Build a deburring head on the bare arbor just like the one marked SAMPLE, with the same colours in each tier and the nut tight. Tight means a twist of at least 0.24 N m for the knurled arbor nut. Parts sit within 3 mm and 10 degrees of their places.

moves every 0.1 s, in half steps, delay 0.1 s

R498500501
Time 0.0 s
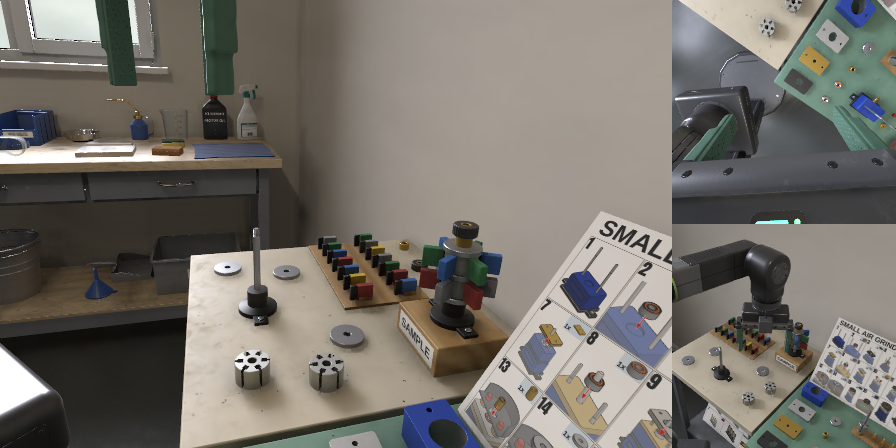C520 R463505341500600500583500444110e372436343

B502503496
B507512487
B514525475
R496498508 B521536464
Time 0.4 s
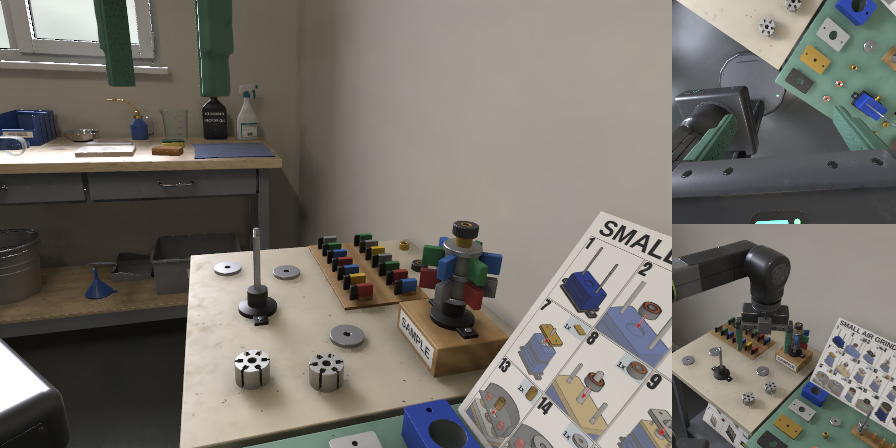C520 R462505341500600500581500442110e371436345

B526544455
B530548449
B532551446
B532550446
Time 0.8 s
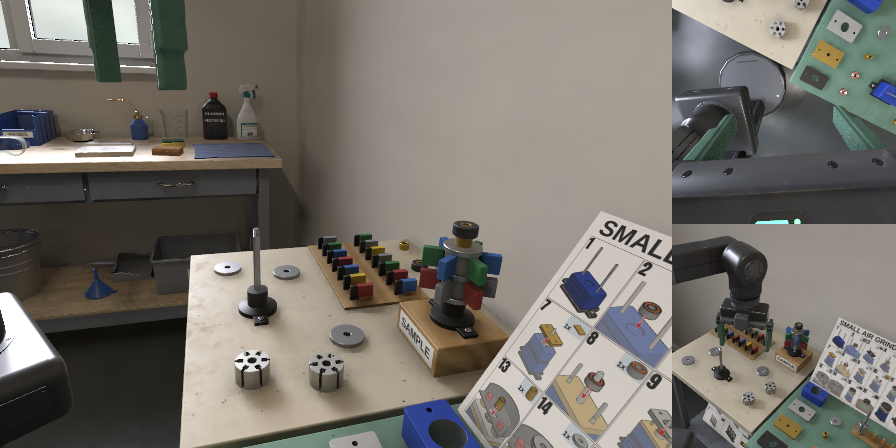C520 R453505350500600500572500431110e364436365

B529547450
B524540457
B519532466
B513521478
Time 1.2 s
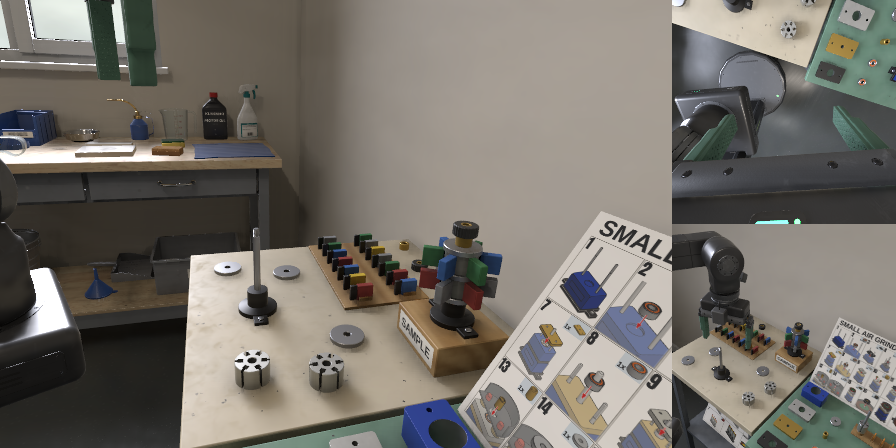C520 R446505360500600500562500421110e360436388

B505509490
hold
hold
hold
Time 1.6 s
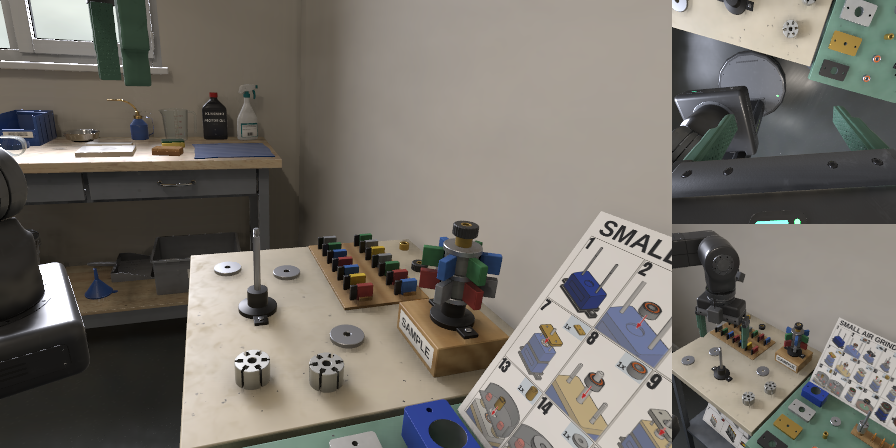C520 R445505361500600500559500420110e359436395

hold
hold
hold
R509512506498498501500
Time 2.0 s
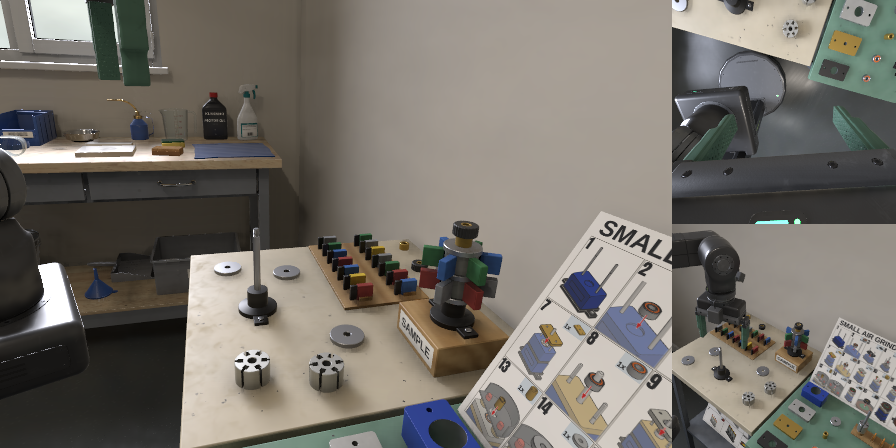C520 R445505361500600500559500420110e359436394

R520528513498496501495
R536550521498494504500
R546568525495492506482
R554578529493488508500
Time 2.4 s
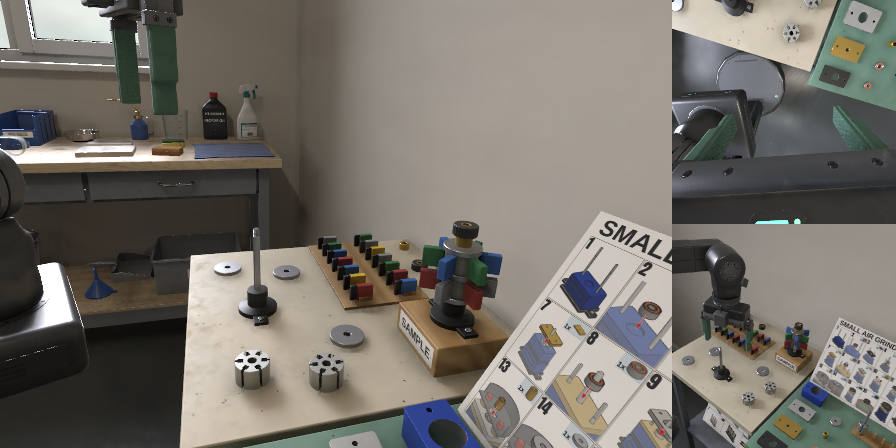C520 R450513365498600498562500422110e364435393

R556578531493486508469
R553580531492484509500
R553580531492482509497
R554578532490482507500
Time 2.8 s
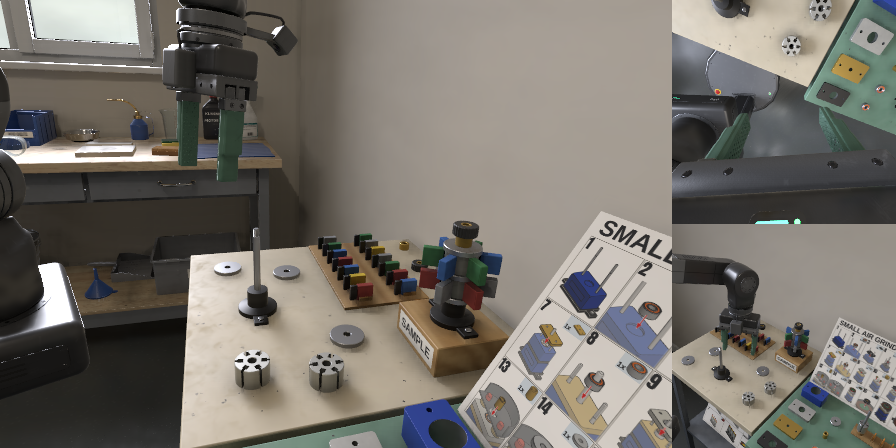C520 R462531371491599492571500429076e382436392

R554578532489482508500
R556578531489480508500
R556578531489480508500
R554578532488480507500
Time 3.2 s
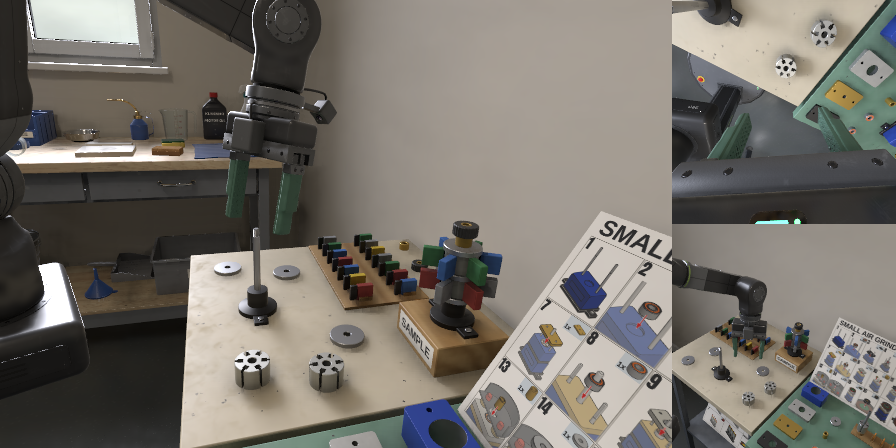C520 R475549378486597482580500440076e404441396

R554578535488480507500
R552578533488482507500
R552580533488482504500
R552578533488482504500
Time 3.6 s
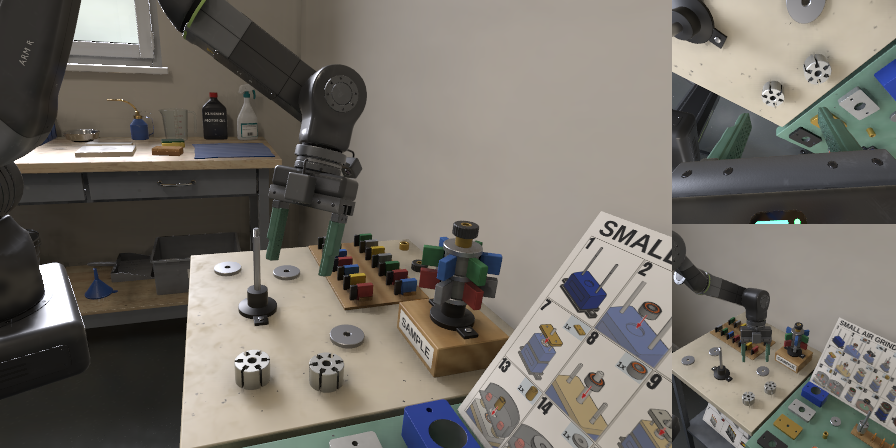C520 R487566385483594470588500453076e424451403

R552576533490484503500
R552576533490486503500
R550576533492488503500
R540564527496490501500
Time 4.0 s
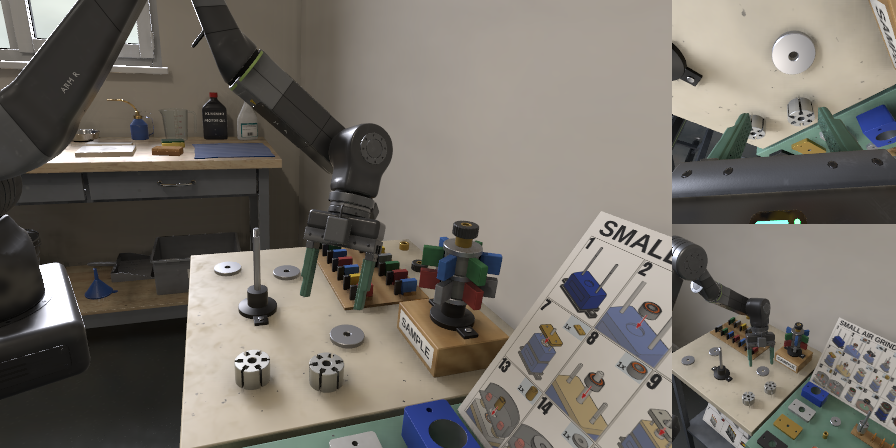C520 R499584392484590460593500463076e441465412

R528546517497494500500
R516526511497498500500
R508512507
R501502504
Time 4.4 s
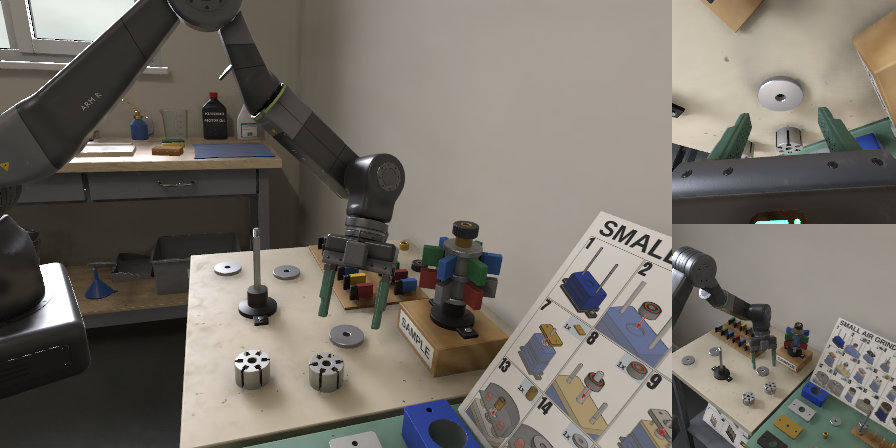C520 R505593396485589457594500467076e450476417

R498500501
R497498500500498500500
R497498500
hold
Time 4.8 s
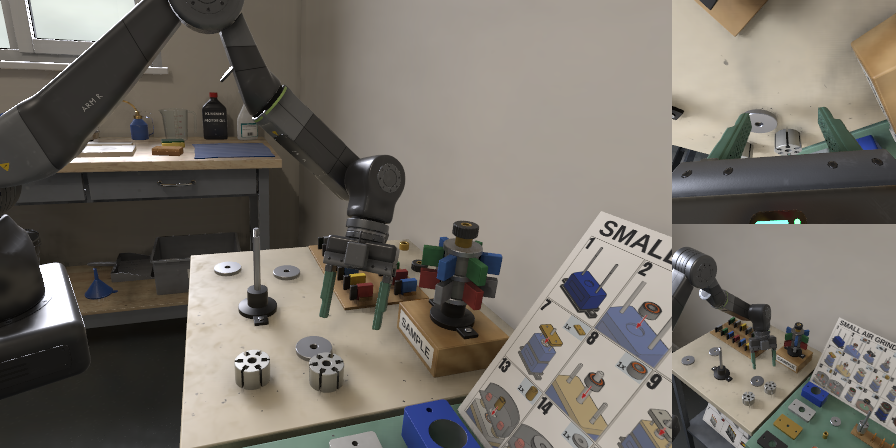C520 R506594396485589457595500467076e450476417

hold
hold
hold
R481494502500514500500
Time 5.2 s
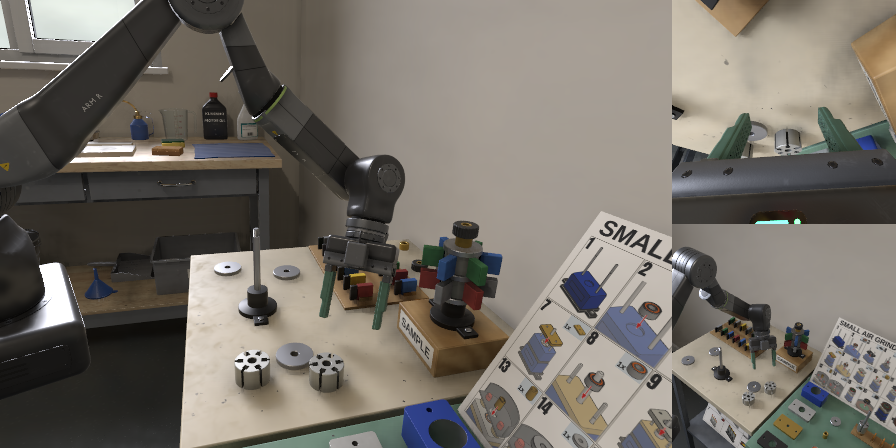C520 R506594396485589457595500467076e450476417

R463490500500530500500
R448486497499552498500
R438484491499572498500
R439490485500584500500
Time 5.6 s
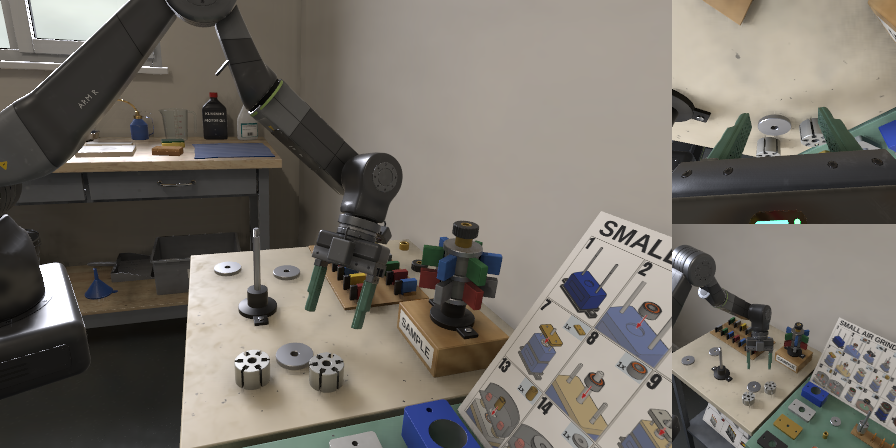C520 R497592396474589463581499441076e449474416

R444496479501588502500
R452500473501586502500
R462502469500580500500
R475506466500566500500
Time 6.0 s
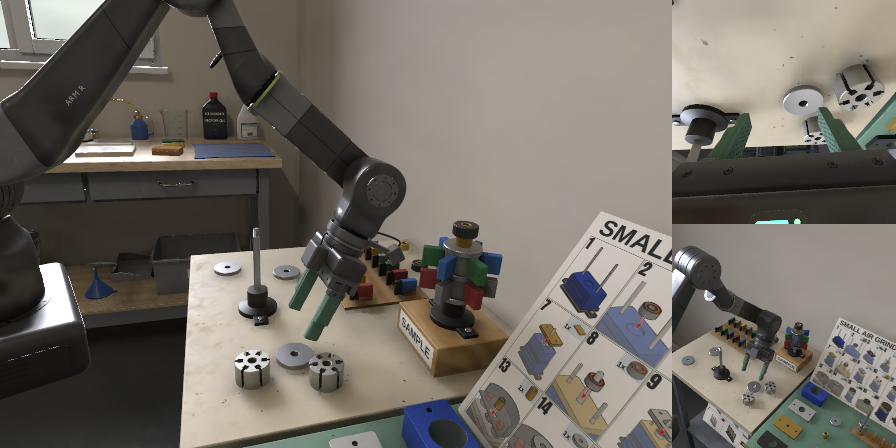C520 R486591391457589487528500404076e449472406

R484508469500550500500
R492506476500532500500
R495504484500518500500
R497502492500508500500
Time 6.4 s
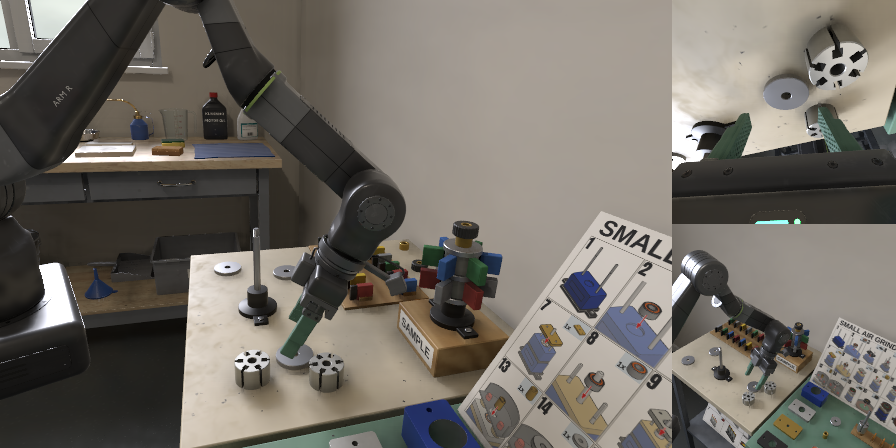C520 R484593385455589502495500400076e450471397

hold
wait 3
R497498500
R497496500
hold
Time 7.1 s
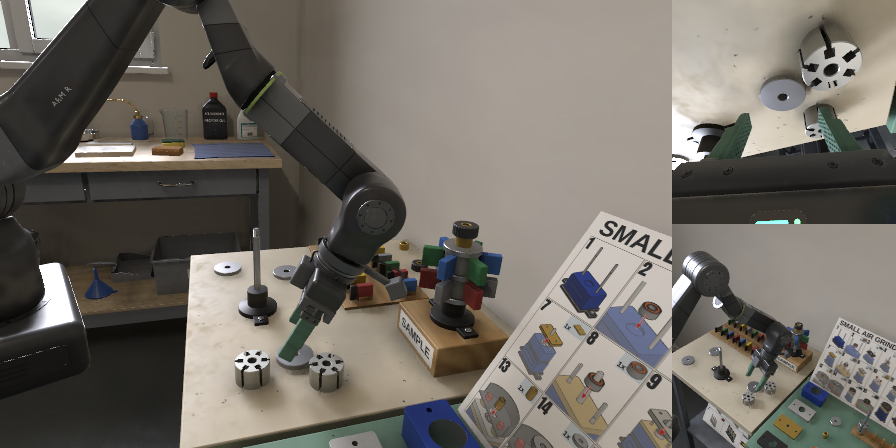C520 R484593384455589503493500400076e450472396

hold
hold
R497514500
R500530500
R500532500
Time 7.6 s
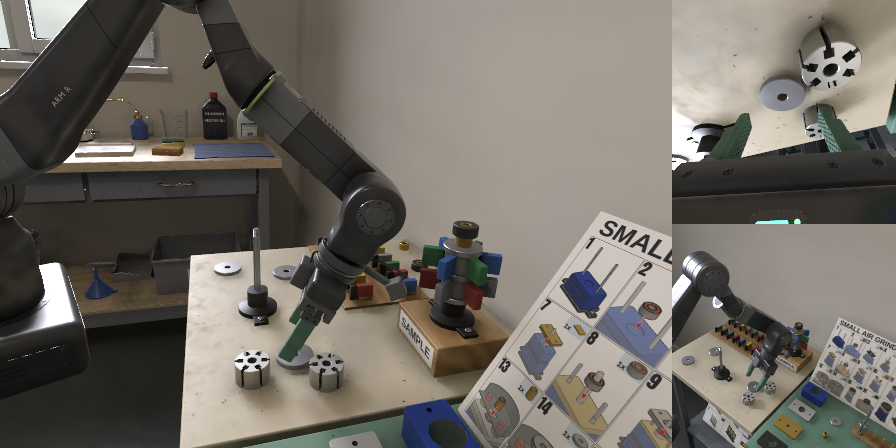C520 R484594384455589503493500400076e450472396

R500524500
R498514501
hold
R497498500
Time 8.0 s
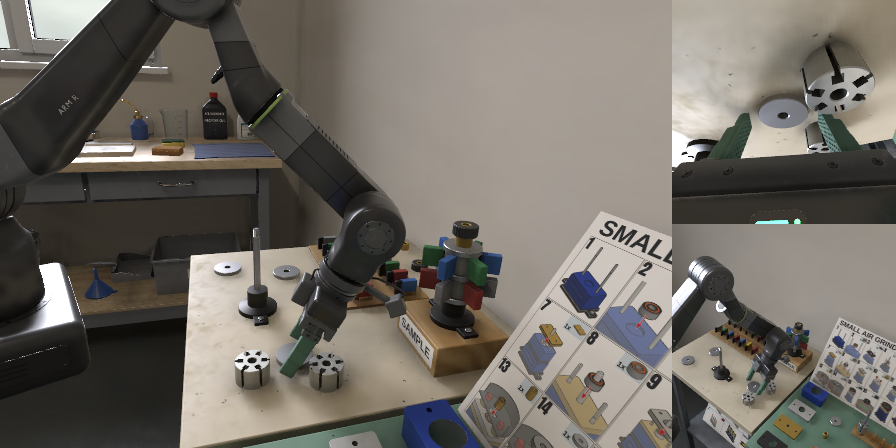C520 R484600384455589503493500400076e453476396

R497498500500500500460
R497498500500500500460
R498498501500500500460
hold
R497498500500500500460
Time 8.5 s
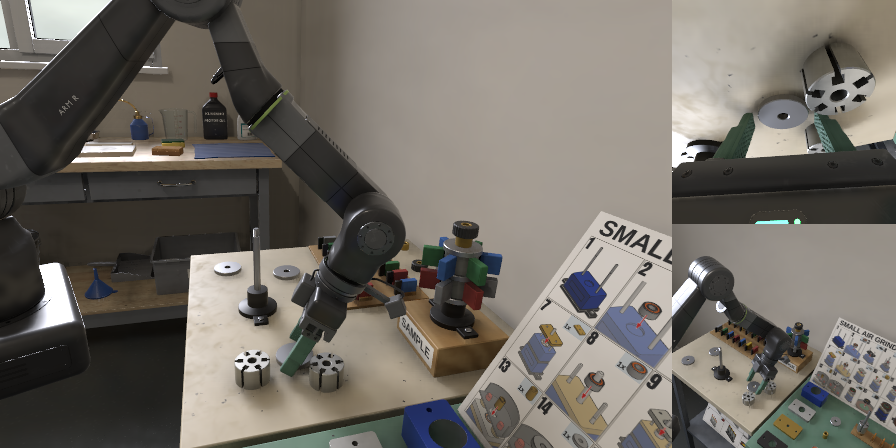C520 R484600384455589503493500400057e454476396

R497498500502500499490
R497498500502500499490
R497498500500500500490
hold
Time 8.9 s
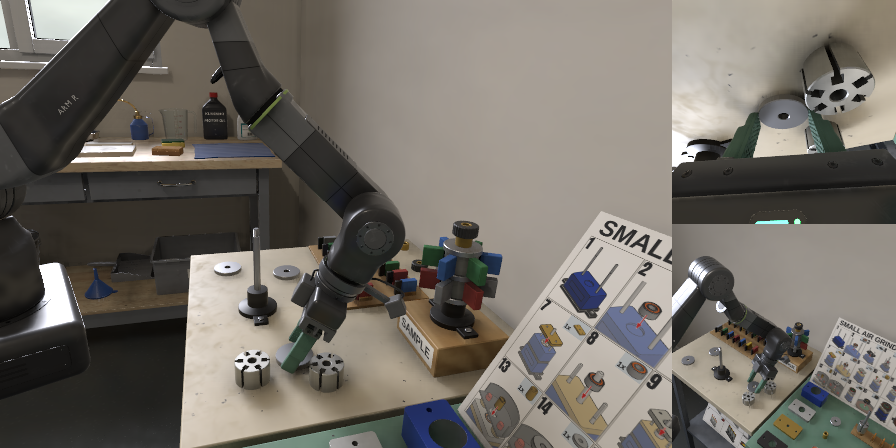C520 R484600384455589503493500400055e453476396

hold
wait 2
R496482505
R494462509
R486434521
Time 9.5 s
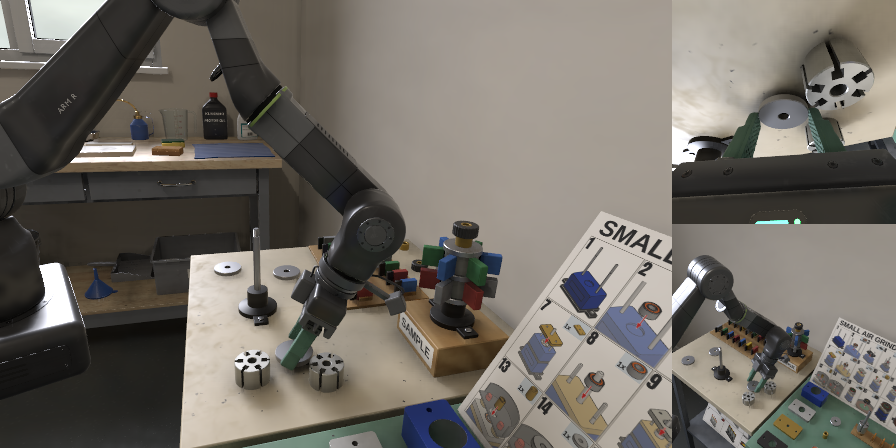C520 R484598385455589503493500400055e453475396

R478412534
R475404544
R474406549
R469408553
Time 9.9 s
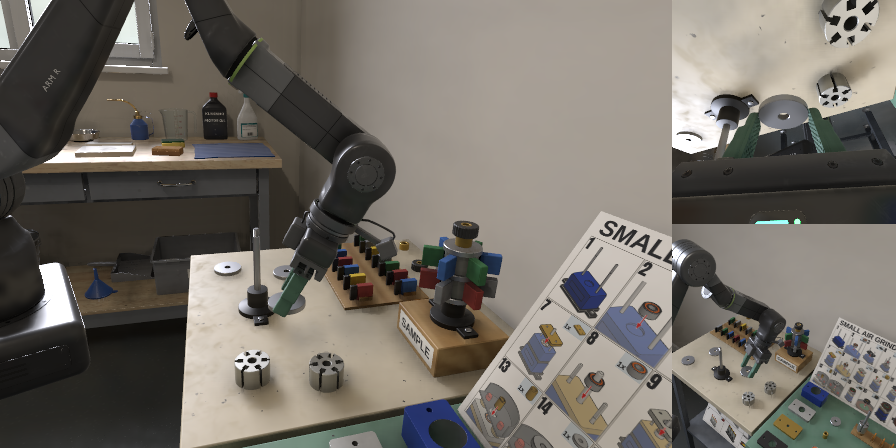C520 R480579392455589503493500400055e442464399

R464414559
R457426569
R451440574
R452464566
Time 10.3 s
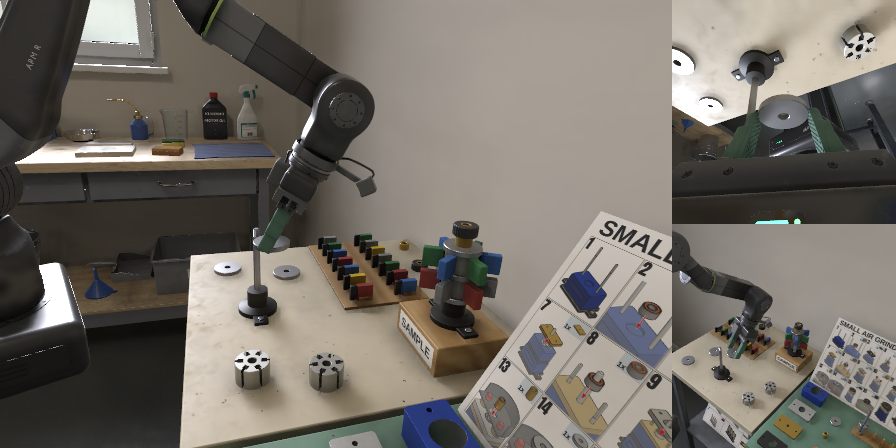C520 R472562407455589503493500400055e427453404

R457486552
R472500536
R484506519
R493504508
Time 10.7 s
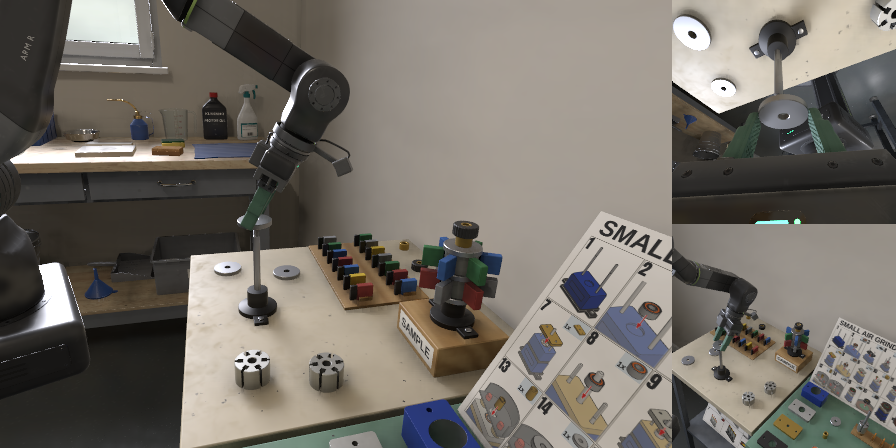C520 R464559417455589503493500400055e419449408

hold
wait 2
R500500500
R503504500
R502506503
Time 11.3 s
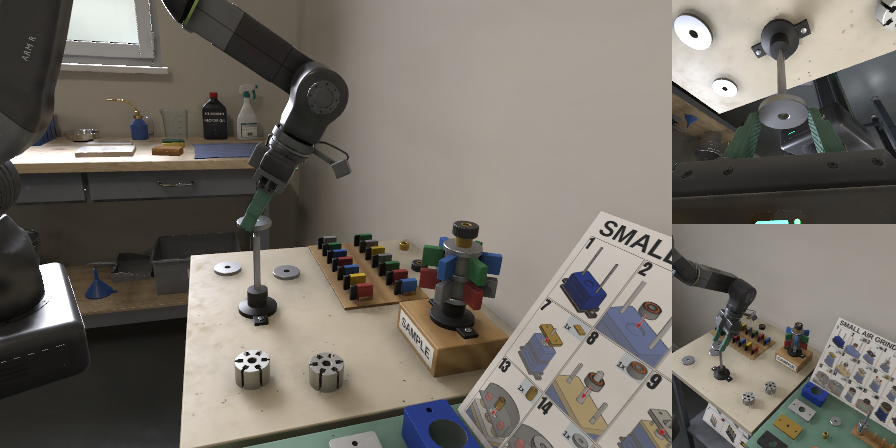C520 R464560417455589503493500400055e419449409

R500506503
R498506501
R497506500
R497508500
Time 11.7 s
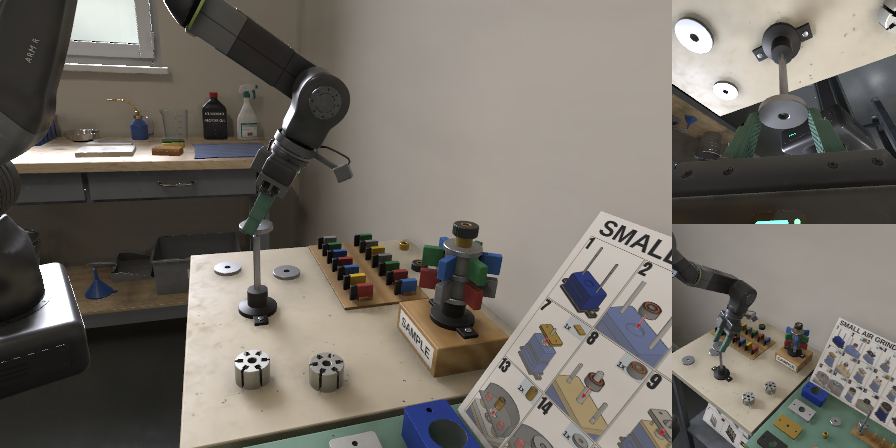C520 R465562418455589503493500400055e421450409

R497510500
R497510500
R497508500
R497508500
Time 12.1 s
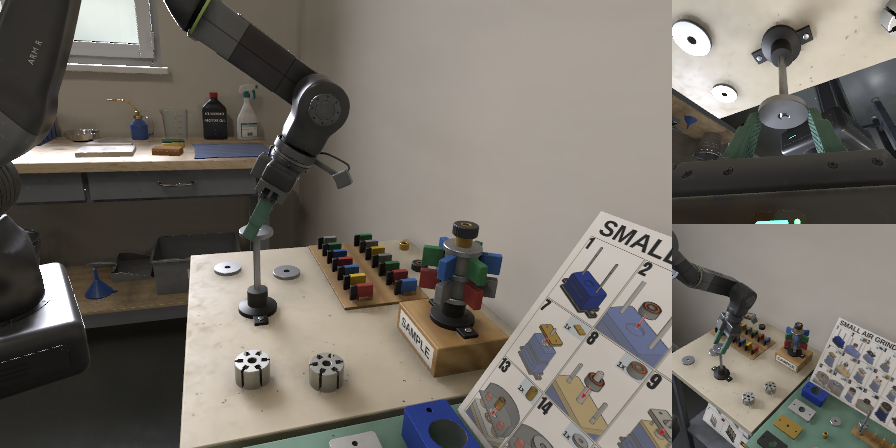C520 R465565418455589503493500400055e422451410

R496508498
R496508498
hold
hold
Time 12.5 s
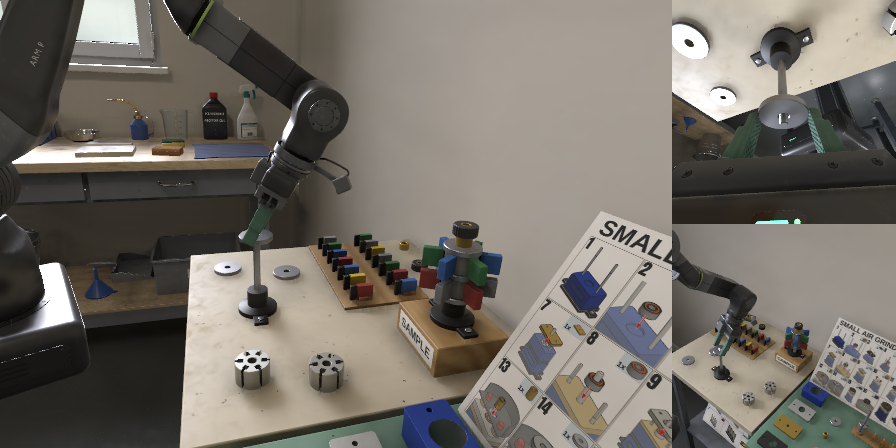C520 R465567418455589503493500400055e423451410

R497502500
R498514501
R498530501
R498544501
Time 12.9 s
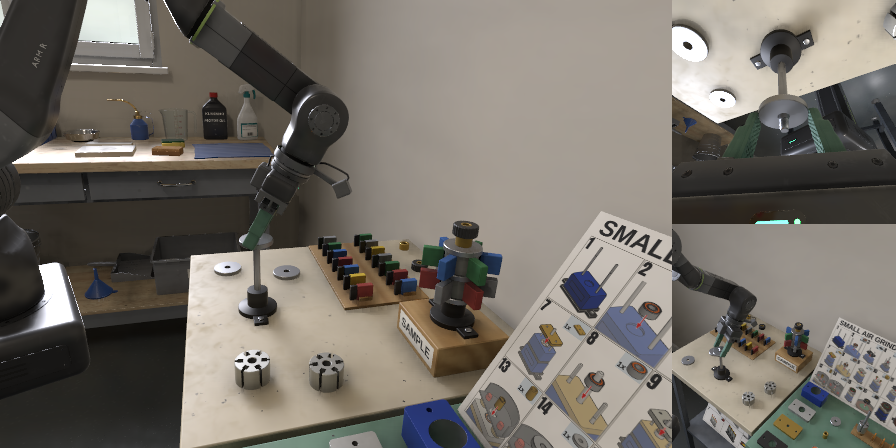C520 R465569418455589503493500400055e424452410

R498550501
R500554503
R500554503
R500550503
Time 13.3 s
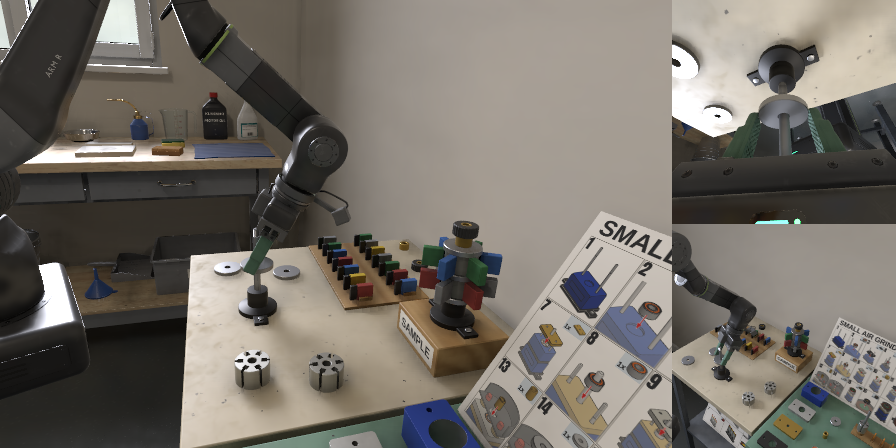C520 R465581418454589503493500400055e431457413

R498544501
R498530501
R498516501
R498506501
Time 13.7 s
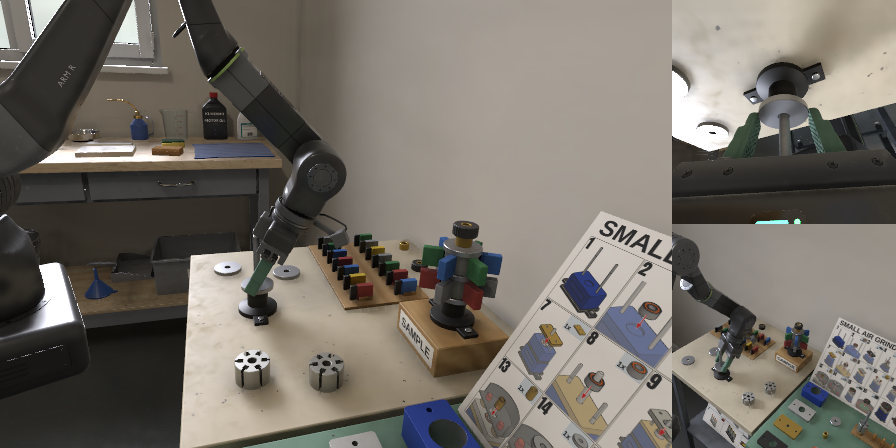C520 R465590418454589503493500400055e437462414

hold
hold
R497498500
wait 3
R497498500500500500514
R497498500500500500513
hold
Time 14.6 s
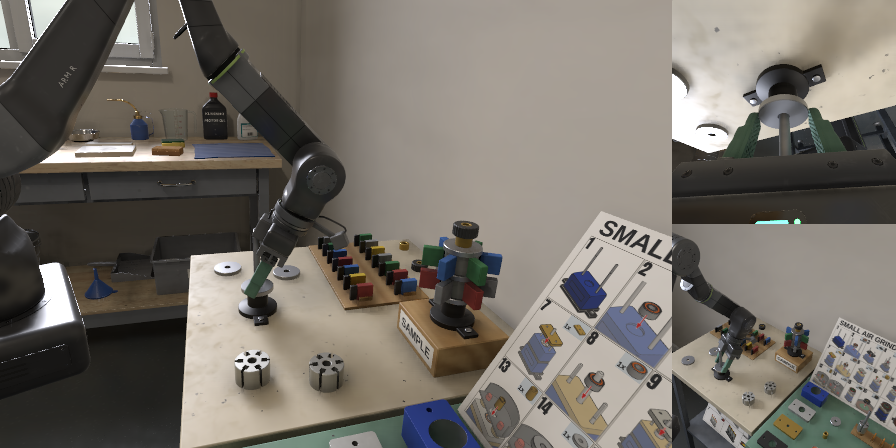C520 R465590418455589503493500400055e437462414

hold
hold
hold
R498494501
R500484500
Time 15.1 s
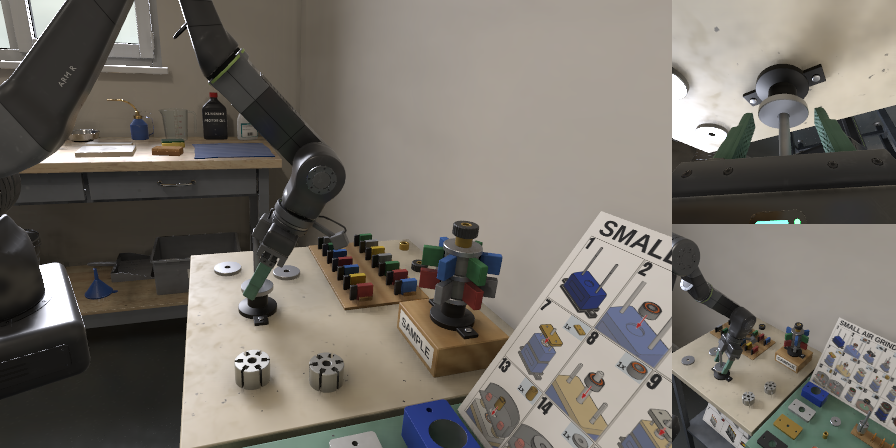C520 R465590418455589503493500400068e437462414

R509472496
R530466483
R544468462500496500500
R547480433500482500500
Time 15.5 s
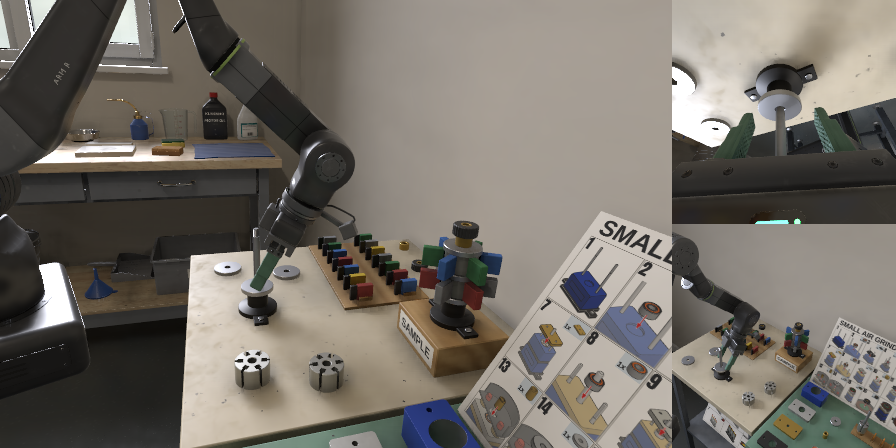C520 R470584415455589503493500400068e436461413

R537492410500466500500
R515504396500452500500
R494514392499444498500
R481518394499444498500
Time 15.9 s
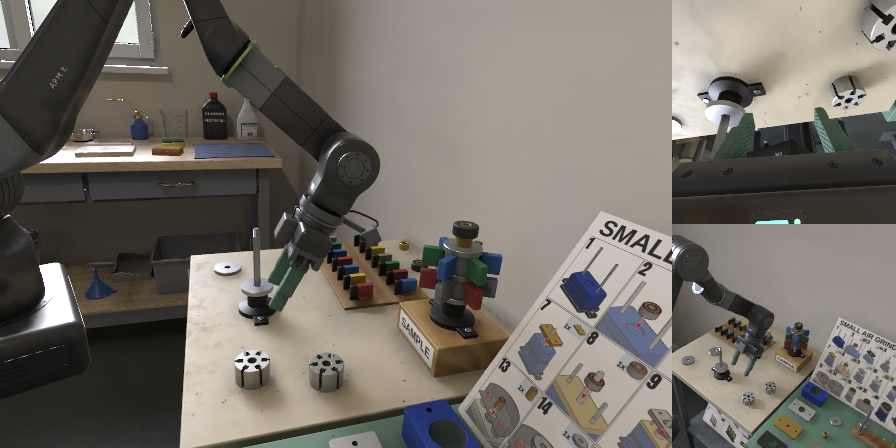C520 R476583395456589491522501402068e440463406

R479516406499450498500
R481514424497464500500
R484510445497478500500
R488508467499488498500
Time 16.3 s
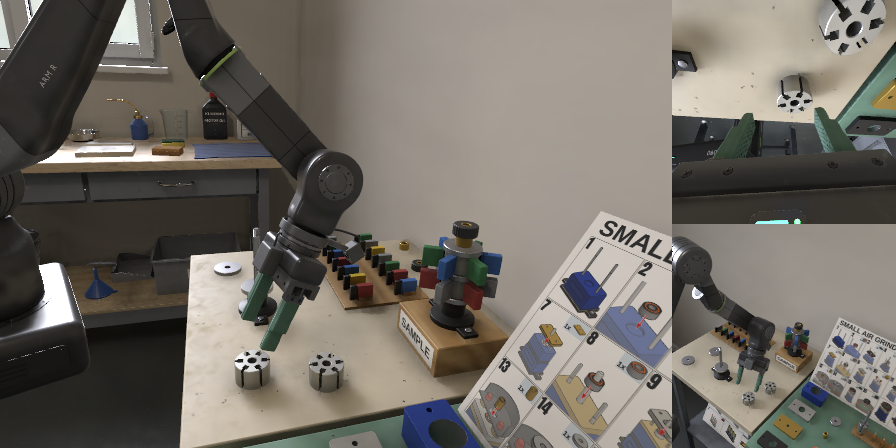C520 R472587376461589477551500414068e440462400

R492504483500494500500
hold
hold
R498498501499500498500
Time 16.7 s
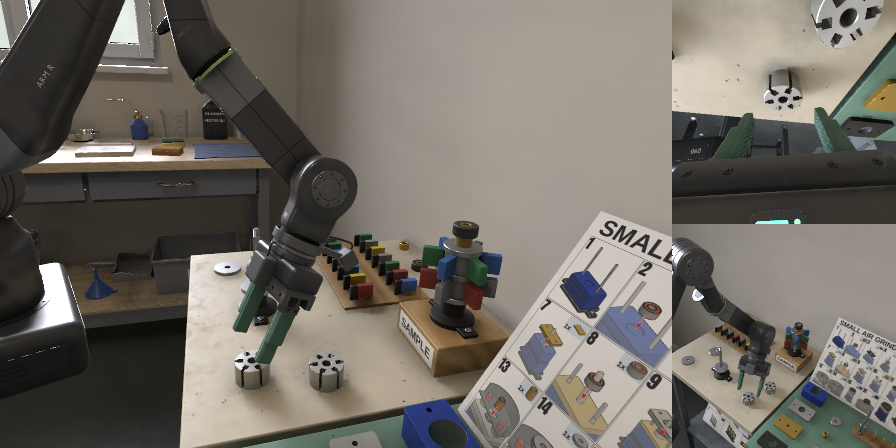C520 R471588372462589475555500416068e440462398

hold
hold
R494508499
R496518498
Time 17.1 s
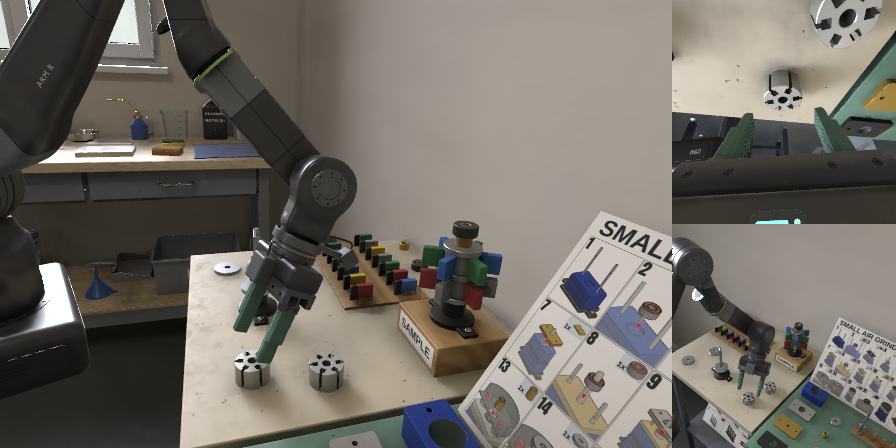C520 R471588372462589475555500416068e440462398

R497532500
R498542501
R498538501
R498526501
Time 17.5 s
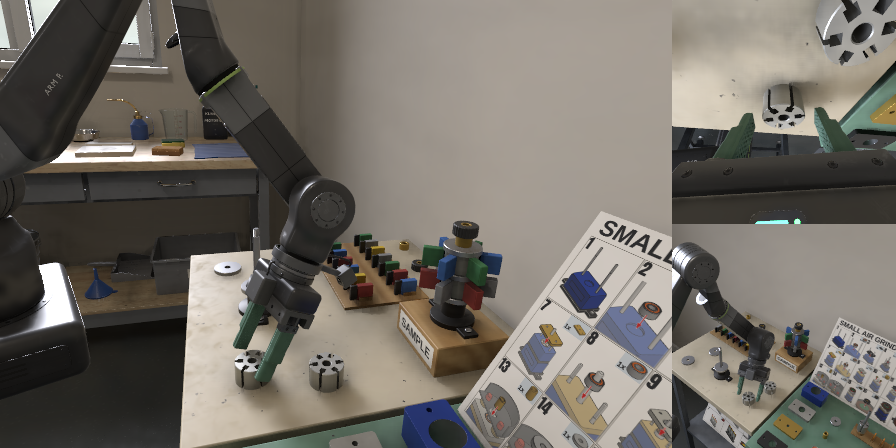C520 R471596372462589475555500416068e444466398

hold
hold
R497498500500500500460
R497500500500500500460
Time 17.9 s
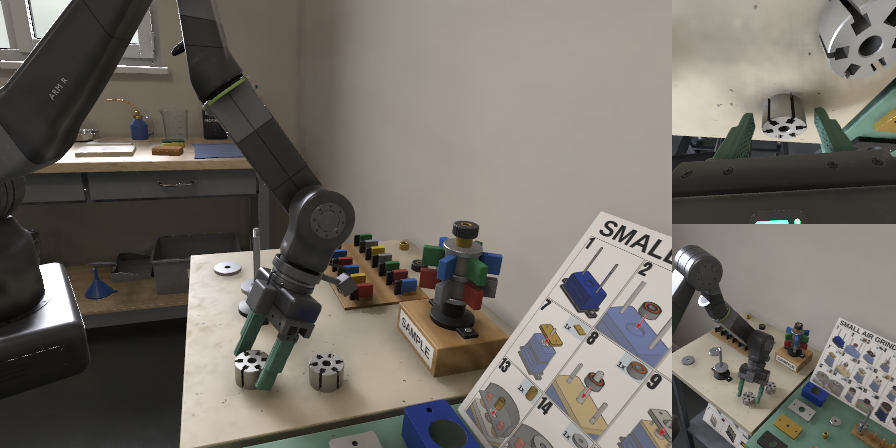C520 R471598372462589475555500416068e446468399

R498498501500500500460
R497498502
hold
R497498500500500500460
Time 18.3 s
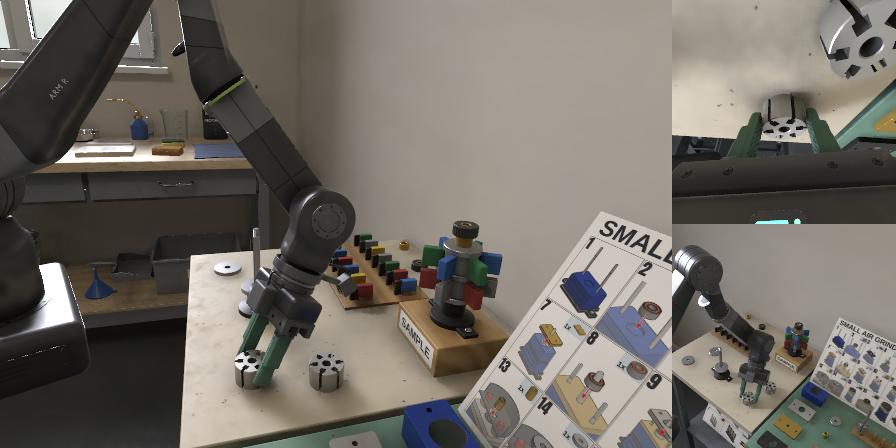C520 R471598372462589475555500416047e446468399

R497498500500500500490
R497498500500500500490
R497498500502500499490
hold
hold
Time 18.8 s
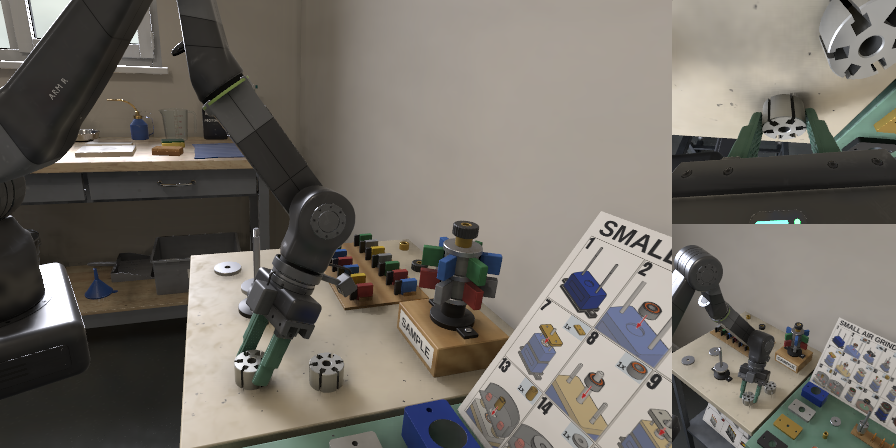C520 R471598372462589476555500416047e446468398

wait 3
R498484504
R497468510
R496448525499506498500
R495432541498510501500
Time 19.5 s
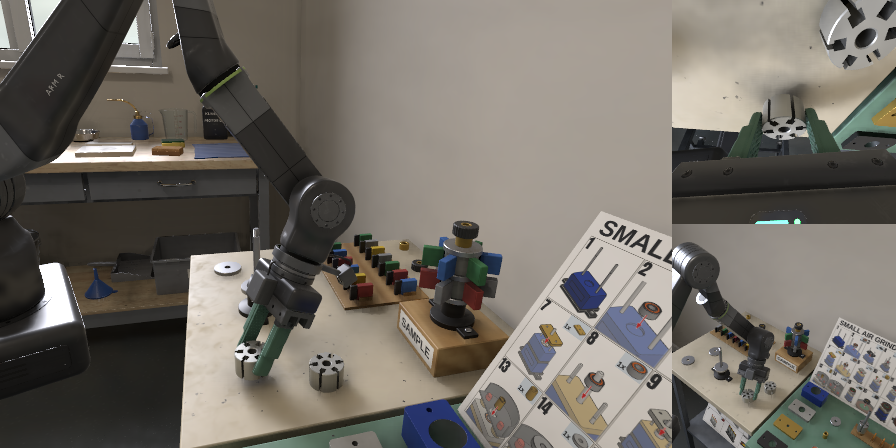C520 R471594373462589476554500416047e444466399

R495422551498514501500
R495420556500518500500
R492420563500520500500
R492422566501520502500
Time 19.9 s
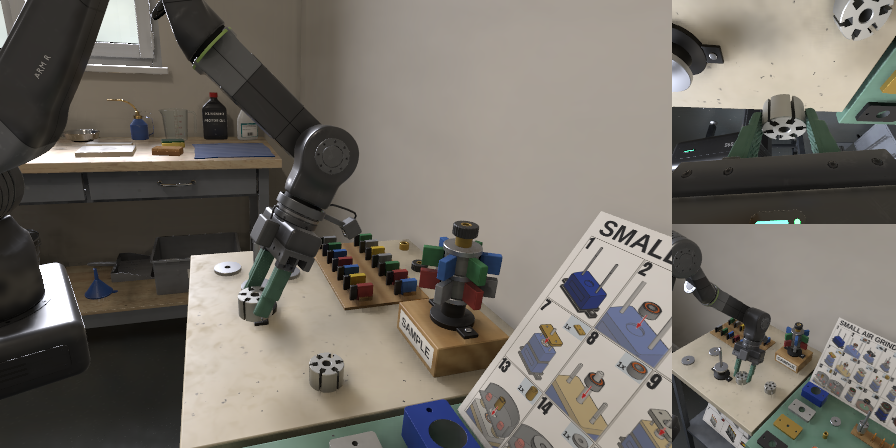C520 R471577385460589480544499410047e434457402

R490430570501522502500
R486436575501522502500
R484444582500520500500
R483454585500516500500
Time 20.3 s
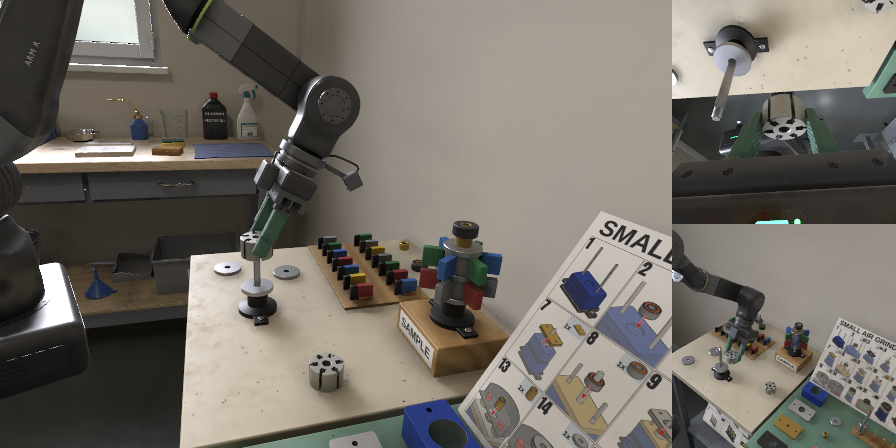C520 R469562401457589486529499404047e424451406

R485472574501512502500
R487488557501508502500
R491500534500506500500
R493504520
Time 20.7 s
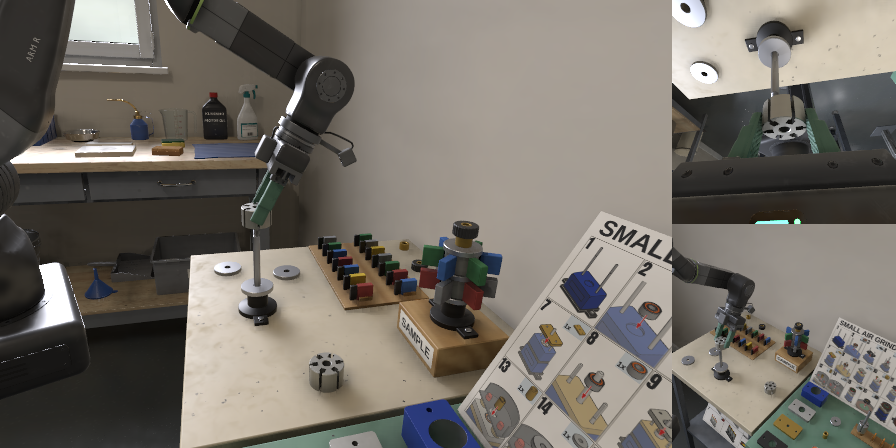C520 R466557416456589490522499402047e419449411

hold
hold
hold
hold
R497500500
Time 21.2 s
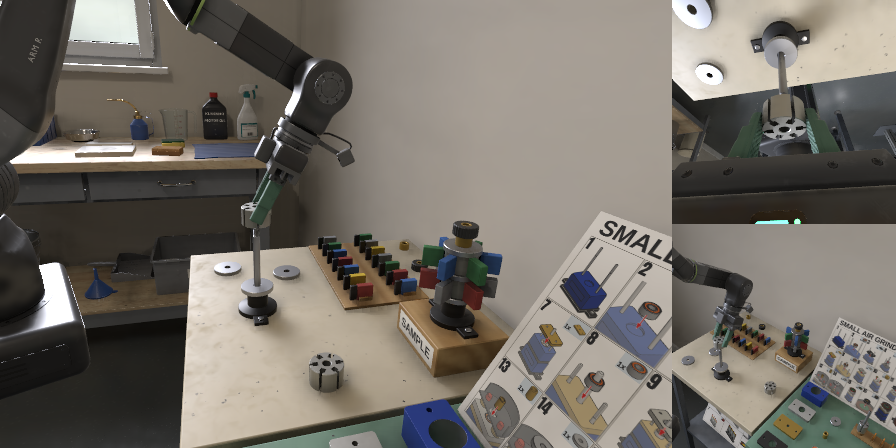C520 R466558418456589490521499402047e419449412

R496504498
R496506498
R496508498
R497508500
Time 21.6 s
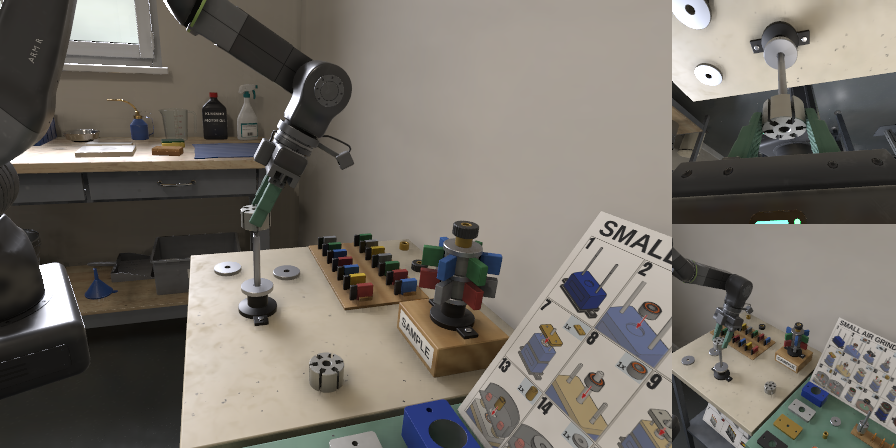C520 R466559417456589490521499402047e419450412

R497508500
R498508501
R498508501
R497508500
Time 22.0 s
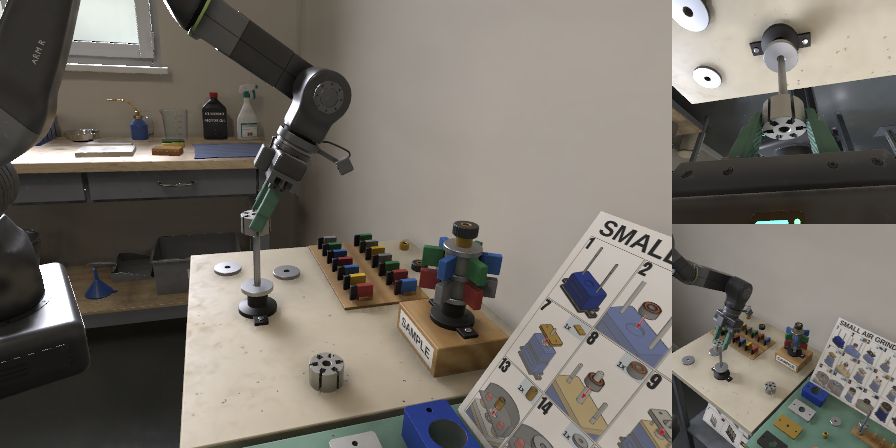C520 R466561418456589490521499402047e420450413

R497508500
R499508498
R499510498
R497510500
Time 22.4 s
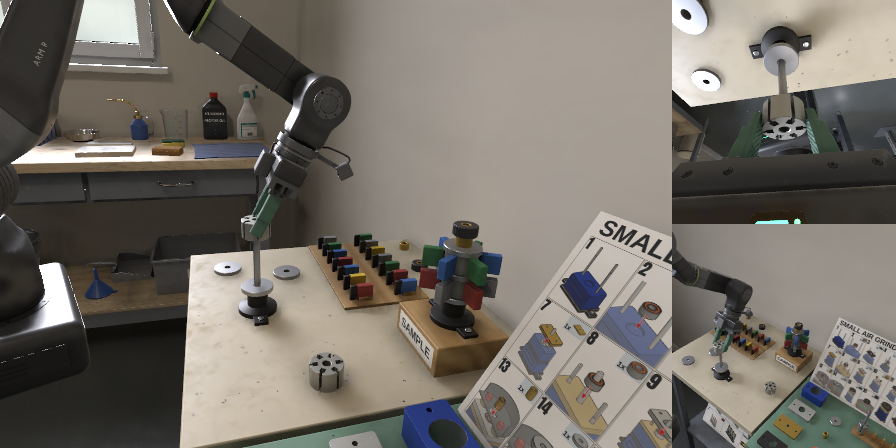C520 R466564417456589490521499402047e422451413

R497508500
hold
hold
hold
R498512501
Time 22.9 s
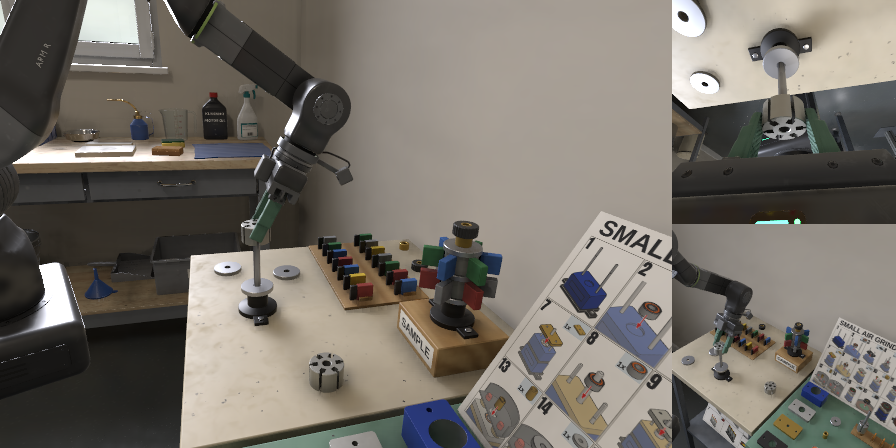C520 R466565417456589490521499402047e423452413

R498528501
R498540501
R498548501
R498554501
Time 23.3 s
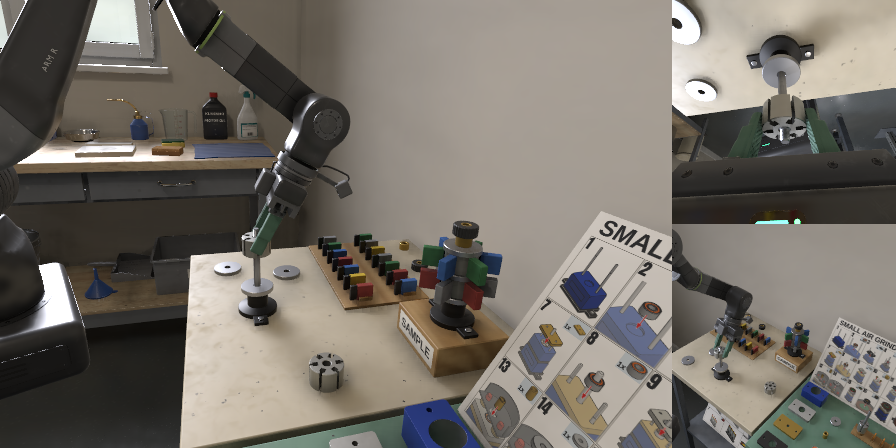C520 R466572417455589490521499402047e426454415

R500552503
R498548504
R498542504
R498528504
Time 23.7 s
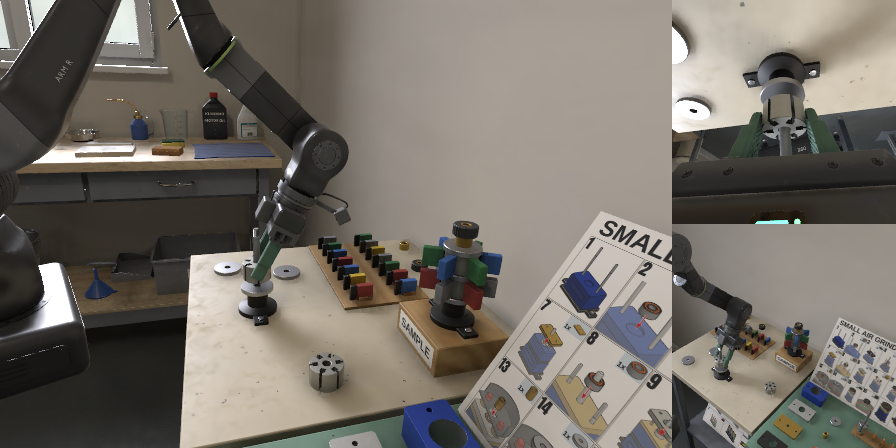C520 R466584417455589490521499402047e433459417

R500512503
R500504503
hold
hold
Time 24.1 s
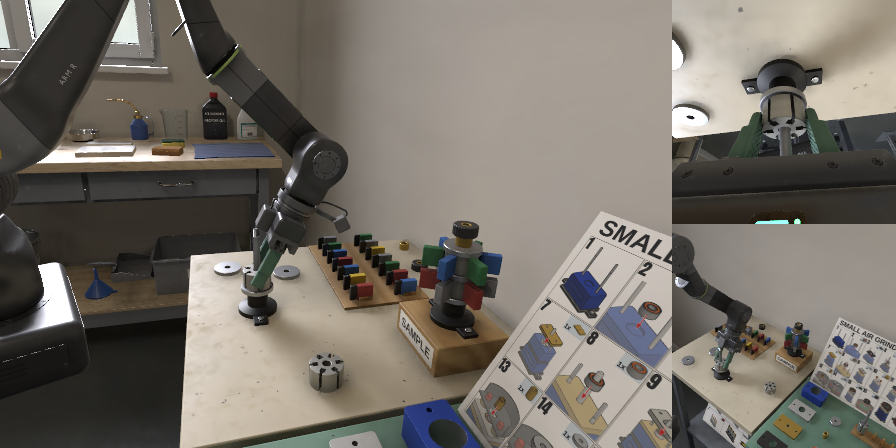C520 R466586417455589490521499402047e435461418

R500502503
R498500504500500500514
R497500502500500500513
hold
R498498501
R499494498
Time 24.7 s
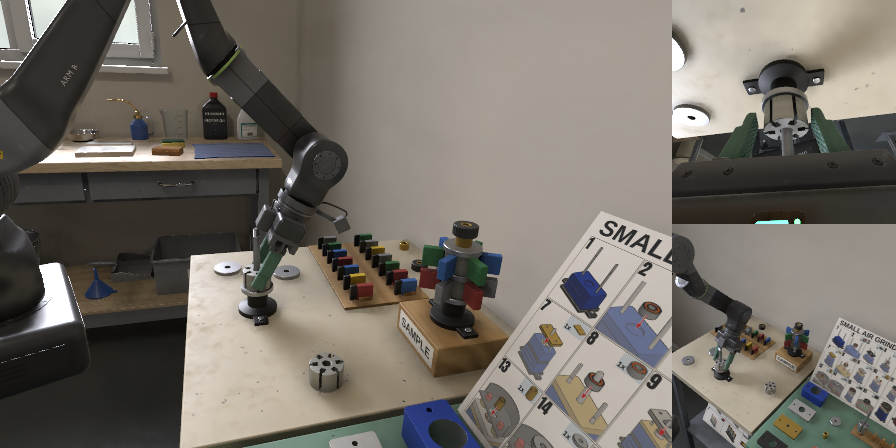C520 R466587418455589490521499402060e435462418

R499482498
R498468501
R505456506500500497500
R516452518502500496500
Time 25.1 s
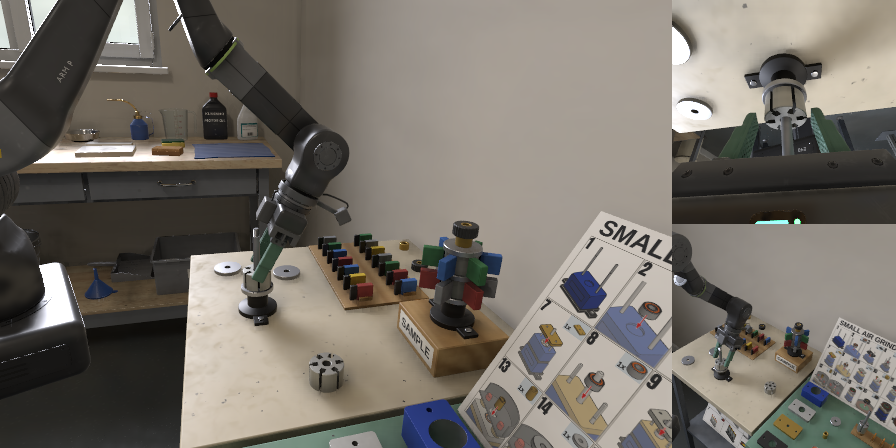C520 R466582418456589490521499402060e433460417

R535464544503498490500
R550480567503498488496
R555496581504498485500
R555508587504496482480
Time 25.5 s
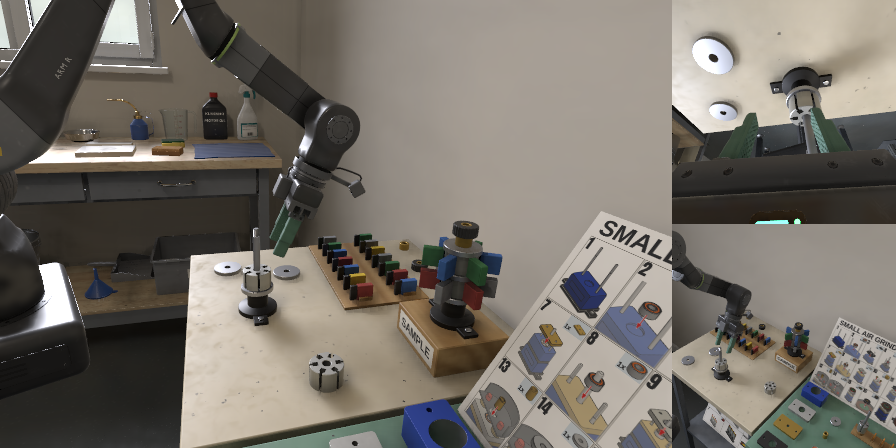C520 R475575429462592491522500402060e430458420

R549514589504496479500
R543516588506498478482
R540518587506496478500
R539522589506496478500
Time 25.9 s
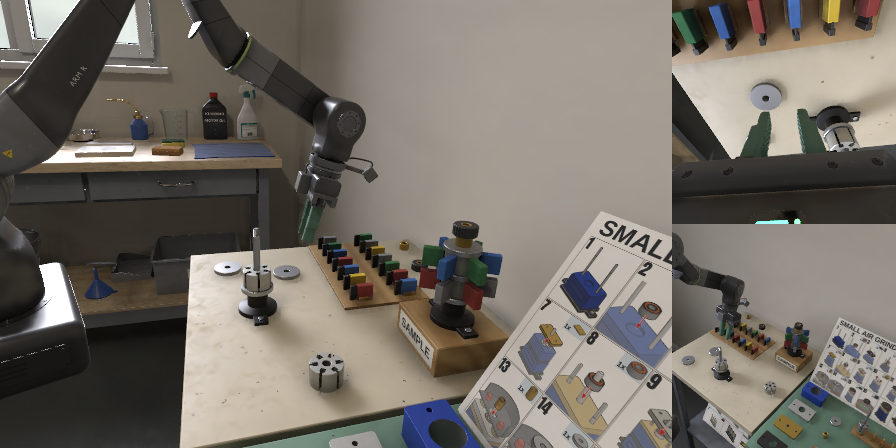C520 R486579449477597493524499403030e431462429

R537526592507496480500
R535526594507496480500
R529526593506498481500
R521524589505498484500
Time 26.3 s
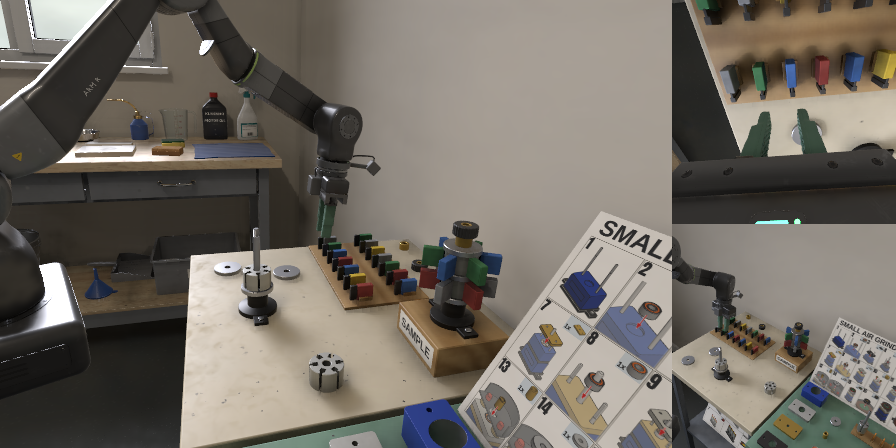C520 R495584469492600497527499404030e432469439

R515520574506498488500
R508516554504498492500
R502510533
R502506519500500497500
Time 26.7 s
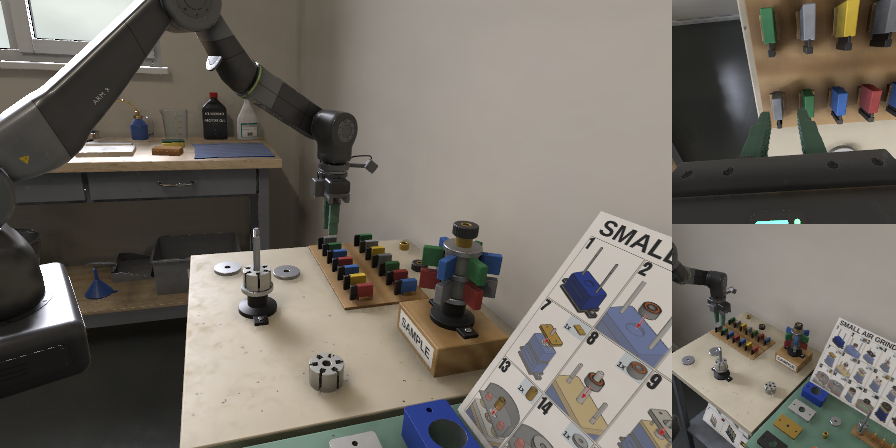C520 R497589484499600499529499404030e432475447

R500500507
R498498501502500499500
hold
hold
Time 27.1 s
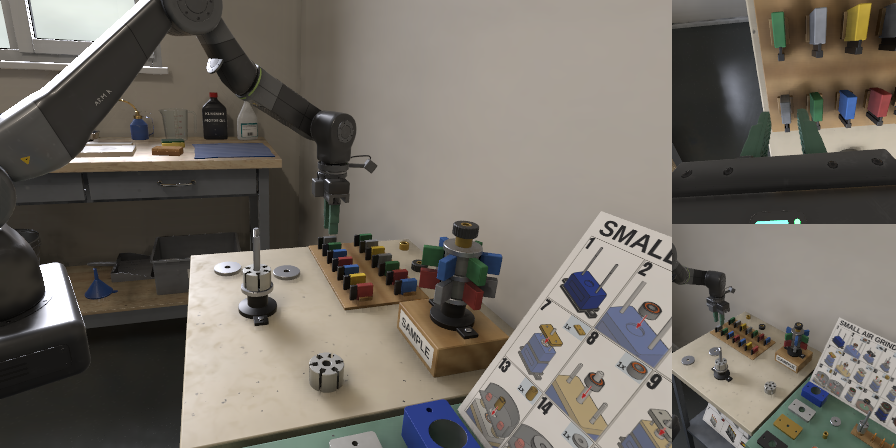C520 R498589486500600500529500404030e432476449

hold
R498514497
R494530495
R495536496
R499532498
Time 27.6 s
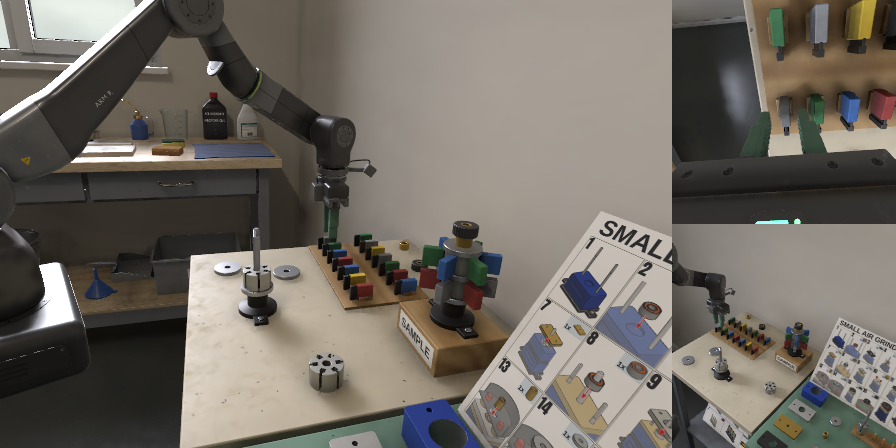C520 R497593485500600500529500404030e433477449

R499518498
hold
hold
R499498498500500500470
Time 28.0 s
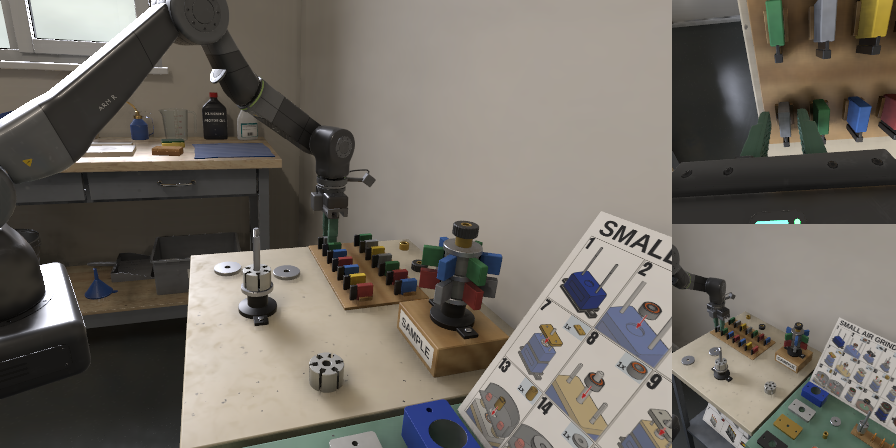C520 R497597485500600500529500404030e434479451

R499500498
hold
hold
hold
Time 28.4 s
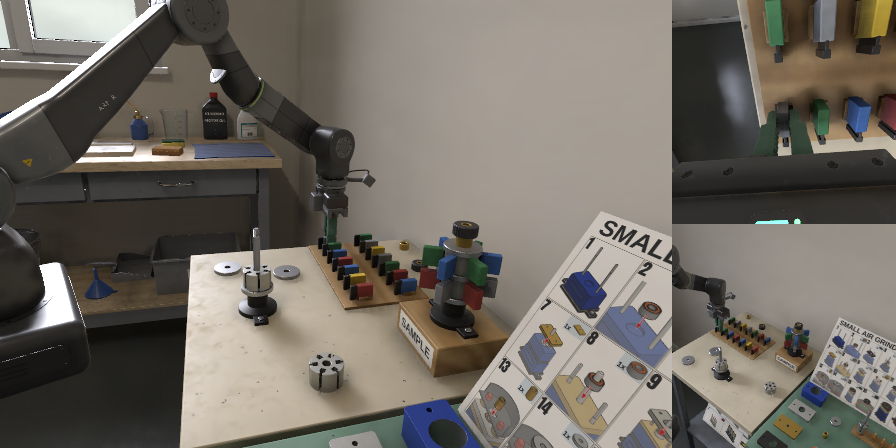C520 R497597485500600500529500404011e434480451

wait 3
R497484500
R490470497500504500500
R468462487500518500500
R447460472500536500500
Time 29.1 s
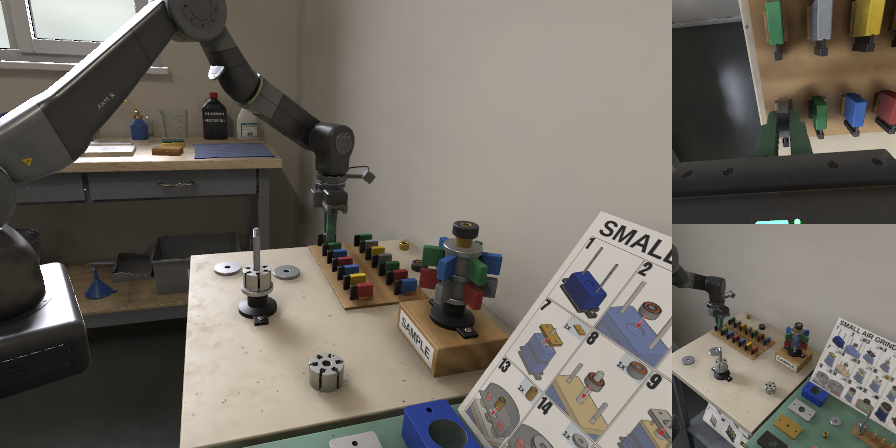C520 R497594485500600500527500404011e433478450

R431464454500554500500
R423470437500570500500
R425476426500580500500
R431478421500588500500
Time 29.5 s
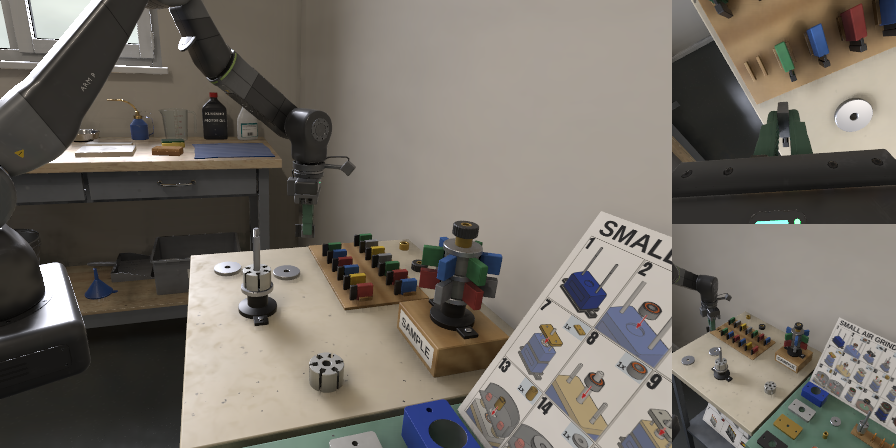C520 R483587476501600500488500401011e423464443

R437482419501592502500
R443484420500592503500
R449484418498594501500
R452484416500594500500
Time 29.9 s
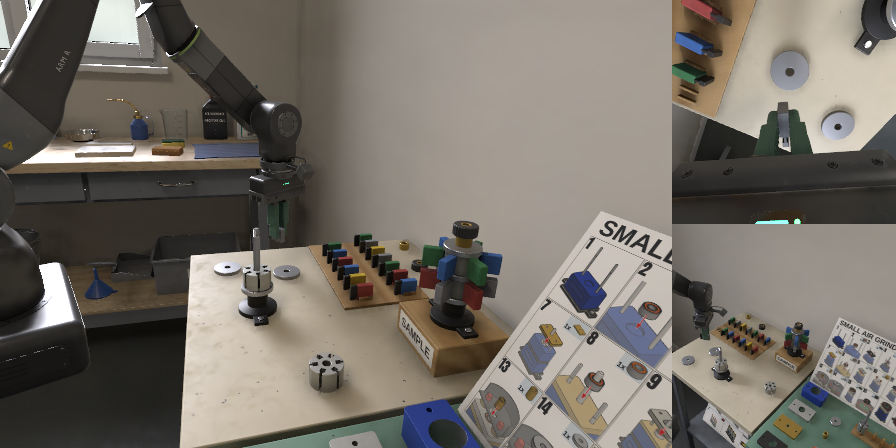C520 R469583458500600500428500431011e414454432

R455486413500594500500
R461486411498592501500
R467484405498590501500
R472484396500590500500
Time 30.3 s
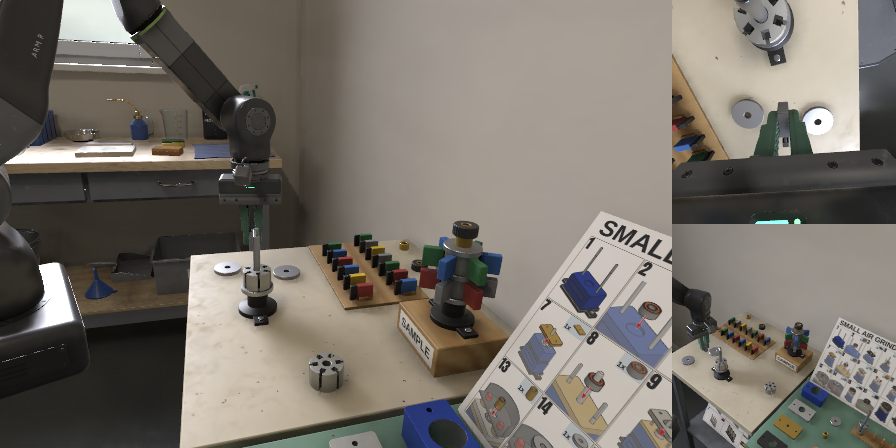C520 R460580439500600500400500495011e408446421

R485486394499582498500
R500488400497572500500
R514494422498554501500
R525498446500534500500
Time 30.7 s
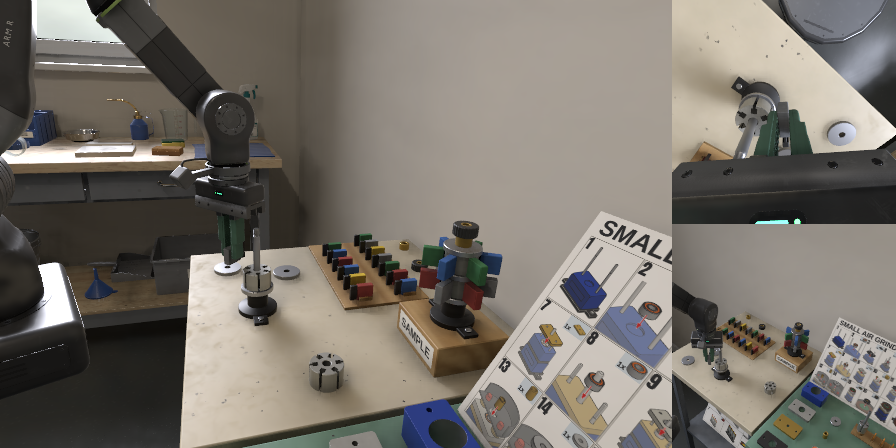C520 R456577417500600500417500555011e403442409

R523502470499518498500
R515502486497510500500
R506500495
R502500499
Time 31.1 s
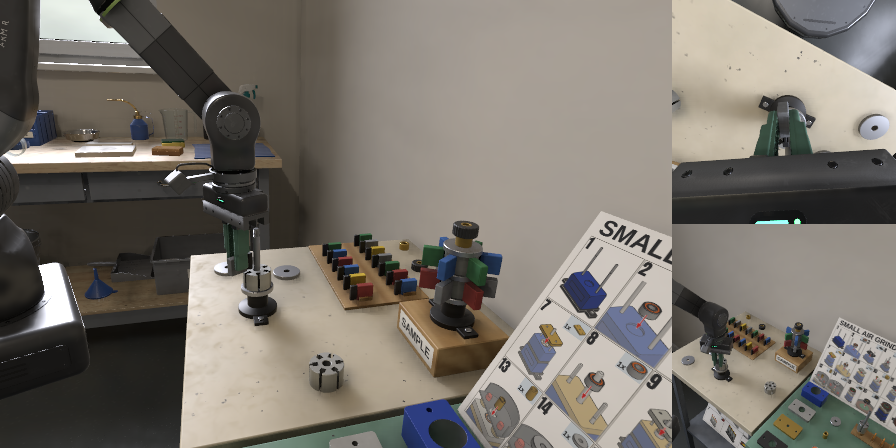C520 R461577408500600500428500569011e407443406

hold
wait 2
R496500505
R495502506
R493504508
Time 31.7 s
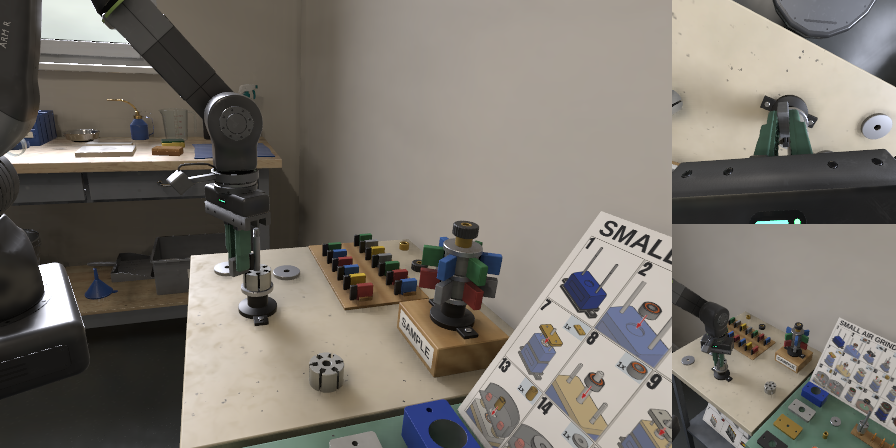C520 R461577409500600500428500570011e407443407

R494504505
R494504502
R497504500502500499500
R498504501
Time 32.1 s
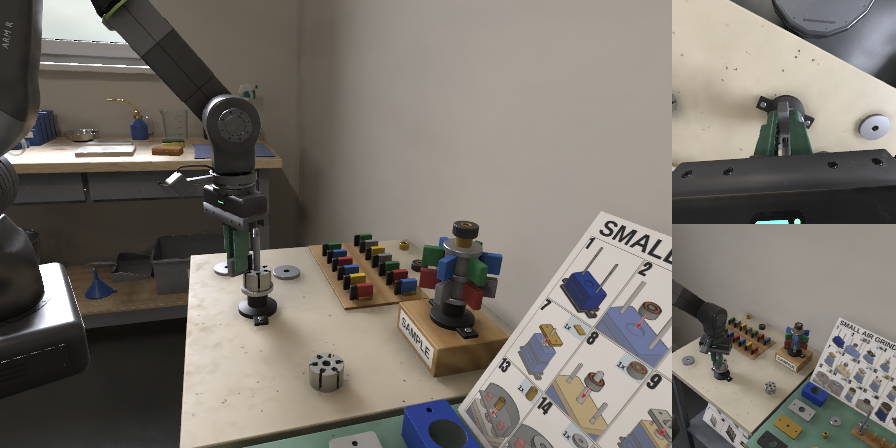C520 R460578410500600500428500569011e407443407

R498506501
R497508500
R499510498
R499514498
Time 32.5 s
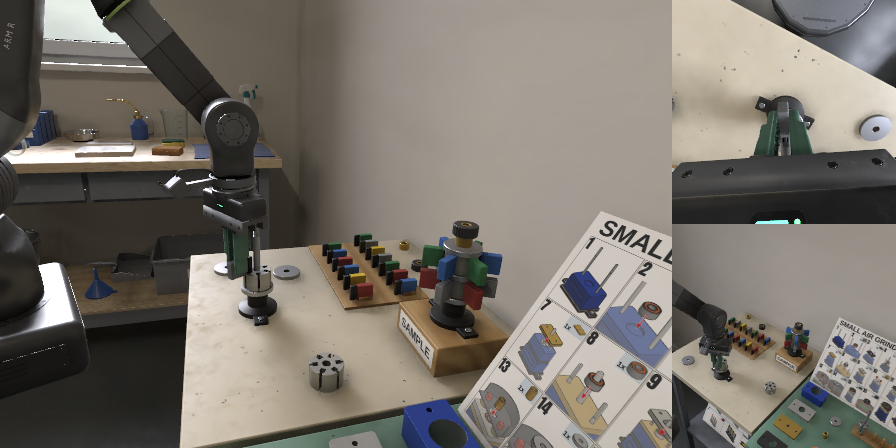C520 R460580410501600500428500569011e408444408

R498516501
R498510501
R500510500
R499510498
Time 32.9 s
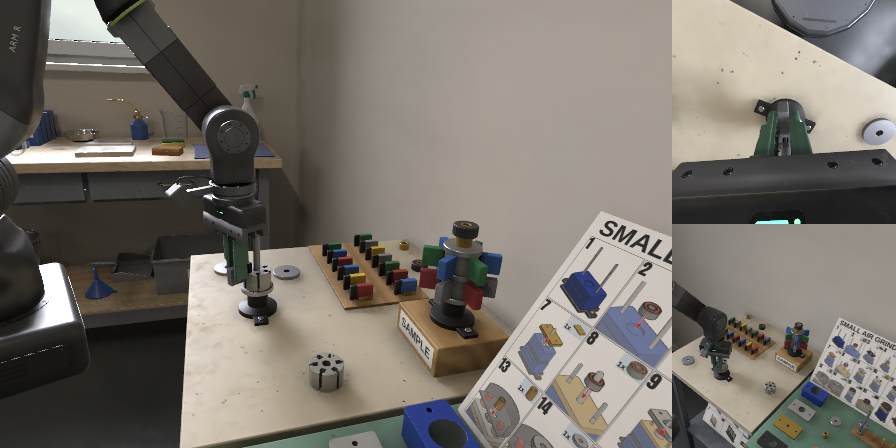C520 R460583410500600500428500570011e410445409

R499510498
R498512501
R498512501
R497510500
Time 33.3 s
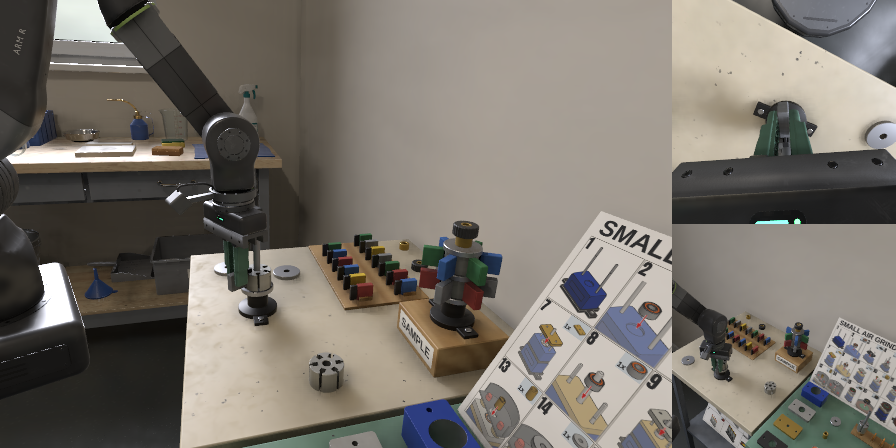C520 R460585410500600500428500569011e413446410

hold
hold
hold
R500500500500500500514
R500500500500500500513
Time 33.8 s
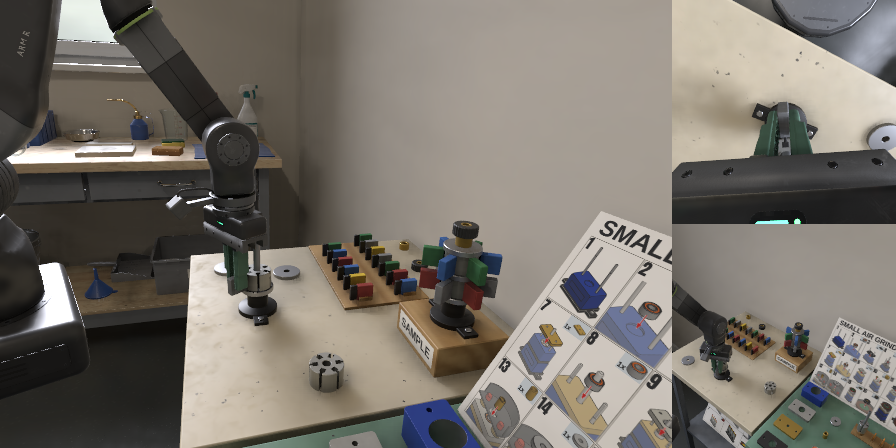C520 R460587410500600500428500569011e414447410

hold
R497498500
hold
hold
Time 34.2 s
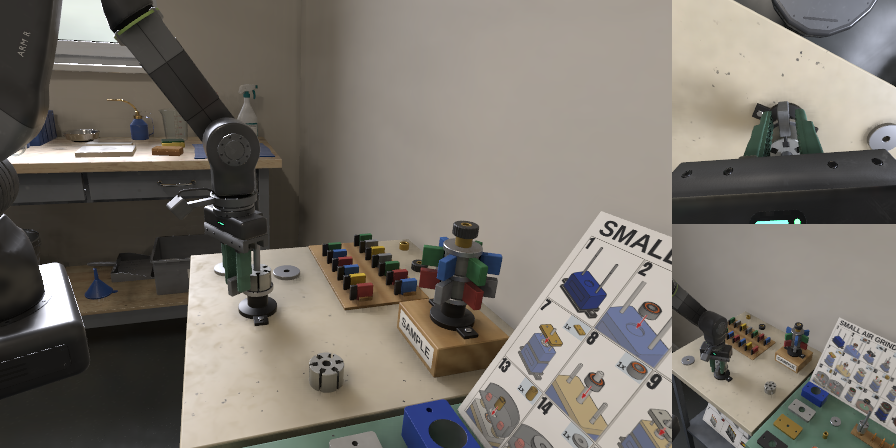C520 R460587410500600500428500569024e414447410

R498492501
R498474501
R506456495500490500500
R523442490500468500500
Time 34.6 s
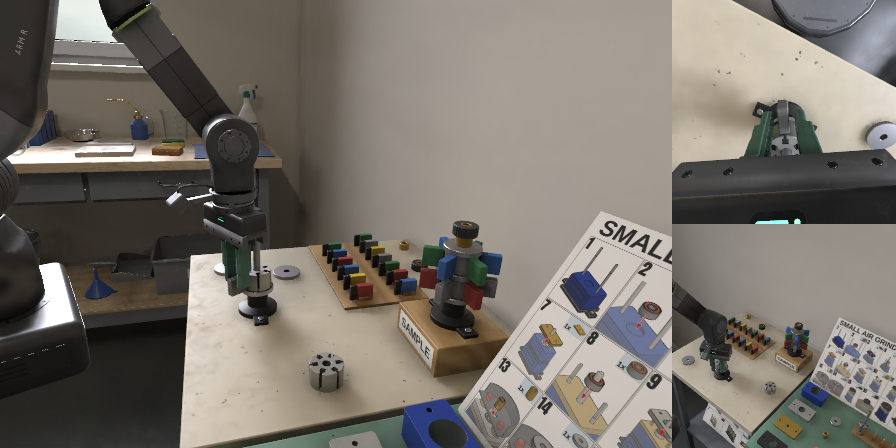C520 R460584410500600500428500569024e412446409

R543446488500444500500
R563462488500422500500
R577482493498410501505
R577498500498406501500
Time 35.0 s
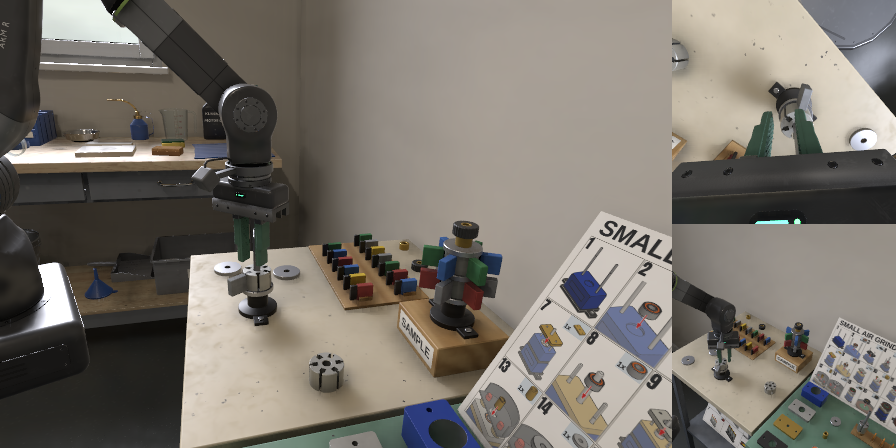C520 R469574408500600501407500536024e409444405

R572508506500404500500
R565516514502402499500
R560522517499404498500
R560526523499404498500
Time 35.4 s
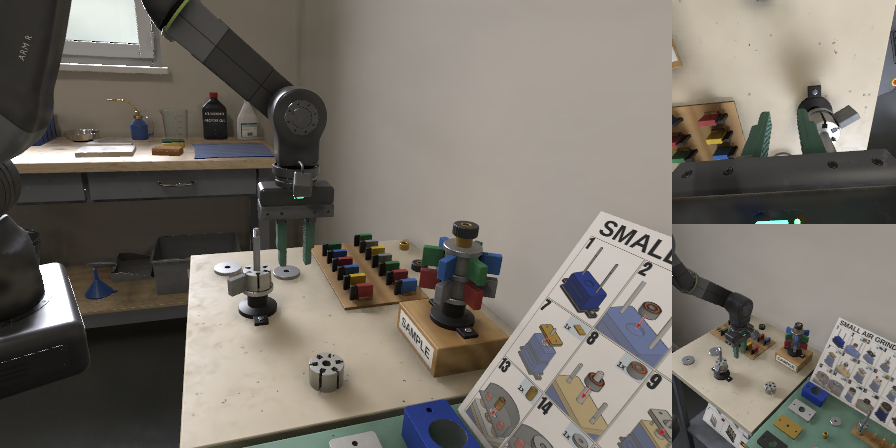C520 R485575409499600500407499464029e421450407

R558528527500404500500
R554530532502404499500
R554532539502404499504
R559534546500404497500
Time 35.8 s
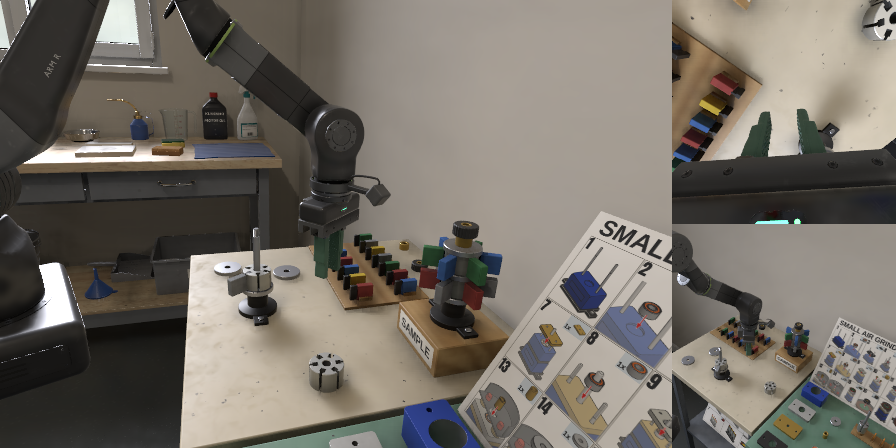C520 R499582415499600500455500411029e432458412

R557530547499414498500
R548524541500434500500
R537516532502456499497
R523506520502476499500
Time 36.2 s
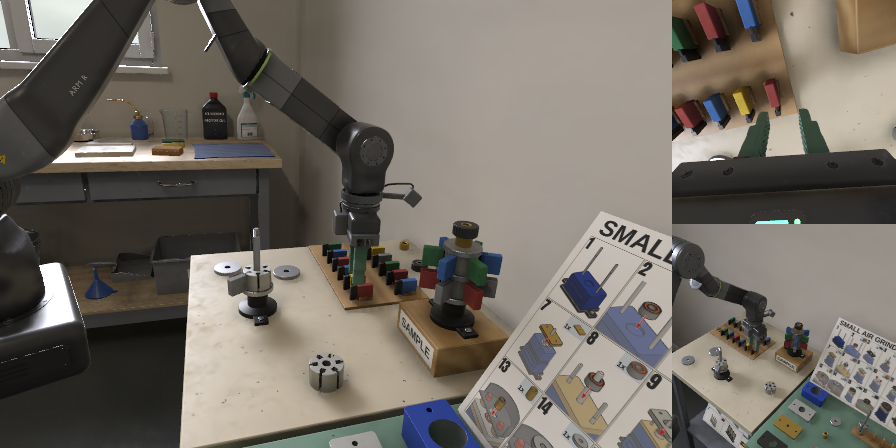C520 R511588425500600499516500401033e442468418

R510500510500488497500
hold
R498500501500500500500
hold
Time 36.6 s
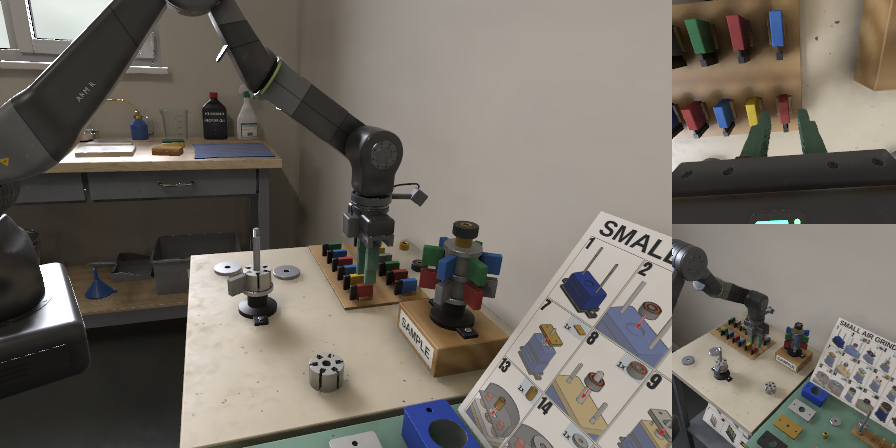C520 R514590428501600500529500404030e444470419

hold
hold
hold
R494512499
R494526499
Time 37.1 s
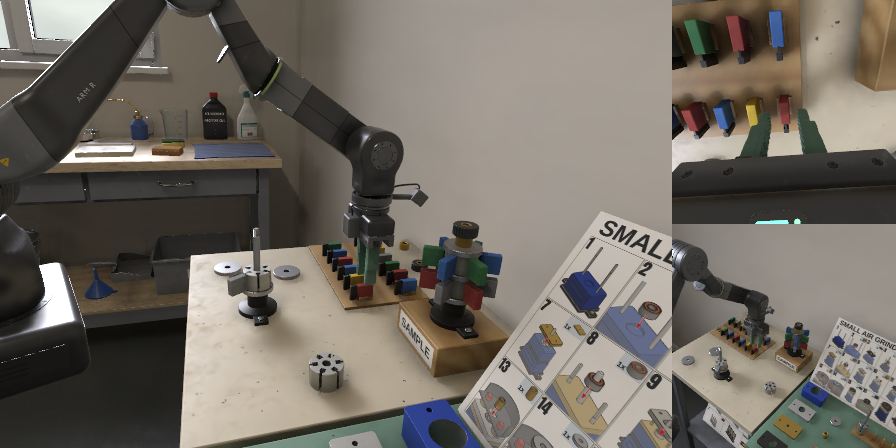C520 R514590428500600500528500404030e444471420

R499532498
R500530497
R499518498
hold
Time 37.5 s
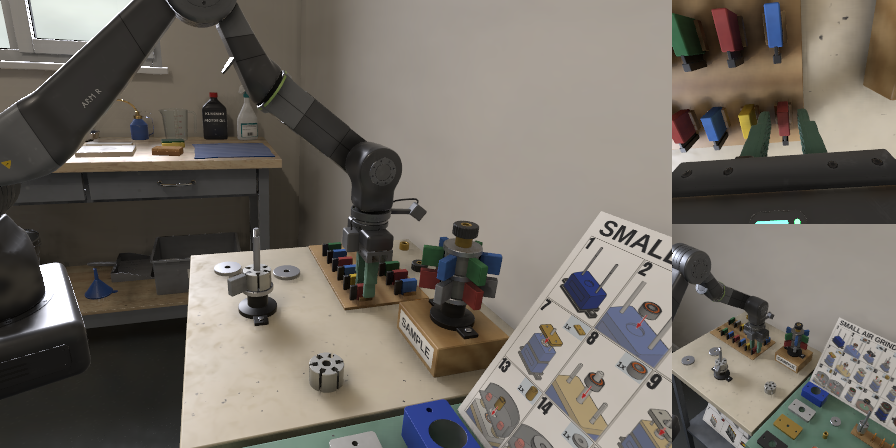C520 R514597427500600500528500404030e447474420

hold
R498498501500500500470
hold
hold
hold
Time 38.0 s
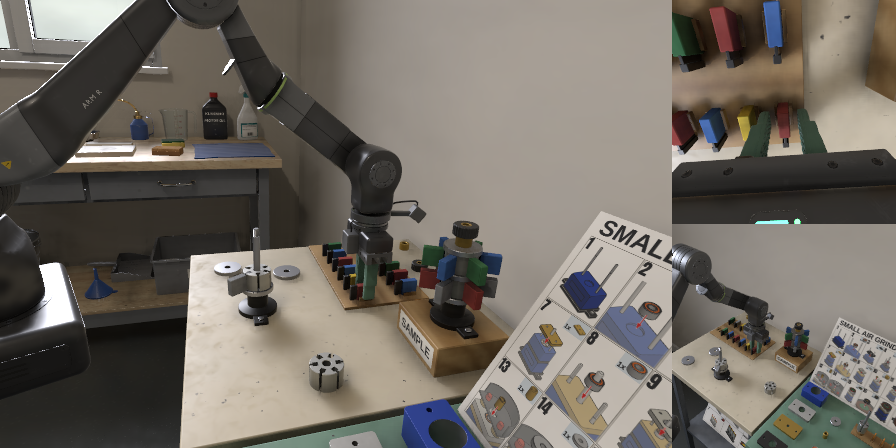C520 R514597428500600500528500404030e447475421

hold
hold
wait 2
R497480500500502500500
R490462497500510500500
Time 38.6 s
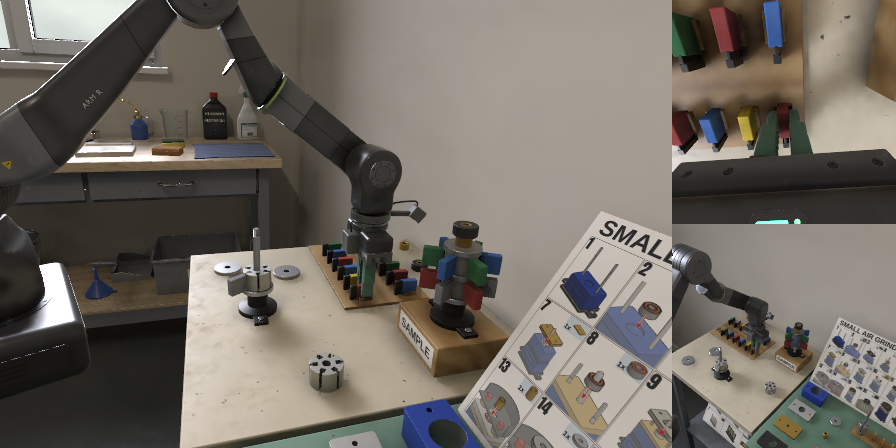C520 R514597427500600500528500404011e447475421

R466446485499534498500
R443440470500562500500
R426446465500580500500
R422460466500590500500
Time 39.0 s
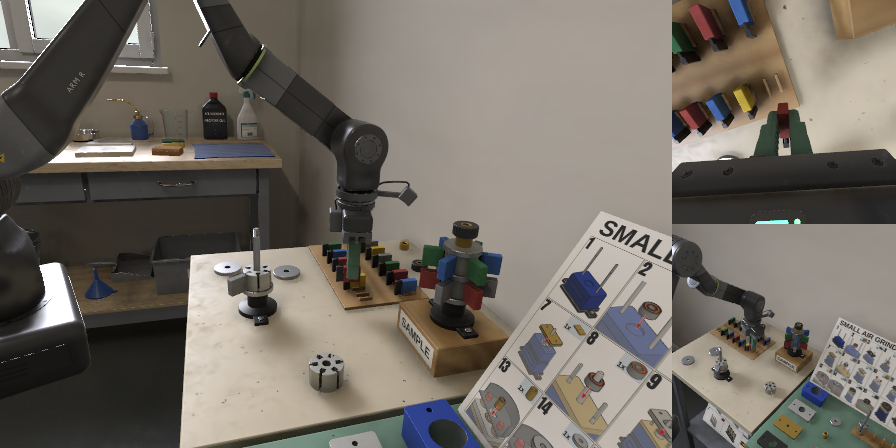C520 R506585423501600500494500400011e440465417

R420470467500594500500
R419474468501596502500
R415476466501594502500
R413478467500590500500
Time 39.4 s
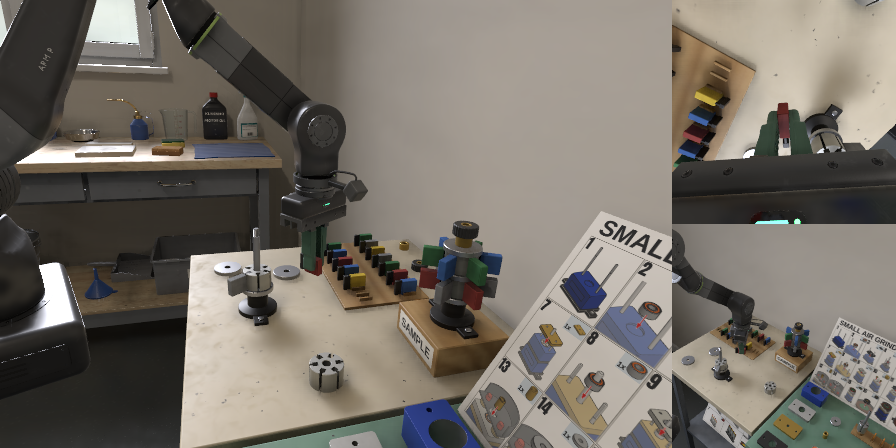C520 R489579416500600500430500429011e426454412

R422484469500574500500
R437492472500552500500
R457500479500532503500
R473504488500516503500
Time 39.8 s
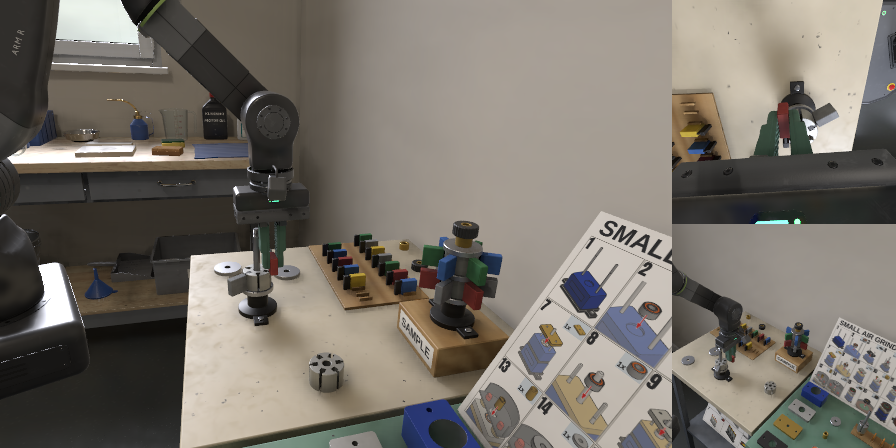C520 R473576409501600500404501471011e414446407

R488502494500506500500
hold
hold
hold
R496502498
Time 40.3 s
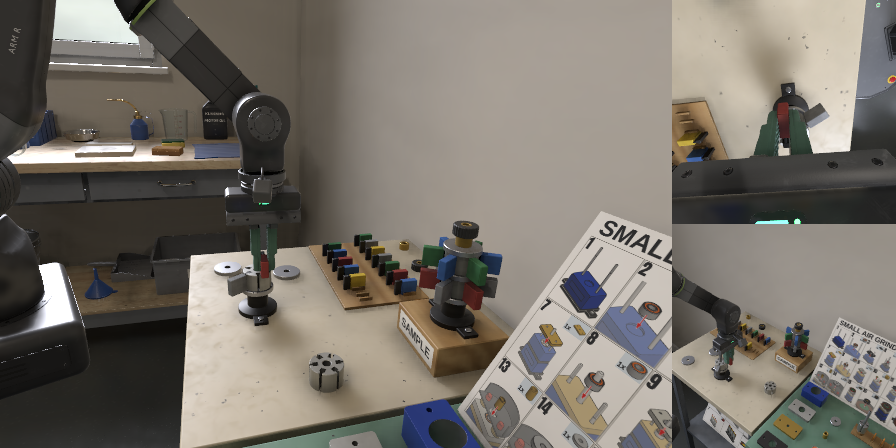C520 R471577408500600500403500475011e413446407

R492504496
R489504496
R490504497
R492504499
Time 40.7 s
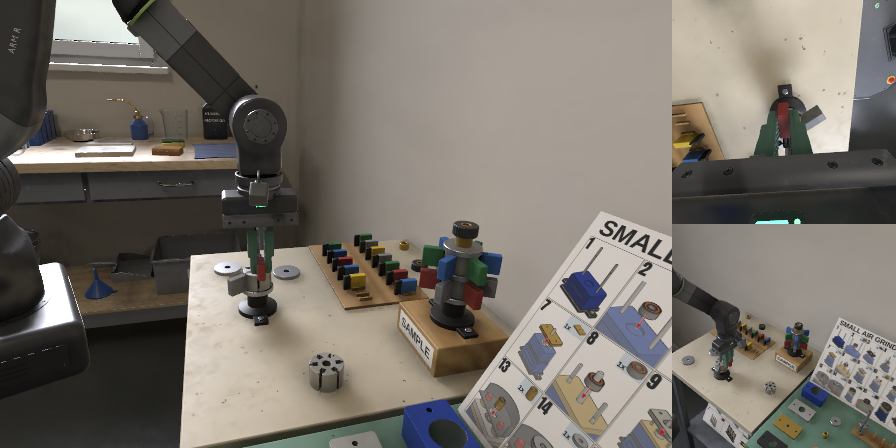C520 R470578407500600500403500475011e413446406

R496504501
R497504500
R497504500500502500500
R497504500
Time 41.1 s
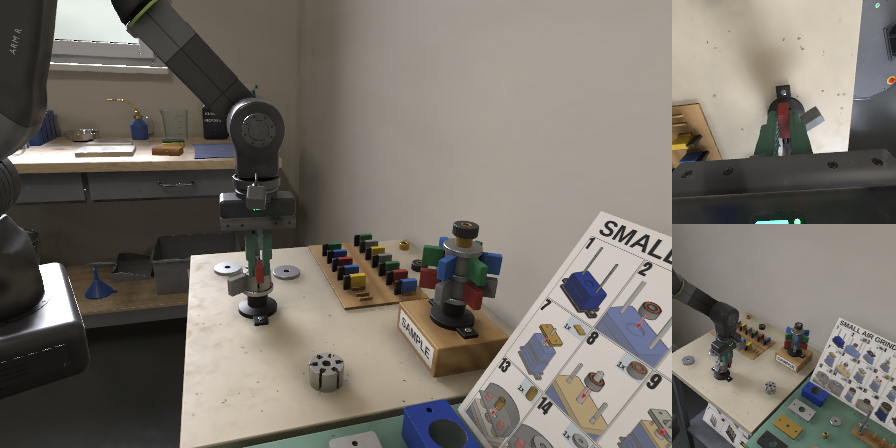C520 R469579407500600500403500475011e414446407

R498506501
R498510501
R498510501
R498510501500498500500
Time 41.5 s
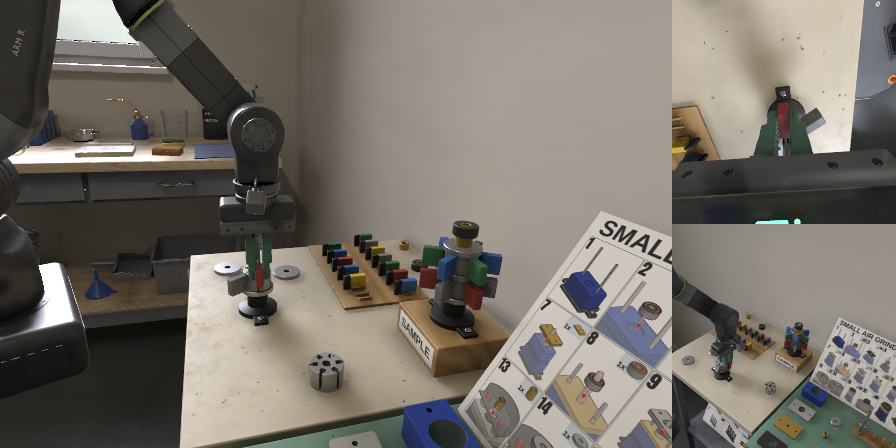C520 R469581407500600500403500476011e415447407

R497510500
R497512500500498500500
R500510500500496500500
R500510500
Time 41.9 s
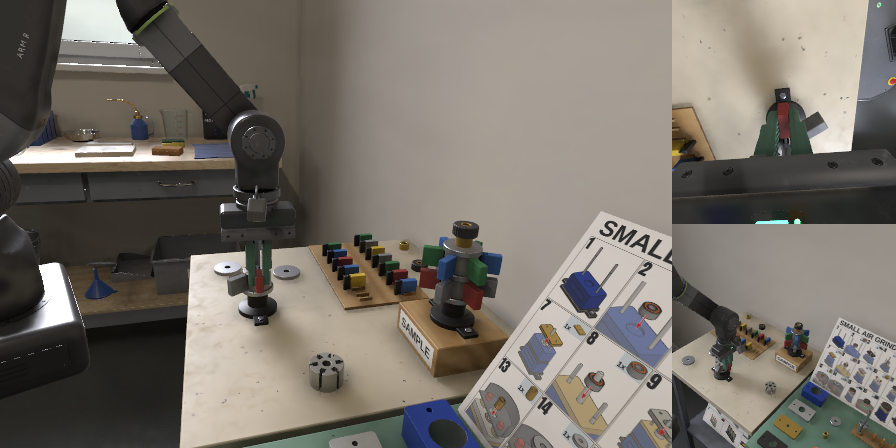C520 R469584407500600500403500474011e417448408

R498510501
R498510501500498500500
R498510501
hold
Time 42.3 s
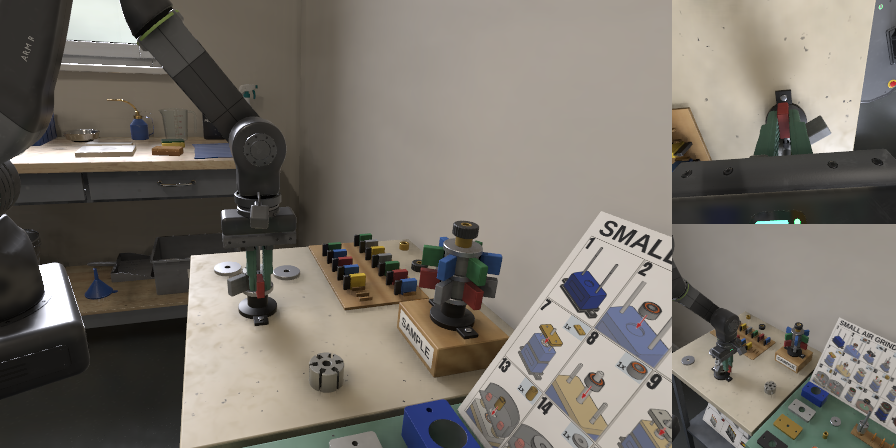C520 R470586407500600500404500472011e419449408

hold
hold
R497500500500500500515
R497500500500500500513
hold
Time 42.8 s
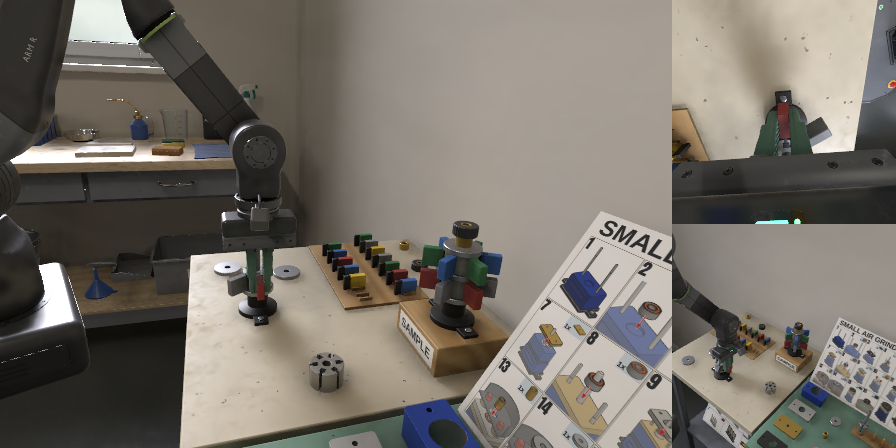C520 R470587407499600500404499472013e420449409

hold
R500490500
R500474500
R504454502502494499500
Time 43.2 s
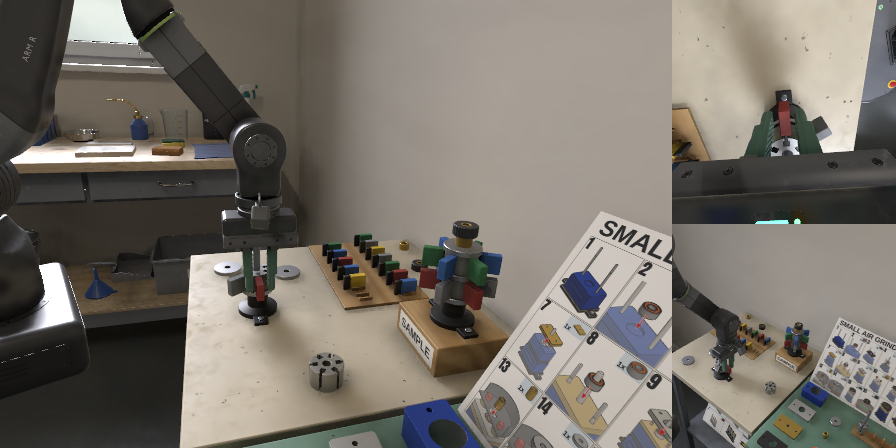C520 R470585408499600500404499472024e420449409

R514436512502484499500
R534438529500472500500
R557460553497460500504
R573486568498450501500
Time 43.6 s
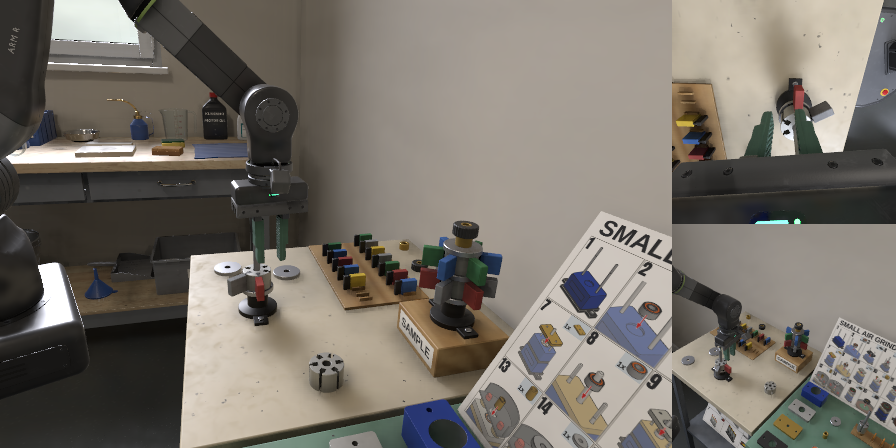C520 R475573412500600500409500457024e413445407

R580506570500442500500
R579518569502438499506
R574524569502434499500
R571528569500432500500
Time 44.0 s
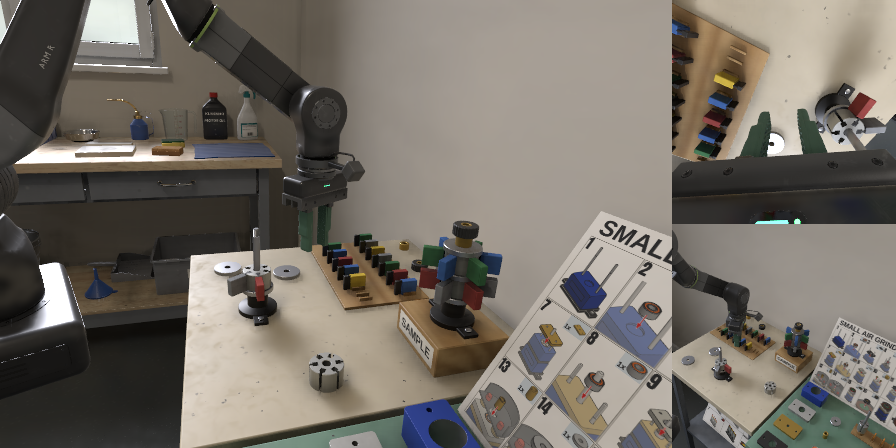C520 R493575428500600500437500422030e423453415

R573530568500432500500
R573532568502434499500
R572534566500436497500
R569532569500440497500
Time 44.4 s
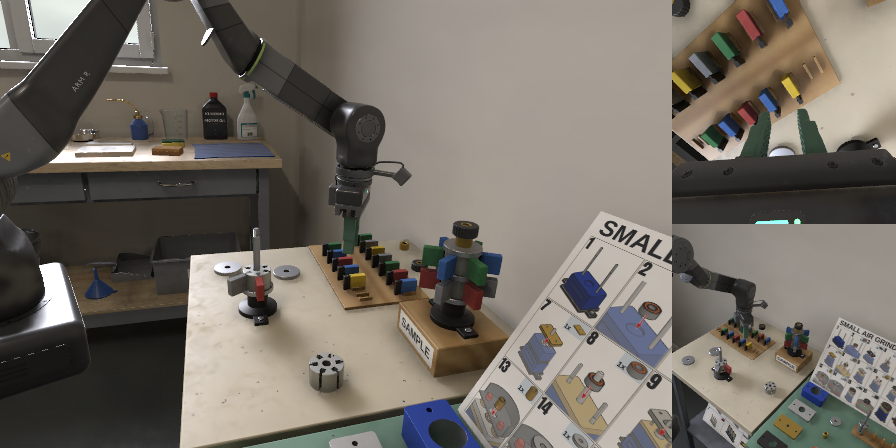C520 R509582443500600500484499401030e436465425

R567530573502446499500
R559524569502456499500
R543516555502470499500
R529508538500482497500
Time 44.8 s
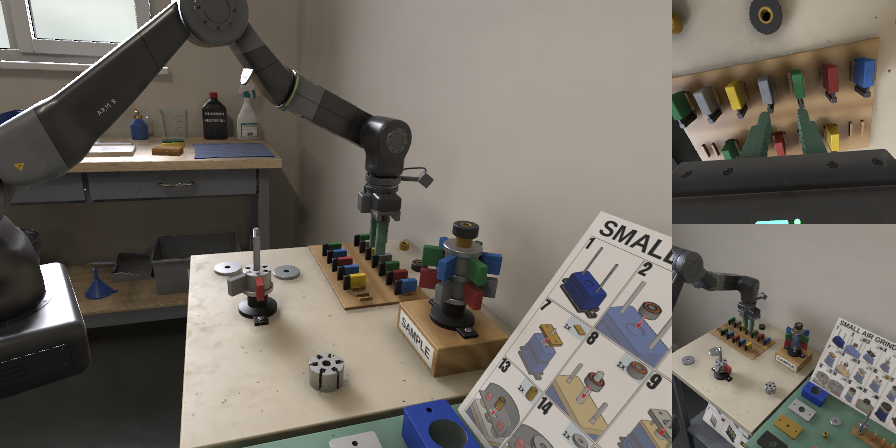C520 R523589458500600500522500402030e446480434

R517502522499490498500
R508498511500496500500
R504498505
hold
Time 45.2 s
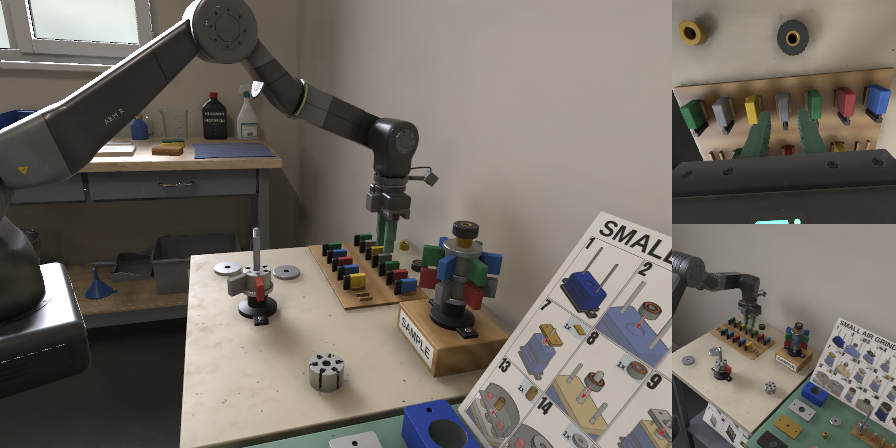C520 R527589463500600500528499404030e449486437

hold
R497514500
R499530498500498500500
R500538500
R498532501
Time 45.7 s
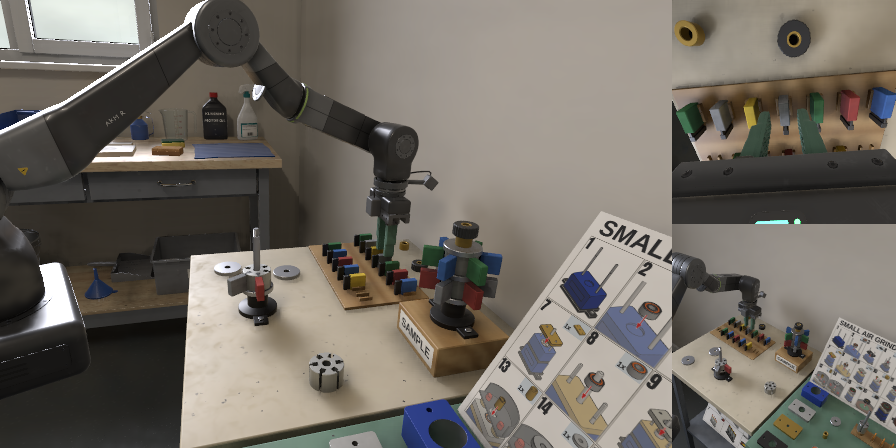C520 R527593463500600500529500404030e450488438

R497518500
hold
hold
R497498500502500499470
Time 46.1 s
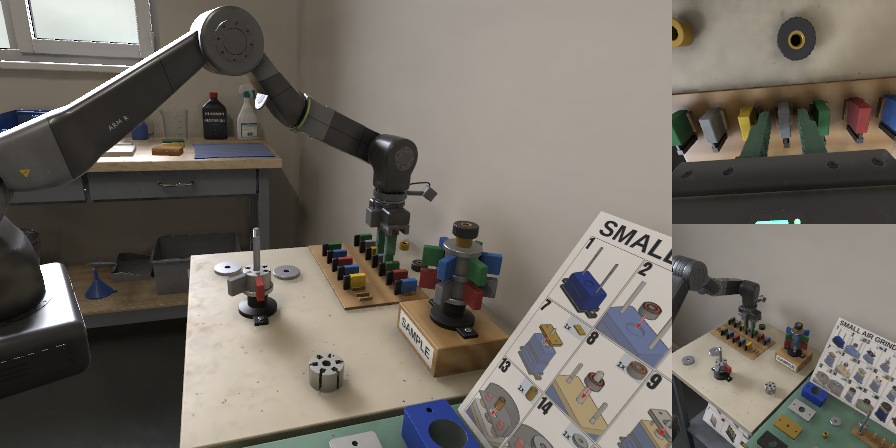C520 R527598463500600500529500404030e451491439

hold
hold
hold
hold
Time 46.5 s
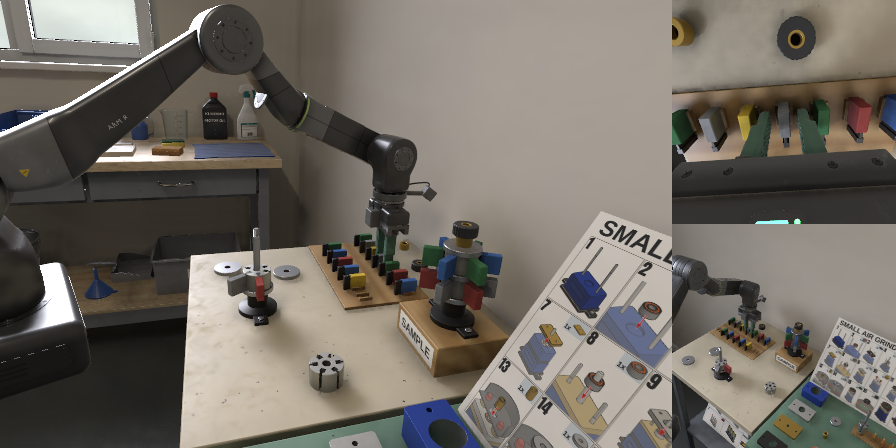C520 R527598463501600500529500404030e451490438

hold
hold
hold
R498484501
R494468499500502500500
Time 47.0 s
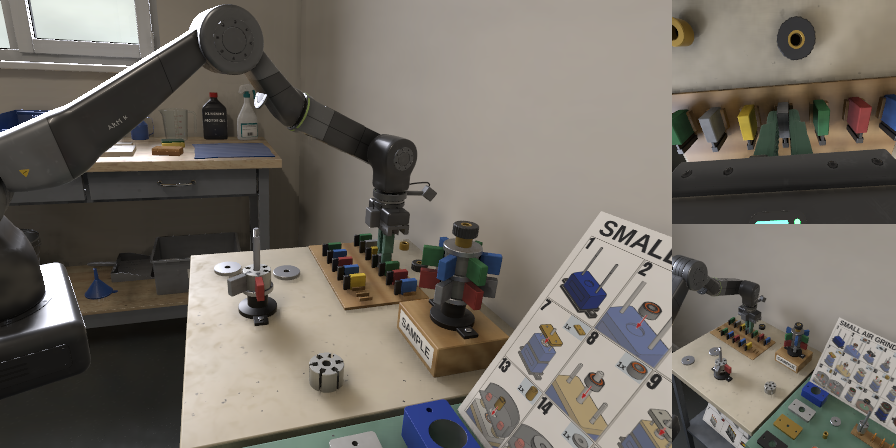C520 R527597463500600500529500404011e451490438

R478452484500506500500
R459446465500510500500
R445452449500516500500
R435464439498520501500
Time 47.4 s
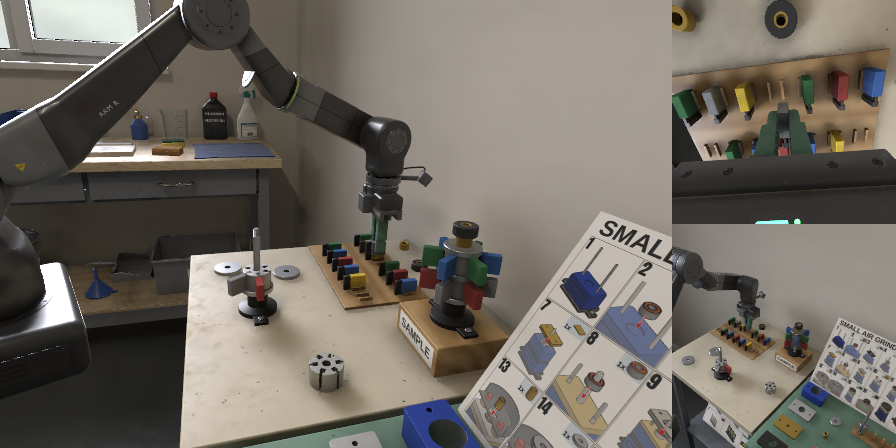C520 R521587458501600500523500403011e447481435

R427474435498522501500
R424478435500524500500
R421480434500526500500
R424482435498526501500
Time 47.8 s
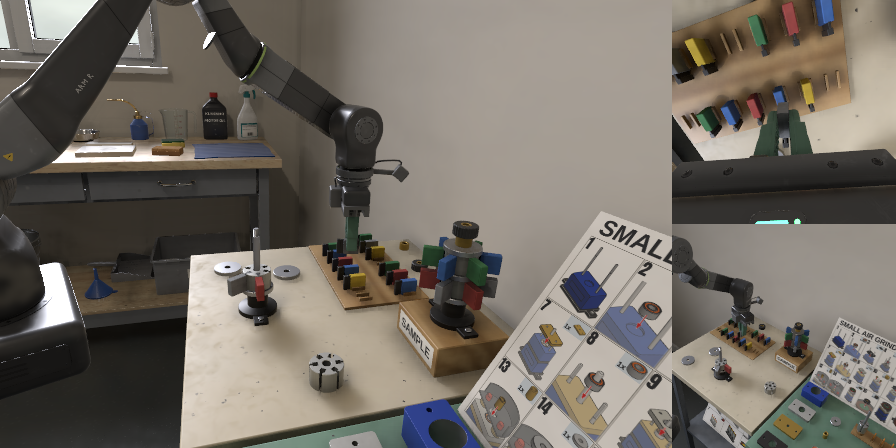C520 R506582444501600500506500400011e436466427

R424484435498526501500
R424484432500526500500
R423484430500522500500
R427484432500520503500
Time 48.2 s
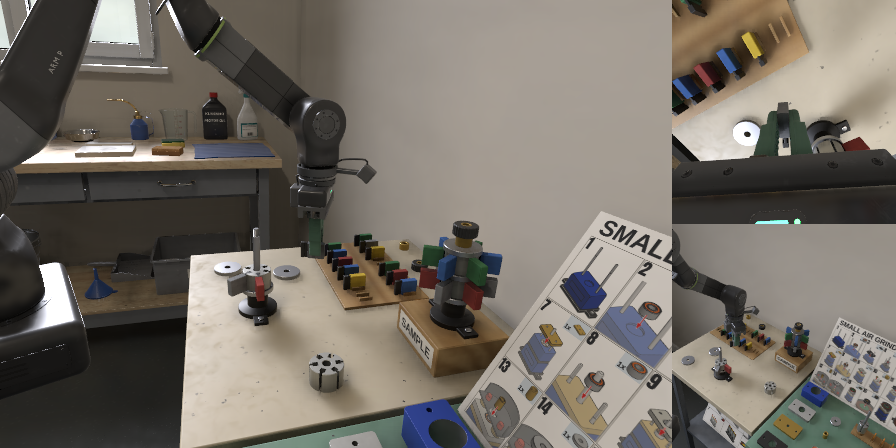C520 R489579429501600500486500401011e426455418

R442490446500514503500
R457496462500510500500
R472500476
R482502486
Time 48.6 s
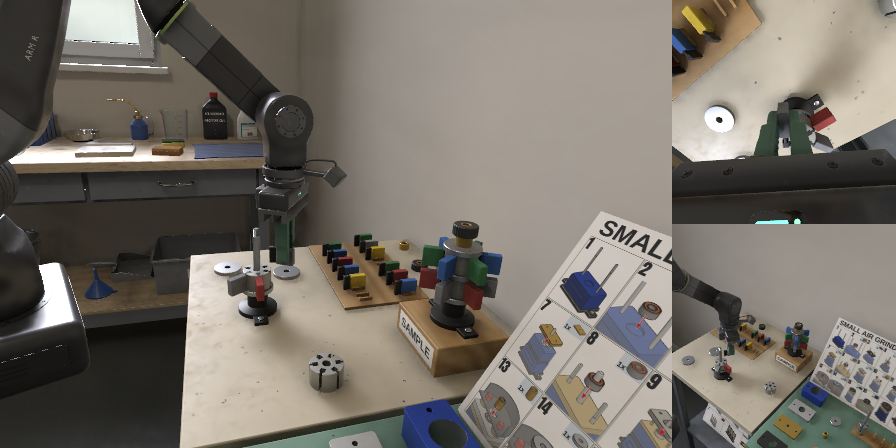C520 R478577418501600500476500403011e417449412

R492502493498502501500
hold
R498498501500500500500
hold
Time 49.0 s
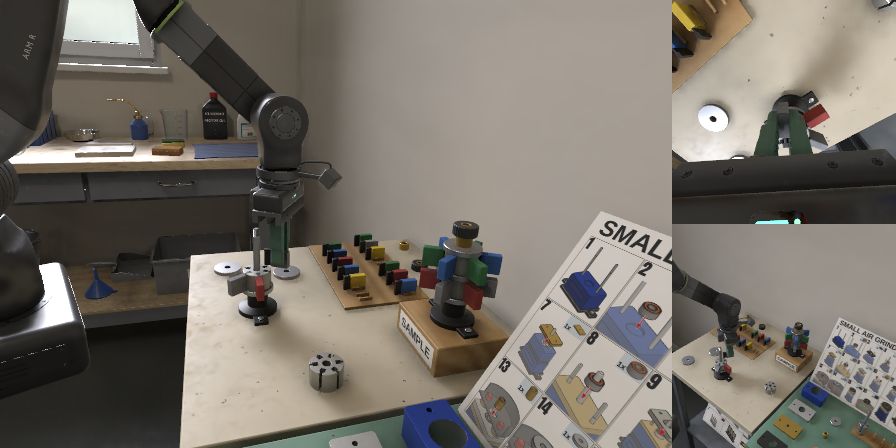C520 R476577417500600500475500403011e417448411

R497500500
R498502494
R497502490
R497502490
R497504492
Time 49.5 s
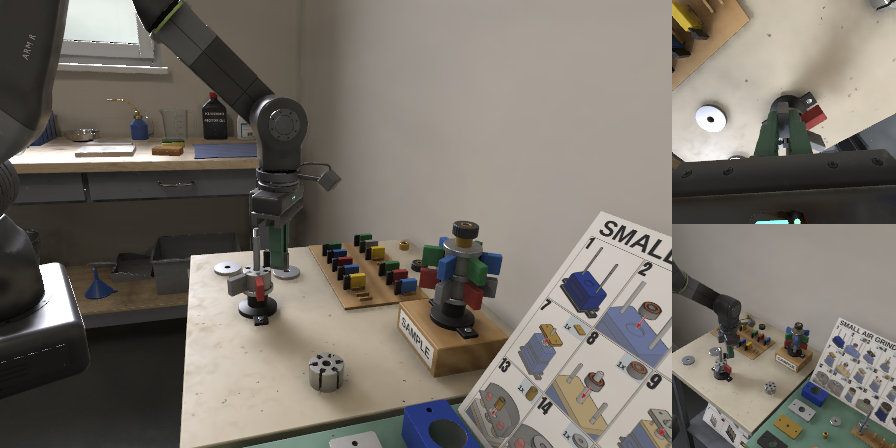C520 R476578416500600500475500403011e417448411

R498504497
R499504498
R497504500
R497504500
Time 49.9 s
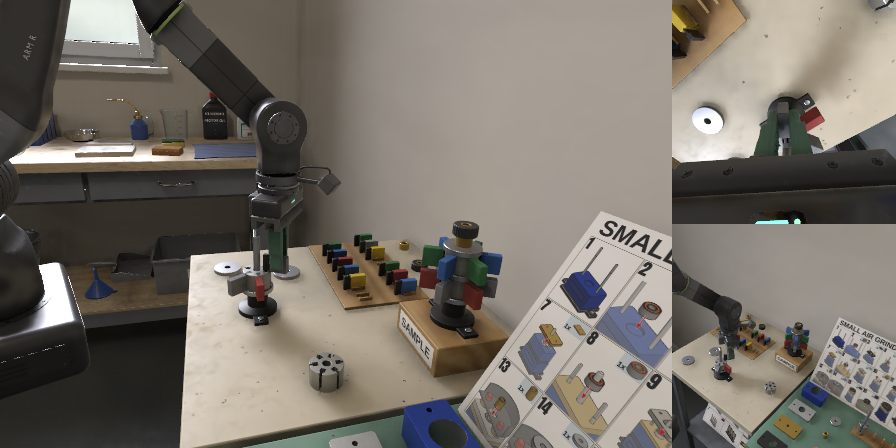C520 R476579415500600500475500403011e418448410

R497506500
R497508500
R497508500
R497508500
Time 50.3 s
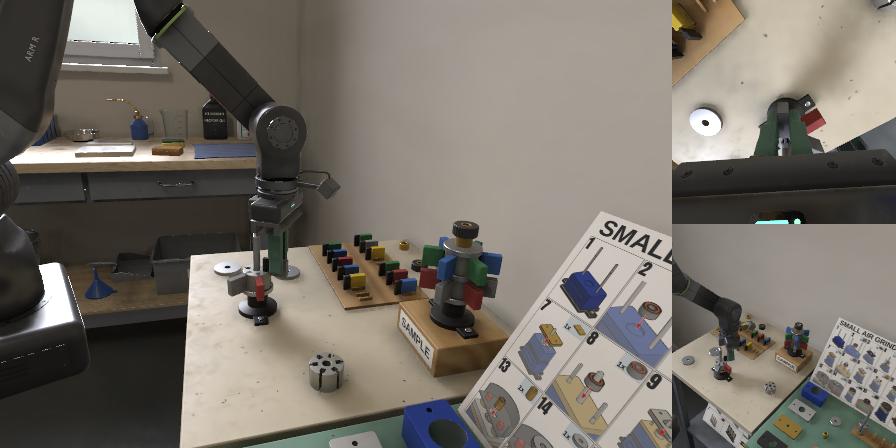C520 R476581415500600500475500403011e419449411

R497510500
R499510498
R500510500
R498510501
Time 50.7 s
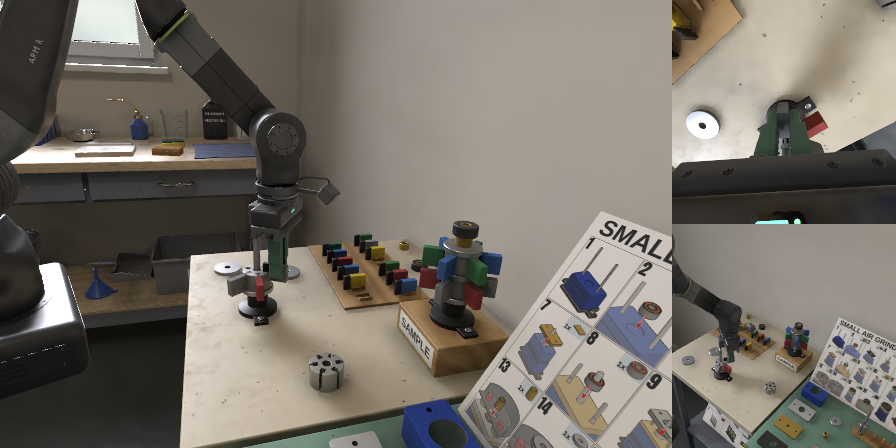C520 R476583415500600500475500403011e420450411

R497510500
R497510500
R497510500
R498508501
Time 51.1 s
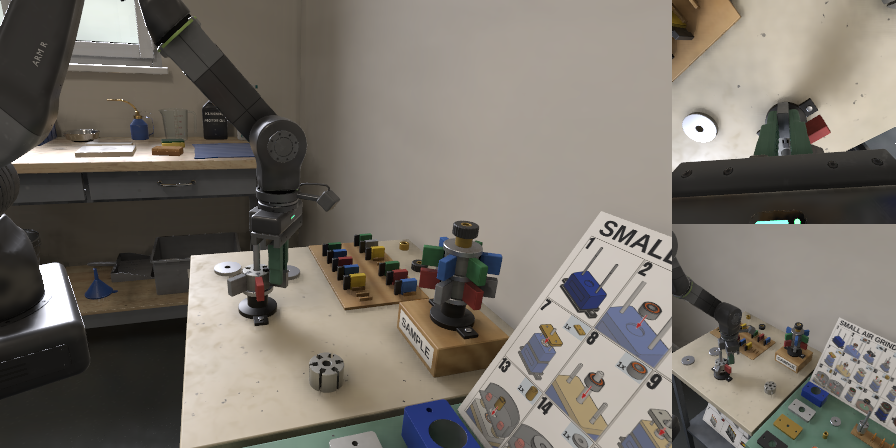C520 R476586415500600500475500403011e422451412

hold
hold
R499498498502500499514
R499498498502500499513
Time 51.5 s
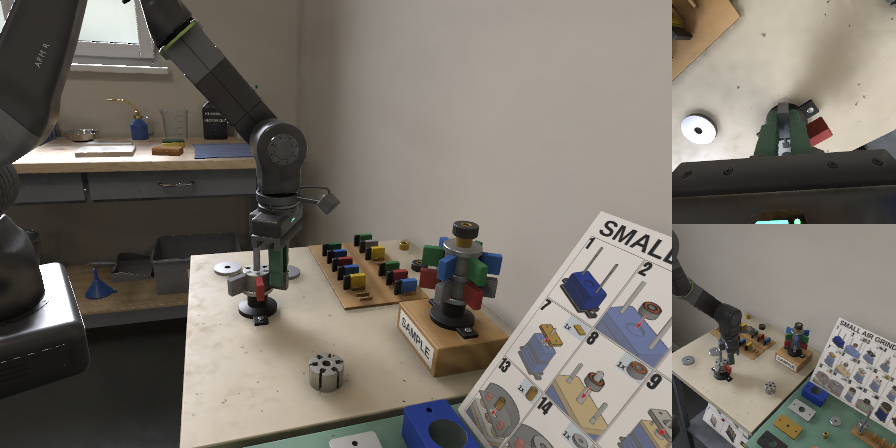C520 R476587415500600500475500403011e423452413

R497498500500500500500
hold
hold
R497490500
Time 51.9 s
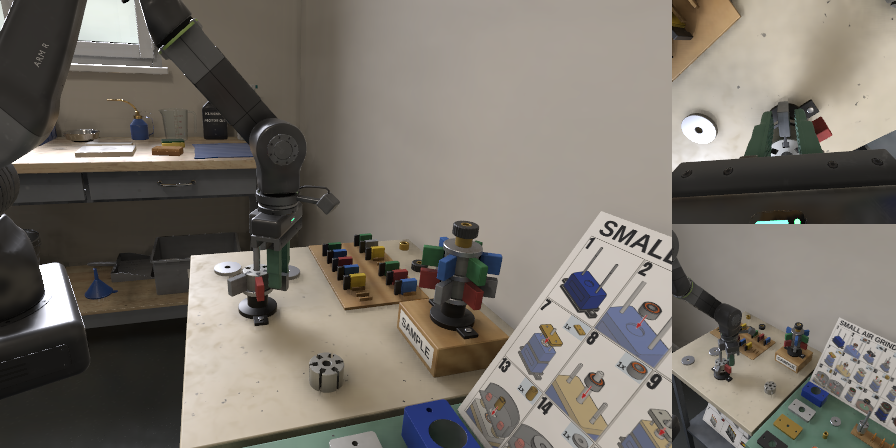C520 R476587415501600500475500403024e423452412

R497476500
R502462503500498500500
R512452509500494500500
R526462528500488500500
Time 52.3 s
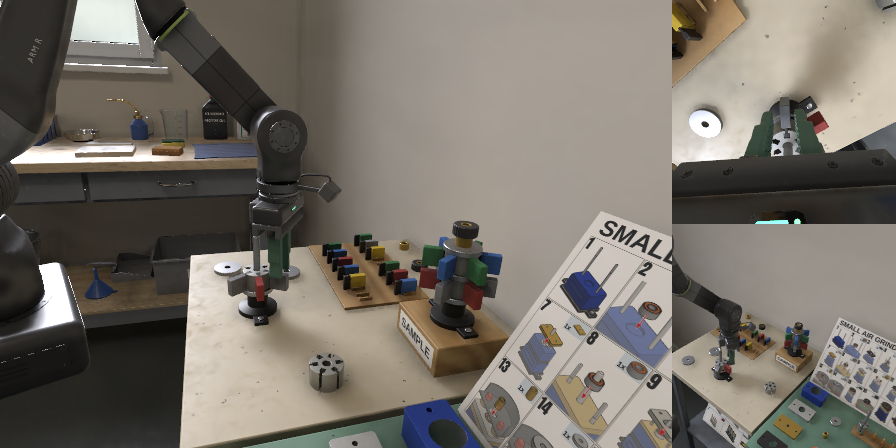C520 R477581416500600500477500403024e420450411

R545482554500482500505
R555502571500474500500
R557516577500468500506
R556522578499466498500
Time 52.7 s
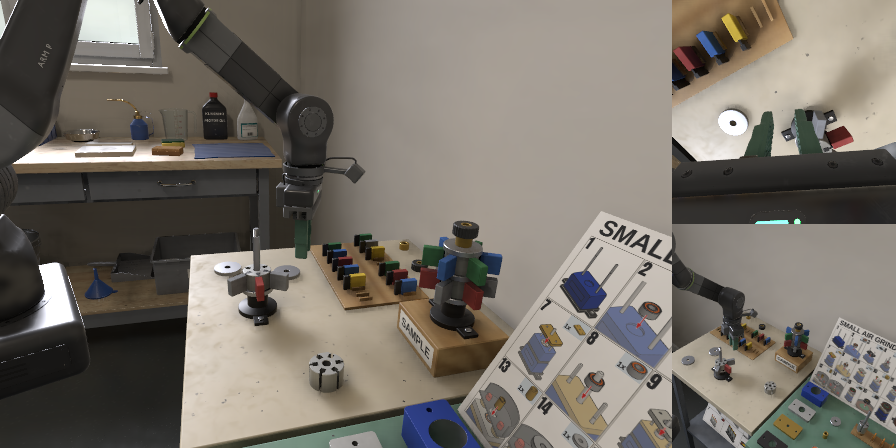C520 R487578428500600500493500400030e422452415

R553526578499466498500
R550528577502468499500
R546528575502472499500
R539524566502478499500
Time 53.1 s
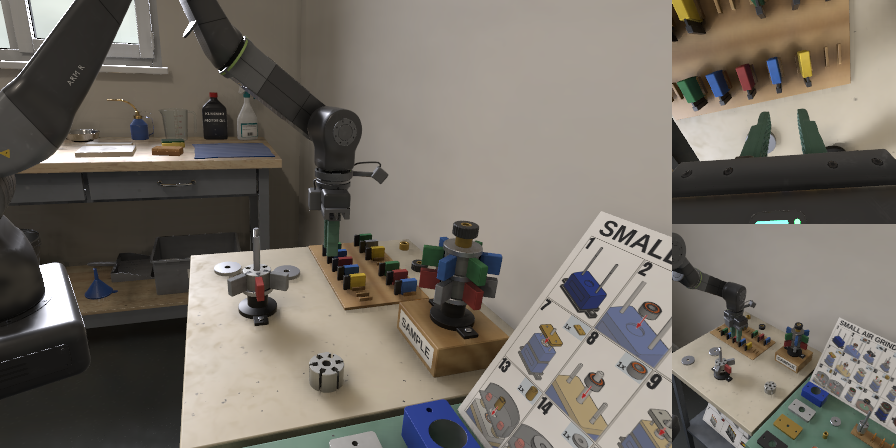C520 R499584445500600500518500402030e432462426

R528518551500484500500
R518512534500490500500
R511508522
R506504511502498499500
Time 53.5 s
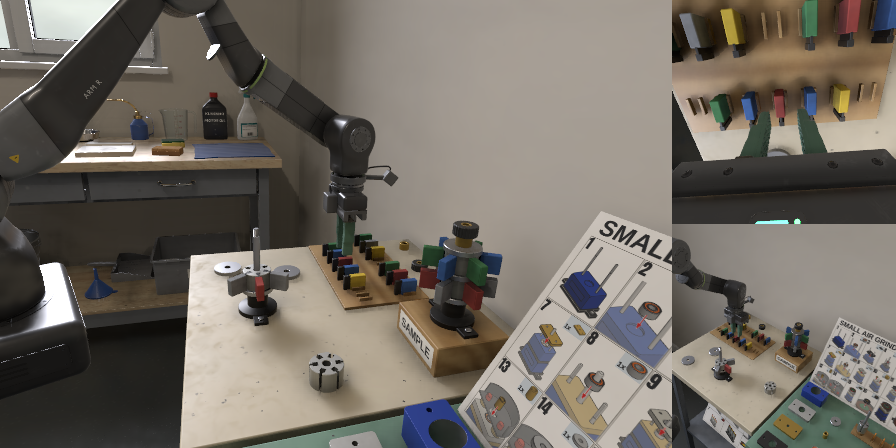C520 R505588455500600499528499404030e437470433

hold
hold
R497500500
R497516500
R497532500
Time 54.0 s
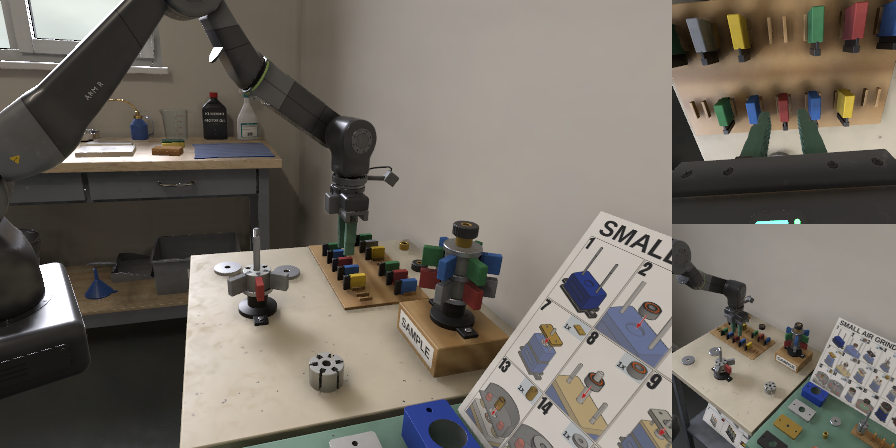C520 R506589456501600500529500404030e438471434

R497538500
R498532501
R497518500
hold
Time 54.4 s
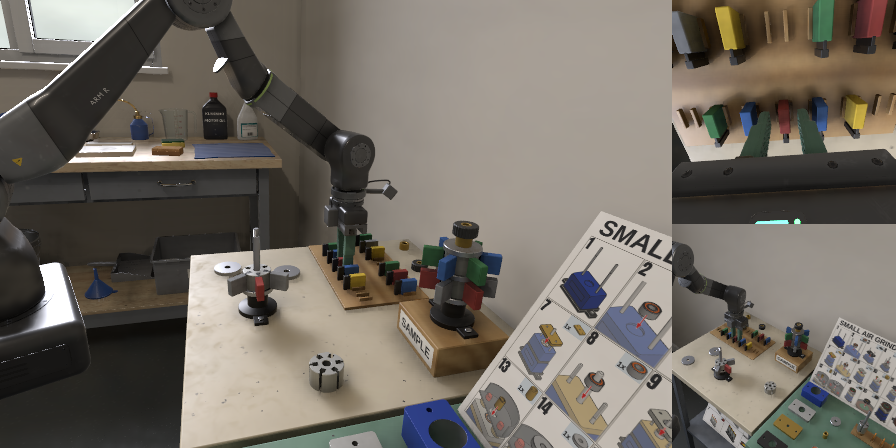C520 R506597456500600500529500404030e440475436

hold
R499498498500500500470
hold
hold
hold
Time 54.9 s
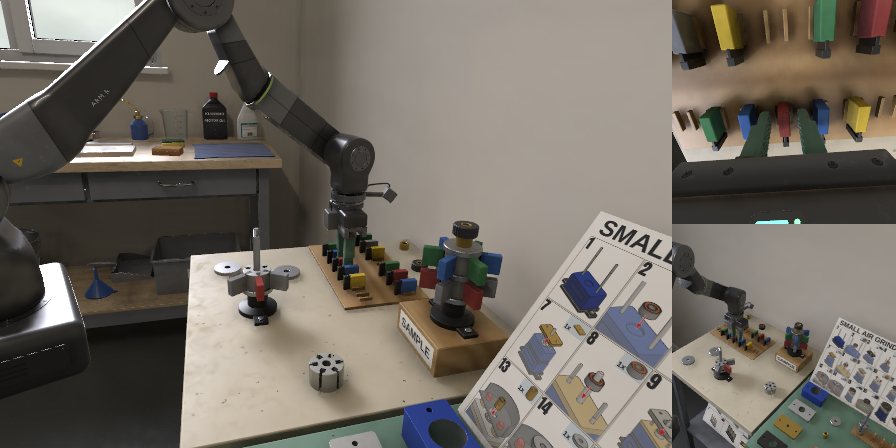C520 R506597456500600500529500404030e441475436

hold
hold
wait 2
R497484500
R495468496500498500500
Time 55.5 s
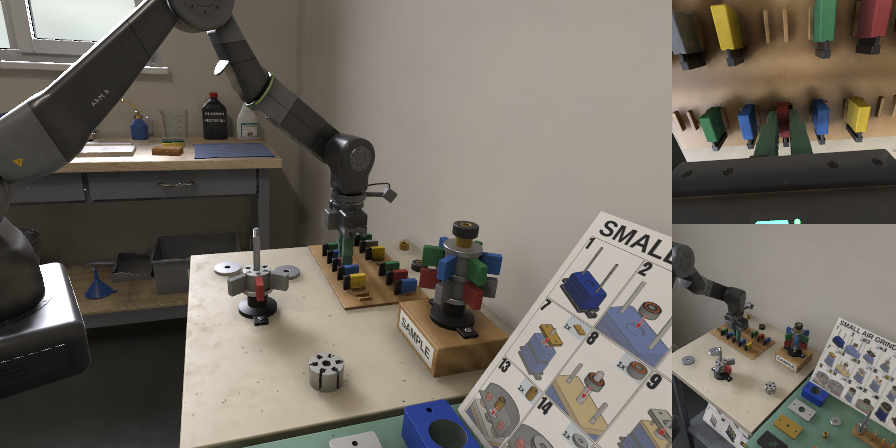C520 R506597456500600500529500404011e441475436

R480454483500492500500
R460448467500484500500
R444450452500476500500
R434458442500470500500
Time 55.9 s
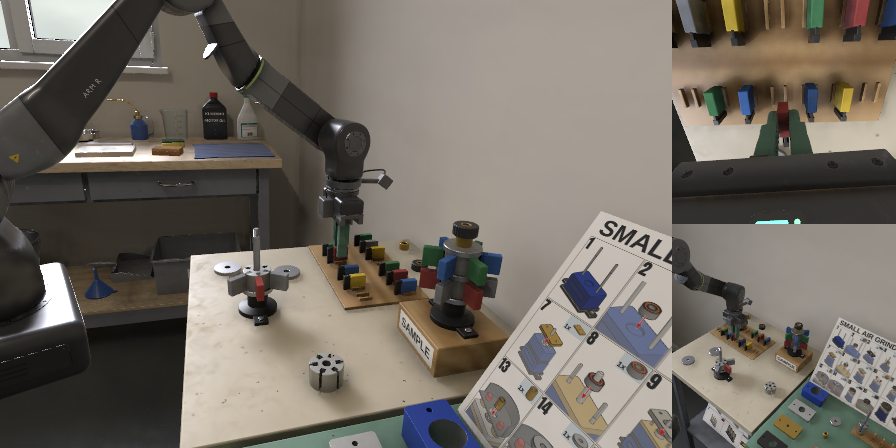C520 R501588453501600500535500406011e435467432

R431466437498466501500
R429470438498466501500
R426474438498468501500
R426476441500470500500
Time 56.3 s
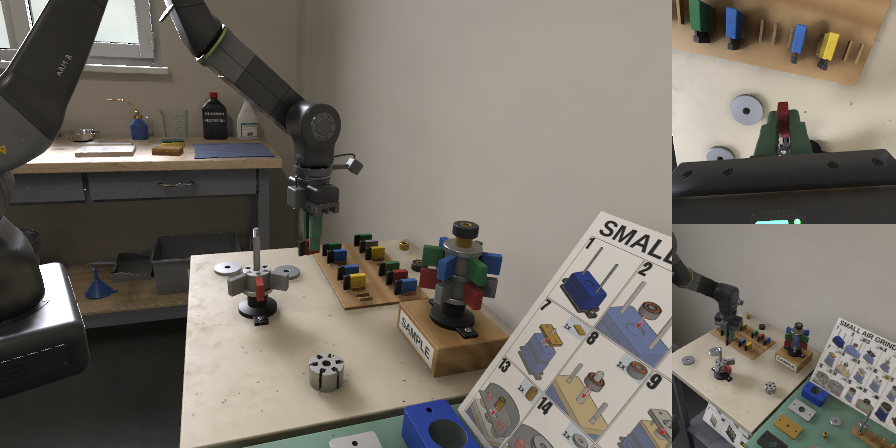C520 R487581440501600500557500418011e424455423

R437482449500478500500
R456490461498486501500
R474498475498492501500
R484502485500496500500
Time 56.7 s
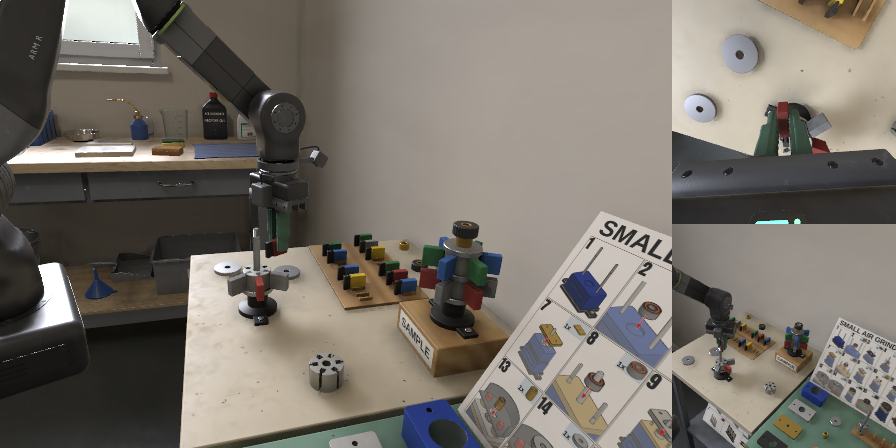C520 R473577428501600500570500429011e414448416

hold
R496500498
hold
hold
hold
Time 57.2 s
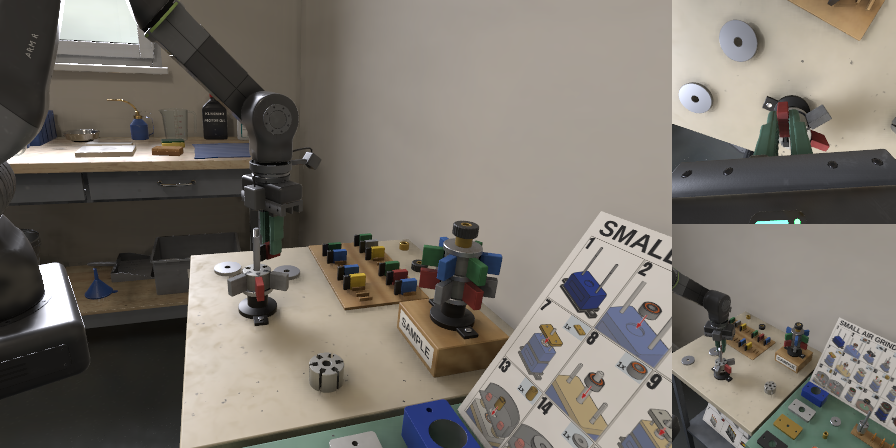C520 R471577426501600500572500430011e413447415

R502500496
R504502492
R506504491
R504504492
R504504495
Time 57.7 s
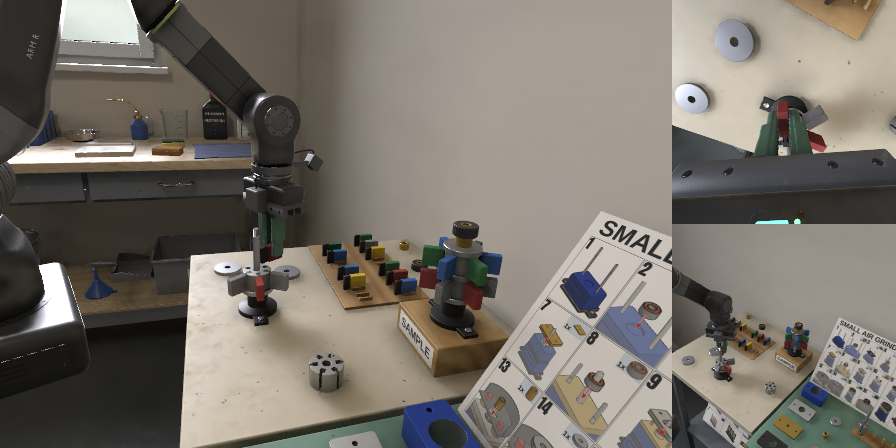C520 R472578425500600500572500430011e414448415

R500504497
R499504498
R497504500
R498504501
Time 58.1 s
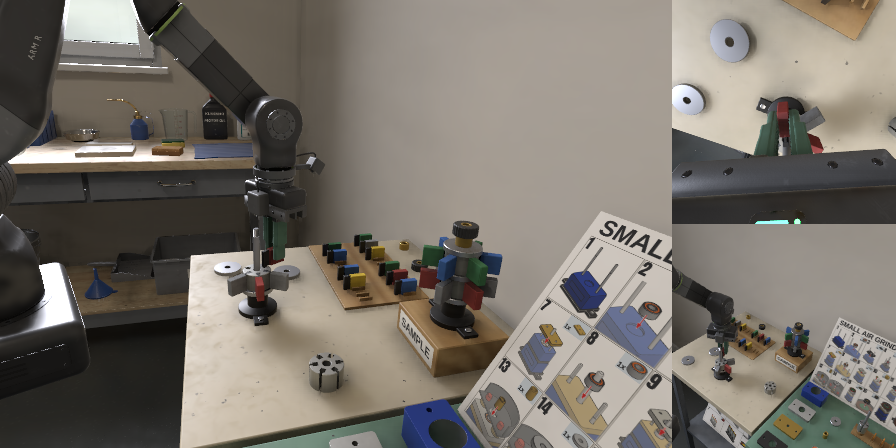C520 R473579424501600500572500430011e416448415

R498506501
R500508500
R500510500
R500510500
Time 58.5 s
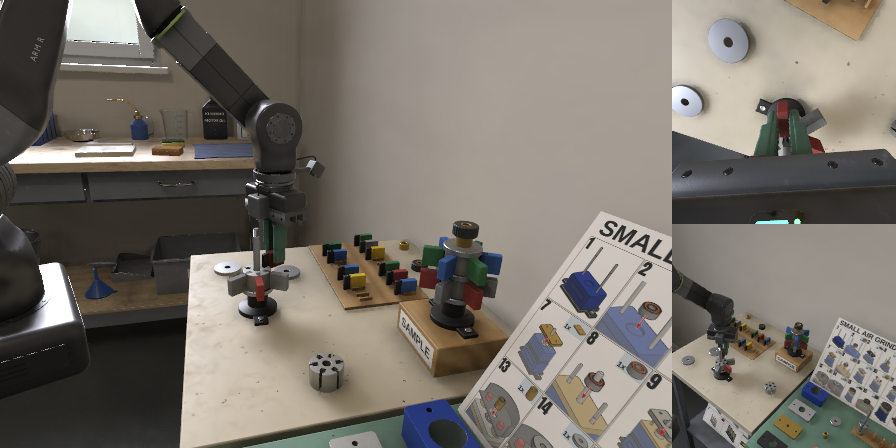C520 R473581425500600500572500430011e417449415

R498510501
R498512501
R498512501
R500510500
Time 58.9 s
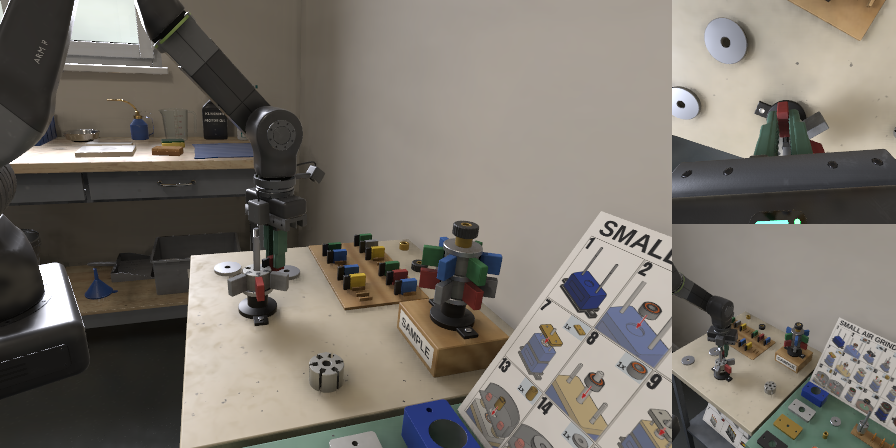C520 R473584425500600500572500430011e419450416

R500510500
R500512500
R498510501
R498506501
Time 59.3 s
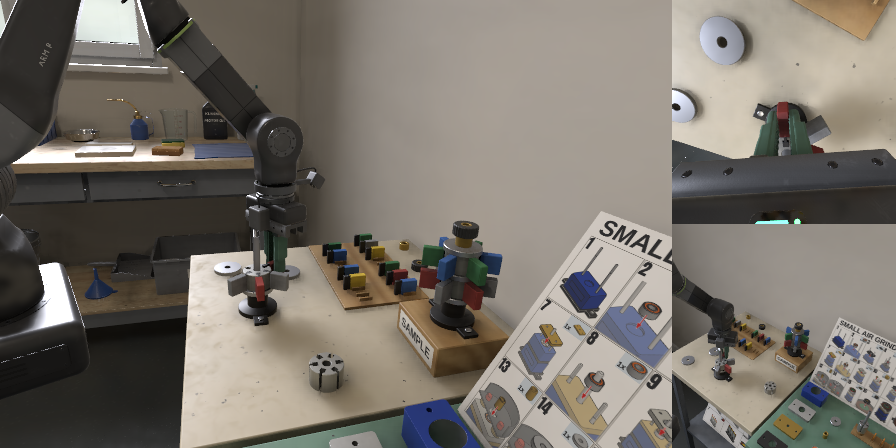C520 R473586425500600500572500430011e421452417

hold
hold
R497498500
hold
hold
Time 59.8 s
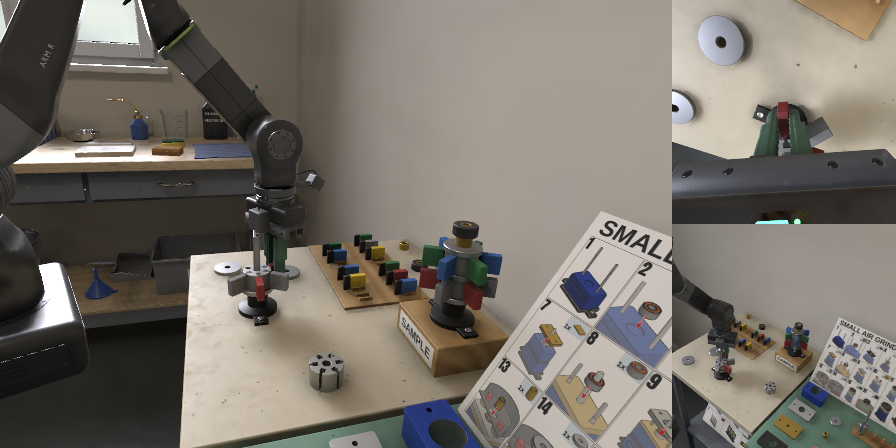C520 R473587425500600500572500430011e421452417

hold
R500500500500500500515
R500500500500500500513
hold
hold
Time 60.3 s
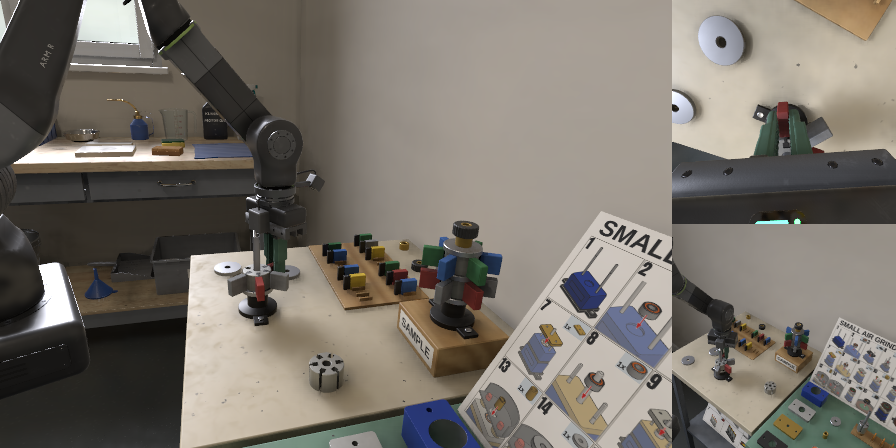C520 R473587425500600500572500430011e421452417

hold
R497498500
R496492498
R496478498
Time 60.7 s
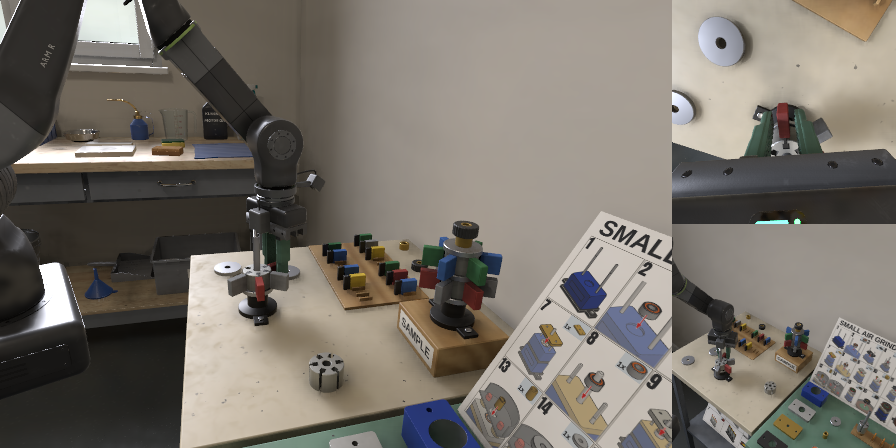C520 R473587425500600500572500430024e421452417

R501466502
R508462511500502500500
R519466528500504500505
R535476551500510500500
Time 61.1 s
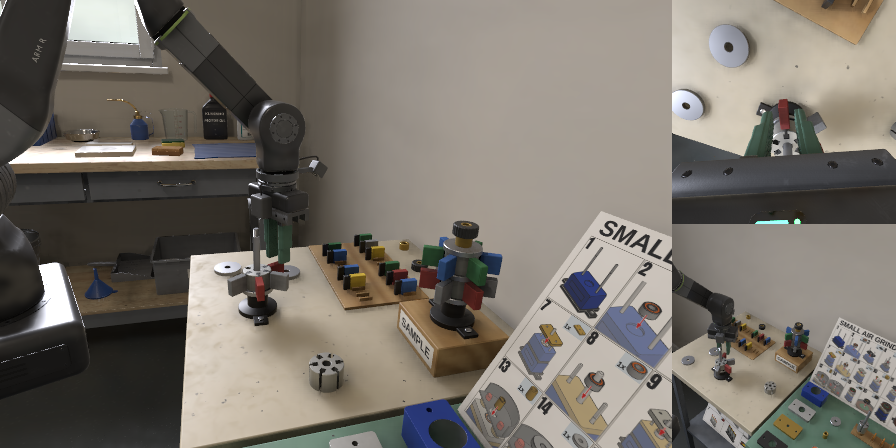C520 R475580426500600500571500429024e417449416

R550488567500516500500
R558500574500518500500
R562510576500520500500
R562516576500522500500
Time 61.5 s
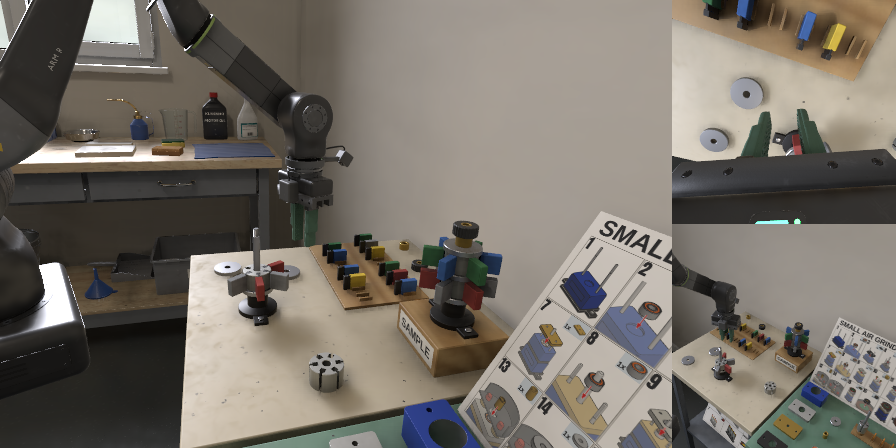C520 R486578441500600500562500422029e421454422

R563518575502524499500
R562520576502524499500
R562522576502524499504
R562520576502522499500
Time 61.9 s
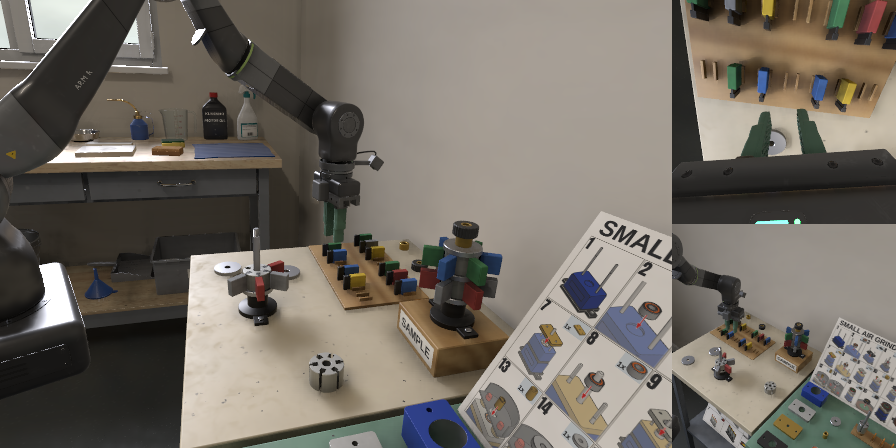C520 R501583458500600500547500412029e431465432

R562518573502520499500
R561520572502520499500
R556518565500516500500
R541512552499510498497
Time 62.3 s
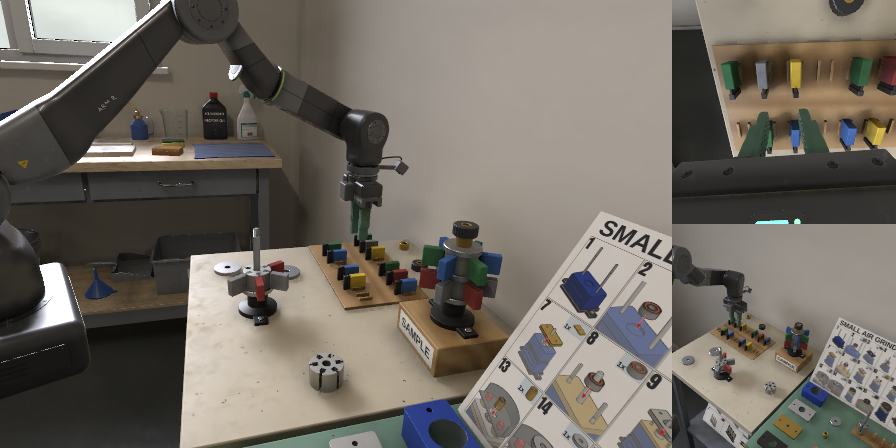C520 R515587475500600500532500405033e441479442

R528506534500506497500
R517502520
R510500510
hold
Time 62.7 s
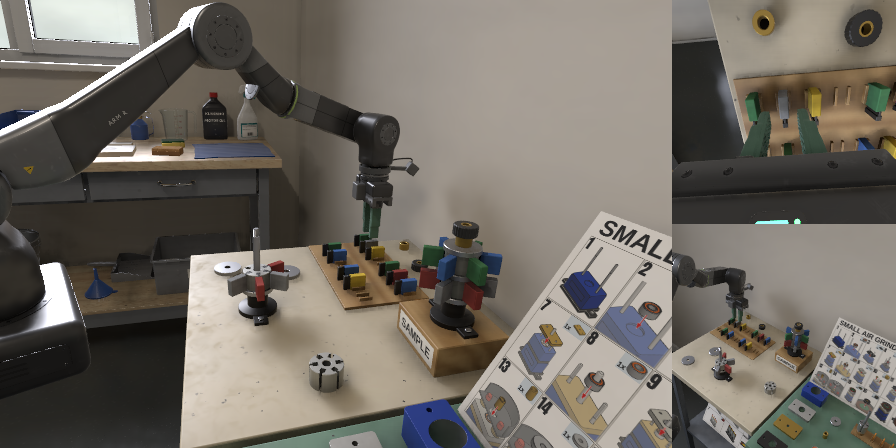C520 R521589482501600499528499404030e445489447

R499498498
hold
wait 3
R500514497
R502530499
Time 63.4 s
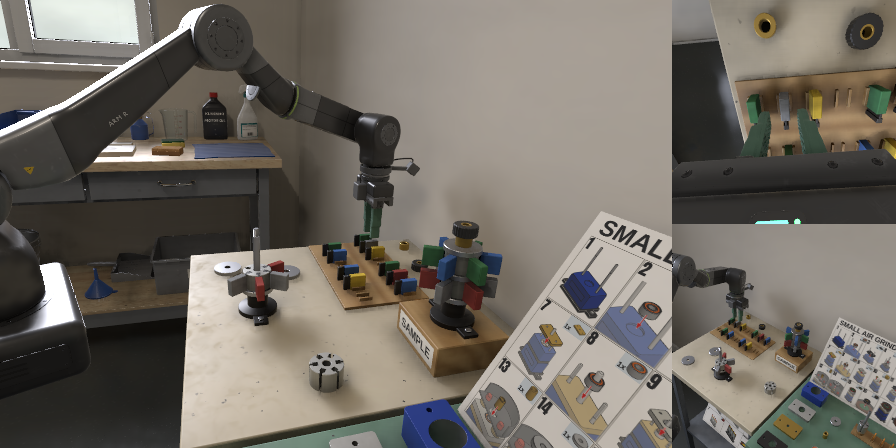C520 R521589482501600500529499404030e445489447

R502538499
R497534500
R496518498
R497504500
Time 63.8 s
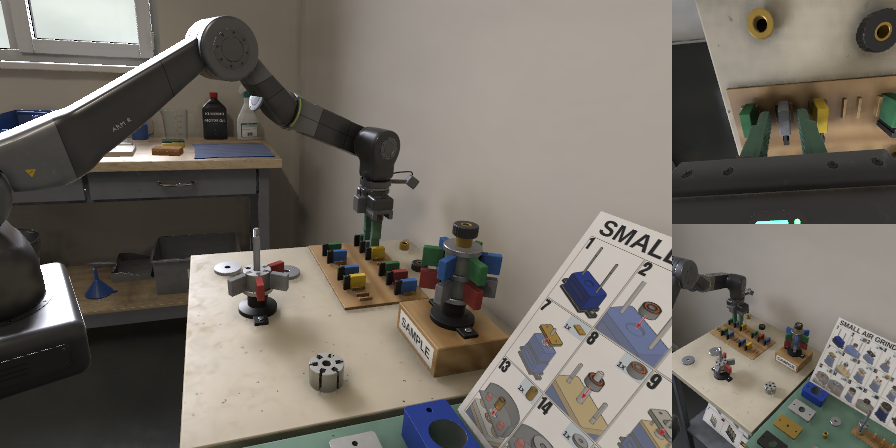C520 R522597482501600499529499404030e447493448

hold
R499500498500502500470
hold
R499498498
hold
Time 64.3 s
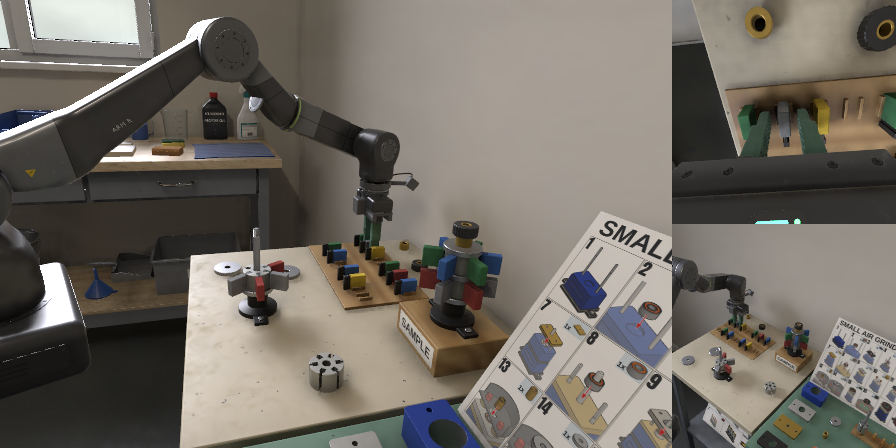C520 R522598482501600499528499404026e447494448

hold
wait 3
R499482498500498500500
R496466495500496500500
R479454478500486500500
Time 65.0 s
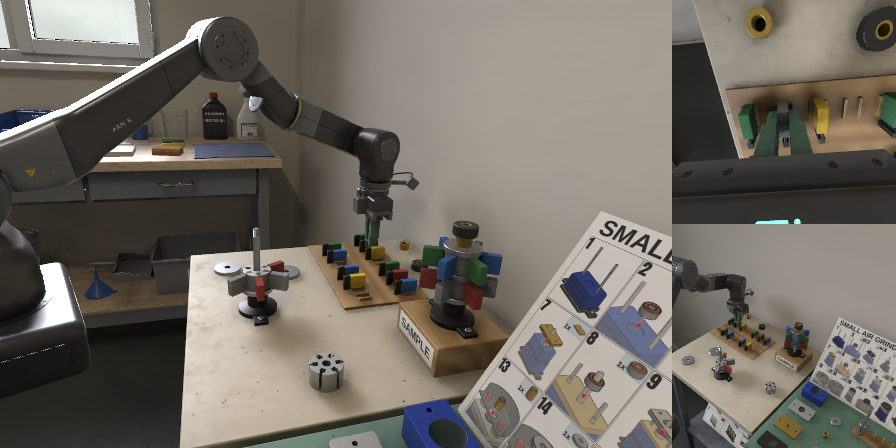C520 R522596482501600499528499404011e447493448

R459448458500472500500
R442452446500460500500
R432462439500452500500
R425468433498444501500
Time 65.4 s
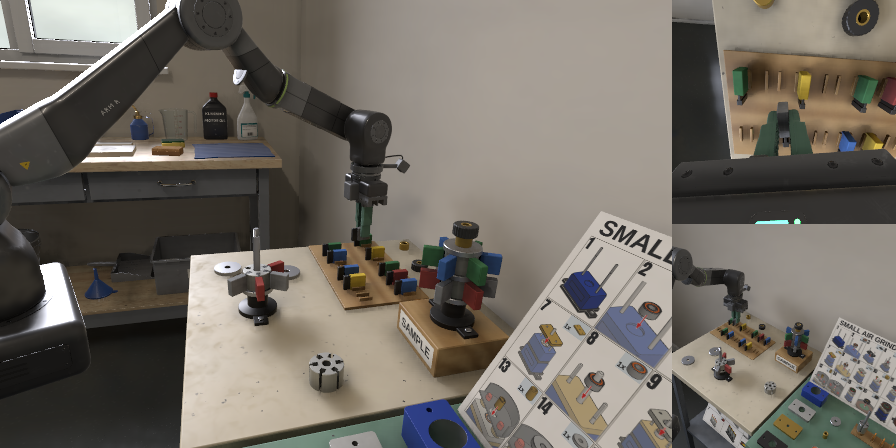C520 R514586474501600500547499412011e440479442

R423470430498440501500
R421474431498436501500
R421478431498434501500
R423482430500434500500
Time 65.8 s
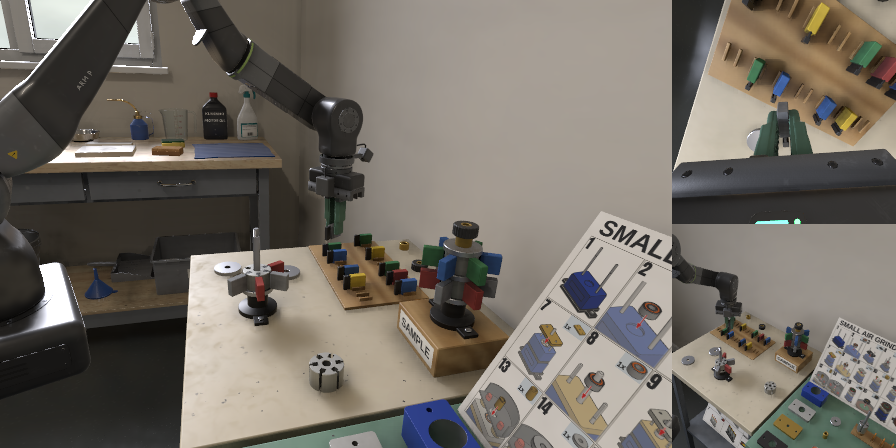C520 R497580459501600500581499441011e429463433

R423486427500434500500
R422490426498436501500
R422492429498440501500
R423494430498448501500
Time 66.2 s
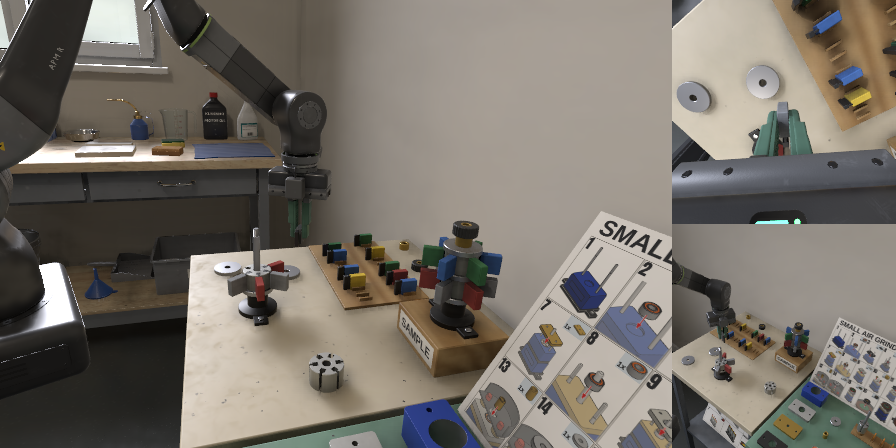C520 R480577443501600500599499487011e418452423

R430498433498454501500
R444502445500466500500
R457506459500480500500
R472504476500488500500
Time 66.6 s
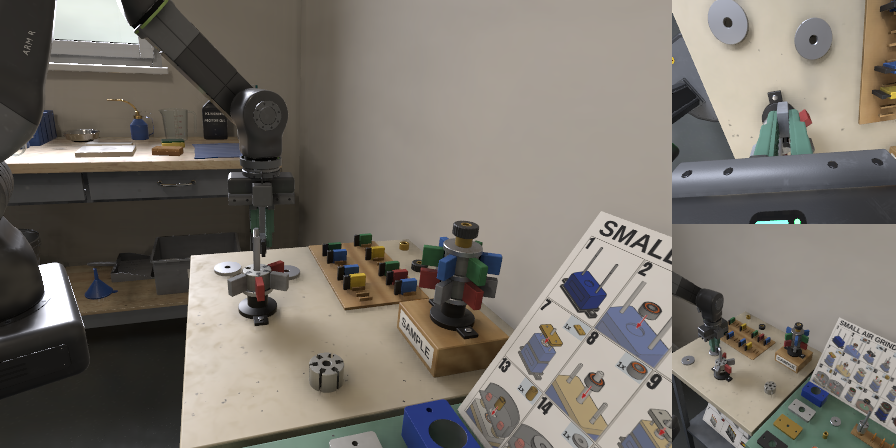C520 R465577429501600501598499522011e409446416

R486502488
R494500495498498501500
hold
hold
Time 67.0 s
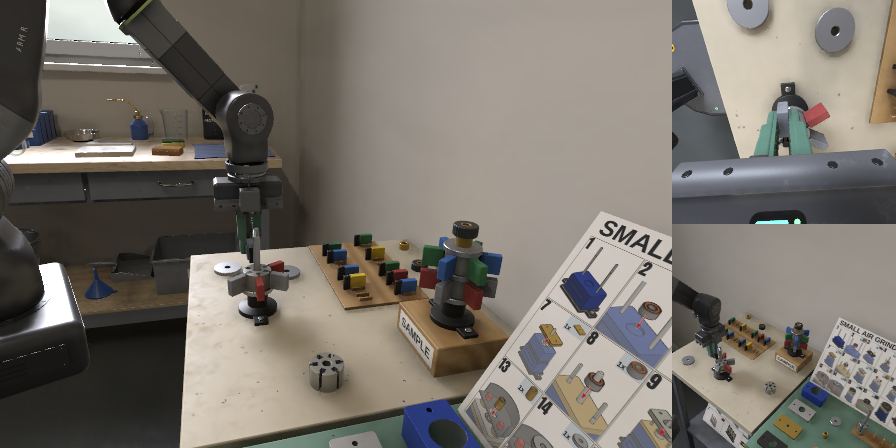C520 R461578425500600500596500527011e407445414

hold
R502500503
R506502505
R506504505
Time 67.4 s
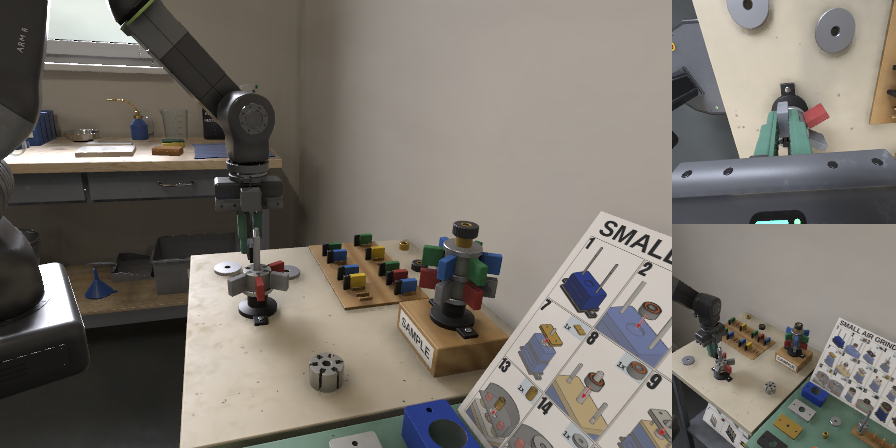C520 R462578426500600500596500528011e408445414

R505504504
R504504502
R503504500
R500504500
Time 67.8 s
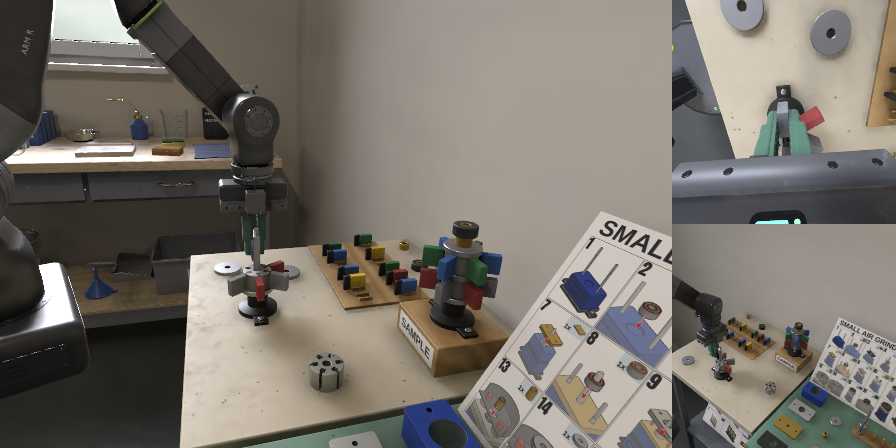C520 R463579427500600500596500528011e410446415

R497504500
R497506500
R499510498
R499512498
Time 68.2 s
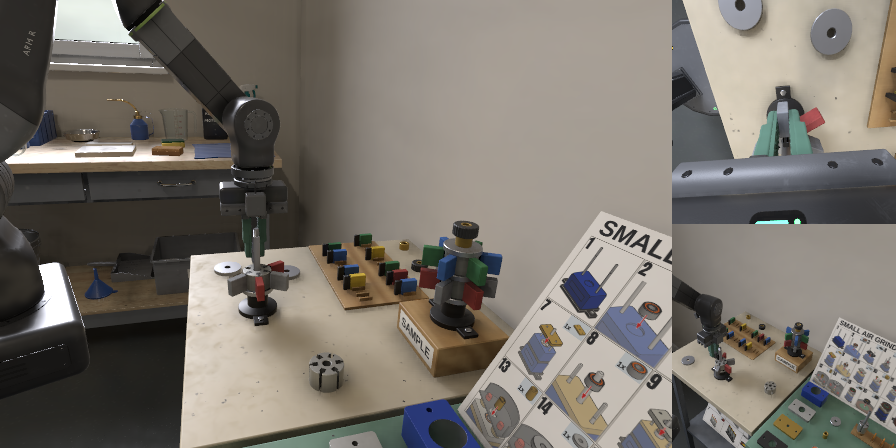C520 R463580427500600500596500527011e410446416

R499512498
R498510501
R498510501
R500510500
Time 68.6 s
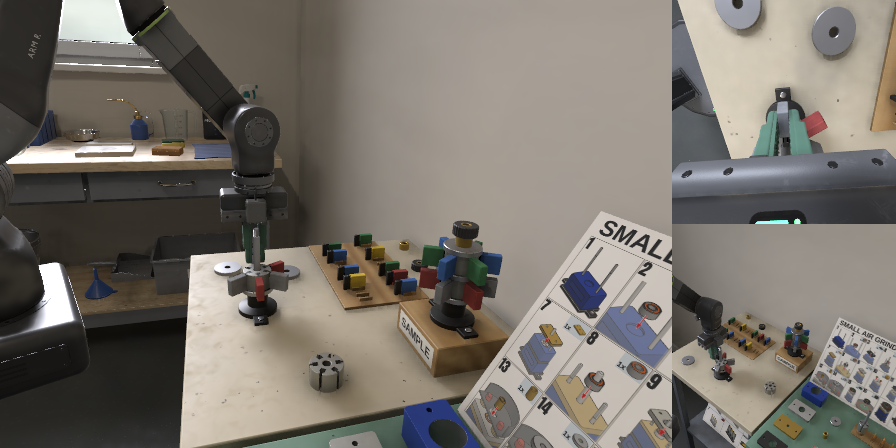C520 R463583427500600500596500527011e413447417

R500510500
R499510498
R497510500502500499500
R497510500
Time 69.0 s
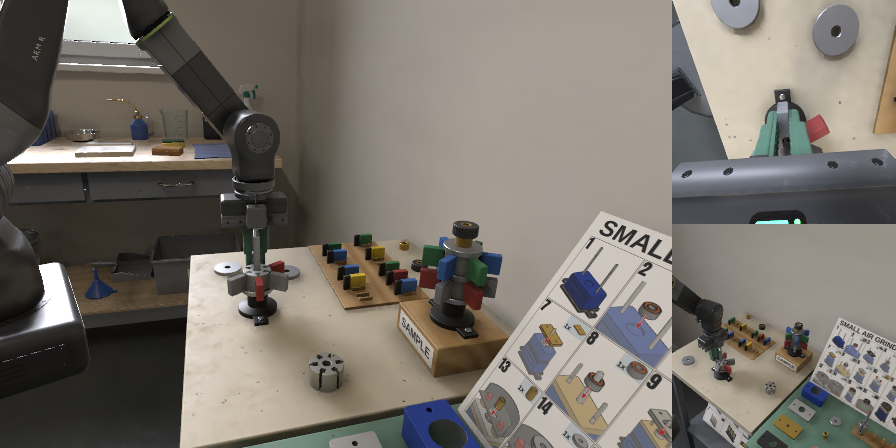C520 R464586426500600500596500527011e414449418

R497510500
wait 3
R499500498500500500514
R499500498500500500513
hold
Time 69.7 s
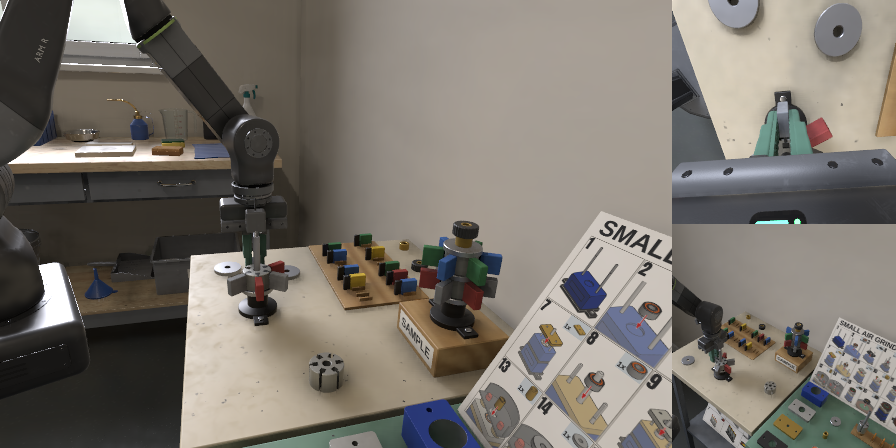C520 R463587427500600500596499527011e416449419

hold
hold
hold
R498494501
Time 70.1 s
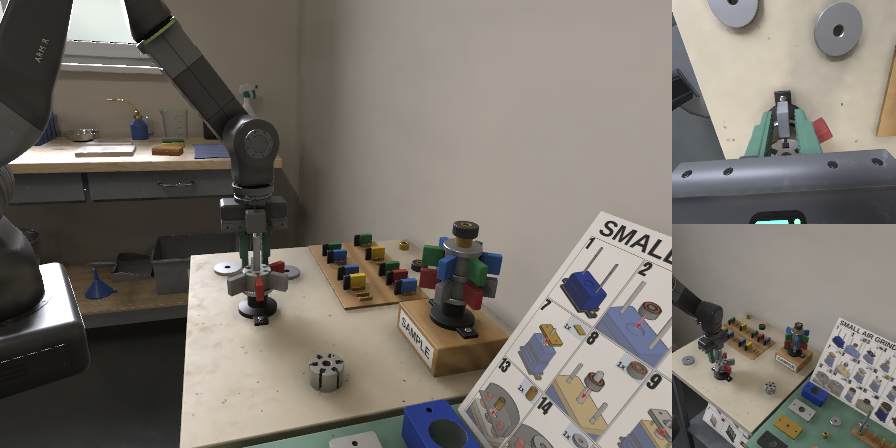C520 R463587426500600500596500527024e416449419

R500478500
R504460502500504500500
R519450508500514500500
R542452516500526500500
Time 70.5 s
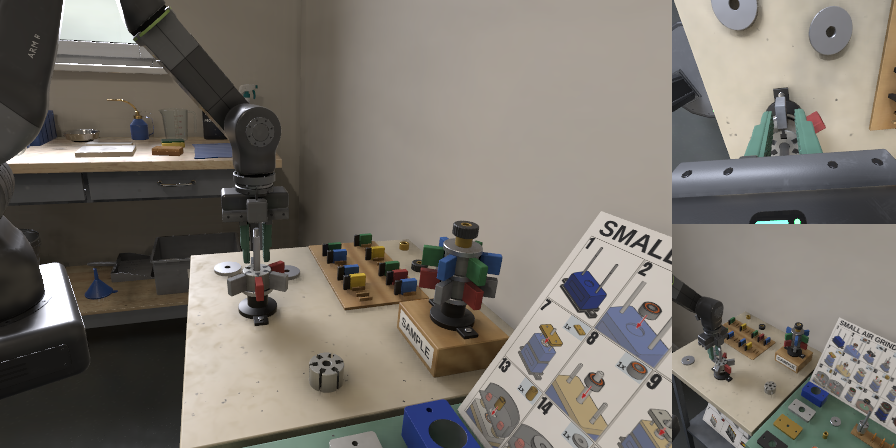C520 R465581427500600500597500525024e413447417

R572466523500542500500
R595484527500558500503
R603500528500568500500
R603512528500572500506
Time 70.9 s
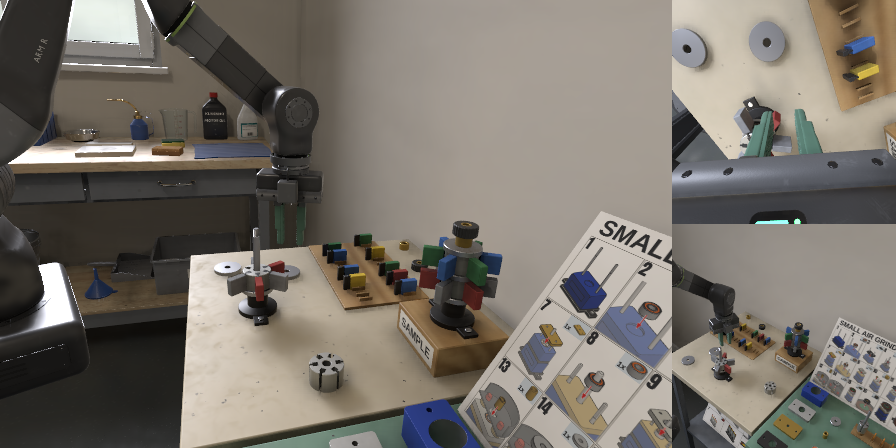C520 R482575432500600500599500489024e417450417

R601518525500576500500
R598522521502578499500
R597526520500578497500
R597530520499574498500
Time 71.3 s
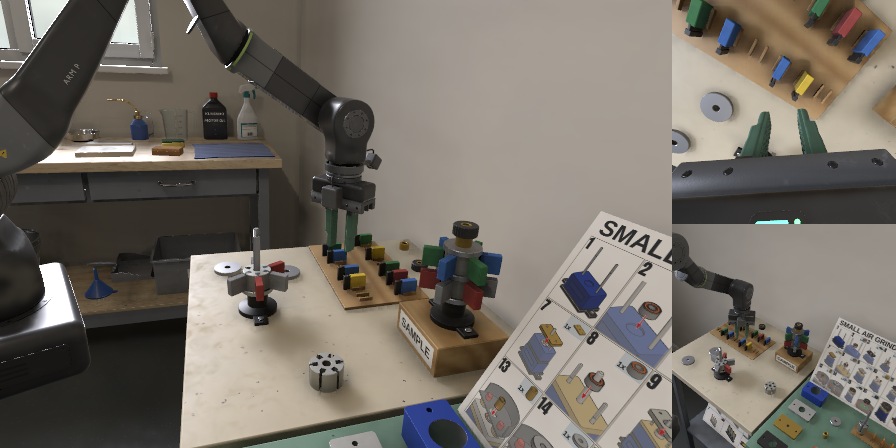C520 R505580438500600500576500436030e433461422

R600532520500568500500
R594530519502558499500
R576524515500542497500
R554516509500526497500
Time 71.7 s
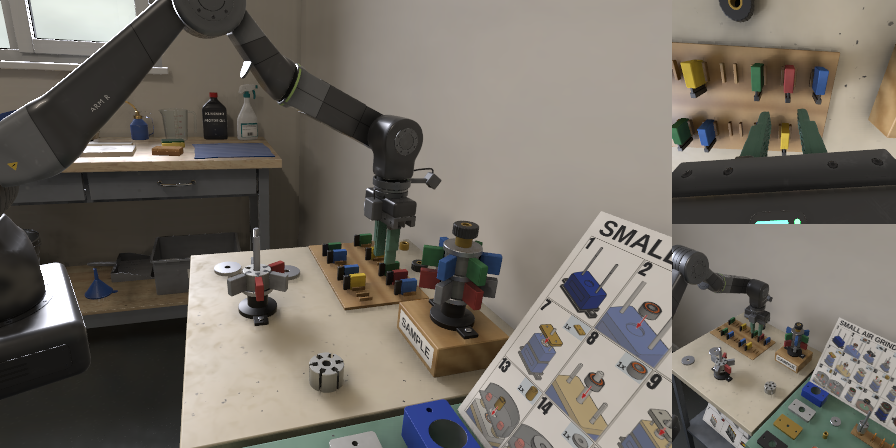C520 R526587442500600500538500407030e448477426

R532510506500514497500
R517506502502506499500
R506500501500502500500
hold
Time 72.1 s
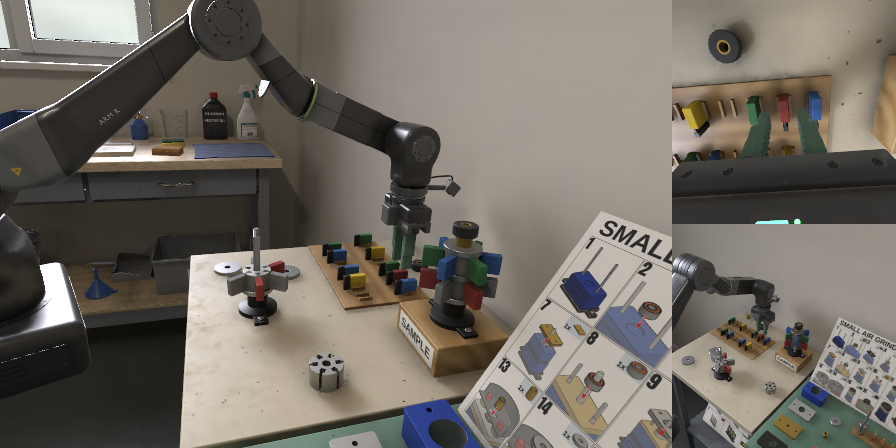C520 R533589443500600500528500404030e453485427

hold
R497498500
R497504500
R496518501
R496532501
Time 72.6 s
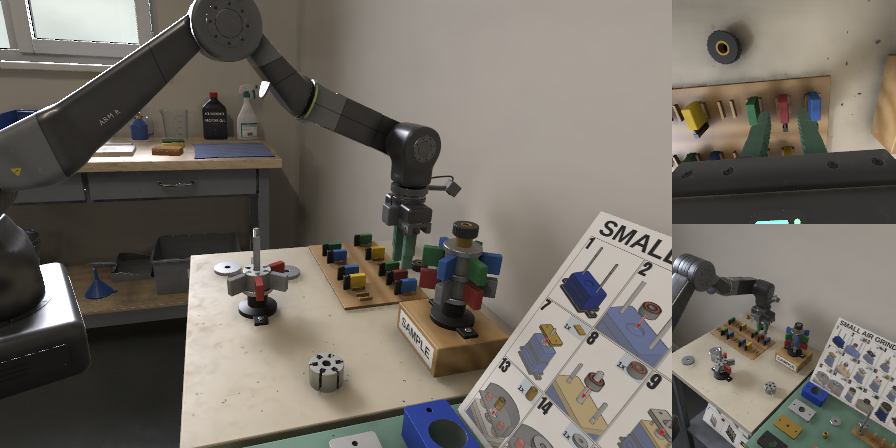C520 R533590443500600500528500404030e454486428

R496536501
R497530500
R497516500
hold
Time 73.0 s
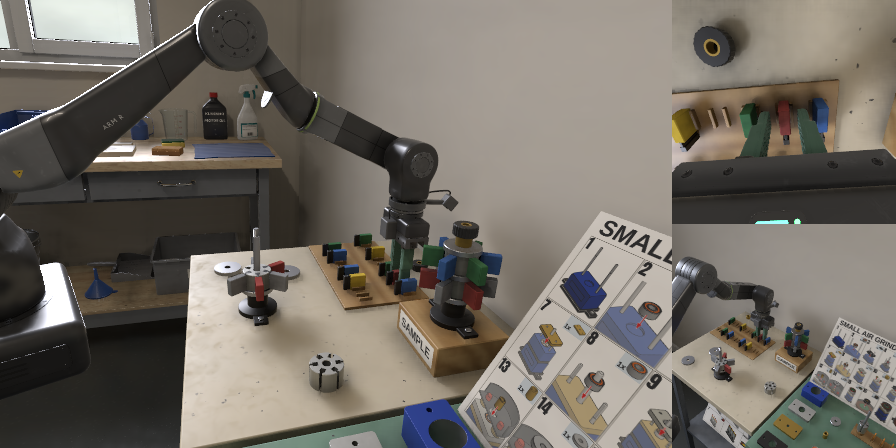C520 R533597444500600500528500404030e455489429

hold
R497496500502500499470
hold
hold
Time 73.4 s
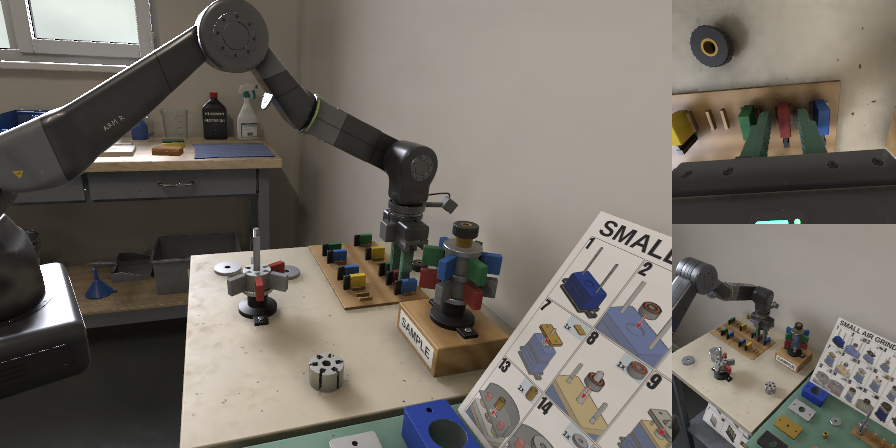C520 R533598443500600500528500404030e455489428

hold
hold
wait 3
R497484500
R492470499500496500500
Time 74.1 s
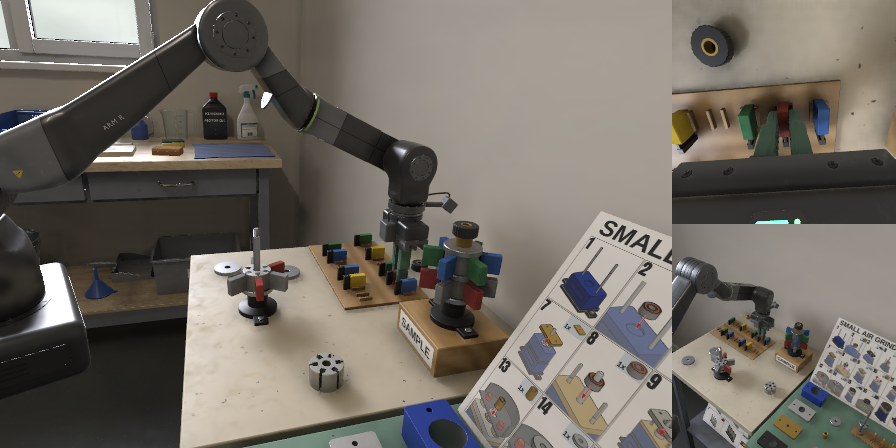C520 R533597443500600500528500404011e455489428

R472458496500482500500
R448452491500464500500
R430446490499446498500
R417448489498430501500
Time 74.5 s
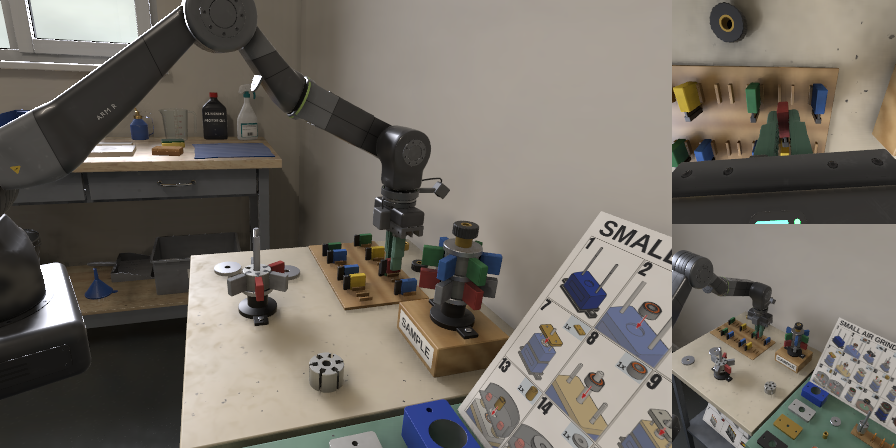C520 R527589442501600501542500409011e450480427

R408454491498418501500
R406462491498414501500
R408470491498412501500
R412478493500410500500
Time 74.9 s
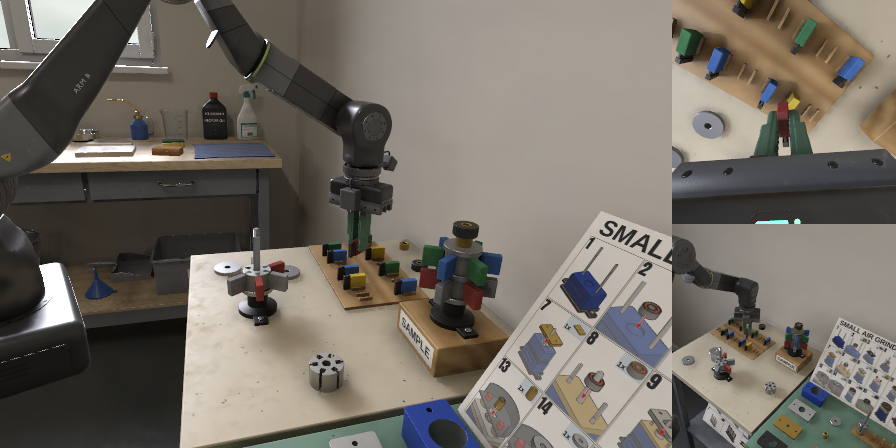C520 R508579440501600500586499448011e436464424

R414484492500410500500
R415486486498410501500
R412490483498410501500
R410494480500412500500
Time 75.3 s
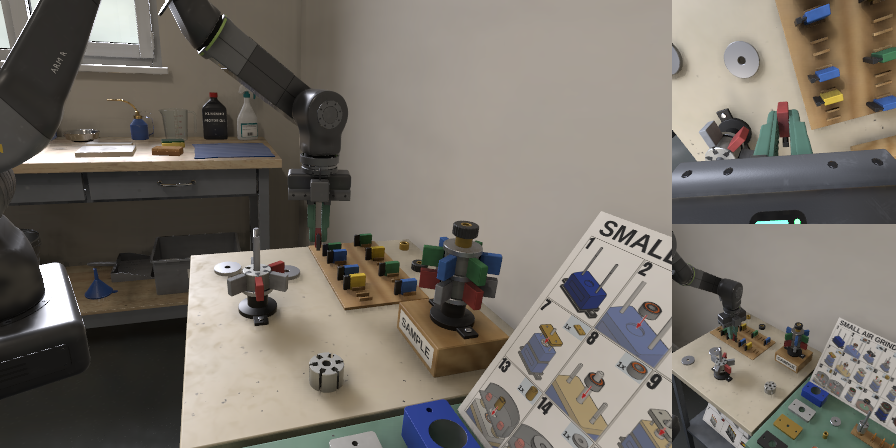C520 R489576438501600500599499515011e423454421

R408498471500412500500
R407502462498412501500
R413506450498418501500
R423508440501428502500
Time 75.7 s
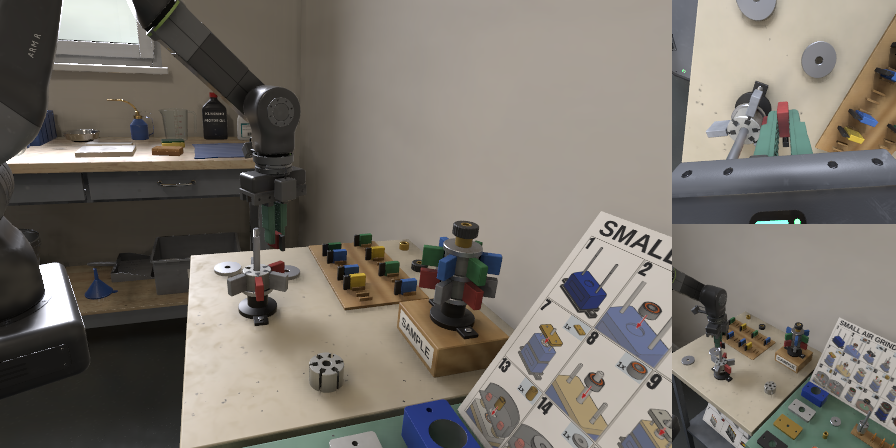C520 R469576431501600500568499574011e410446417

R447508442501448502500
R471506454500468500500
R486504471498482501500
R492502483498490501500
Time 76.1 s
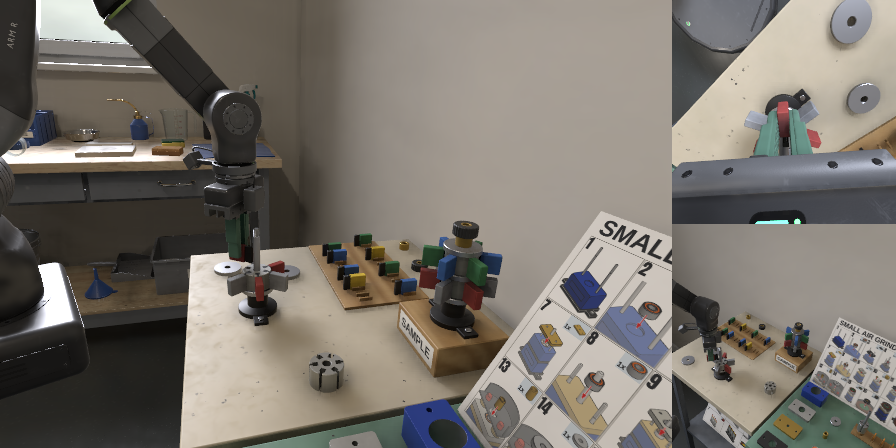C520 R457577420500600501532499595011e405443411

hold
hold
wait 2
R499500506500500497500
R500502510
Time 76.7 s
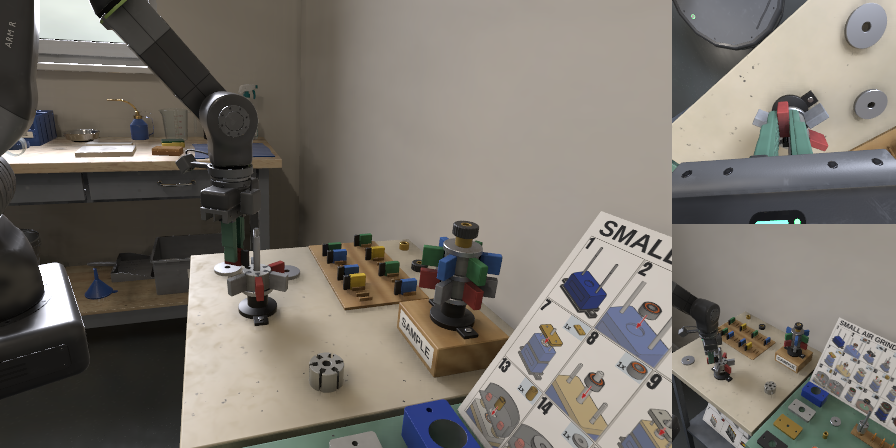C520 R456578418499600500528500596011e405443410

R500504510
R502504506
R500504503
R498504501
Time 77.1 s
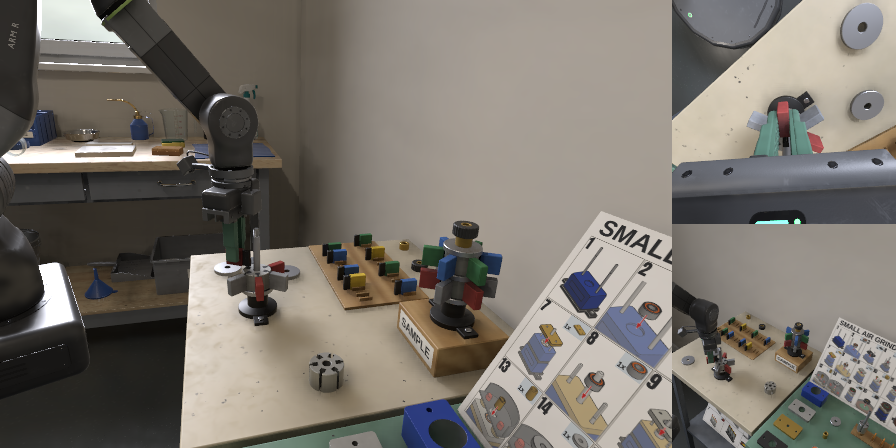C520 R457579419500600500528500596011e405443412

R498506501
R500506500
R499508498
R499512498
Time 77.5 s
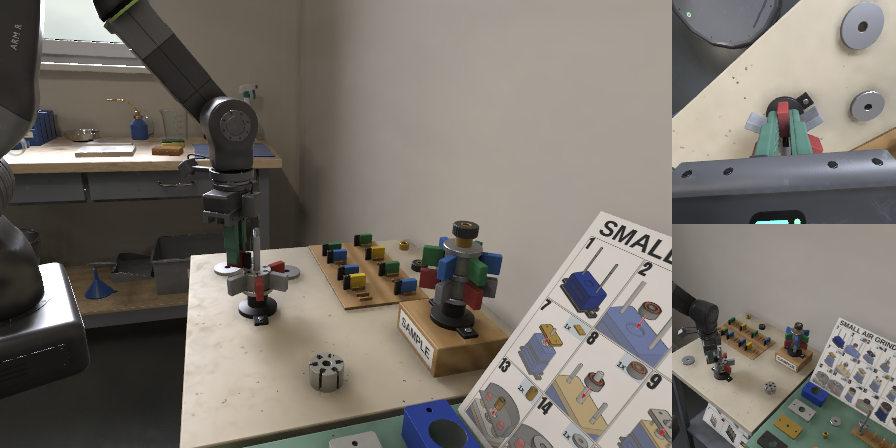C520 R457580420501600500528500596011e406444412

R500512500
R500510500500498500500
R499510498
R499510498500498500500
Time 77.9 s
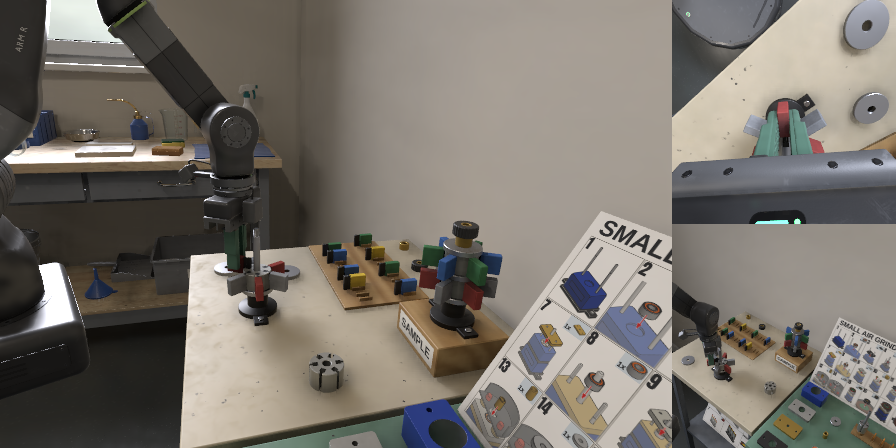C520 R457582420500600500528500596011e409445413

R499510498500498500500
R499510498500498500500
R499510498500498500500
R498510497500498500500
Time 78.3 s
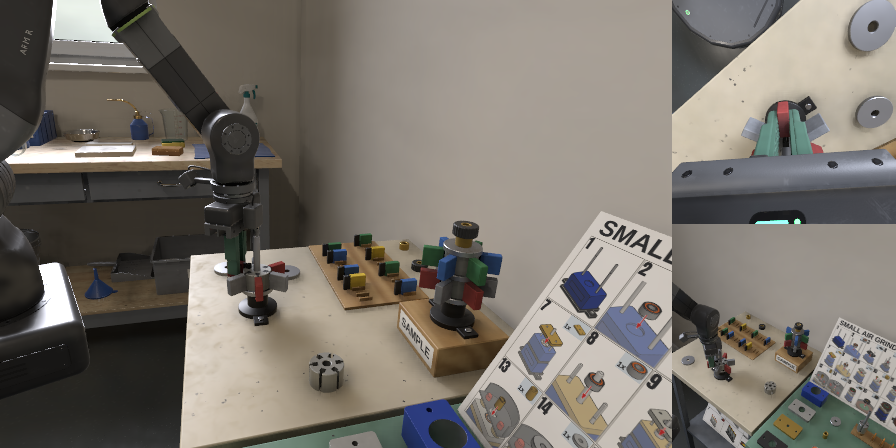C520 R457585419500600500526500596011e411446414

R496508498
R497504500
hold
hold
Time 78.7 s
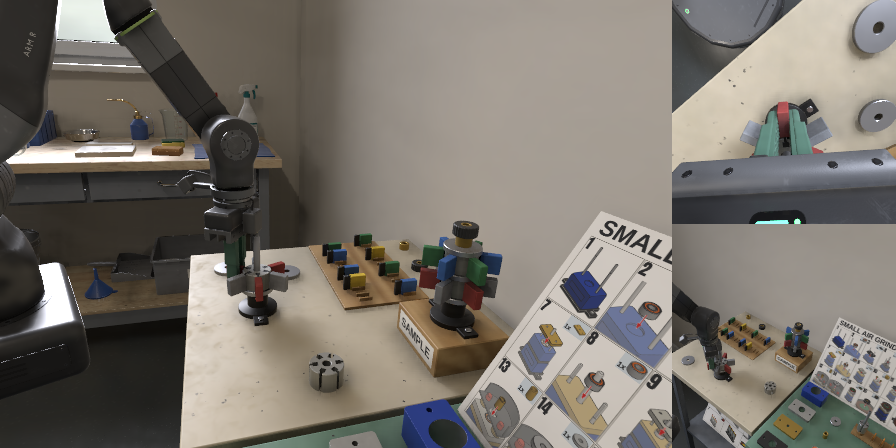C520 R457587419500600500525500597011e412447415

R499498498500500500514
R499498498500500500513
hold
hold
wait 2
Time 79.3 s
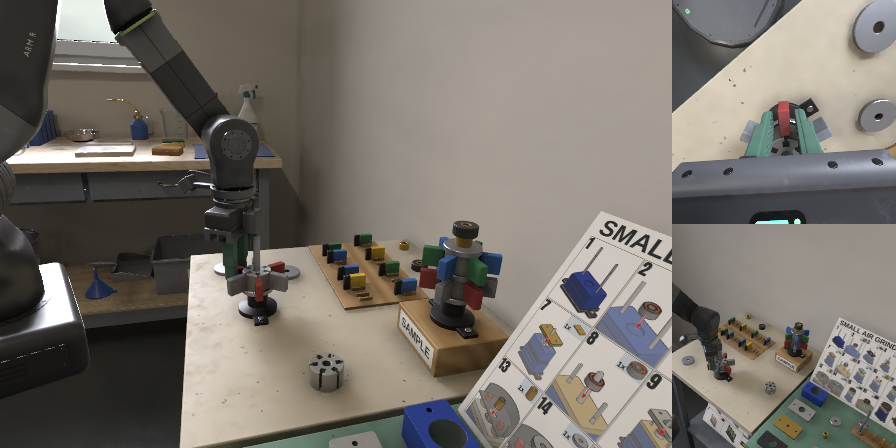C520 R457587419500600500525500597024e412447415

hold
R498486501
R500466503
R503448518500498500500
R509436536500498500525
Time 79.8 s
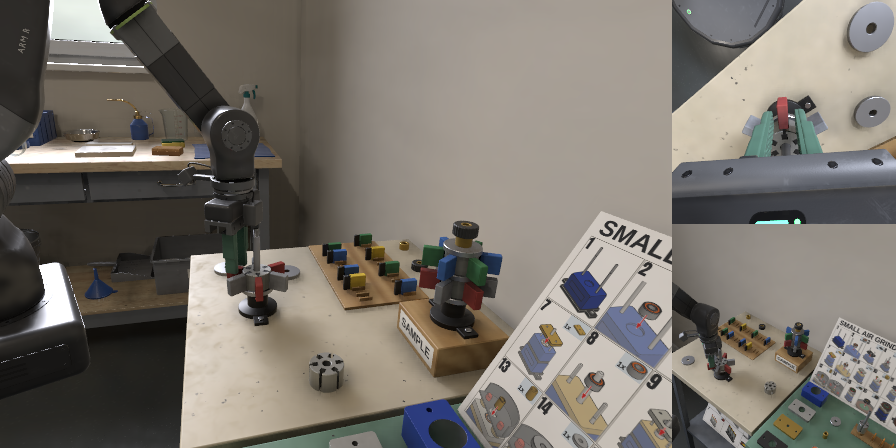C520 R457582420500600500525500597024e409445414

R518446561500498500500
R528468584500498500540
R537502592500498500540
R543534591500496500540
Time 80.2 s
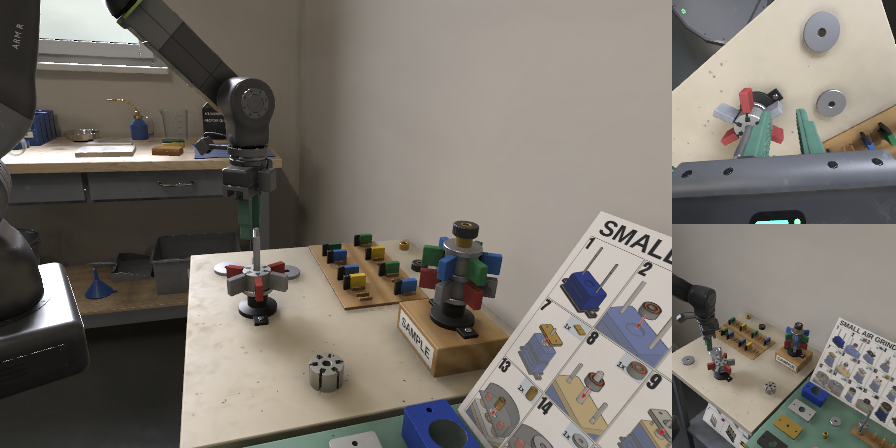C520 R462572435500600500524500597038e404443415

R545562574500496500527
R543578555
R536574535503498500500
R527560520
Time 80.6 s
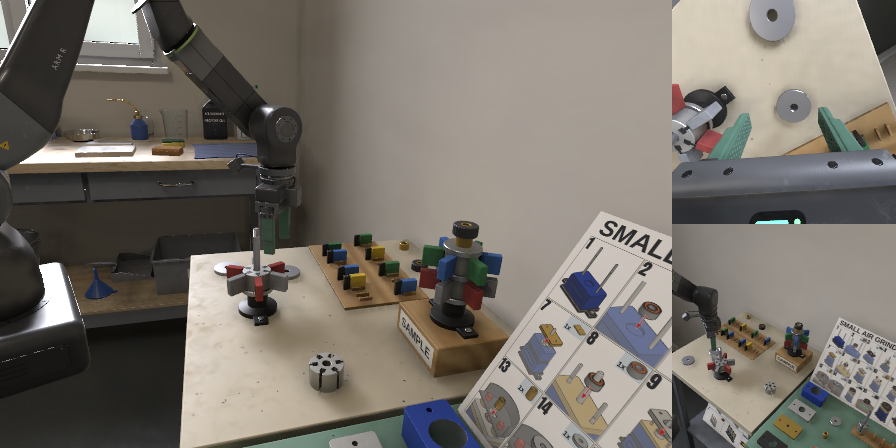C520 R472587450500600499521501598076e417453429

R516540505
R508522501
R503508500
hold
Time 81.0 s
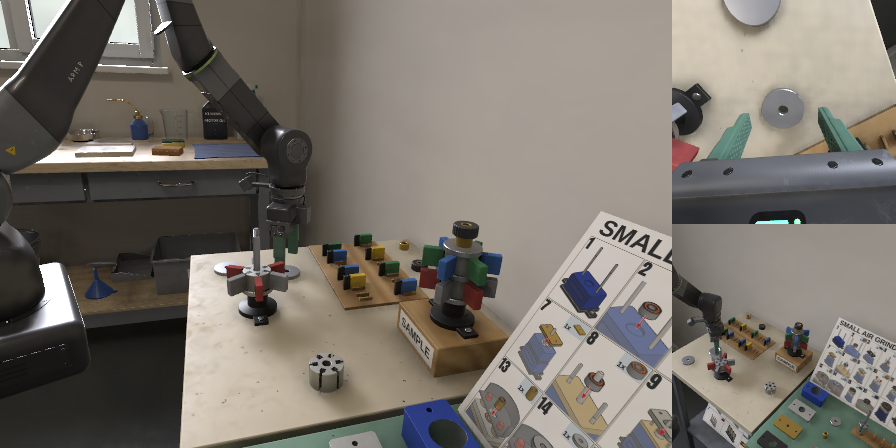C520 R476594452499600500521500598076e424460434

hold
R498512497
R499528496
R500532497
R499526498
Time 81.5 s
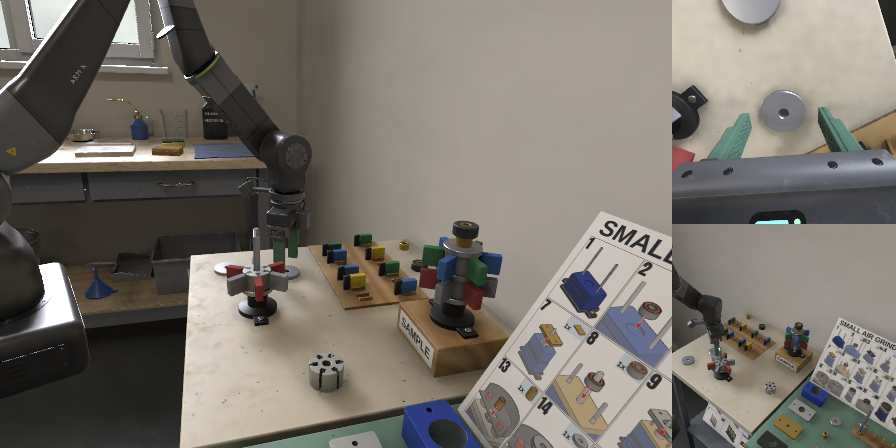C520 R476598451500600500521500598076e426462435

R497514500
hold
hold
R499498498500498500460
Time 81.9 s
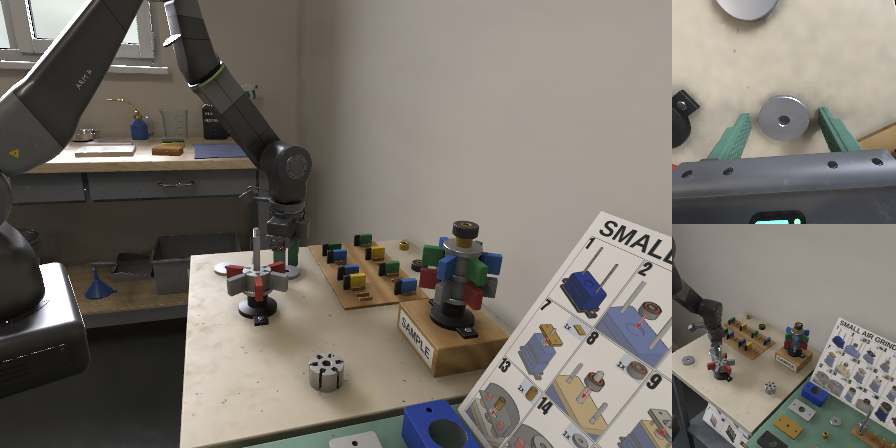C520 R476601451500600500521500598076e428464437

R499498498500498500460
R499498498500500500460
hold
R499498498500500500460
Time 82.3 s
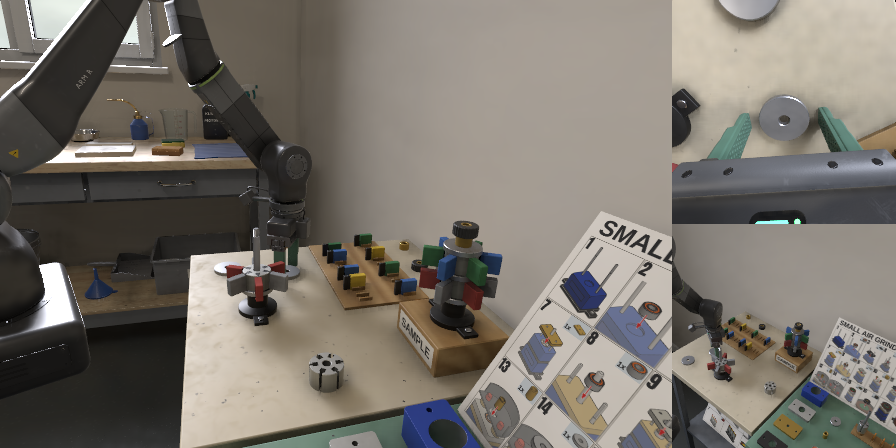C520 R476601451499600500520500598073e428464437

R497498500500500500460
R497498500500500497490
R499498498500500497490
R499500498500500500490
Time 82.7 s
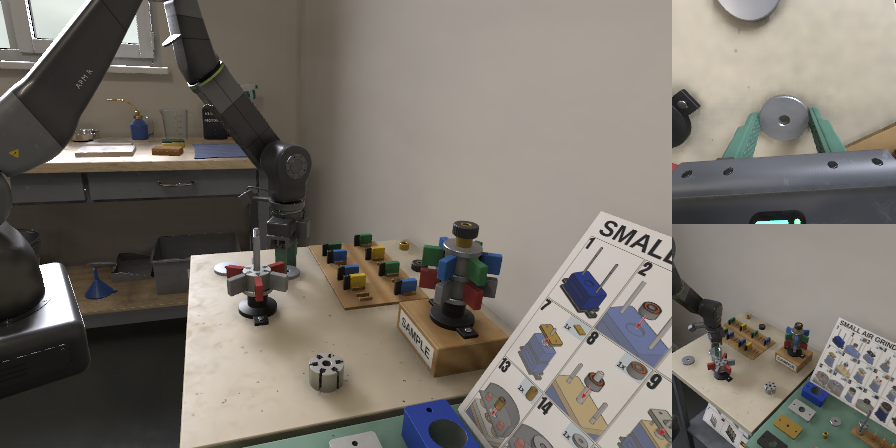C520 R475601451500600500520500598055e428464437

hold
hold
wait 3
R499480498
R500458493
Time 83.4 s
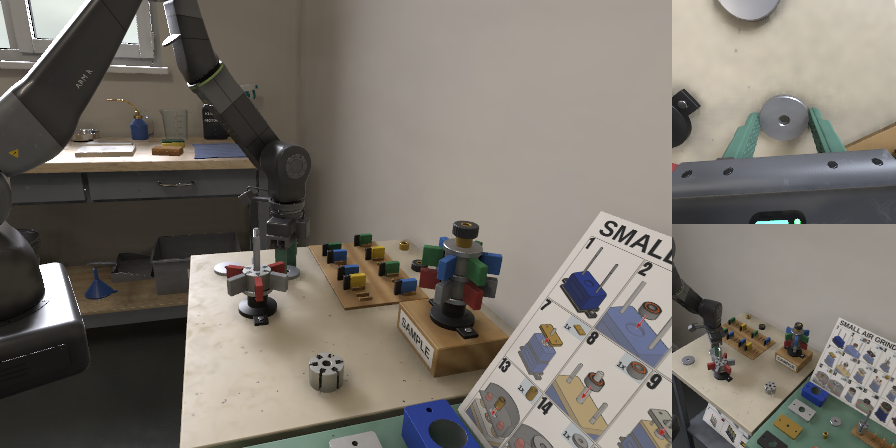C520 R475601451500600500520500598055e428464437

R497428480
R495406466
R493396460
R493398458
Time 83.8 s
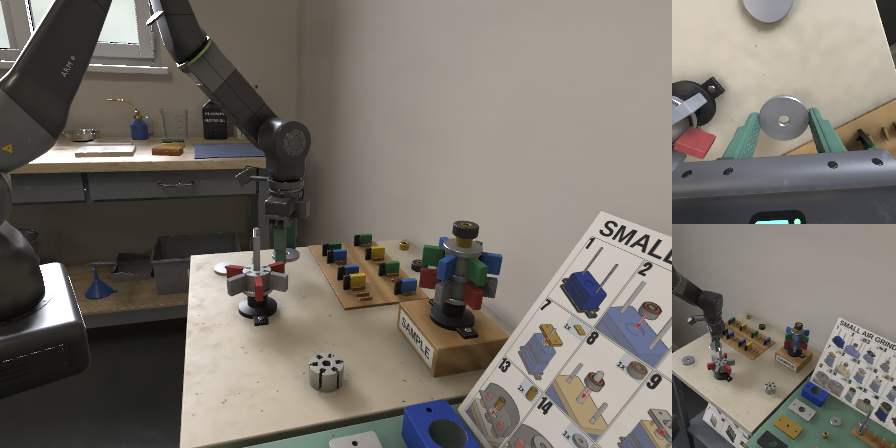C520 R475587447500600500520499598055e420455429

R489404451
R483414440
R475432426
R471452414
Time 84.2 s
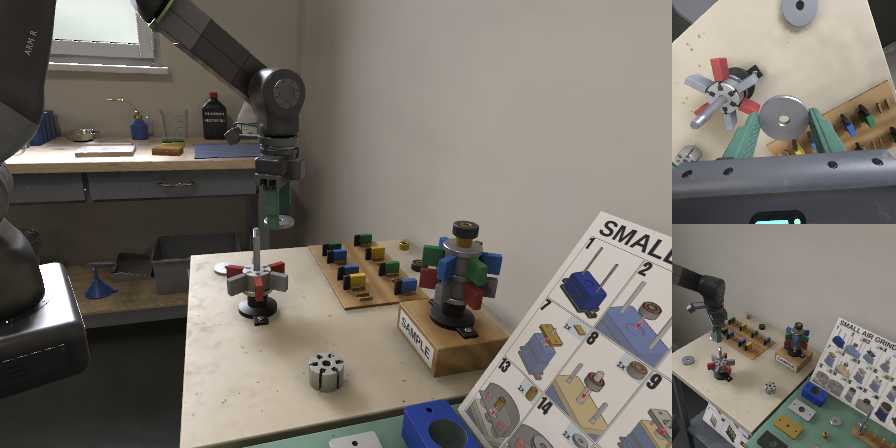C520 R473566436500600501520499598055e407445416

R476474421
R479492436
R486504458
R492506476
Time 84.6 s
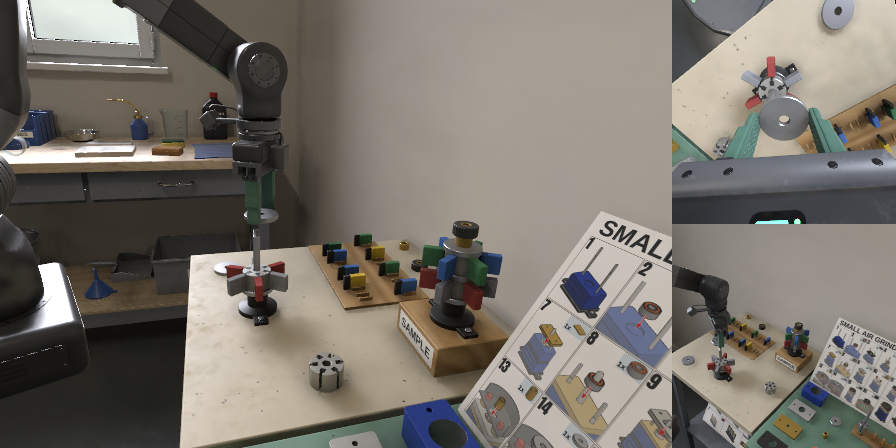C520 R467560420500600501520499598055e399440406

R497504490
hold
hold
hold
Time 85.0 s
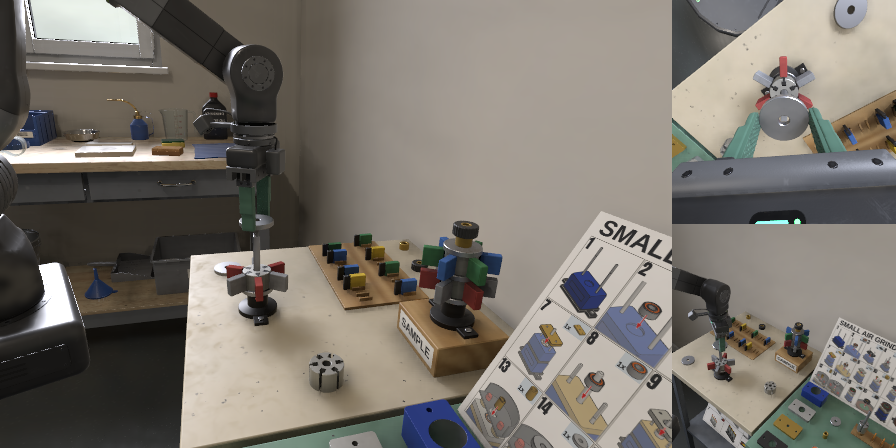C520 R467561416500600500520500598055e399440405

R497500500
R496506501
R496508501
R497506500
R497506500
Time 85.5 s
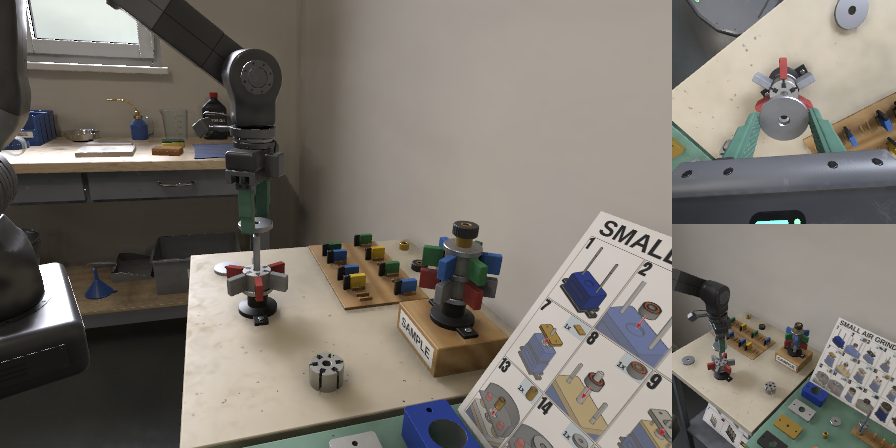C520 R466562416500600500520500598055e399440406

R500508500
R500508500
R500508500
R498508501
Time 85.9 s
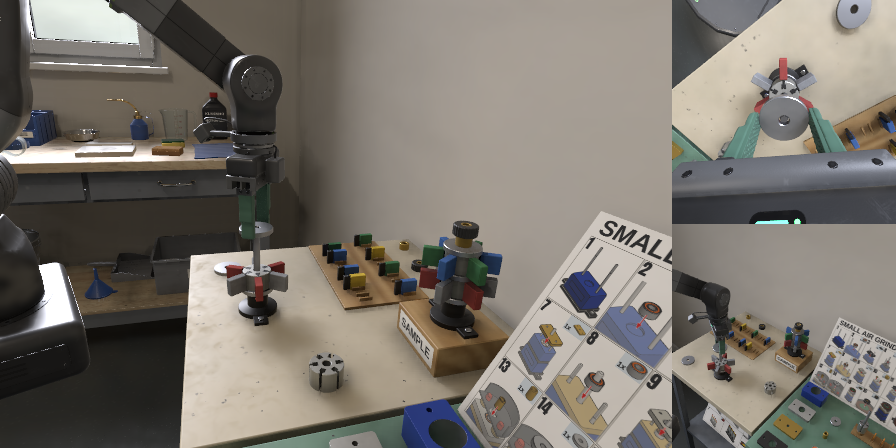C520 R466565416500600500520500598055e401441406

R497508500
R499510498
R499510498
R497508500
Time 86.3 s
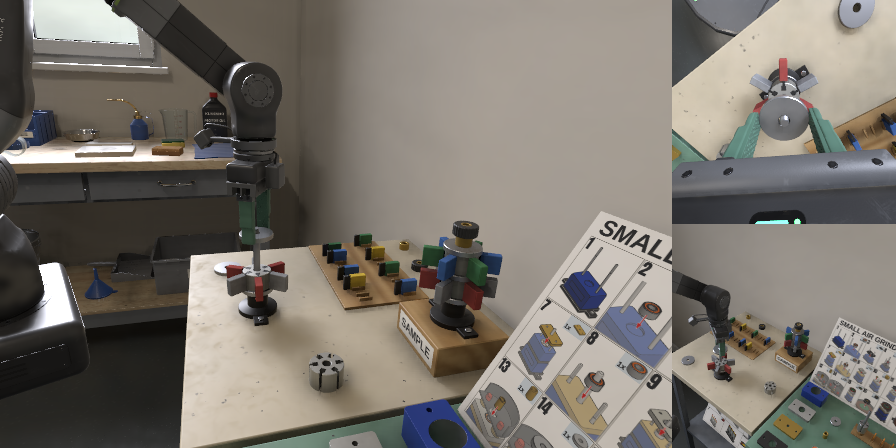C520 R466567416500600500520500598055e402442407

R499504498
hold
hold
R499510498
R497522500
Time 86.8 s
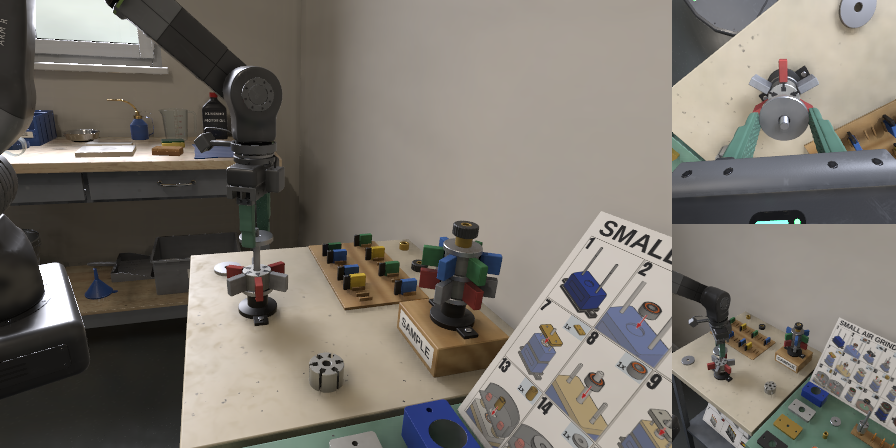C520 R466568416500600500520500598055e403442407

R500536500
R500544500
R500542500
R498536501
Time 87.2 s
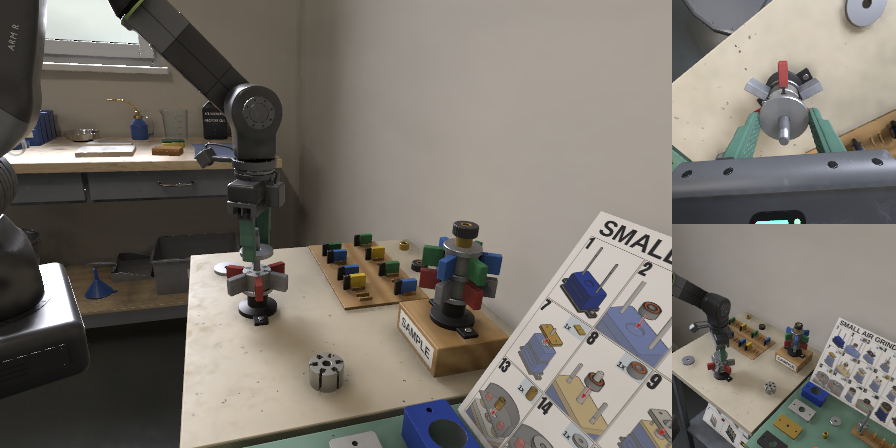C520 R466576416500600500520500598055e409444410

R498524501
R498514501
hold
hold
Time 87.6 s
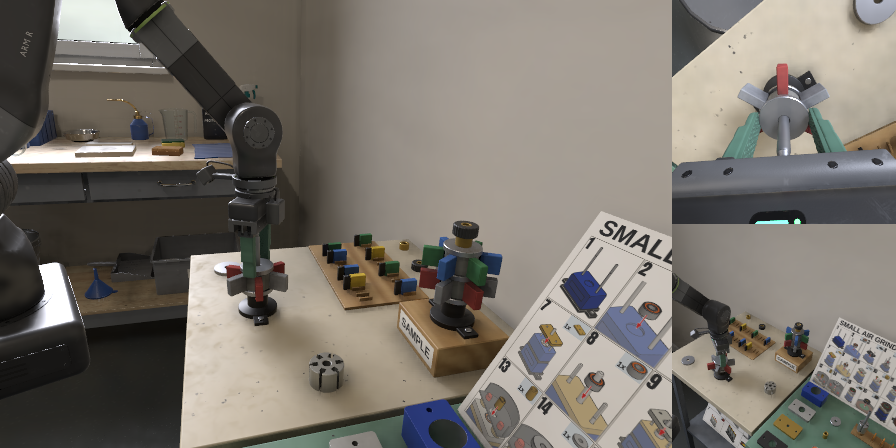C520 R466582417500600500520500598055e414447412

hold
hold
R498502501500500500514
R498502501500500500513
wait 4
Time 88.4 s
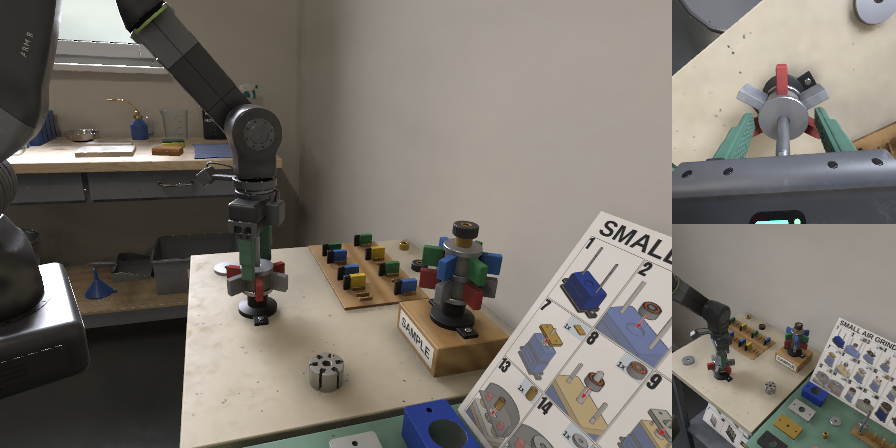C520 R466582417500600500520500598068e414447412

R499490498
R499478498
R505474486500508500500
R518478467500522500500
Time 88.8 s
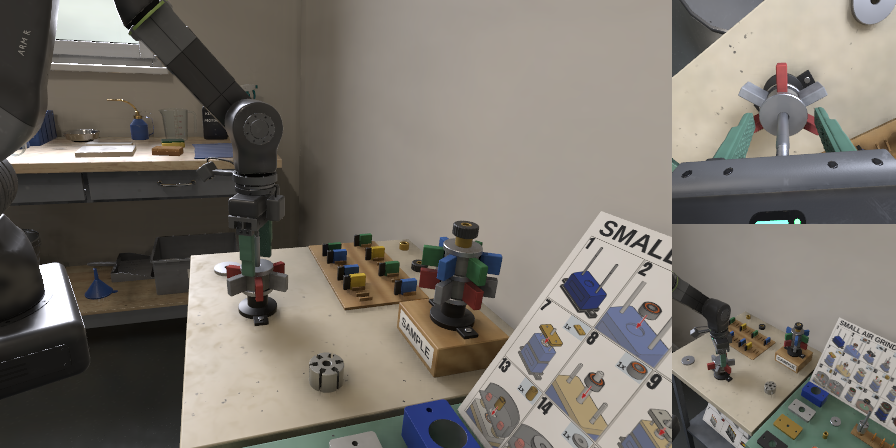C520 R467579416500600500521500598068e412446412

R534488445500542500500
R551502427500564500500
R556512421500580500500
R554518425500586500500
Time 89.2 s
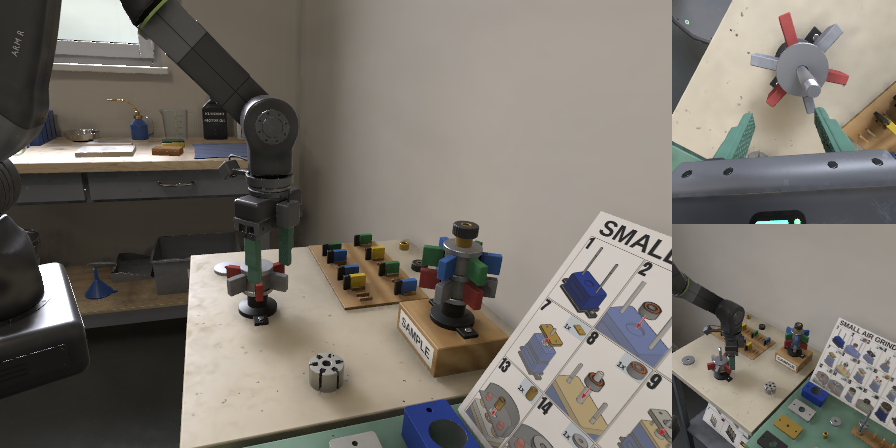C520 R475578403500600501556500583068e416447406

R551520427500586500500
R551520427499588498500
R549522426499586498500
R548524424500582500500
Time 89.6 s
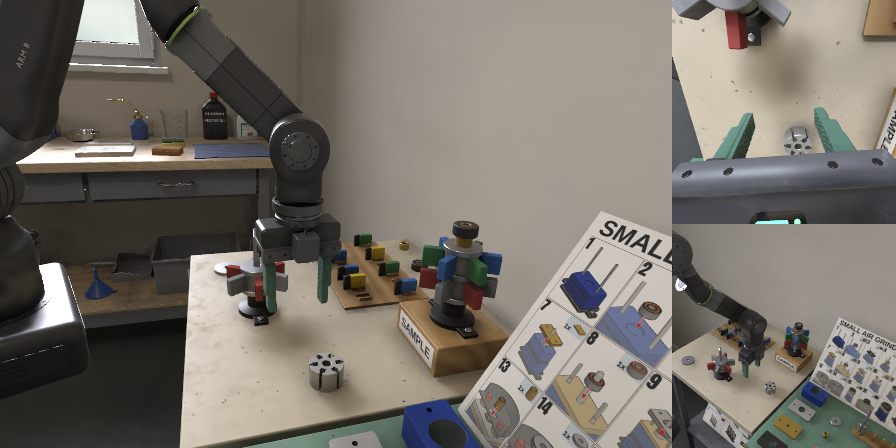C520 R487583387500600501596499529068e427452399

R544522432500568500500
R535518446497548500500
R521512464497528500500
R512508479499514498500
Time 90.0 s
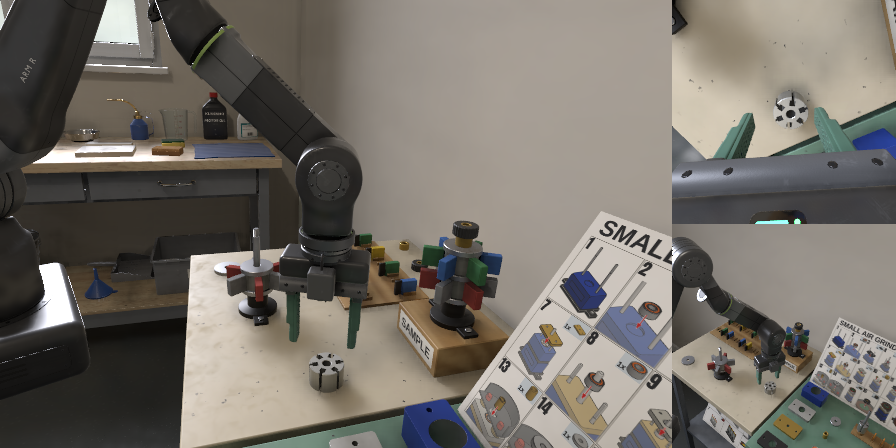C520 R496588374500600500599500484068e437459392

R504504489499508498500
hold
R497498500500500500500
hold
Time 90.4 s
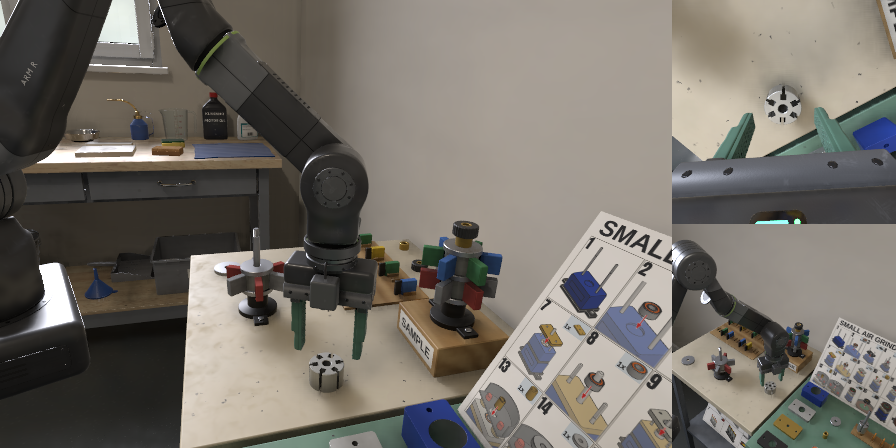C520 R497589372500600500598500479068e439461390

hold
R498518504
R496536505
R495544504
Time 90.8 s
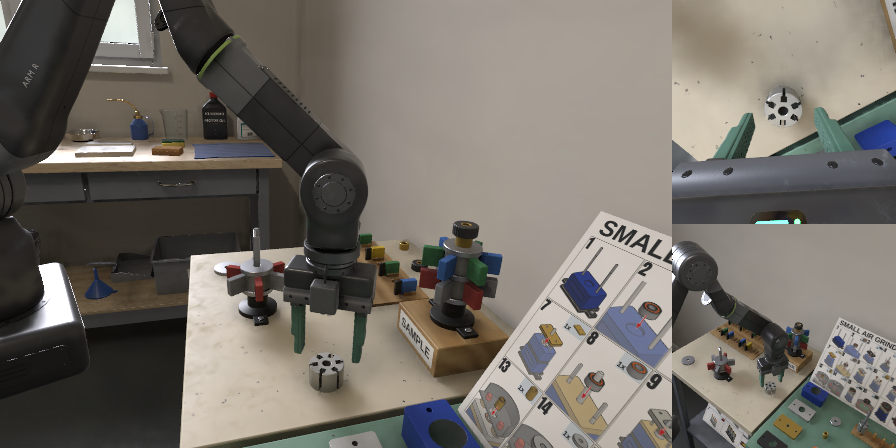C520 R497592372500600500598500479068e440462390

R496540501
R497524500
hold
hold
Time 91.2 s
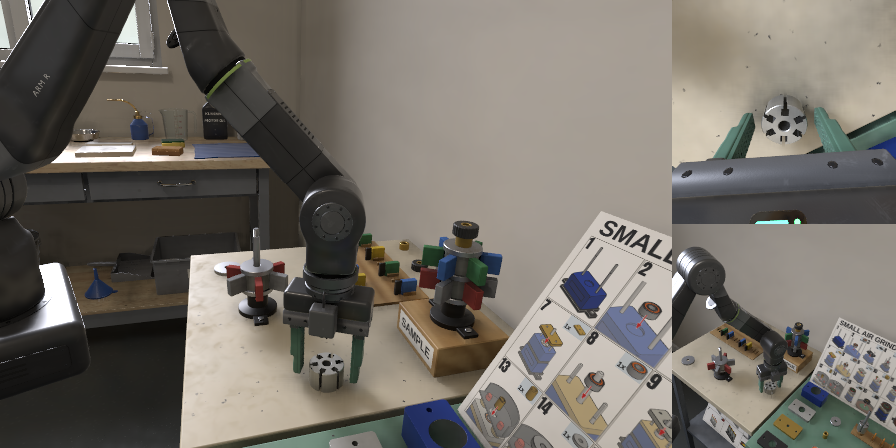C520 R497599372500600500598500479068e444466390

R498498501500500500460
R498498501500500500460
R498498501500500500460
hold
R497498500500500500460
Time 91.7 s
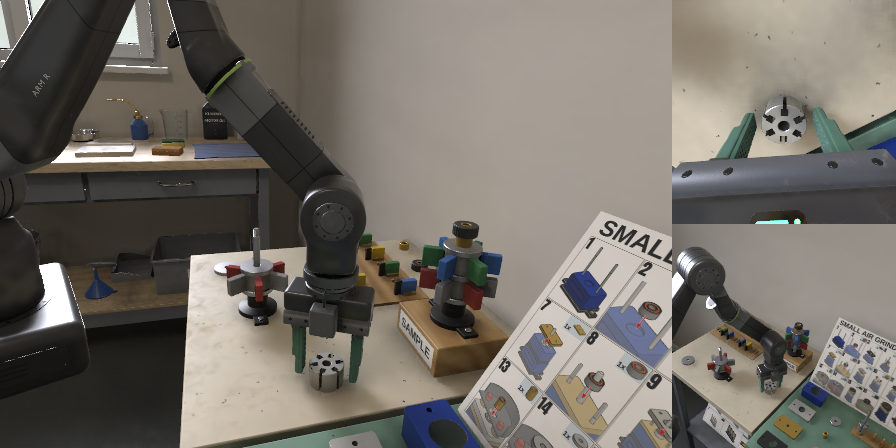C520 R497599372500600500598500479053e444466390

R497498500500500500490
R497498500502500499490
R497500500502500499490
hold
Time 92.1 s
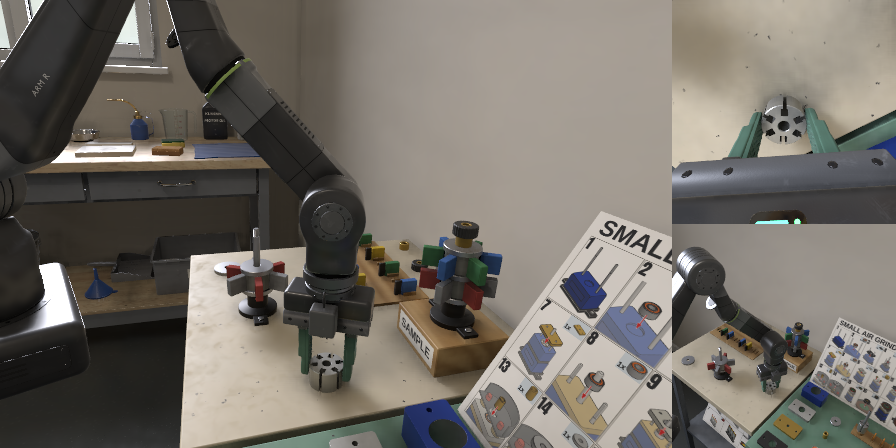C520 R497599372500600501598500479047e444466390

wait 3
R495484504
R491466512499502498500
R480444527499506498500
R469426546500512500500
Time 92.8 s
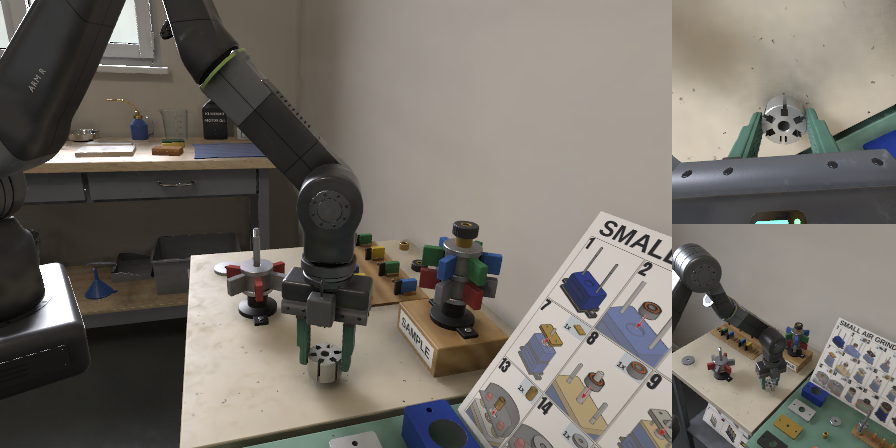C520 R496594374501600500598499478047e442464391

R463420555500518500500
R460422560501520502500
R458424564501522502500
R454426569500524500500
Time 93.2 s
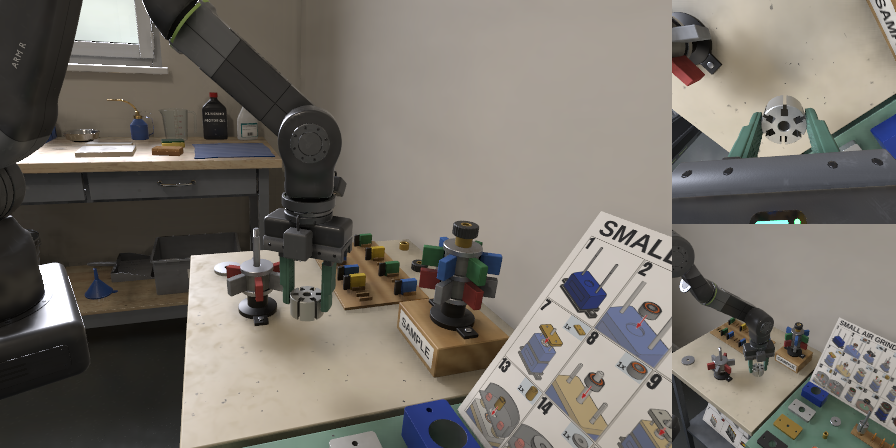C520 R488577386501600500594499465047e427452396

R449432573500524500500
R444438572501524502500
R441446574501522502500
R439454575501520502500
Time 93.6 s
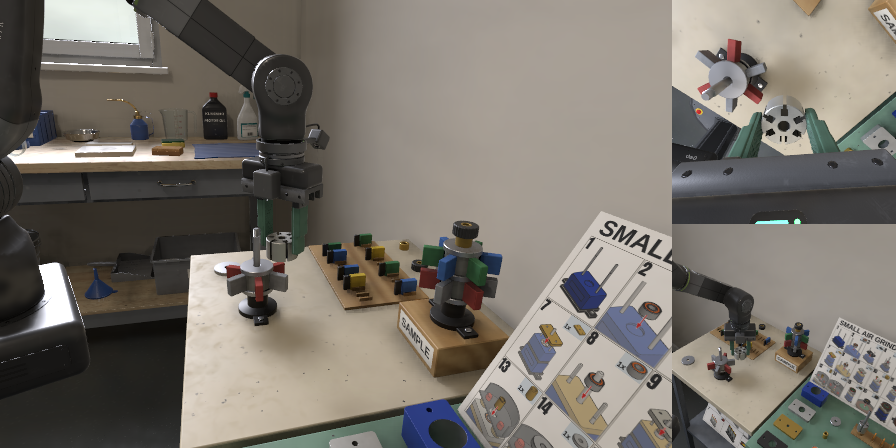C520 R477563402501600500586499448047e410444402

R445470566501514502500
R457486552500510500500
R474498535500506500500
R488504521
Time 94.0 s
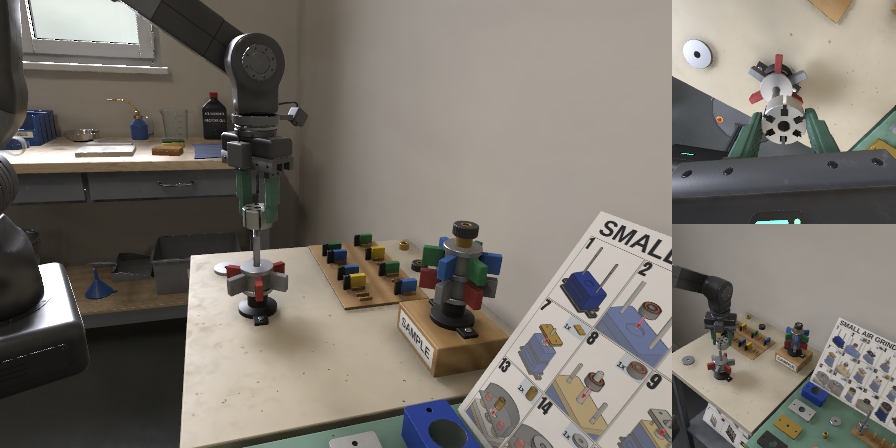C520 R467557415501600499580499440047e397440404

R494504509
hold
R500498500502502499500
R500498500
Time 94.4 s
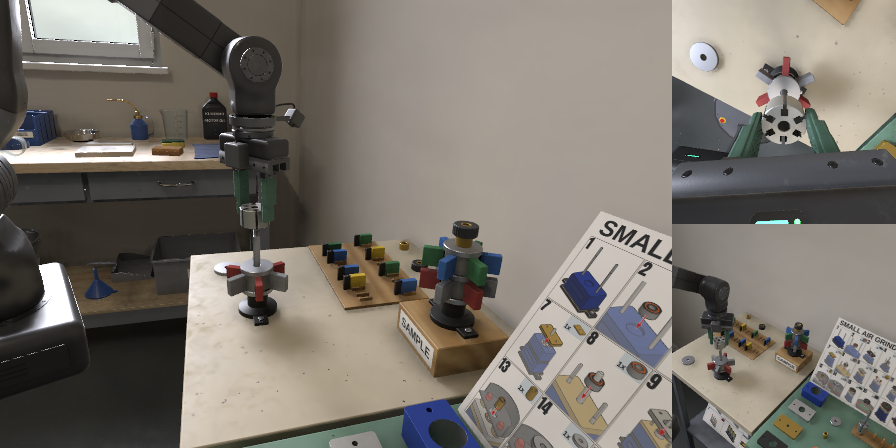C520 R466558417501600500580499440047e397439405

R500498500500500500500
R498502501
R498506501
R500508500
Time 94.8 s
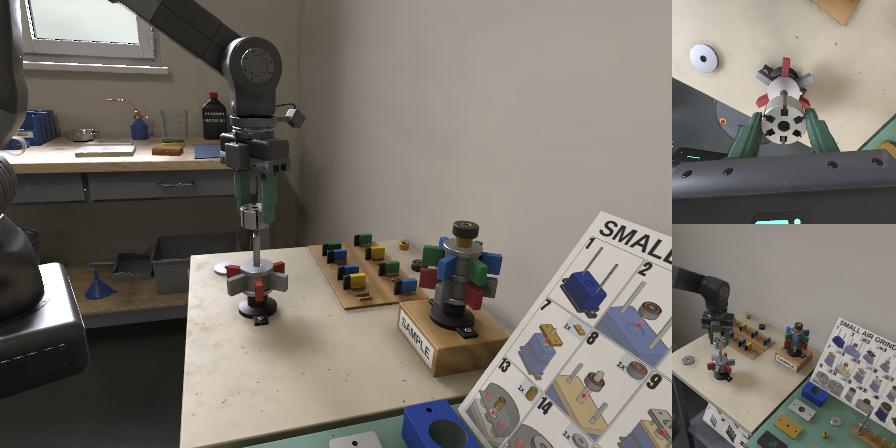C520 R466559417501600500579500439047e397440405

R499508498
R497510500
R497510500
R497510500
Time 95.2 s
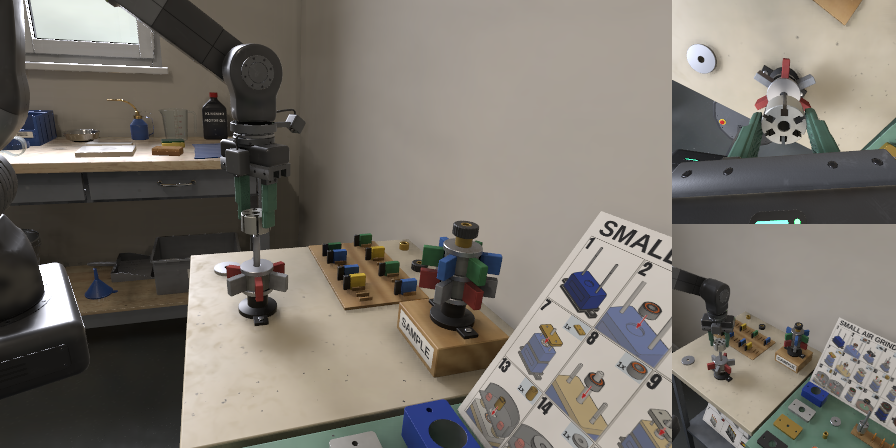C520 R466561417501600500579500439047e398440405

R497510500
R497510500
R498508501
R498508501
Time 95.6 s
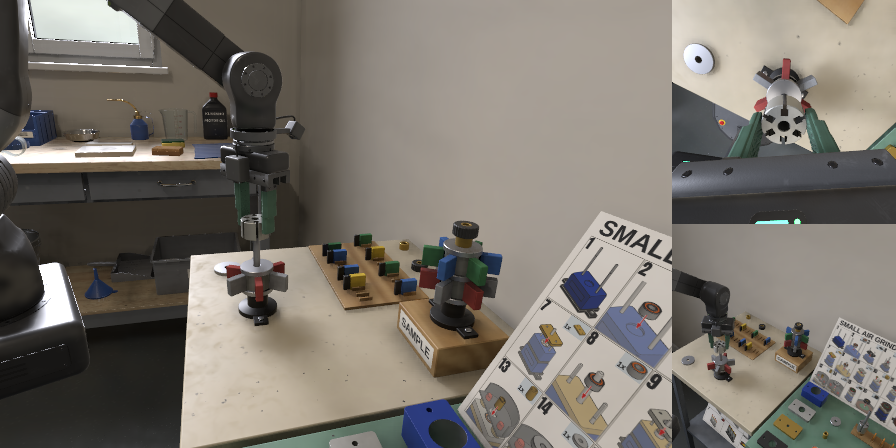C520 R466564417501600500579500439047e400441406

R499510498
hold
R498502501
hold
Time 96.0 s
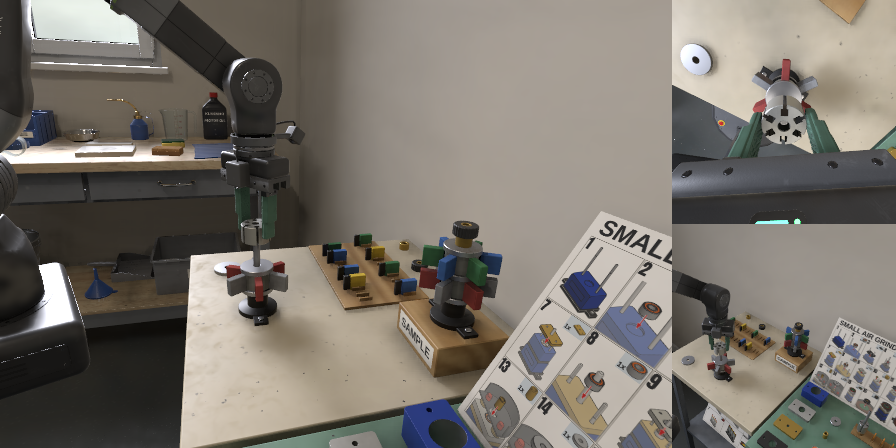C520 R466565417501600500579500439047e401441407

hold
R497500500
R499514498
R500530500
R500544500
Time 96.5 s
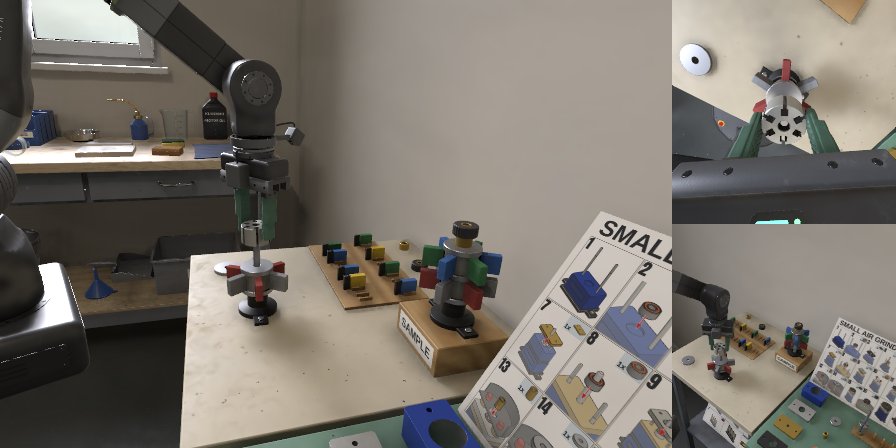C520 R466567417501600500579499439047e402442407

R499546498
R499534498
R498520501
hold
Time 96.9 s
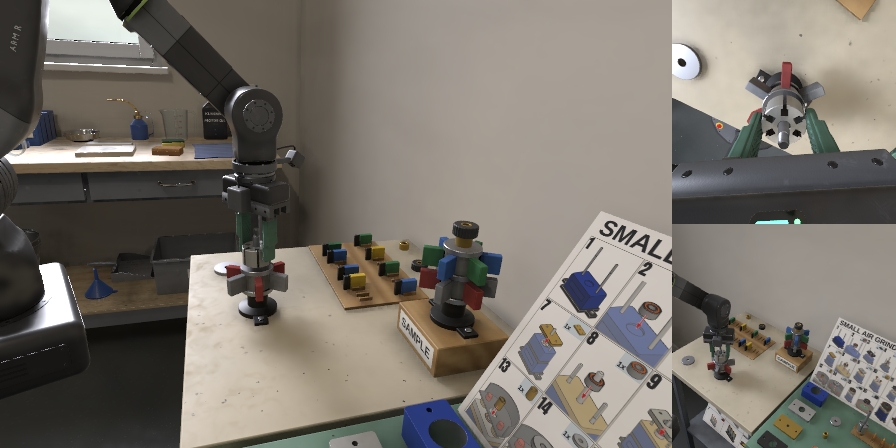C520 R466576417500600500579500439047e409445410

hold
R499500498
hold
R499500498500500500514
R497500500500500500513
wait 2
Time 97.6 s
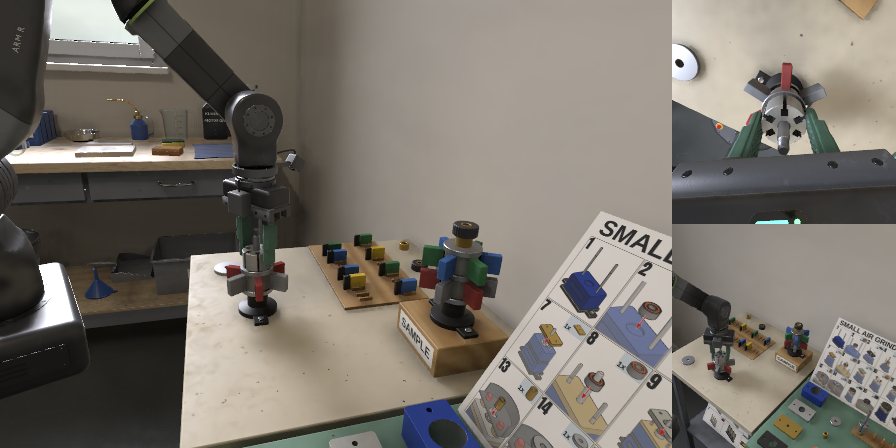C520 R466577417500600500579500439047e410445410

hold
hold
R500492500
R500478500
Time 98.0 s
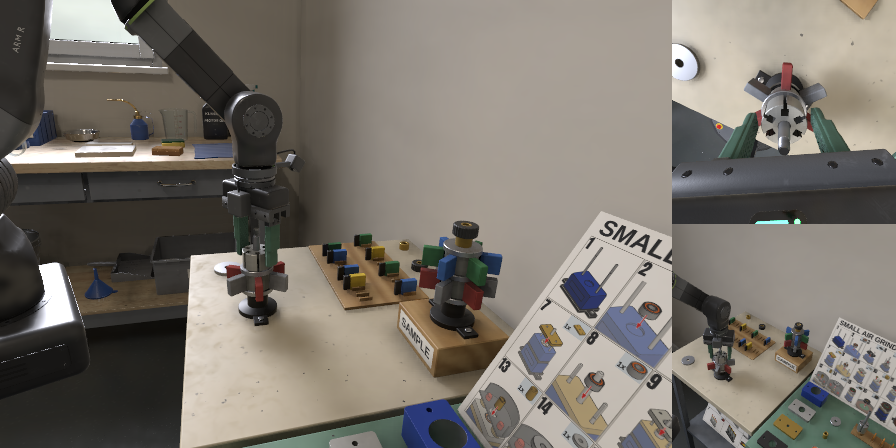C520 R466577417500600500579500439060e410445410

R502462503500502500500
R509452508500504500500
R523448520500510500500
R542446536500518500500
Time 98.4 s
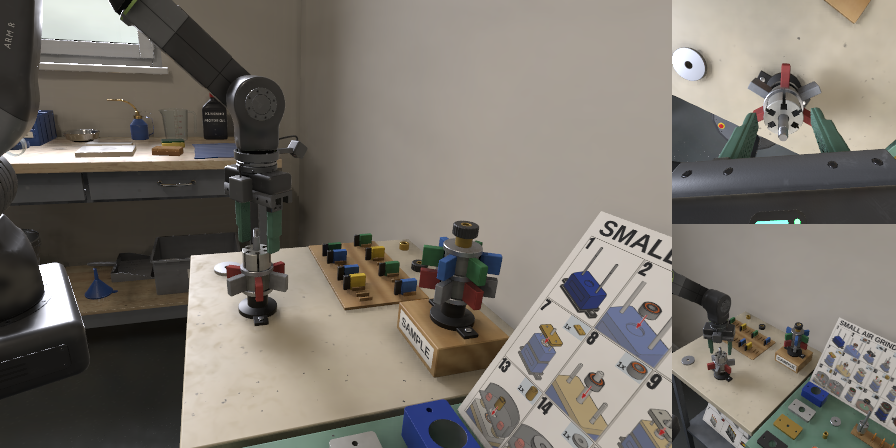C520 R467570418500600500578500438060e406443409

R559466549500524500500
R568500554500528500500
R572528553500530500491
R570544550500532500500
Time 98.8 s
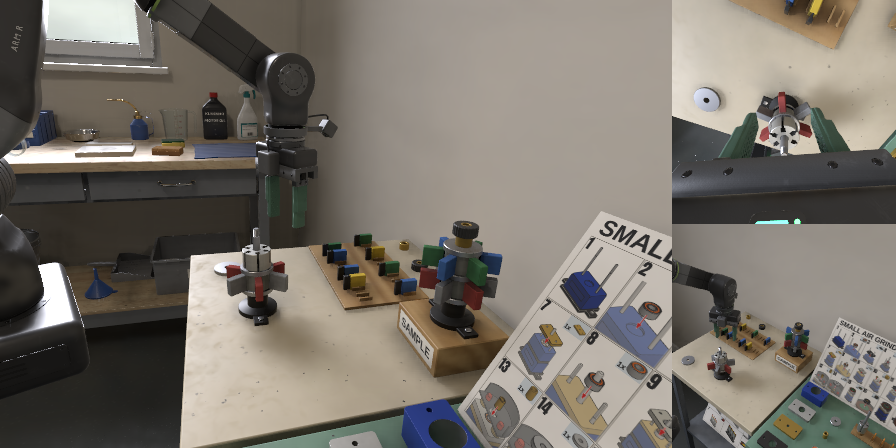C520 R479563428500600500567500425060e410445412

R566554545502534499472
R562560543502534499500
R560562540502530499483
R559562539500528497500
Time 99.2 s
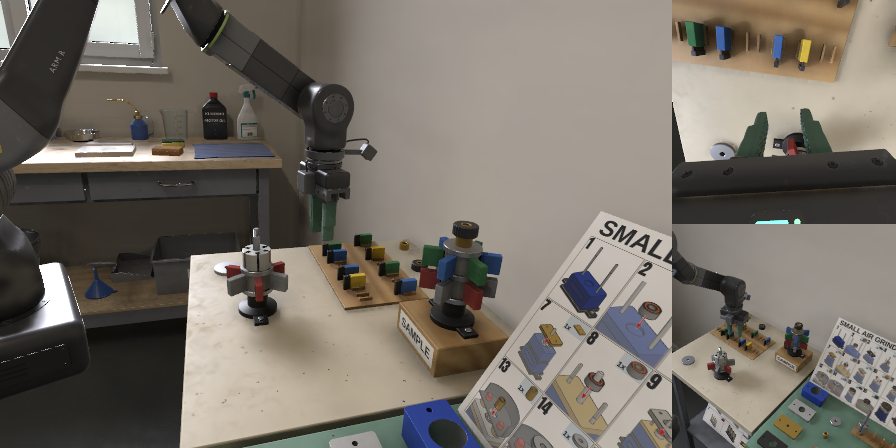C520 R495575439500600500546500411032e426456422

R550554530499522498500
R537540522500514500500
R524526515502508499500
R512514509
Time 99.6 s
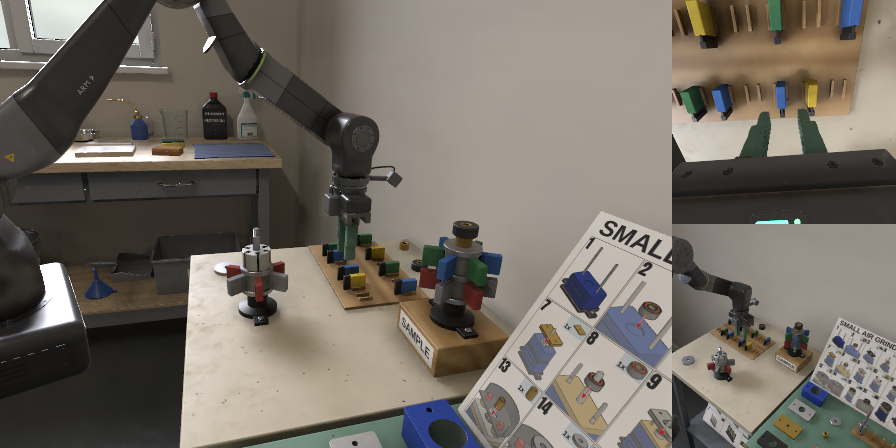C520 R506587446500600499530499405030e438468428

R505506504
hold
hold
hold
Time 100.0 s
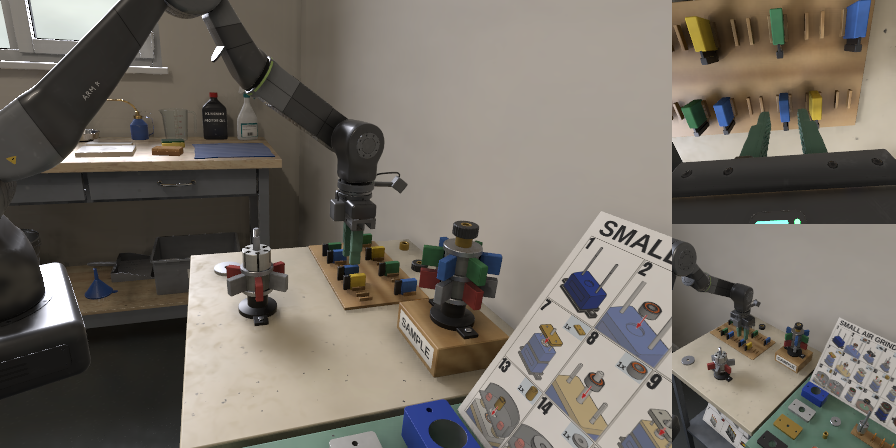C520 R508589447500600500529500404030e440470429

R497514500
R497530500
R498538501
R498532501
R500518500
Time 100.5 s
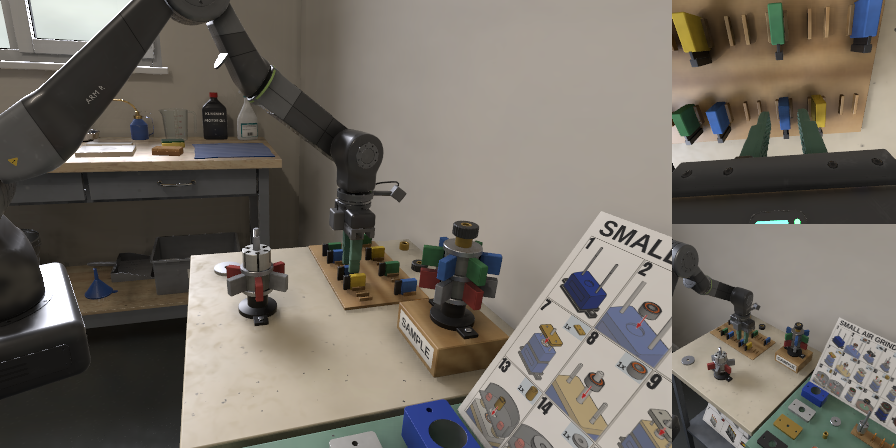C520 R508595447500600500529500404030e442473430

hold
hold
R497498500500502500470
hold
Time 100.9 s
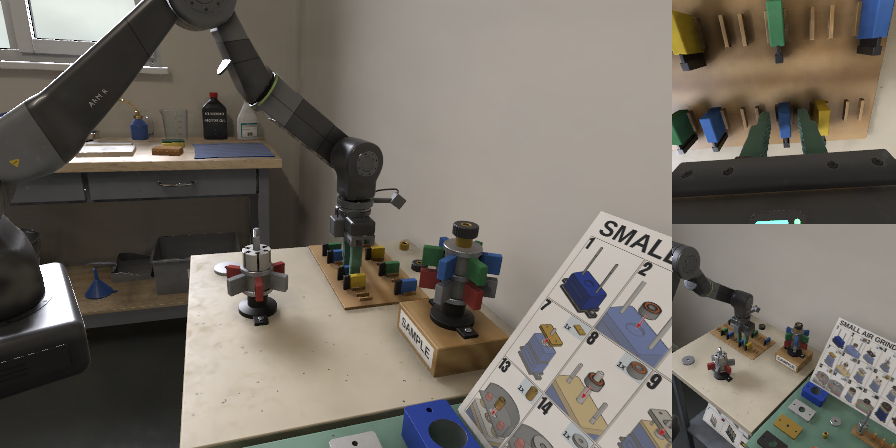C520 R509597447500600500529500404030e443475431

hold
hold
hold
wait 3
R497482500500502500500
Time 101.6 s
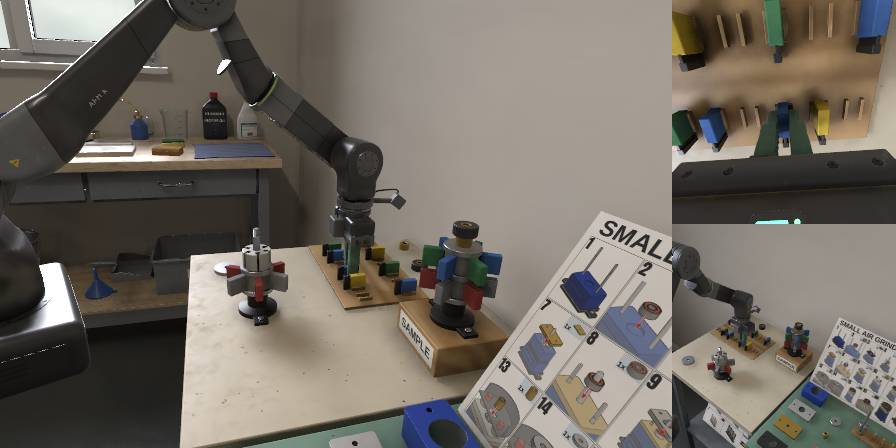C520 R509598447500600500528500404011e443475431

R496460495500508500500
R487436480502534499500
R478422464500562500500
R467422452500580500500
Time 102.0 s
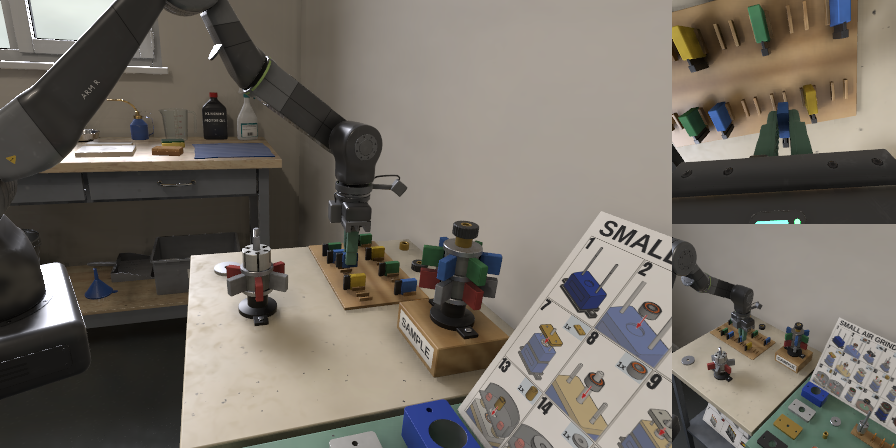C520 R507587444501600500510500400011e439470428

R462432446500590500500
R457444442500592500500
R454454445498592501500
R452464446500594503500
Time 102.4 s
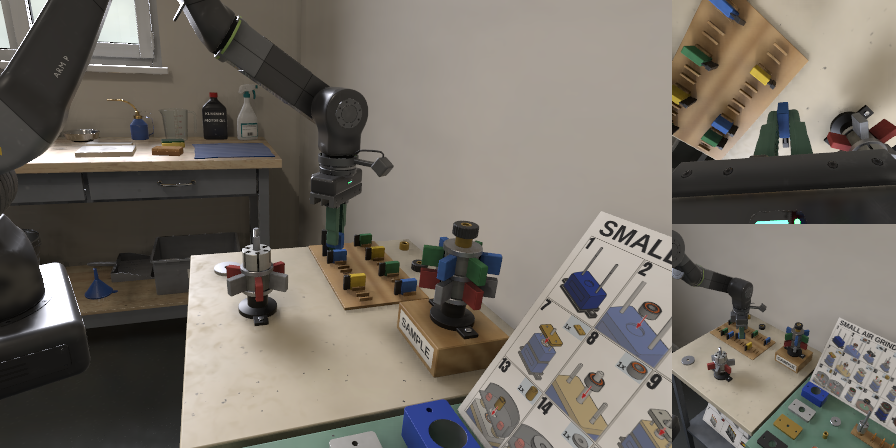C520 R499574432501600500445500416011e429457419

R451472447501594502500
R447476445500594500500
R442480449500594500500
R440484450500594500500
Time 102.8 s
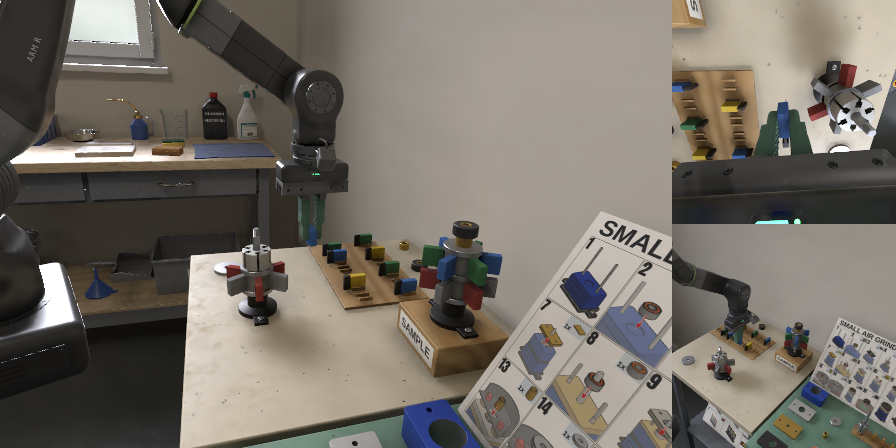C520 R488568420500600500404500473011e419449412

R434490452498594501500
R421496457498592501500
R414502465500588500500
R421506481500570500500
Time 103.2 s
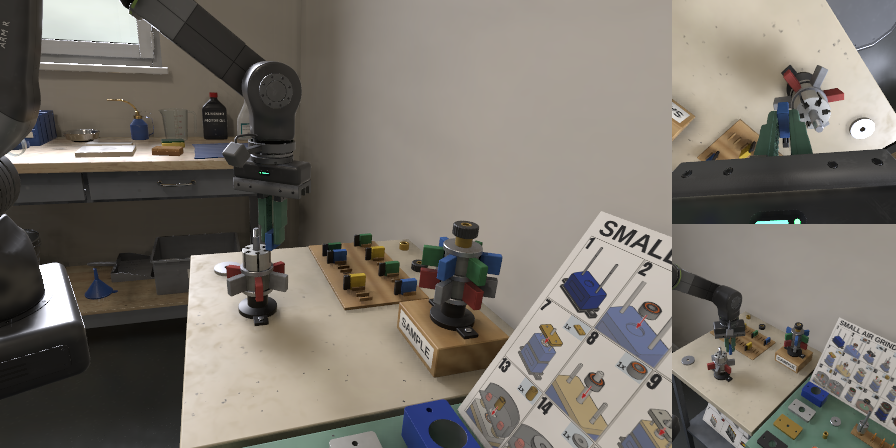C520 R472566410500600500410500543011e407443406

R436506498500548500500
R460506507500528500500
R480504507500514500500
R494502505
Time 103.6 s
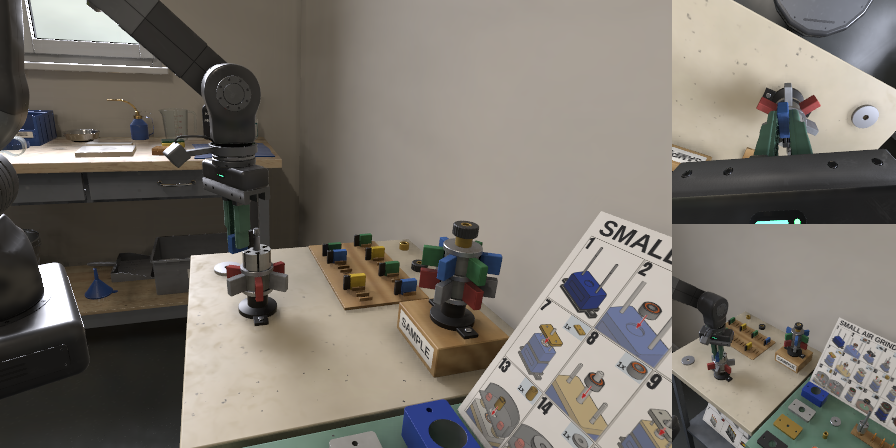C520 R461568409500600500428500570011e399440404

hold
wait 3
R497500500
R496504501
R496508501
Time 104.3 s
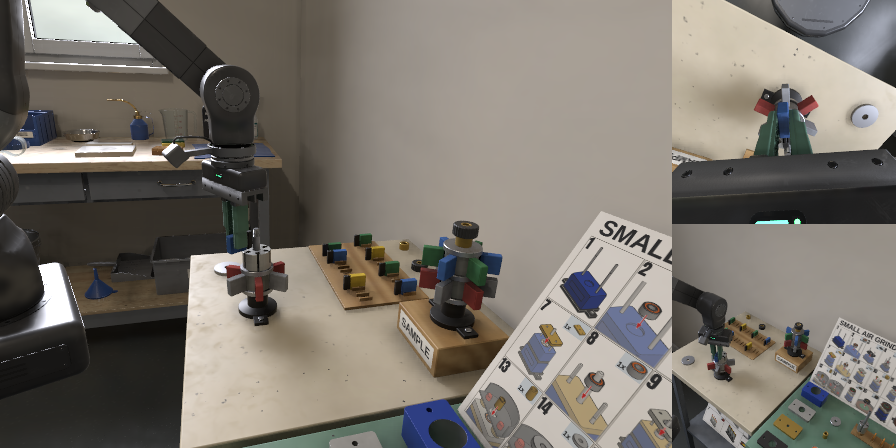C520 R460568409500600500429500570011e398440404

R497508500
R497506500
R497504500
R497506500
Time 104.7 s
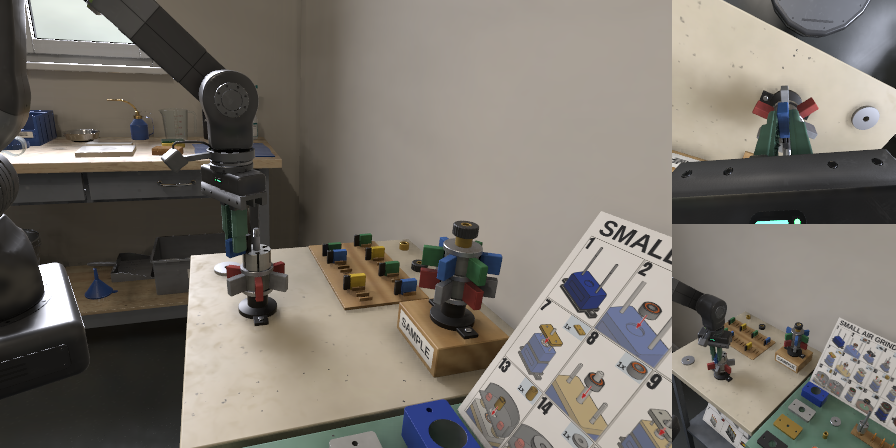C520 R460570410500600500429500570011e399440404

R499510498
R500510500
R500510500
R497510500
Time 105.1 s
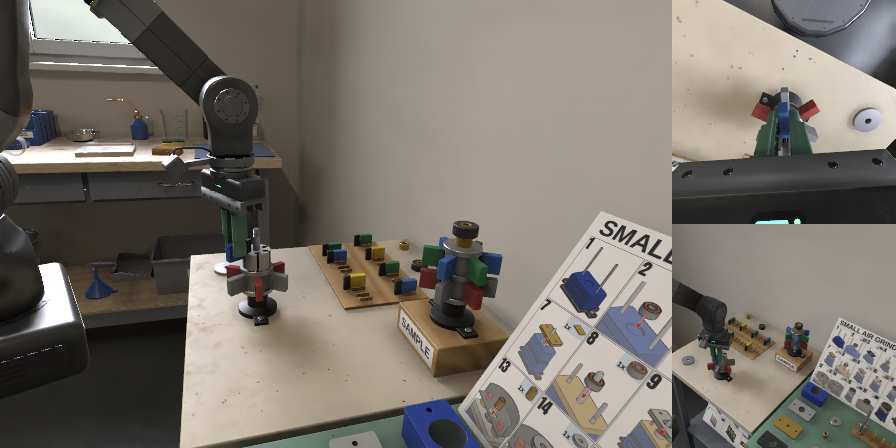C520 R460572409500600500429500570011e401441405

R497510500
R500510500
R500510500
R498510501
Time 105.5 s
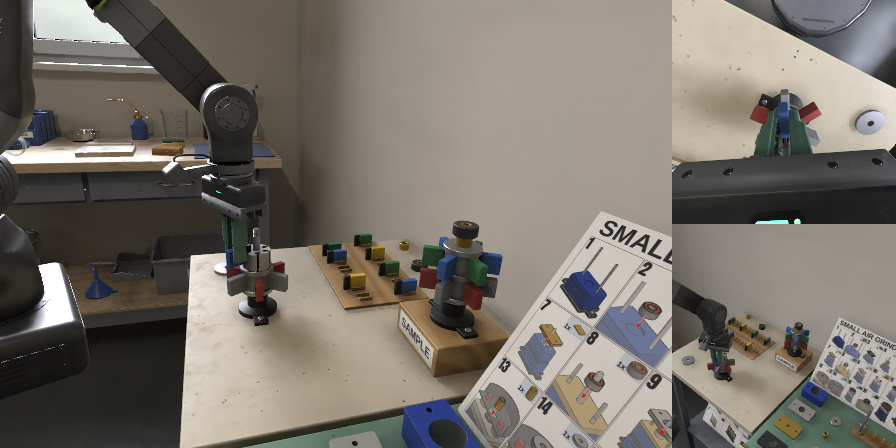C520 R460575409500600500429500570011e403442406

R497510500
R497510500
R498508501
R498504501
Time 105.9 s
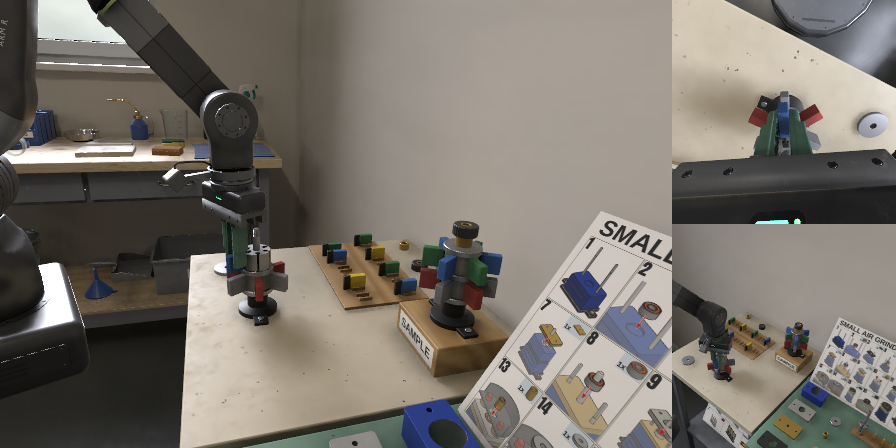C520 R460577410500600500429500570011e405442406

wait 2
R499498498500500500514
R499498498500500500513
hold
R498500501
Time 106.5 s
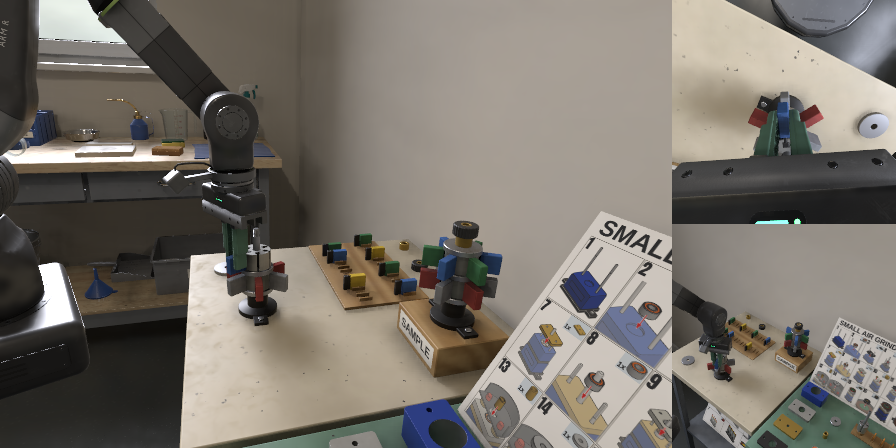C520 R460577409500600500429500570014e406443407

hold
hold
R499492498
R499474498
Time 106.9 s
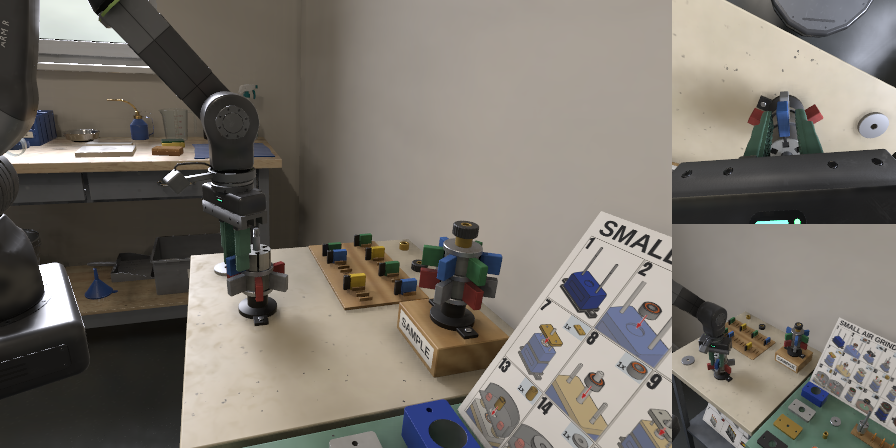C520 R460577410500600500429500570024e406443407

R503452500500492500500
R512428506500474500500
R526418521500454500500
R543424541500438500500
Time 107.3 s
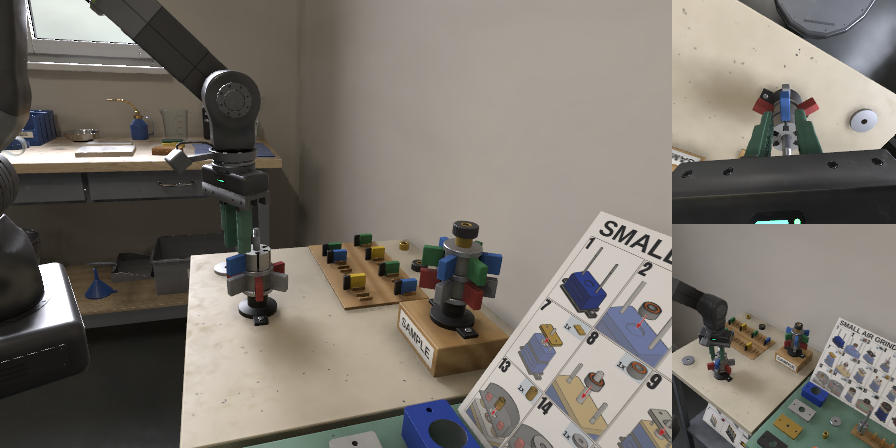C520 R461567410500600500423500563024e398440404

R555446561498426501500
R562476576498416501500
R561502582500410500505
R554520579500408500500
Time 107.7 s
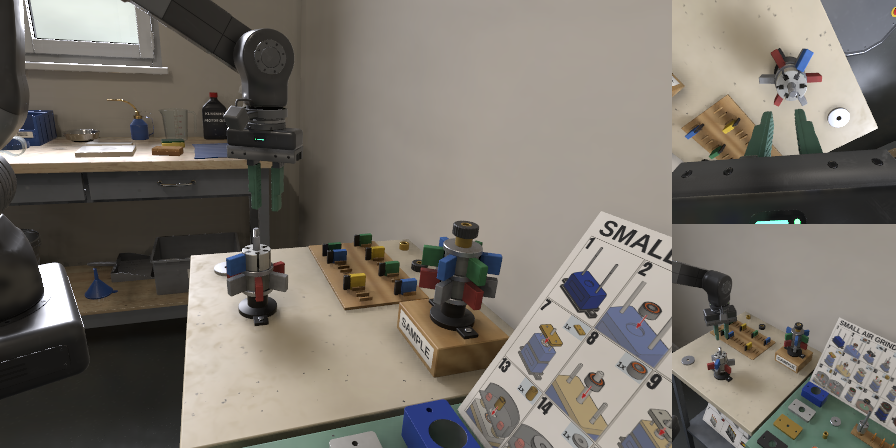C520 R473555423500600500401500513024e400441407

R547530577500406500500
R545540577502406499500
R541548575502408499506
R537554572500408500500
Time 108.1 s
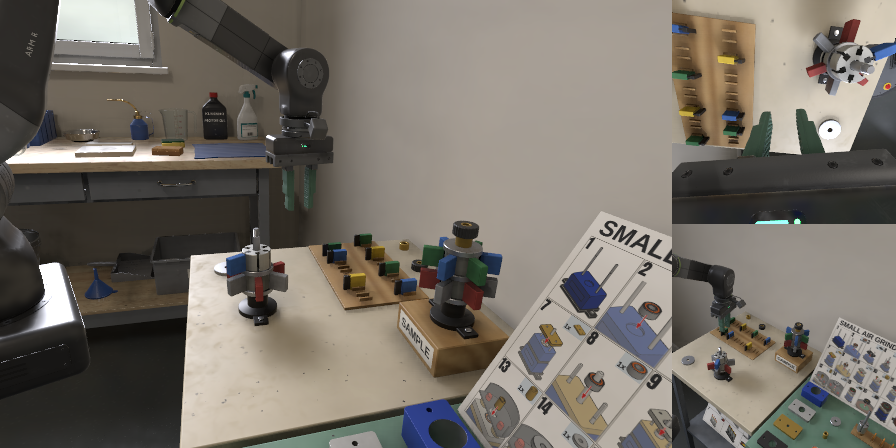C520 R484562440500600499416500445029e413448418

R534556572500408500500
R535558574502408499500
R535560576502414499500
R533564578502422499500
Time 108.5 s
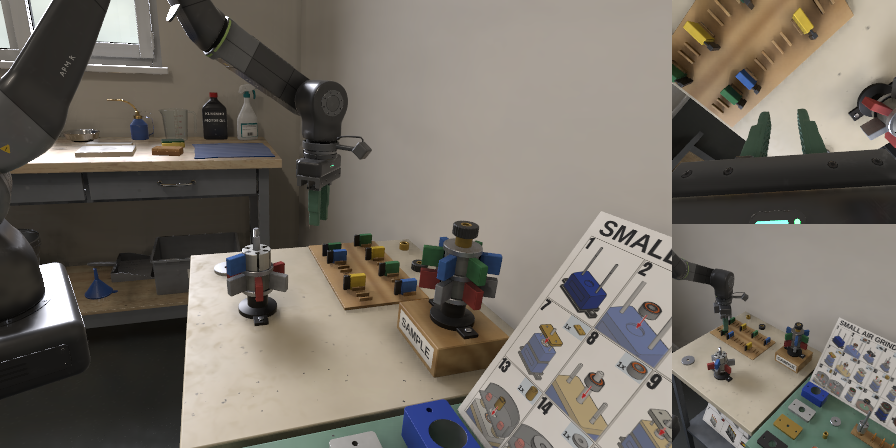C520 R492574457500600499472499404030e424458430

R528558571502436499500
R522542556500454500500
R514526539500472500500
R508516521502484499500
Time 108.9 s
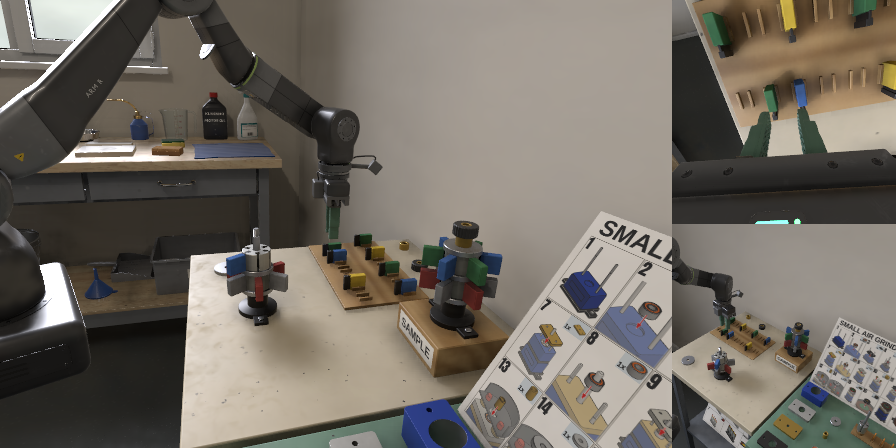C520 R499587472500600499521499402030e433471442

R503508510502492499500
hold
hold
hold
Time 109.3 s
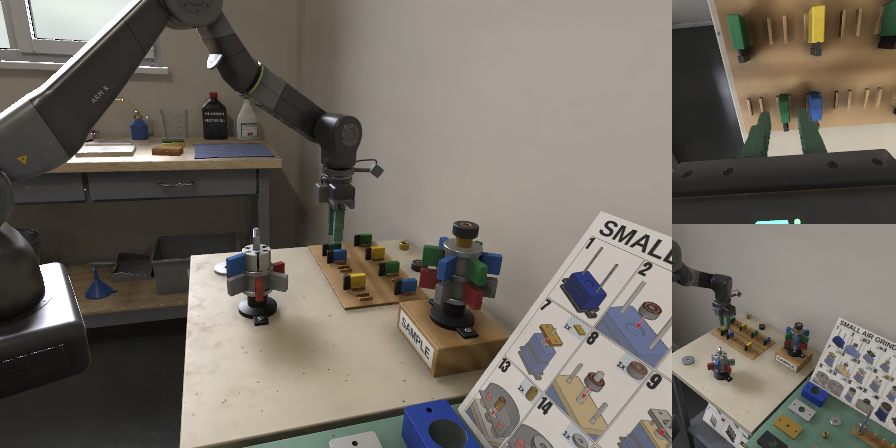C520 R500589476500600500528499404030e434474444

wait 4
R500514497
R500530497
R499536498
R497530500
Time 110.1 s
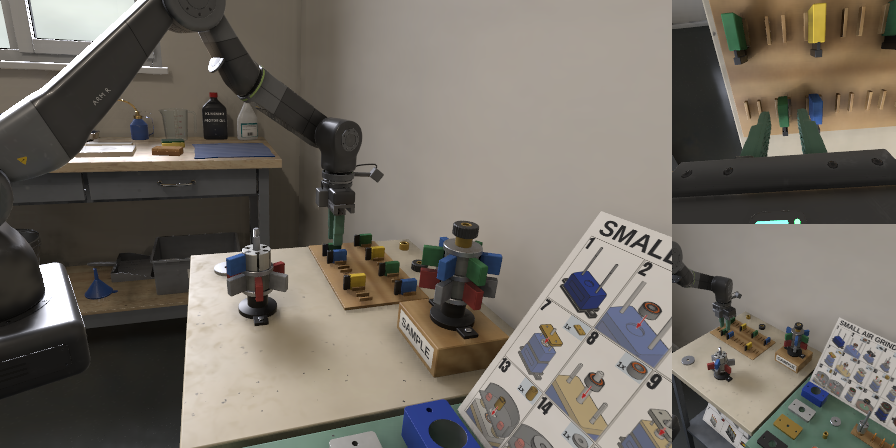C520 R500593475500600500528499404030e435476445

R497516500
R497504500
hold
R499498498500500500470
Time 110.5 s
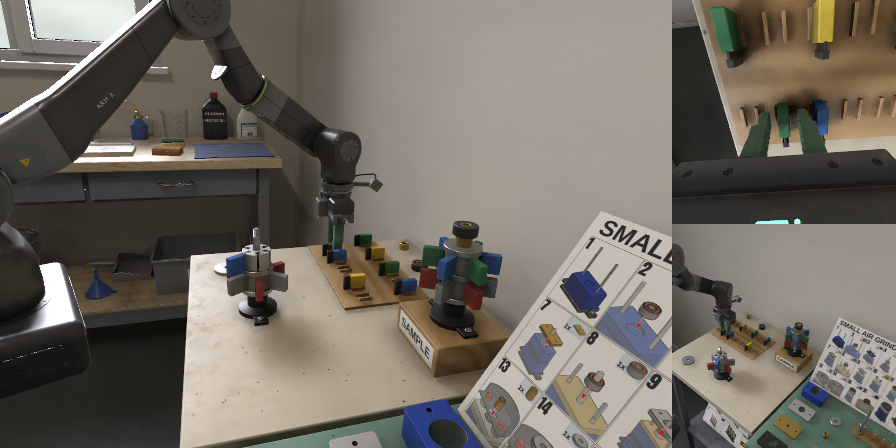C520 R500597475500600500528499404030e436478446

hold
hold
hold
hold
hold
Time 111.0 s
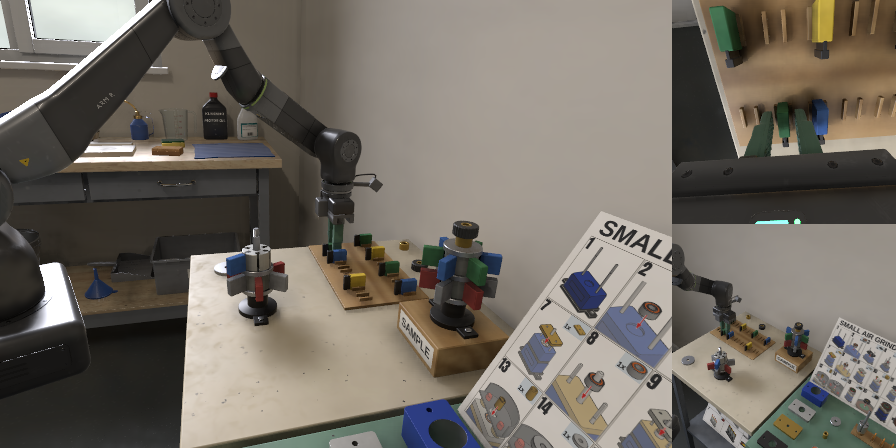C520 R500597475500600500528499404013e436478446

hold
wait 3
R497484500
R496466495500504500500
R490444477500516500500
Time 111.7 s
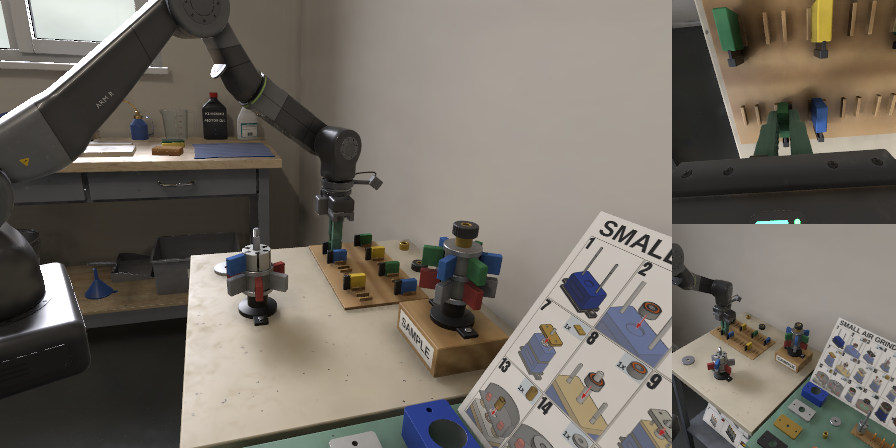C520 R500595475500600500528500404011e436477445

R486430458500528500500
R479430441500540500500
R473442428500550500500
R469452418500558500500
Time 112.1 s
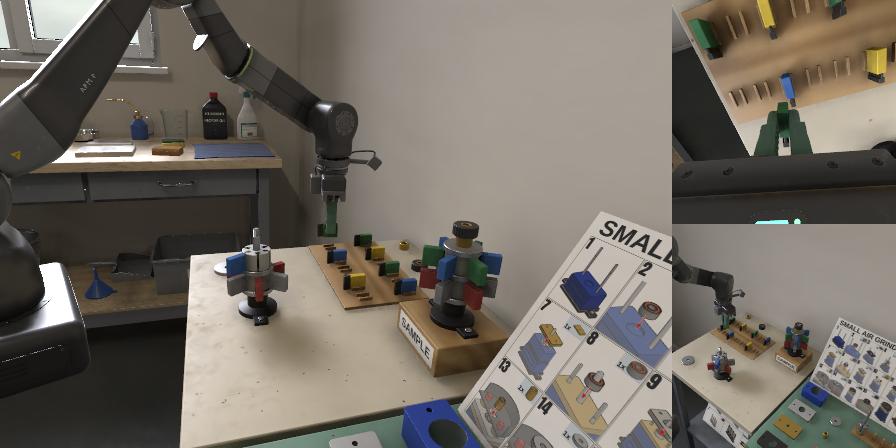C520 R497581465501600500503500400011e430467438

R468458414501562502500
R469464408500564503500
R469468406498568501500
R468472404498568501500
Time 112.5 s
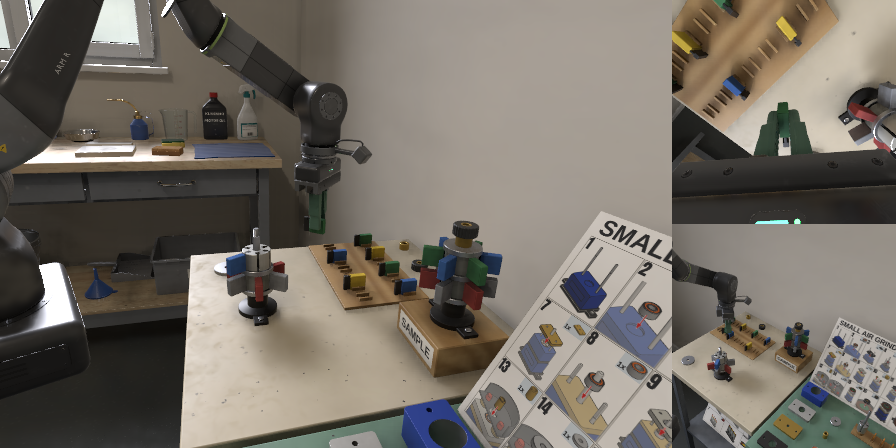C520 R490573446500600500456500410011e423456425

R465476404498566501500
R464482405500564500500
R462486406499560498500
R453488410497552500500
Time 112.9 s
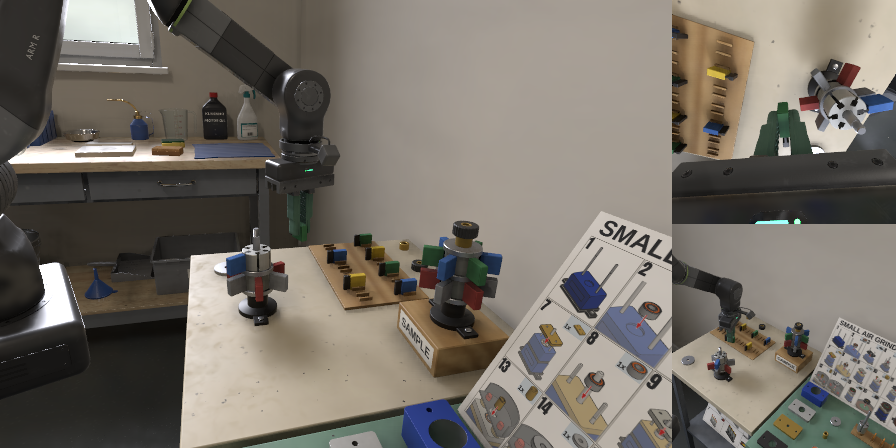C520 R483568425500600501418500443011e416448414

R447490419498546501500
R451496441500534500500
R460502463500520500500
R473502480498510501500
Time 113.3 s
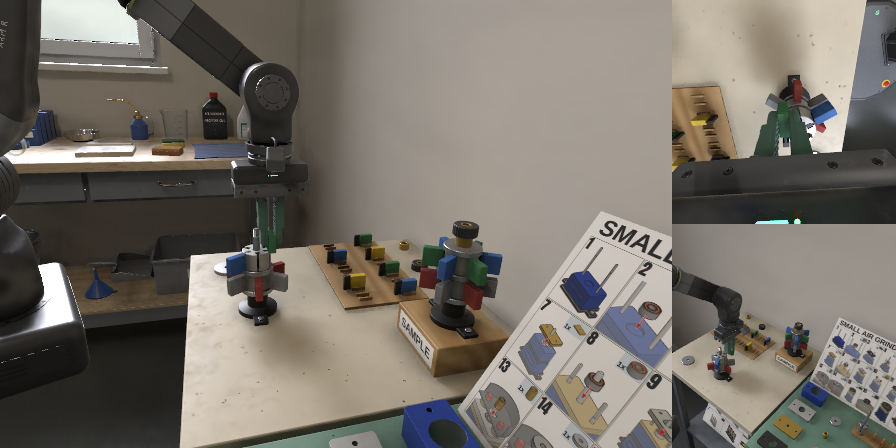C520 R473567409500600500405500470011e407443405

R483502490498506501500
R492502496
hold
hold
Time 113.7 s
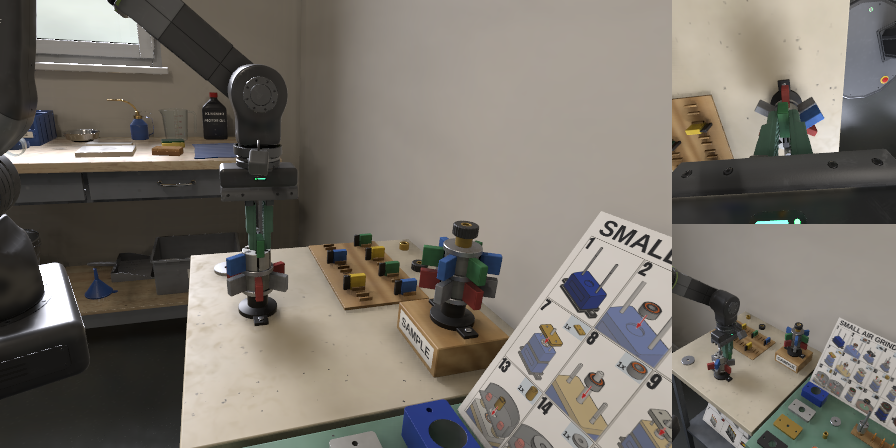C520 R470567407499600500403499474011e405442404

hold
hold
hold
R497500502
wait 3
R497500500
R497504500
R497508500
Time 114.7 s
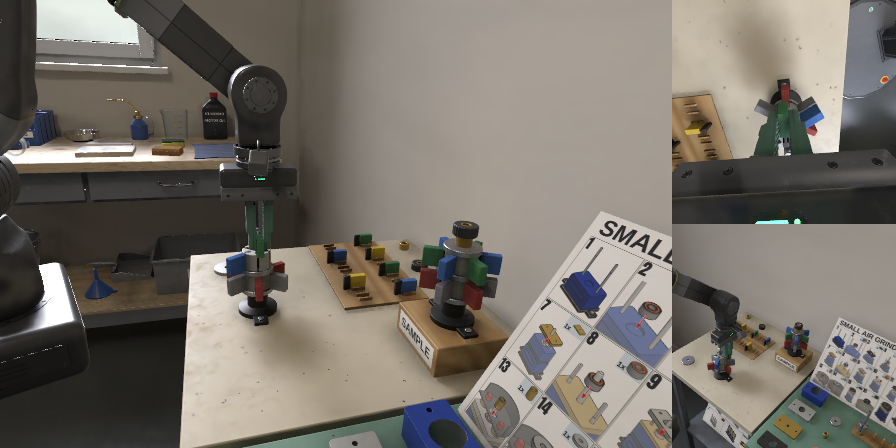C520 R470568407499600500403499474011e405442404

R497508500
R497506500
R497506500
R497508500
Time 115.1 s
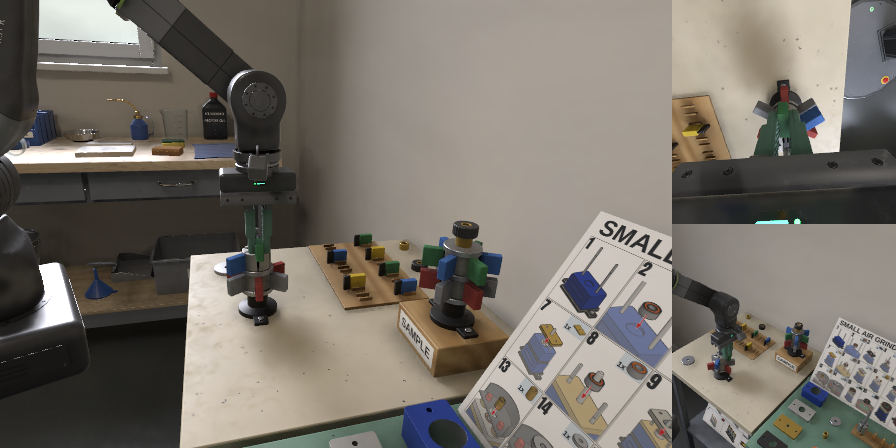C520 R470569407499600500403499474011e406443404

R498510501
R498510501
R497510500
R497510500
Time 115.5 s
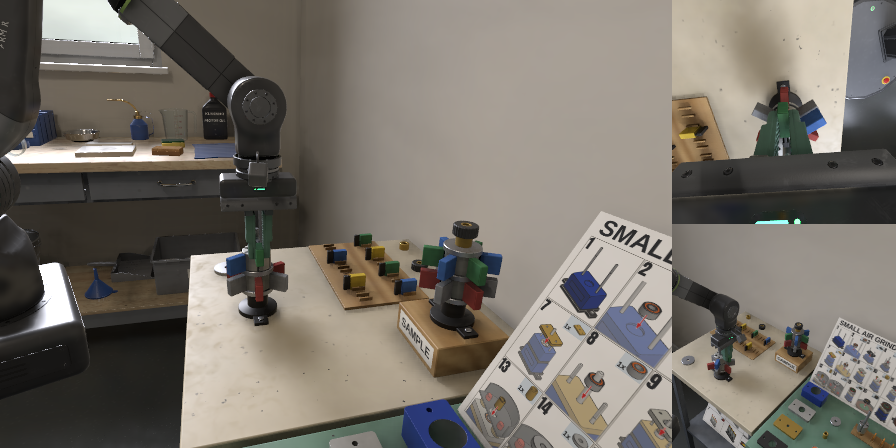C520 R470572407499600500403499474011e408443405

R497510500
R497510500
R499510498
R500510500
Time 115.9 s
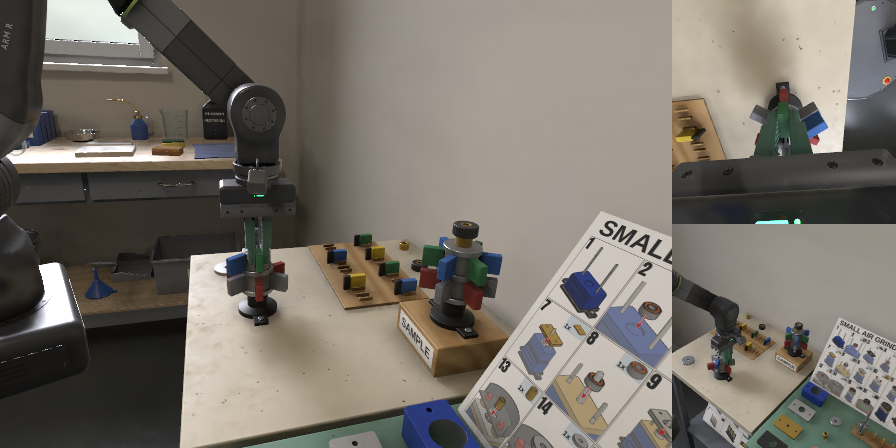C520 R469574407499600500403499474011e410444406

R498510501
R498510501
R500508500
hold
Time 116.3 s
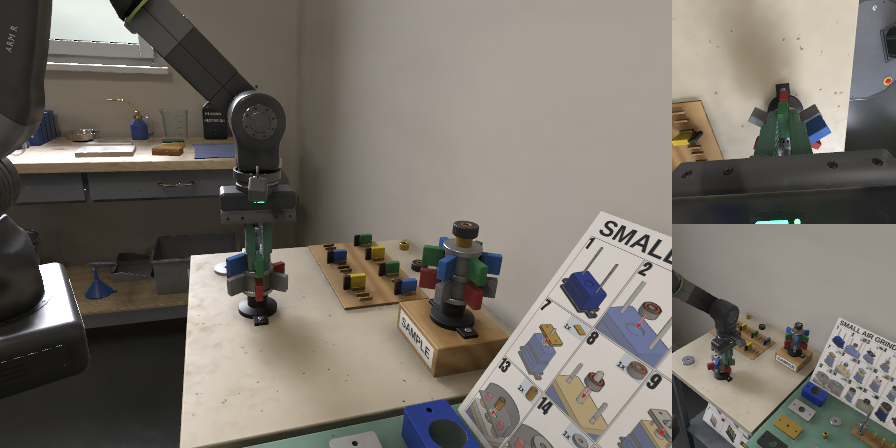C520 R469577407499600500403499474011e412445406

R497500500
hold
hold
R498498501500500500514
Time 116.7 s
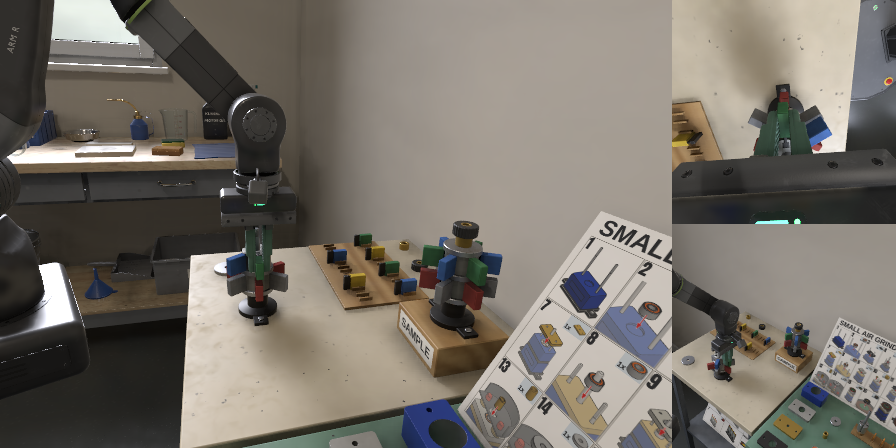C520 R469577407499600500403499474011e412445406

R498498501500500500513
hold
hold
R499492498
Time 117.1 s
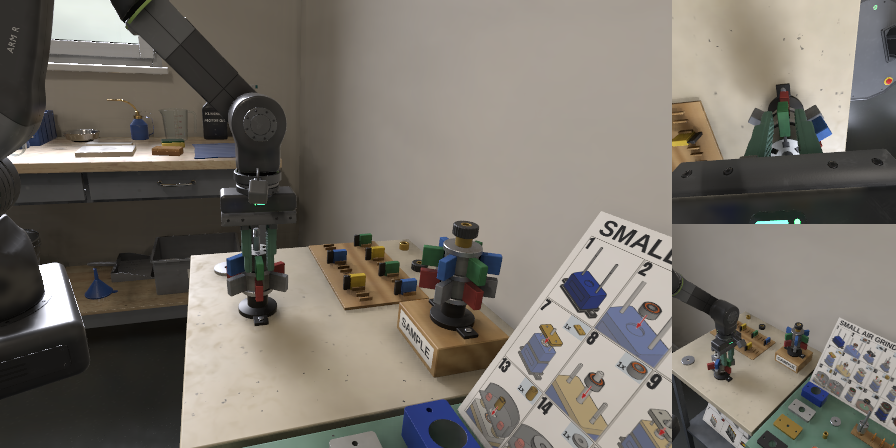C520 R469577408499600500403499474024e412445406

R499474498
R504456505500494500500
R514446515500484500500
R530454533500470500500
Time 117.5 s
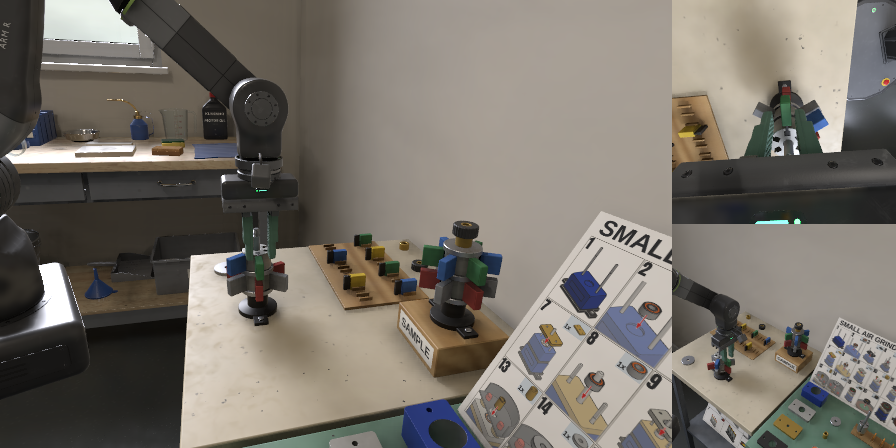C520 R470570408499600500404499470024e409444405

R550478557500454500500
R563506575500440500505
R565526584500432500500
R561536585502426499506
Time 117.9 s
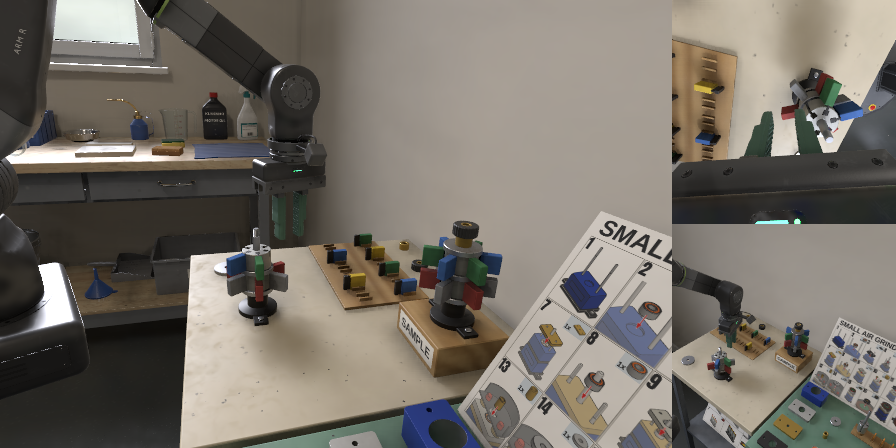C520 R482568422499600499423499437024e412446410

R553540585502420499500
R545542587502420499500
R539544589502422499500
R536546588502426499500
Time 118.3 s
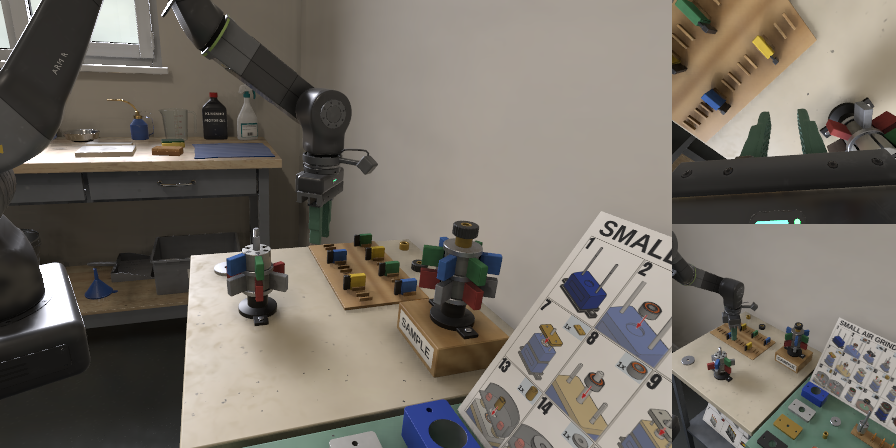C520 R494577441500600500472499404030e425456422

R534546589502432499500
R531540582502444499500
R523530568502460499500
R514520549502474499500
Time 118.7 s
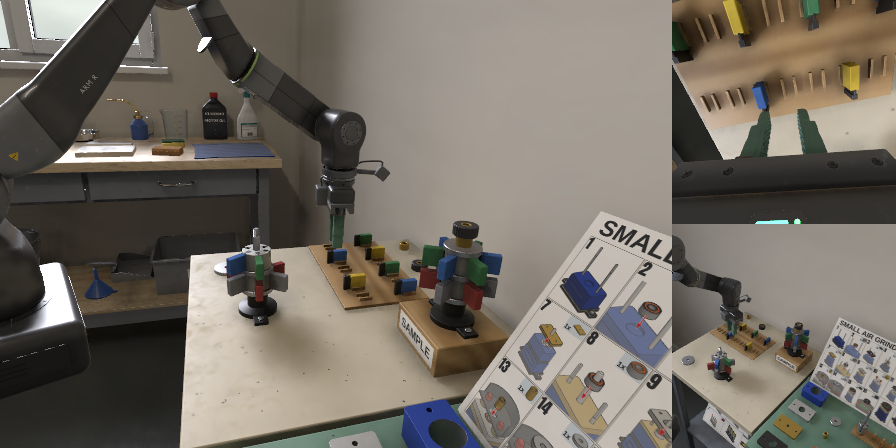C520 R501587460500600500519500402030e434467434

R507512532500486497500
R502504516
R499500506500498500500
hold
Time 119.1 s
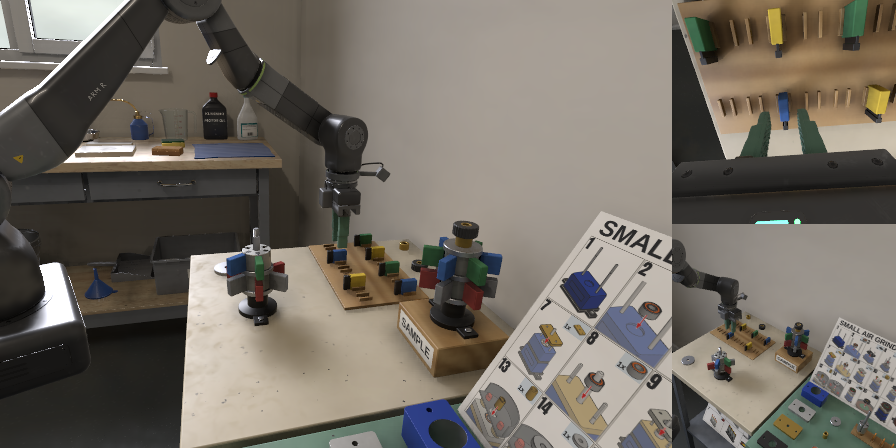C520 R503589466501600500528500404030e435472439

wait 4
R499498498
hold
hold
R500516500
R500532500
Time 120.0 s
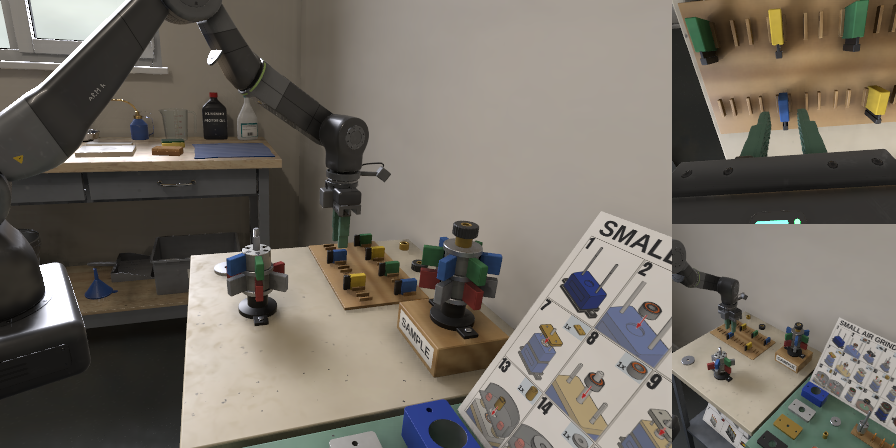C520 R503589466500600500528500404030e436472439

R500538500
R499532498
R499518498
hold
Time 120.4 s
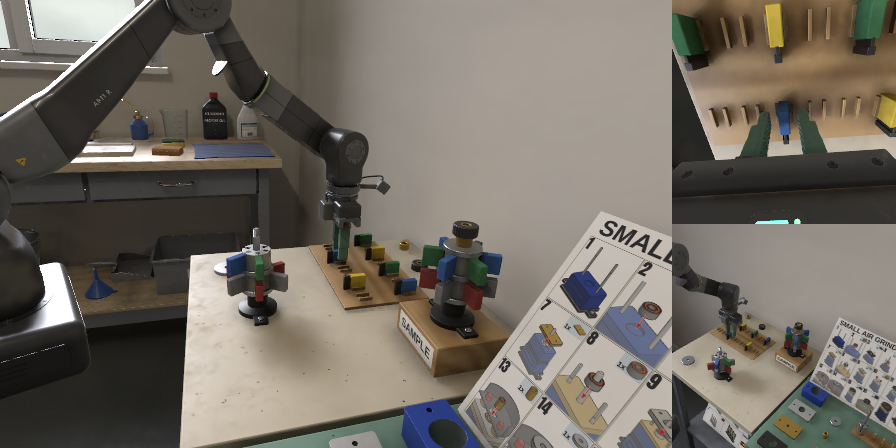C520 R503597466500600500528500404030e439476441

hold
R497498500500500500470
hold
hold
hold
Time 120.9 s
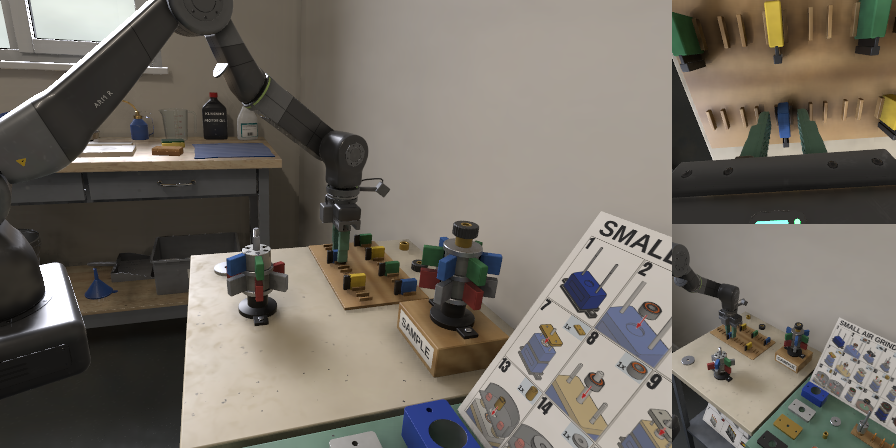C520 R503597466500600500528500404029e439476441

hold
hold
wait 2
R499482498
R497464492500502500500
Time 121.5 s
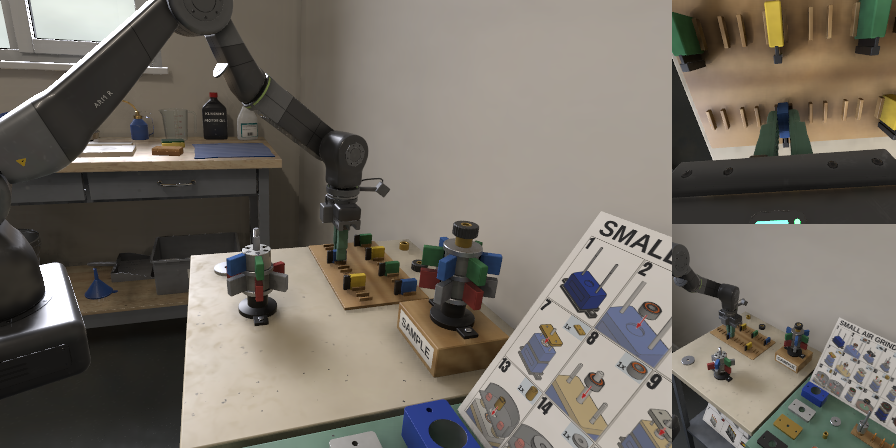C520 R503597466500600500528500404011e439476441

R487448472500508500500
R475438449500514500500
R464440432500520500500
R459450421500526500500
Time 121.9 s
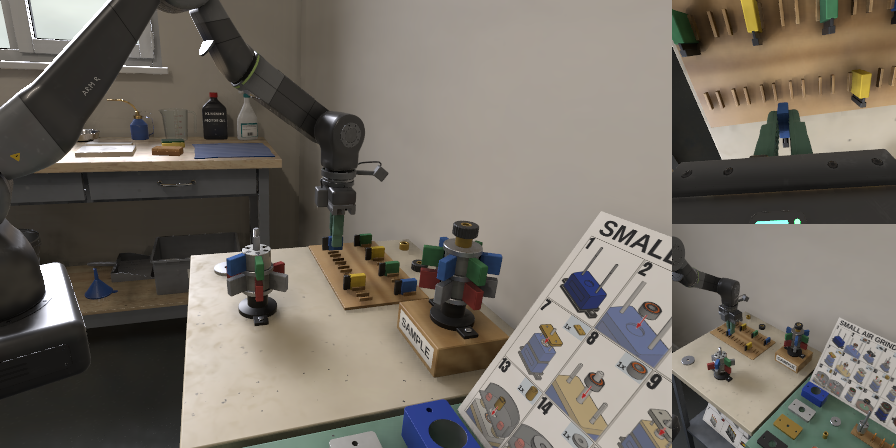C520 R500585458501600500521500402011e434468435

R456458418500528500500
R455460416498528501500
R454462415498530501500
R453462413500530500500
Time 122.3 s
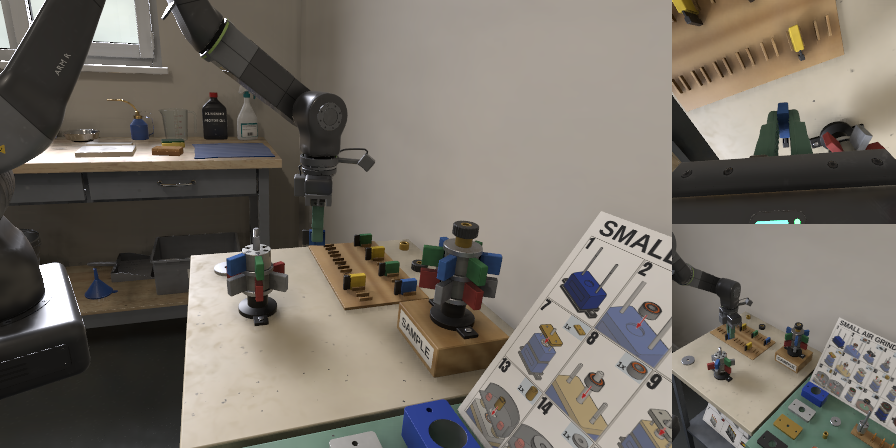C520 R490576440500600500500500400011e425456424

R451464414500526500500
R451470417498524501500
R459478431498518501500
R469484446498512501500
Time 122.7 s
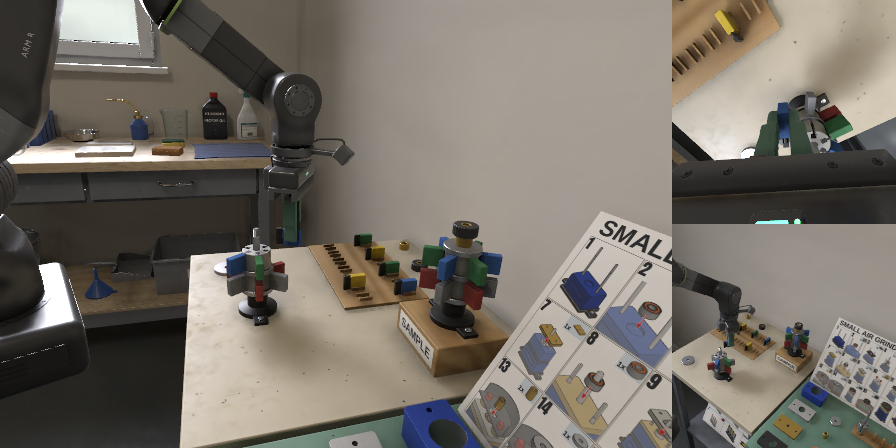C520 R480569422500600500480500402011e414447412

R481492464
R488500481500502500500
R494502492
hold
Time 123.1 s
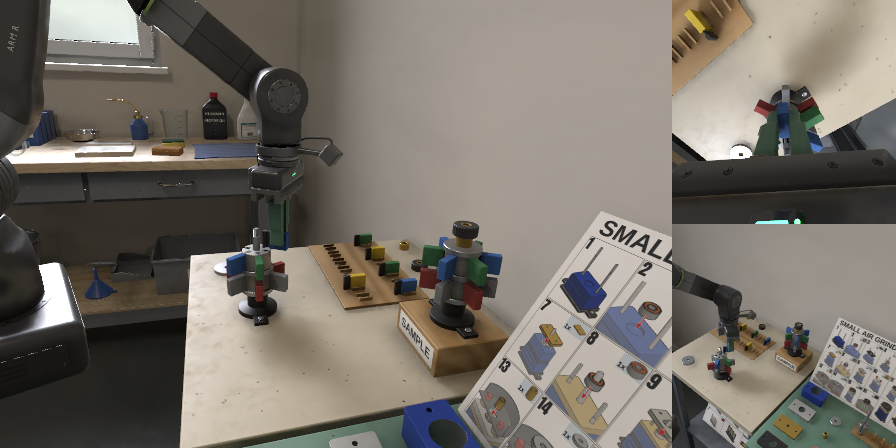C520 R476568415500600500476500403011e410445408

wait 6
R498500501
R498502501
R498504501
R499504498
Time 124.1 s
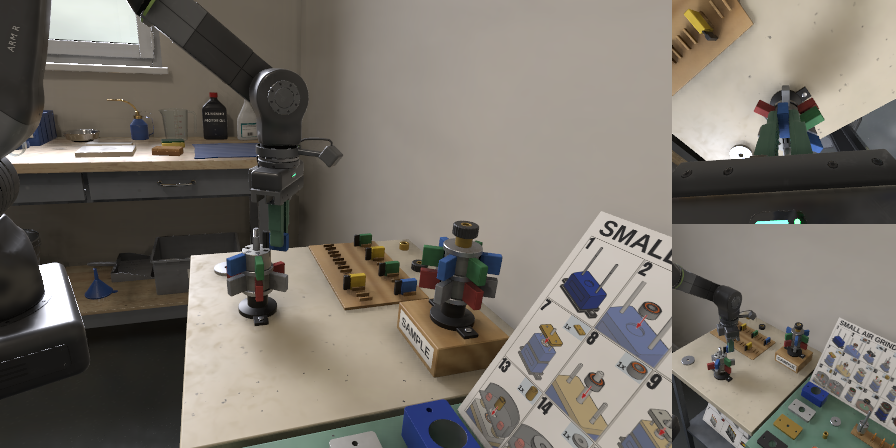C520 R476569415500600500476500403011e411445408

R499504498
R498506501
R498508501
R497508500
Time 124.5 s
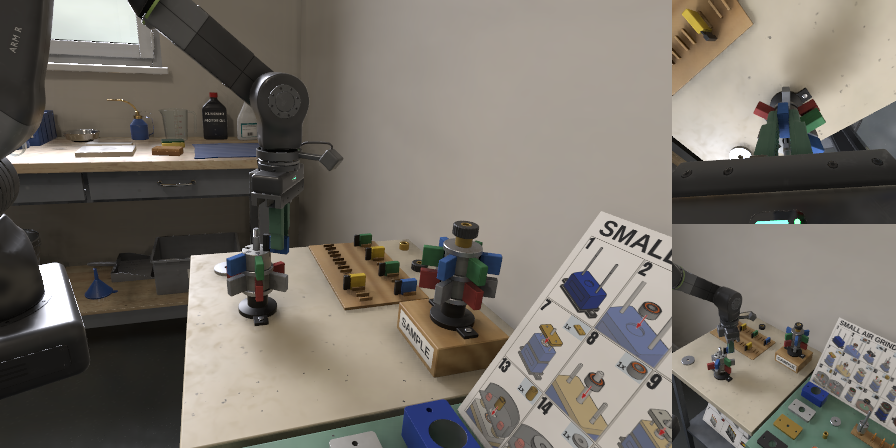C520 R477570415500600500476500403011e412445408

R497510500
R497510500
R497510500
R499510498
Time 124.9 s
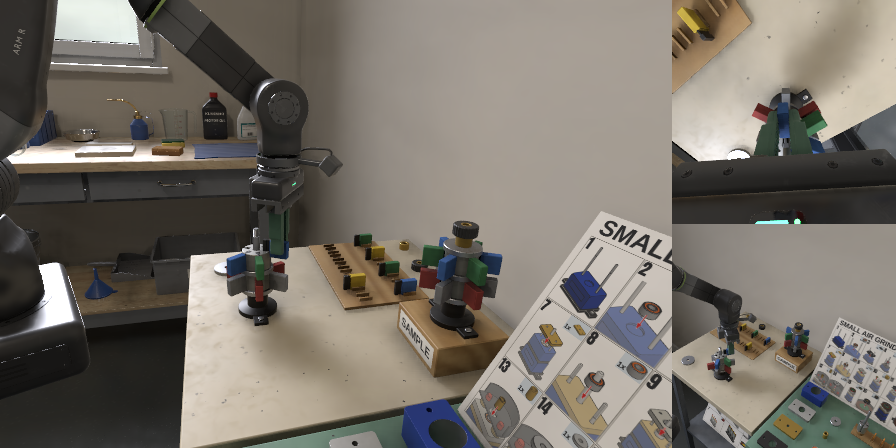C520 R476572415500600500476500403011e413446409

R499510498
R497510500
R498510501
R500510500
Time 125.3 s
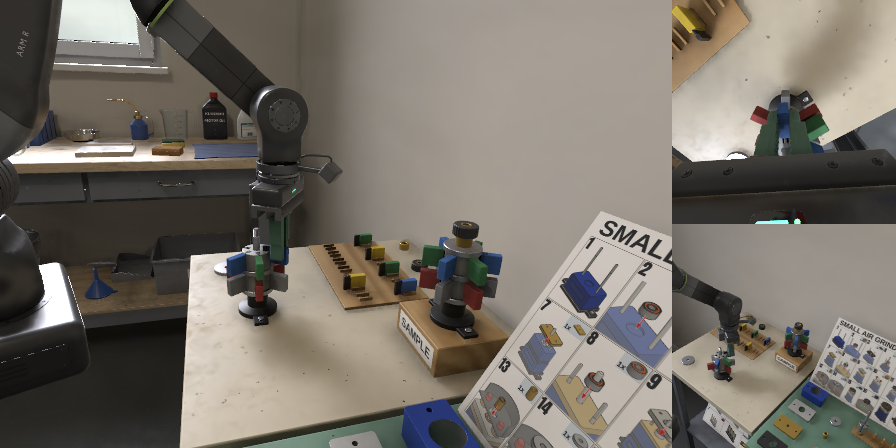C520 R476575415500600500476500403011e415447409

R499510498
R499508498
hold
R500500500
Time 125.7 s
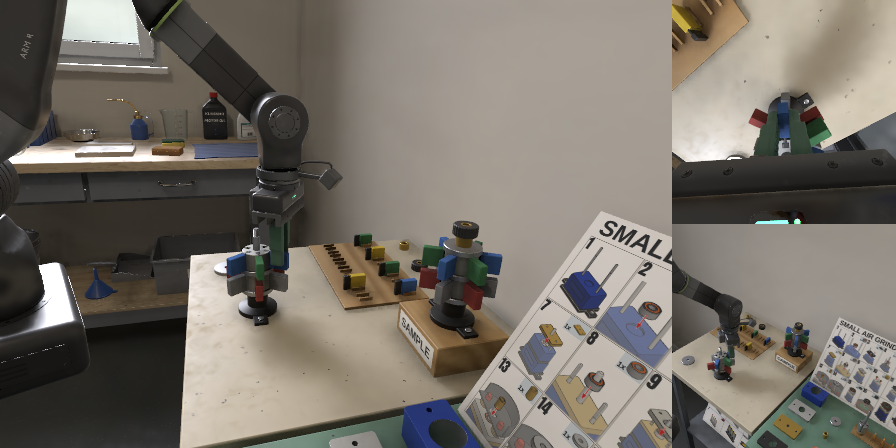C520 R477577415500600500476500403011e416448410

hold
hold
R500498500500500500515
R500498500500500500513
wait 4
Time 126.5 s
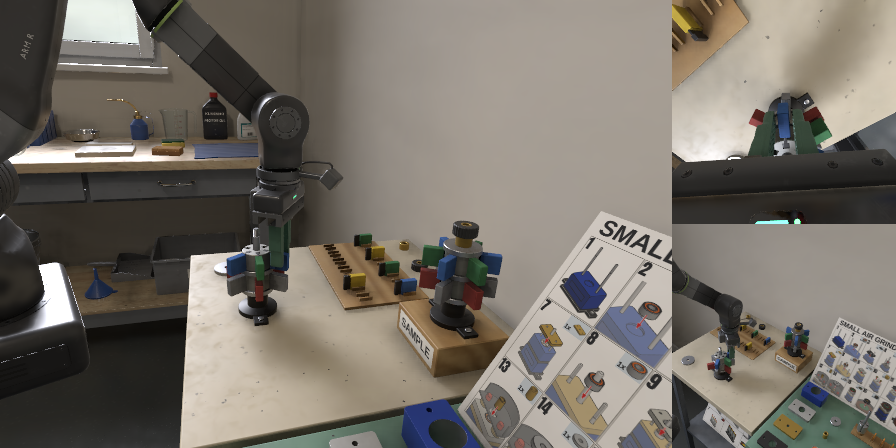C520 R477577415500600500476500403024e417448410

R497494500
R496478498
R501460502
R516448511500498500500
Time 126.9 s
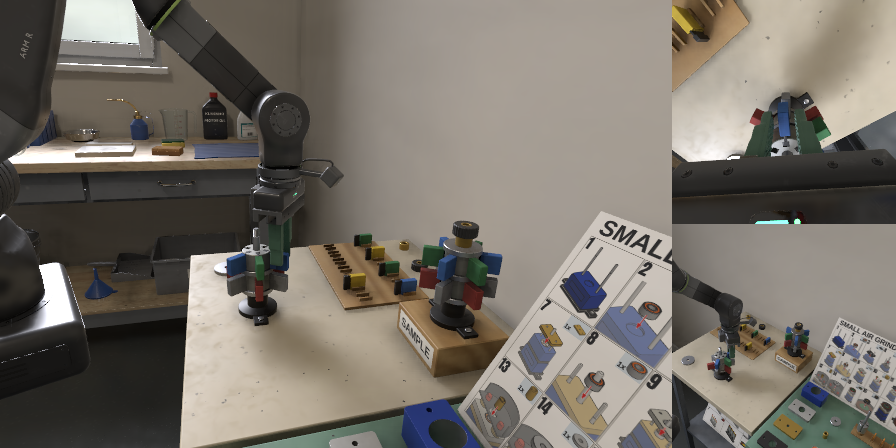C520 R477575415500600500476500403024e415447409

R536454525500492500500
R562476543500484500500
R579500556500480500505
R583520558500478500500
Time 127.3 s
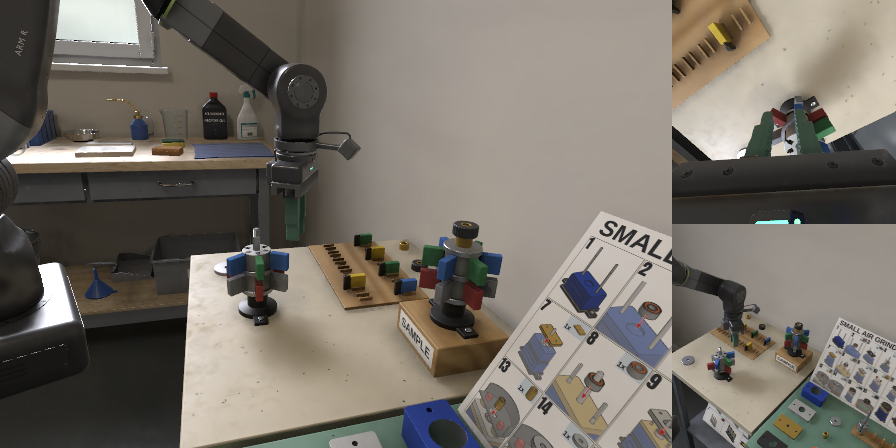C520 R485566420500600500482500402024e415447410

R580530557500474500506
R579538559500472500500
R577542560500472497500
R573544558500474497500
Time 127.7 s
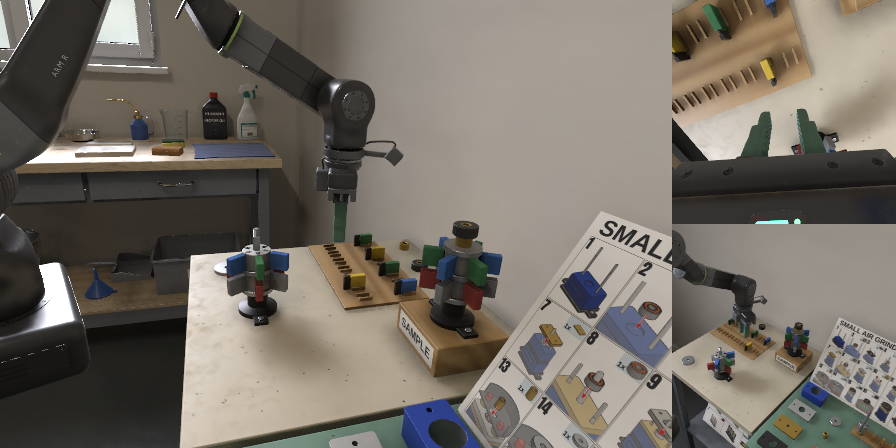C520 R504573433499600499501499400030e431459419

R572546556502474499500
R575550557502476499500
R569546553502482499500
R553536541500488497500
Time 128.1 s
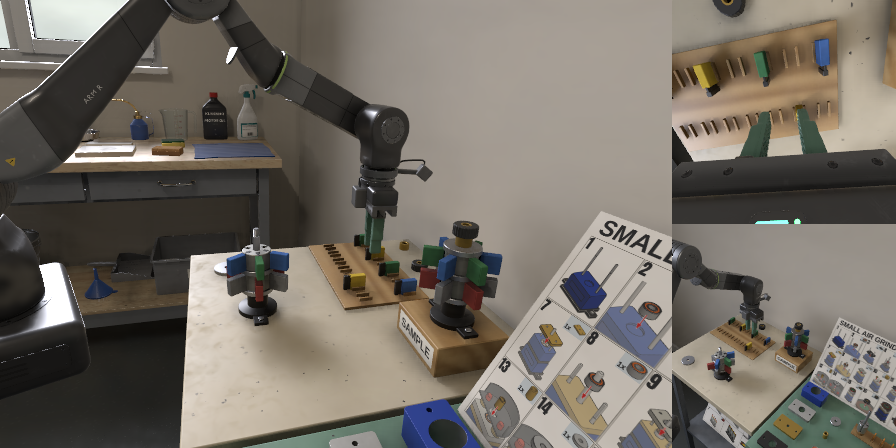C520 R520583446500600500521500402030e445475428

R536522525500492497500
R521510514
R510504507502498499500
hold
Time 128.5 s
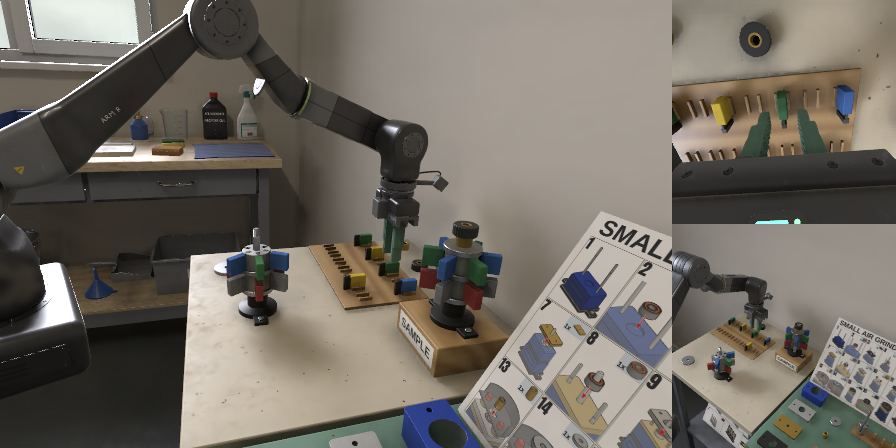C520 R530589453500600500527500404030e451485432

hold
hold
hold
R497512500
R497526500
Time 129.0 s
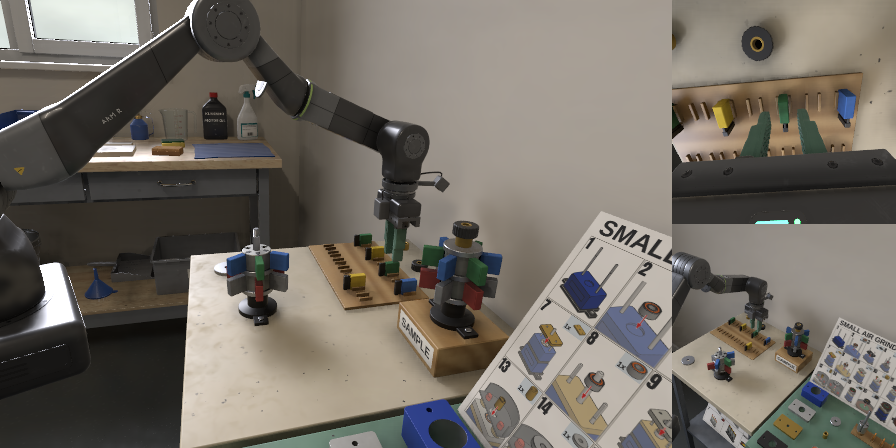C520 R530590453501600500528500404030e451486432

R497534500
R497532500
R497518500
R497504500
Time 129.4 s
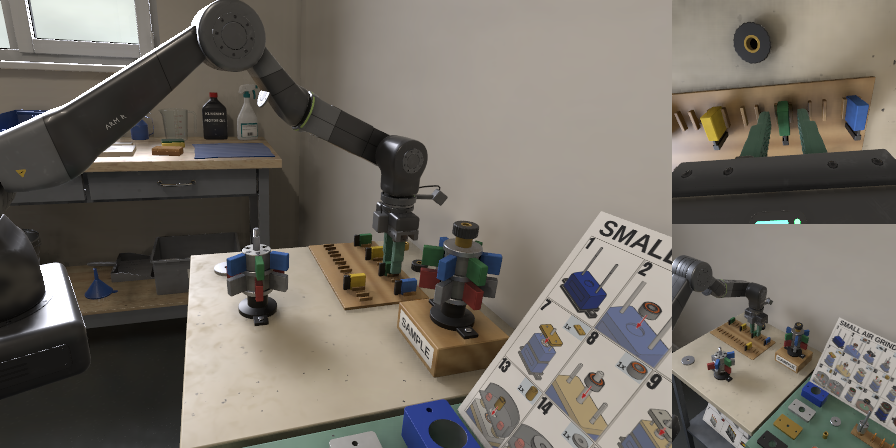C520 R530597453500600500528500404030e453489433

hold
R497498500500500500470
hold
hold
hold
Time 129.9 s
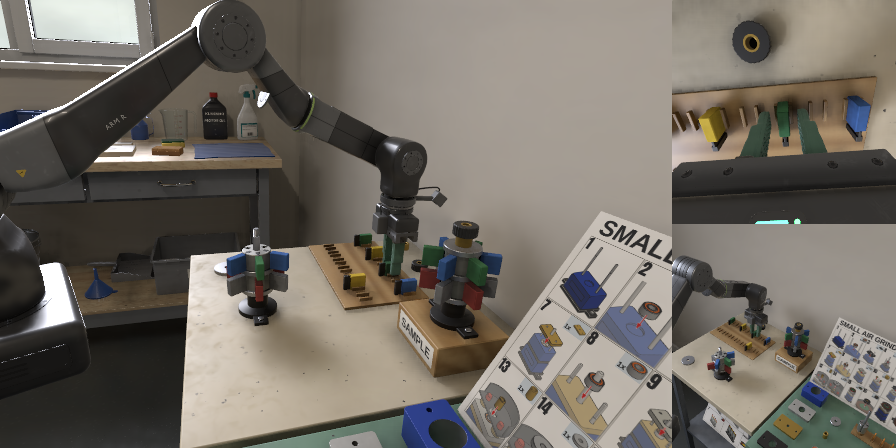C520 R530597453500600500528500404030e453489433

hold
hold
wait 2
R497484500
R492468496500498500500
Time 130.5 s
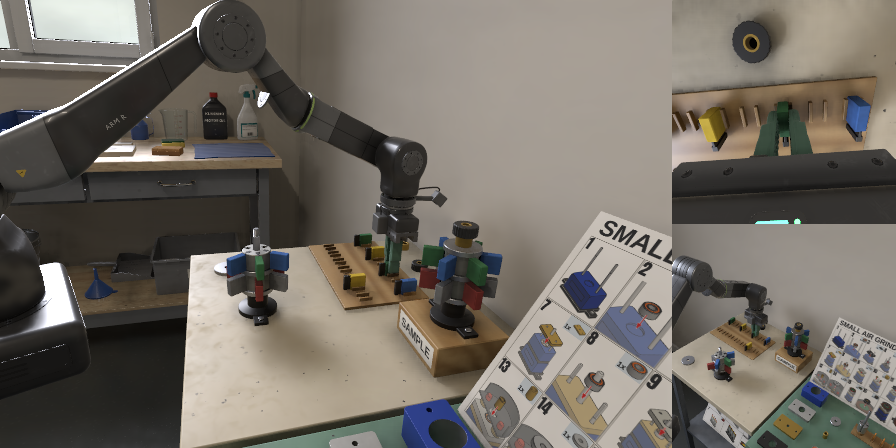C520 R530597453500600500528500404011e453490433

R471452484500494500500
R447446472500488500500
R427446462500482500500
R415452456498476501500
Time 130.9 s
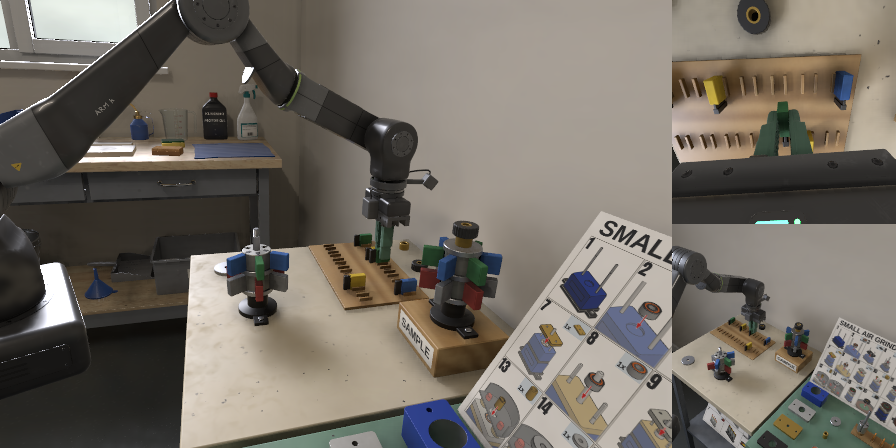C520 R522587449501600500534500406011e448480430

R408454454498474501500
R405456453498472501500
R403460453500470500500
R403462453500470500500
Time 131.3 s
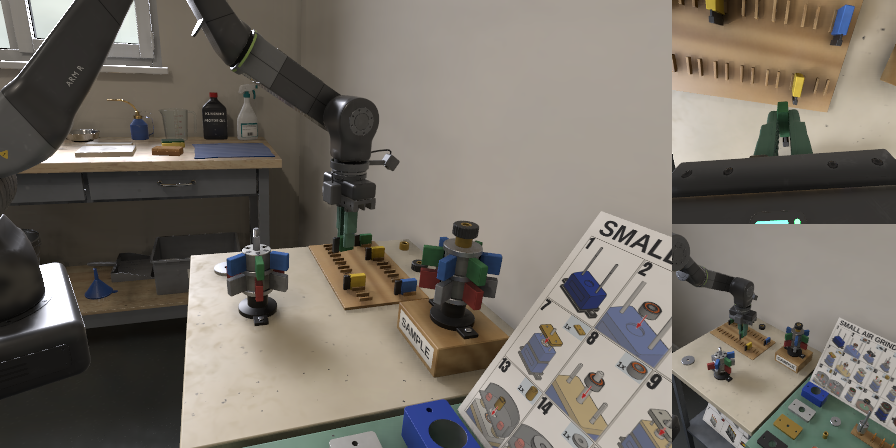C520 R502577438501600500553500415011e433462423

R404460455498474501500
R406462458498476501500
R415470463500480503500
R432478469500486503500
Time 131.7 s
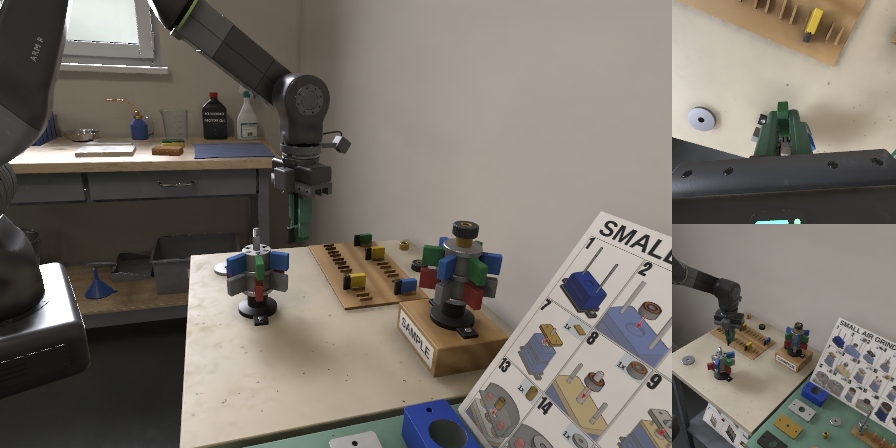C520 R481569429501600500569499427011e416449415

R454490479498492501500
R474498489
R489502496
hold
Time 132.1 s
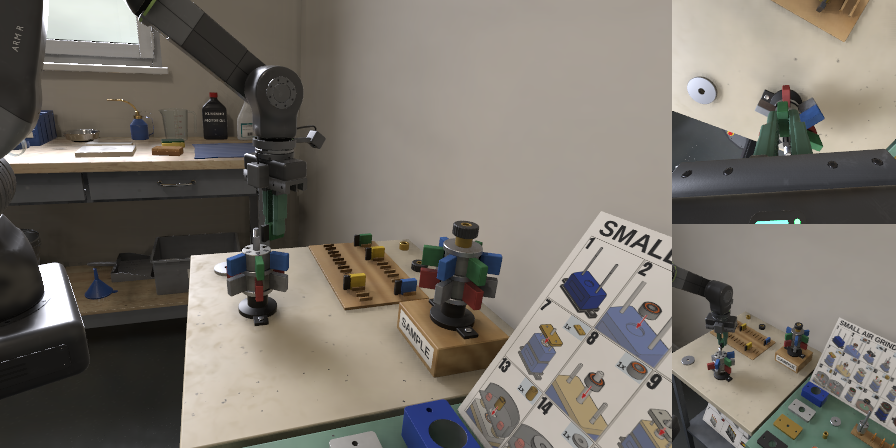C520 R473568425500600500573500431011e408444412

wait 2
R499500498
R499504498
R500506497
R502506499
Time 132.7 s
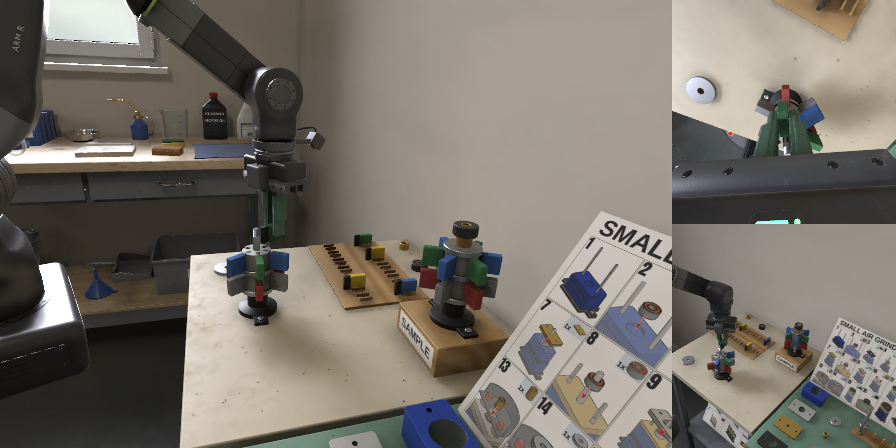C520 R473568425500600500572500431011e409444412

R500506500
R497506500
R497508500
R497510500
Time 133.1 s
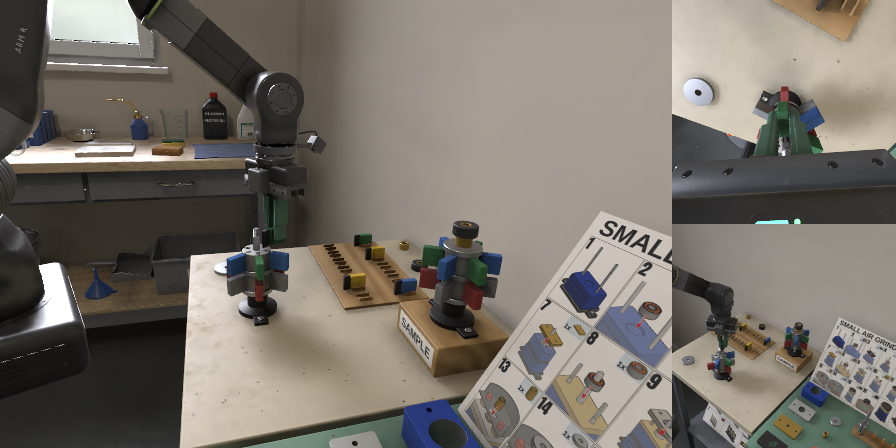C520 R473570425500600500572500431011e410445412

R498510501
R497510500
R497510500
R499510498
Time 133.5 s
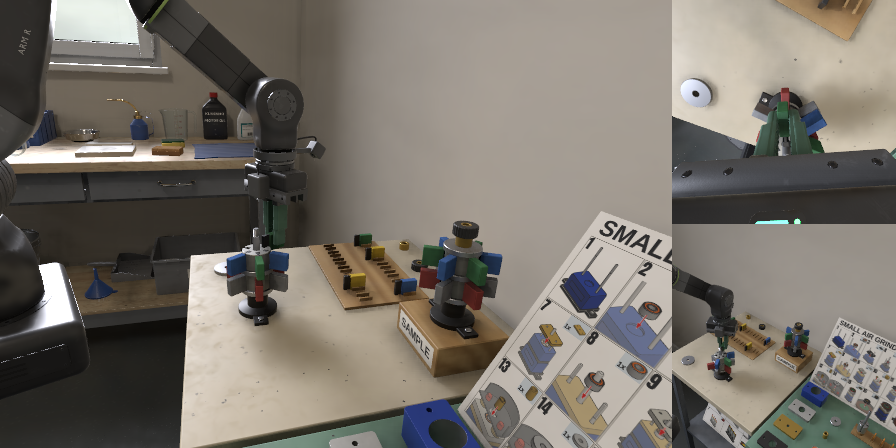C520 R473572425500600500572500431011e411446413

R499510498
R497510500
R497510500
R497508500
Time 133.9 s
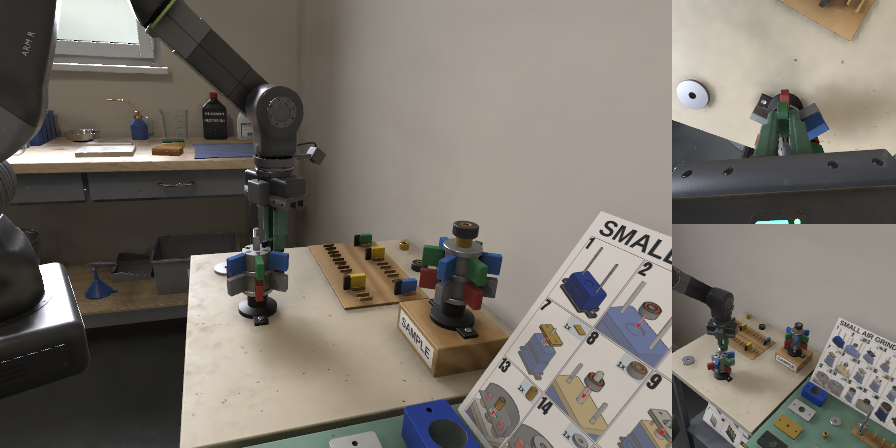C520 R473575424500600500572500431011e413447414

R499508498
R499508498
hold
hold
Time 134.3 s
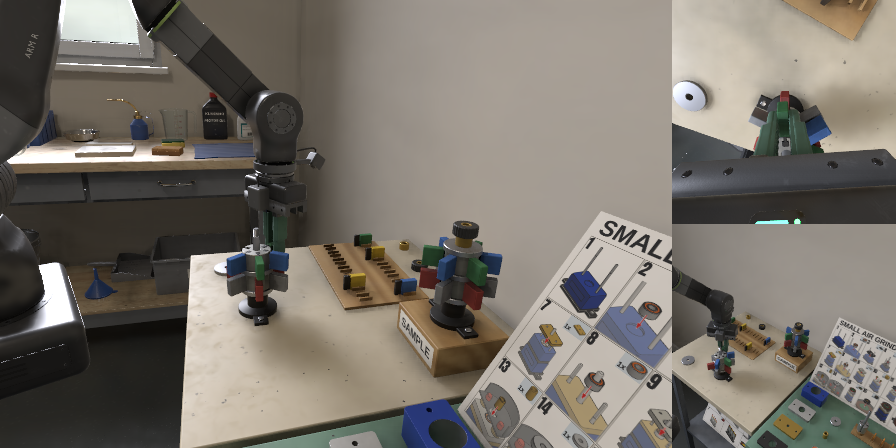C520 R473577424500600500572500431011e414448414

hold
R498498501502500499514
R498498501502500499513
hold
hold
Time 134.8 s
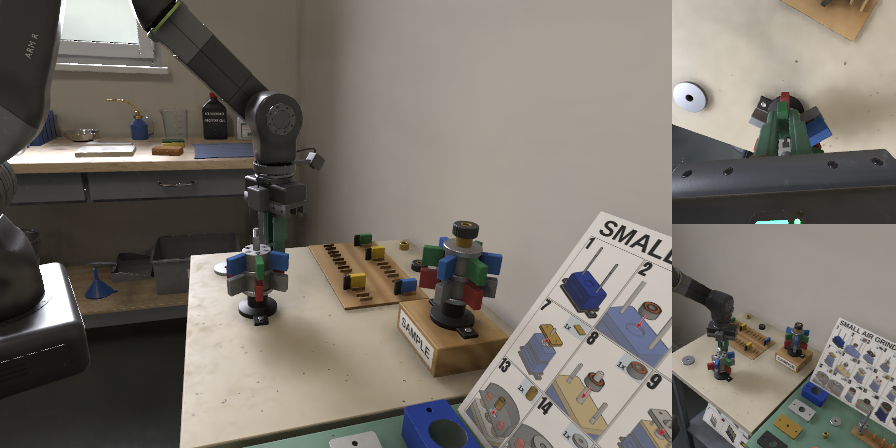C520 R473577425500600500572500431011e414448414

hold
hold
R497490500
R496474498
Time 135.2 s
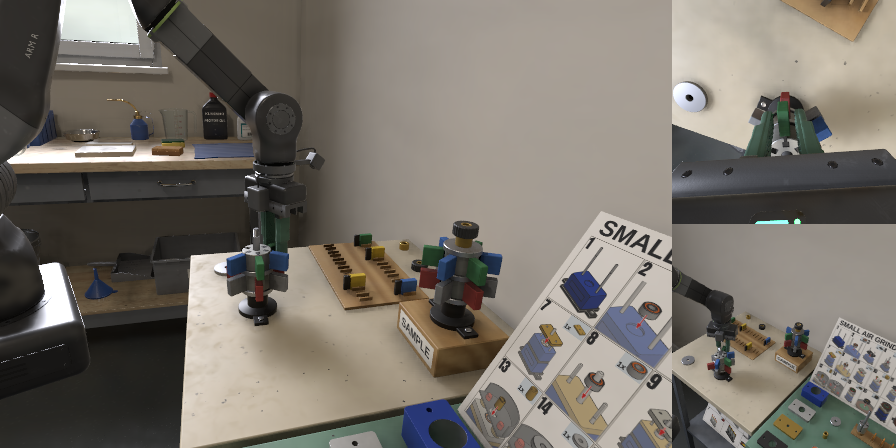C520 R473577425500600500572500431024e414448414

R506458501500502500500
R522446503500506500500
R549452506500510500500
R579472509500516500500
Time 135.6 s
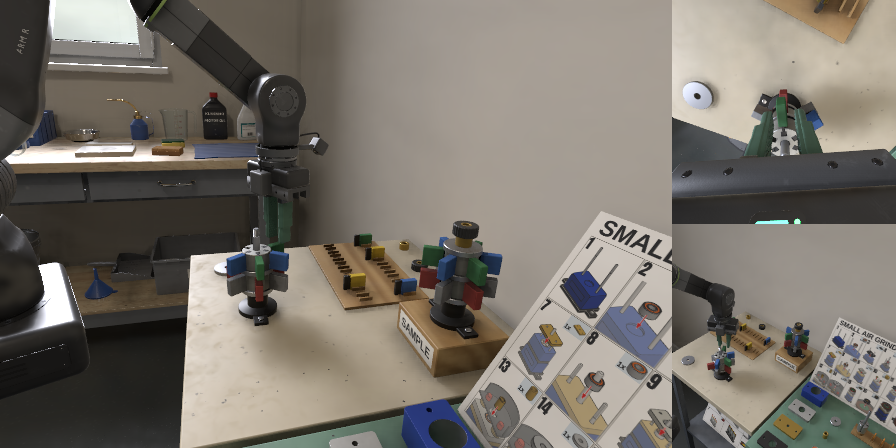C520 R475569425501600500571500430024e410445412

R597498513498520501505
R602516516500524500500
R599528516500526500500
R598534514500526500500
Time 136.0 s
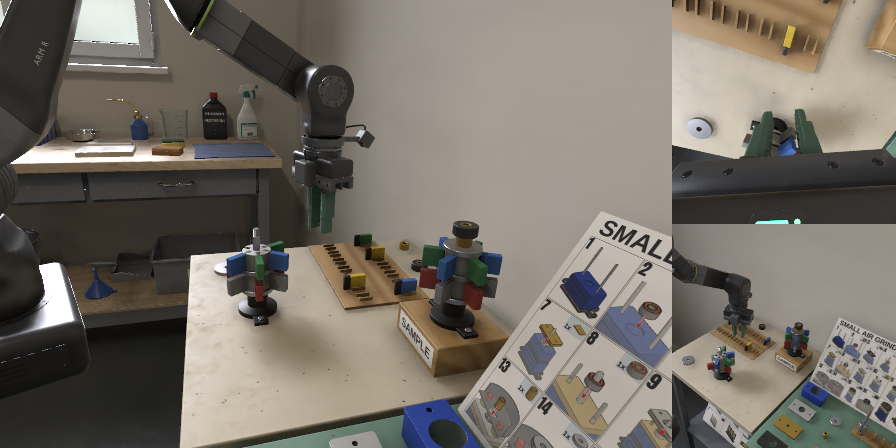C520 R495567428500600500560500420024e423452415

R594540515500526497500
R588548514500526497500
R585554514500526497500
R585558514502522499500
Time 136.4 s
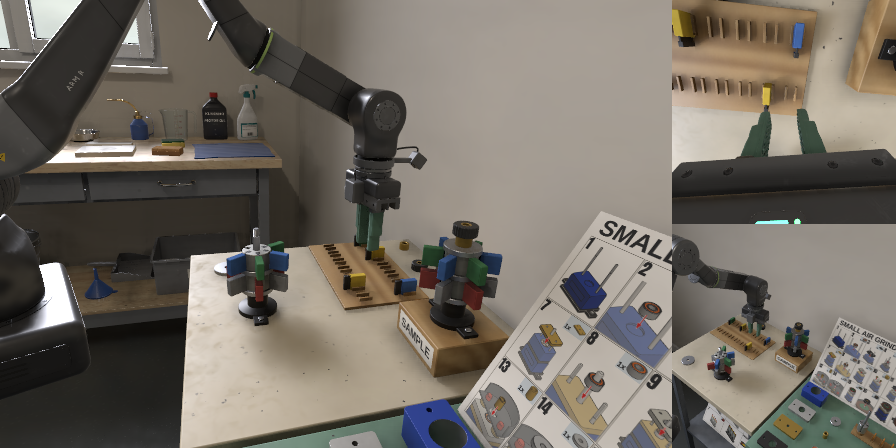C520 R517576431500600500543500409029e440466419

R574550512502516499504
R554538509499512498500
R534524505499508498500
R520512503
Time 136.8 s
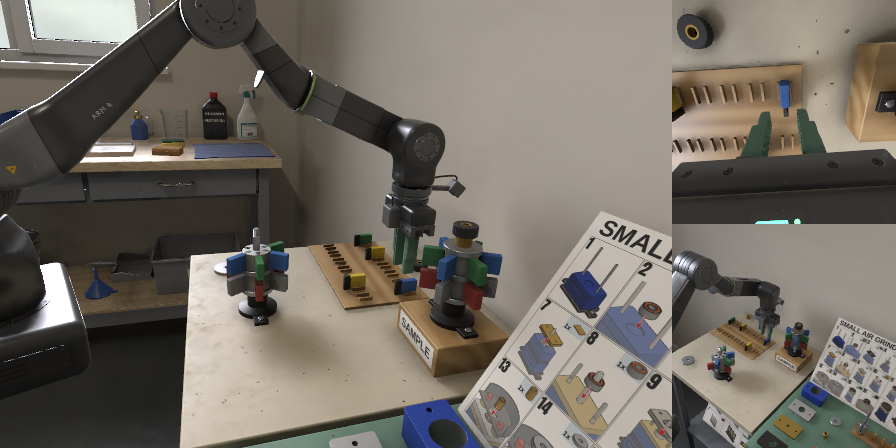C520 R533587433500600500530500405029e453483422

R508504501500502497497
R501502502
R498498501
hold
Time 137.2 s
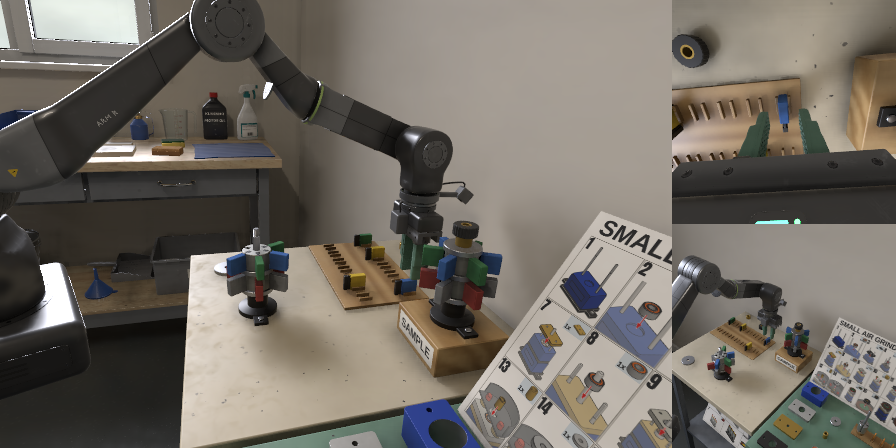C520 R536590434500600500528500404030e455486423

hold
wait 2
R494514499
R494528499
R496534501
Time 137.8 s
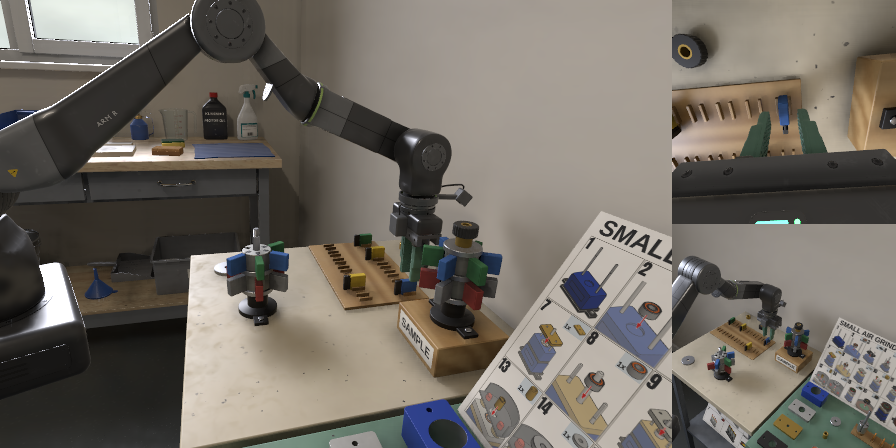C520 R536592434500600500528499404030e456486423

R498530501
R498518501
hold
hold
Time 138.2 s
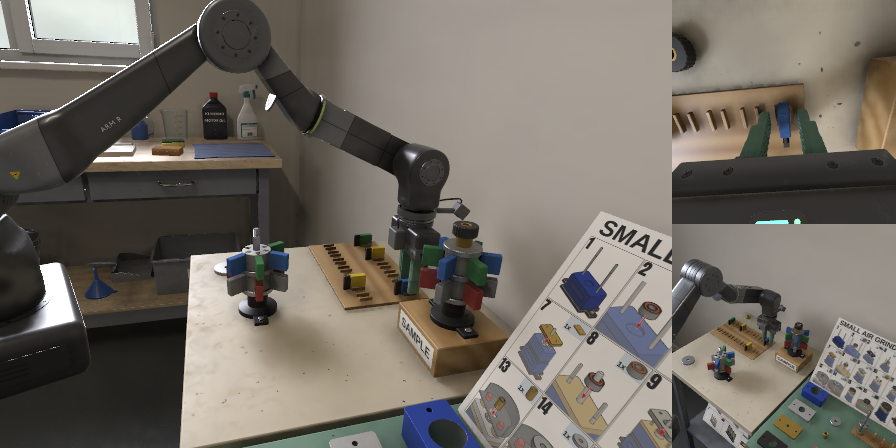C520 R536597434500600500528499404030e457489423

R497498500500500500470
hold
hold
hold
hold
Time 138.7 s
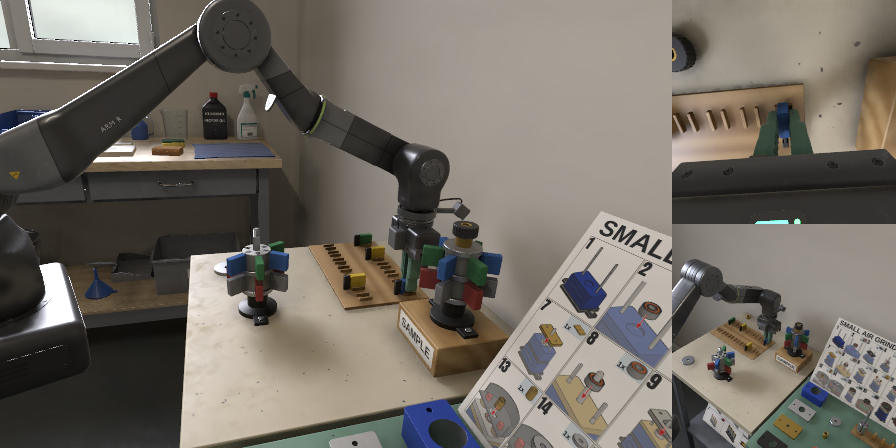C520 R536597434500600500528500404011e457490423

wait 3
R496480501500498500500
R490460500500494500500
R468438497500480500500
R441426491500462500500
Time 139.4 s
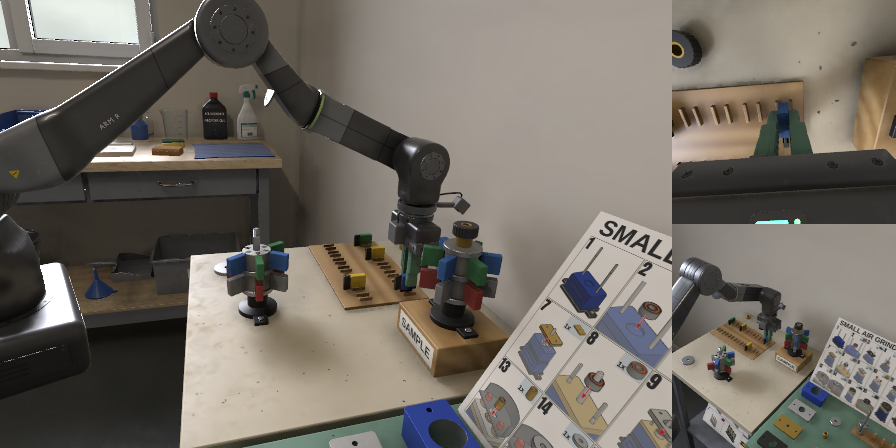C520 R535593434500600500530500405011e456487423

R420426490500450500500
R406436488500442500500
R400446490498434501500
R396452491498430501500
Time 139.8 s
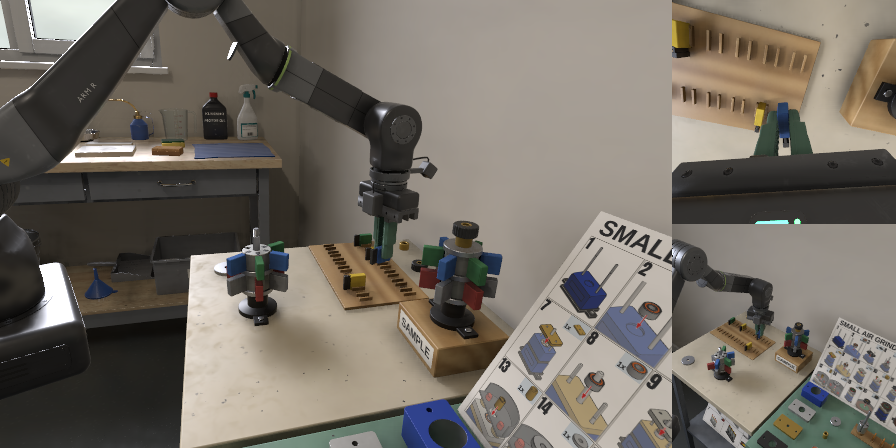C520 R519578432501600500561499421011e442469420

R396462491500426503500
R397468492500426503500
R397474492500428500500
R394478492500430500500
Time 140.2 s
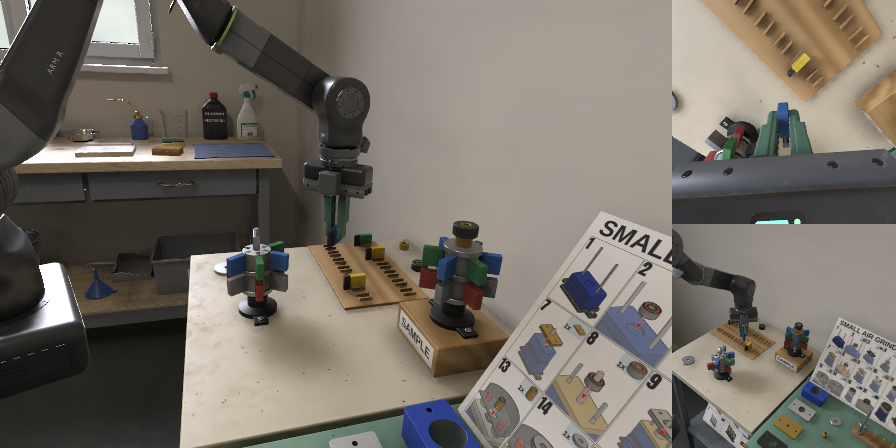C520 R497570429500600500594500465011e425454416

R391486494498436501500
R392492496498446501500
R409498495500460500500
R431502494501472502500
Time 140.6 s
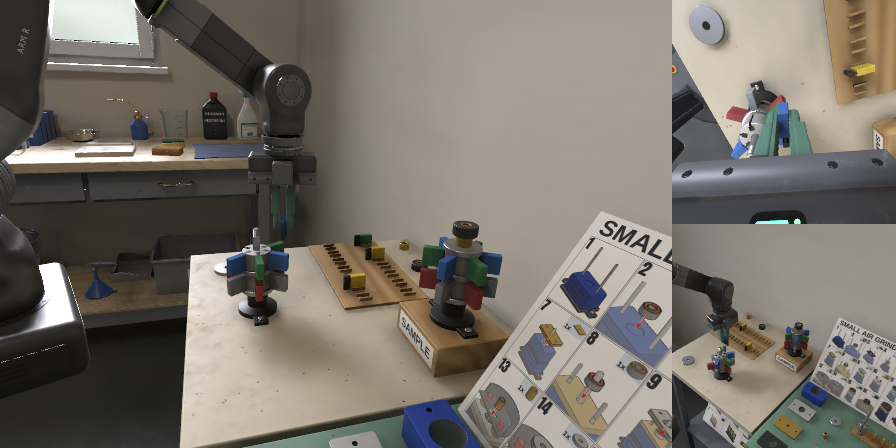C520 R473567428501600500599499513011e408444413

R458504494501484502500
R478504494500494500500
R490502497500498500500
hold
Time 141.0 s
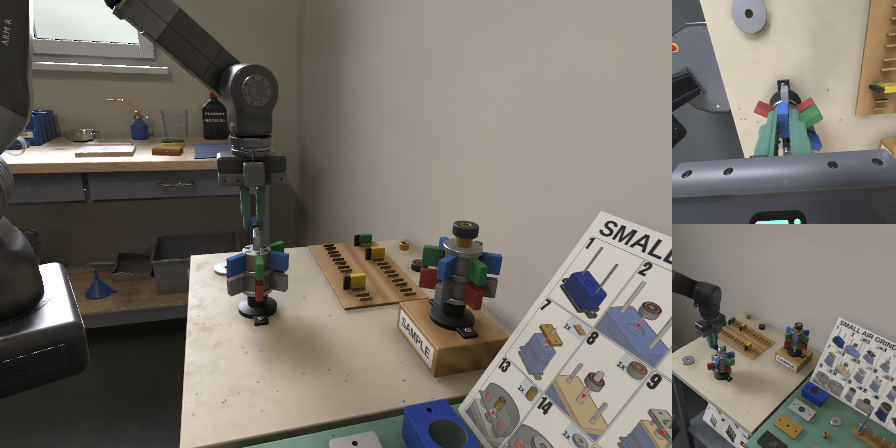C520 R463567427501600500596499527011e401442411

hold
hold
R502502499
R503506498
R503508498
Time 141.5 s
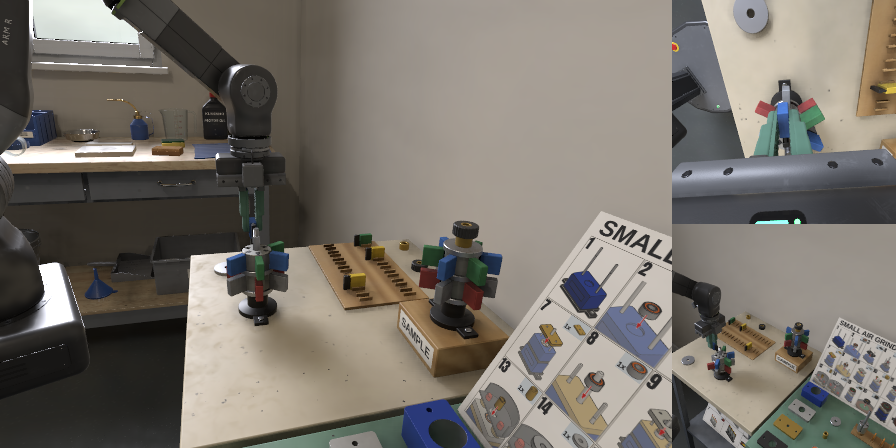C520 R463568427500600500596500528011e401442411

R502506499
R499506498
R497506500
R497508500
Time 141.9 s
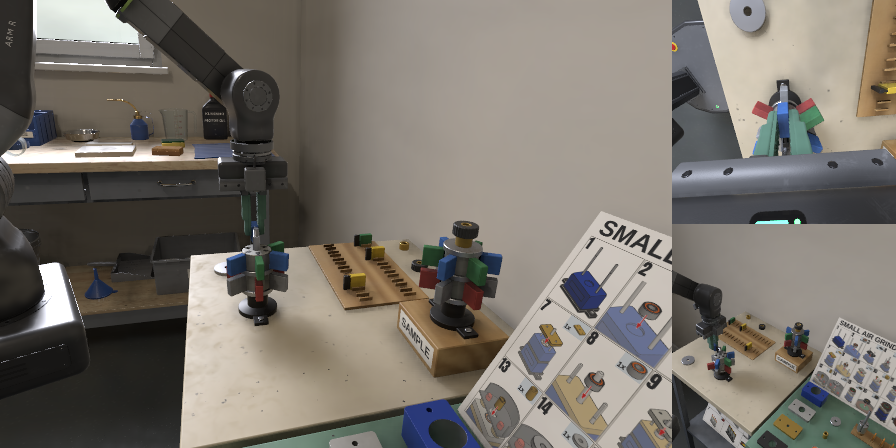C520 R463570426500600500596500528011e403442411

R498508501
R497512500
R499514498
R500510500
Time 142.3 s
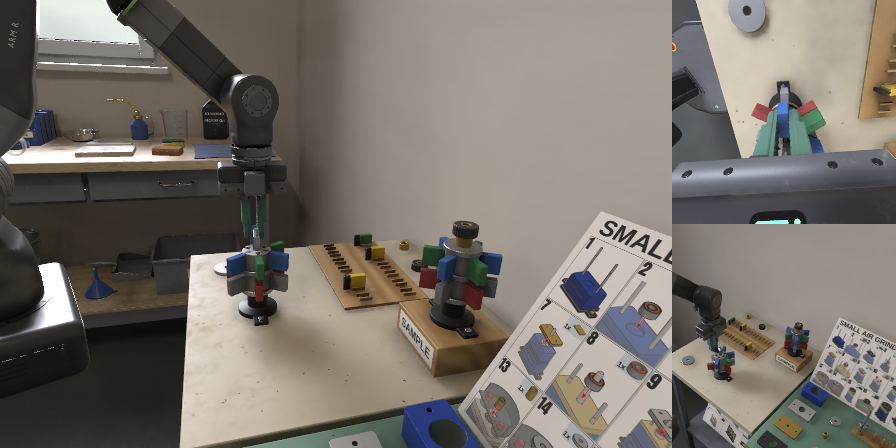C520 R463572427500600500596500528011e404443412

R498508501
R497510500
R497510500
R498510501
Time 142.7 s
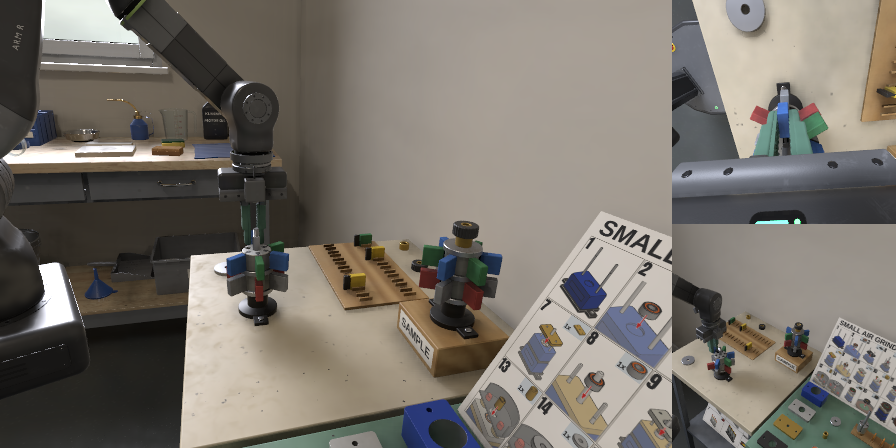C520 R463574427500600500596500528011e406444413

R498510501
R499510498
hold
hold
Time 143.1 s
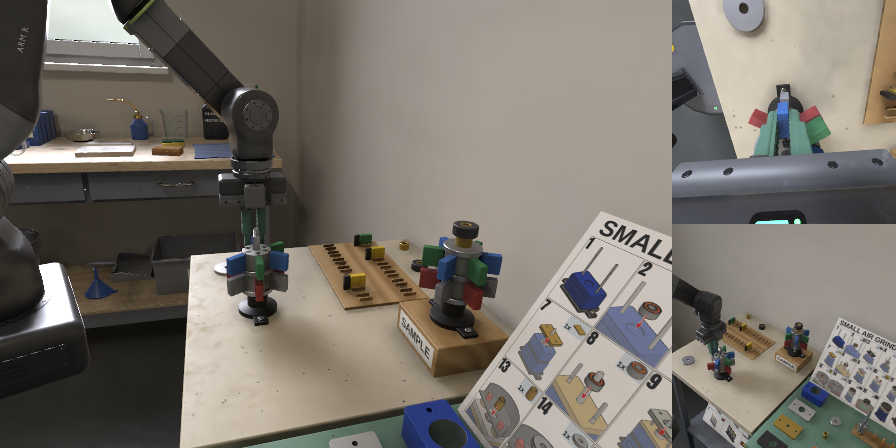C520 R463577427500600500596500528011e408445414

hold
R497500500500500500514
R497500500500500500513
hold
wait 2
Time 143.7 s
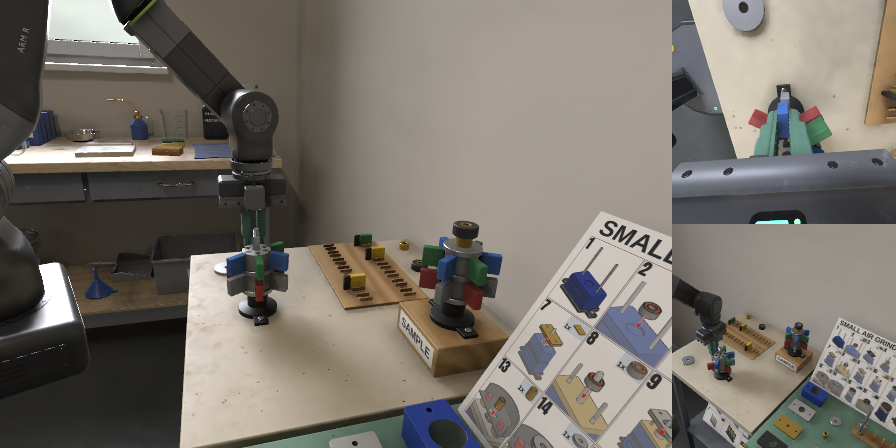C520 R463577427500600500596500528011e408445414

hold
R500492500
R500474500
R504458505500504500500
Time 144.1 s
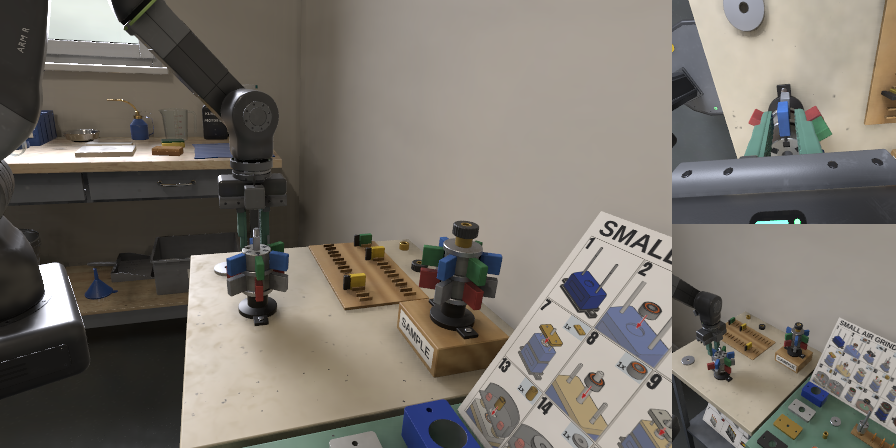C520 R463576427500600500596500528024e408445414

R514448522500512500500
R529454543500524500500
R553474565500536500500
R568498581500548500500
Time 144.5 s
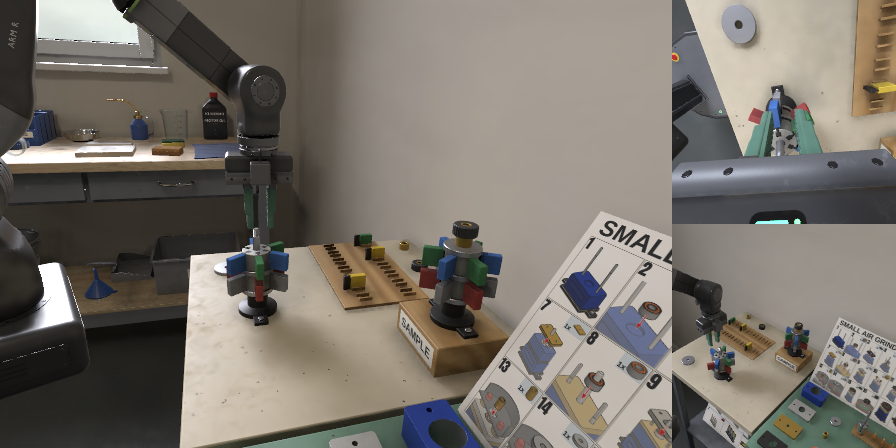C520 R467567432500600500598499518024e404443413

R573516588500556500500
R572524586500560500500
R569530583500564500500
R567534583502566499503
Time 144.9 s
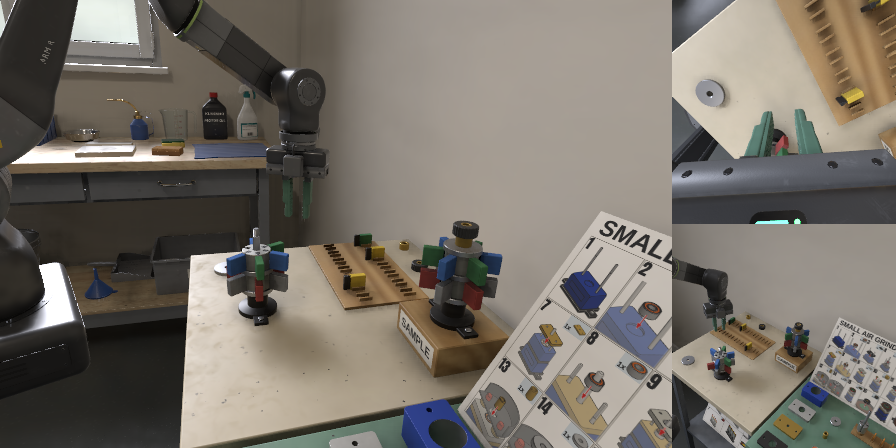C520 R483569450500600499597500477024e416451425

R566534578502568499500
R568536574502568499506
R569538576502564499500
R567540577502560499500
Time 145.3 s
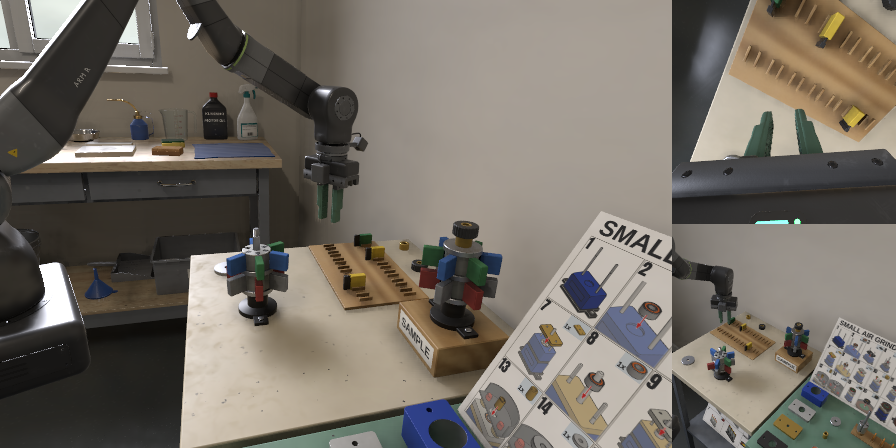C520 R498577468500600499573500432030e429465437

R568540574502556499500
R563538568500548497500
R550530557500534497500
R534520542502522499500
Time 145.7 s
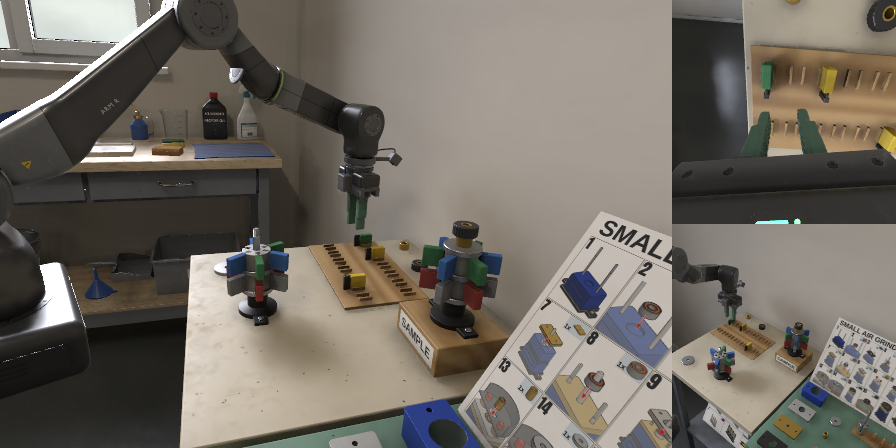C520 R514586485500600499539499408030e440484448

R521510524502512499500
R510504513502506499500
hold
R500500500
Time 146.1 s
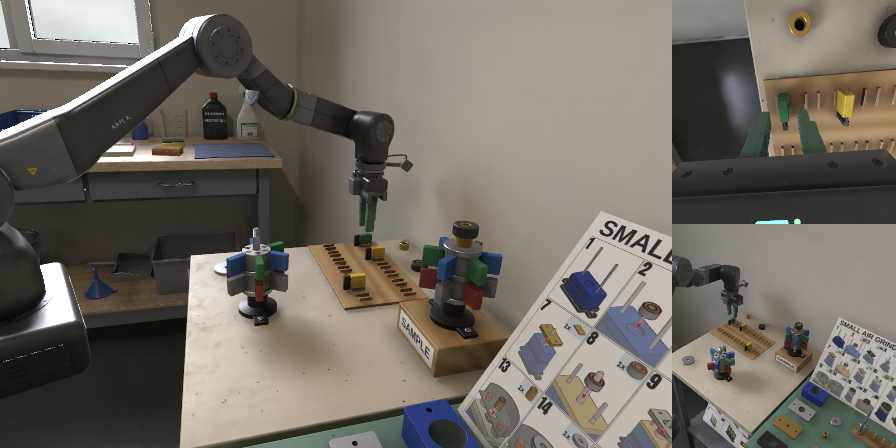C520 R519589492500600500528500404030e444493452

hold
hold
hold
hold
R498496497
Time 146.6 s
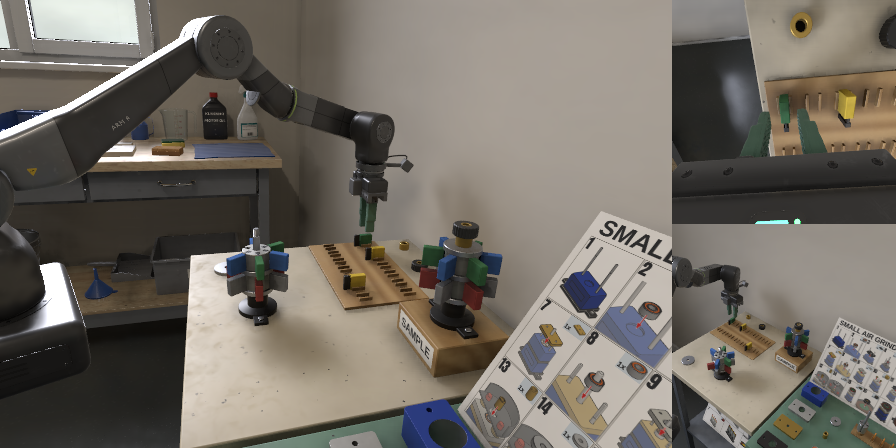C520 R519589492500600500528500404030e444493452

hold
hold
hold
R497514500
R496530498
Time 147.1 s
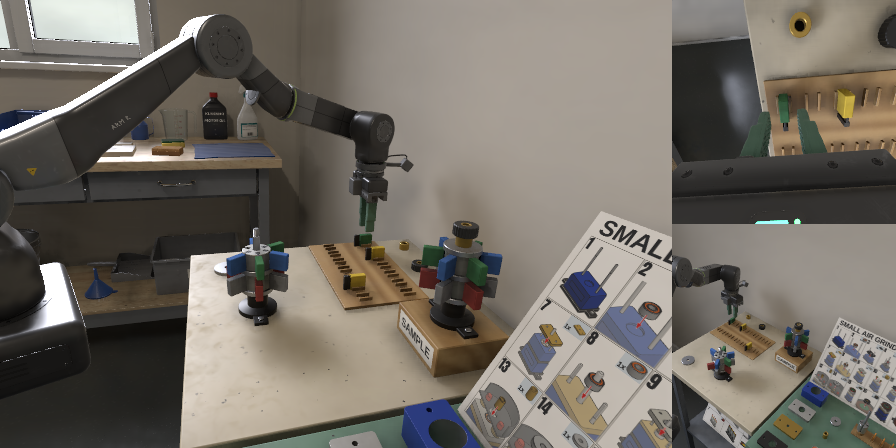C520 R519589491501600500528500404030e444492452

R495538496
R498534497
R498518497
R499504498
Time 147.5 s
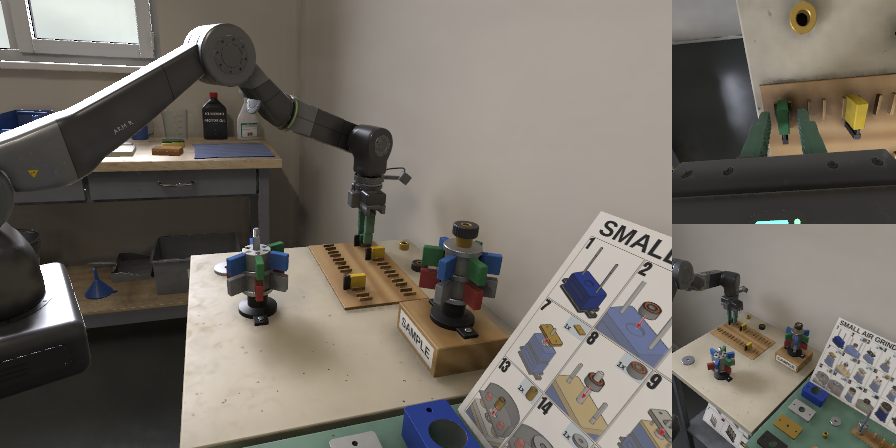C520 R519597491500600500528500404030e445496453

hold
R499498498500500500470
hold
hold
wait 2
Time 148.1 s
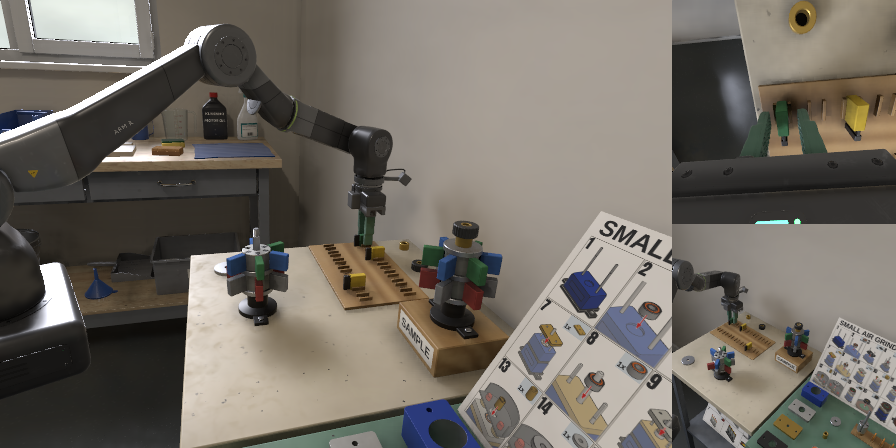C520 R519597491500600500528500404030e445496453

hold
hold
hold
R499486498
R495472496500496500500
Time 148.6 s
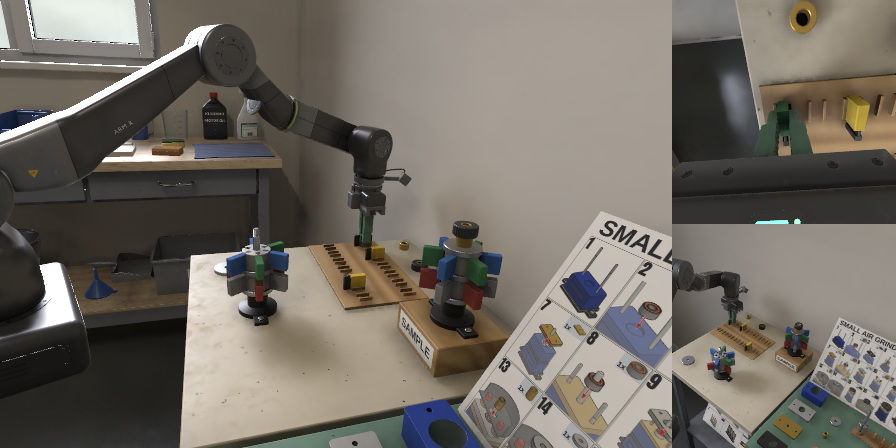C520 R519597491500600500528500404011e445496453

R476462488500486500500
R453458477500472500500
R435452466500454500500
R426448458500440500500
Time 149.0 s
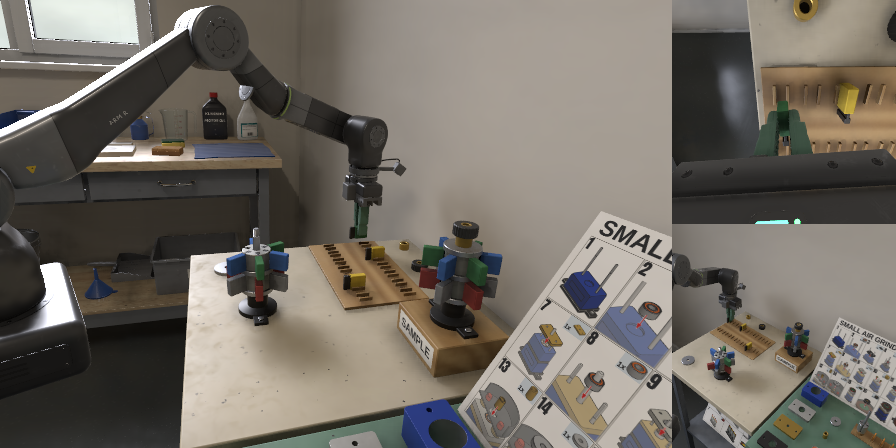C520 R514590489500600500539500408011e441487450

R426448451498430501500
R428450444498422501500
R432456439498416501500
R435458433500412500500
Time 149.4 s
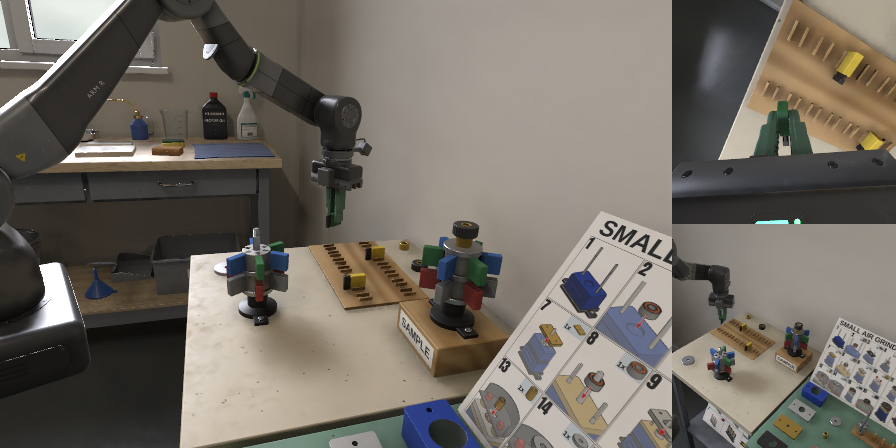C520 R498579478501600500580500440011e429469442

R439462431500410500500
R440466430498412501500
R442474426498412501500
R441478421498412501500
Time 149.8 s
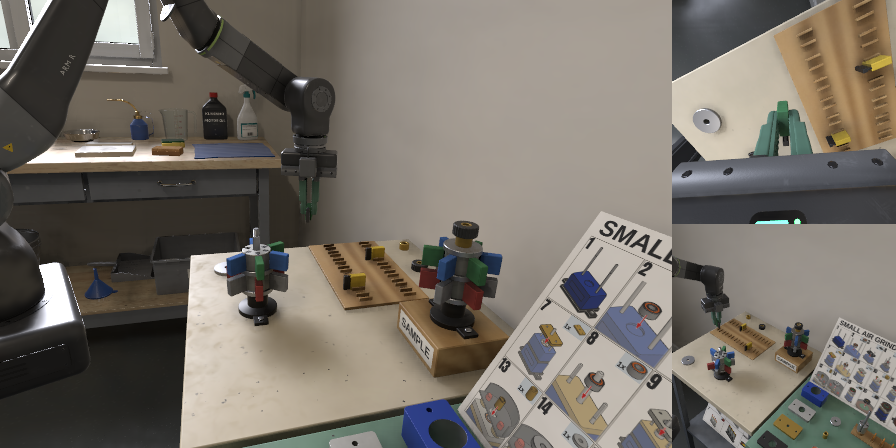C520 R484571463501600501600499503011e418455431

R442480419500412500500
R443484417500412500500
R445488416500416500500
R445490413497424500500
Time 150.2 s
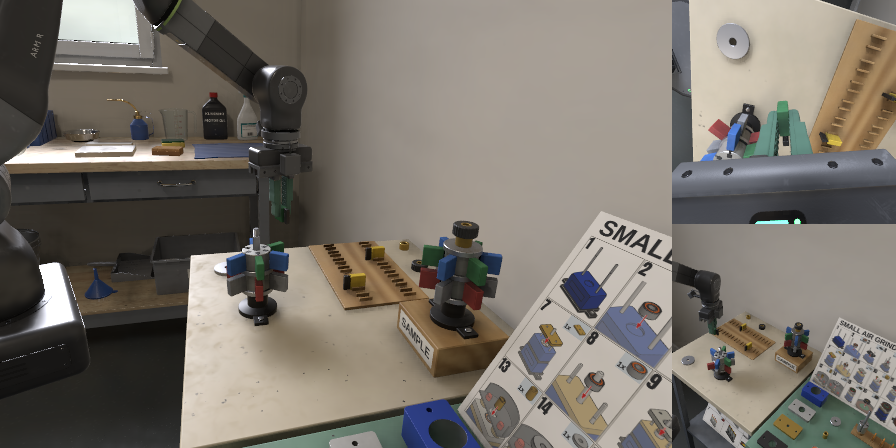C520 R471567445500600501576499565011e408446420

R448496414497432500500
R453502417500442500500
R464506432500462500500
R476506451498478501500
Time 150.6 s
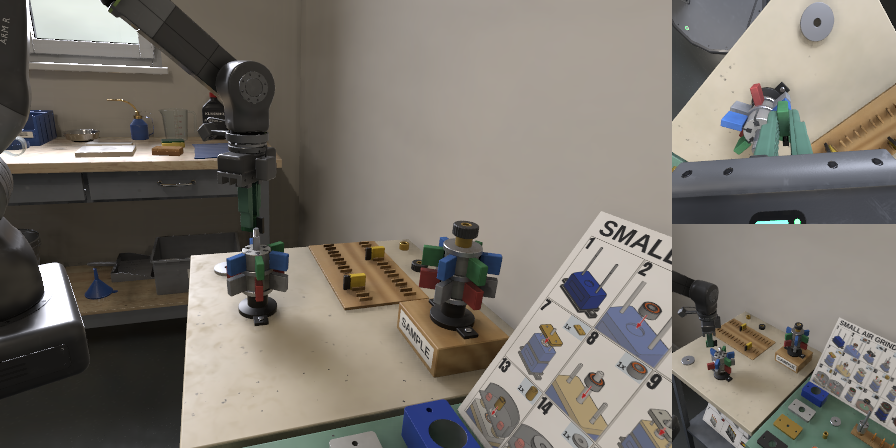C520 R461566426500600501534499594011e399441410

R486504471498490501500
R491502484
R495500494
hold
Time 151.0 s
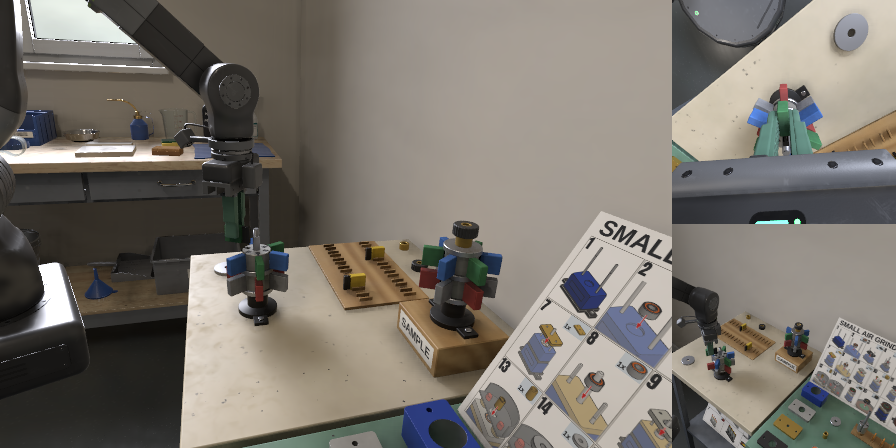C520 R457568419500600500524500597011e396440407

hold
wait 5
R498504501
R500508503
R500508503
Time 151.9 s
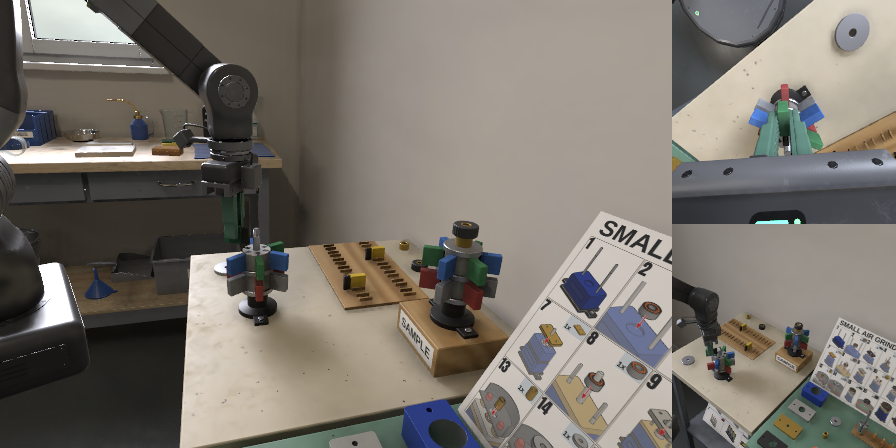C520 R457568419500600500524500597011e397440407

R498506501
R498506501
R498506501
R499506498
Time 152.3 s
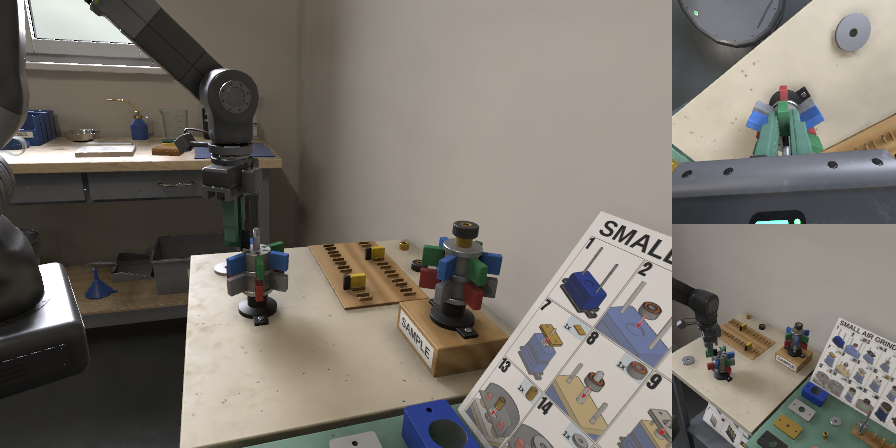C520 R457570419500600500524500597011e398440408

R499508498
R497512500
R498512501
R500510500
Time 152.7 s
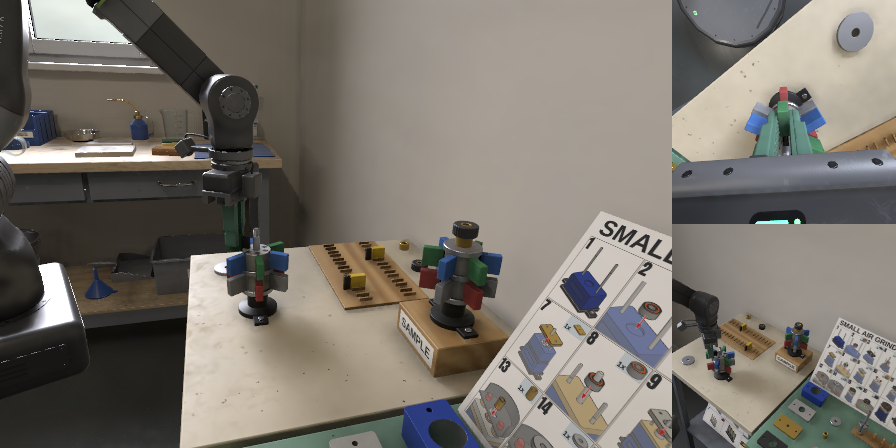C520 R457572419500600500524500597011e400441408

R500510500
R499510498
R499510498
R498510501
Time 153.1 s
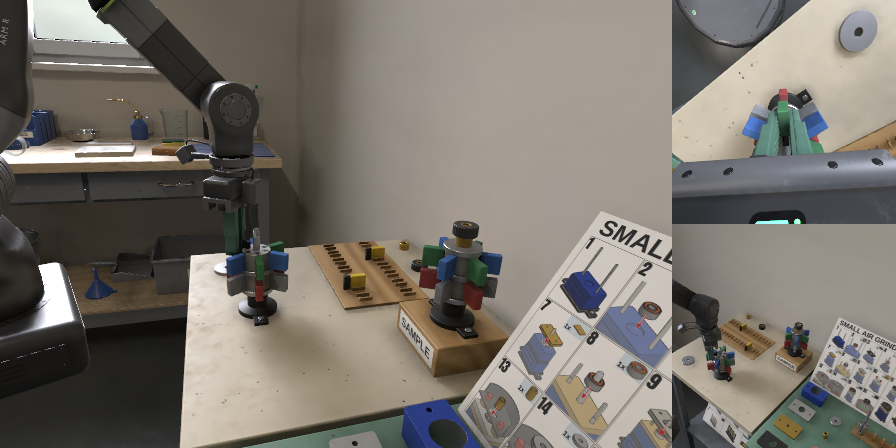C520 R457574419500600500524500597011e402442410

R498510501
R498510501
R500510500
hold
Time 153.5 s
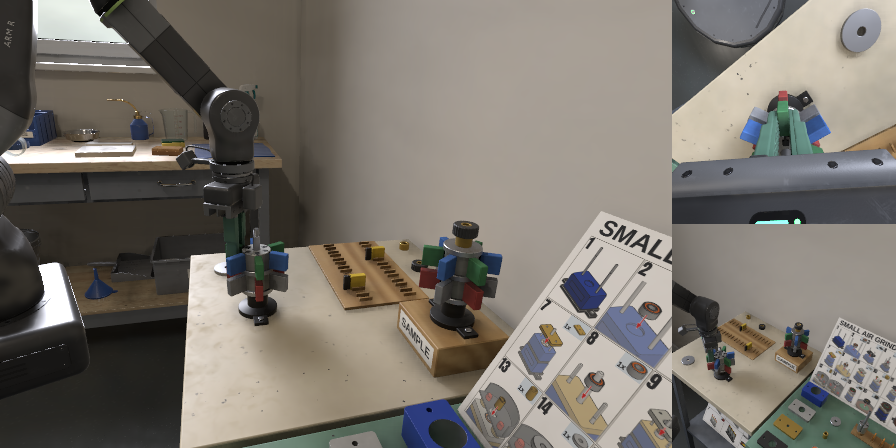C520 R457577419500600500524500597011e404443411

R497500500
hold
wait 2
R499500498500500500514
R499500498500500500513
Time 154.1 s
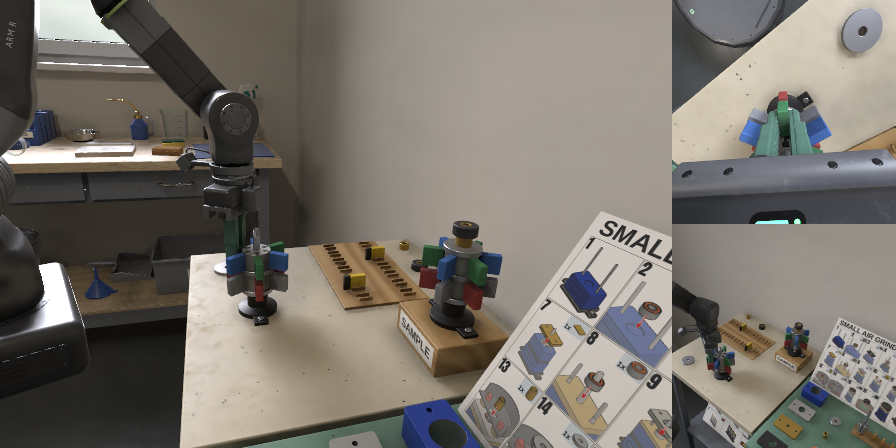C520 R457577419500600500524500597011e404443411

hold
hold
R498492501
R498478501
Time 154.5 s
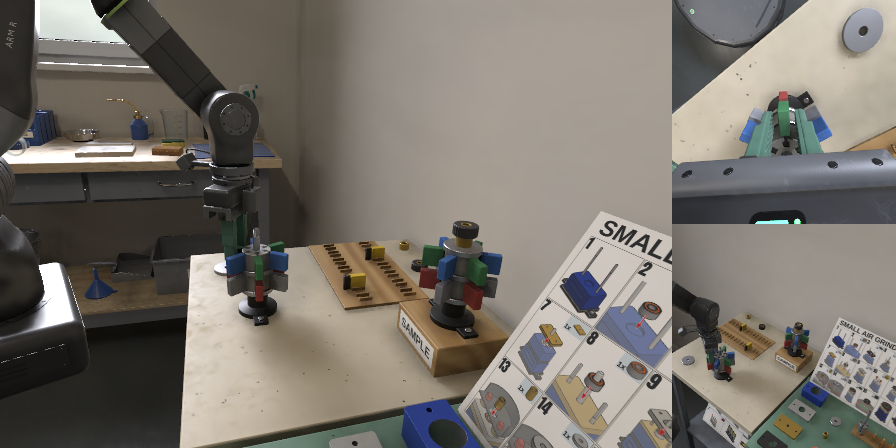C520 R457577419500600500524500597024e404443411

R495468504
R488462507
R474466519500498500505
R457478539
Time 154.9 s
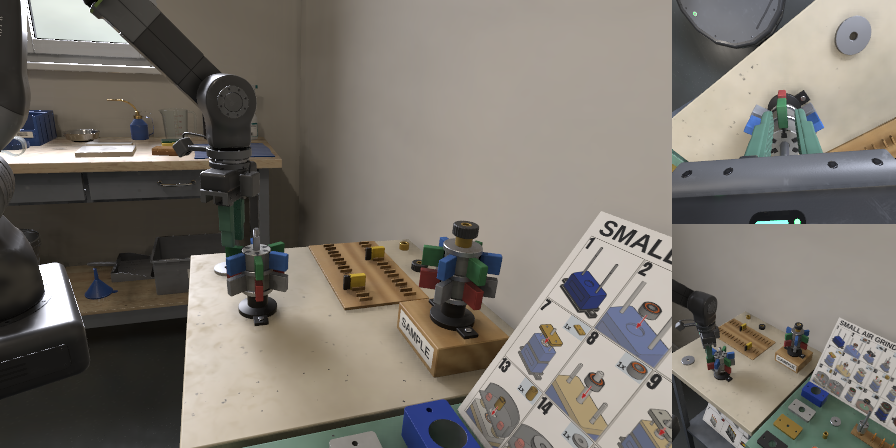C520 R455570421500600500524500597024e399441408

R446502555500498500540
R449532563500498500540
R463552568500498500540
R476562568501498502535
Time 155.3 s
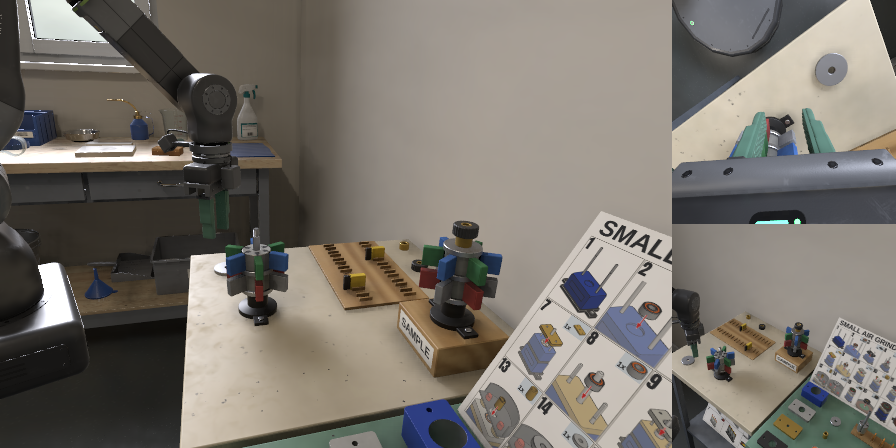C520 R445573433500600500522500597051e393440411

R487566567501498502500
R499568566
R506560558502498499500
R507546542
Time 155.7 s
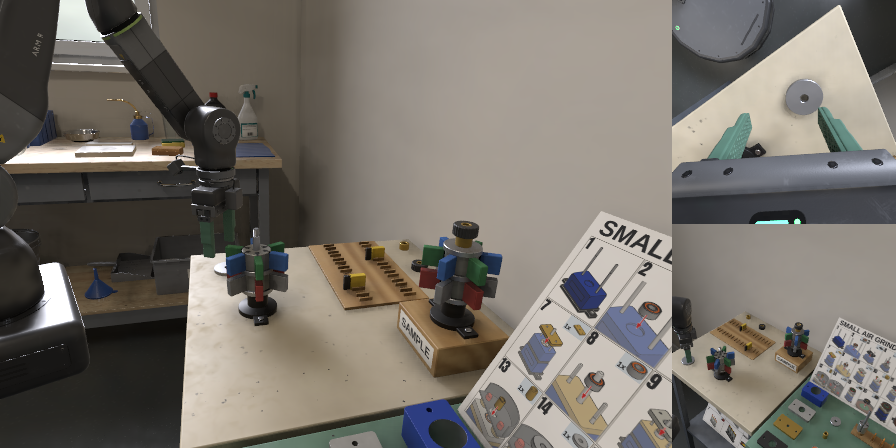C520 R443588448500600499521501598076e402446427

R506532528
R504520515
R500508507
R498502501
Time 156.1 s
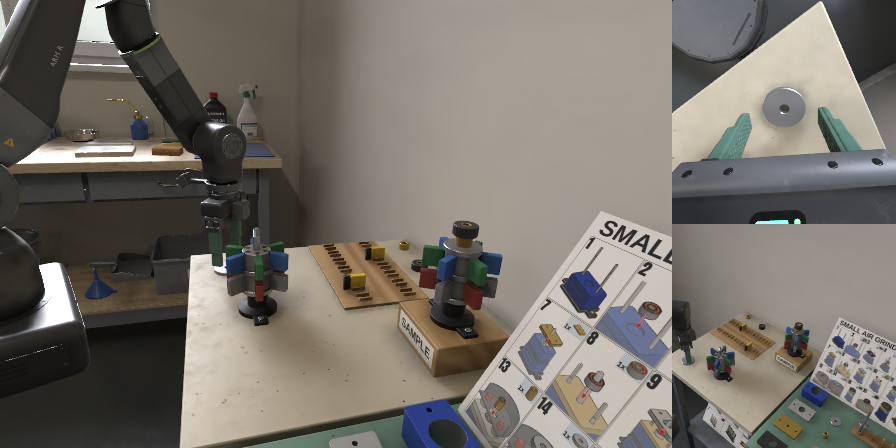C520 R444594453500600500521500598076e407452436

hold
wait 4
R500498497
hold
hold
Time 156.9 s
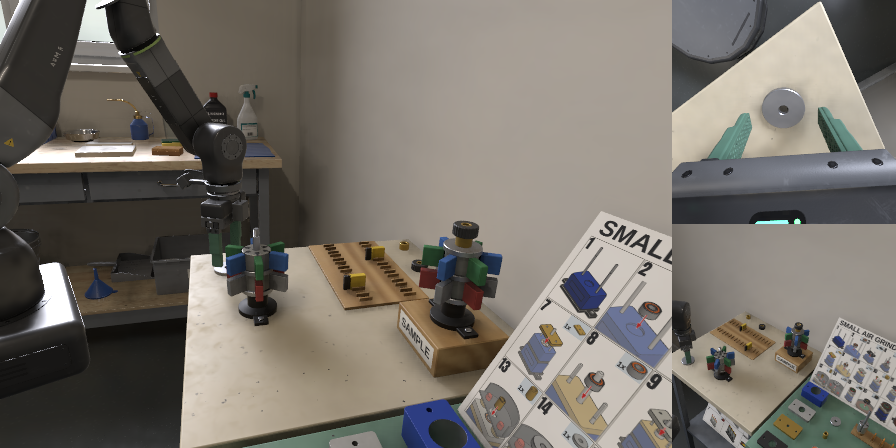C520 R444594453500600500521500598076e407452436

hold
R496514498
R496530498
R497534500
R499526498
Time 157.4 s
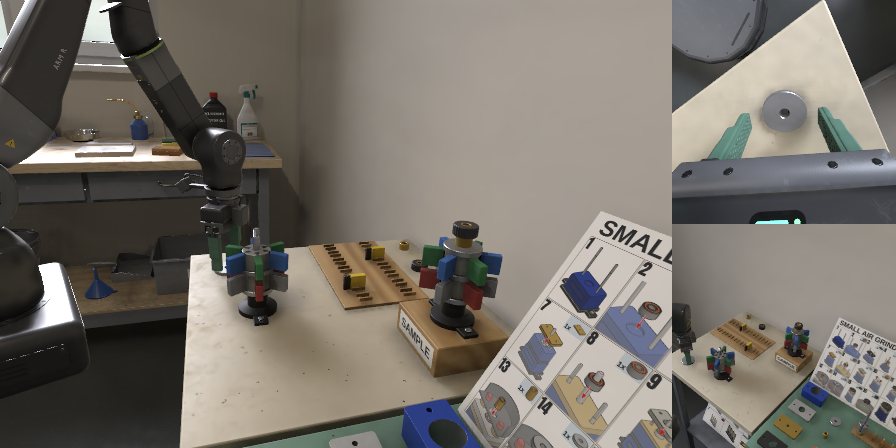C520 R444597453500600500521500598076e409454439

R499514498
hold
hold
R499498498500500500460
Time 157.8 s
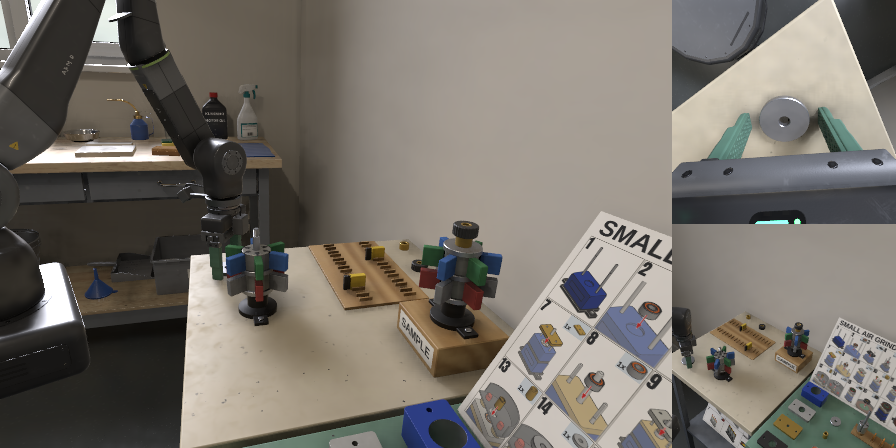C520 R444601453500600500521500598076e411457441

R499498498500500500460
R499498498500500500460
hold
R499500498500500500460
R499500498500500500490
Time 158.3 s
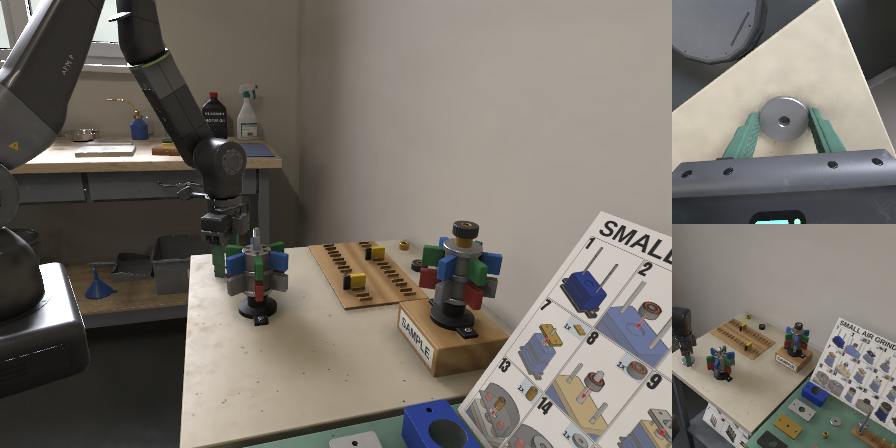C520 R444601453500600500521500598055e411457441

R499500498502500499490
R499500498502500499490
hold
hold
hold
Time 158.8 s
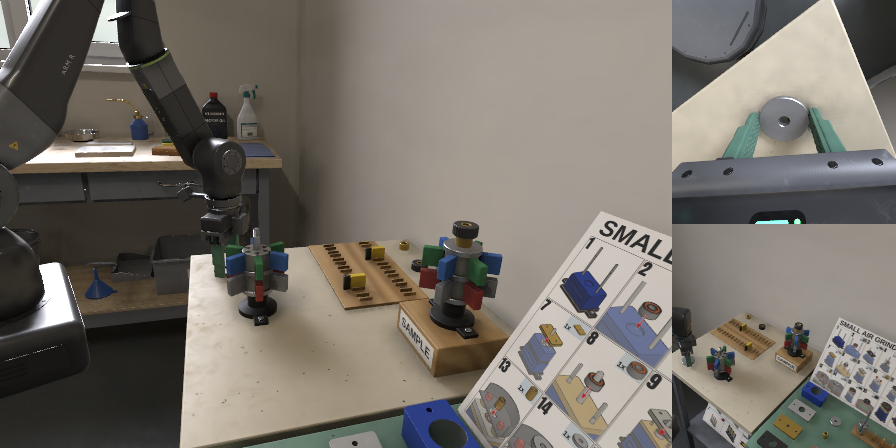C520 R444601453500600500521500598055e411457441

hold
R500486497
R502468493
R511442484
R519424476
R529418468
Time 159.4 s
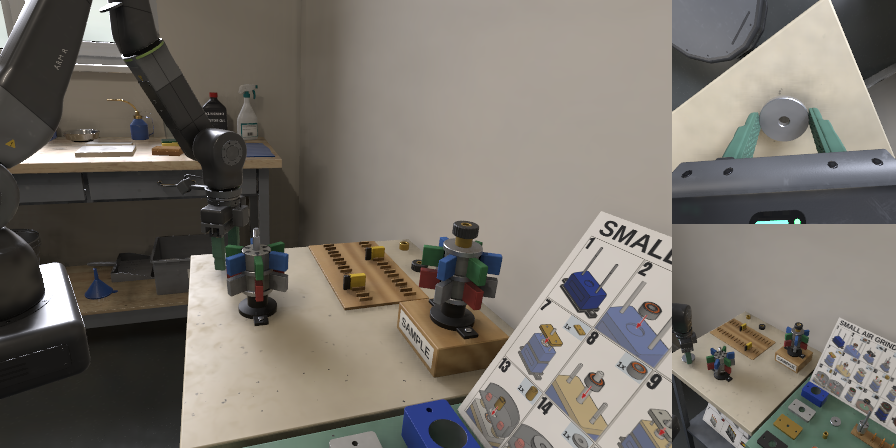C520 R445595452500600501520499598055e408452436

R534418465
R535418456
R535420446
R536424438
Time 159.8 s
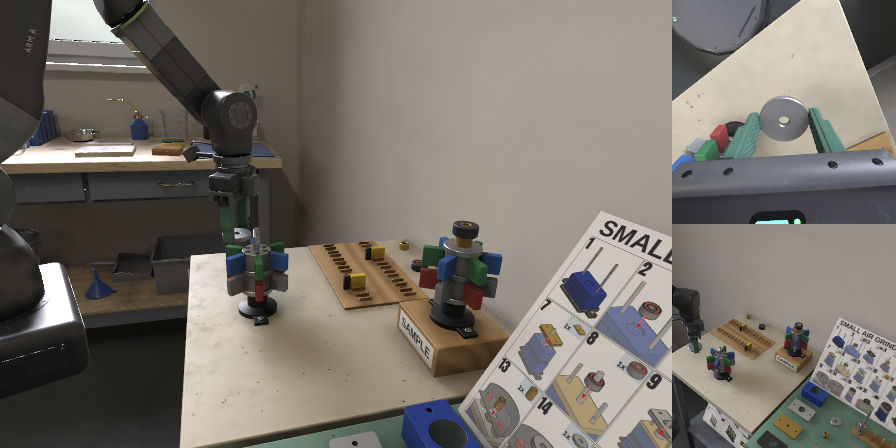C520 R452576444500600501521499598055e401444421

R538432434
R537448425
R534464422
R529482431
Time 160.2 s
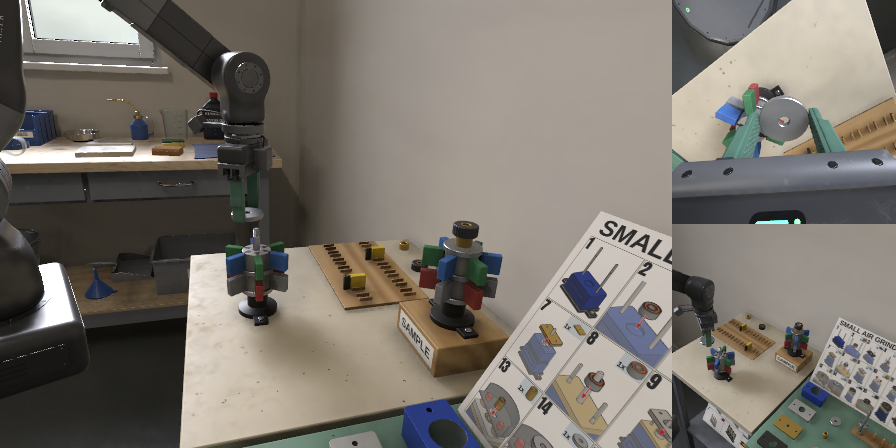C520 R461562429500600501521499598055e396440409

R521496447
R512504466498498501500
R506506481
R501504492
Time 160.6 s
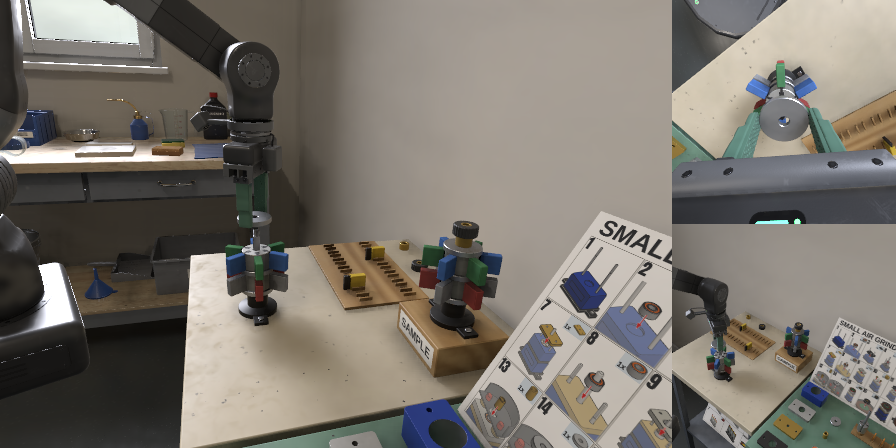C520 R466560417500600501520499598055e397440405

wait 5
R498498501
hold
hold
hold
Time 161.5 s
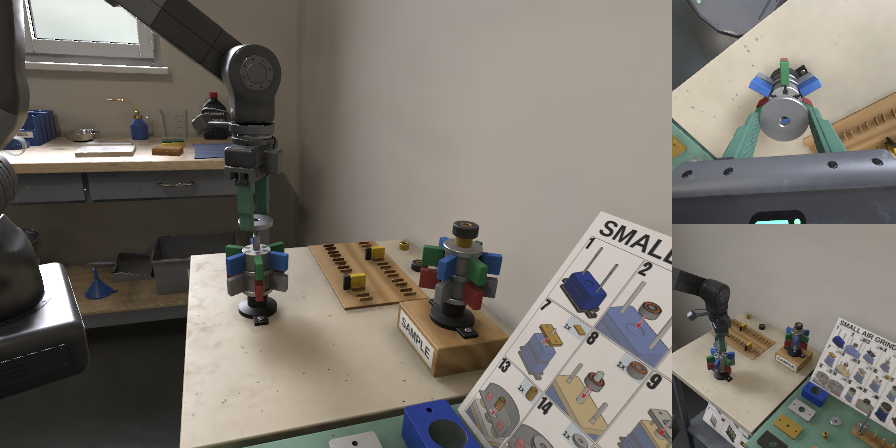C520 R466561416500600500520500598055e398440405

R498502501
R498506501
R497508502
R498508501
R498508501
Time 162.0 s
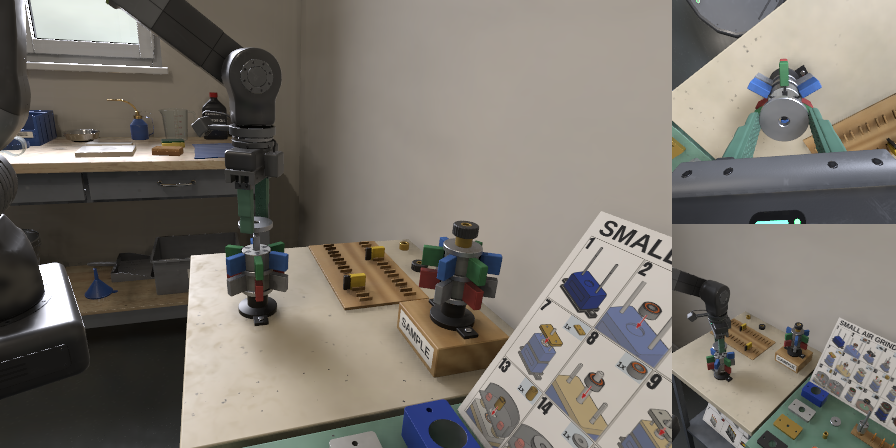C520 R466562417500600500520500598055e399440406

R499508498
R499508498
R500508500
R500508500
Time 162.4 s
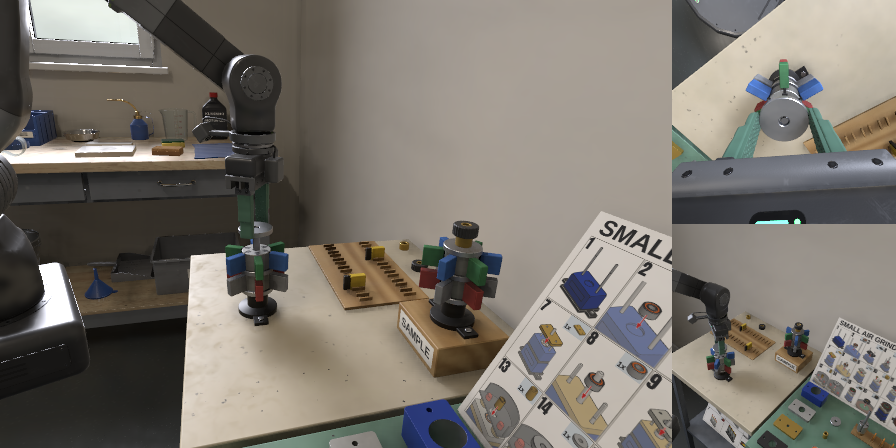C520 R466565416500600500520500598055e401441406

R499508498
R497508500
R498510501
R498510501
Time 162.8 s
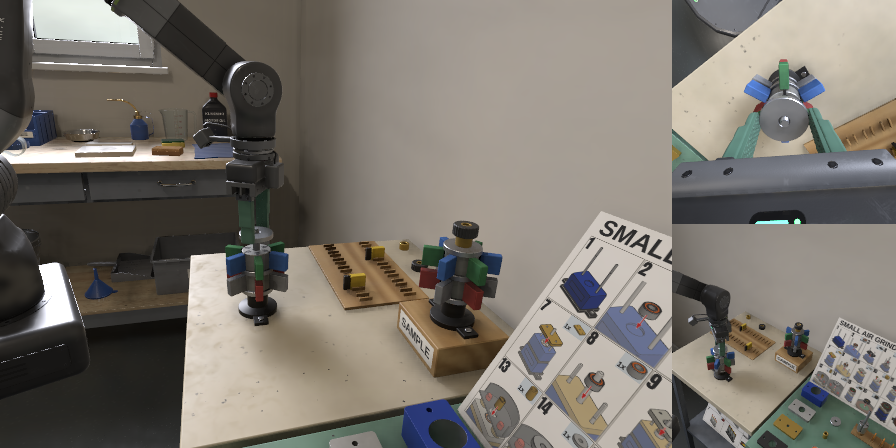C520 R466567416500600500520500598055e402441407

hold
R499500498
hold
hold
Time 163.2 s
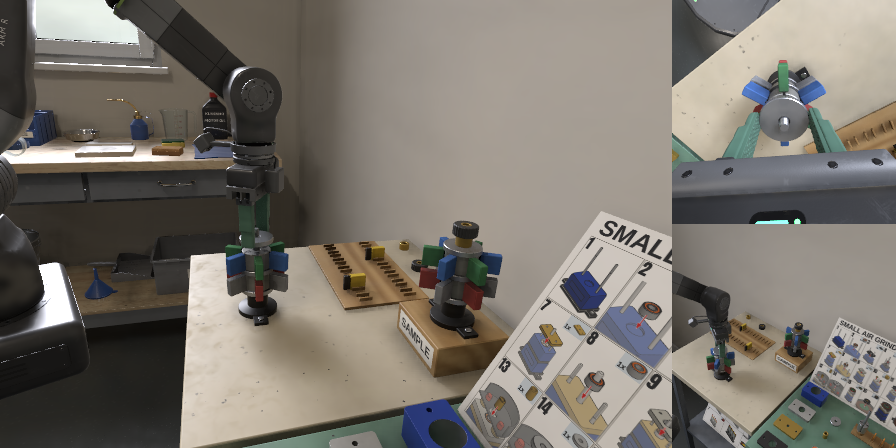C520 R466568417500600500520500598055e404442408

R497508500
R498518501
R500518500
R499514498
hold
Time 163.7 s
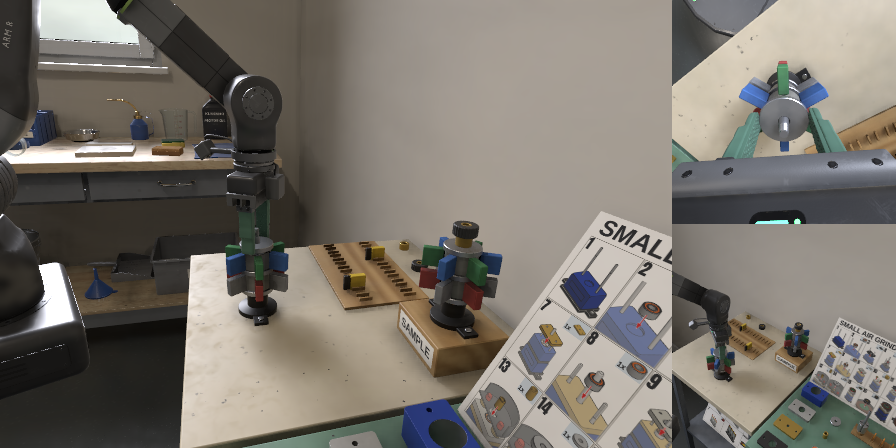C520 R466572417499600500520500598055e406443409

hold
R497502500500500500514
R497502500500500500513
hold
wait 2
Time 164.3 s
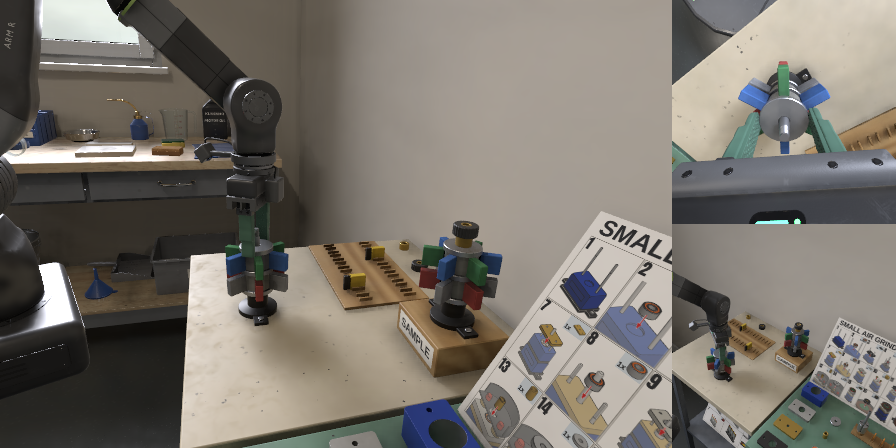C520 R466572417500600500520500598056e406443409

R500498500
R500496500
R500486500
R504474505500504500500
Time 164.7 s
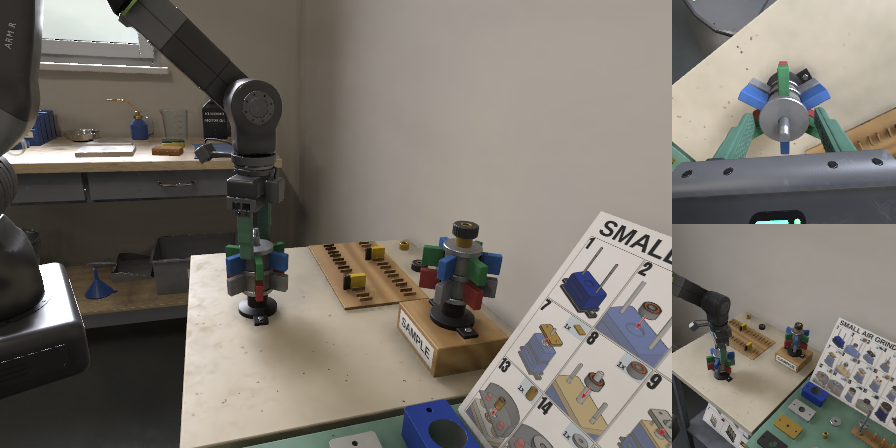C520 R466572417499600500520500598068e407443409

R525470516500516500500
R548474531501528502500
R569486549502544503500
R578498561502556503500
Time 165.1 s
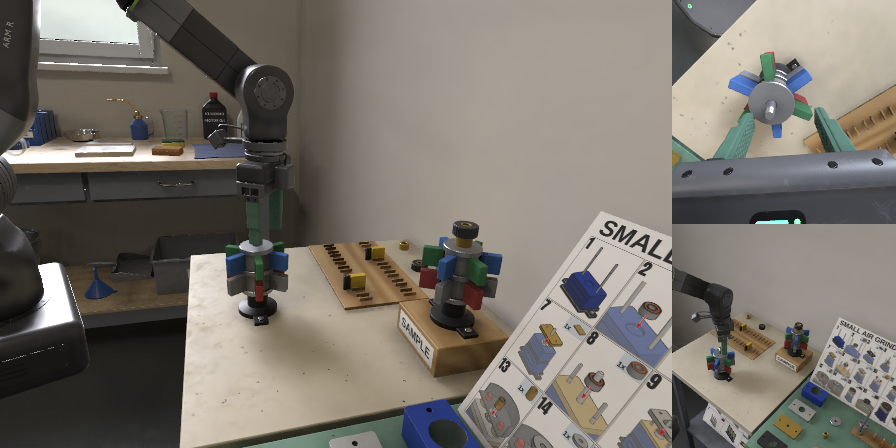C520 R472567420499600501531500595068e407443409

R579510566504566505500
R576516568504574505500
R573524571505580504500
R571528575507584502503
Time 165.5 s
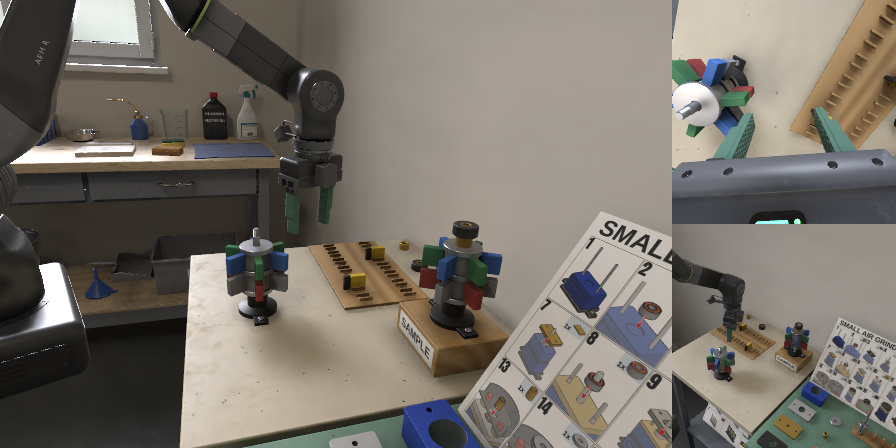C520 R489568435496600504573500569068e421452417

R571530575507586502500
R572532573507588500488
R572532573509590498500
R572532573509590498478
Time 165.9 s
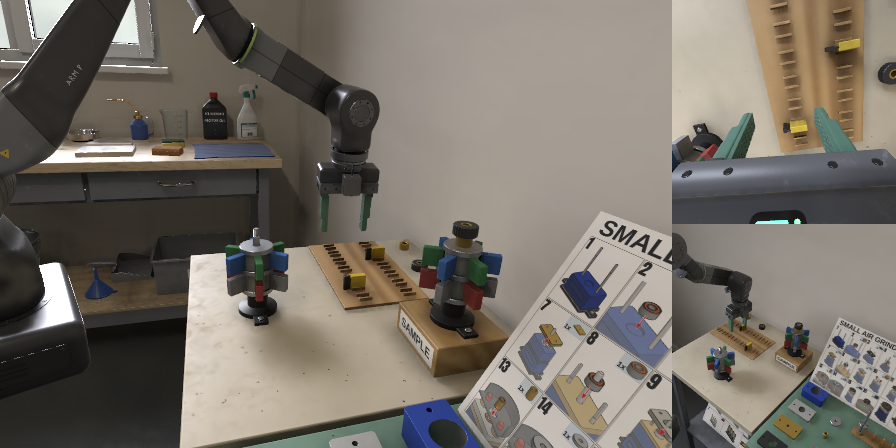C520 R506575451499600510599500510068e433463426

R572532573508588497500
R572534573506586495474
R571532575506582495500
R569530573505576494500
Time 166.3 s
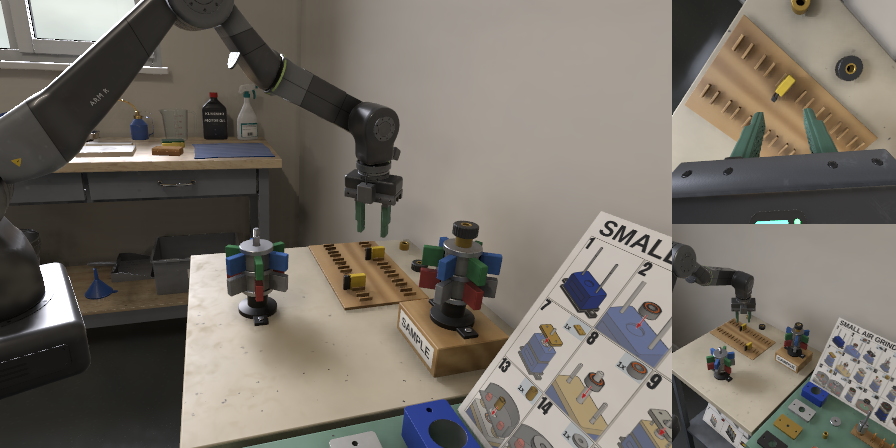C520 R522583468508599512584500446044e442476435

R568528574505568494500
R567524573505558494500
R554518559502542496500
R539510543502528496500
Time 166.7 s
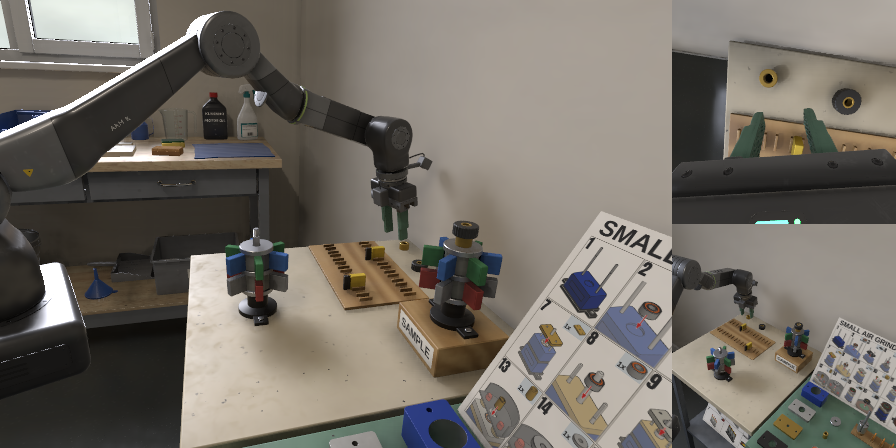C520 R538590484517598509545500411044e449495446

R525504526502516496500
R512500516500508497500
R506498508
R501498502
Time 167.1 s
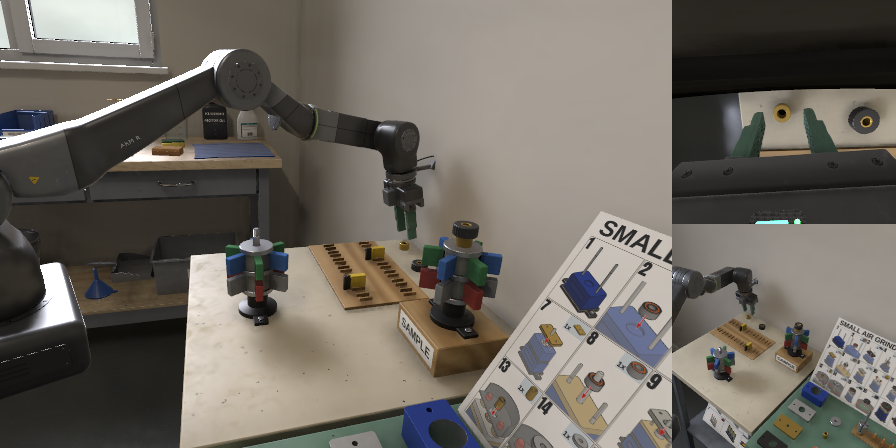C520 R544592491520598506532500405044e452506451

hold
hold
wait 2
R496516501
R496534501
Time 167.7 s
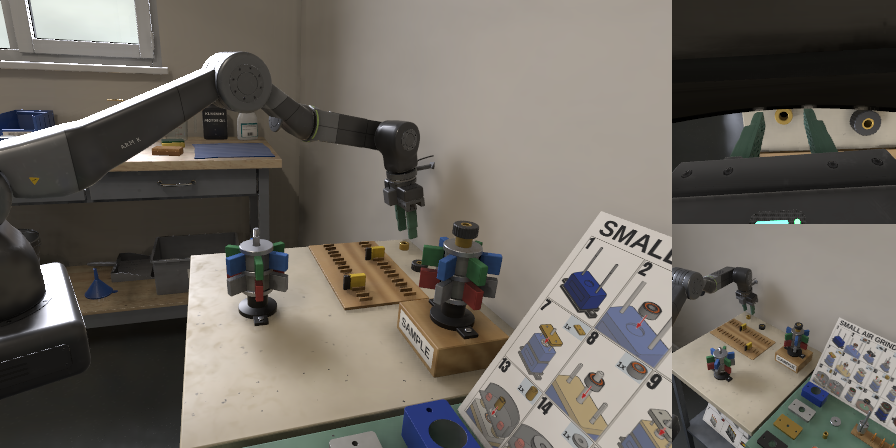C520 R545592492520598507532500405044e452506451

R496542501
R497534500
R497520500
hold
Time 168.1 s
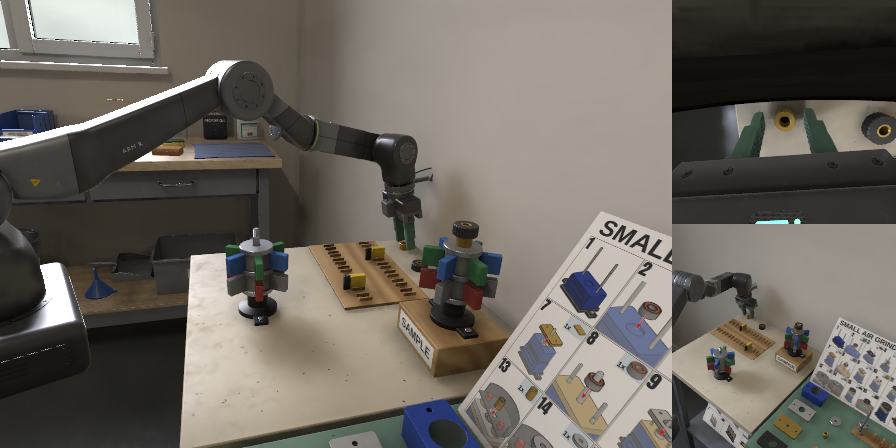C520 R544600492520598506532500405044e453510452

hold
R499498498500500500460
R499498498500500500460
R499498498500500500460
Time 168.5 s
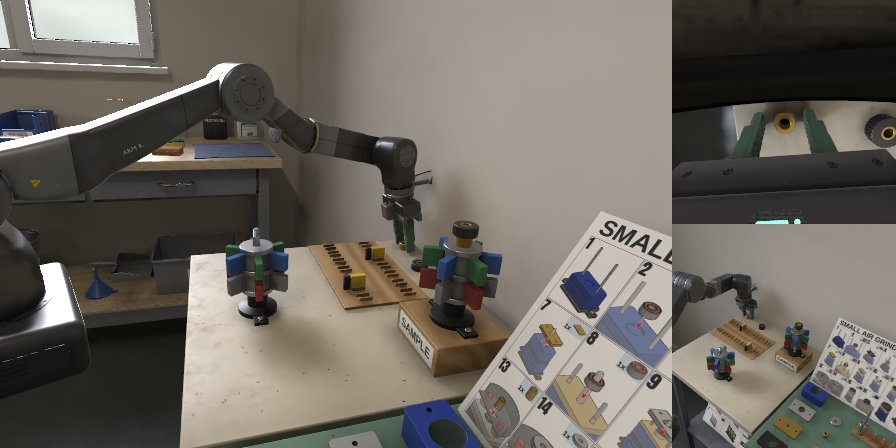C520 R544601492520598506532500405044e453511452

hold
R499498498500500500462
hold
hold
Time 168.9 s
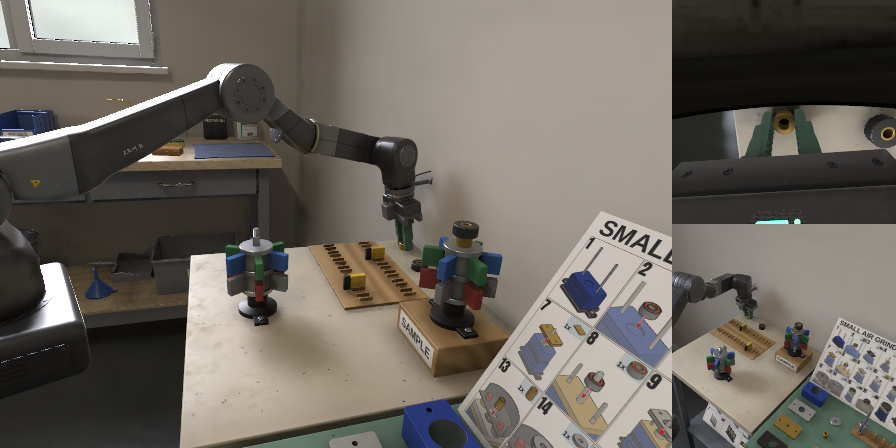C520 R544601492520598506532500405023e453511452

R497498500
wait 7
R498496497
hold
hold
hold
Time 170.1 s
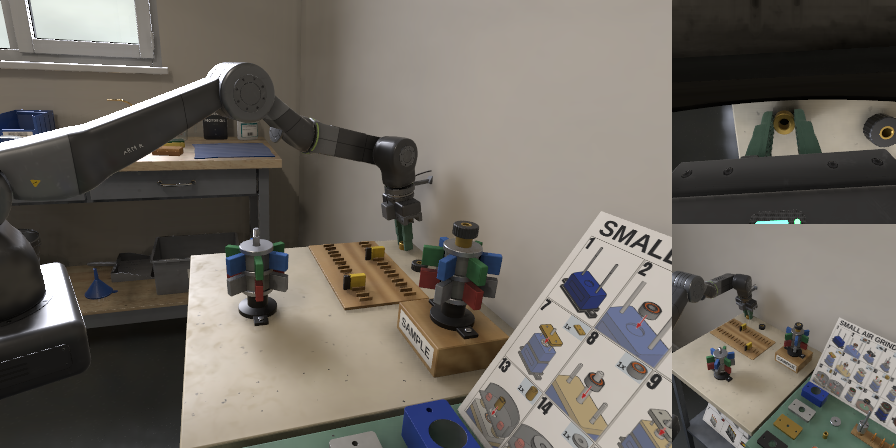C520 R544600492520598506532500405023e453511452

R496486498
R490472493
R469456478
R449448461
R438442444500498500500
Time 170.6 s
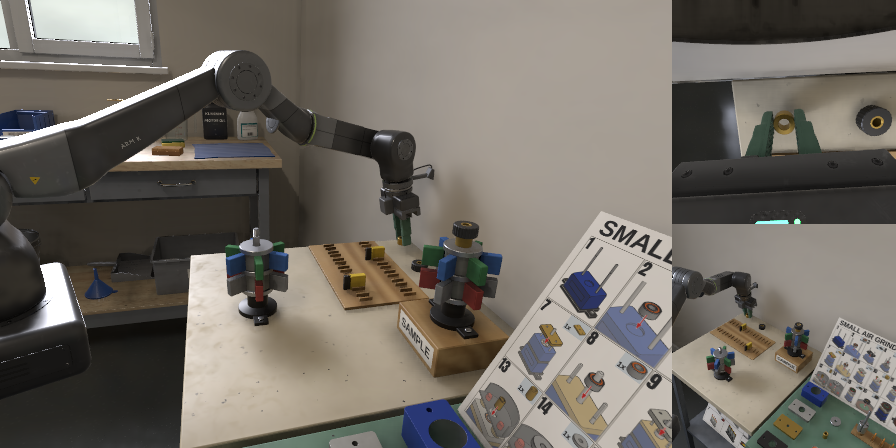C520 R541595490520598507532500405023e451503450

R433446433500496500500
R431450431498496501500
R431454431498496501500
R430458430
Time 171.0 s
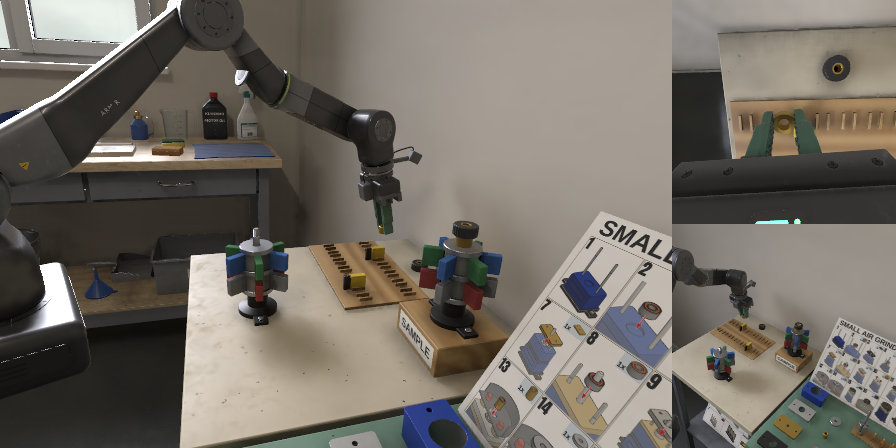C520 R527584476520598507534500406023e441479441

R429458428498496501500
R429458425
R429458425500496500500
R428460427500494500500
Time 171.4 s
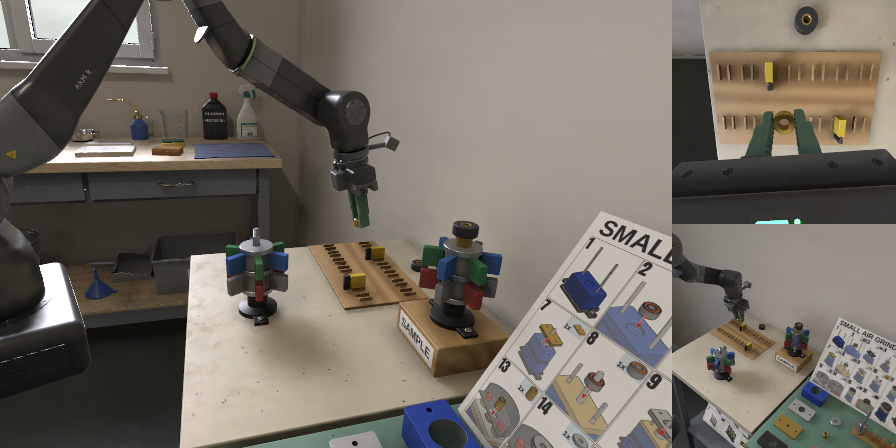C520 R512575461520598507536499407023e430462431

R426462428
R425464429500496503500
R423466427500496503500
R424470425498496501500
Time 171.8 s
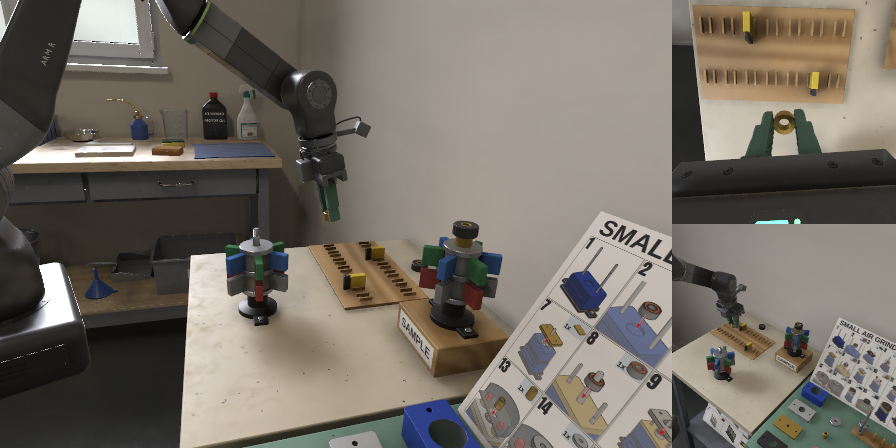C520 R496566445520598509540500408023e416450419

R423472427498496501500
R425478429
R426486431500498500500
R436492441
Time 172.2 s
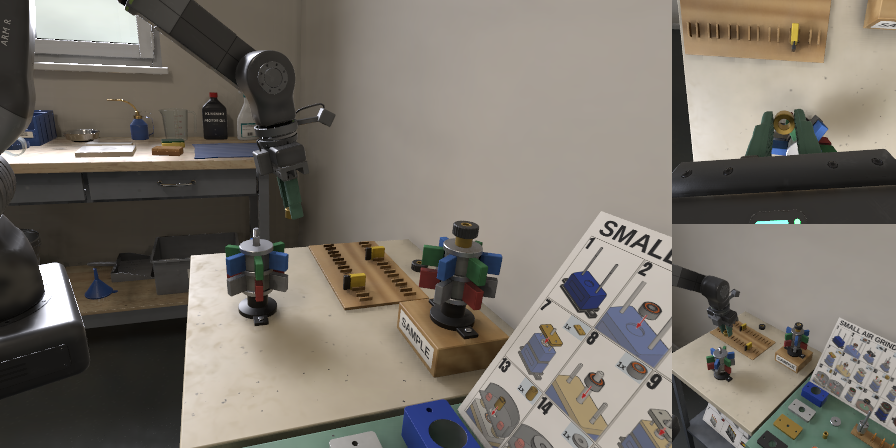C520 R479561429519598509542500409023e401441408

R451496457498498501500
R470500473
R481500484
hold
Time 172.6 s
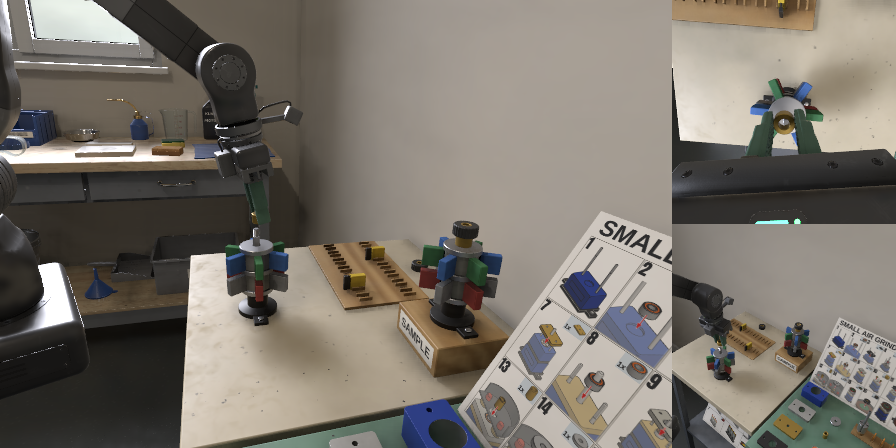C520 R468560419519598509543500410023e391438402

hold
R500500500
hold
hold
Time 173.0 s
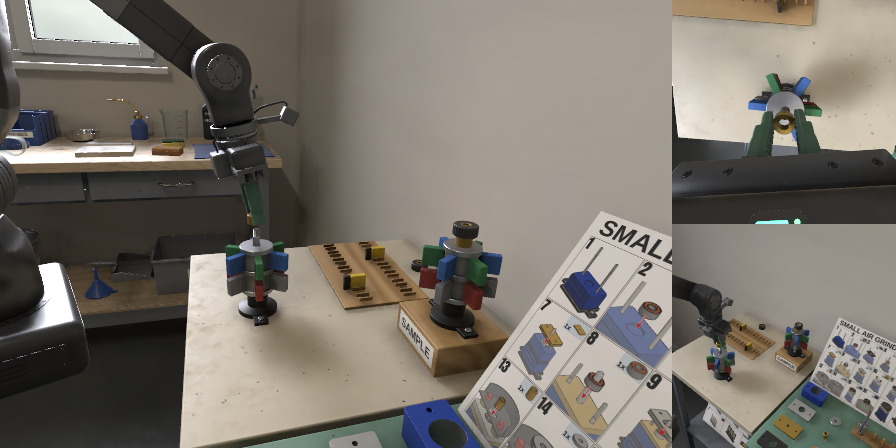C520 R467560418519598509543500410023e391438402

hold
R499500498
R499504498
R499508498
R499508498
R497508500
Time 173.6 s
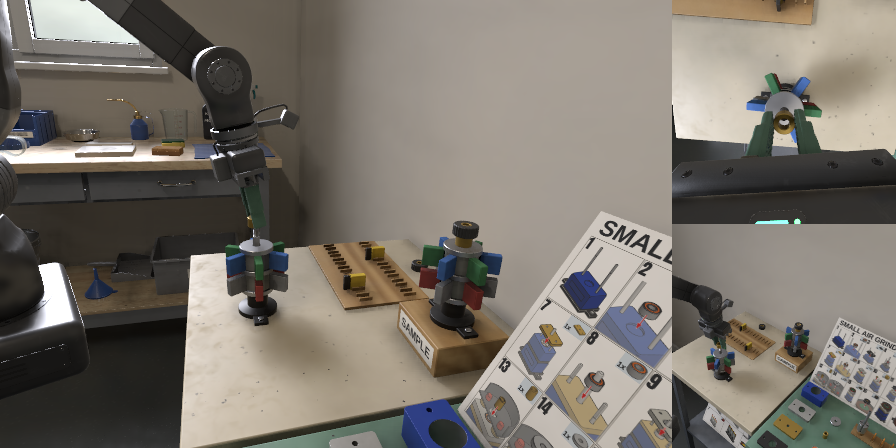C520 R467561417519598509543500410023e391438402

R498508501
R498510501
R497510500
R497510500
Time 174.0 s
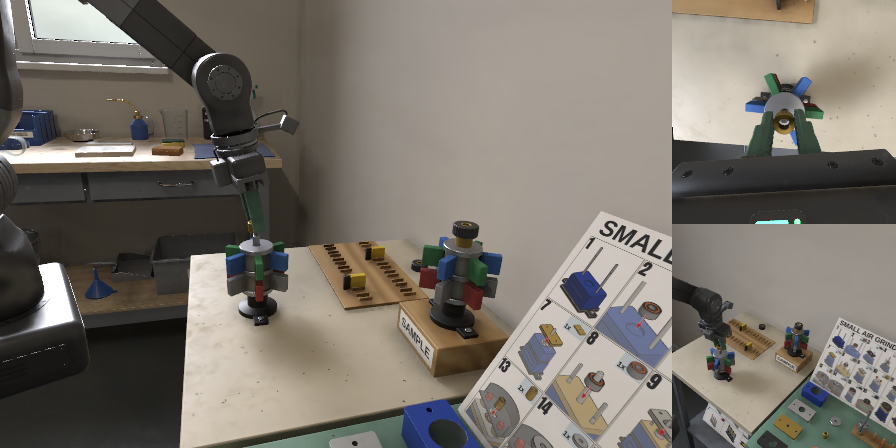C520 R467563418519598509543500410023e393438403

R499510498
R499510498
R497510500
R497510500
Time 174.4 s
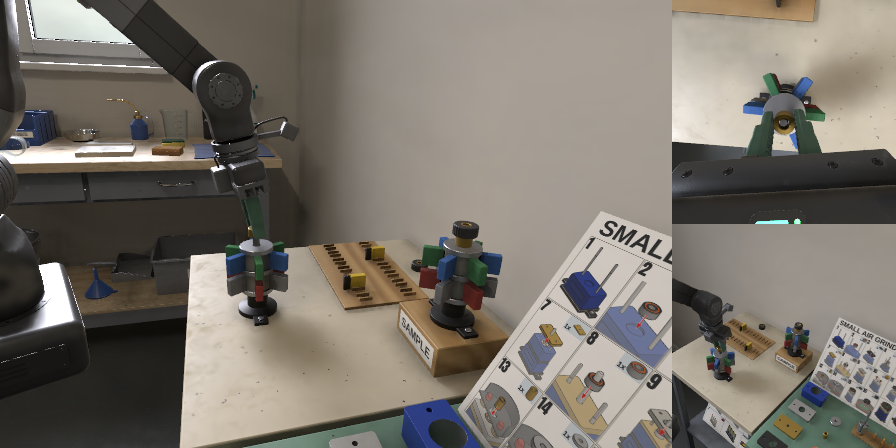C520 R467566418519598509543500410023e395439404

R497512500
R496512498
R496510498
R496508498
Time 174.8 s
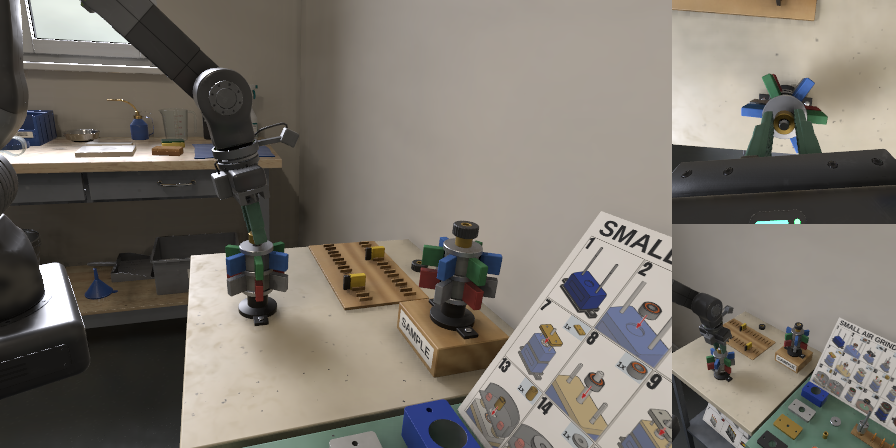C520 R467568418519598509543500410023e397440405

hold
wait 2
R496500498500500500515
R496500498500500500513
hold
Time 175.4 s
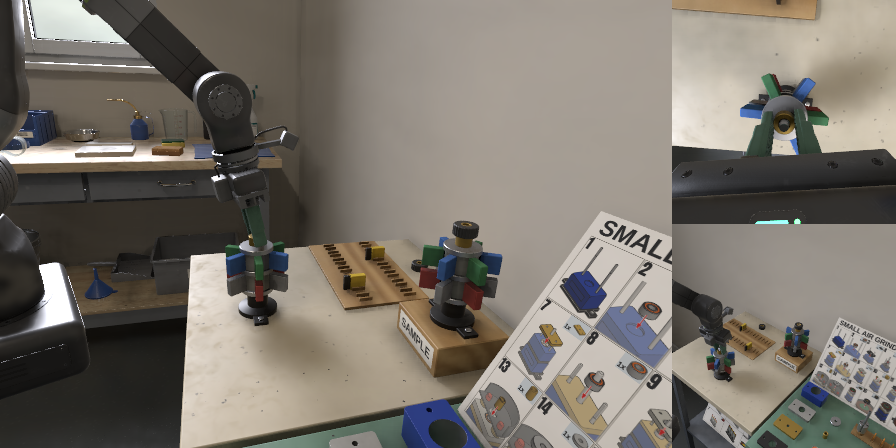C520 R467569418519598509543500410023e398440405

hold
R497492500
R498478501
R508468507
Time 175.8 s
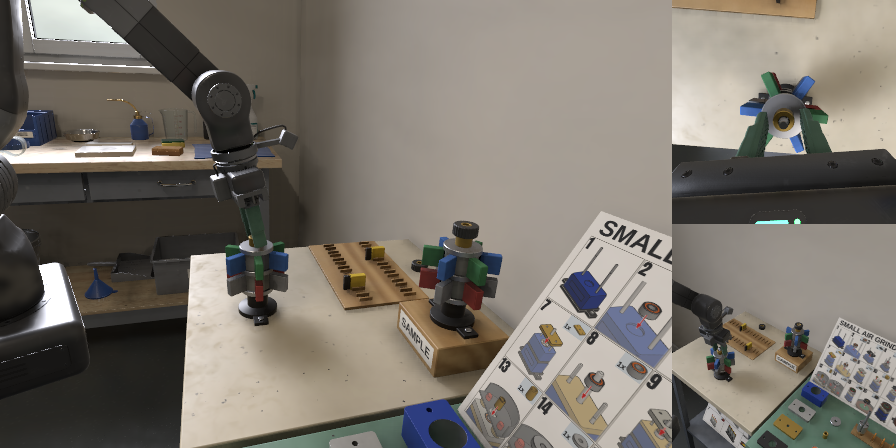C520 R467568417519598509543500410036e397440405

R526472518
R551484532
R576504545
R589520553
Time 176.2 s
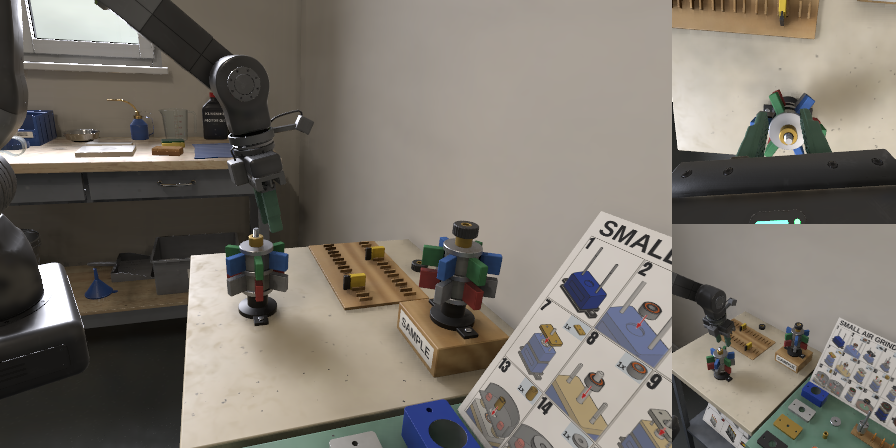C520 R475563423519598509543500410036e398440405

R591530555
R588534551500500500508
R587538553
R587540553502500499518
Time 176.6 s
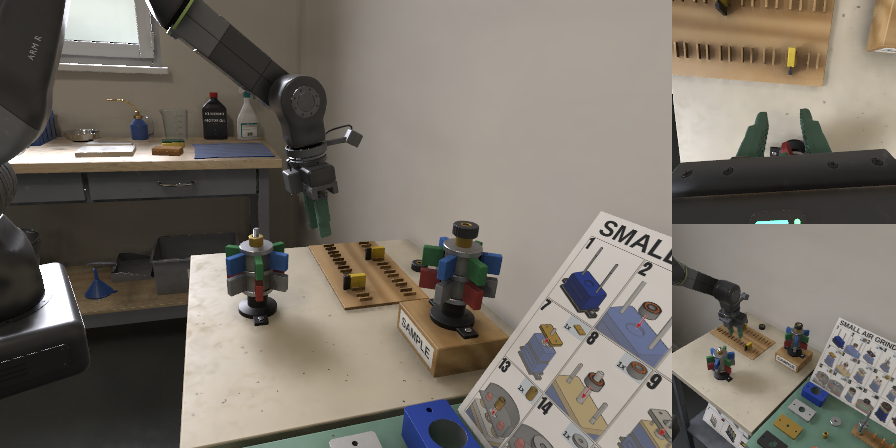C520 R495571434518598508543500410036e416448415

R585542551
R585540551500500497519
R586538548
R586536548
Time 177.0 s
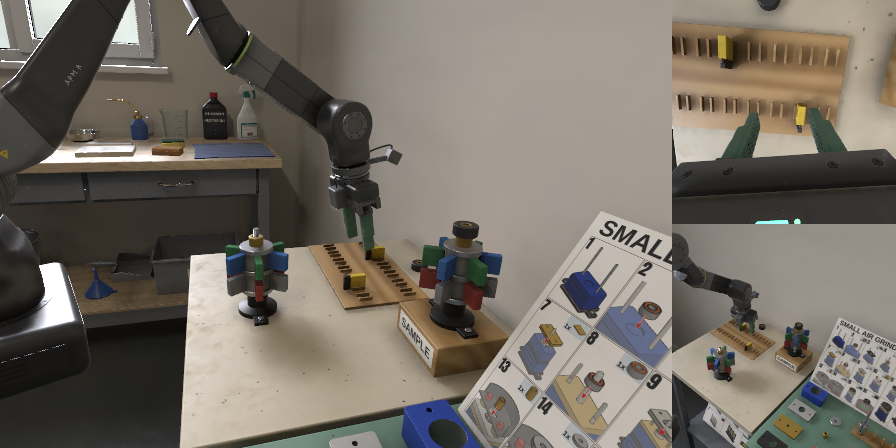C520 R515580446518598508543500410056e432461423

R583536548
R583532551
R585528551
R577524547
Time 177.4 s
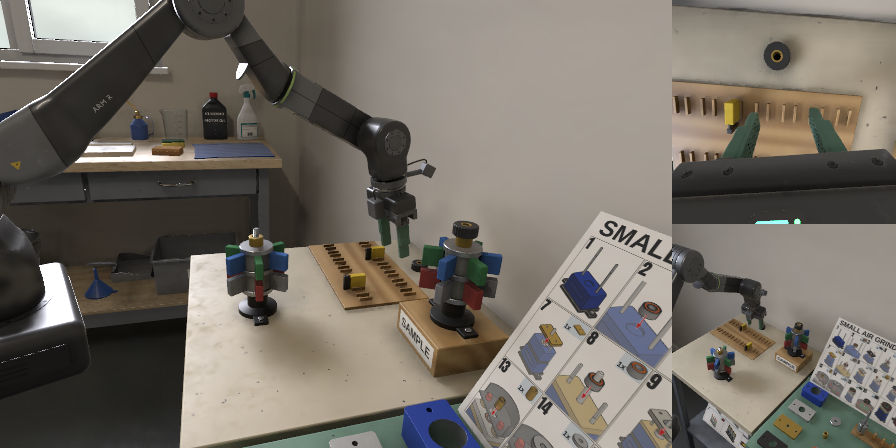C520 R534588457518598508543499410056e446478431

R562516536
R544506525
R526502515
R513500508
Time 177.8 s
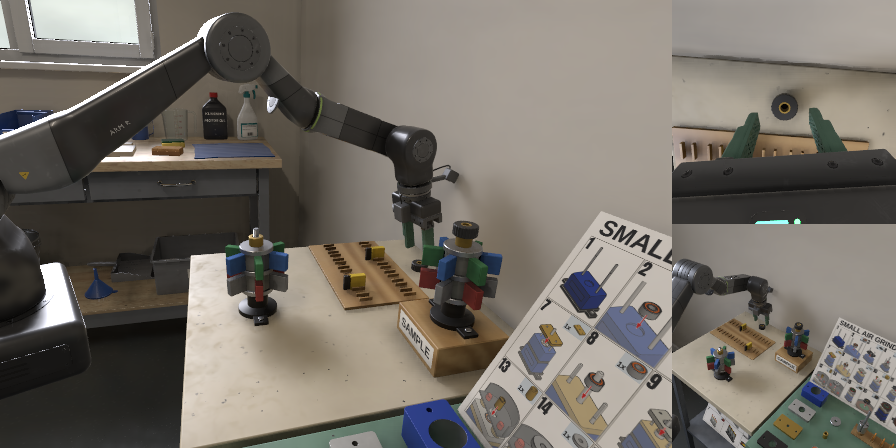C520 R547591464519598508543500410056e455493436

hold
R500498500
hold
hold
R499516498
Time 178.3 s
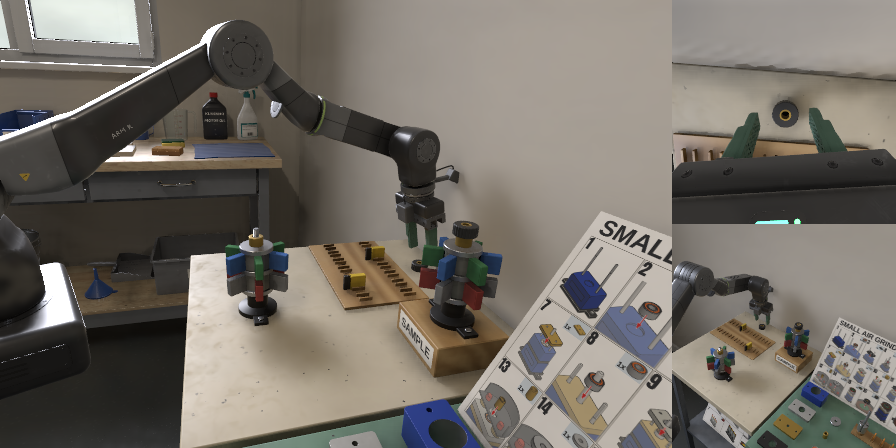C520 R548592465519598509543500410056e456496436

R500536500
R498542501
R497536500
R496520498
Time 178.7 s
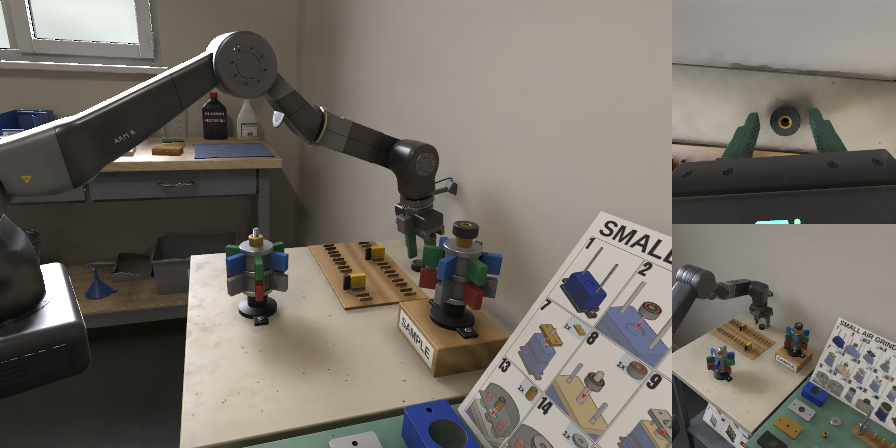C520 R548599465519598509543500410056e457499437

R497506500
hold
R497498500500500500460
R497498500500500500460
R497498500502500499460
hold
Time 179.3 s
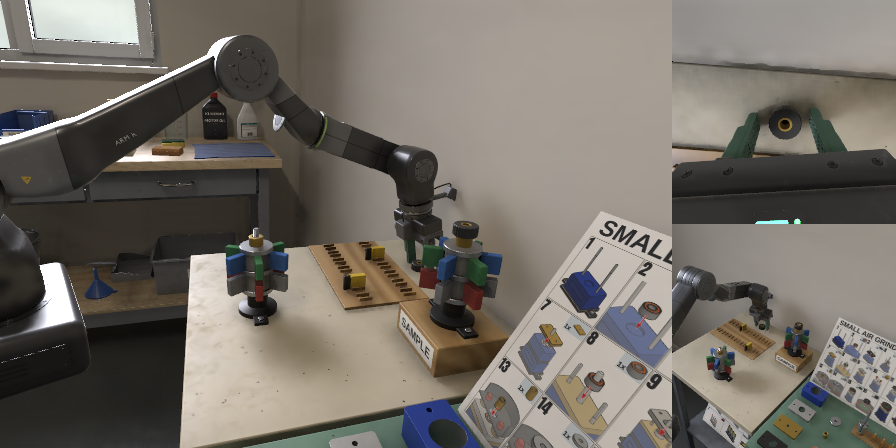C520 R548601465519598509543500410056e458501437

hold
R500498500500500500460
hold
R497498500
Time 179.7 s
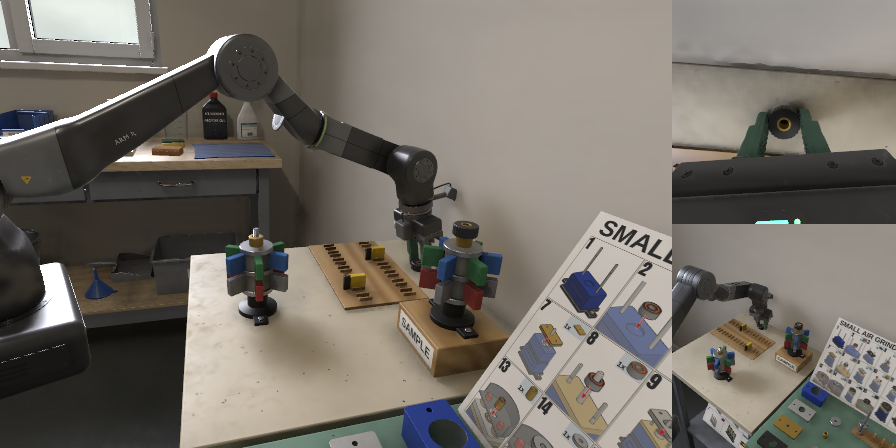C520 R548601465519598509543500410034e458500437

hold
hold
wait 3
R496486498500498500500
R488472494500494500500
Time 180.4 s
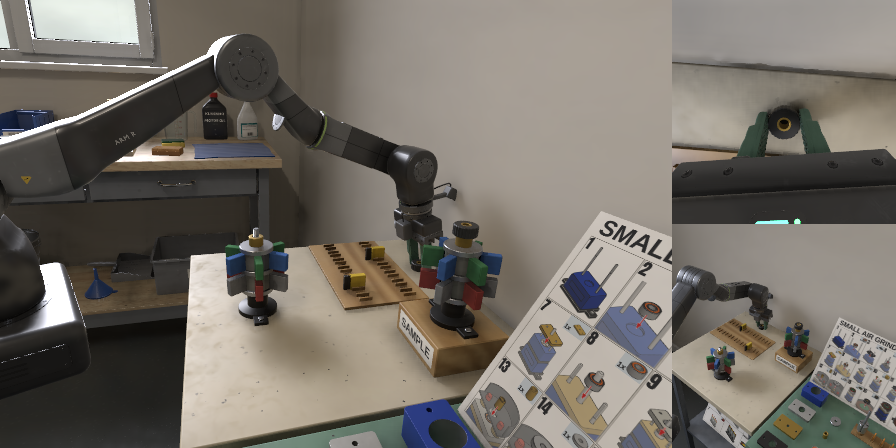C520 R548601465519598509543500410034e458500437

R466458481500480500500
R442448469500462500500
R427442459500446500500
R421444457498436501500
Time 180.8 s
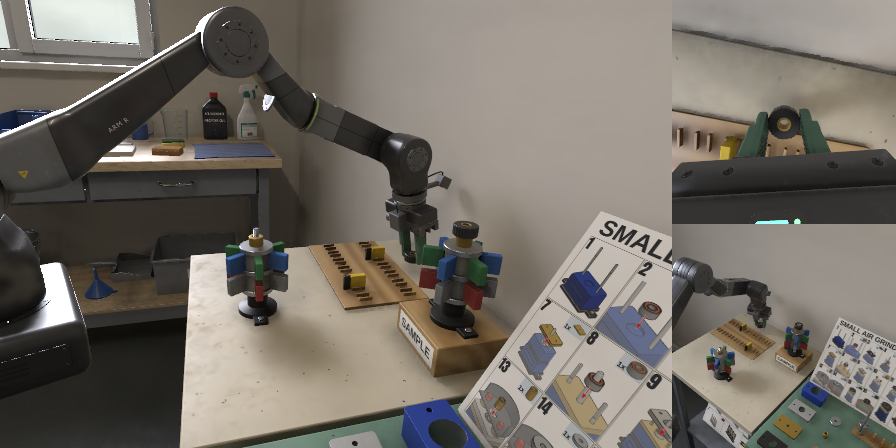C520 R541593461518598512557500418034e453489433

R416446458498426501500
R412446456498418501500
R410450453498412501500
R408454454500408503500
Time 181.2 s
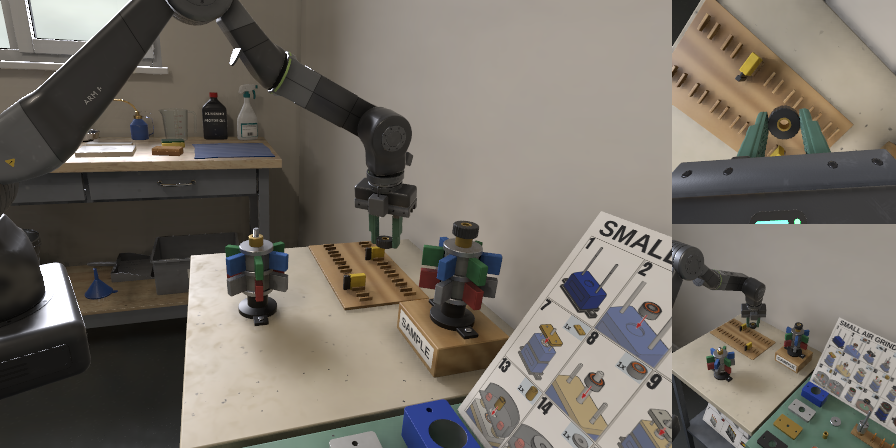C520 R523581451509598519592499460034e443471424

R409456451500408503500
R406456448500408500500
R407458445500408500500
R408462444498408501500
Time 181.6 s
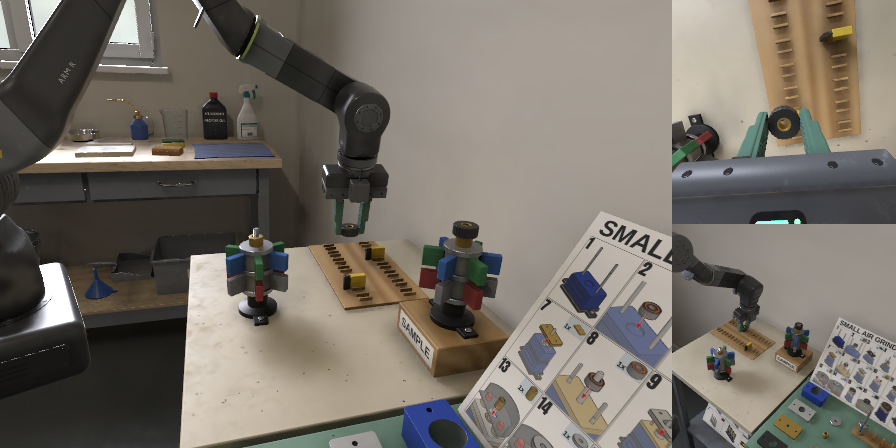C520 R503571440495598521596499528034e432459417

R411464444498412501500
R411466447498418501500
R411468447498426501500
R415472449498434501500
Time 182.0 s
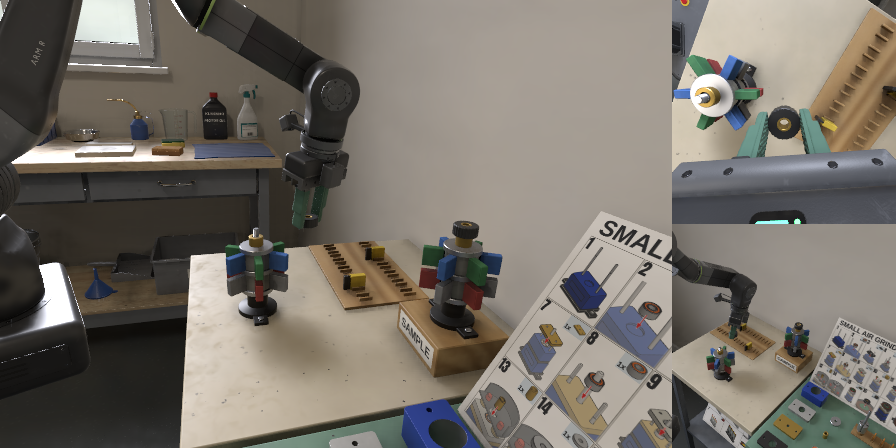C520 R484564428484598513559499581034e420450411

R429484458498452501500
R444494469498470501500
R464498479498482501500
R479500488500490500500
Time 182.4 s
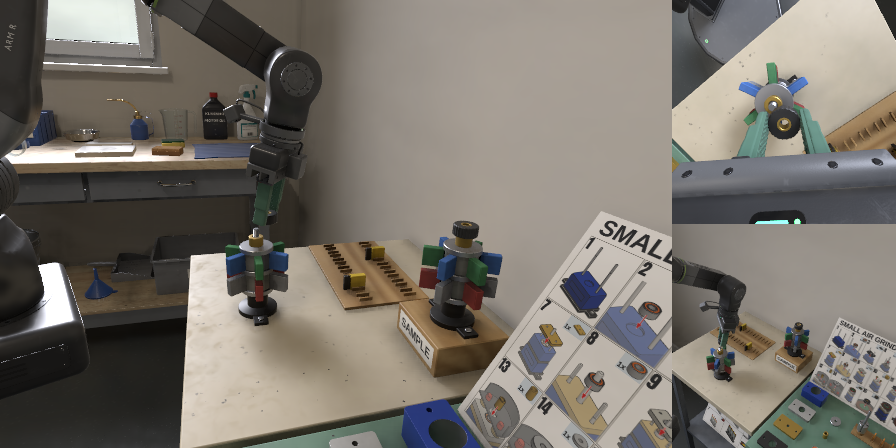C520 R468560418480598506525499597034e409444407

R491500494
hold
hold
hold
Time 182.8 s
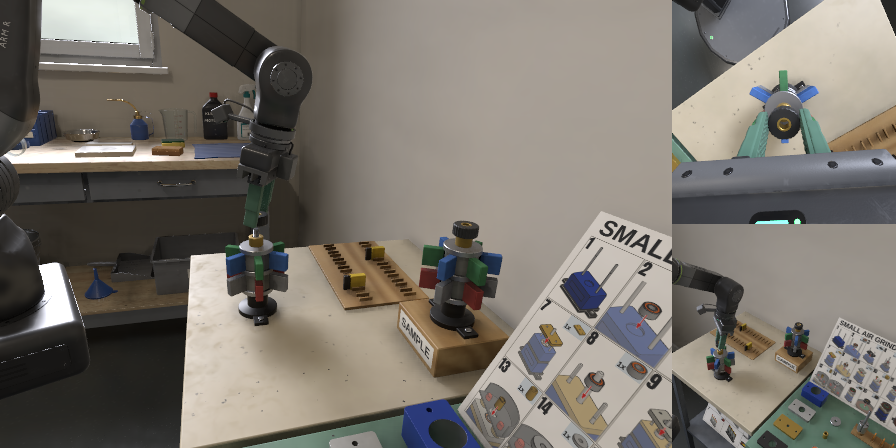C520 R466560417480598505520499598034e407443406

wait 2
R497502500
R494506499
R494508499
R497508500
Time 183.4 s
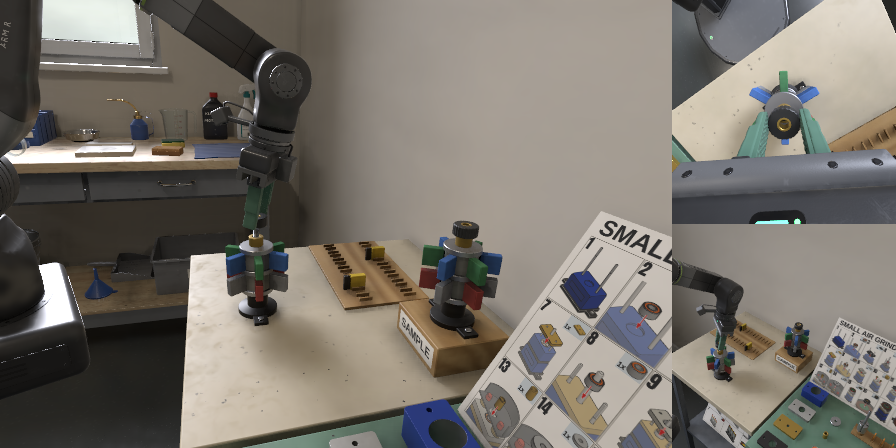C520 R466561417480598505521499598034e407443406

R497508500
R497508500
R498506501
R497506500
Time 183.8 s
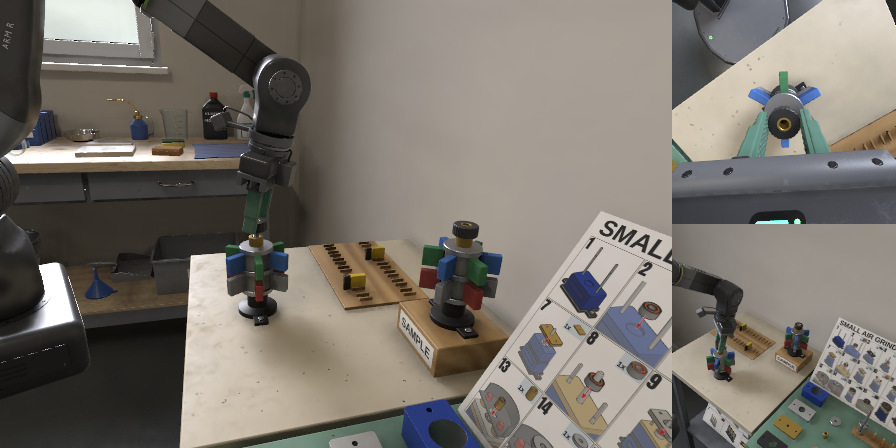C520 R465563417480598505521499598034e408444407

R497506500
R497504500
R497502500
hold
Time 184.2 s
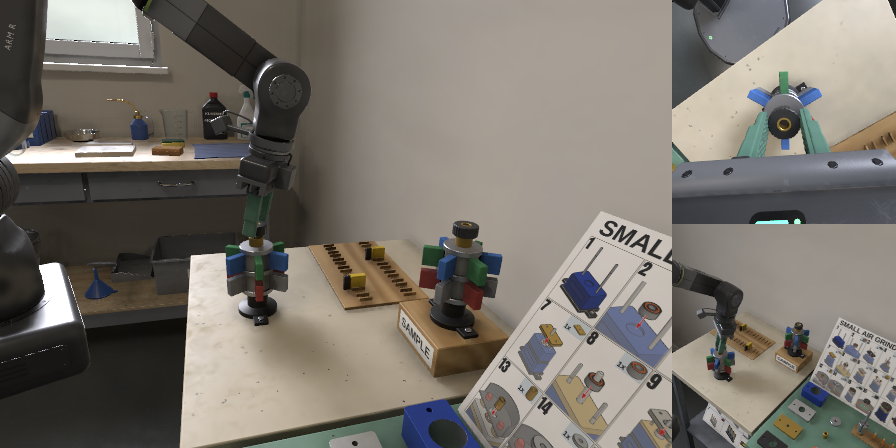C520 R465564417480598505521500598034e409444407

hold
R499500498500500500514
hold
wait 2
R498500501499500498500
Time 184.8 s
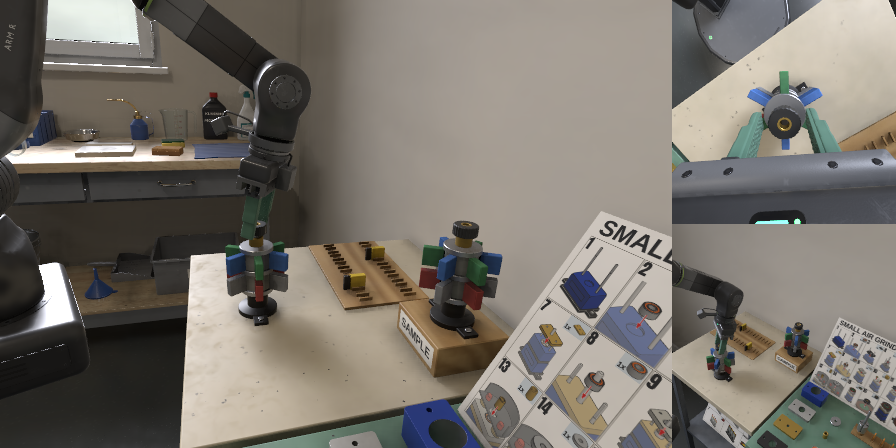C520 R465565417479598505521500598048e409444407

R500498500498500487500
R502498499495500476500
R502496499495500474500
R502496499496500475500
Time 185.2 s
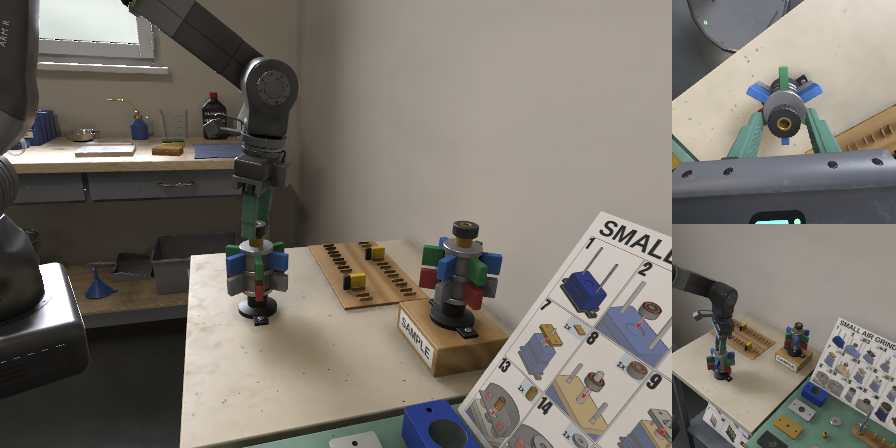C520 R466565417491600502521500598048e406443407

R500498500496500485500
R500498500
hold
hold
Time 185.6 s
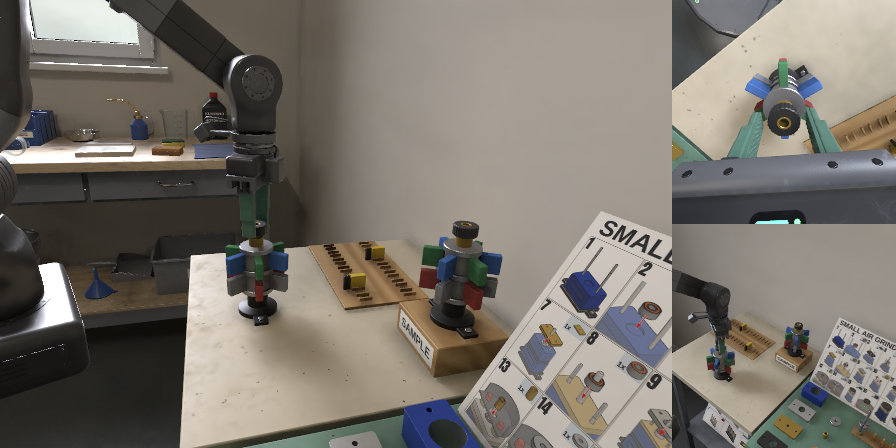C520 R466564417500600500521500598048e401441406

R497500500500500500460
R497500500500500500460
R497498500502500499460
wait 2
R500500500498498501465
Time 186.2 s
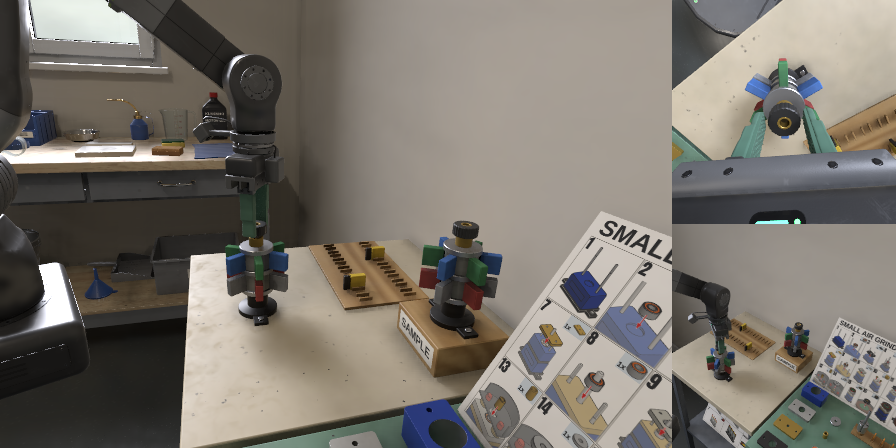C520 R466564417500600501521499598035e400441406

R500500500498506501500
R499500498500530500500
R499502498500556500500
R499502498500580500500
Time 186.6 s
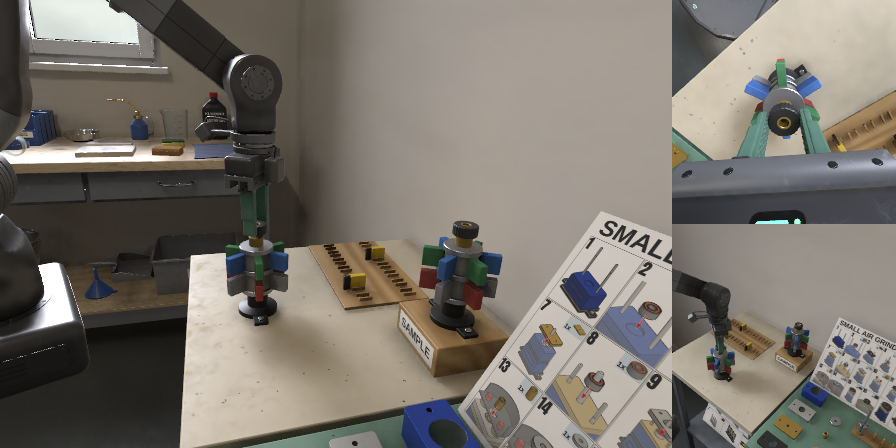C520 R466564417500600501530499595034e401441406

R499502498500596500500
R499502498498602501500
R499502498498604501500
R499502498500604500500
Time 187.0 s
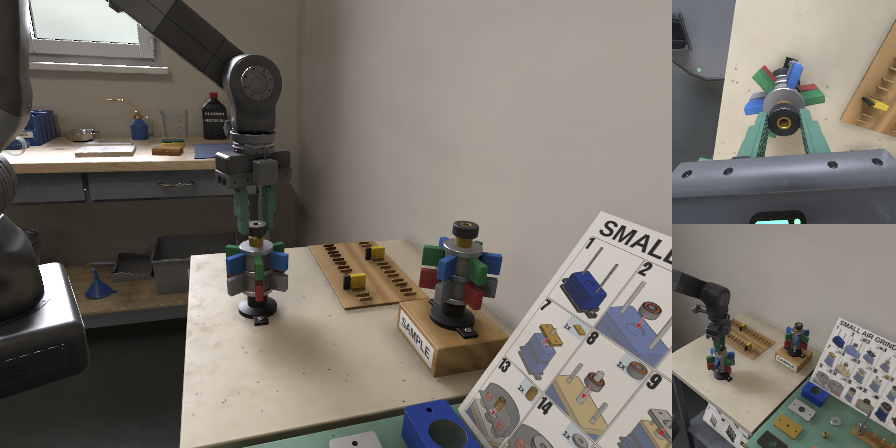C520 R466564417500600501583499555034e401441406

R499502498500604500500
R499502498498604501500
R499502498500604500500
R499502498500604500500
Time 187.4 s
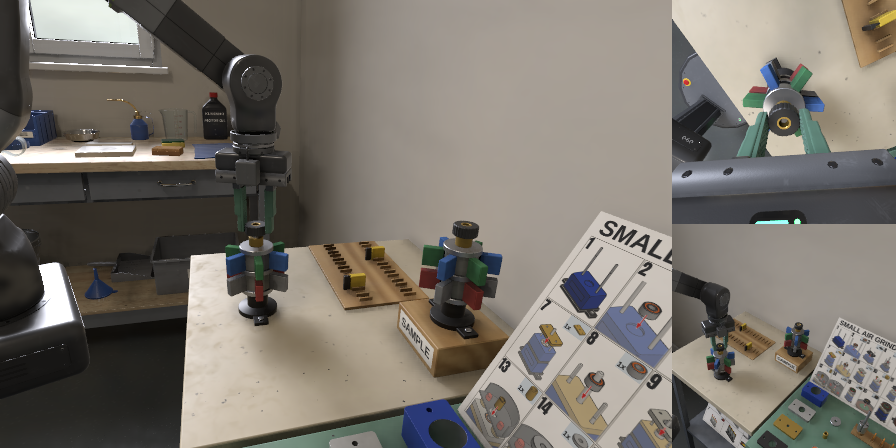C520 R466564417501600500598499480034e401441406

R499502498500606500500
R499502498500606500500
R499502498501604502500
R499502498500604500500
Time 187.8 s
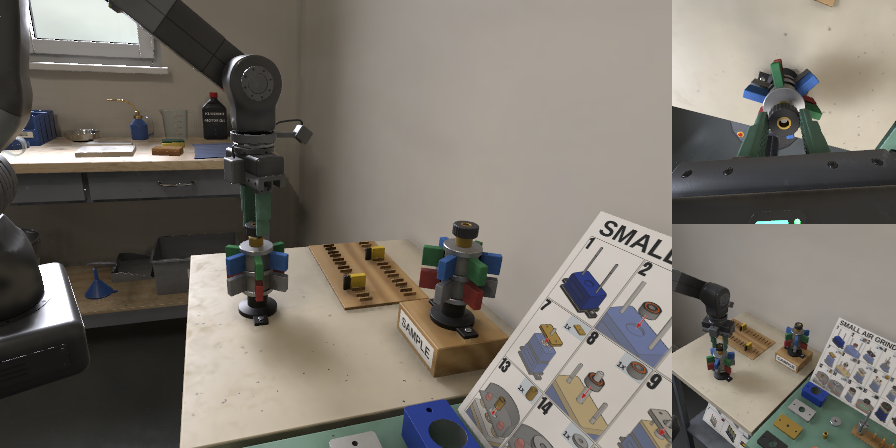C520 R466564417501600500554499416034e401441406

R499502498500604500500
R497502500500604500500
R497502500500604500500
R497502500500604500500
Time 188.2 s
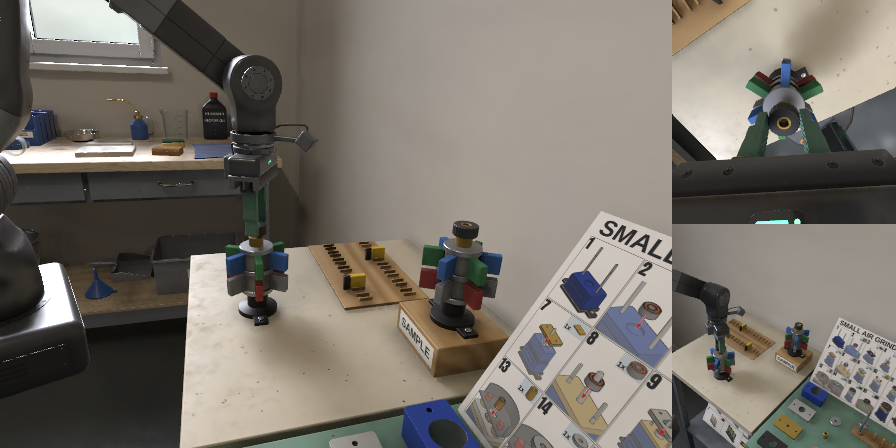C520 R467564417500600499478499403034e401441406

R497502500500604500500
R497502500502604499500
R497502500500604500500
R497502500500604500500
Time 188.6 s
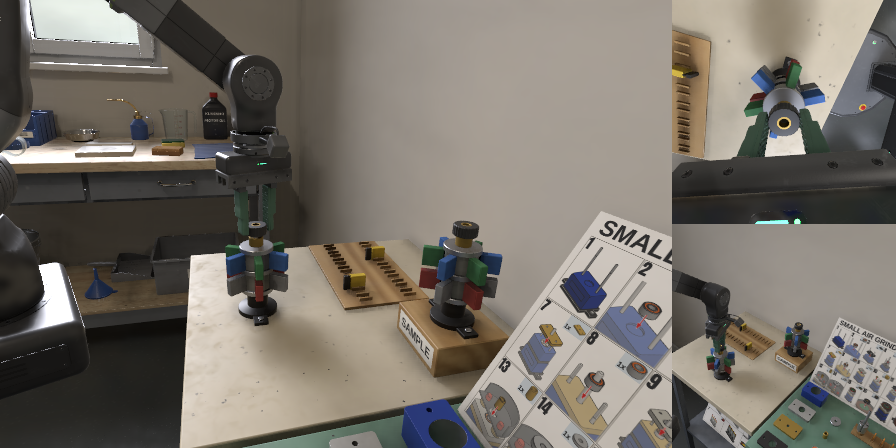C520 R467564417500600499415500447034e401441406

R497502500502604499500
R497502500500606500500
R499502498500602500500
R499502498500584500500
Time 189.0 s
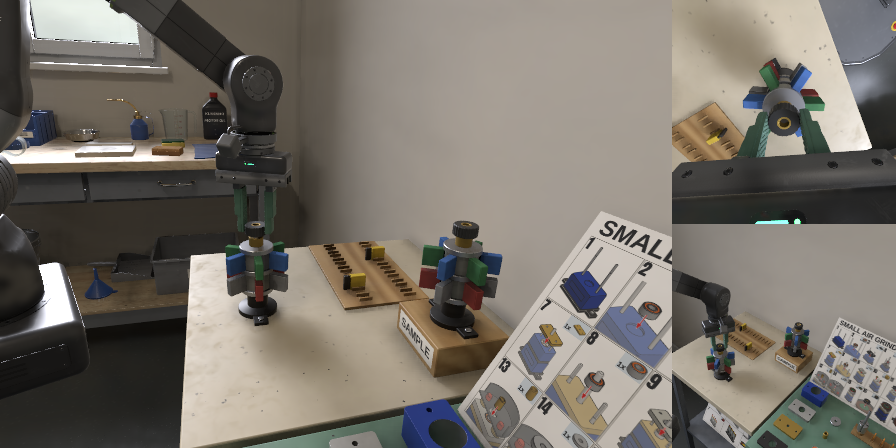C520 R467564417499600500403499524034e401441406

R499502498500564500500
R497502500500536500500
hold
hold
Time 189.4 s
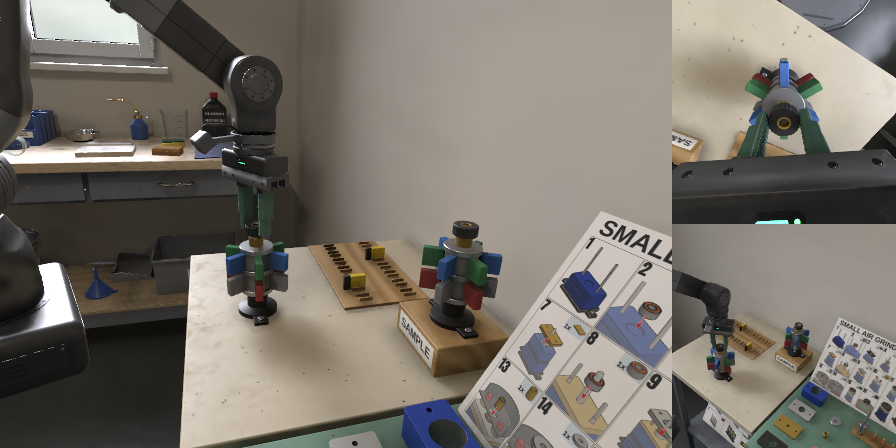C520 R467564417499600500425499566034e401441406

R499502498500500500514
R499502498500500500510
hold
hold
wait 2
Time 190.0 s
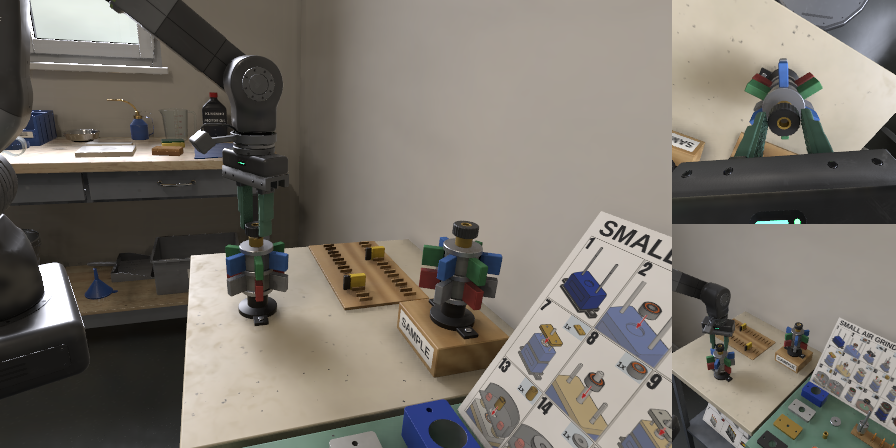C520 R467565417499600500426499567045e401441406

hold
R497498500499482498500
R498498501500458500500
R498500501500434500500
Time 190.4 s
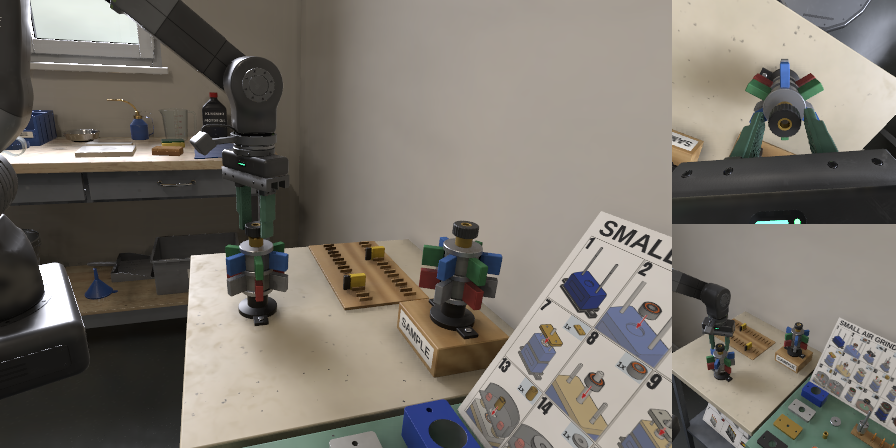C520 R467565416500600500422500563044e401441406

R497500500500412500500
R497498500500402500500
R497498500500400500500
R500500500500398500500
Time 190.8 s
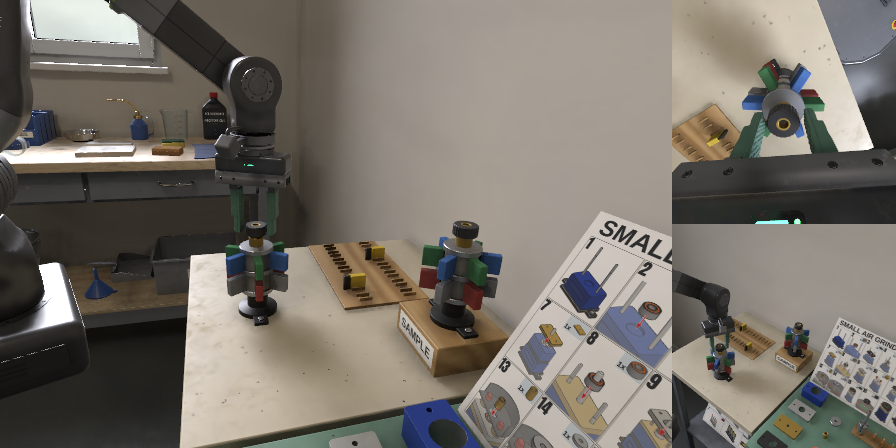C520 R467565417500600499400500506044e401441406

R500500500500398500500
R500500500500400500500
R497498500500400500500
R497498500500398500500
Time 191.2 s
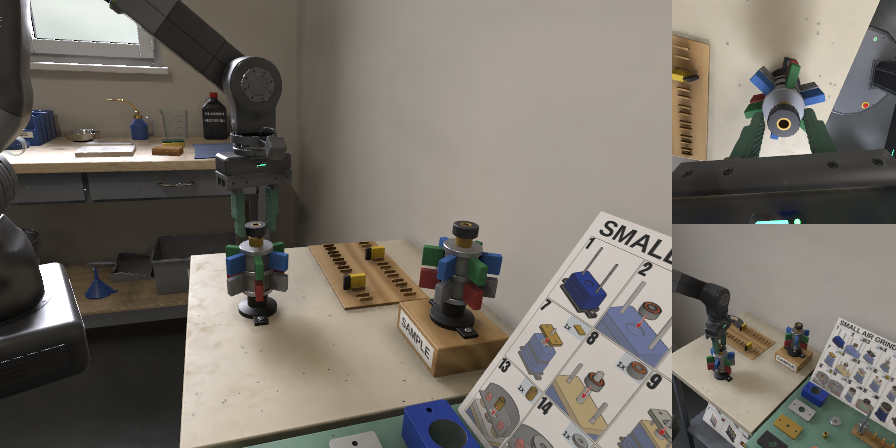C520 R467565417500600499425500434044e401441407

R498498501500398500500
R498500501500400500500
R497500500500400500500
R499500498500398500500
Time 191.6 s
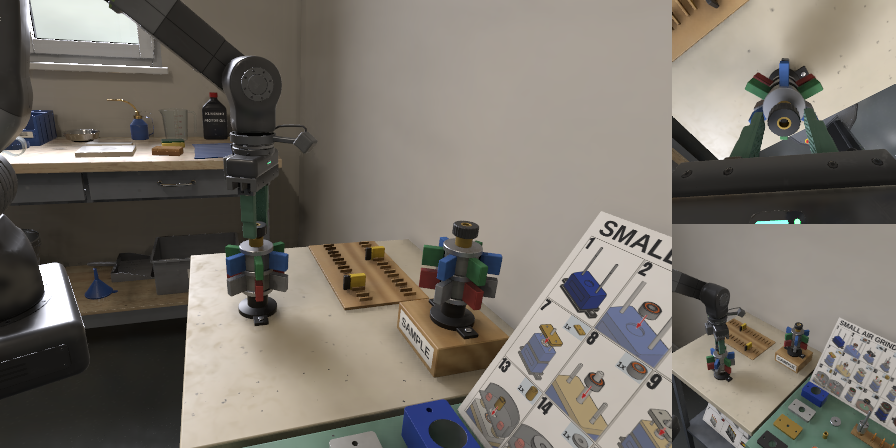C520 R466565417501600500492500400044e401441407

R499500498500398500500
R498500501500398500500
R498498501500400500500
R500498500500400500500
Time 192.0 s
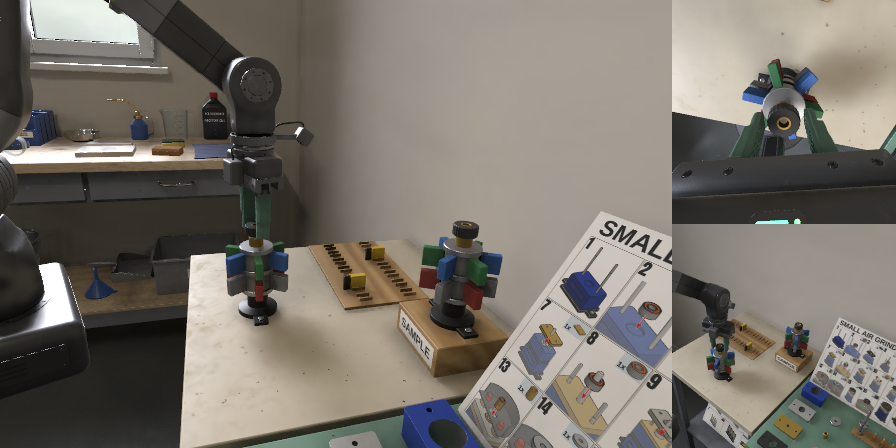C520 R466565417501600500564500423044e401441406

R499498498500398500500
R497500500499398498500
R497498500499400498500
R497498500500400500500
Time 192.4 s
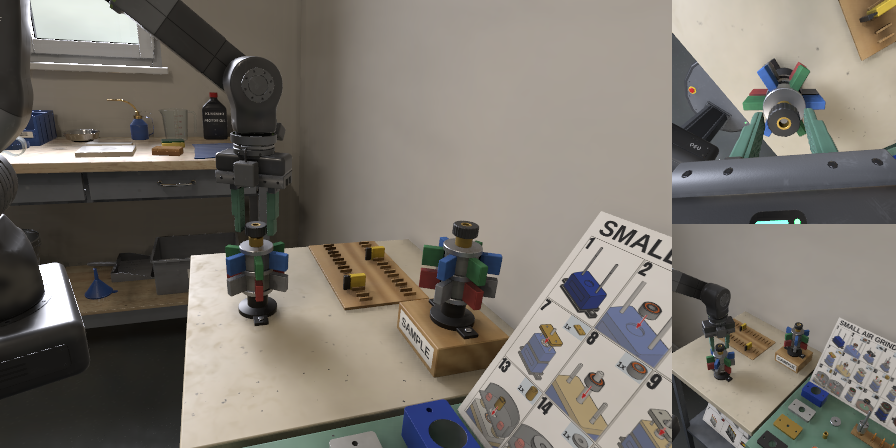C520 R466565417500600500600500490044e401441406

R499498498500398500500
R500500500500398500500
R498500501500400500500
R498500501500410500500
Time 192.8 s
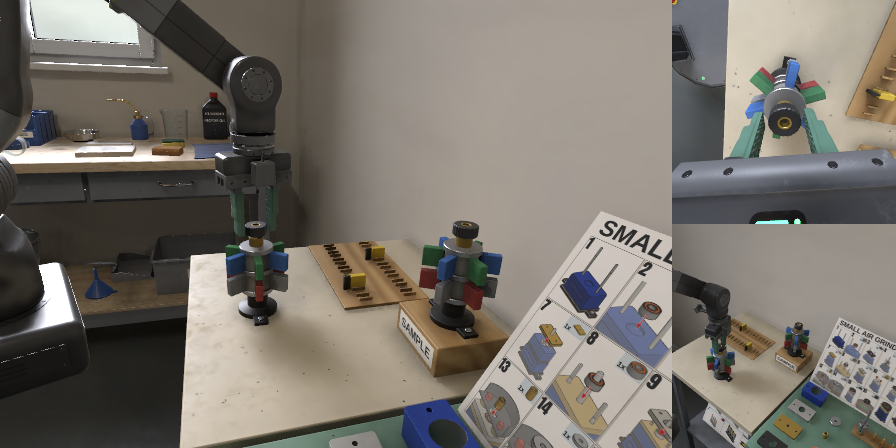C520 R466565417500600500578500563044e401441406

R499498498500426500500
R499498498500452500500
hold
R497500500500496500500
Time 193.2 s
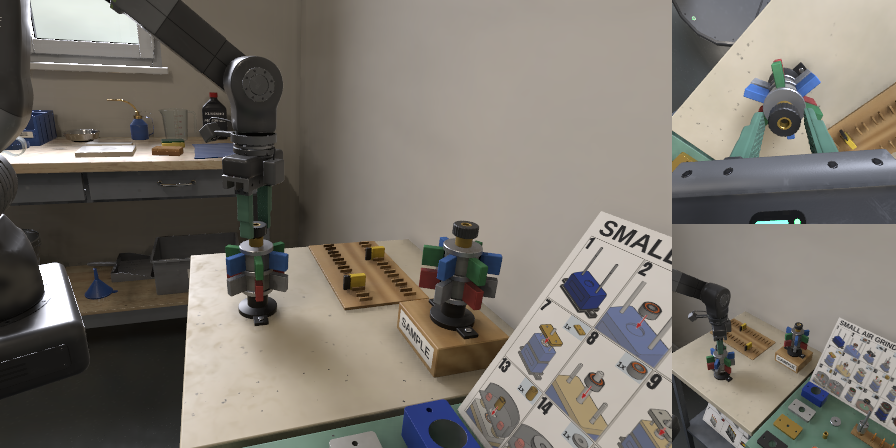C520 R466565416499600500533500594044e401441407

R497500500500500500460
R498500501502500499460
R500498500502500499460
R499498498
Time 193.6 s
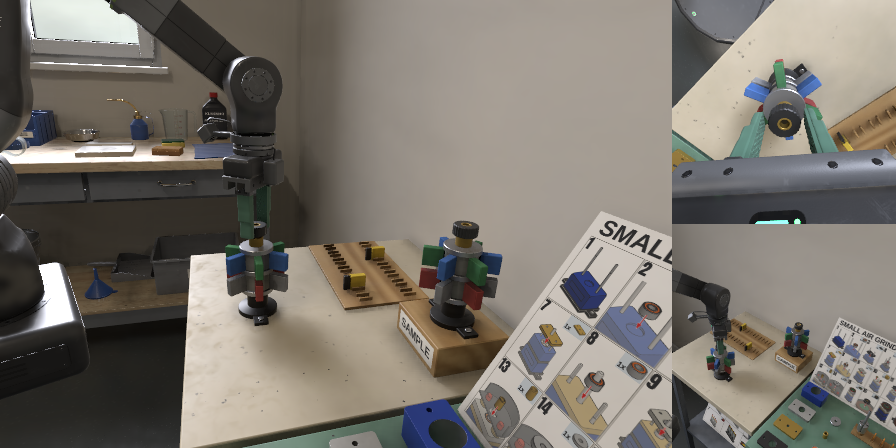C520 R466565417500600501532500595044e401441406

hold
R497500500498500501490
R497500500500500500490
R497500500500518500490
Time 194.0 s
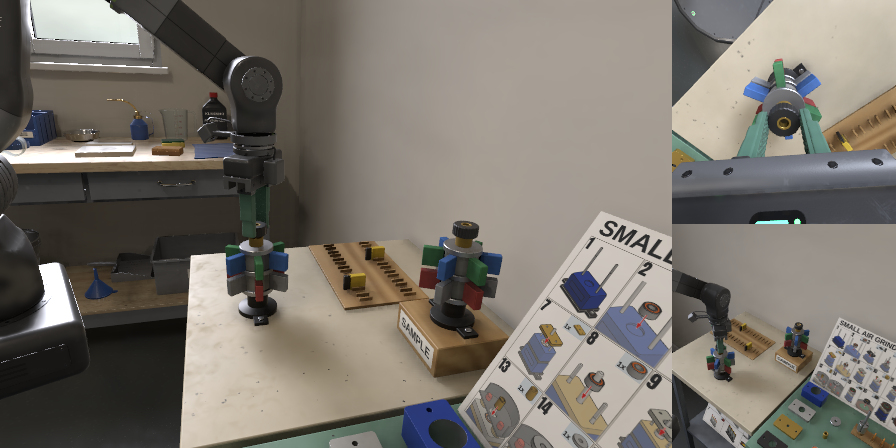C520 R466565417500600501532499595034e401441406

R497500500498542501500
R499500498500568500500
R499500498500590500500
R499500498498602501500
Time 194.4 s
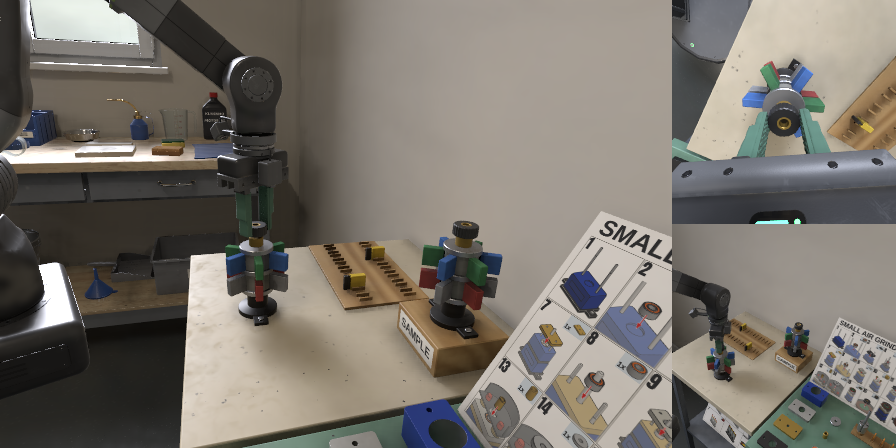C520 R466565417500600501565499576034e401441406

R499500498498604501500
R499500498500604500500
R497500500500604500500
R497500500498604501500
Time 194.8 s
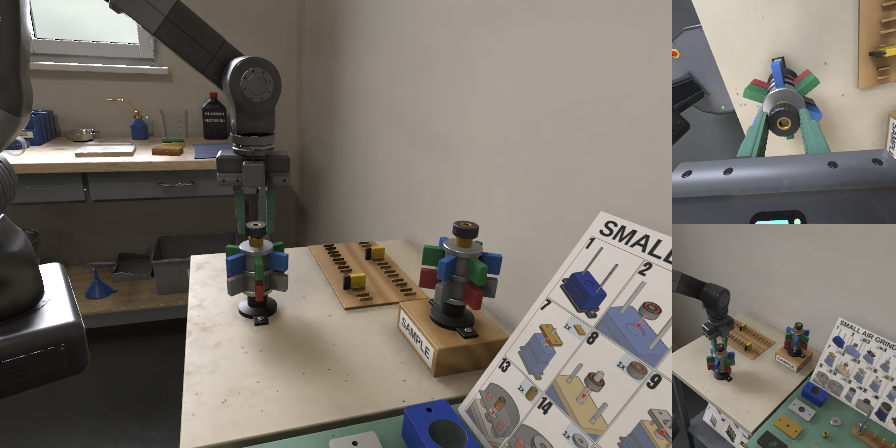C520 R466565417501600501600499506034e401441406

R497500500500602500500
R497498500500602500500
R498498497501604502500
R498498497500604500500
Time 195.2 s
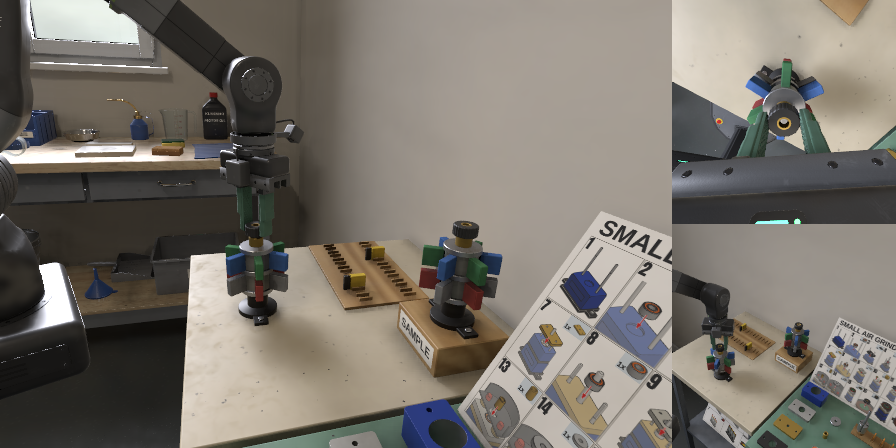C520 R466565417501600500575499434034e401441406

R498500497500604500500
R497498500501604502500
R497498500500604500500
R499498498500604500500
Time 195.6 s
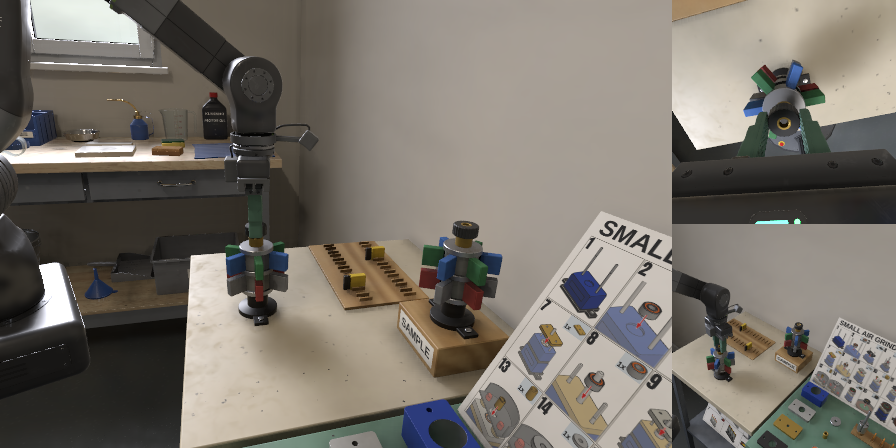C520 R466565417501600499505499400034e401441407

R499498498501604502500
R499500498500604500500
R499500498500604500500
R499500498500604500500
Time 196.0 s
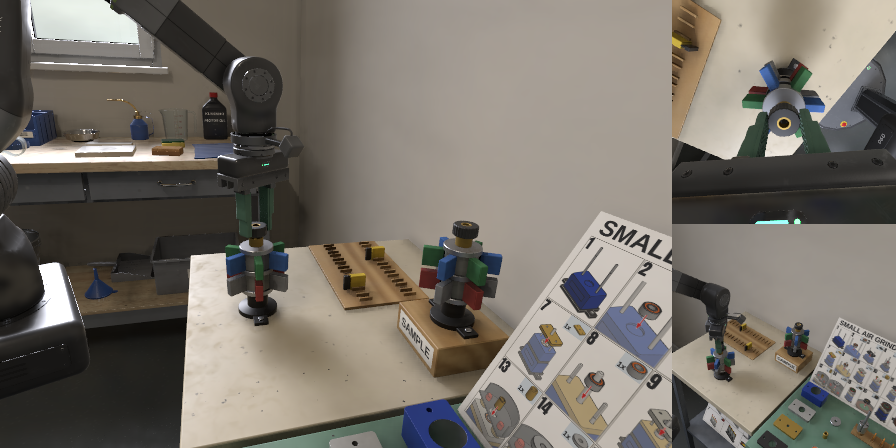C520 R467565417500600499432499426034e401441407

R499500498500604500500
R499498498500604500500
R497498500500604500500
R497498500500604500500
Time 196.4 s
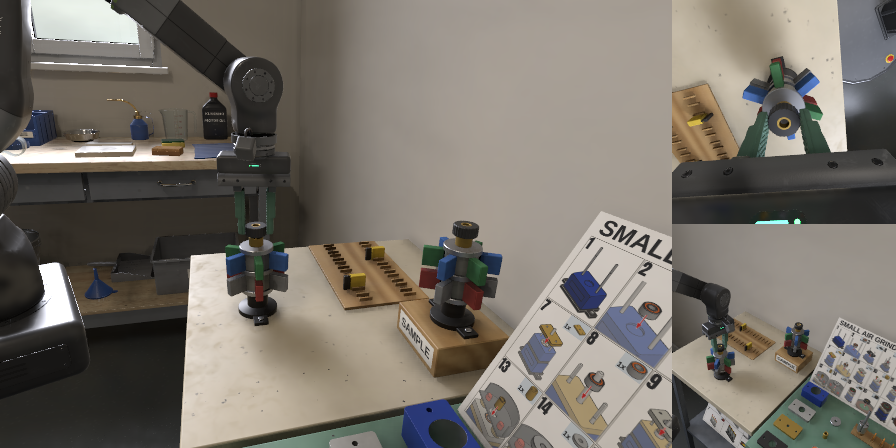C520 R467565417499600500400499497034e401441407

R497498500500602500500
R497498500500592500500
R498498497500576500500
R498498497500550500500
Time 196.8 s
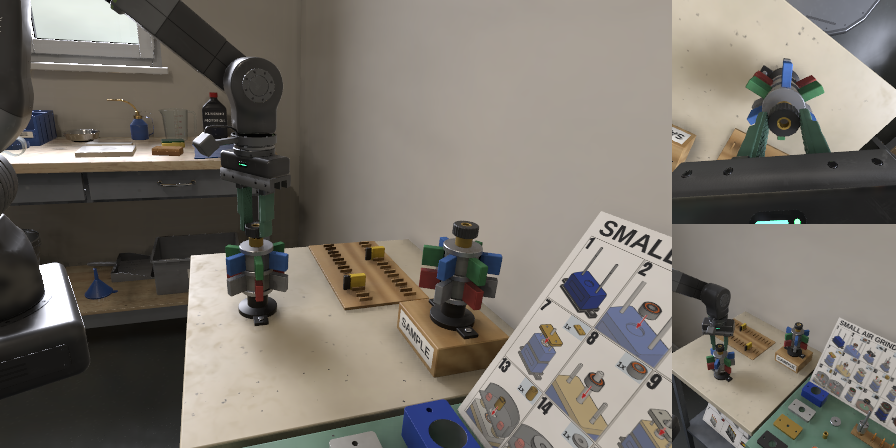C520 R467565417499600500423499564034e401441407

hold
hold
R496498498500500500514
R496498498500500500510
hold
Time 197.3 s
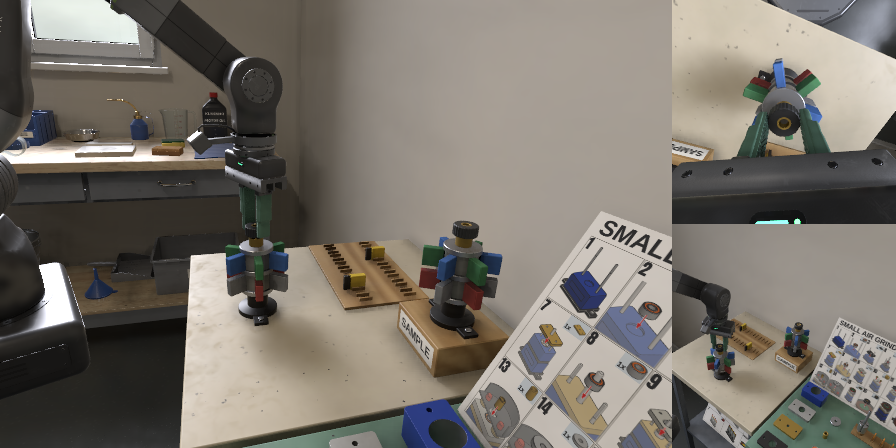C520 R467565417499600500434499575034e401441406

hold
R499498498
R500500500499482498500
R498500501499458498500
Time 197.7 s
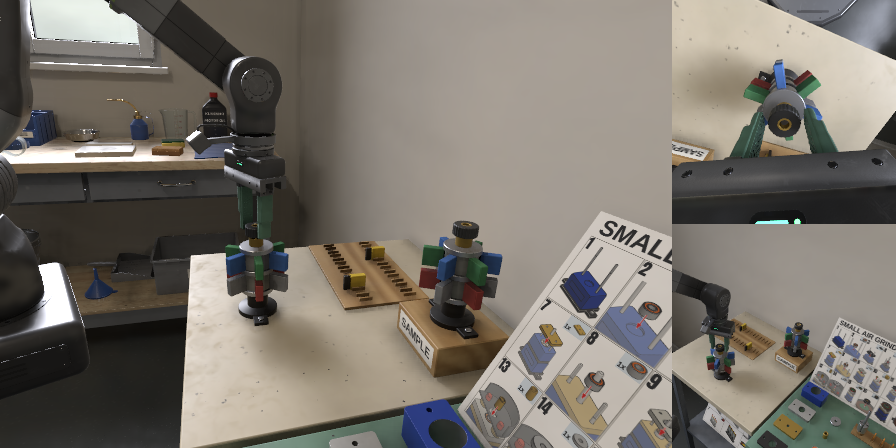C520 R467565416499600500433499574044e401441406

R498498501500432500500
R497498500500410500500
R499500498500398500500
R500498500500396500500
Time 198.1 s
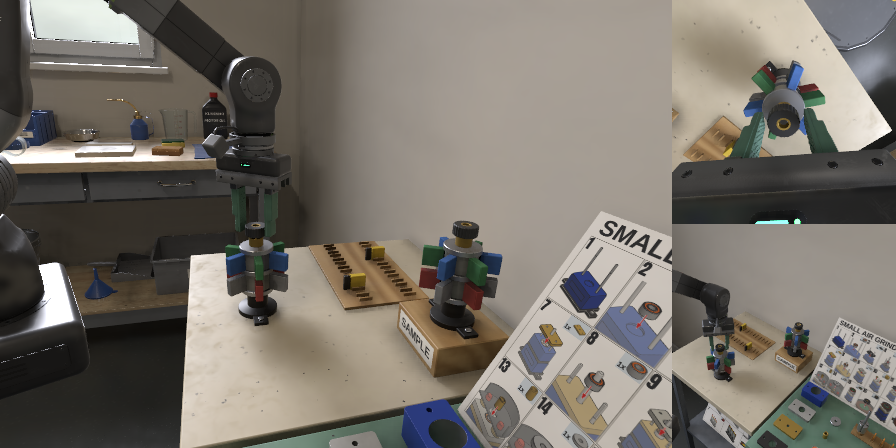C520 R467565417500600500403500526044e401441406

R500498500500398500500
R497500500500398500500
R497500500500396500500
R497498500500396500500
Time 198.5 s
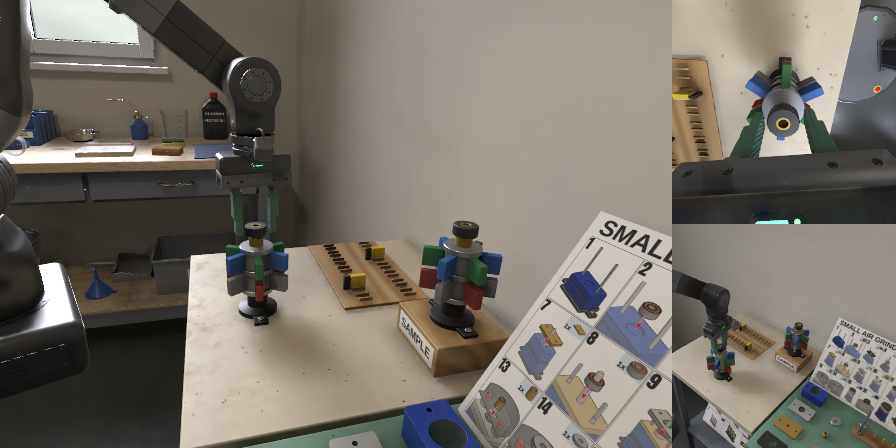C520 R467565417500600500414500450044e401441406

R500498500500396500500
R500500500500396500500
R497500500500396500500
R497500500500396500500
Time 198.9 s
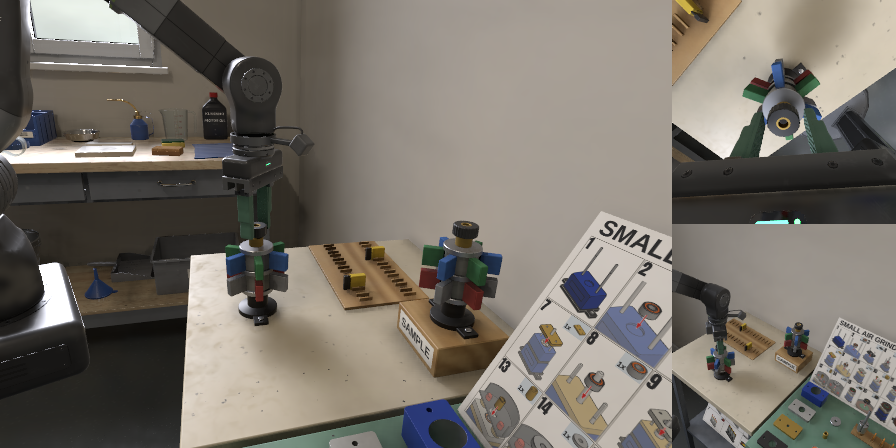C520 R466565417500600500476500403044e401441406

R499498498500398500500
R499498498500398500500
R498500501500396500500
R498500501499396498500
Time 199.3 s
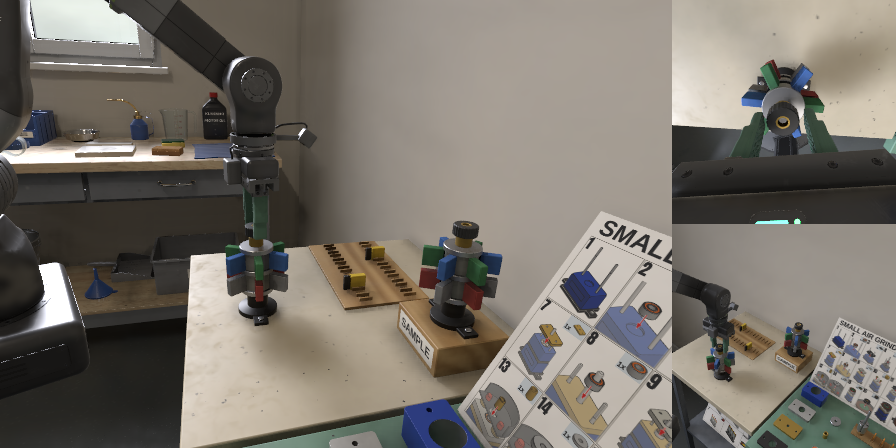C520 R466565417500600500552500414044e401441406

R500498500499396498500
R499498498500396500500
R497500500500398500500
R498500501500398500500
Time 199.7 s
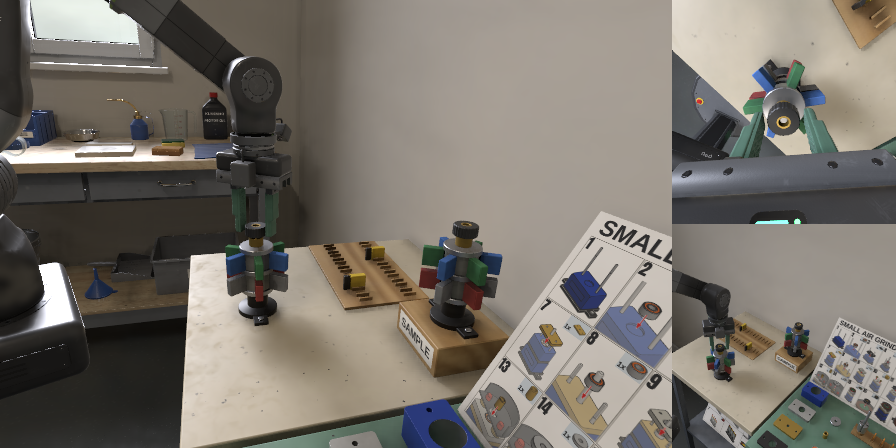C520 R466565417500600500597500477044e401441406

R498498501500396500500
R498498501500396500500
R497500500500396500500
R499500498500396500500
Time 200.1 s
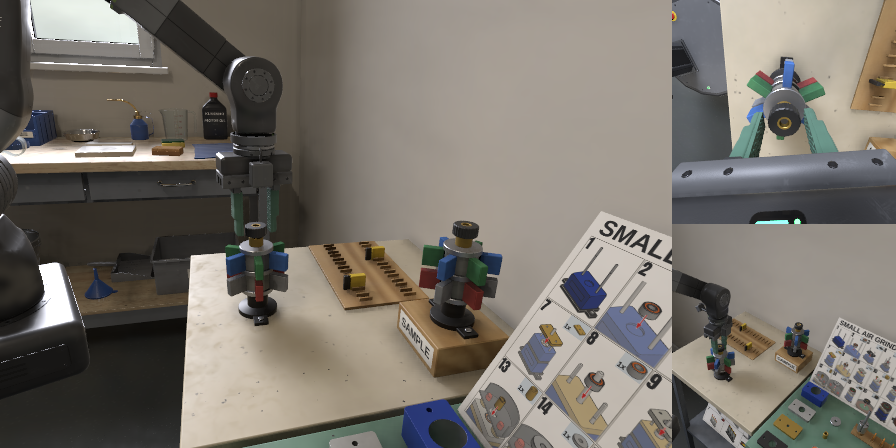C520 R466565417500600500585500553044e401441407

R499500498500408500500
R500498500502426499500
R498498501502452499500
R497500500499480498500
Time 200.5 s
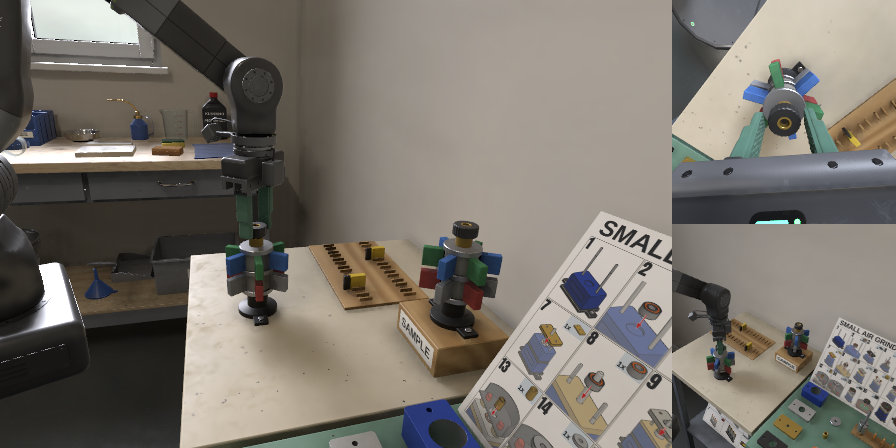C520 R466565416500600501537499593044e401441407

hold
R499498498500500500460
R499498498500500500460
R498498501500500500460
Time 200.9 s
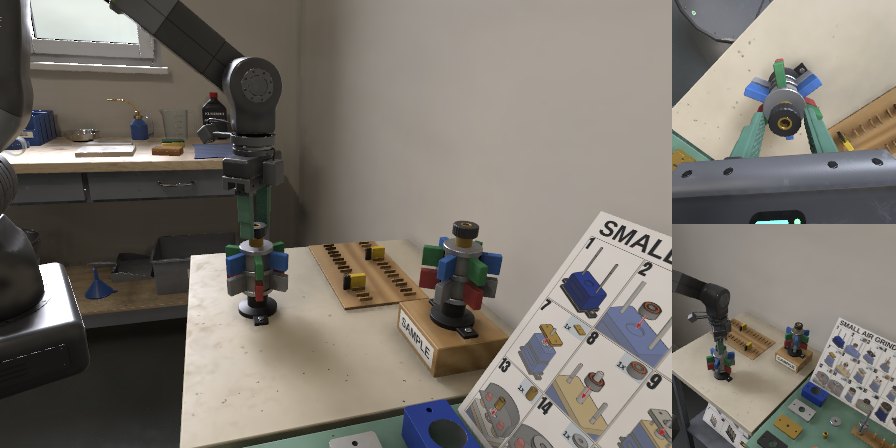C520 R466565416500600500532500595044e401441407

R498500501
R499500498500500500465
hold
hold
R499500498500518500500
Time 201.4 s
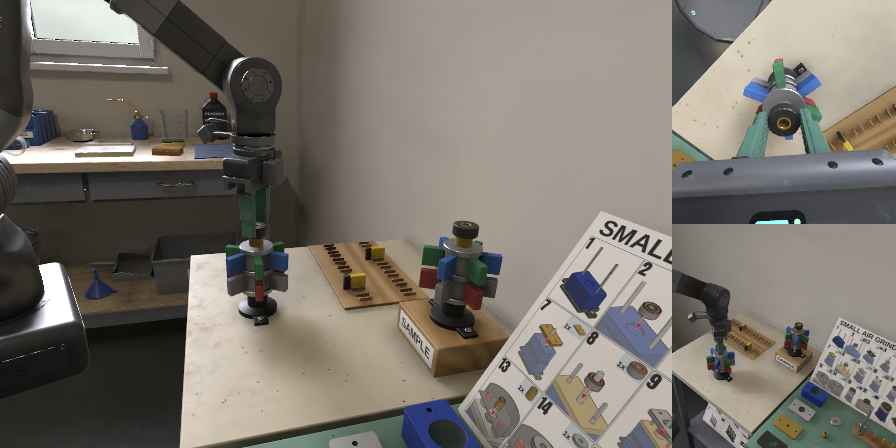C520 R466565417500600500532500595035e401441407

R499500498500544500500
R497500500500568500500
R497500500500590500500
R499500498500600500500
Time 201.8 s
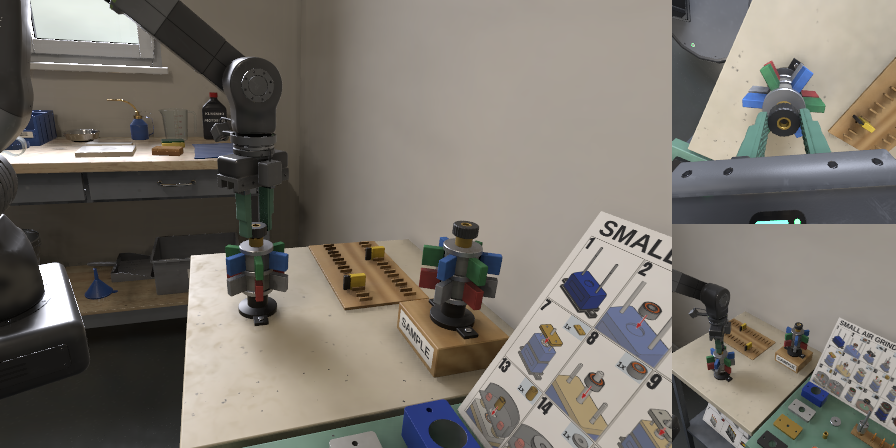C520 R466565417500600500566500575035e401441407

R499500498500602500500
R499500498500604500500
R499500498500604500500
R499500498500604500500
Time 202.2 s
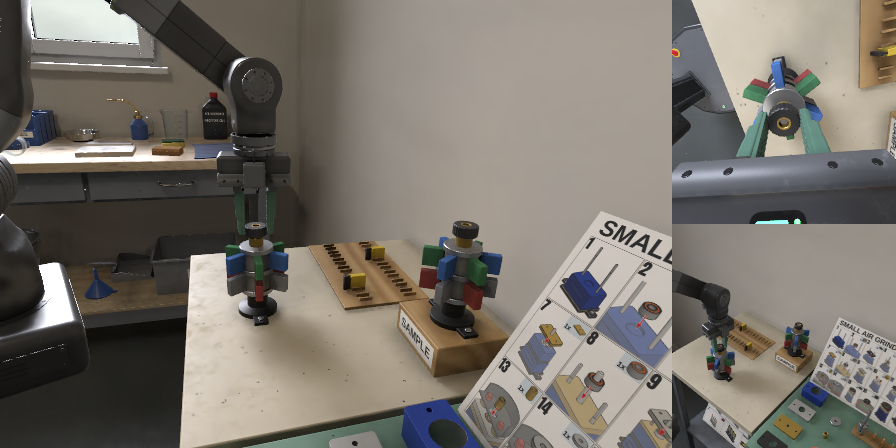C520 R466565417500600500600500506035e401441407

R499498498500604500500
R499500498500604500500
R499500498500604500500
R499500498500604500500
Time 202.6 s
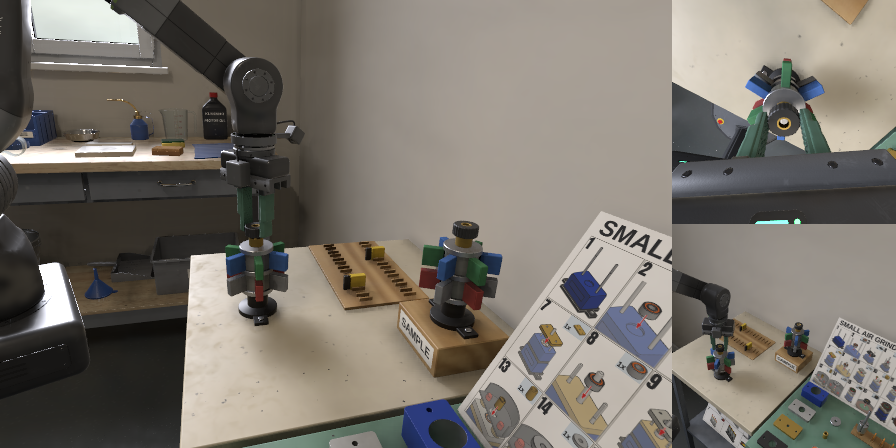C520 R466565417500600500574500433035e401441407

R499500498500604500500
R499500498500604500500
R499500498500604500500
R499500498500604500500
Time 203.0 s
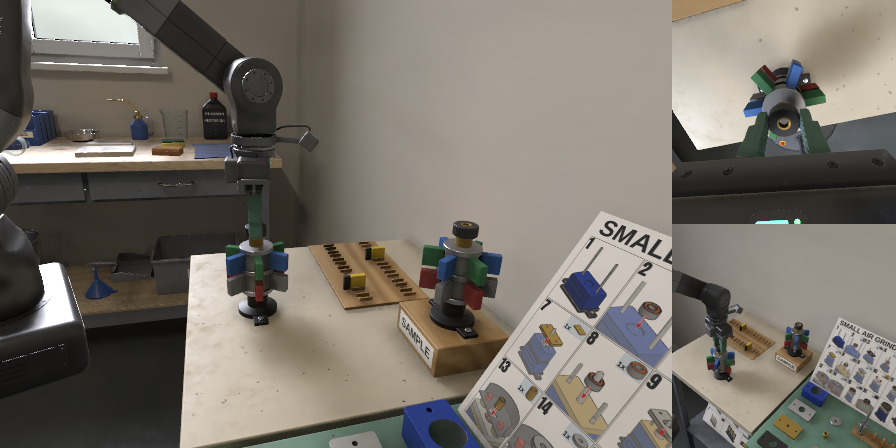C520 R466565417500600500504500400035e402441407

R499498498500604500500
R499498498500604500500
R499500498500604500500
R499500498500604500500
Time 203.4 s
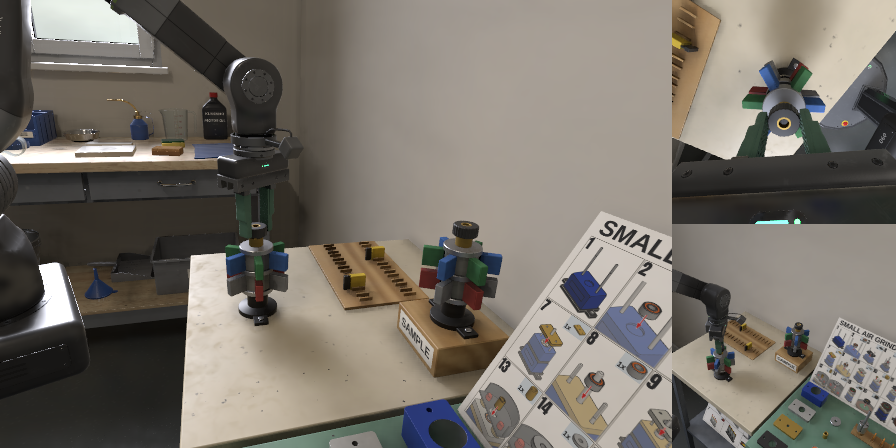C520 R467565417500600500432500427035e401441407

R498498497500602500500
R498498497500602500500
R498498497500604500500
R498498497500604500500
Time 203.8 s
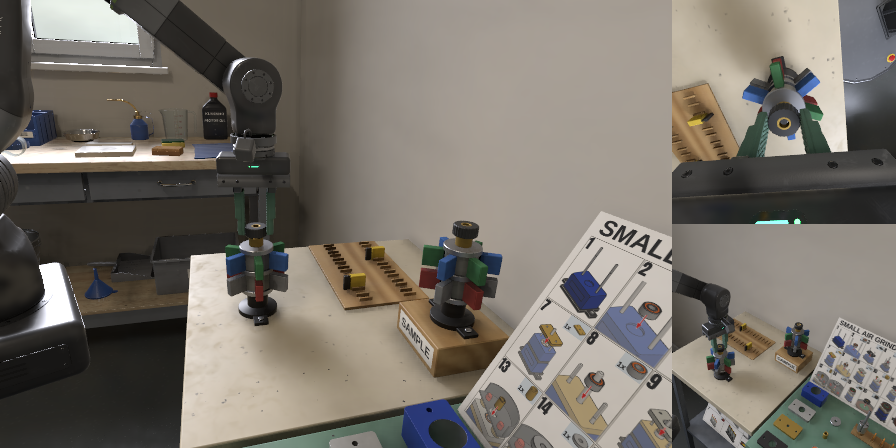C520 R467565417500600500400500497035e401441407

R498498497500604500500
R498498497500594500500
R498498497500576500500
R498498497500548500500
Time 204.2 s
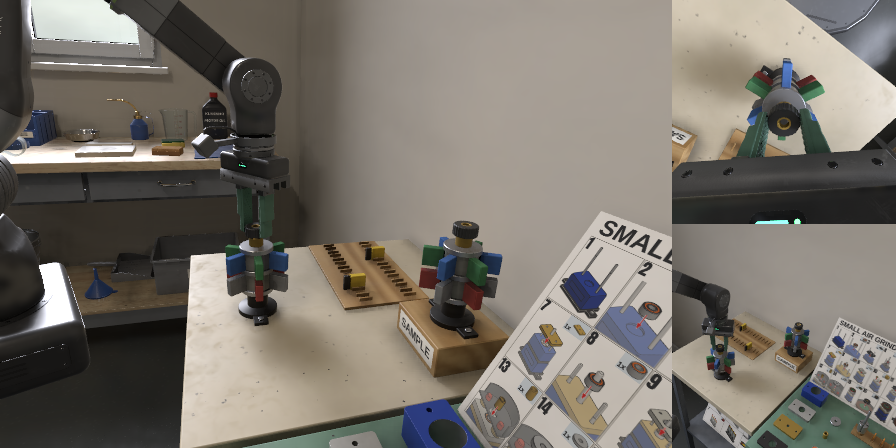C520 R467565417500600500424500565035e401441407

R498498497500520500500
hold
hold
R499498498500500500500
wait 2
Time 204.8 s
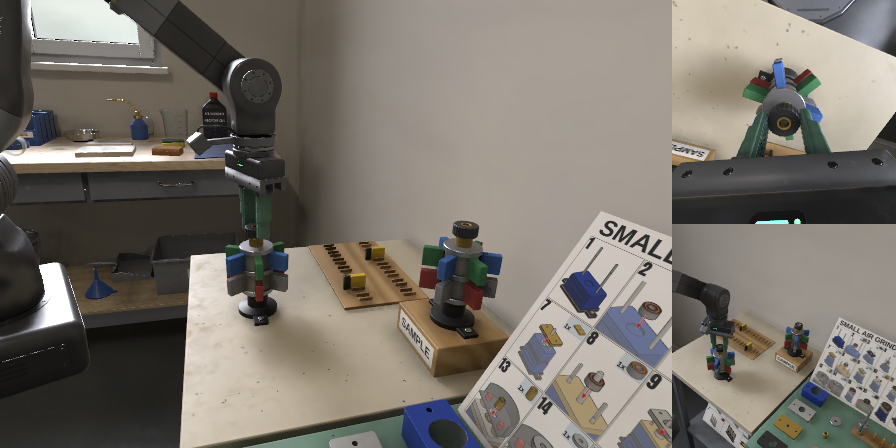C520 R467565417500600500435500576035e401441407

hold
R499498498500500500500
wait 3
R499498498500498500515
R499498498500498500509
hold
hold
R498500501500500500500
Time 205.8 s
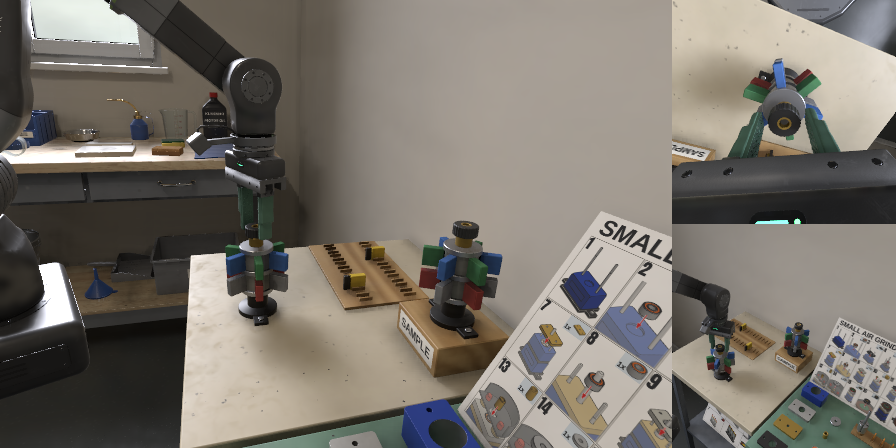C520 R467565416500600500435500576046e401441407

hold
hold
R497498500500478500500
R499498498500452500500
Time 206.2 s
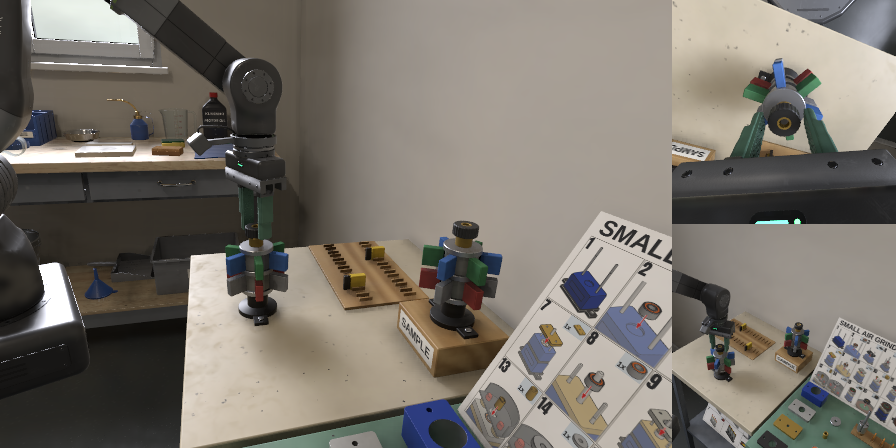C520 R467565417500600500435500576044e401441407

R499498498500428500500
R499500498500408500500
R497500500500400500500
R497498500500398500500
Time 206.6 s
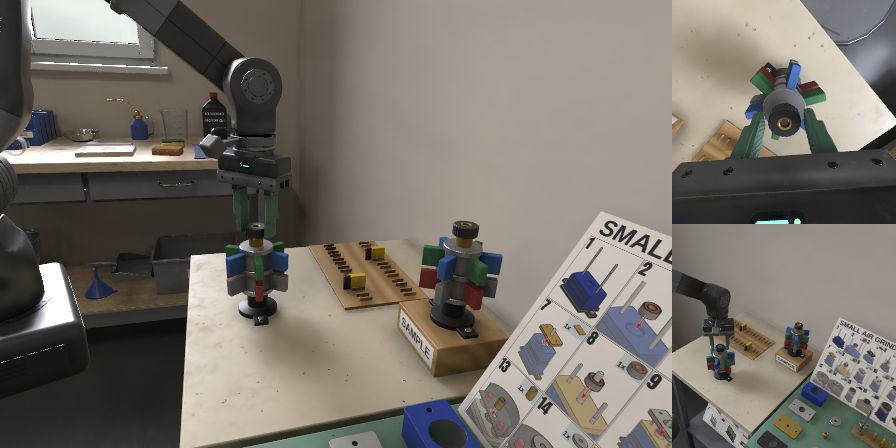C520 R467565417500600500406500534044e401441407

R497498500500396500500
R497498500500396500500
R500500500500396500500
R500500500500396500500
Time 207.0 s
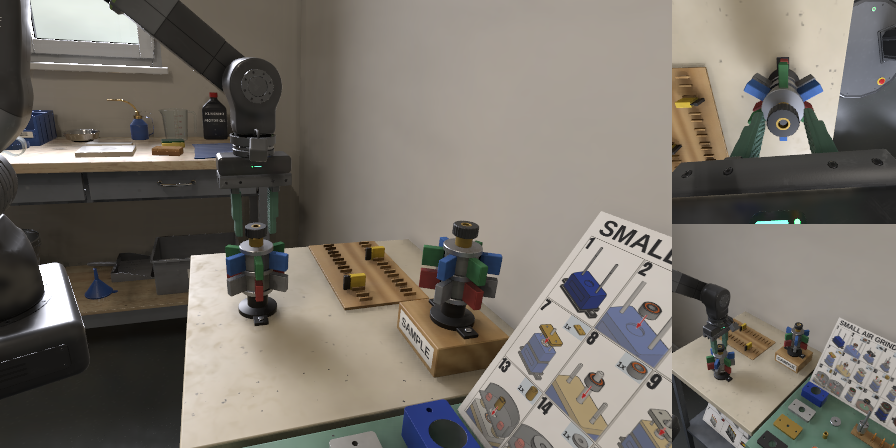C520 R467565417500600500410500457044e401441407

R500500500500396500500
R497500500500396500500
R497500500500396500500
R499498498500396500500
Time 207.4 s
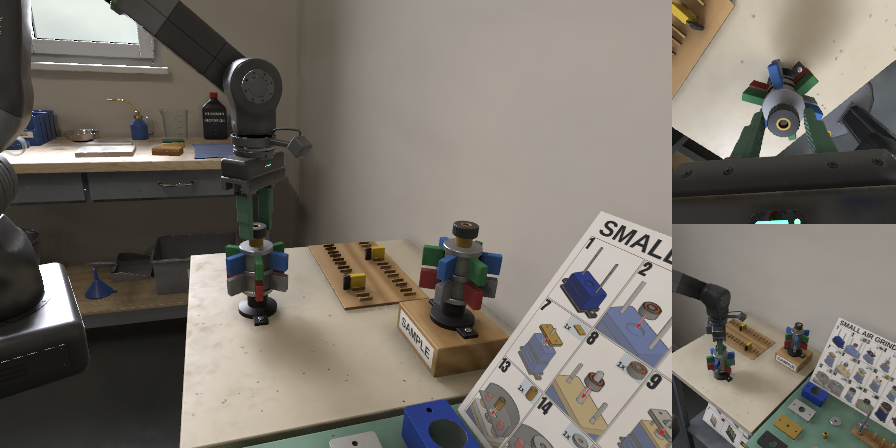C520 R467565417500600500468500405044e402441407

R499498498500396500500
R498498501500396500500
R498498501500398500500
R497498500500398500500
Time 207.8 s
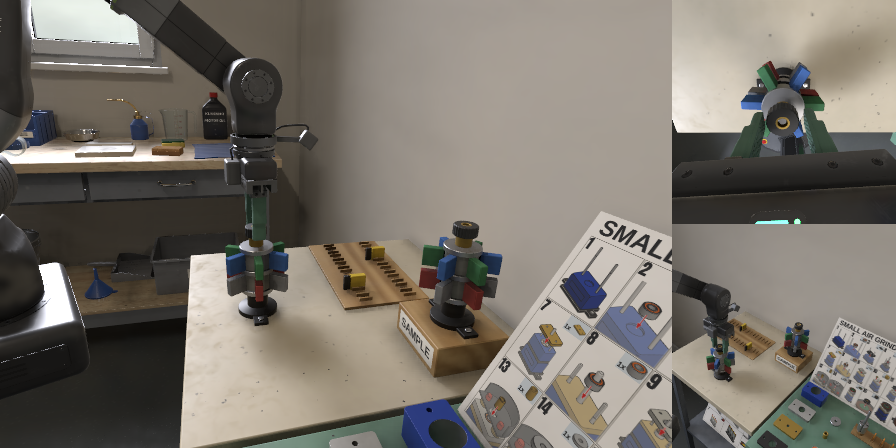C520 R466565417500600500545500411044e402441407

R499500498500396500500
R500500500500396500500
R500498500500396500500
R498498501502396499500
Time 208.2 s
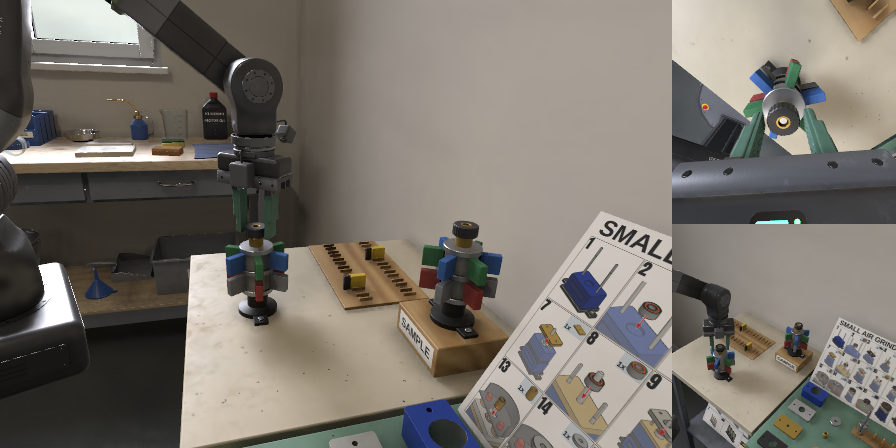C520 R466565417500600500595500469044e402441407

R498500501502396499500
R497500500499396498500
R497500500499396498500
R498498501500398500500
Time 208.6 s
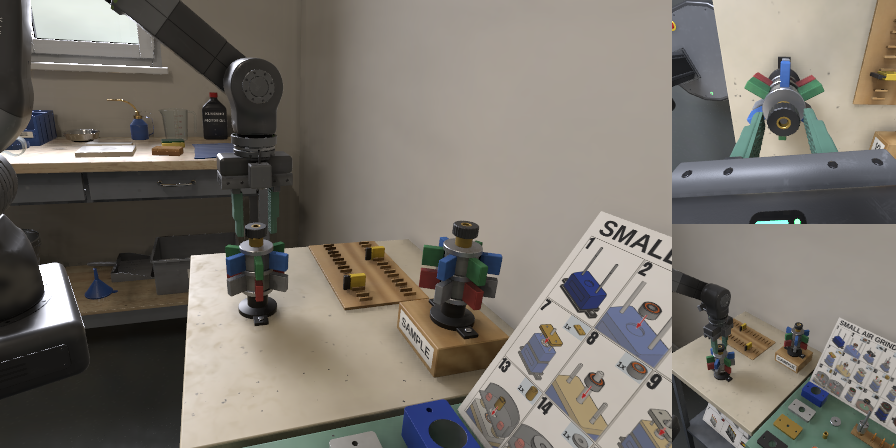C520 R466565417500600500588500547044e402441407

R498498501500410500500
R497498500500426500500
R497498500500454500500
R499500498500482500500
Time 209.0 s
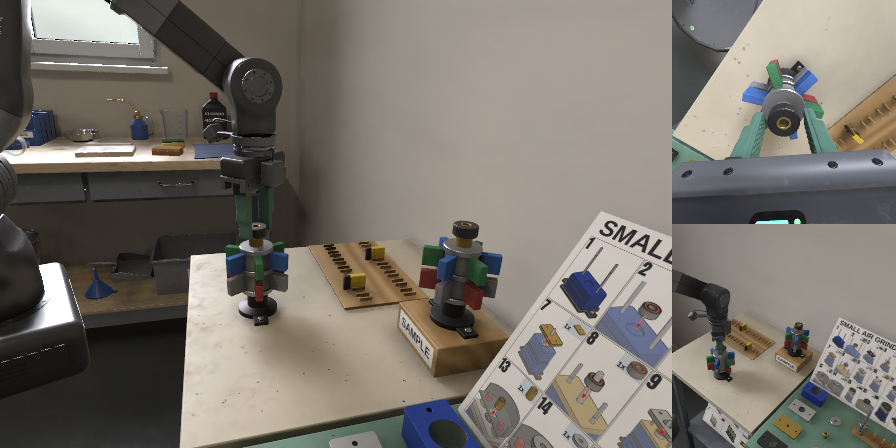C520 R466565417500600500539500592044e401441407

hold
R497500500500500500460
R497498500500502500460
R498498501500502500460
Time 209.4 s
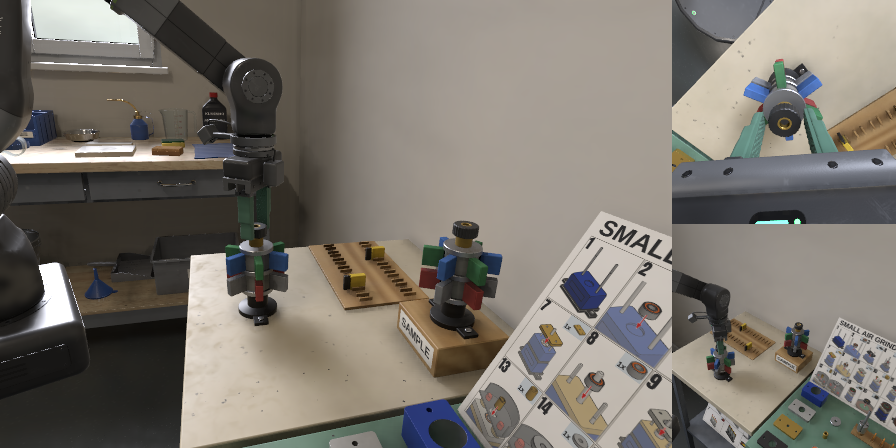C520 R466565416500600500531500595044e401441407

hold
R500500500500500500460
hold
hold
R499500498500518500500
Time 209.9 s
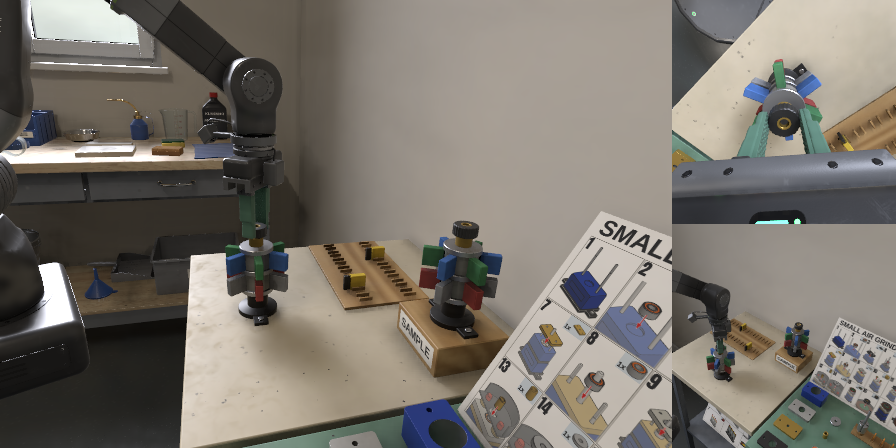C520 R466565417499600500532500595034e401441407

R499500498500544500500
R499500498500572500500
R499500498500592500500
R499500498500602500500
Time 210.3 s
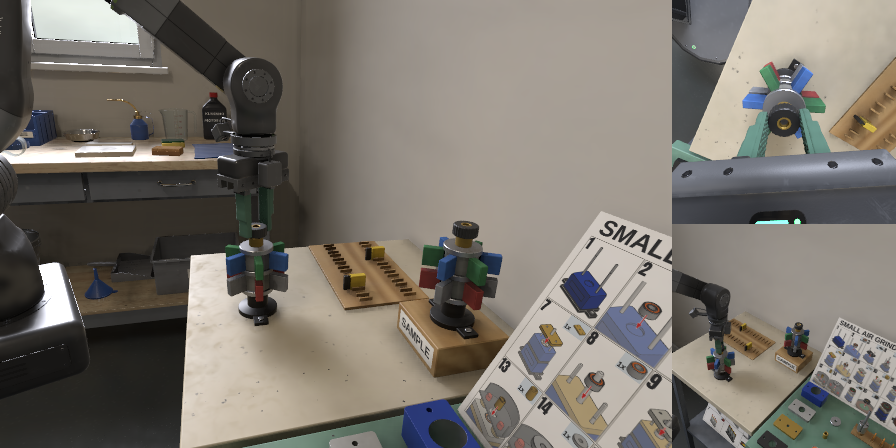C520 R466565417500600500567500574034e401441407

R499500498500604500500
R499500498500604500500
R499500498500604500500
R499500498500602500500
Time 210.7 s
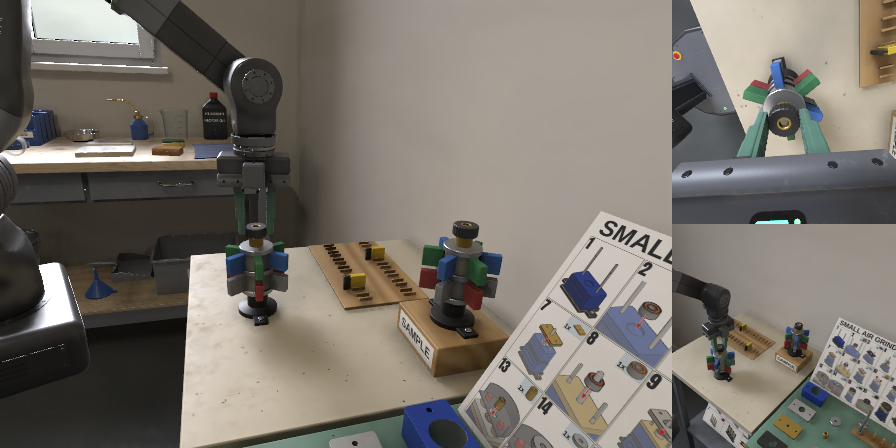C520 R466565417500600501600500504034e402441407

R499500498500602500500
R499500498500604500500
R499500498500604500500
R498500497500604500500
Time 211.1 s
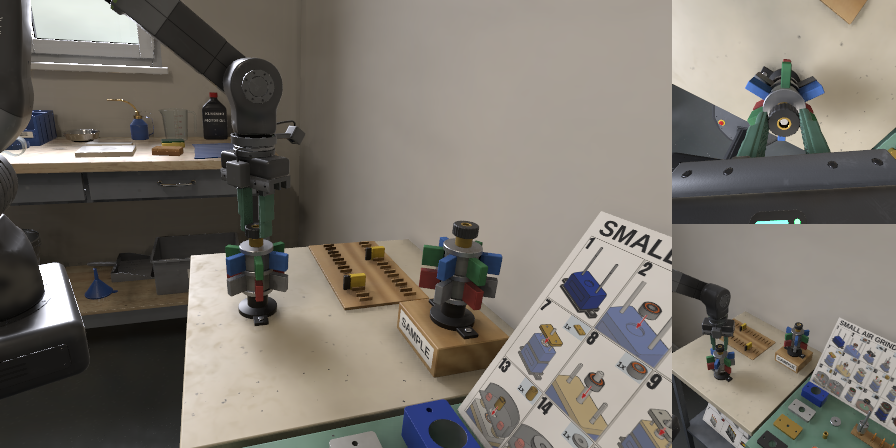C520 R466565417500600500573500432034e402441407

R498500497500604500500
R498500497500604500500
R498500497500604500500
R496500498500604500500
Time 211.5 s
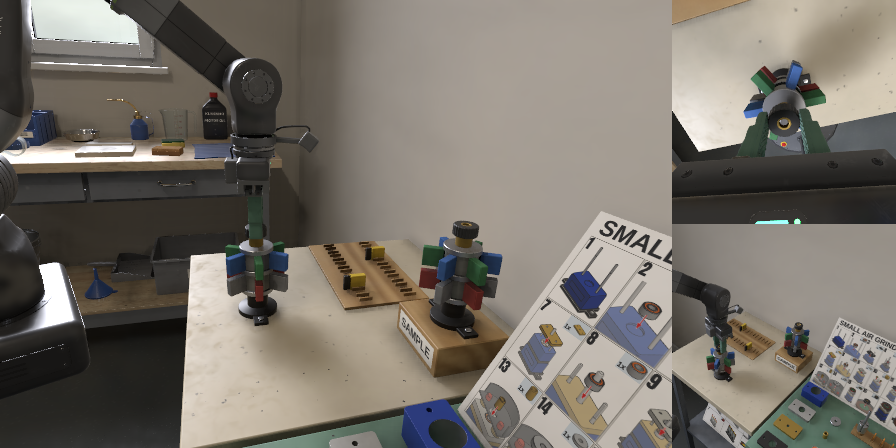C520 R467565417501600500503500400034e401441407

R496500498500604500500
R496500498500604500500
R496500498500604500500
R496500498500604500500
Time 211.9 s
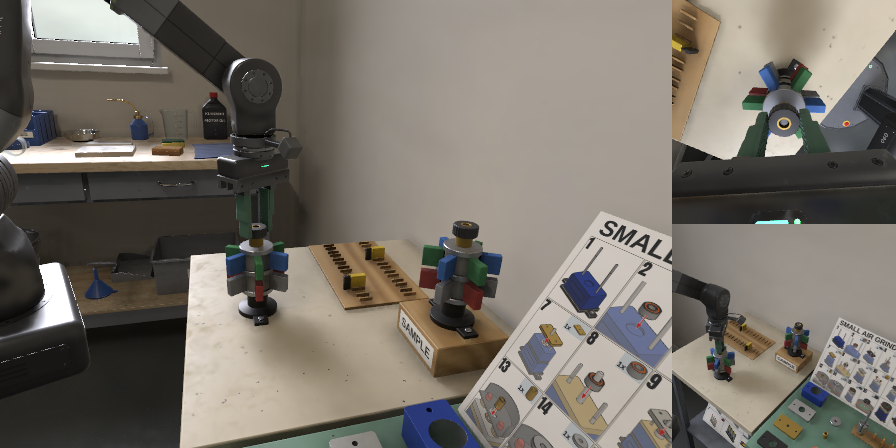C520 R467565417500600500431500428034e401441407

R496500498500602500500
R496500498500602500500
R497500500500604500500
R497500500500604500500
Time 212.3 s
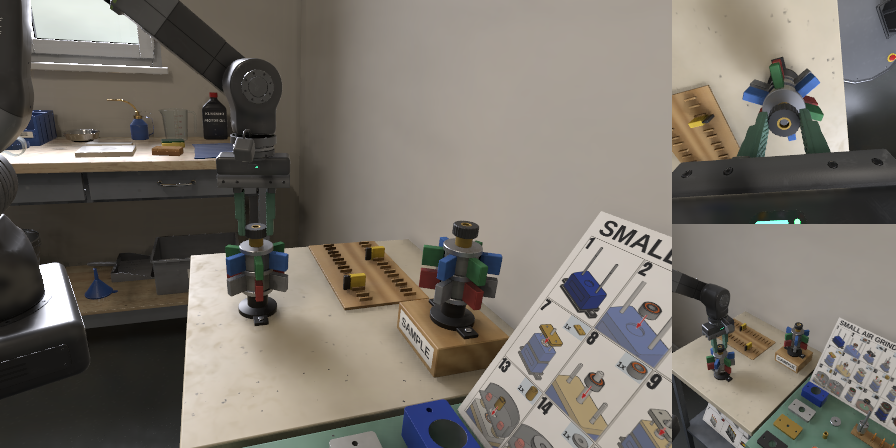C520 R467565417500600499400500498034e401441407

R497500500500604500500
R497500500500592500500
R497500500500574500500
R497500500500546500500
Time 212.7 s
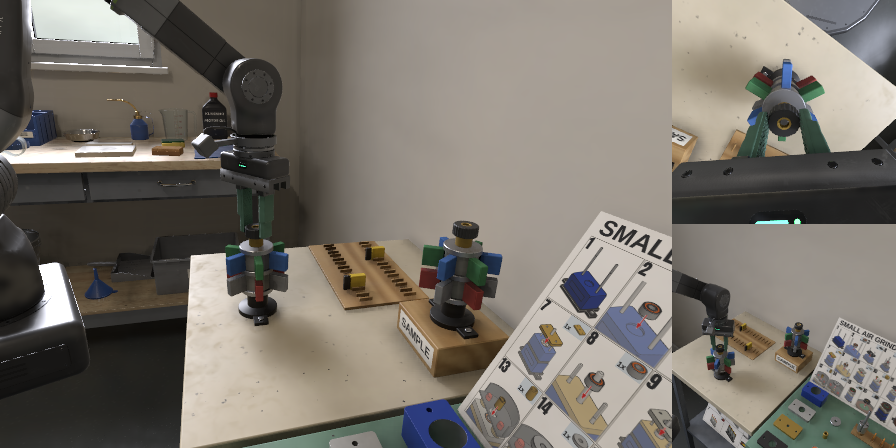C520 R467565417500600500424500565034e402441407

hold
hold
R497500500500500500514
R497500500500500500510
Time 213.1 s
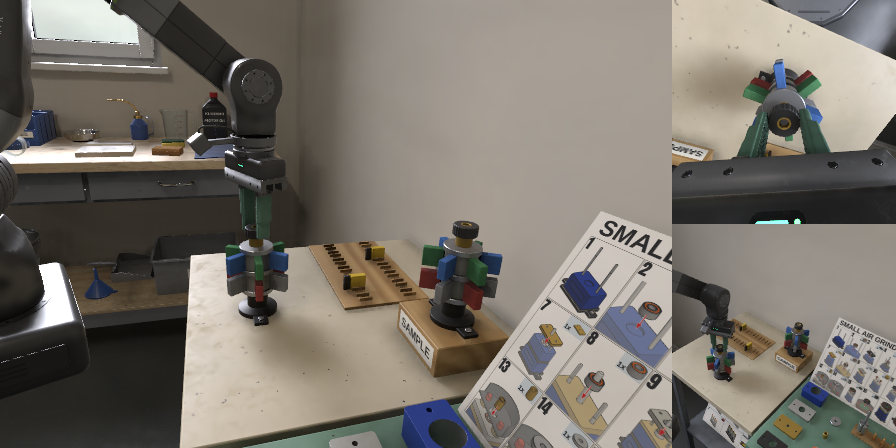C520 R467565417499600500434500575034e402441407

hold
hold
hold
R500500500502482499500
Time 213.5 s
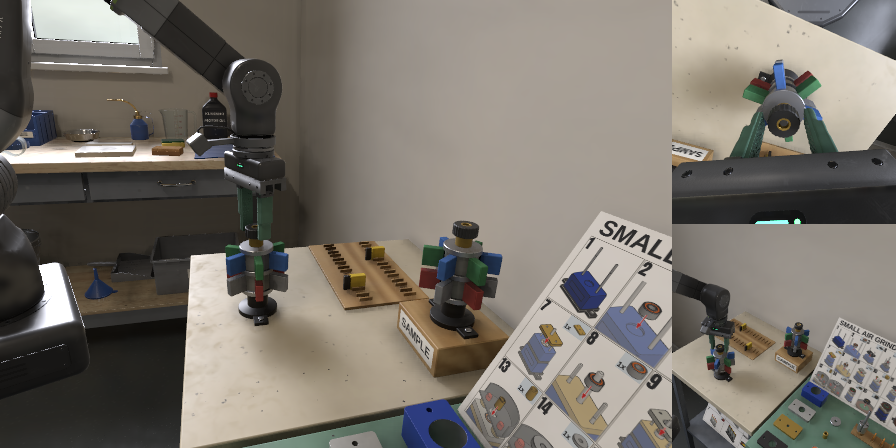C520 R466566417499600500434500575044e402441407

R500500500502454499500
R500498500500428500500
R498498501500410500500
R497498500500400500500
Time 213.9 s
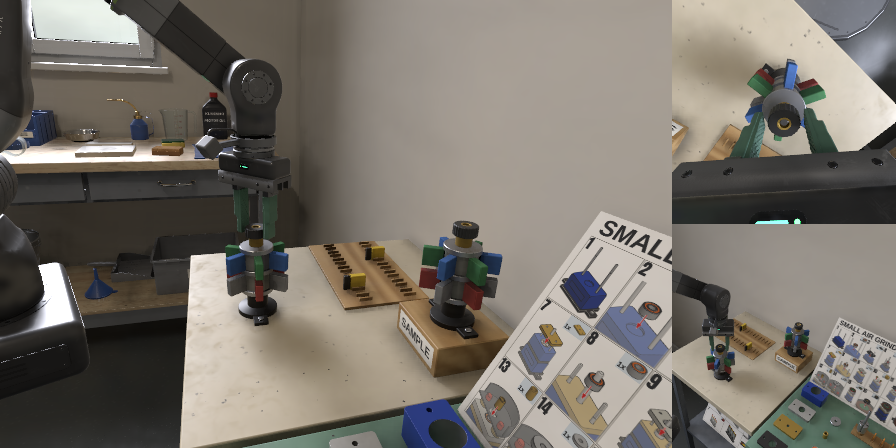C520 R467566417500600500409500542044e402441407

R499498498500396500500
R499498498500396500500
R499500498500398500500
R497500500500398500500
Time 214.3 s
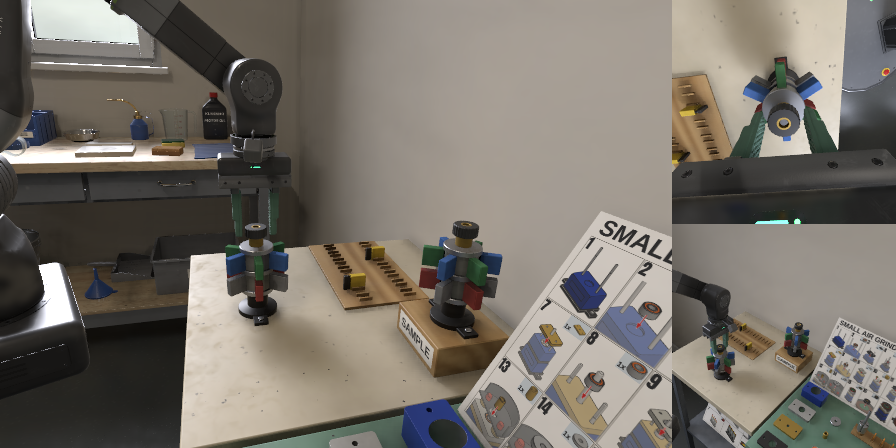C520 R467565417500600500406500465044e402441407

R498498501500396500500
R500498500500396500500
R499500498500396500500
R497500500500396500500
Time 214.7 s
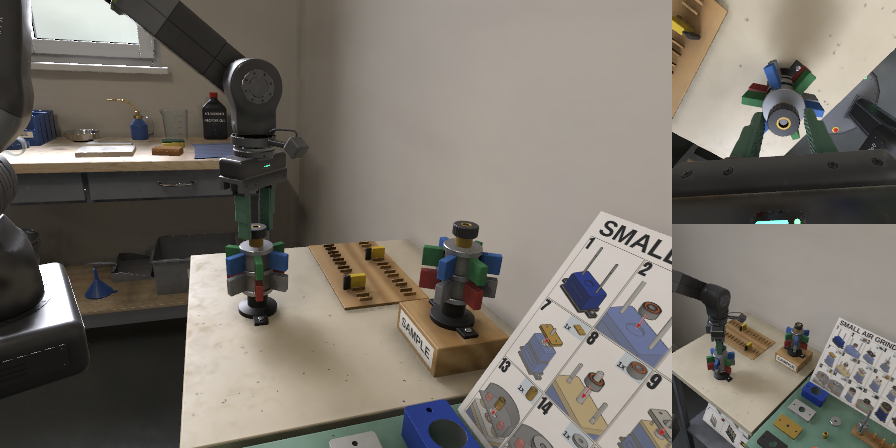C520 R467565417500600500459500409044e402441407

R498500501500398500500
R498500501500398500500
R497498500500396500500
R497498500500396500500
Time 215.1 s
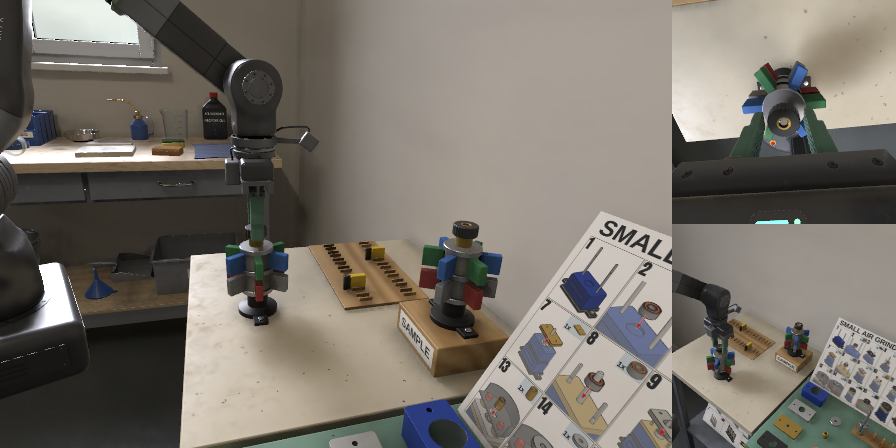C520 R466566417500600500535500407044e402441407

R499498498500396500500
R500498500500396500500
R498500501500398500500
R497500500500398500500
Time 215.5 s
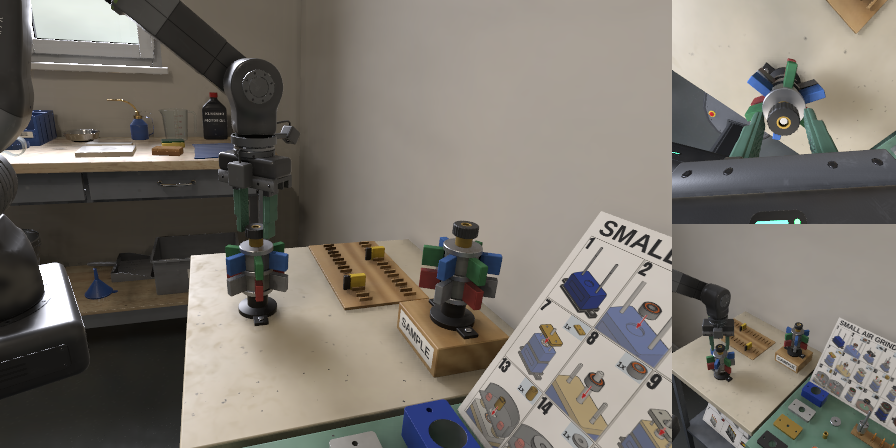C520 R466565417500600500592500460044e402441407

R499498498500396500500
R499498498502396499500
R500500500502396499500
R499500498500396500500
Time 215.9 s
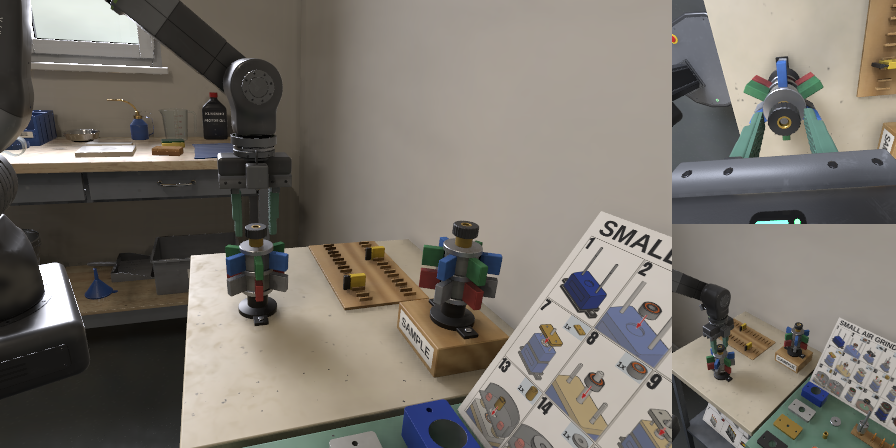C520 R466566417500600501593500537044e402441407

R499500498499398498500
R497500500500398500500
R498500501500398500500
R500500500500408500500
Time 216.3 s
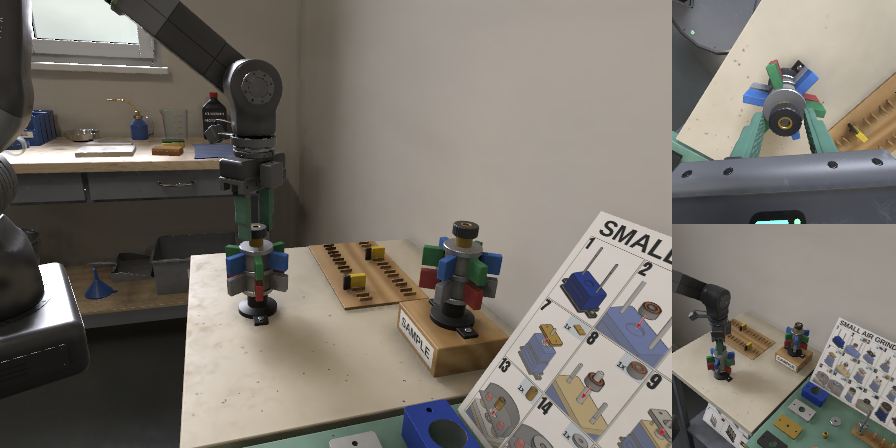C520 R466566416499600500539500592044e402441407

R497498500500426500500
R497498500500454500500
hold
hold
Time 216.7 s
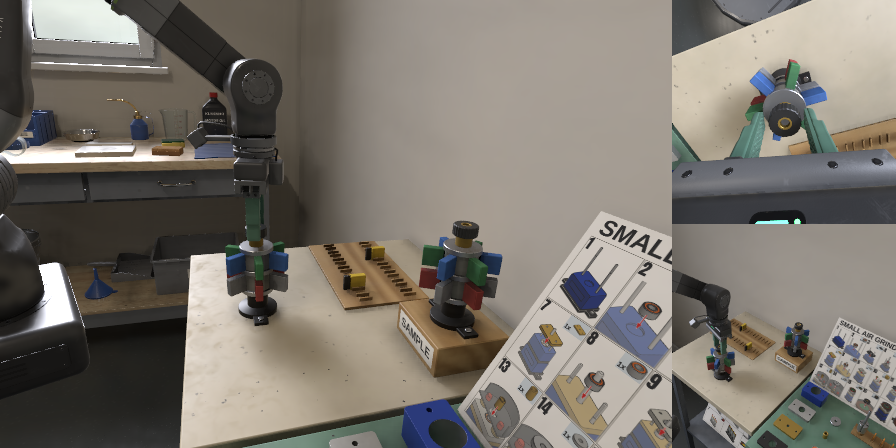C520 R466566416499600500494500600044e402441407

R497500500502500499460
R497498500502500499460
R499498498500500500460
R499498498500500500463
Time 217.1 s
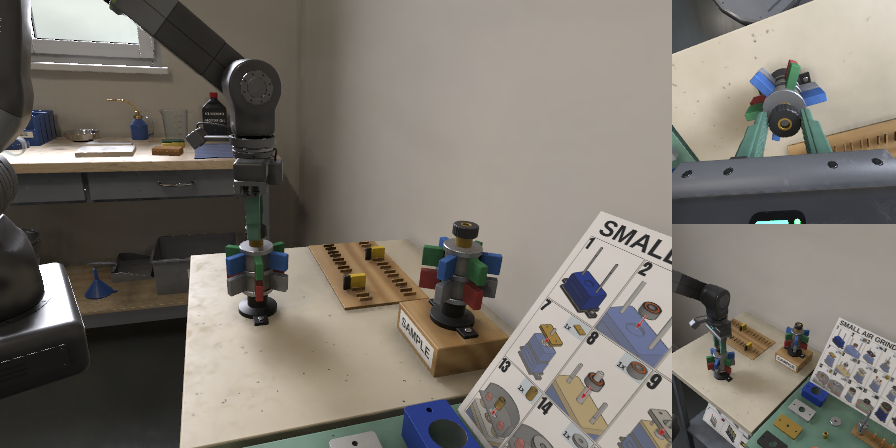C520 R466566417500600501493499600035e401441407

R500498497500502500500
R499500498498520501500
R499500498500544500500
R499500498500568500500
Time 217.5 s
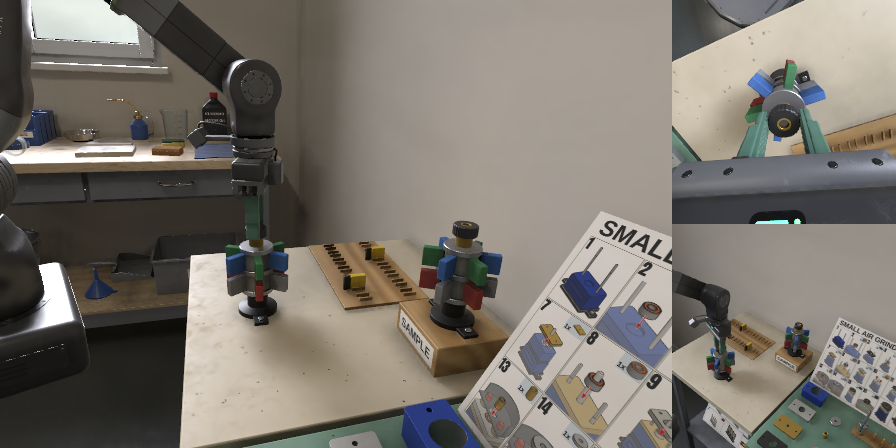C520 R466566417500600501504499600034e402441407

R499500498500588500500
R499498498500598500500
R499498496500598500500
R499498496500600500500
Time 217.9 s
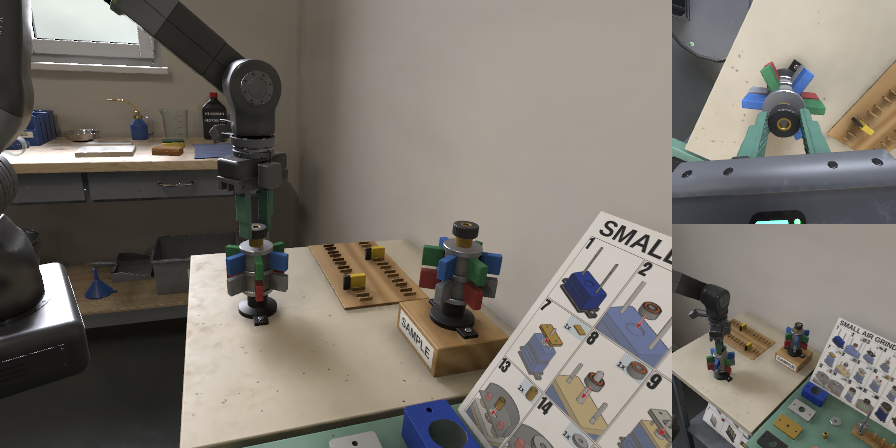C520 R466566417500600501565499576034e402441407

R499498496500600500500
R499498496500600500500
R498498497500600500500
R498498497500600500500
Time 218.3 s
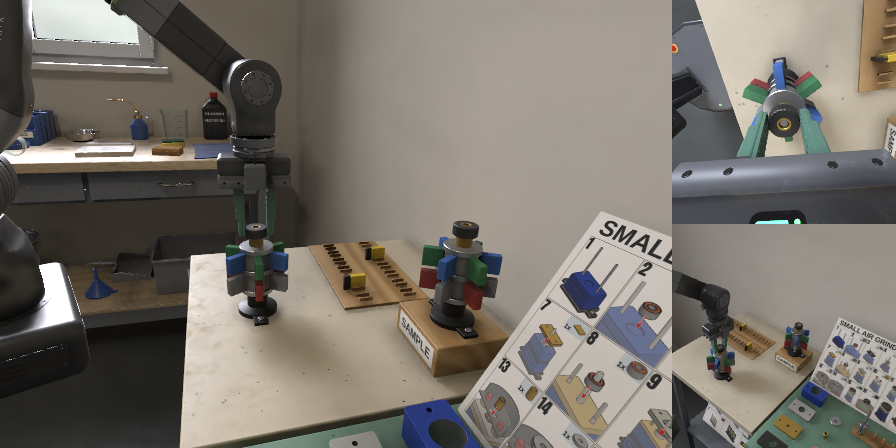C520 R466566417500600501599499511034e402441407

R496498495500600500500
R496498495500600500500
R496498495500600500500
R496498495500600500500
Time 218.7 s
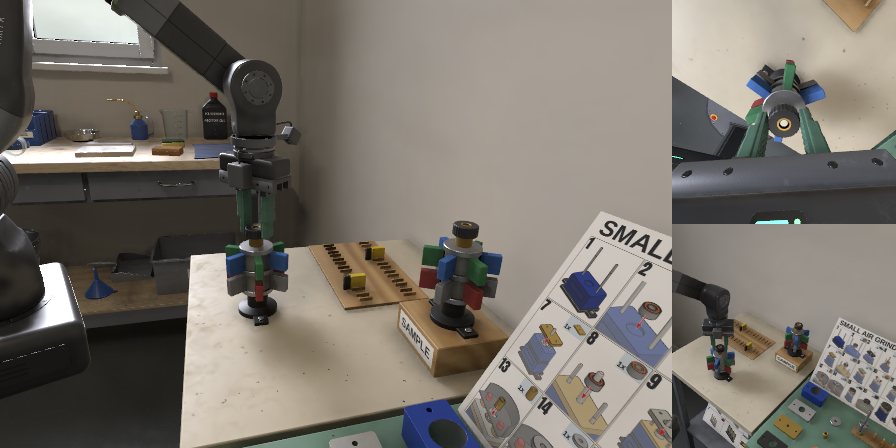C520 R466566417501600500580499440034e402441407

R495498496500600500500
R495498496500600500500
R495498496500600500500
R496498498500588500500
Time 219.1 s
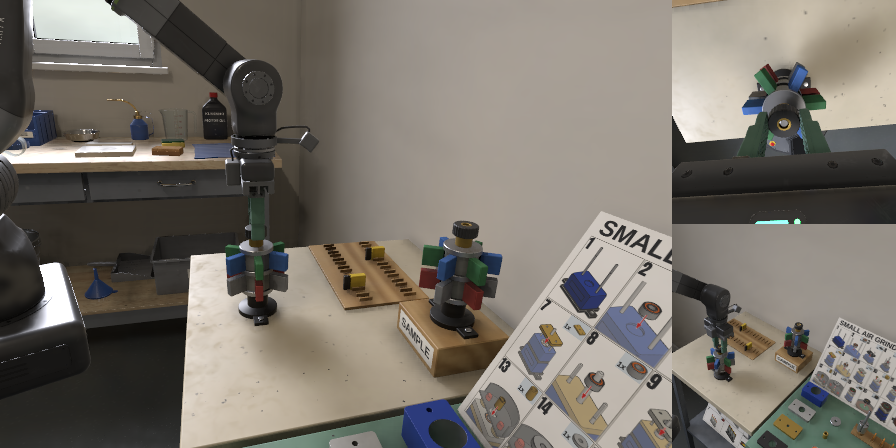C520 R467566417501600500517500401034e402441407

R496498498500572500500
R494498499500558500500
R494498499500548500500
R494498499500544500500
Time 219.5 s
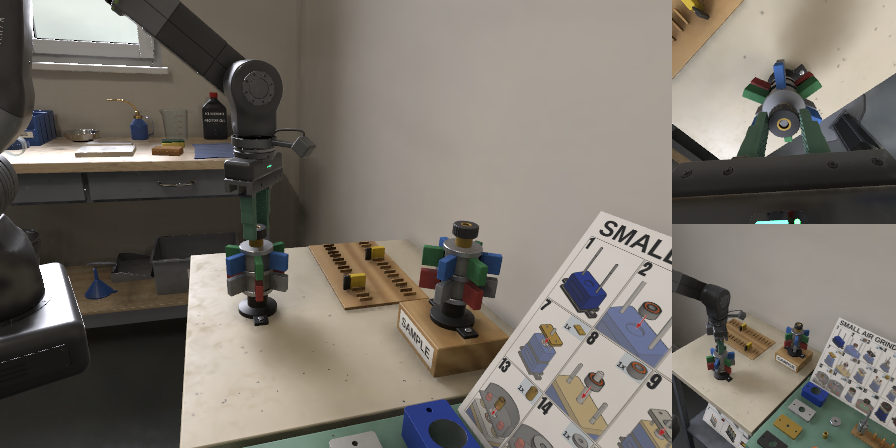C520 R467566417500600499466500406034e402441407

R496498498500544500500
R496498498500544500500
R496498498500544500500
R496498498500544500500
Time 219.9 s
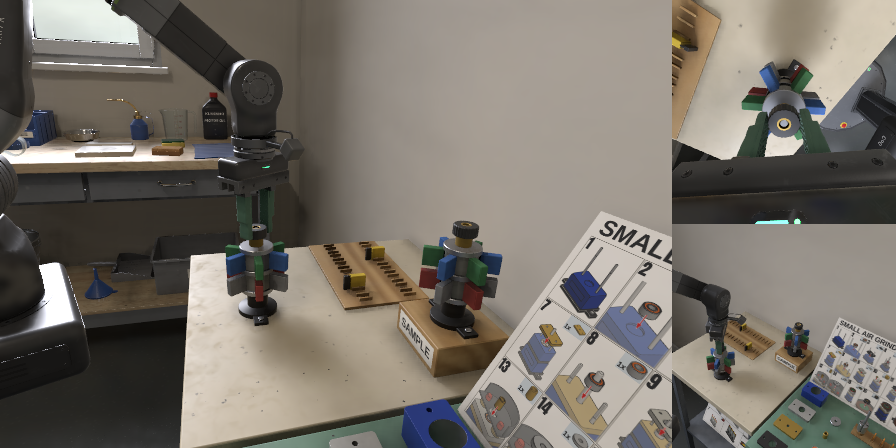C520 R467566417500600499437500422034e402441407

R496498498500544500500
R494498499500544500500
R494498499500544500500
R496498501500544500500
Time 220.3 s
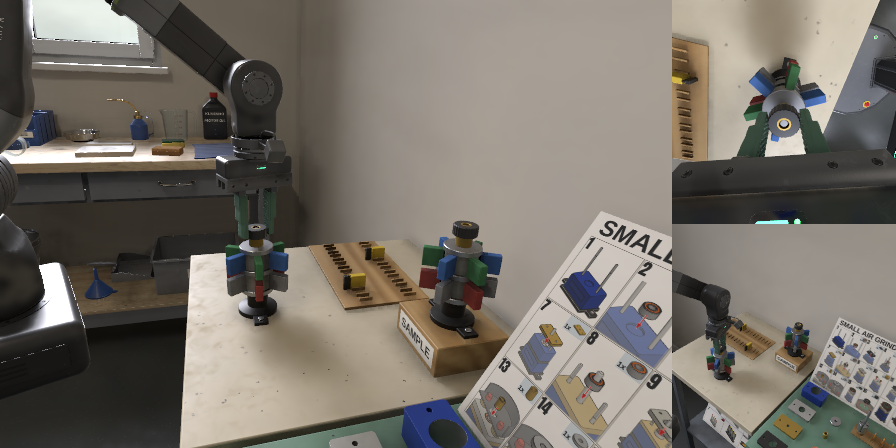C520 R467566417500600499415500447034e402441407

R496496501500544500500
R496496501500536500500
R496496501500524500500
R496498501500518500500
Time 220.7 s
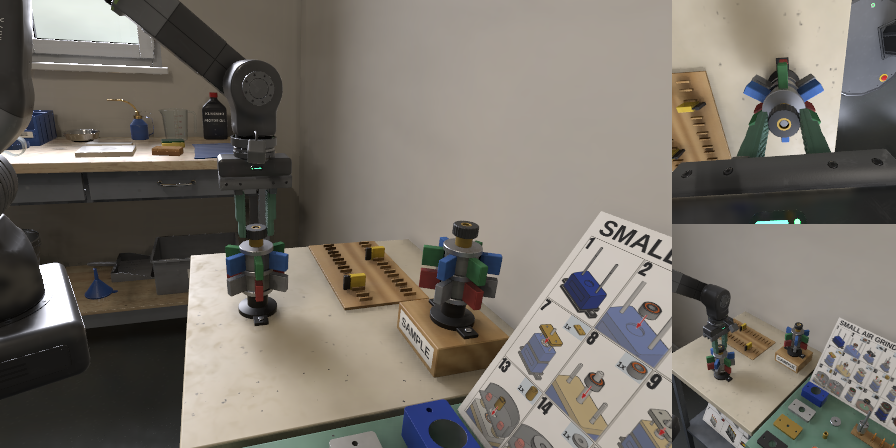C520 R467566417500600499404500472034e402441407

R497498500500516500500
R497498500500500500500
hold
hold
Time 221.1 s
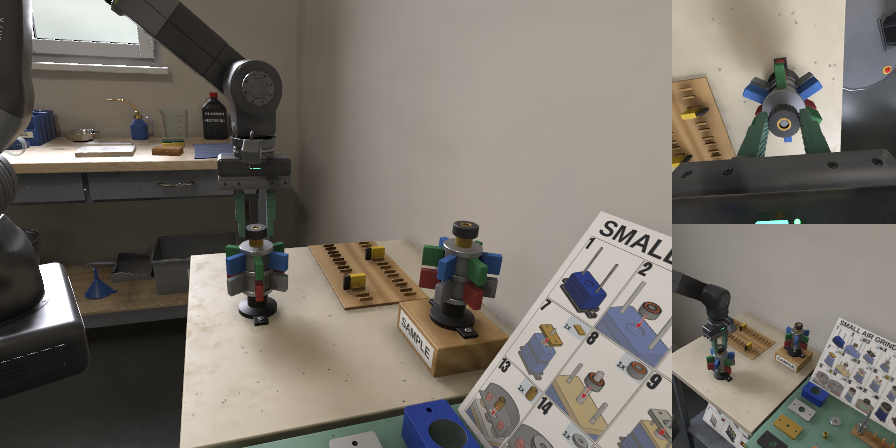C520 R467566417500600499403500477034e402441407

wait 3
R497498500500504500500
R497498500500510500500
hold
hold
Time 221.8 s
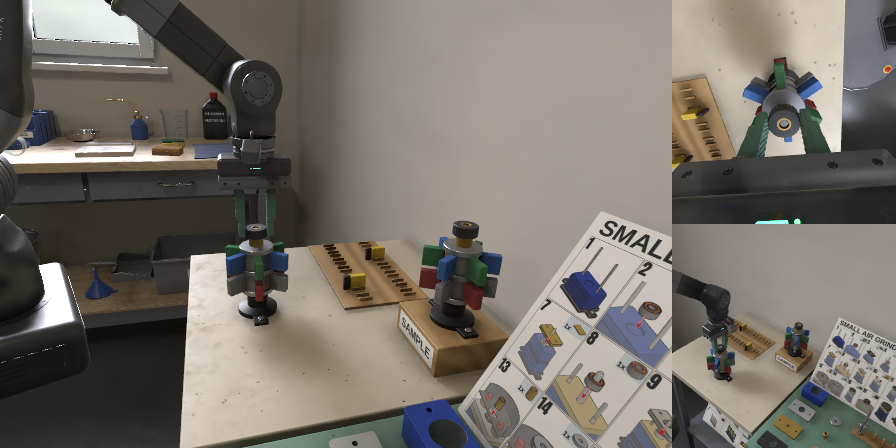C520 R467566417500600499402500479034e402441407

hold
R497498500500510500500
R497498500500516500500
R497498500500514500500
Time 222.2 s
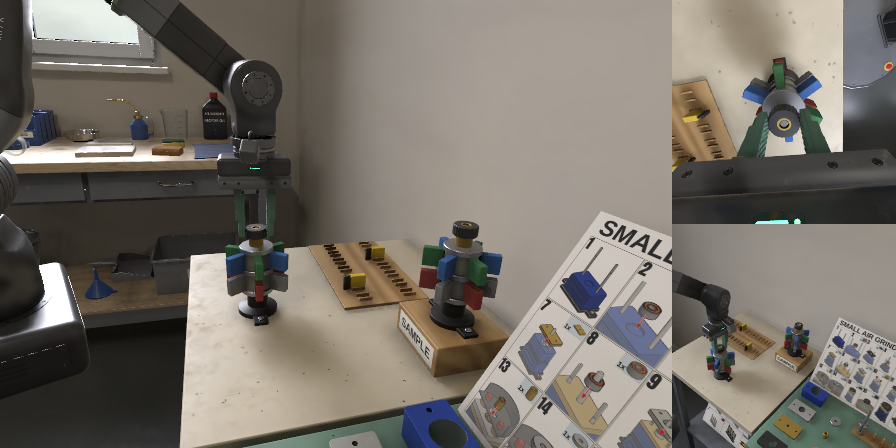C520 R467566417500600499402500482034e402441407

hold
hold
R497498500500502500516
hold
hold
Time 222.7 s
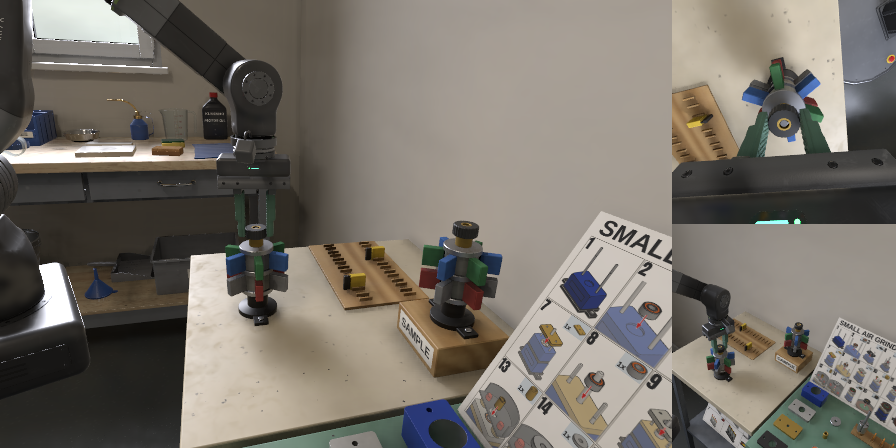C520 R467566417500600499401500487034e402441407

hold
hold
hold
R499498498
R499484498
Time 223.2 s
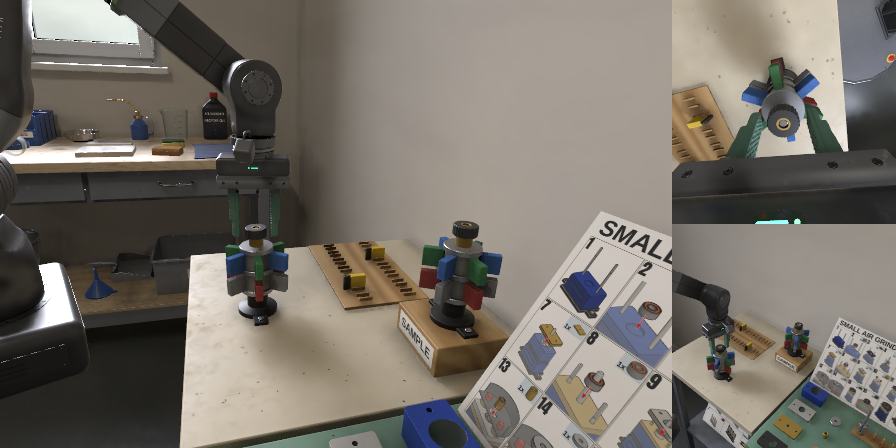C520 R467566417500600499401500488050e402441407

R497466500500500500514
R488442497
R477424492500500500530
R459420485
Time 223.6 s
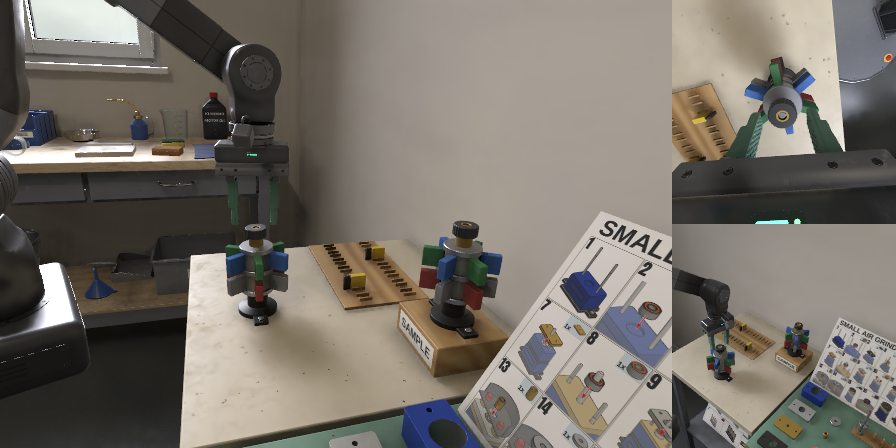C520 R466559416500600499401500488054e396439404

R450430483
R453454487
R466478495
R483492498
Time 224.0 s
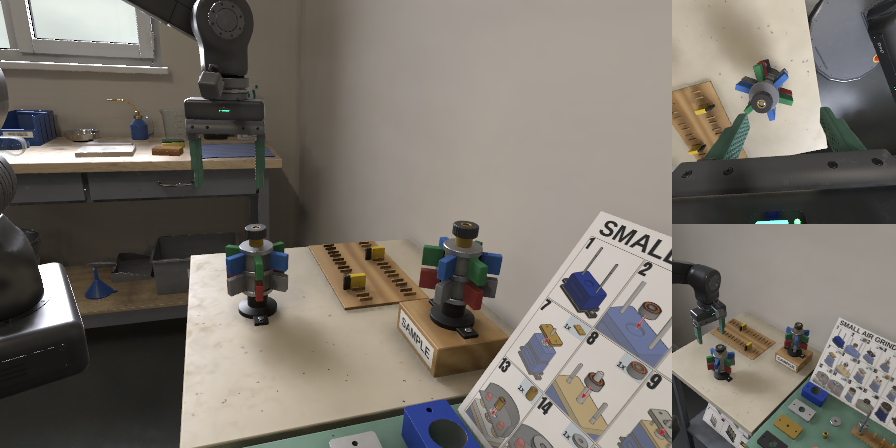C520 R457544413500600500401500488080e380436397

hold
hold
hold
hold
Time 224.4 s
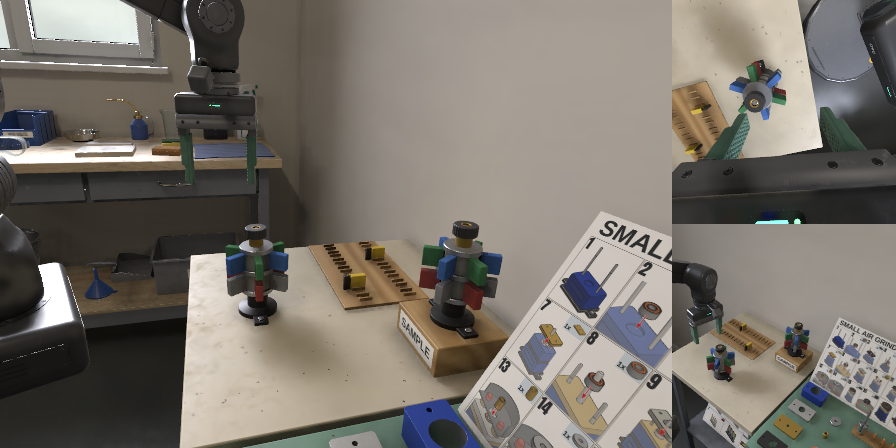C520 R454543413500600499401500488080e377436396

hold
hold
R501502502
hold
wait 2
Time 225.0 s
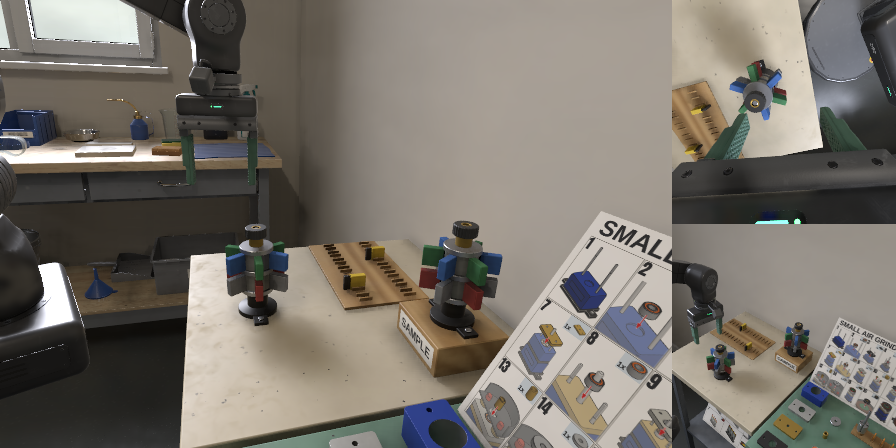C520 R455544413500600499401499488080e378436397

hold
hold
hold
hold
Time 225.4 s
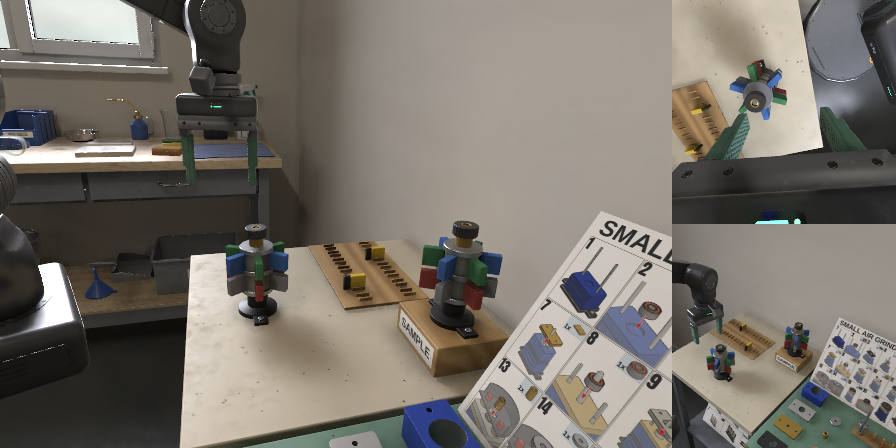C520 R455543413500600499401500488080e378436397

hold
hold
hold
hold
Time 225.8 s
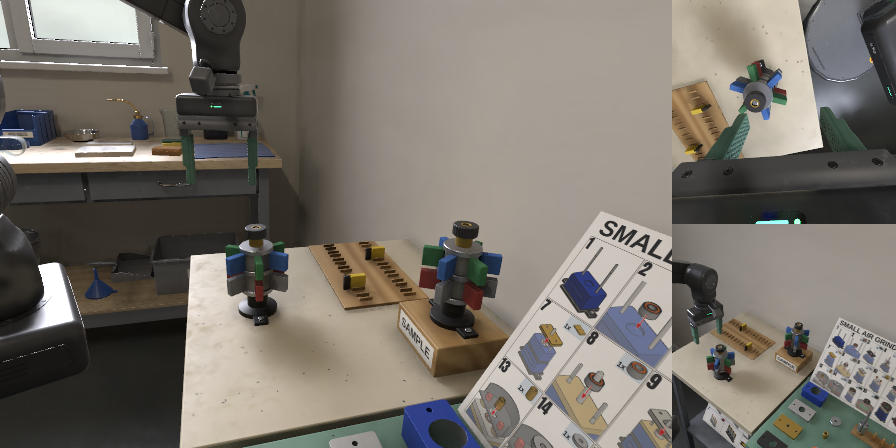C520 R455543413500600499401500488080e378436397

done
